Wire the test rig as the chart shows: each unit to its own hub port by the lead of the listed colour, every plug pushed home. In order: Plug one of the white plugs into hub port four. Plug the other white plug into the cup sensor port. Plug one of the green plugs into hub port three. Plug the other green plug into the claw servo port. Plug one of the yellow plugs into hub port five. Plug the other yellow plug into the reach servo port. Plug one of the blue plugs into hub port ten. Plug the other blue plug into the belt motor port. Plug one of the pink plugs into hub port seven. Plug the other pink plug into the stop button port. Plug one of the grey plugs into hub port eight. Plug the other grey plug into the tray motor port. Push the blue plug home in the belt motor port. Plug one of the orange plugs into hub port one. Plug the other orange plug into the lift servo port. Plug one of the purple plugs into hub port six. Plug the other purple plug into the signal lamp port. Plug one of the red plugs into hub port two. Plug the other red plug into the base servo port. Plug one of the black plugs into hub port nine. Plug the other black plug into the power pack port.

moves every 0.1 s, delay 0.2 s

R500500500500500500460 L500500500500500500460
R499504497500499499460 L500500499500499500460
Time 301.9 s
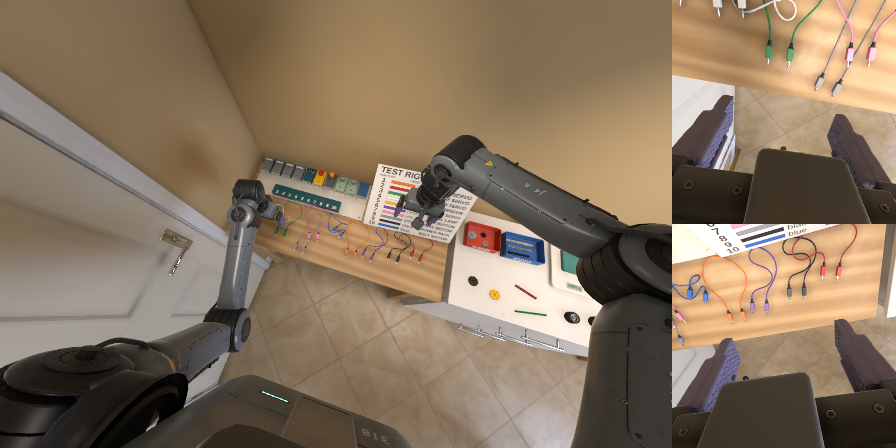C569 R561668319500600500595500470094e595571260 L438699330500600500595500470094e433652240

R498511493500497497460 L501500496500498500460
R495521487500495495500 L502501492500498500500
R492531480500492492460 L503502489500497500460
R489536474500490491460 L504503487500495500465
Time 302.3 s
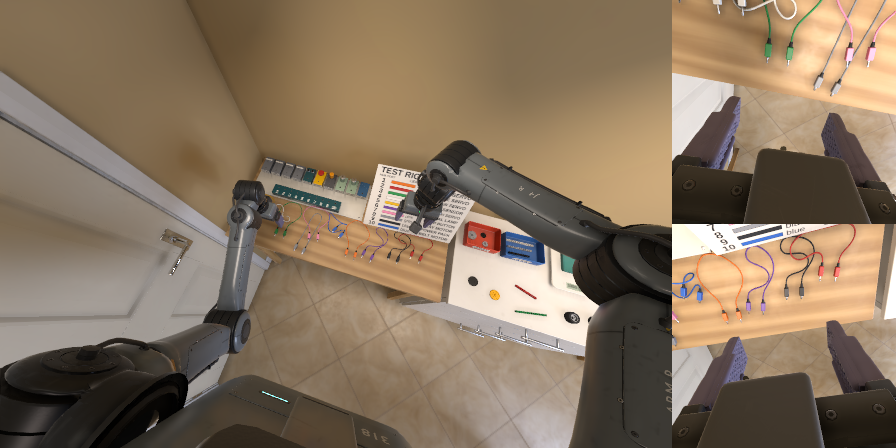C569 R560671317503600500596497473073e594572260 L438699329500600500596500471074e433652239

R487536473501489491460 L504503485500495500500
R485535472502488491470e488515504 L505503485500496500500
R484532471502487492500e486513505 L505502485500496500500
R482529471502487493500 L504502486500495500500
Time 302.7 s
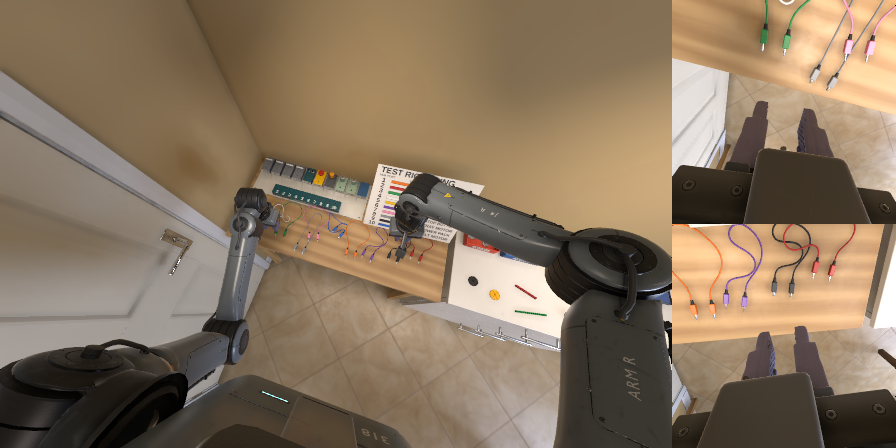C569 R555687306516599502598484488015e591580262 L440700323500600500598500478032e433653233

R481527470503487494500 L504503486500495500500
R479525470503487496500 L504503485500496500500
R477522470503487497500e488523499 L505502485500496500500
R475519469504487497500e489525497 L505503486500495500500
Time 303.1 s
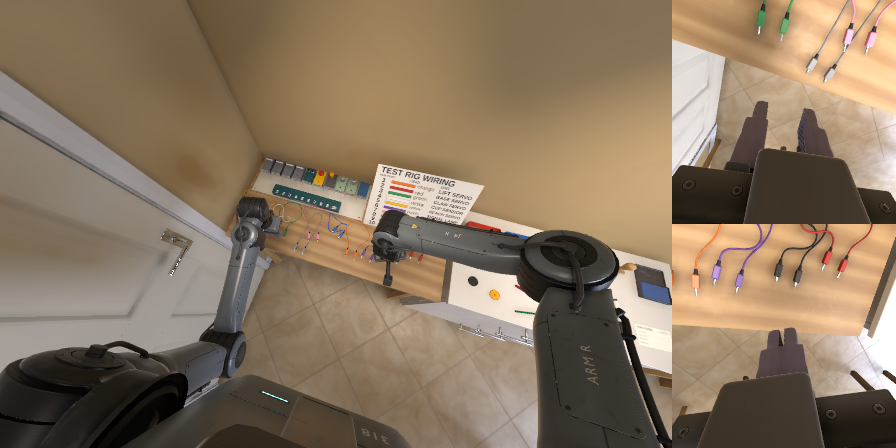C569 R547700292525596510596474507003e584587263 L442702316500600500599500485032e432653227

R474517468505487498500 L504503486500495500500
R473514468505487499500e489525494 L504502485499496500500
R471511468505487500500e490527492 L504502485499496500500
R469508467505487502500e489524493 L504503486500495500500
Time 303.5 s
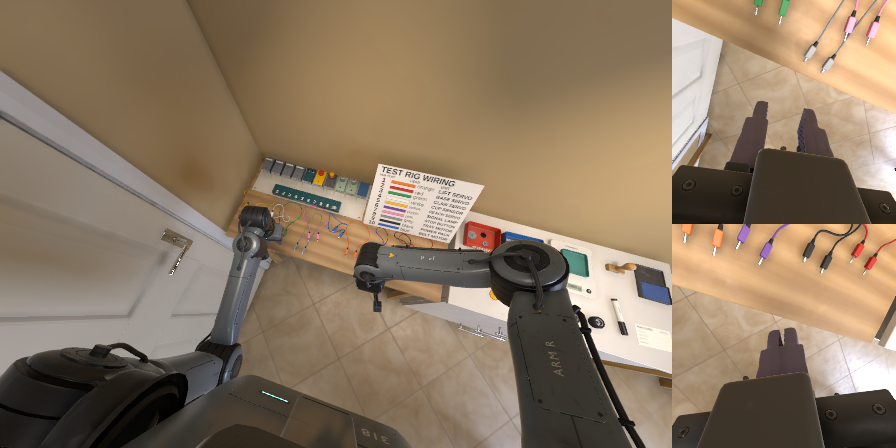C569 R535708279525594522592470524003e578597263 L444703310500600500600500492032e430653221

R468506466506487503500e491527489 L504503486500495500500
R468503466506488503500e491528487 L505502486500496500500
R467500465506488504500e494530482 L505502485500496500500
R465496465506489506500e500534476 L504503486500496499500
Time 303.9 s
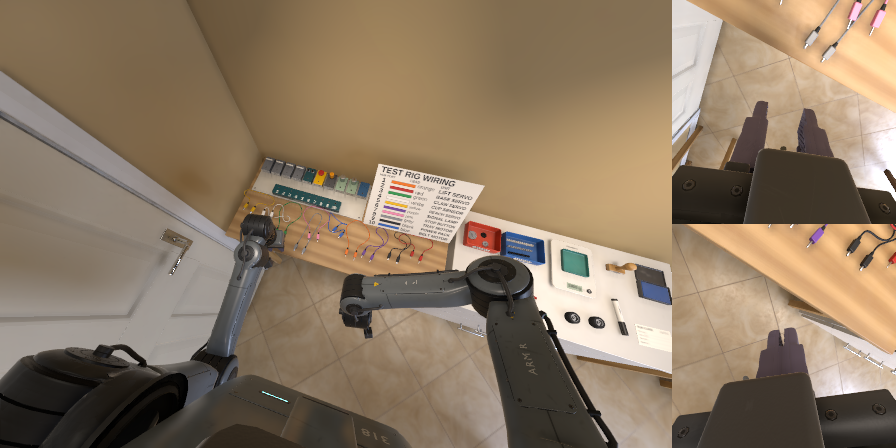C569 R522711264517593534587470539003e574609259 L446704303500600500600500499032e428653215

R466493464506489506500e503533473 L504503485500495499500
R466490464506490507500e500525477 L505502485500495500500
R465486464506491508500 L504503486500496500500
R466483464506491509500 L504503486500496500500
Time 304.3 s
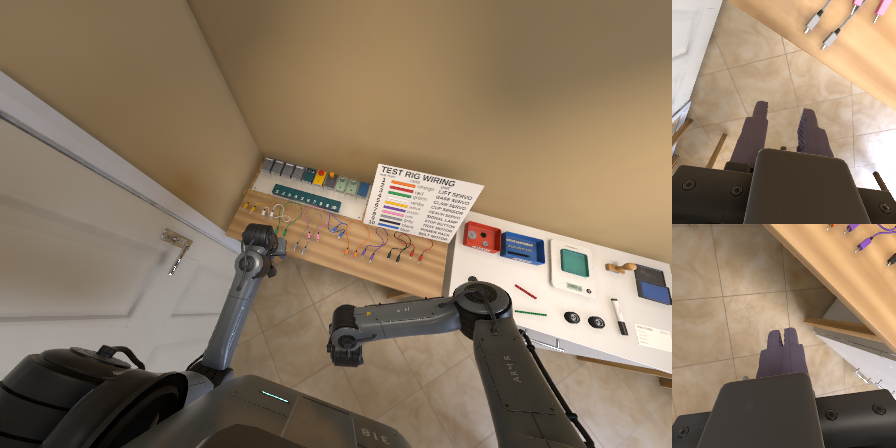C569 R506709248502590544581473552003e573623249 L448705297500600500600500506032e427652209

R466479463506491510500 L505502486500495500500
R468476464506492511500 L504502486500495500500
R469473464506493511500e475510496 L504502486500496500500
R472472468506494511500e479514489 L504502488500496500500
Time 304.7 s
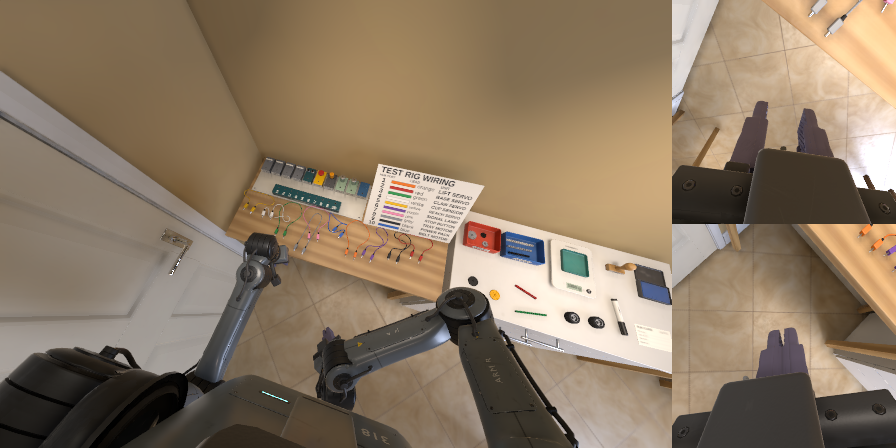C569 R491701232484584551577479560003e567628246 L449706290500600500599500513032e424650204

R476473472505495510500e482511491 L504502489500496500500
R483479480503497508500e487507494 L503502493500496500500
R489486487502498505500e491504497 L502501496500497500500
R495493493501499503500
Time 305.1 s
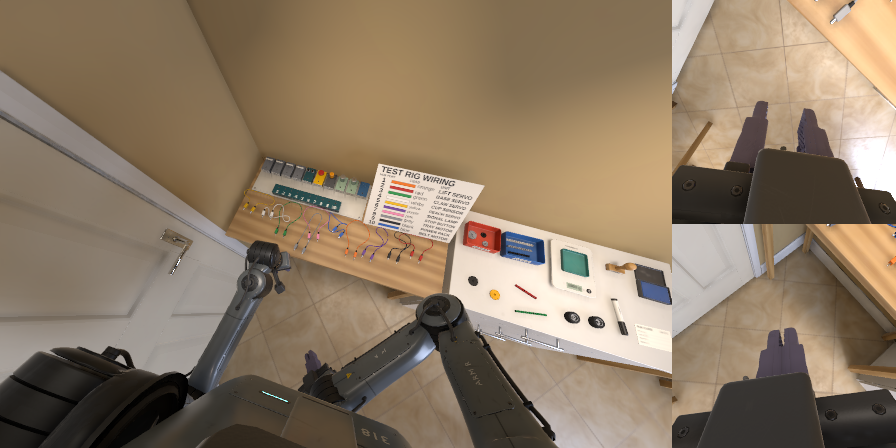C569 R480689219466576556575486565003e557632244 L451707285500600500598500519032e421649200

R498497498
hold
R500500500
hold
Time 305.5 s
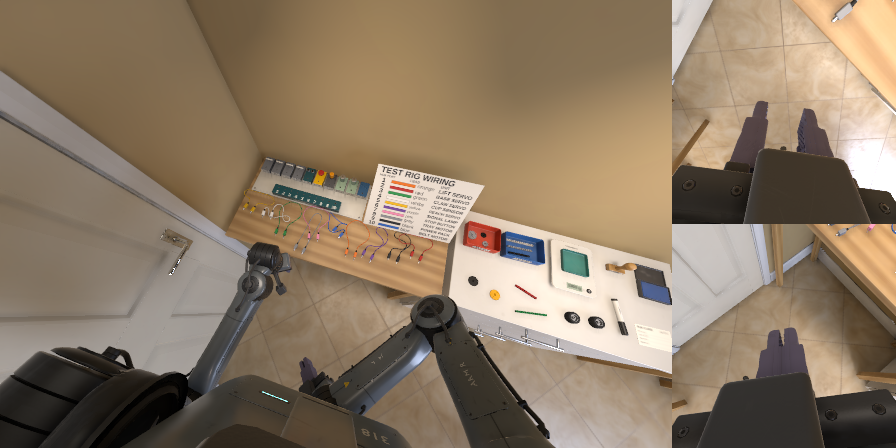C569 R477686216463574556575488565003e555633243 L451707284500600500598500521032e420649200

B500501497
B500504491
B501508482
B502511472
B502515463
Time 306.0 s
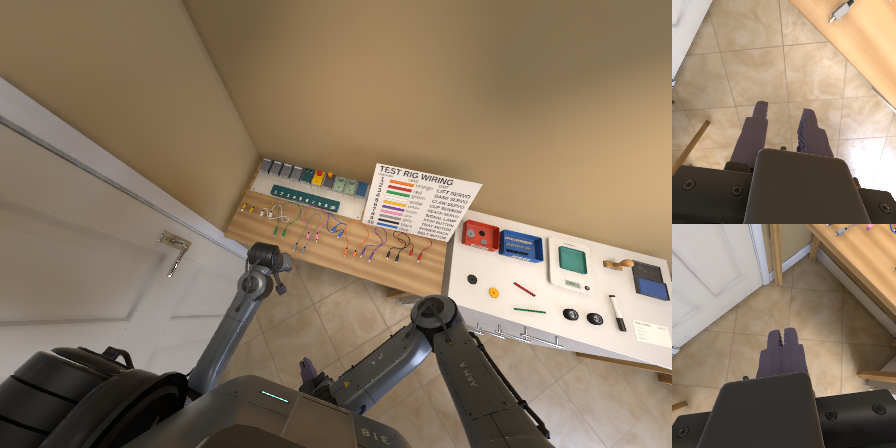C569 R477686216463574556575488565003e555633243 L452707285500600500598500520032e420649200

B502518455
B503521447
B504524441
B504526435
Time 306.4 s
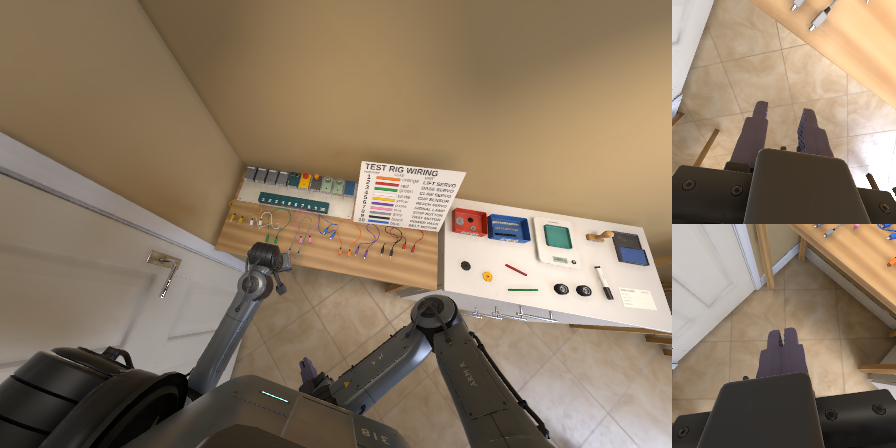C569 R477686217464574557576488564003e555633243 L452707286500600500598500519032e420649200

B504528430
B505529426
B505530423
B505531421
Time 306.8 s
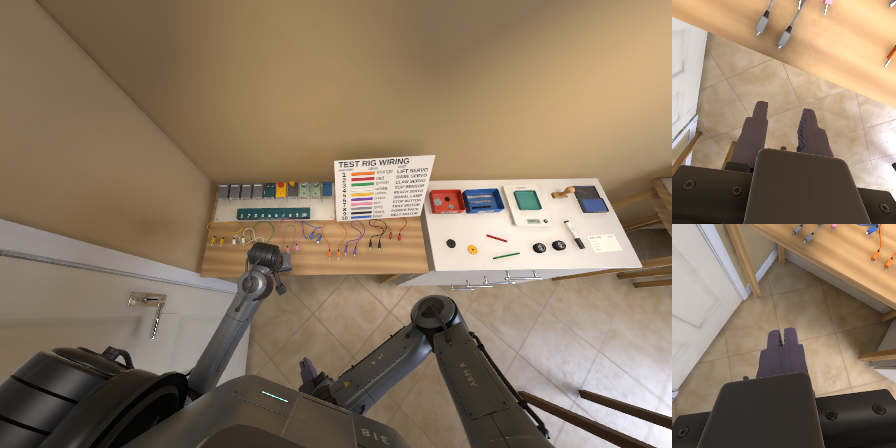C569 R475683217465574557577488563003e553631243 L451704286500600500598500518032e418646200

B505532421
B505532421
B505531423
B505530425
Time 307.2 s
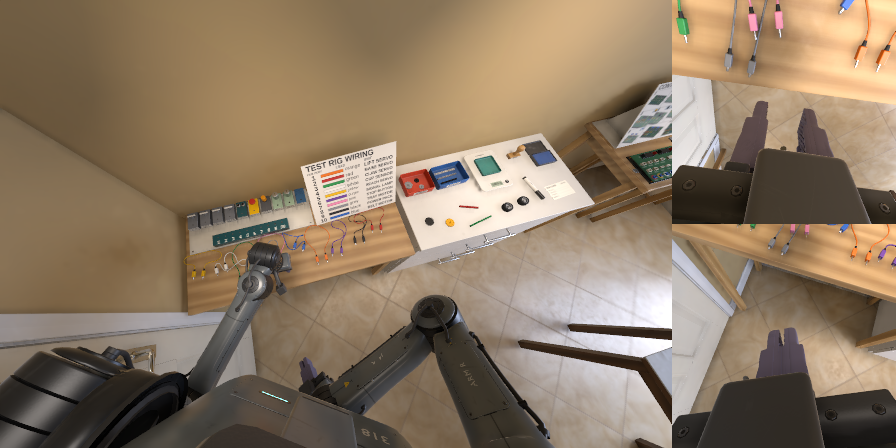C569 R478685216465574557577488563003e557632241 L455706285500600500598500518032e422648199

B505529428
B504527433
B504524439
B503521445
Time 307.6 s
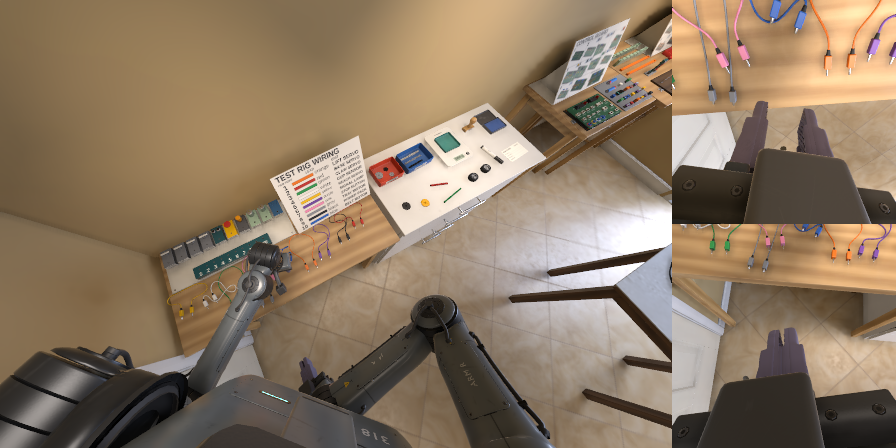C569 R477683216464574557576488564003e555630243 L452704285500600500598500519032e420646199

B503519453
B502516461
B501512469
B501509477
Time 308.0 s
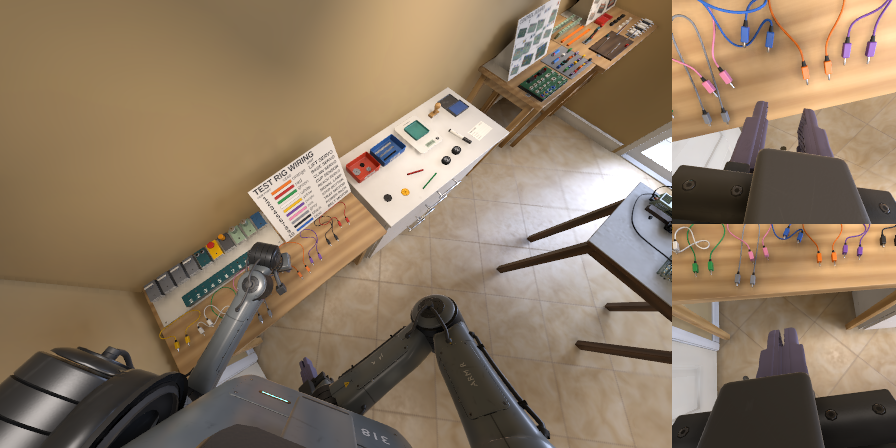C568 R476683218463574556575488565003e554630245 L450704287500600500598500520032e419646201

L501500499 B501505487
hold
hold
hold
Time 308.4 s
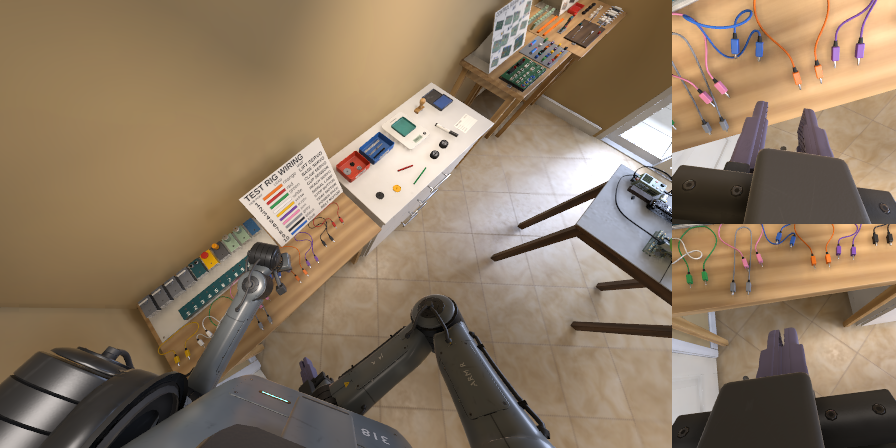C568 R476683218462574556574488566003e554630245 L450704286500600500598500522032e419646201

hold
hold
L500500501
L500501504502500501500
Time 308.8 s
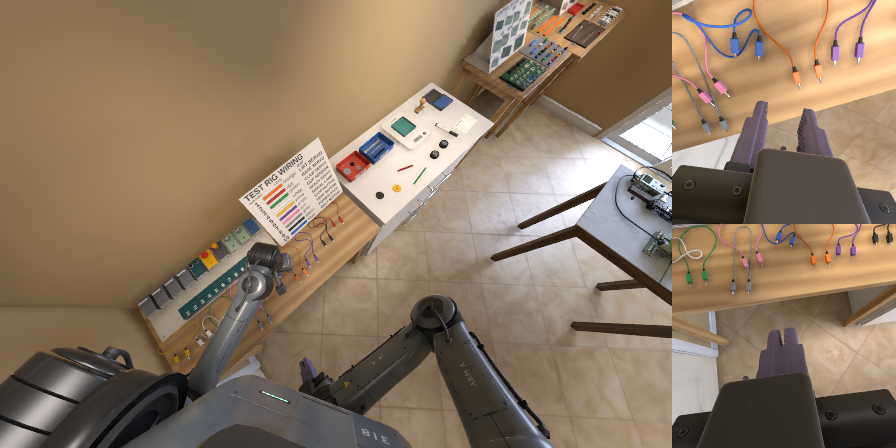C568 R476683218462574556574488566003e554630245 L450704286500600500598500522032e419646201

L500502509505501501500
L500503513507501501500
L501504518509502501500
L502504522512503501500
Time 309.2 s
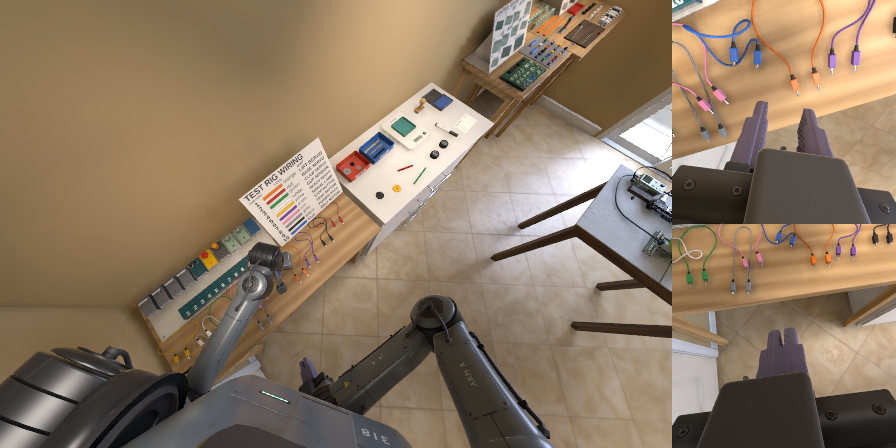C568 R476683218462574556574488566003e554630245 L450704289499600505598500521032e417646202

L505504524514503500500e475497512
L507505525515504498500e470495515
L510506524516506496500e469494516
L514506520515507493500e469492517
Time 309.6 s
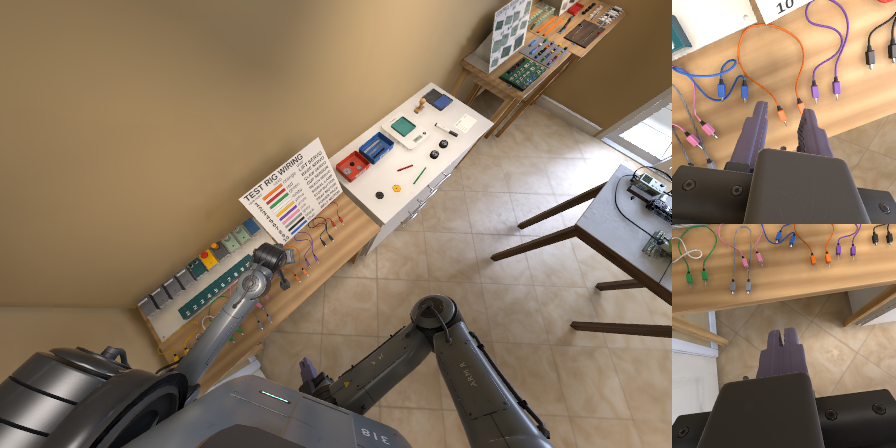C568 R476683218462574556574488566003e553630245 L451706299498597524599498517032e409645207

L517508514513508490500e467489519
L517510506510509488500e464485522
L515512496506510486500e463482523
L511515485501511484500e462478524
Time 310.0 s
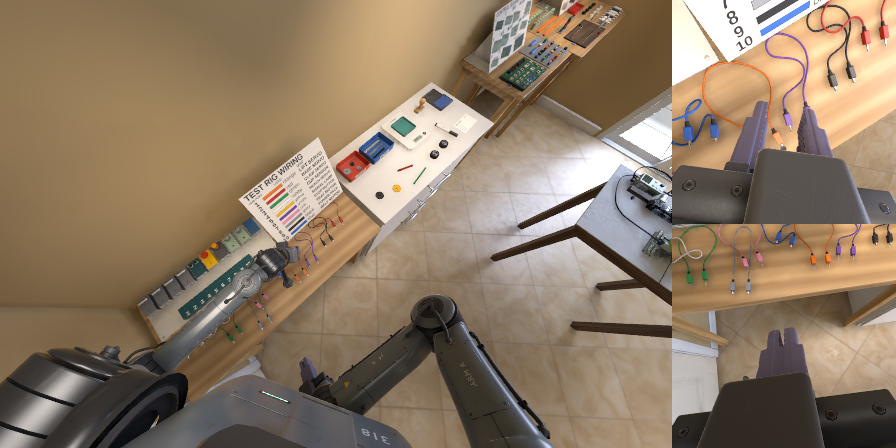C568 R476683218462574556574488566003e554630245 L457710307512589543599484504032e394641215

L504518475496511483500e462474526
L495518465490510484500e464471527
L484518456484508485500e466468527
L472516450479506487500e468465527
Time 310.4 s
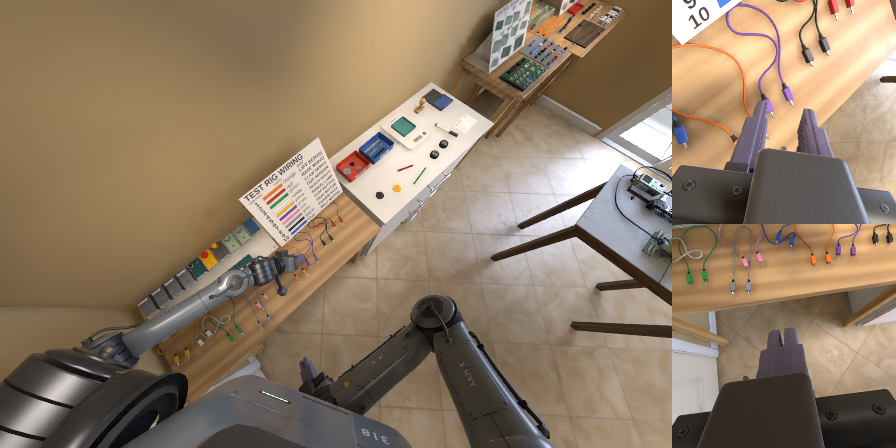C568 R476683218462574556574488566003e553630245 L461717299539584538592462490032e378632226

L461511447474504490500e471463526
L450506447471501493500e474461524
L439503446469495497500e477460520
L428503446469489502500e480460516
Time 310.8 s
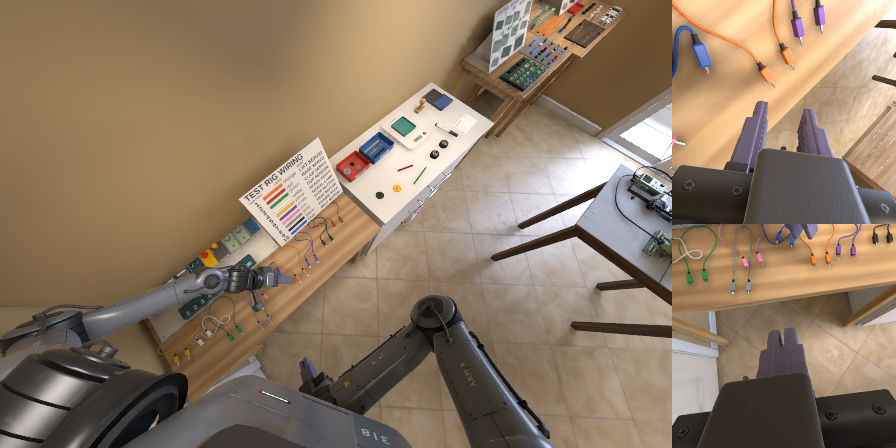C568 R476683218462574556574488566003e553630246 L447722277555583507583444499032e364617237

L423500449470485506500e483461513
L424495456473484509500e486464511
L429490462476484510500e489466510
L435486467479485510500e492469510
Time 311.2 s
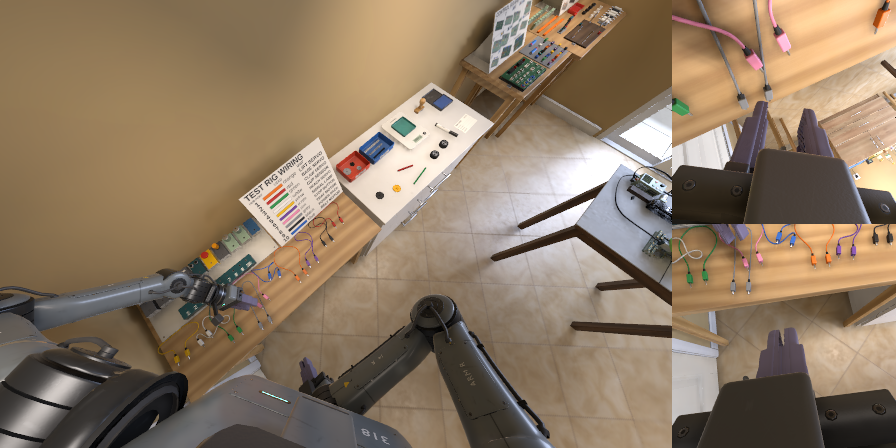C568 R476683218462574556574488566003e553630246 L416723254554582479581457538032e355600245

L442483472481487510500e495474510
L451483478484488509500
L461484483488490507500
L470487486491493506500
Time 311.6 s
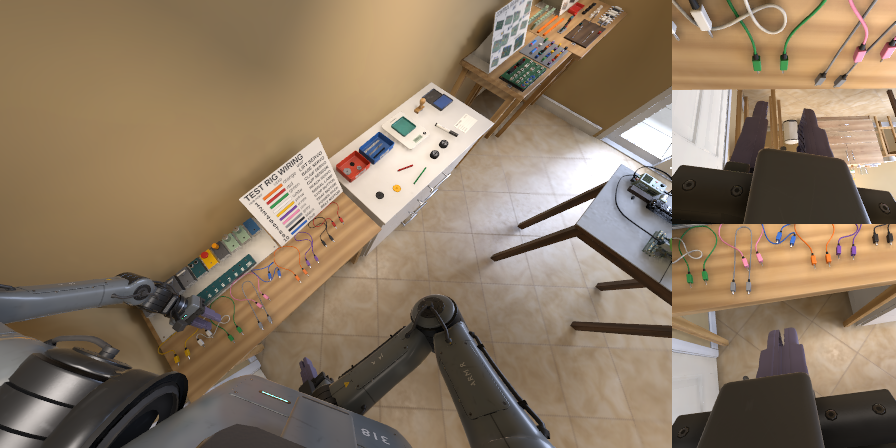C568 R476683218462574556574488566003e554630245 L388716240547581465574485565032e351585249

L479491492493495504500
L489495496496497502500
hold
hold
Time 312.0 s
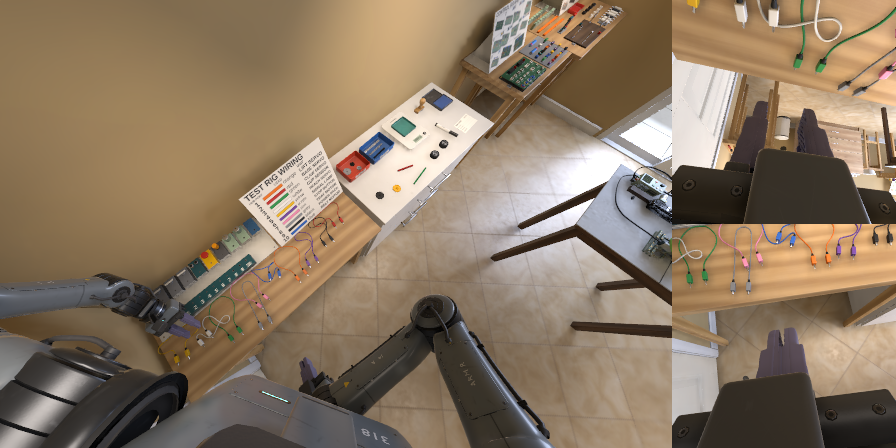C568 R476683218462574556574488566003e553630245 L376711236545580460567499574032e350579251

hold
hold
R500501500
R500506500e500506500 L500506500e500505501
R500514500e501515499 L500514500e500513501
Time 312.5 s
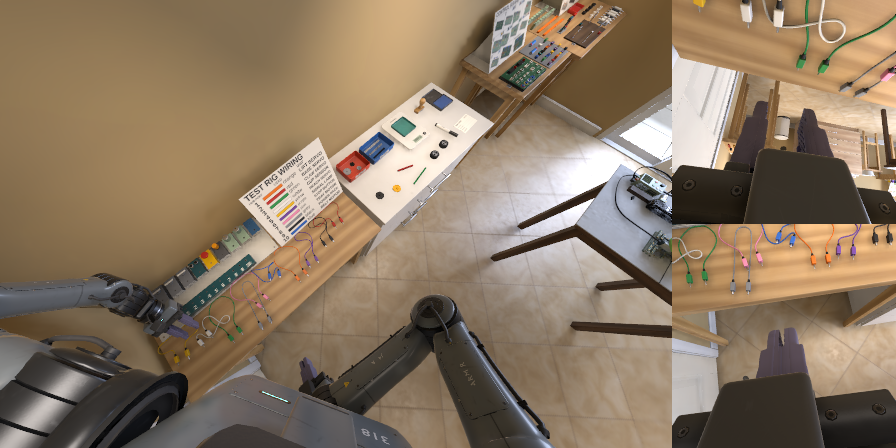C568 R476683218462574556574488566003e553630245 L376711235545580460567500574032e350579251

R500519500e502521499 L501519500e500518501
R500517500e502519499 L500517500e500517500
R500511500e501513500 L499512500e500511500
hold
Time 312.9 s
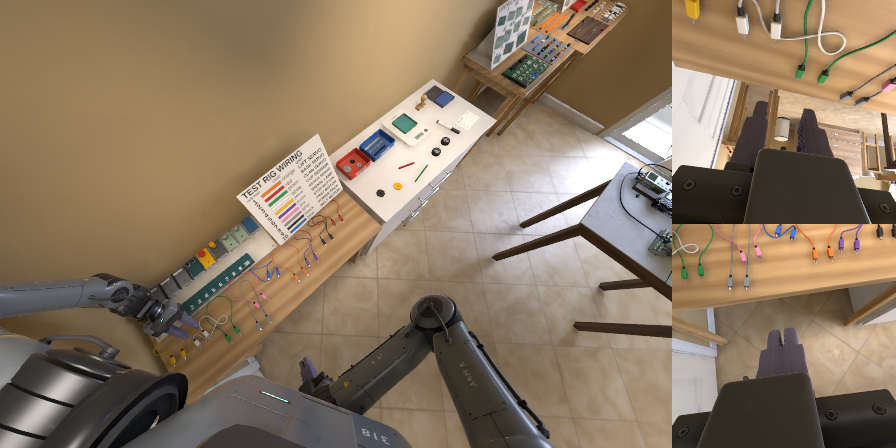C569 R478685216462574555574488567003e555631244 L378713232545580460566500575032e352579248

R500501500
hold
hold
hold
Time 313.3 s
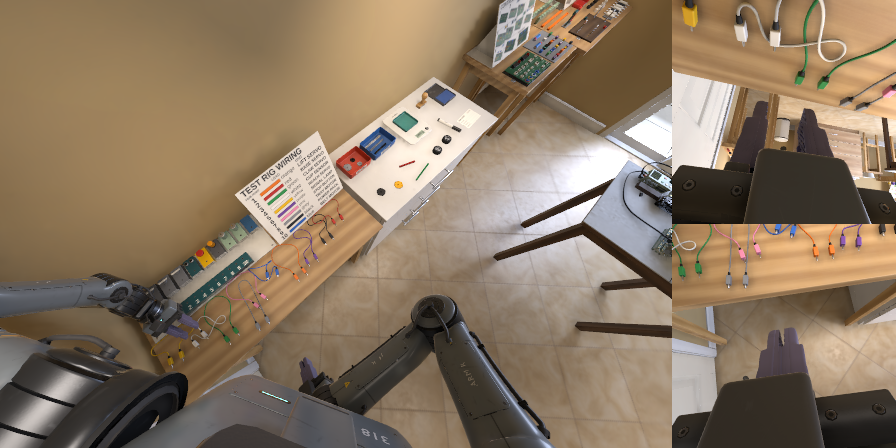C568 R470683220463574556574488566003e548631247 L370711238545580459567500574032e344578254

L499507499499500499491
L497517496497500497500
L495531493496500496500
L493542490495499495500
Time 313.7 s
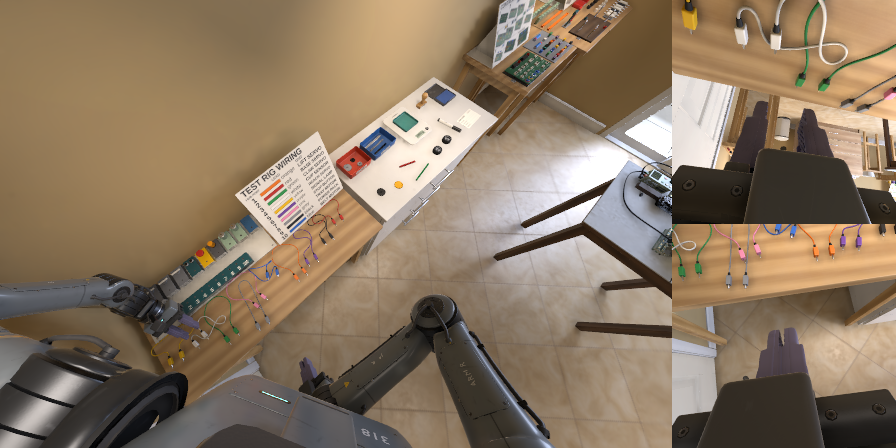C568 R470683220463574556574488566003e548630247 L369713238546579458567500574032e345580254

L495541490494499494500
L497535493495500495500
L498525498497500497500
L499515501
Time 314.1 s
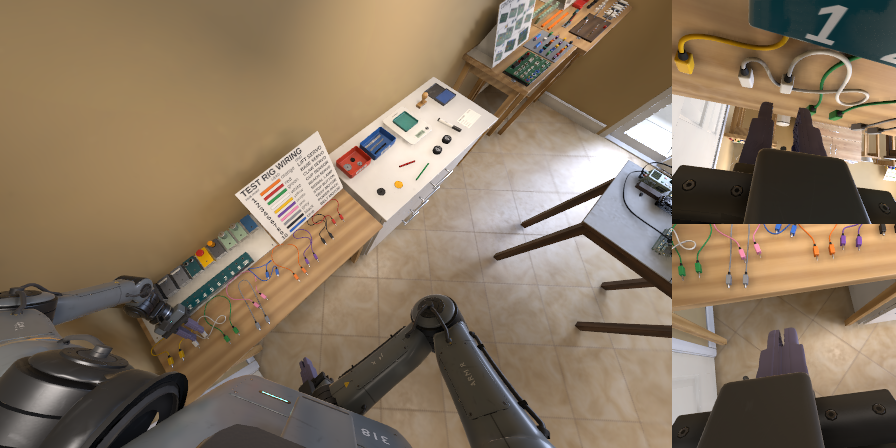C568 R471683220463574556574488566003e548630247 L367730234553571453566500575023e352604250

L499508501499501500500
L499504500
L499503501501500500477
hold
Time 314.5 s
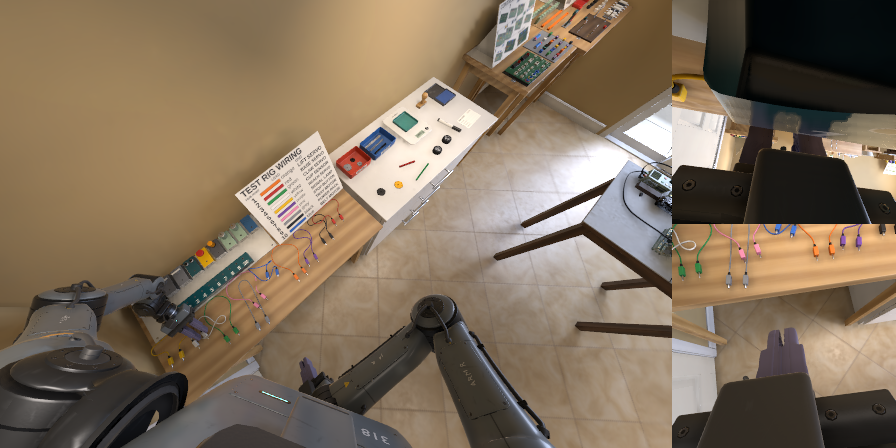C569 R480684217462574556574488566003e557631245 L376736230555568451566500575023e371619249

hold
hold
hold
hold
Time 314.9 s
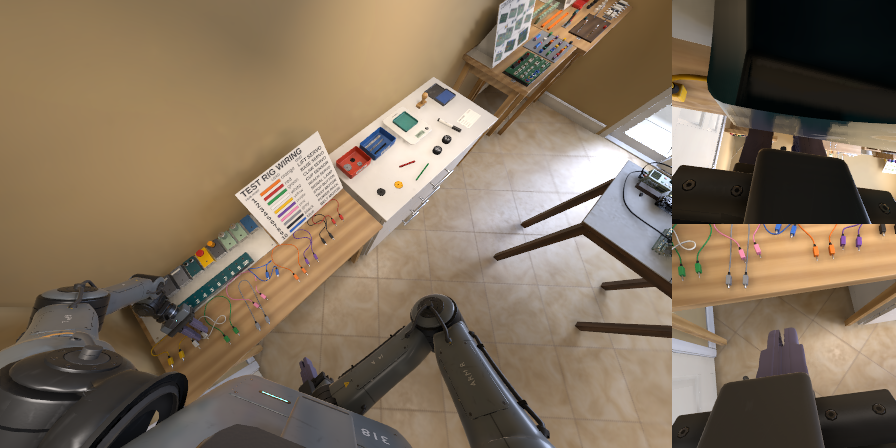C569 R480684217462574556574488566003e557631245 L376736230555568451566500575020e372619249

L502502503
L502499502502500501500
L502495502504500503500
L501489501507501507500
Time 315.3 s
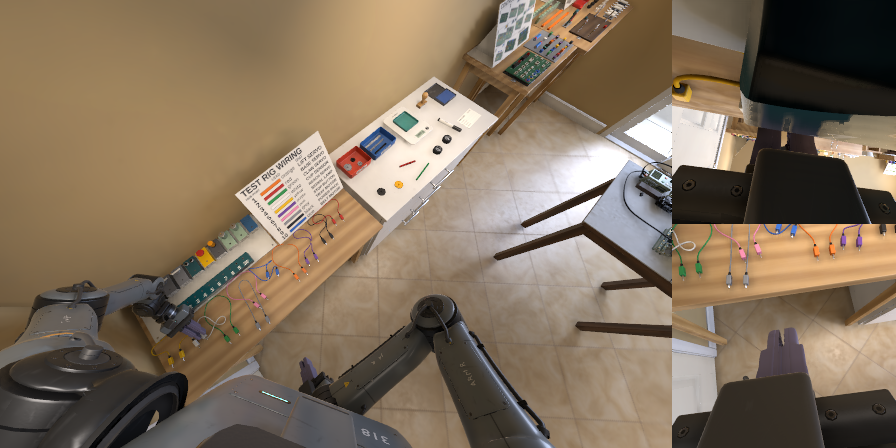C568 R470683220463574556574488566003e548630247 L366735233554568451567501575011e362618253

L498482501509501510500
L499478506511501511500
L502477510512502512500
L504477512513502513500
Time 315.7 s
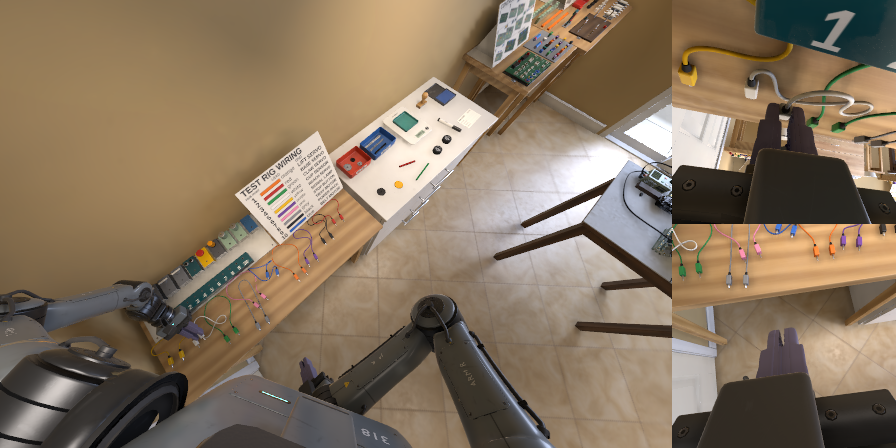C568 R470683220462574556574488566003e548630247 L366729233545579458568501574011e350603247

L504477513513501513500
L503478514513501512500
L503480516513501512500
L503481517513501513500
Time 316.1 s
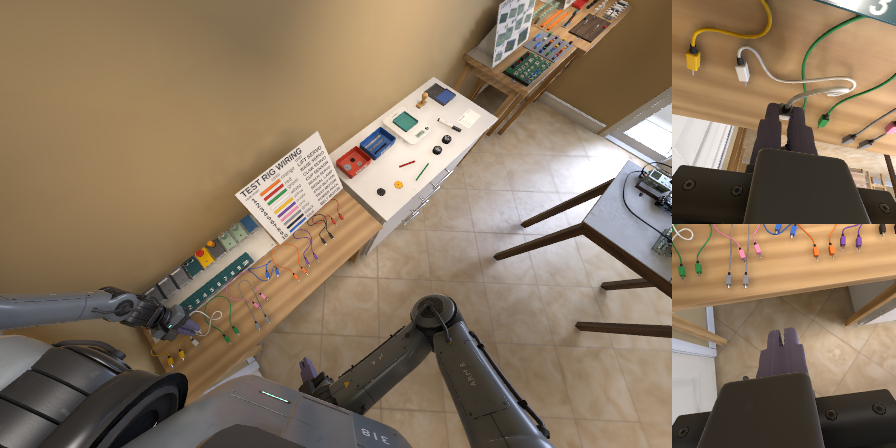C568 R470683220463574556574488566003e548630247 L367719239526593474570500572011e344581251

L503482517513501513500
L502482518513502513500
L501483519513502513500
L502486521513502513500
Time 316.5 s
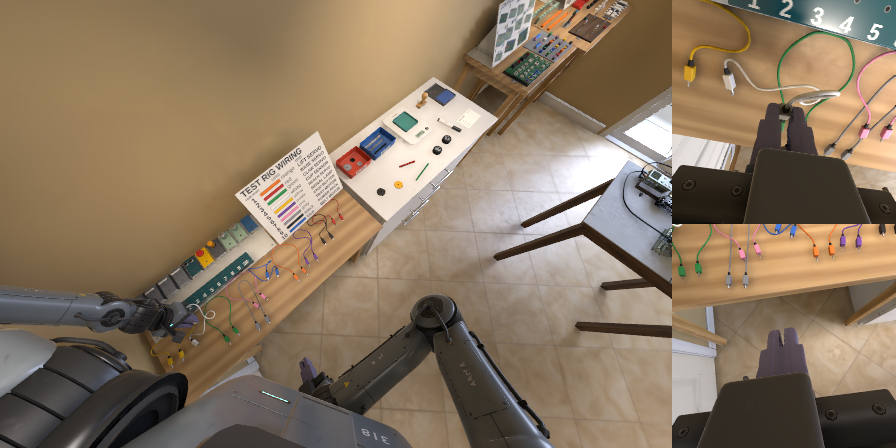C568 R470683220463574556574488566003e548630247 L369711247507600493571500571011e345569259

L502489522513502513500
L502492522514501513500
L502496519514501513500
L502499514512502511500
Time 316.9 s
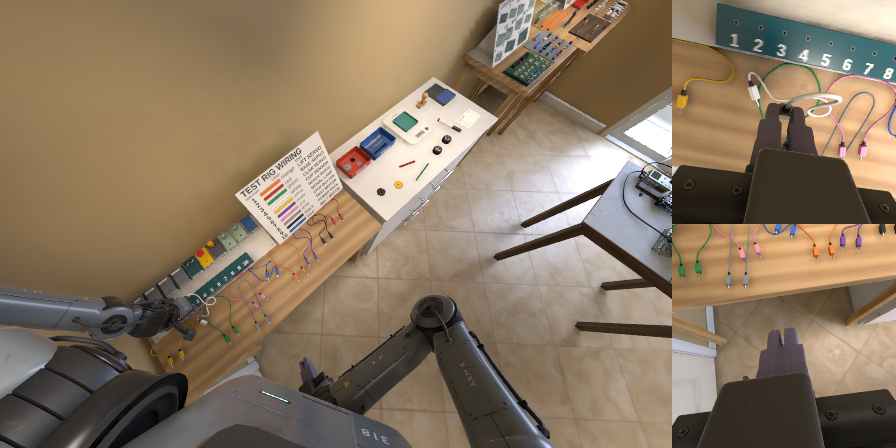C568 R470683220463574556574488566003e548630247 L370705256487598513573500568011e346566261

L500500509509502508500
L499500505505501505500
L499500502502500502500
L500500501
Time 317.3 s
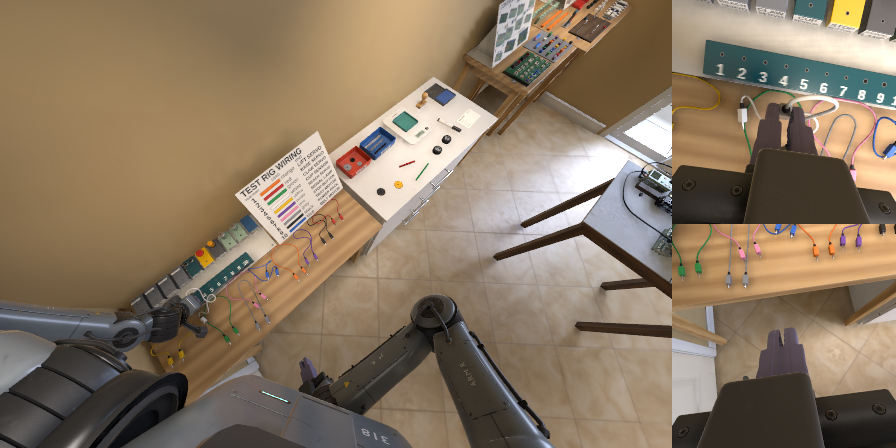C568 R470683220463574556574488566003e548630247 L370704262474592529574500567011e344573255

hold
hold
hold
L497505503503500502500
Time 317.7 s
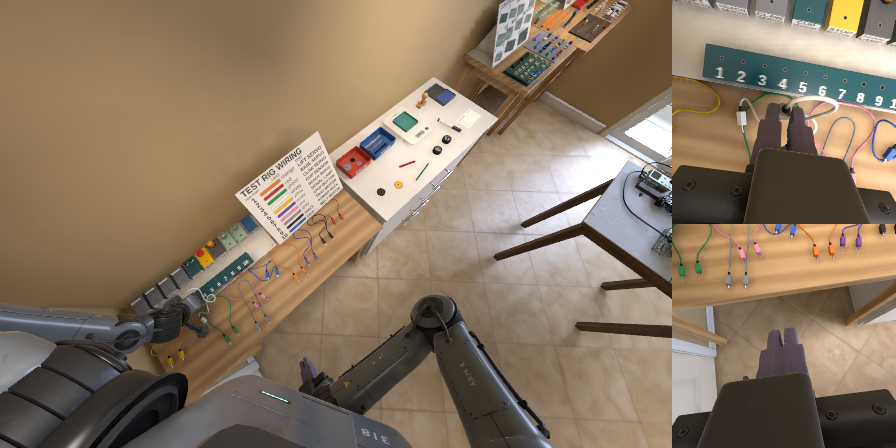C568 R470683220463574556574488566003e548630247 L370704262473592529574500567011e344574254

L494512507507500506500
L489522512510500509500
L484529517513500511500
L484528518513500512500
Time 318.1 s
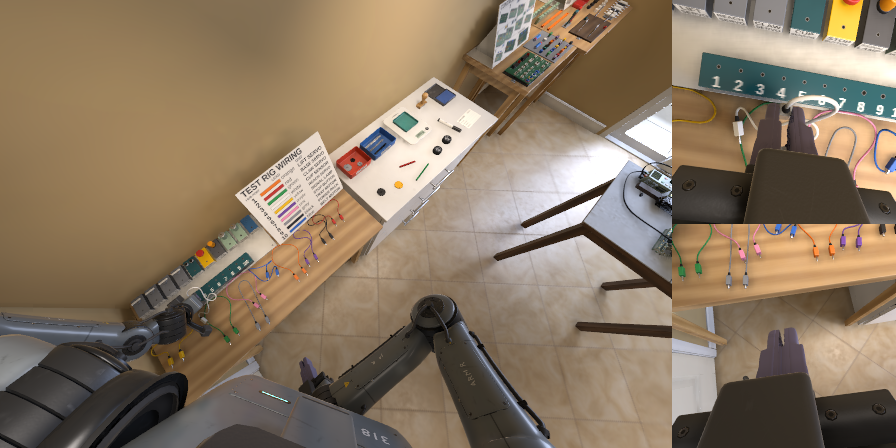C568 R470683220463574556574488566003e548630247 L368708264468588535574500567011e343580249

L487523514511500511500
L492516510508500507500
L497511504504500503500
L499508502
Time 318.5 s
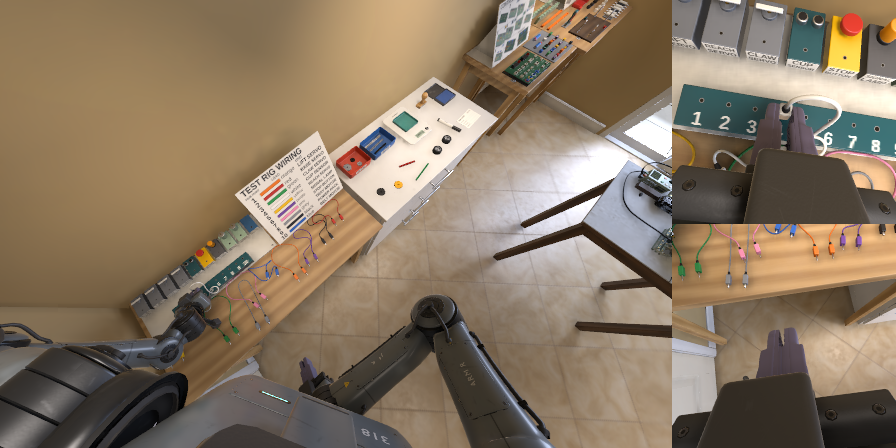C568 R471683220463574556574488566003e548630247 L362719271455574549574500567011e348602234

L499507501
L500507500
L500506500
L500504500
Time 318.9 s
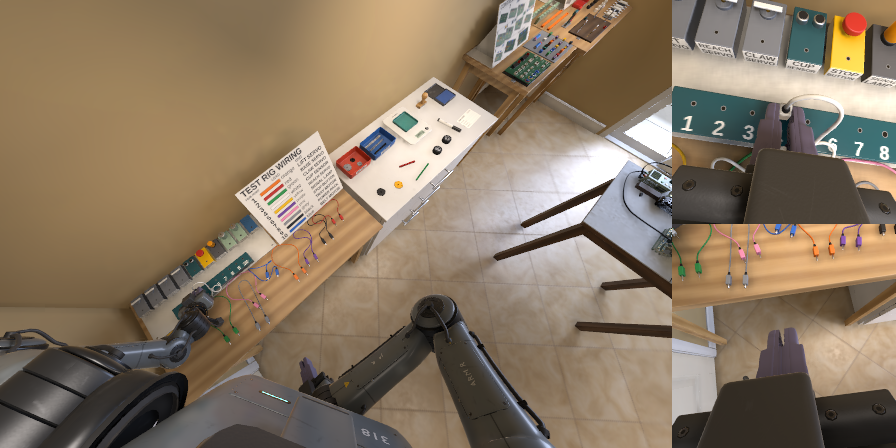C568 R470683220463574556574488566003e548630247 L361723272454573551574500567011e351607231

hold
hold
L501505500
L501510500
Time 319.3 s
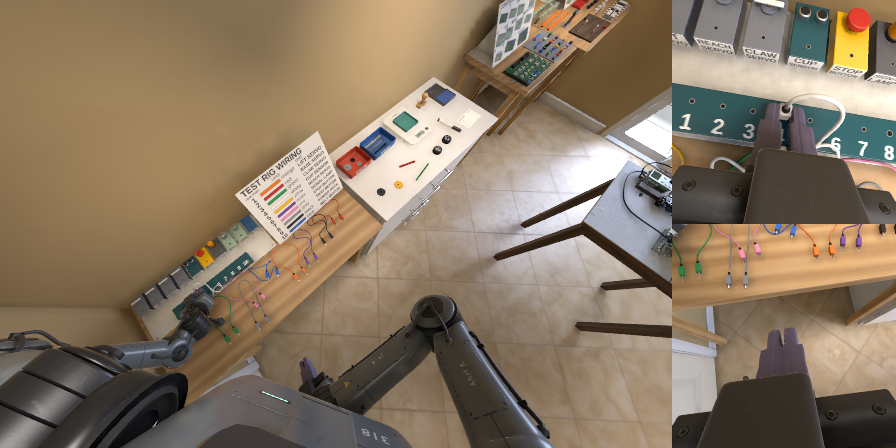C568 R470683220463574556574488566003e548630247 L361724271453573551574500567011e352609230

L502511499
L502510499
L502508499
hold
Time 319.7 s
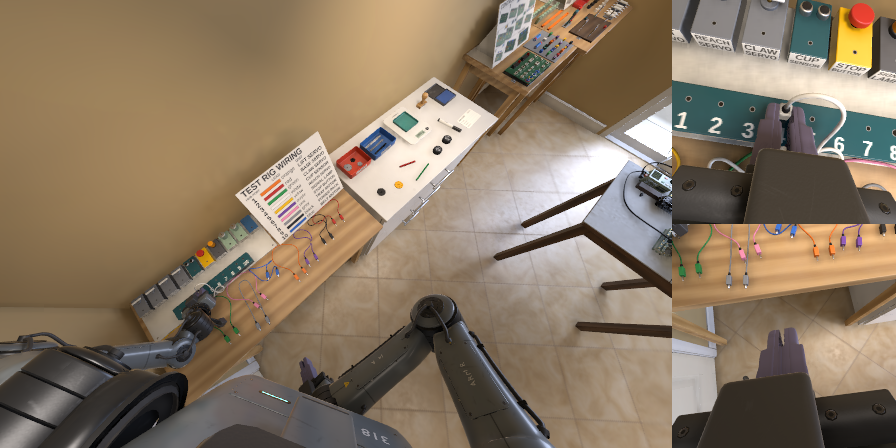C569 R480684217462574556574488566003e557631245 L370728268452572551573500568011e363612226

hold
L501504500
L501502500499501499510
hold
hold
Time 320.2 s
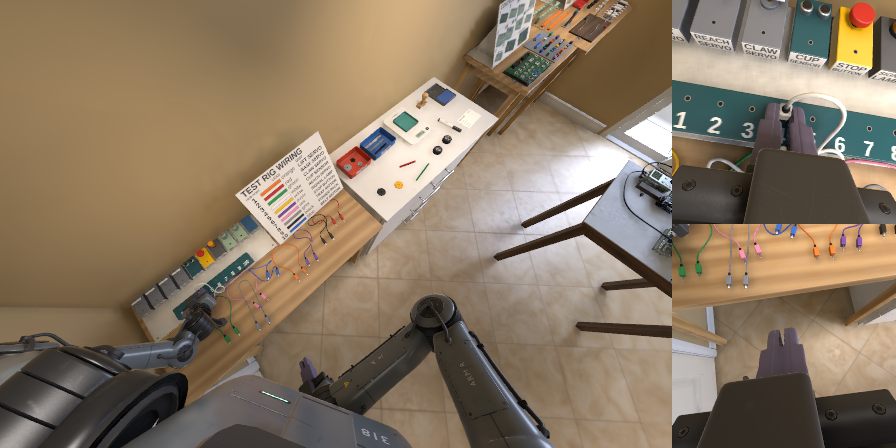C569 R480684217462574556574488566003e557631245 L370728268452572551573500568011e363613225

hold
hold
hold
L500499500
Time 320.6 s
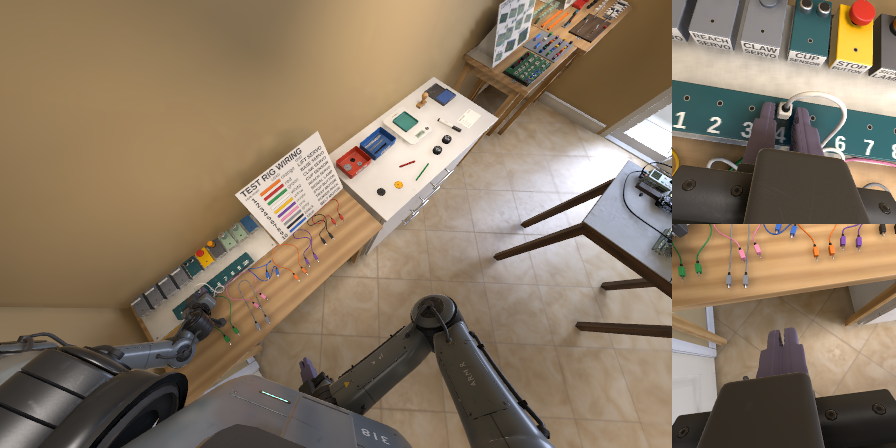C568 R471683220463574556574488566003e548630247 L361727271453572551574500567021e353611229

L501495499498499499500
L502491497496499497500
L503485496493498493500
L506480494490496489500
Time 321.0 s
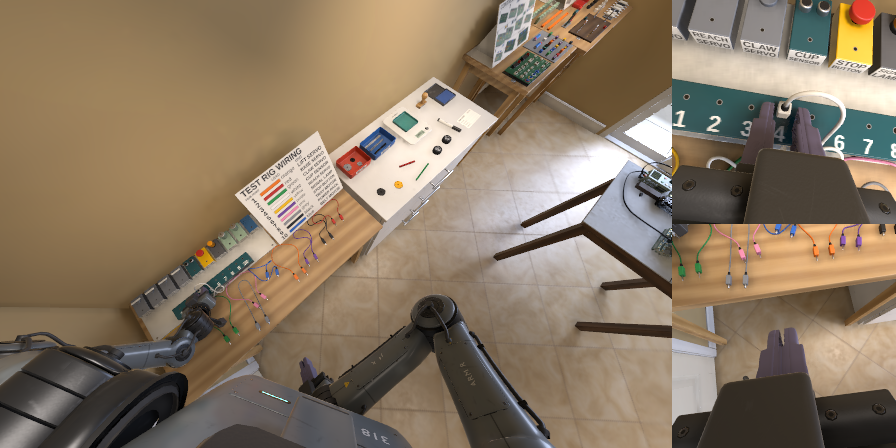C568 R471683220463574556574488566003e548630247 L362726271454573550574500568021e352610230

L507477493488496488500
L507477491487496487500
L507478489487496487500
L506480486487496487511
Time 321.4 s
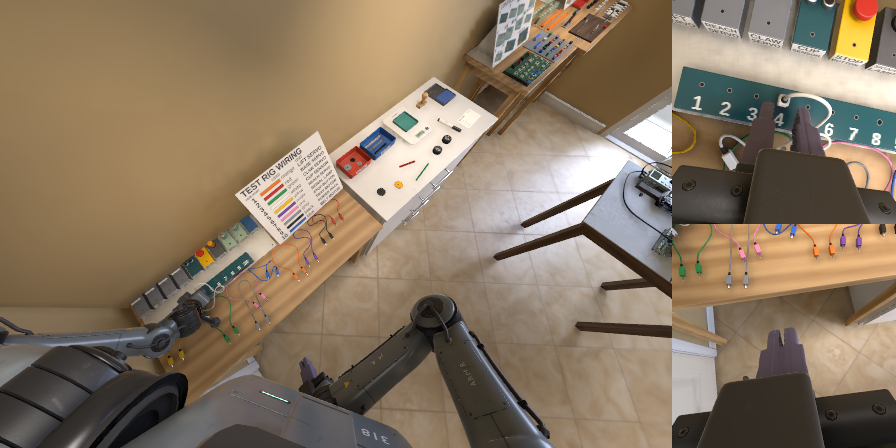C568 R470683220462574556574488566003e548630247 L364718269463585537571500571021e345592239

L506487481487495487500
L505495477487495486500
L504502476488495486500
L502507478489495486500
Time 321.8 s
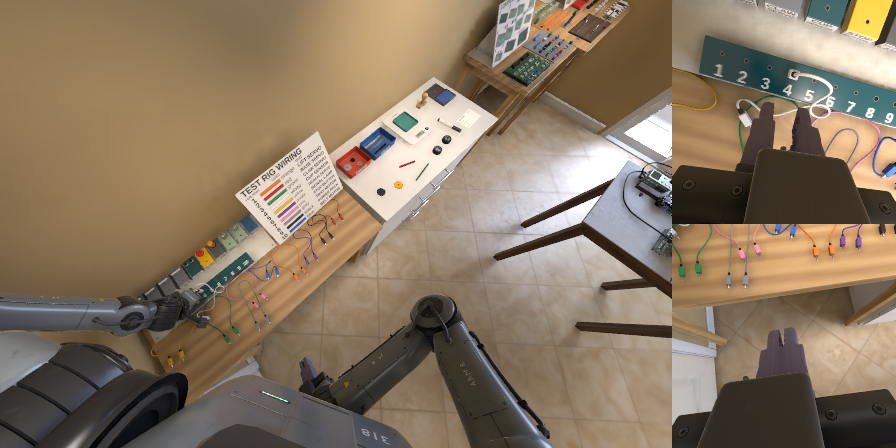C568 R470683220463574556574488566003e548630247 L367710262479596519566500575021e344573256

L499512482489496486500
L496516486489496485500
L494518491489496485500
L492519494489496485500
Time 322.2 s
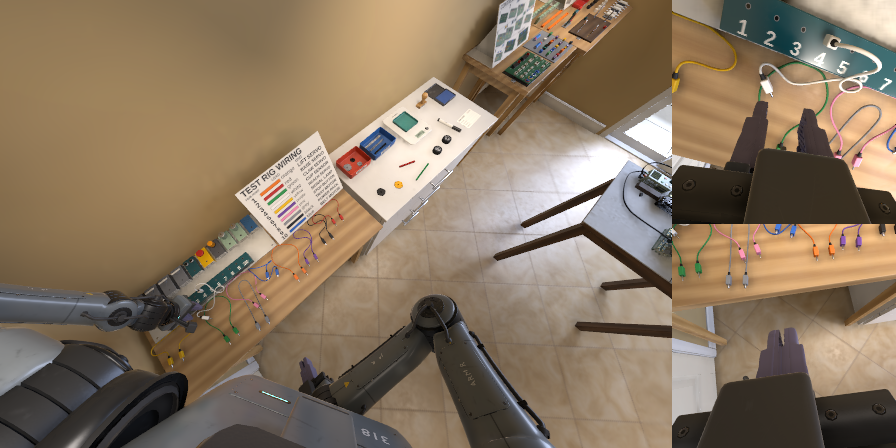C568 R470683220463574556574488566003e548630247 L368712253499600500561500579032e345570259

L492520496490496485500
L493519496490496486500
L496516496490496486500
L499513498491496486500
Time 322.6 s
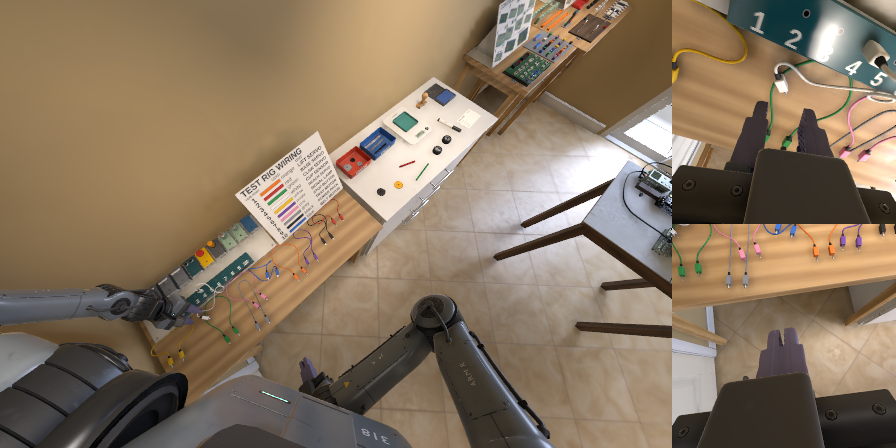C568 R470683220463574556574488566003e548630247 L364721250523596485556500583032e344579251

L500509499494496488500
L501505500496497492500
hold
L500501500499500499500
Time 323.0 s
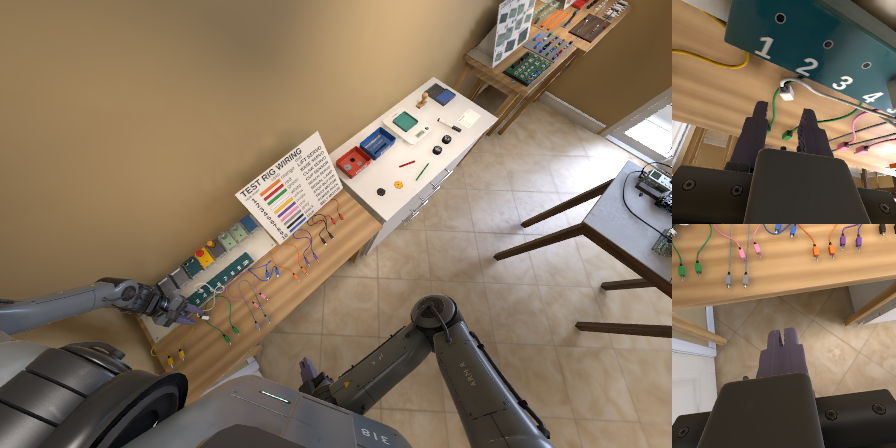C568 R471683220463574556574488566003e548630247 L363727249543587476550500587032e346592245

hold
L500500500
hold
hold
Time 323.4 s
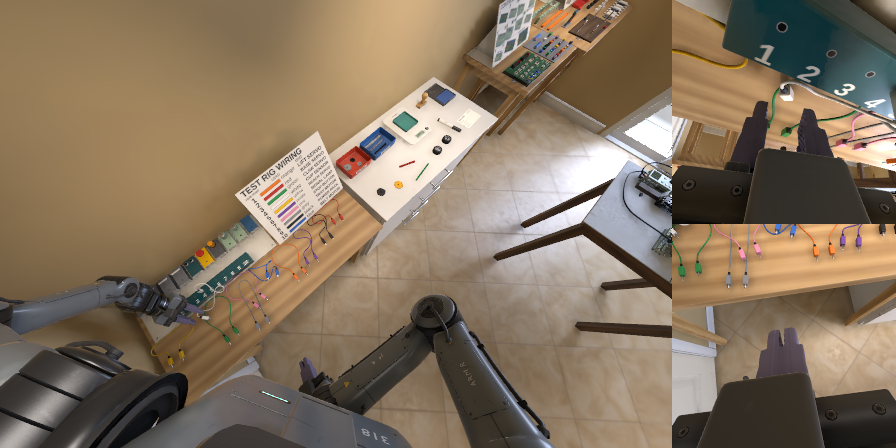C568 R470683220463574556574488566003e548630247 L363727249546585474549500587032e347595245

L501502499499498498492
L503504498497495495500
L505508496496492491500
L506511496495489489500
L505512497495489488500
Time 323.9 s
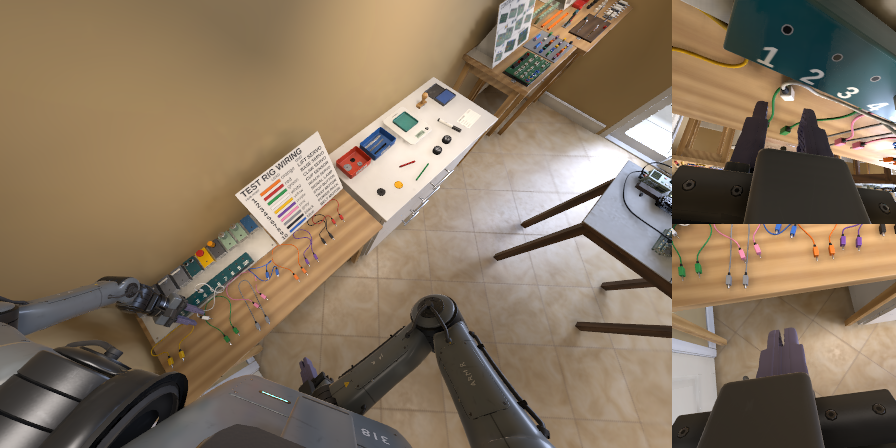C568 R470683220463574556574488566003e548630247 L364728248550583474546500589032e348598244

L502511500496490489500
L500508503498493493500
L499505502499497497500
L499503500
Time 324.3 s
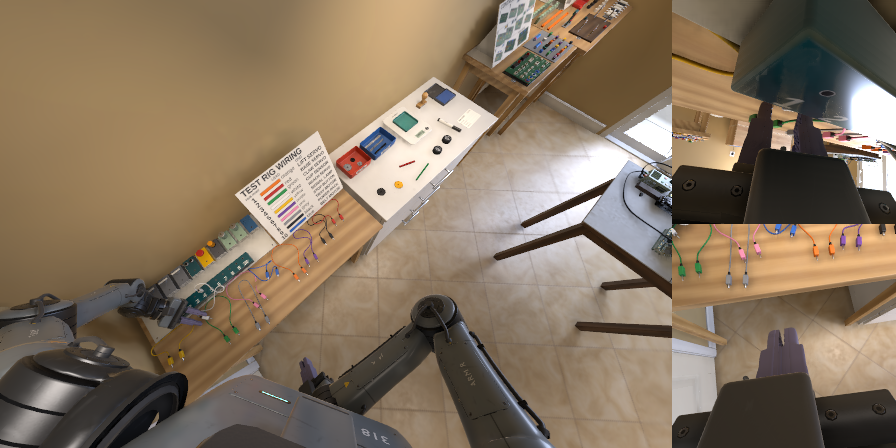C568 R470683220463574556574488566003e548630247 L366733247568570478531500595024e357615247

L499502500
hold
hold
L500500500500500500476
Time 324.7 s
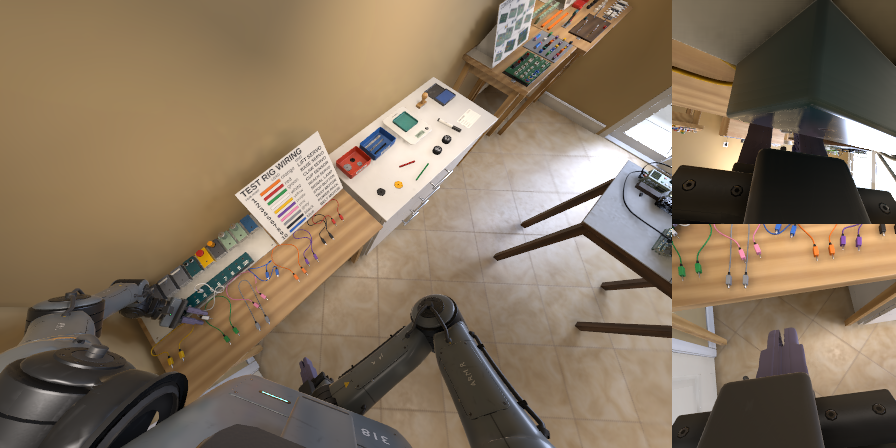C568 R470683220463574556574488566003e548630247 L366735248570568479528500596024e361619249

hold
hold
hold
hold
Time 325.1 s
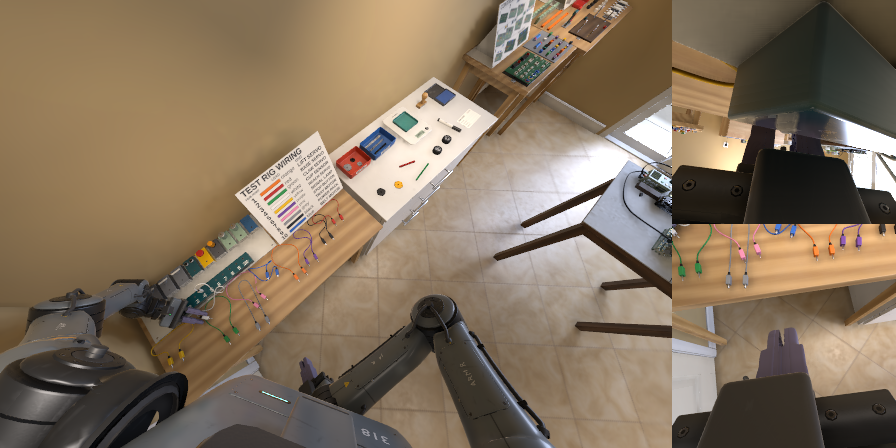C568 R470683220463574556574488566003e548630247 L365735247570568479528500596013e361619249

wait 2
L502495498
L503489496
L503481495501502502500e473467484
L506475496501505504500
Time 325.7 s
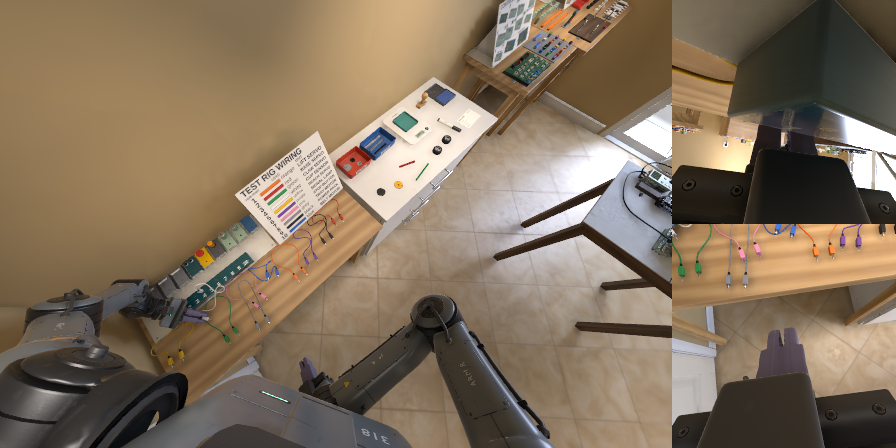C568 R471683220463574556574488566003e548630247 L366734247570568479528500596011e360618248

L508471502503508507500
L513470510504512510500
L516471518505514511500
L517474523506514511500
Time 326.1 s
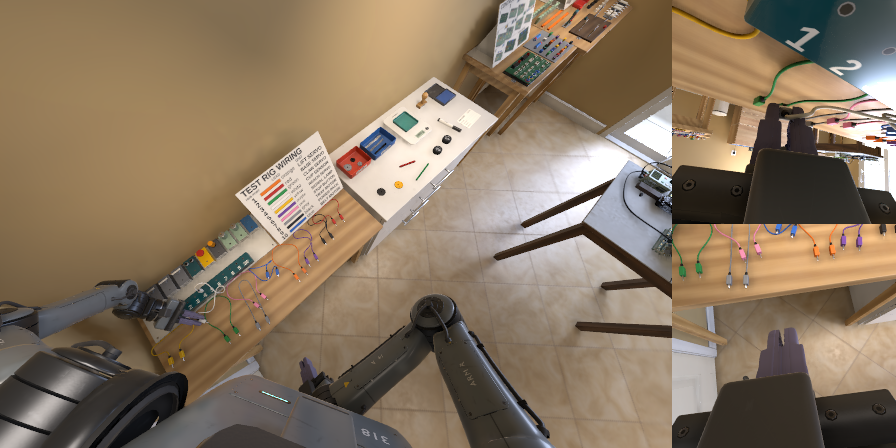C569 R480684217462574556574488566003e557631245 L378725242564574477535500594011e357601237

L517477524507513510500
L516479525507513510500
L512480526507514510500
L508480528508514509500
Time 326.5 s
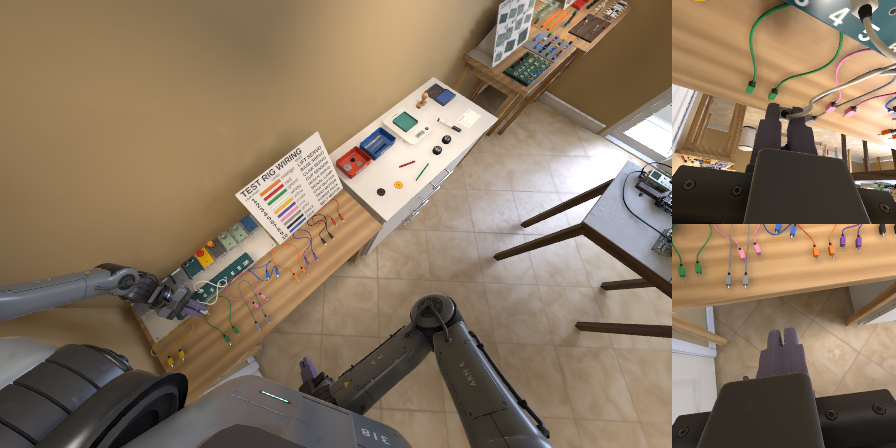C569 R480684217462574556574488566003e557631245 L385713252544586472554500584011e353581247

L502481530509514509500e507475525
Re501501499 L495483530509514509500
L487487529509514509500
L480490528510513508500
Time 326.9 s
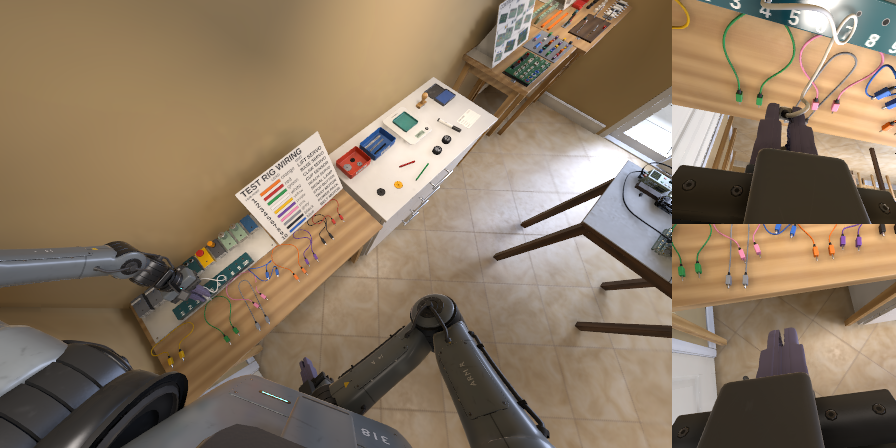C569 R480684217462574556574488566003e557631245 L388705264524594476571500571011e356568260

L474493526511513507500
L469496523511514507500
L467500519511514507500
L466503514512514506500
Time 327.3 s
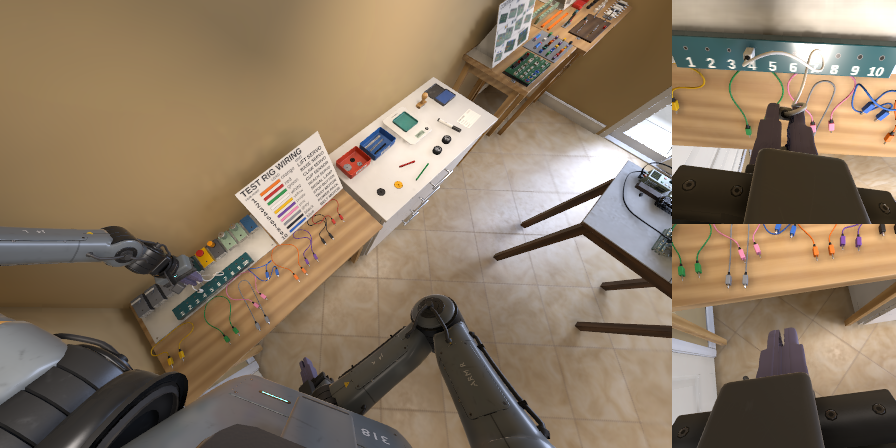C569 R480684217462574556574488566003e557632245 L380700276509599487584500555011e360559267

L468505509512514505500
L473505506512514504500
L480505504511511503500
L487503502508508503500
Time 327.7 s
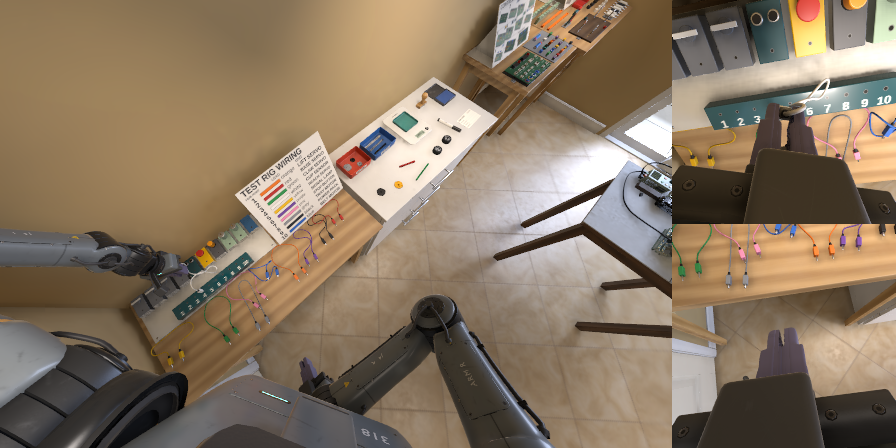C569 R480684217462574556574488566003e557632245 L365701283498600504594500535011e361556268

L494501501505505502500
L498501501
hold
hold
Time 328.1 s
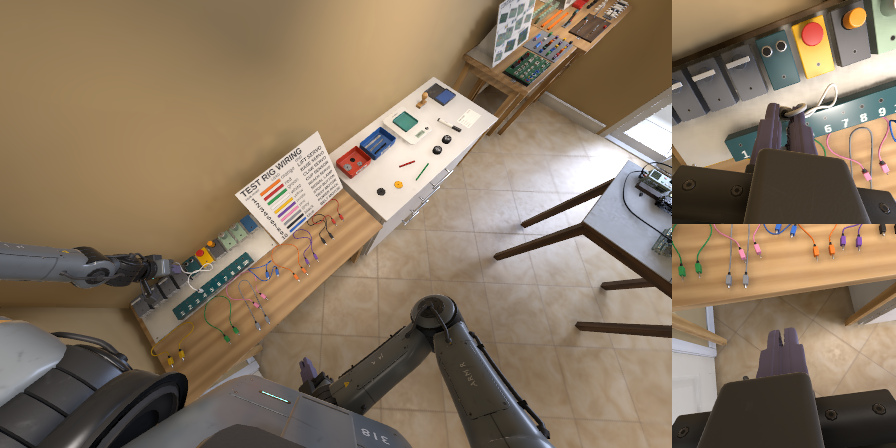C568 R470683220463574556574488566003e548631247 L350701288496598517598500521011e351557270

hold
L499502503503500500500
L499505507506500501500
L499513510509500502500
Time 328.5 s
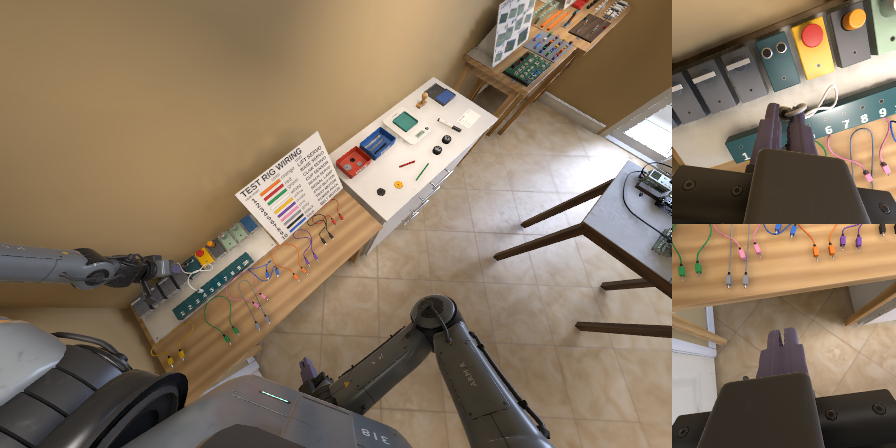C569 R480684217462574556574488566003e557632245 L359702285496598518598500522011e359558266

L499521511512500503500
L499527505513500503500
L500529499513500503500
L500527497511500502500
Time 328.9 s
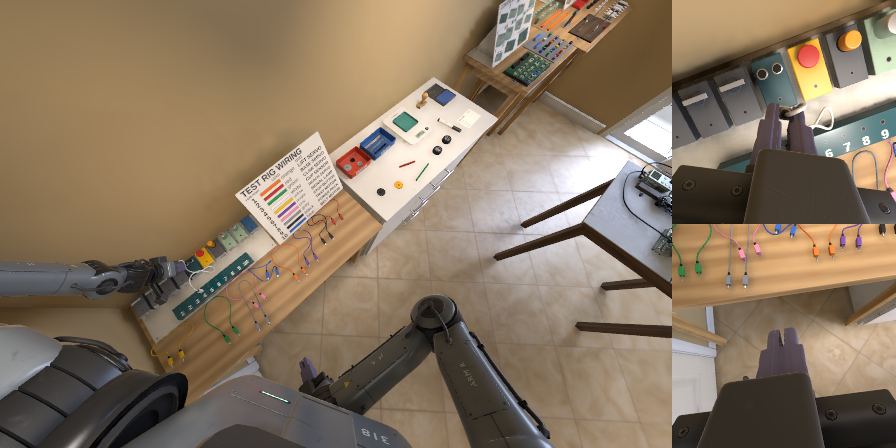C569 R480684217462574556574488566003e557632245 L358709289493594532598500522011e356566259

L501522498508500502500
L501514500505500501500
L501508500
L500506500
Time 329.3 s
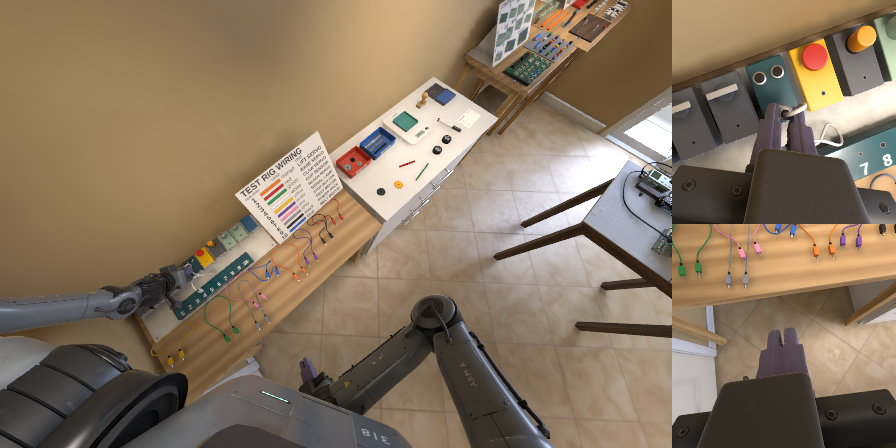C568 R470683220463574556574488566003e548631247 L349719291490589545598500521011e344582249

L500506500
L500507500
L500506500
hold
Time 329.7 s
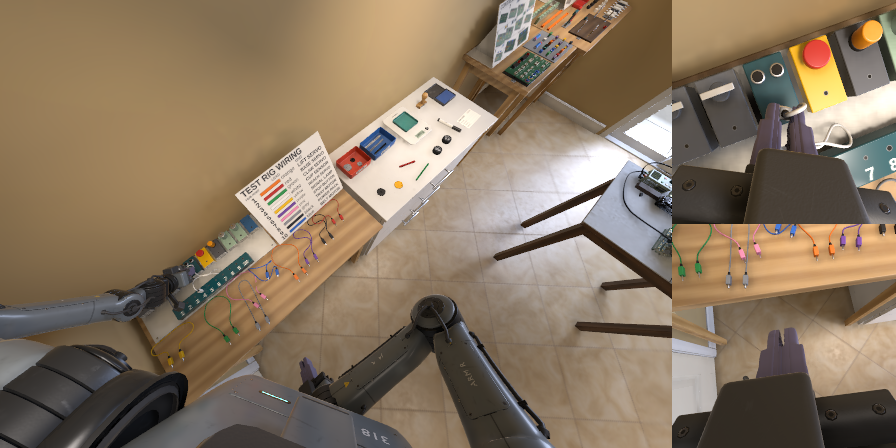C569 R480684217462574556574488566003e557632245 L358723288490588546598500522011e353588241

hold
L501501500
hold
L501502500
L501505499
L501509499
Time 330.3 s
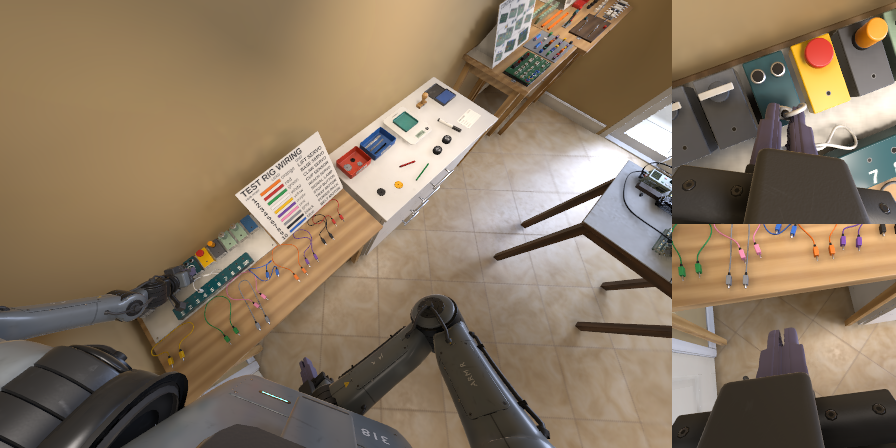C569 R480684217462574556574488566003e557632245 L358724288489588546598500522011e354589240

L501511498
L501510498
L501509498
hold
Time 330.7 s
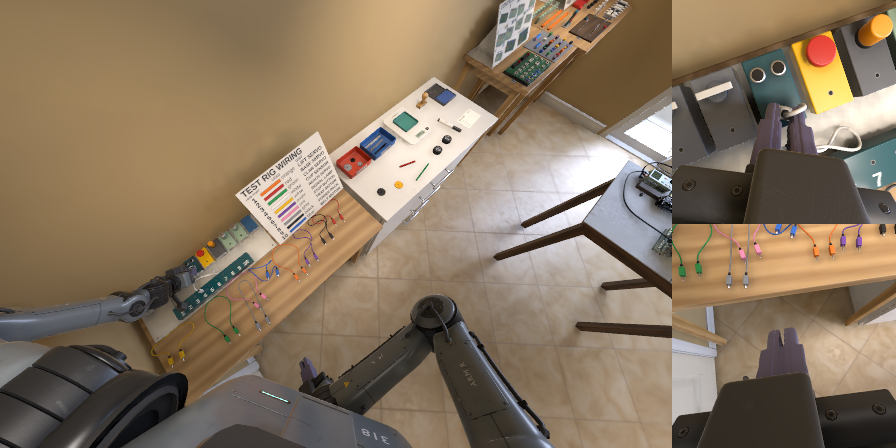C569 R480684217462574556574488566003e557632245 L358726288489588547598500522011e354592239

hold
L501503499
L501502500499500500510
L501501501
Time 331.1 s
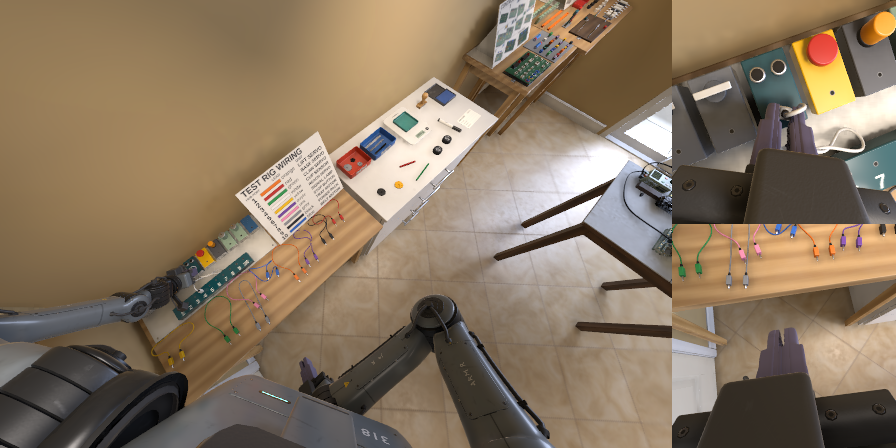C569 R480684217462574556574488566003e557632245 L358727288490588547598500522011e354593238

hold
hold
hold
hold
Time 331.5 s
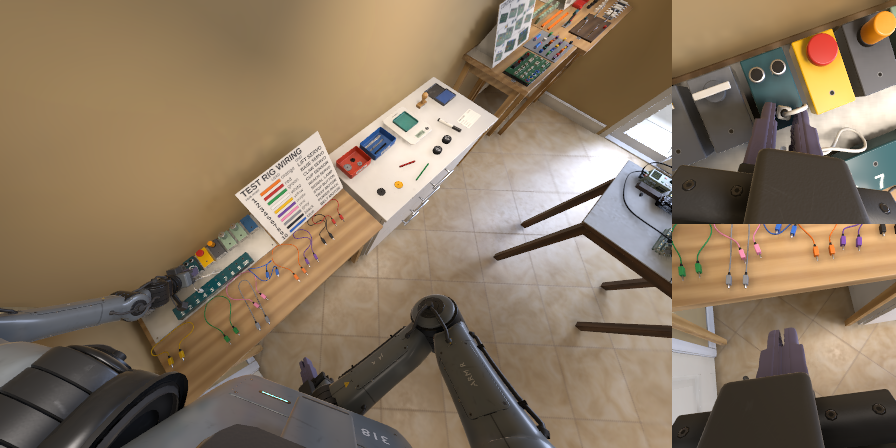C568 R470683220463574556574488566003e548631247 L349726292490588546598500521021e345592242

L500499499
L501493497498499500500
L502486494496497499500
L506475489492495498500
L512468481488492497500
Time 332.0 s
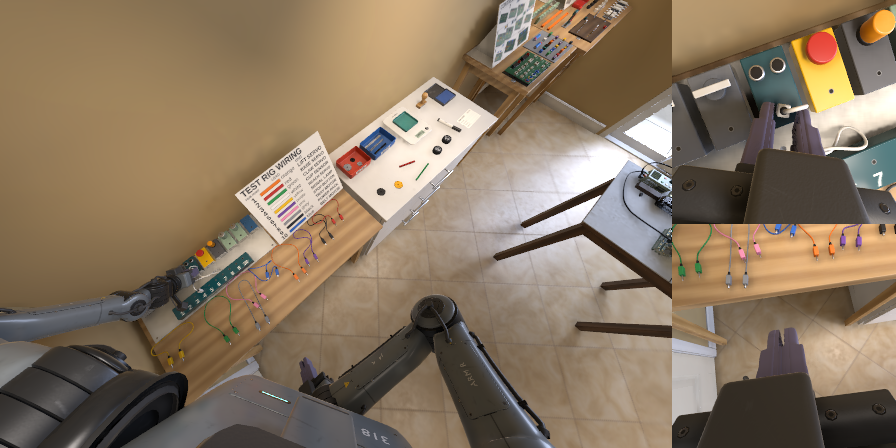C568 R471683220463574556574488566003e548631247 L350725291490589545598500522021e344590243

L519467477486491496500
L524470473485491495500
L526474470485491494500
L526478467485490493511e512472525
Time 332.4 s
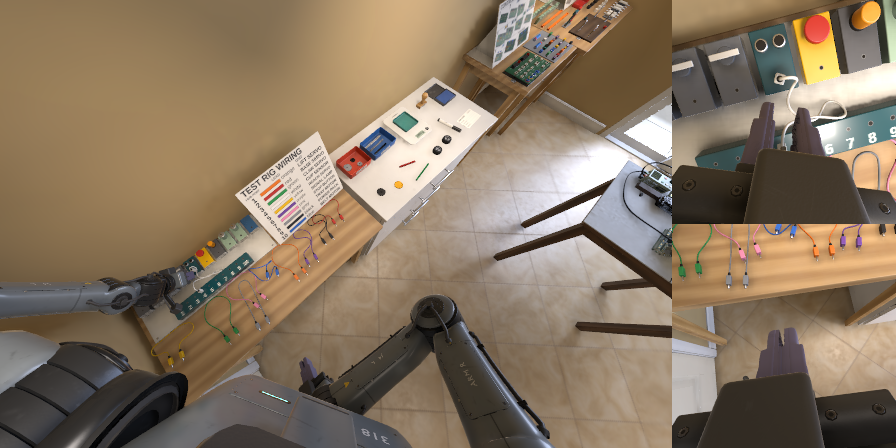C569 R480684217462574556574488566003e557632245 L364713280490595529595500533021e354573254

L525487464486490493500e508484515
L525496461486491493500e502496504
L523504459486491492500e497507495
L521510461486491492500e493515488
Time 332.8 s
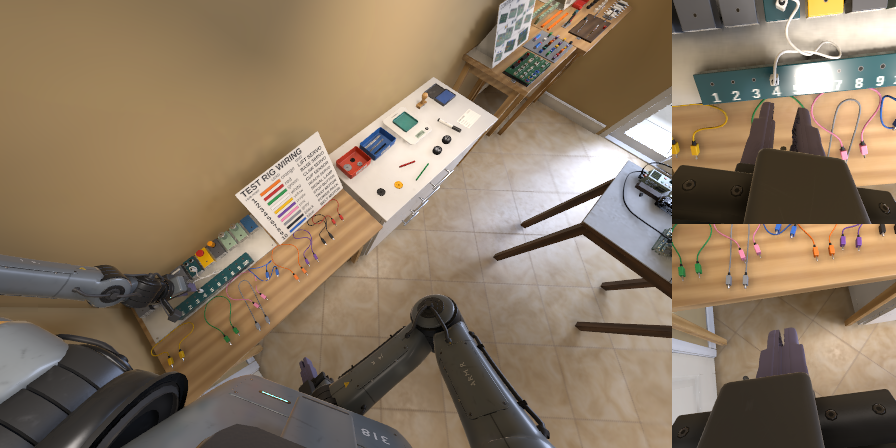C569 R480684218462574556574488566003e557632245 L375704266496600507589500546021e359561265

L520516463487491491500
L520519465487490491500
L520522466488490491500
L520524468488491490500
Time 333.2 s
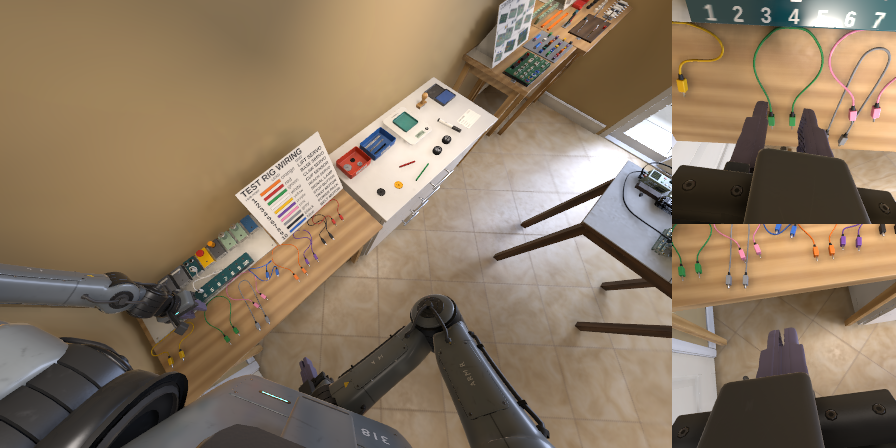C569 R480684217462574556574488566003e557632245 L385708249509599487581500558032e356567260

L519525470488491489500
L517525473489491489500
L513523478490491489500
L510520484490492490500
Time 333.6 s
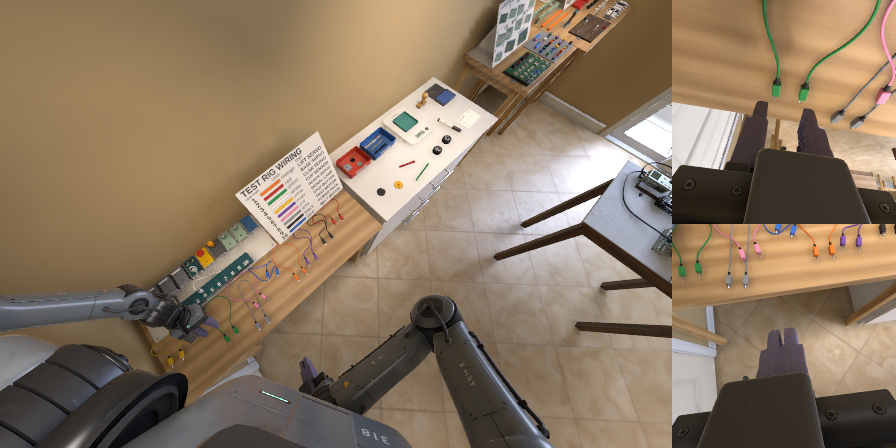C569 R480684217462574556574488566003e557632245 L394719234527592472572500569032e353583244

L506514491492493492500
L504508496495495494500
L501504498
hold
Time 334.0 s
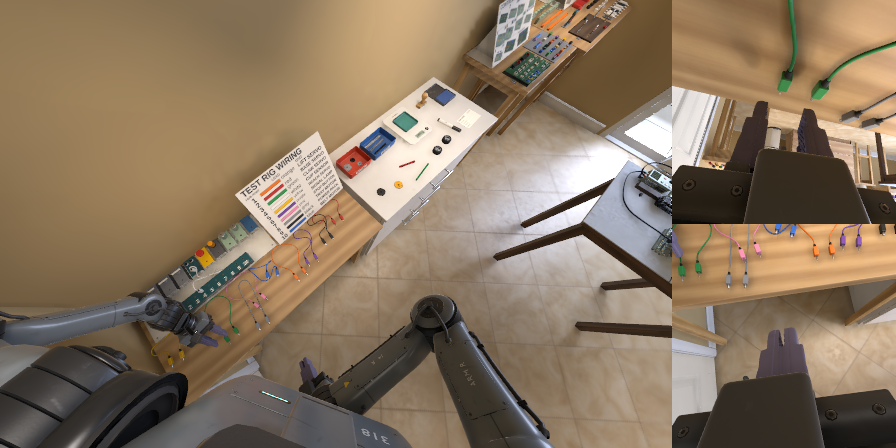C569 R480684217462574556574488566003e557632245 L399728227545582464562500578032e355597235

hold
hold
L498505499498502498490
L499510499496503495500
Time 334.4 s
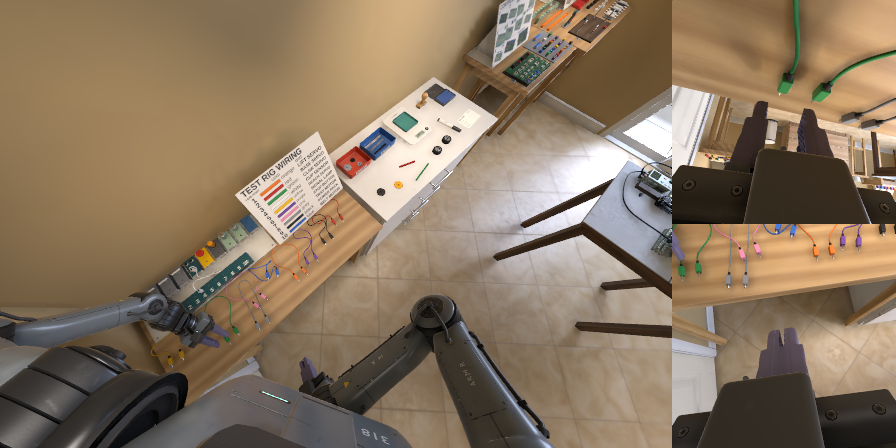C569 R480684217462574556574488566003e557632245 L399729226547580463561500579032e356600234

L500514501494504492500
L500517501492505491500
L501513501494504494500
L501508501497503497500
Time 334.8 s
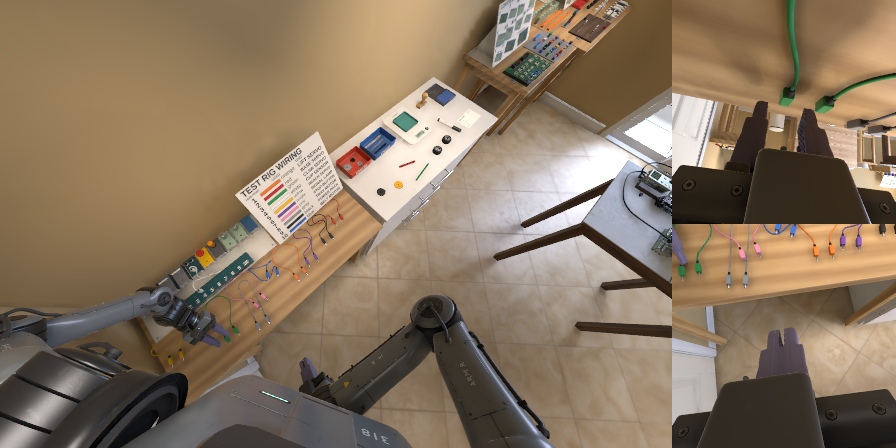C569 R480684217462574556574488566003e557632245 L398733226552573456565500576025e360608235

L498505499
hold
L500501500
L500501500500500500478
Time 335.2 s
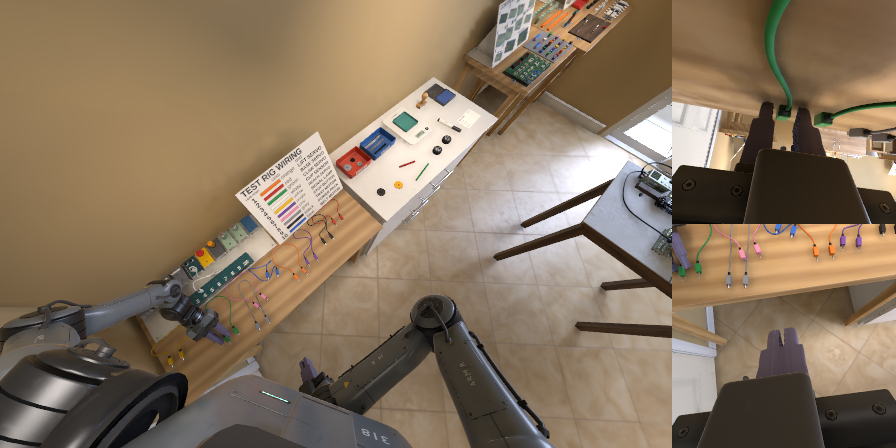C569 R480684217462574556574488566003e557632245 L398737226554568451567500574022e367617239

hold
hold
hold
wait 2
L501500500501500501500
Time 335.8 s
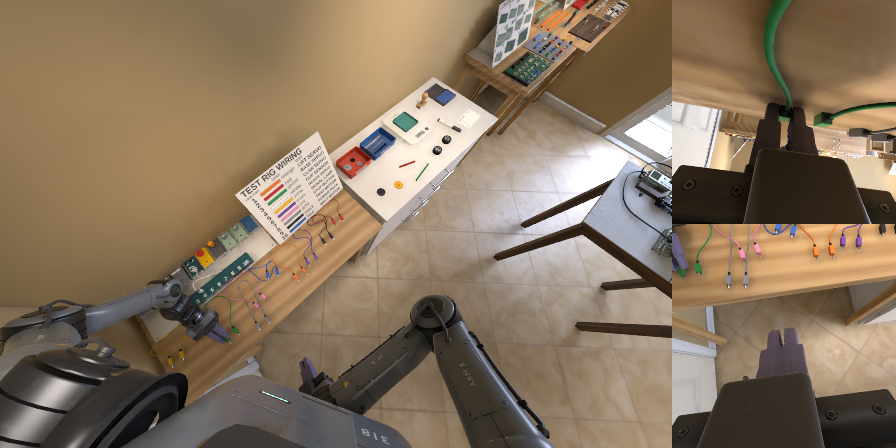C569 R480684217462574556574488566003e557631245 L398737226554568450567500574011e367617239

L500496500502500502500
L499491500503500504500
L497483501507501508500
L496476503511501511500
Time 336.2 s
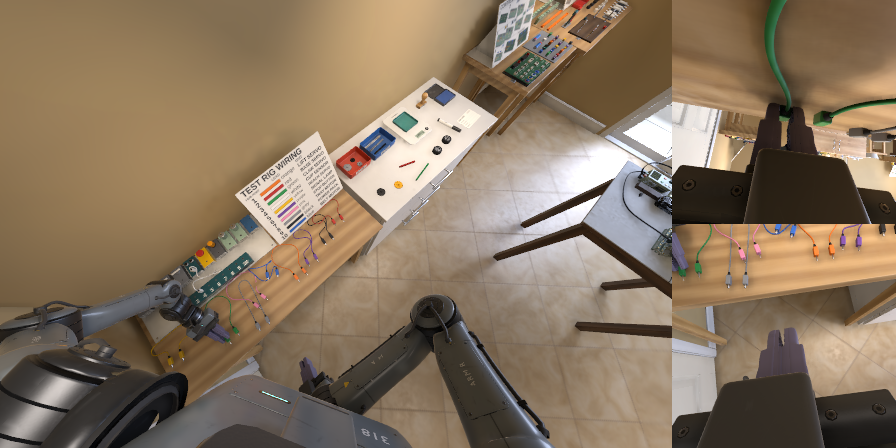C569 R480684217462574556574488566003e557631245 L399736226553569451568500574011e366615238

L494474506512501512500
L492475510513501512500
L490476513513501513500
L488478514513501513500
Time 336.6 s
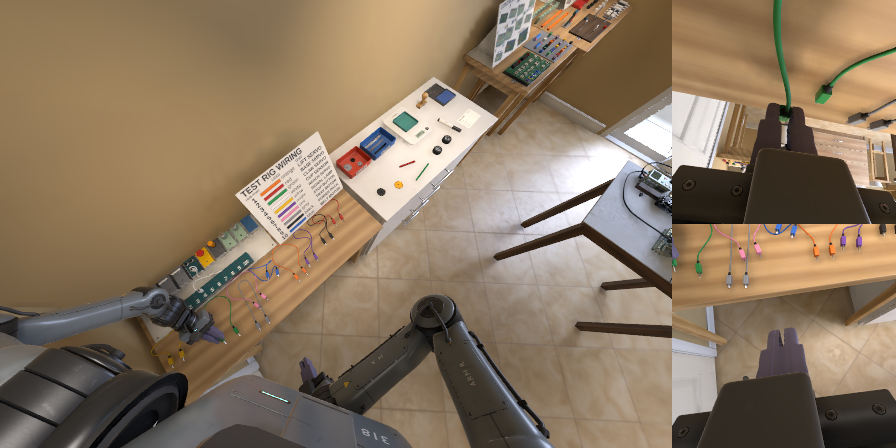C569 R480684217462574556574488566003e557631245 L396727228540583461569501572011e356597236

L487480515513501512500
L486481516513501512500
L485481516513501513500
Re500501500 L484482517513501513500e505480520
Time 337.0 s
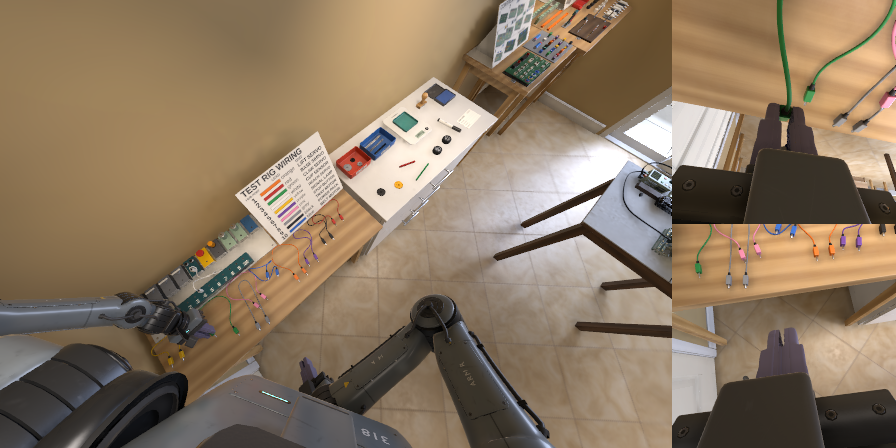C569 R480684217462574556574488566003e557631245 L391717234522595478570500571011e353579247

L482484518514501513500
L482486520514501513500
L481489518513502513500
L481492519513502513500
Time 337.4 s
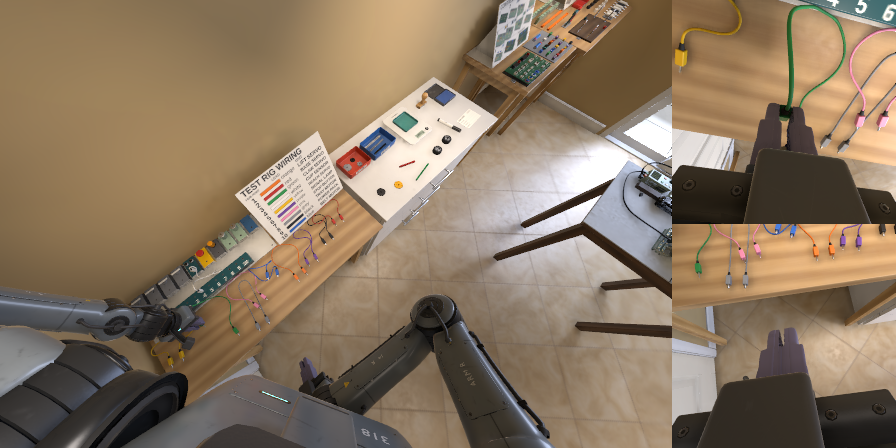C569 R480684217462574556574488566003e557631245 L384709242502600498571500570011e355569257

L484495517514501513500
L487498514514501512500
L491500510510501510500
L494500506507501507500
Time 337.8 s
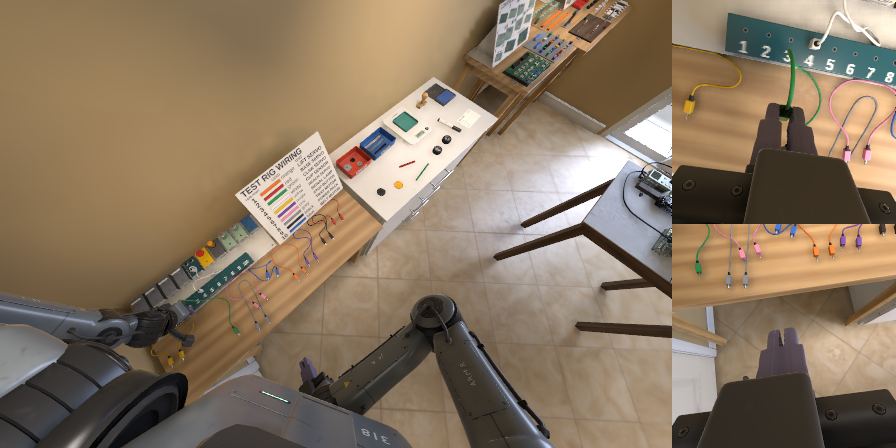C569 R480684217462574556574488566003e557631245 L376705250483597518573500569011e355569256

L497500503
hold
hold
hold
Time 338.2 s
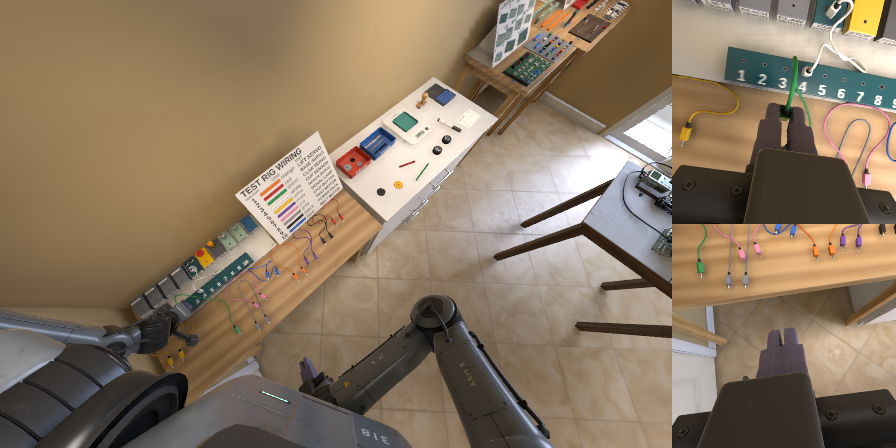C569 R480684217462574556574488566003e557631245 L373704253473592529573500568011e353574251

hold
hold
hold
hold
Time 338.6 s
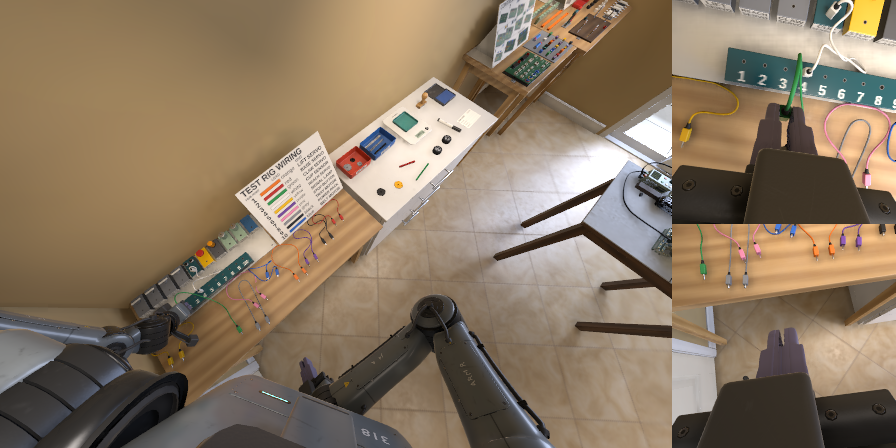C569 R480684217462574556574488566003e557631245 L373704253473592529573500568011e353574251

hold
L497505504503500503500
L493512508507500506500
L489521512510500509500
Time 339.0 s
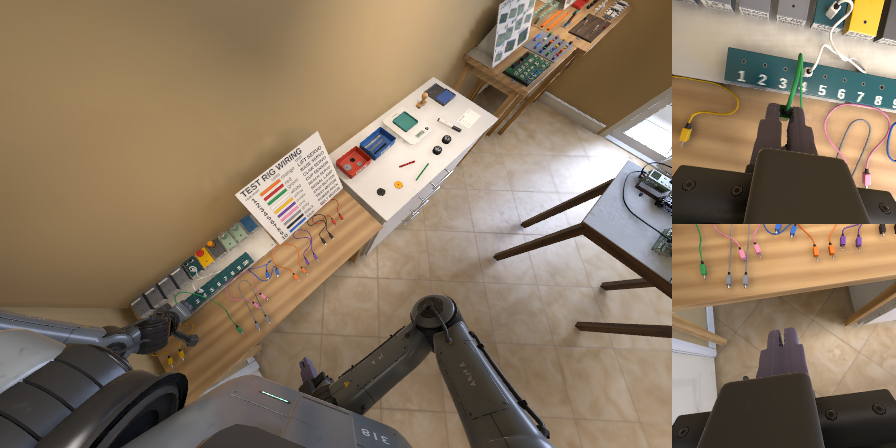C569 R480684217462574556574488566003e557631245 L373705253473592529573500568011e353574251

L484528517513500512500
L484527517513500512500
L487523514511500510500
L492517510508500507500
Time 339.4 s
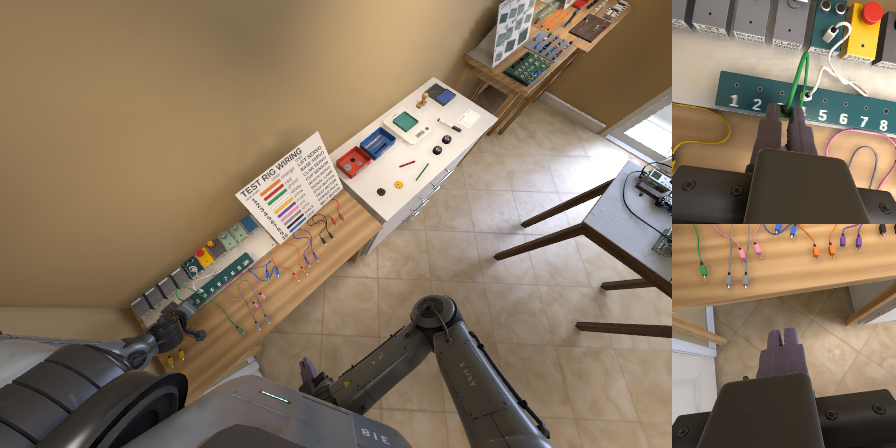C569 R480684217462574556574488566003e557631245 L368713258462582542573500568011e353590234

L497512504
L499508501501500501500
L499506501
L500506500
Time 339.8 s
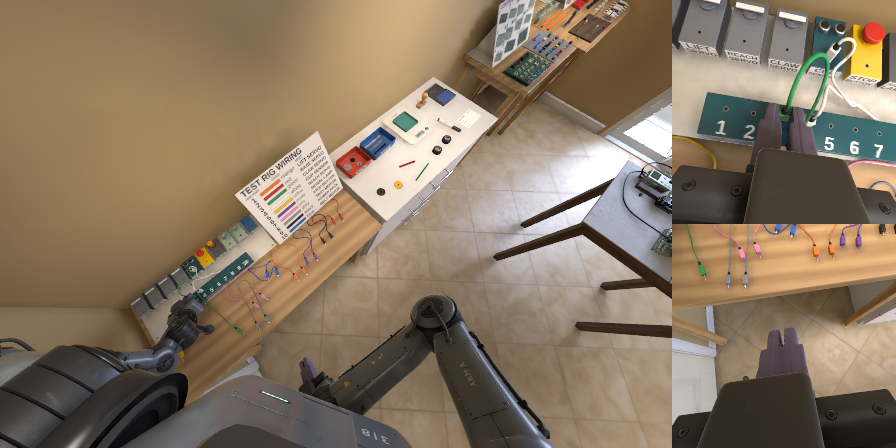C569 R480684217462574556574488566003e557632245 L365721262453573550573500568011e358605224

L501506500
L500504500
hold
hold
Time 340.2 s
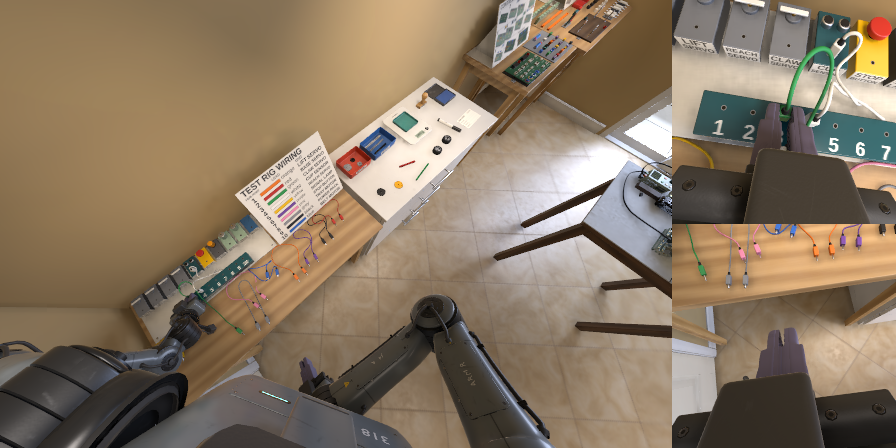C569 R480684217462574556574488566003e557631245 L364724262453572550573500568011e359607223

L501505500
L502510499
L502511499
L502510498
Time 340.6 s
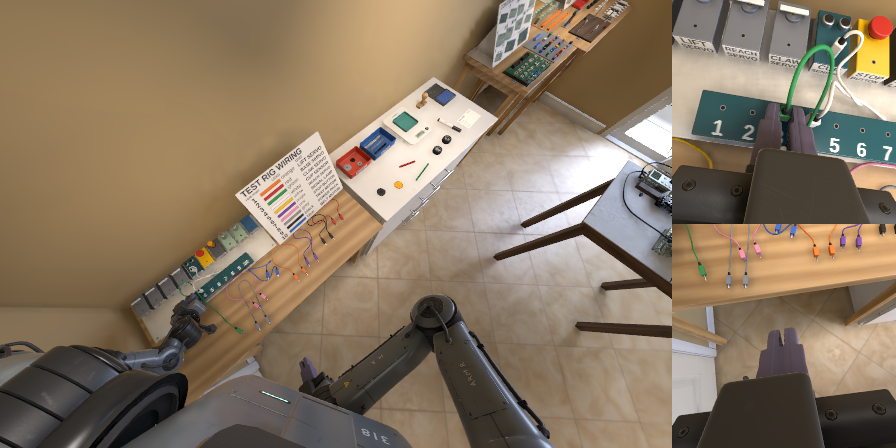C569 R480684217462574556574488566003e557631245 L364725262453572551573500568011e360608222

L502508498
L502506498
hold
hold
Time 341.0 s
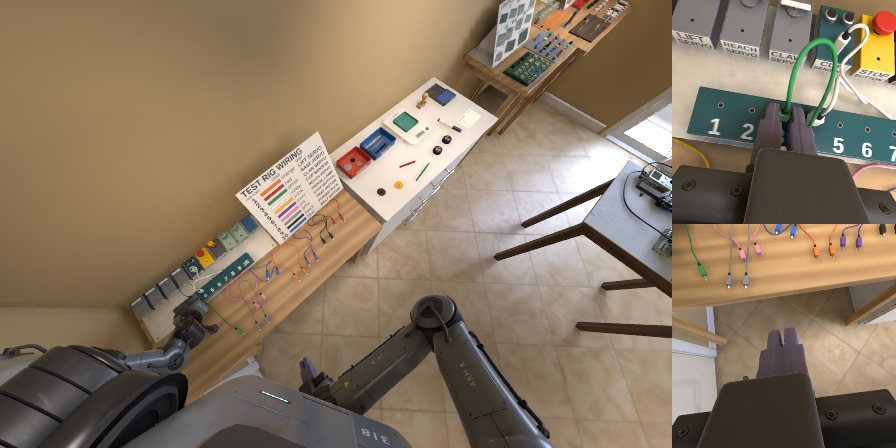C569 R480684217462574556574488566003e557631245 L364727262452571551573500568011e362610221

hold
L501504499
L501502500499501499510
hold
L501502501499500499500
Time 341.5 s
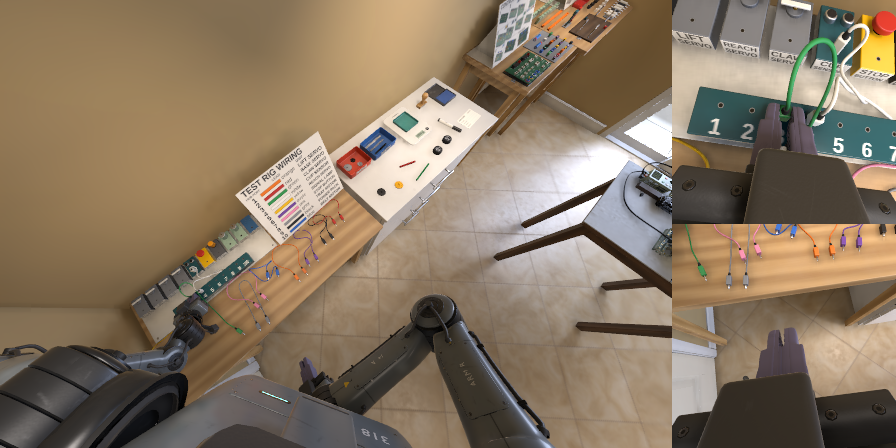C569 R480684217462574556574488566003e557631245 L364727262452571551573500568011e361610221

hold
L500499500
L501494498498500499500
L502489496497499497500
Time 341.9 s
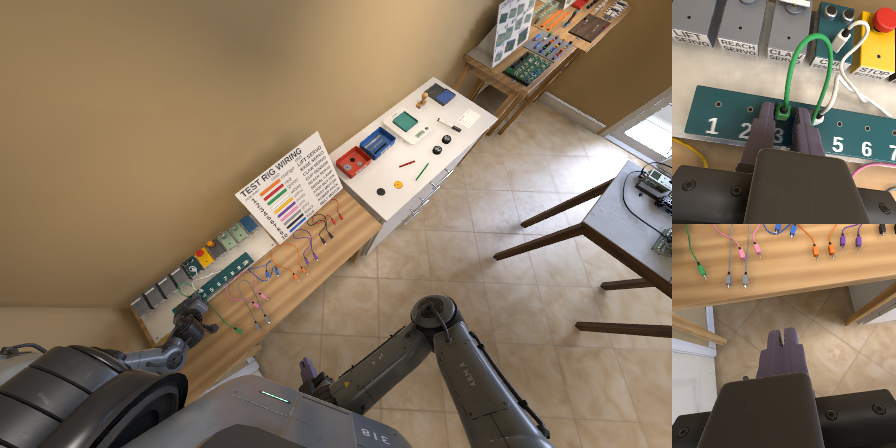C568 R471683220463574556574488566003e548630247 L355726266454572551574500567021e352609225

L504482495494498493500
L509477492490497490500
L512474491488496489500
L516476488487496488500
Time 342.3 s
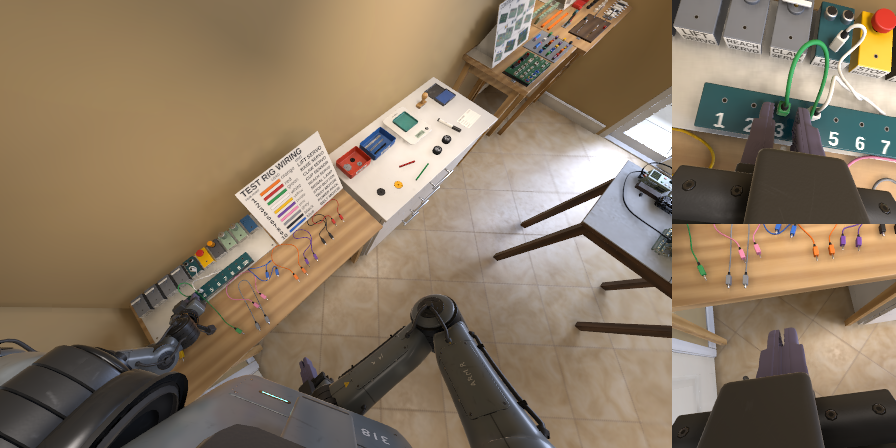C569 R480684217462574556574488566003e557631245 L366723261457577546572499569021e357602225

L520481485487496487500
L523487484488496487511
L525493483488496487500
L525498482488496487500
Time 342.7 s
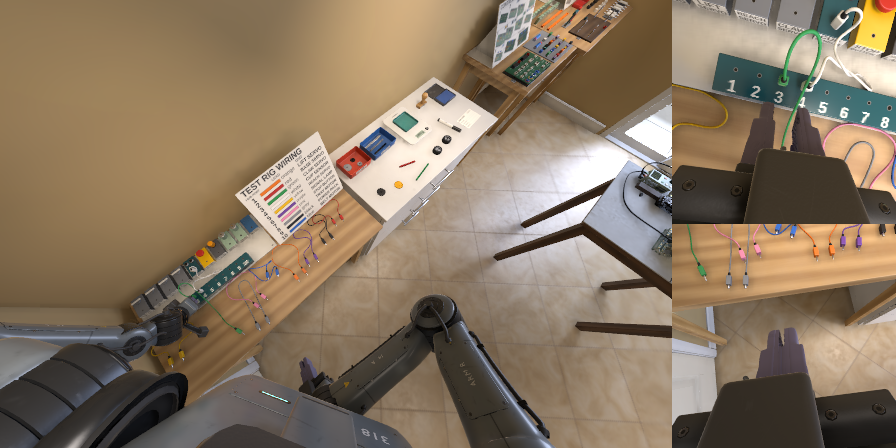C569 R480684217462574556574488566003e557631245 L373712256470591529568500573021e352581243

L525502483488496487500
L526505484488496486500
L525507485489496486500
L524509485489496486500
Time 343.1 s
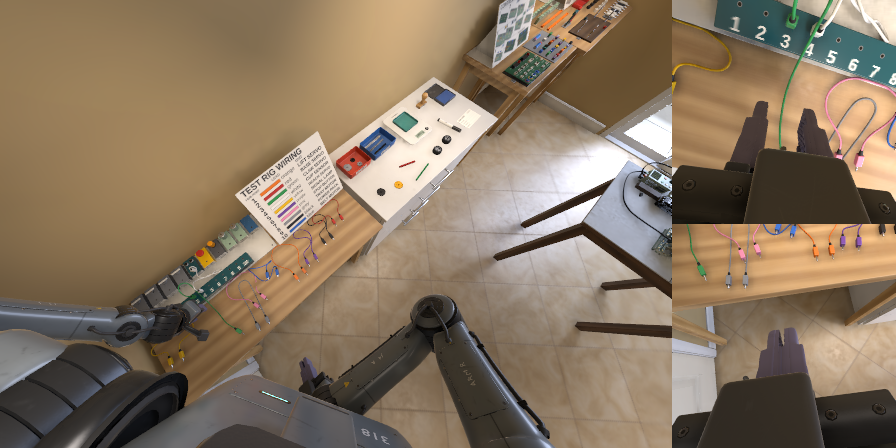C569 R480684217462574556574488566003e557631245 L384711248487599511564500577032e353575251

L523511486489496486500
L522512487489496486500
L522514488490496486500
L521516488490496486500
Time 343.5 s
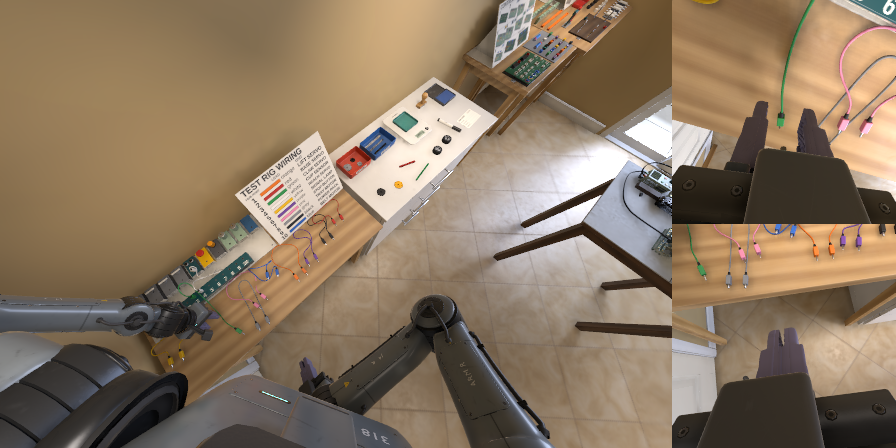C569 R480684217462574556574488566003e557631245 L394715242508600494559500581032e353578249

L519517489491496485500
L516517490491496485500
L512516492491496486500
L508514495491496486500
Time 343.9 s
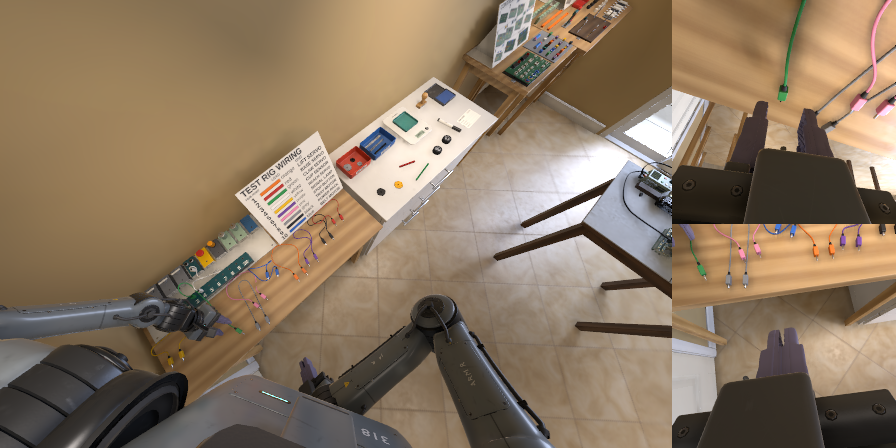C569 R480684217462574556574488566003e557632245 L404722237530593481554500584032e353588241

L504510498493497489500
L502506499496498493500
L501503500498499496500
hold
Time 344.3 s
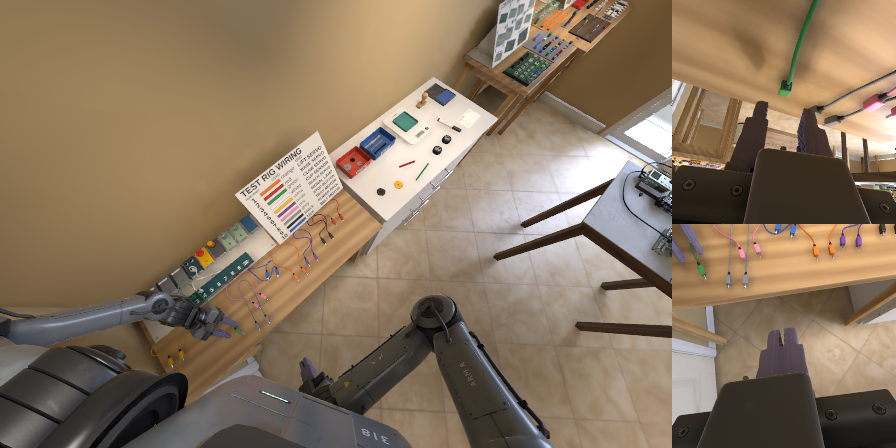C569 R480684217462574556574488566003e557632245 L408728234550582472549500587032e356599235

L500500500
hold
L500500500500501501493
L501501499501503502500
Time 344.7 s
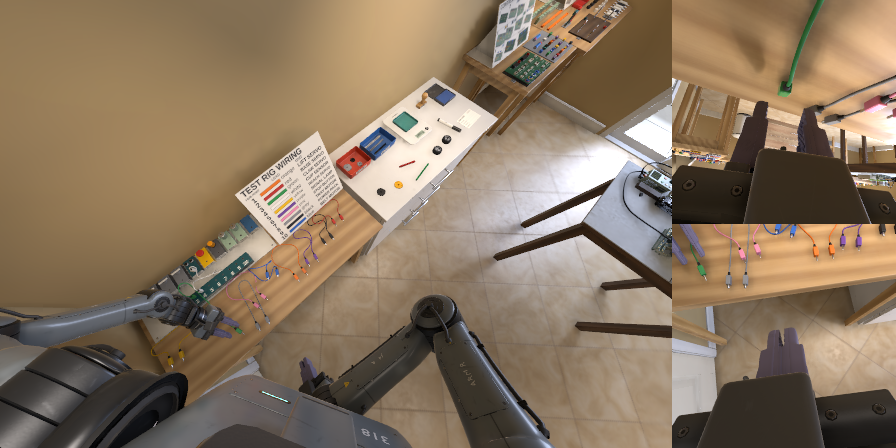C569 R480684217462574556574488566003e557631245 L408728234553580471548500588032e357601235

L502504498501505504500
L503508497501508506500
L504511498502510507500
L503512498503510507500
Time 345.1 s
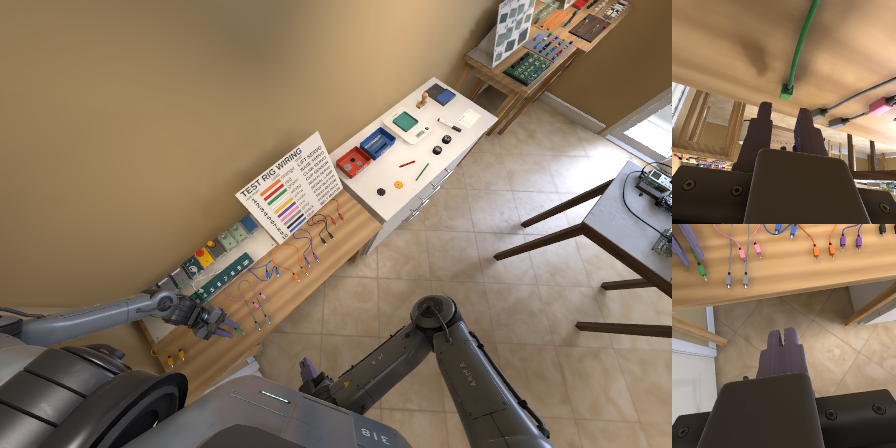C569 R480684217462574556574488566003e557631245 L408730234547582469553501585025e357601235

L501511498502509507500
L499507499501507505500
L500505501
L499503500500501501500
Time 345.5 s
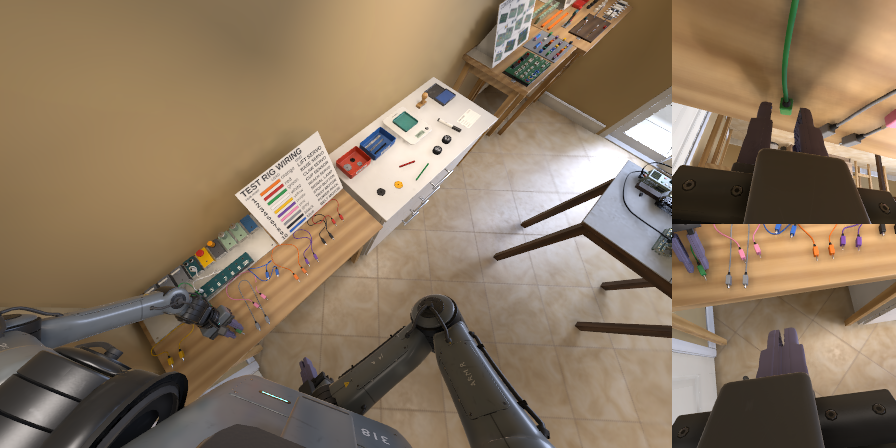C569 R480684217462574556574488566003e557631245 L410735233534588466564505576025e359606236

hold
hold
L500500500500500500475
hold
hold
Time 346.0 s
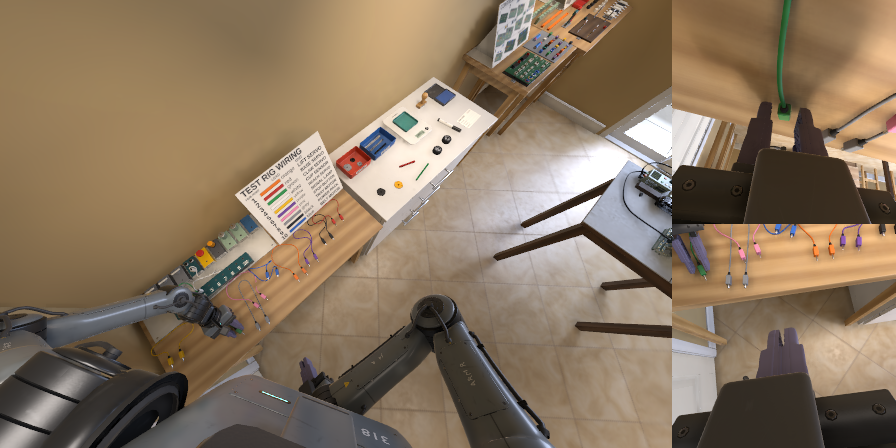C569 R480684217462574556574488566003e557631245 L409736233532588466566505575025e360607236

hold
hold
hold
hold
hold
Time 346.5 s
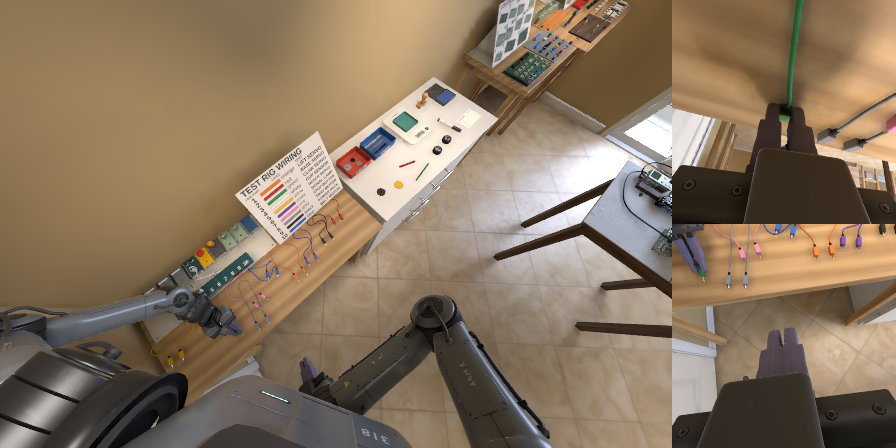C569 R480684217462574556574488566003e557631245 L409736233532588466566505575011e360607236

L502493498
L504484496501500500500
L504471495502501502500
L503460496503502503500
L497455505505504504500
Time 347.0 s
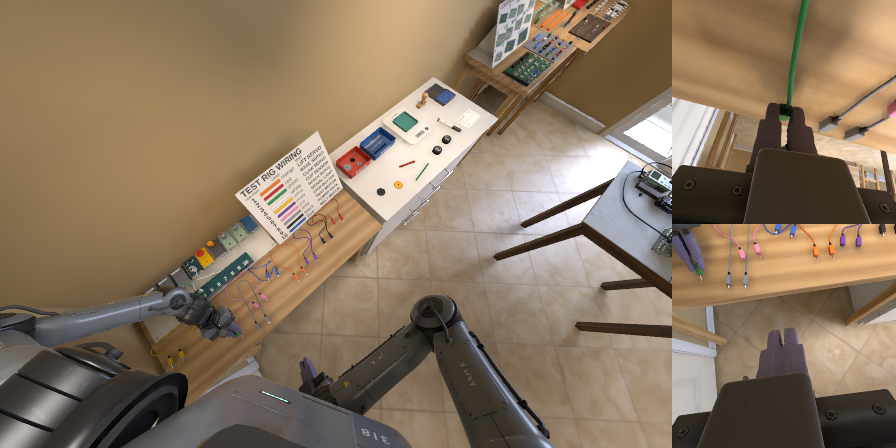C569 R480684217462574556574488566003e557631245 L410731232532589466566505575011e359604236

L489456515506505506500
L481462524507505506500
L475471530507505506500
L470479534507505506500
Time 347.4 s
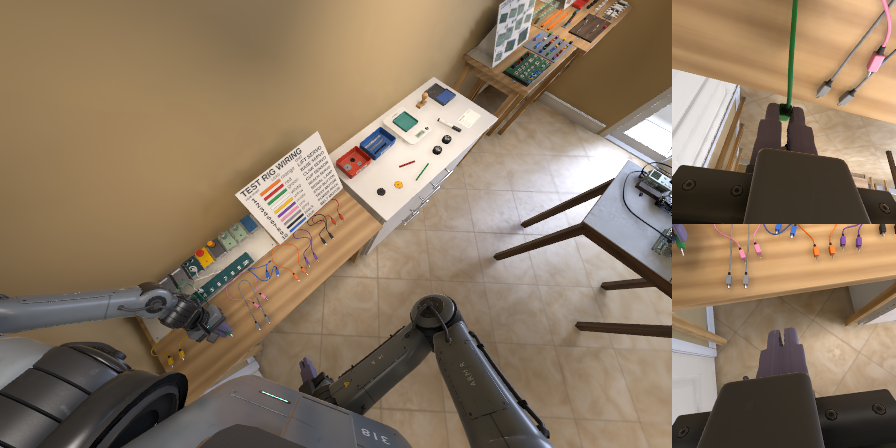C569 R480684217462574556574488566003e557631245 L408711235522593472570505571011e353585246

L468485536508506506500
L466490537508506506500
L465493537508506506500
L463495537508506505500
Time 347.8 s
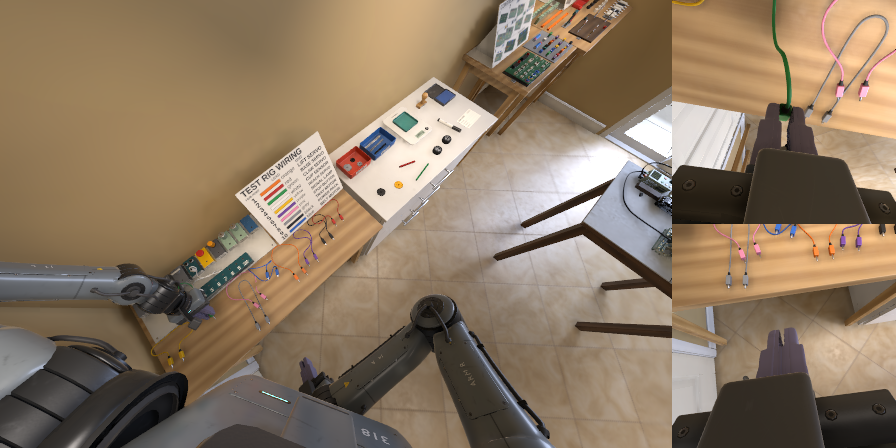C569 R480684217462574556574488566003e557631245 L394702250512598482576503565011e356566259

L463496536508505505500
L461497534508505505500
L459499530509506505500
L456501522509506505500
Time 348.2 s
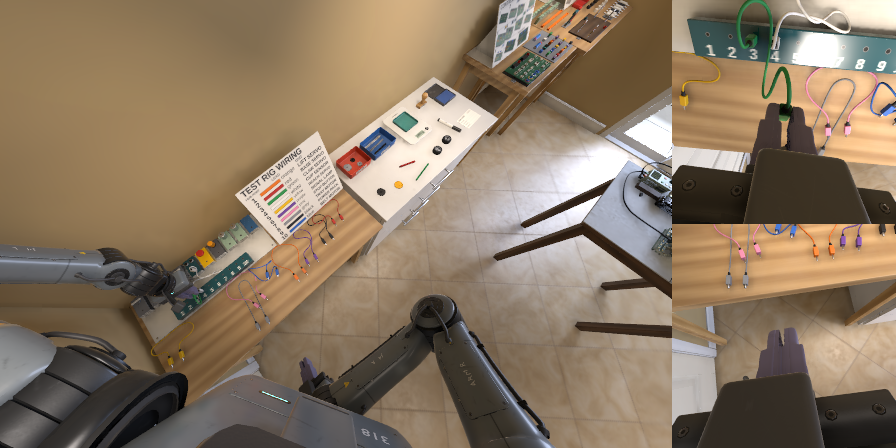C569 R480684217462574556574488566003e557631245 L378700267503600493581502559011e359558264

L455503515509506505500
L459504508509506505500
L467505502509505504500
L477504500507504503500
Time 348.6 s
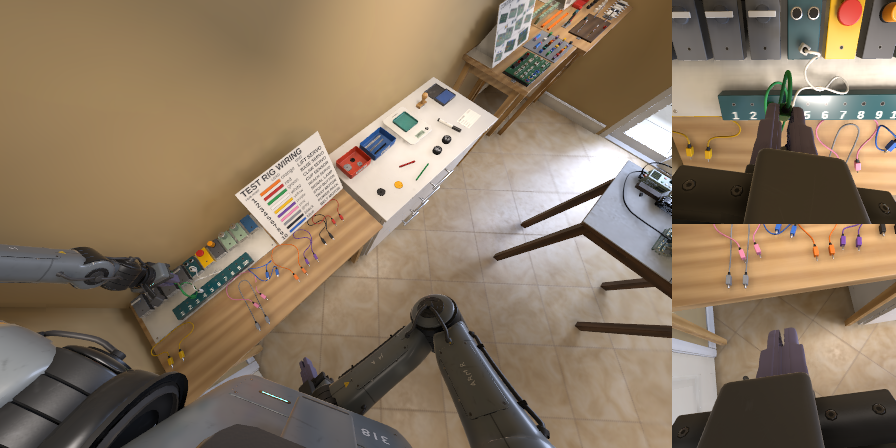C569 R480684217462574556574488566003e557631245 L358701276495600506586501551011e359556264

L487503499504503502500
L494501499502501501500
L498500499501500501500
hold
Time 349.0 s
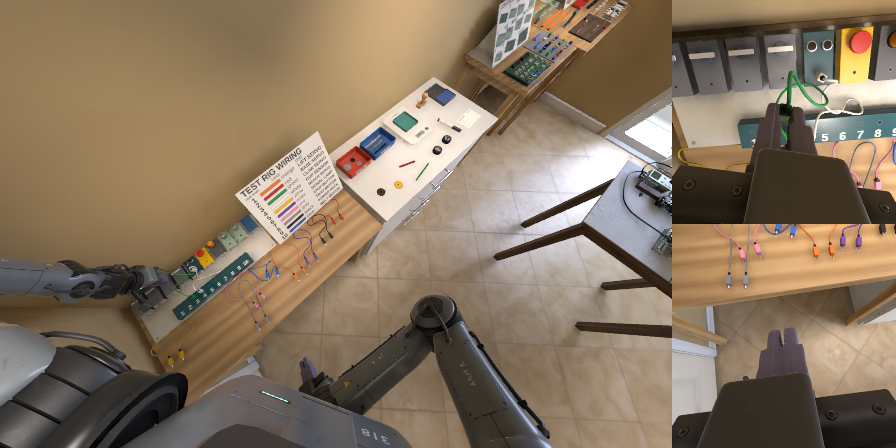C569 R480684217462574556574488566003e557631245 L350702276492598515589500547011e358558263

hold
L500502502503500501500
L499505503507500503500
L497509505510500505500
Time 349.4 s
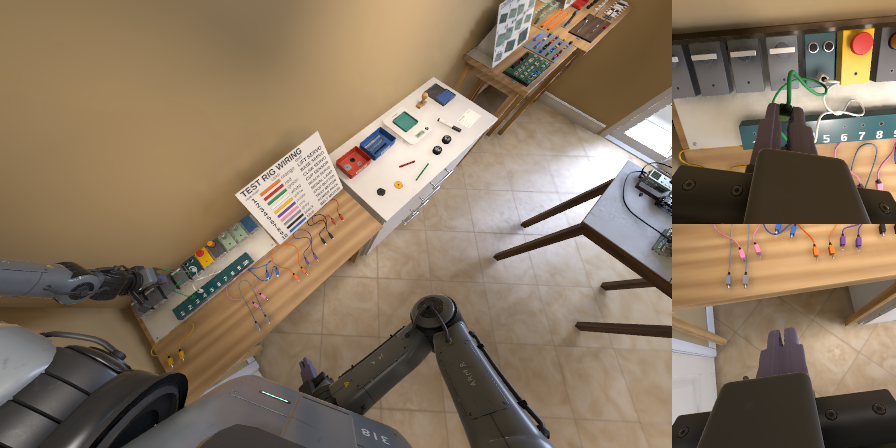C569 R480684217462574556574488566003e557631245 L349702276491598517588500547011e358558262

L496512507513500507500
L495514509515500508500
L495515508515500508500
L496517507515500508500
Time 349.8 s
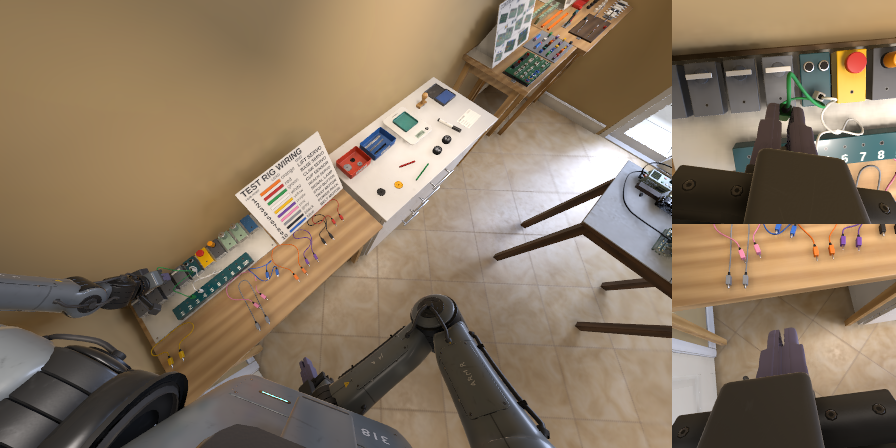C569 R480684217462574556574488566003e557631245 L348707279483593533589500547011e356564258

L497518506515500508500
L499519502515500507500
L502519497515500507500
L505516493512500507500
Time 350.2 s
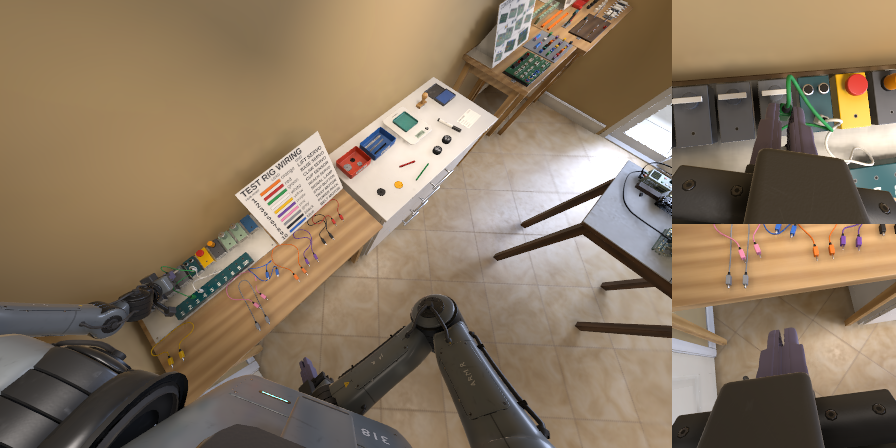C569 R480684217462574556574488566003e557631245 L346714281472581552588500547011e353580247

L506512493509500505500
L503507497506500503500
L501505499
L500505500
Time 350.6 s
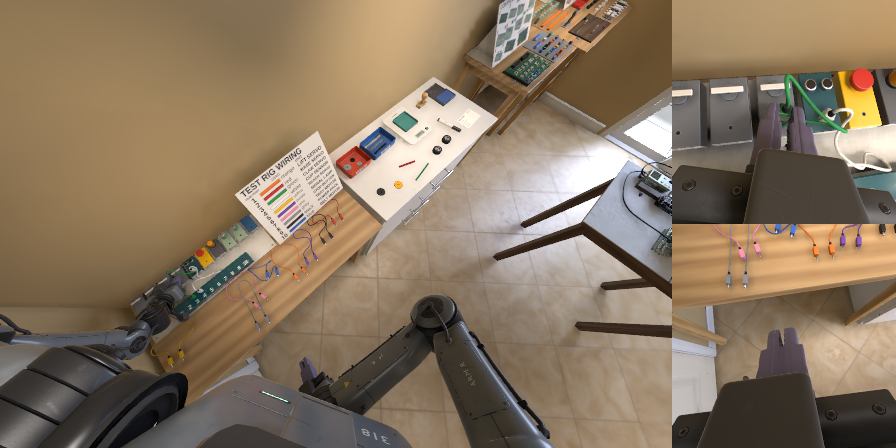C569 R480684217462574556574488566003e557631245 L348721279466569564588500547011e355598234

L500506500
L500507500
L500506501
L501504500
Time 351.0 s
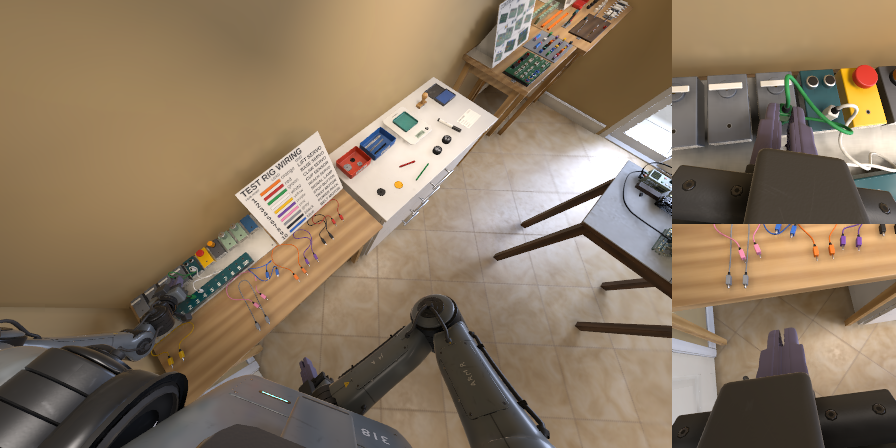C569 R480684217462574556574488566003e557631245 L348723279466568565588500547011e357601232

hold
hold
hold
L501500500
L501497500
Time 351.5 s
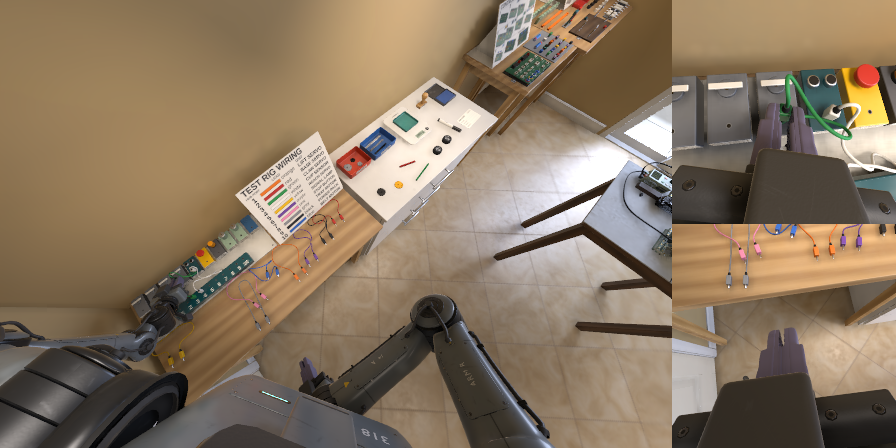C569 R480684217462574556574488566003e557631245 L348724279465567565588500547011e358603231

L500496501
L500499499
L501504498
L501506499
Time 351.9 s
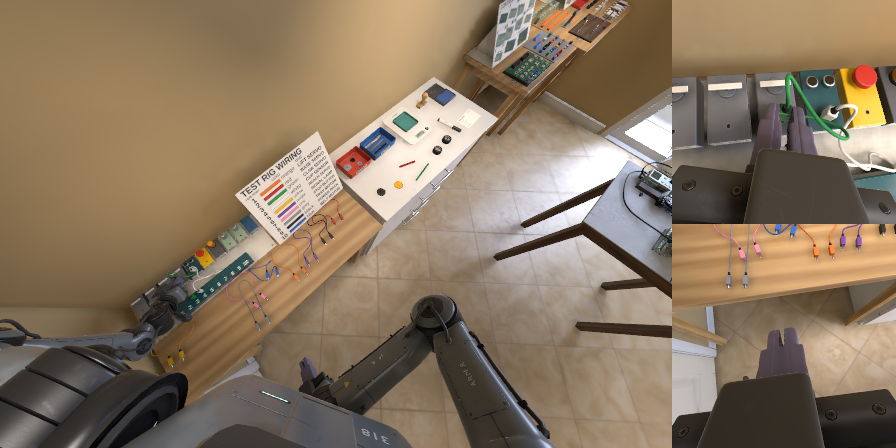C568 R470683220463574556574488566003e548630247 L339722283466568565589500546011e347600235

hold
hold
L501501500
hold
L501502500
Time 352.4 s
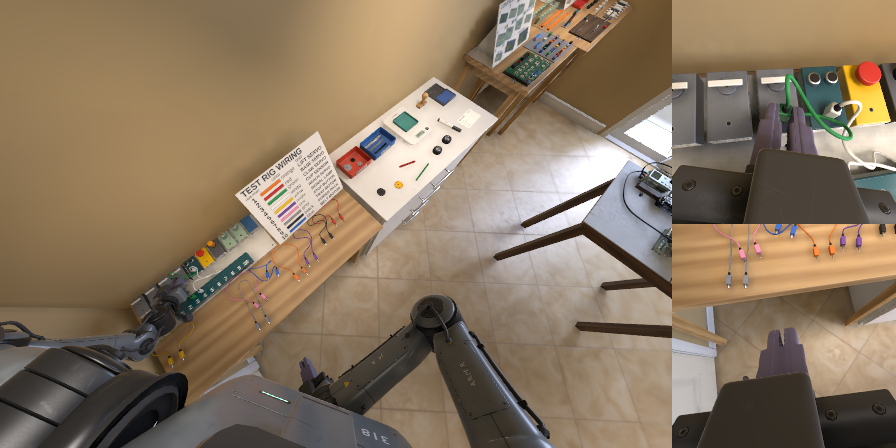C569 R480684217462574556574488566003e557631245 L348724278465568565588501547011e358603231

L501505500
L501509499
L502511499
L502510499
L502509499
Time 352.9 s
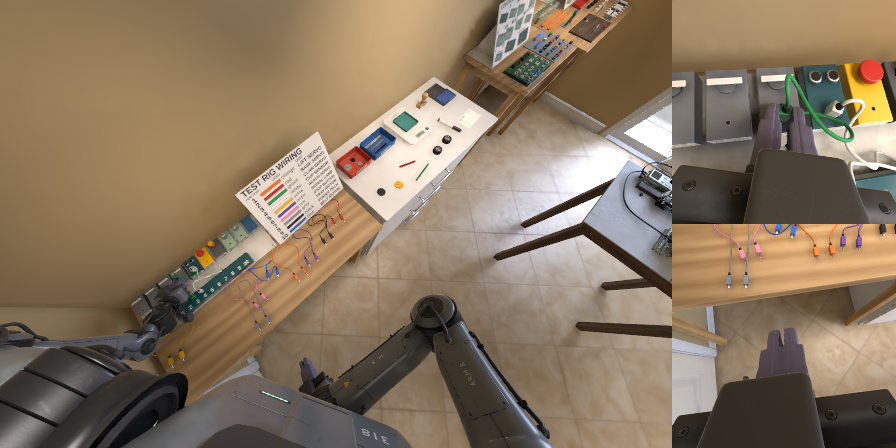C569 R480684217462574556574488566003e557631245 L348726278465568565588500547011e358605230

hold
hold
L501503500
L501501500499500499510
hold
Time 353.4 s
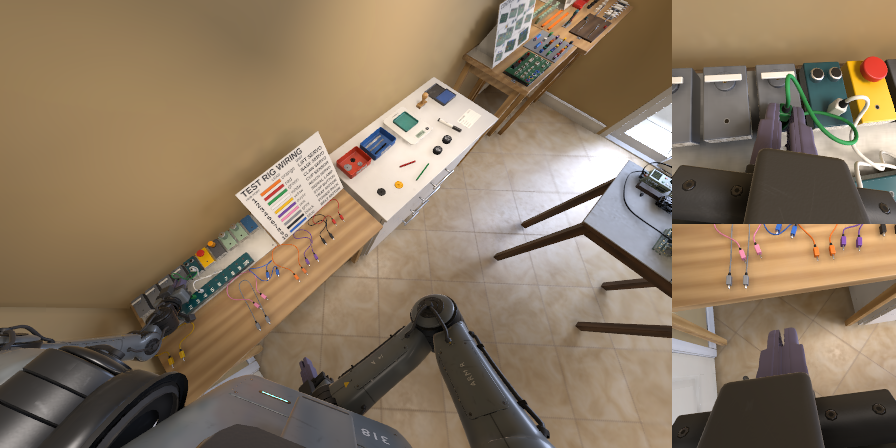C569 R480684217462574556574488566003e557631245 L348727278465567566588500547011e359606229

hold
hold
L500499500499500500500
L501493498498500499500
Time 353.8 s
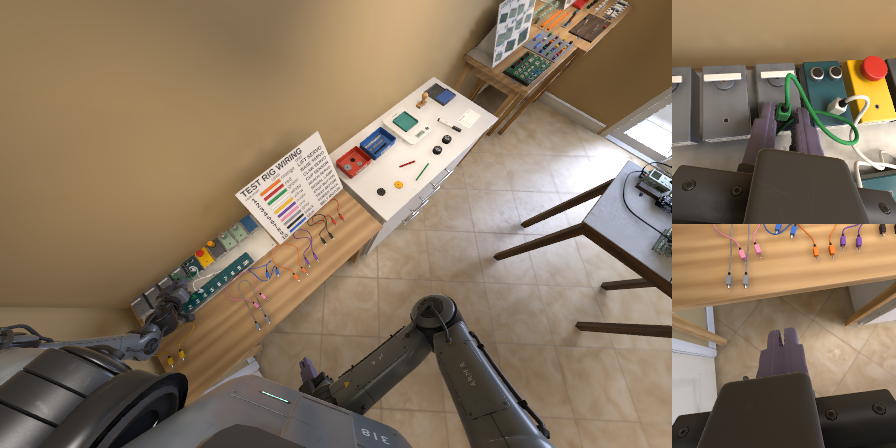C568 R470683220463574556574488566003e548630247 L339726282466568565589500546021e350605233

L503486494496500498500
L506477488491499495500
L511470482486498493500
L515468477484498492500
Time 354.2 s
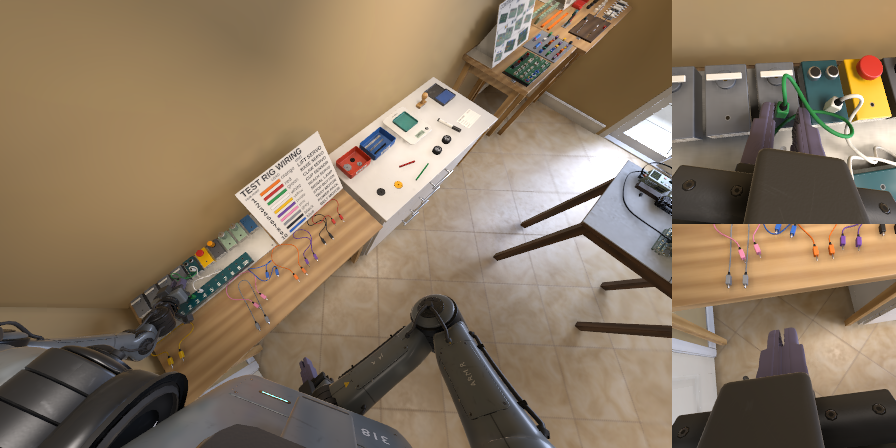C569 R480684217462574556574488566003e557631245 L349724277467570563588500547021e357601232

L519471472484498491500
L520475467484497490500
L517480464484497490511
L512487460483498491500
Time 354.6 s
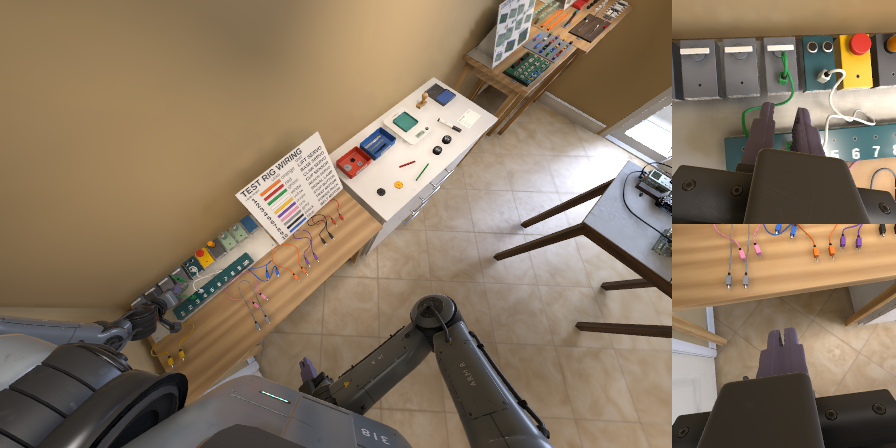C569 R480684217462574556574488566003e557631245 L356711267475586544587500549021e353578247

L509493457483498490500
L505500456484497490500
L502507457484497490500
L499513459484498490500
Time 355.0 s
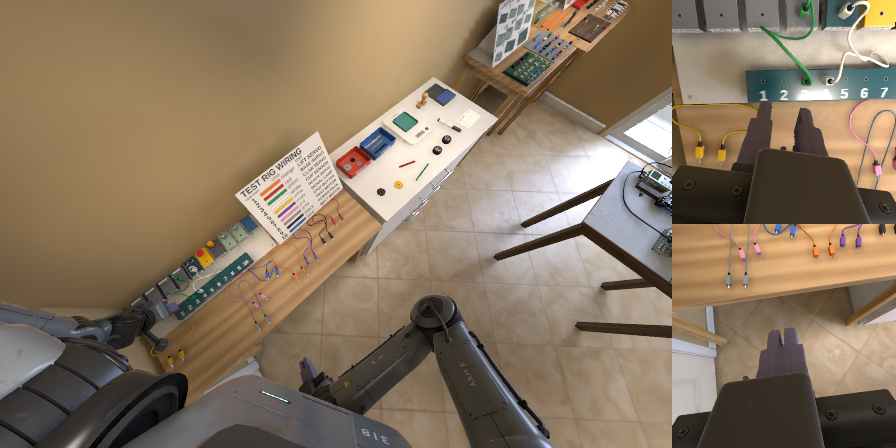C569 R480684217462574556574488566003e557631245 L362704250487597521585500553031e355565258

L498517461484498489500
L496522465484497489500
L495526468484497490500
L495528471485498490500
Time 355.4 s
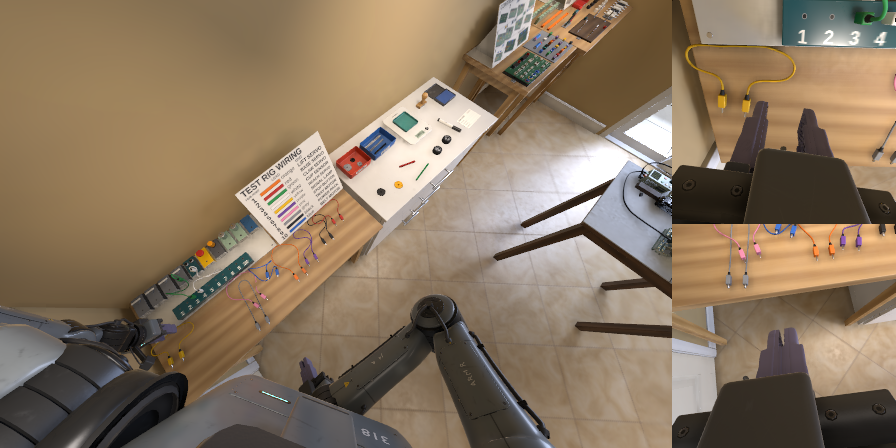C569 R480684217462574556574488566003e557631245 L362709231502600497583500556032e355567256

L495528474485498489500
L497525479485498489500
L499521485485498490500
L500515492488499492500
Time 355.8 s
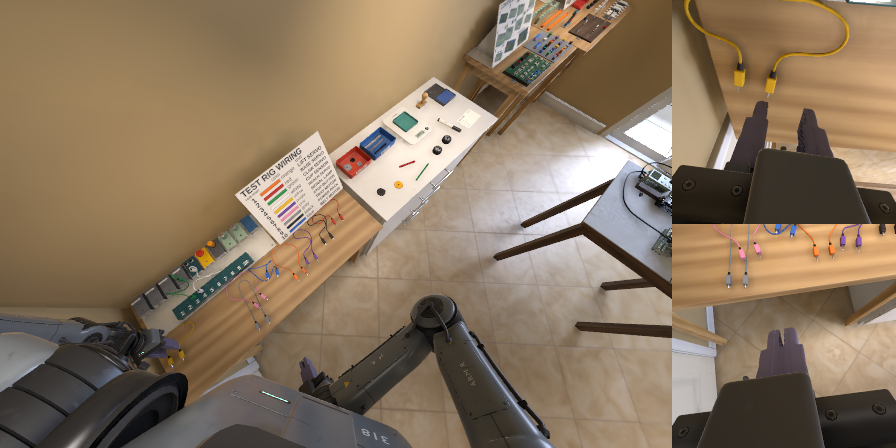C569 R480684217462574556574488566003e557631245 L360722218519595474581500559032e352580245

L501509496493499495500
L500503499496500498500
L500501500
L500500501500500500500
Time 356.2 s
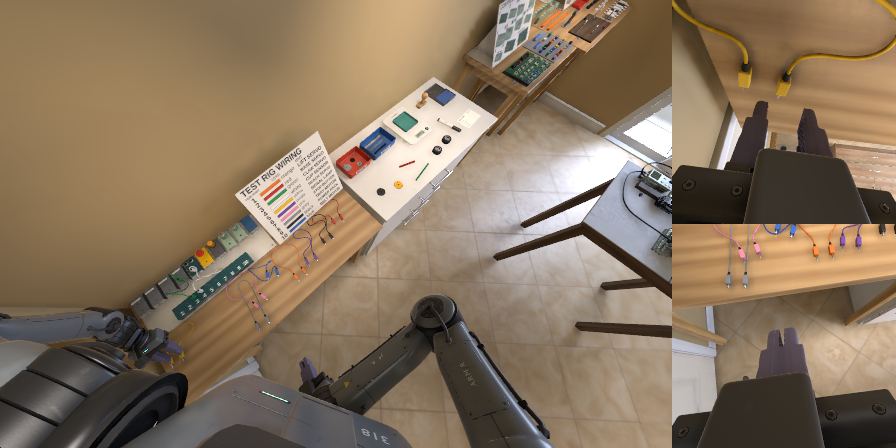C569 R480684217462574556574488566003e557632245 L360728213532586460579500561032e354593239

hold
L500500500
L500501500500500500491
L499503499498501498500
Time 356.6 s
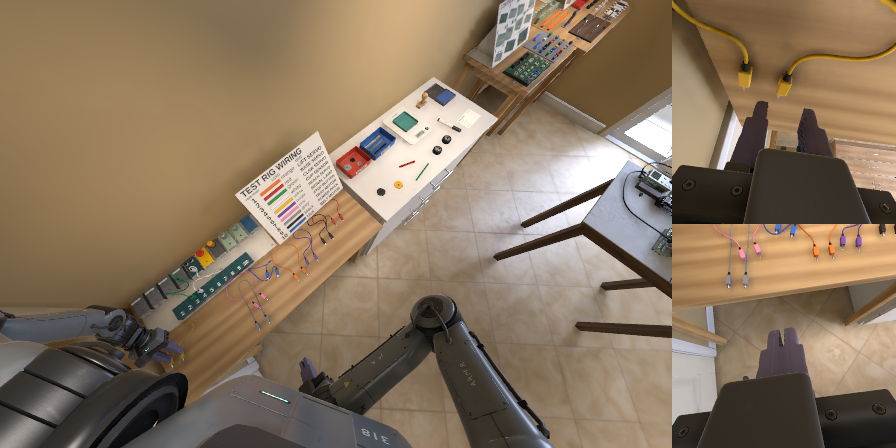C569 R480684217462574556574488566003e557631245 L360728213532585458579500561032e355594239

L498506499495501496500
L499510499492502494500
L499513498490503493500
L501514499489502493500
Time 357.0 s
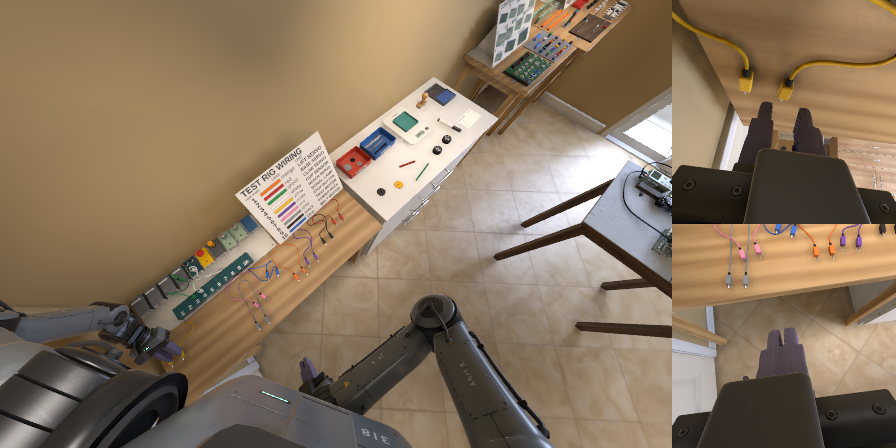C569 R480684217462574556574488566003e557631245 L359730213535581454580500560023e356598239

L501511501490502494500
L501508503494502496500
L499505503e518518509
L498503500499501500500e507506504
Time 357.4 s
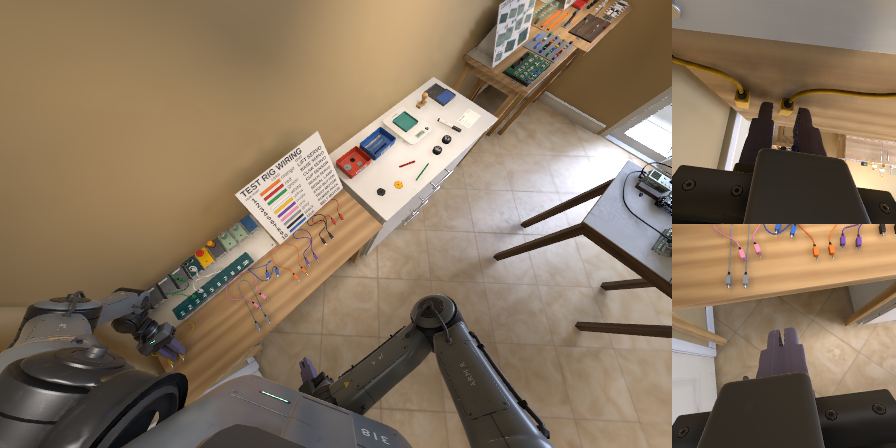C569 R480684217462574556574488566003e557632245 L359736213541570442582500558023e369619244

Le503503502
L500501500
hold
L500501500500500500477
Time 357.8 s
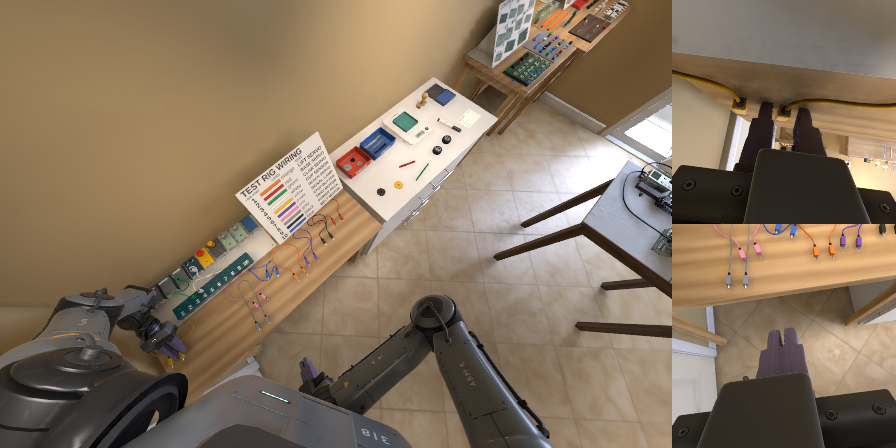C569 R480684217462574556574488566003e557631245 L359737213541569440582500557023e375624246

hold
hold
hold
hold
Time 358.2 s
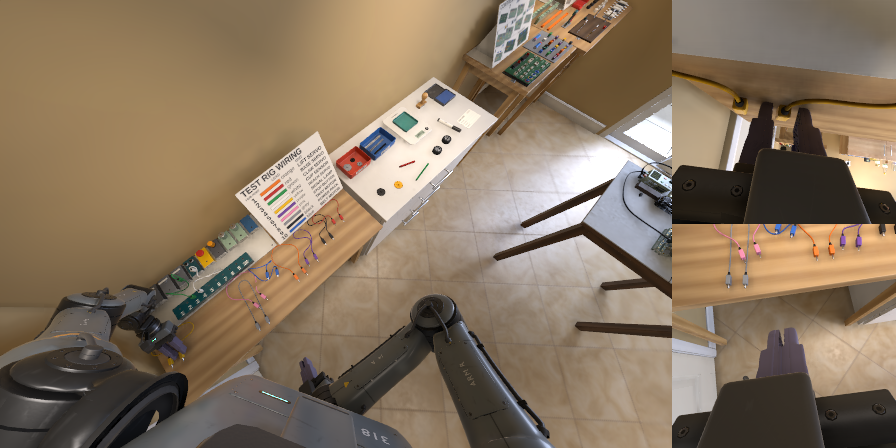C569 R480684217462574556574488566003e557631245 L359737213541569440582500557023e375624246

hold
L501500499
L501494499501499501500
L502487499503499502500
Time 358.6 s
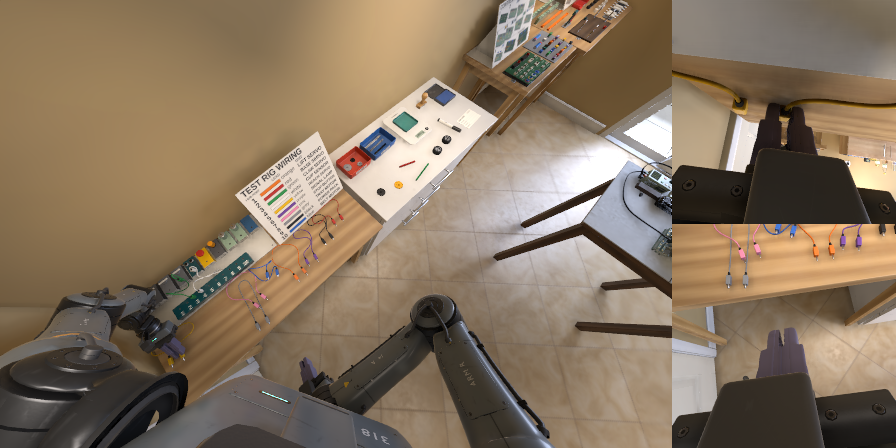C569 R480684217462574556574488566003e557631245 L359737213541569440582500557011e375624246

L504482503505499504500
L510481507507499505500
L514481508508499504500
L522483508509499505500
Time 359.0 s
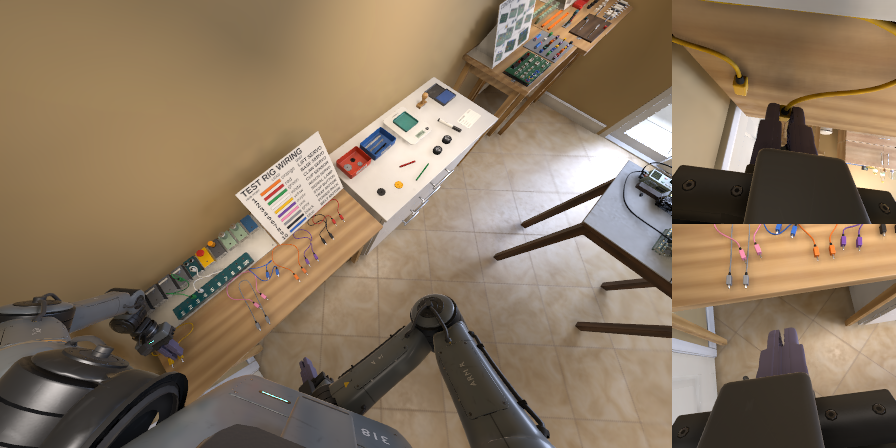C569 R480684217462574556574488566003e557631245 L361731214538574444582501558011e364612242

L534487510511499508500
L545490511513498509500
L550492511514497509500
L549493511514497509500
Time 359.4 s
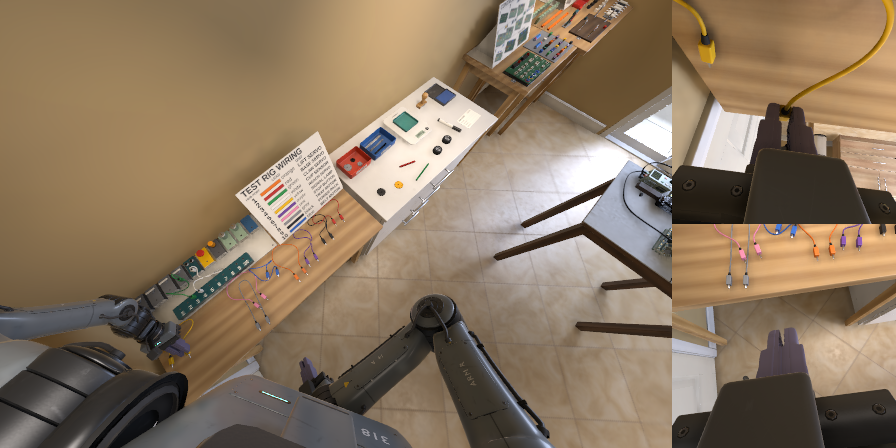C569 R480684217462574556574488566003e557631245 L372724218530585457581501559011e354591241

L547494513514498509500
L543493519513498509500
L537490525513498510500
L524486533513499510500
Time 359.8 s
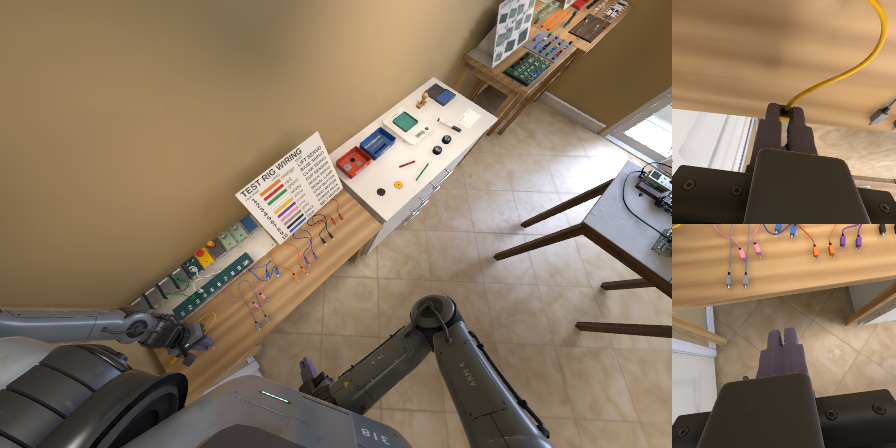C569 R480684217462574556574488566003e557631245 L393721224518596477579500562011e353584243

L506483538513499510500
L491483541513498511500
L482483540513498511500
L478484537513498510500
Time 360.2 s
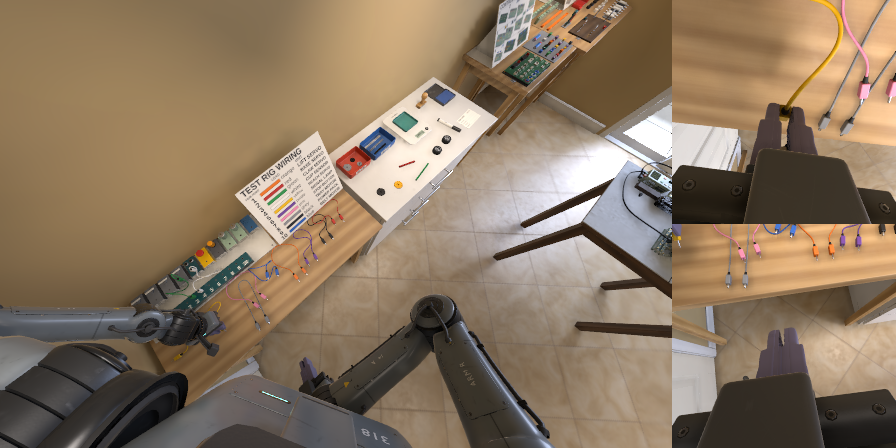C569 R480684217462574556574488566003e557631245 L401715239503600497577500564011e353583245

L475485535513498511500
L477487532513498511500
L481490527512499511500
L486493520510499510500
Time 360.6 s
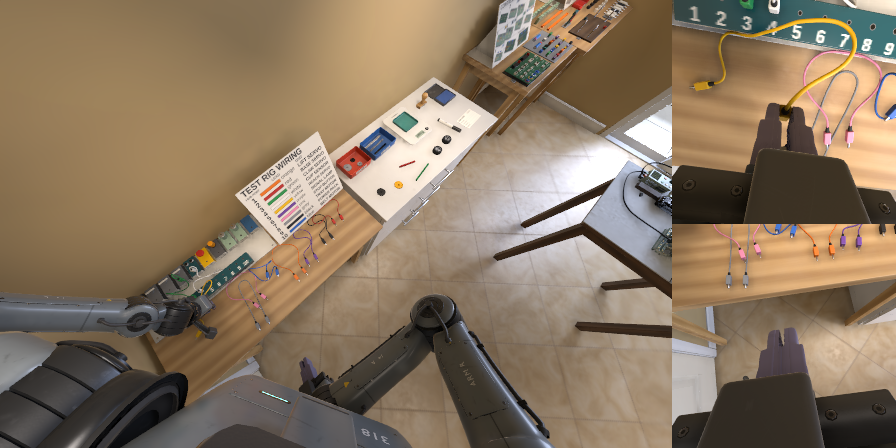C569 R480684217462574556574488566003e557631245 L391708256486598516575500566011e353576251

L491496513508499507500
L495498507505499504500
L498499502
hold
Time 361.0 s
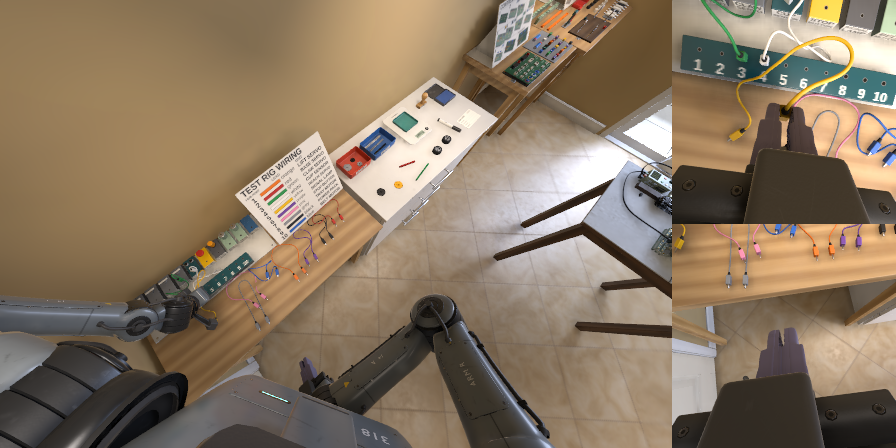C569 R480684217462574556574488566003e557631245 L385705263474592528573500568011e353577250

hold
hold
L497505503503500503500
L493512508507500506500
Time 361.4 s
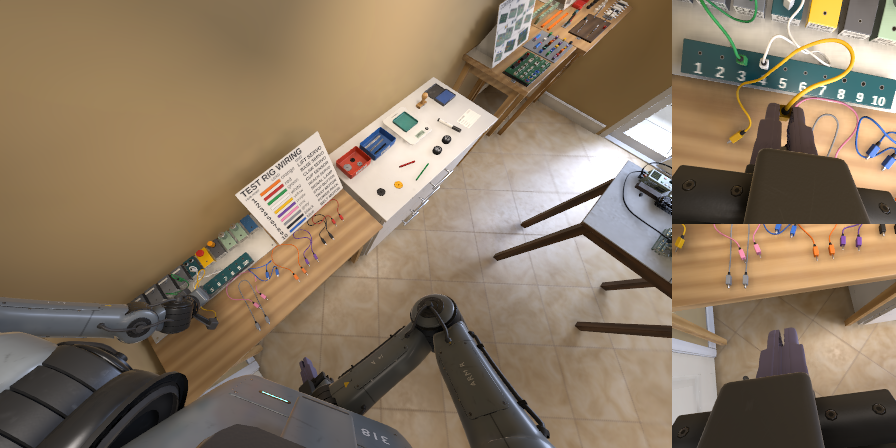C569 R480684217462574556574488566003e557631245 L385705264473592529573500568011e353577249

L489521512511500509500e503546467
L484528517513500512500e510558463
L485527518513500512500e516557466
L487522515511501510500
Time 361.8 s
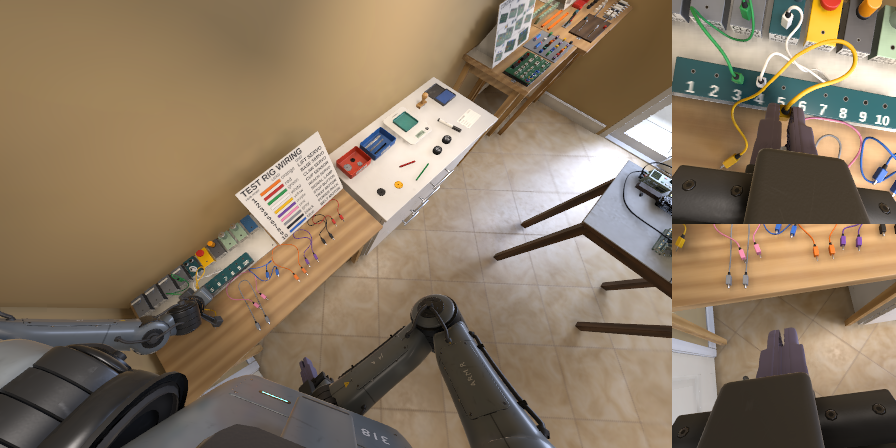C569 R480684217462574556574488566003e557631245 L381712268464584539573500568011e353588241

L492516509508501507500
L497512504504500504500
L499509501
L500507501
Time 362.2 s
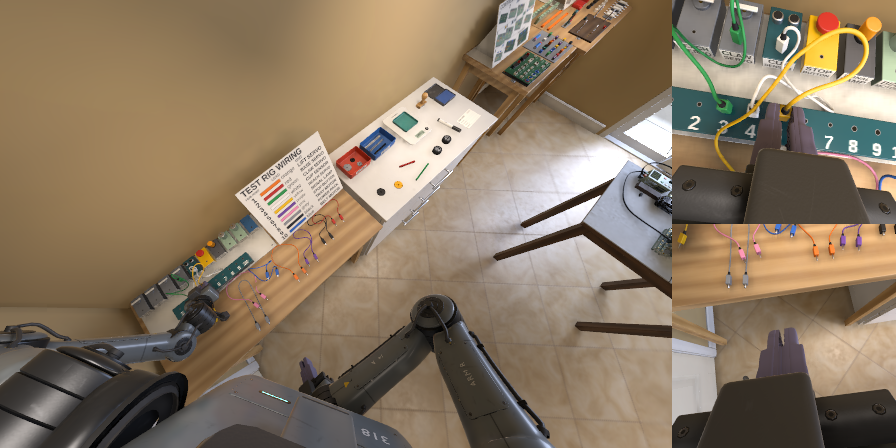C569 R480684217462574556574488566003e557631245 L376721273454573550574500568011e360608230

L500506501
L500506500
L500504500
hold
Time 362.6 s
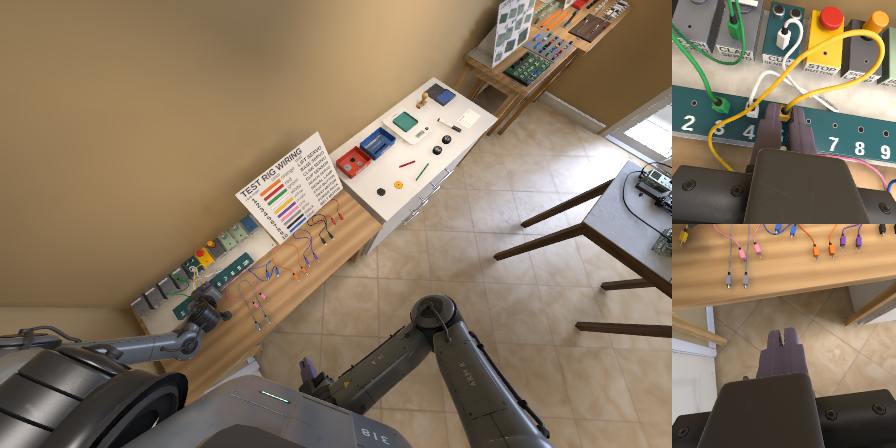C569 R480684217462574556574488566003e557631245 L376724273453572551573500568011e362612228

hold
L501505499
L502510499
L502511498
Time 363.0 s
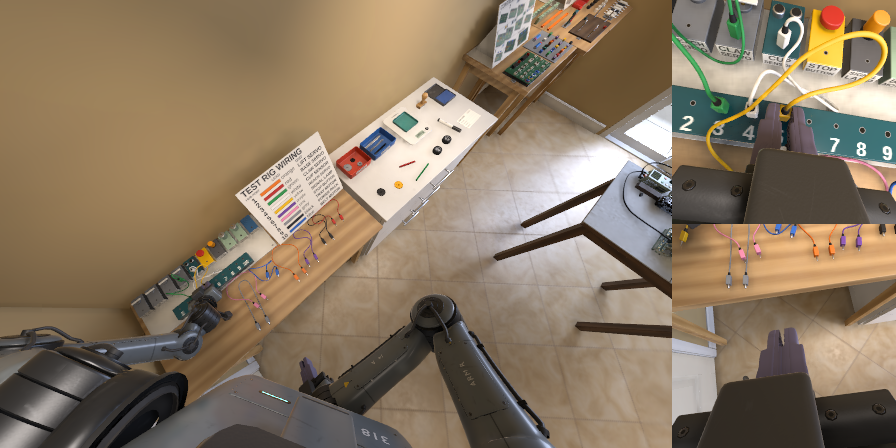C569 R480684217462574556574488566003e557631245 L376725273453572551573500568011e363613228

L502511498
hold
hold
hold
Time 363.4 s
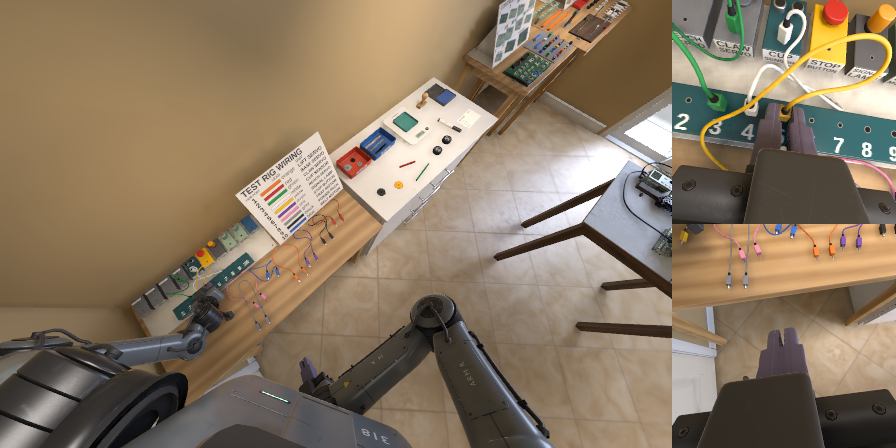C569 R480684217462574556574488566003e557631245 L376727273452571551573500568011e365616227

L502504499
L501502500499500499510
hold
hold
L501502500499501499500
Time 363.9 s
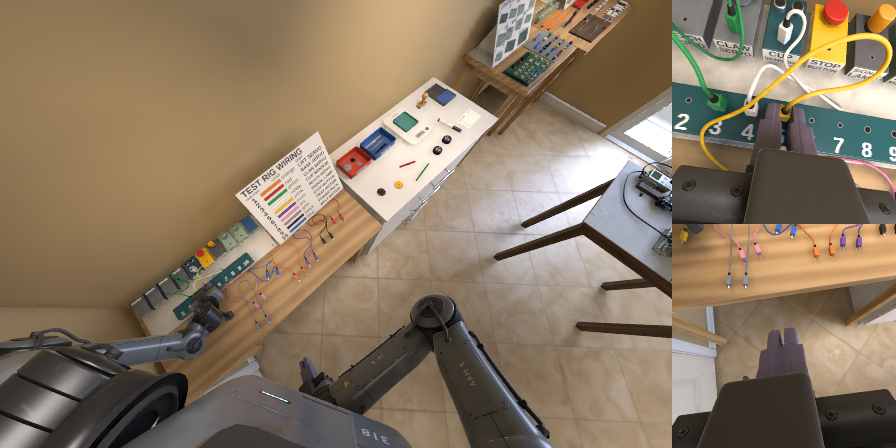C569 R480684217462574556574488566003e557631245 L376727273452571551573500568011e365615227

hold
hold
L500499500
L501495499499500499500
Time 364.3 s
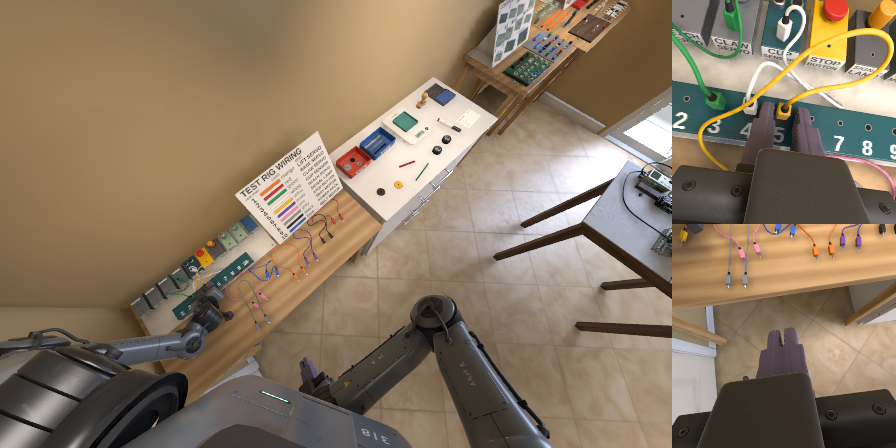C569 R480684217462574556574488566003e557631245 L376727273453572551574500568021e364615227

L502490497497502497500
L504484495493504494500
L505479492489506491500
L507475491488507490500
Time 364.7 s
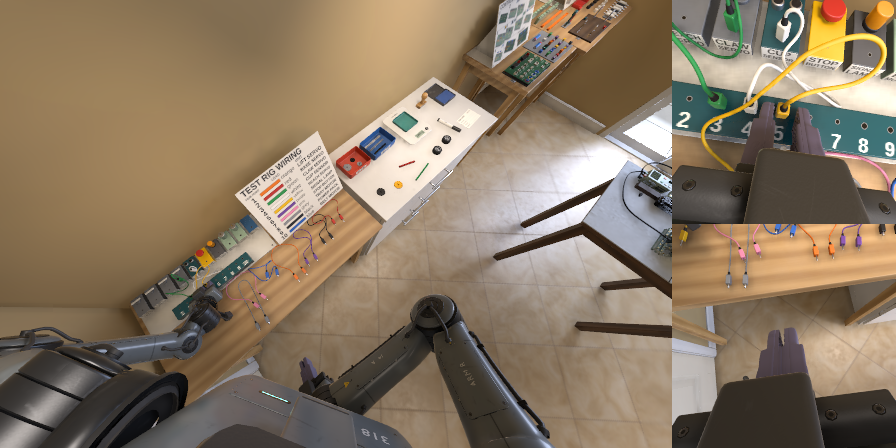C569 R480684217462574556574488566003e557631245 L377725273455574550574500567021e362611228

L508475488487507490511
L509480483486507490500
L508485479486507491500
L507494476486507491500
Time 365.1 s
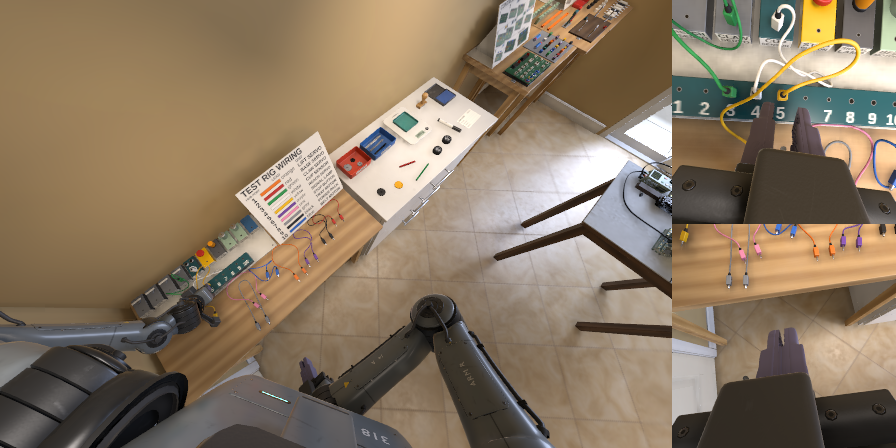C569 R480684217462574556574488566003e557631245 L380715268471587540581500559021e354589240

L506503474486507491500
L505511475485508492500
L502515478485508493500
L500519483485507493500
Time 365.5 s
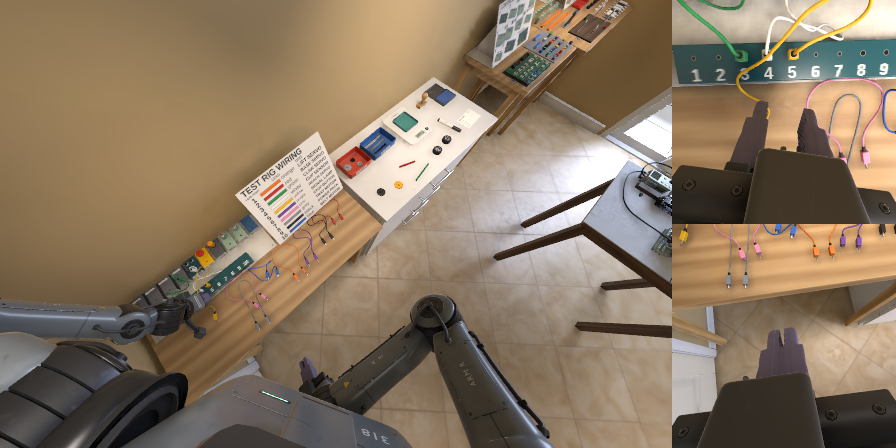C569 R480684217462574556574488566003e557631245 L383712258487596523587500550032e353577250

L499521486485507493500
L498522489485507493500
L498521490484507494500
L499518493484507495500
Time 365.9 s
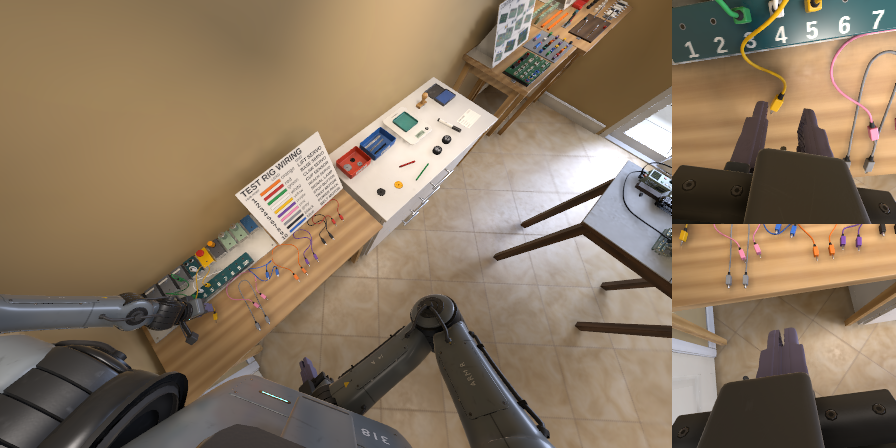C569 R480684217462574556574488566003e557631245 L383720250499600501592500539032e353580248

L500515496485507495500
L500510498488505497500
L500505499492503498500
L500502500496502499500
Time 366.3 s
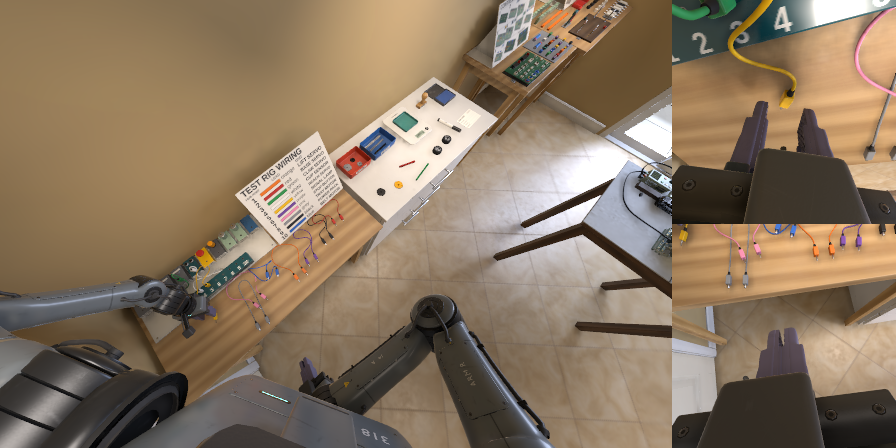C569 R480684217462574556574488566003e557631245 L383728247507597478596500529032e355591244

L500501500
hold
hold
L502502498497501499491
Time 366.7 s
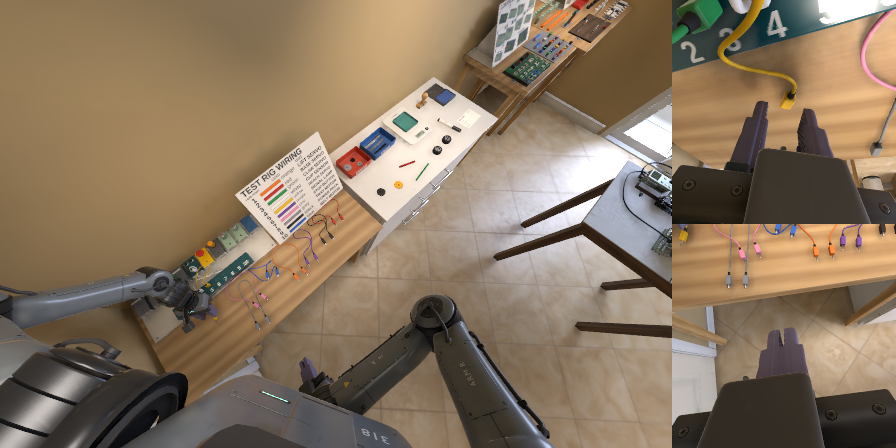C569 R480684217462574556574488566003e557631245 L383729247508595470597500526032e356595244

L504506497493502498500
L504511498489502497500
L502513499488502496500
L501510500491502497500
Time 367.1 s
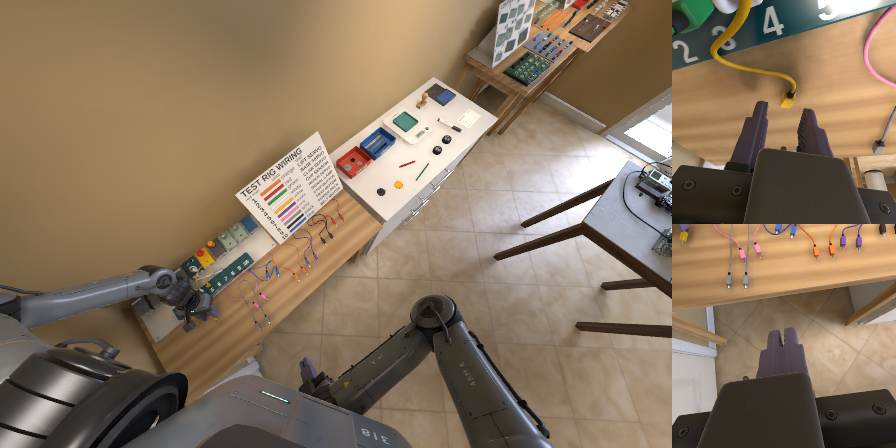C569 R480684217462574556574488566003e557631245 L384731246509593466597500525032e358599244

L500507500495501499500
L500504500
L500502500
hold
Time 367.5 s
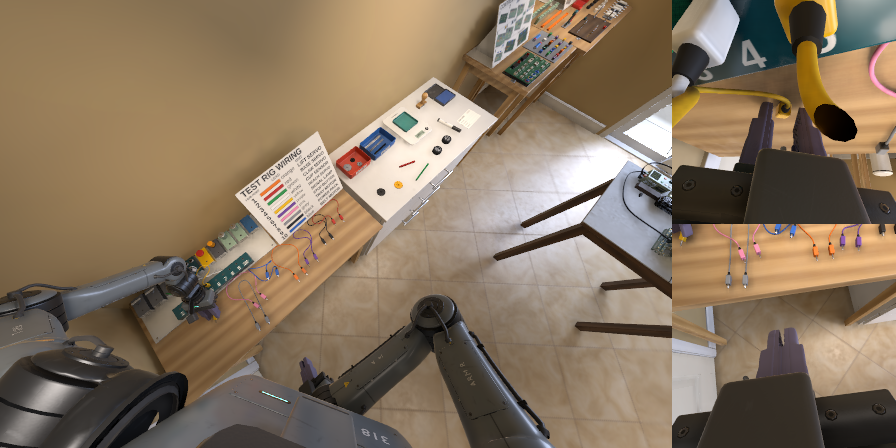C569 R480684217462574556574488566003e557631245 L384735246512588453597499522023e363609246

hold
L500500500500500500477
L500500500
hold
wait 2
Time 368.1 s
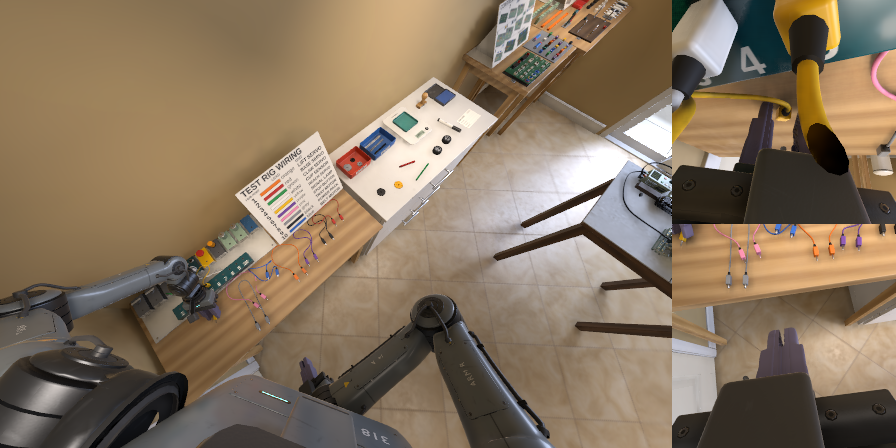C569 R480684217462574556574488566003e557631245 L384736246512587453597499522022e364610246

hold
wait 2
L499492500501499500500
L497483501503498501500
L489471501508494502500
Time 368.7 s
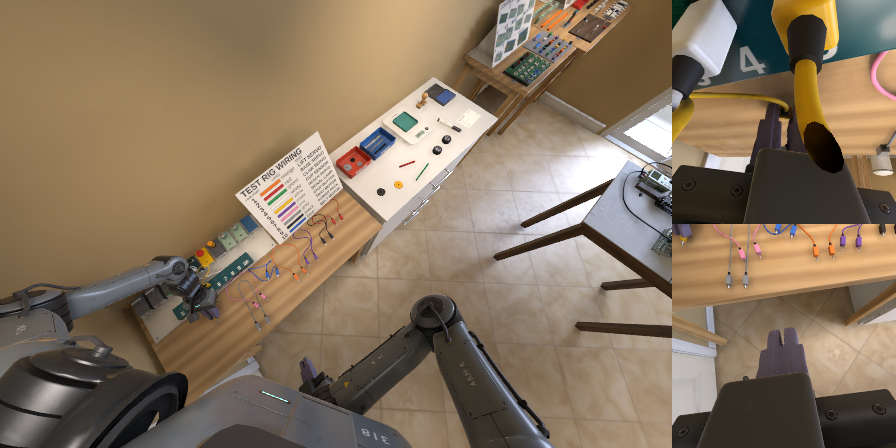C569 R480684217462574556574488566003e557631245 L384735246512587453597499523011e364610246

L484461500511491503500
L478456498512490504500
L476457499513490504500
L471461503513490504500
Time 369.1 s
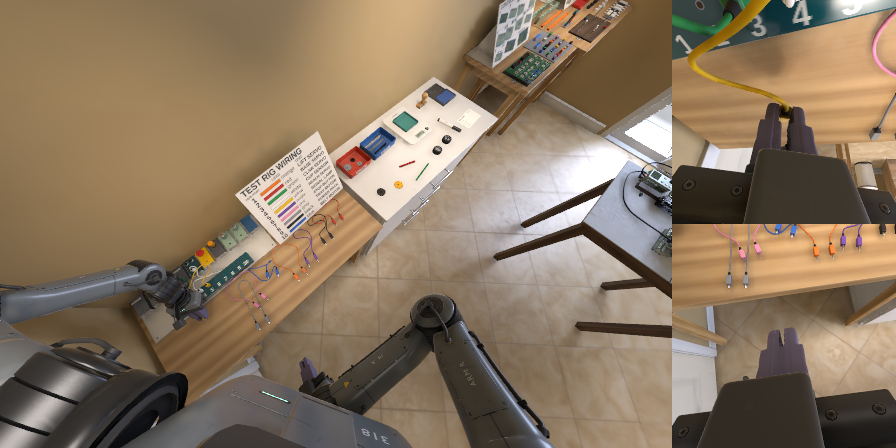C569 R480684217462574556574488566003e557631245 L379721246511593466595500532011e355591246

L464468511512489504500e511451529
L459479520512489505500
L457487526512490507500
L458493528512490508500
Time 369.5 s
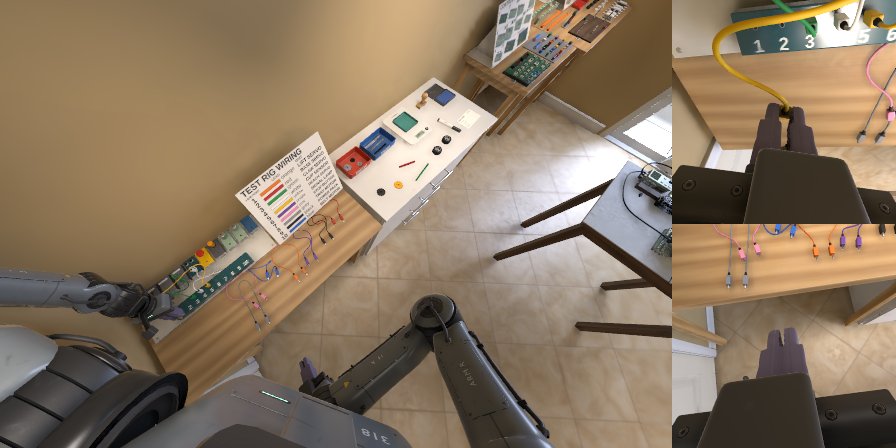C569 R480684217462574556574488566003e557631245 L365706249508599485589499547011e356563260

L460496530512490508500
L466498526511490508500
L474499521510490508500
L483500514508492507500
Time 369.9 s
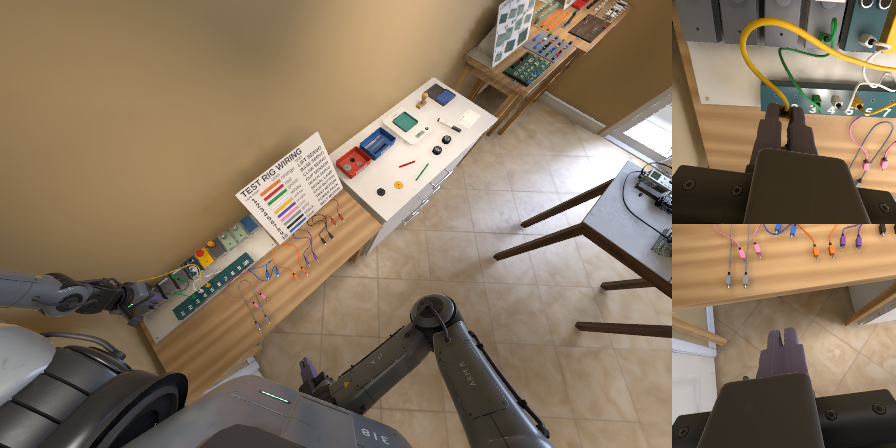C569 R480684217462574556574488566003e557631245 L347703261498600503580500560011e357558262

L489500509505495505500
L495500504
L499500501501499501500
hold
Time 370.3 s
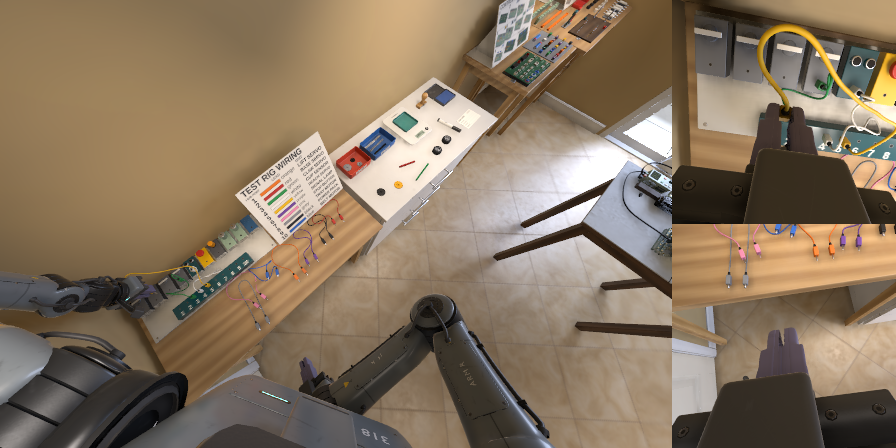C569 R480684217462574556574488566003e557631245 L340703267488599513574500568011e357559260

hold
hold
L499502501503500502500
L497505503506500506500
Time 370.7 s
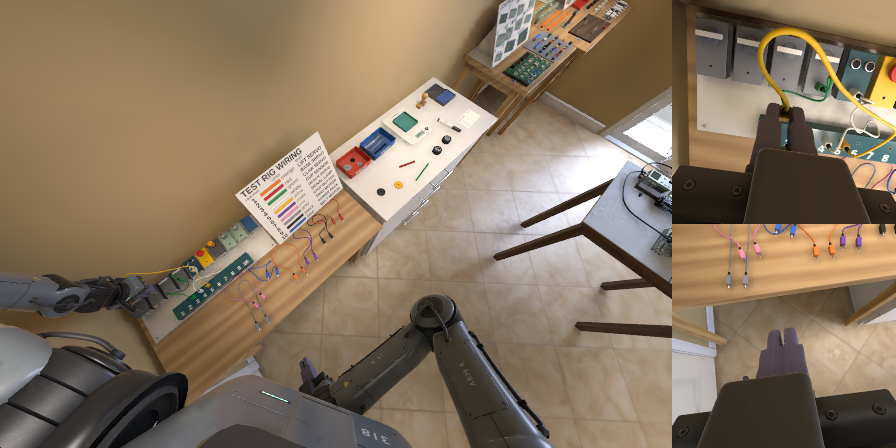C569 R480684217462574556574488566003e557631245 L340703267488598513573500568011e357559260

L494509506510500509500
L492513509513500511500
L493518507514500513500
L496521505514500513500
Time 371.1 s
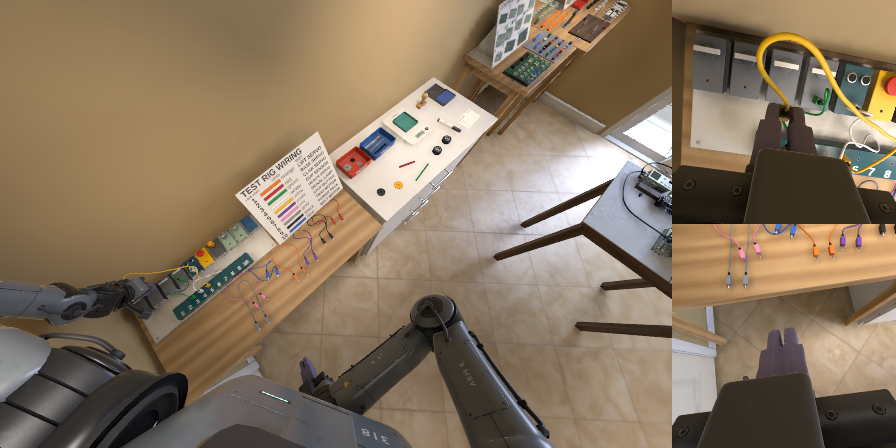C569 R480684217462574556574488566003e557631245 L338706269478595524573500568011e356562258

L499523501514500513500
L502523498514500512500
L503520496511500511500
L503516496508500509500
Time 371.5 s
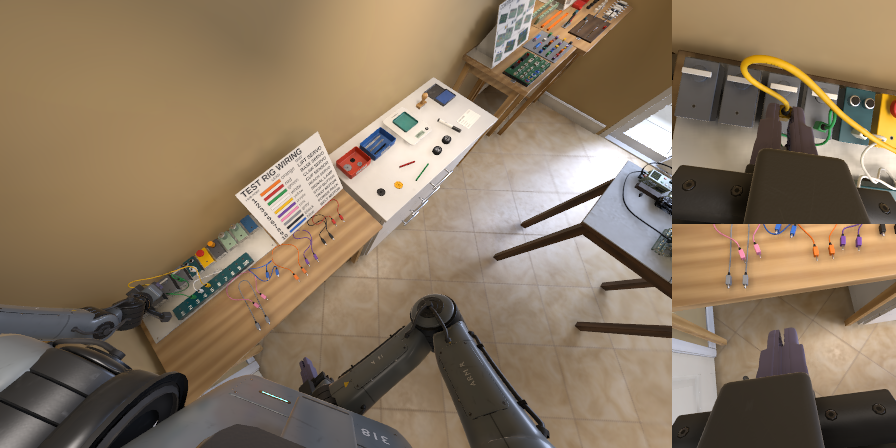C569 R480684217462574556574488566003e557631245 L337715270461582542573500568011e353579248

L502511498505500505500
L501507499
L500505500
L500506501
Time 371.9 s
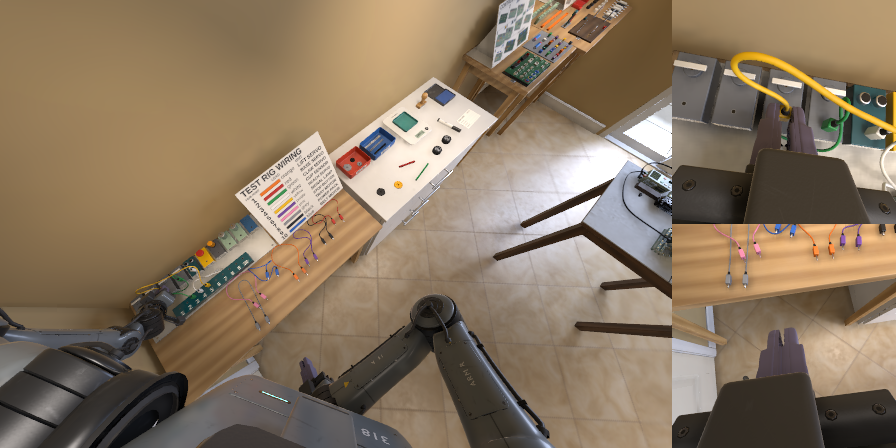C569 R480684217462574556574488566003e557631245 L338722269453572550573501568011e355595237

L500507500
L500506500
L500503500
hold
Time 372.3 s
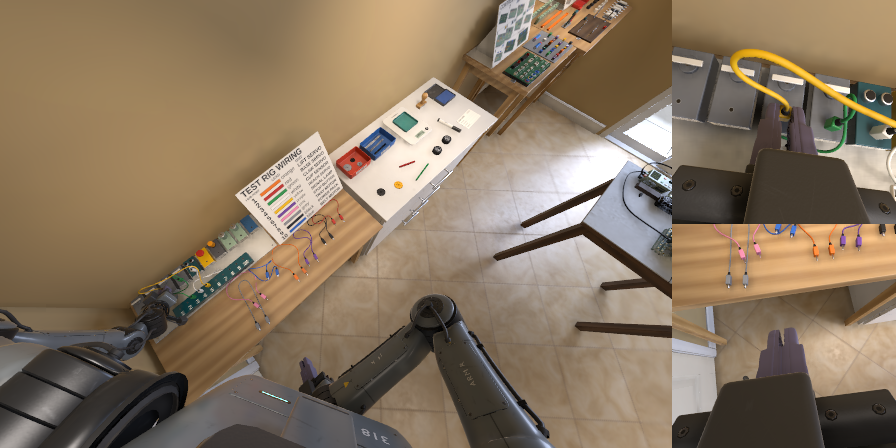C569 R480684217462574556574488566003e557631245 L338724269453572550573500568011e356598236

hold
L500506500
L501510499
L501511499
L501510499
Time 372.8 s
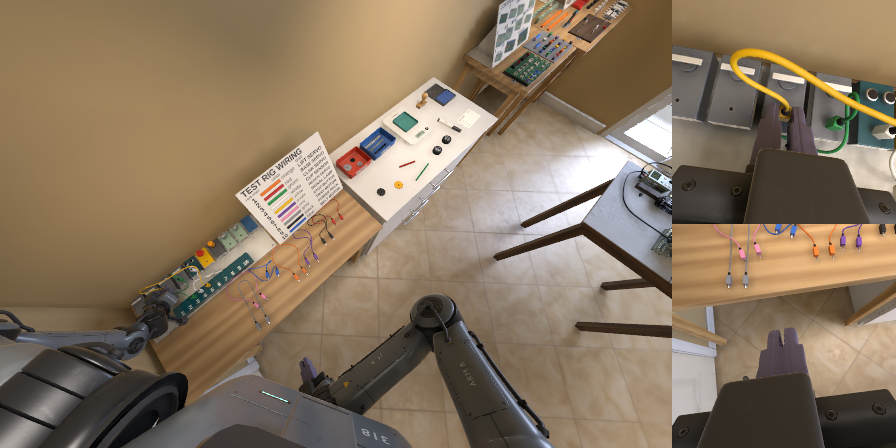C569 R480684217462574556574488566003e557631245 L338725269453572550573500568011e356599235

L501509499
hold
hold
L501504500
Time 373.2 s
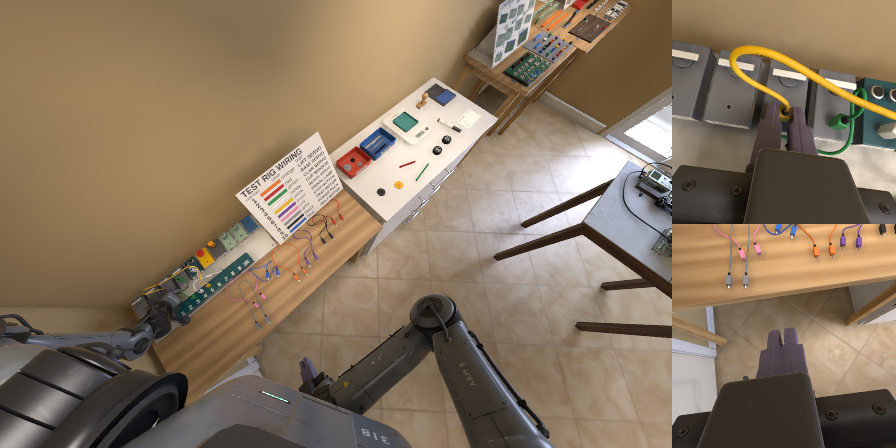C569 R480684217462574556574488566003e557631245 L338728269452572551573500568011e357602234

L501502500499500499510
hold
hold
hold
L500501501
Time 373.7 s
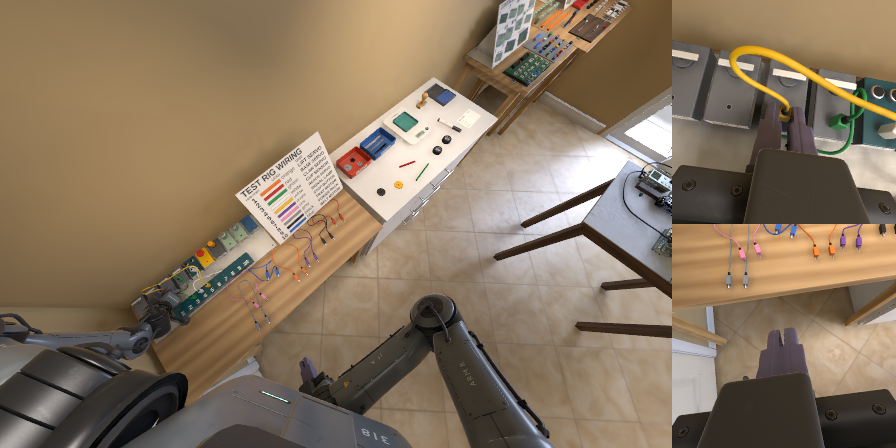C569 R480684217462574556574488566003e557631245 L338727269452572551573501568011e357601234

hold
L500498500
L503492497499501498500
L506484494497502497500
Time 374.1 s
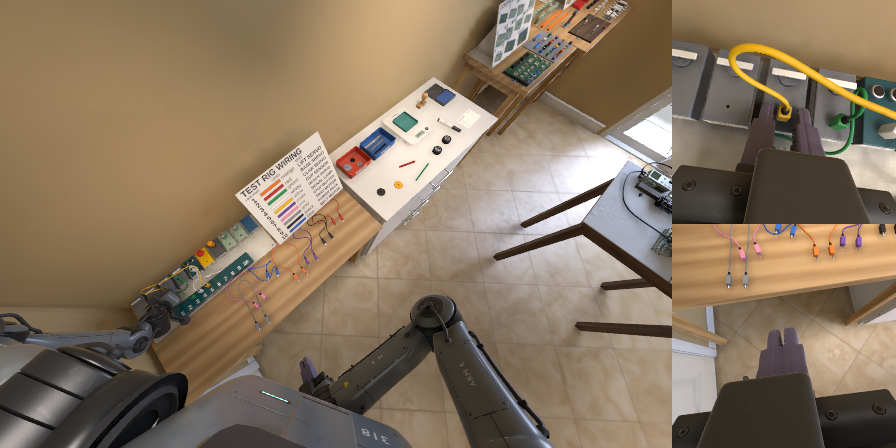C569 R480684217462574556574488566003e557631245 L338728269453572550573500568021e357601234

L512474489493504494500
L521467485489505491500
L529466482487506490500
L537469481487507489500
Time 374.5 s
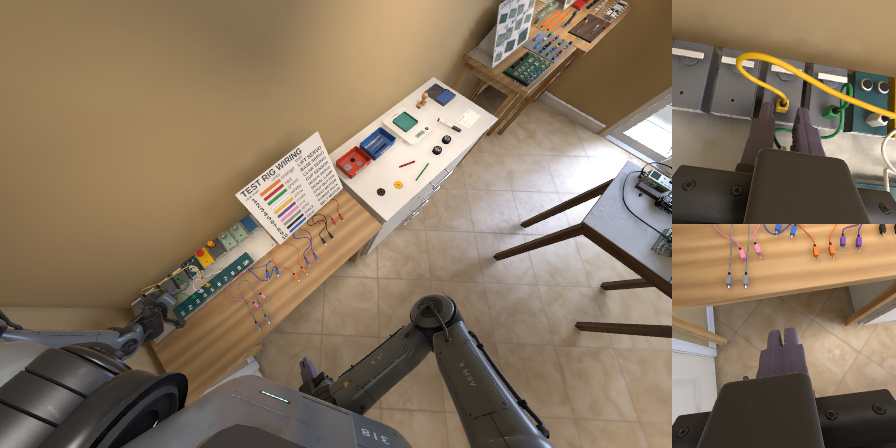C569 R480684217462574556574488566003e557631245 L341721266458577548575500566021e354591239

L543476484486507489500
L546483490485506490511
L550491498485506491500
L551497502485507491500
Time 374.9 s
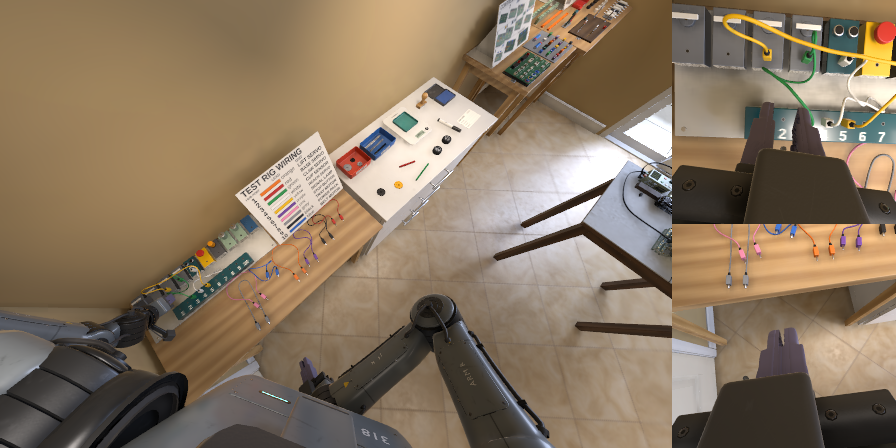C569 R480684217462574556574488566003e557631245 L356707259476591534582500558021e353571252

L551503506485506490500
L550506510485506491500
L549509513484507492500
L546512516484507492500
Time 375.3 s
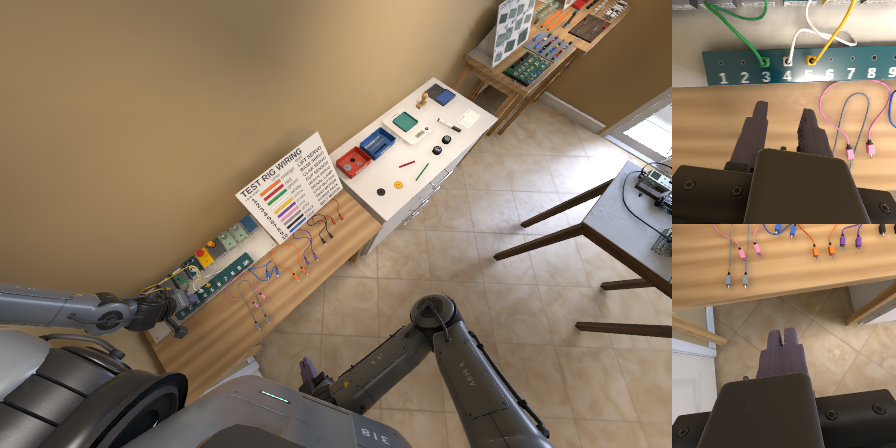C569 R480684217462574556574488566003e557631245 L378705259491599514587500550032e355565257

L543515520484506493500
L541518523484506493500
L539521523484506493500
L536522522483506494500
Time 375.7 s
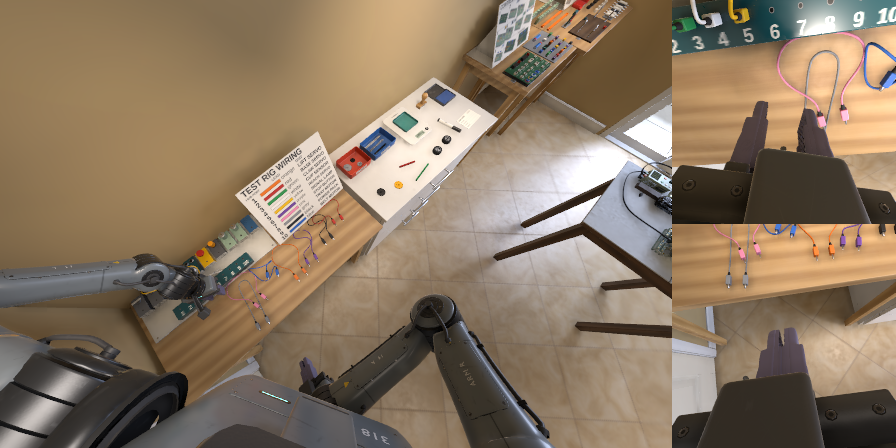C569 R480684217462574556574488566003e557631245 L398710266503600491591500541032e354581252

L531521517483506495500
L524519511484506495500
L515515505488505496500e530526524
L508509502492504498500e519512519
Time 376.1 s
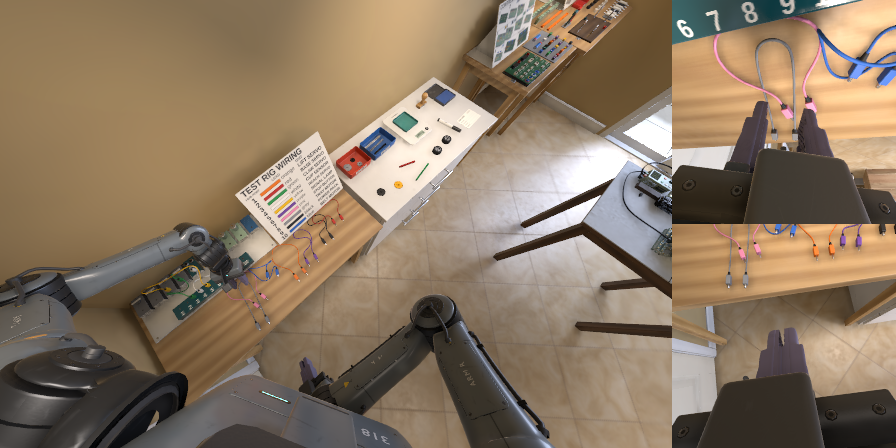C569 R480684217462574556574488566003e557631245 L414720275511594467595500532032e367611254

L502504501e510505510
hold
L500500500500500500500
hold
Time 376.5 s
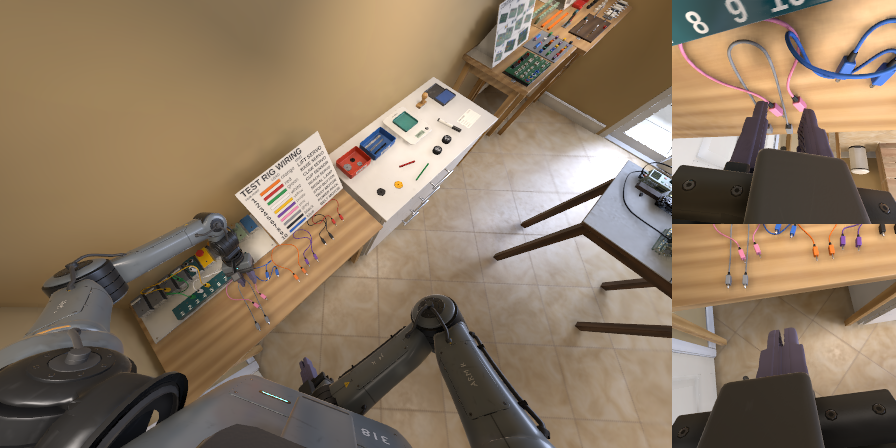C568 R471683220463574556574488566003e548630247 L409722280512588454597500526032e367617265

B501499501
B507495507
B518488519
B530480532
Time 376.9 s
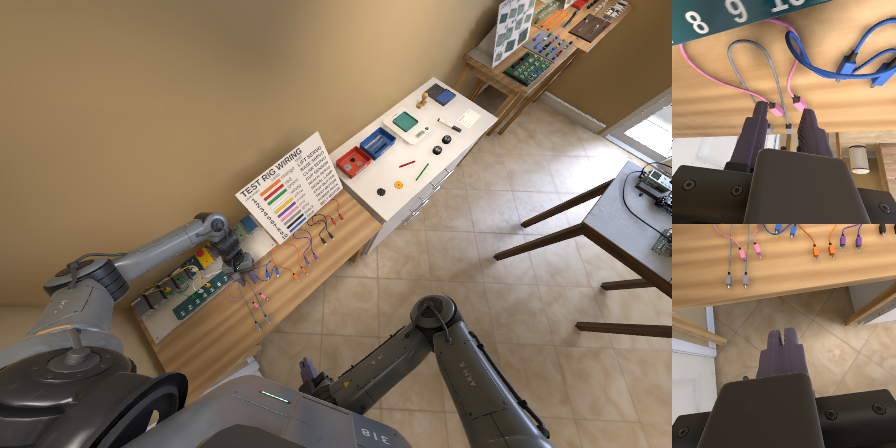C569 R480684217462574556574488566003e557631245 L418724276513588454596500527032e377618262

B540473541
B546470547
B547469549
B545471547
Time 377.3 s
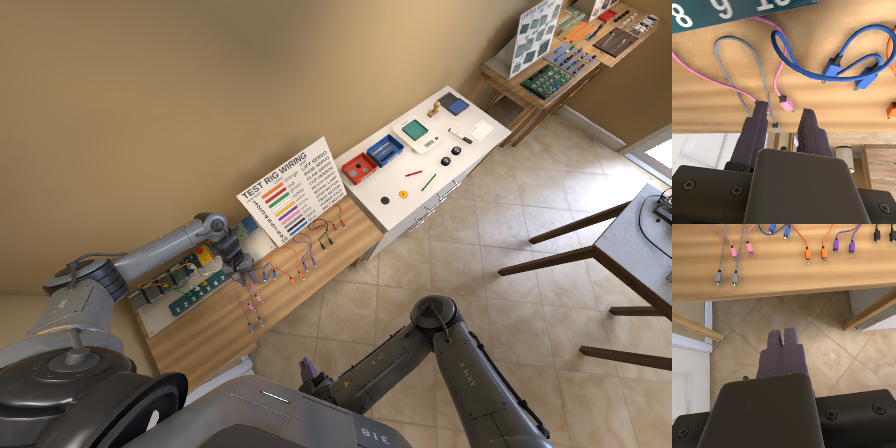C569 R480682219462574555573488567003e557630247 L418722277513588454596500528032e377617262

B538475540
B528481530
B517488518
hold
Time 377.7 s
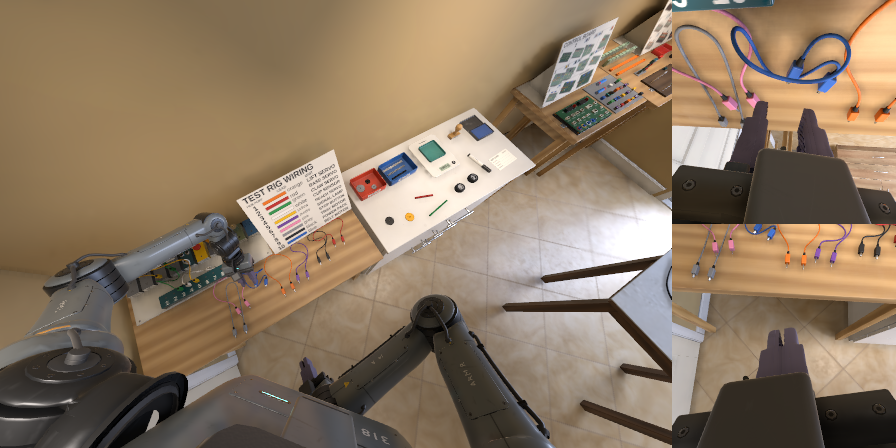C569 R478684217462574556574488567003e554632245 L416724276513588454596500527032e374619261

hold
hold
hold
hold
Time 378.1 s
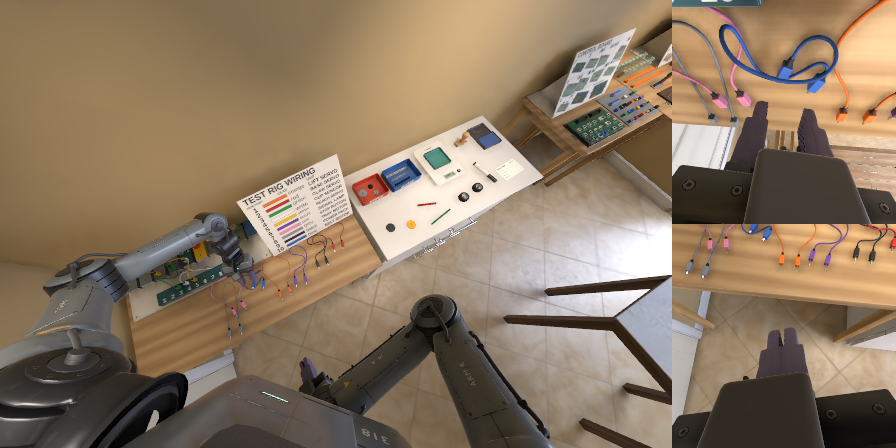C568 R478684217462574556574488566003e555631245 L416724276512588454596500526032e375618262

hold
hold
L500506501498500499493e506502506
L500514501495500499500e514506513
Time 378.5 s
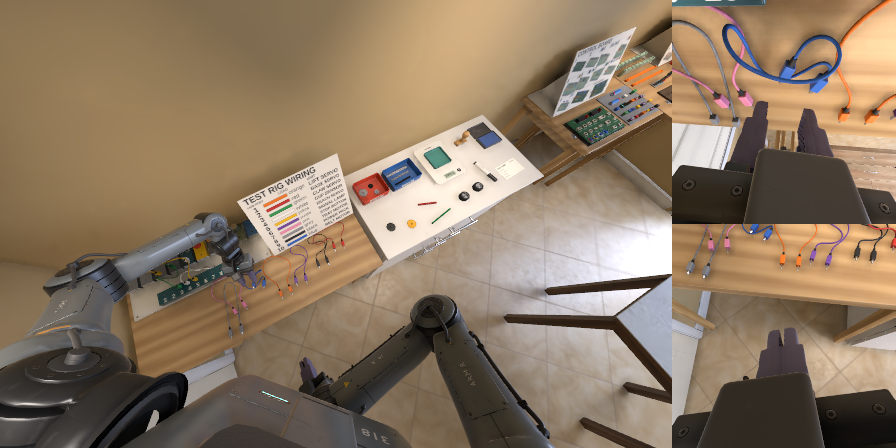C569 R478684217462574556574488566003e555631245 L416724276512588454596500526032e375618262

L500522502493499498500e525510520
L499526503492499498500e533514521
L499520503495499499500
L500512501498500499500
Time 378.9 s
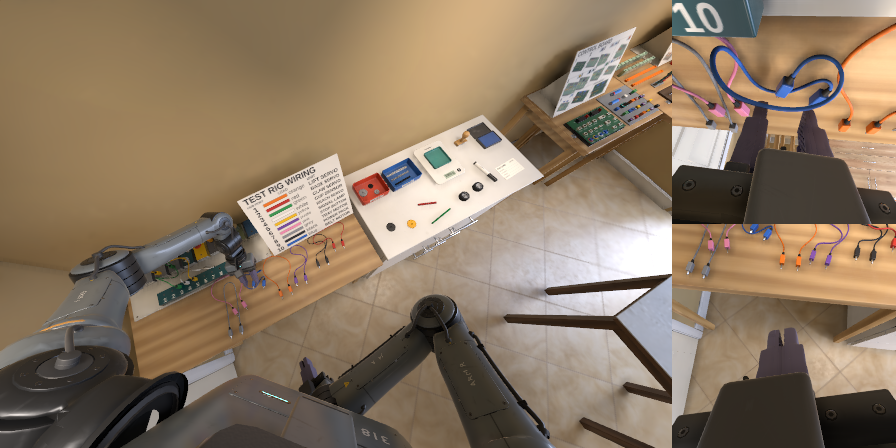C569 R478684217462574556574488566003e555631245 L416731277515583446596500527030e381621267

L498507499
hold
L500501500
L500501501500500501490
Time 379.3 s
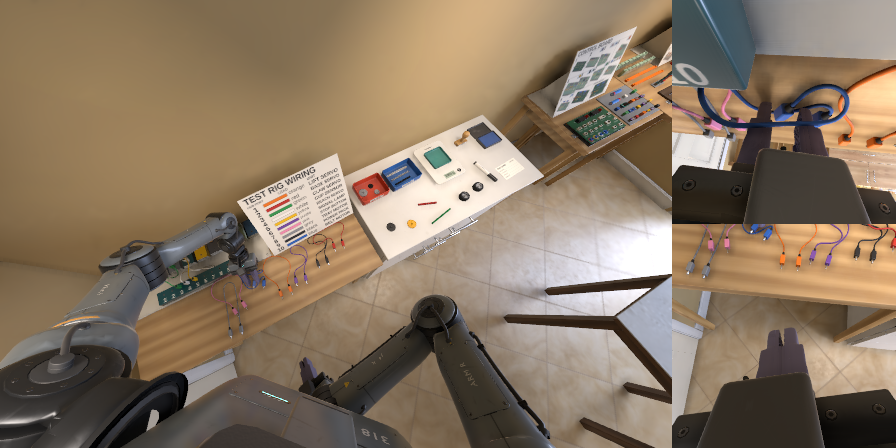C569 R477684216463574556575488565003e555632243 L416737277516581443597500526025e390625271

L500500500500500500490
L501500500500500500490
L500500500
L500500500500500500493
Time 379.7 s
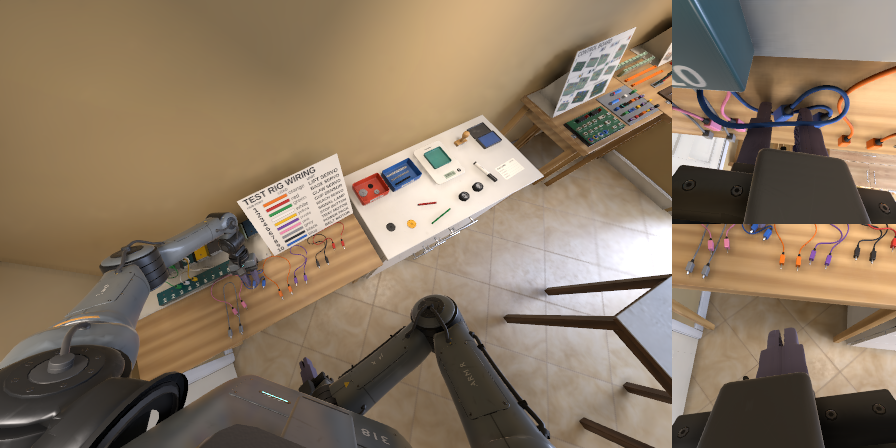C569 R477684216463574556575488565003e555632243 L416737277515581443597500526018e390626271

L500500500500500500493
L500500500500500500494
L500500500500500500495
L500499500500500500495
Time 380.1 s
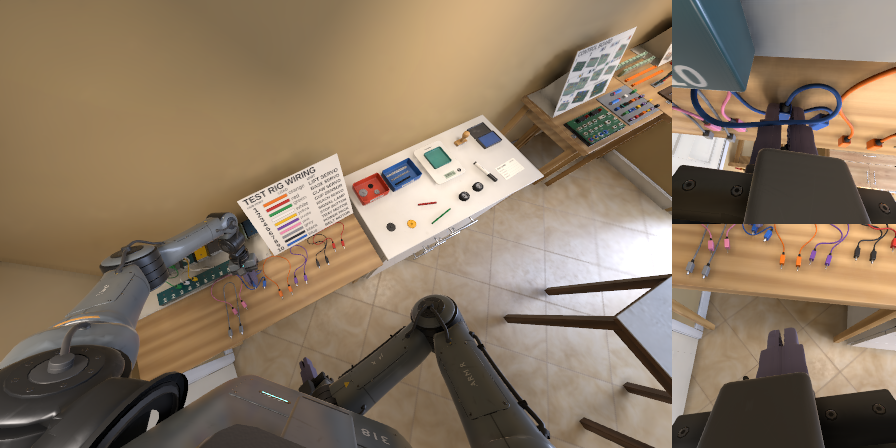C569 R477684216463574556575488565003e555632243 L416737277515581443597500526011e390626271

L501497499
L501494497
L502489493503499501500
L504486491507498502500
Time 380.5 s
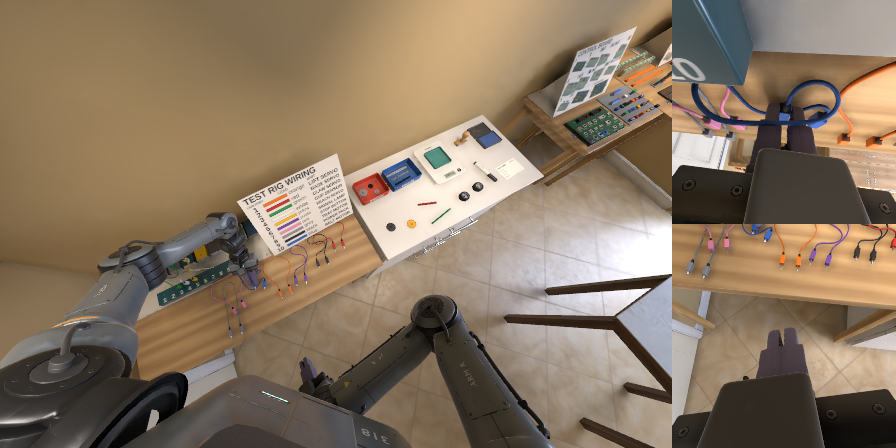C569 R477684216463574556575488565003e555632243 L416736277515581444597500526011e389625271

L505485489512498504500
L507484488516498505500
L509485488517497505500
L511486490517497504500
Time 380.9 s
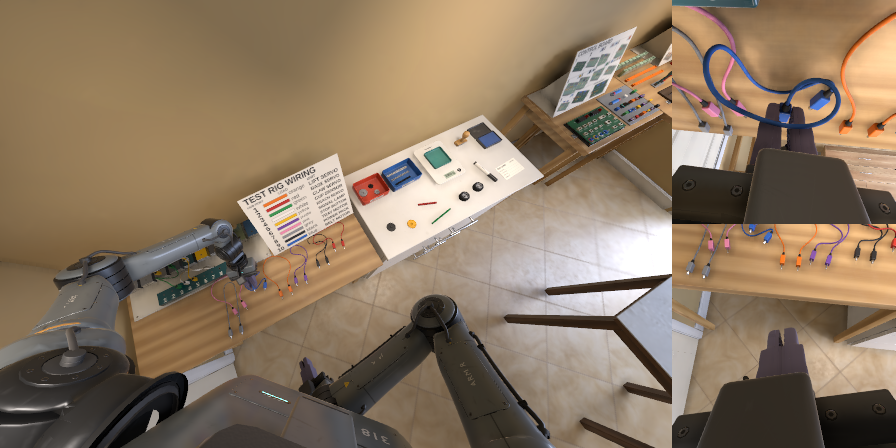C569 R477684216463574556575488565003e555632243 L418730272512589456596501528011e377620264

L514488499517497504500
L515491508517497505500
L513492514517497506500
L509493516516497506500
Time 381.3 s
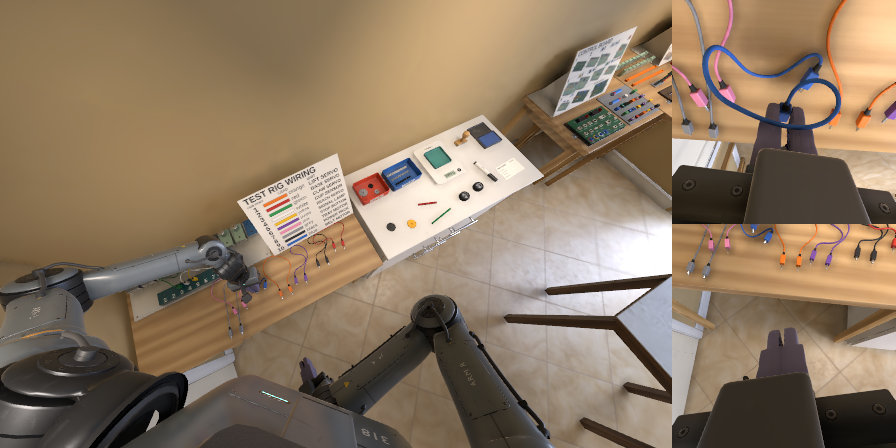C569 R477684216463574556575488565003e555632243 L423724270506598481594500533011e366611256

L501493517516497507500
L494493517517497507500
L488494515517497507500
L484495513517497507500
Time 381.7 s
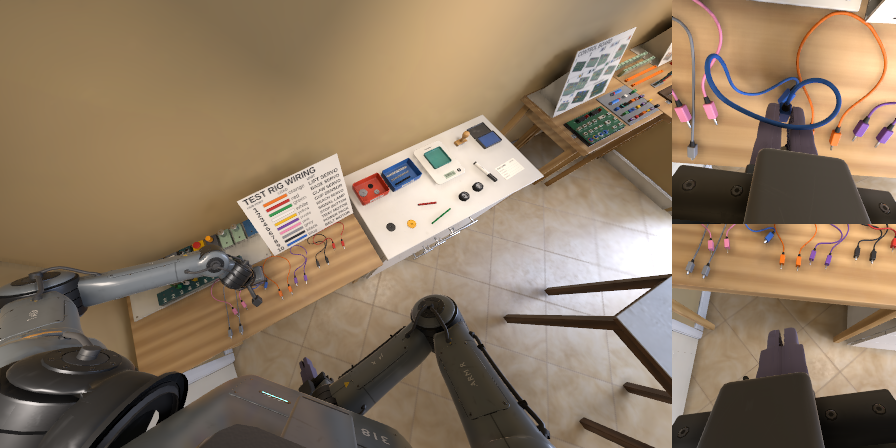C569 R477684216463574556575488565003e555632243 L425721278497600507593501537011e364611255

L483495512517498507500
L484495510516498507500
L487497508515497507500e500498503
L489498507514498506500
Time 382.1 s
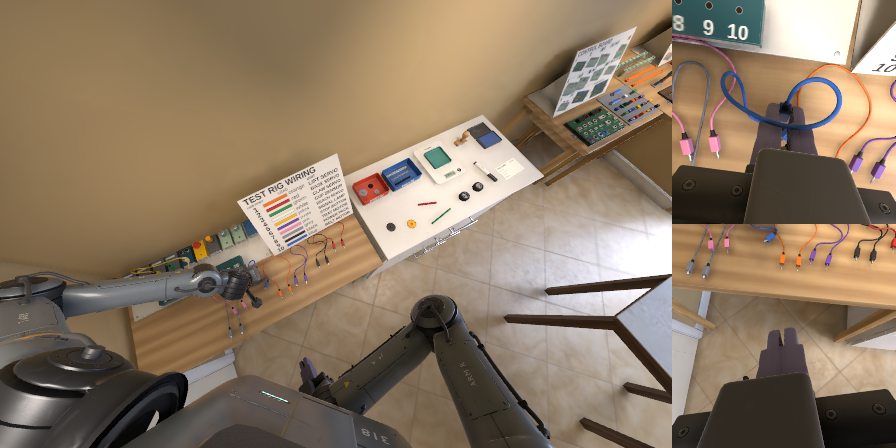C569 R477684216463574556575488565003e555632243 L419718283486594531591500541011e361607252

L491499507512499506500
L493499504509499505500
L496499503507499503500
hold
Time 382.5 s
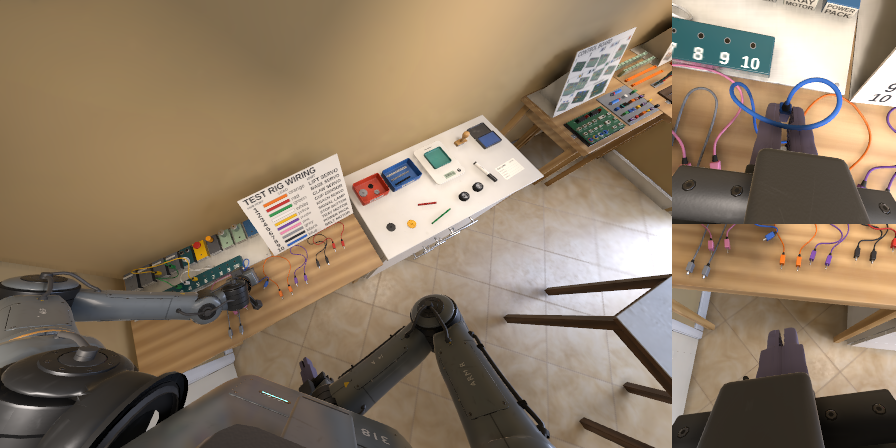C569 R478684217462574556574488566003e555631245 L414717286476585546589500546011e363608253

L499500501501500501500
L500500501
hold
hold
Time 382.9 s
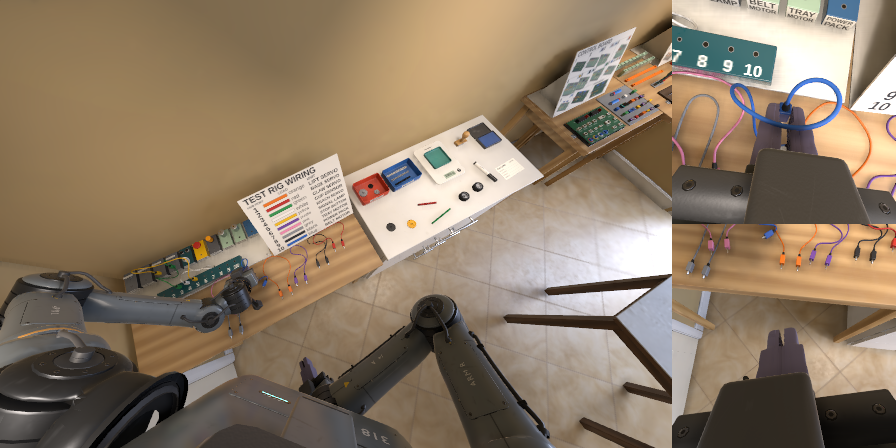C569 R478684217462574556574488566003e555631245 L413716287473582550588500547011e366611254

hold
hold
hold
hold
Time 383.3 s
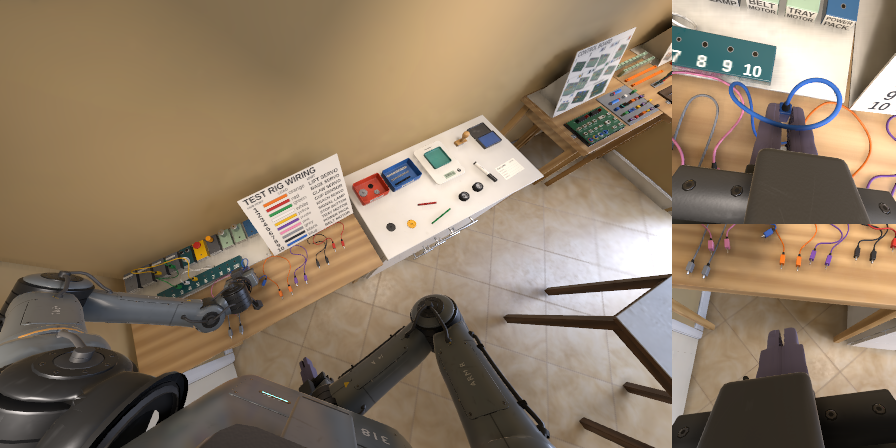C569 R478684217462574556574488566003e555631245 L414717287473582550588500547011e366611254

hold
hold
hold
L493501503504500502500
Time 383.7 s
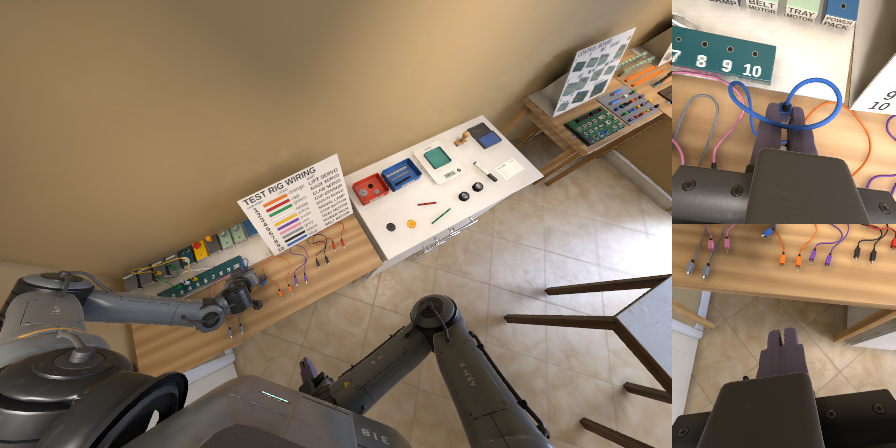C569 R478684217462574556574488566003e555631245 L414717287474582550588500547011e366611254

L484501507508500504500
L473501513512500506500
L464503518515500508500
L466507519515500508500e514518499
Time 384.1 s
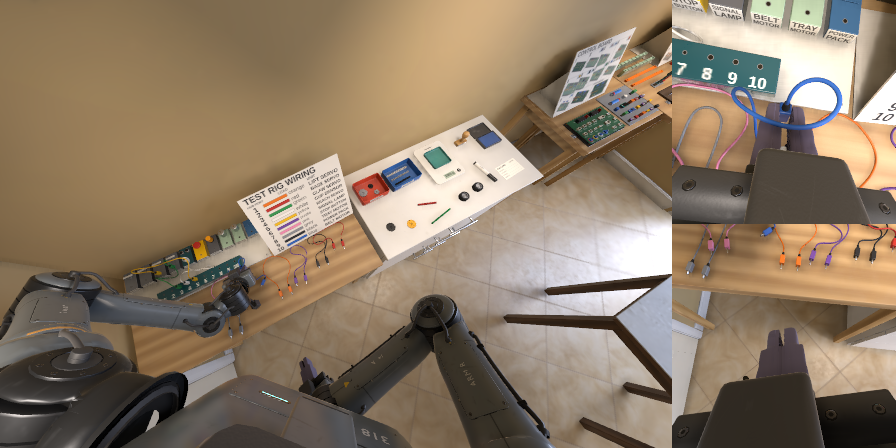C569 R478684217462574556574488566003e555631245 L409717289471577556588500547011e367613255

L475510517514500507500e517521499
L487511512509500505500
L496511504504500503500
L499510501
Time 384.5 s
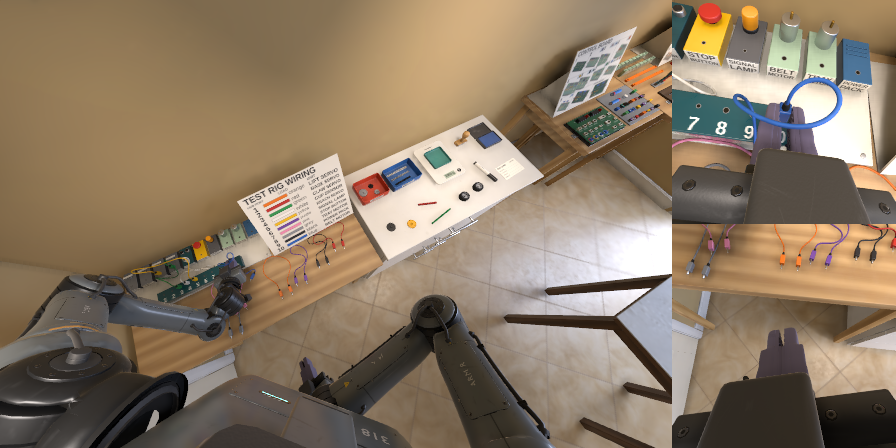C569 R478684217462574556574488566003e555631245 L396720297463560571589500546011e373620255

L500508500
L500506500
L500506500
hold
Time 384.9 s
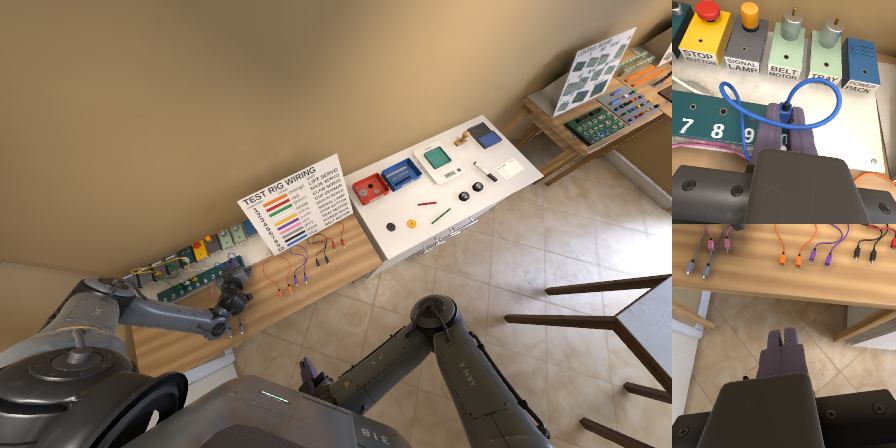C569 R478684217462574556574488566003e555631245 L395724297462558572589500546011e376624253

hold
hold
L500505499
L500508498
L501509498
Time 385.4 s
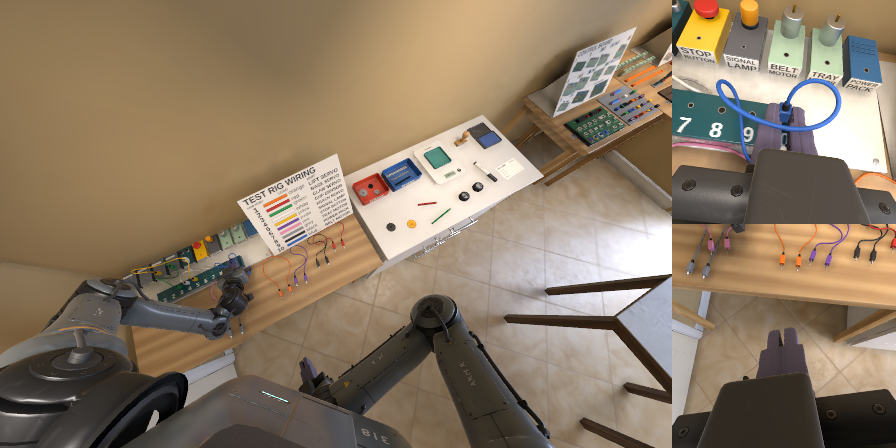C568 R478684217462574556574488566003e555631245 L395725297462558572589500546011e377625253

L501510497
hold
hold
L501506497497500499500
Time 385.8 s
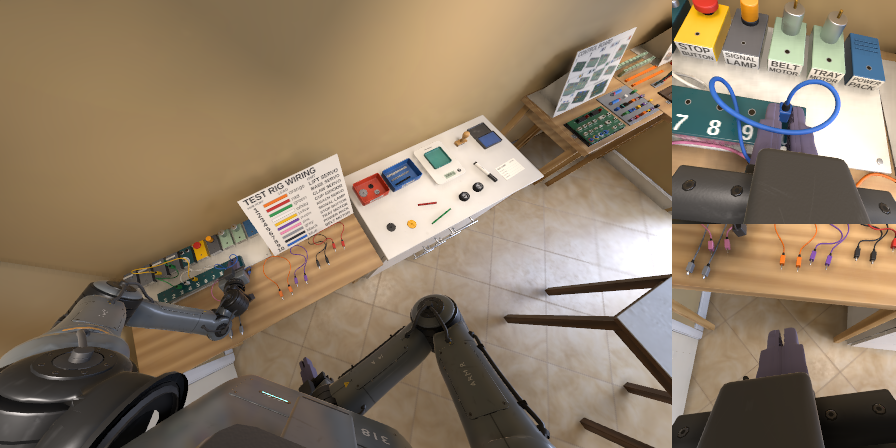C568 R478684218462574556574488566003e555631245 L395727297462556573589500547011e378627252

hold
L501505498
L500503499498500499510
L500502500
hold
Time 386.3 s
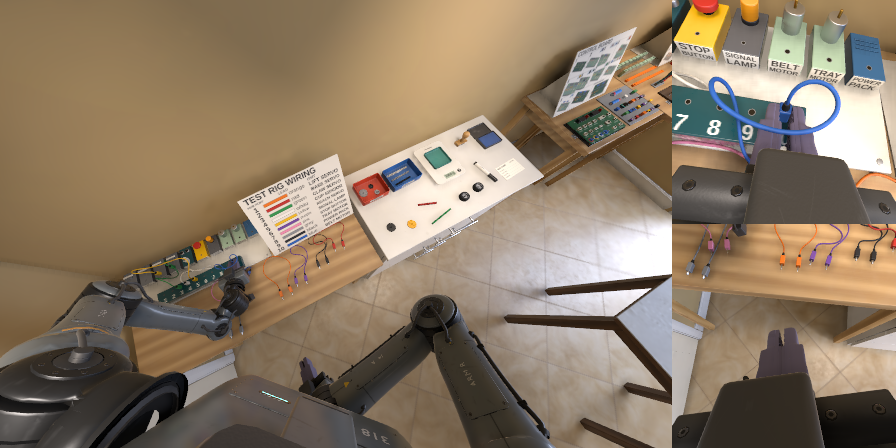C568 R478684217462574556574488566003e555631245 L395727297462557573588500547011e378627252

hold
L500500500499500500500
L500497499498501500500
L501494497497501499500
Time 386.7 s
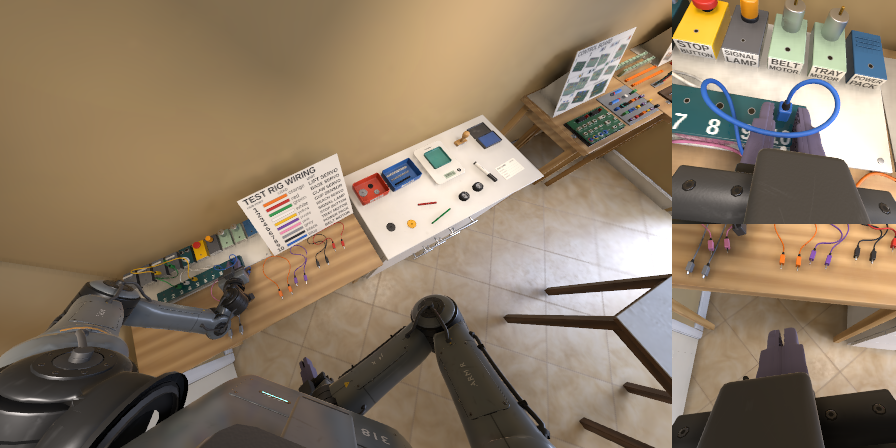C569 R477684216463574556575488565003e555632243 L396728297463558573589500545021e377627252

L502489496494503497500
L503484494490506495500
L503480492487507494500
L504478491486508494500
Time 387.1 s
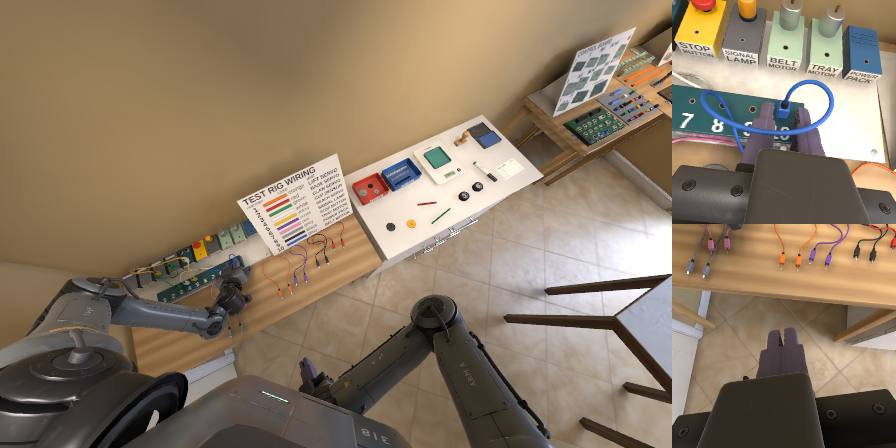C569 R477684216463574556575488565003e555632243 L396724295468564569591501542021e373622254

L506479490485508494500
L508480489485508494511
L510485487485509495500
L513492485484509495500
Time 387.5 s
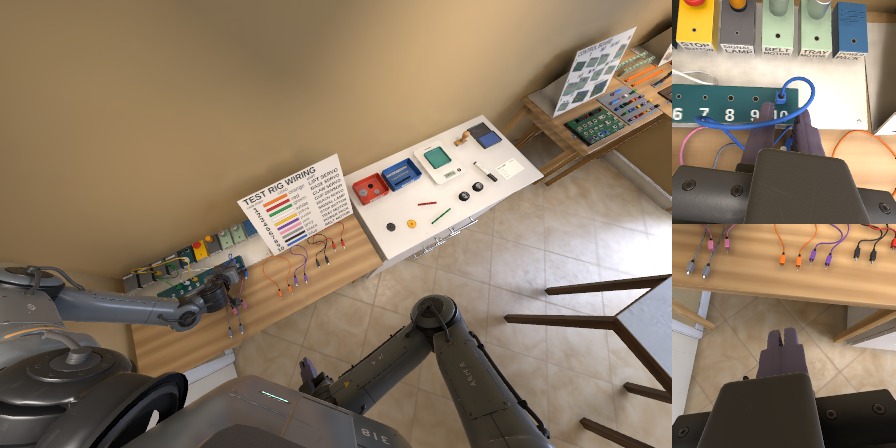C569 R477684216463574556575488565003e555632243 L398715291481580557595501531021e360602256

L515500484484508495500
L515506486484508496500
L512512490484508497500
L509516496484508498500
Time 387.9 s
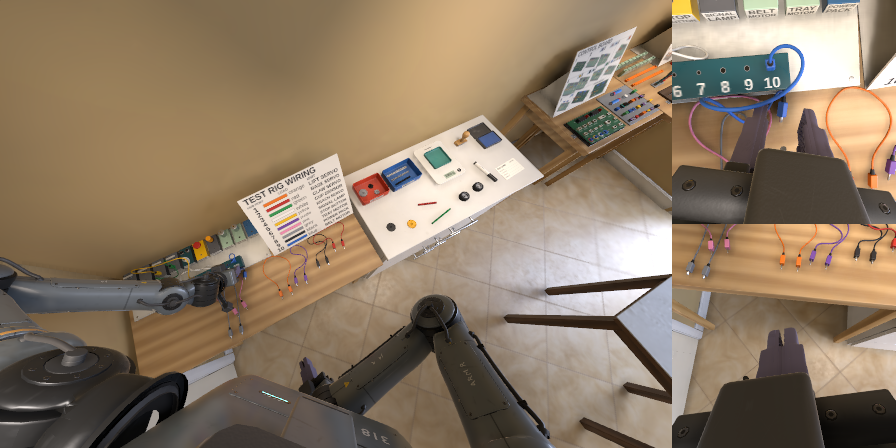C569 R478684217462574556574488566003e555631245 L404712285492592539598500520032e356589256

L506519500483508499500
L503519504483508499500e512514516
L502519505484508499500
L501519505484508500500
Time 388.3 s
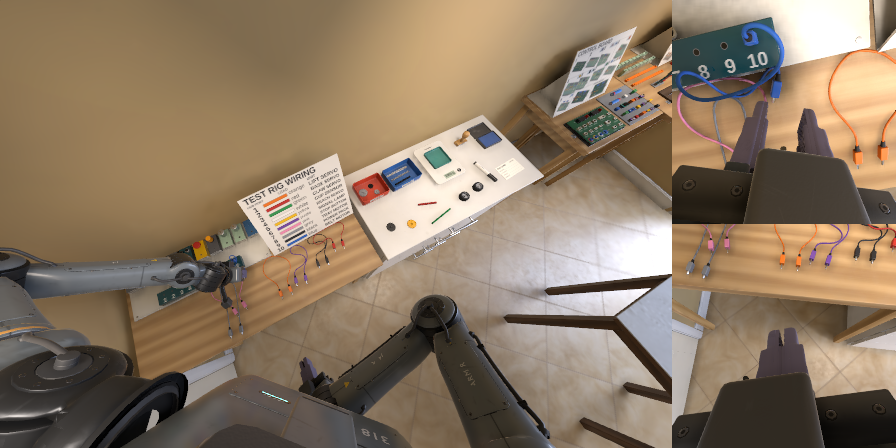C569 R477684216463574556575488565003e555632243 L408720283499599516600500506032e358592260

L501518502483508500500
L502514501484507500500
L501509500487506501500
L500506500491505501500
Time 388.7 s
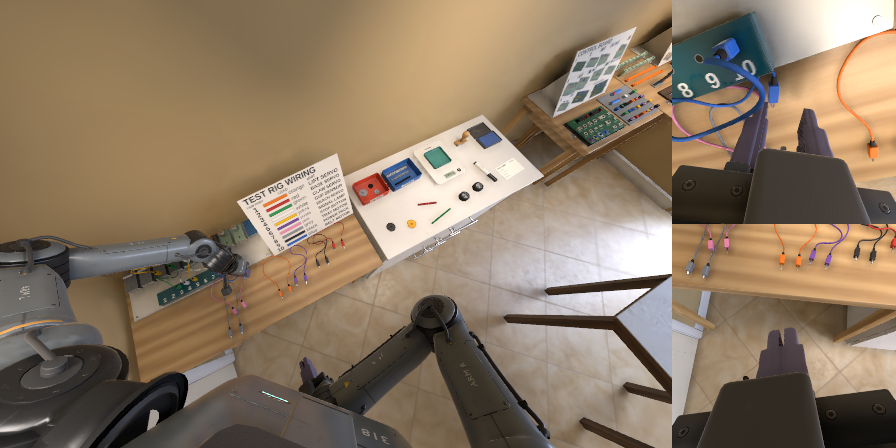C569 R477684216463574556575488565003e555632242 L408728285500600491600500494032e365600267

L500503500494503501500
hold
hold
hold
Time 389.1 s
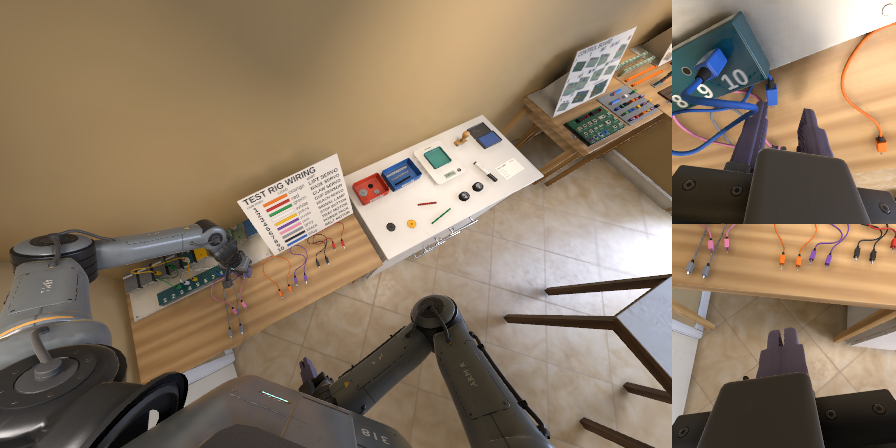C569 R477684216463574556575488565003e555632243 L408730285497598479599500487032e370605271

L497504497499497500493
L493508496498494500500
L491513495498492500500
L492517496497490500500
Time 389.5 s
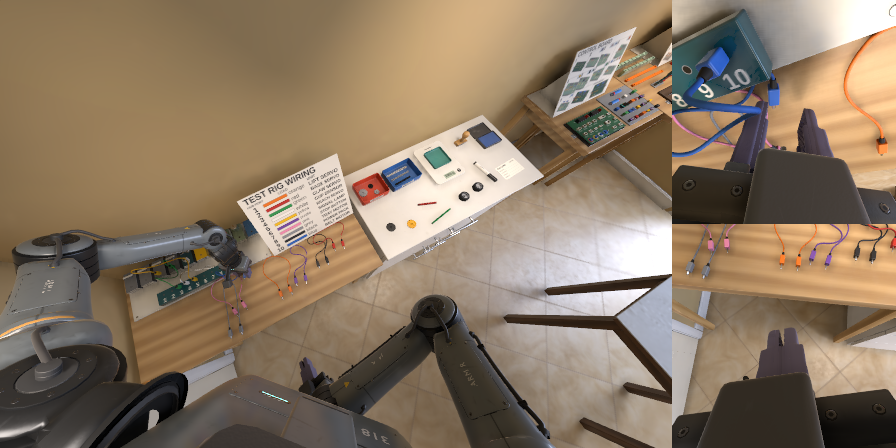C569 R477684216463574556575488565003e555632243 L407731284498597478600500491032e371605271

L496515497497493500500
L500510499499497500500
L499506500
L499503500
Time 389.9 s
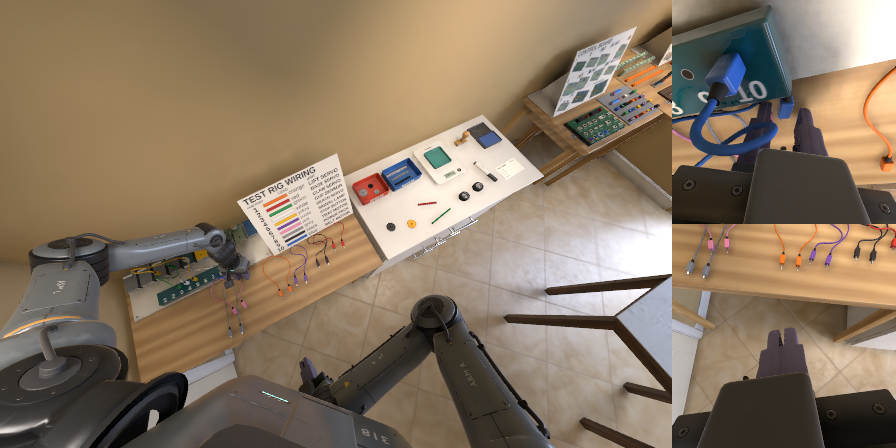C569 R477684216463574556575488565003e555632243 L405737283501597474600500502025e373609271

hold
hold
L499500500500499500475
hold
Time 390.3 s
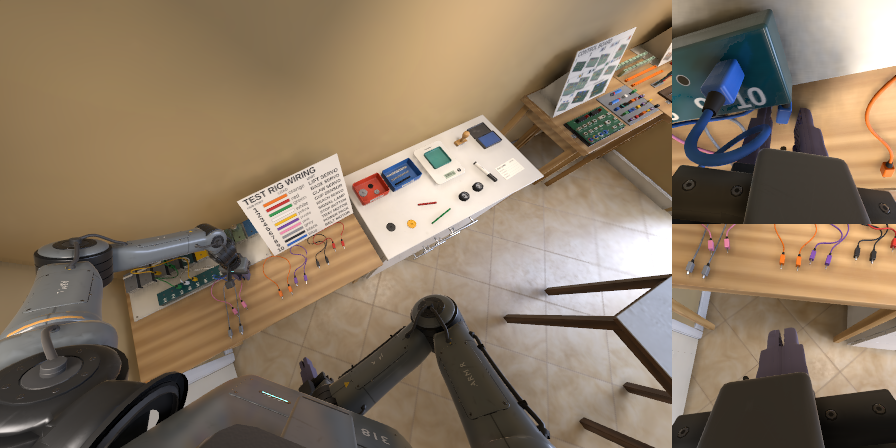C569 R477684216463574556575488565003e555632243 L405738283501597474600500502025e374610271

hold
hold
hold
hold
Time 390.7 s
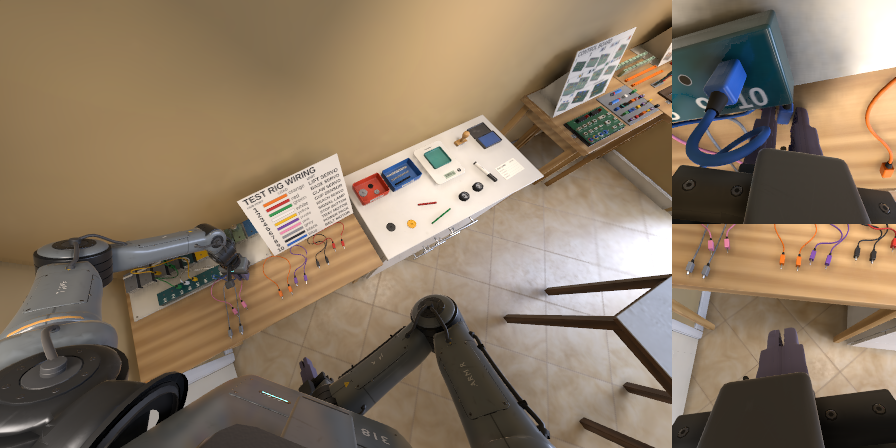C569 R477684216463574556575488565003e555632243 L405738283501597474600500503012e374610271

hold
L501496499
L503492496499499500500
L510492489497494500500
L517495482496489499500
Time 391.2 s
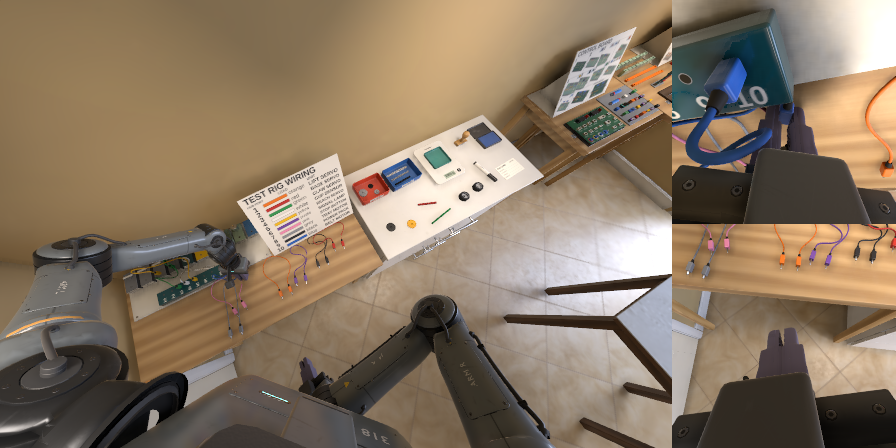C569 R477684216463574556575488565003e555632243 L405738283501597474600500503011e373610271

L521498477495486499500
L520499477494484499500
L517502481494484498500e502504498
L513504486494487498500
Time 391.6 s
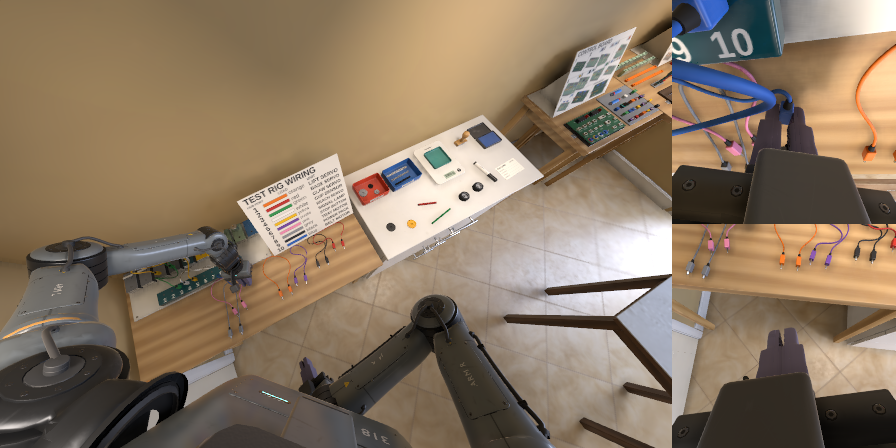C569 R477684216463574556575488565003e555632243 L411735275505595469598500518011e372610269

L508506493497492499500
L503506498499496499521
L500503500
hold
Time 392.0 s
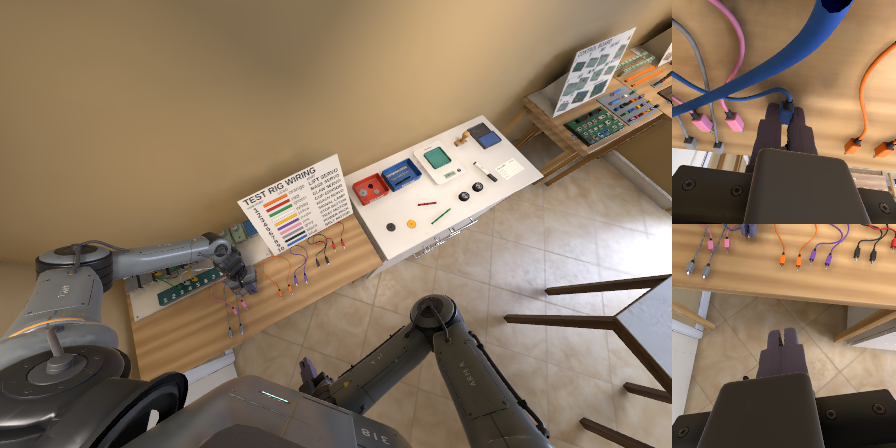C569 R478684217462574556574488566003e555631245 L417736270514592464593500537011e373612268

hold
L500500500
hold
L500499501499500500500
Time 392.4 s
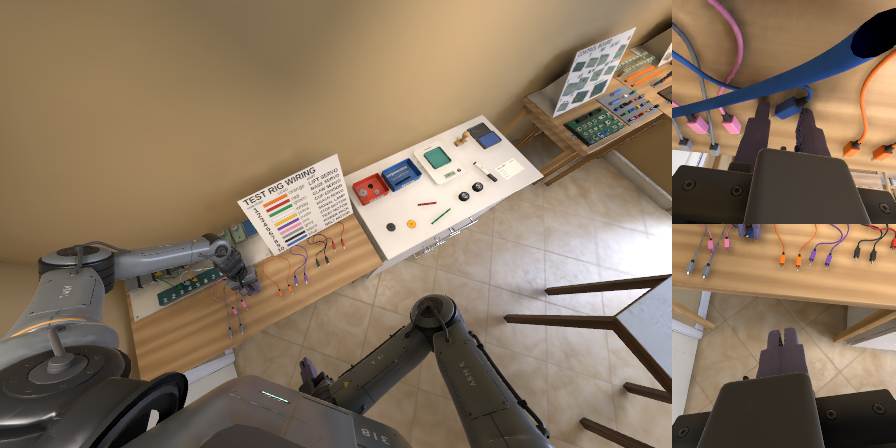C569 R478684217462574556574488566003e555631245 L417737270515592464592500539032e374612268

L499491503493500497500
L498482506487500495500
L497479507485500494500
L498482505487500494500
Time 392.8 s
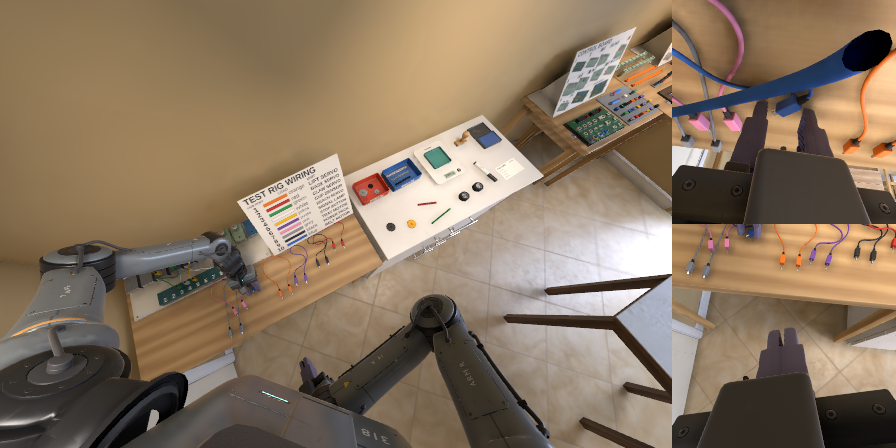C569 R478684217462574556574488566003e555631245 L417736270517590460592500538032e374612269

L499490502492500497500
hold
hold
L500500500
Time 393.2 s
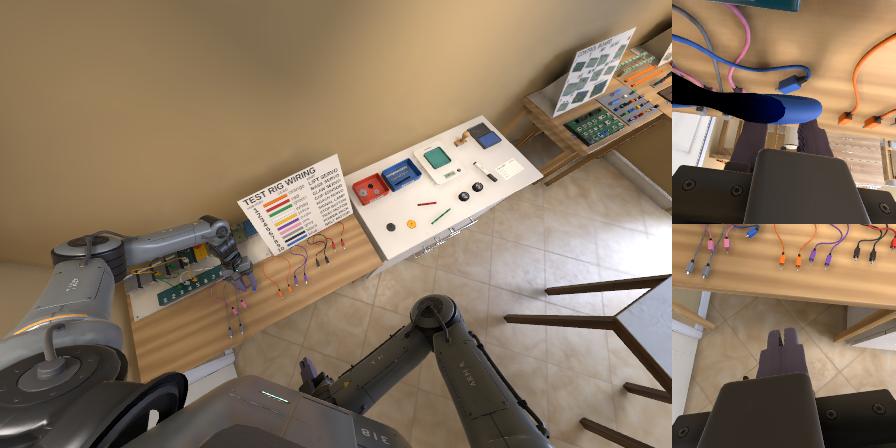C568 R478684217462574556574488566003e555631245 L416728272523580445592500539032e378612273

L500500500500500500492
L500501500499503500500
L501502500498507499500
L502503501498512499500
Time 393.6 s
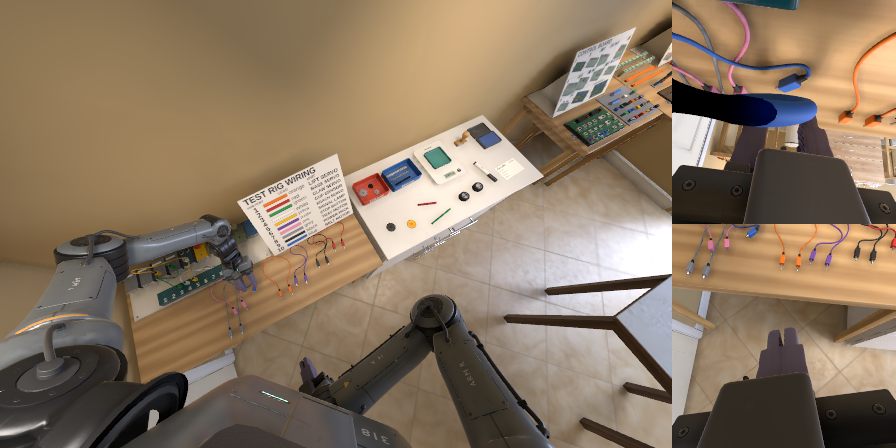C569 R478684217462574556574488566003e555631245 L416728272523580444592500538032e379613273

L502504500497515499500
L502504500497516500500
L502505500497516500500e527507516
L501505500496516500500e530505517
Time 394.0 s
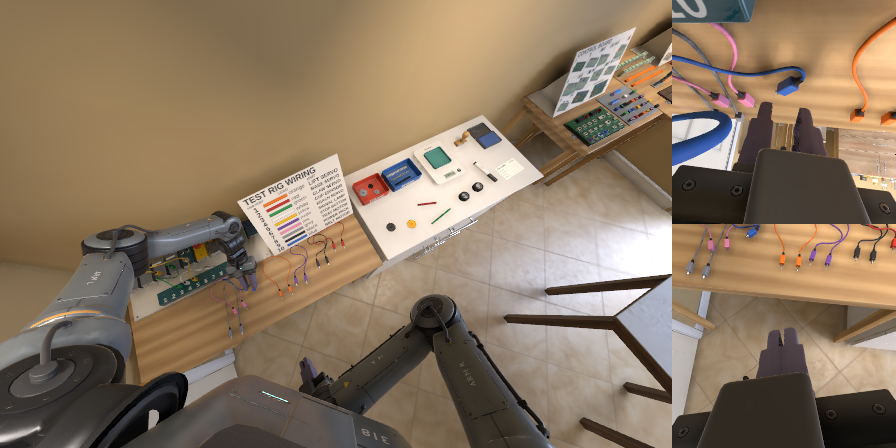C569 R478684217462574556574488566003e555631245 L417730272513577438598500520024e386616278

L500505501496516500500e531506515
L500505501497516500500e530506513
L499506500497516501500e532505511
L498506500497516501500e533505511
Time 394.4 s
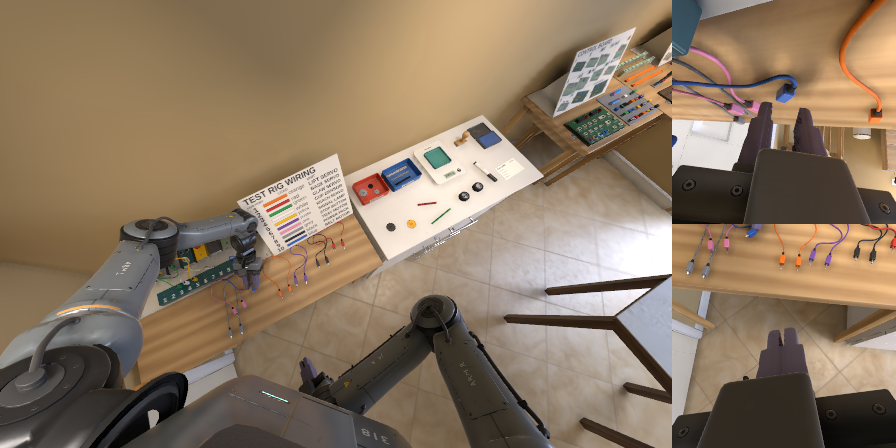C568 R478684217462574556574488566003e555631245 L417732272497574432600500496024e398618284

L499506501497516501500e533506508
L499505501497515501500e531507504
L499503501497513501500
L499502500498509501500
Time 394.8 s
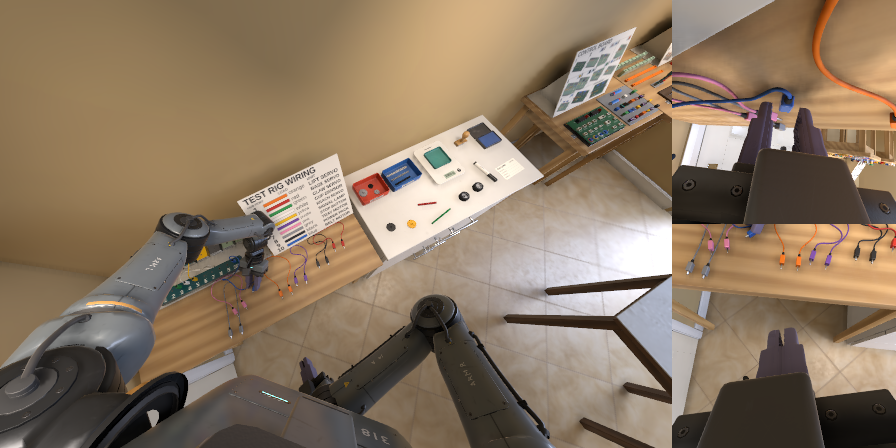C569 R478684217462574556574488566003e555631245 L416735273480570432596500471024e412621289

L500502500499505501500
hold
L500501500
hold
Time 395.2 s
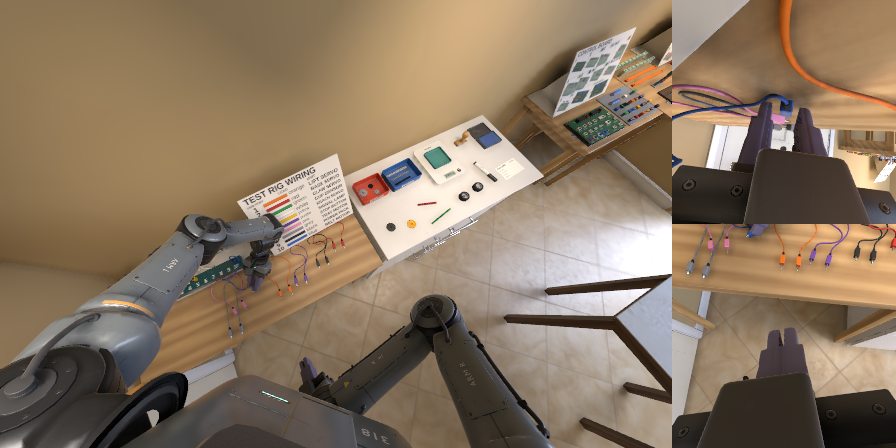C569 R478684217462574556574488566003e555631245 L416736273471568433592500460024e421623289

L500501500500500500476
hold
L500500499
hold
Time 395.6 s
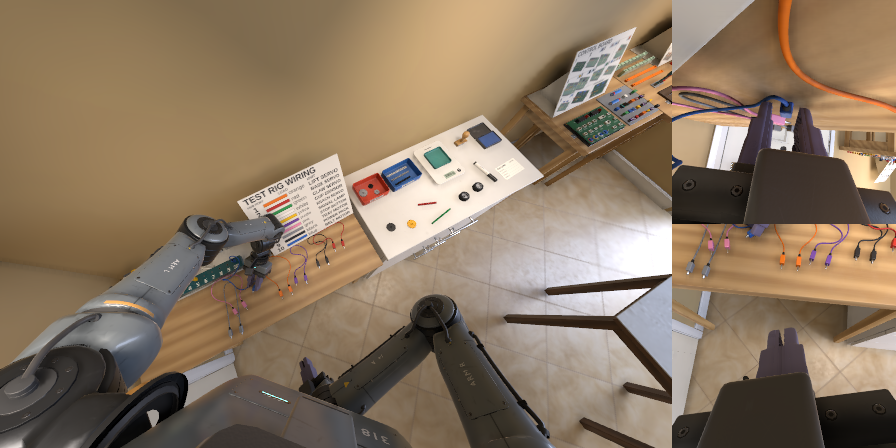C569 R478684217462574556574488566003e555631245 L416736273471568433592500460024e422624289

hold
hold
hold
hold
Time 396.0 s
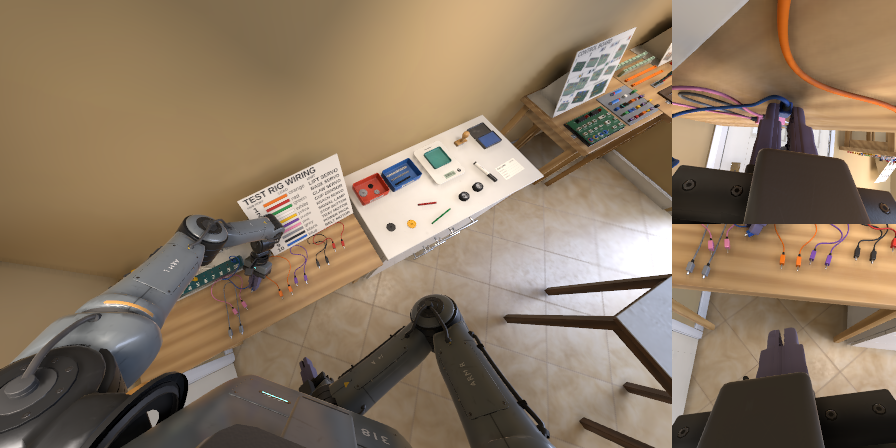C569 R478684217462574556574488566003e555631245 L416736273471568433592500460011e421624289

L500497500
L501491498
L501482495502499499500
L501473492504496498500e454470511
L494467491506493497500e443462507
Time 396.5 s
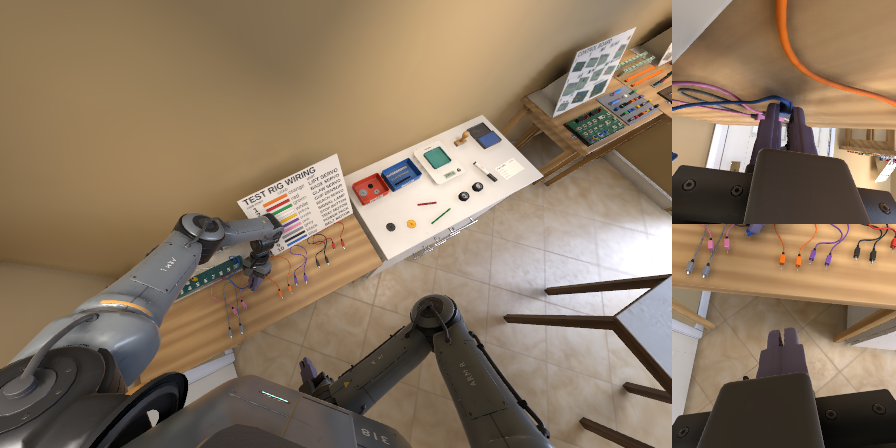C569 R478684217462574556574488566003e555631245 L416734272471568433592500460011e419622290

L486466492509490496500e434460495
L478469494511488496500
L472472497512488497500
L471475500512488497500
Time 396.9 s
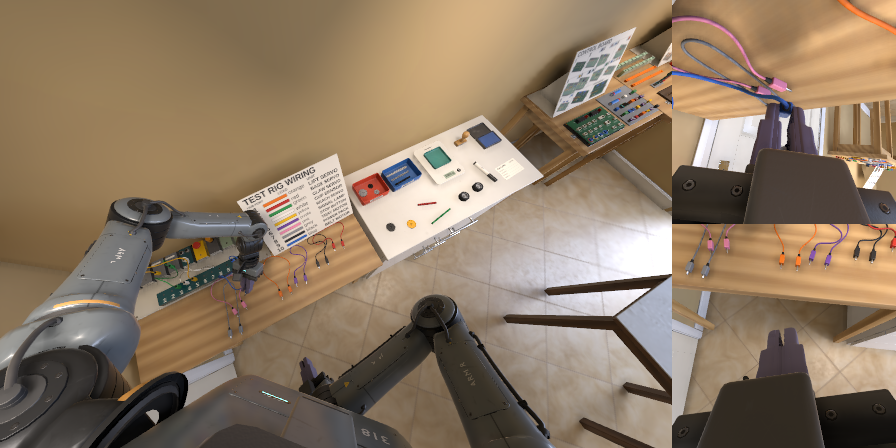C569 R477684216463574556575488565003e555632243 L414721268479576438595500468011e394607291

L470477504513488497500
L469480509513488498500
L470482515513489499500
L473485522513489500500
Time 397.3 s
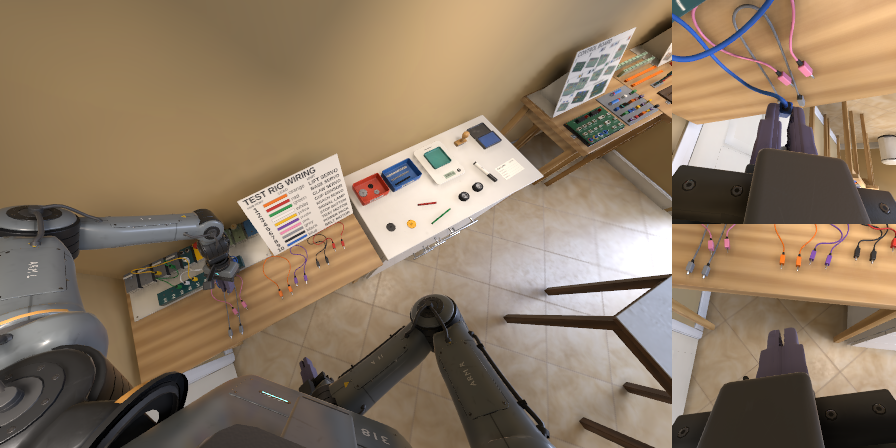C569 R478684217462574556574488566003e555631245 L401709269494587452599500487011e369590278

L476489528513488500500
L479492531512488500500
L483494534513489501500
L486496537513489502500
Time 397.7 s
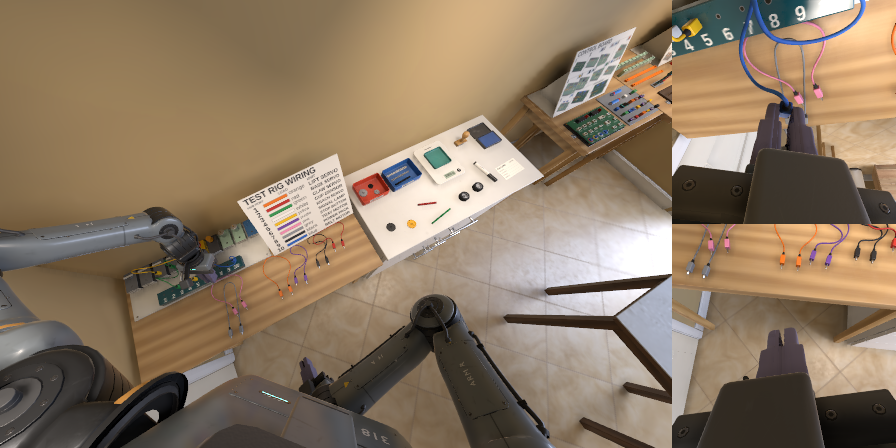C569 R478684217462574556574488566003e555631245 L389703278501595470600500505011e357579265

L489498539513488503500
L495500540513488503500
L502503538513489504500
L507505535513489504500
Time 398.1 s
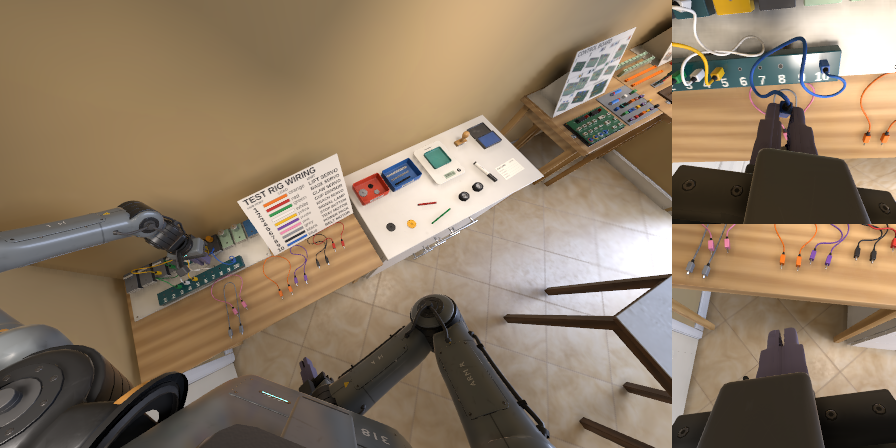C569 R478684217462574556574488566003e555631245 L382701294502599489597500523011e355575261

L509505528512489504500
L507504520510490504500
L505503513508493504500
L503502507505496502500
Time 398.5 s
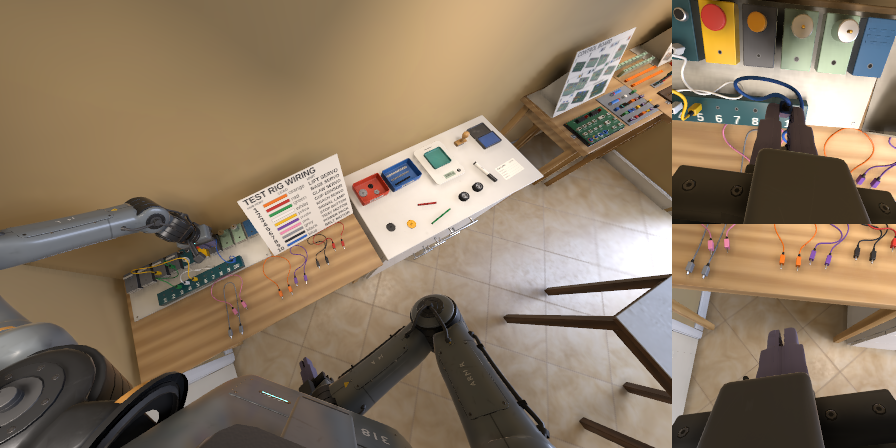C569 R478684217462574556574488566003e555631245 L384702310497600508592500540011e357578264

L501501503502498501500
hold
hold
L499502501503500502500
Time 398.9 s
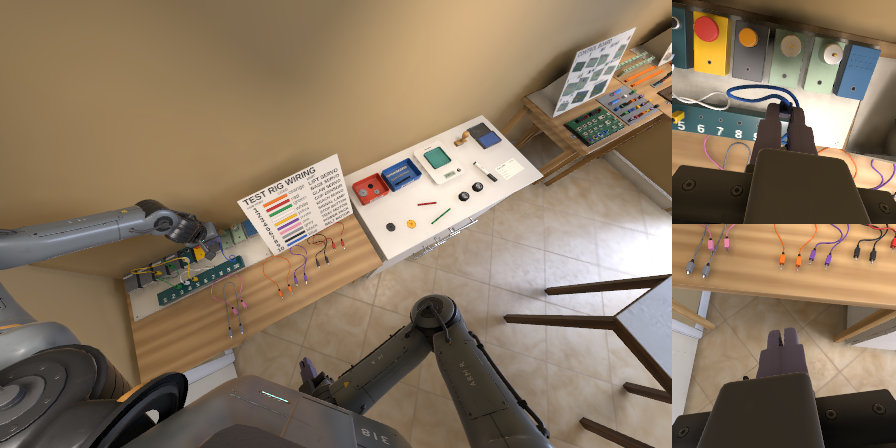C569 R478684217462574556574488566003e555631245 L386703314492598516588500547011e358579265

L497506502507500504500
L496512504512500506500
L494516506515501508500
L494519507517501508500
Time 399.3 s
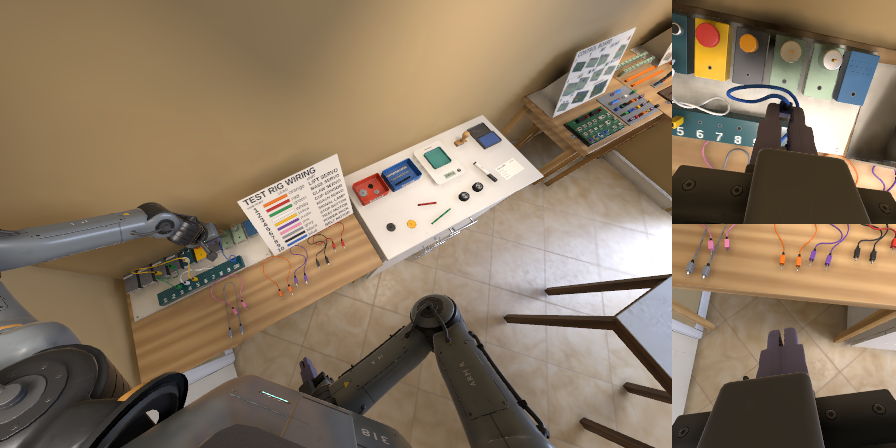C568 R478684217462574556574488566003e555631245 L385705314489597520588500547011e358580265

L495521506517500508500
L498523502517500509500e513525511
L502523500517500509500e518530514
L505520499514500507500
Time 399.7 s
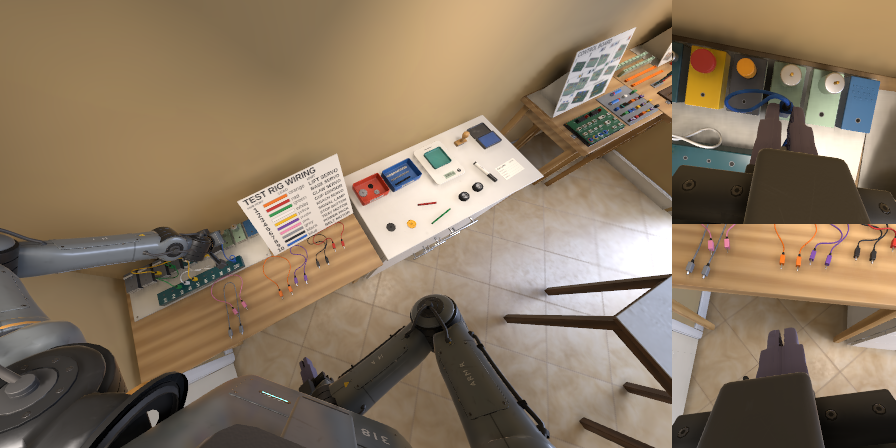C569 R478684217462574556574488566003e555631245 L383713317478588542588500547011e360586266

L504516498511500505500
L502510499506500503500
L501506500
L500506501
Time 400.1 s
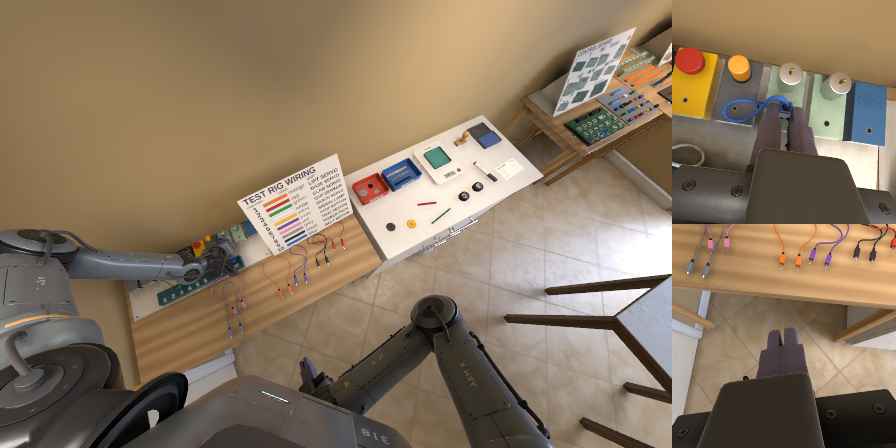C569 R478684217462574556574488566003e555631245 L384722317469574559588500547011e367598271

L500506500
L501506499
L501506500
L500505500500501500500
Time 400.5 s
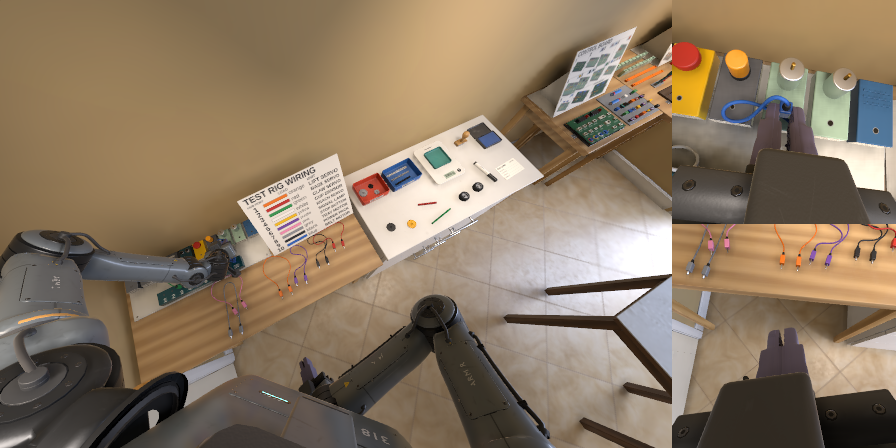C569 R478684217462574556574488566003e555631245 L384724317468573560588500547011e369601272

L500503499
hold
hold
L500502500499492500500
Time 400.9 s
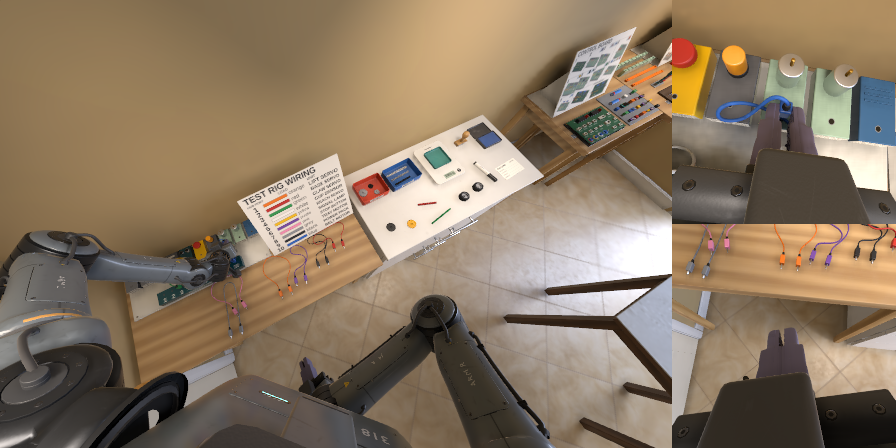C569 R478684217462574556574488566003e555631245 L384726317468572561589500546011e370603272

L501502500499484500500
L501502500500481500500
L501501500500481500500
L502501501500482500500
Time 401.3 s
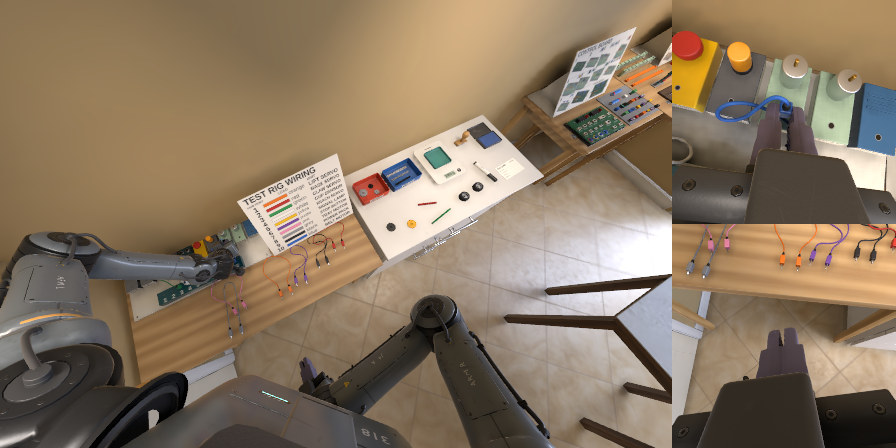C569 R478684217462574556574488566003e555631245 L384726317461573556582500557011e371604272

L502501501500482499500e504520486
L502501501501481499500e504524480
L501501501501483499500e506524480
L501501500500490500500
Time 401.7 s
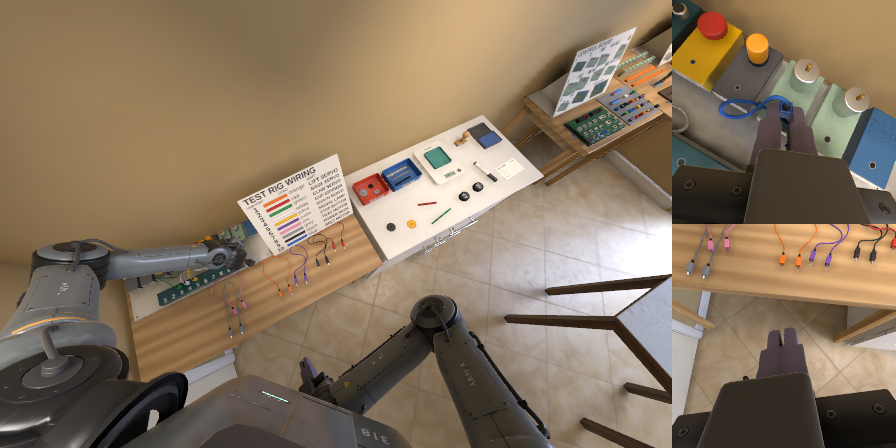C568 R478684217462574556574488566003e555631245 L385726317446572543563501578011e373611268

hold
hold
hold
L501504499
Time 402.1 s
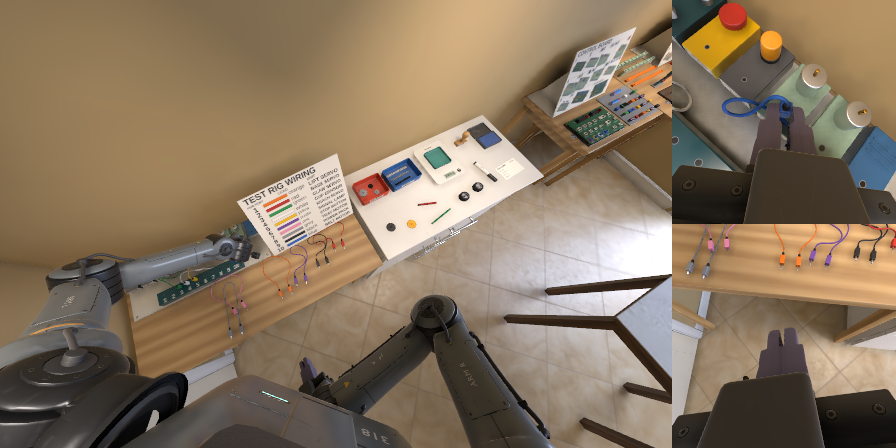C568 R478684217462574556574488566003e555631245 L385726317439572534549500587011e375618262

L501507499
L502509499e503506496
L502510498e502506494
hold
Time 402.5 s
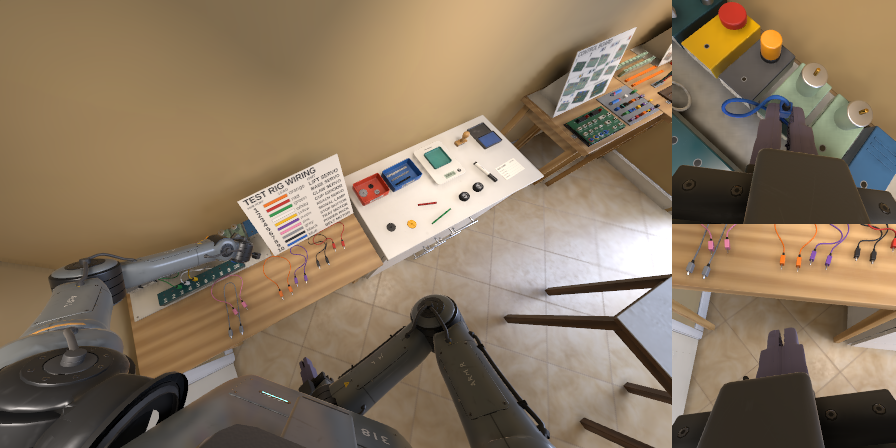C568 R478684217462574556574488566003e555631245 L385727317439571534549500587011e375618262

L502506498499500498500
hold
hold
L501504499
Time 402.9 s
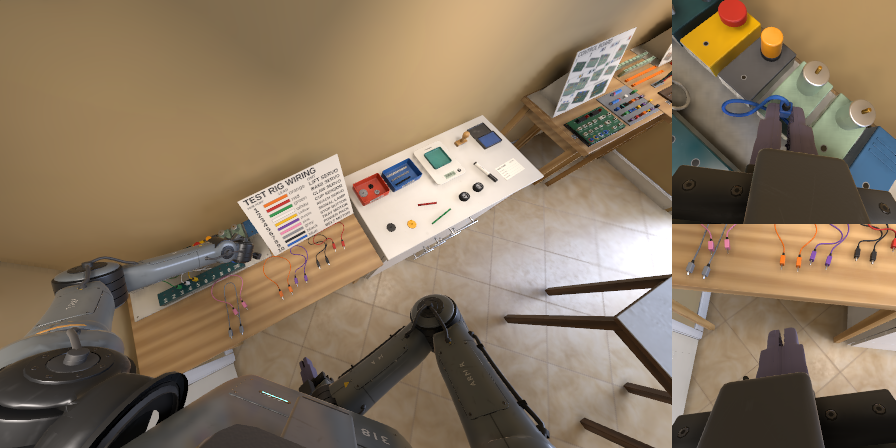C568 R478684217462574556574488566003e555631245 L385728317439571534548500588011e376620261

L500503500499501498510
L500502500
hold
hold
hold
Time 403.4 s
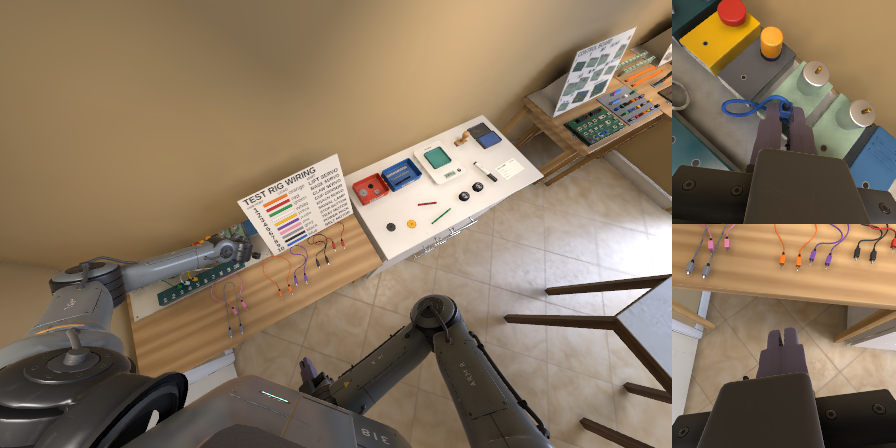C568 R478684217462574556574488566003e555631245 L385727317439572534549500587011e375619261

hold
L502501501
L504494499e496501493
L508486498e492500487
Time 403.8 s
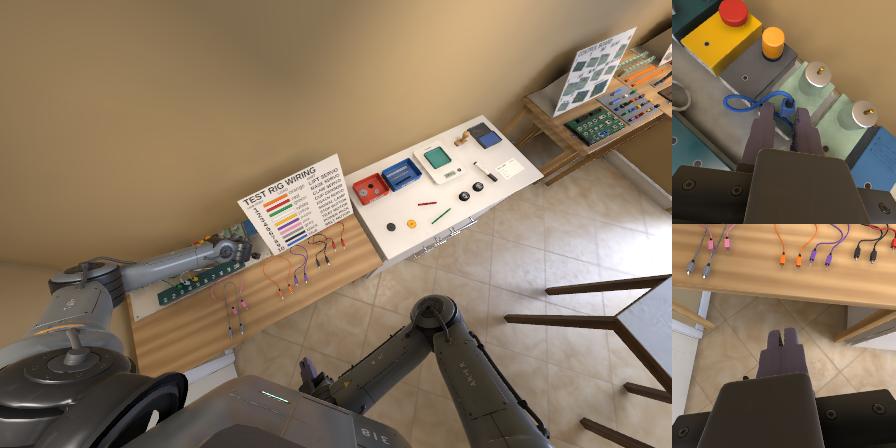C569 R478684217462574556574488566003e555631245 L385728317440572534549500587020e375619261

L512474494e489498482
L517465491
L520462488
L522463488
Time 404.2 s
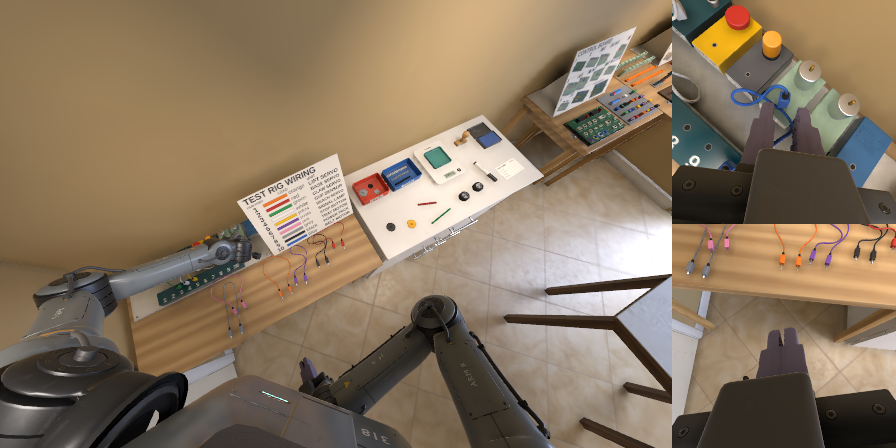C569 R477684216463574556575488565003e555632242 L389719315441573534550500586021e371619256

L519468489
L516475491
L511483494
L507490497
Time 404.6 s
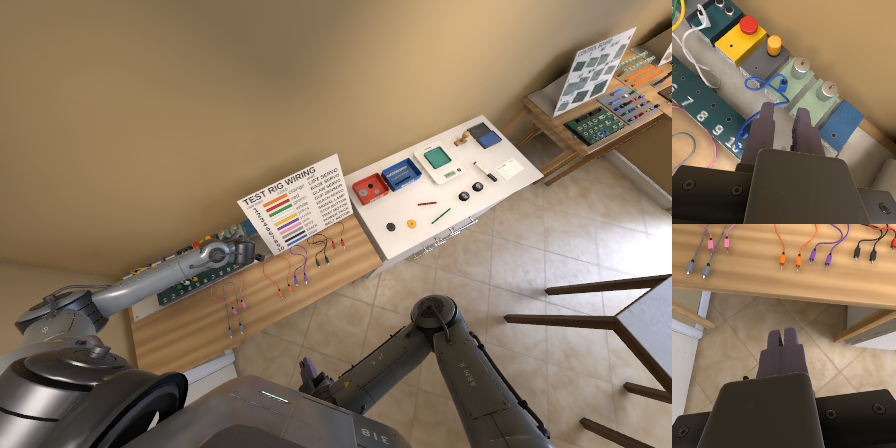C569 R477684216463574556575488565003e555632243 L398704310441573535550500586021e368620246

L503495499
hold
hold
hold
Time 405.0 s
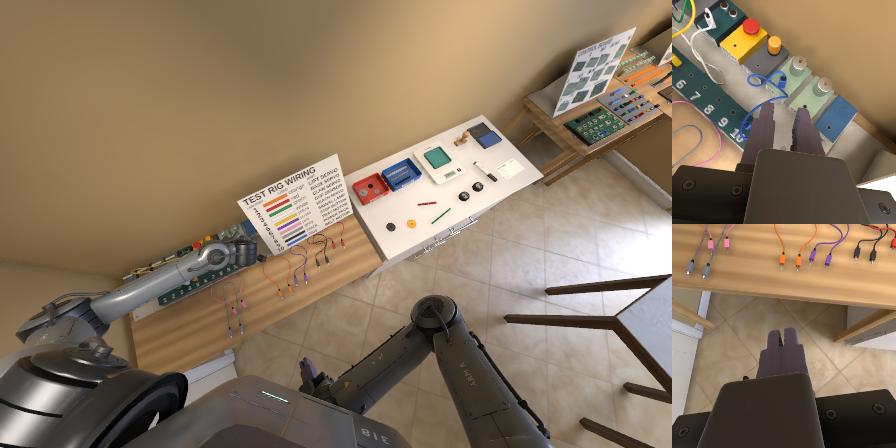C569 R477684216463574556575488565003e555632243 L401700308441573535550500586021e368622243

L500502496499500499500
L500505491498501496500
L502509484495502492500
L502511479492503488500
L502512474491504486500
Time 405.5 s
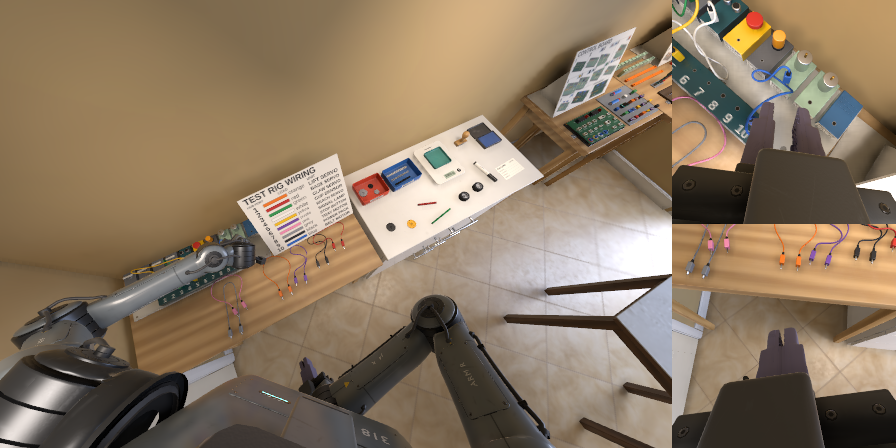C569 R477684216463574556575488565003e555632243 L401702306444576533551500586021e368621241

L501512473491504485500e506507454
L500513474491504486500e513510455
L500513475491504486511e520513457
L500513473490503486500e524515464
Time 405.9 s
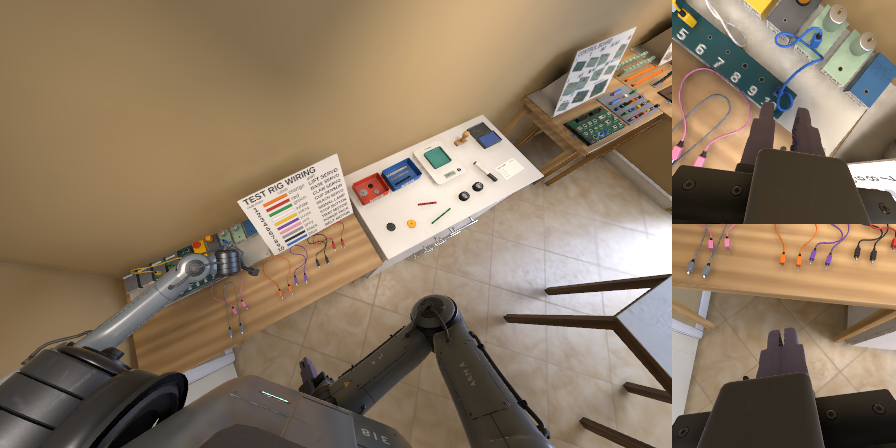C569 R478684217462574556574488566003e555631245 L401707295463590524555500584021e370624221

L499512473490503486500e522513475
L500513474490504487500
L500513473489504487500
L500513474489504487500
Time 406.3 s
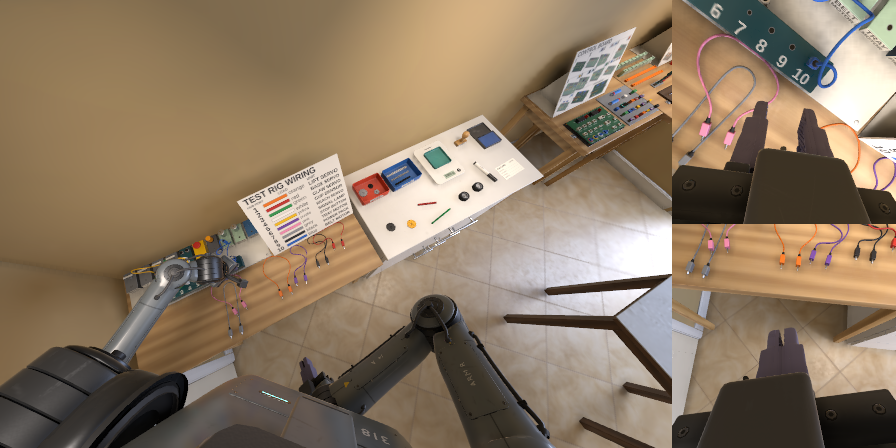C569 R478684217462574556574488566003e555631245 L401712283485598512560500580032e379629206

L500512474489503487500e492495506
L500512474489503487500e483489511
L499512474488504487500e482488514
L499512474488504487500e484489516
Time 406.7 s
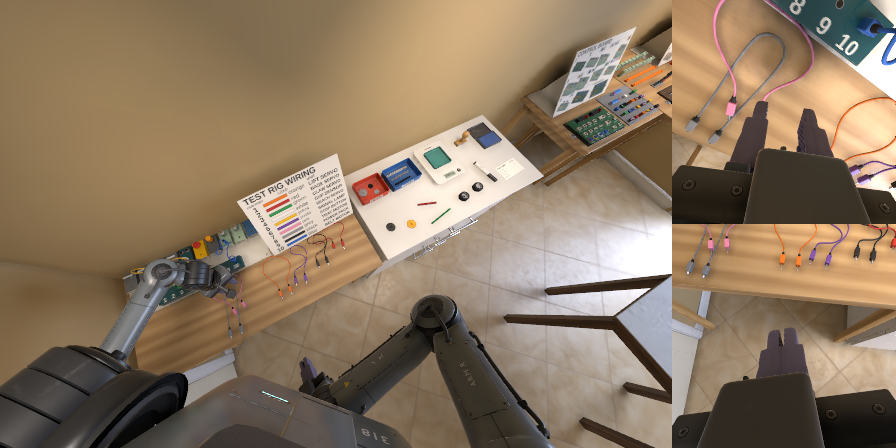C569 R478684217462574556574488566003e555631245 L401718271505600496564500577032e379629205

L500512475488504487500e485490518
L499512475488504487500e487492520
L499511477488504488500e491495523
L499510481488503488500e494498528
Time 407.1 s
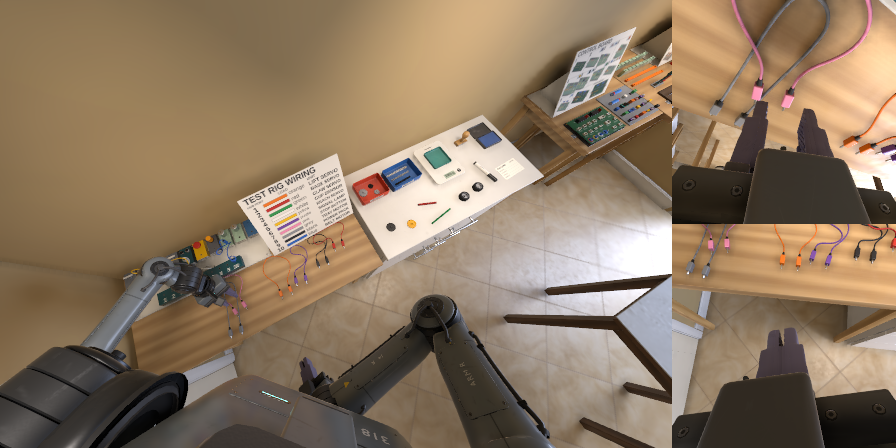C569 R478684217462574556574488566003e555631245 L401724260524594477569500572032e372625212

L499508485488503489500e497500531
L499505490491503491500e500502527
L499503495494502494500e502502519
Le501501511
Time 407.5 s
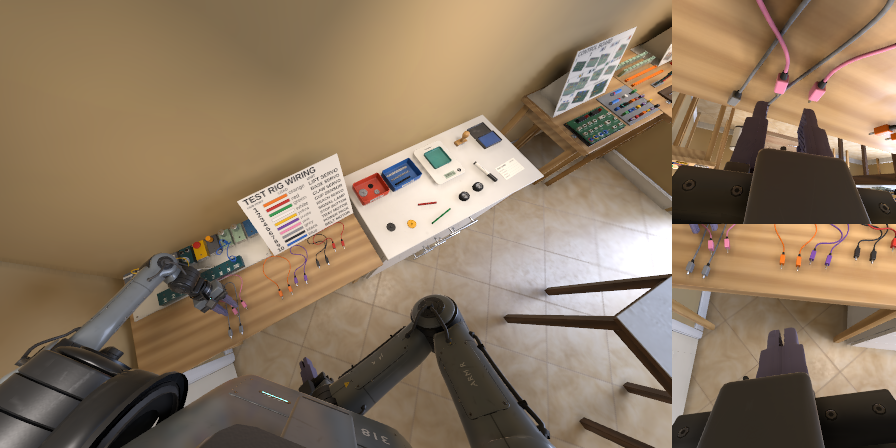C569 R477684216463574556575488565003e555632243 L400728251537583459573500568032e368624223

L500501499
L500500500500500500500
L500500500
L500501501499500500490
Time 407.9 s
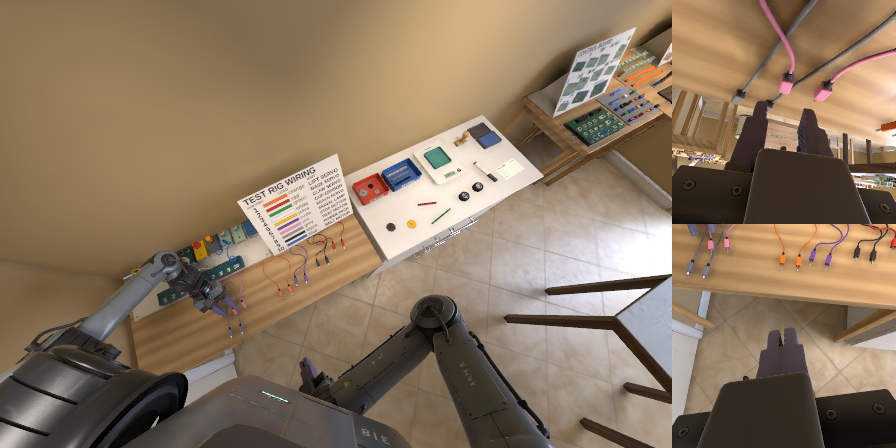C568 R478684217462574556574488566003e555631245 L401728251541580456573500568032e369624228

L500505499497500498500
L500509499495500495500e508507520
L500514499493500493500e515510534
L499517500492500493500e522511545
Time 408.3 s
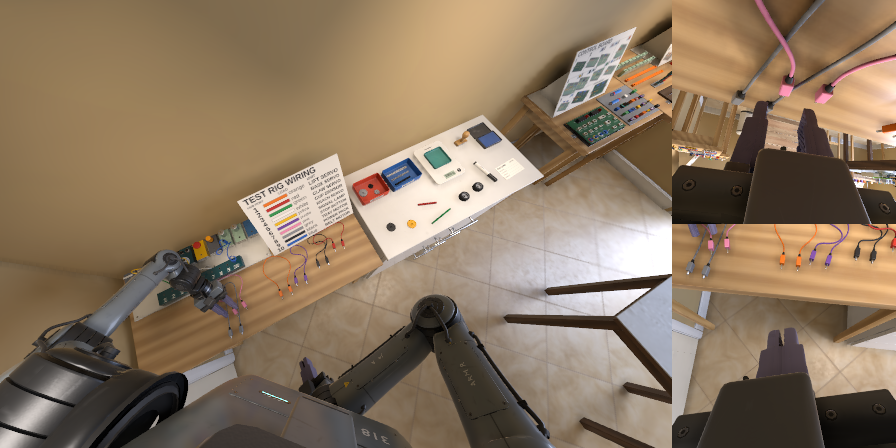C569 R478684217462574556574488566003e555631245 L401730250543577453573500568032e371625230

L499513501494500495500e521509539
L499508502e514506523
L499505499499501500500e507502511
L499503499e502500505
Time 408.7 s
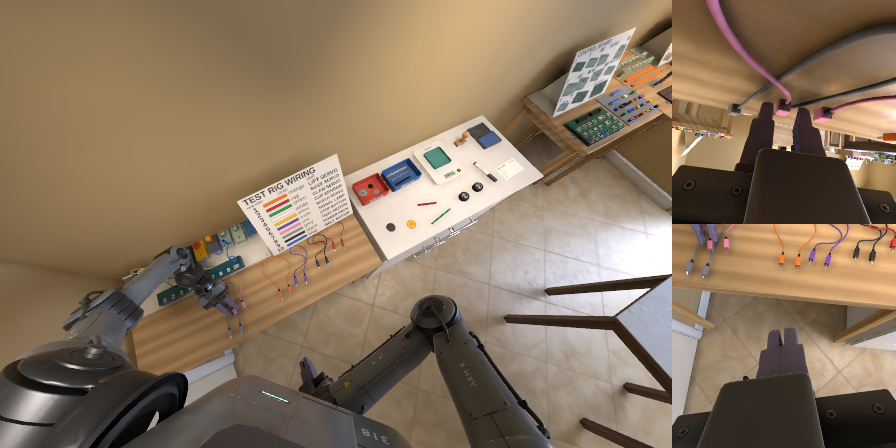C568 R478684217462574556574488566003e555631245 L400736251550569447573500568022e378629247

L499503499500500500500
L499502498500500501478
L499502499500500501500
hold
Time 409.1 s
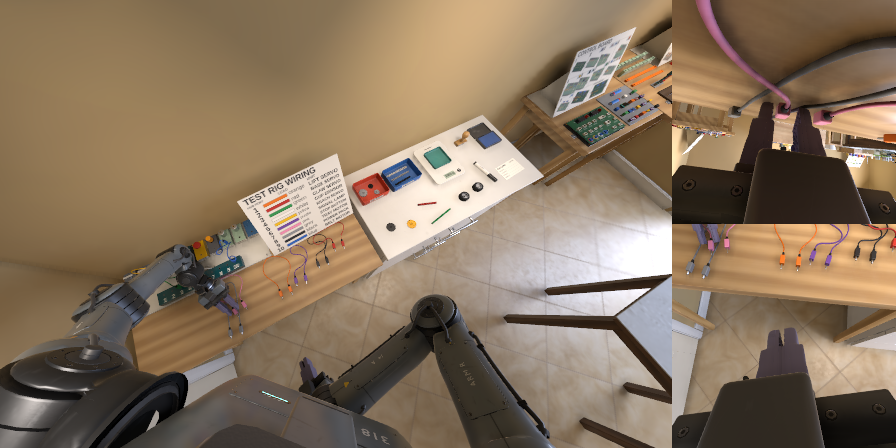C569 R478684217462574556574488566003e555631245 L400736251550568446573499568022e381630250

hold
hold
hold
L498502497500500502500
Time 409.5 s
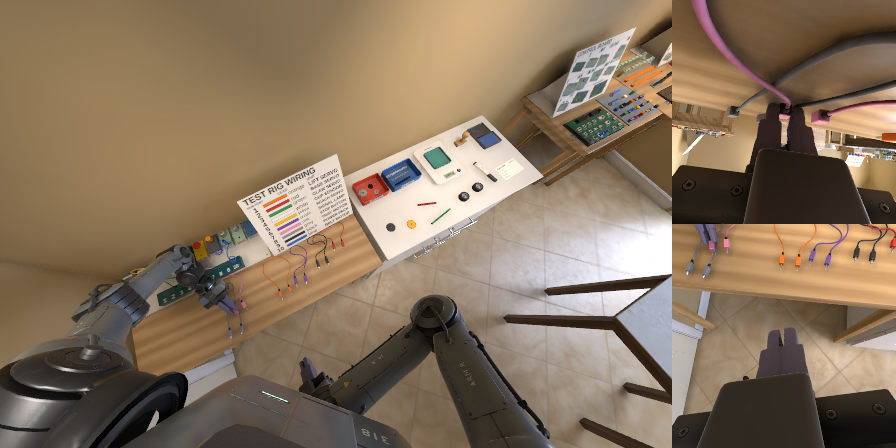C568 R478684217462574556574488566003e555631245 L401736251551568446573499568011e381630250

L498499497501500503500
L497494497503501504500
L497487498506502506500e469479472
L498481501509503508500
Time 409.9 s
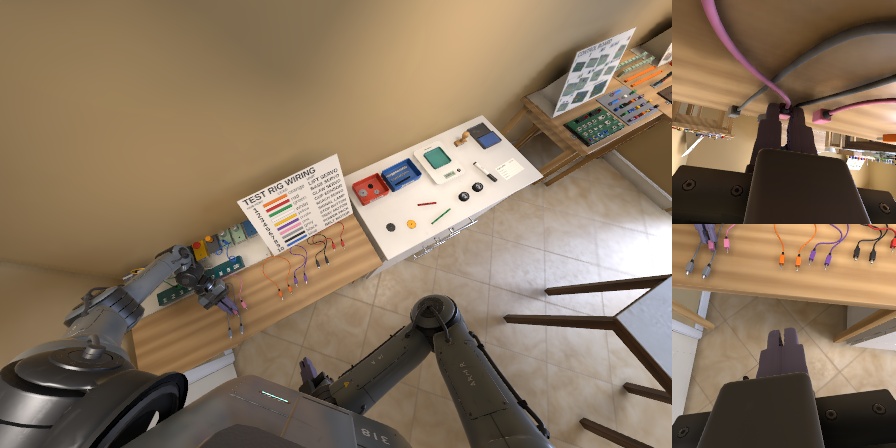C568 R478684217462574556574488566003e555631245 L400735251548570447574500568011e379629248

L497478504512503510500
L496477506513503511500
L494476509514503511500
L492477512515504511500
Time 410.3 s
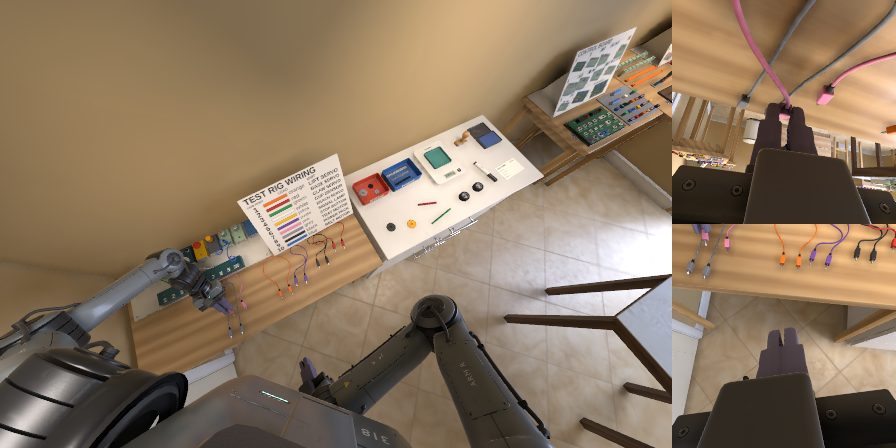C569 R477684216463574556575488565003e555632243 L398728251535583456578501563011e364618236

L490479513515504511500
L489480514515504510500
L488481515515504510500
L488482516515504510500
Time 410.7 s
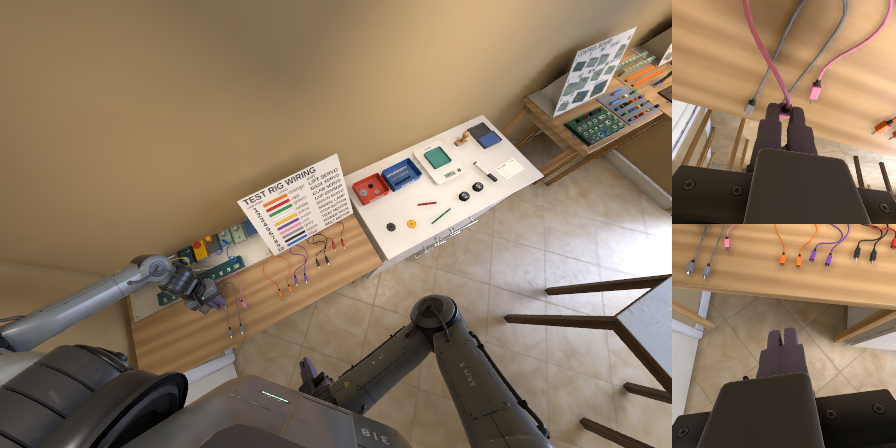C569 R478684217462574556574488566003e555631245 L395717257518595475580501560011e355601230

L488483516515504510500e494481484
L487484517516504510500e499494465
L485487518516504510500e505506453
L484490518516504510500e512514446
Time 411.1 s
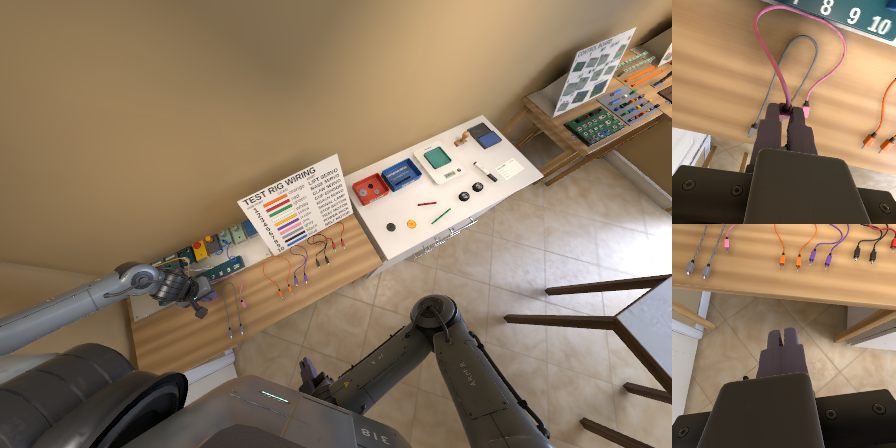C568 R478684217462574556574488566003e555631245 L389709264502600497584500554011e350589226

L485493519516504510500e518519442
L487496516516504509500e524520444
L491498512515503508500e524516454
L494500507511502506500e519511468
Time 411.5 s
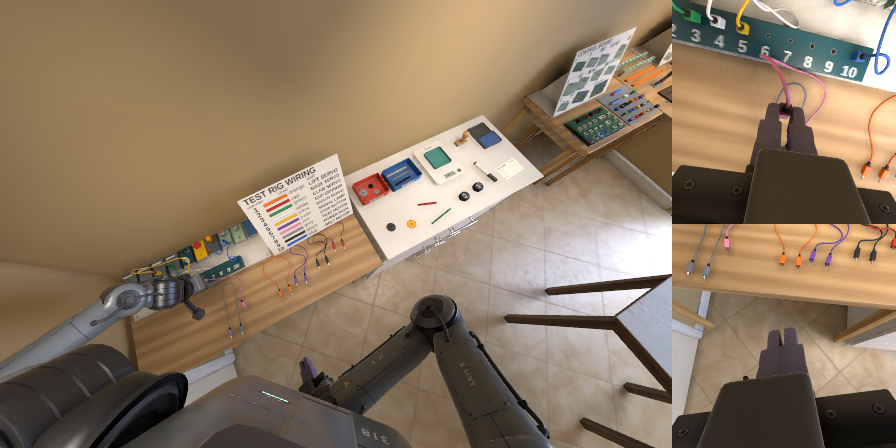C569 R478684217462574556574488566003e555631245 L383705272488597522587500549011e355594204

L497500504506502504500e512508483
L499501502503501501500
hold
hold
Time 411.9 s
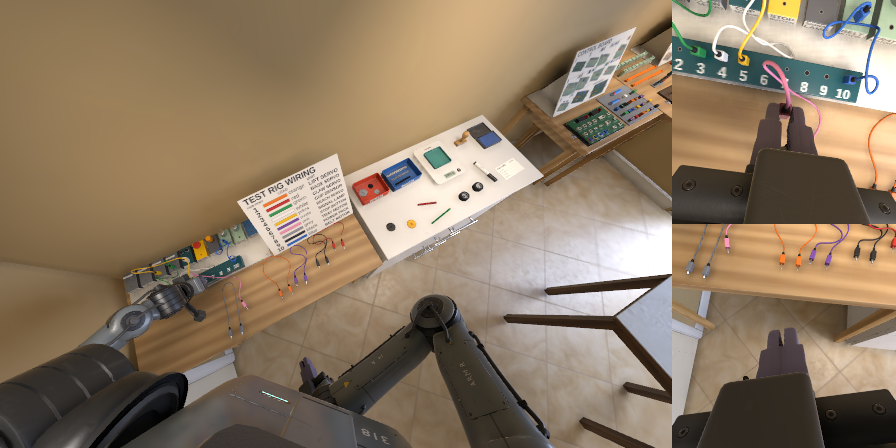C569 R478684217462574556574488566003e555631245 L380704275481592535589501547011e363599190

L501500500
L500502502501499501500
L499505504504497502500e510511493
L497511509507494504500e520524488
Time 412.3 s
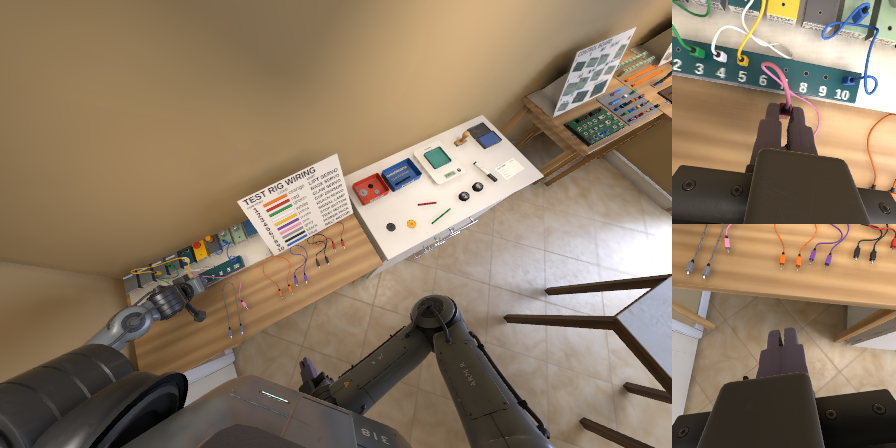C569 R478684217462574556574488566003e555631245 L380704275481592535588500547011e363599189

L496518514510492506500e523532493
L494522517511491507500
L492523519511490508500
L492521517510490508500
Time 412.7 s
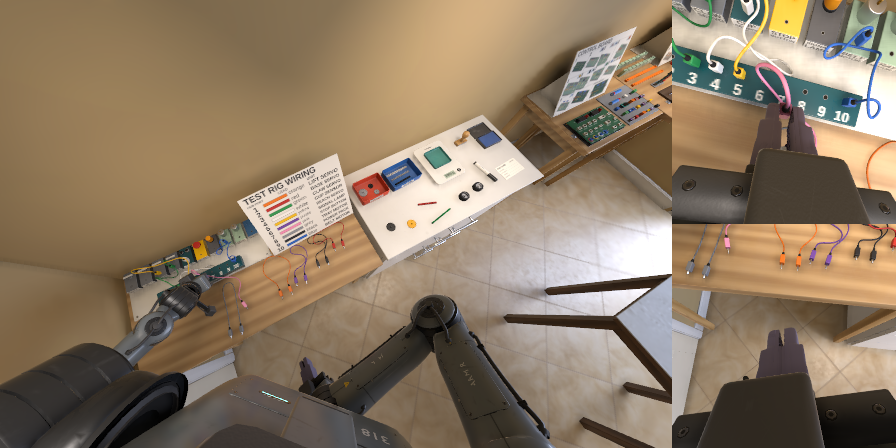C569 R477685216463574556575488565003e555632243 L378711280472586544584500554011e369609186

L493518513509491508500
L494514508507494506500
L497510503504497503500
L499507501
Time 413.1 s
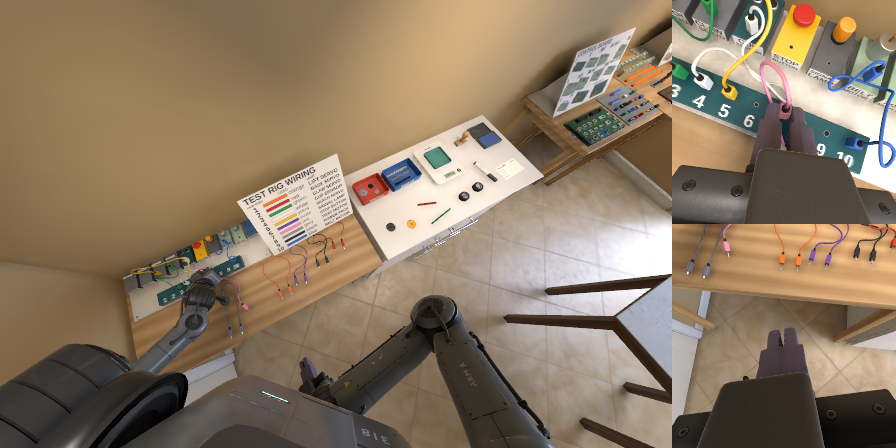C569 R478684217462574556574488566003e555631245 L375719286456575549575500566011e379623191

L500506500501499501500
L500506500
L500507500500500500500
L500505500
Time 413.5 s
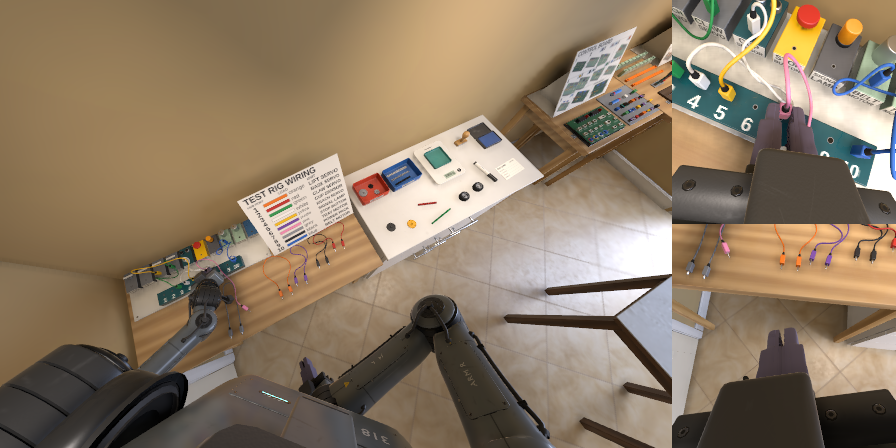C569 R478684217462574556574488566003e555631245 L374723287453572551573500568011e383627193

hold
hold
hold
hold
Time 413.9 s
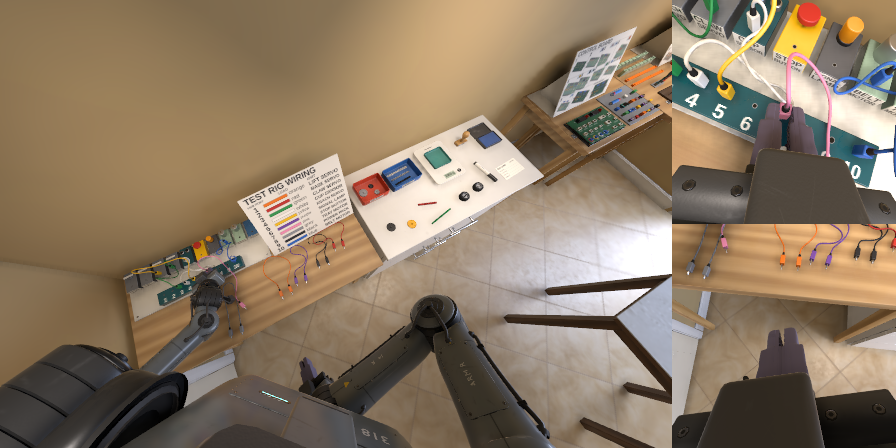C569 R478684217462574556574488566003e555631245 L374723287452572551573500568011e384628193

hold
hold
hold
hold
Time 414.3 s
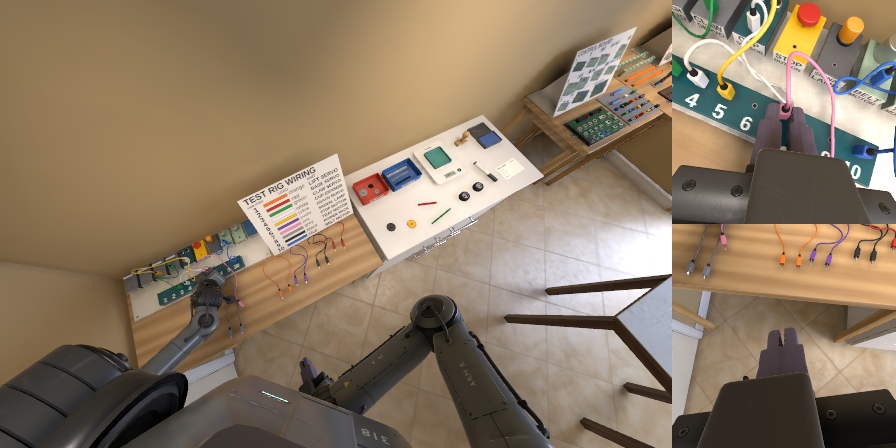C569 R478684217462574556574488566003e555631245 L374723287452572551573500568011e384628193

hold
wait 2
L500501500
L500497500
hold
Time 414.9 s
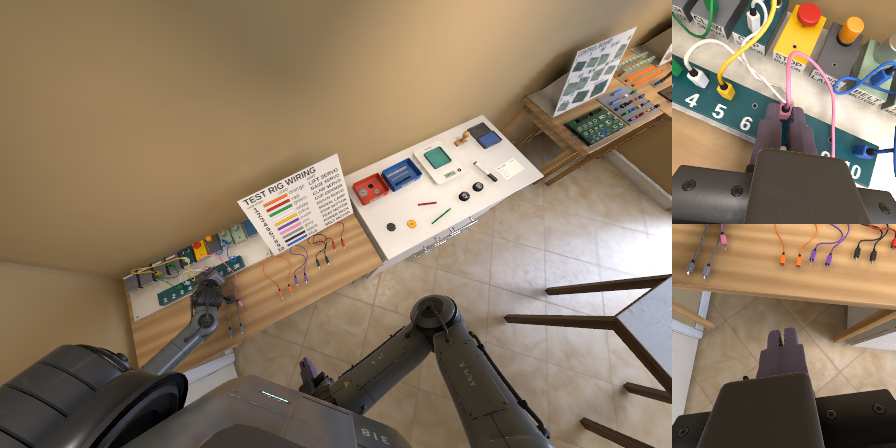C569 R478684217462574556574488566003e555631245 L374723287452572551573500568011e384628193

L500500499
L501504499
L501505500
L500503500
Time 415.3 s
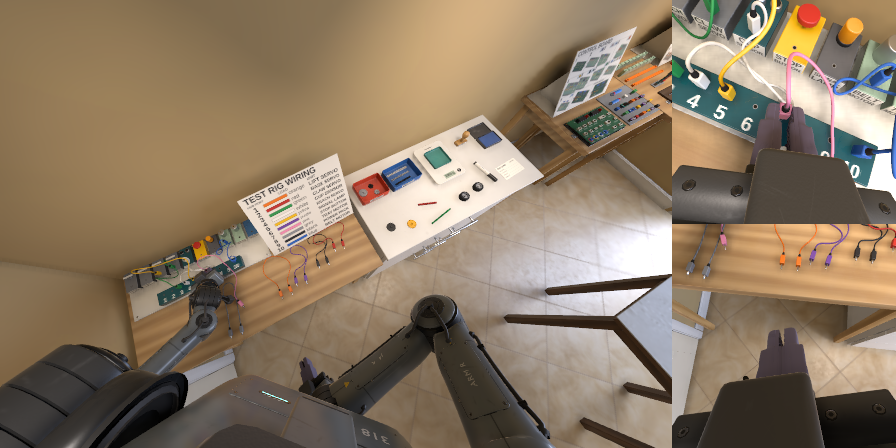C569 R477684216463574556575488565003e555632243 L374723287454572551574500567011e382628193

hold
hold
hold
L500506500
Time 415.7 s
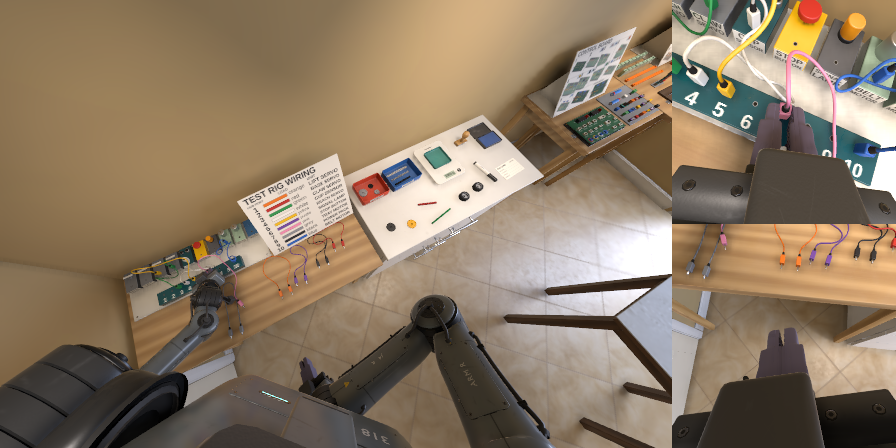C569 R478684217462574556574488566003e555631245 L375724286453572551573500568011e384628193

L501510500
L501511499
L501511499
hold
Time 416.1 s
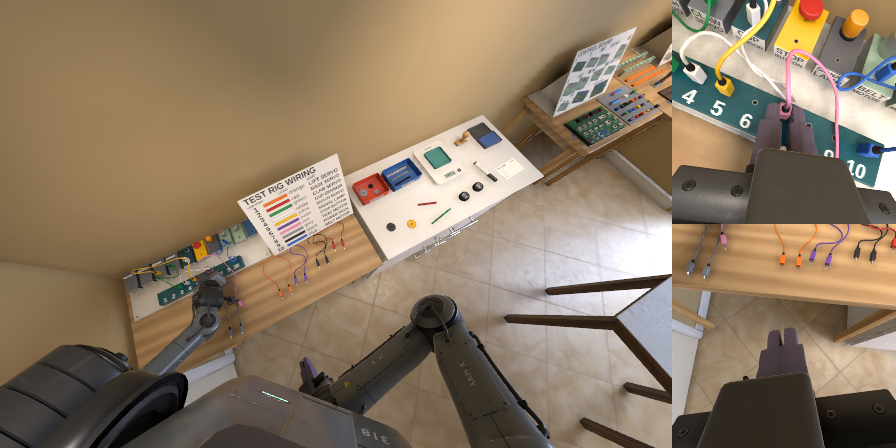C569 R478684217462574556574488566003e555631245 L375726286452572551573500568011e385629194

hold
hold
L501504499e496498503
L500502500498500499510
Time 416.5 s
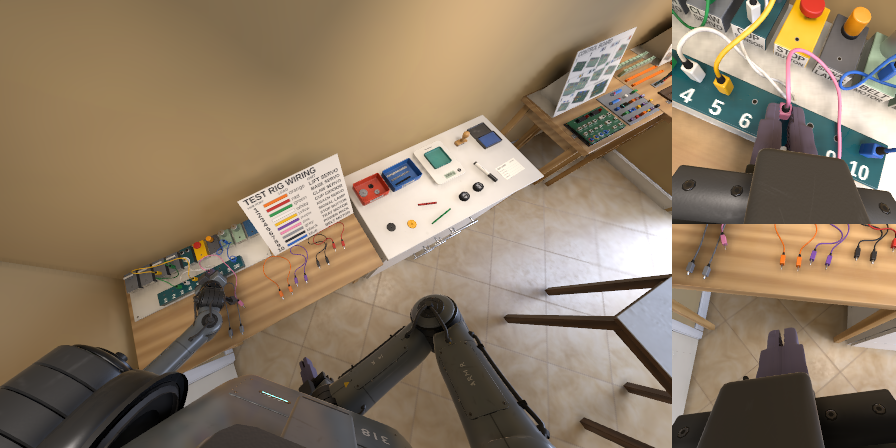C568 R478684217462574556574488566003e555631245 L375727286452571551573500568011e386630194

hold
hold
hold
hold
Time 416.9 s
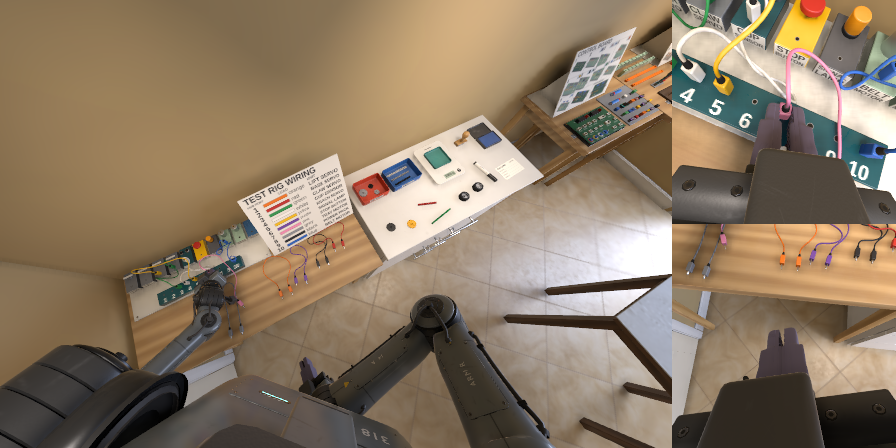C569 R478684217462574556574488566003e555631245 L375727286453572551573500568011e385629195

hold
L500499500
L501495499499500498500
L503490497497501496500
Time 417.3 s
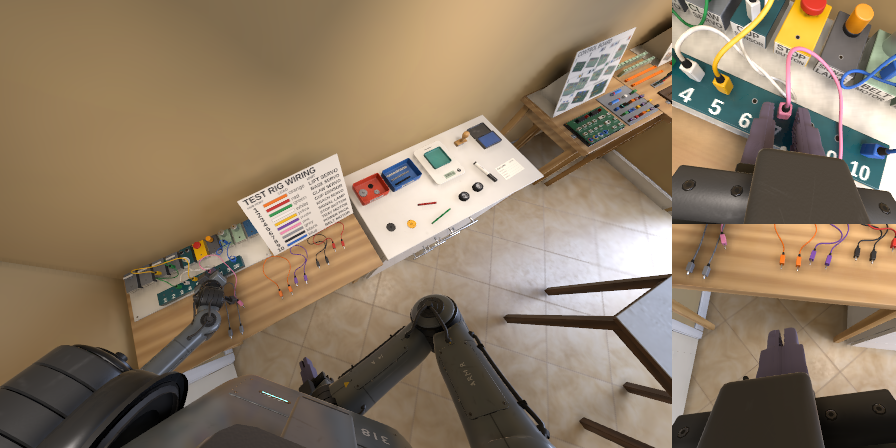C569 R478684217462574556574488566003e555631245 L375727286453572550573500568021e385629195

L505483494492501493500
L507477491488501490500
L508475490487501488500
L509477488487502488500
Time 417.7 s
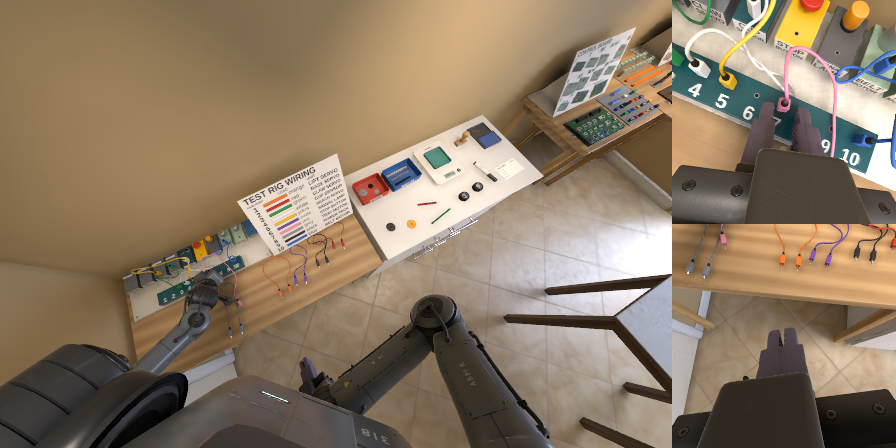C569 R478684217462574556574488566003e555631245 L376722284460580544574500567021e381625192

L511481485487502489500
L514485483487501489500
L516491482486501488511e521519500
L519498481486501488500e519524512
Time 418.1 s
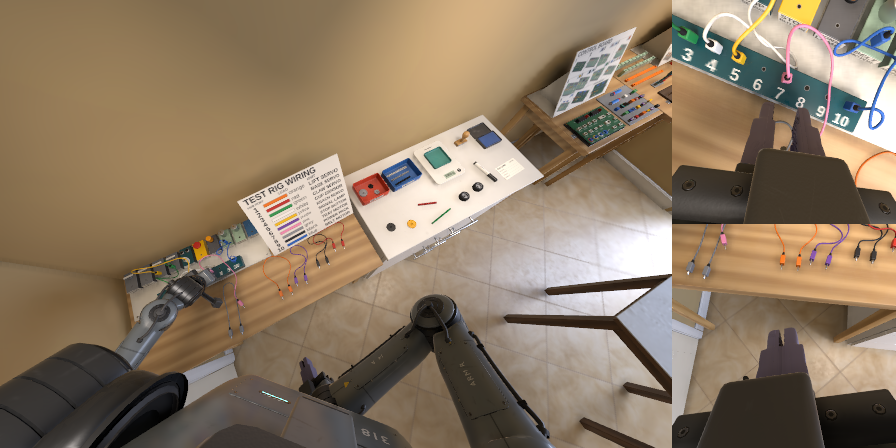C569 R478684217462574556574488566003e555631245 L381712279475593528576500565021e380619185

L520504481485501488500e513525522
L522508481484501487500e496516531
L521510483484501487500e478504537
L519512484484501487500e471496539
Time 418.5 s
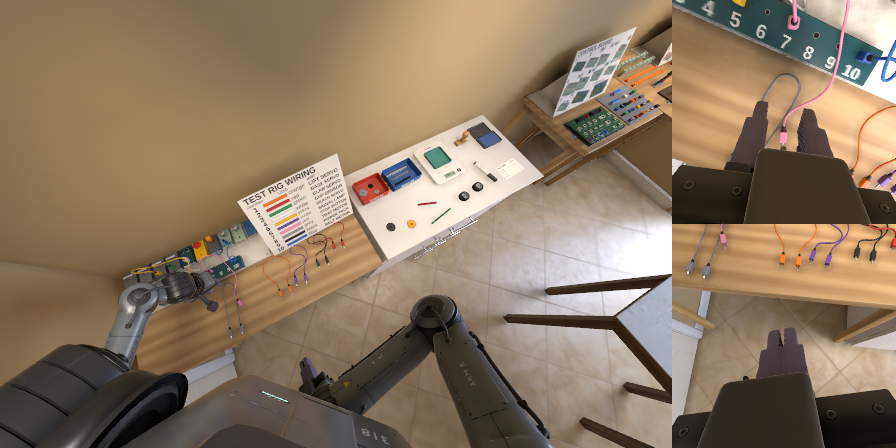C569 R478684217462574556574488566003e555631245 L389711270493599509577500564032e388628188

L518515485484501487500e473494540
L518517486484501488500e478494541
L516518488484501488500e483496543
L514519489484502487500e489499544
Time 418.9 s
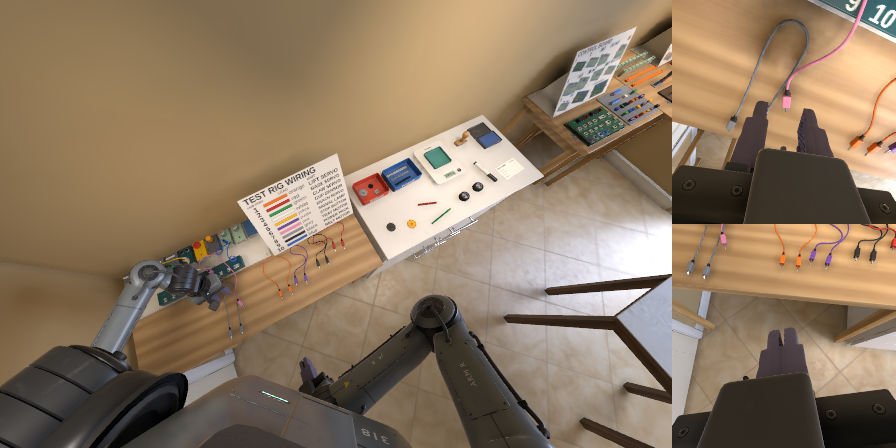C569 R478684217462574556574488566003e555631245 L398717264511598486578500562032e378627203

L511518491484501487500e494500546
L508516494485501488500e497499549
L504512497487501490500e499498546
L501507499491501493500e501498536
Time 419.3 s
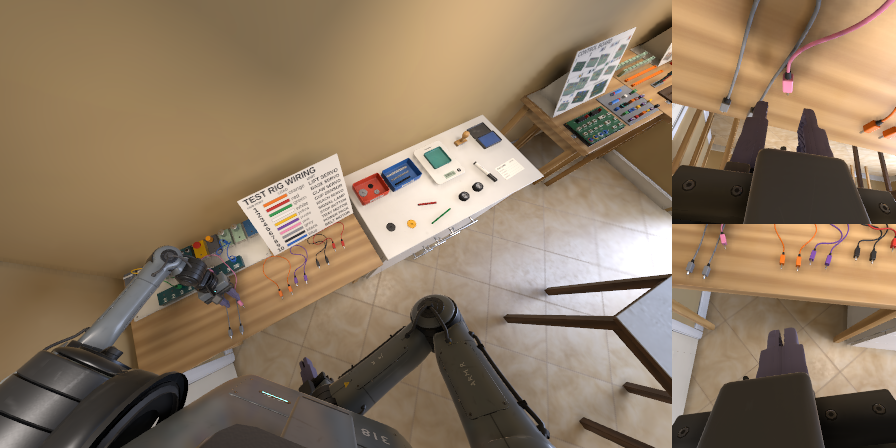C569 R478684217462574556574488566003e555631245 L403725259529588462580500560032e372627222

L500503500495501496500e502498522
L499501500498500499500
hold
hold
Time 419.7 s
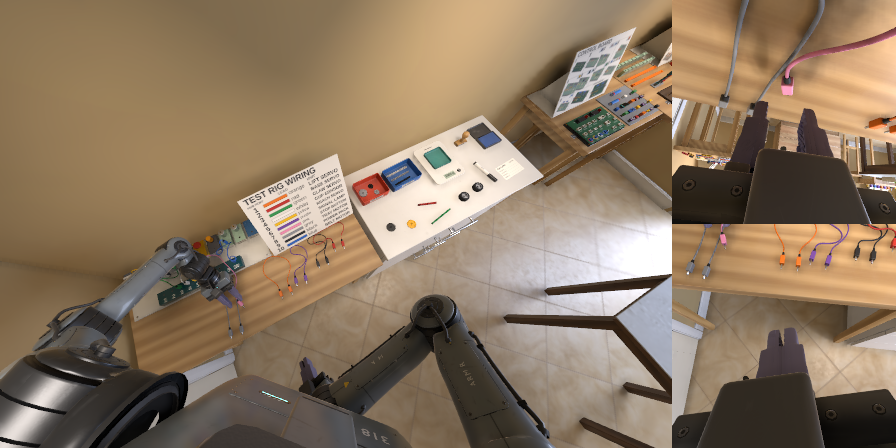C568 R478684217462574556574488566003e555631245 L404728259536580452581500559032e372626238

hold
L501504499497498498491
L502509497494495496500e508504516
L503513498492493493500e512505528
L500515500492492493500e520507536
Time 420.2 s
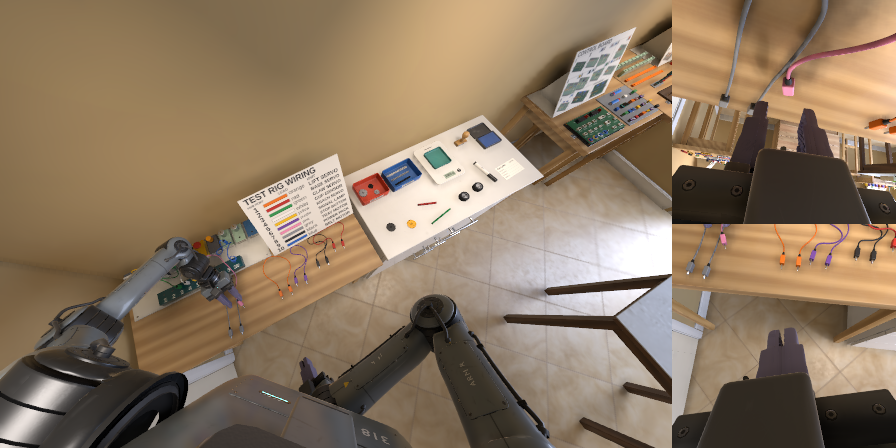C569 R478684217462574556574488566003e555631245 L404729258537579451580500561032e373627239

L499512502494494495500e522506530
L499507502497497498500e515504519
L499504500e506502508
L499503499500500500500e501499503
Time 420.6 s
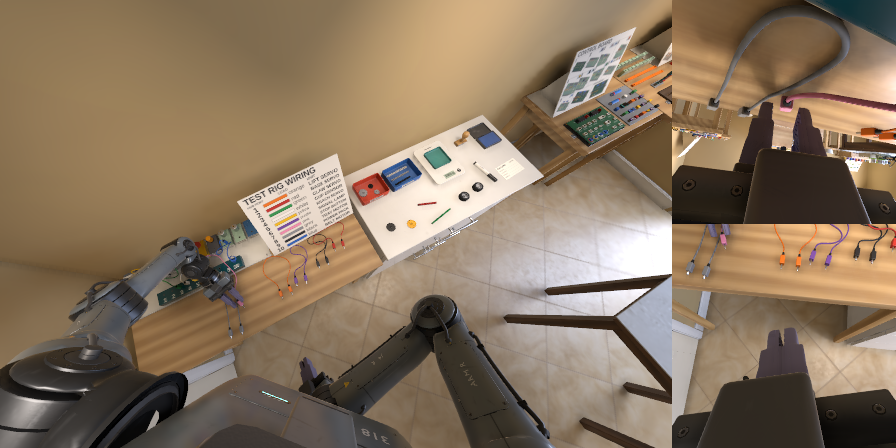C569 R478684217462574556574488566003e555631245 L404734258550569447573500569023e381629253

Le500499501
hold
L500500500500500500477
hold
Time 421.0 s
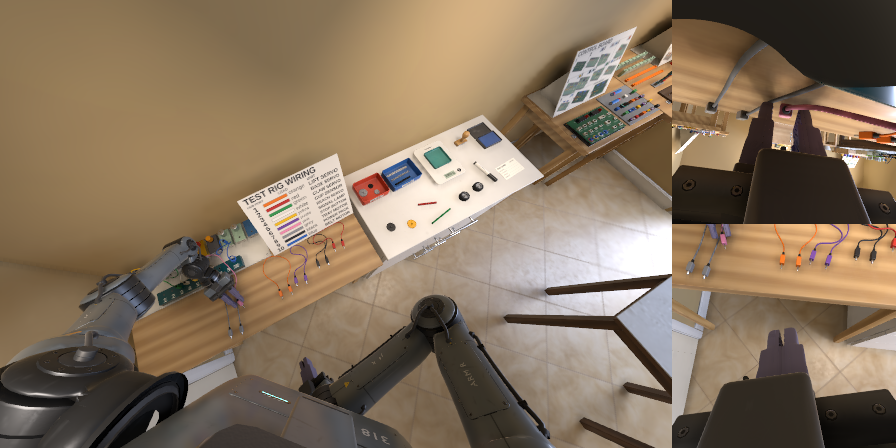C569 R477684216463574556575488565003e555632242 L404736258550568446573500568023e382630255

hold
hold
hold
hold
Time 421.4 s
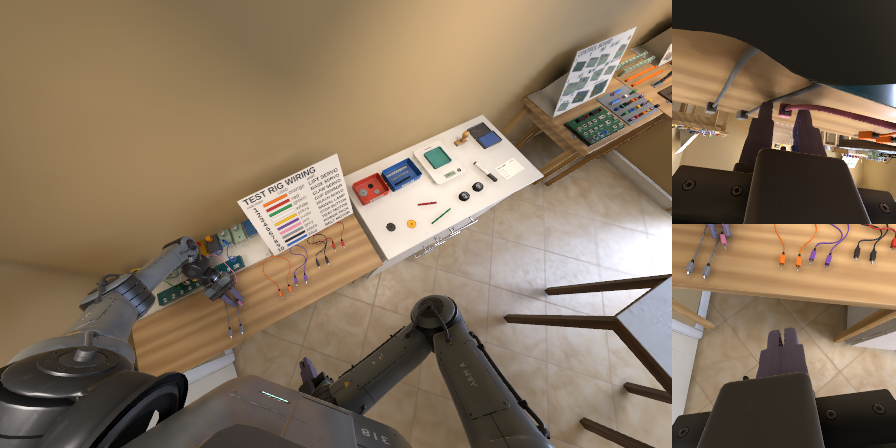C569 R477684216463574556575488565003e555632242 L404736258550568446573500568017e382630255

L500499500
L501493498
L502485495e477486484
L502476494502500502500e466477477
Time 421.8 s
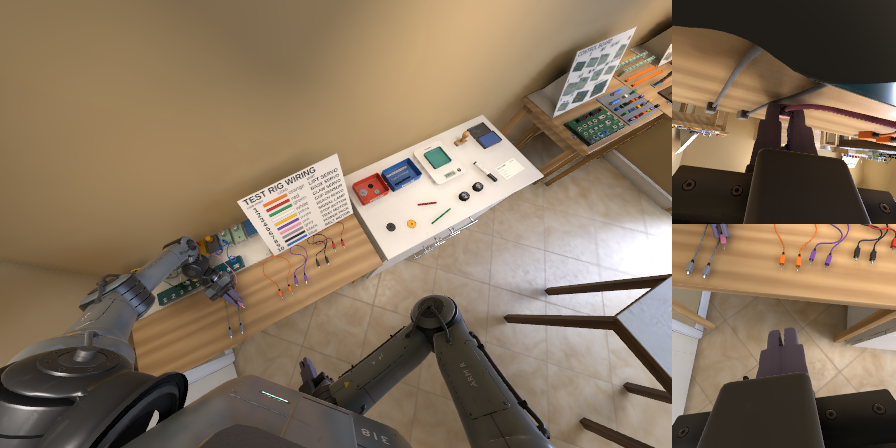C569 R477684216463574556575488565003e555632242 L404736258550568446573500568011e382630255

L502469495504501503500
L500464499505502504500
L497459508508503507500e464453491
L494456519511504509500e466445501
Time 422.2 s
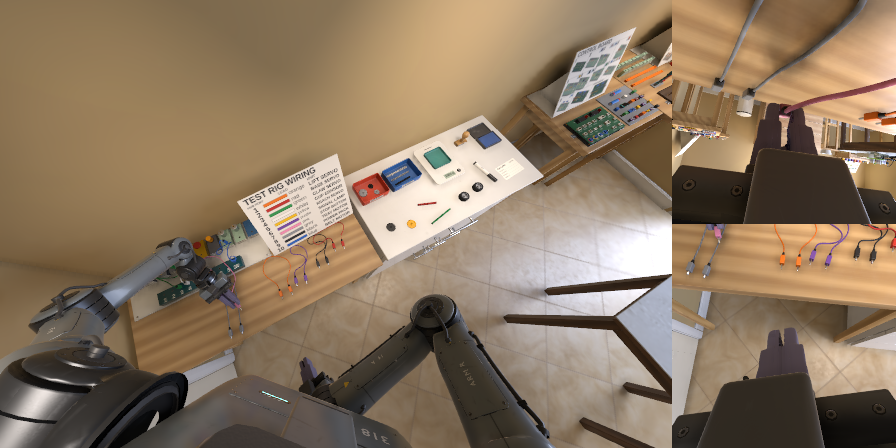C569 R478684217462574556574488566003e555631245 L405726256548572449573500569011e369620245

L489460528512505509500e476450508
L485469534512505509500
L481478541513504510500
L478485544513504510500e497482509
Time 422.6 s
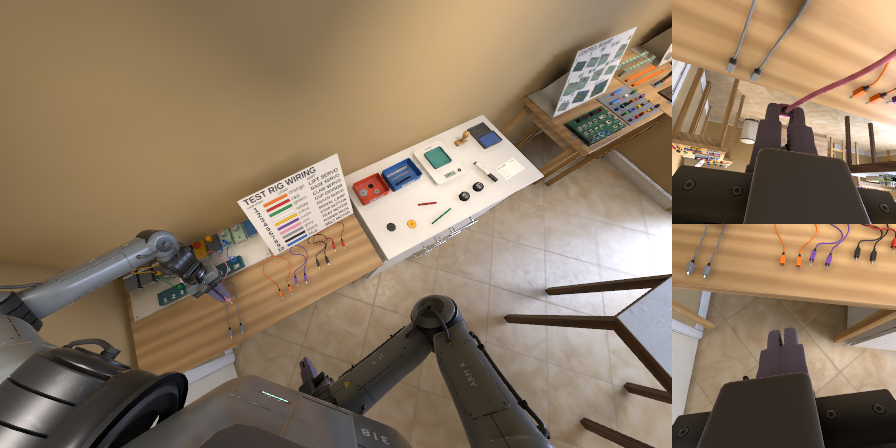C569 R477684216463574556575488565003e555632242 L401708263534584458578500563011e355599245

L475490545513505509500e499491506
L473494544513505509500e499490506
L469497542513505510500
L464499537514505510500
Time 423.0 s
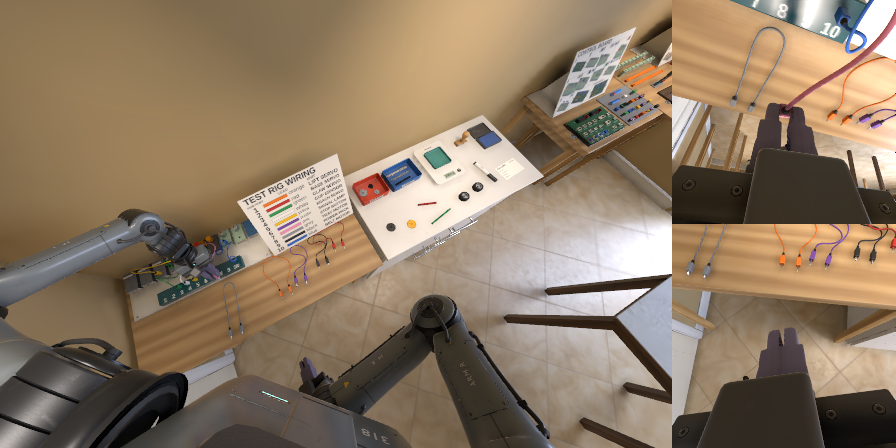C568 R478684217462574556574488566003e555632245 L392700282519595474581500559011e353589248

L457502527514504509500e496465510
L455505517514504508500e501448524
L461506511515505508500e508448533
L470505506514505507500e510464527
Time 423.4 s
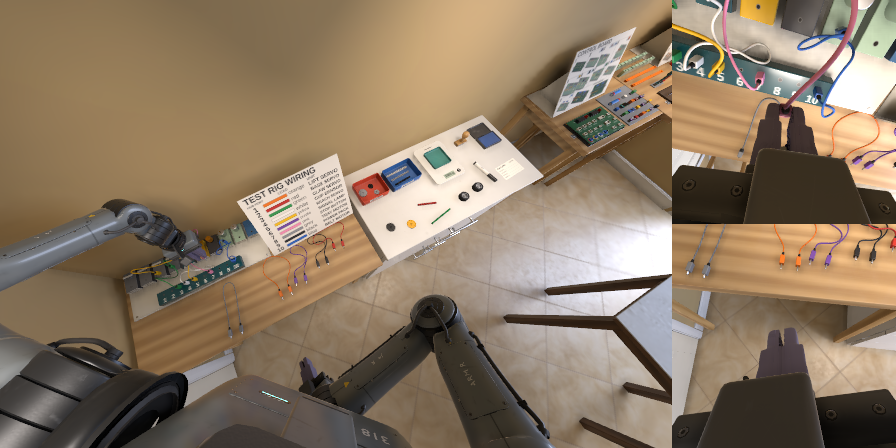C568 R478684217462574556574488566003e555631245 L376700298503600493585501553011e352580252

L480504501510503505500
L487503500507502503500
hold
hold
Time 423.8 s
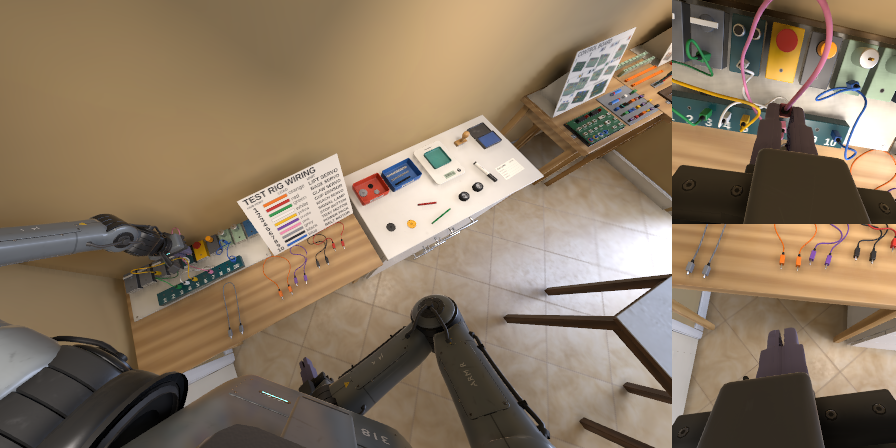C568 R478684217462574556574488566003e555631245 L362702301493599512588500547011e355565262

L500500499
hold
L500500501501500501500
L498502504504500503500
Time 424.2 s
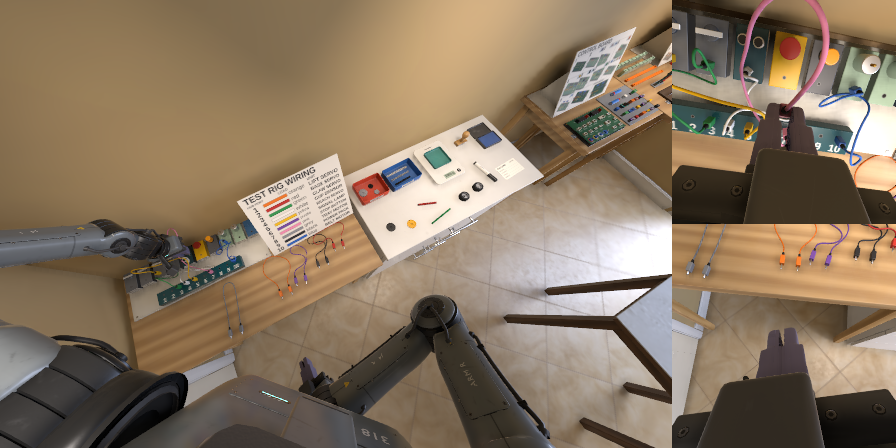C569 R478684217462574556574488566003e555631245 L361702301492598515589500546011e355564262

L497507506508500504500
L496515509513500506500
L496522509516500508500
L499528503517500509500
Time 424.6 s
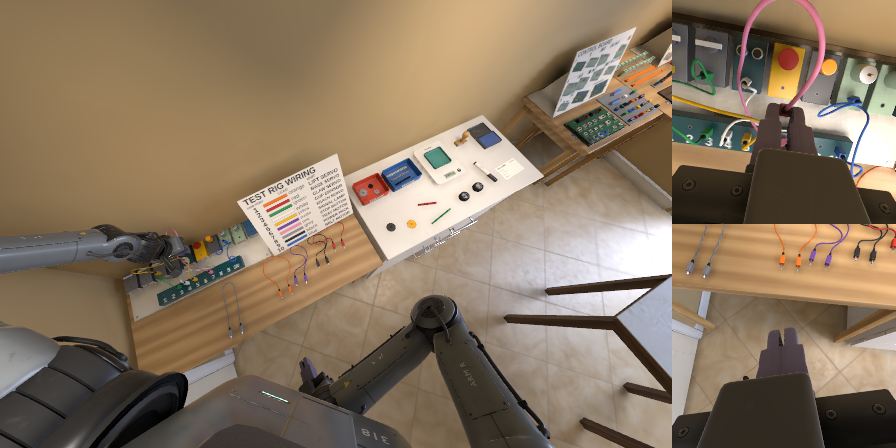C568 R478684217462574556574488566003e555631245 L359704303487596524589500546011e355566261

L501529498517500509500
L501526496514500507500
L501520497510500505500
L501513499506500503500
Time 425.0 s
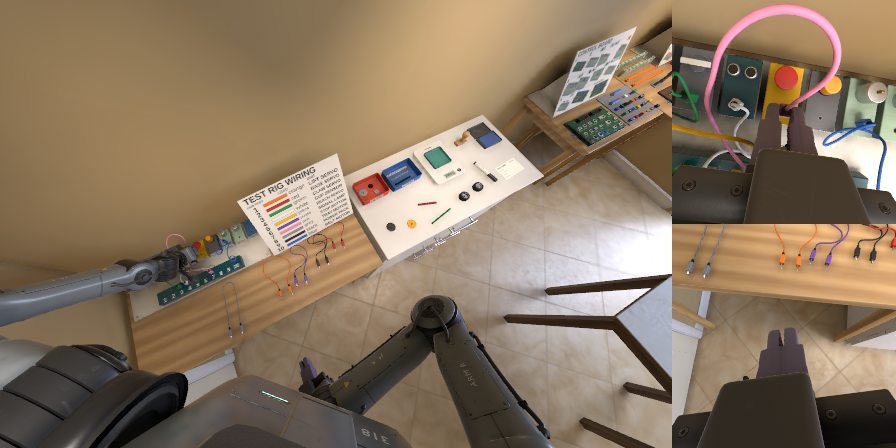C569 R477685216463574556575488565003e555632242 L359717305477585546589500545011e351587244

L501509499
L500507500
L500506500
L500506499
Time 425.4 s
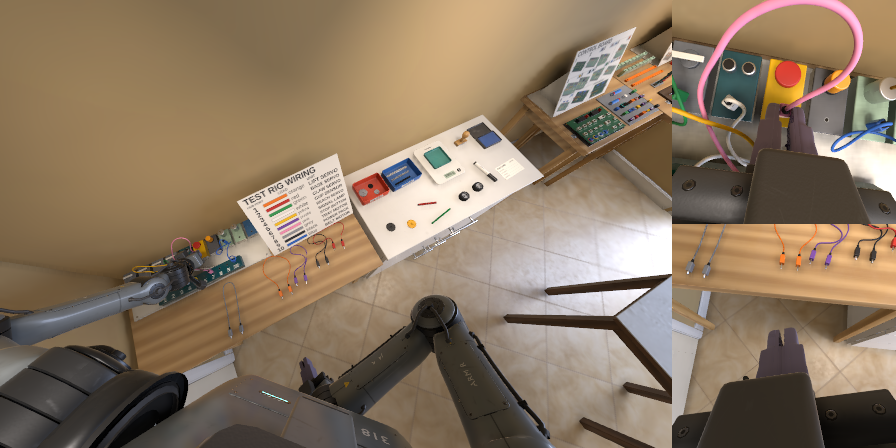C569 R478684217462574556574488566003e555631245 L359722304473581552588500547011e354598236

L500506500
hold
hold
L501505499
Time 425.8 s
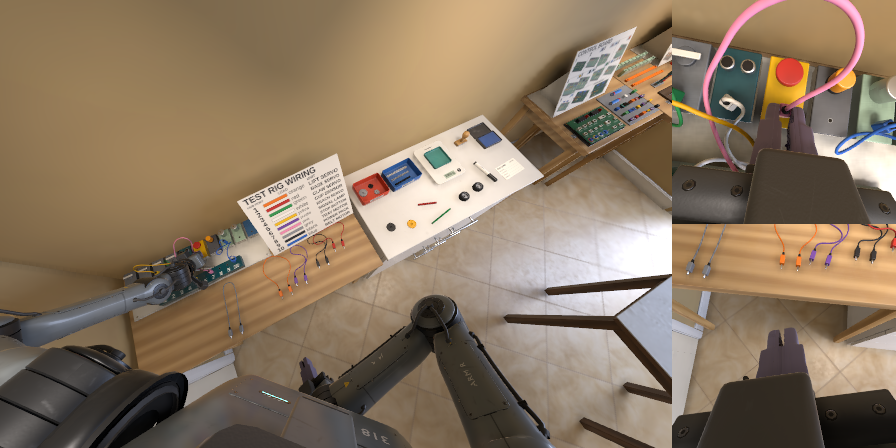C569 R478684217462574556574488566003e555631245 L359724304472581552588500547011e355601234

L501510498
L501512497
L502510497
L502509497
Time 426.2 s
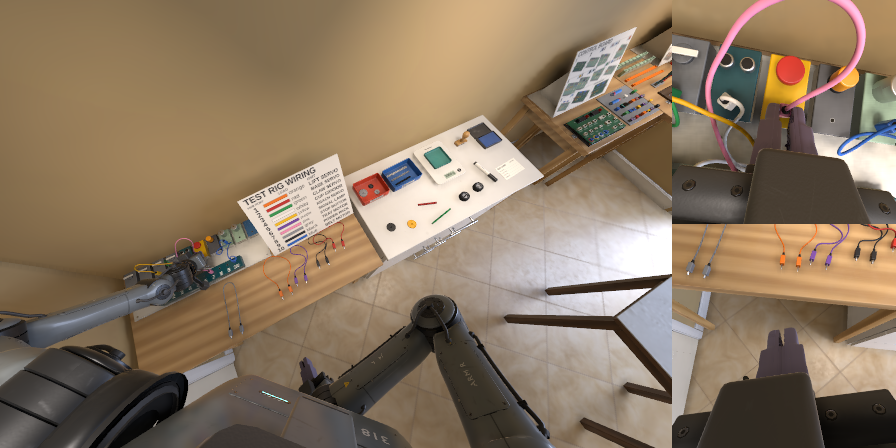C568 R478684217462574556574488566003e555631245 L359726304472580553588500547011e356603234

hold
hold
L501504499
L500502500498500499510
hold
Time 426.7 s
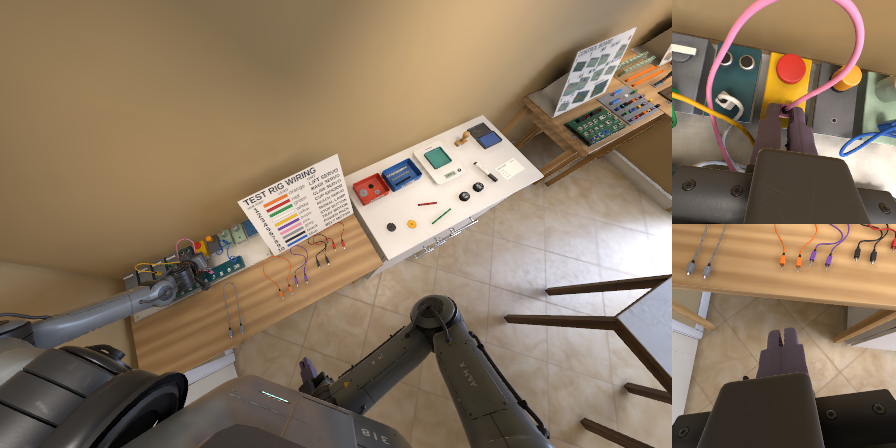C568 R478684217462574556574488566003e555631245 L359727304472580553588500547011e357605233

hold
L500501500500500500500
L500498500
L501492497498500499500
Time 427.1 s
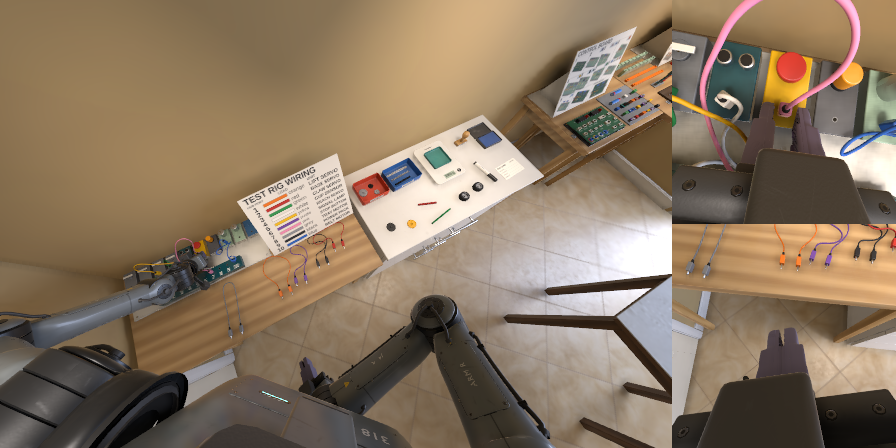C569 R477684216463574556575488565003e555632242 L360728304473581552589500545021e356605234

L502484494496500498500
L506474487492501496500
L512466478488501493500
L517465471485501492500
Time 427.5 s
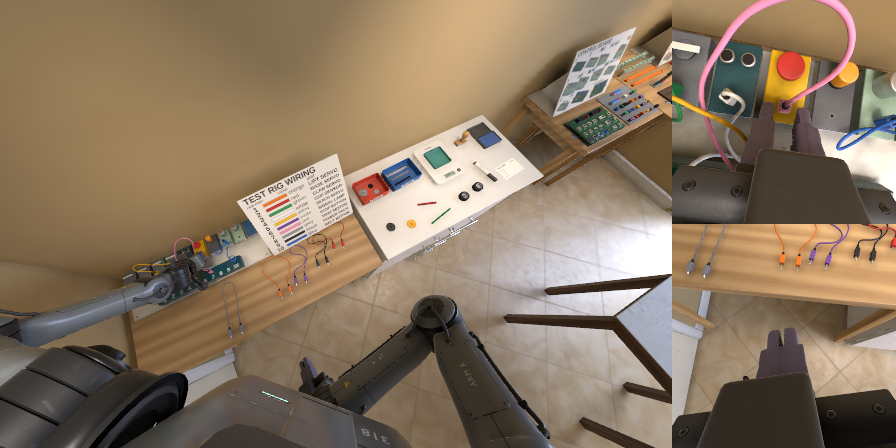C569 R477684216463574556575488565003e555632243 L360724303474583550589500545021e354600235

L521469466484502492500e508435563
L522476461484501492500e515449553
Re500500500 L521482457484500493511e513464531
L522491455483501493500e507481514
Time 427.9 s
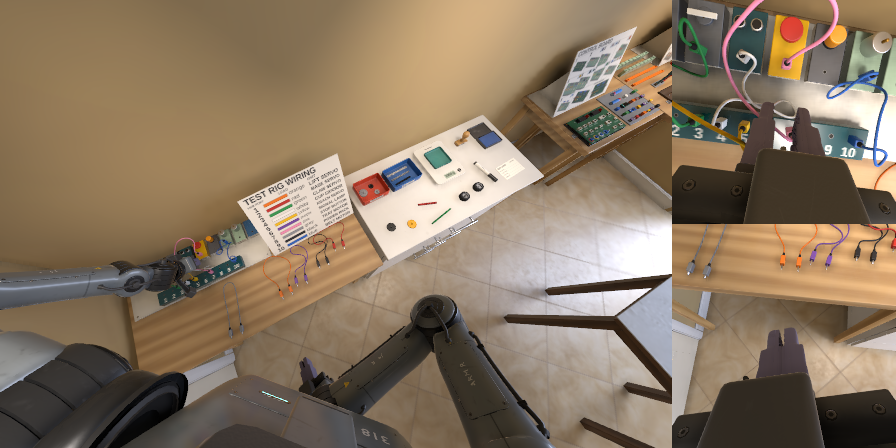C569 R478684217462574556574488566003e555631245 L367709290484593532590500544021e353572256

L524498456484501492500
L524505457484501492500
L523510458484501492500
L523515459484501492500
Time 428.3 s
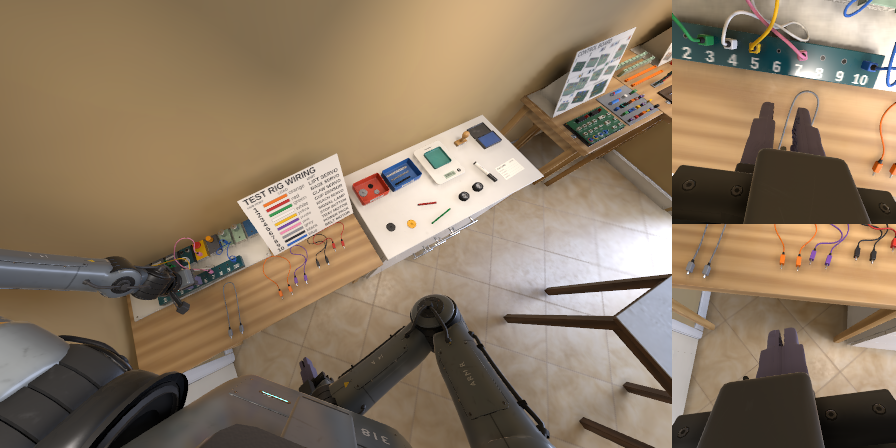C569 R478684217462574556574488566003e555631245 L377704271495600509590500544022e356562264

L522518460484501493500
L521521462484501493500
L520523464484501493500
L520525465484501493500
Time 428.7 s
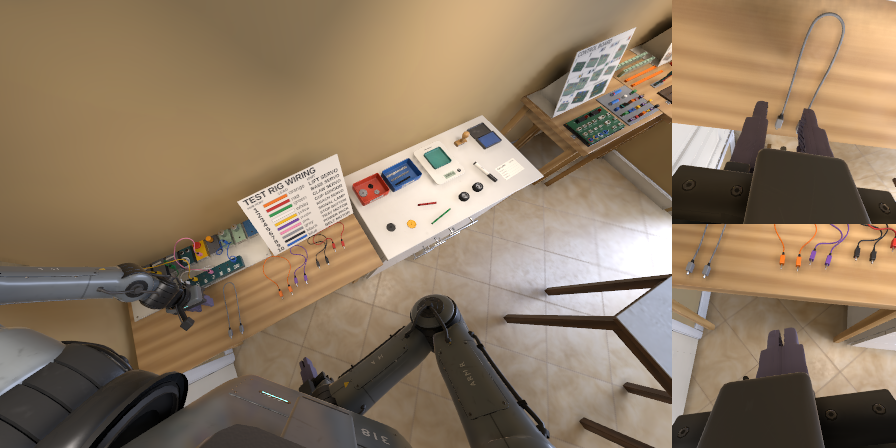C568 R478684217462574556574488566003e555631245 L387711253507599485591500542032e352573254

L519525467484501493500
L515523474484501493500
L510519482485502494500
L506514489488501495500
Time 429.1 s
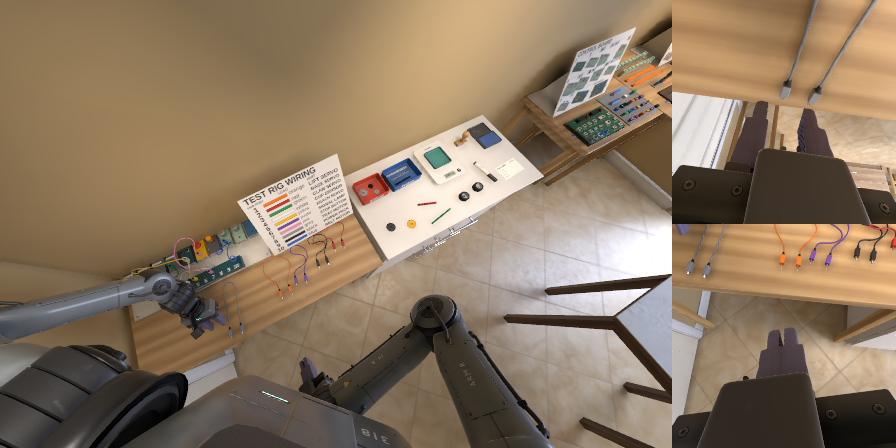C569 R478684217462574556574488566003e555631245 L396722237517591461591500541032e353596238

L504509494492501497500
L501504497496501499500
hold
hold
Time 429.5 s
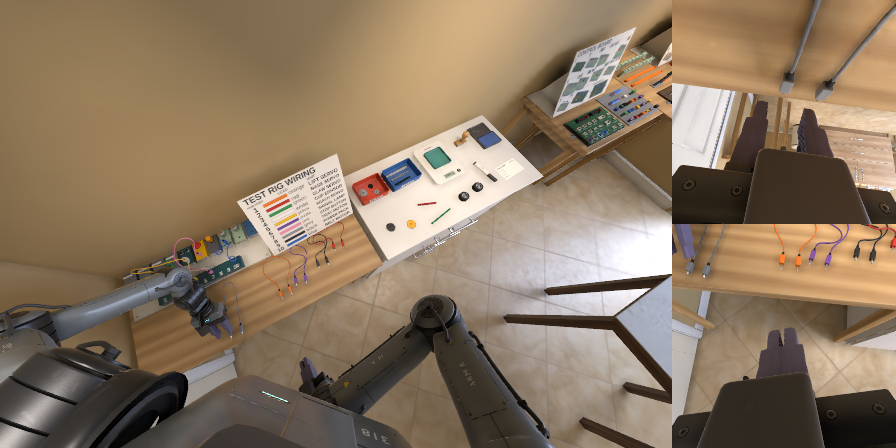C569 R478684217462574556574488566003e555631245 L399728232523581445592500539032e360610237

hold
hold
hold
L499505500497500499491
L499510500494500497500
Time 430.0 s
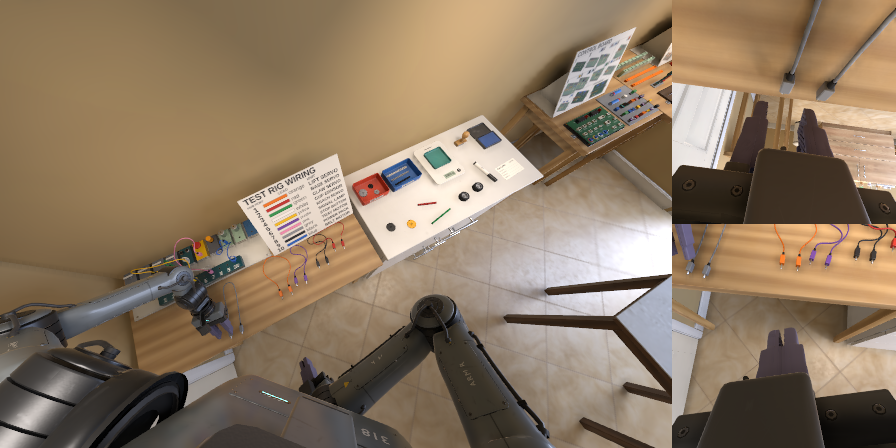C569 R478684217462574556574488566003e555631245 L399728231523580445592500539032e361611237

L501514500491500496500
L501517500489501496500e528529519
L501514501492501497500e523521520
L500508502e512510513
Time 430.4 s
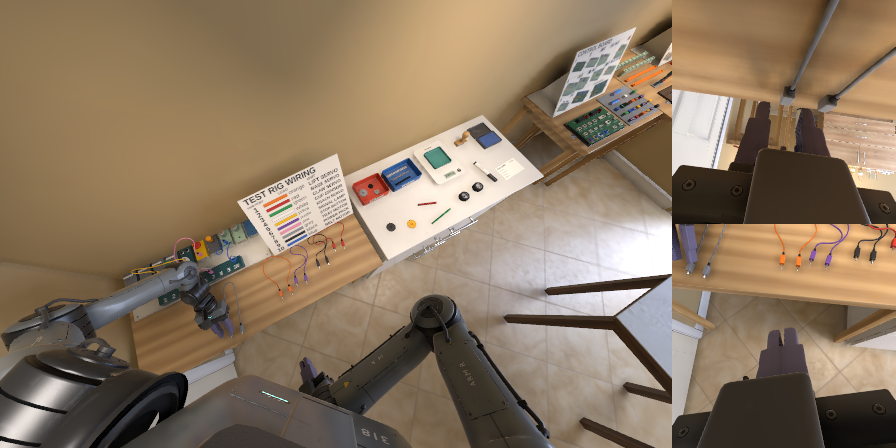C569 R478684217462574556574488566003e555631245 L399733231527572436592500539023e366618240

L498504500499500500500e505503506
L499502499e502501504
Le501500503
hold
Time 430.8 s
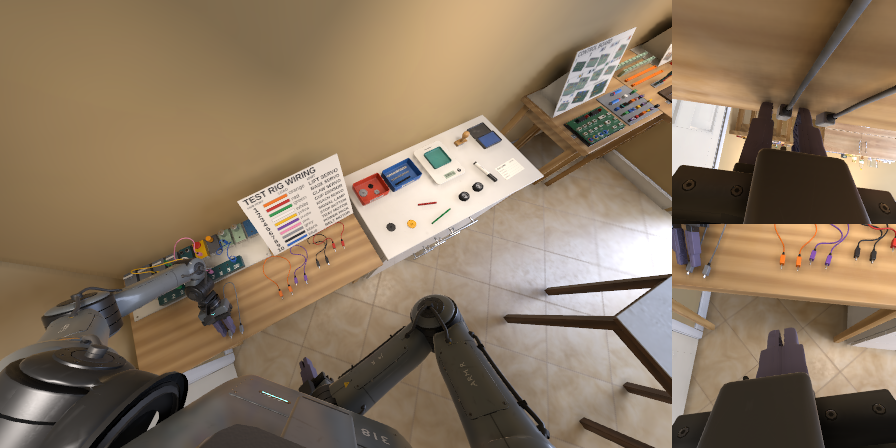C569 R478684217462574556574488566003e555631245 L399737232528568433592500538023e373624246

hold
L500501500500500500477
hold
hold
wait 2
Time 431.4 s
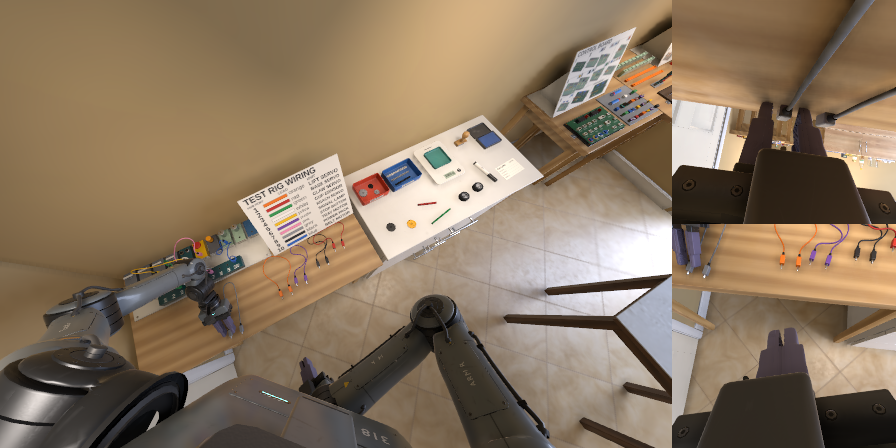C569 R478684217462574556574488566003e555631245 L399737232528568432592500538023e373624246

hold
L500500500
L500496500502500501500
L500489501504500502500
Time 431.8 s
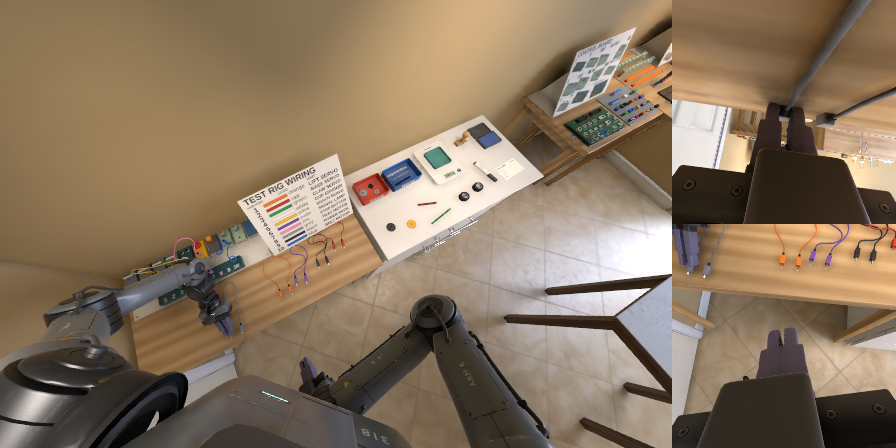C569 R478684217462574556574488566003e555631245 L399737232528568432592500538011e373624247

L498480504509499504500
L497474508514498506500
L496472514517498507500
L496474520517499506500
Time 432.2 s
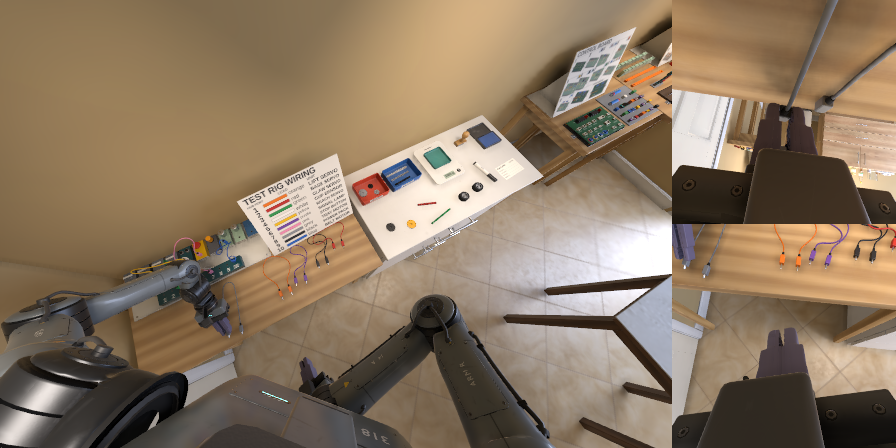C569 R478684217462574556574488566003e555631245 L398730233524576440592501539011e366617243

L495476524517499506500
L494479526517498507500
L494481527517498507500
L494482528517499507500
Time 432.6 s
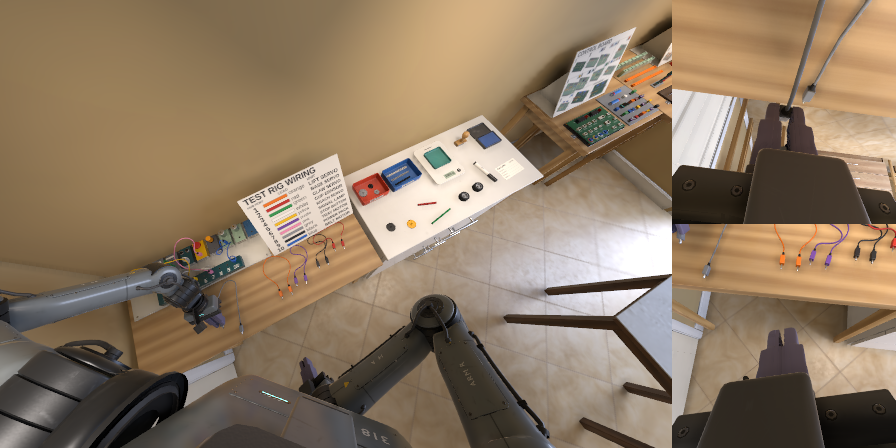C569 R478684217462574556574488566003e555631245 L396719242516591463591500541011e354595243

L493483529517499508500
L493484530517498508500
L493486530517498507500
L492488531517499508500
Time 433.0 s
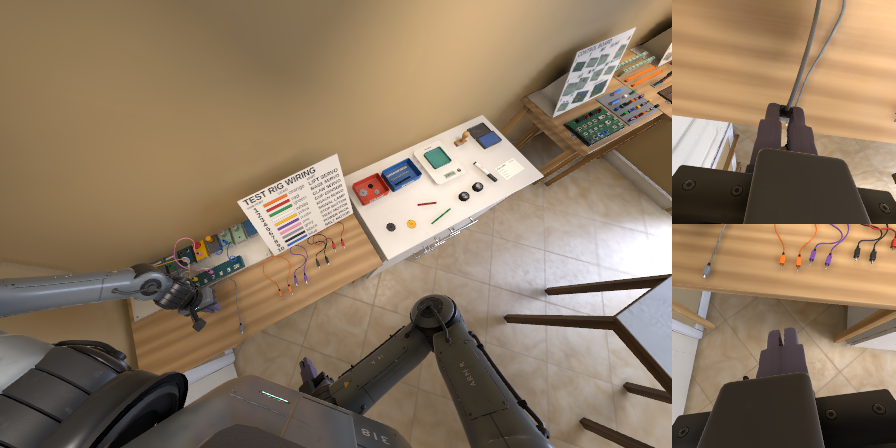C569 R478684217462574556574488566003e555631245 L393711255505599488590501543011e352579250

L491491532517499508500
L492494532516499508500
L493497528516499508500
L495499522516499508500
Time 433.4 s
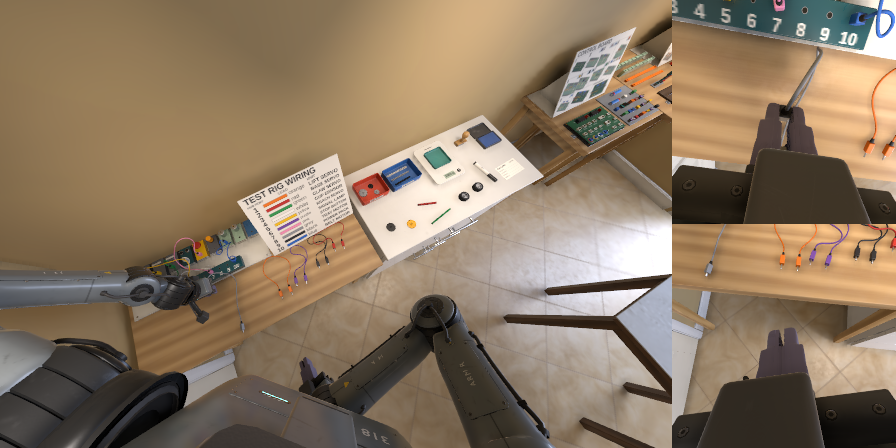C569 R478684217462574556574488566003e555631245 L390706269493599513589500545011e353572255

L496500514513499507500
L498500509509499505500
hold
L499500501
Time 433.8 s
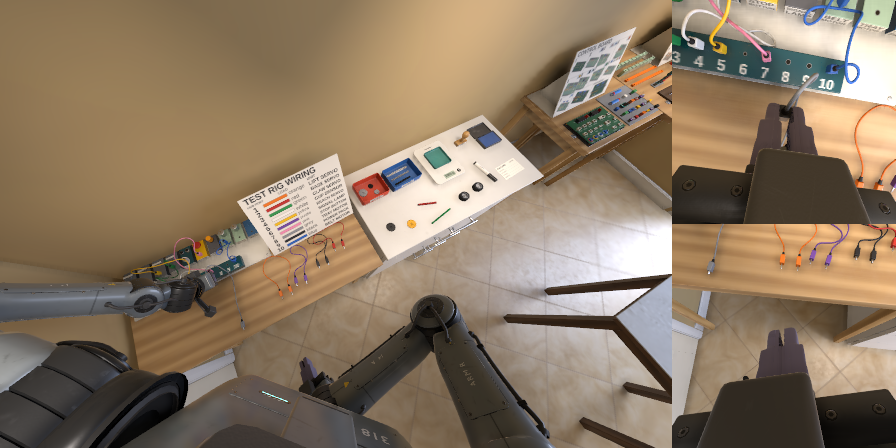C569 R478684217462574556574488566003e555631245 L388706278482593533589500546011e352576251

hold
hold
hold
hold
L498505504504500502500
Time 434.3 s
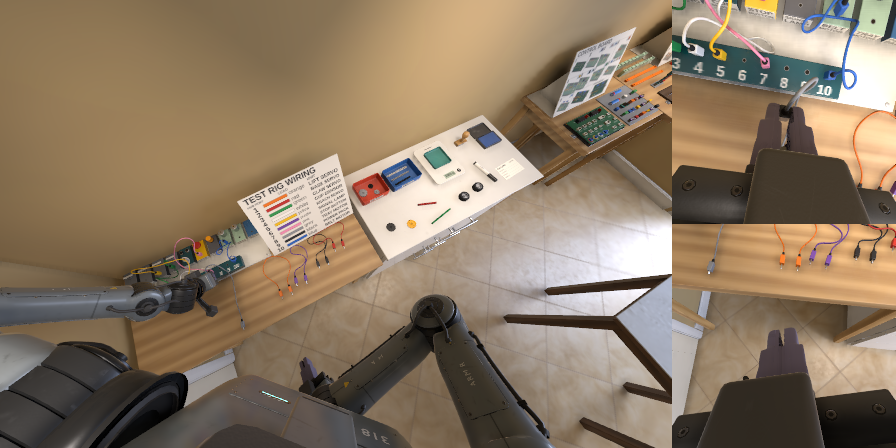C569 R478684217462574556574488566003e555631245 L387706278481592535588500547011e351578250

L496512509508500504500
L493522515512500506500
L489528522516500508500
L489527520516500508500
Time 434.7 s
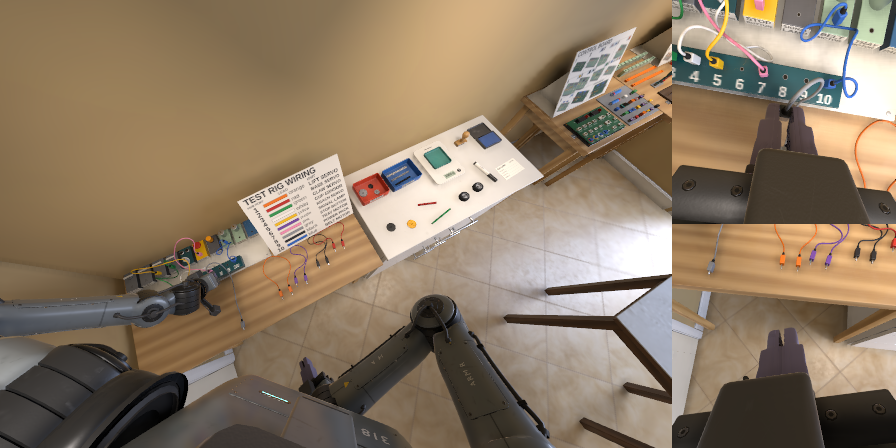C568 R478684217462574556574488566003e555631245 L386709281478588542588500547011e351583245

L491523517514500507500
L494517512509500505500
L498511505504500503500
L500508501502500501500
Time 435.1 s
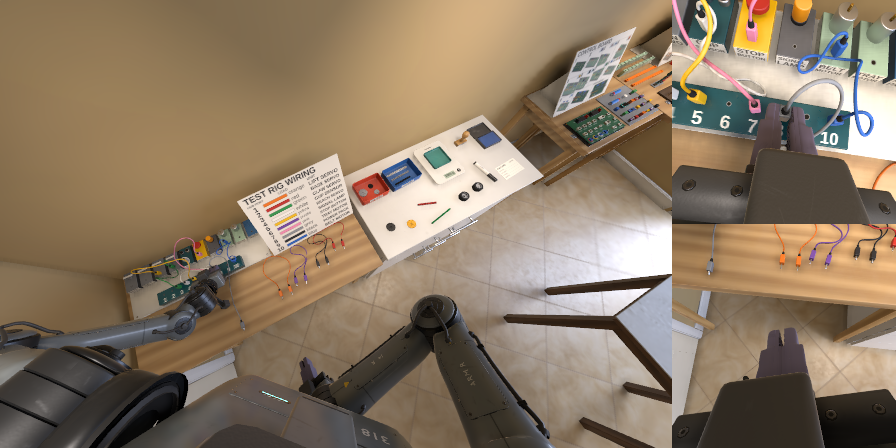C569 R478684217462574556574488566003e555631245 L381721289469575559588500547011e357607230

L500507500
L500507500
L500506500
L500504500
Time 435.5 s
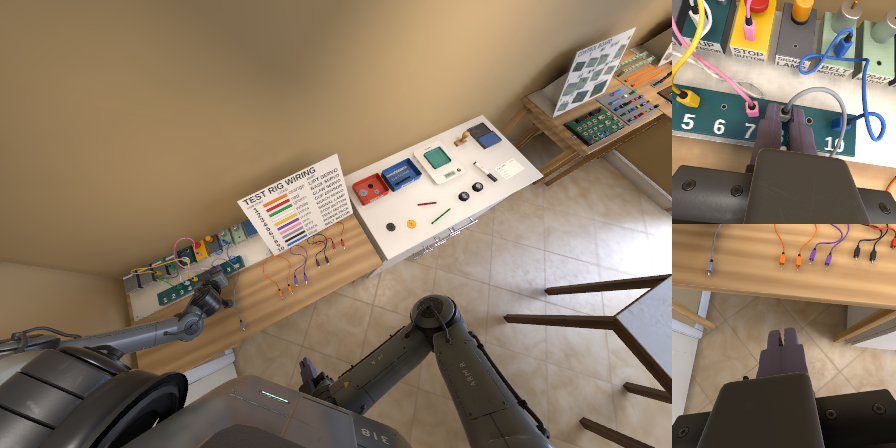C569 R478684217462574556574488566003e555631245 L381724290468572561588500547011e361613227

hold
hold
hold
L501505499
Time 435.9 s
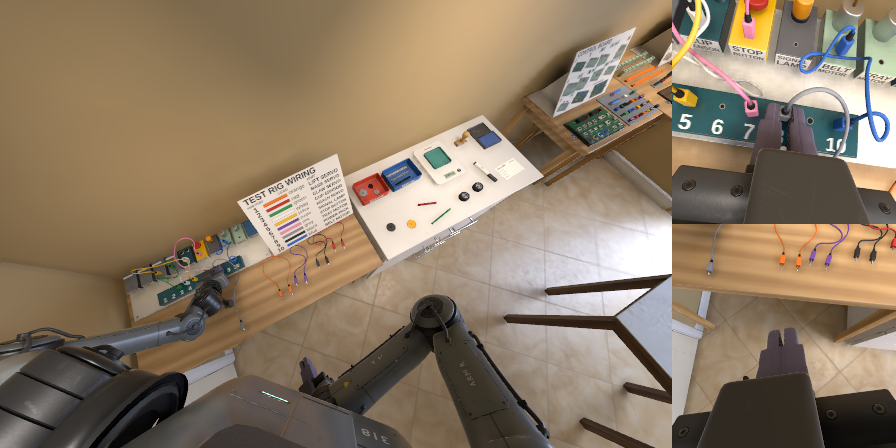C568 R478684217462574556574488566003e555631245 L381725290467572561588500547011e362614227

L501508498
L501509498
L501510497e502503503
Le500501504
hold
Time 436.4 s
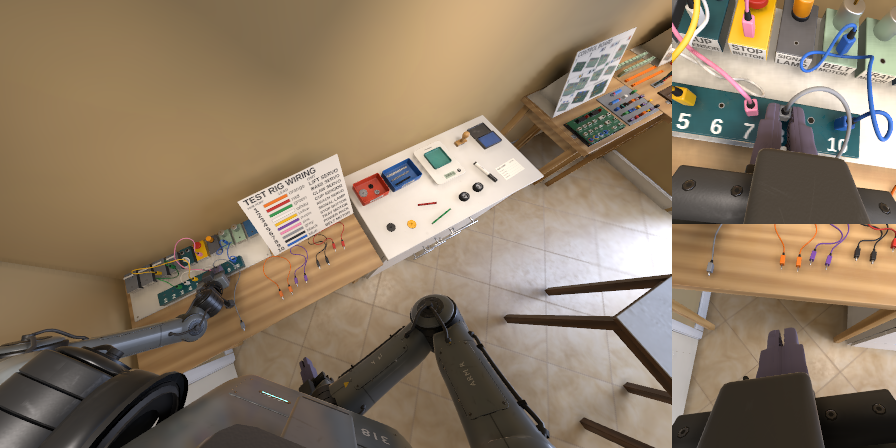C568 R478684217462574556574488566003e555631245 L381727290467571562588500547011e363616226

hold
hold
L501504499
L500502500498501499510
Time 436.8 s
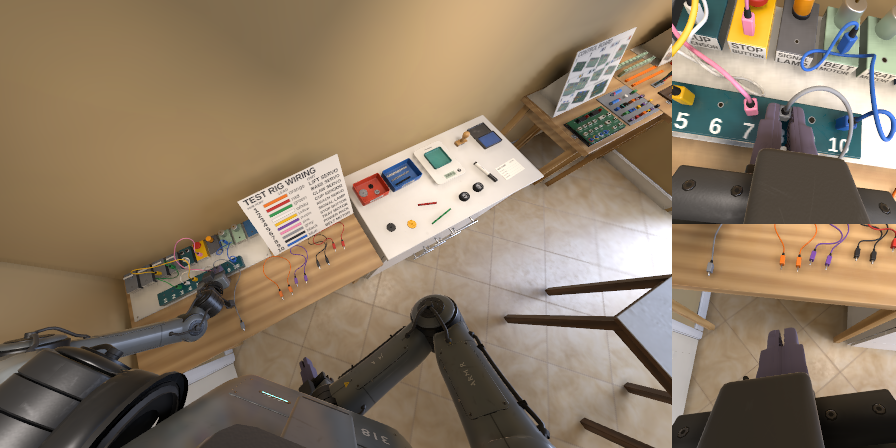C568 R478684218462574556574488566003e555631245 L381727290467571562588500547011e363615227

hold
L500502500499500500500
hold
hold
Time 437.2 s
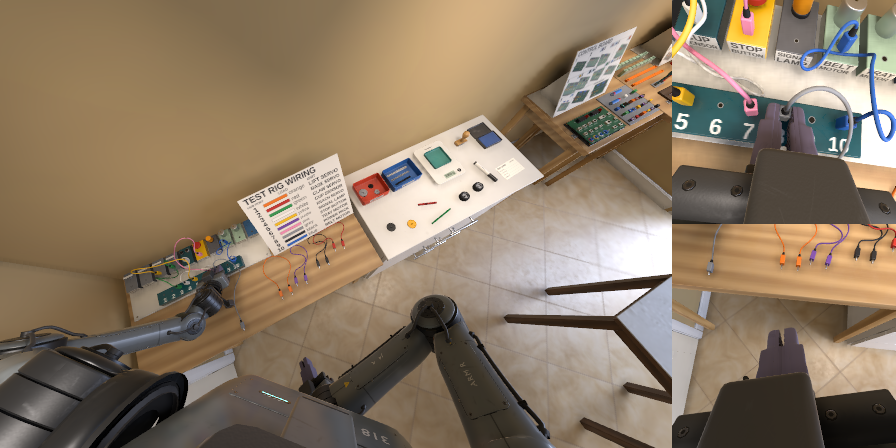C569 R477684216463574556575488565003e555632242 L381727290469572562589500545011e361615228

hold
L500499500
L501494498498500499500
L502487495495500498500
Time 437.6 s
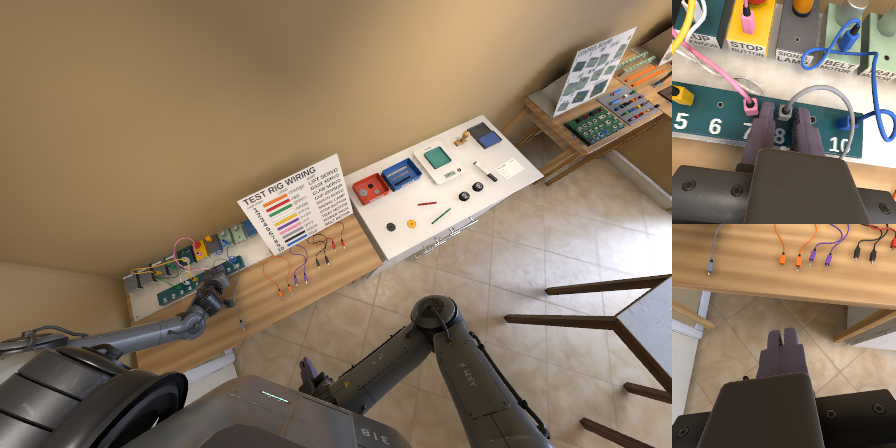C569 R477684216463574556575488565003e555632242 L381728290469572561589500545021e362615228

L503479491491500495500
L507473487487499492500
L511472481484499491500
L514475476483500491500
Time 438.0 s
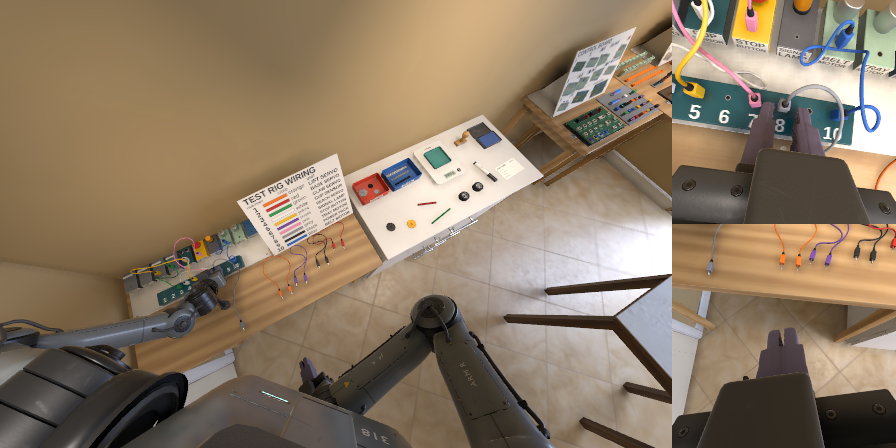C569 R477684216463574556575488565003e555632243 L383721287473580554589500546021e356607231

L516483471482500491500
L517491468482500491511
L518498466482499491500
L518502466482499491500
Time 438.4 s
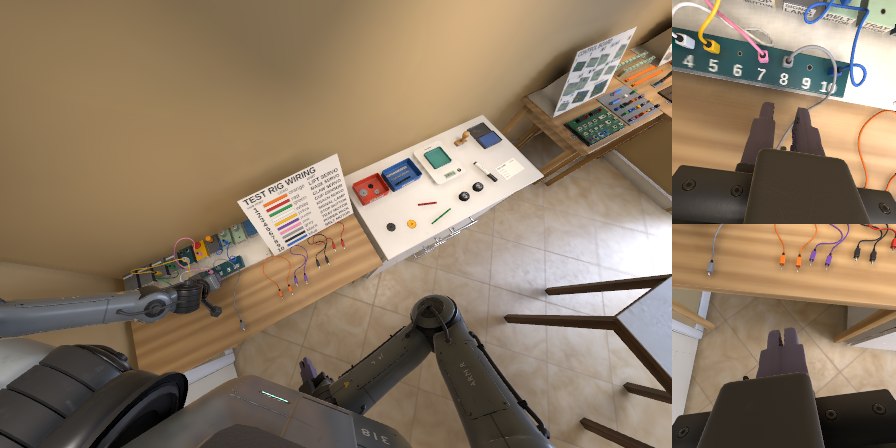C568 R478684217462574556574488566003e555631245 L389711276484594531588500547021e351584244

L517505468483499491500
L516507468483499491500
L517510468482499490500
L517512470482499490500
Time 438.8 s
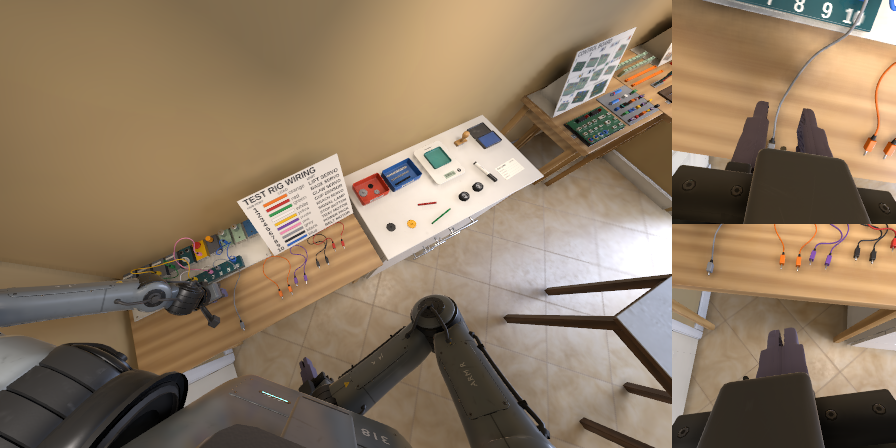C568 R478684217462574556574488566003e555631245 L397712262497600506588500548032e351581248

L516514472483500491500
L515516473483500491500
L514518474483499491500
L512519477483499491500
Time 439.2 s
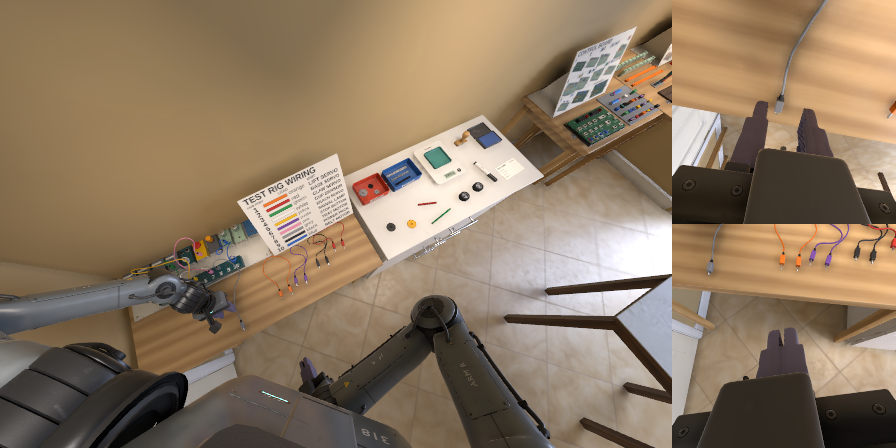C569 R478684217462574556574488566003e555631245 L404717248511597480587500549032e352590243

L510518483483500491500
L507516489484500491500
L504511493488500493500
L502507497492500495500
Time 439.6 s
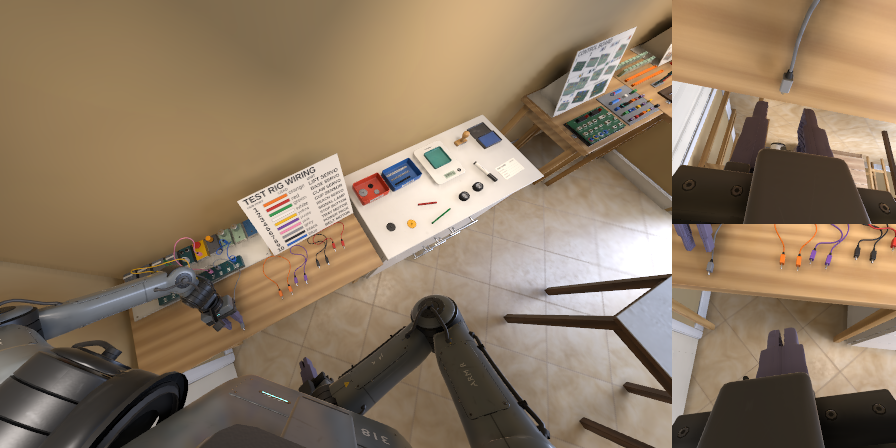C569 R477684216463574556575488565003e555632242 L408726239524587456588500548032e357606239

hold
L500501500
hold
hold
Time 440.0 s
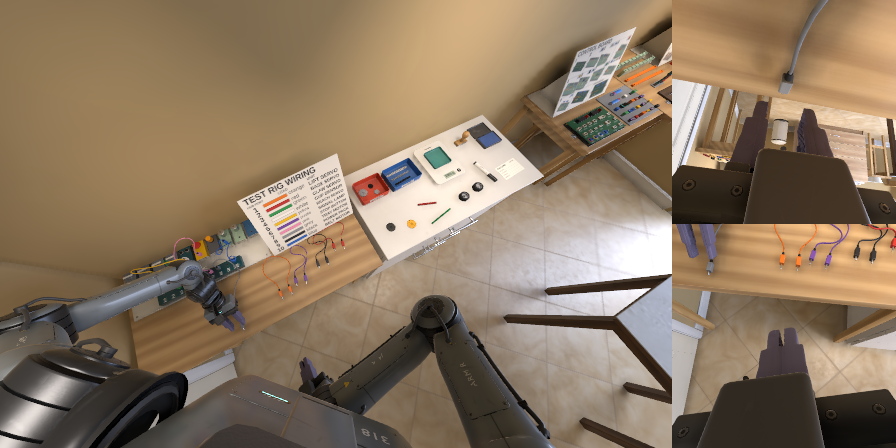C569 R478684217462574556574488566003e555631245 L410728238530580448587500550032e363613240

L499505500497500499491
L499510500494500497500
L500514500491500495500
L500516500490500494500e527525519
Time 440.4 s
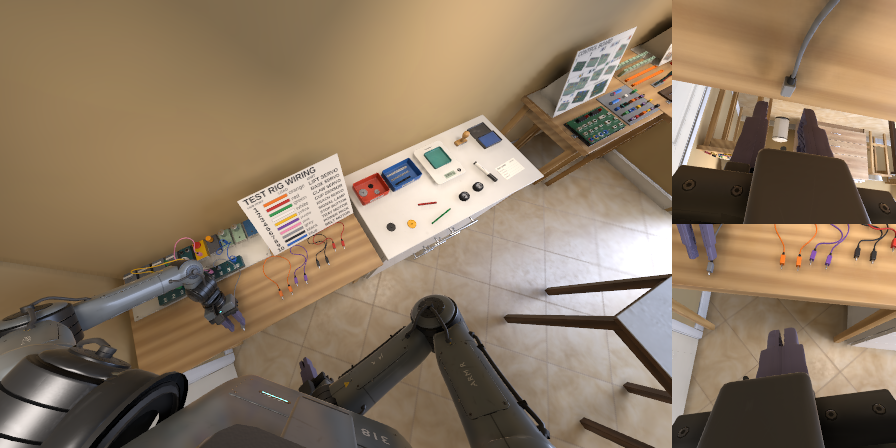C569 R478684217462574556574488566003e555631245 L409730238531578445587500550032e364615240

L501513501493500496500e522517519
L500509502497501499500e513509513
L499505500499501500500
L499502500
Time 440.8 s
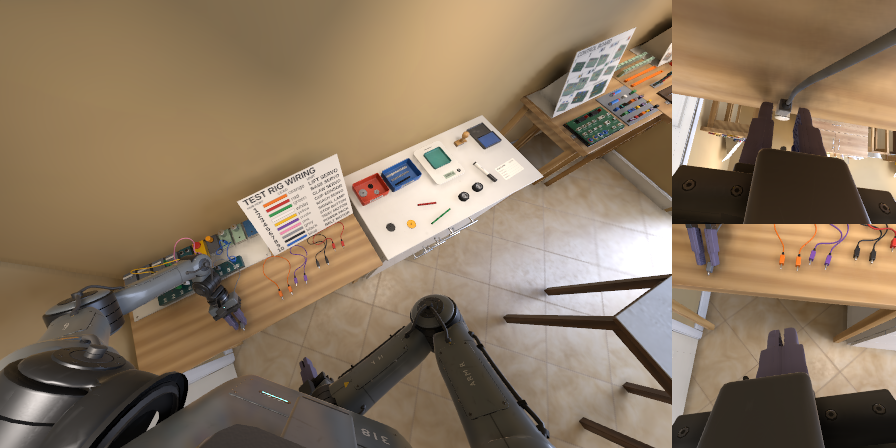C568 R478684217462574556574488566003e555631245 L410736238536569437587500550023e373624247

L500501500
L500501500
L500501500500500500477
hold
hold
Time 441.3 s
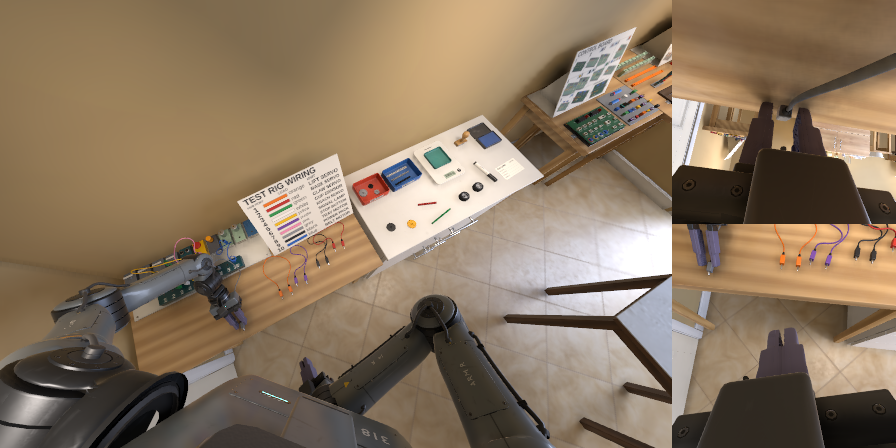C569 R478684217462574556574488566003e555631245 L409737238536568436587500549023e375625248

hold
hold
hold
L500499500
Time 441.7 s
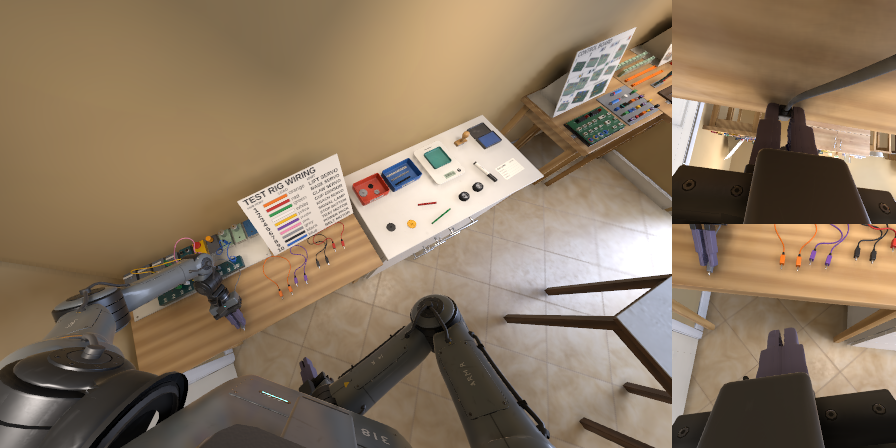C569 R478684217462574556574488566003e555631245 L409737238536568436587500549011e375625249

L500493501502500501500
L499484505504500502500
L498474514507500504500
L498466525510500506500
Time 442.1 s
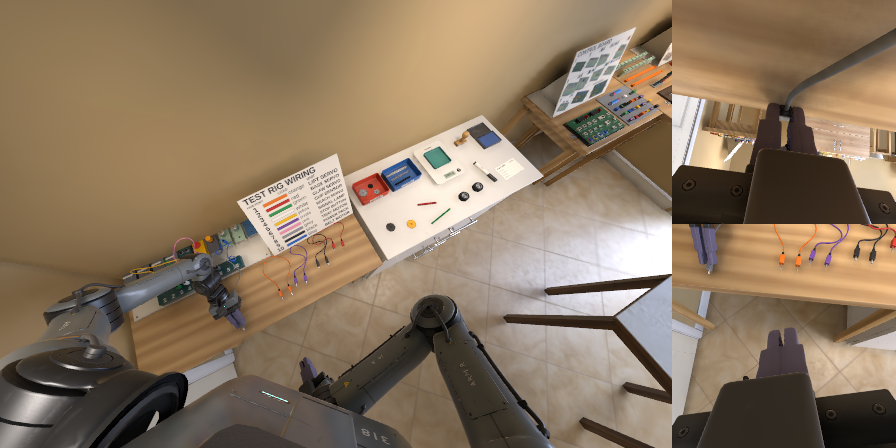C569 R478684217462574556574488566003e555631245 L409734239535570437587500549011e373624248

L498466535512500507500
L498470542513500507500
L498474546513500506500
L497477547513501506500
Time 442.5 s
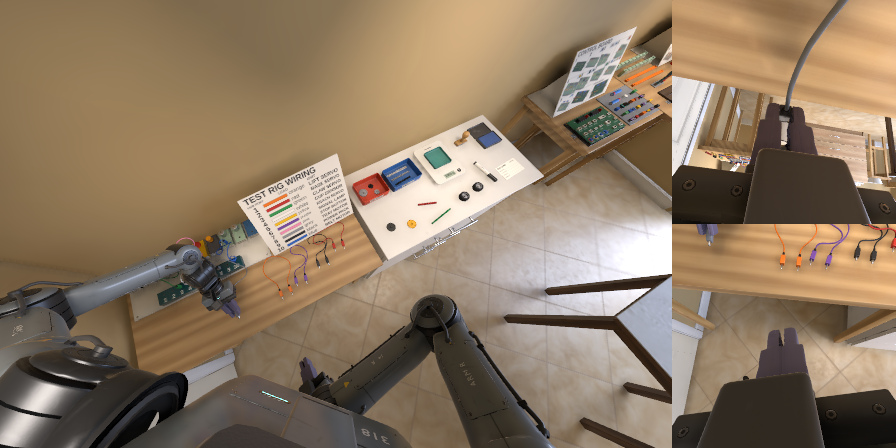C569 R478684217462574556574488566003e555631245 L408720251527582450587501549011e362610247

L496480548513501507500
L496481549513500507500
L495484550513500507500
L493487551513501507500
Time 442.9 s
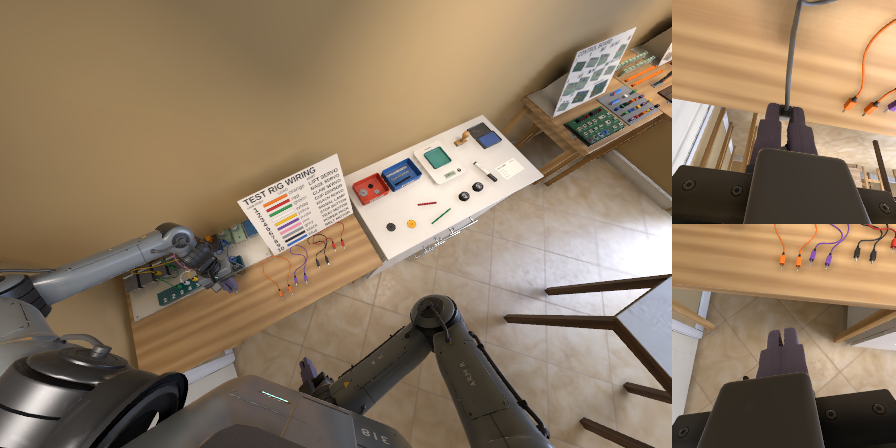C569 R478684217462574556574488566003e555631245 L407710272518593467588500548011e358600251

L492490551513501507500
L491492552514500507500
L490495552514500507500
L490497550513501507500
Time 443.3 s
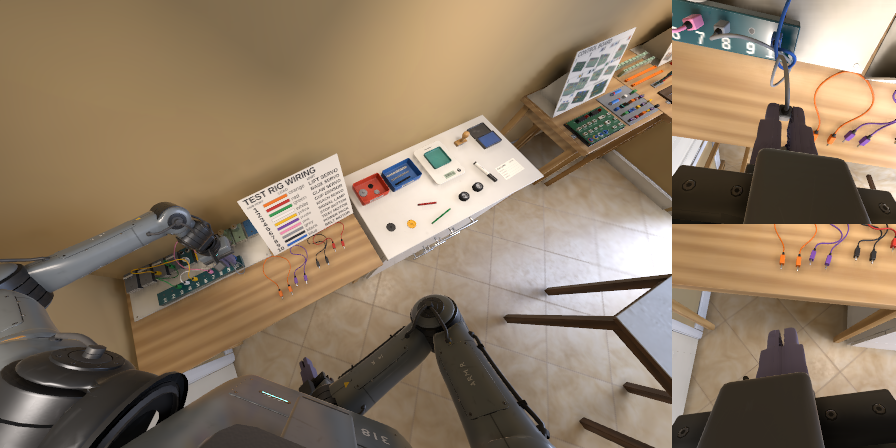C569 R478684217462574556574488566003e555631245 L403705295507599487588500547011e359598255

L491499542513501508500
L493500533513500507500
L495500522510500505500
L497500513507500504500
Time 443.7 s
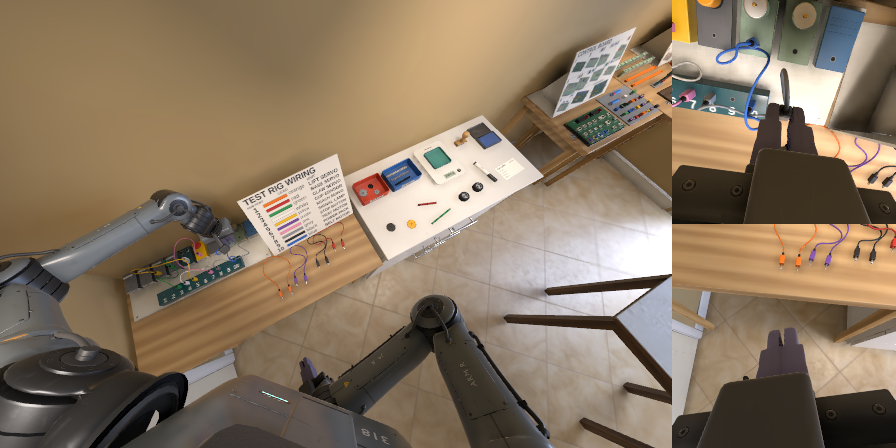C568 R478684217462574556574488566003e555631245 L399704315496600507588500547011e361601258

L499500506504500502500
hold
L499500500
hold
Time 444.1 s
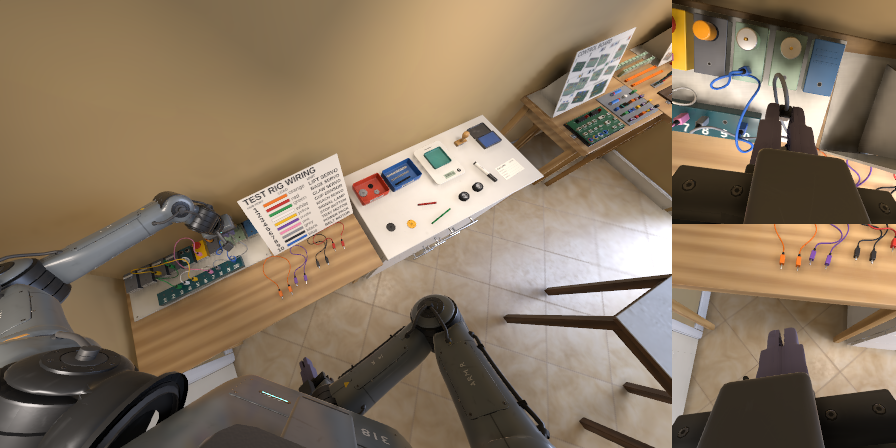C569 R478684217462574556574488566003e555631245 L398704321492598515588500547011e362602258

hold
hold
L501501502503499502500
L501503504506497503500
L502507507509496505500
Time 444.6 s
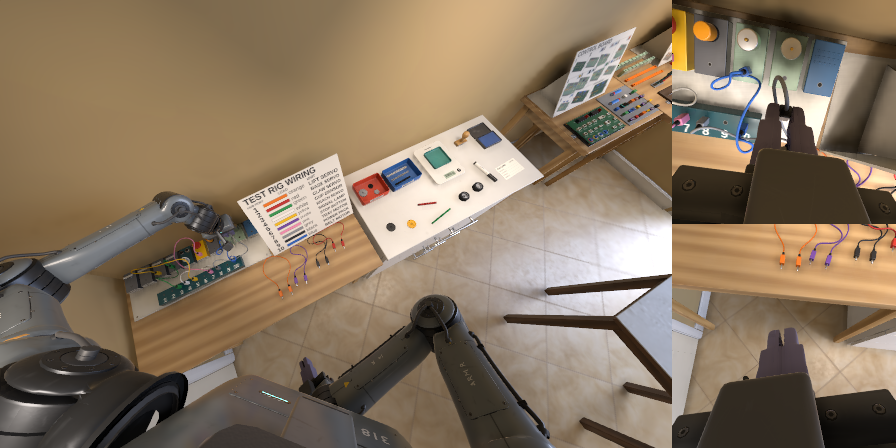C569 R478684217462574556574488566003e555631245 L398704321491598516588500547011e362602258

L502510509512494507500
L501514508513493508500
L499517505513494508500
L498519502513494508500
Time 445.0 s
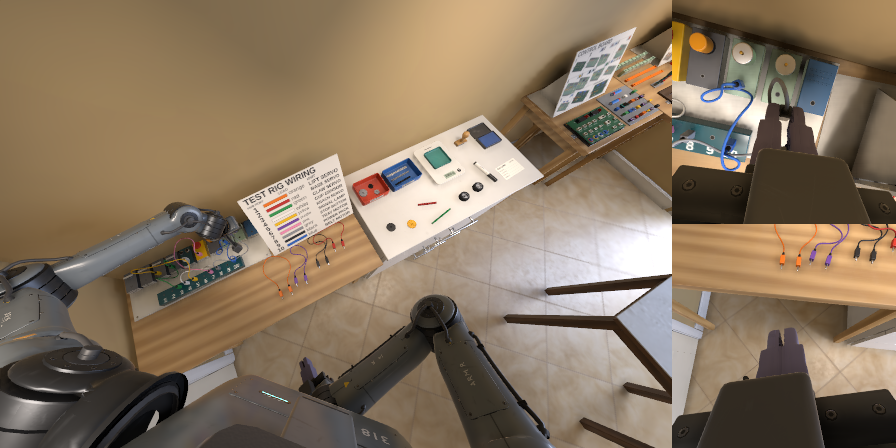C568 R478684217462574556574488566003e555631245 L398707324481594529584500554011e363605256

L497519501513493509500
L498519499512493509500
L498518497512494509500
L498516497510495508500
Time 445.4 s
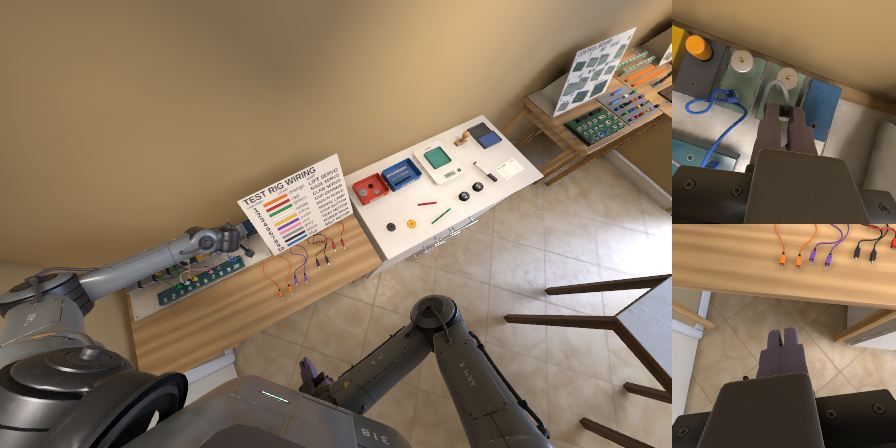C569 R478684217462574556574488566003e555631245 L397716325465584543578500562011e366612254

L499513497508496507500
L499508499
L500505500
L499505501
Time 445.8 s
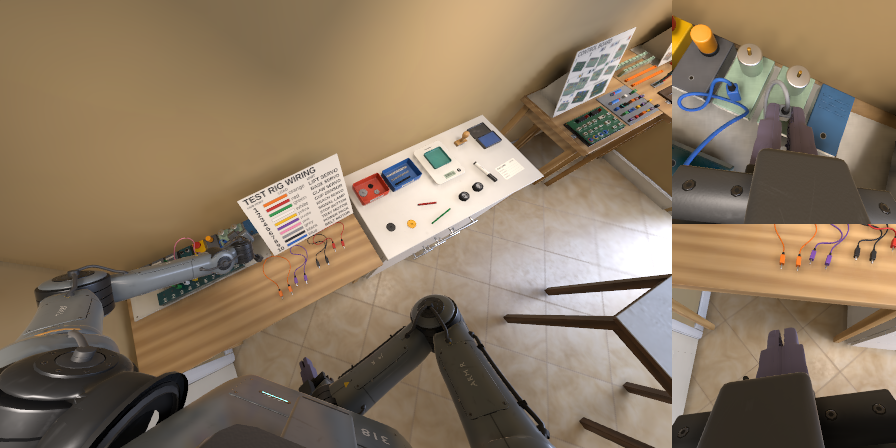C569 R478684217462574556574488566003e555631245 L397722324454573550574500568011e372618256

L500506500
L501506500
L500506500
hold
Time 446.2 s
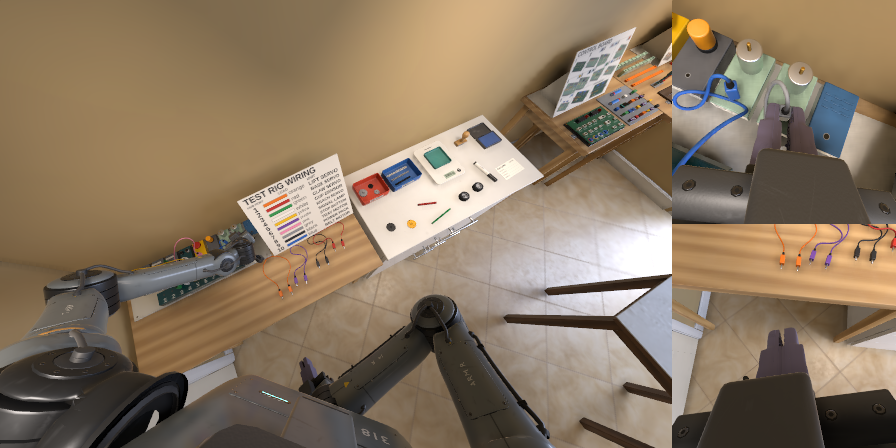C569 R478684217462574556574488566003e555631245 L397725324453573550574500568011e373619257

hold
L501502500
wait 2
L501505500
L502508499
L502510499
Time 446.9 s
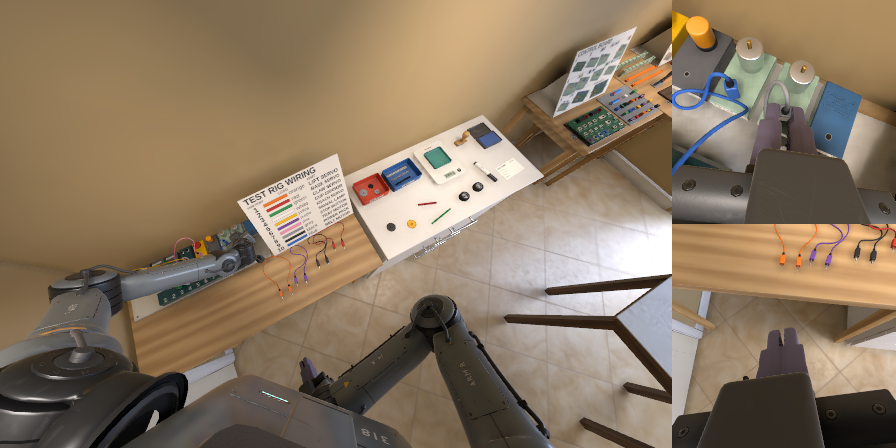C569 R478684217462574556574488566003e555631245 L396725324453572550573500568011e374620257

L502510498
hold
L502506498
hold
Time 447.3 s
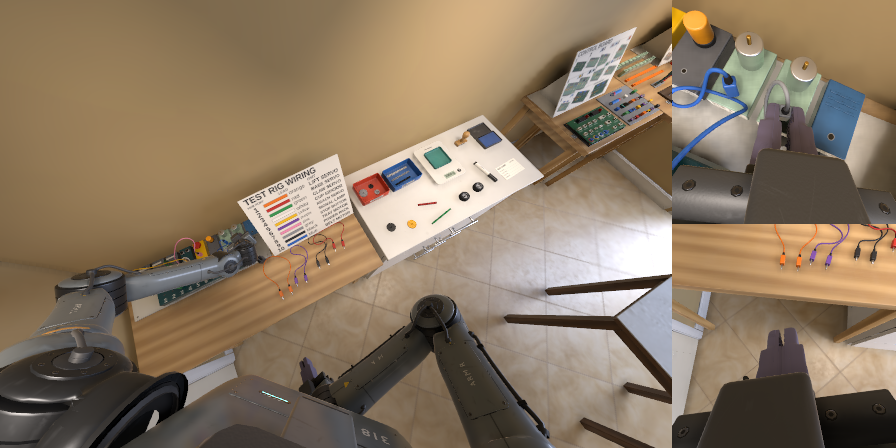C568 R478684217462574556574488566003e555631245 L397727324452572551573500568011e375622257

hold
L501504499e500499503
L500503500499501499510
L500502500
hold
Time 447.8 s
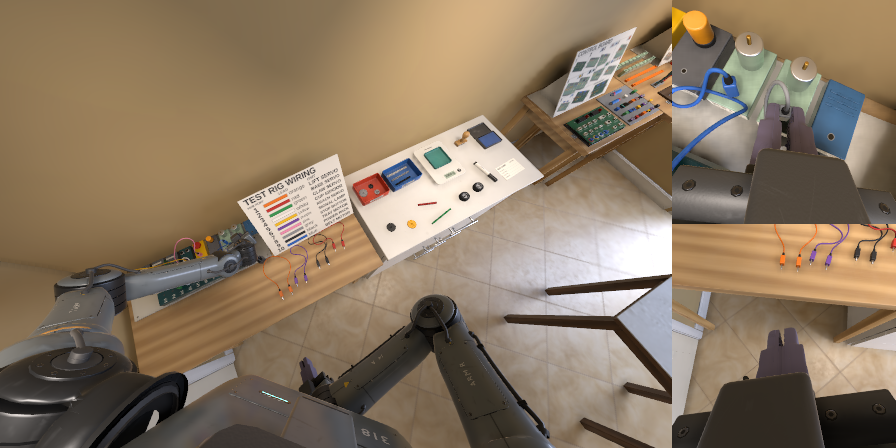C568 R478684217462574556574488566003e555631245 L396727324453572551573500568011e375621258

hold
L500500500
L502493498499501499500
L503486496498502498515
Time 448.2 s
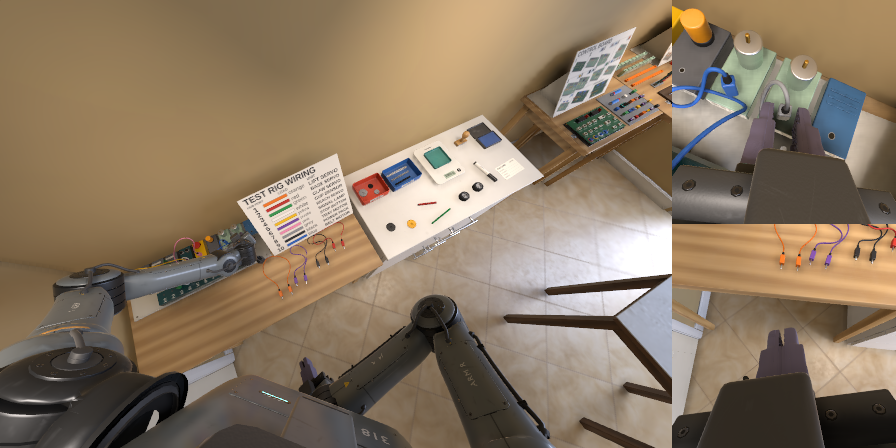C569 R478684217462574556574488566003e555631245 L396728324453573551574500568021e375621258

L499476492495505496500
L493470489492508493500
L480476491491509493500
L469487495490509493500
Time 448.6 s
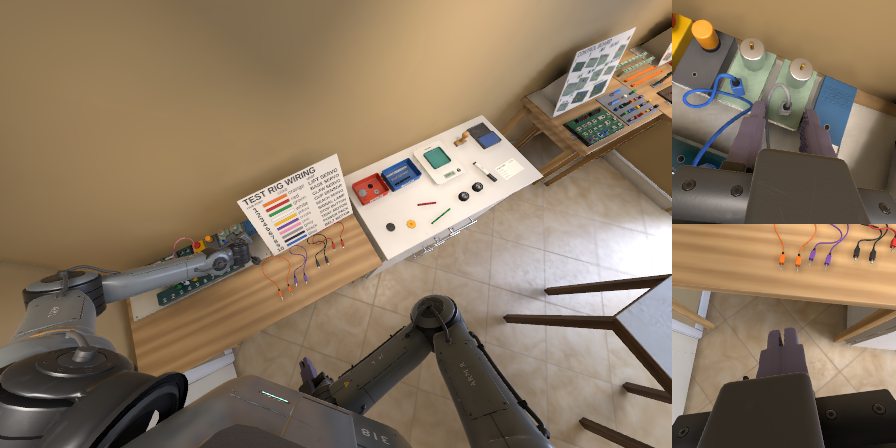C569 R478684217462574556574488566003e555631245 L397720321460577549577500563036e369616256

L468498497489509493500
L473504499490509494500
L482505499492507495500
L489503499494505497500
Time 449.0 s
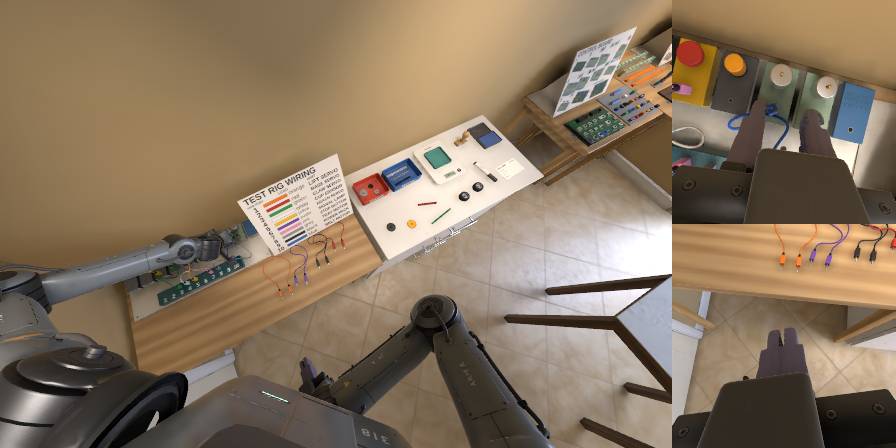C569 R478684217462574556574488566003e555631245 L384715319475588541586500552036e359600253

L495501500497502498500
hold
hold
hold
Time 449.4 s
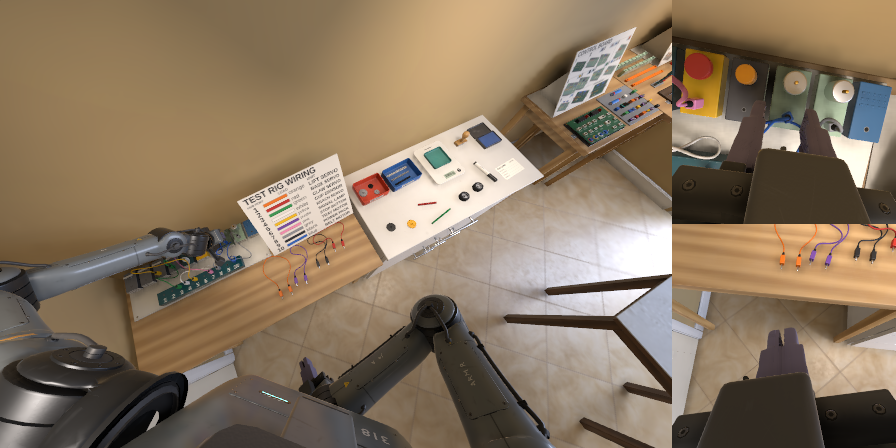C569 R478684217462574556574488566003e555631245 L380716319481591536588500547036e358596254

L500504501
L500509502
L500516502
L499521503
L499521502e509517502
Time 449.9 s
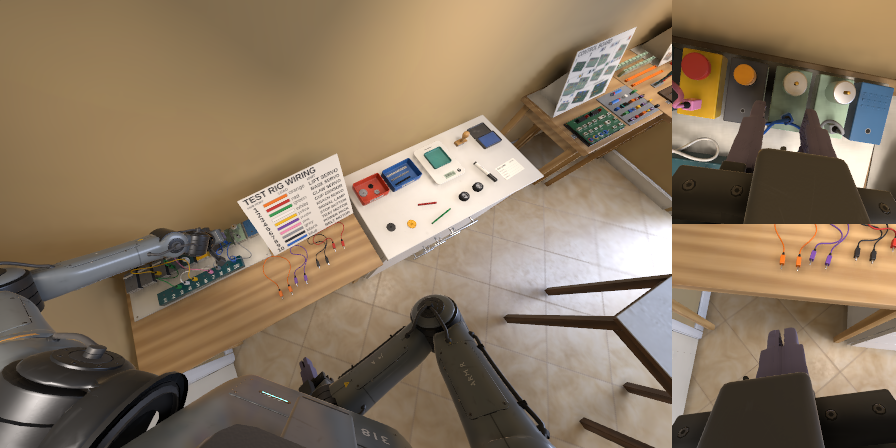C569 R478684217462574556574488566003e555631245 L380718319481591536588500547036e358598253

L499517501e507512502
L500511500
L500507499
L501504497
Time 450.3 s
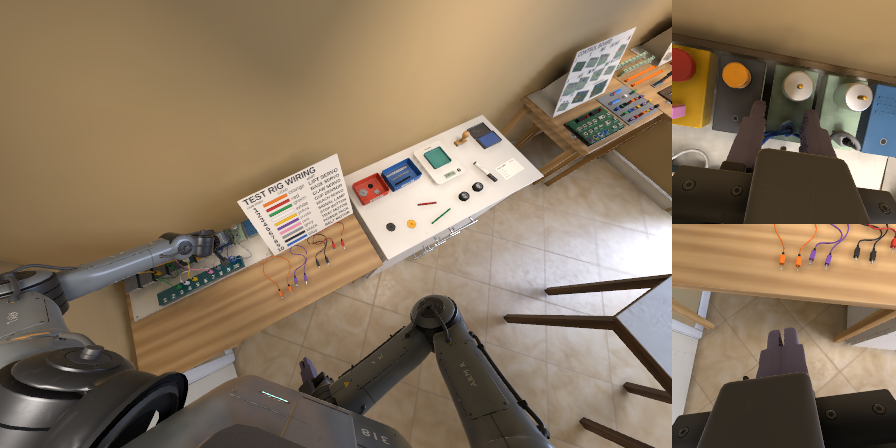C569 R478684217462574556574488566003e555631245 L380727320481591536588500547036e362605254

L502501495
L503500492
L504500492
L505500492
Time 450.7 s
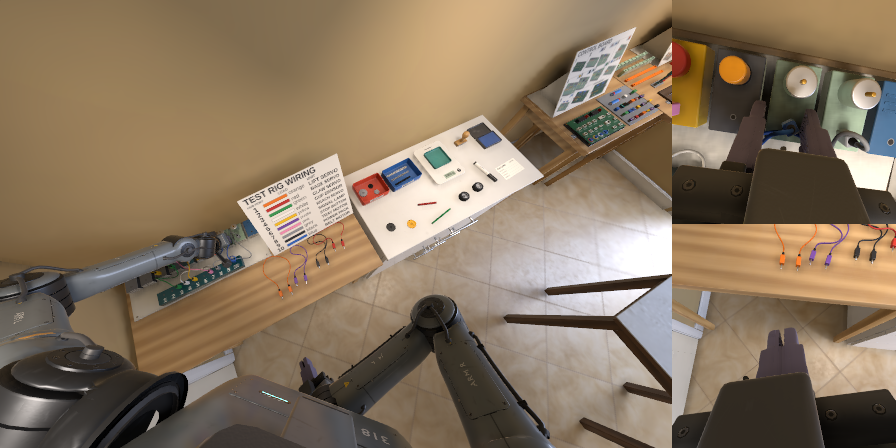C569 R478684217462574556574488566003e555631245 L381729319481591536588500547036e362607253

L505501492
hold
hold
hold
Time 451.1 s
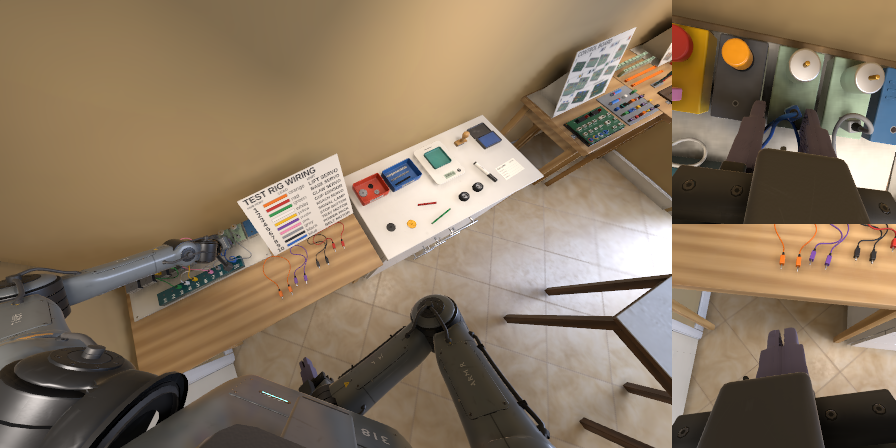C568 R478684217462574556574488566003e555631245 L382729316481591536588500547036e362606252

L503499496
L506499493
L506499490
L506498490
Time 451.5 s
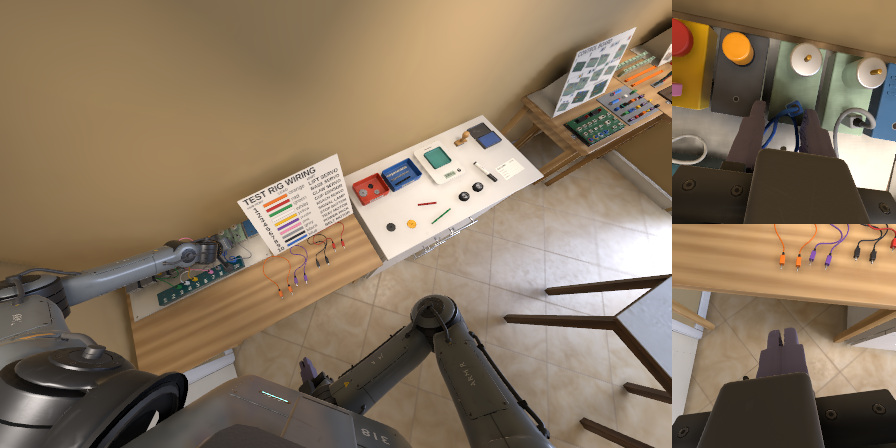C568 R478684217462574556574488566003e555631245 L383729315481591536588500547036e361606252

L504499494
L501500498
hold
hold
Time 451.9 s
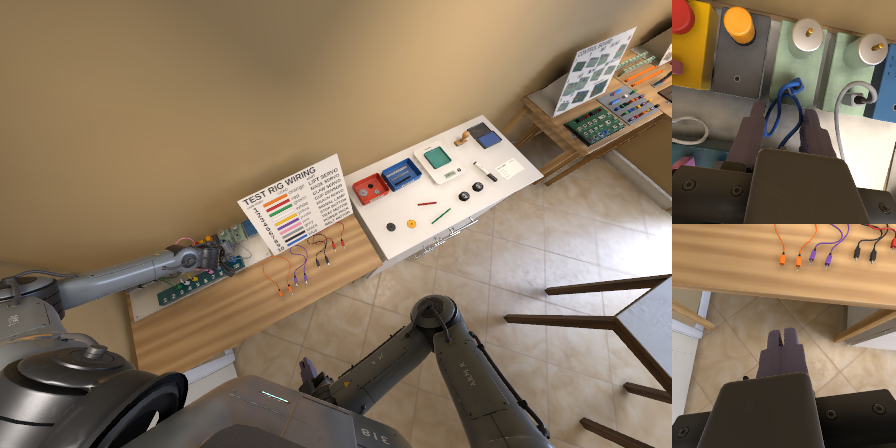C569 R478684217462574556574488566003e555631245 L385728311481591536588500547036e361605251

L502498500500500500490
L504497501500500500490
L505498502500500500490
L505499503
L503500502500500500490
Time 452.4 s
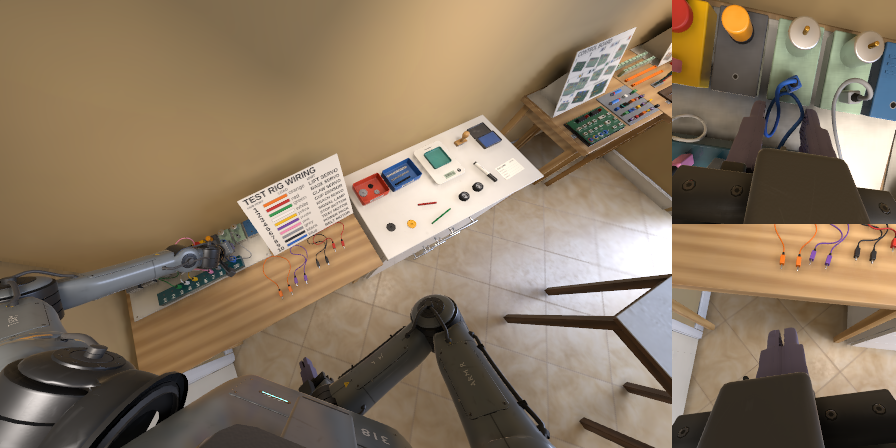C569 R478684217462574556574488566003e555631245 L386727311481591536588500547036e361605251

L501500501500500500490
L500500500500500500494
L500500500500500500492
L500501500500500500495
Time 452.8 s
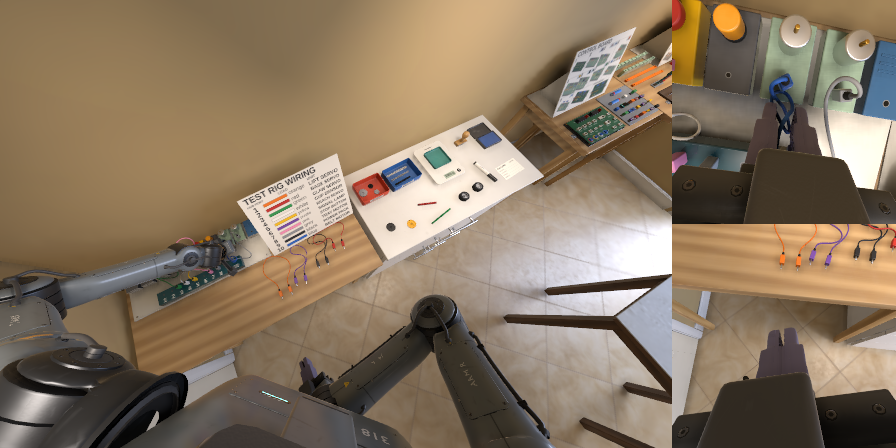C569 R478684217462574556574488566003e555631245 L388727312481591536588500547016e361605252

hold
hold
hold
hold
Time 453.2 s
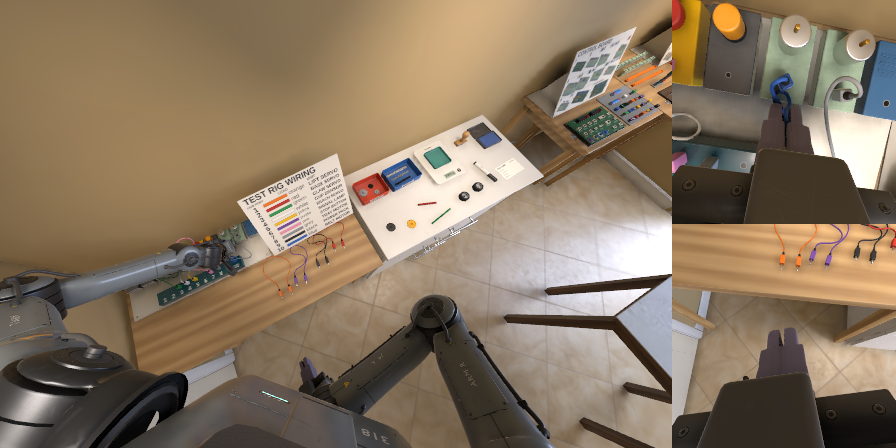C569 R478684217462574556574488566003e555631245 L388727312481591536588500547006e361606252

L500500501500500500490
hold
L500501499
L502503495
L503504493
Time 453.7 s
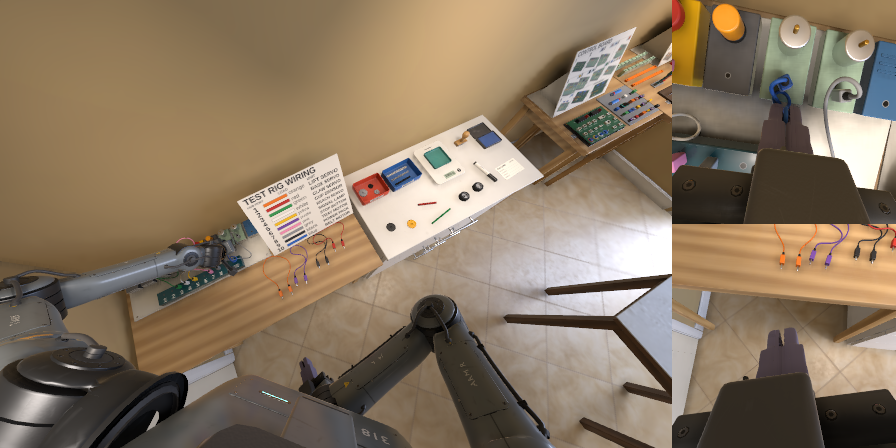C569 R478684217462574556574488566003e555631245 L388727312481591536588500547005e361606252

L504504493
L503503494
hold
hold
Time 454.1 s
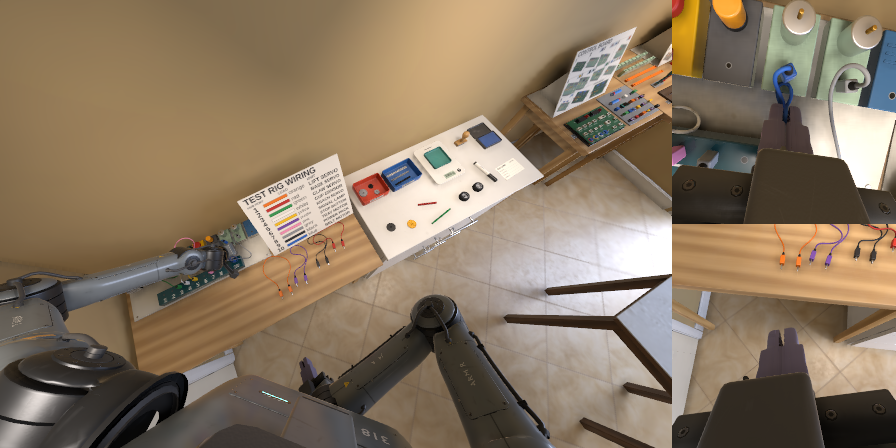C568 R478684217462574556574488566003e555631245 L389729310481591536588500547005e361606251

hold
L500500501500500500515
hold
hold
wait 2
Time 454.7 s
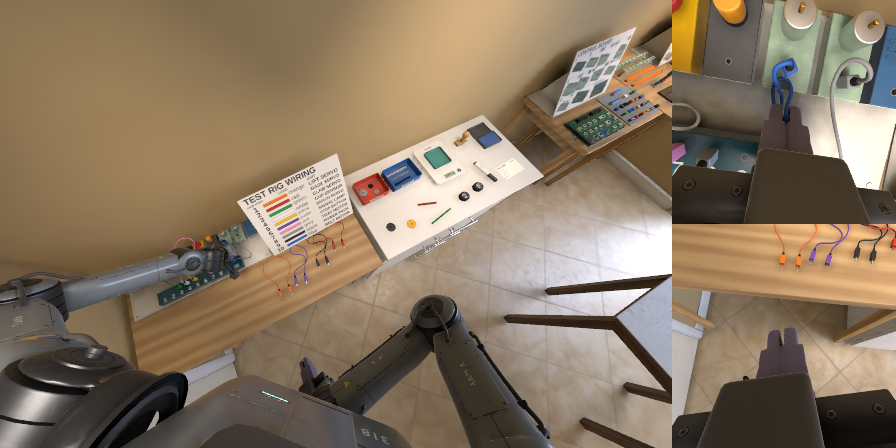C569 R478684217462574556574488566003e555631245 L389729309481591536588500547005e361607251

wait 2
L500498500
L500496500
L500494500501497501500
L501492501502493501500
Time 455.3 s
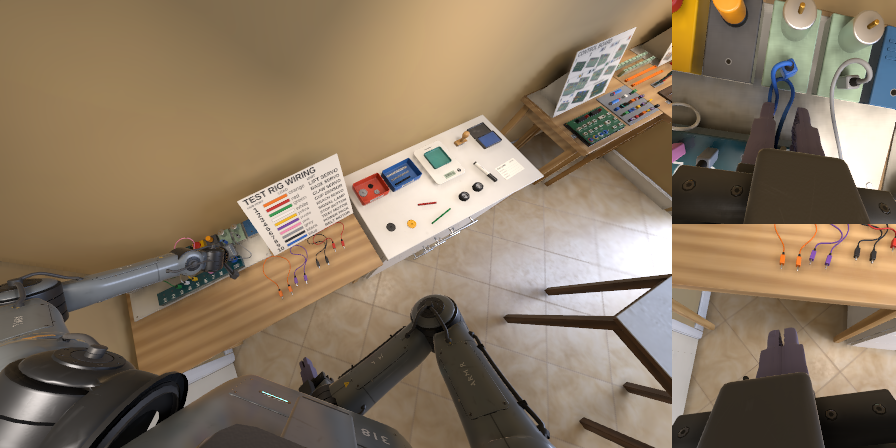C569 R478684217462574556574488566003e555631245 L389729309481591536588500547020e361606251

L502492502503489502500
L501492503503486503500
L501492504504485503500
L500492506504485504500
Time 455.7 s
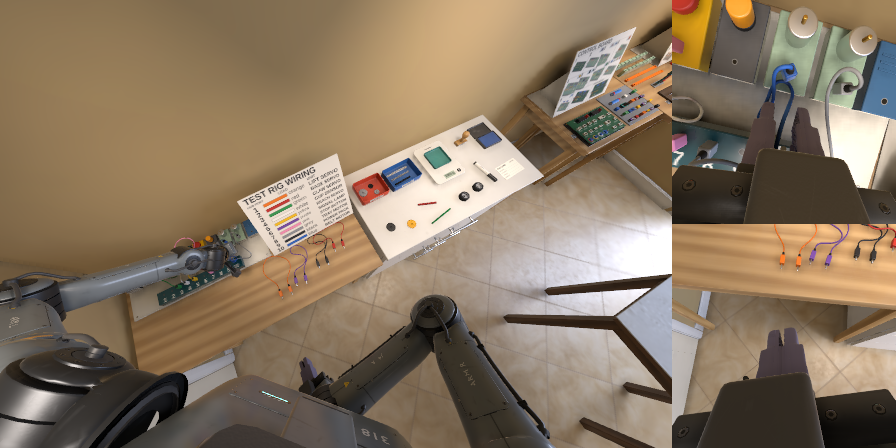C569 R478684217462574556574488566003e555631245 L389725310476590537583500555020e361606250

L500493507504485504500e508511502
L500493507503485504500
L499494507503485504500
L500496505503486504500
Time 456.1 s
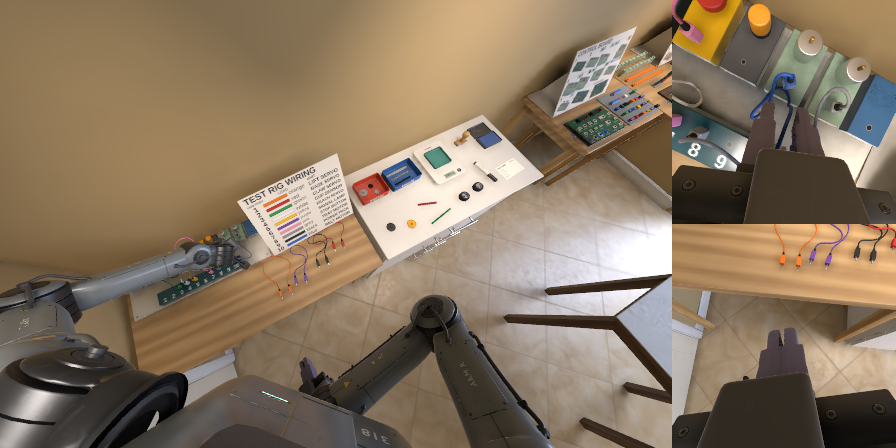C569 R478684217462574556574488566003e555631245 L389722312463586535568500573020e364611250

L501498503502489503500
L500499502501492502500
hold
hold
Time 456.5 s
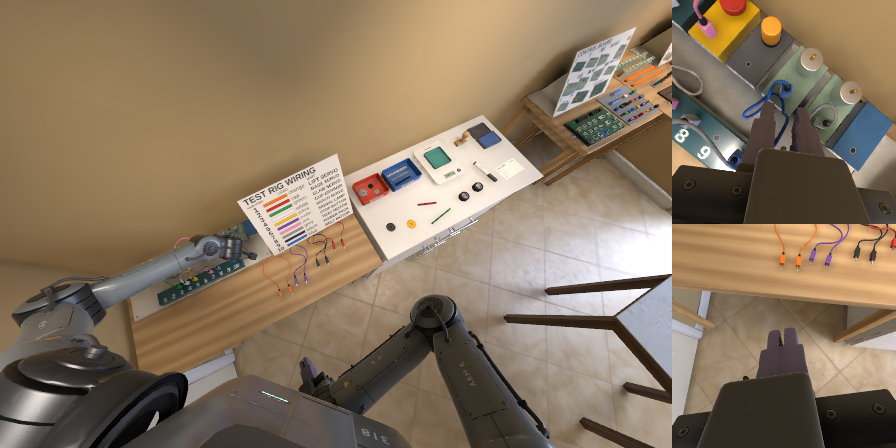C569 R478684217462574556574488566003e555631245 L390720314452583529552500585020e369618249

hold
L500501501499503499497
L500503501498506497500
L500505501497510495500
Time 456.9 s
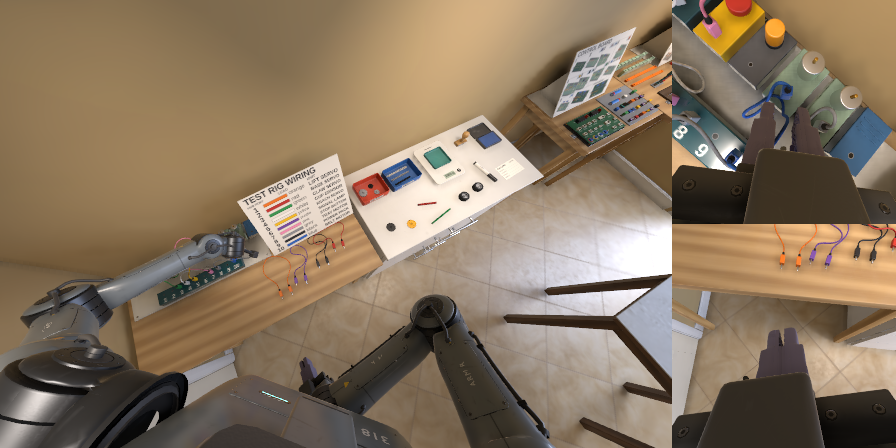C569 R478684217462574556574488566003e555631245 L389720315450582528549500587020e370619249

L500507501496513493500
L500509501495514493497
L500510501494515493500
L501510500493515493500
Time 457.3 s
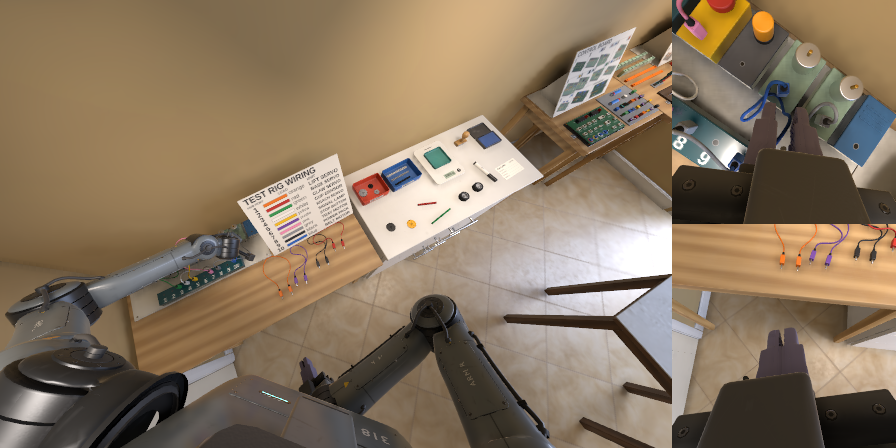C569 R478684217462574556574488566003e555631245 L389722315460586531561500579017e367615250

L499509500493514494500
L500507499494513495500
L500506498495511496500
L500504499496507497500
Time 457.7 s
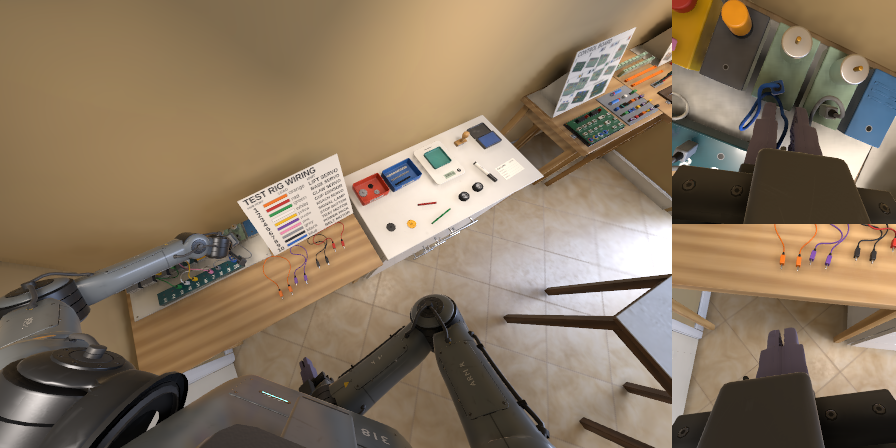C569 R478684217462574556574488566003e555631245 L389727315476593529577501564017e365611251

L500503500498503498500
L500501500
hold
hold
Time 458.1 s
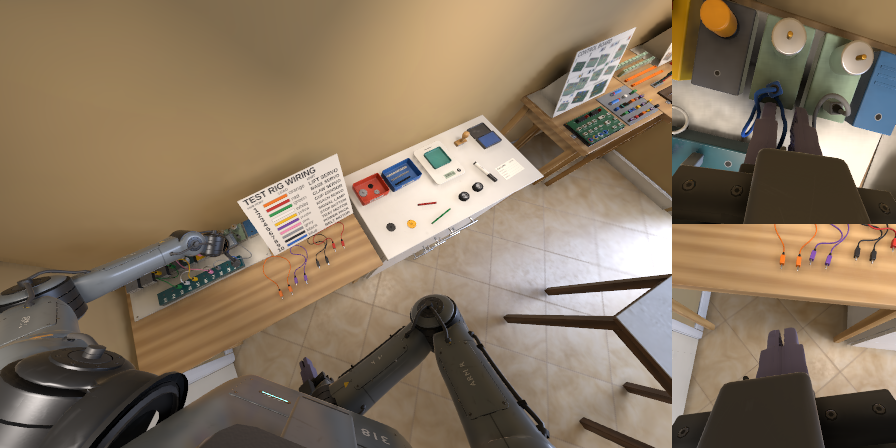C569 R478684217462574556574488566003e555631245 L389729315483595526584500554017e364610252

hold
L499500500
L498500499500500500483
hold
hold
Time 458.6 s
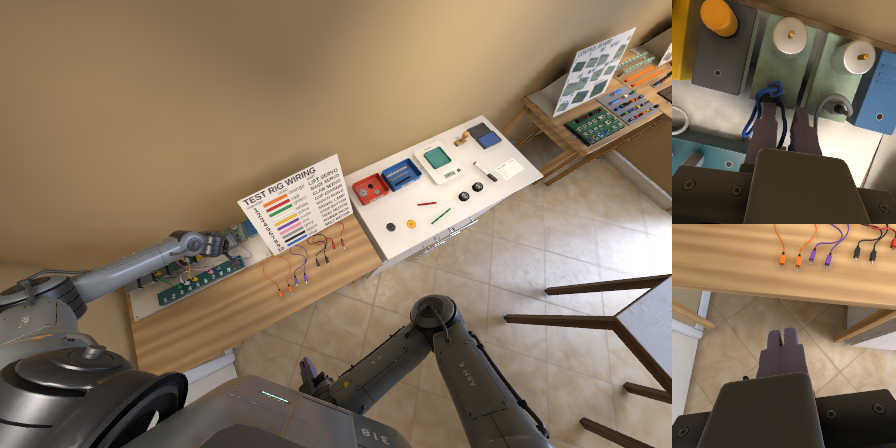C569 R478684217462574556574488566003e555631245 L389729315483595526584500554017e364610252

hold
hold
hold
hold
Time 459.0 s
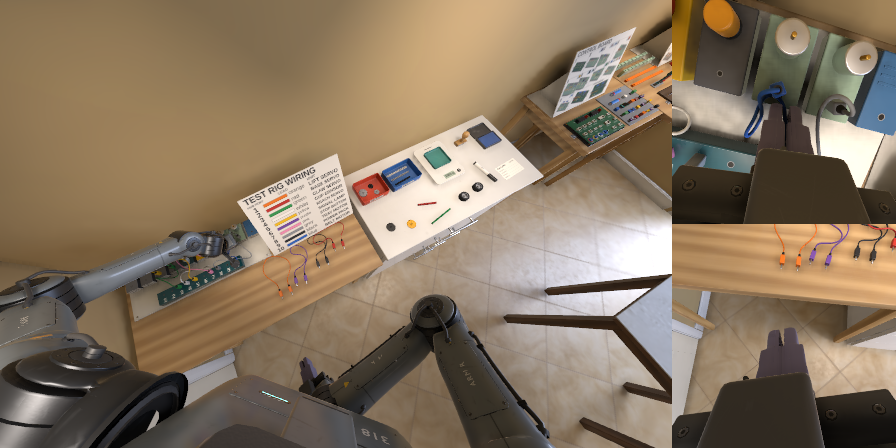C569 R478684217462574556574488566003e555631245 L389729314483595526584500554005e364610252

hold
L501500497
L502499494
L502499492
L502499492
L503499491
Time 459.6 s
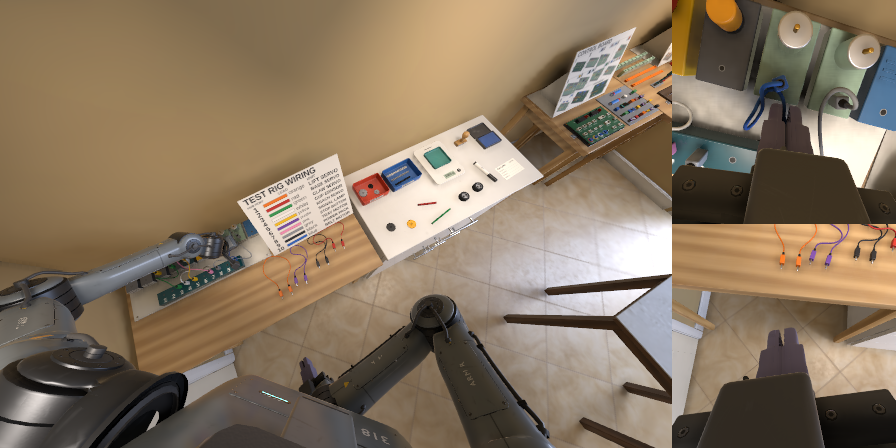C569 R478684217462574556574488566003e555631245 L389728313483595526584500554005e363610251

L503498491
hold
hold
L500500500
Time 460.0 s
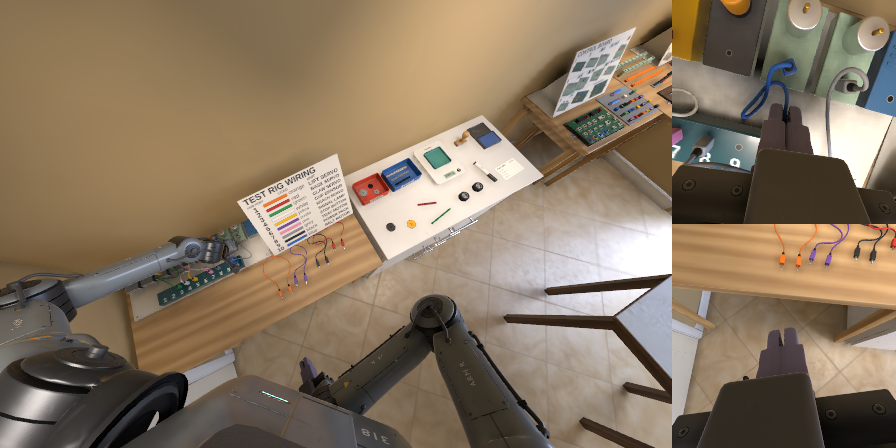C569 R478684217462574556574488566003e555631245 L390728309483595526584500554005e362608250

hold
hold
L497497498
L494494496
L491493495
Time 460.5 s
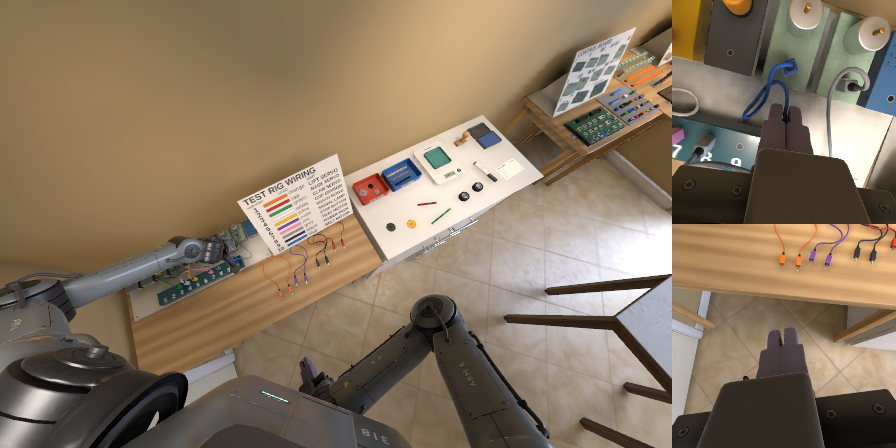C569 R478684217462574556574488566003e555631245 L390727309483595526584500554005e362608250

L490494495
L491495495
L492495496
L495497498
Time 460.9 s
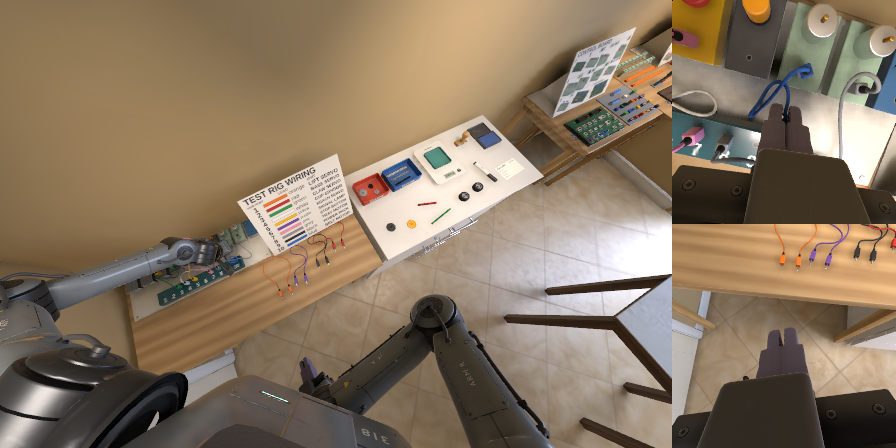C569 R478684217462574556574488566003e555631245 L386725307483595526584500554005e360604250

hold
hold
hold
L500500500500500500515
hold
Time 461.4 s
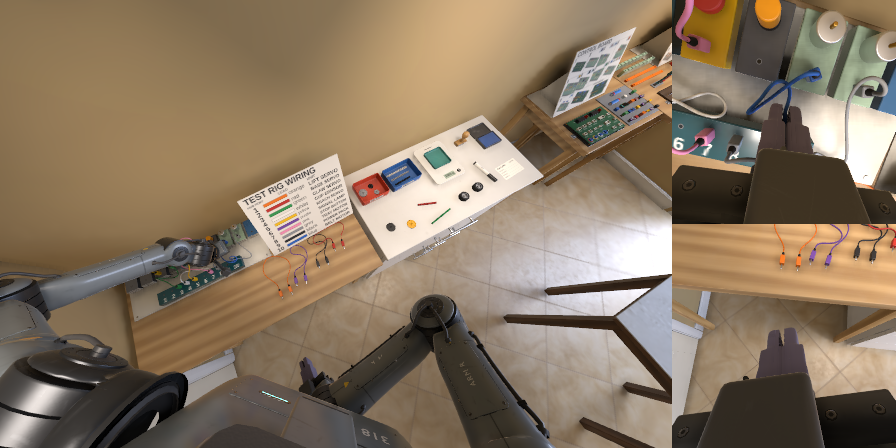C569 R478684217462574556574488566003e555631245 L384724306483595526584500554005e358601250

hold
hold
hold
hold
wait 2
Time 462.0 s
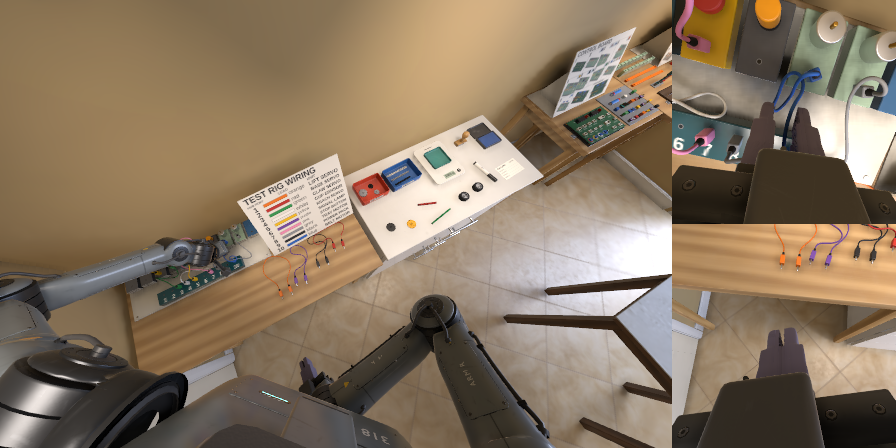C569 R478684217462574556574488566003e555631245 L384724306483595526584500554020e358601250

L500499500
L500496500
L500492501501498501500
L500488502503495502500
L503486504505491504500
L506486507506487505500
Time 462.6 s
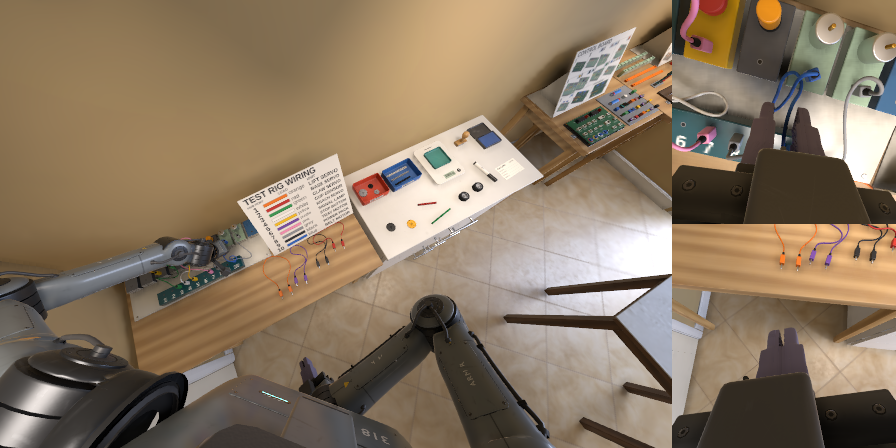C569 R478684217462574556574488566003e555631245 L384722306483595526583500555020e358600250

L510489509507485506500
L511493510507484507500
L511497510507484507500
L510502509506484508500
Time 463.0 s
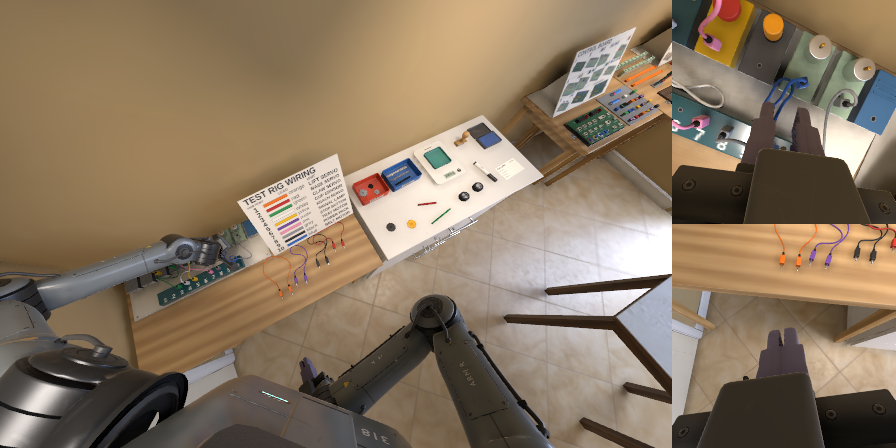C569 R478684217462574556574488566003e555631245 L387716309471591530572500569020e359602250

L507504507505486507500e521535493
L505503505503490505500e516526492
L501502502502494504500e510514495
L500500501
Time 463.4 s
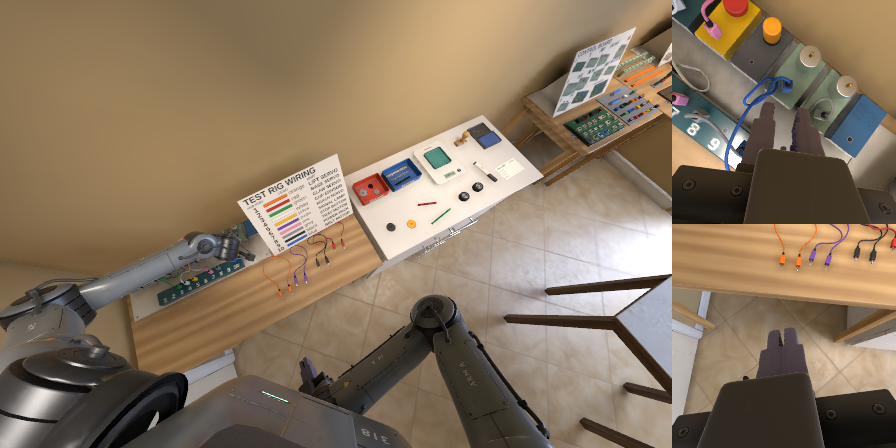C568 R478684217462574556574488566003e555632245 L391716313454584529554500584020e367616248

hold
hold
hold
L500503501500500500497
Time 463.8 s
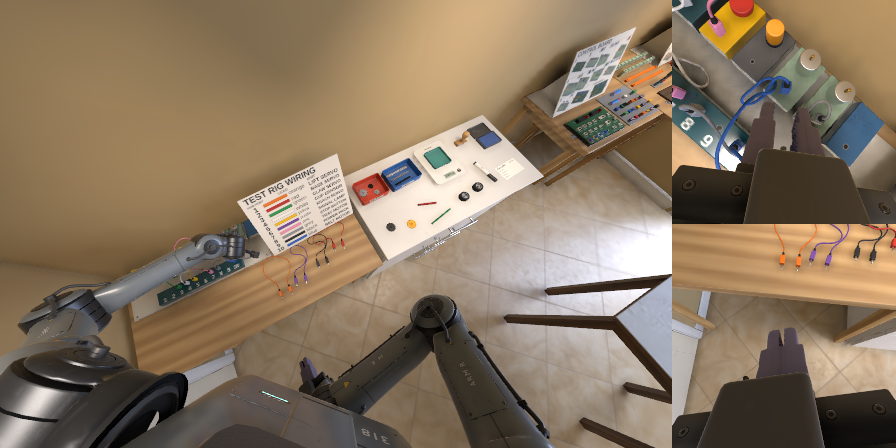C569 R478684217462574556574488566003e555631245 L391716314450582528549500587020e369620246

L499507501
L498513501
L496517502
L493518504
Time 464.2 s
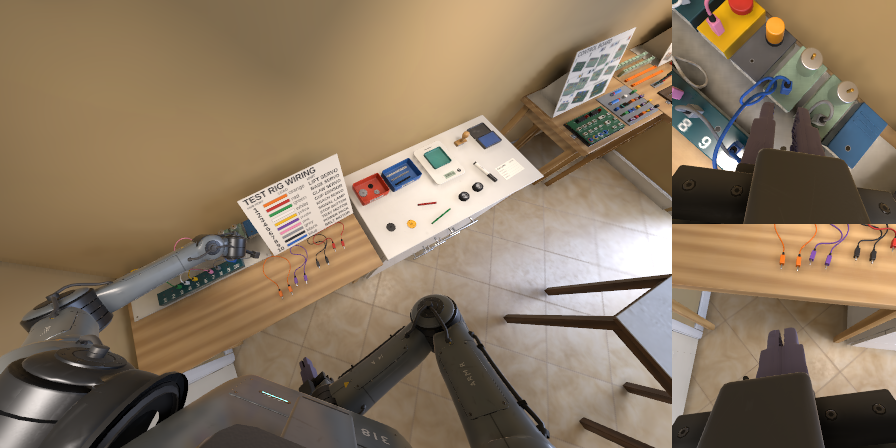C569 R478684217462574556574488566003e555631245 L391719314450582528549500587018e370620247

L490515506
L489510506
L489505506
L492502505
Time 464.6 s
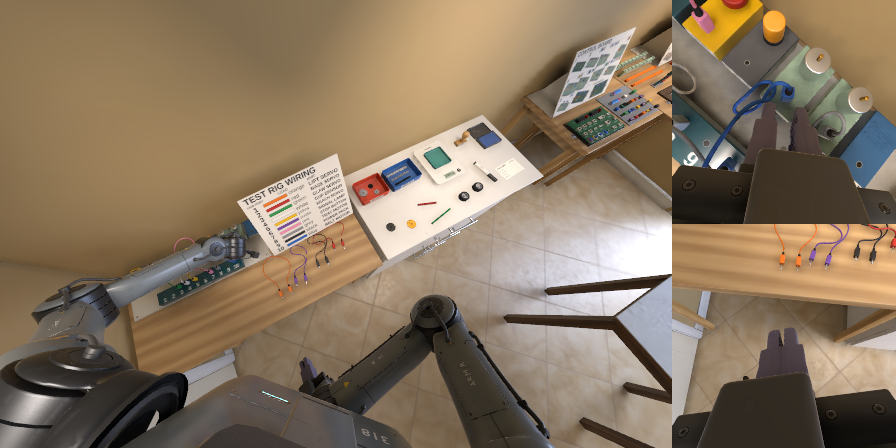C569 R478684217462574556574488566003e555631245 L387726316449582528549500587017e371621250

L495501503
hold
L499500500
L499500500500500500483
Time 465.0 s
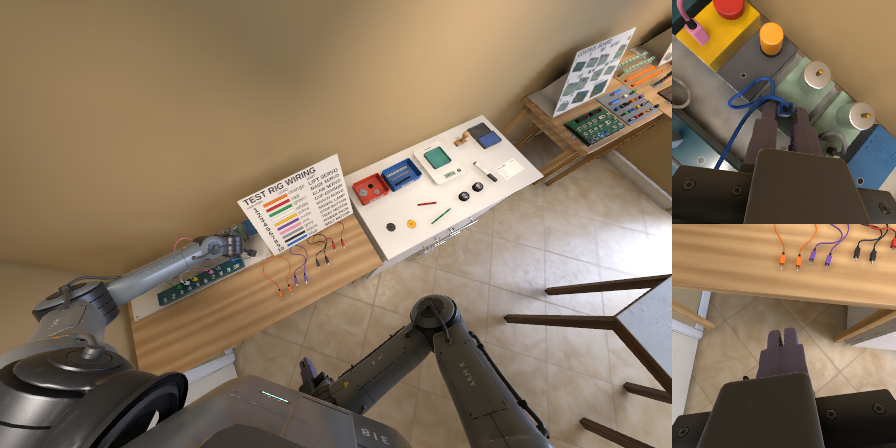C569 R478684217462574556574488566003e555631245 L385727317450582528549500587017e372621251

hold
hold
hold
L500500500
hold
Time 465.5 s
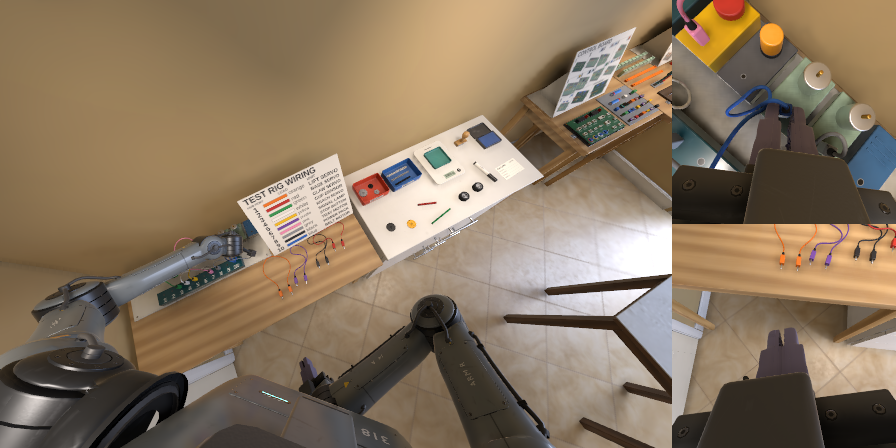C569 R478684217462574556574488566003e555631245 L384727318450582528549500587011e372621251

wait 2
L501502500
L501505499
L502507499
L502507499
L502507499
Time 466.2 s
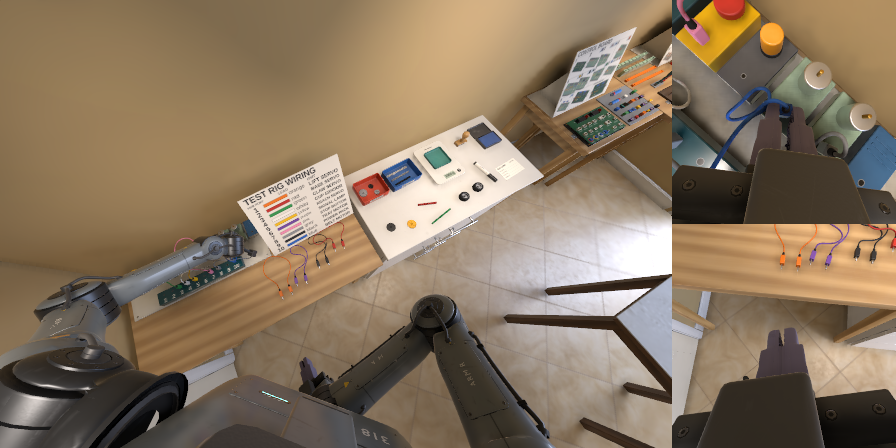C568 R478684217462574556574488566003e555631245 L385727318449581528549500587011e372621251

hold
hold
L501509496
L501510495
hold
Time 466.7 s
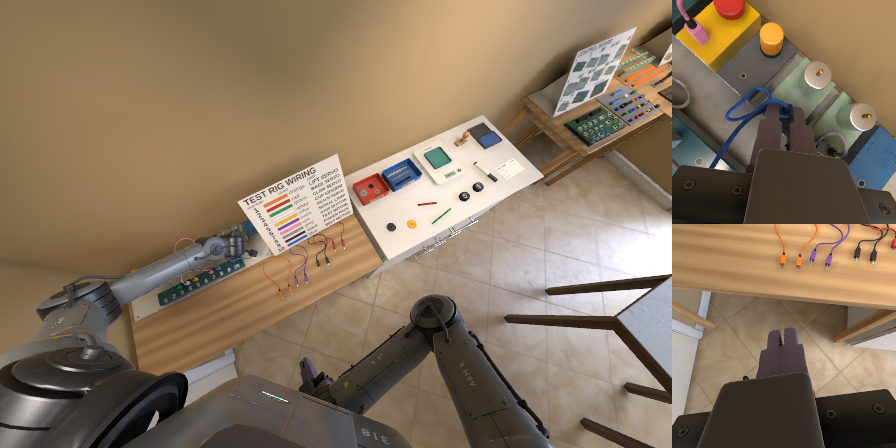C568 R478684217462574556574488566003e555631245 L385727318448581529549500587011e373622251

hold
L501506497e500500502
L500503500498500498510
L500502500
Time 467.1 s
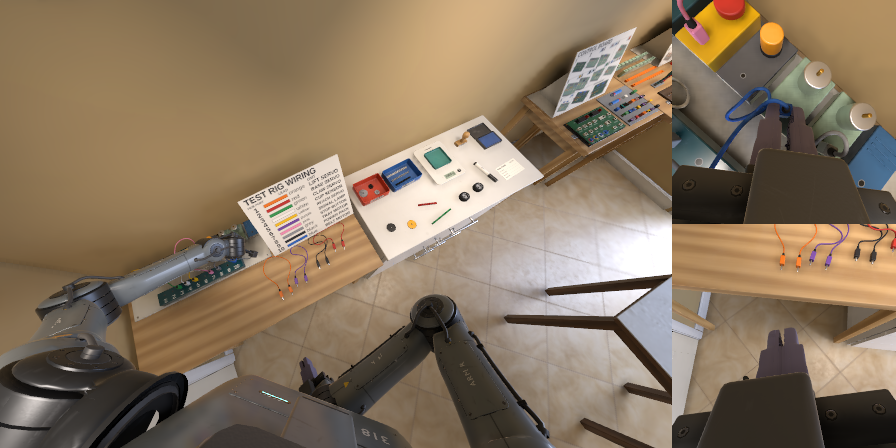C568 R478684218462574556574488566003e555631245 L385728317448580529549500587011e372621251

hold
hold
hold
hold
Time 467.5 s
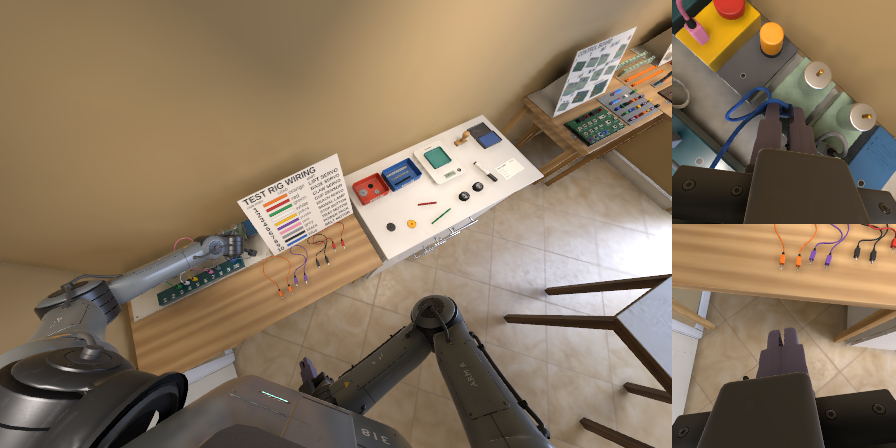C569 R477684216463574556575488565003e555632242 L385728318449581529550500587011e372622252

L500499500500501499500
L502492498499501498500
L506484495498502496500
L512475488495504492500
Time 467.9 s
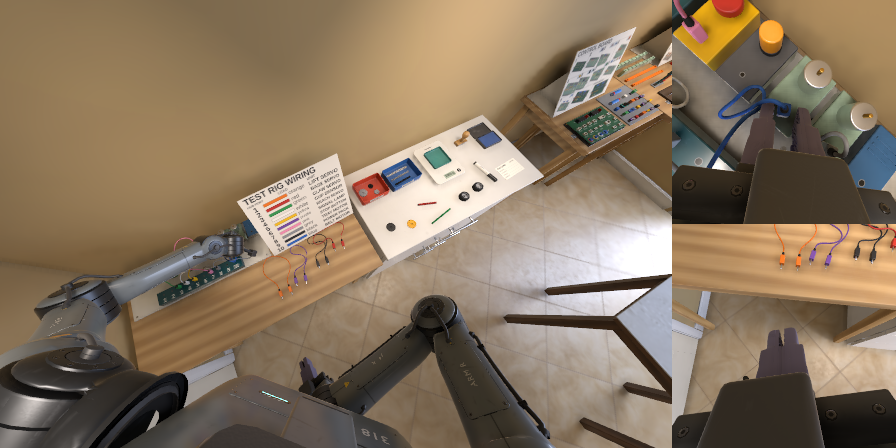C569 R477684216463574556575488565003e555632242 L385728318450582529550500586021e371621251

L518467481492507488500e484489477
L521465474490508486500e489497467
L523468468490508486500e497506463
L528475466489508487500e502509474
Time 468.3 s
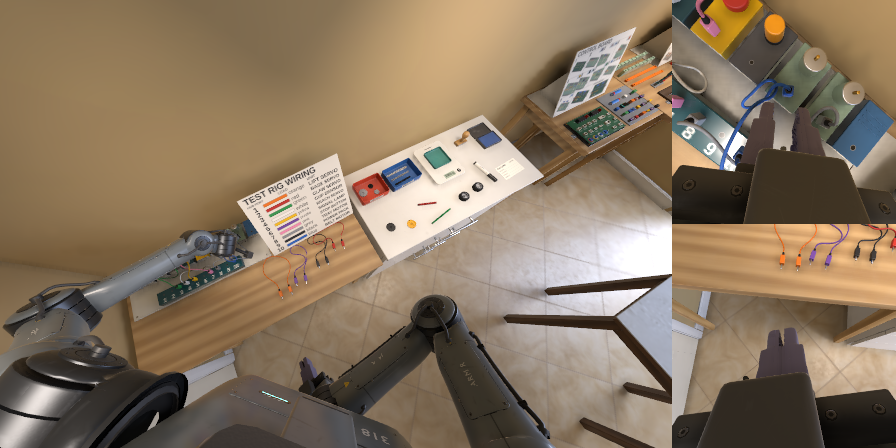C569 R478684217462574556574488566003e555631245 L390717313462589525555500584021e366616245

L534482469489508487511e505508490
L541490474488508487500e508509504
L545499477488508488500e506504518
L546506479487508488500e504499528
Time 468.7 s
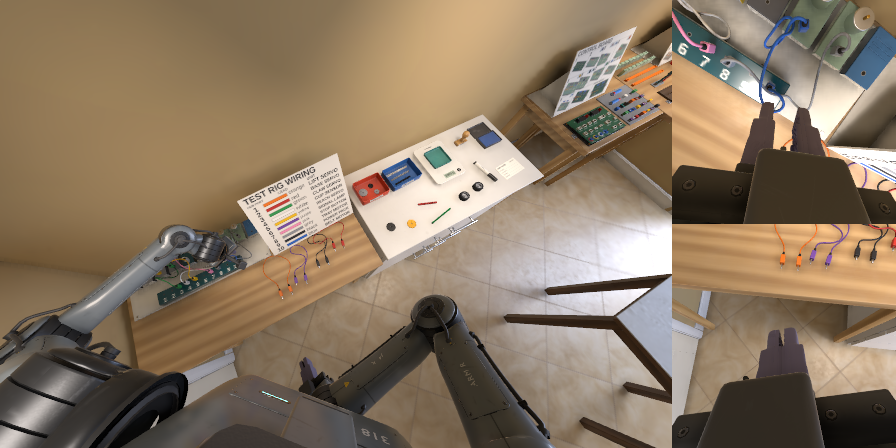C569 R477684216463574556575488565003e555632243 L403705299484598515566499575021e365619234

L545510480487508488500e506499530
L544515479486508488500e509502528
L541519479486508488500e514506526
L539521479486509489500e518511523
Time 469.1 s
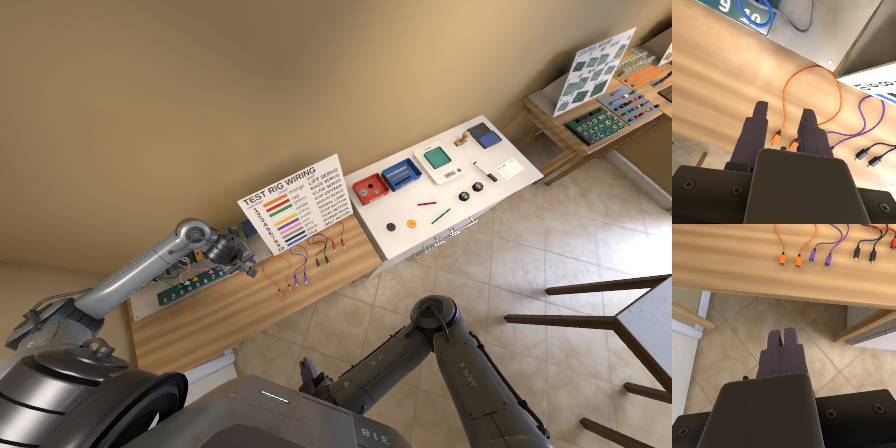C569 R478684217462574556574488566003e555631245 L422706289502600497574500567032e368619243

L538523479486509490500e523515521
L537524480486508490500e527516521
L534525481486508490500e531517519
L526523485485508491500e532514521
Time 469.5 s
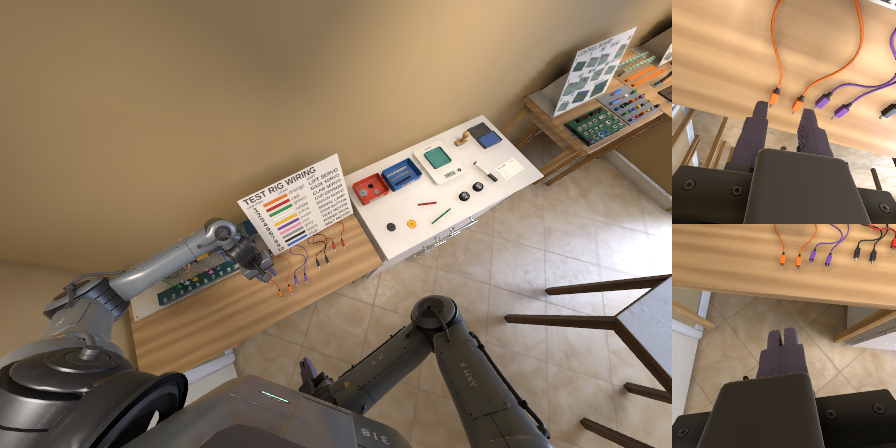C569 R477684216463574556575488565003e555632242 L439716279516595475583501556032e375624254

L519520489486508492500e531509525
L511514494489506494500e525505521
L505508496493504497500e518503514
L501504498496502499500e510501507
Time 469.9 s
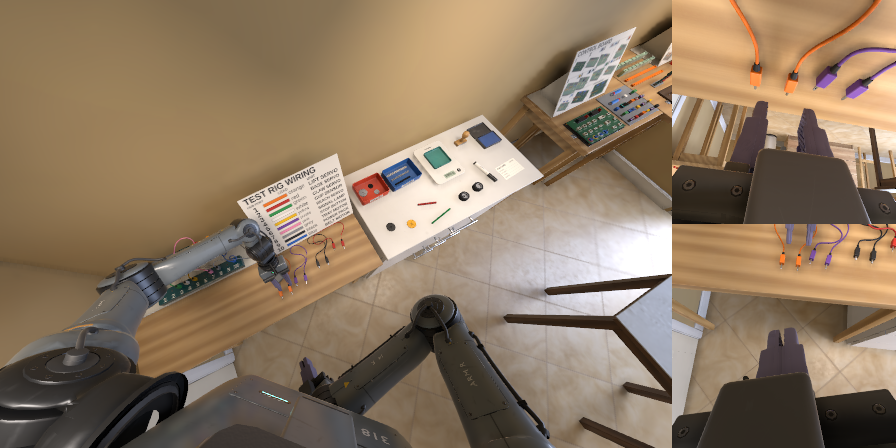C569 R478684217462574556574488566003e555631245 L452726273525584452589500546032e389630264

hold
hold
L500500500
L500500500500500500490
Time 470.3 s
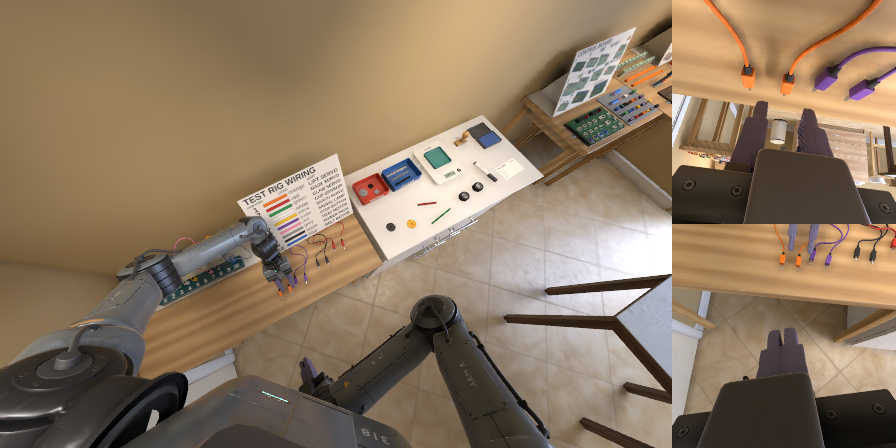C569 R478684217462574556574488566003e555631245 L453728272526580445590500543032e395631268

hold
hold
hold
hold
hold
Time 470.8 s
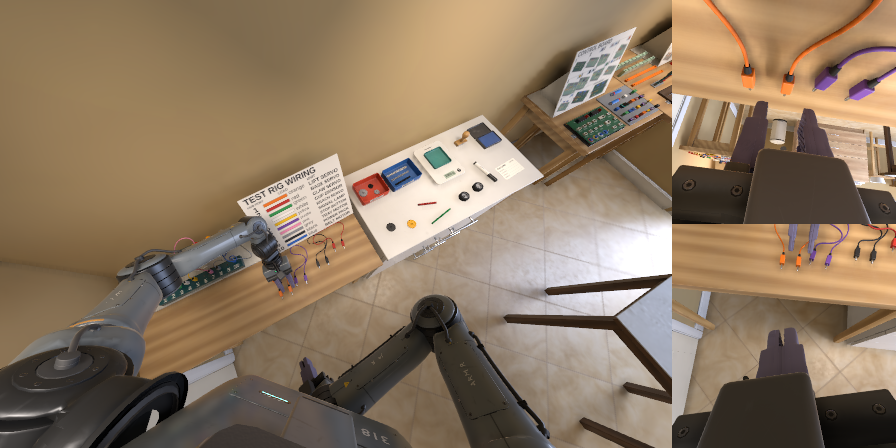C569 R478684217462574556574488566003e555631245 L453728272526580445590500543031e395631268

L500501500
L500505499497500498500
L500509499494500497500e515502510
L500514499491500496500e526502517
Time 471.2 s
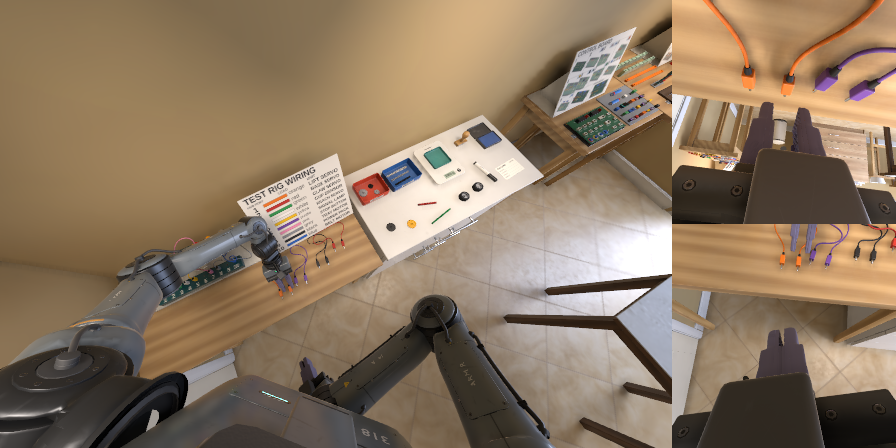C569 R478684217462574556574488566003e555631245 L453729272526579445590500543022e395631268

L500517501490500495500e538503520
L500513501493500497500e535502516
L500508501497500499500e522500510
L499505501e511499505
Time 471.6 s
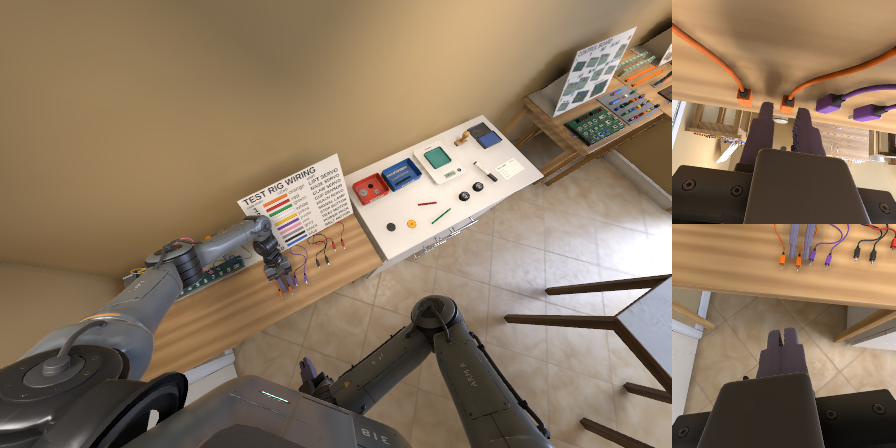C569 R477684216463574556575488565003e555632242 L453735271530569435591500542022e406633274

L499503501e504499503
L500501500500500500500
hold
hold
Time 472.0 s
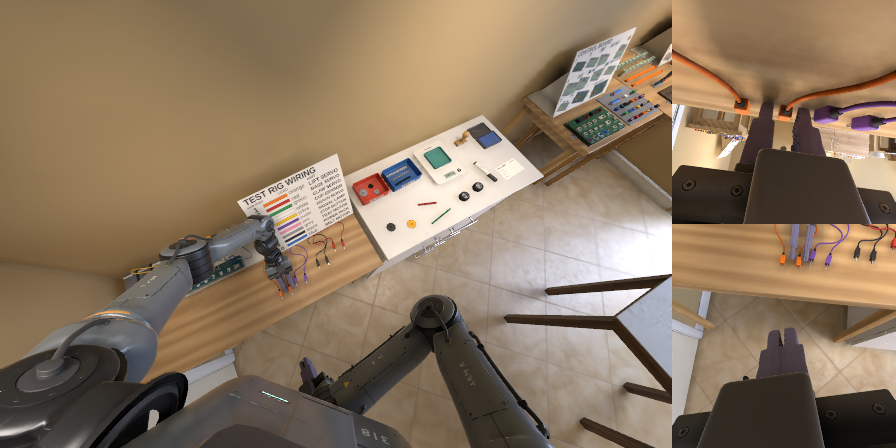C569 R478684217462574556574488566003e555631245 L453737272531568434590500543022e413632277

L500501500500500500478
hold
hold
hold
hold
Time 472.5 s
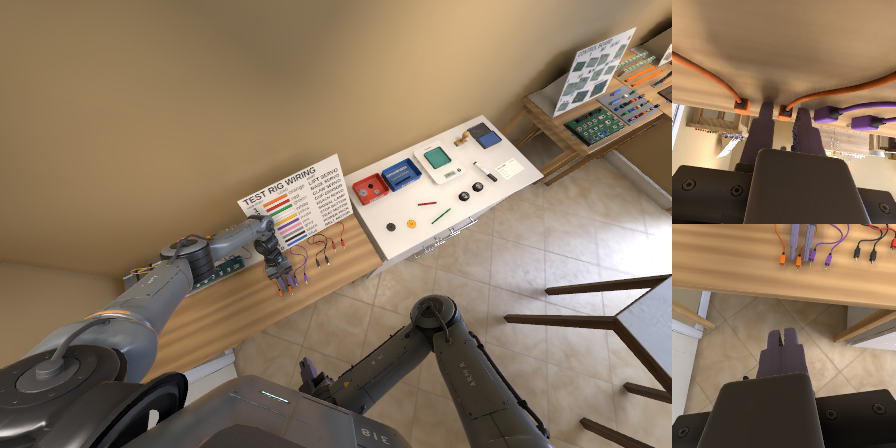C569 R478684217462574556574488566003e555631245 L453737272532568434590500543022e413632277

hold
hold
hold
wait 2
L500500499
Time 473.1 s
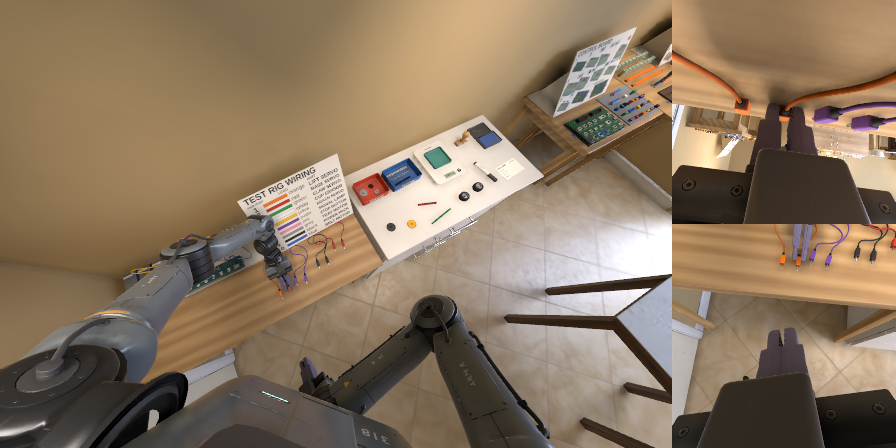C569 R478684217462574556574488566003e555631245 L453737272532568434590500543011e413632277

L498494499502500501500
L494487498503500502500e465490496
L484481494505500502500e451484491
L477478489507499503500e443481483
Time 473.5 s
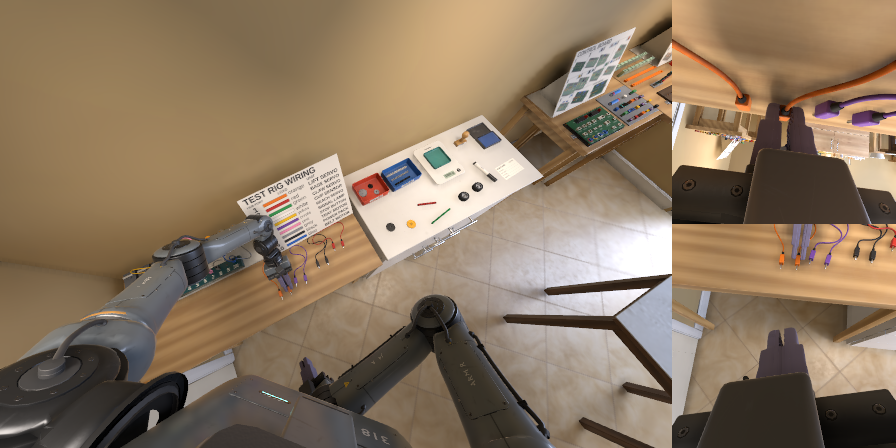C569 R478684217462574556574488566003e555631245 L452735272530570435590500543011e410631277

L469481482508499504500
L463486477509500504500
L460490474510500504500
L458493473511499505500
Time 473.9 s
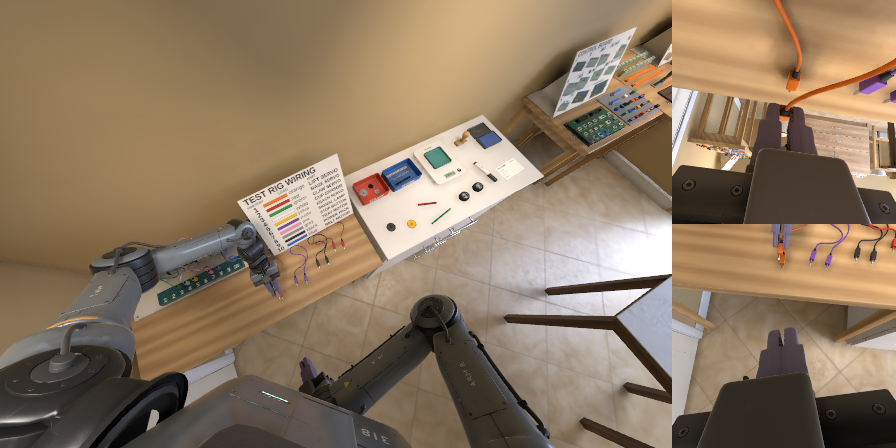C569 R478684217462574556574488566003e555631245 L441727266527578444590501543011e387623270

L458495472511499505500
L458496473510500504500
L458497473510500504500
L457497473511499505500
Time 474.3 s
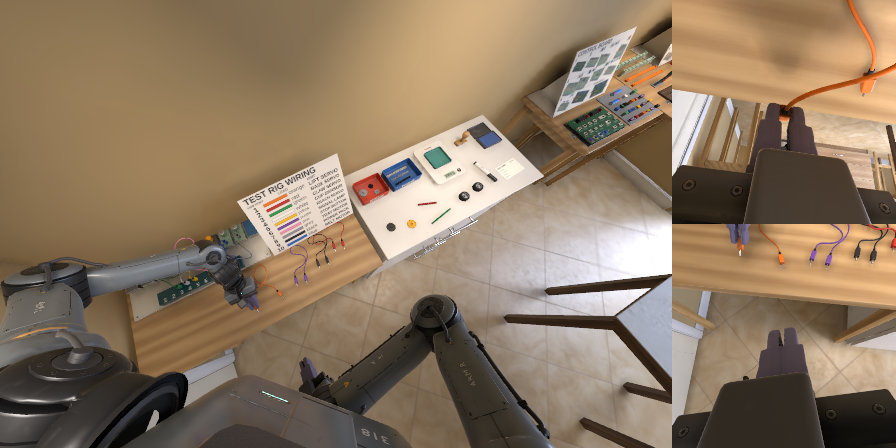C569 R478684217462574556574488566003e555631245 L422724254520588457590500544011e367610259

L457497472511499505500
L457498473511500505500
L457498475511500505500
L456497476510500505500
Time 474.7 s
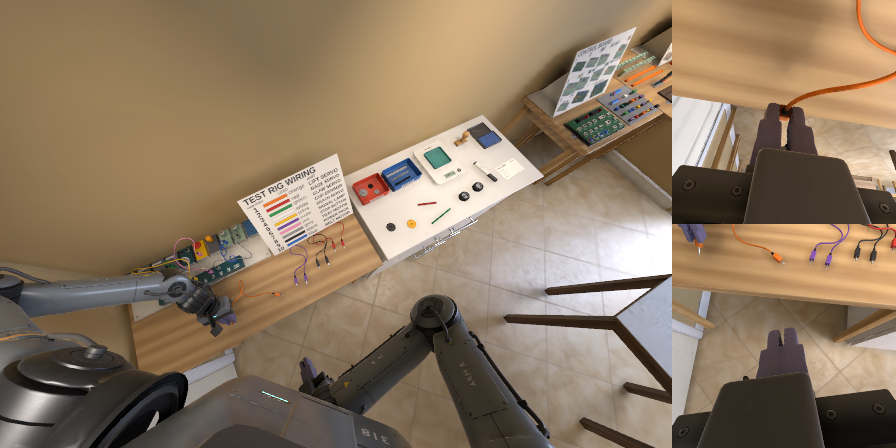C569 R478684217462574556574488566003e555631245 L403722241514595472590500545011e356594252

L454496477510499505500
L454495480511499505500
L452494484511500505500
L451493489511500505500
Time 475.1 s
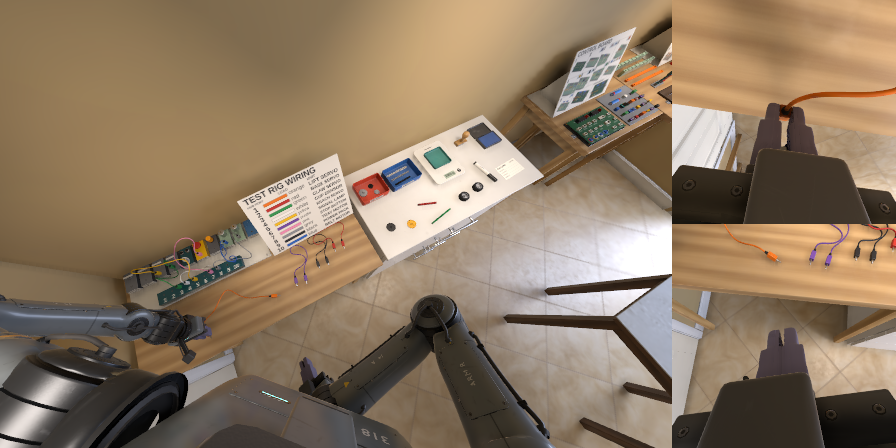C569 R478684217462574556574488566003e555631245 L383721231506599487589500545011e352582249

L452490498511499506500
L454487508511499506500
L458485519511500505500
L463484528511500505500
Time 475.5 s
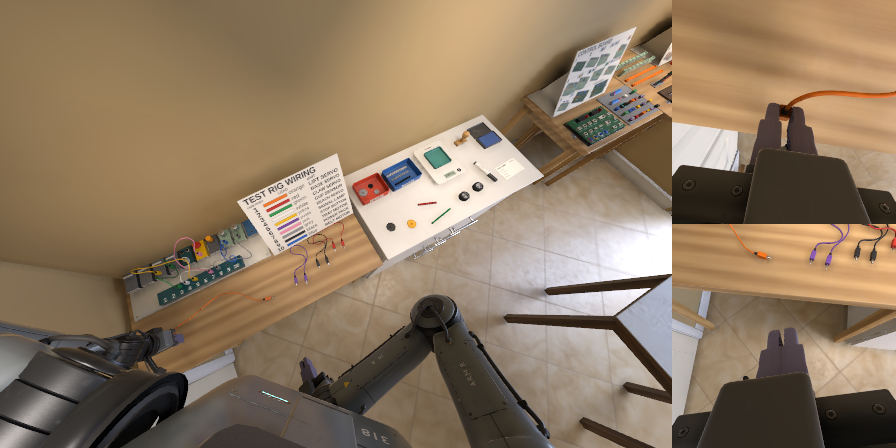C569 R478684217462574556574488566003e555631245 L362717228497600504589501546011e351576248

L468484534511500506500
L472484537511500506500
L477486534511499505500
L481488528510499505500
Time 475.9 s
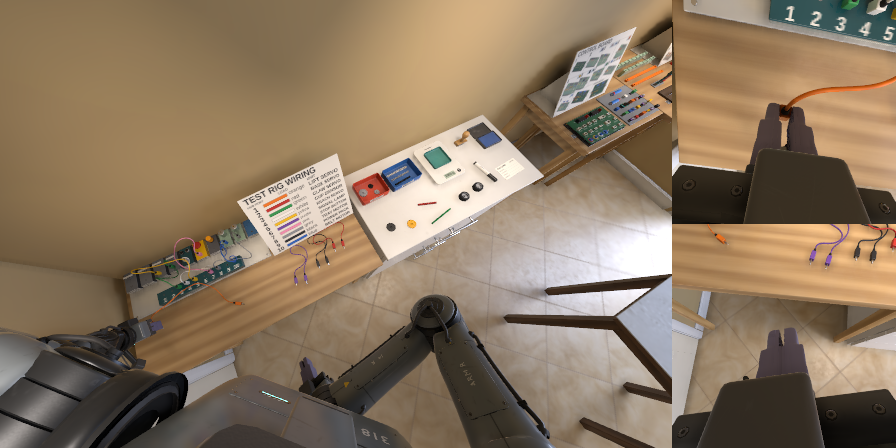C569 R478684217462574556574488566003e555631245 L346710240489597520589500546011e351571250

L487492520509500504500
L492495513507500503500
L496498506504500502500
L498499502
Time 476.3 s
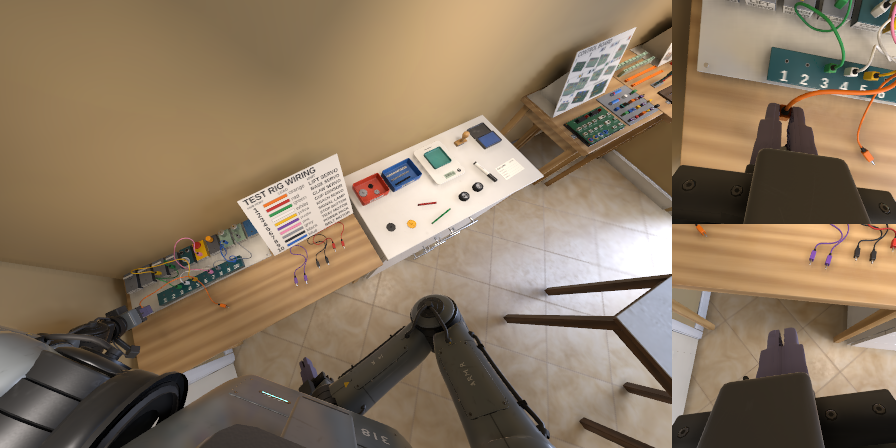C569 R478684217462574556574488566003e555631245 L338705251483593533589500546011e351568252

hold
L500500500
hold
L499503503502500501500
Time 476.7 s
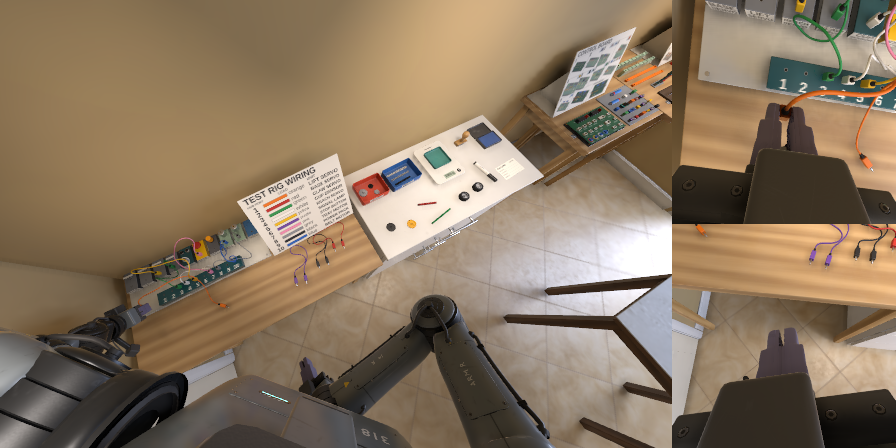C569 R478684217462574556574488566003e555631245 L337704252482592536589500546011e351569251

L497508506506500503500
L494518512510500506500
L490527519514500508500
L490528521516499508500
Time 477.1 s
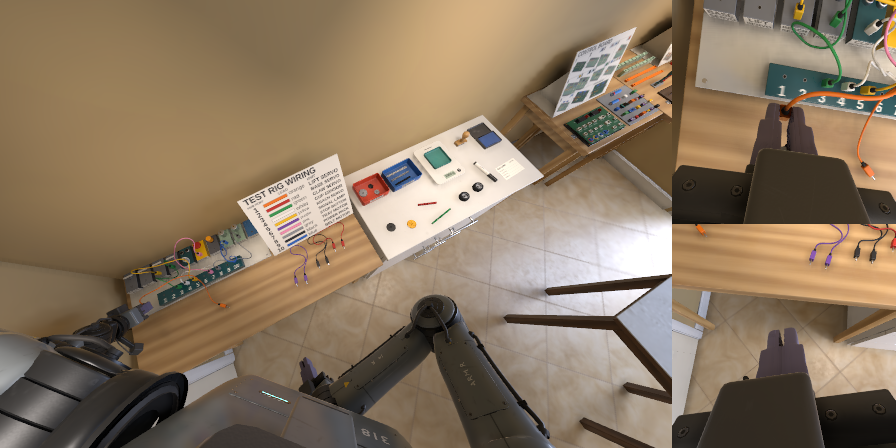C568 R478684217462574556574488566003e555631245 L336707254479589541589500546011e351572250

L491524519515499508500
L493519513510500506500
L497514507505500503500
L498509503503500501500
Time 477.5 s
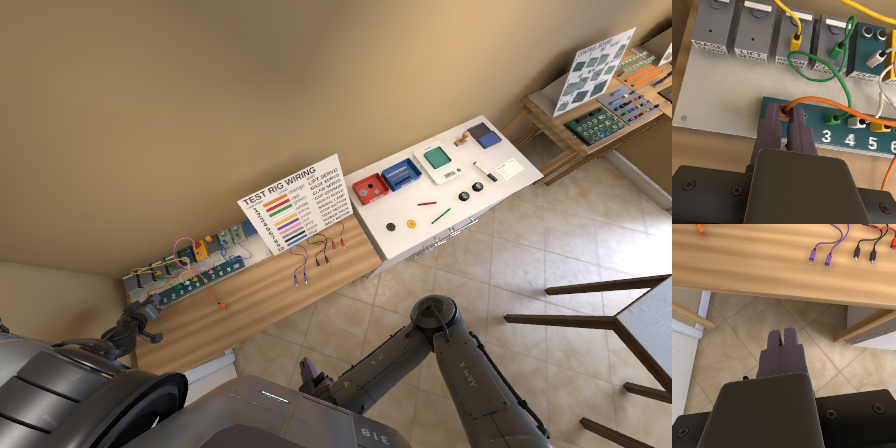C569 R478684217462574556574488566003e555631245 L332719263469575558589500546011e352591240

L499507500
L500507499
L500506500
L500505500
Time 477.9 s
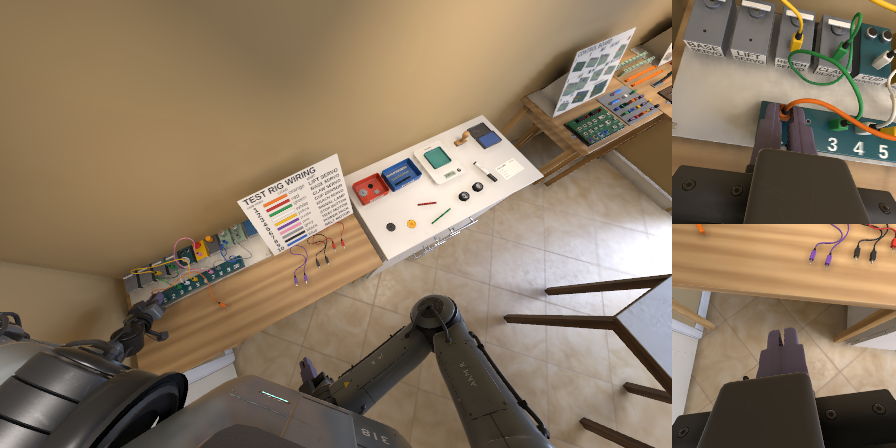C569 R478684217462574556574488566003e555631245 L331723264468572561589500546011e354599236

hold
L500501500
hold
hold
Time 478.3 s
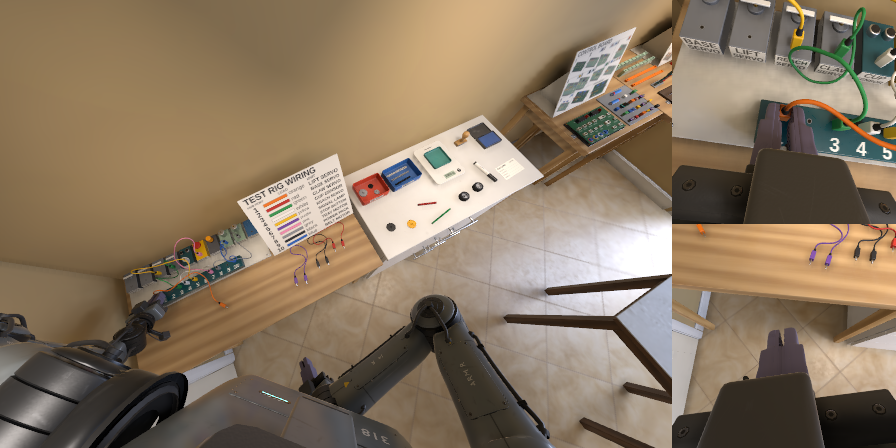C569 R478684217462574556574488566003e555631245 L332724264468572562589500546011e355600235

L500504499
L501508499
L501511498
L501511498
L501510498
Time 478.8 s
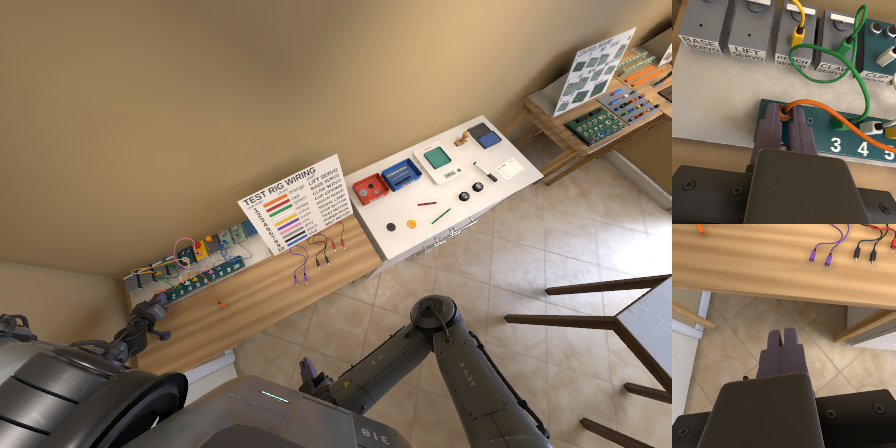C568 R478684217462574556574488566003e555631245 L332726264468572562589500546011e355602235

hold
hold
L501504499
L500502500498500500510
hold
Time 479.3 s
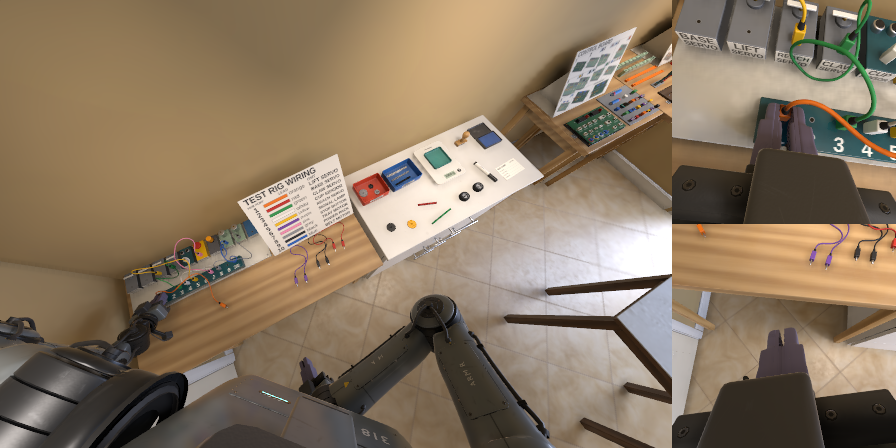C568 R478684217462574556574488566003e555631245 L332727264468571562589500546011e356604234

hold
hold
hold
hold
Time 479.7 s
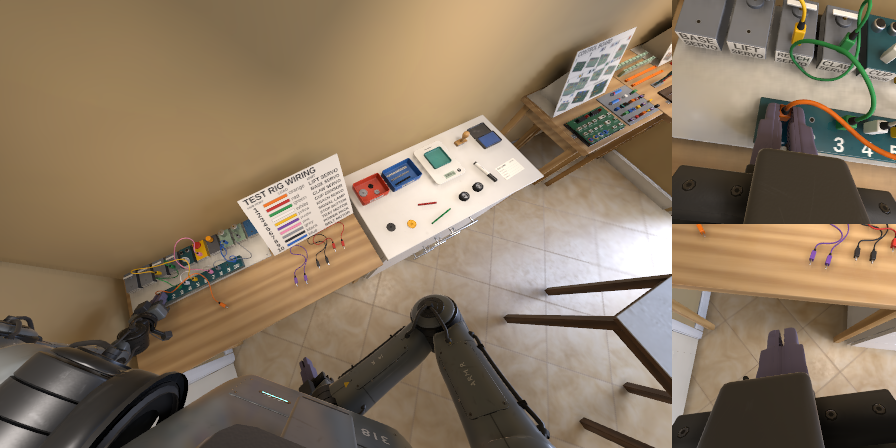C569 R478684217462574556574488566003e555631245 L332727264468572562589500546011e356603234

L500499500
L500494499498499499500
L502489496496498498500
L504481494492496496500
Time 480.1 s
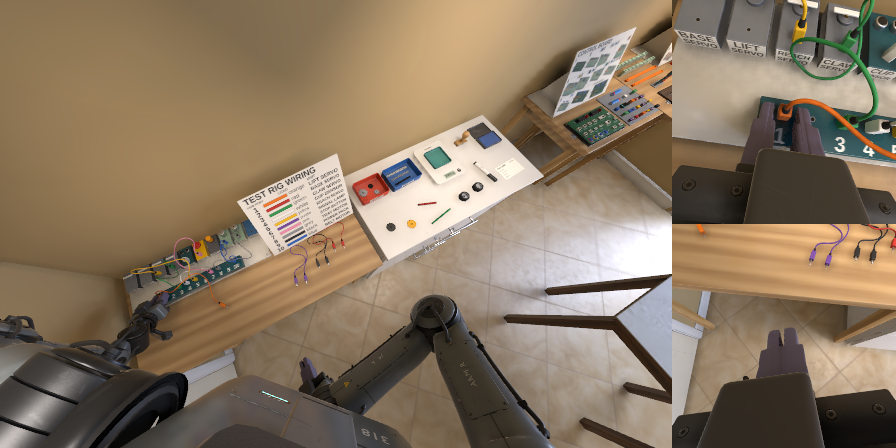C569 R478684217462574556574488566003e555631245 L332727264468572561589500546021e356603234

L508476490489494493500
L512473491487493492500
L517475491486493491500
L524481492486493490500
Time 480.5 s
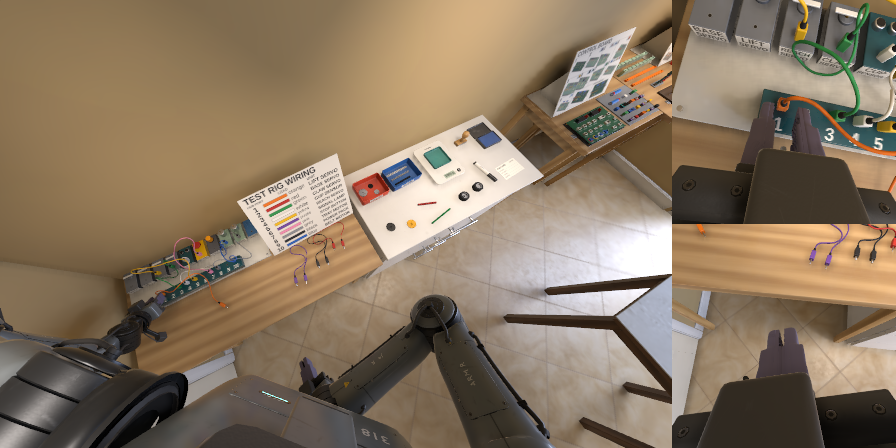C569 R478684217462574556574488566003e555631245 L334720261469581551586500552021e352589241

L530489493487493490511
L532495496487493490500
L533499497487493490500
L532502498487493489500
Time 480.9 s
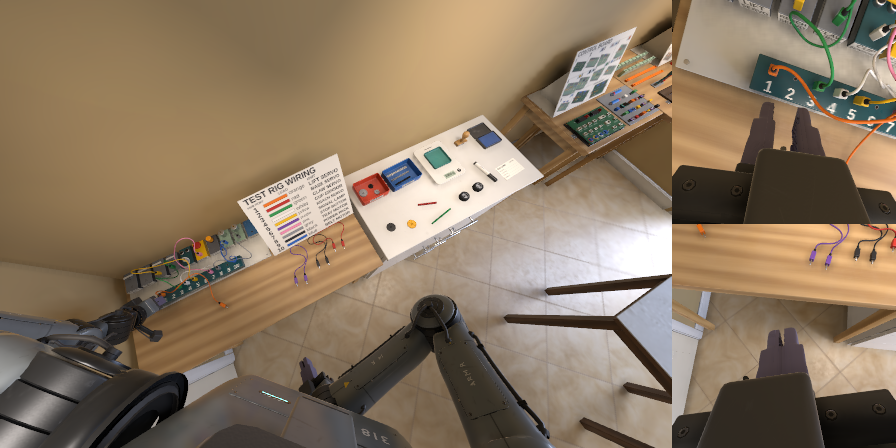C568 R478684217462574556574488566003e555631245 L344711258477592530580500560021e351572251

L532505498487493489500
L531507500488493489500
L532509501488493488500
L530511500488493488500
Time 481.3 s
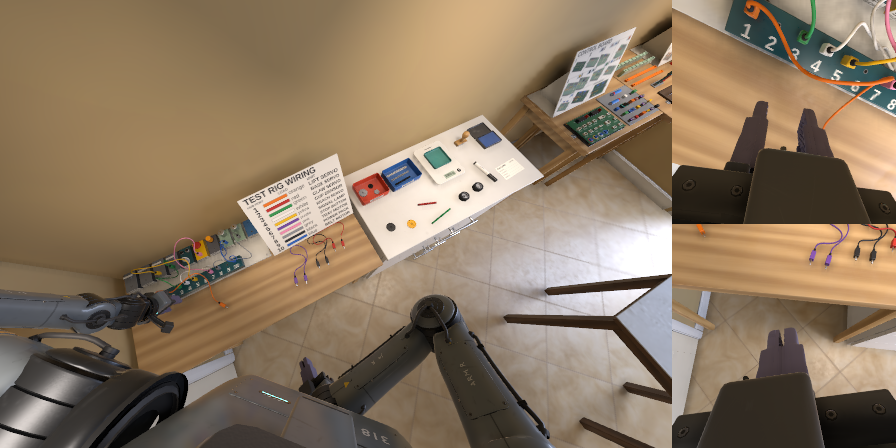C569 R478684217462574556574488566003e555631245 L358712256490599510573500569032e352567254

L529512500489493488500
L528514501490493487500
L526515501490493487500
L525517502490493487500
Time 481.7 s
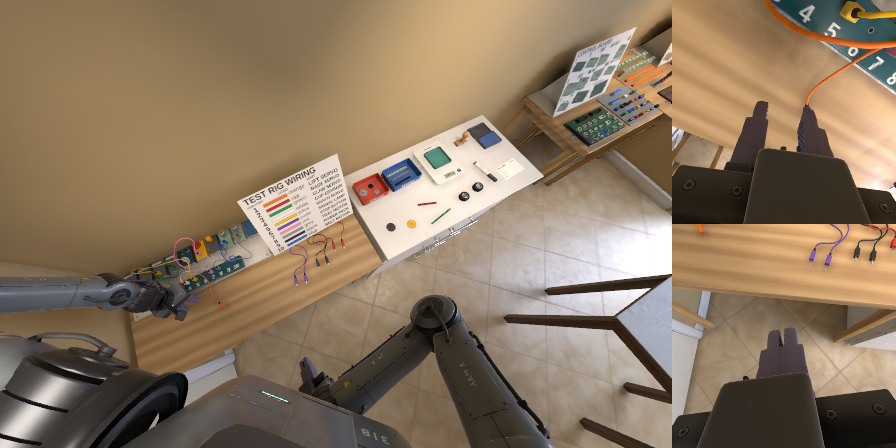C569 R478684217462574556574488566003e555631245 L371716257508599493565500576032e352573253

L523518501490493487500
L517516500491493487500
L511514500492494487500
L505510501494495490500
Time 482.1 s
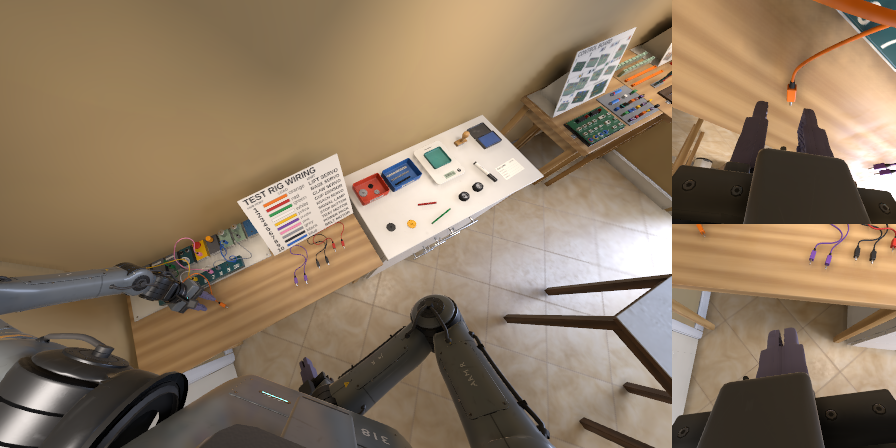C569 R478684217462574556574488566003e555631245 L382724257529593480556500583032e353586251

L503506501496497493500
L501503500498498497500
hold
L500500500500500500500
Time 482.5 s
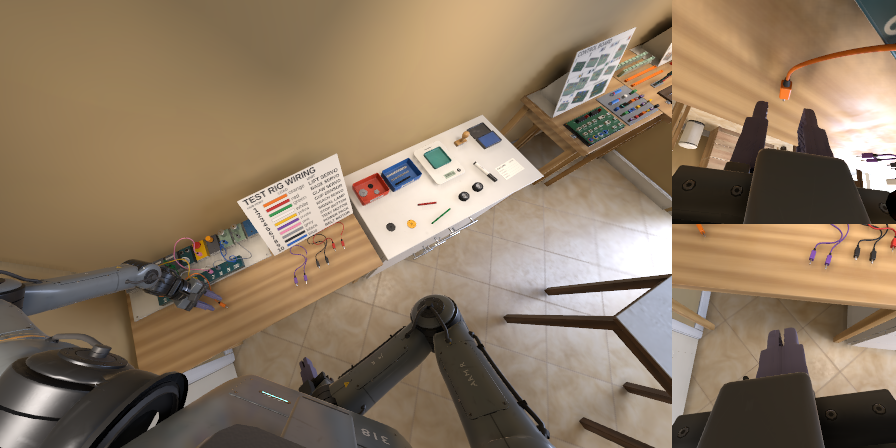C569 R478684217462574556574488566003e555631245 L386728257545585474550500587032e356596250

hold
L500501500500501500492
L500503499499502498500
L502505498497502495500
L503509496494504492500
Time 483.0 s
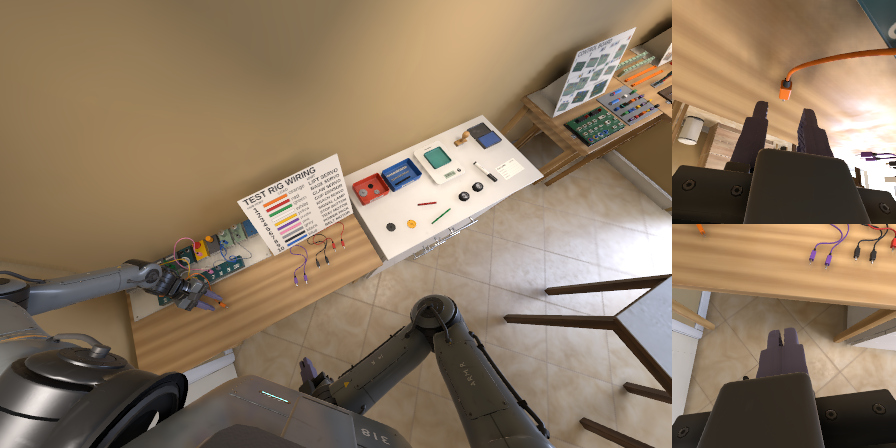C569 R478684217462574556574488566003e555631245 L386729257546585474549500587032e356597250

L503513495493505490500
L503514497493505489500
L501512499494505490500
L500508502496503494500
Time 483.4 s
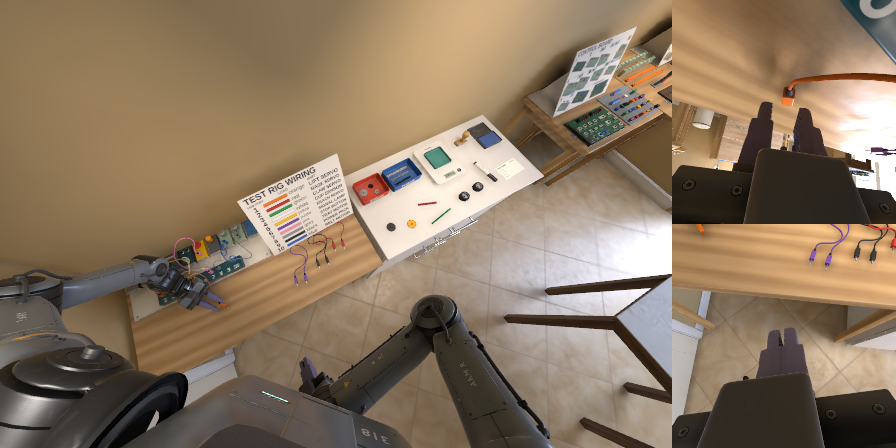C569 R478684217462574556574488566003e555631245 L387732256554577465554500584024e362607252

L500505502498502498500
L499503500
L499502500
hold
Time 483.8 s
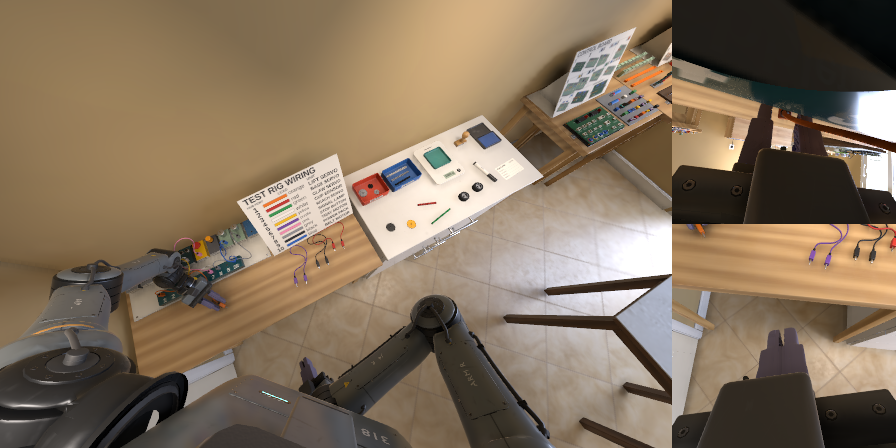C568 R478684217462574556574488566003e555631245 L387736256559569458558500581024e375619260

hold
L500501500500500500476
hold
hold
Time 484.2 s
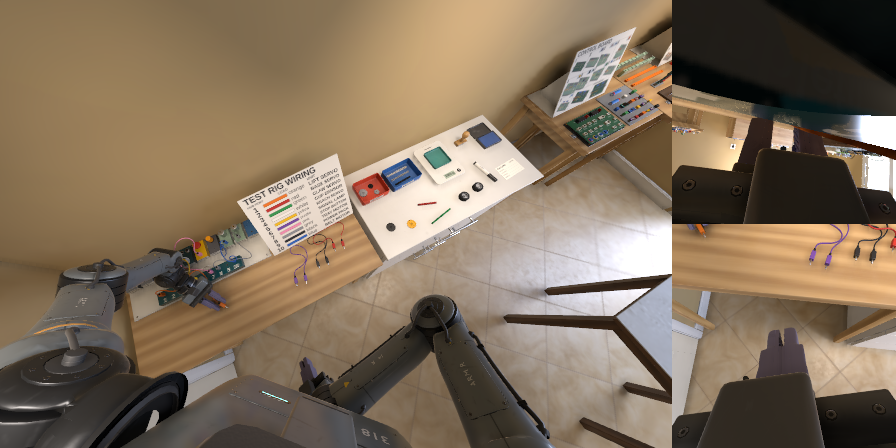C569 R478684217462574556574488566003e555631245 L387737256559568458558500581024e375620260

hold
hold
L501501500
L501500499
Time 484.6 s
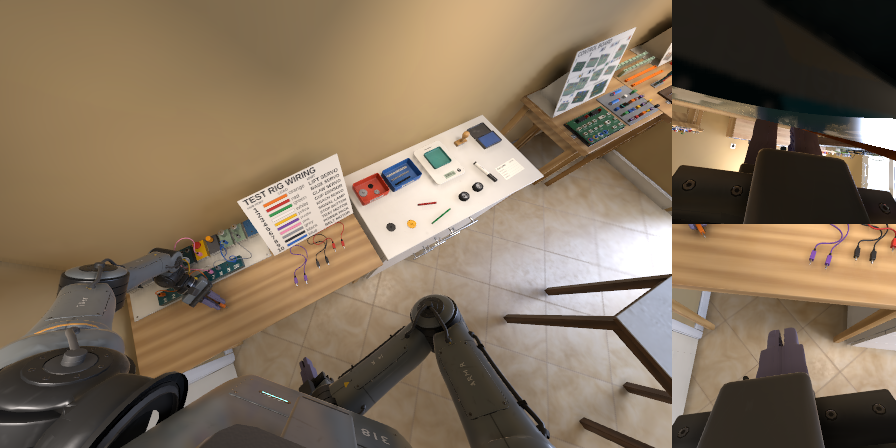C569 R478684217462574556574488566003e555631245 L387737256559568457558500581011e376620260

L502493497
L502484494
L496473491501501502500
L492464489503502504500
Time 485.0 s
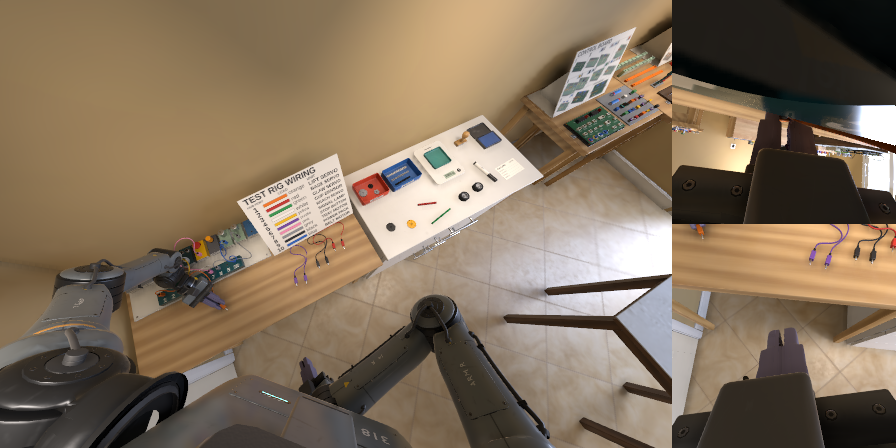C569 R478684217462574556574488566003e555631245 L387736255559568457558500581011e373618259

L480461491506504507500
L468463492508506510500
L461467495509507510500
L457471497510506510500
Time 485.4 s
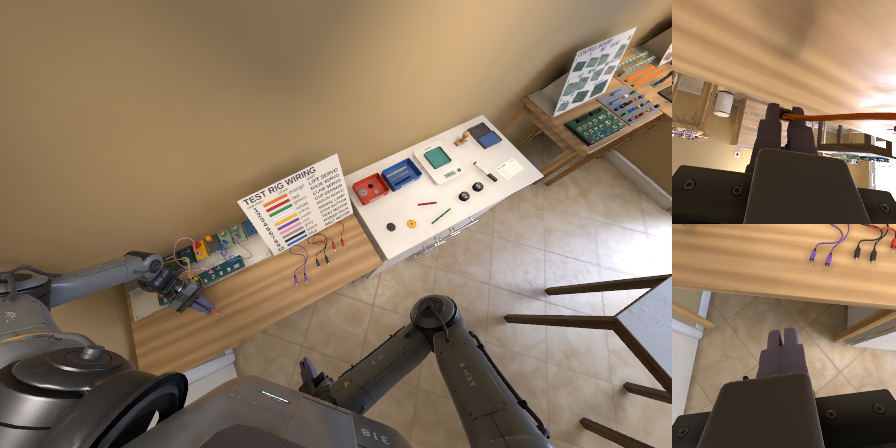C569 R478684217462574556574488566003e555631245 L383721251552575459562500579011e358598252

L456474503510506510500
L456476511510507510500
L460480523510507510500
L464484532510506510500
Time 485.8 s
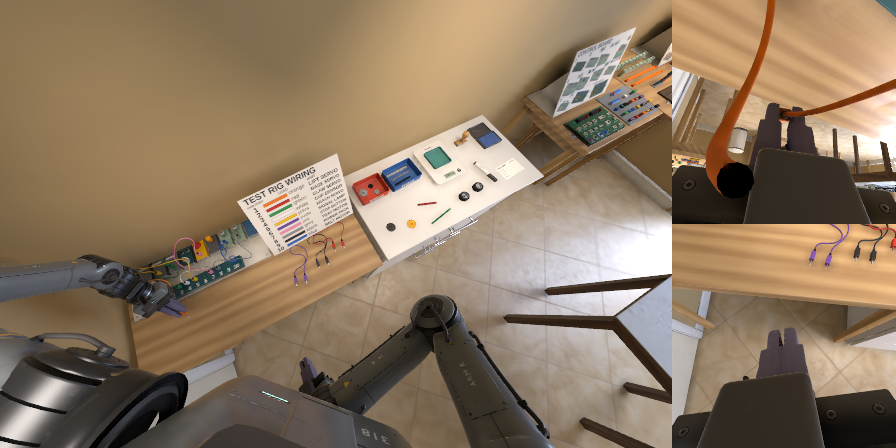C569 R478684217462574556574488566003e555631245 L364708250535587466569500572011e352573253

L467489538511506510500
L468493541511507509500
L463496535511507509500
L456499526512507509500
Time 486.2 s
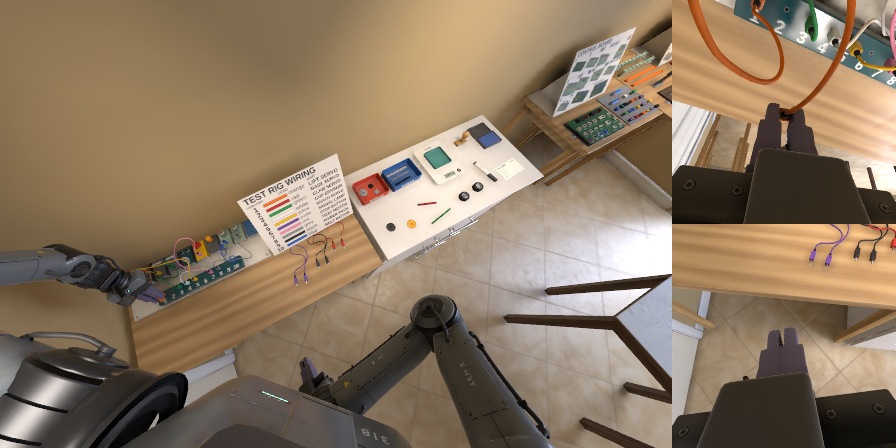C569 R478684217462574556574488566003e555631245 L348701263518596478576500565011e353562256

L451503516512507509500
L450505507512507508500
L455506501513507508500
L463505499513506508500
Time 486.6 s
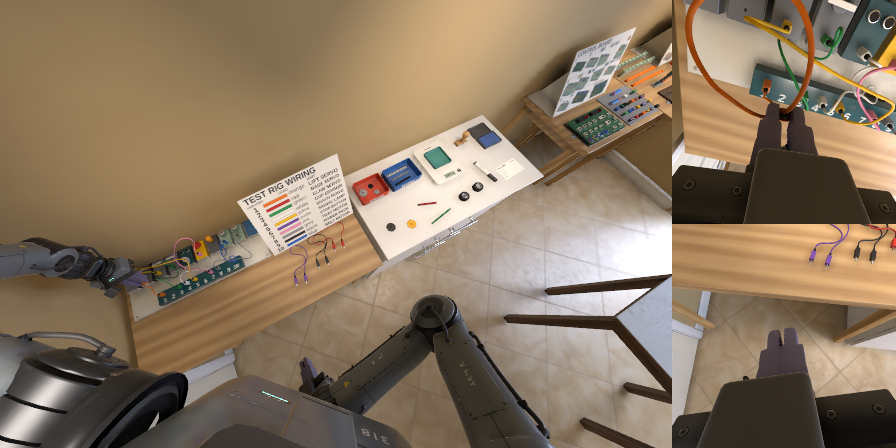C569 R478684217462574556574488566003e555631245 L329700275504600494583500556011e353562256

L475504498510505506500
L484503498507504504500
L492502499504502502500
hold
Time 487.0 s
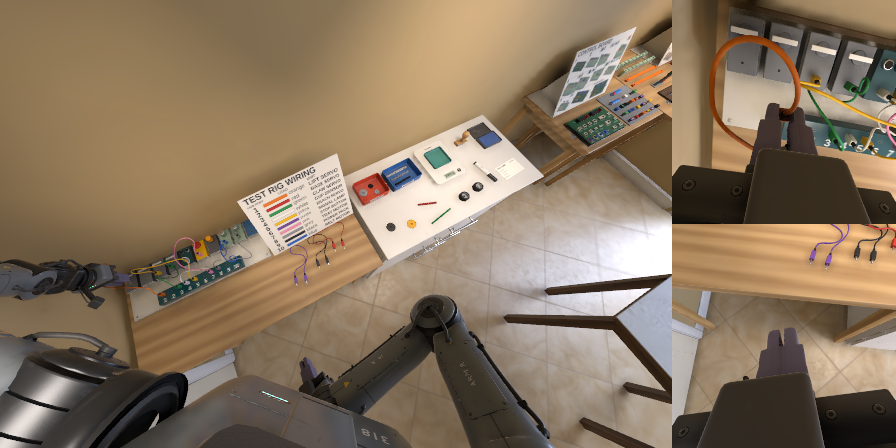C569 R478684217462574556574488566003e555631245 L313702276493599512588500548011e352566254

hold
hold
hold
L500500500
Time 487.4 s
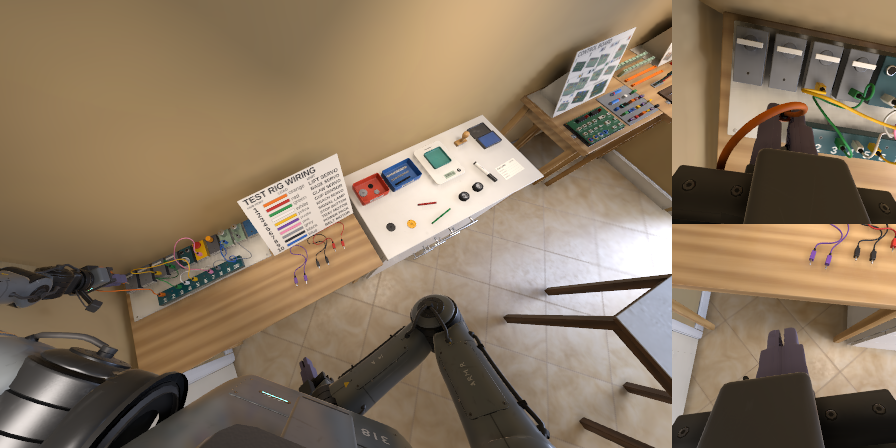C569 R478684217462574556574488566003e555631245 L311703276492598515589500546011e352567253

L499500501501500501500
L498502503504500502500
L498504505507500503500
L496508509510500505500
L495513511513500507500
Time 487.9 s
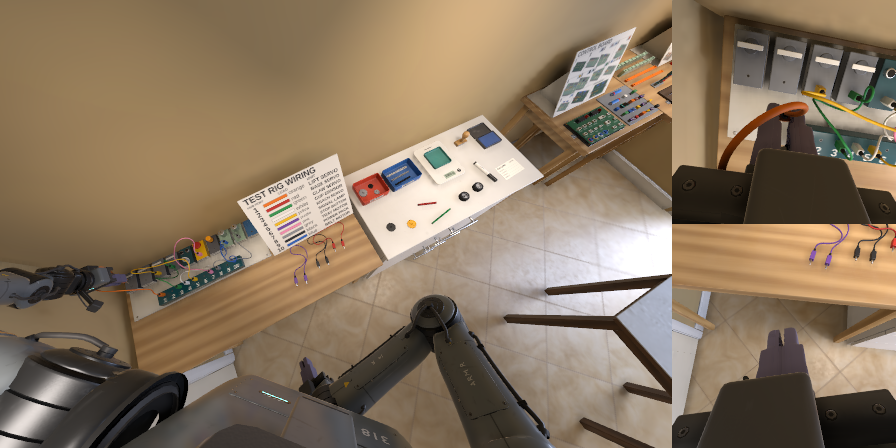C569 R478684217462574556574488566003e555631245 L310703276490598518589500546011e352567253

L497519506513500507500
L499523501513500507500
L501524498514500507500
L502522497513500506500
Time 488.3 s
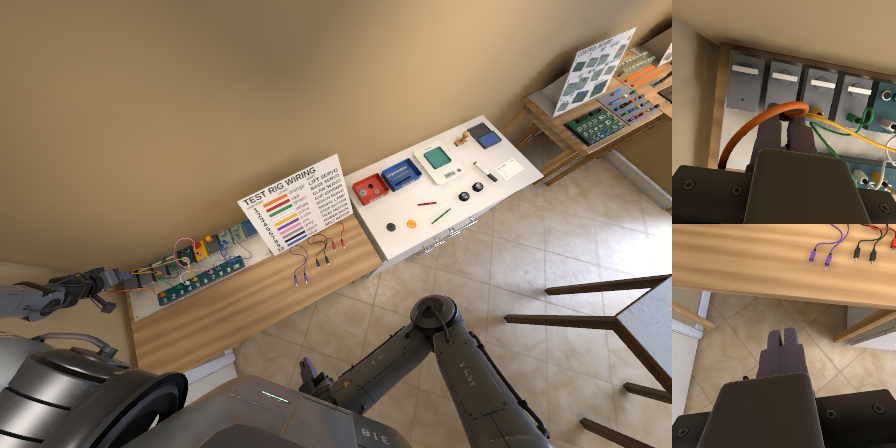C568 R478684217462574556574488566003e555631245 L309709280482592534589500546011e351575250

L502519497510500505500
L502515498507500504500
L501510499504500502500
L500506500
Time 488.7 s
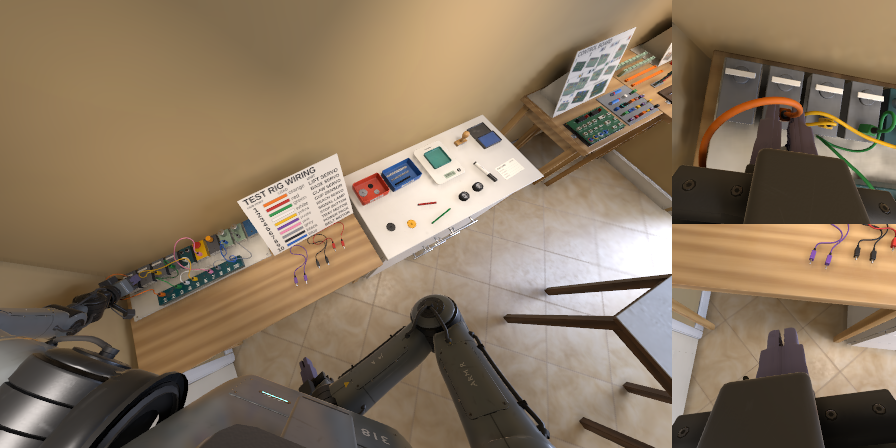C569 R478684217462574556574488566003e555631245 L309718279474583550589500546011e352590244

L500505501
L501506500
L500507500
L500506500
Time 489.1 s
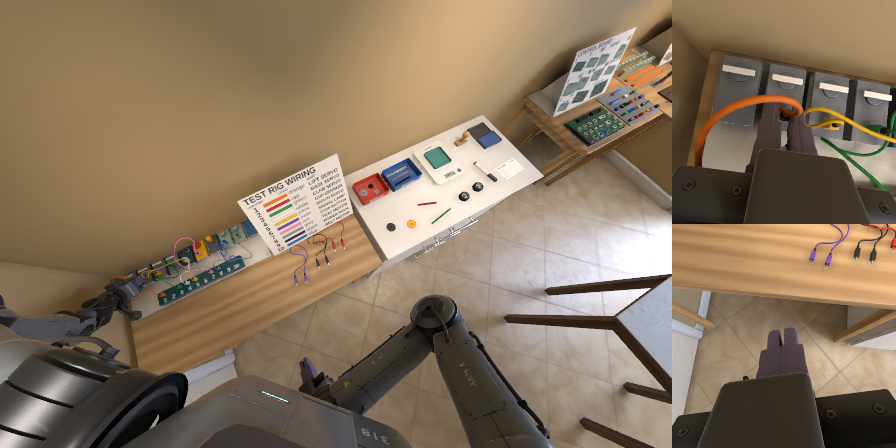C569 R478684217462574556574488566003e555631245 L309722279473580553589500546011e354595242

hold
hold
L501505499
L501510498
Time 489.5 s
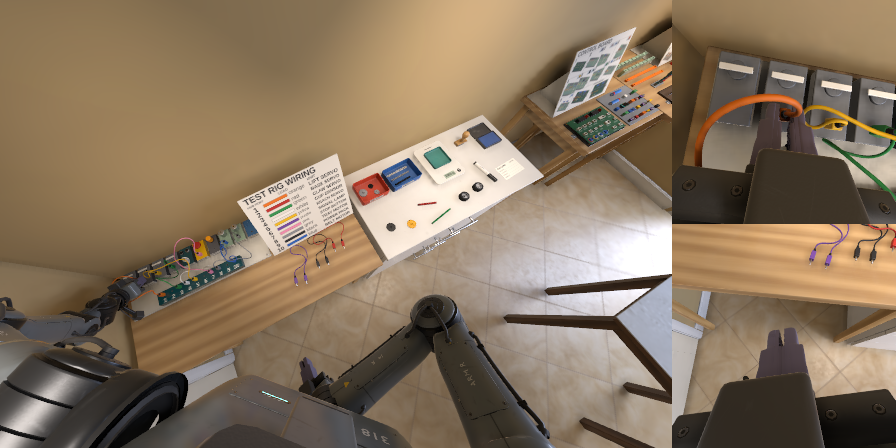C569 R478684217462574556574488566003e555631245 L309724279473580553589500546011e354597241

L501511497
L501510497
L502510497
hold
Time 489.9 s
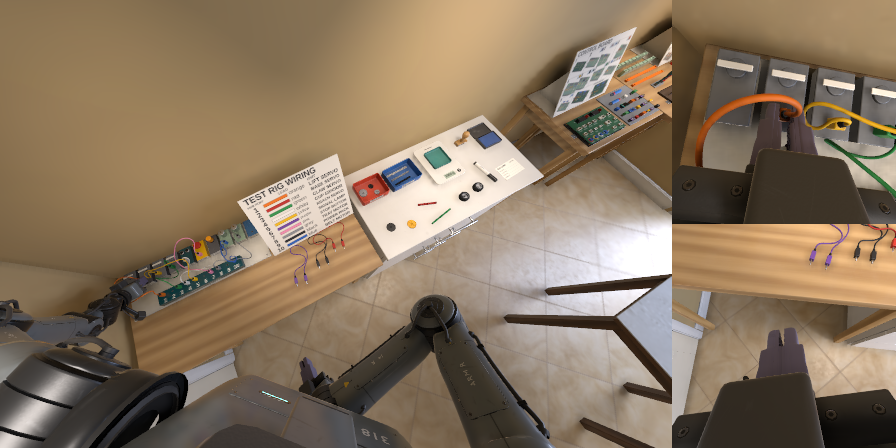C568 R478684217462574556574488566003e555631245 L309726279473580554589499546011e355600240

hold
hold
L501504499
L500502500498500500510
hold
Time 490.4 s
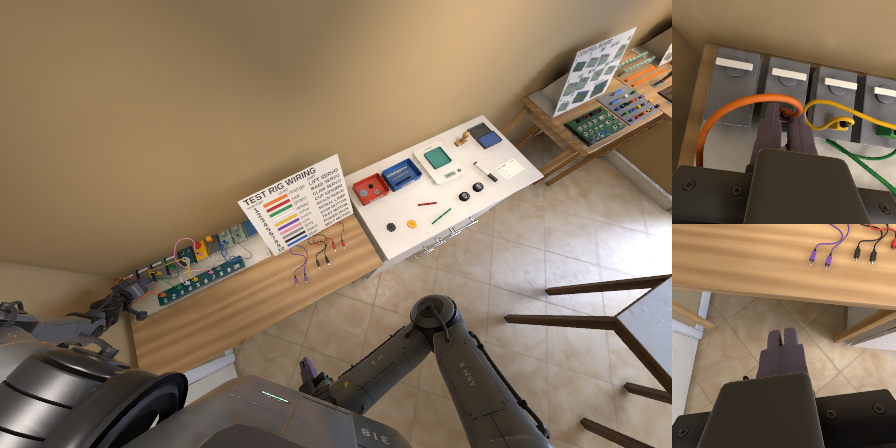C568 R478684217462574556574488566003e555631245 L309727279472580554589499546011e356601239

hold
hold
hold
hold
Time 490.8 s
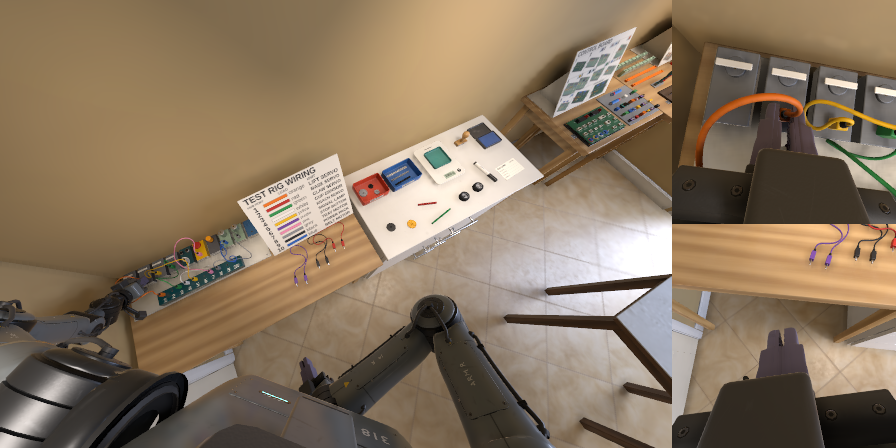C569 R478684217462574556574488566003e555631245 L309727279473580553589500546016e356601240

L500498500
L502491497
L505483493498500499500
L512474487494501497500
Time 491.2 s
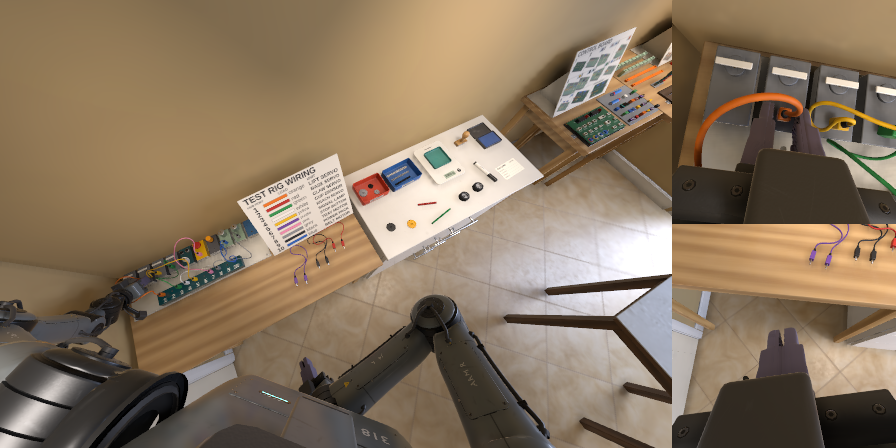C569 R478684217462574556574488566003e555631245 L309727279472580553589500546021e356601240

L522468483491502495500
L532468480490502495500
L540471480490501495500
L546479484490501494500
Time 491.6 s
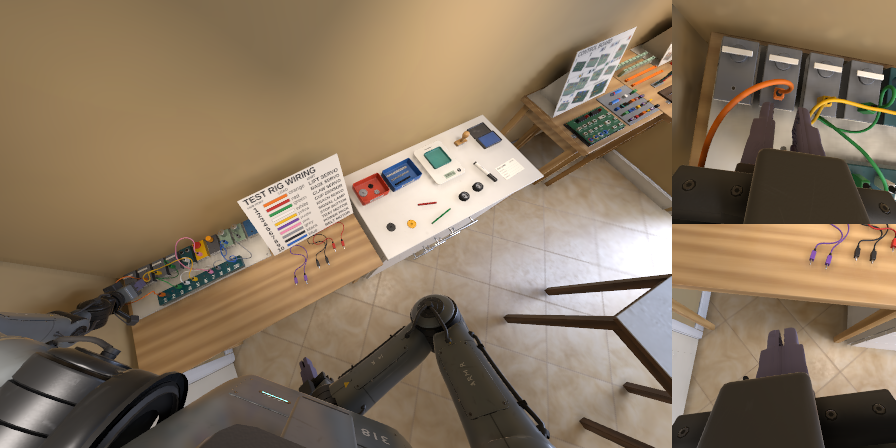C569 R478684217462574556574488566003e555631245 L315716273476585546589500545021e351584246

L550485491490502494500
L553490497489502495500
L554494501489502495500
L554498504489502494500
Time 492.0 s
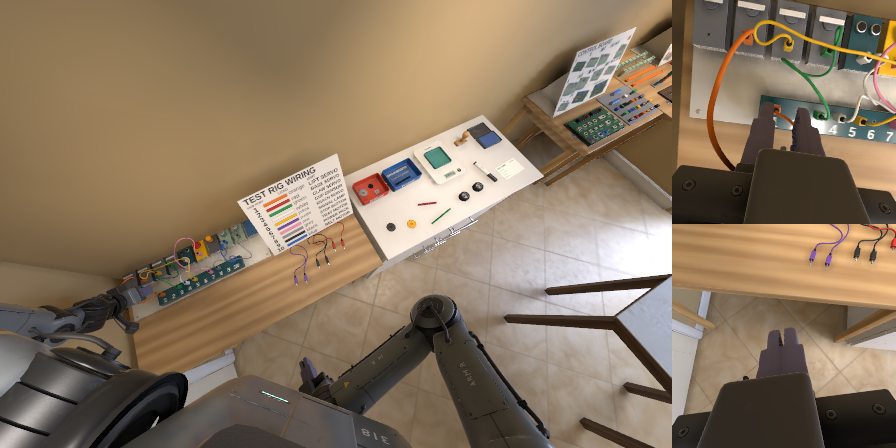C569 R478684217462574556574488566003e555631245 L335706266484593533590500543021e352566253

L553500507489502495511
L553501509489502495500
L553502509490501495500
L553504509490501495500
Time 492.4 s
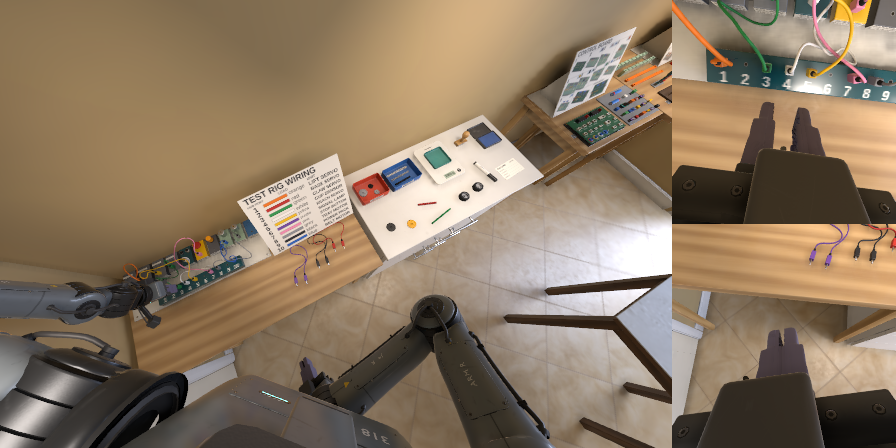C569 R478684217462574556574488566003e555631245 L358704268491598518591501541021e353560256

L553505508489502495500
L553506508489502496500
L552508508489501496500
L552509507489501496500
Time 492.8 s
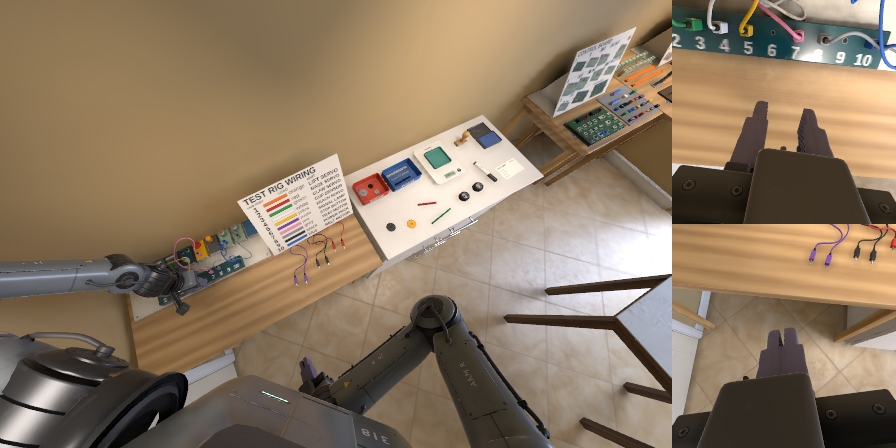C569 R478684217462574556574488566003e555631245 L382706272499600502592500538032e352567255

L552510506489502496500e514554505
L551511506489502496500
L551512506489502496500
L551514505489502496500
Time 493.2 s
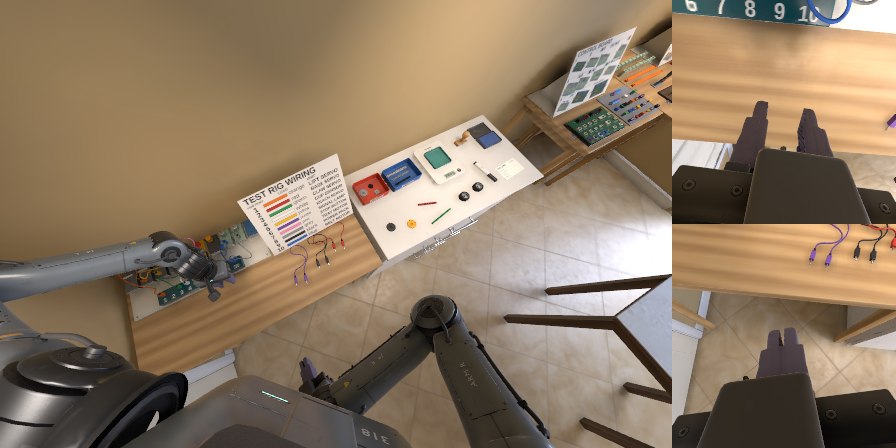C569 R478684217462574556574488566003e555631245 L405709275505599486593500536032e356589255

L550515505489501496500
L550516505489501497500
L550516504489502497500e546533525
L549516504489502496500e547524529
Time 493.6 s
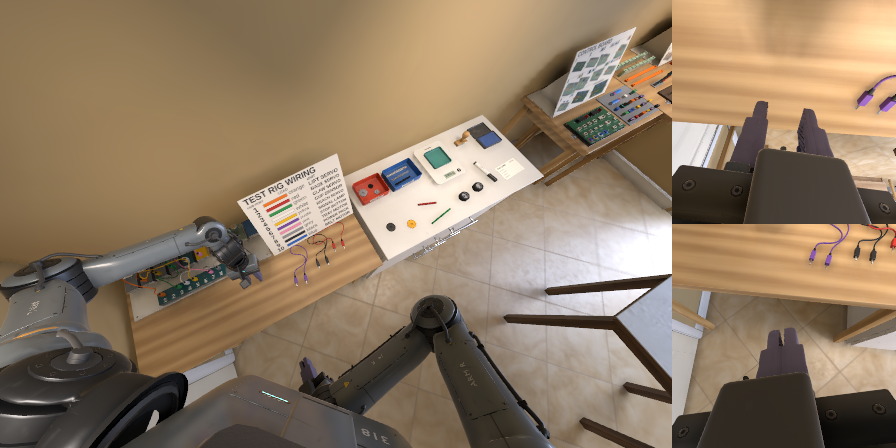C569 R478684217462574556574488566003e555631245 L427715278511595470594500534032e369612261

L545517505489502496500e548517530
L538517503490501497500e547513526
L529515502490501497500e543508522
L518511501492501497500e534505515
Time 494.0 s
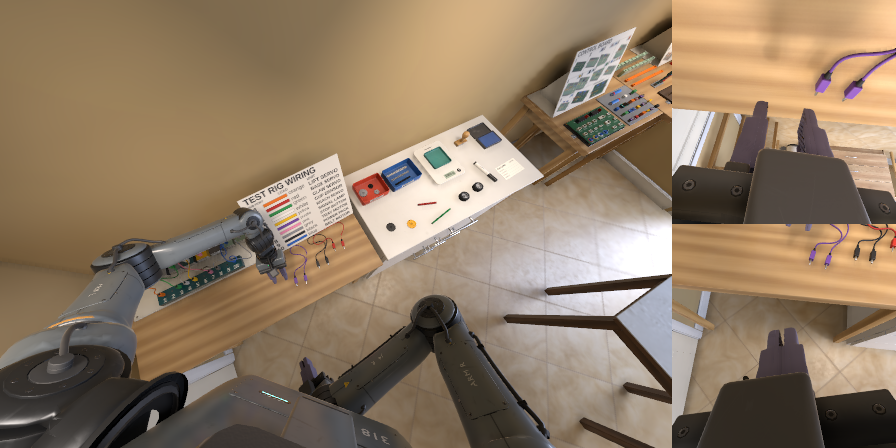C568 R478684217462574556574488566003e555632245 L449723280516587453595500532032e390624274

L510507502495501498500e523504508
L503504500
hold
hold
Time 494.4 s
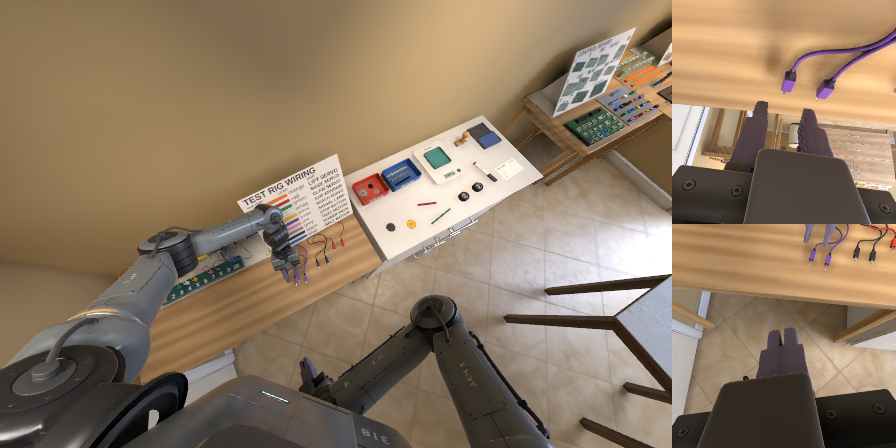C568 R478684217462574556574488566003e555631245 L458728281518580443595500530032e406627281

hold
L500505500497500499490
L500509499494500498500
L501511499493500498500e531501510
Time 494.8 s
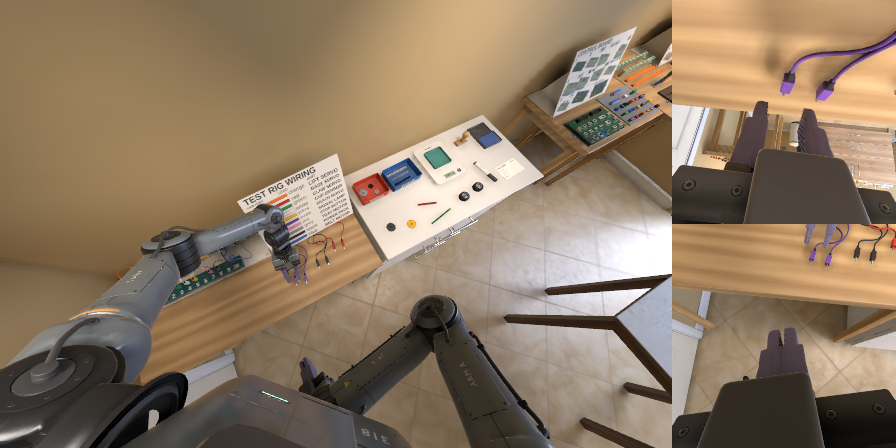C569 R478684217462574556574488566003e555631245 L458728280518580443595500530032e406627281

L500512498492500498500e540501511
L499512499492500498500e554503507
L500510499494500499500e557504502
L501508502e546502498
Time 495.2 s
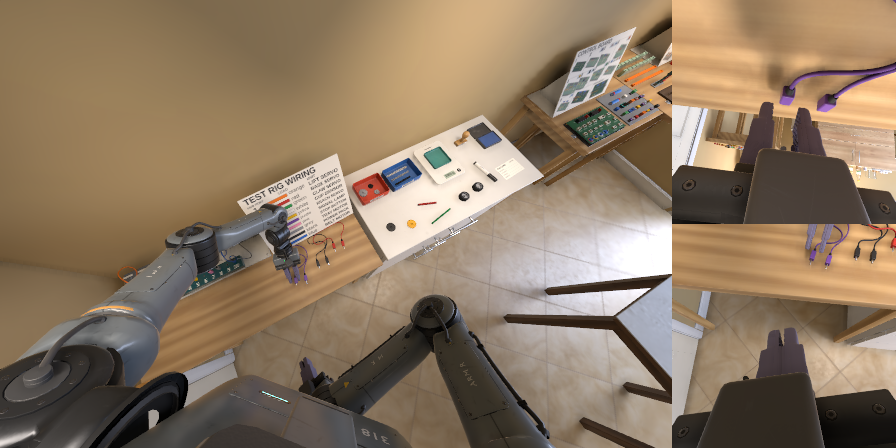C569 R478684217462574556574488566003e555631245 L458733280521573434595500530022e420628284

L499505505499500500500e527501497
L498502504e509499499
L499502501e500499500
hold
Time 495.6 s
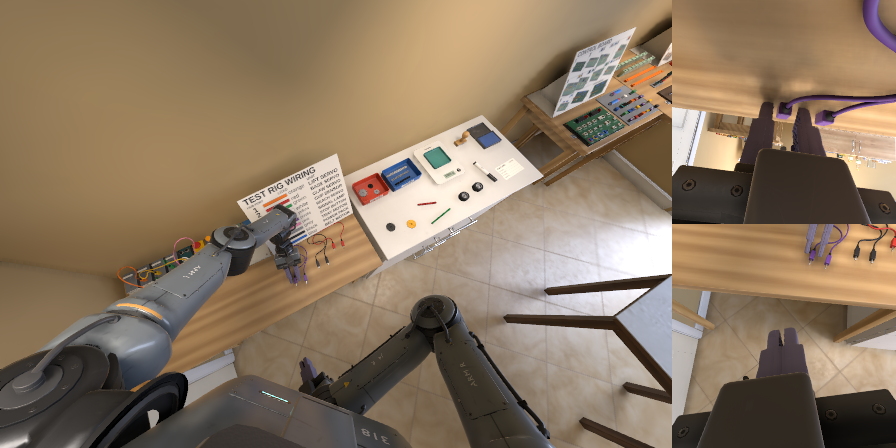C569 R478684217462574556574488566003e555632245 L458736280522568430595500530022e439629284

hold
L500501499500500500478
hold
hold
hold
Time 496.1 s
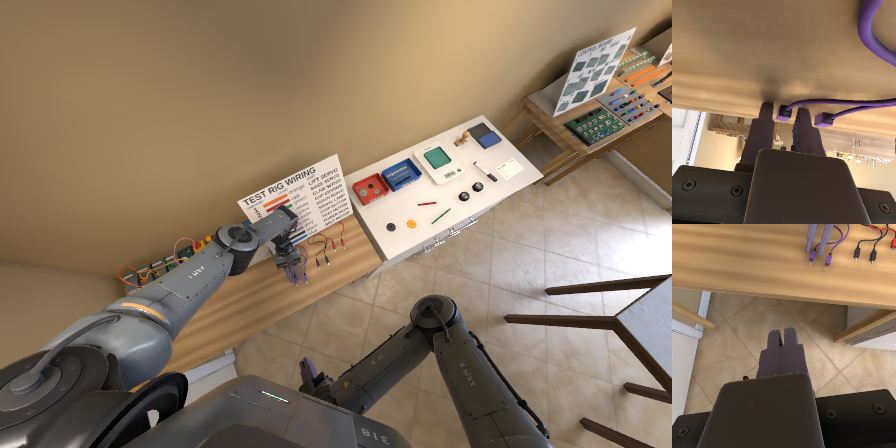C569 R478684217462574556574488566003e555631245 L458737281522568430595500530022e439629284

hold
hold
hold
L499498496501500501500e483499502
L497493496502500501500e464497505
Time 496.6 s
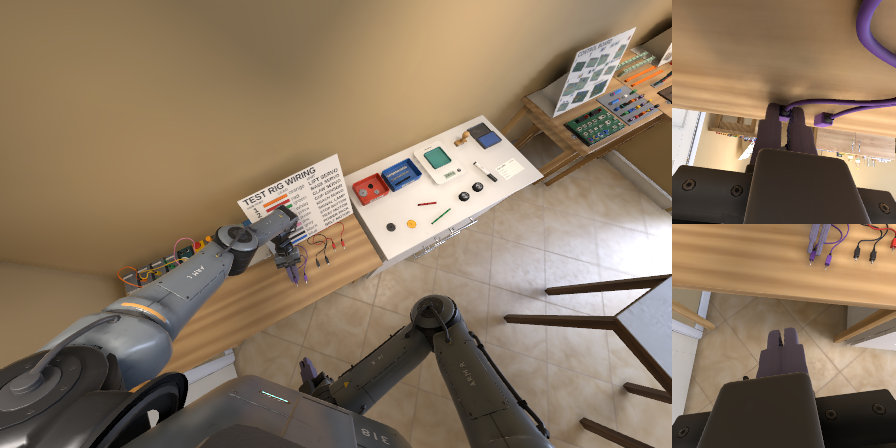C568 R478684217462574556574488566003e555631245 L458737281522568430595500530011e439629284

L495488500502500500500e455495504
L493486499503499501500
L490486494505499501500
L486485492507499501500
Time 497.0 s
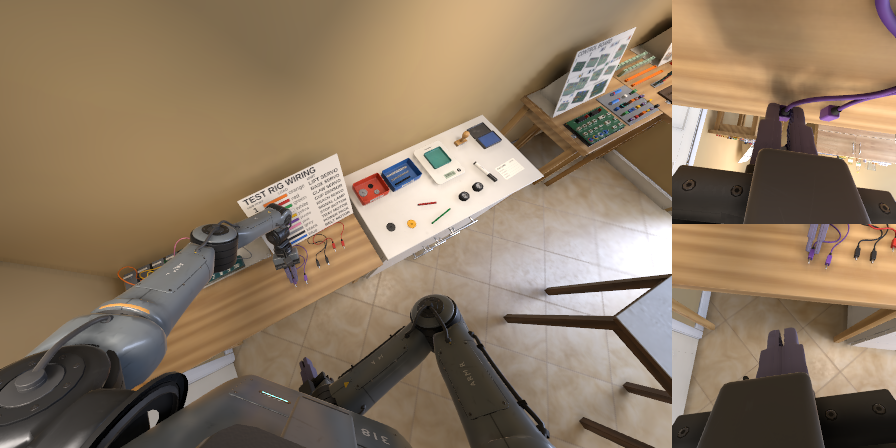C569 R478684217462574556574488566003e555631245 L457734280521570432595500530011e426627286

L485484491507499502500
L479486485508499503500
L469489474511498503500
L460491467513497504500
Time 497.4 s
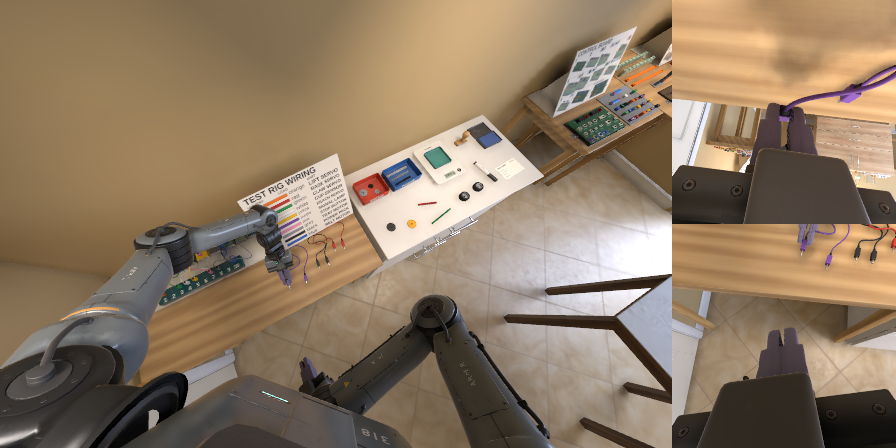C569 R478684217462574556574488566003e555631245 L451727277520577439595500531011e401623282

L458493465514498505500
L461495467514498504500
L461496466514498504500
L458496467514498505500
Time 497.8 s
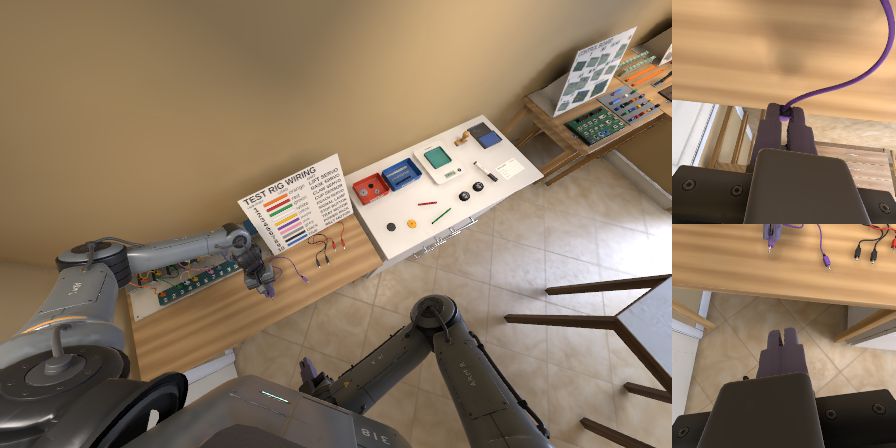C569 R478684217462574556574488566003e555631245 L435723264515589456594501534011e376613269

L456495470514498505500
L455493475514498505500
L453492480514498505500
L451489491514498506500
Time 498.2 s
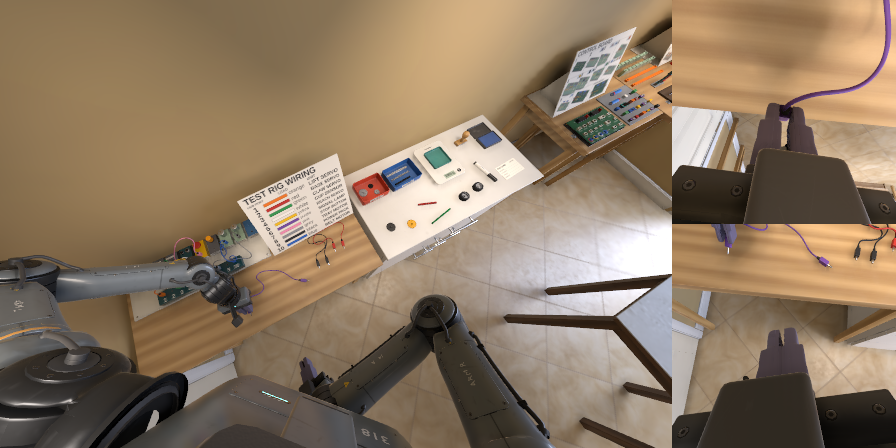C569 R478684217462574556574488566003e555631245 L417721250509597476593500537011e360598257

L452486504514497506500
L457484518514497506500
L462483529514498506500
L467483536514498506500
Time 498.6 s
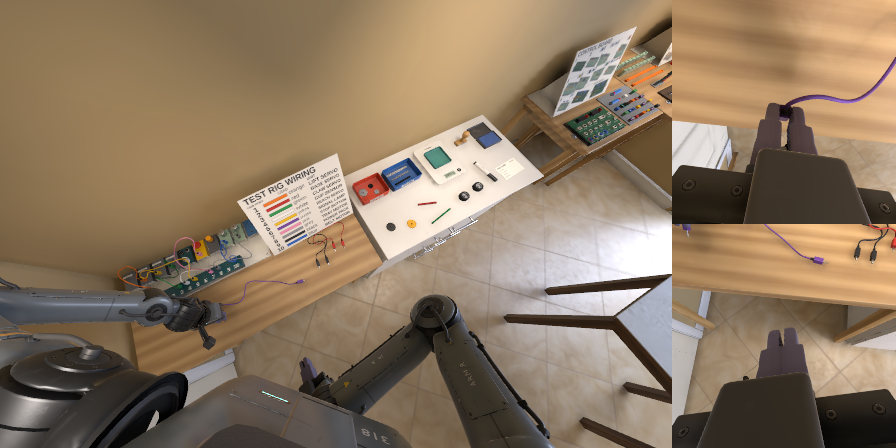C569 R478684217462574556574488566003e555631245 L395716246501600497591501541011e353582252

L471483538514498506500
L476485535514498506500
L481488530513498507500
L486492522511498506500
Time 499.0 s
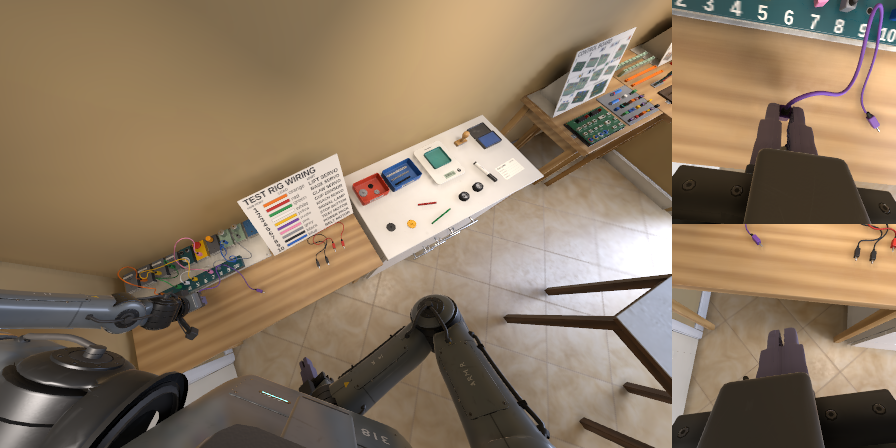C569 R478684217462574556574488566003e555631245 L380709260491598518590500544011e351571252

L491496514509499504500
L495498506505499502500
L499499502
hold
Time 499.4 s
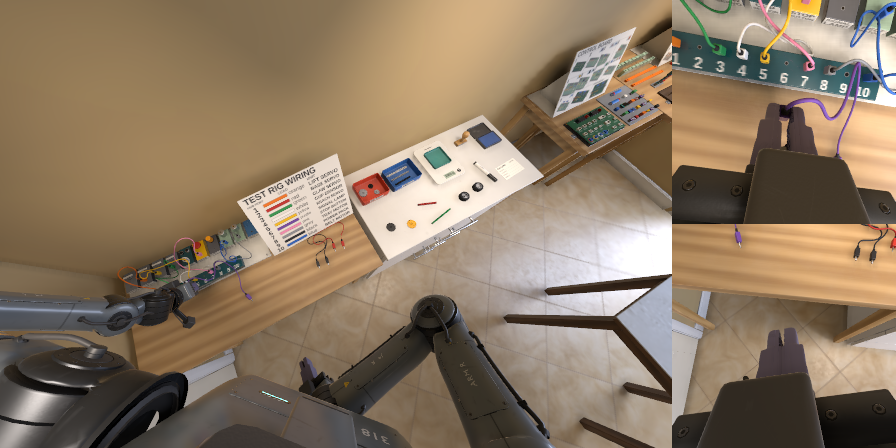C569 R478684217462574556574488566003e555631245 L373705270482592534589500546011e351570252

hold
L500501501501500501500
L498505504504500502500
L496512508507500504500
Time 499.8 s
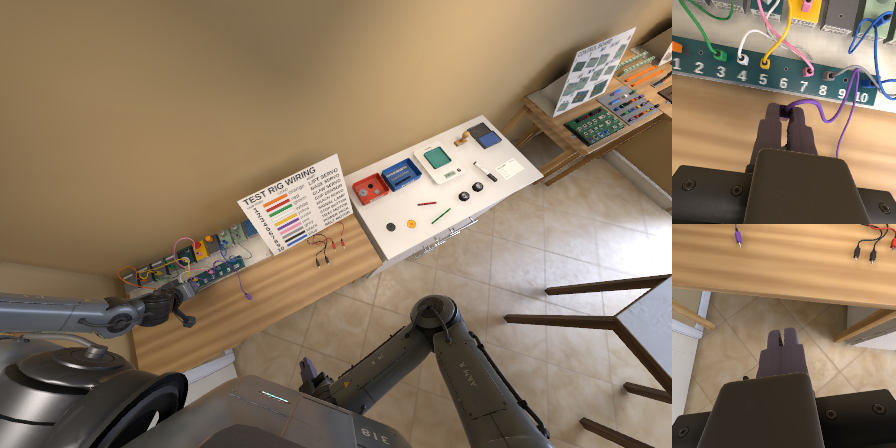C569 R478684217462574556574488566003e555631245 L373705271481592535588500547011e351570252

L493521515512501506500
L490528520515500508500
L489528520515500508500
L491523517514500507500
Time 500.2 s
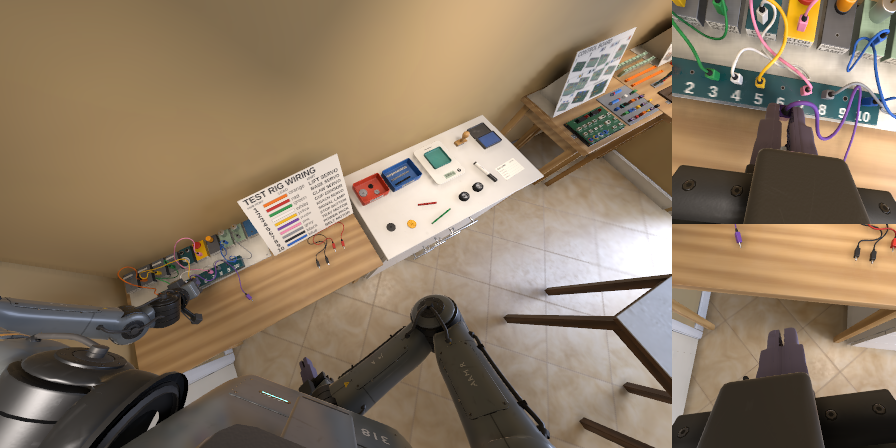C568 R478684217462574556574488566003e555631245 L370712276475585547589500546011e352580250

L495516510509500505500
L498511504504500502500
L499508502502500501500
L500507500
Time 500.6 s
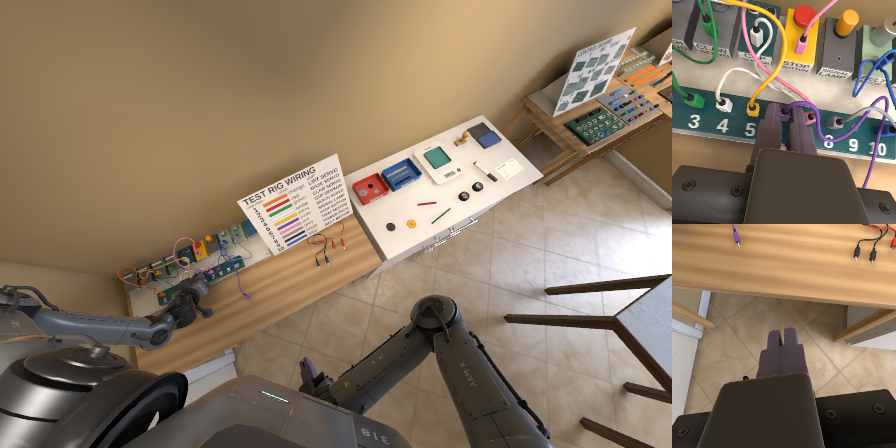C569 R478684217462574556574488566003e555631245 L367721282468573560589500546011e356599246

L500507499
L500507500
L500504500
hold
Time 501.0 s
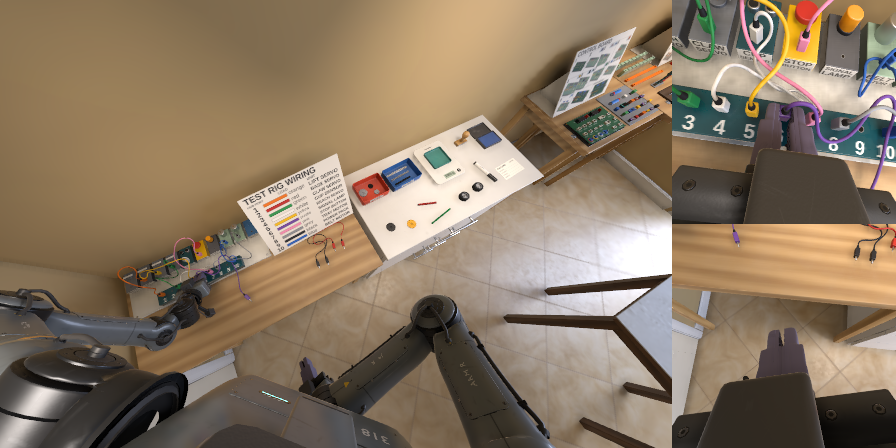C569 R478684217462574556574488566003e555631245 L367724283468572561589500546011e358603245

hold
L501506498
L501510498
L501511497
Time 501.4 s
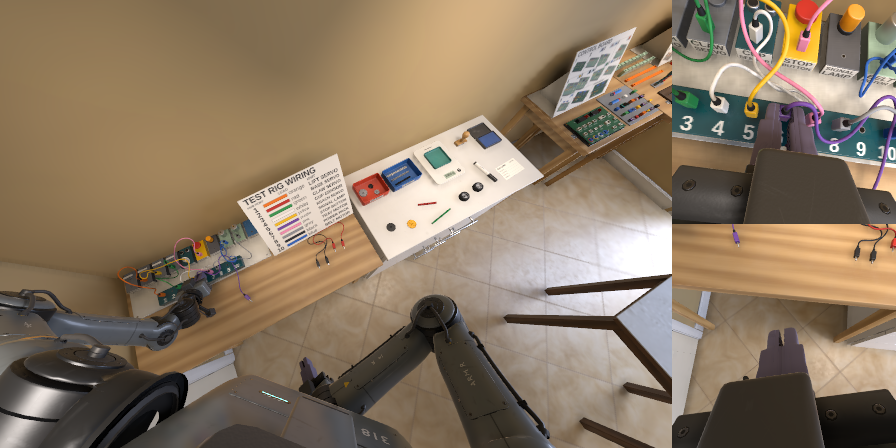C568 R478684217462574556574488566003e555631245 L367724283468572562589500546011e358604245

L501511497e504506503
hold
L502507497
hold
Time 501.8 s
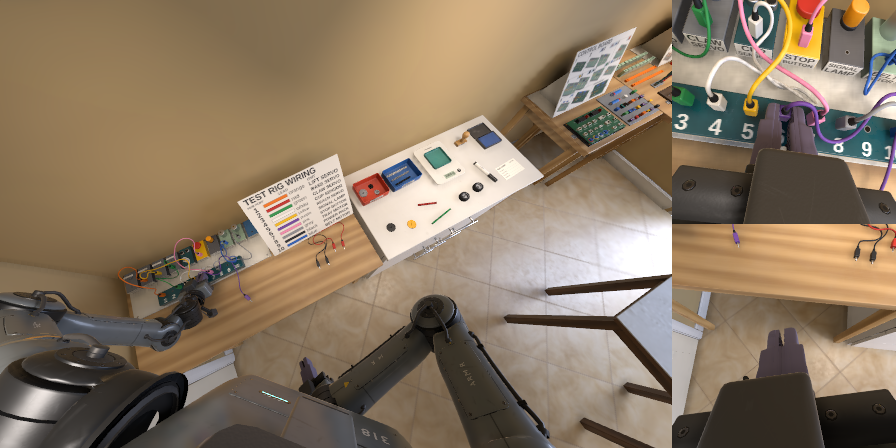C568 R478684217462574556574488566003e555631245 L367727283468571562589500546011e360607245

hold
L501505498
L500503499497500499510
L500502500
hold
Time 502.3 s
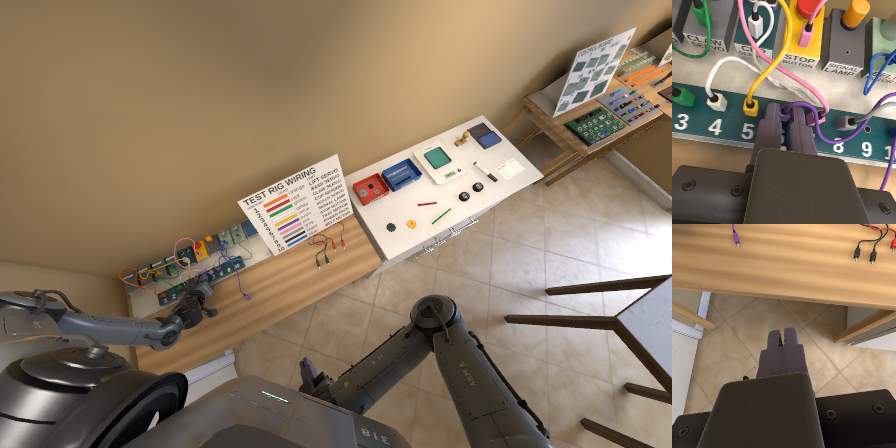C568 R478684217462574556574488566003e555631245 L367727283468571562589500546011e360607245

hold
L500502500500500500500
L500500500
L500499499
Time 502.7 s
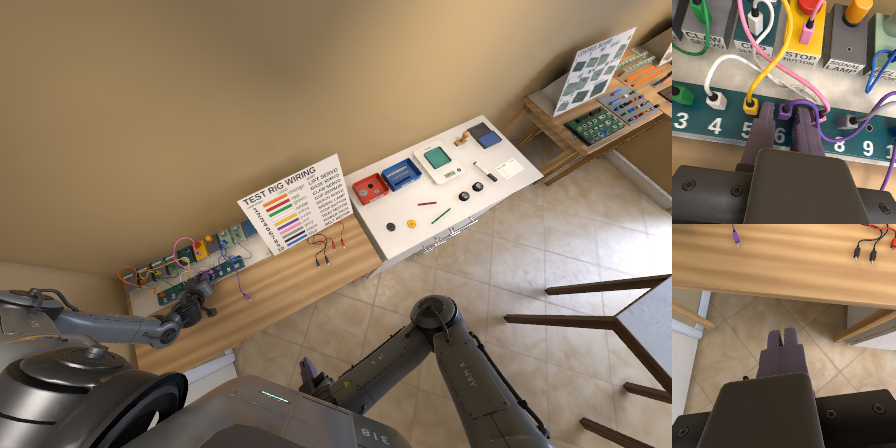C569 R478684217462574556574488566003e555631245 L367727283468573561589500546021e359606246

L501495498498499499500
L502490497496499498500
L503483494492498496500
L506478491487496493500
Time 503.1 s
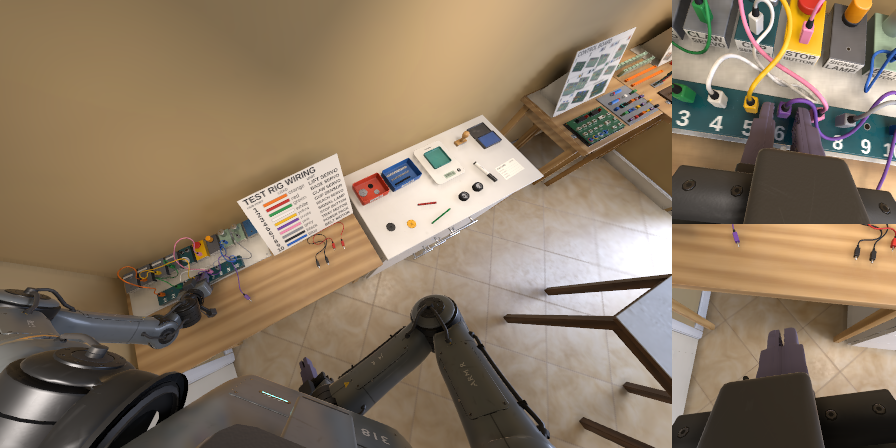C569 R478684217462574556574488566003e555631245 L367726282468574559588500547021e359605246

L509475491486495491500
L513475490485495491500
L518480488485495491500
L521485488485495490511
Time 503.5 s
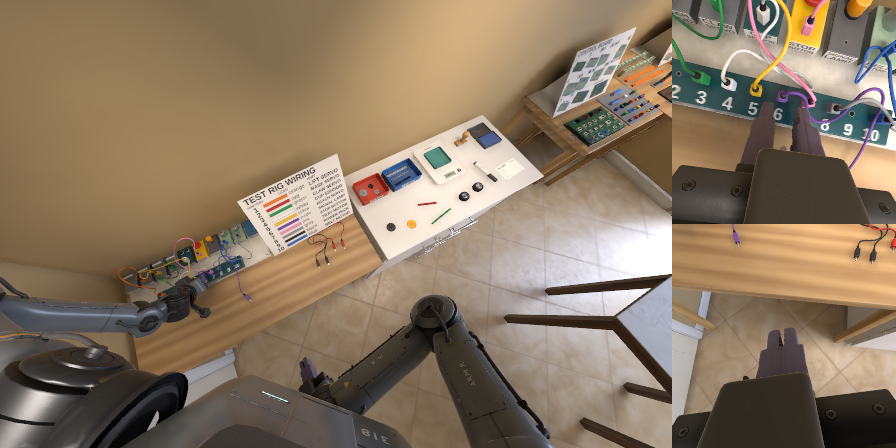C568 R478684217462574556574488566003e555631245 L371716278474586543585500552021e354588250

L525492488485495490500
L527498489485495490500
L527502490485495489500
L527504491486495489500
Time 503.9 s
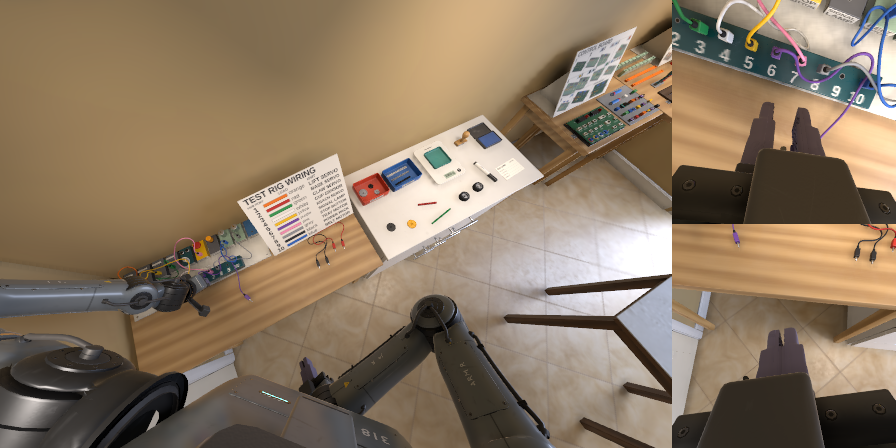C569 R478684217462574556574488566003e555631245 L380711273485596521581500558021e352575253

L526507492486495489500
L526510493486495489500
L525511494486495489500
L524513494487495489500
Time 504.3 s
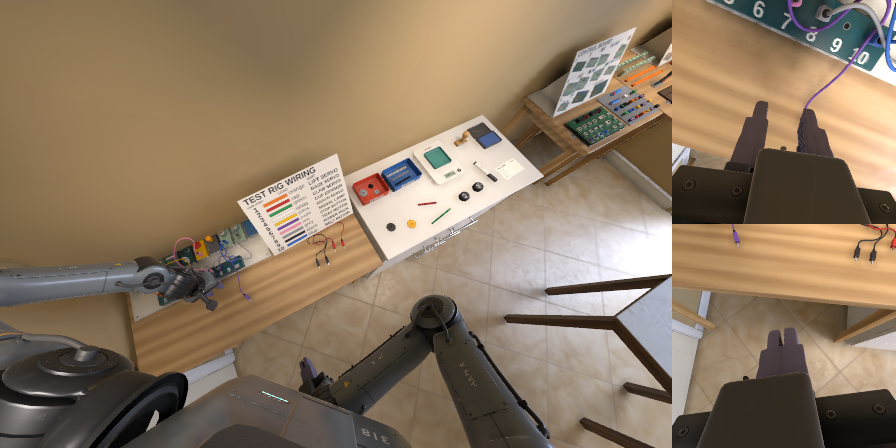C569 R478684217462574556574488566003e555631245 L392713269500600500577500564032e353578254

L522515494488495488500
L521516494487495488500
L519516495487495488500
L518517497488495488500
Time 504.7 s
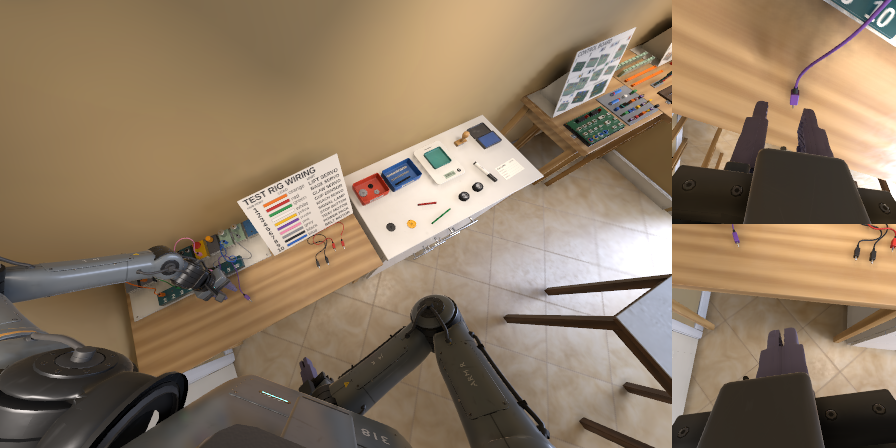C569 R478684217462574556574488566003e555631245 L402719266519596481571500570032e355587256

L512516497489496488500
L508514498490496488500
L504509499492496490500
L502506500494497493500
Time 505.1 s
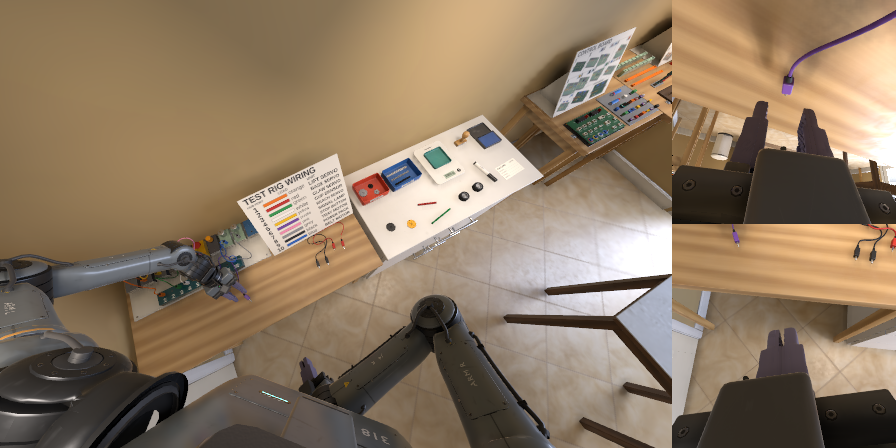C569 R478684217462574556574488566003e555631245 L409726265538586466566500575032e360599258

hold
hold
hold
L501504498498500497490
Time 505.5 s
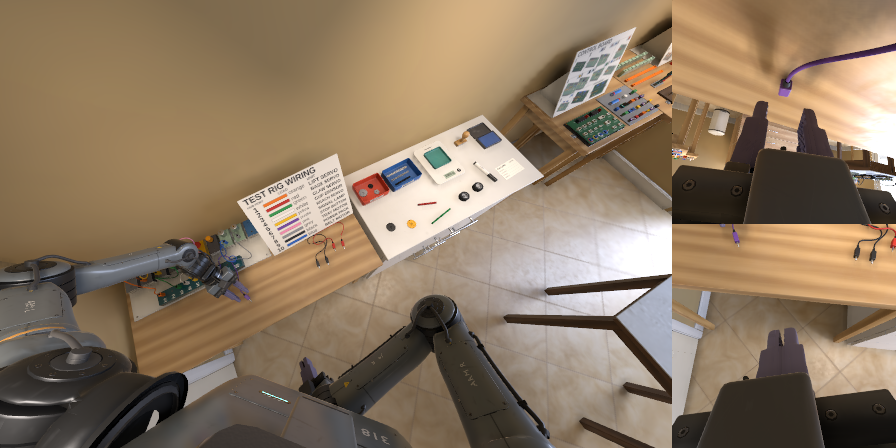C569 R478684217462574556574488566003e555631245 L410728265546580462563500577032e364605259

L501509497495500495500
L501515497494500493500
L501517498493500491500
L501514499495500494500
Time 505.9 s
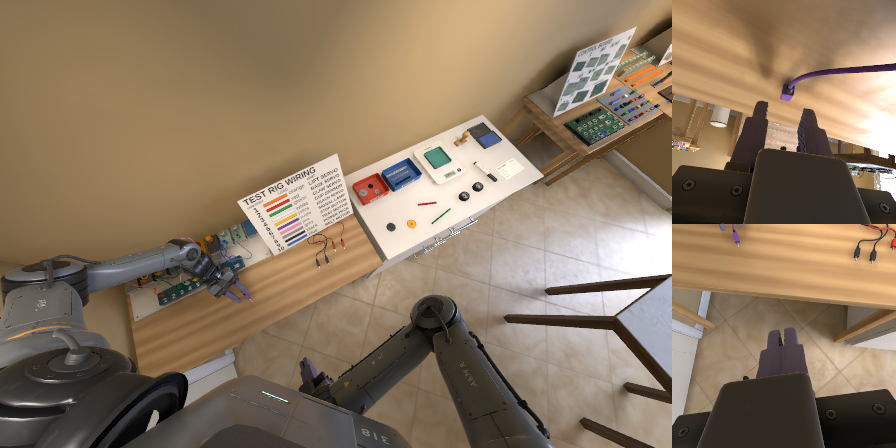C569 R478684217462574556574488566003e555631245 L410731264551575458563500577026e366609259

L501509501498500497500
L499505500
hold
L500501500
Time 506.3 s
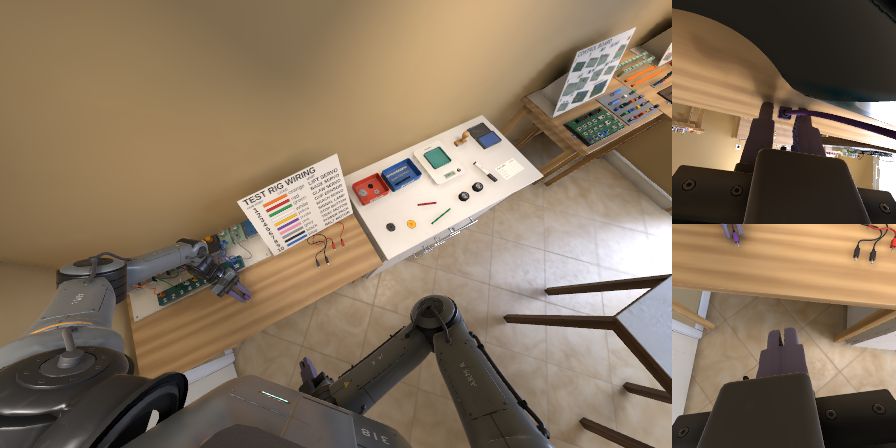C569 R478684217462574556574488566003e555631245 L410737263557568454563500577022e376619263

L500501500500500500478
hold
hold
hold
hold
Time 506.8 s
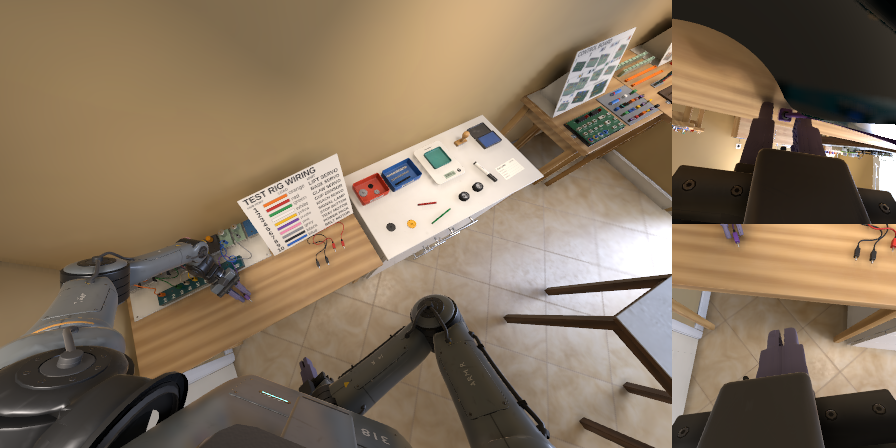C569 R478684217462574556574488566003e555631245 L410737263557568454563500577022e377619264

hold
L501500501
L500494501501501502500
L498485502503502504500
L493473505506504507500e469463495
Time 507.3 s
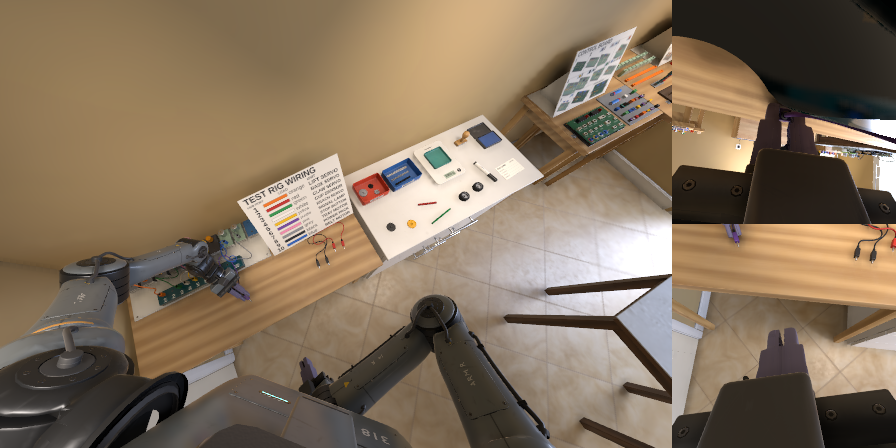C569 R478684217462574556574488566003e555631245 L410736264556569454564500577011e377619264

L489463509509506510500
L485460515511506511500
L481461518512506511500
L477465521512507511500
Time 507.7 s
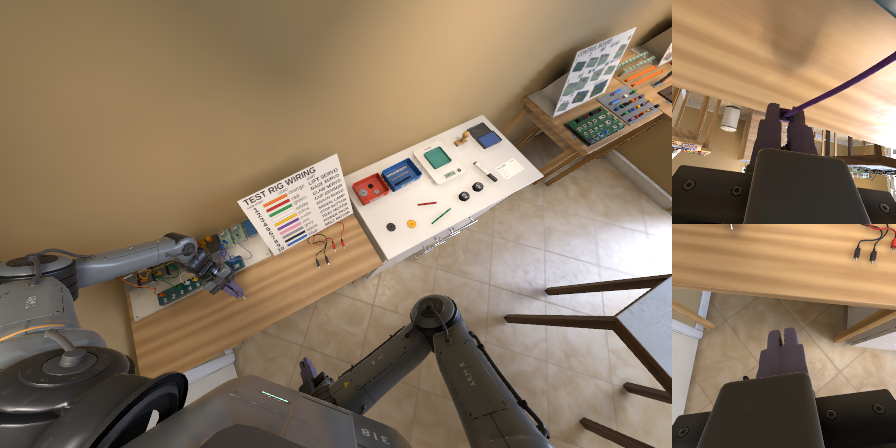C569 R478684217462574556574488566003e555631245 L407723267543580459569500573011e365604261

L475469525512507511500
L474475528512507511500
L472480532513507511500
L472487536513507510500
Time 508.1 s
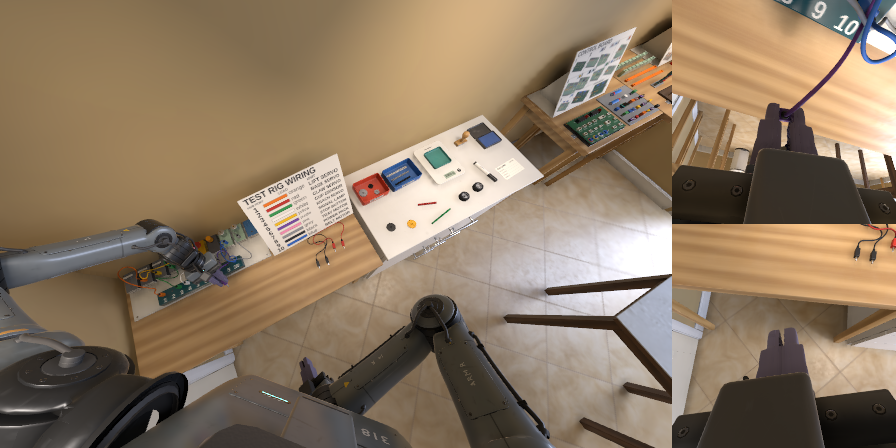C569 R478684217462574556574488566003e555631245 L396708277525593471576500565011e356586259

L472492539513506510500
L472496539514506510500
L473498538515507510500
L478499532515507509500
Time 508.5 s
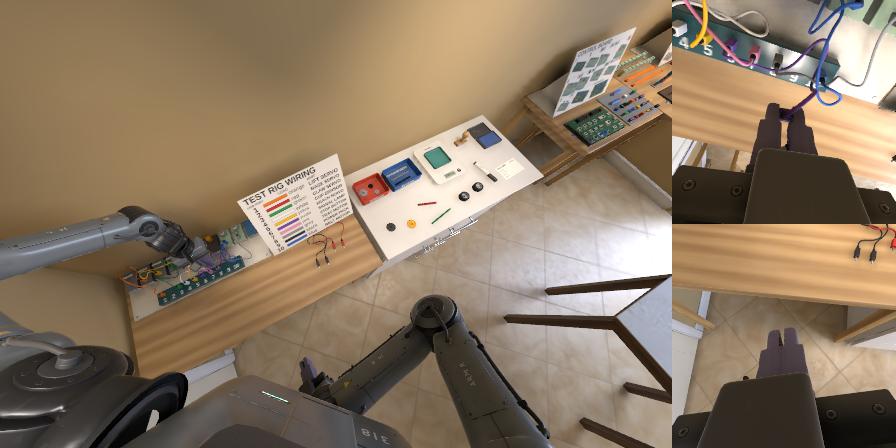C569 R478684217462574556574488566003e555631245 L384703293507599489582500557011e354578258

L482500526514506508500
L488500517511505506500
L492500510508503504500
L496500504504502502500
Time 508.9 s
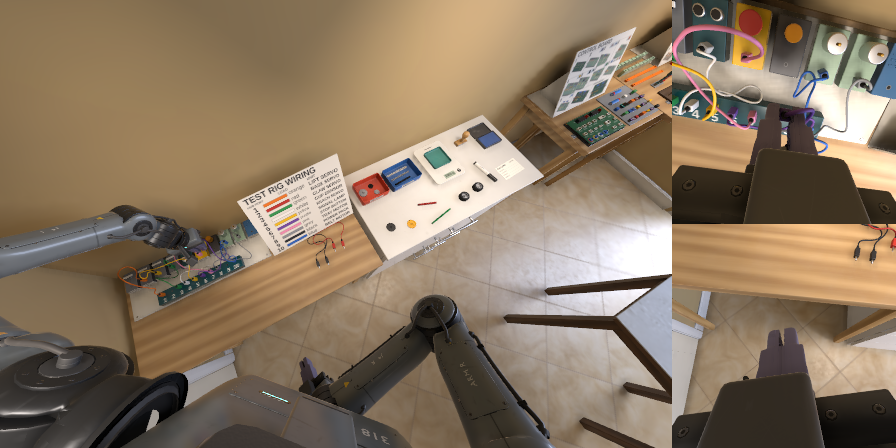C569 R478684217462574556574488566003e555631245 L374703306494599510587500549011e354576257

L499500501501501501500
hold
hold
L499502503503500501500
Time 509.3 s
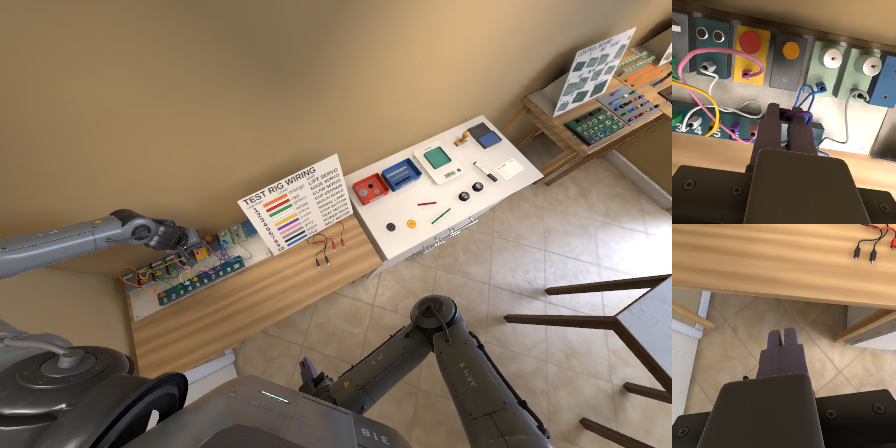C569 R478684217462574556574488566003e555631245 L373703308492598515589500546011e353575257

L497505507507500503500
L496513509511500506500
L495520509514500507500
L498527504516500508500
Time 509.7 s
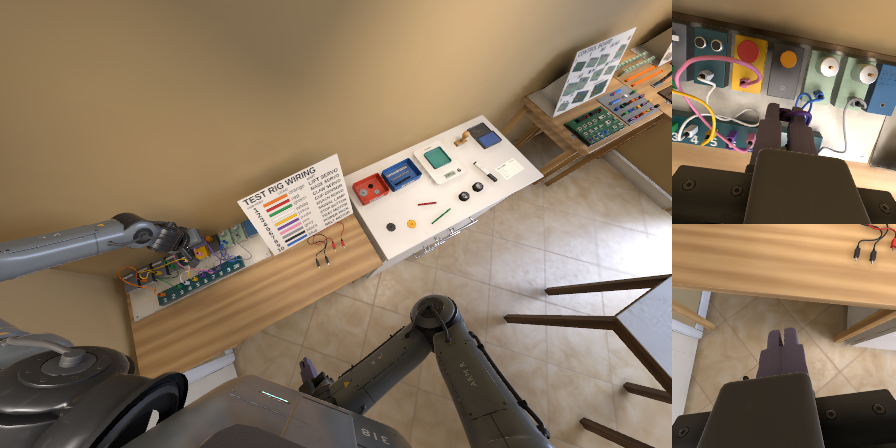C569 R478684217462574556574488566003e555631245 L372704310488597523589500546011e354576257

L500529499516500508500
L501527497513500507500
L501522497510500505500
L500515498506500503500
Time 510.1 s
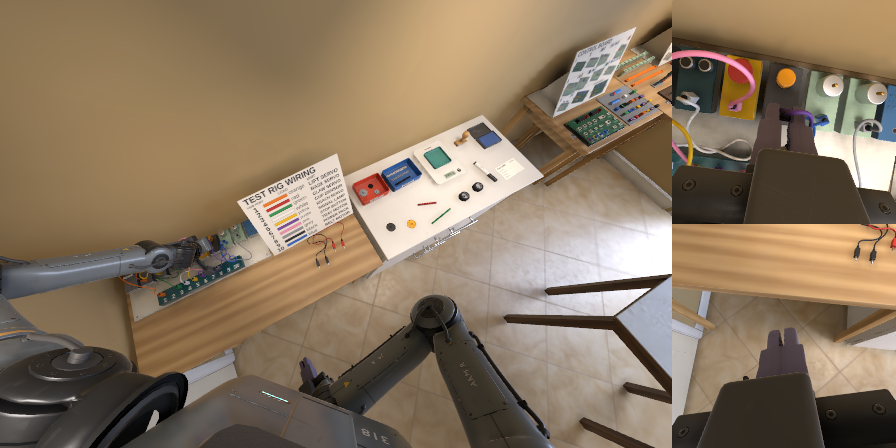C569 R478684217462574556574488566003e555631245 L371716311478588543589500546011e355586256

L500509499
L500506500
L501506499
L500507499
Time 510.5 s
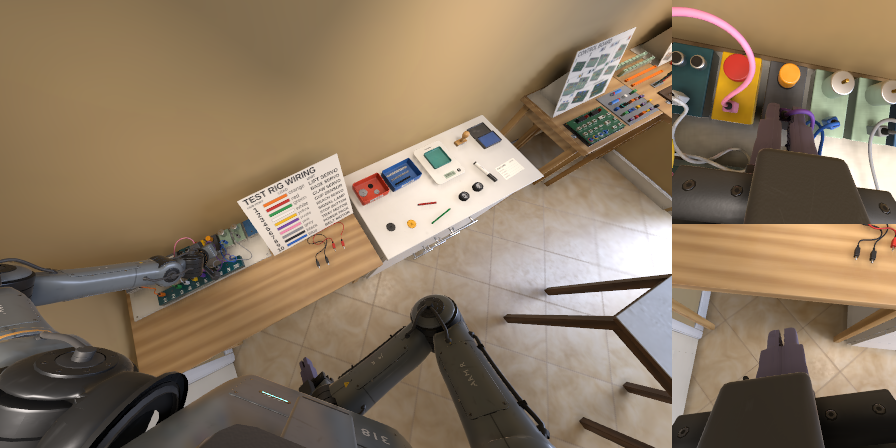C569 R478684217462574556574488566003e555631245 L371722311474583549589500546011e358595255

L499507500
L500504500
hold
hold
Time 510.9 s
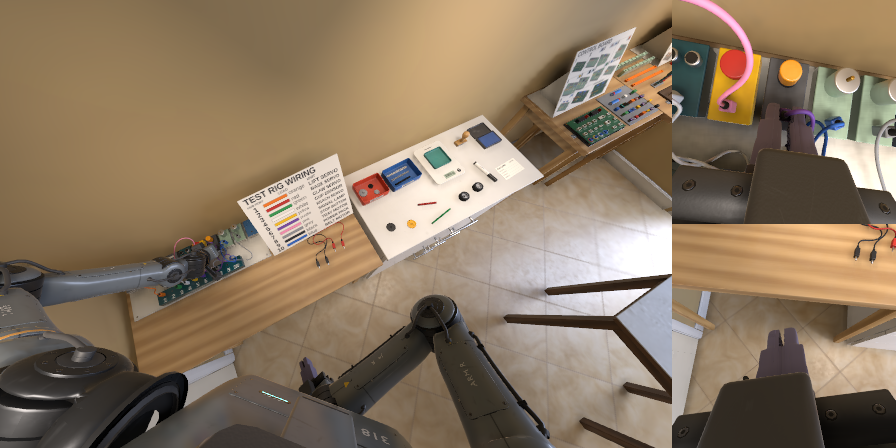C569 R478684217462574556574488566003e555631245 L371725311474583549589500546011e359597255

L501506499
L501510498
L501511497
L501511497
hold
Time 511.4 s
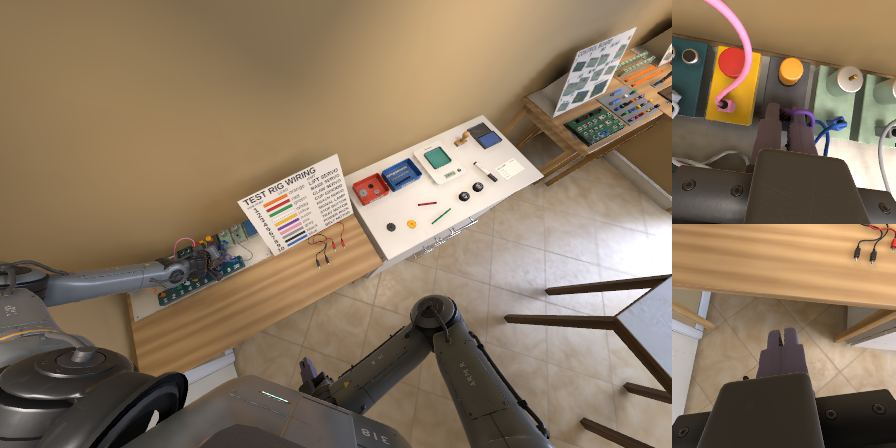C568 R478684217462574556574488566003e555631245 L371726311474583550589500546011e359599255

hold
L501504498
L501502500498500499510
hold
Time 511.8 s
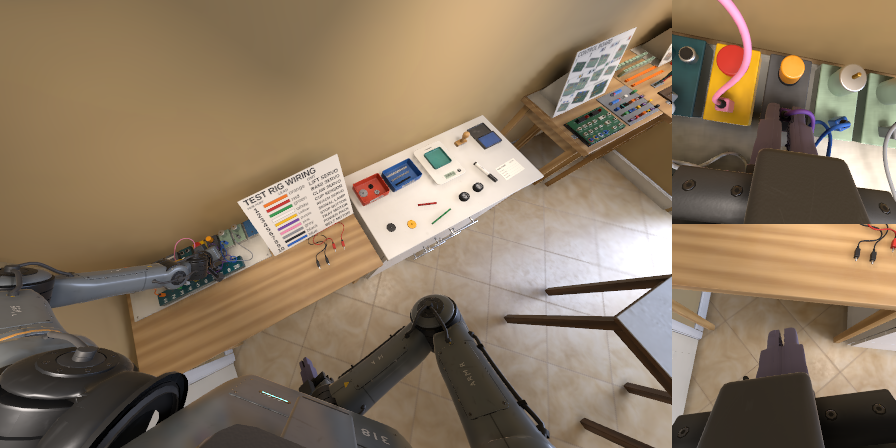C568 R478684218462574556574488566003e555631245 L371727311474583550589500546011e360600255

hold
L501502500500500500500
hold
hold
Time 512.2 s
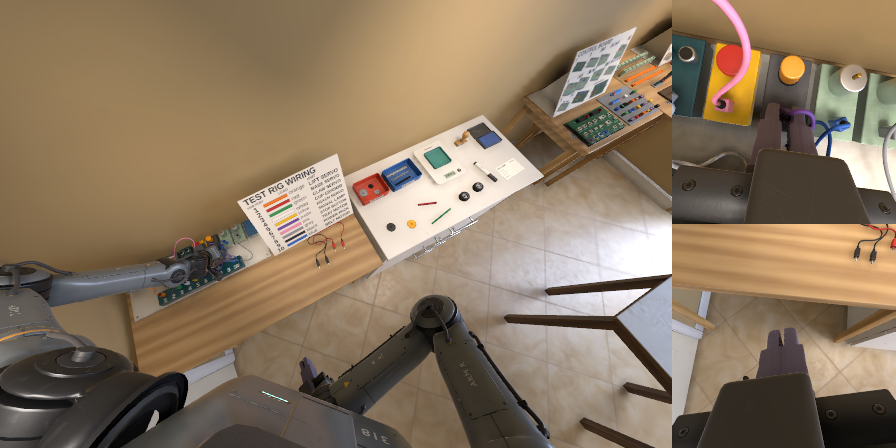C568 R478684217462574556574488566003e555631245 L371727311474583549589500547015e360600255

L500498500
L501492497498500499500
L504484493496500498500
L510473486492500496500
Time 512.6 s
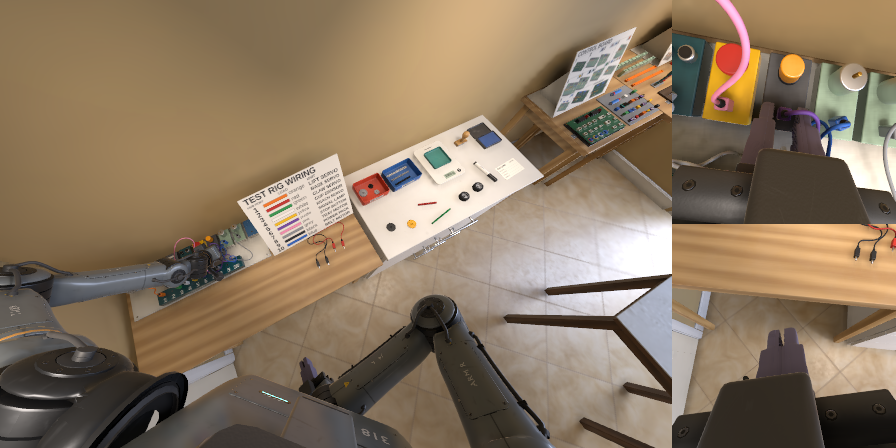C569 R478684217462574556574488566003e555631245 L371727311474583549588500547021e360600255

L518466478488499494500
L524465473486499493500
L530468471486500492511
L537474472485499492500
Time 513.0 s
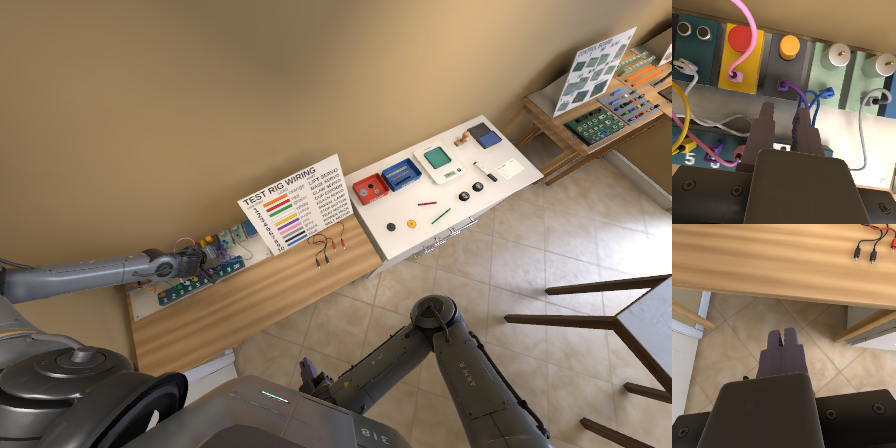C569 R478684217462574556574488566003e555631245 L377715303480591537588500547021e355587255

L542482475485499492500
L548491481485499492500
L551499485485499492500
L553505491485499492500e515533517
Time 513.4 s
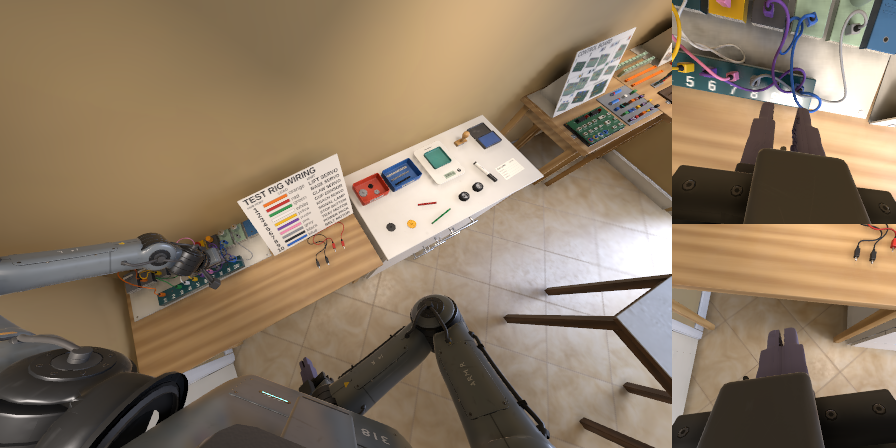C568 R478684217462574556574488566003e555631245 L394704292491598516588500548023e354578256

L552510497485499492500
L550514504485500492500
L547519508485500492500
L544523514486499492500
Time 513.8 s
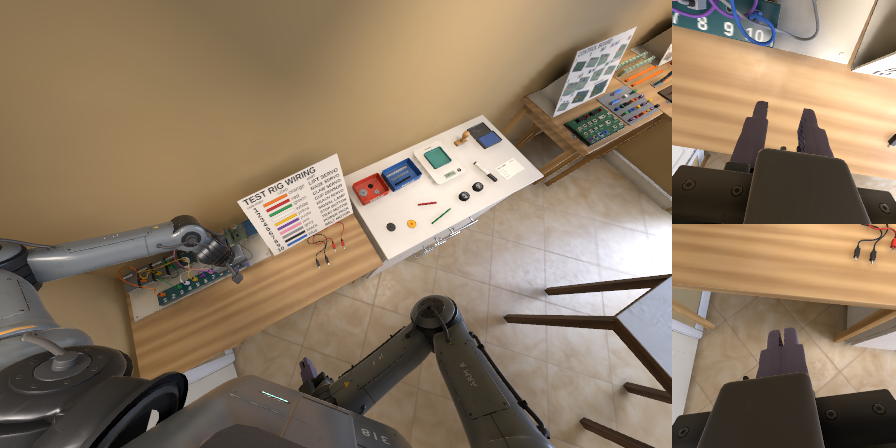C569 R478684217462574556574488566003e555631245 L417707289504600494587500549032e360592263

L539525516486499492500
L530524511486499492500
L521521506487499493500
L512516502490500495500
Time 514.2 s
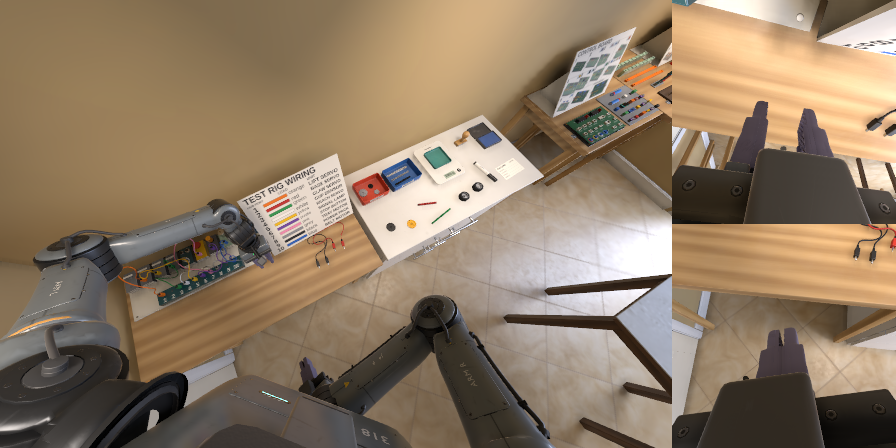C569 R478684217462574556574488566003e555632245 L435717295516595472587500550032e375610272

L507510501494500496500
L503505500497500498500
L500502500
hold
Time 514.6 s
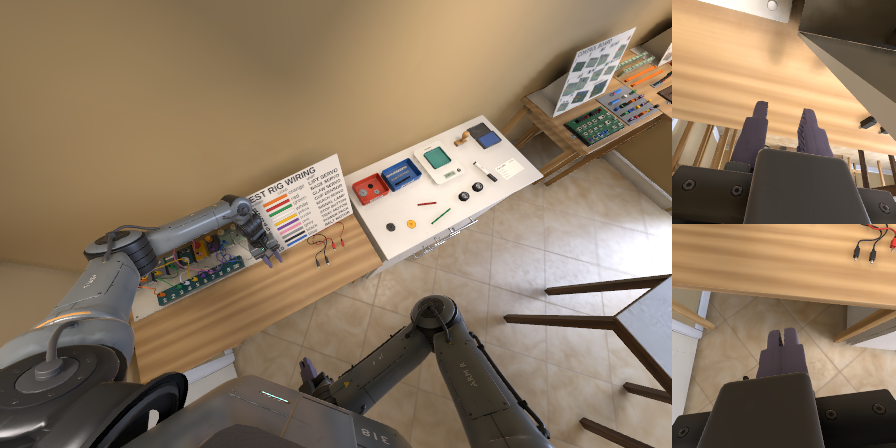C568 R478684217462574556574488566003e555632245 L440724296524588460586500550032e387618278

hold
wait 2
B501499496
B506496484
B514492468
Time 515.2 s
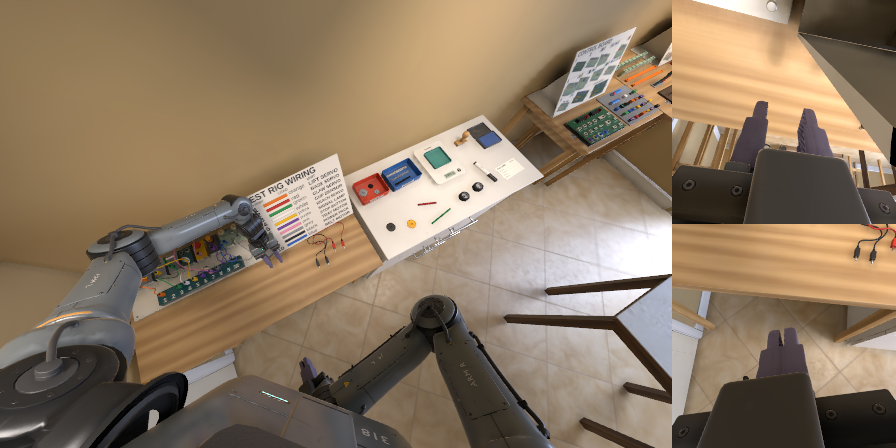C569 R478684217462574556574488566003e555631245 L440724296523588460586500550032e388618278

B521487454
B525483443
B528481435
B529480433
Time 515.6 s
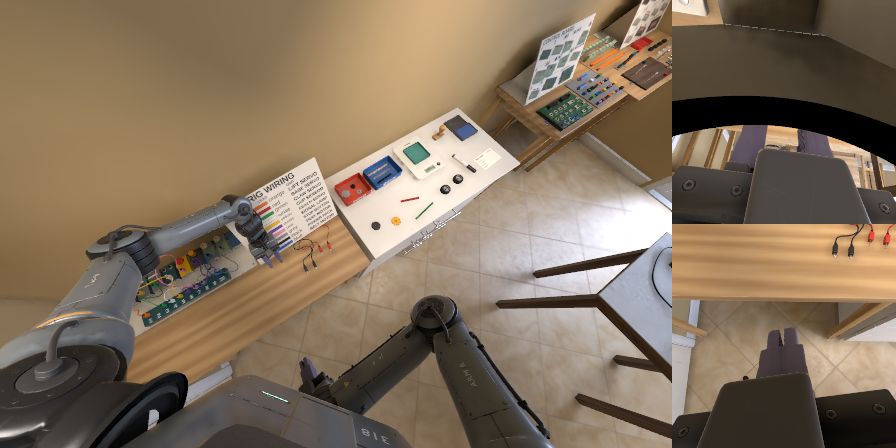C569 R480679218464574557576488564003e555627243 L443719297523588459588500548032e388613277

B527481436
B524483442
B520487453
B514491467
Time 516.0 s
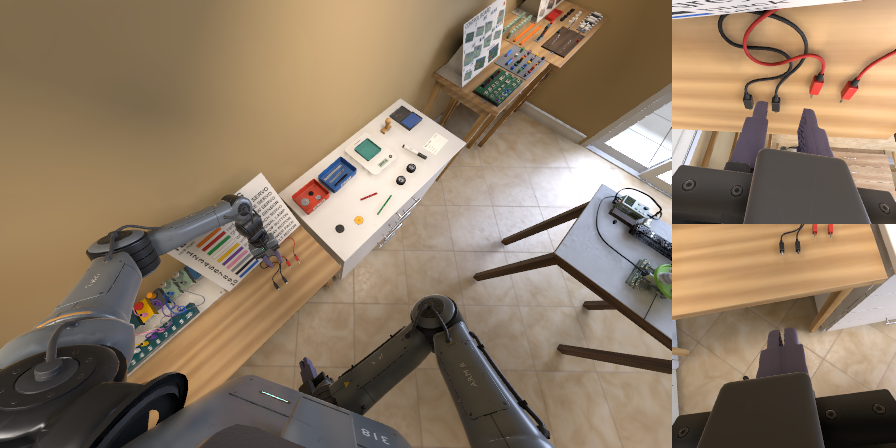C568 R483682215464574557576488564003e559629241 L447721294523588459588500548032e392616274

B507496483
hold
hold
hold
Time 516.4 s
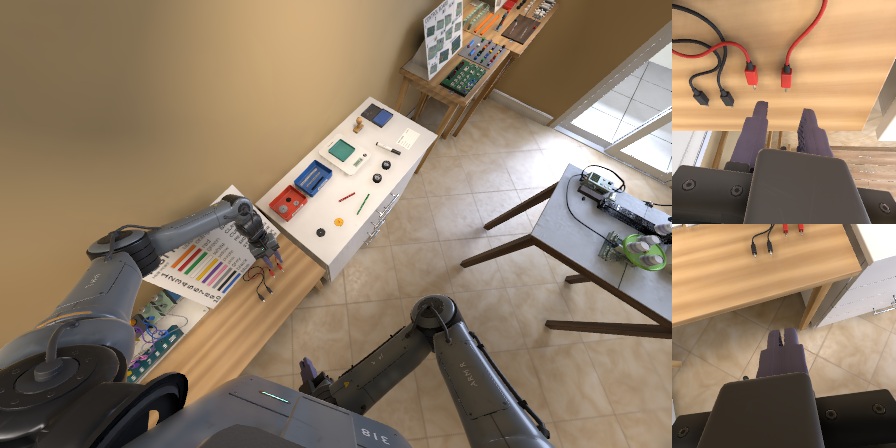C568 R475683219462574556574488566003e552631247 L438723298523588459587500550032e385617280

hold
hold
hold
L501507499497500498492
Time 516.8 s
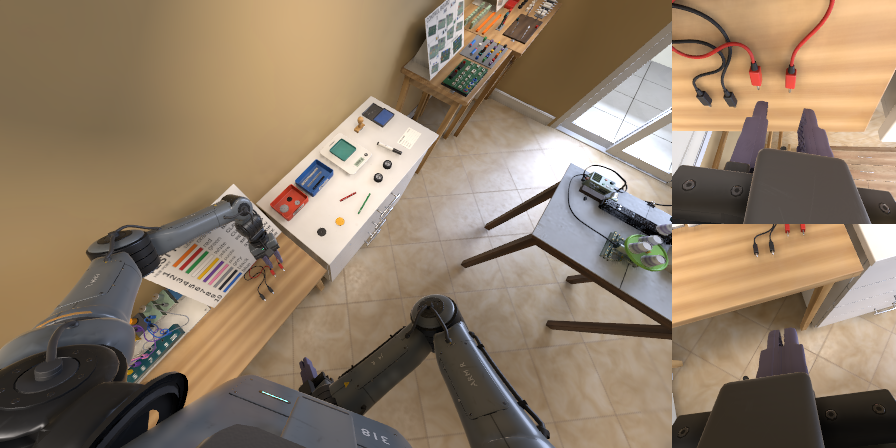C568 R475683219462574556574488566003e552631247 L437723298523588460587500550032e385617280

L501514499494500497500
L502520498492501496500
L502524498491501495500e544512515
L502522499493500496500e547510516
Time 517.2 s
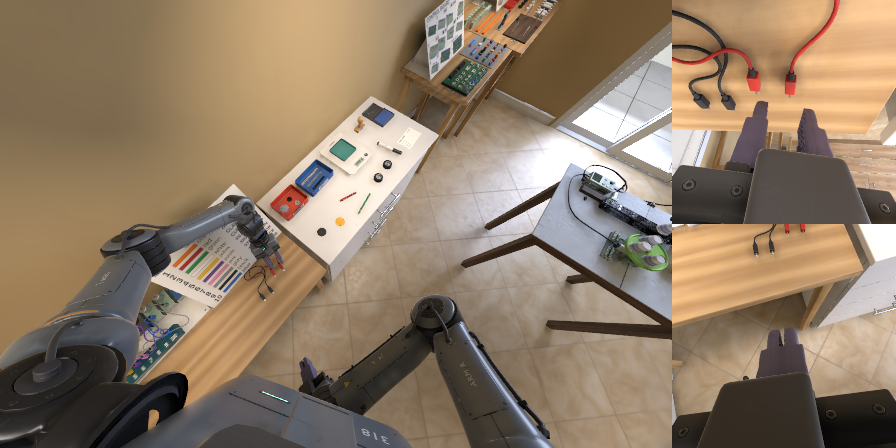C568 R475683219462574556574488566003e552631247 L437727297526585454587500550032e390619281

L501516502496500498500
L499509501
L499504501500500500500
hold
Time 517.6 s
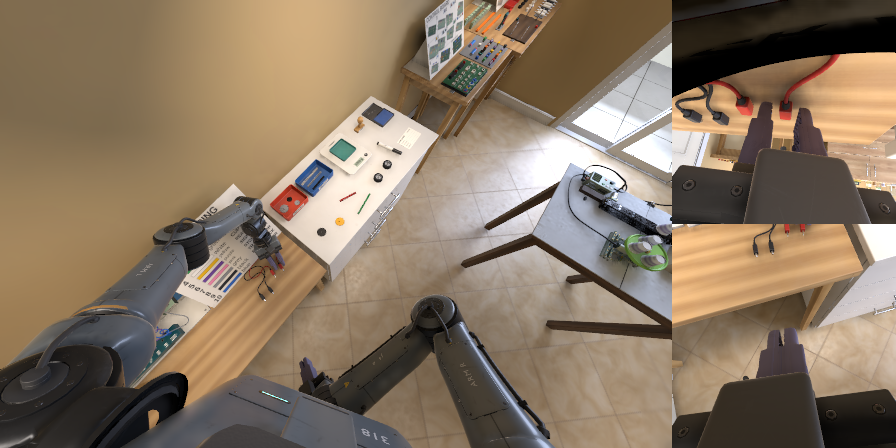C568 R475683219462574556574488566003e552631247 L438735297530579446587500549024e409624287

L499501500
L500501500500500500476
hold
hold
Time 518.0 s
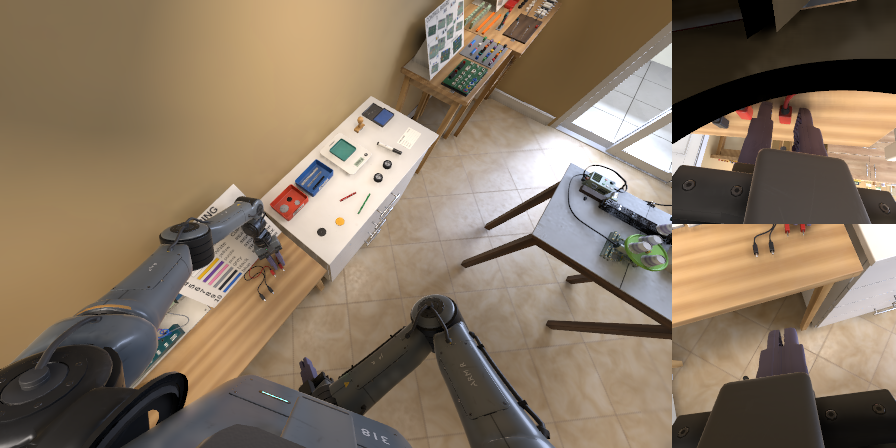C568 R475683219462574556574488566003e552631247 L438736297531579446587500549024e412624288

hold
hold
hold
L500499499
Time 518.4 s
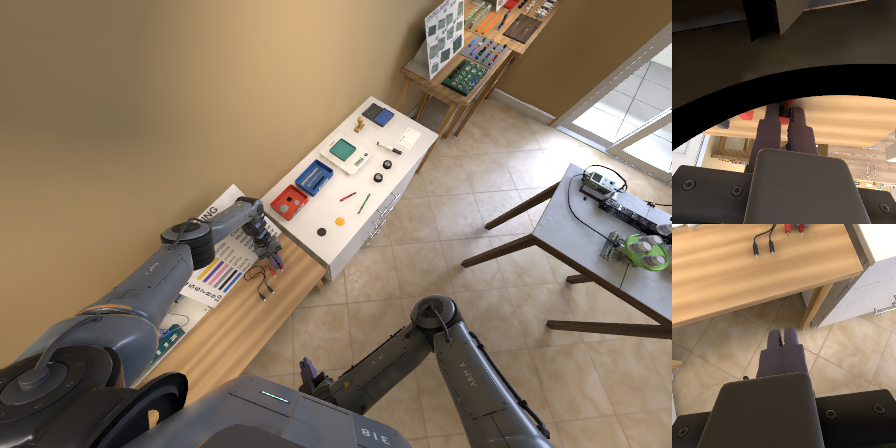C568 R475683219462574556574488566003e552631247 L438736297530579446587500549011e413624288

L498494497501499500500
L494487493502499501500
L487483486503498502500
L485482479504497503500e442491471
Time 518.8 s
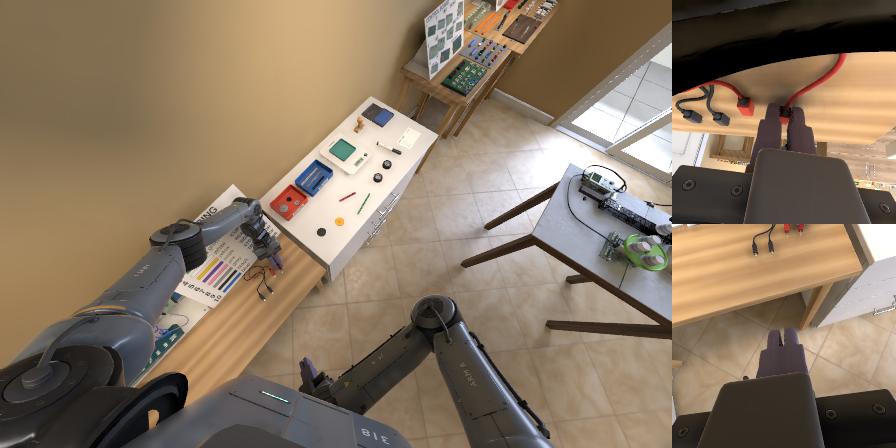C568 R475683219462574556574488566003e552631247 L437734296531579447587500550011e408624287

L482483474506497503500
L478487465507496503500
L475490457507495504500
L474493453507495504500
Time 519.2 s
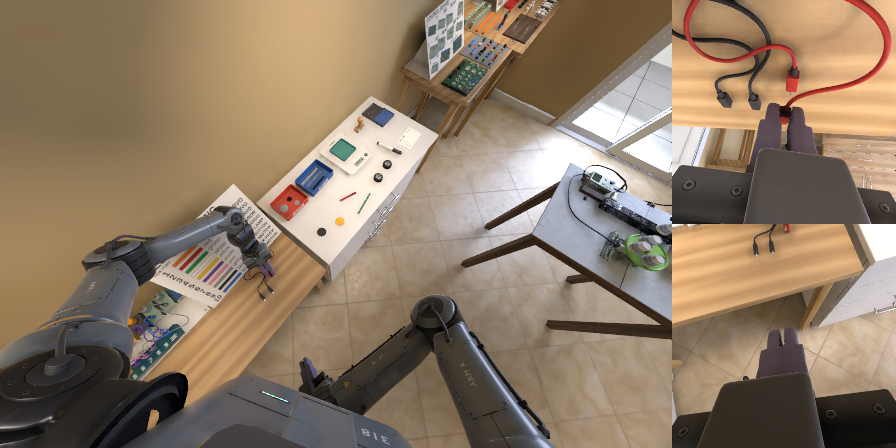C569 R482683215462574555574488567003e559630243 L436727282529585455584500554011e389619270

L474495453507496504500
L474496454507496505500
L474496454507495505500
L474497453507495505500
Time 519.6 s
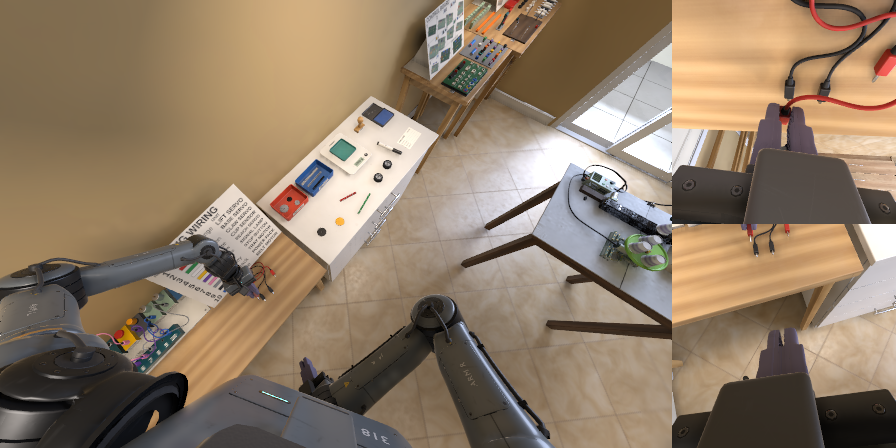C568 R475683219462574556574488566003e552630247 L418724266524591467581500559011e362607260

L473498453507495505500
L473498454507496505500
L473498453507496506500
L473498453507495506500
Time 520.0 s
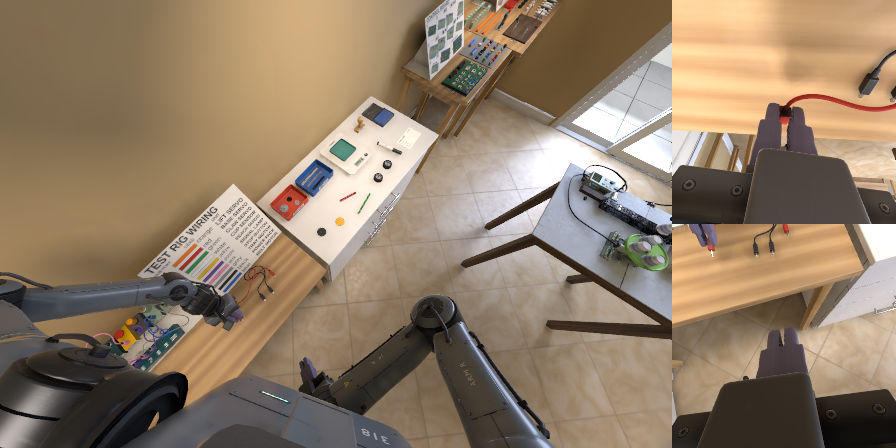C568 R475683219462574556574488566003e552630247 L406723245519596478576500565011e353594252

L473499454507495506500
L473499455507496506500
L473499454507496507500
L473499454507495507500
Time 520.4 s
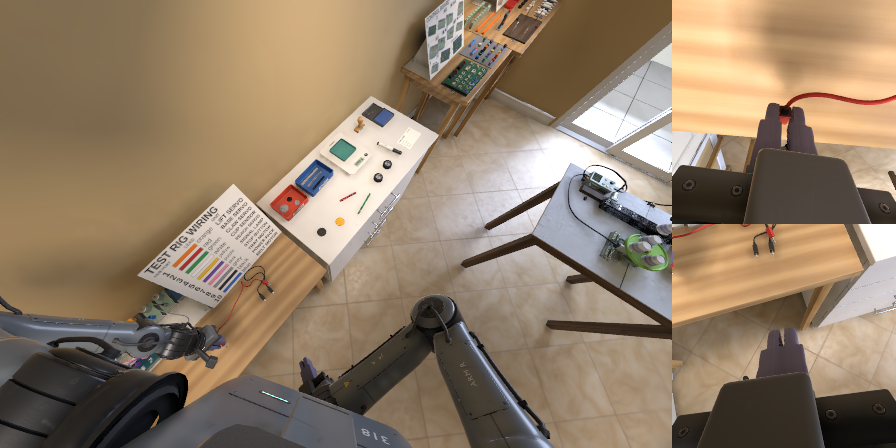C568 R475683219462574556574488566003e552630247 L394722224511599489571500570011e349588247

L472499455507495507500
L471499456506495507500e501512477
L471498456506495507500e502513475
L470498457506496507500e503514471
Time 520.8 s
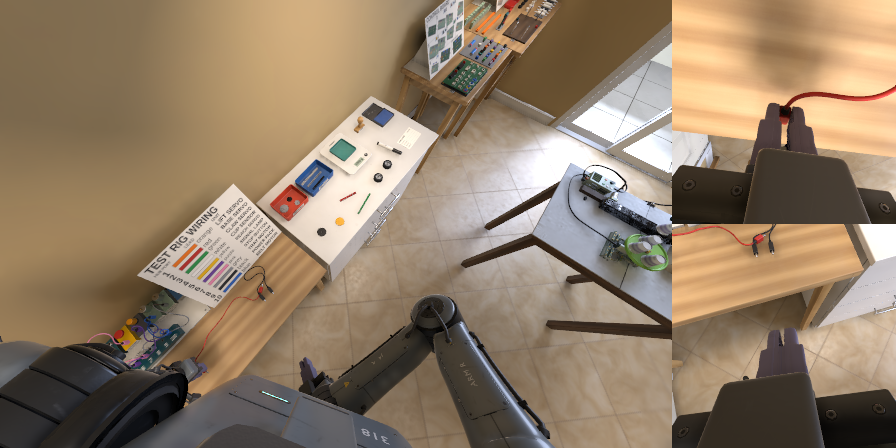C568 R475683219462574556574488566003e552631247 L382721204500600499566500575011e348590239

L468497456506496507500e505514470
L467496458506495507500e506513469
L466495461506495508500e507512468
L463494462506495508500
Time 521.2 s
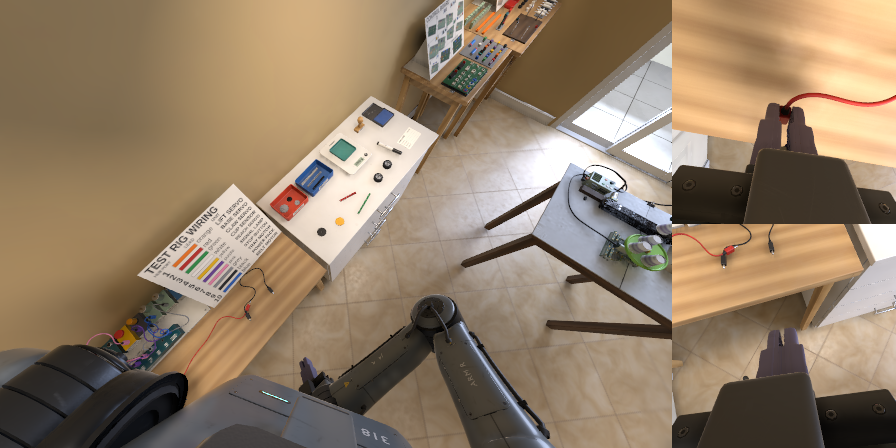C568 R475683219462574556574488566003e552630247 L368720185490599507561500579011e350595227

L461493466505496508500
L456490473505496508500
L453487484505495508500
L452484498505495508500
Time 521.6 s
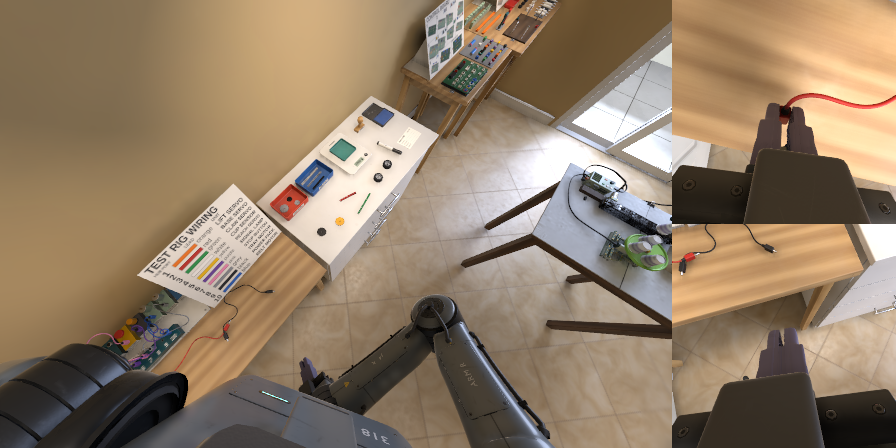C569 R482683215462574555574488567003e559630243 L358717163478596514554500584011e360599208

L452483510505495508500
L455482519504496508500e493490514
L460483523504496508500
L467486522504495508500
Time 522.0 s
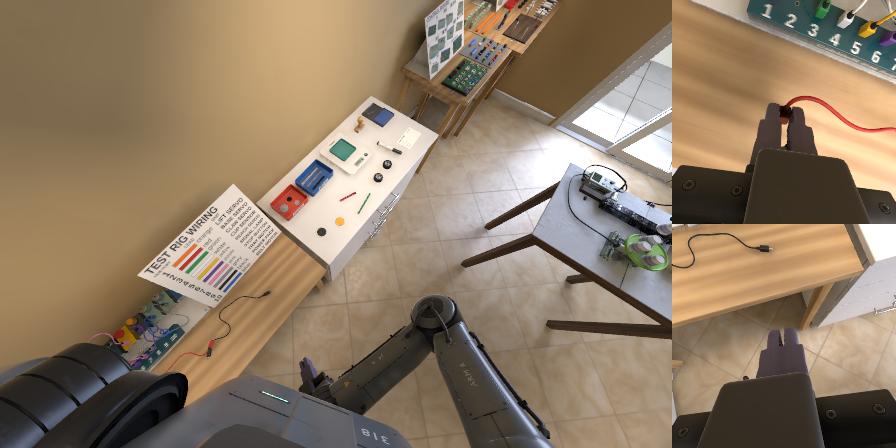C569 R482683215462574555574488567003e559630243 L337709164465592519548500588011e359596203

L475489517504495508500
L484493511503497506500
L491496506502498504500
L496498503
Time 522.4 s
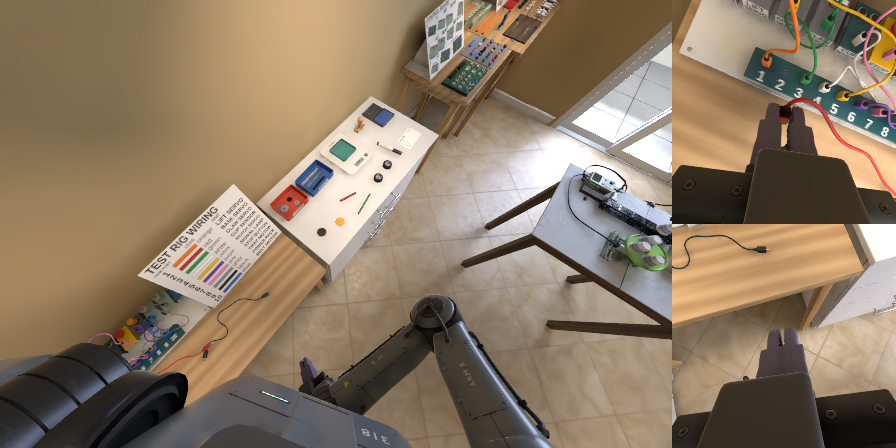C568 R475683219462574556574488566003e552630247 L316704178454586522543500590011e350592215

hold
hold
hold
hold
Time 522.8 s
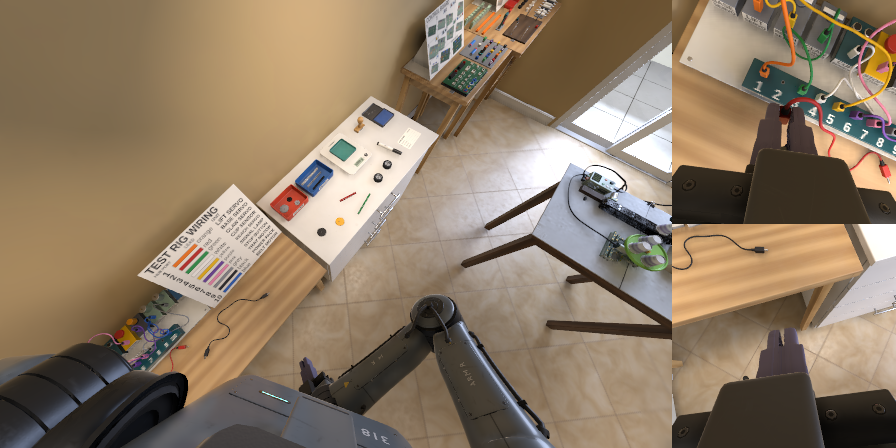C568 R475683219462574556574488566003e552630247 L315703179451584523542500591011e349591216

hold
hold
L496505501501500504500
L491512504503500508500
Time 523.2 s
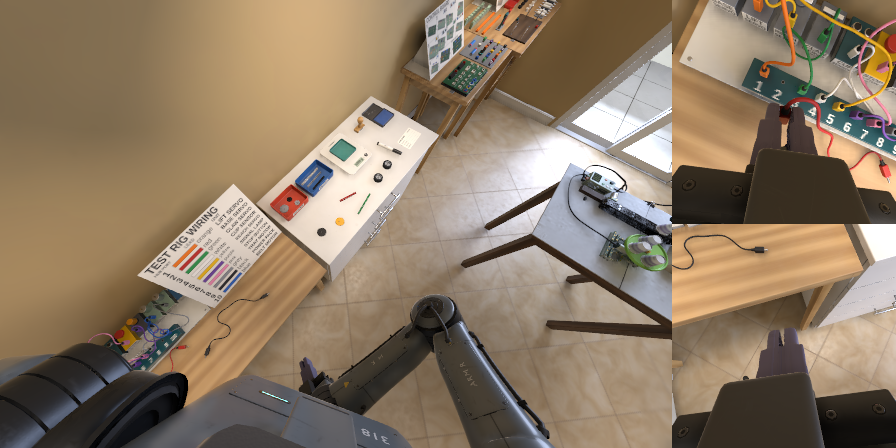C568 R475683219462574556574488566003e552630247 L315703179451584523542500591011e349591216

L486521507506500512500
L480528510507500515500
L480528510507500516500
L483523508506500514500
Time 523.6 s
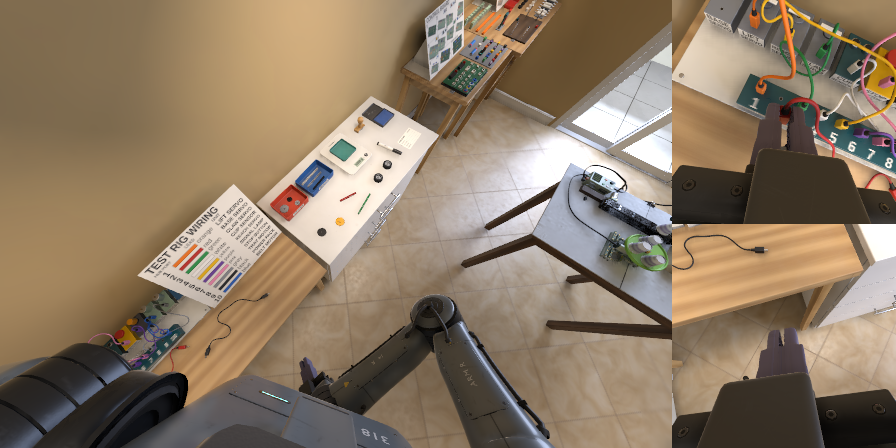C568 R475683219462574556574488566003e552630247 L309710181440575528542500591011e353597210

L490516504504499509500
L496511502502499504500
L498508501
L500508501
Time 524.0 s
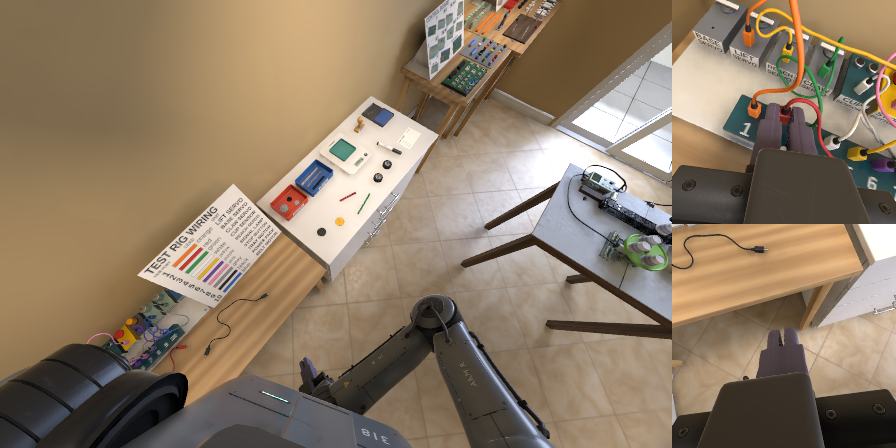C568 R475683219462574556574488566003e552630247 L303719184428562533542500591011e363611200

L501507500
L500506500
hold
L501502500
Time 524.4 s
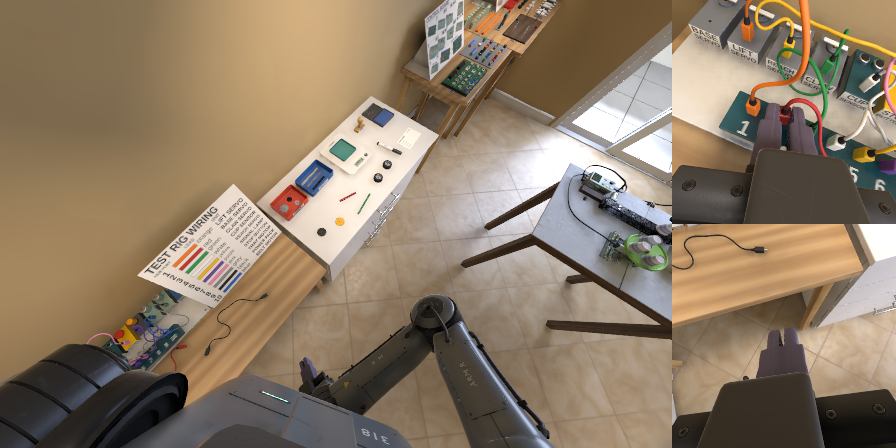C568 R475683219462574556574488566003e552630247 L303723184428561533542500591011e366614198

hold
hold
L502506500
L502510500
L503512500
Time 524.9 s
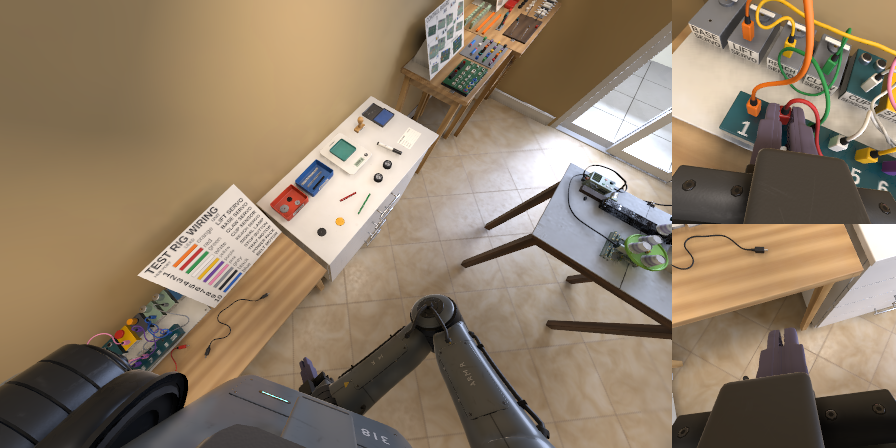C568 R475683219462574556574488566003e552630247 L303723184428561533542500591011e367615198

L503511499e512509492
L503509499499500499500
hold
hold
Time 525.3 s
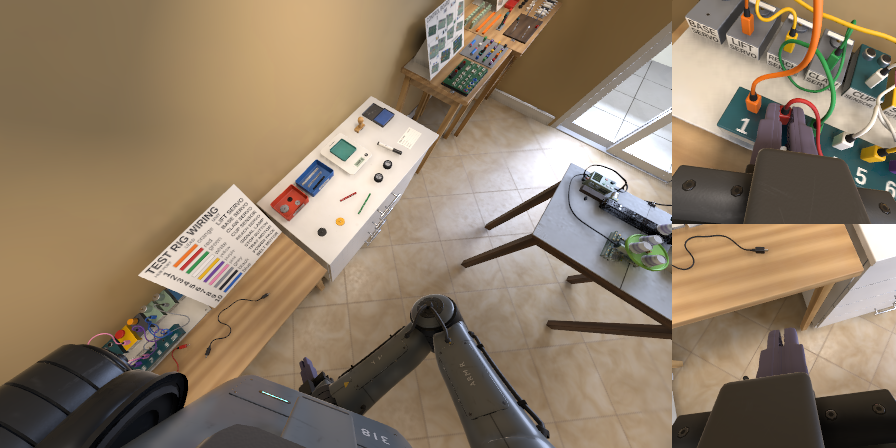C568 R475683219462574556574488566003e552630247 L303726184427560534542500591011e372619195

L502504500
L500503500499500498510
L500502500
hold
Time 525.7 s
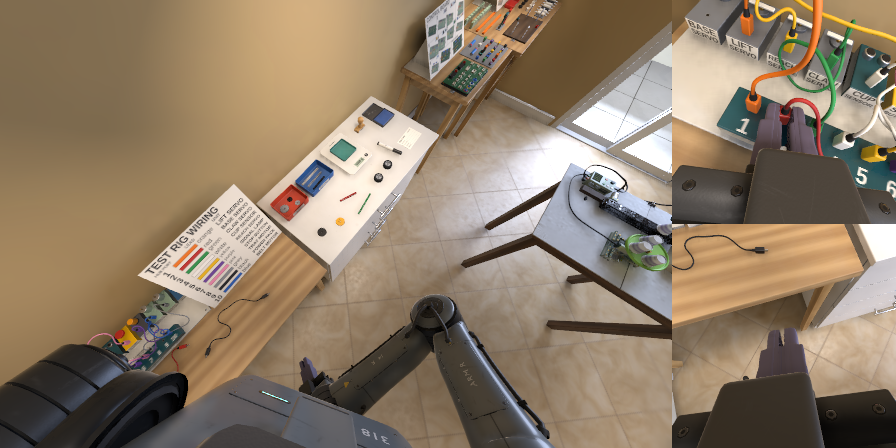C568 R475683219462574556574488566003e552630247 L303726184427560534542500591011e372618195

hold
hold
hold
L500498501
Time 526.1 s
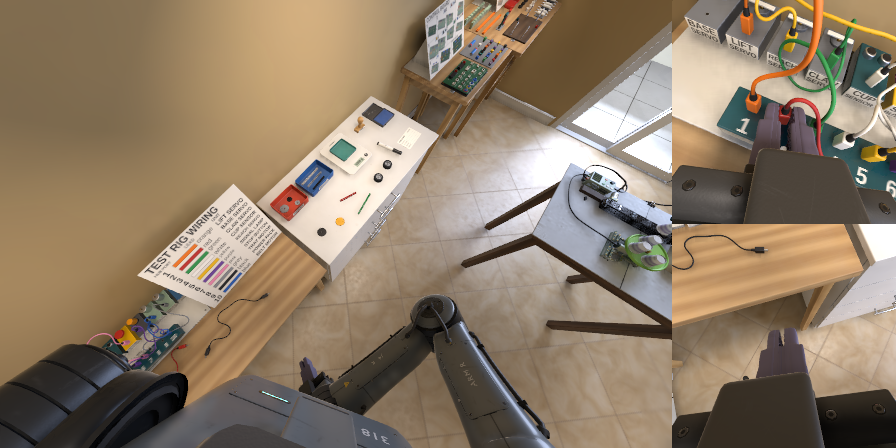C568 R475683219462574556574488566003e552631247 L303726184428561533542500591019e372618195

L502492499
L507484498499501498500
L517475502498502496500
L527470509497502495500
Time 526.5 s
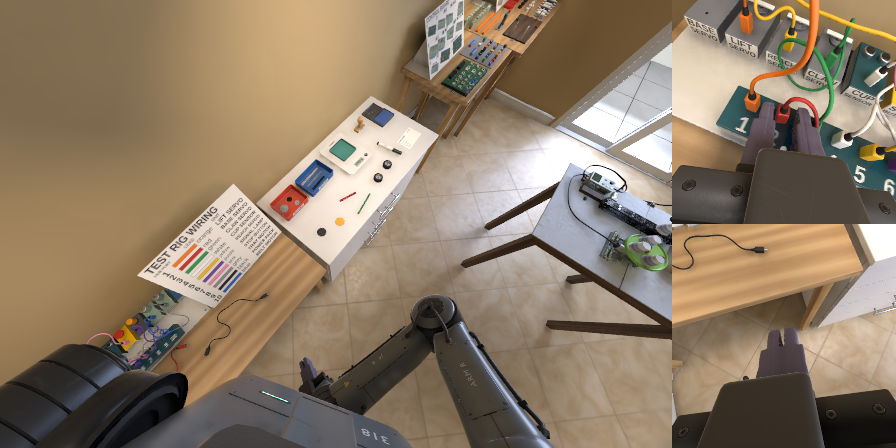C568 R475683219462574556574488566003e552631247 L304725184428561533542500591021e370616196

L536475520497503494500
L540483528497504493500
L541491532497503494500
L541495534497503494500
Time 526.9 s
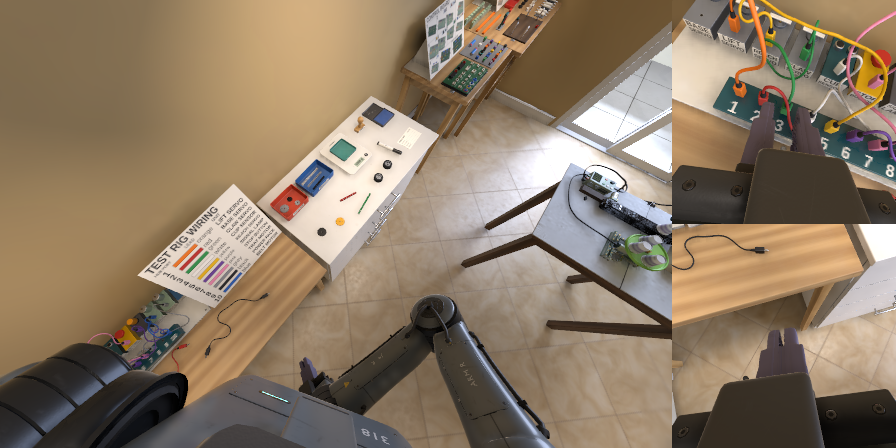C568 R475683219462574556574488566003e552630247 L315713188434568533545501589021e356602205

L541498536498504493500
L540500537497504493500
L540501537497503494500
L540502537497503494500
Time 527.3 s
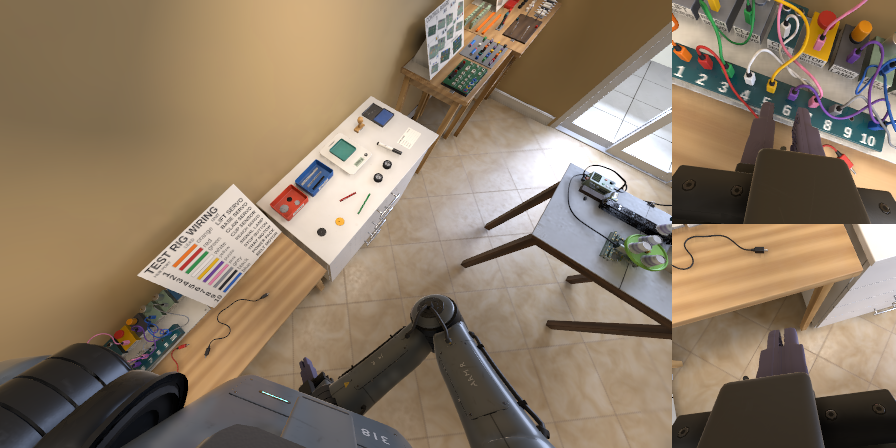C568 R475683219462574556574488566003e552631247 L333710203442575532549500587021e351596216

L540502536496503494500
L539502537496503494511e498495524
L538502537497503493500e499496524
L539502536497503493500
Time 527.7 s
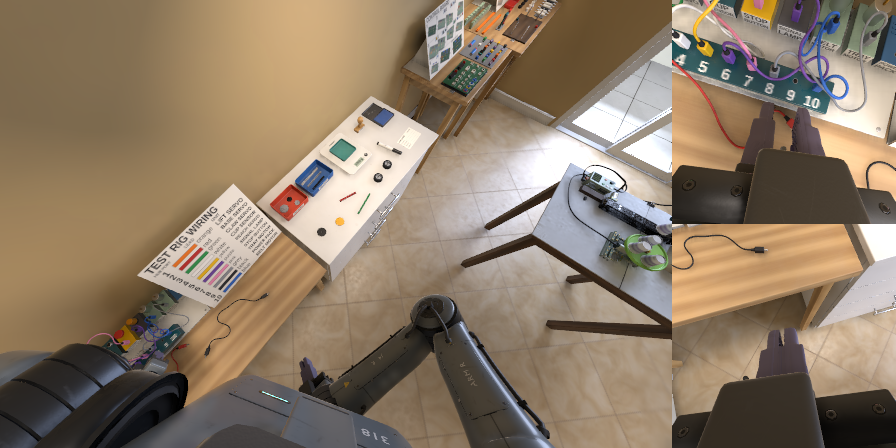C568 R475683219462574556574488566003e552631247 L351711219451582530553501585021e349593226

L539501536496503494500
L539501536495503494500
L538502537496503494500
L539502537496503494500
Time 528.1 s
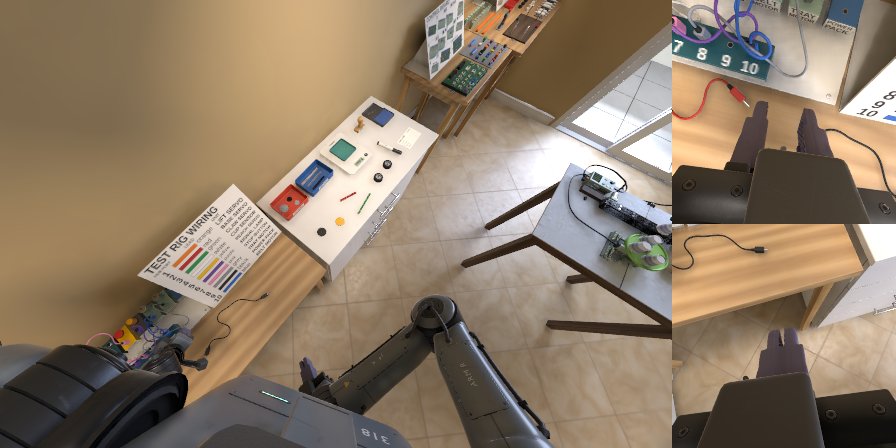C569 R482683215462574555574488567003e559630243 L375711230460588527556500583032e355591230

L539501536495503494500
L538501537495503494500
L538501537496503494500
L539501536495503494500
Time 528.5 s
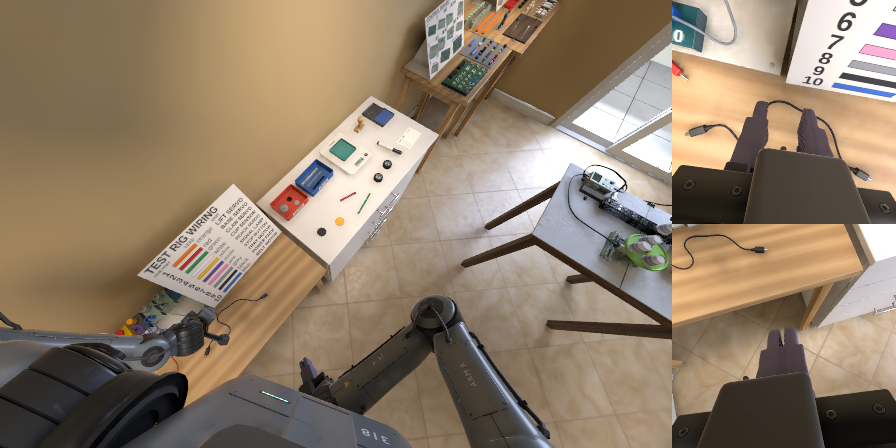C569 R482683215462574555574488567003e559630243 L392712246469592523560500580032e356589237

L538501536495503494500
L537501537495503494500
L538501537494503494500e521545493
L538501537494503495500e530555487
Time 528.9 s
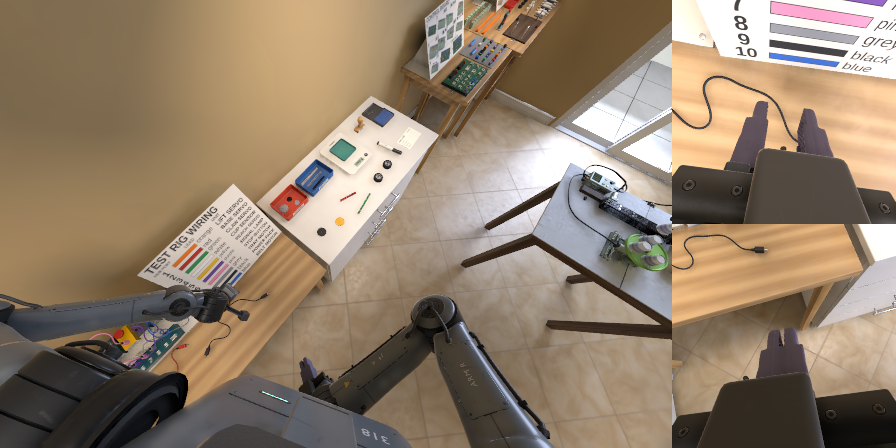C569 R482683215462574555574488567003e559630243 L409712263478596518564500577032e358597238

L537502537495503495500e539559486
L537504536495503495500e547556494
L536505535495503495500e547544511
L535506534495503495500
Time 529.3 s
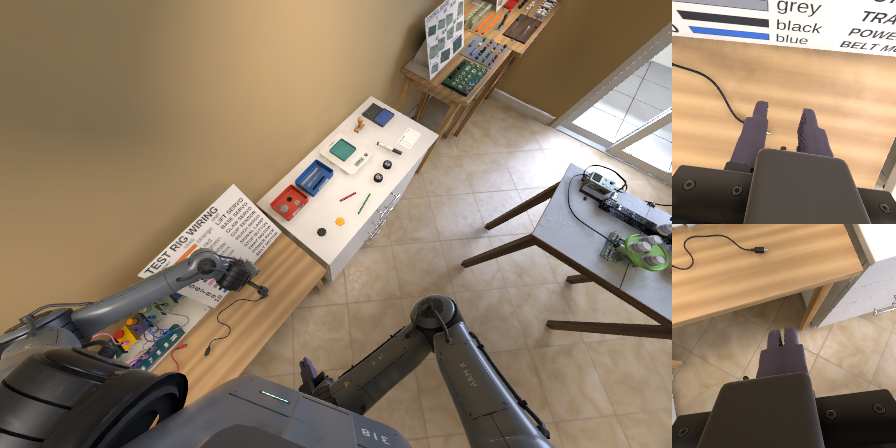C568 R475683219462574556574488566003e552631247 L419713285488599512568499574032e364620239

L529509528495503495500
L522511520495503496500
L514509512496502497500
L509506508498501498500
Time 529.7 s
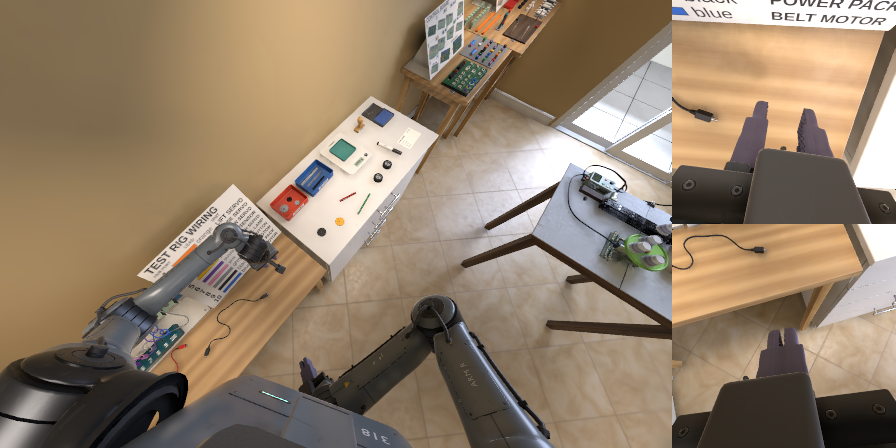C569 R482683215462574556574488567003e559630243 L440716295496600504570499571032e389634241

L504503503499501499500
hold
hold
hold
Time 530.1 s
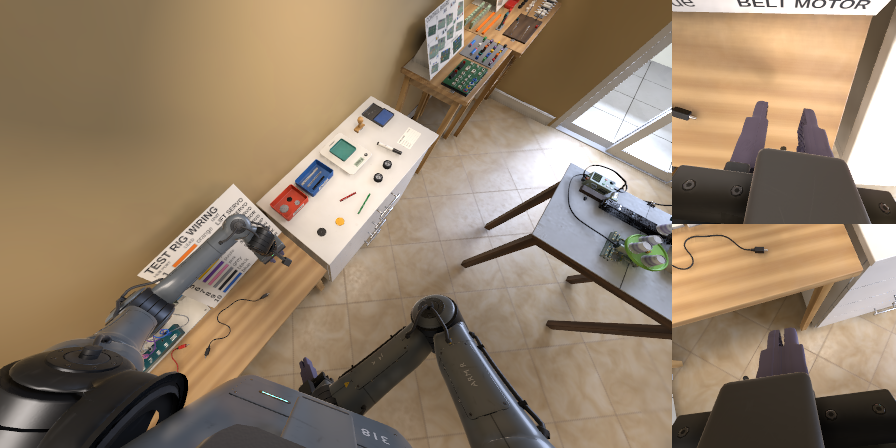C569 R482683215462574555574488567003e559630243 L445719299500600500572500570032e394636246

hold
L499500500
hold
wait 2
B499501504
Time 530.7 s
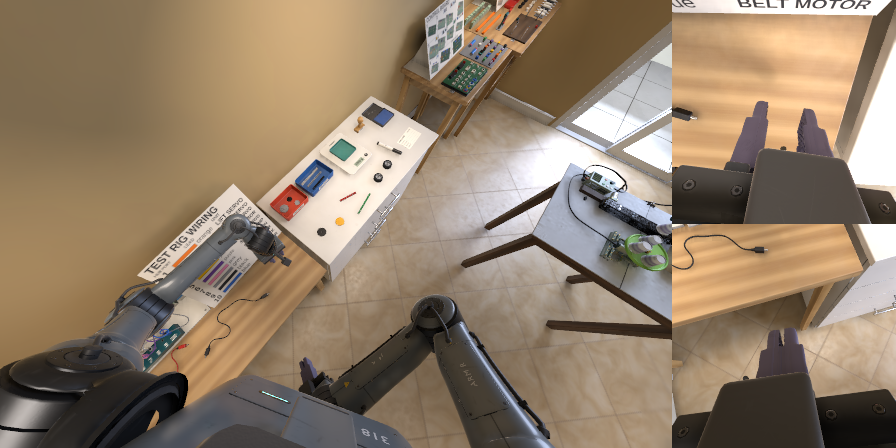C569 R482683215462574555574488567003e559630243 L445718299500600500572500569032e394636246

B496502516
B493504532
L498501499 B490506546
B487507557
B486508565
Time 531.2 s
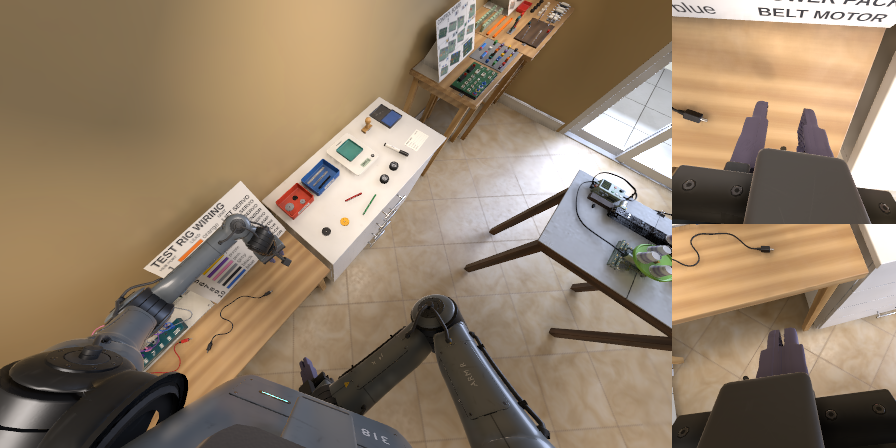C568 R476683217461574555573488568003e553631246 L438719301500600500571500570032e388636247

B485509567
B486508565
B487507558
B489506548
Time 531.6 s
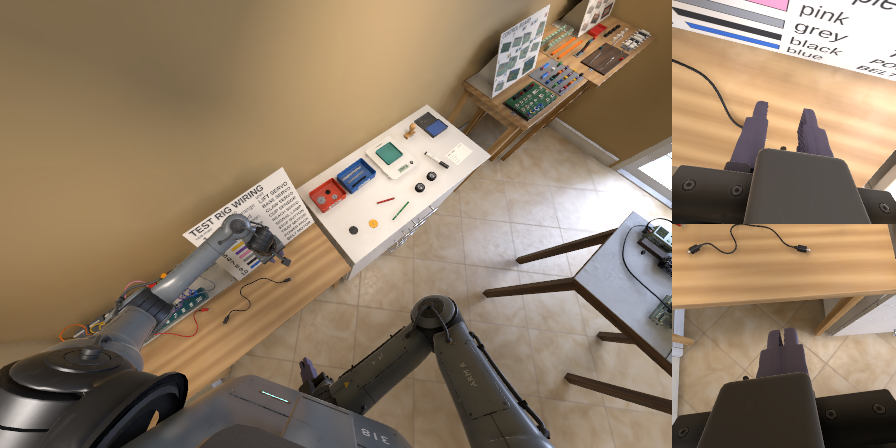C569 R472684216461574555573488568003e549632245 L434720300500600500571500570032e384637246

B492504534
B496502519
B499502509
B498503515
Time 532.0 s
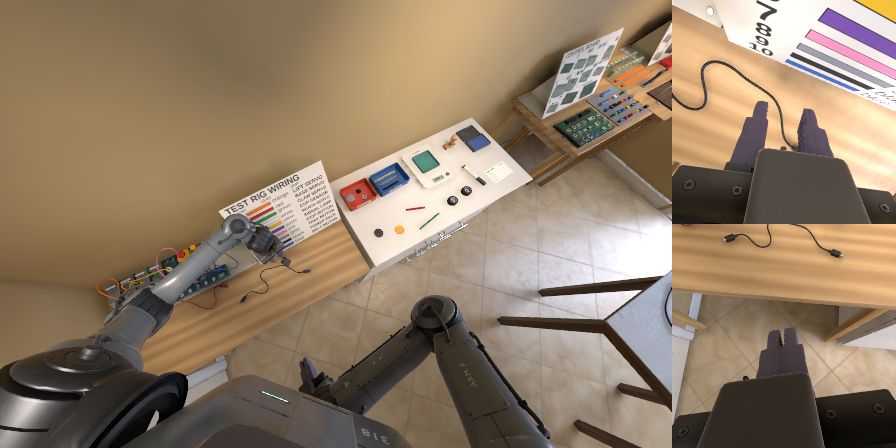C569 R478685216462574555574488567003e556633244 L441721300500600500572500569032e391638247

B496506530
B493510546
B490513558
B489514565
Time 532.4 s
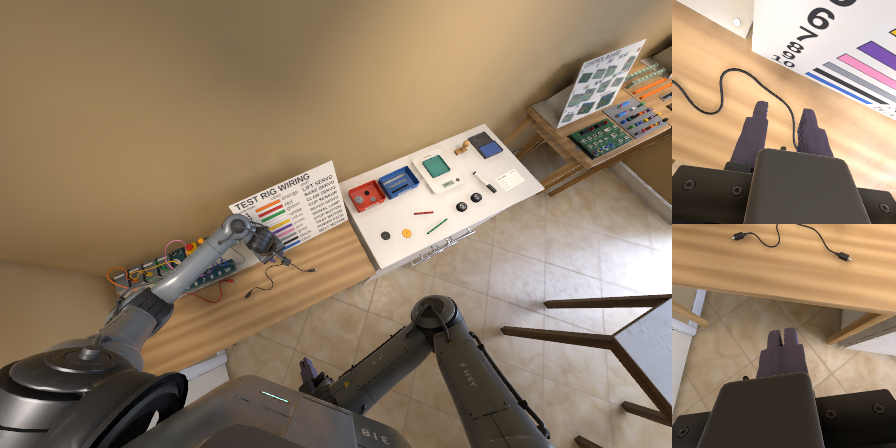C569 R480687215462574556574488566003e557635242 L443723299500600500572500569032e392640246

B489514566
B490513564
B491511557
B493509546
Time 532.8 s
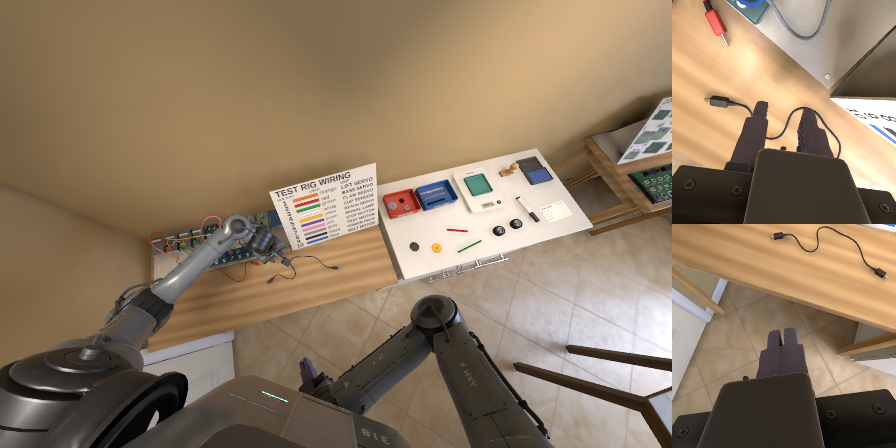C569 R481683213461574555573488568003e558631242 L443719297500600500571500570032e393636243

B495507531
B497503515
hold
hold
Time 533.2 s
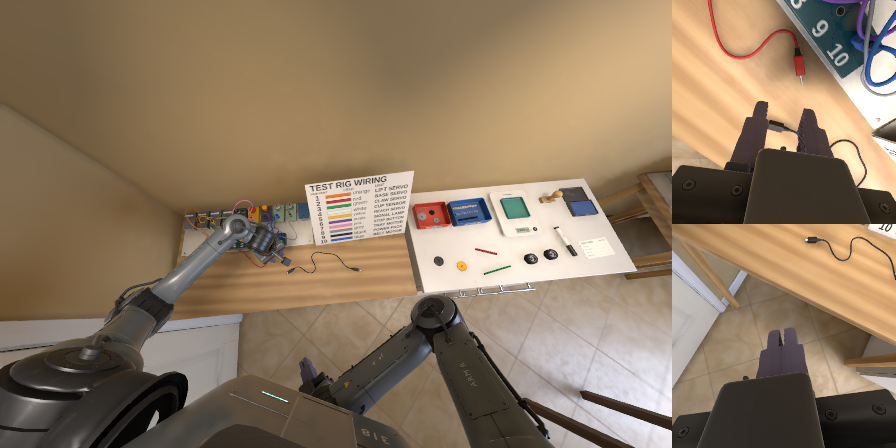C569 R478684216462574555574488567003e555632245 L440720300500600500572500570032e390637247

hold
hold
hold
hold
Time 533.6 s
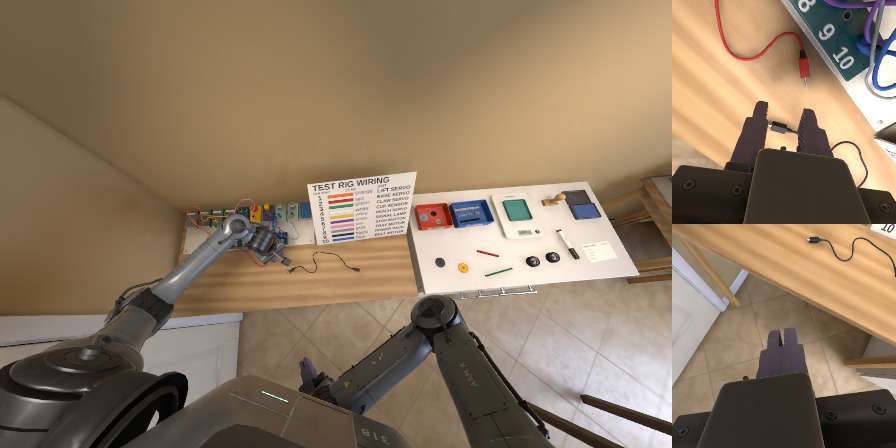C569 R478684217462574556574488566003e556632244 L441720301500600500572500569032e390637248

L500509505498499498493
L500520511495497495500
L500530516493496493500
L500535518492496491500
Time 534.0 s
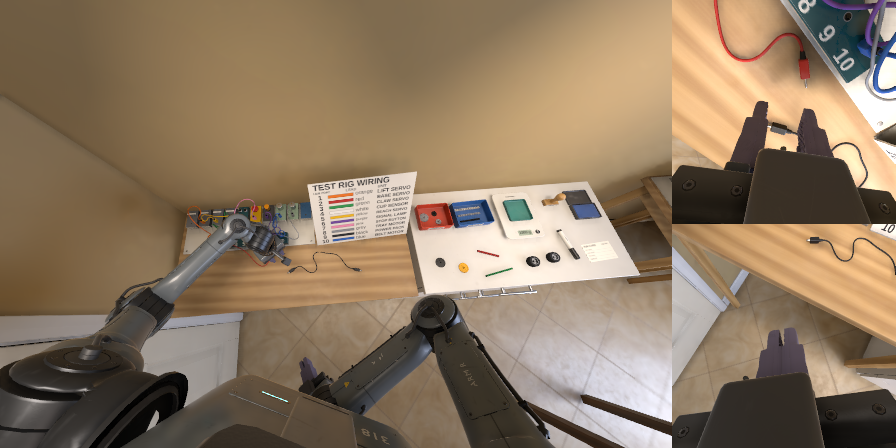C569 R478684217462574556574488566003e556632244 L441722302501600499572500569032e391638249

L500530512495497494500
L500519504498499497500
L499510499
L500505500
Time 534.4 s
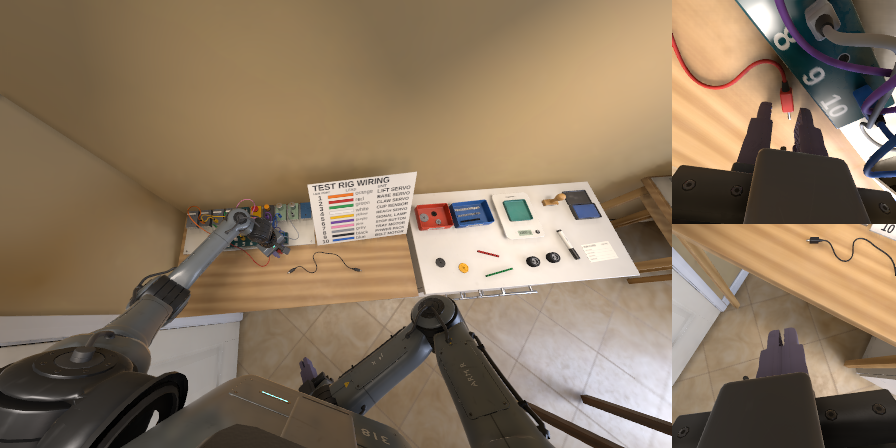C569 R478684217462574556574488566003e556632244 L441735309512599489568500573025e399639256

L500502500
hold
L499500500500499500475
hold
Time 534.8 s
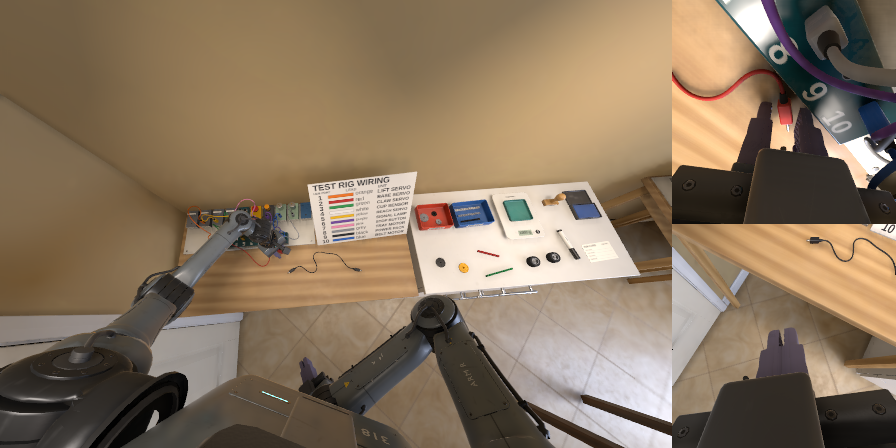C569 R478684217462574556574488566003e556632244 L441738308513598488568500573025e400639257

hold
hold
hold
hold
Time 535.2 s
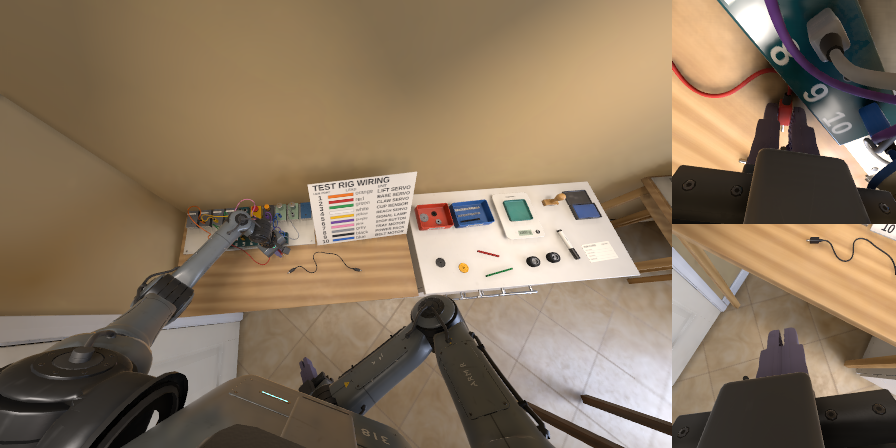C569 R478684217462574556574488566003e556632244 L441738309513598488567500574011e400639256

L500499499
L500495496500501500500
L499491490500502500500
L496492476500508500500
L494497463500515500500
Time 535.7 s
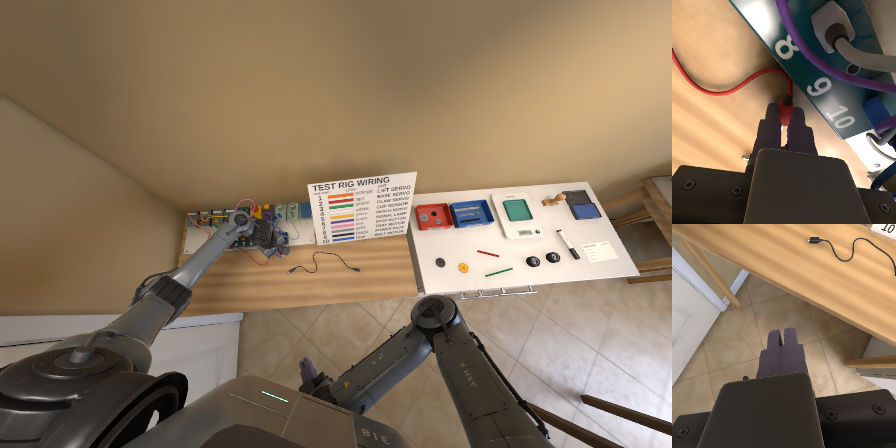C569 R478684217462574556574488566003e556632244 L441737307513599488568500573011e399639256

L494501461499518500500
L495503467499517500500
L497506481500511500500
L498508492500505500521
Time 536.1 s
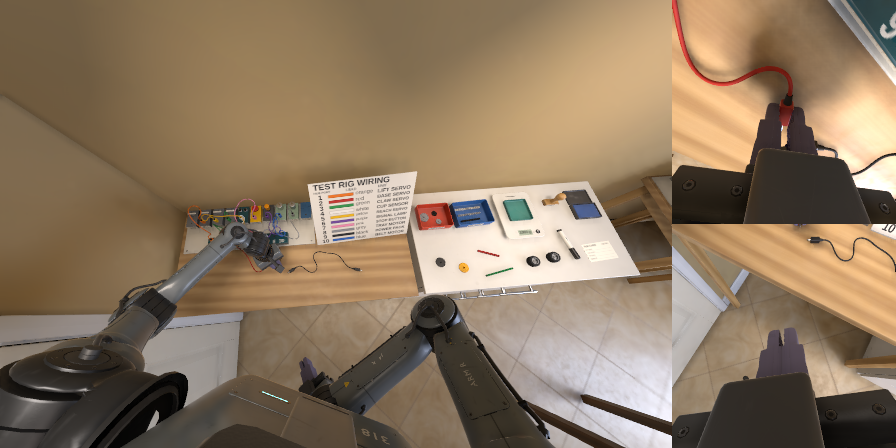C569 R478684217462574556574488566003e556632244 L439736292510598486583500556011e392638248

hold
hold
L500500501
hold
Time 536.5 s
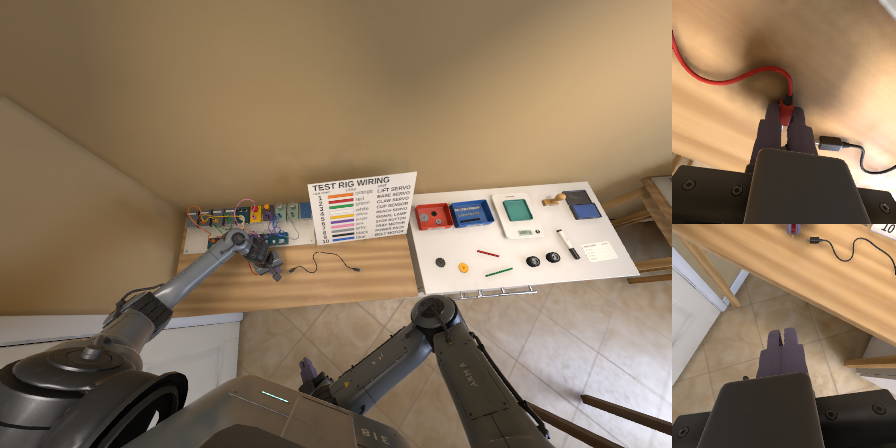C569 R478684217462574556574488566003e556632244 L438738289509598485587500550011e390638246

hold
hold
L500498501497500498500
L500495501494500496500
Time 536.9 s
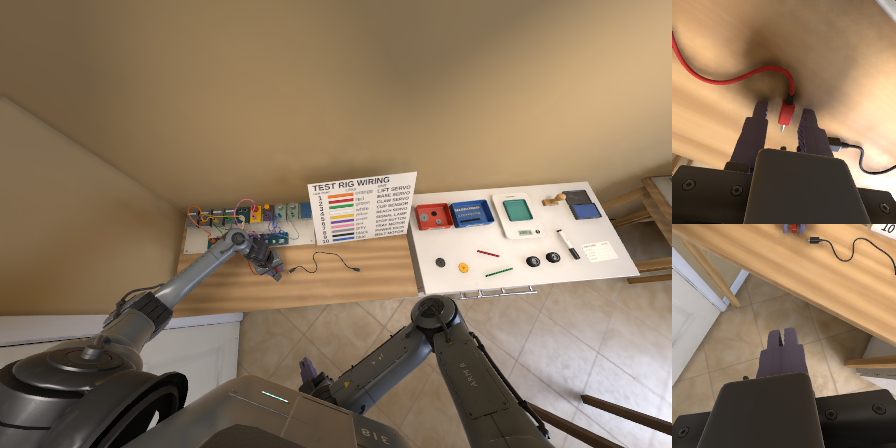C569 R478684217462574556574488566003e556632244 L438738289509598485587500550032e390638246

L499492502490500495500
L498489502487500493500e507494526
L498487503487500492500e505490531
L497486504486500492500e507489532
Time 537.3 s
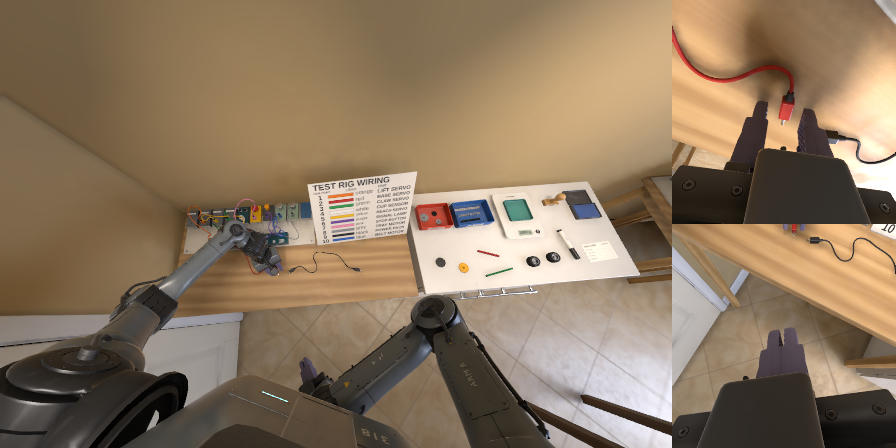C569 R478684217462574556574488566003e556632244 L438736289515595474586500550032e392638250

L499488502486501492500e510488535
L500490502487501493500e510484538
L499493502490500495500e510485532
L497495502493499496500e508489522
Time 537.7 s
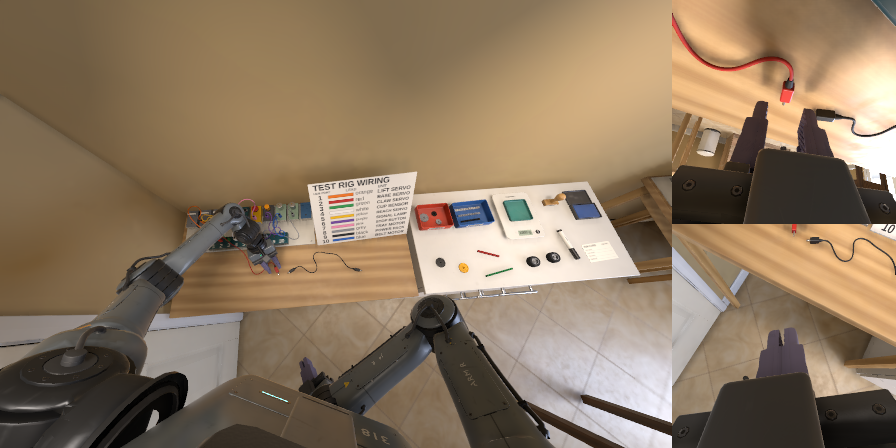C569 R478684217462574556574488566003e555632244 L438730290526585455587499550032e395633264

L499498500496500498500e505494512
hold
hold
hold
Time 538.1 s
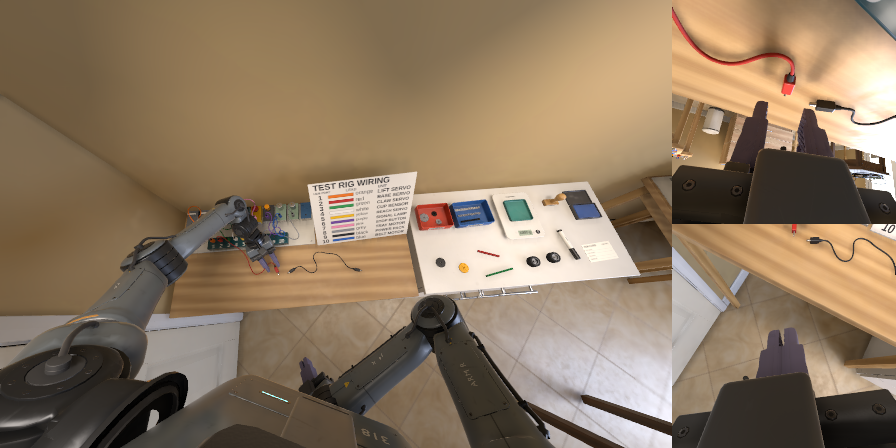C569 R478684217462574556574488566003e556632244 L437728291530580448587500550032e398628274

hold
hold
hold
L501500500
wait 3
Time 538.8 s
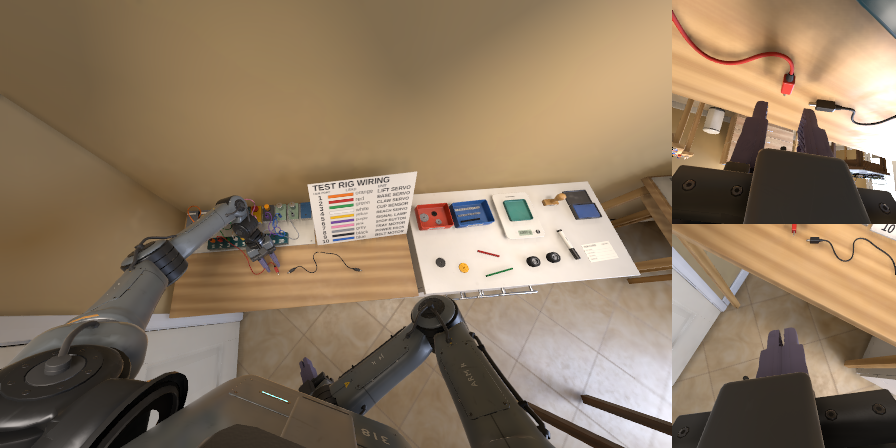C569 R478684217462574556574488566003e556632244 L437728291530580448587500550032e398628274

L500505500499500499490
L501510500497500498500
L502511500496500498500
L502510498497500498500
L503512493496500498500e536498516
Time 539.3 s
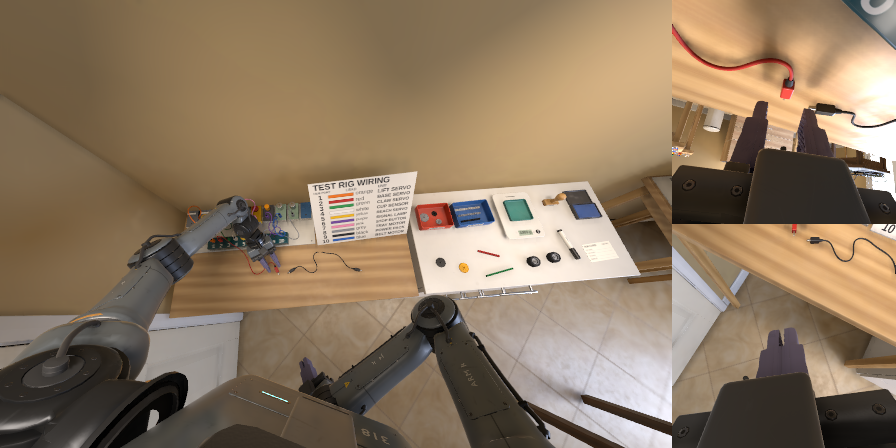C569 R478684217462574556574488566003e556632244 L437730291531578446587500550032e403628277

L500511500e546494520
L499507512501500501500e530494514
L496505508501500501500e509496506
L496504498499500500500e499498501
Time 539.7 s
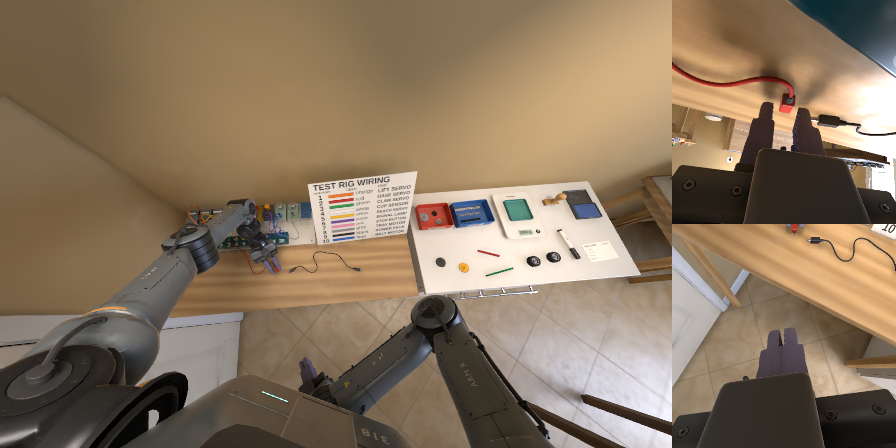C569 R478684217462574556574488566003e556632244 L439735290534574442587500550022e419628284

L499503497e497499500
hold
L500501500
hold
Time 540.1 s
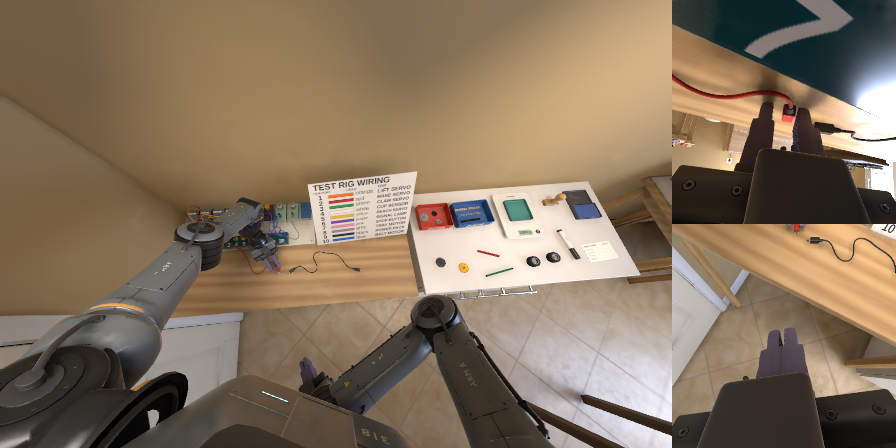C569 R478684217462574556574488566003e556632244 L438737291533574442587500550022e421627286

L500500499500500500478
hold
hold
hold
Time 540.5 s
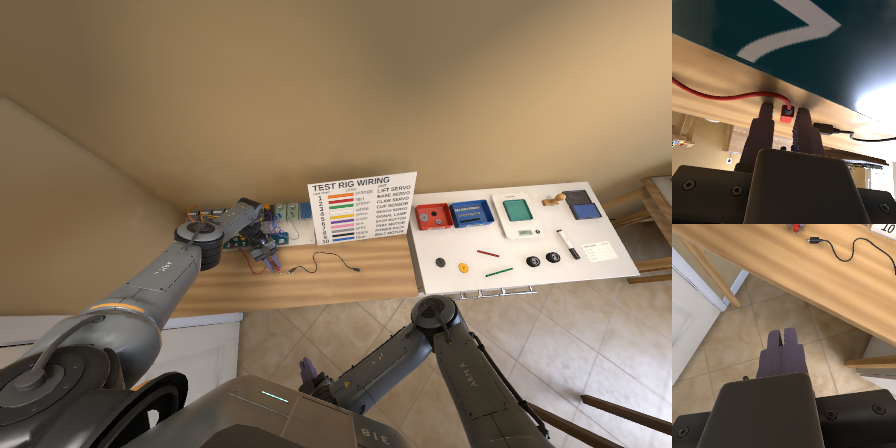C569 R478684217462574556574488566003e556632244 L438737291534574442587500550022e421626285

hold
hold
L500497497
L500490495e464492498
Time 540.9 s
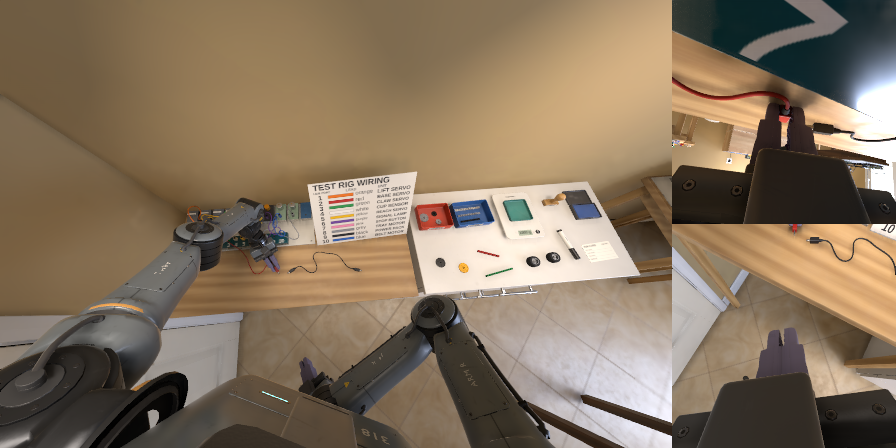C569 R478684217462574556574488566003e556632244 L438737291534574442587500550011e420627285

L496480494e446485495
L491472495502501501500
L487469495504502501500
L478469497505503502500
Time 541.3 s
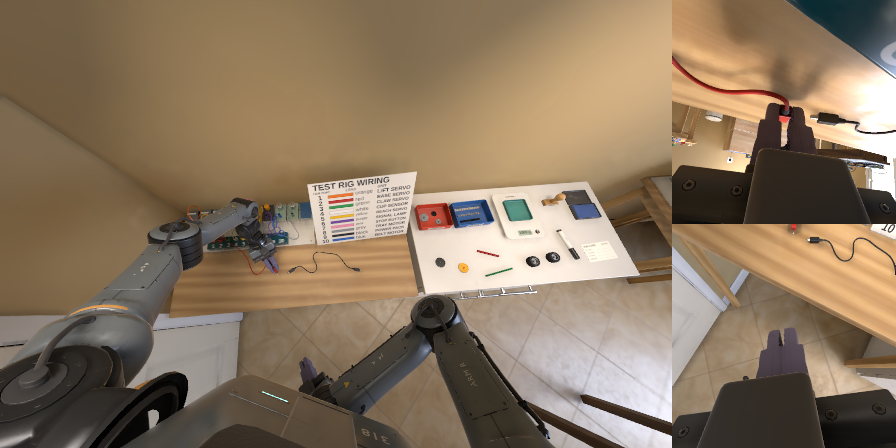C569 R478684217462574556574488566003e555632244 L437733289533575442587500550011e406623284

L465470501507504504500
L456472506509505504500
L453475508509505504500
L453478511509505504500
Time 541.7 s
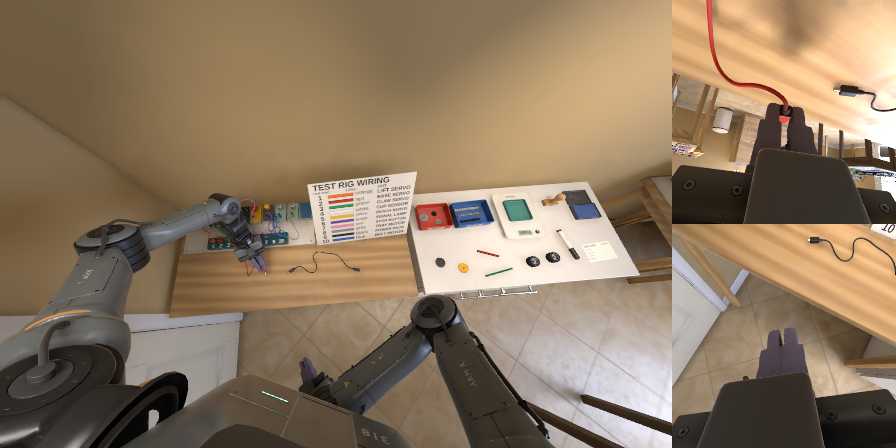C569 R477684216463574556574488566003e554632243 L425719288527581448589500545011e382612278

L454479516509506504500
L458479524510506504500
L463480532510505504500
L473484540510505504500
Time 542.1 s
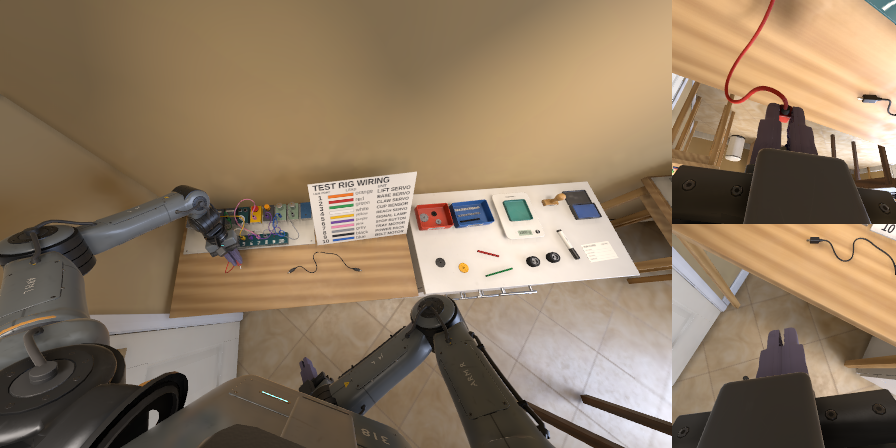C569 R477684216463574556574488566003e554632243 L404709294518589458593500538011e368599273

L482489547510505504500
L482493548510505504500
L474495546511505504500
L463498537511505503500
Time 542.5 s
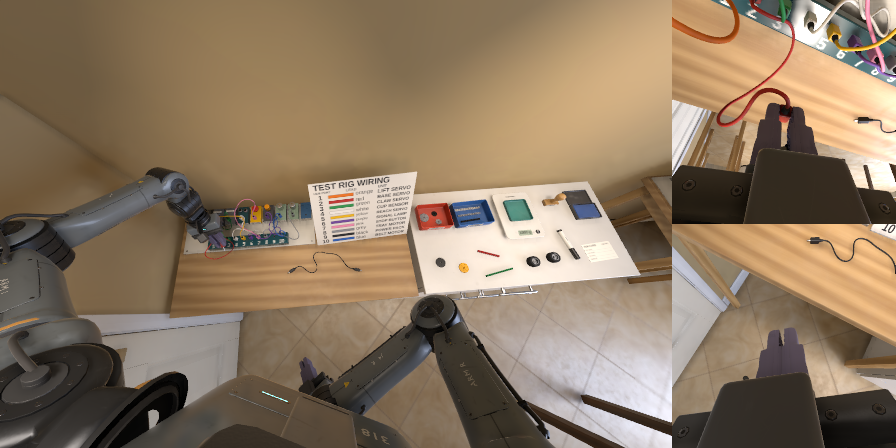C569 R477684216463574556574488566003e554632243 L392701311510595472595499531011e366594274

L455500528511505503500
L450503521511505503500
L447504516511505503500
L446504512511505502500
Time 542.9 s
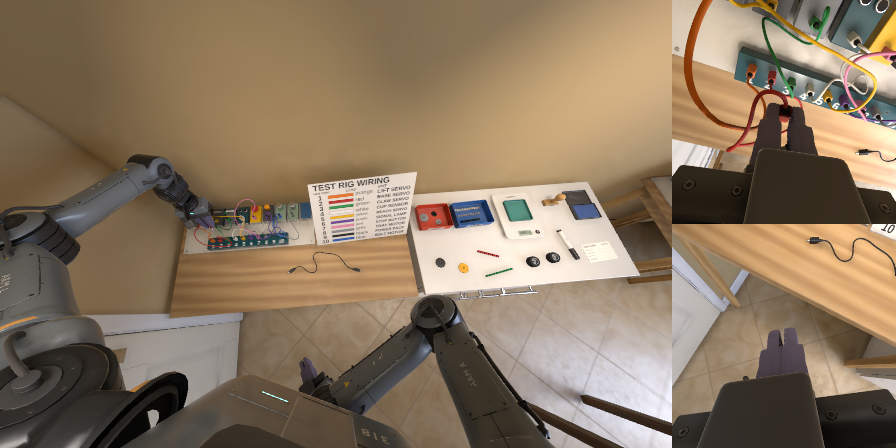C569 R477684216463574556574488566003e554632243 L377700328504599487597500523011e367592275

L447504511511505502500
L454504509511505502500
L463504507511505502500
L473503505509505501500
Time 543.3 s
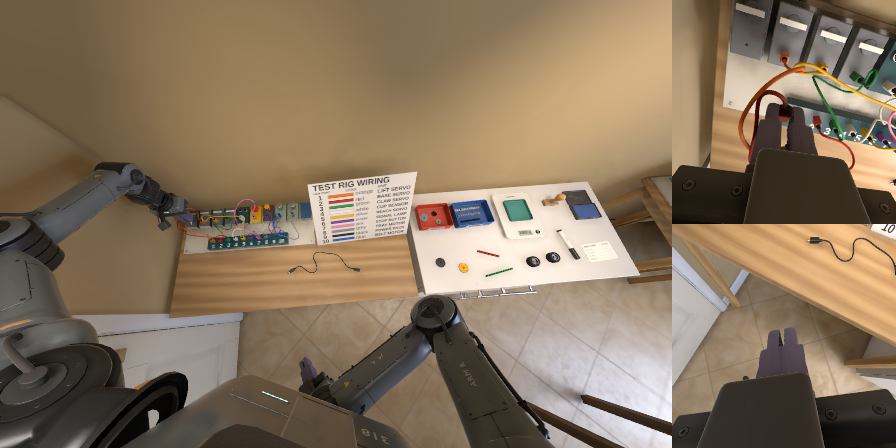C569 R476684216463574556574488566003e554632243 L353702334500600503599500515011e364591272

L483501503507503501500
L492500502
L497501500501501500500
hold
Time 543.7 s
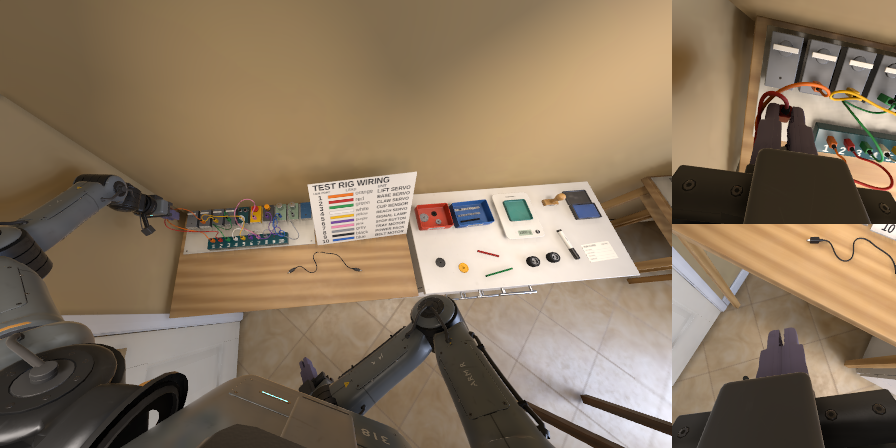C569 R477684216463574556574488566003e554632243 L341703337499599516600500508011e361590268

L500500500
hold
L500501502503499500500
L500502503506499501500
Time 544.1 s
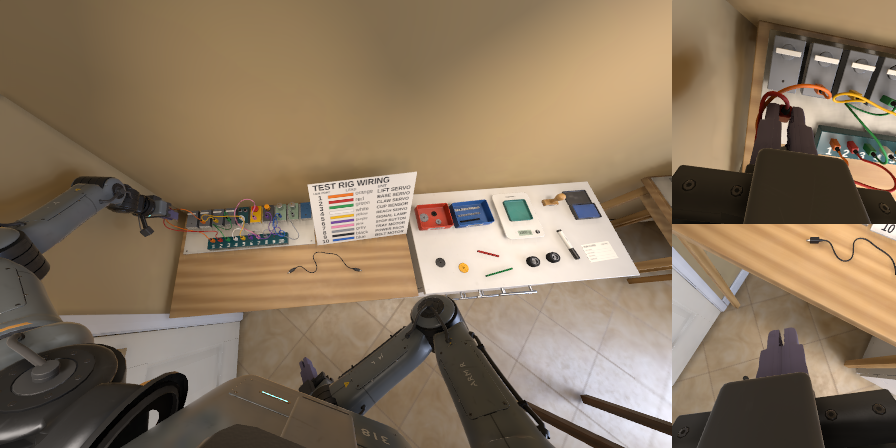C569 R477684216463574556574488566003e554632243 L340703337499598517600500508011e361590267

L499504506510500501500
L499507510514500501500
L500512509517500501500
L500516505517500502500
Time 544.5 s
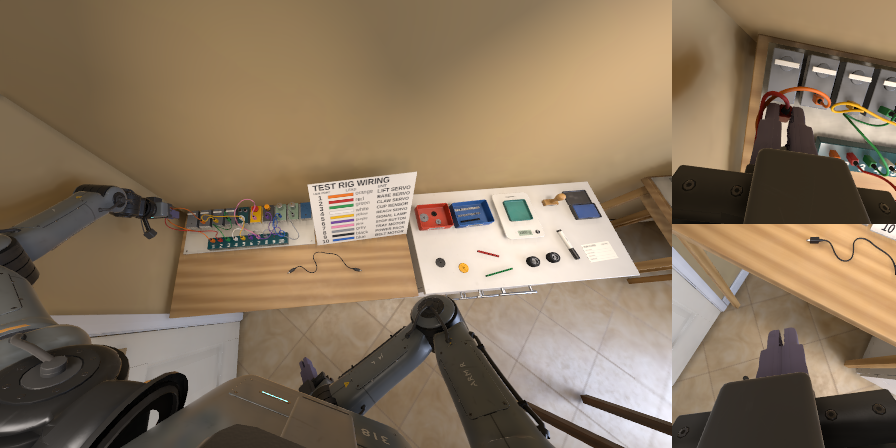C569 R476684216463574556574488566003e554632243 L340705339498596528600500508011e359589265

L500518501517500502500
L501520498518500501500
L501520496518500501500e505522493
L501520495517500502500
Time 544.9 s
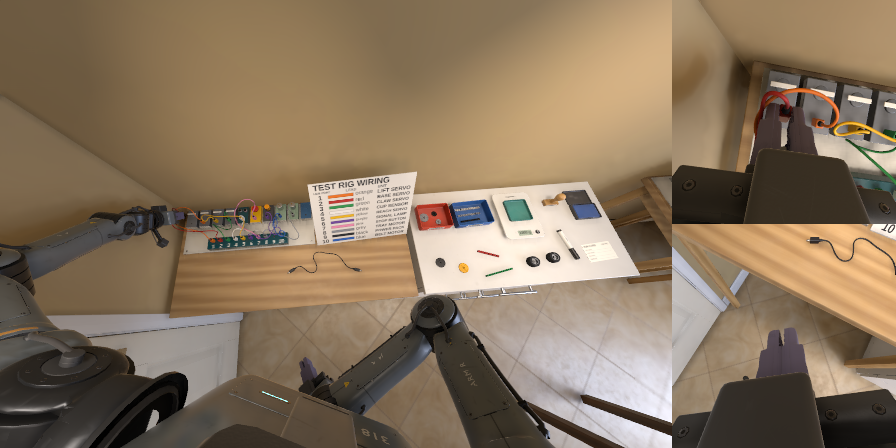C569 R477684216463574556574488566003e554632243 L340712341496586552600500508011e357592260

L500517497515500501500
L500516496512500501500
L500511497507500501500
L500506499503500501500
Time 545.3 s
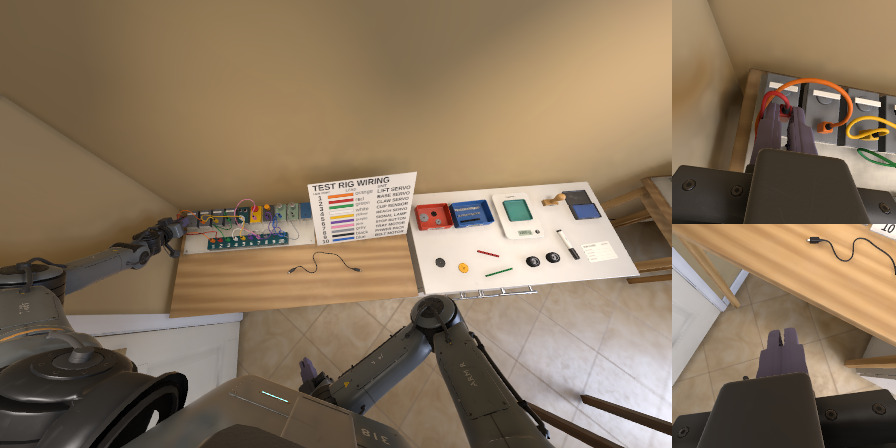C569 R477684216463574556574488566003e554632243 L340720339495571570600499508011e361603256

L499504500
L500506500
L501507500
L500507500
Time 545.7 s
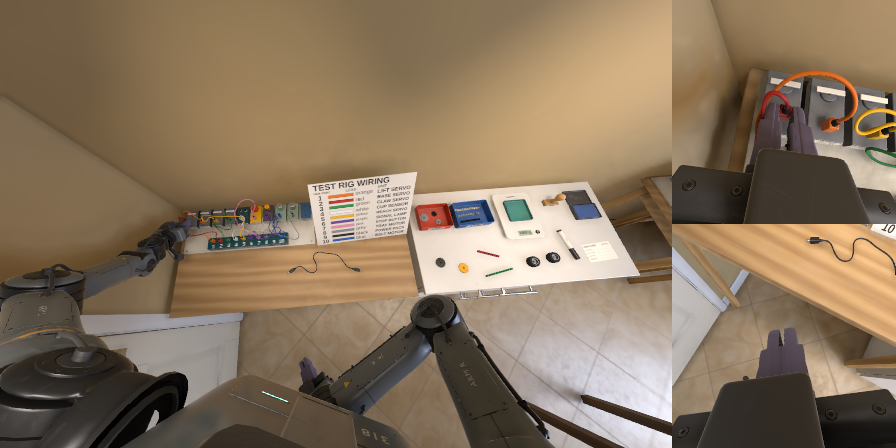C569 R476684216463574556574488566003e554632243 L340723339494568573600500508011e364610255

L500504500
hold
hold
hold
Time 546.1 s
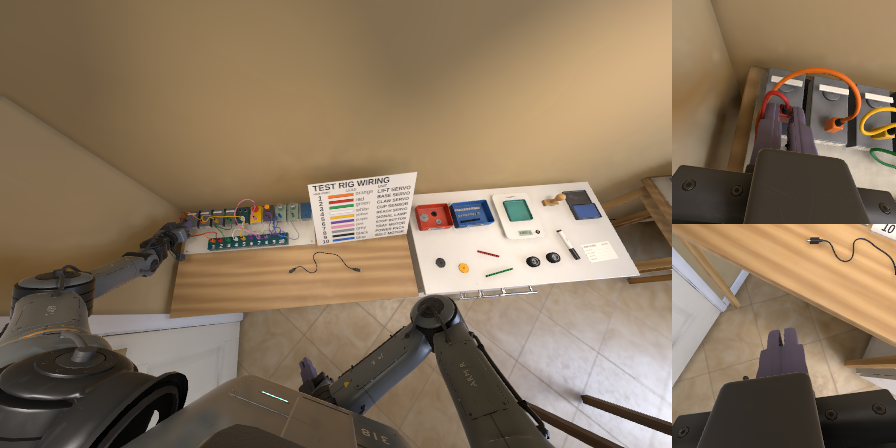C569 R476684216463574556574488566003e554632243 L340725339494567574600500508011e366613255

hold
L502507498
L502512497
L502512496
L502511496
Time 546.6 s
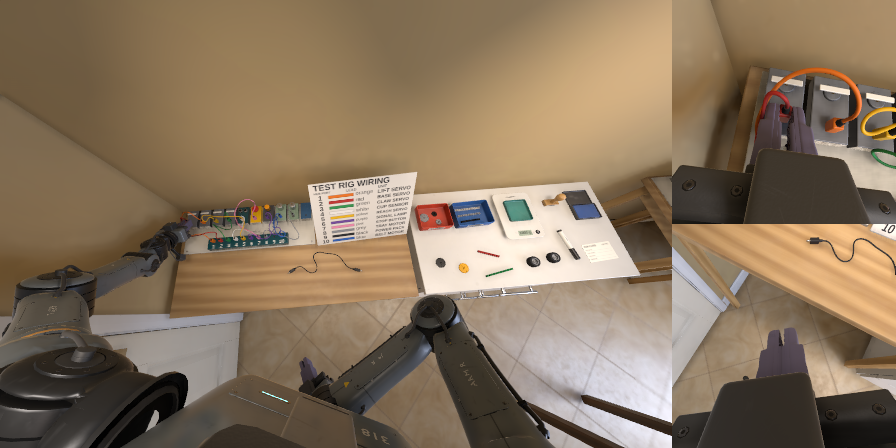C569 R476684216463574556574488566003e554632243 L340725339494567574600500508011e367614255

L502511496
hold
hold
L502508496
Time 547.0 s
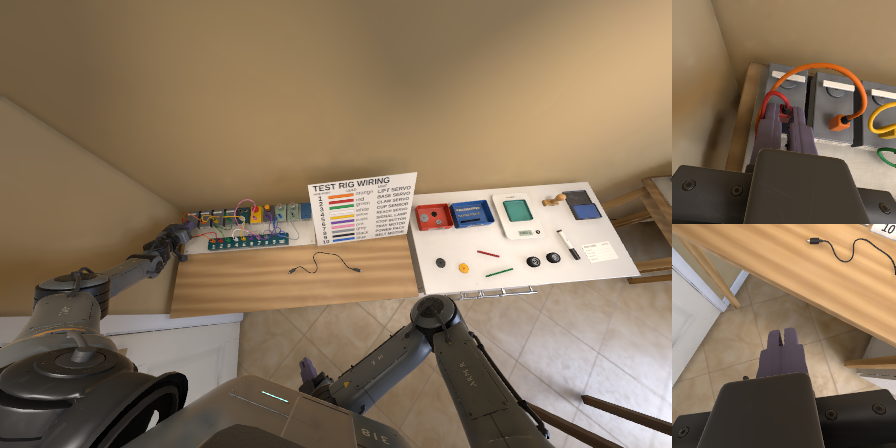C569 R476684216463574556574488566003e554632243 L340728339494566575600500508011e370618255

L502510496
hold
hold
L502506498
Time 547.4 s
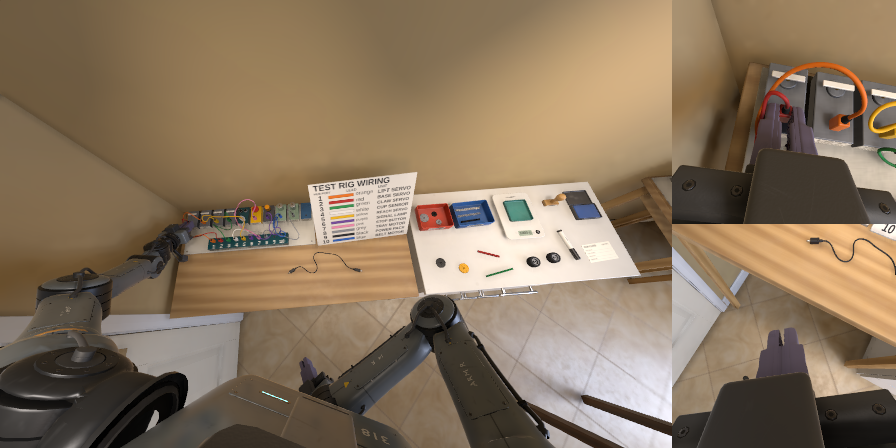C569 R476684216463574556574488566003e554632243 L340728339494566575600500508011e370618254

L502503499497500500510
L502502499
hold
hold
hold
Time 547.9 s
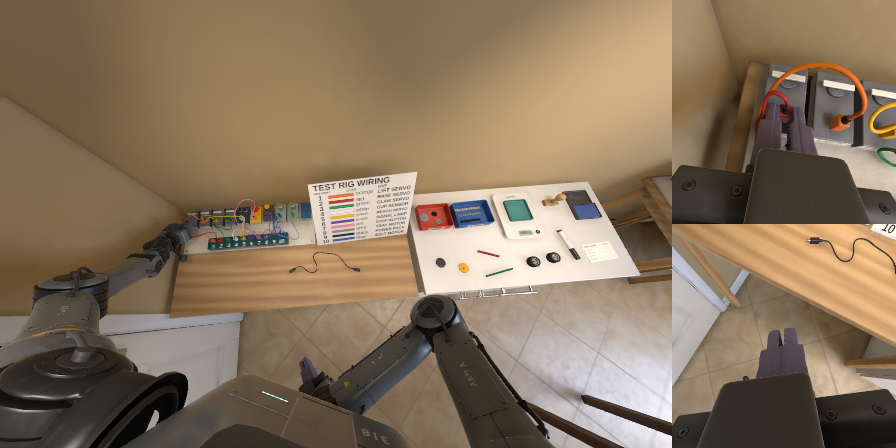C569 R476684216463574556574488566003e554632243 L340727339494567574600500508011e369617255

hold
L499498500
L500492497
L500484493499501500500
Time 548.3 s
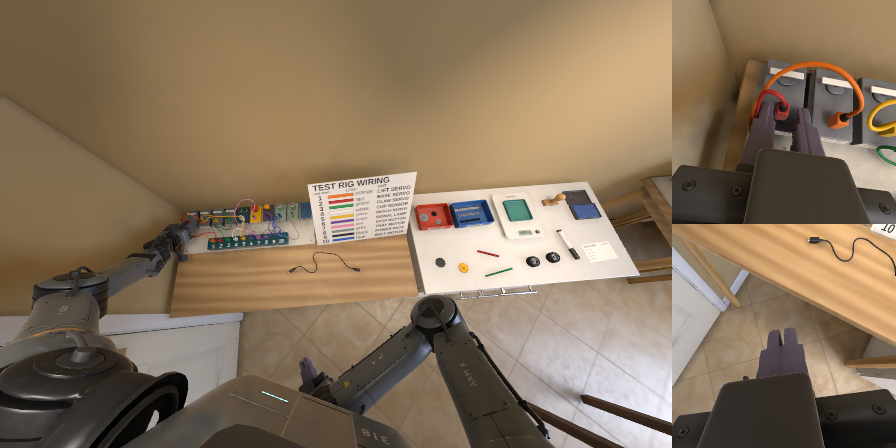C569 R477684216463574556574488566003e554632243 L340728339494568573600500508021e369617255

L502472487495504500500
L508463481491507499500
L513459475489510500500
L520460472488511500500
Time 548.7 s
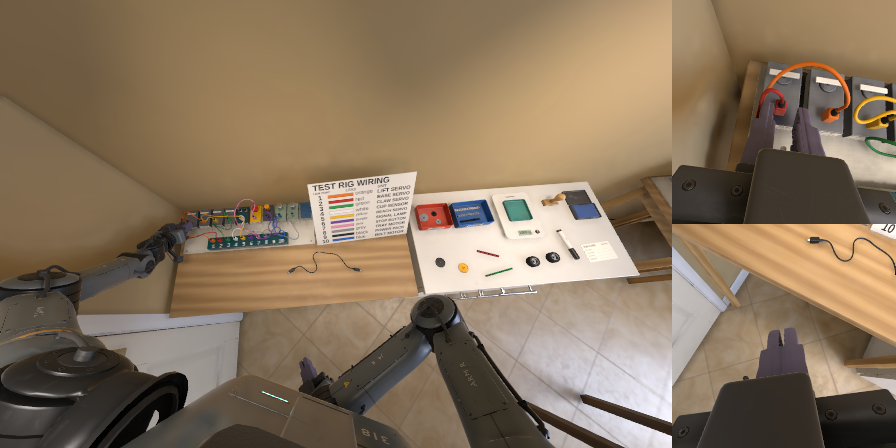C569 R477684216463574556574488566003e554632243 L341721336496570571600500505021e361606254

L529468472487511500500
L536477474487511501500
L543486476487511501500
L546492477487511501511
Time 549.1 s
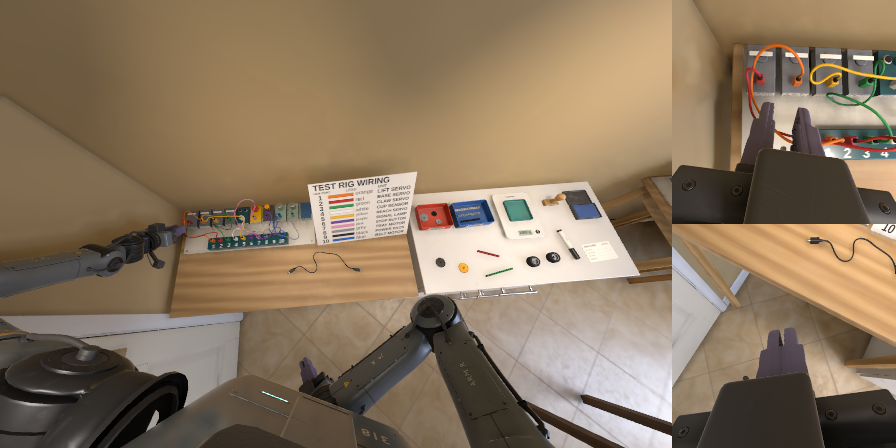C569 R476684216463574556574488566003e554632243 L349704324505582558600501490021e351578254

L548497479487511502500
L548501481488511503500
L548504482488511504500
L548505482488511504500
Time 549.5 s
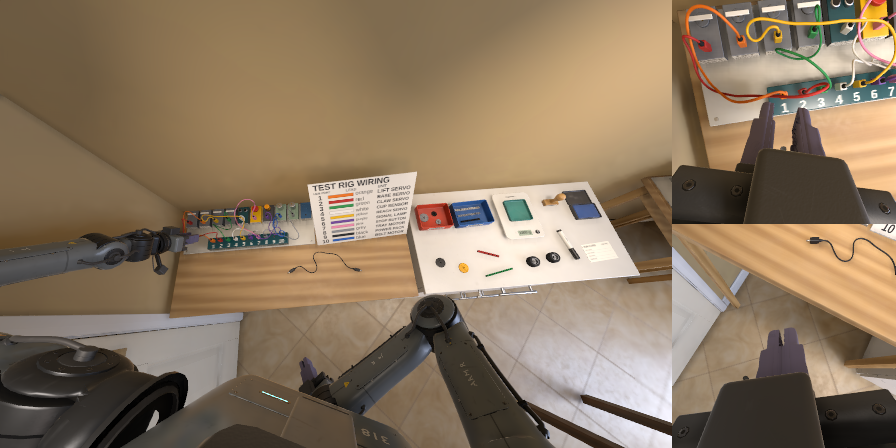C569 R476684216463574556574488566003e554632243 L369700313510591540597500474021e351568254

L548507483488511504500
L548509485488511505500
L548510486488511506500
L548512486489511506500e518544518
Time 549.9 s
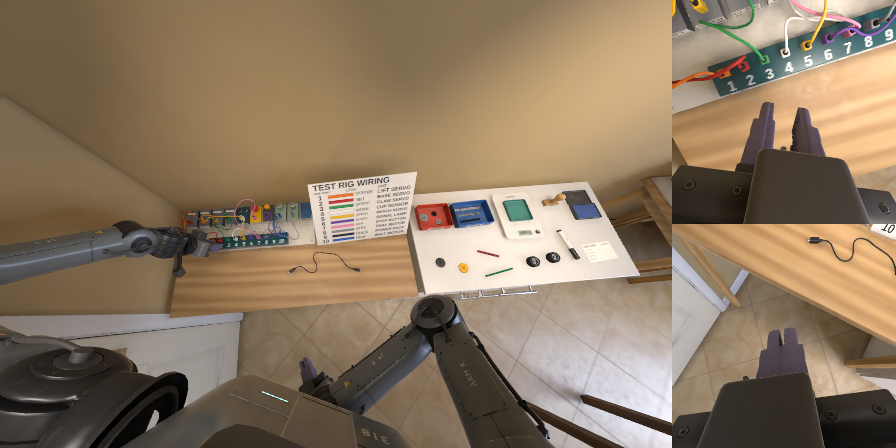C569 R476684216463574556574488566003e554632243 L390702305509597521591500459023e352575256

L548514487489510507500e525547523
L547516489489510507500
L546518490489511507500
L546520490490511508500
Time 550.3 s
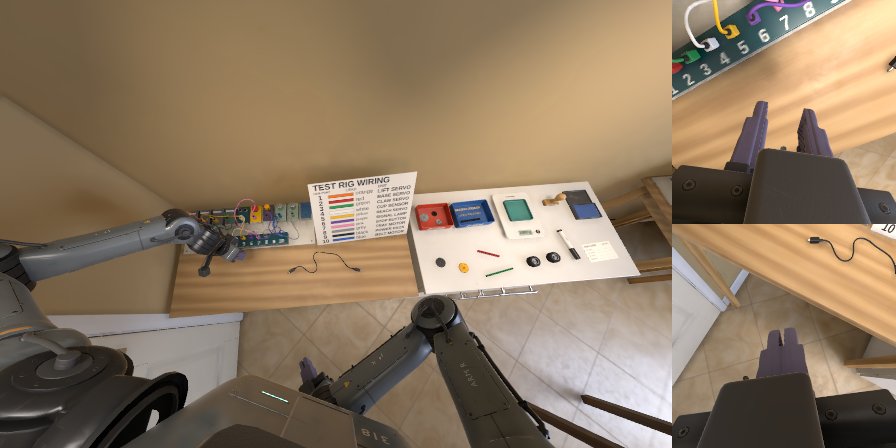C569 R478684217462574556574488566003e556632244 L412707299502600503583500445032e361593263

L547521490491510509500
L547522490491510509500e562532533
L545522491491510509500e567519537
L541521492492510510500e571512534
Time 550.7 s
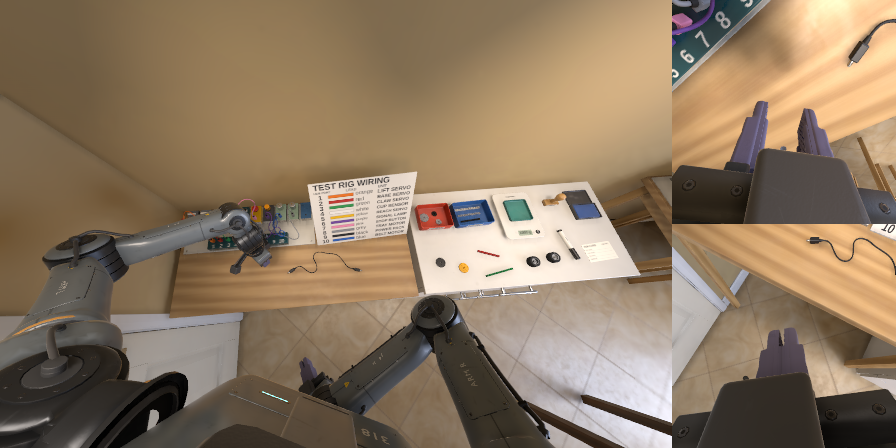C569 R478684217462574556574488566003e556632244 L433716295490599489573500432032e381614274

L533520492492511510500e570508526
L525518493493510510500e565505518
L516512495495508508500e550503509
L509507497497505505500e532502504
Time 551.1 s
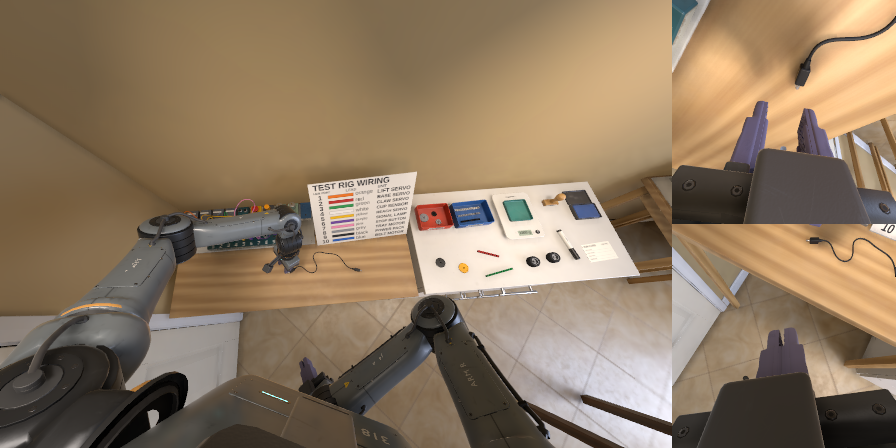C569 R478684217462574556574488566003e556632244 L450725291473594479561500421032e411621288

L503504499498502502500
hold
L500500500500500500500
hold
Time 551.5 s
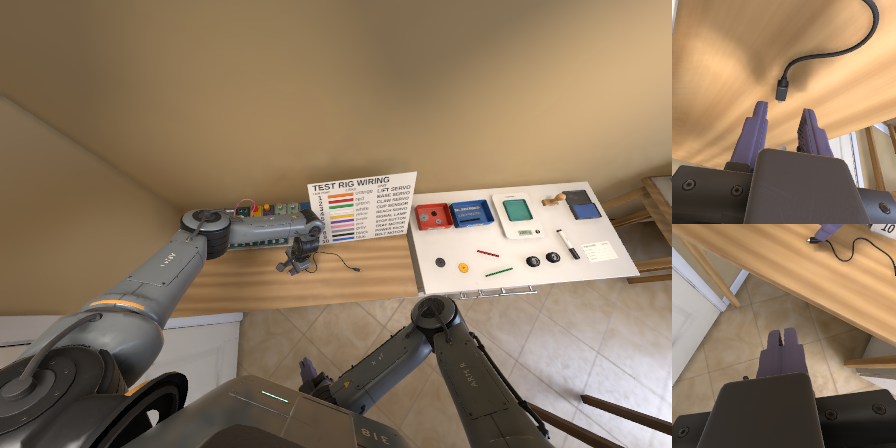C569 R478684217462574556574488566003e556632244 L455729290463590476554500416032e427621291

L500501499500500501491
L499505501498500503500
L499509502496500505500e526502499
L499513502495500508500e542504495
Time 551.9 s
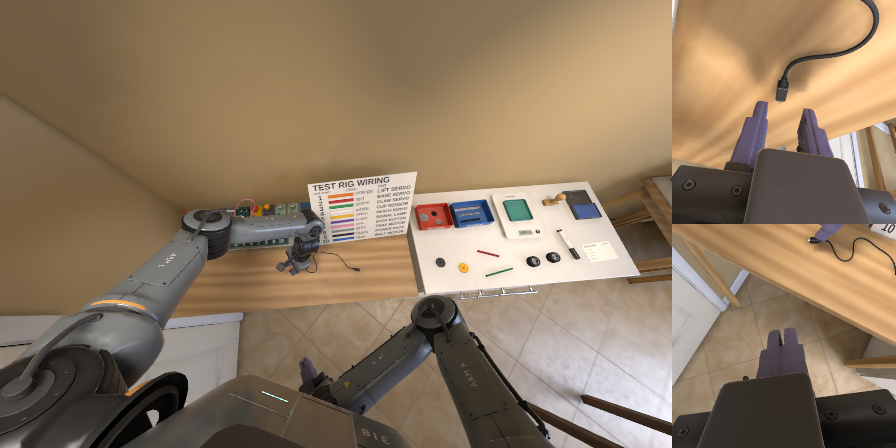C569 R478684217462574556574488566003e556632244 L455729290463590476554500416032e427622291

L499516502494500509500e555507487
L500514501496500507500e548507484
L501508502499500504500
L499504501
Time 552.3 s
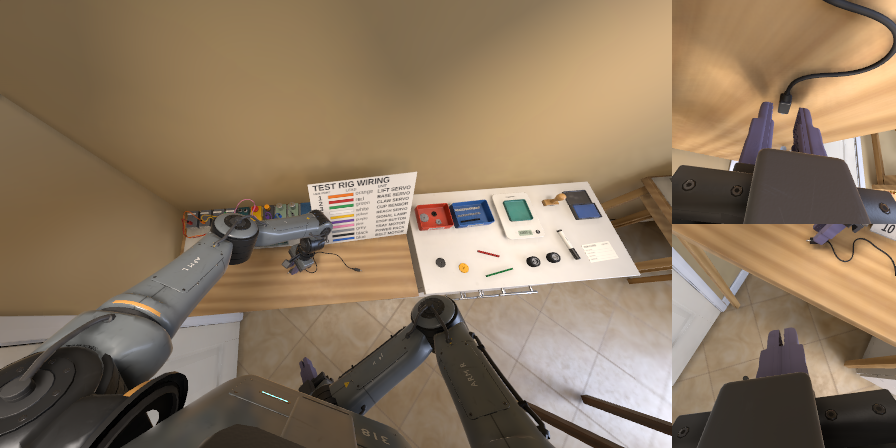C569 R478684217462574556574488566003e556632244 L454735290453583469554499416023e445624288

L499502500
L500501500
hold
hold
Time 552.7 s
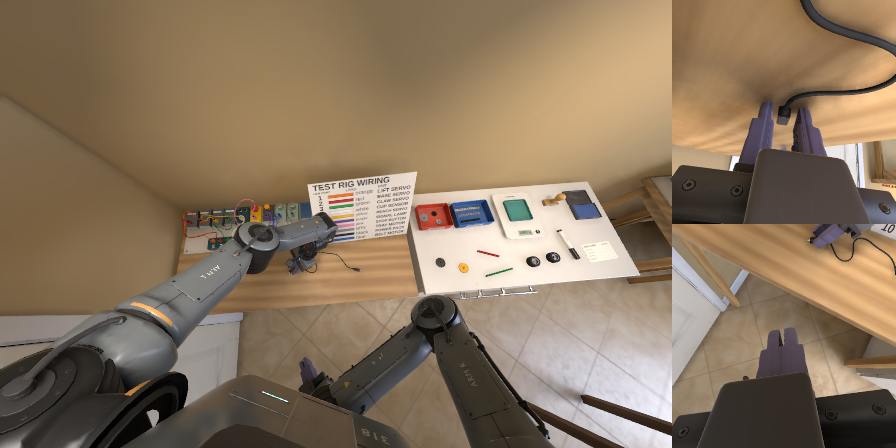C569 R478684217462574556574488566003e556632244 L455737291451581468554500416023e453626284

L500500501500500500477
hold
hold
hold
hold
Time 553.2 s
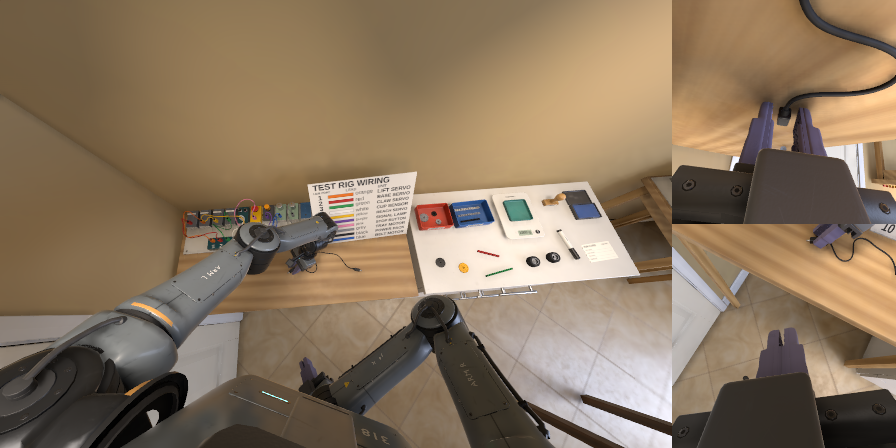C569 R478684217462574556574488566003e556632244 L455737291450581468554500416023e453626284

hold
hold
hold
L500499499500500499500
L500496499501499498500
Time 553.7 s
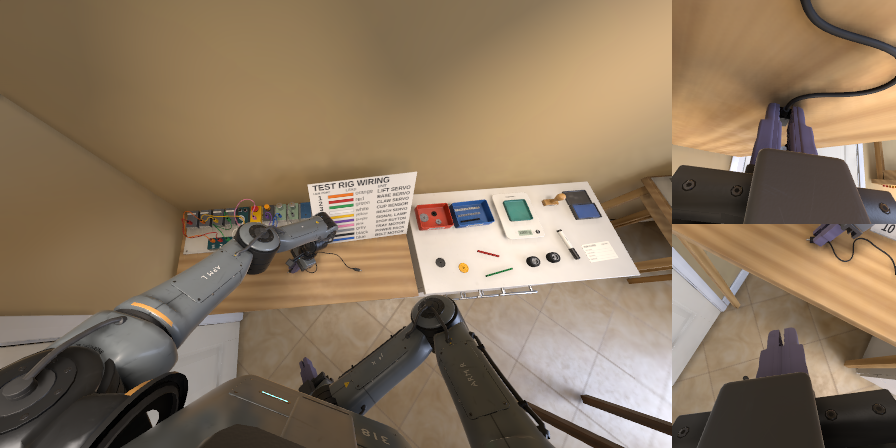C569 R478684217462574556574488566003e556632244 L455737291450581468554500416011e453626284

L499492500503496496500
L498487501505492493500
L497483502507489490500e442480522
L497481502508487489500e442477518
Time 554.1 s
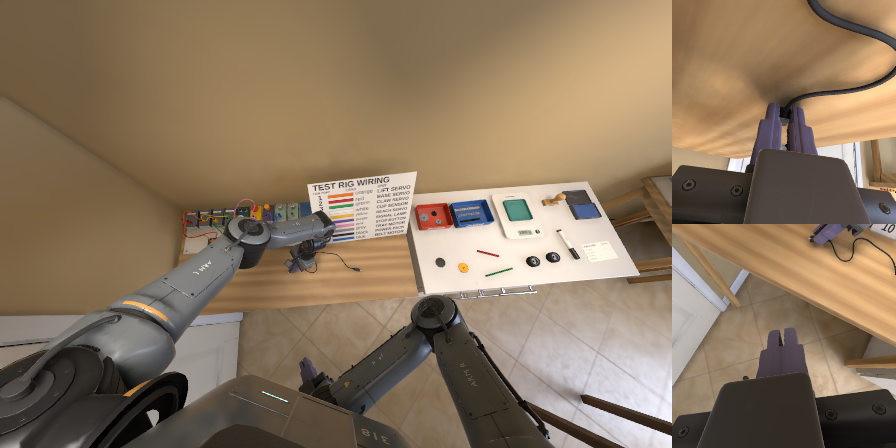C569 R478684217462574556574488566003e556632244 L455736291454583469556500417011e445624288

L496482501508487489500
L495483503509488490500
L494483505510488491500
L494484507510487491500
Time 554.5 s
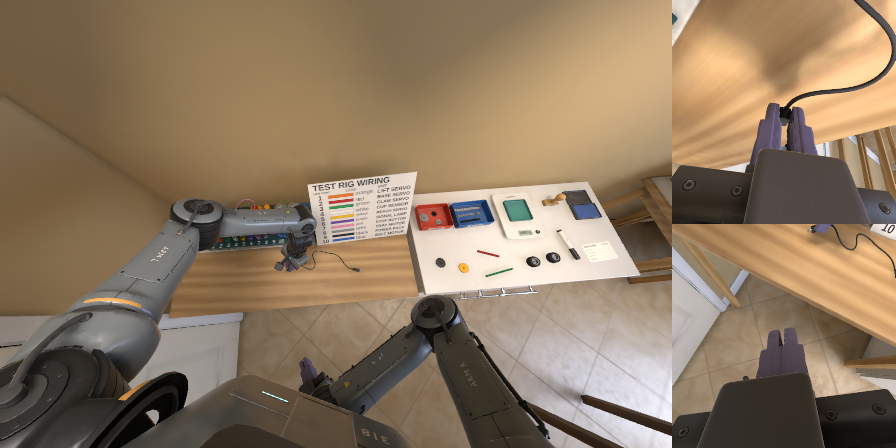C569 R478684217462574556574488566003e556632244 L453728291473592473570500429011e420615295

L492485507511488491500
L491486508511488492500
L491487508511488493500
L492487509512488493500
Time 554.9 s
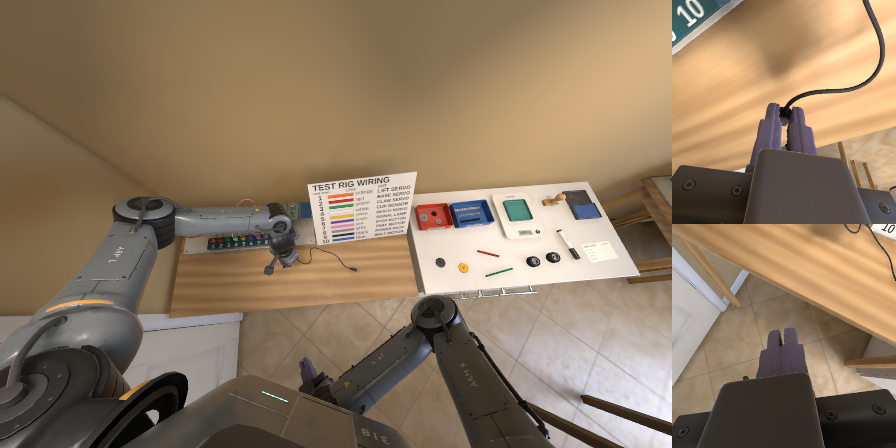C569 R478684217462574556574488566003e556632244 L450720294490598486582500443011e399609292

L491487509513488493500
L490487509513488494500
L491488510513488495500
L491488511513488496500
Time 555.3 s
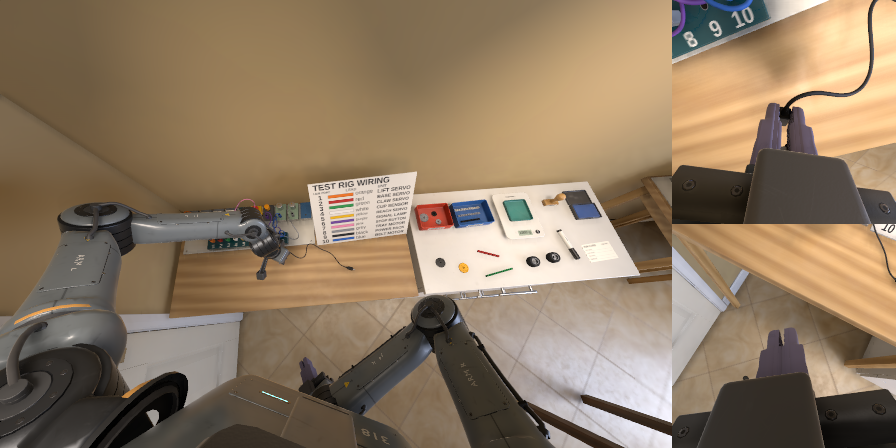C569 R478684217462574556574488566003e556632244 L446714298501600503591500460011e384603285

L490489511513488496500
L489490512514488497500
L489492512514488497500
L489494513514488498500
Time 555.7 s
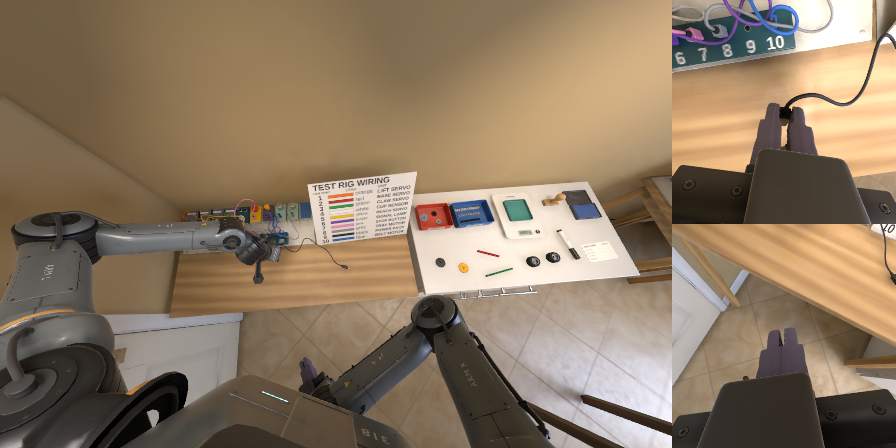C569 R478684217462574556574488566003e556632244 L442709303505597523597500478011e374599279

L490496513514489499500
L491498511514489499500
L493499508512489500500
L495499505509492500500
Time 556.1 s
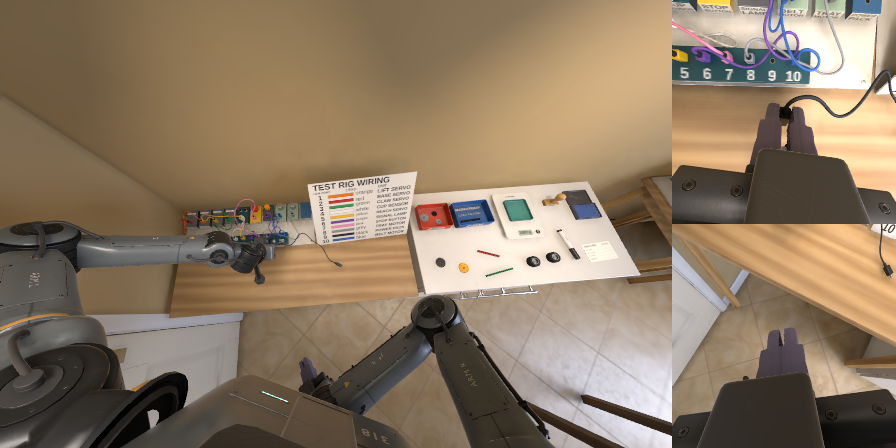C569 R478684217462574556574488566003e556632244 L437706309502590544600500496011e369598274

L498499504506496500500
hold
hold
L501500500500499500500
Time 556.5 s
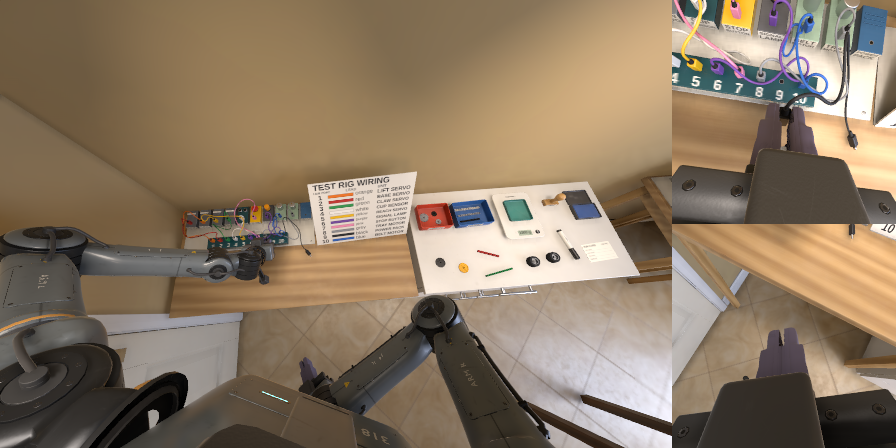C569 R478684217462574556574488566003e556632244 L435705311496583556600500508011e370600273

hold
hold
hold
hold
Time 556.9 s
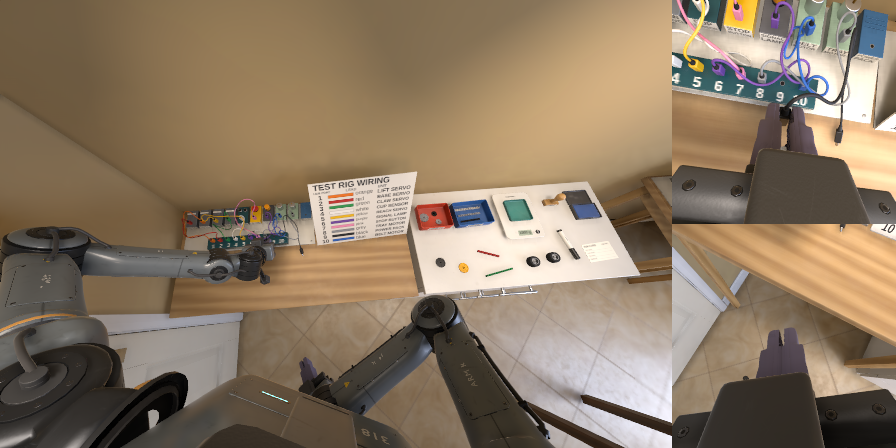C569 R478684217462574556574488566003e556632244 L435705311495583556600500509011e370600273

hold
hold
hold
hold
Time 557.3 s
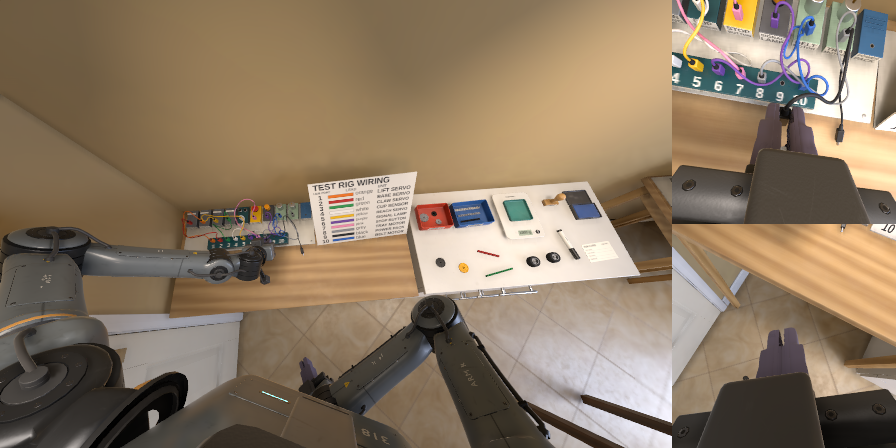C569 R478684217462574556574488566003e556632244 L435706311495583556600500509011e370600273

hold
hold
hold
L500504503503500500500
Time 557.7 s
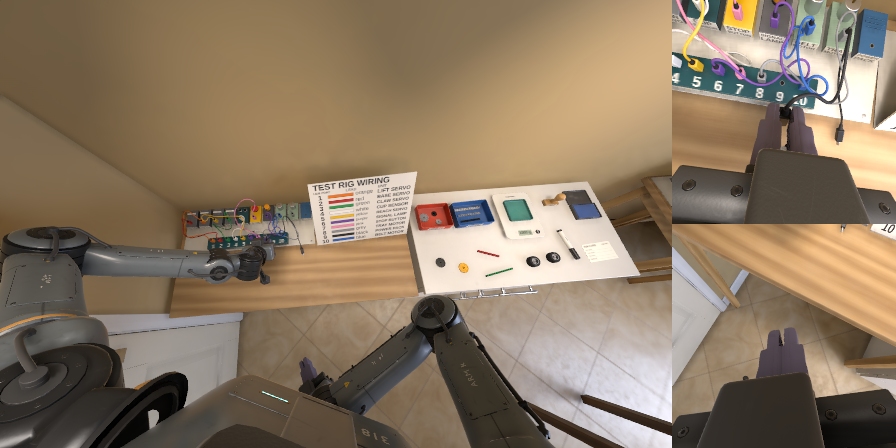C569 R478684217462574556574488566003e556632244 L435706311495583556600500509011e370600273

L500509506507500500500
L499516510511500501500
L498521515513500502500
L498523519515501502500
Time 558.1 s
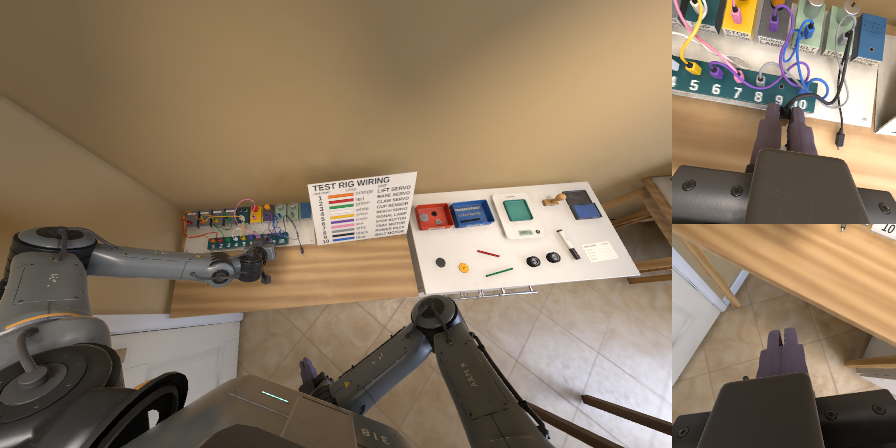C569 R478684217462574556574488566003e556632244 L435708312495580560600500509011e372603274

L498523520515500501500e534529509
L499518517513500501500
L500512515510500501500
L499510509
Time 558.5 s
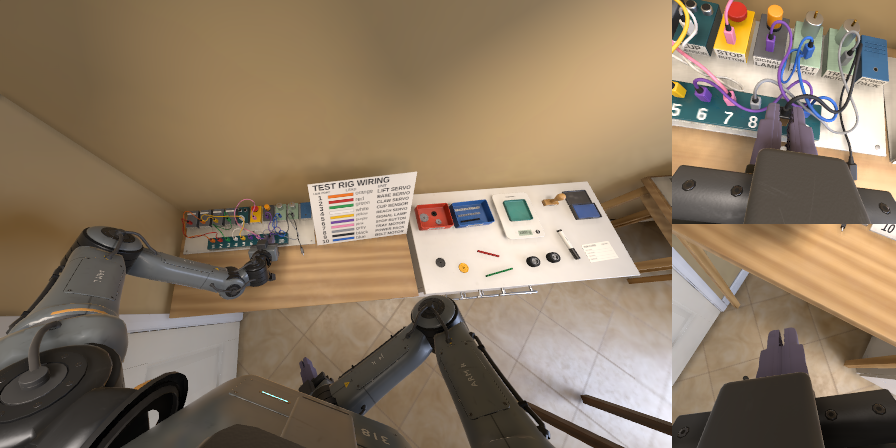C569 R478684217462574556574488566003e556632244 L434717320493566575600500509011e384614278

L499508503
L500506501
L500507500500500500500
L500507499
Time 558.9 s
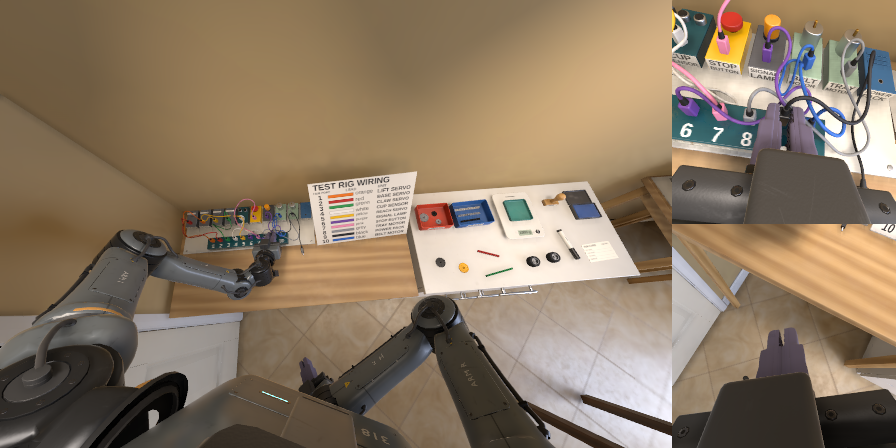C569 R478684217462574556574488566003e556632244 L434722324493558581600500509011e390620277

L500506500
L500504500
hold
hold
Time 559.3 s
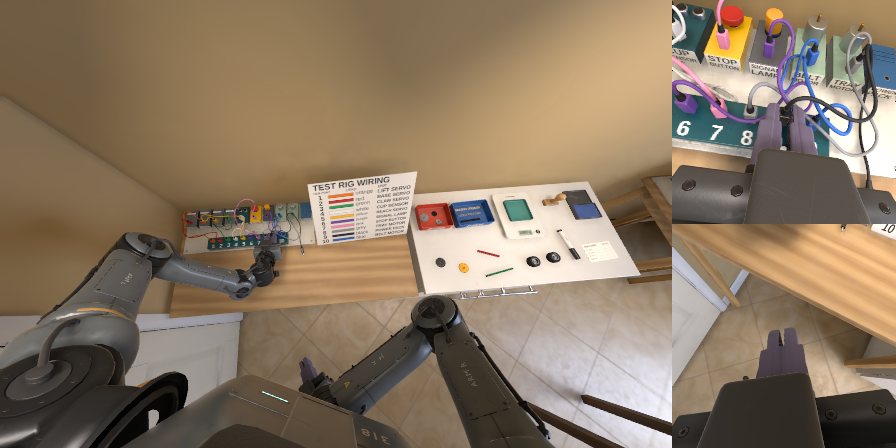C569 R478684217462574556574488566003e556632244 L433724324492558581600500509011e392622277

hold
hold
hold
hold
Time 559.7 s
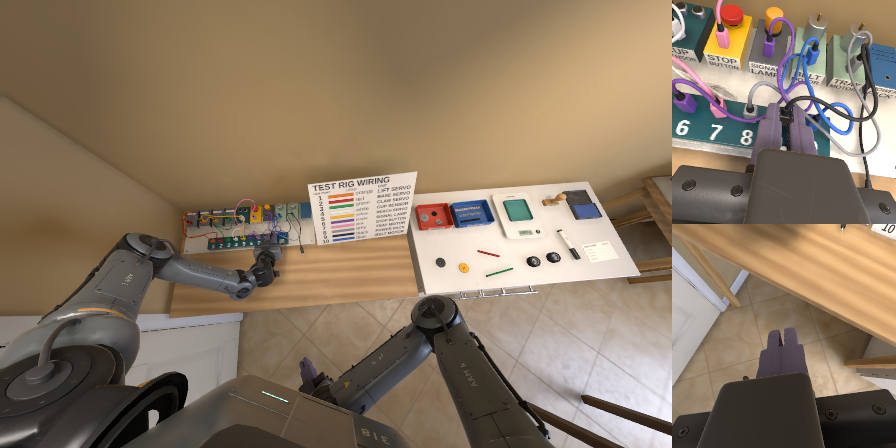C569 R478684217462574556574488566003e556632244 L433725324492558581600500509011e392622277

hold
hold
hold
hold
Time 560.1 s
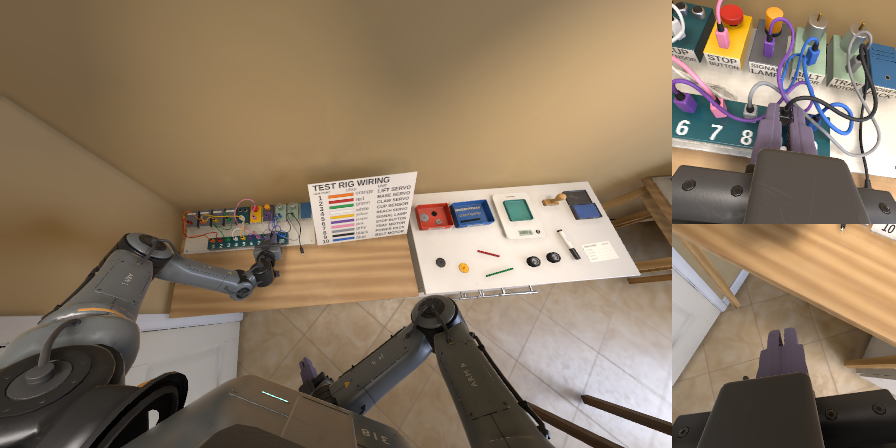C569 R478684217462574556574488566003e556632244 L433725324492558581600500509011e392622276

hold
L501505499
L501508498
L501509498
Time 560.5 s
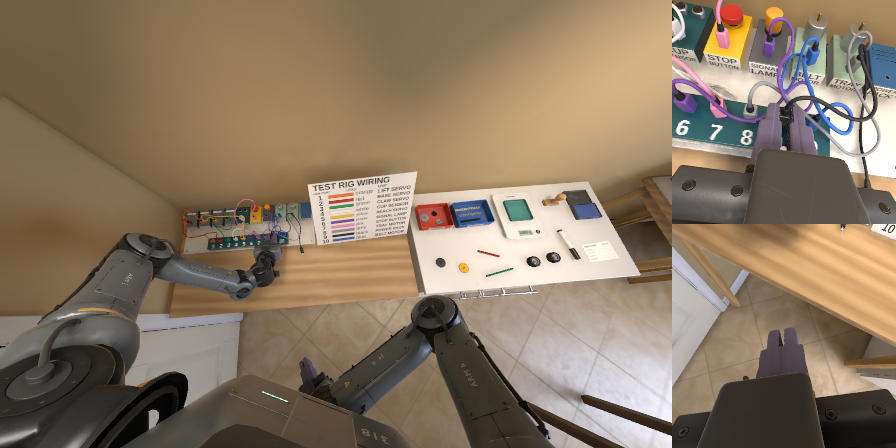C569 R478684217462574556574488566003e556632244 L433725324492558581600500509011e392622277

L501510497
hold
hold
hold
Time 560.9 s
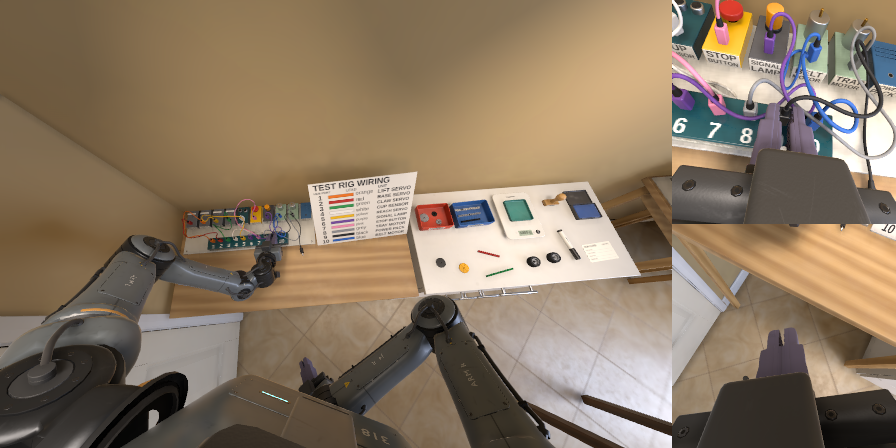C569 R478684217462574556574488566003e556632244 L433726324492557582600500509011e393624276

hold
hold
hold
hold
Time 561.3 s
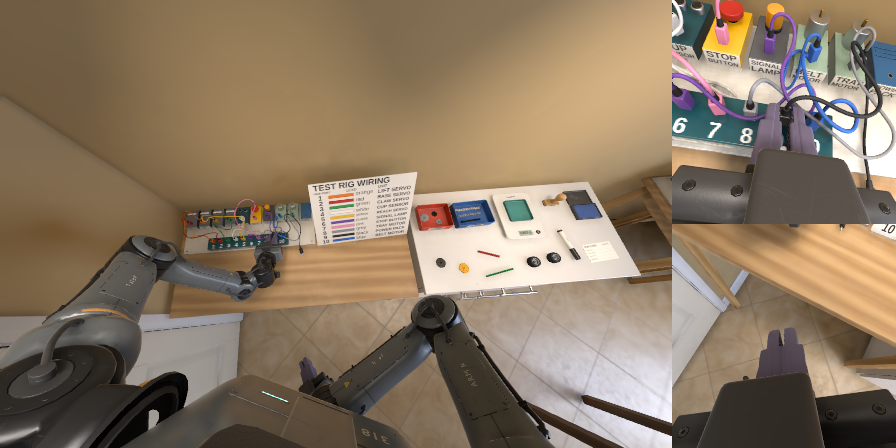C569 R478684217462574556574488566003e556632244 L433726324492557582600500509011e393624276

hold
hold
hold
hold
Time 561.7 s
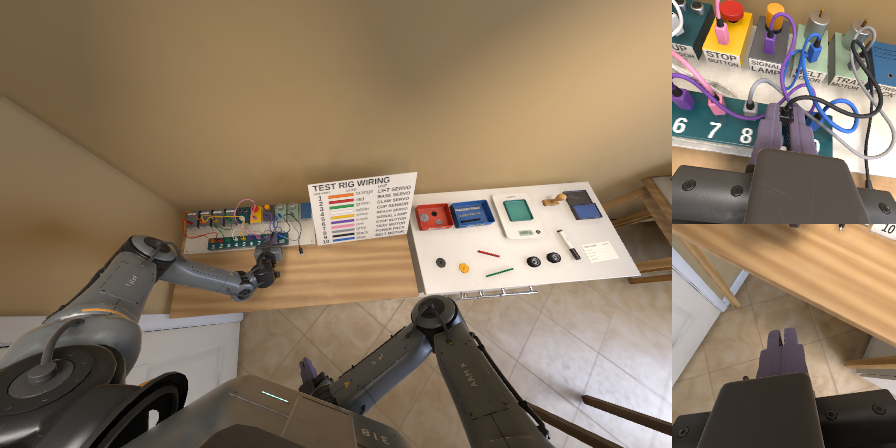C569 R478684217462574556574488566003e556632244 L433726324492557582600500509011e393624276

hold
hold
hold
hold
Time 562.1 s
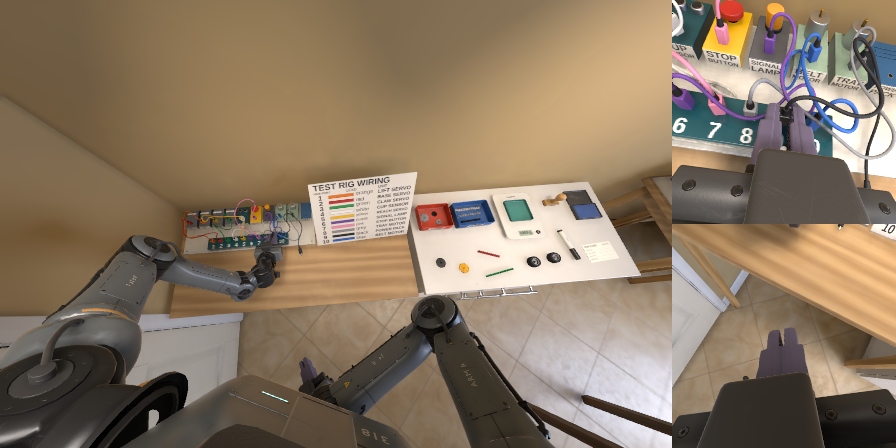C569 R478684217462574556574488566003e556632244 L433726324492557582600500509011e393624276

hold
hold
hold
hold
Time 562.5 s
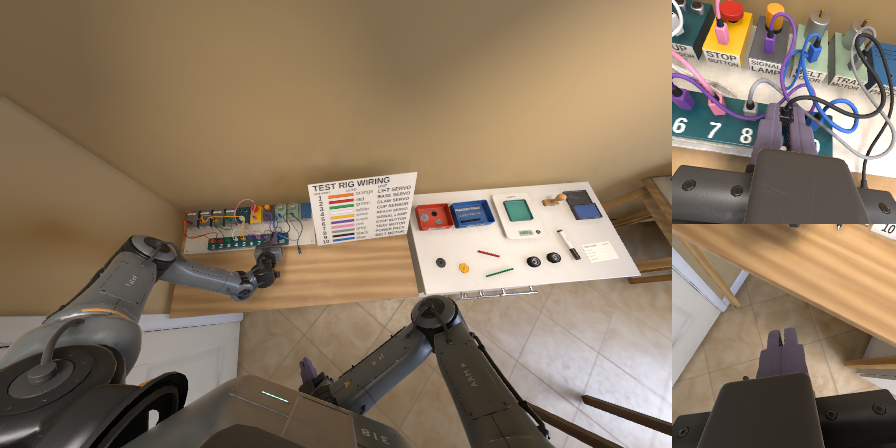C569 R478684217462574556574488566003e556632244 L433726324492557582600500509011e393624276

L502504499
L502503500498501500510
L502502500
hold
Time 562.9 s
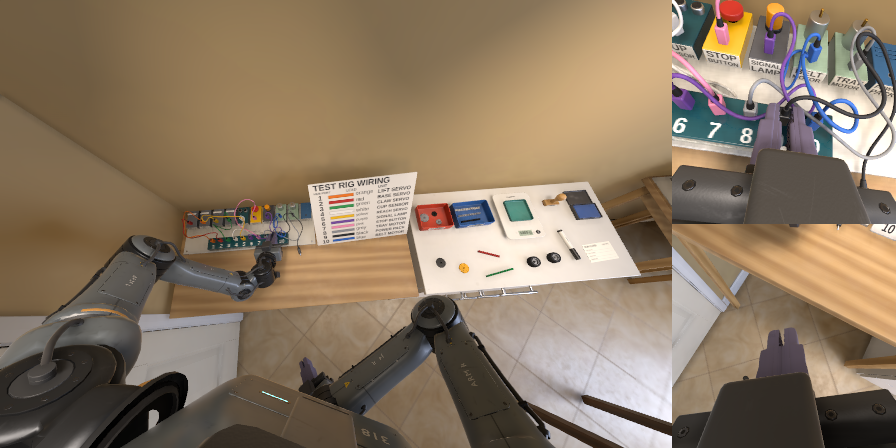C569 R478684217462574556574488566003e556632244 L433726324492557582600500509011e393624276

hold
hold
hold
hold
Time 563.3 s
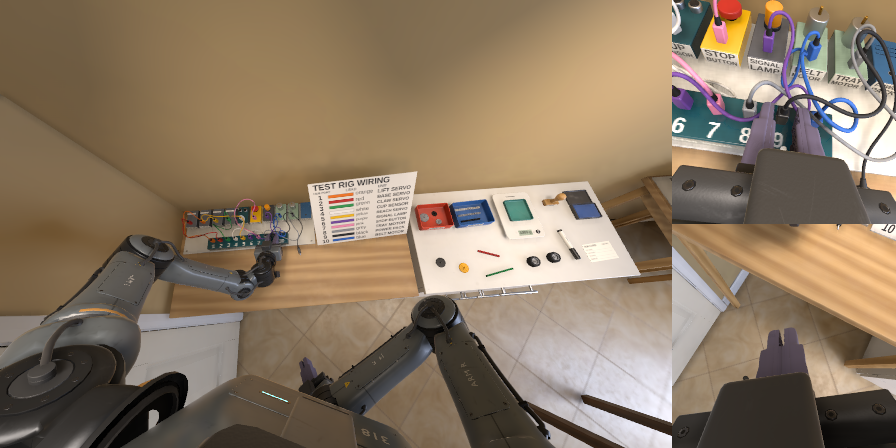C569 R478684217462574556574488566003e556632244 L434727324493558581600500509020e393623276

L501497498499500500500
L501493494498499500500
L501488489493498500500e485483504
L502483484487498499500e474474503
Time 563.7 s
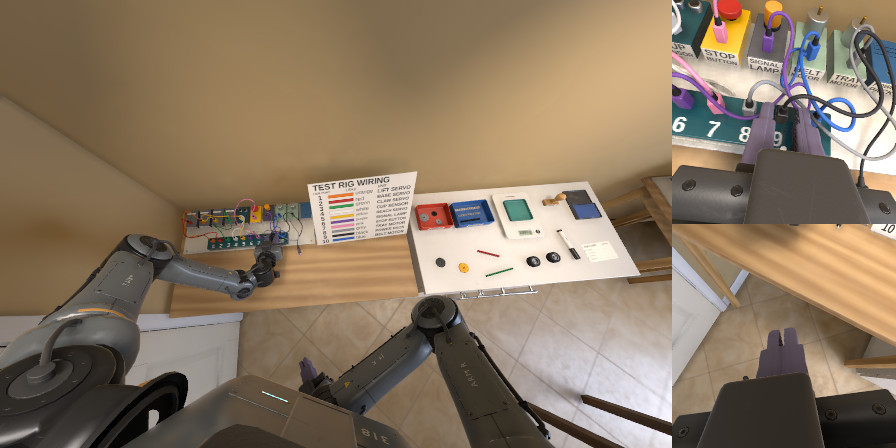C569 R478684217462574556574488566003e556632244 L434726324493559580600500509020e392623276

L504481482483497498500e469473497
L508484479482496497500
L513487480483496497500
L515491481483497498511
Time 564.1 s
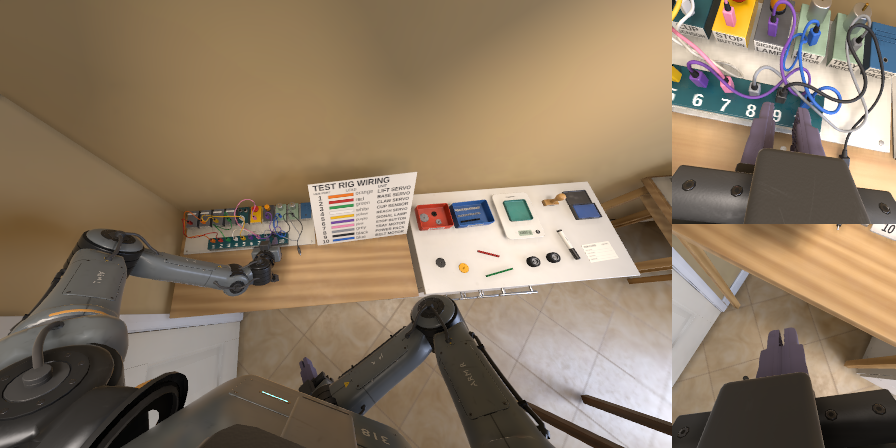C569 R476684216463574556574488566003e554632243 L434719316492574567599500513021e381614276

L517495485483497498500
L518499490484497497500e505513493
L520502493484497497500e515519499
L522506497482496497500e524523503
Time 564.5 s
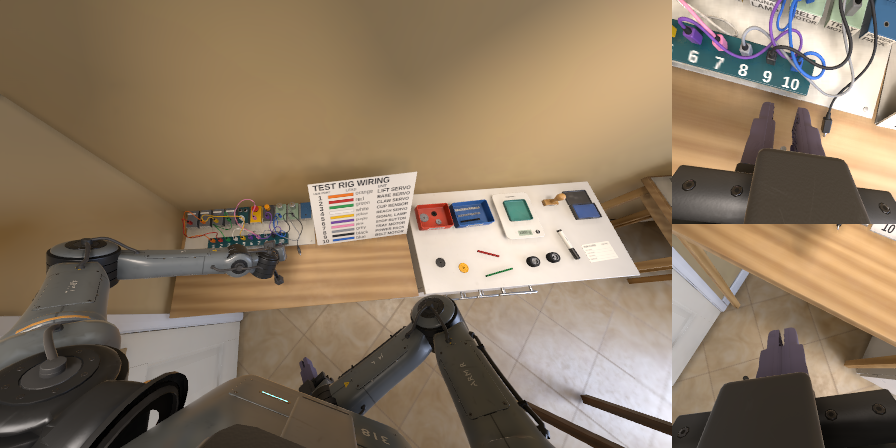C569 R476684216463574556574488566003e554632243 L442715308492588546599500517021e375612271

L524509500481495496500e531523507
L524511503481495496500e534519512
L522512504481496496500
L520513506481496495500
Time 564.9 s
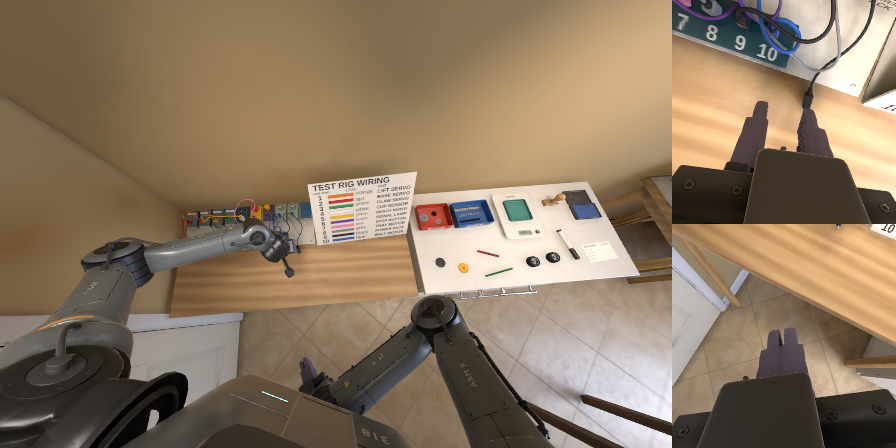C569 R477684216463574556574488566003e554632243 L452718307496598521597499523032e384620272

L516514506481496495500
L509514505482496495500
L504511504484497495500
L501507504488498496500
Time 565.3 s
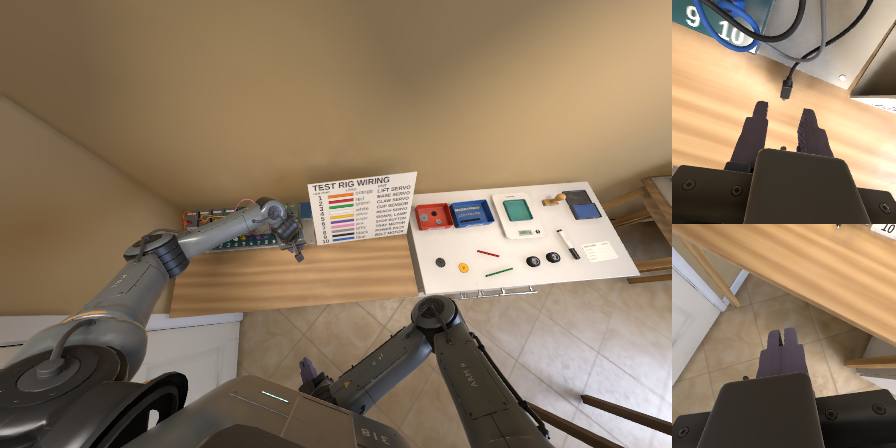C569 R478684217462574556574488566003e556632244 L461724310502600492596500529032e400626278

L500504502493498498500
L500502501
hold
L500500500500500500500
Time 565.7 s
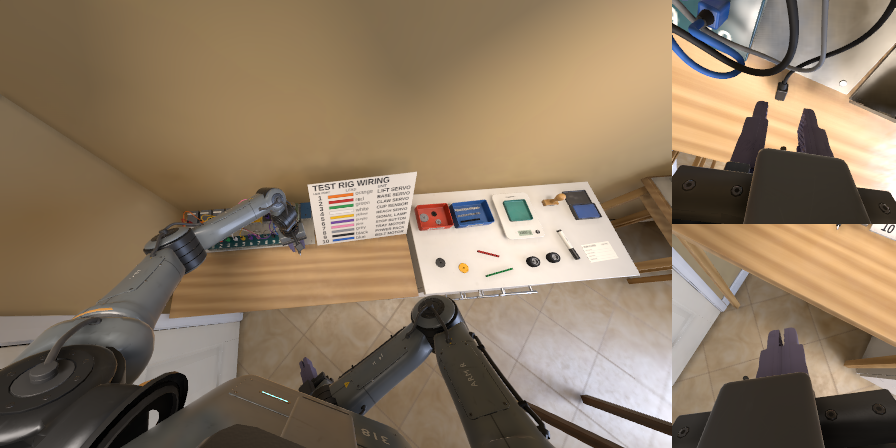C569 R478684217462574556574488566003e556632244 L461727312508597477594500533032e409626282

hold
L499502500499500499491
L499506499496500498500
L499510499492500497500
L501515499489501496500
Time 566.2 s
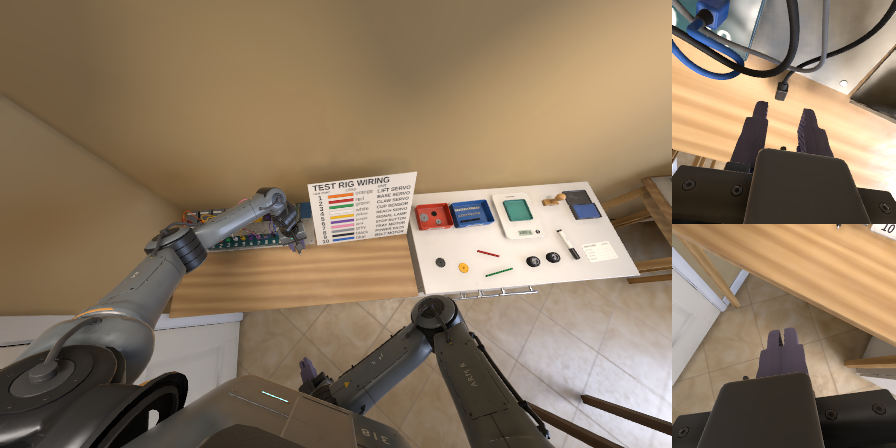C569 R478684217462574556574488566003e556632244 L461727312508597477595500533032e409626282

L501517499490501496500
L501512499494500497500
L499507500497500499500
L498504501499500500500
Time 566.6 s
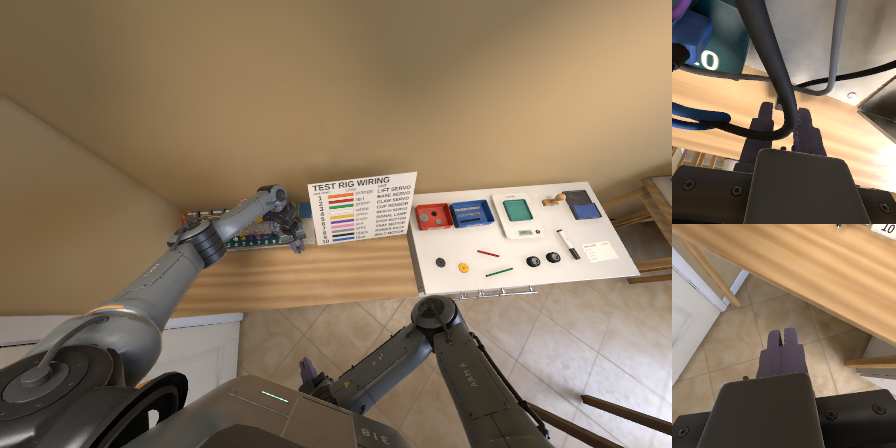C569 R478684217462574556574488566003e556632244 L461733311514592463595499532023e423626286

L500502501
hold
hold
L499500500500500500477
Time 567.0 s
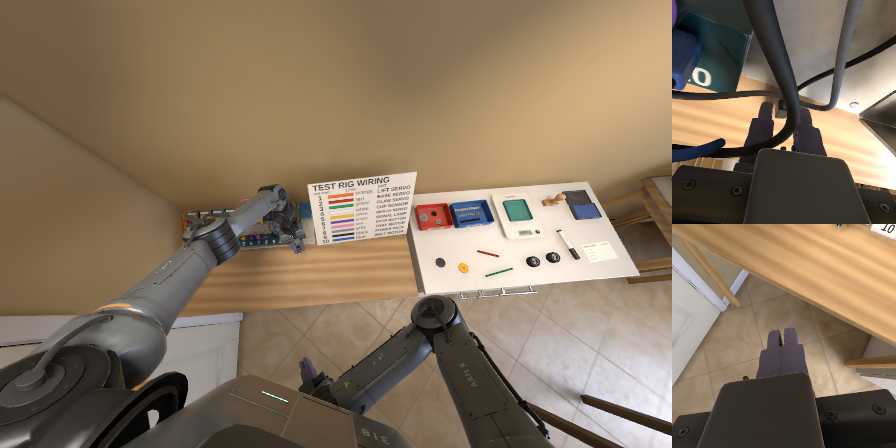C569 R478684217462574556574488566003e556632244 L461735311515591461595498532023e429626288

hold
hold
hold
hold
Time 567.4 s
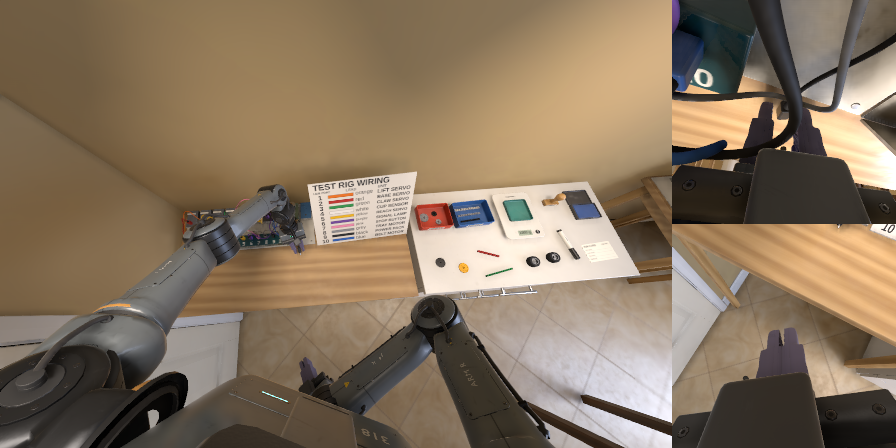C569 R478684217462574556574488566003e556632244 L461735311515591461595498532022e429626287

hold
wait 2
L501496498e491498501
L501490495
L500483491502502501500
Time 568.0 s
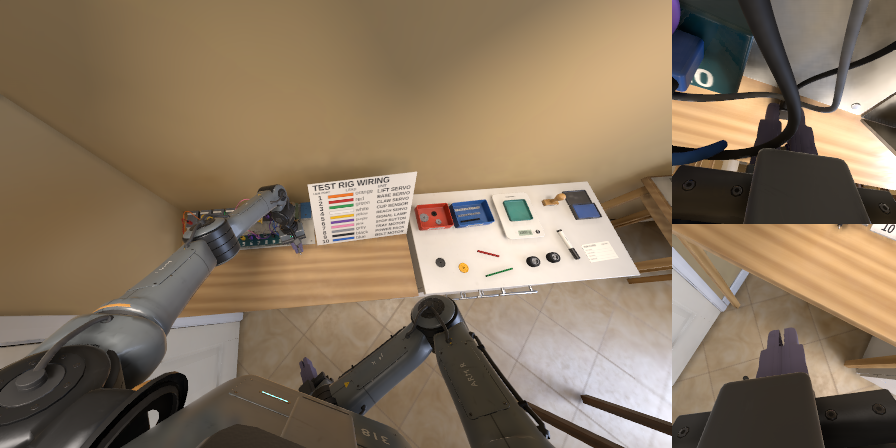C569 R478684217462574556574488566003e556632244 L461735311515591461595499532011e429626287

L500477488505505502500
L501472489509509502500
L502469491512512502500e463490496
L503468493513512502500e470484502
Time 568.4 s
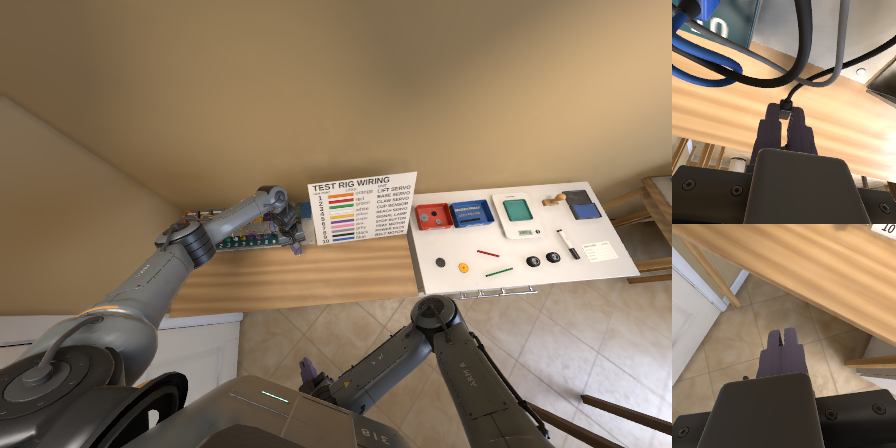C569 R476684216463574556574488566003e554632243 L460727306510593466596499526011e413625285

L504469497513512502500e479485504
L504472506513513502500
L502476516513513501500
L501483525513512500500
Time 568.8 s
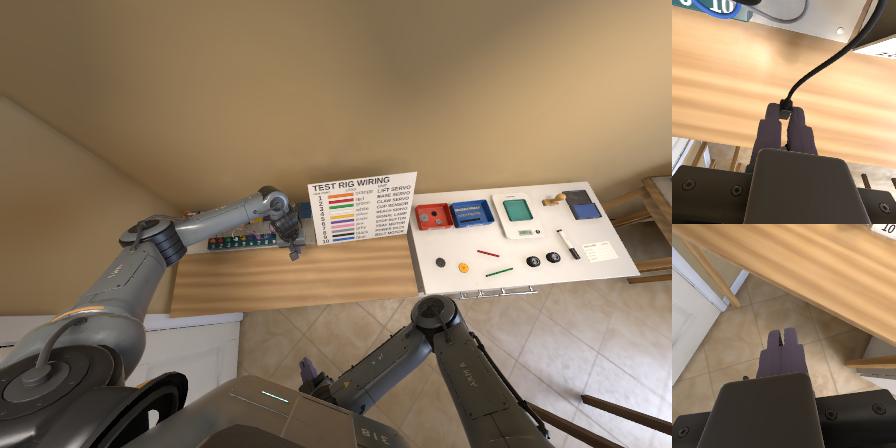C569 R478684217462574556574488566003e556632244 L462713305502599484600499508011e401620284

L499490530513512500500
L498495533514513499500
L498497534514513498500
L497498533514512497500
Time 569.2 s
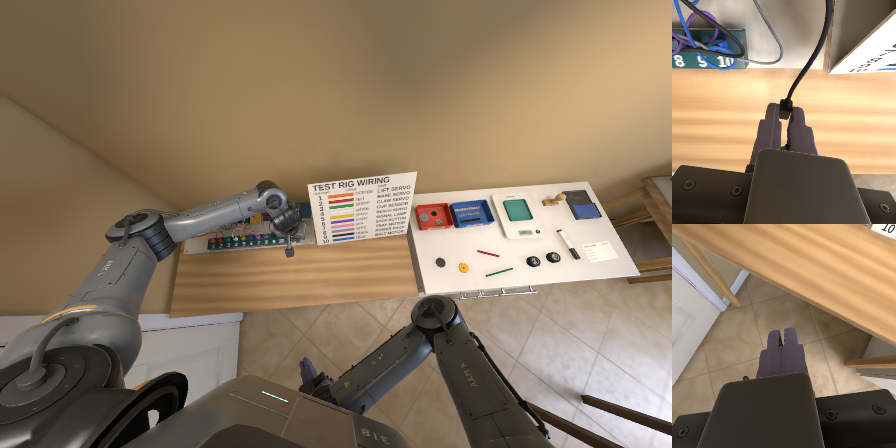C569 R478684217462574556574488566003e556632244 L462706317501600504599499489011e397616286

L497498533514512496500
L497500528514512496500
L498500522513512496500
L499500515510510496500
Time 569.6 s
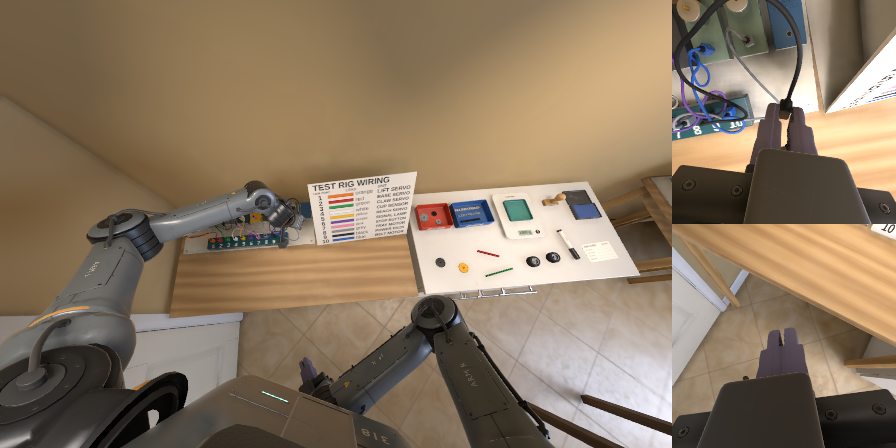C569 R478684217462574556574488566003e556632244 L461706331508597524595500470011e392613285

L499500510507506496500
L499500505504503498500
hold
hold
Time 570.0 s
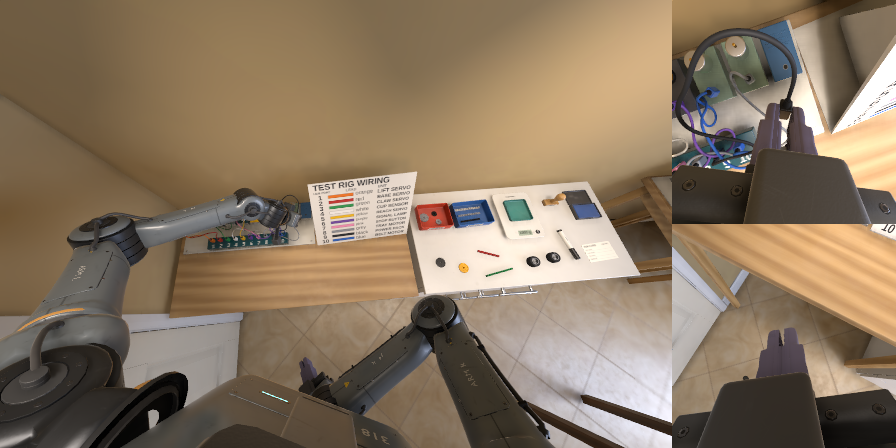C569 R478684217462574556574488566003e556632244 L460706337516592535591500458011e386611282

hold
L502502503503500498500
L504503508507500497500
L507504514510500495500
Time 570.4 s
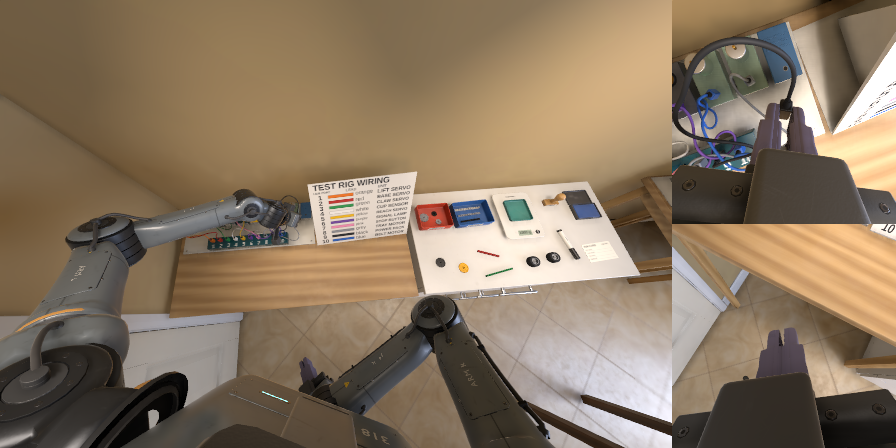C569 R478684217462574556574488566003e556632244 L460706338517592537591500458011e385611282

L510505521513500493500
L511510523515500493500
L510515520515500493500
L506522512515500493500
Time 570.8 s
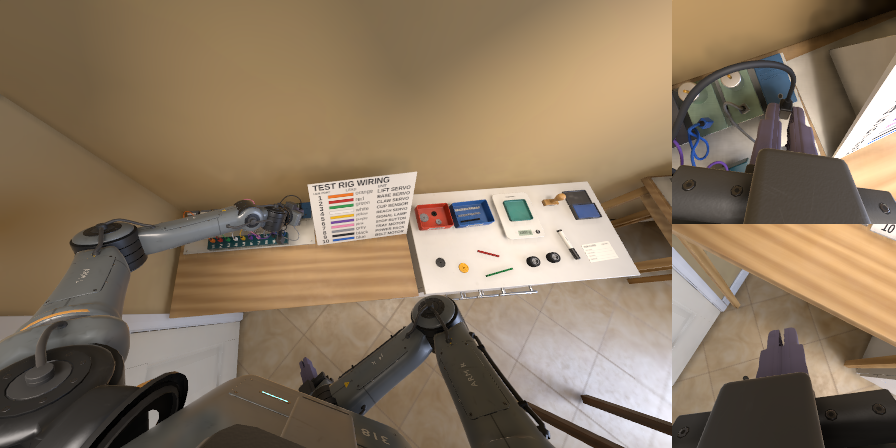C569 R478684217462574556574488566003e556632244 L464708345524583551591500458011e385613280

L502527504515500493500
L499526498513500494500
L499521497510500496500
L500514499505500498500
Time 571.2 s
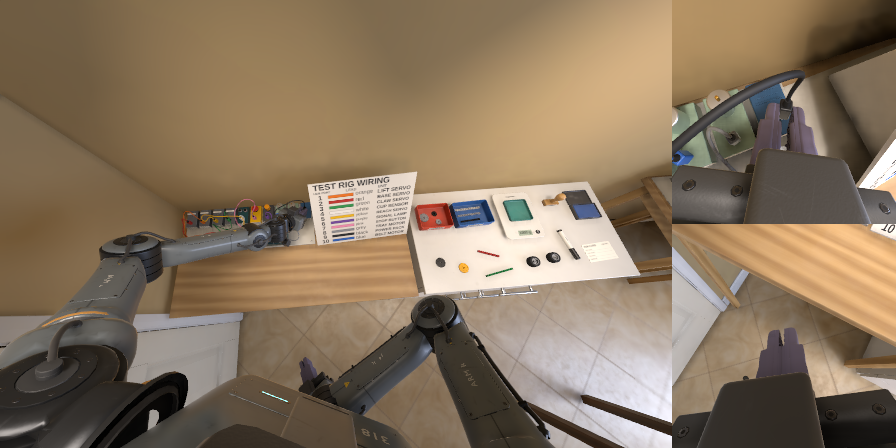C569 R478684217462574556574488566003e556632244 L466718349531567567591500458011e390621276

L501509500502500499500
L500506501
L500506500
L500506499
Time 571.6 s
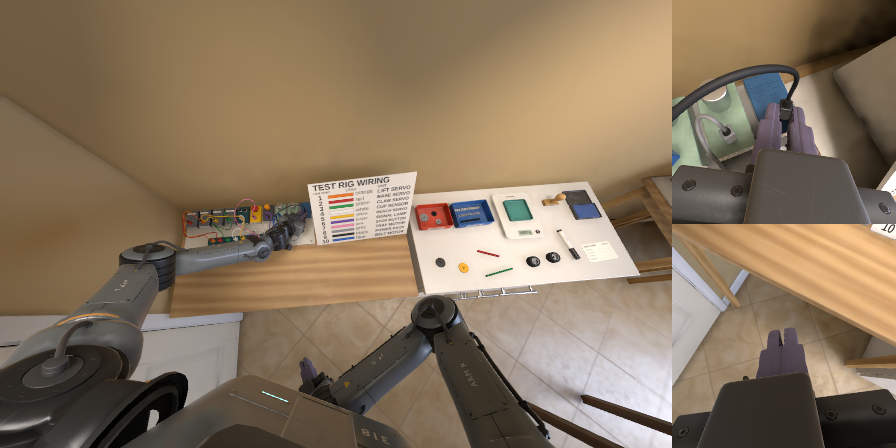C569 R478684217462574556574488566003e556632244 L466724349533561572591500458011e395627272

L500506500
hold
L501503499
hold
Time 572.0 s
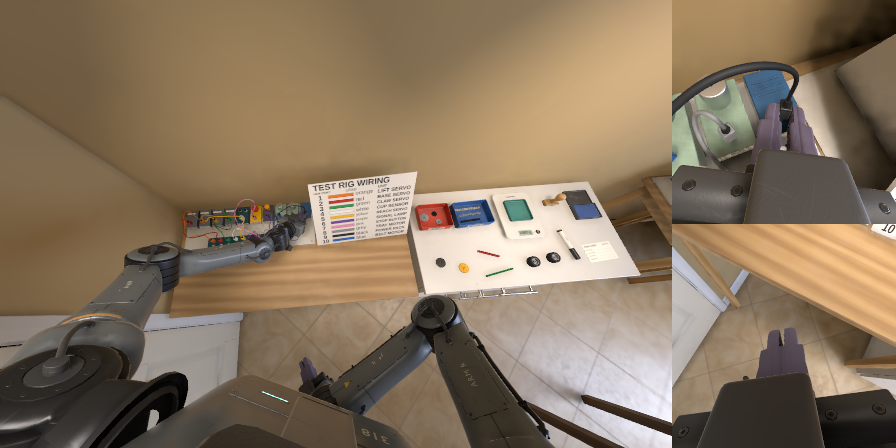C569 R478684217462574556574488566003e556632244 L466726349533561572591500458011e397629272

hold
L501504499
L501505499
L500506498
L500506498
hold
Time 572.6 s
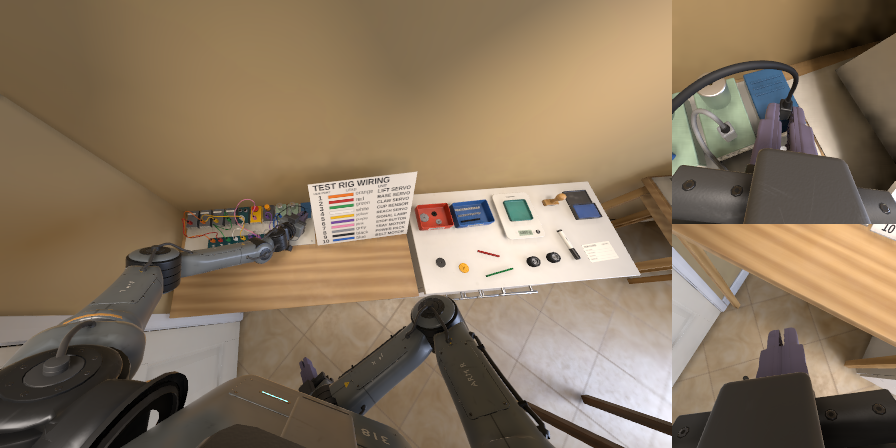C569 R478684217462574556574488566003e556632244 L466727349533561572591500458011e397629272

hold
L500504498493500503508e499493508
L500503497488500506500e496487513
L500502496487500506500
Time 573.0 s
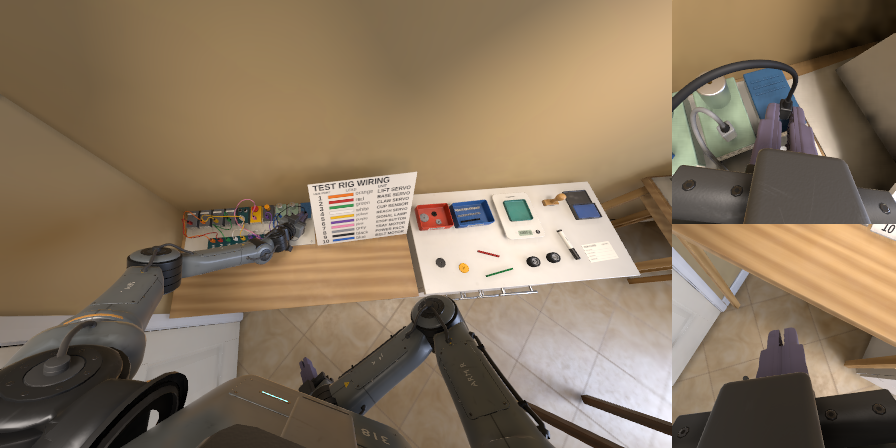C569 R478684217462574556574488566003e556632244 L465727349534560572591500458011e397630271

L499502495489500505500
L499502495493501503500
hold
hold
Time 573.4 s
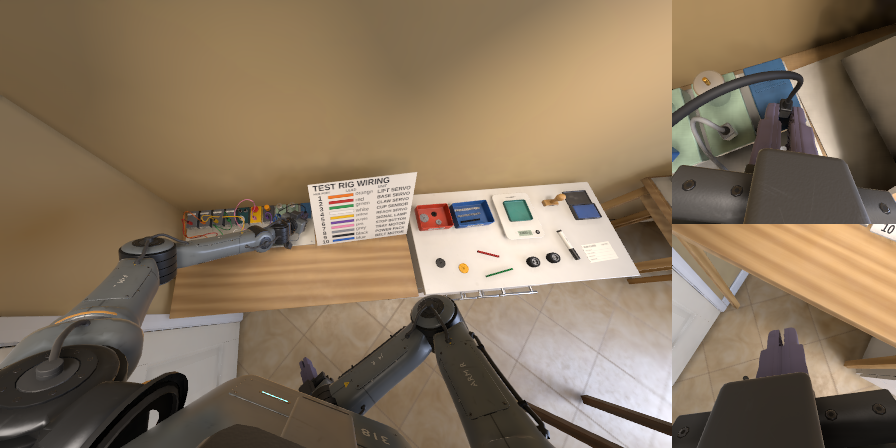C569 R477684216463574556574488566003e554632243 L464727348528574561591500458012e395625276

hold
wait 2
L500502498499500500490
hold
hold
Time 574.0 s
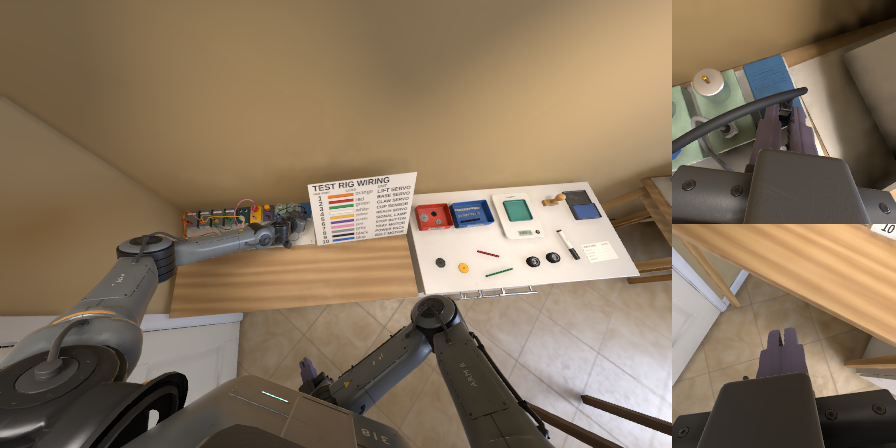C569 R477684216463574556574488566003e554632243 L464727348528575560590500457011e394624276

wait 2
L500505498
L499508497
L499510497499500501500
L499511496
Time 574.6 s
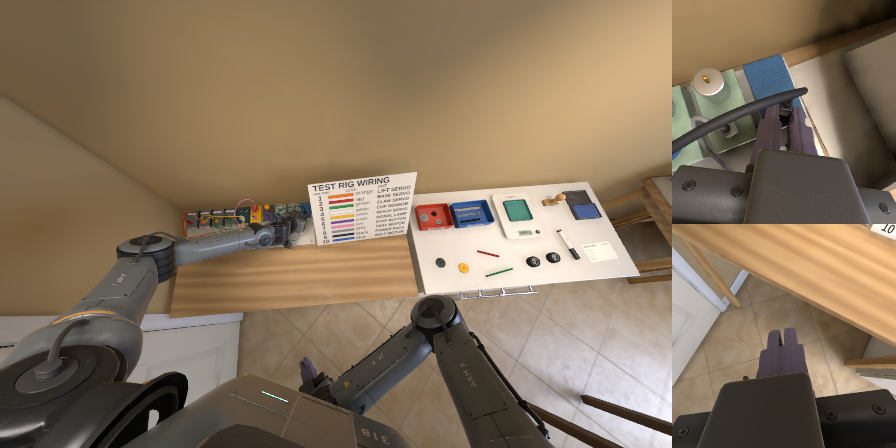C569 R476684216463574556574488566003e554632243 L464727348529575560590500457011e394624276

hold
hold
hold
L499509496
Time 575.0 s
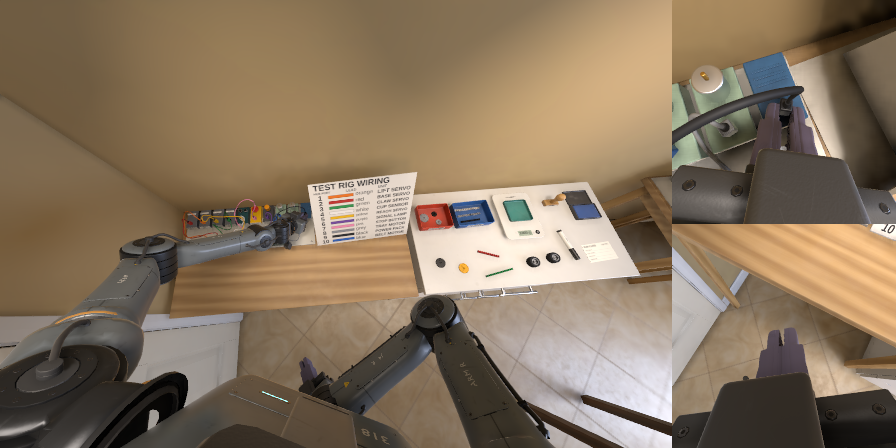C569 R476684216463574556574488566003e554632243 L464728348529574561591500458011e395625276

L499511496
hold
hold
L500507498
L501503500497500502510
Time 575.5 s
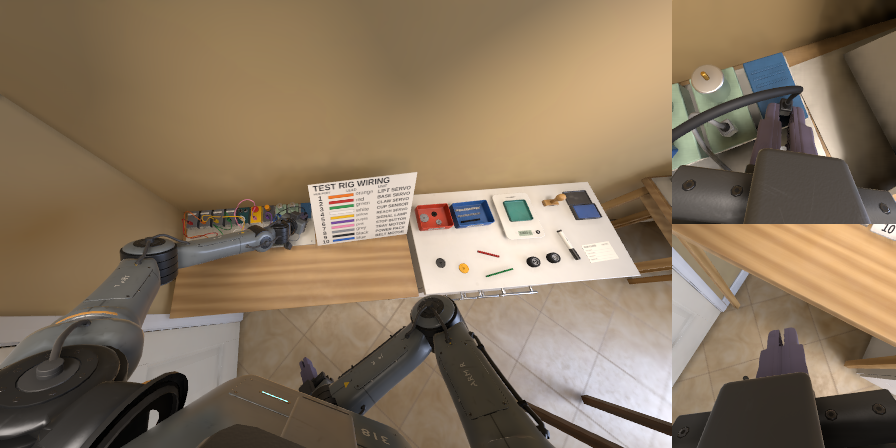C569 R476684216463574556574488566003e554632243 L464728348529574561591500458011e395625275

L501502500
hold
L501502500499501500500
L501499501
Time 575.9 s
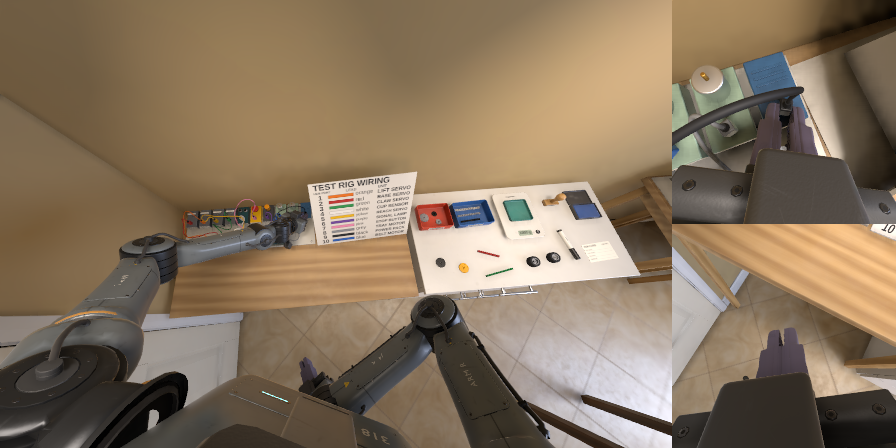C569 R478684217462574556574488566003e556632244 L465728348527575560591500458016e396625276

L498494498500500500500
L497486492
L495478482
L494471473
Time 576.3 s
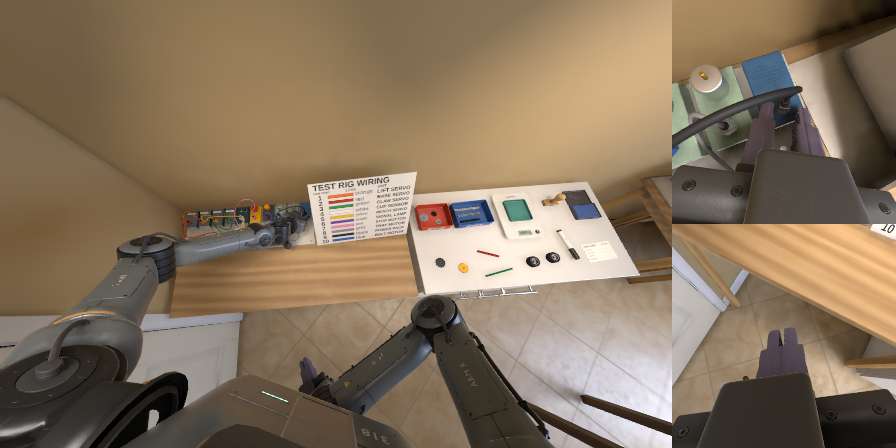C569 R478684217462574556574488566003e556632244 L465726347528575560591500458021e396625276

L494469467e470480493
L495469464e472480493
L495470463
L493473461500499500515
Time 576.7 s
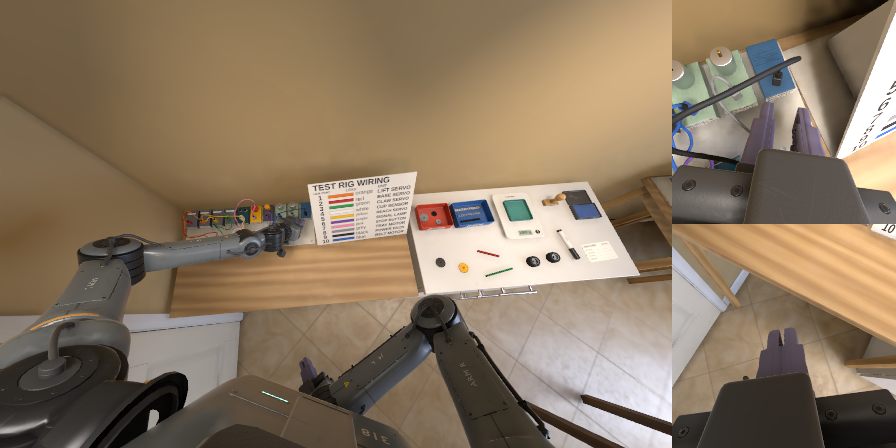C569 R476684216463574556574488566003e554632243 L462714334528576559590500457021e382618273

L490475460500495500500
L487476460499493500500
L480479463499492500500
L471483468499491501500
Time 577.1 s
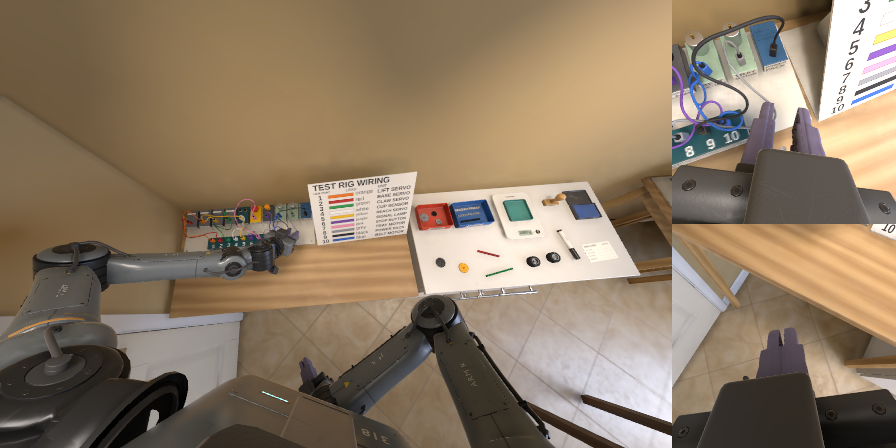C569 R478684217462574556574488566003e556632244 L459701318525576560592500462022e373611268

L463487473499490501500
L459490478499490500500e482477489
L457492482499490500500
L458493486499491500500
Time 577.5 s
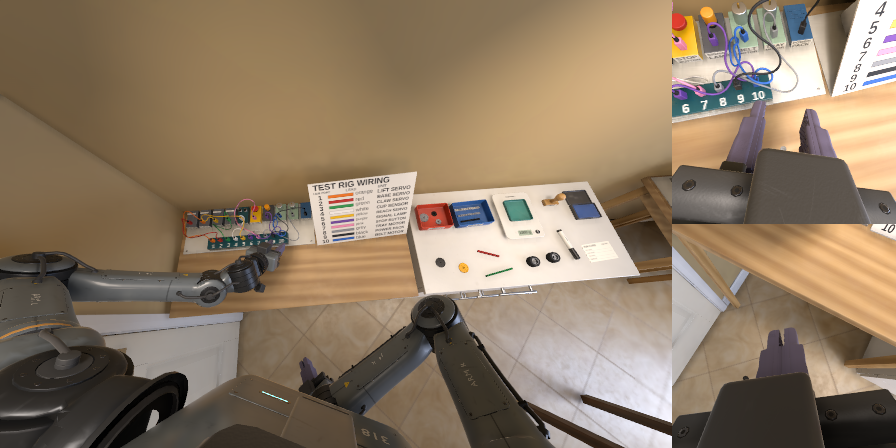C569 R478684217462574556574488566003e556632244 L445694304516577561597500475036e365604261

L464495487499491500500
L471496490499491501500
L481498494499493501500
L489499497500495500500
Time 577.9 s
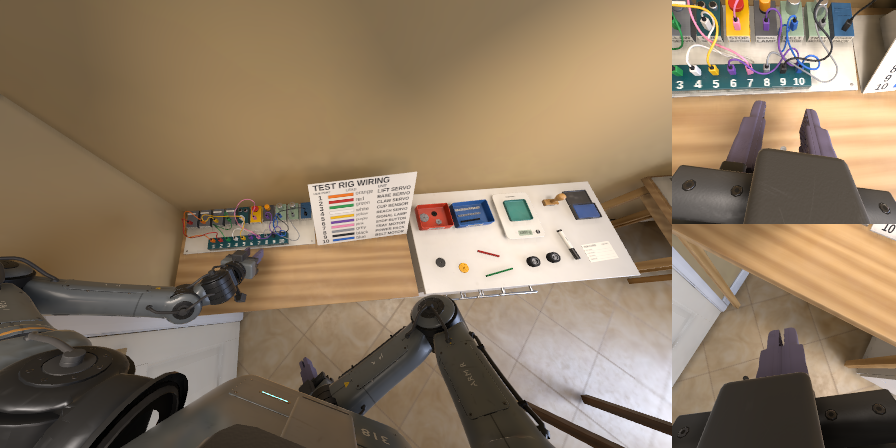C569 R476684216463574556574488566003e554632243 L427691297508578562599500488036e356593257

L495499498
hold
hold
hold
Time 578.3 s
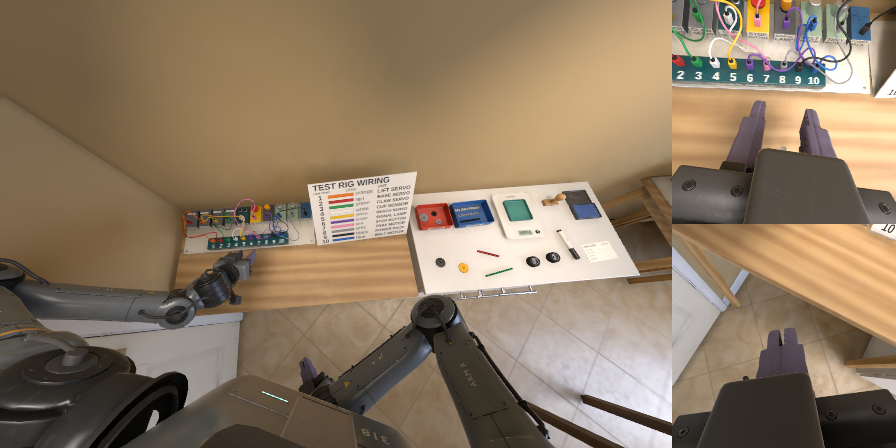C569 R477684216463574556574488566003e554632243 L423690296504579562600500494036e355591256

hold
hold
hold
hold
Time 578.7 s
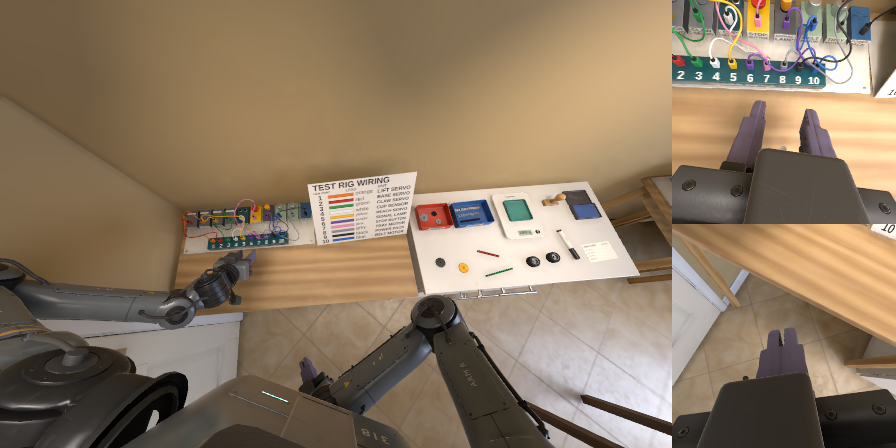C569 R477684216463574556574488566003e554632243 L423690296504579562600500494036e355591256

hold
hold
hold
hold
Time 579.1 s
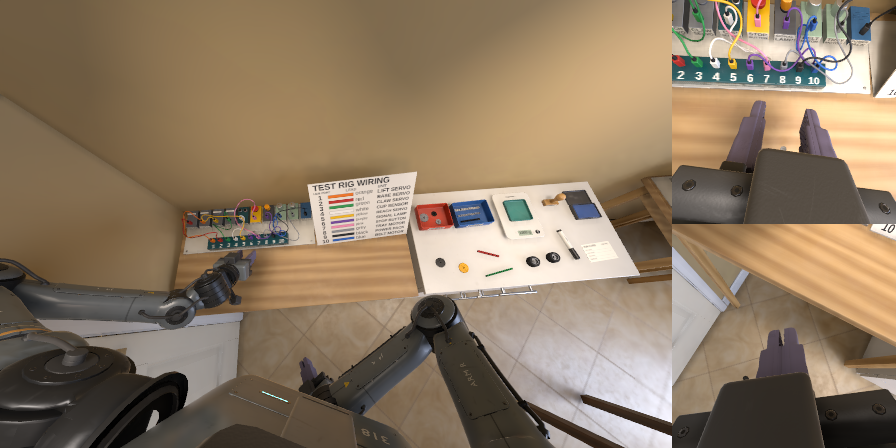C569 R477684216463574556574488566003e554632243 L423690296504579562600500494036e355591256

done
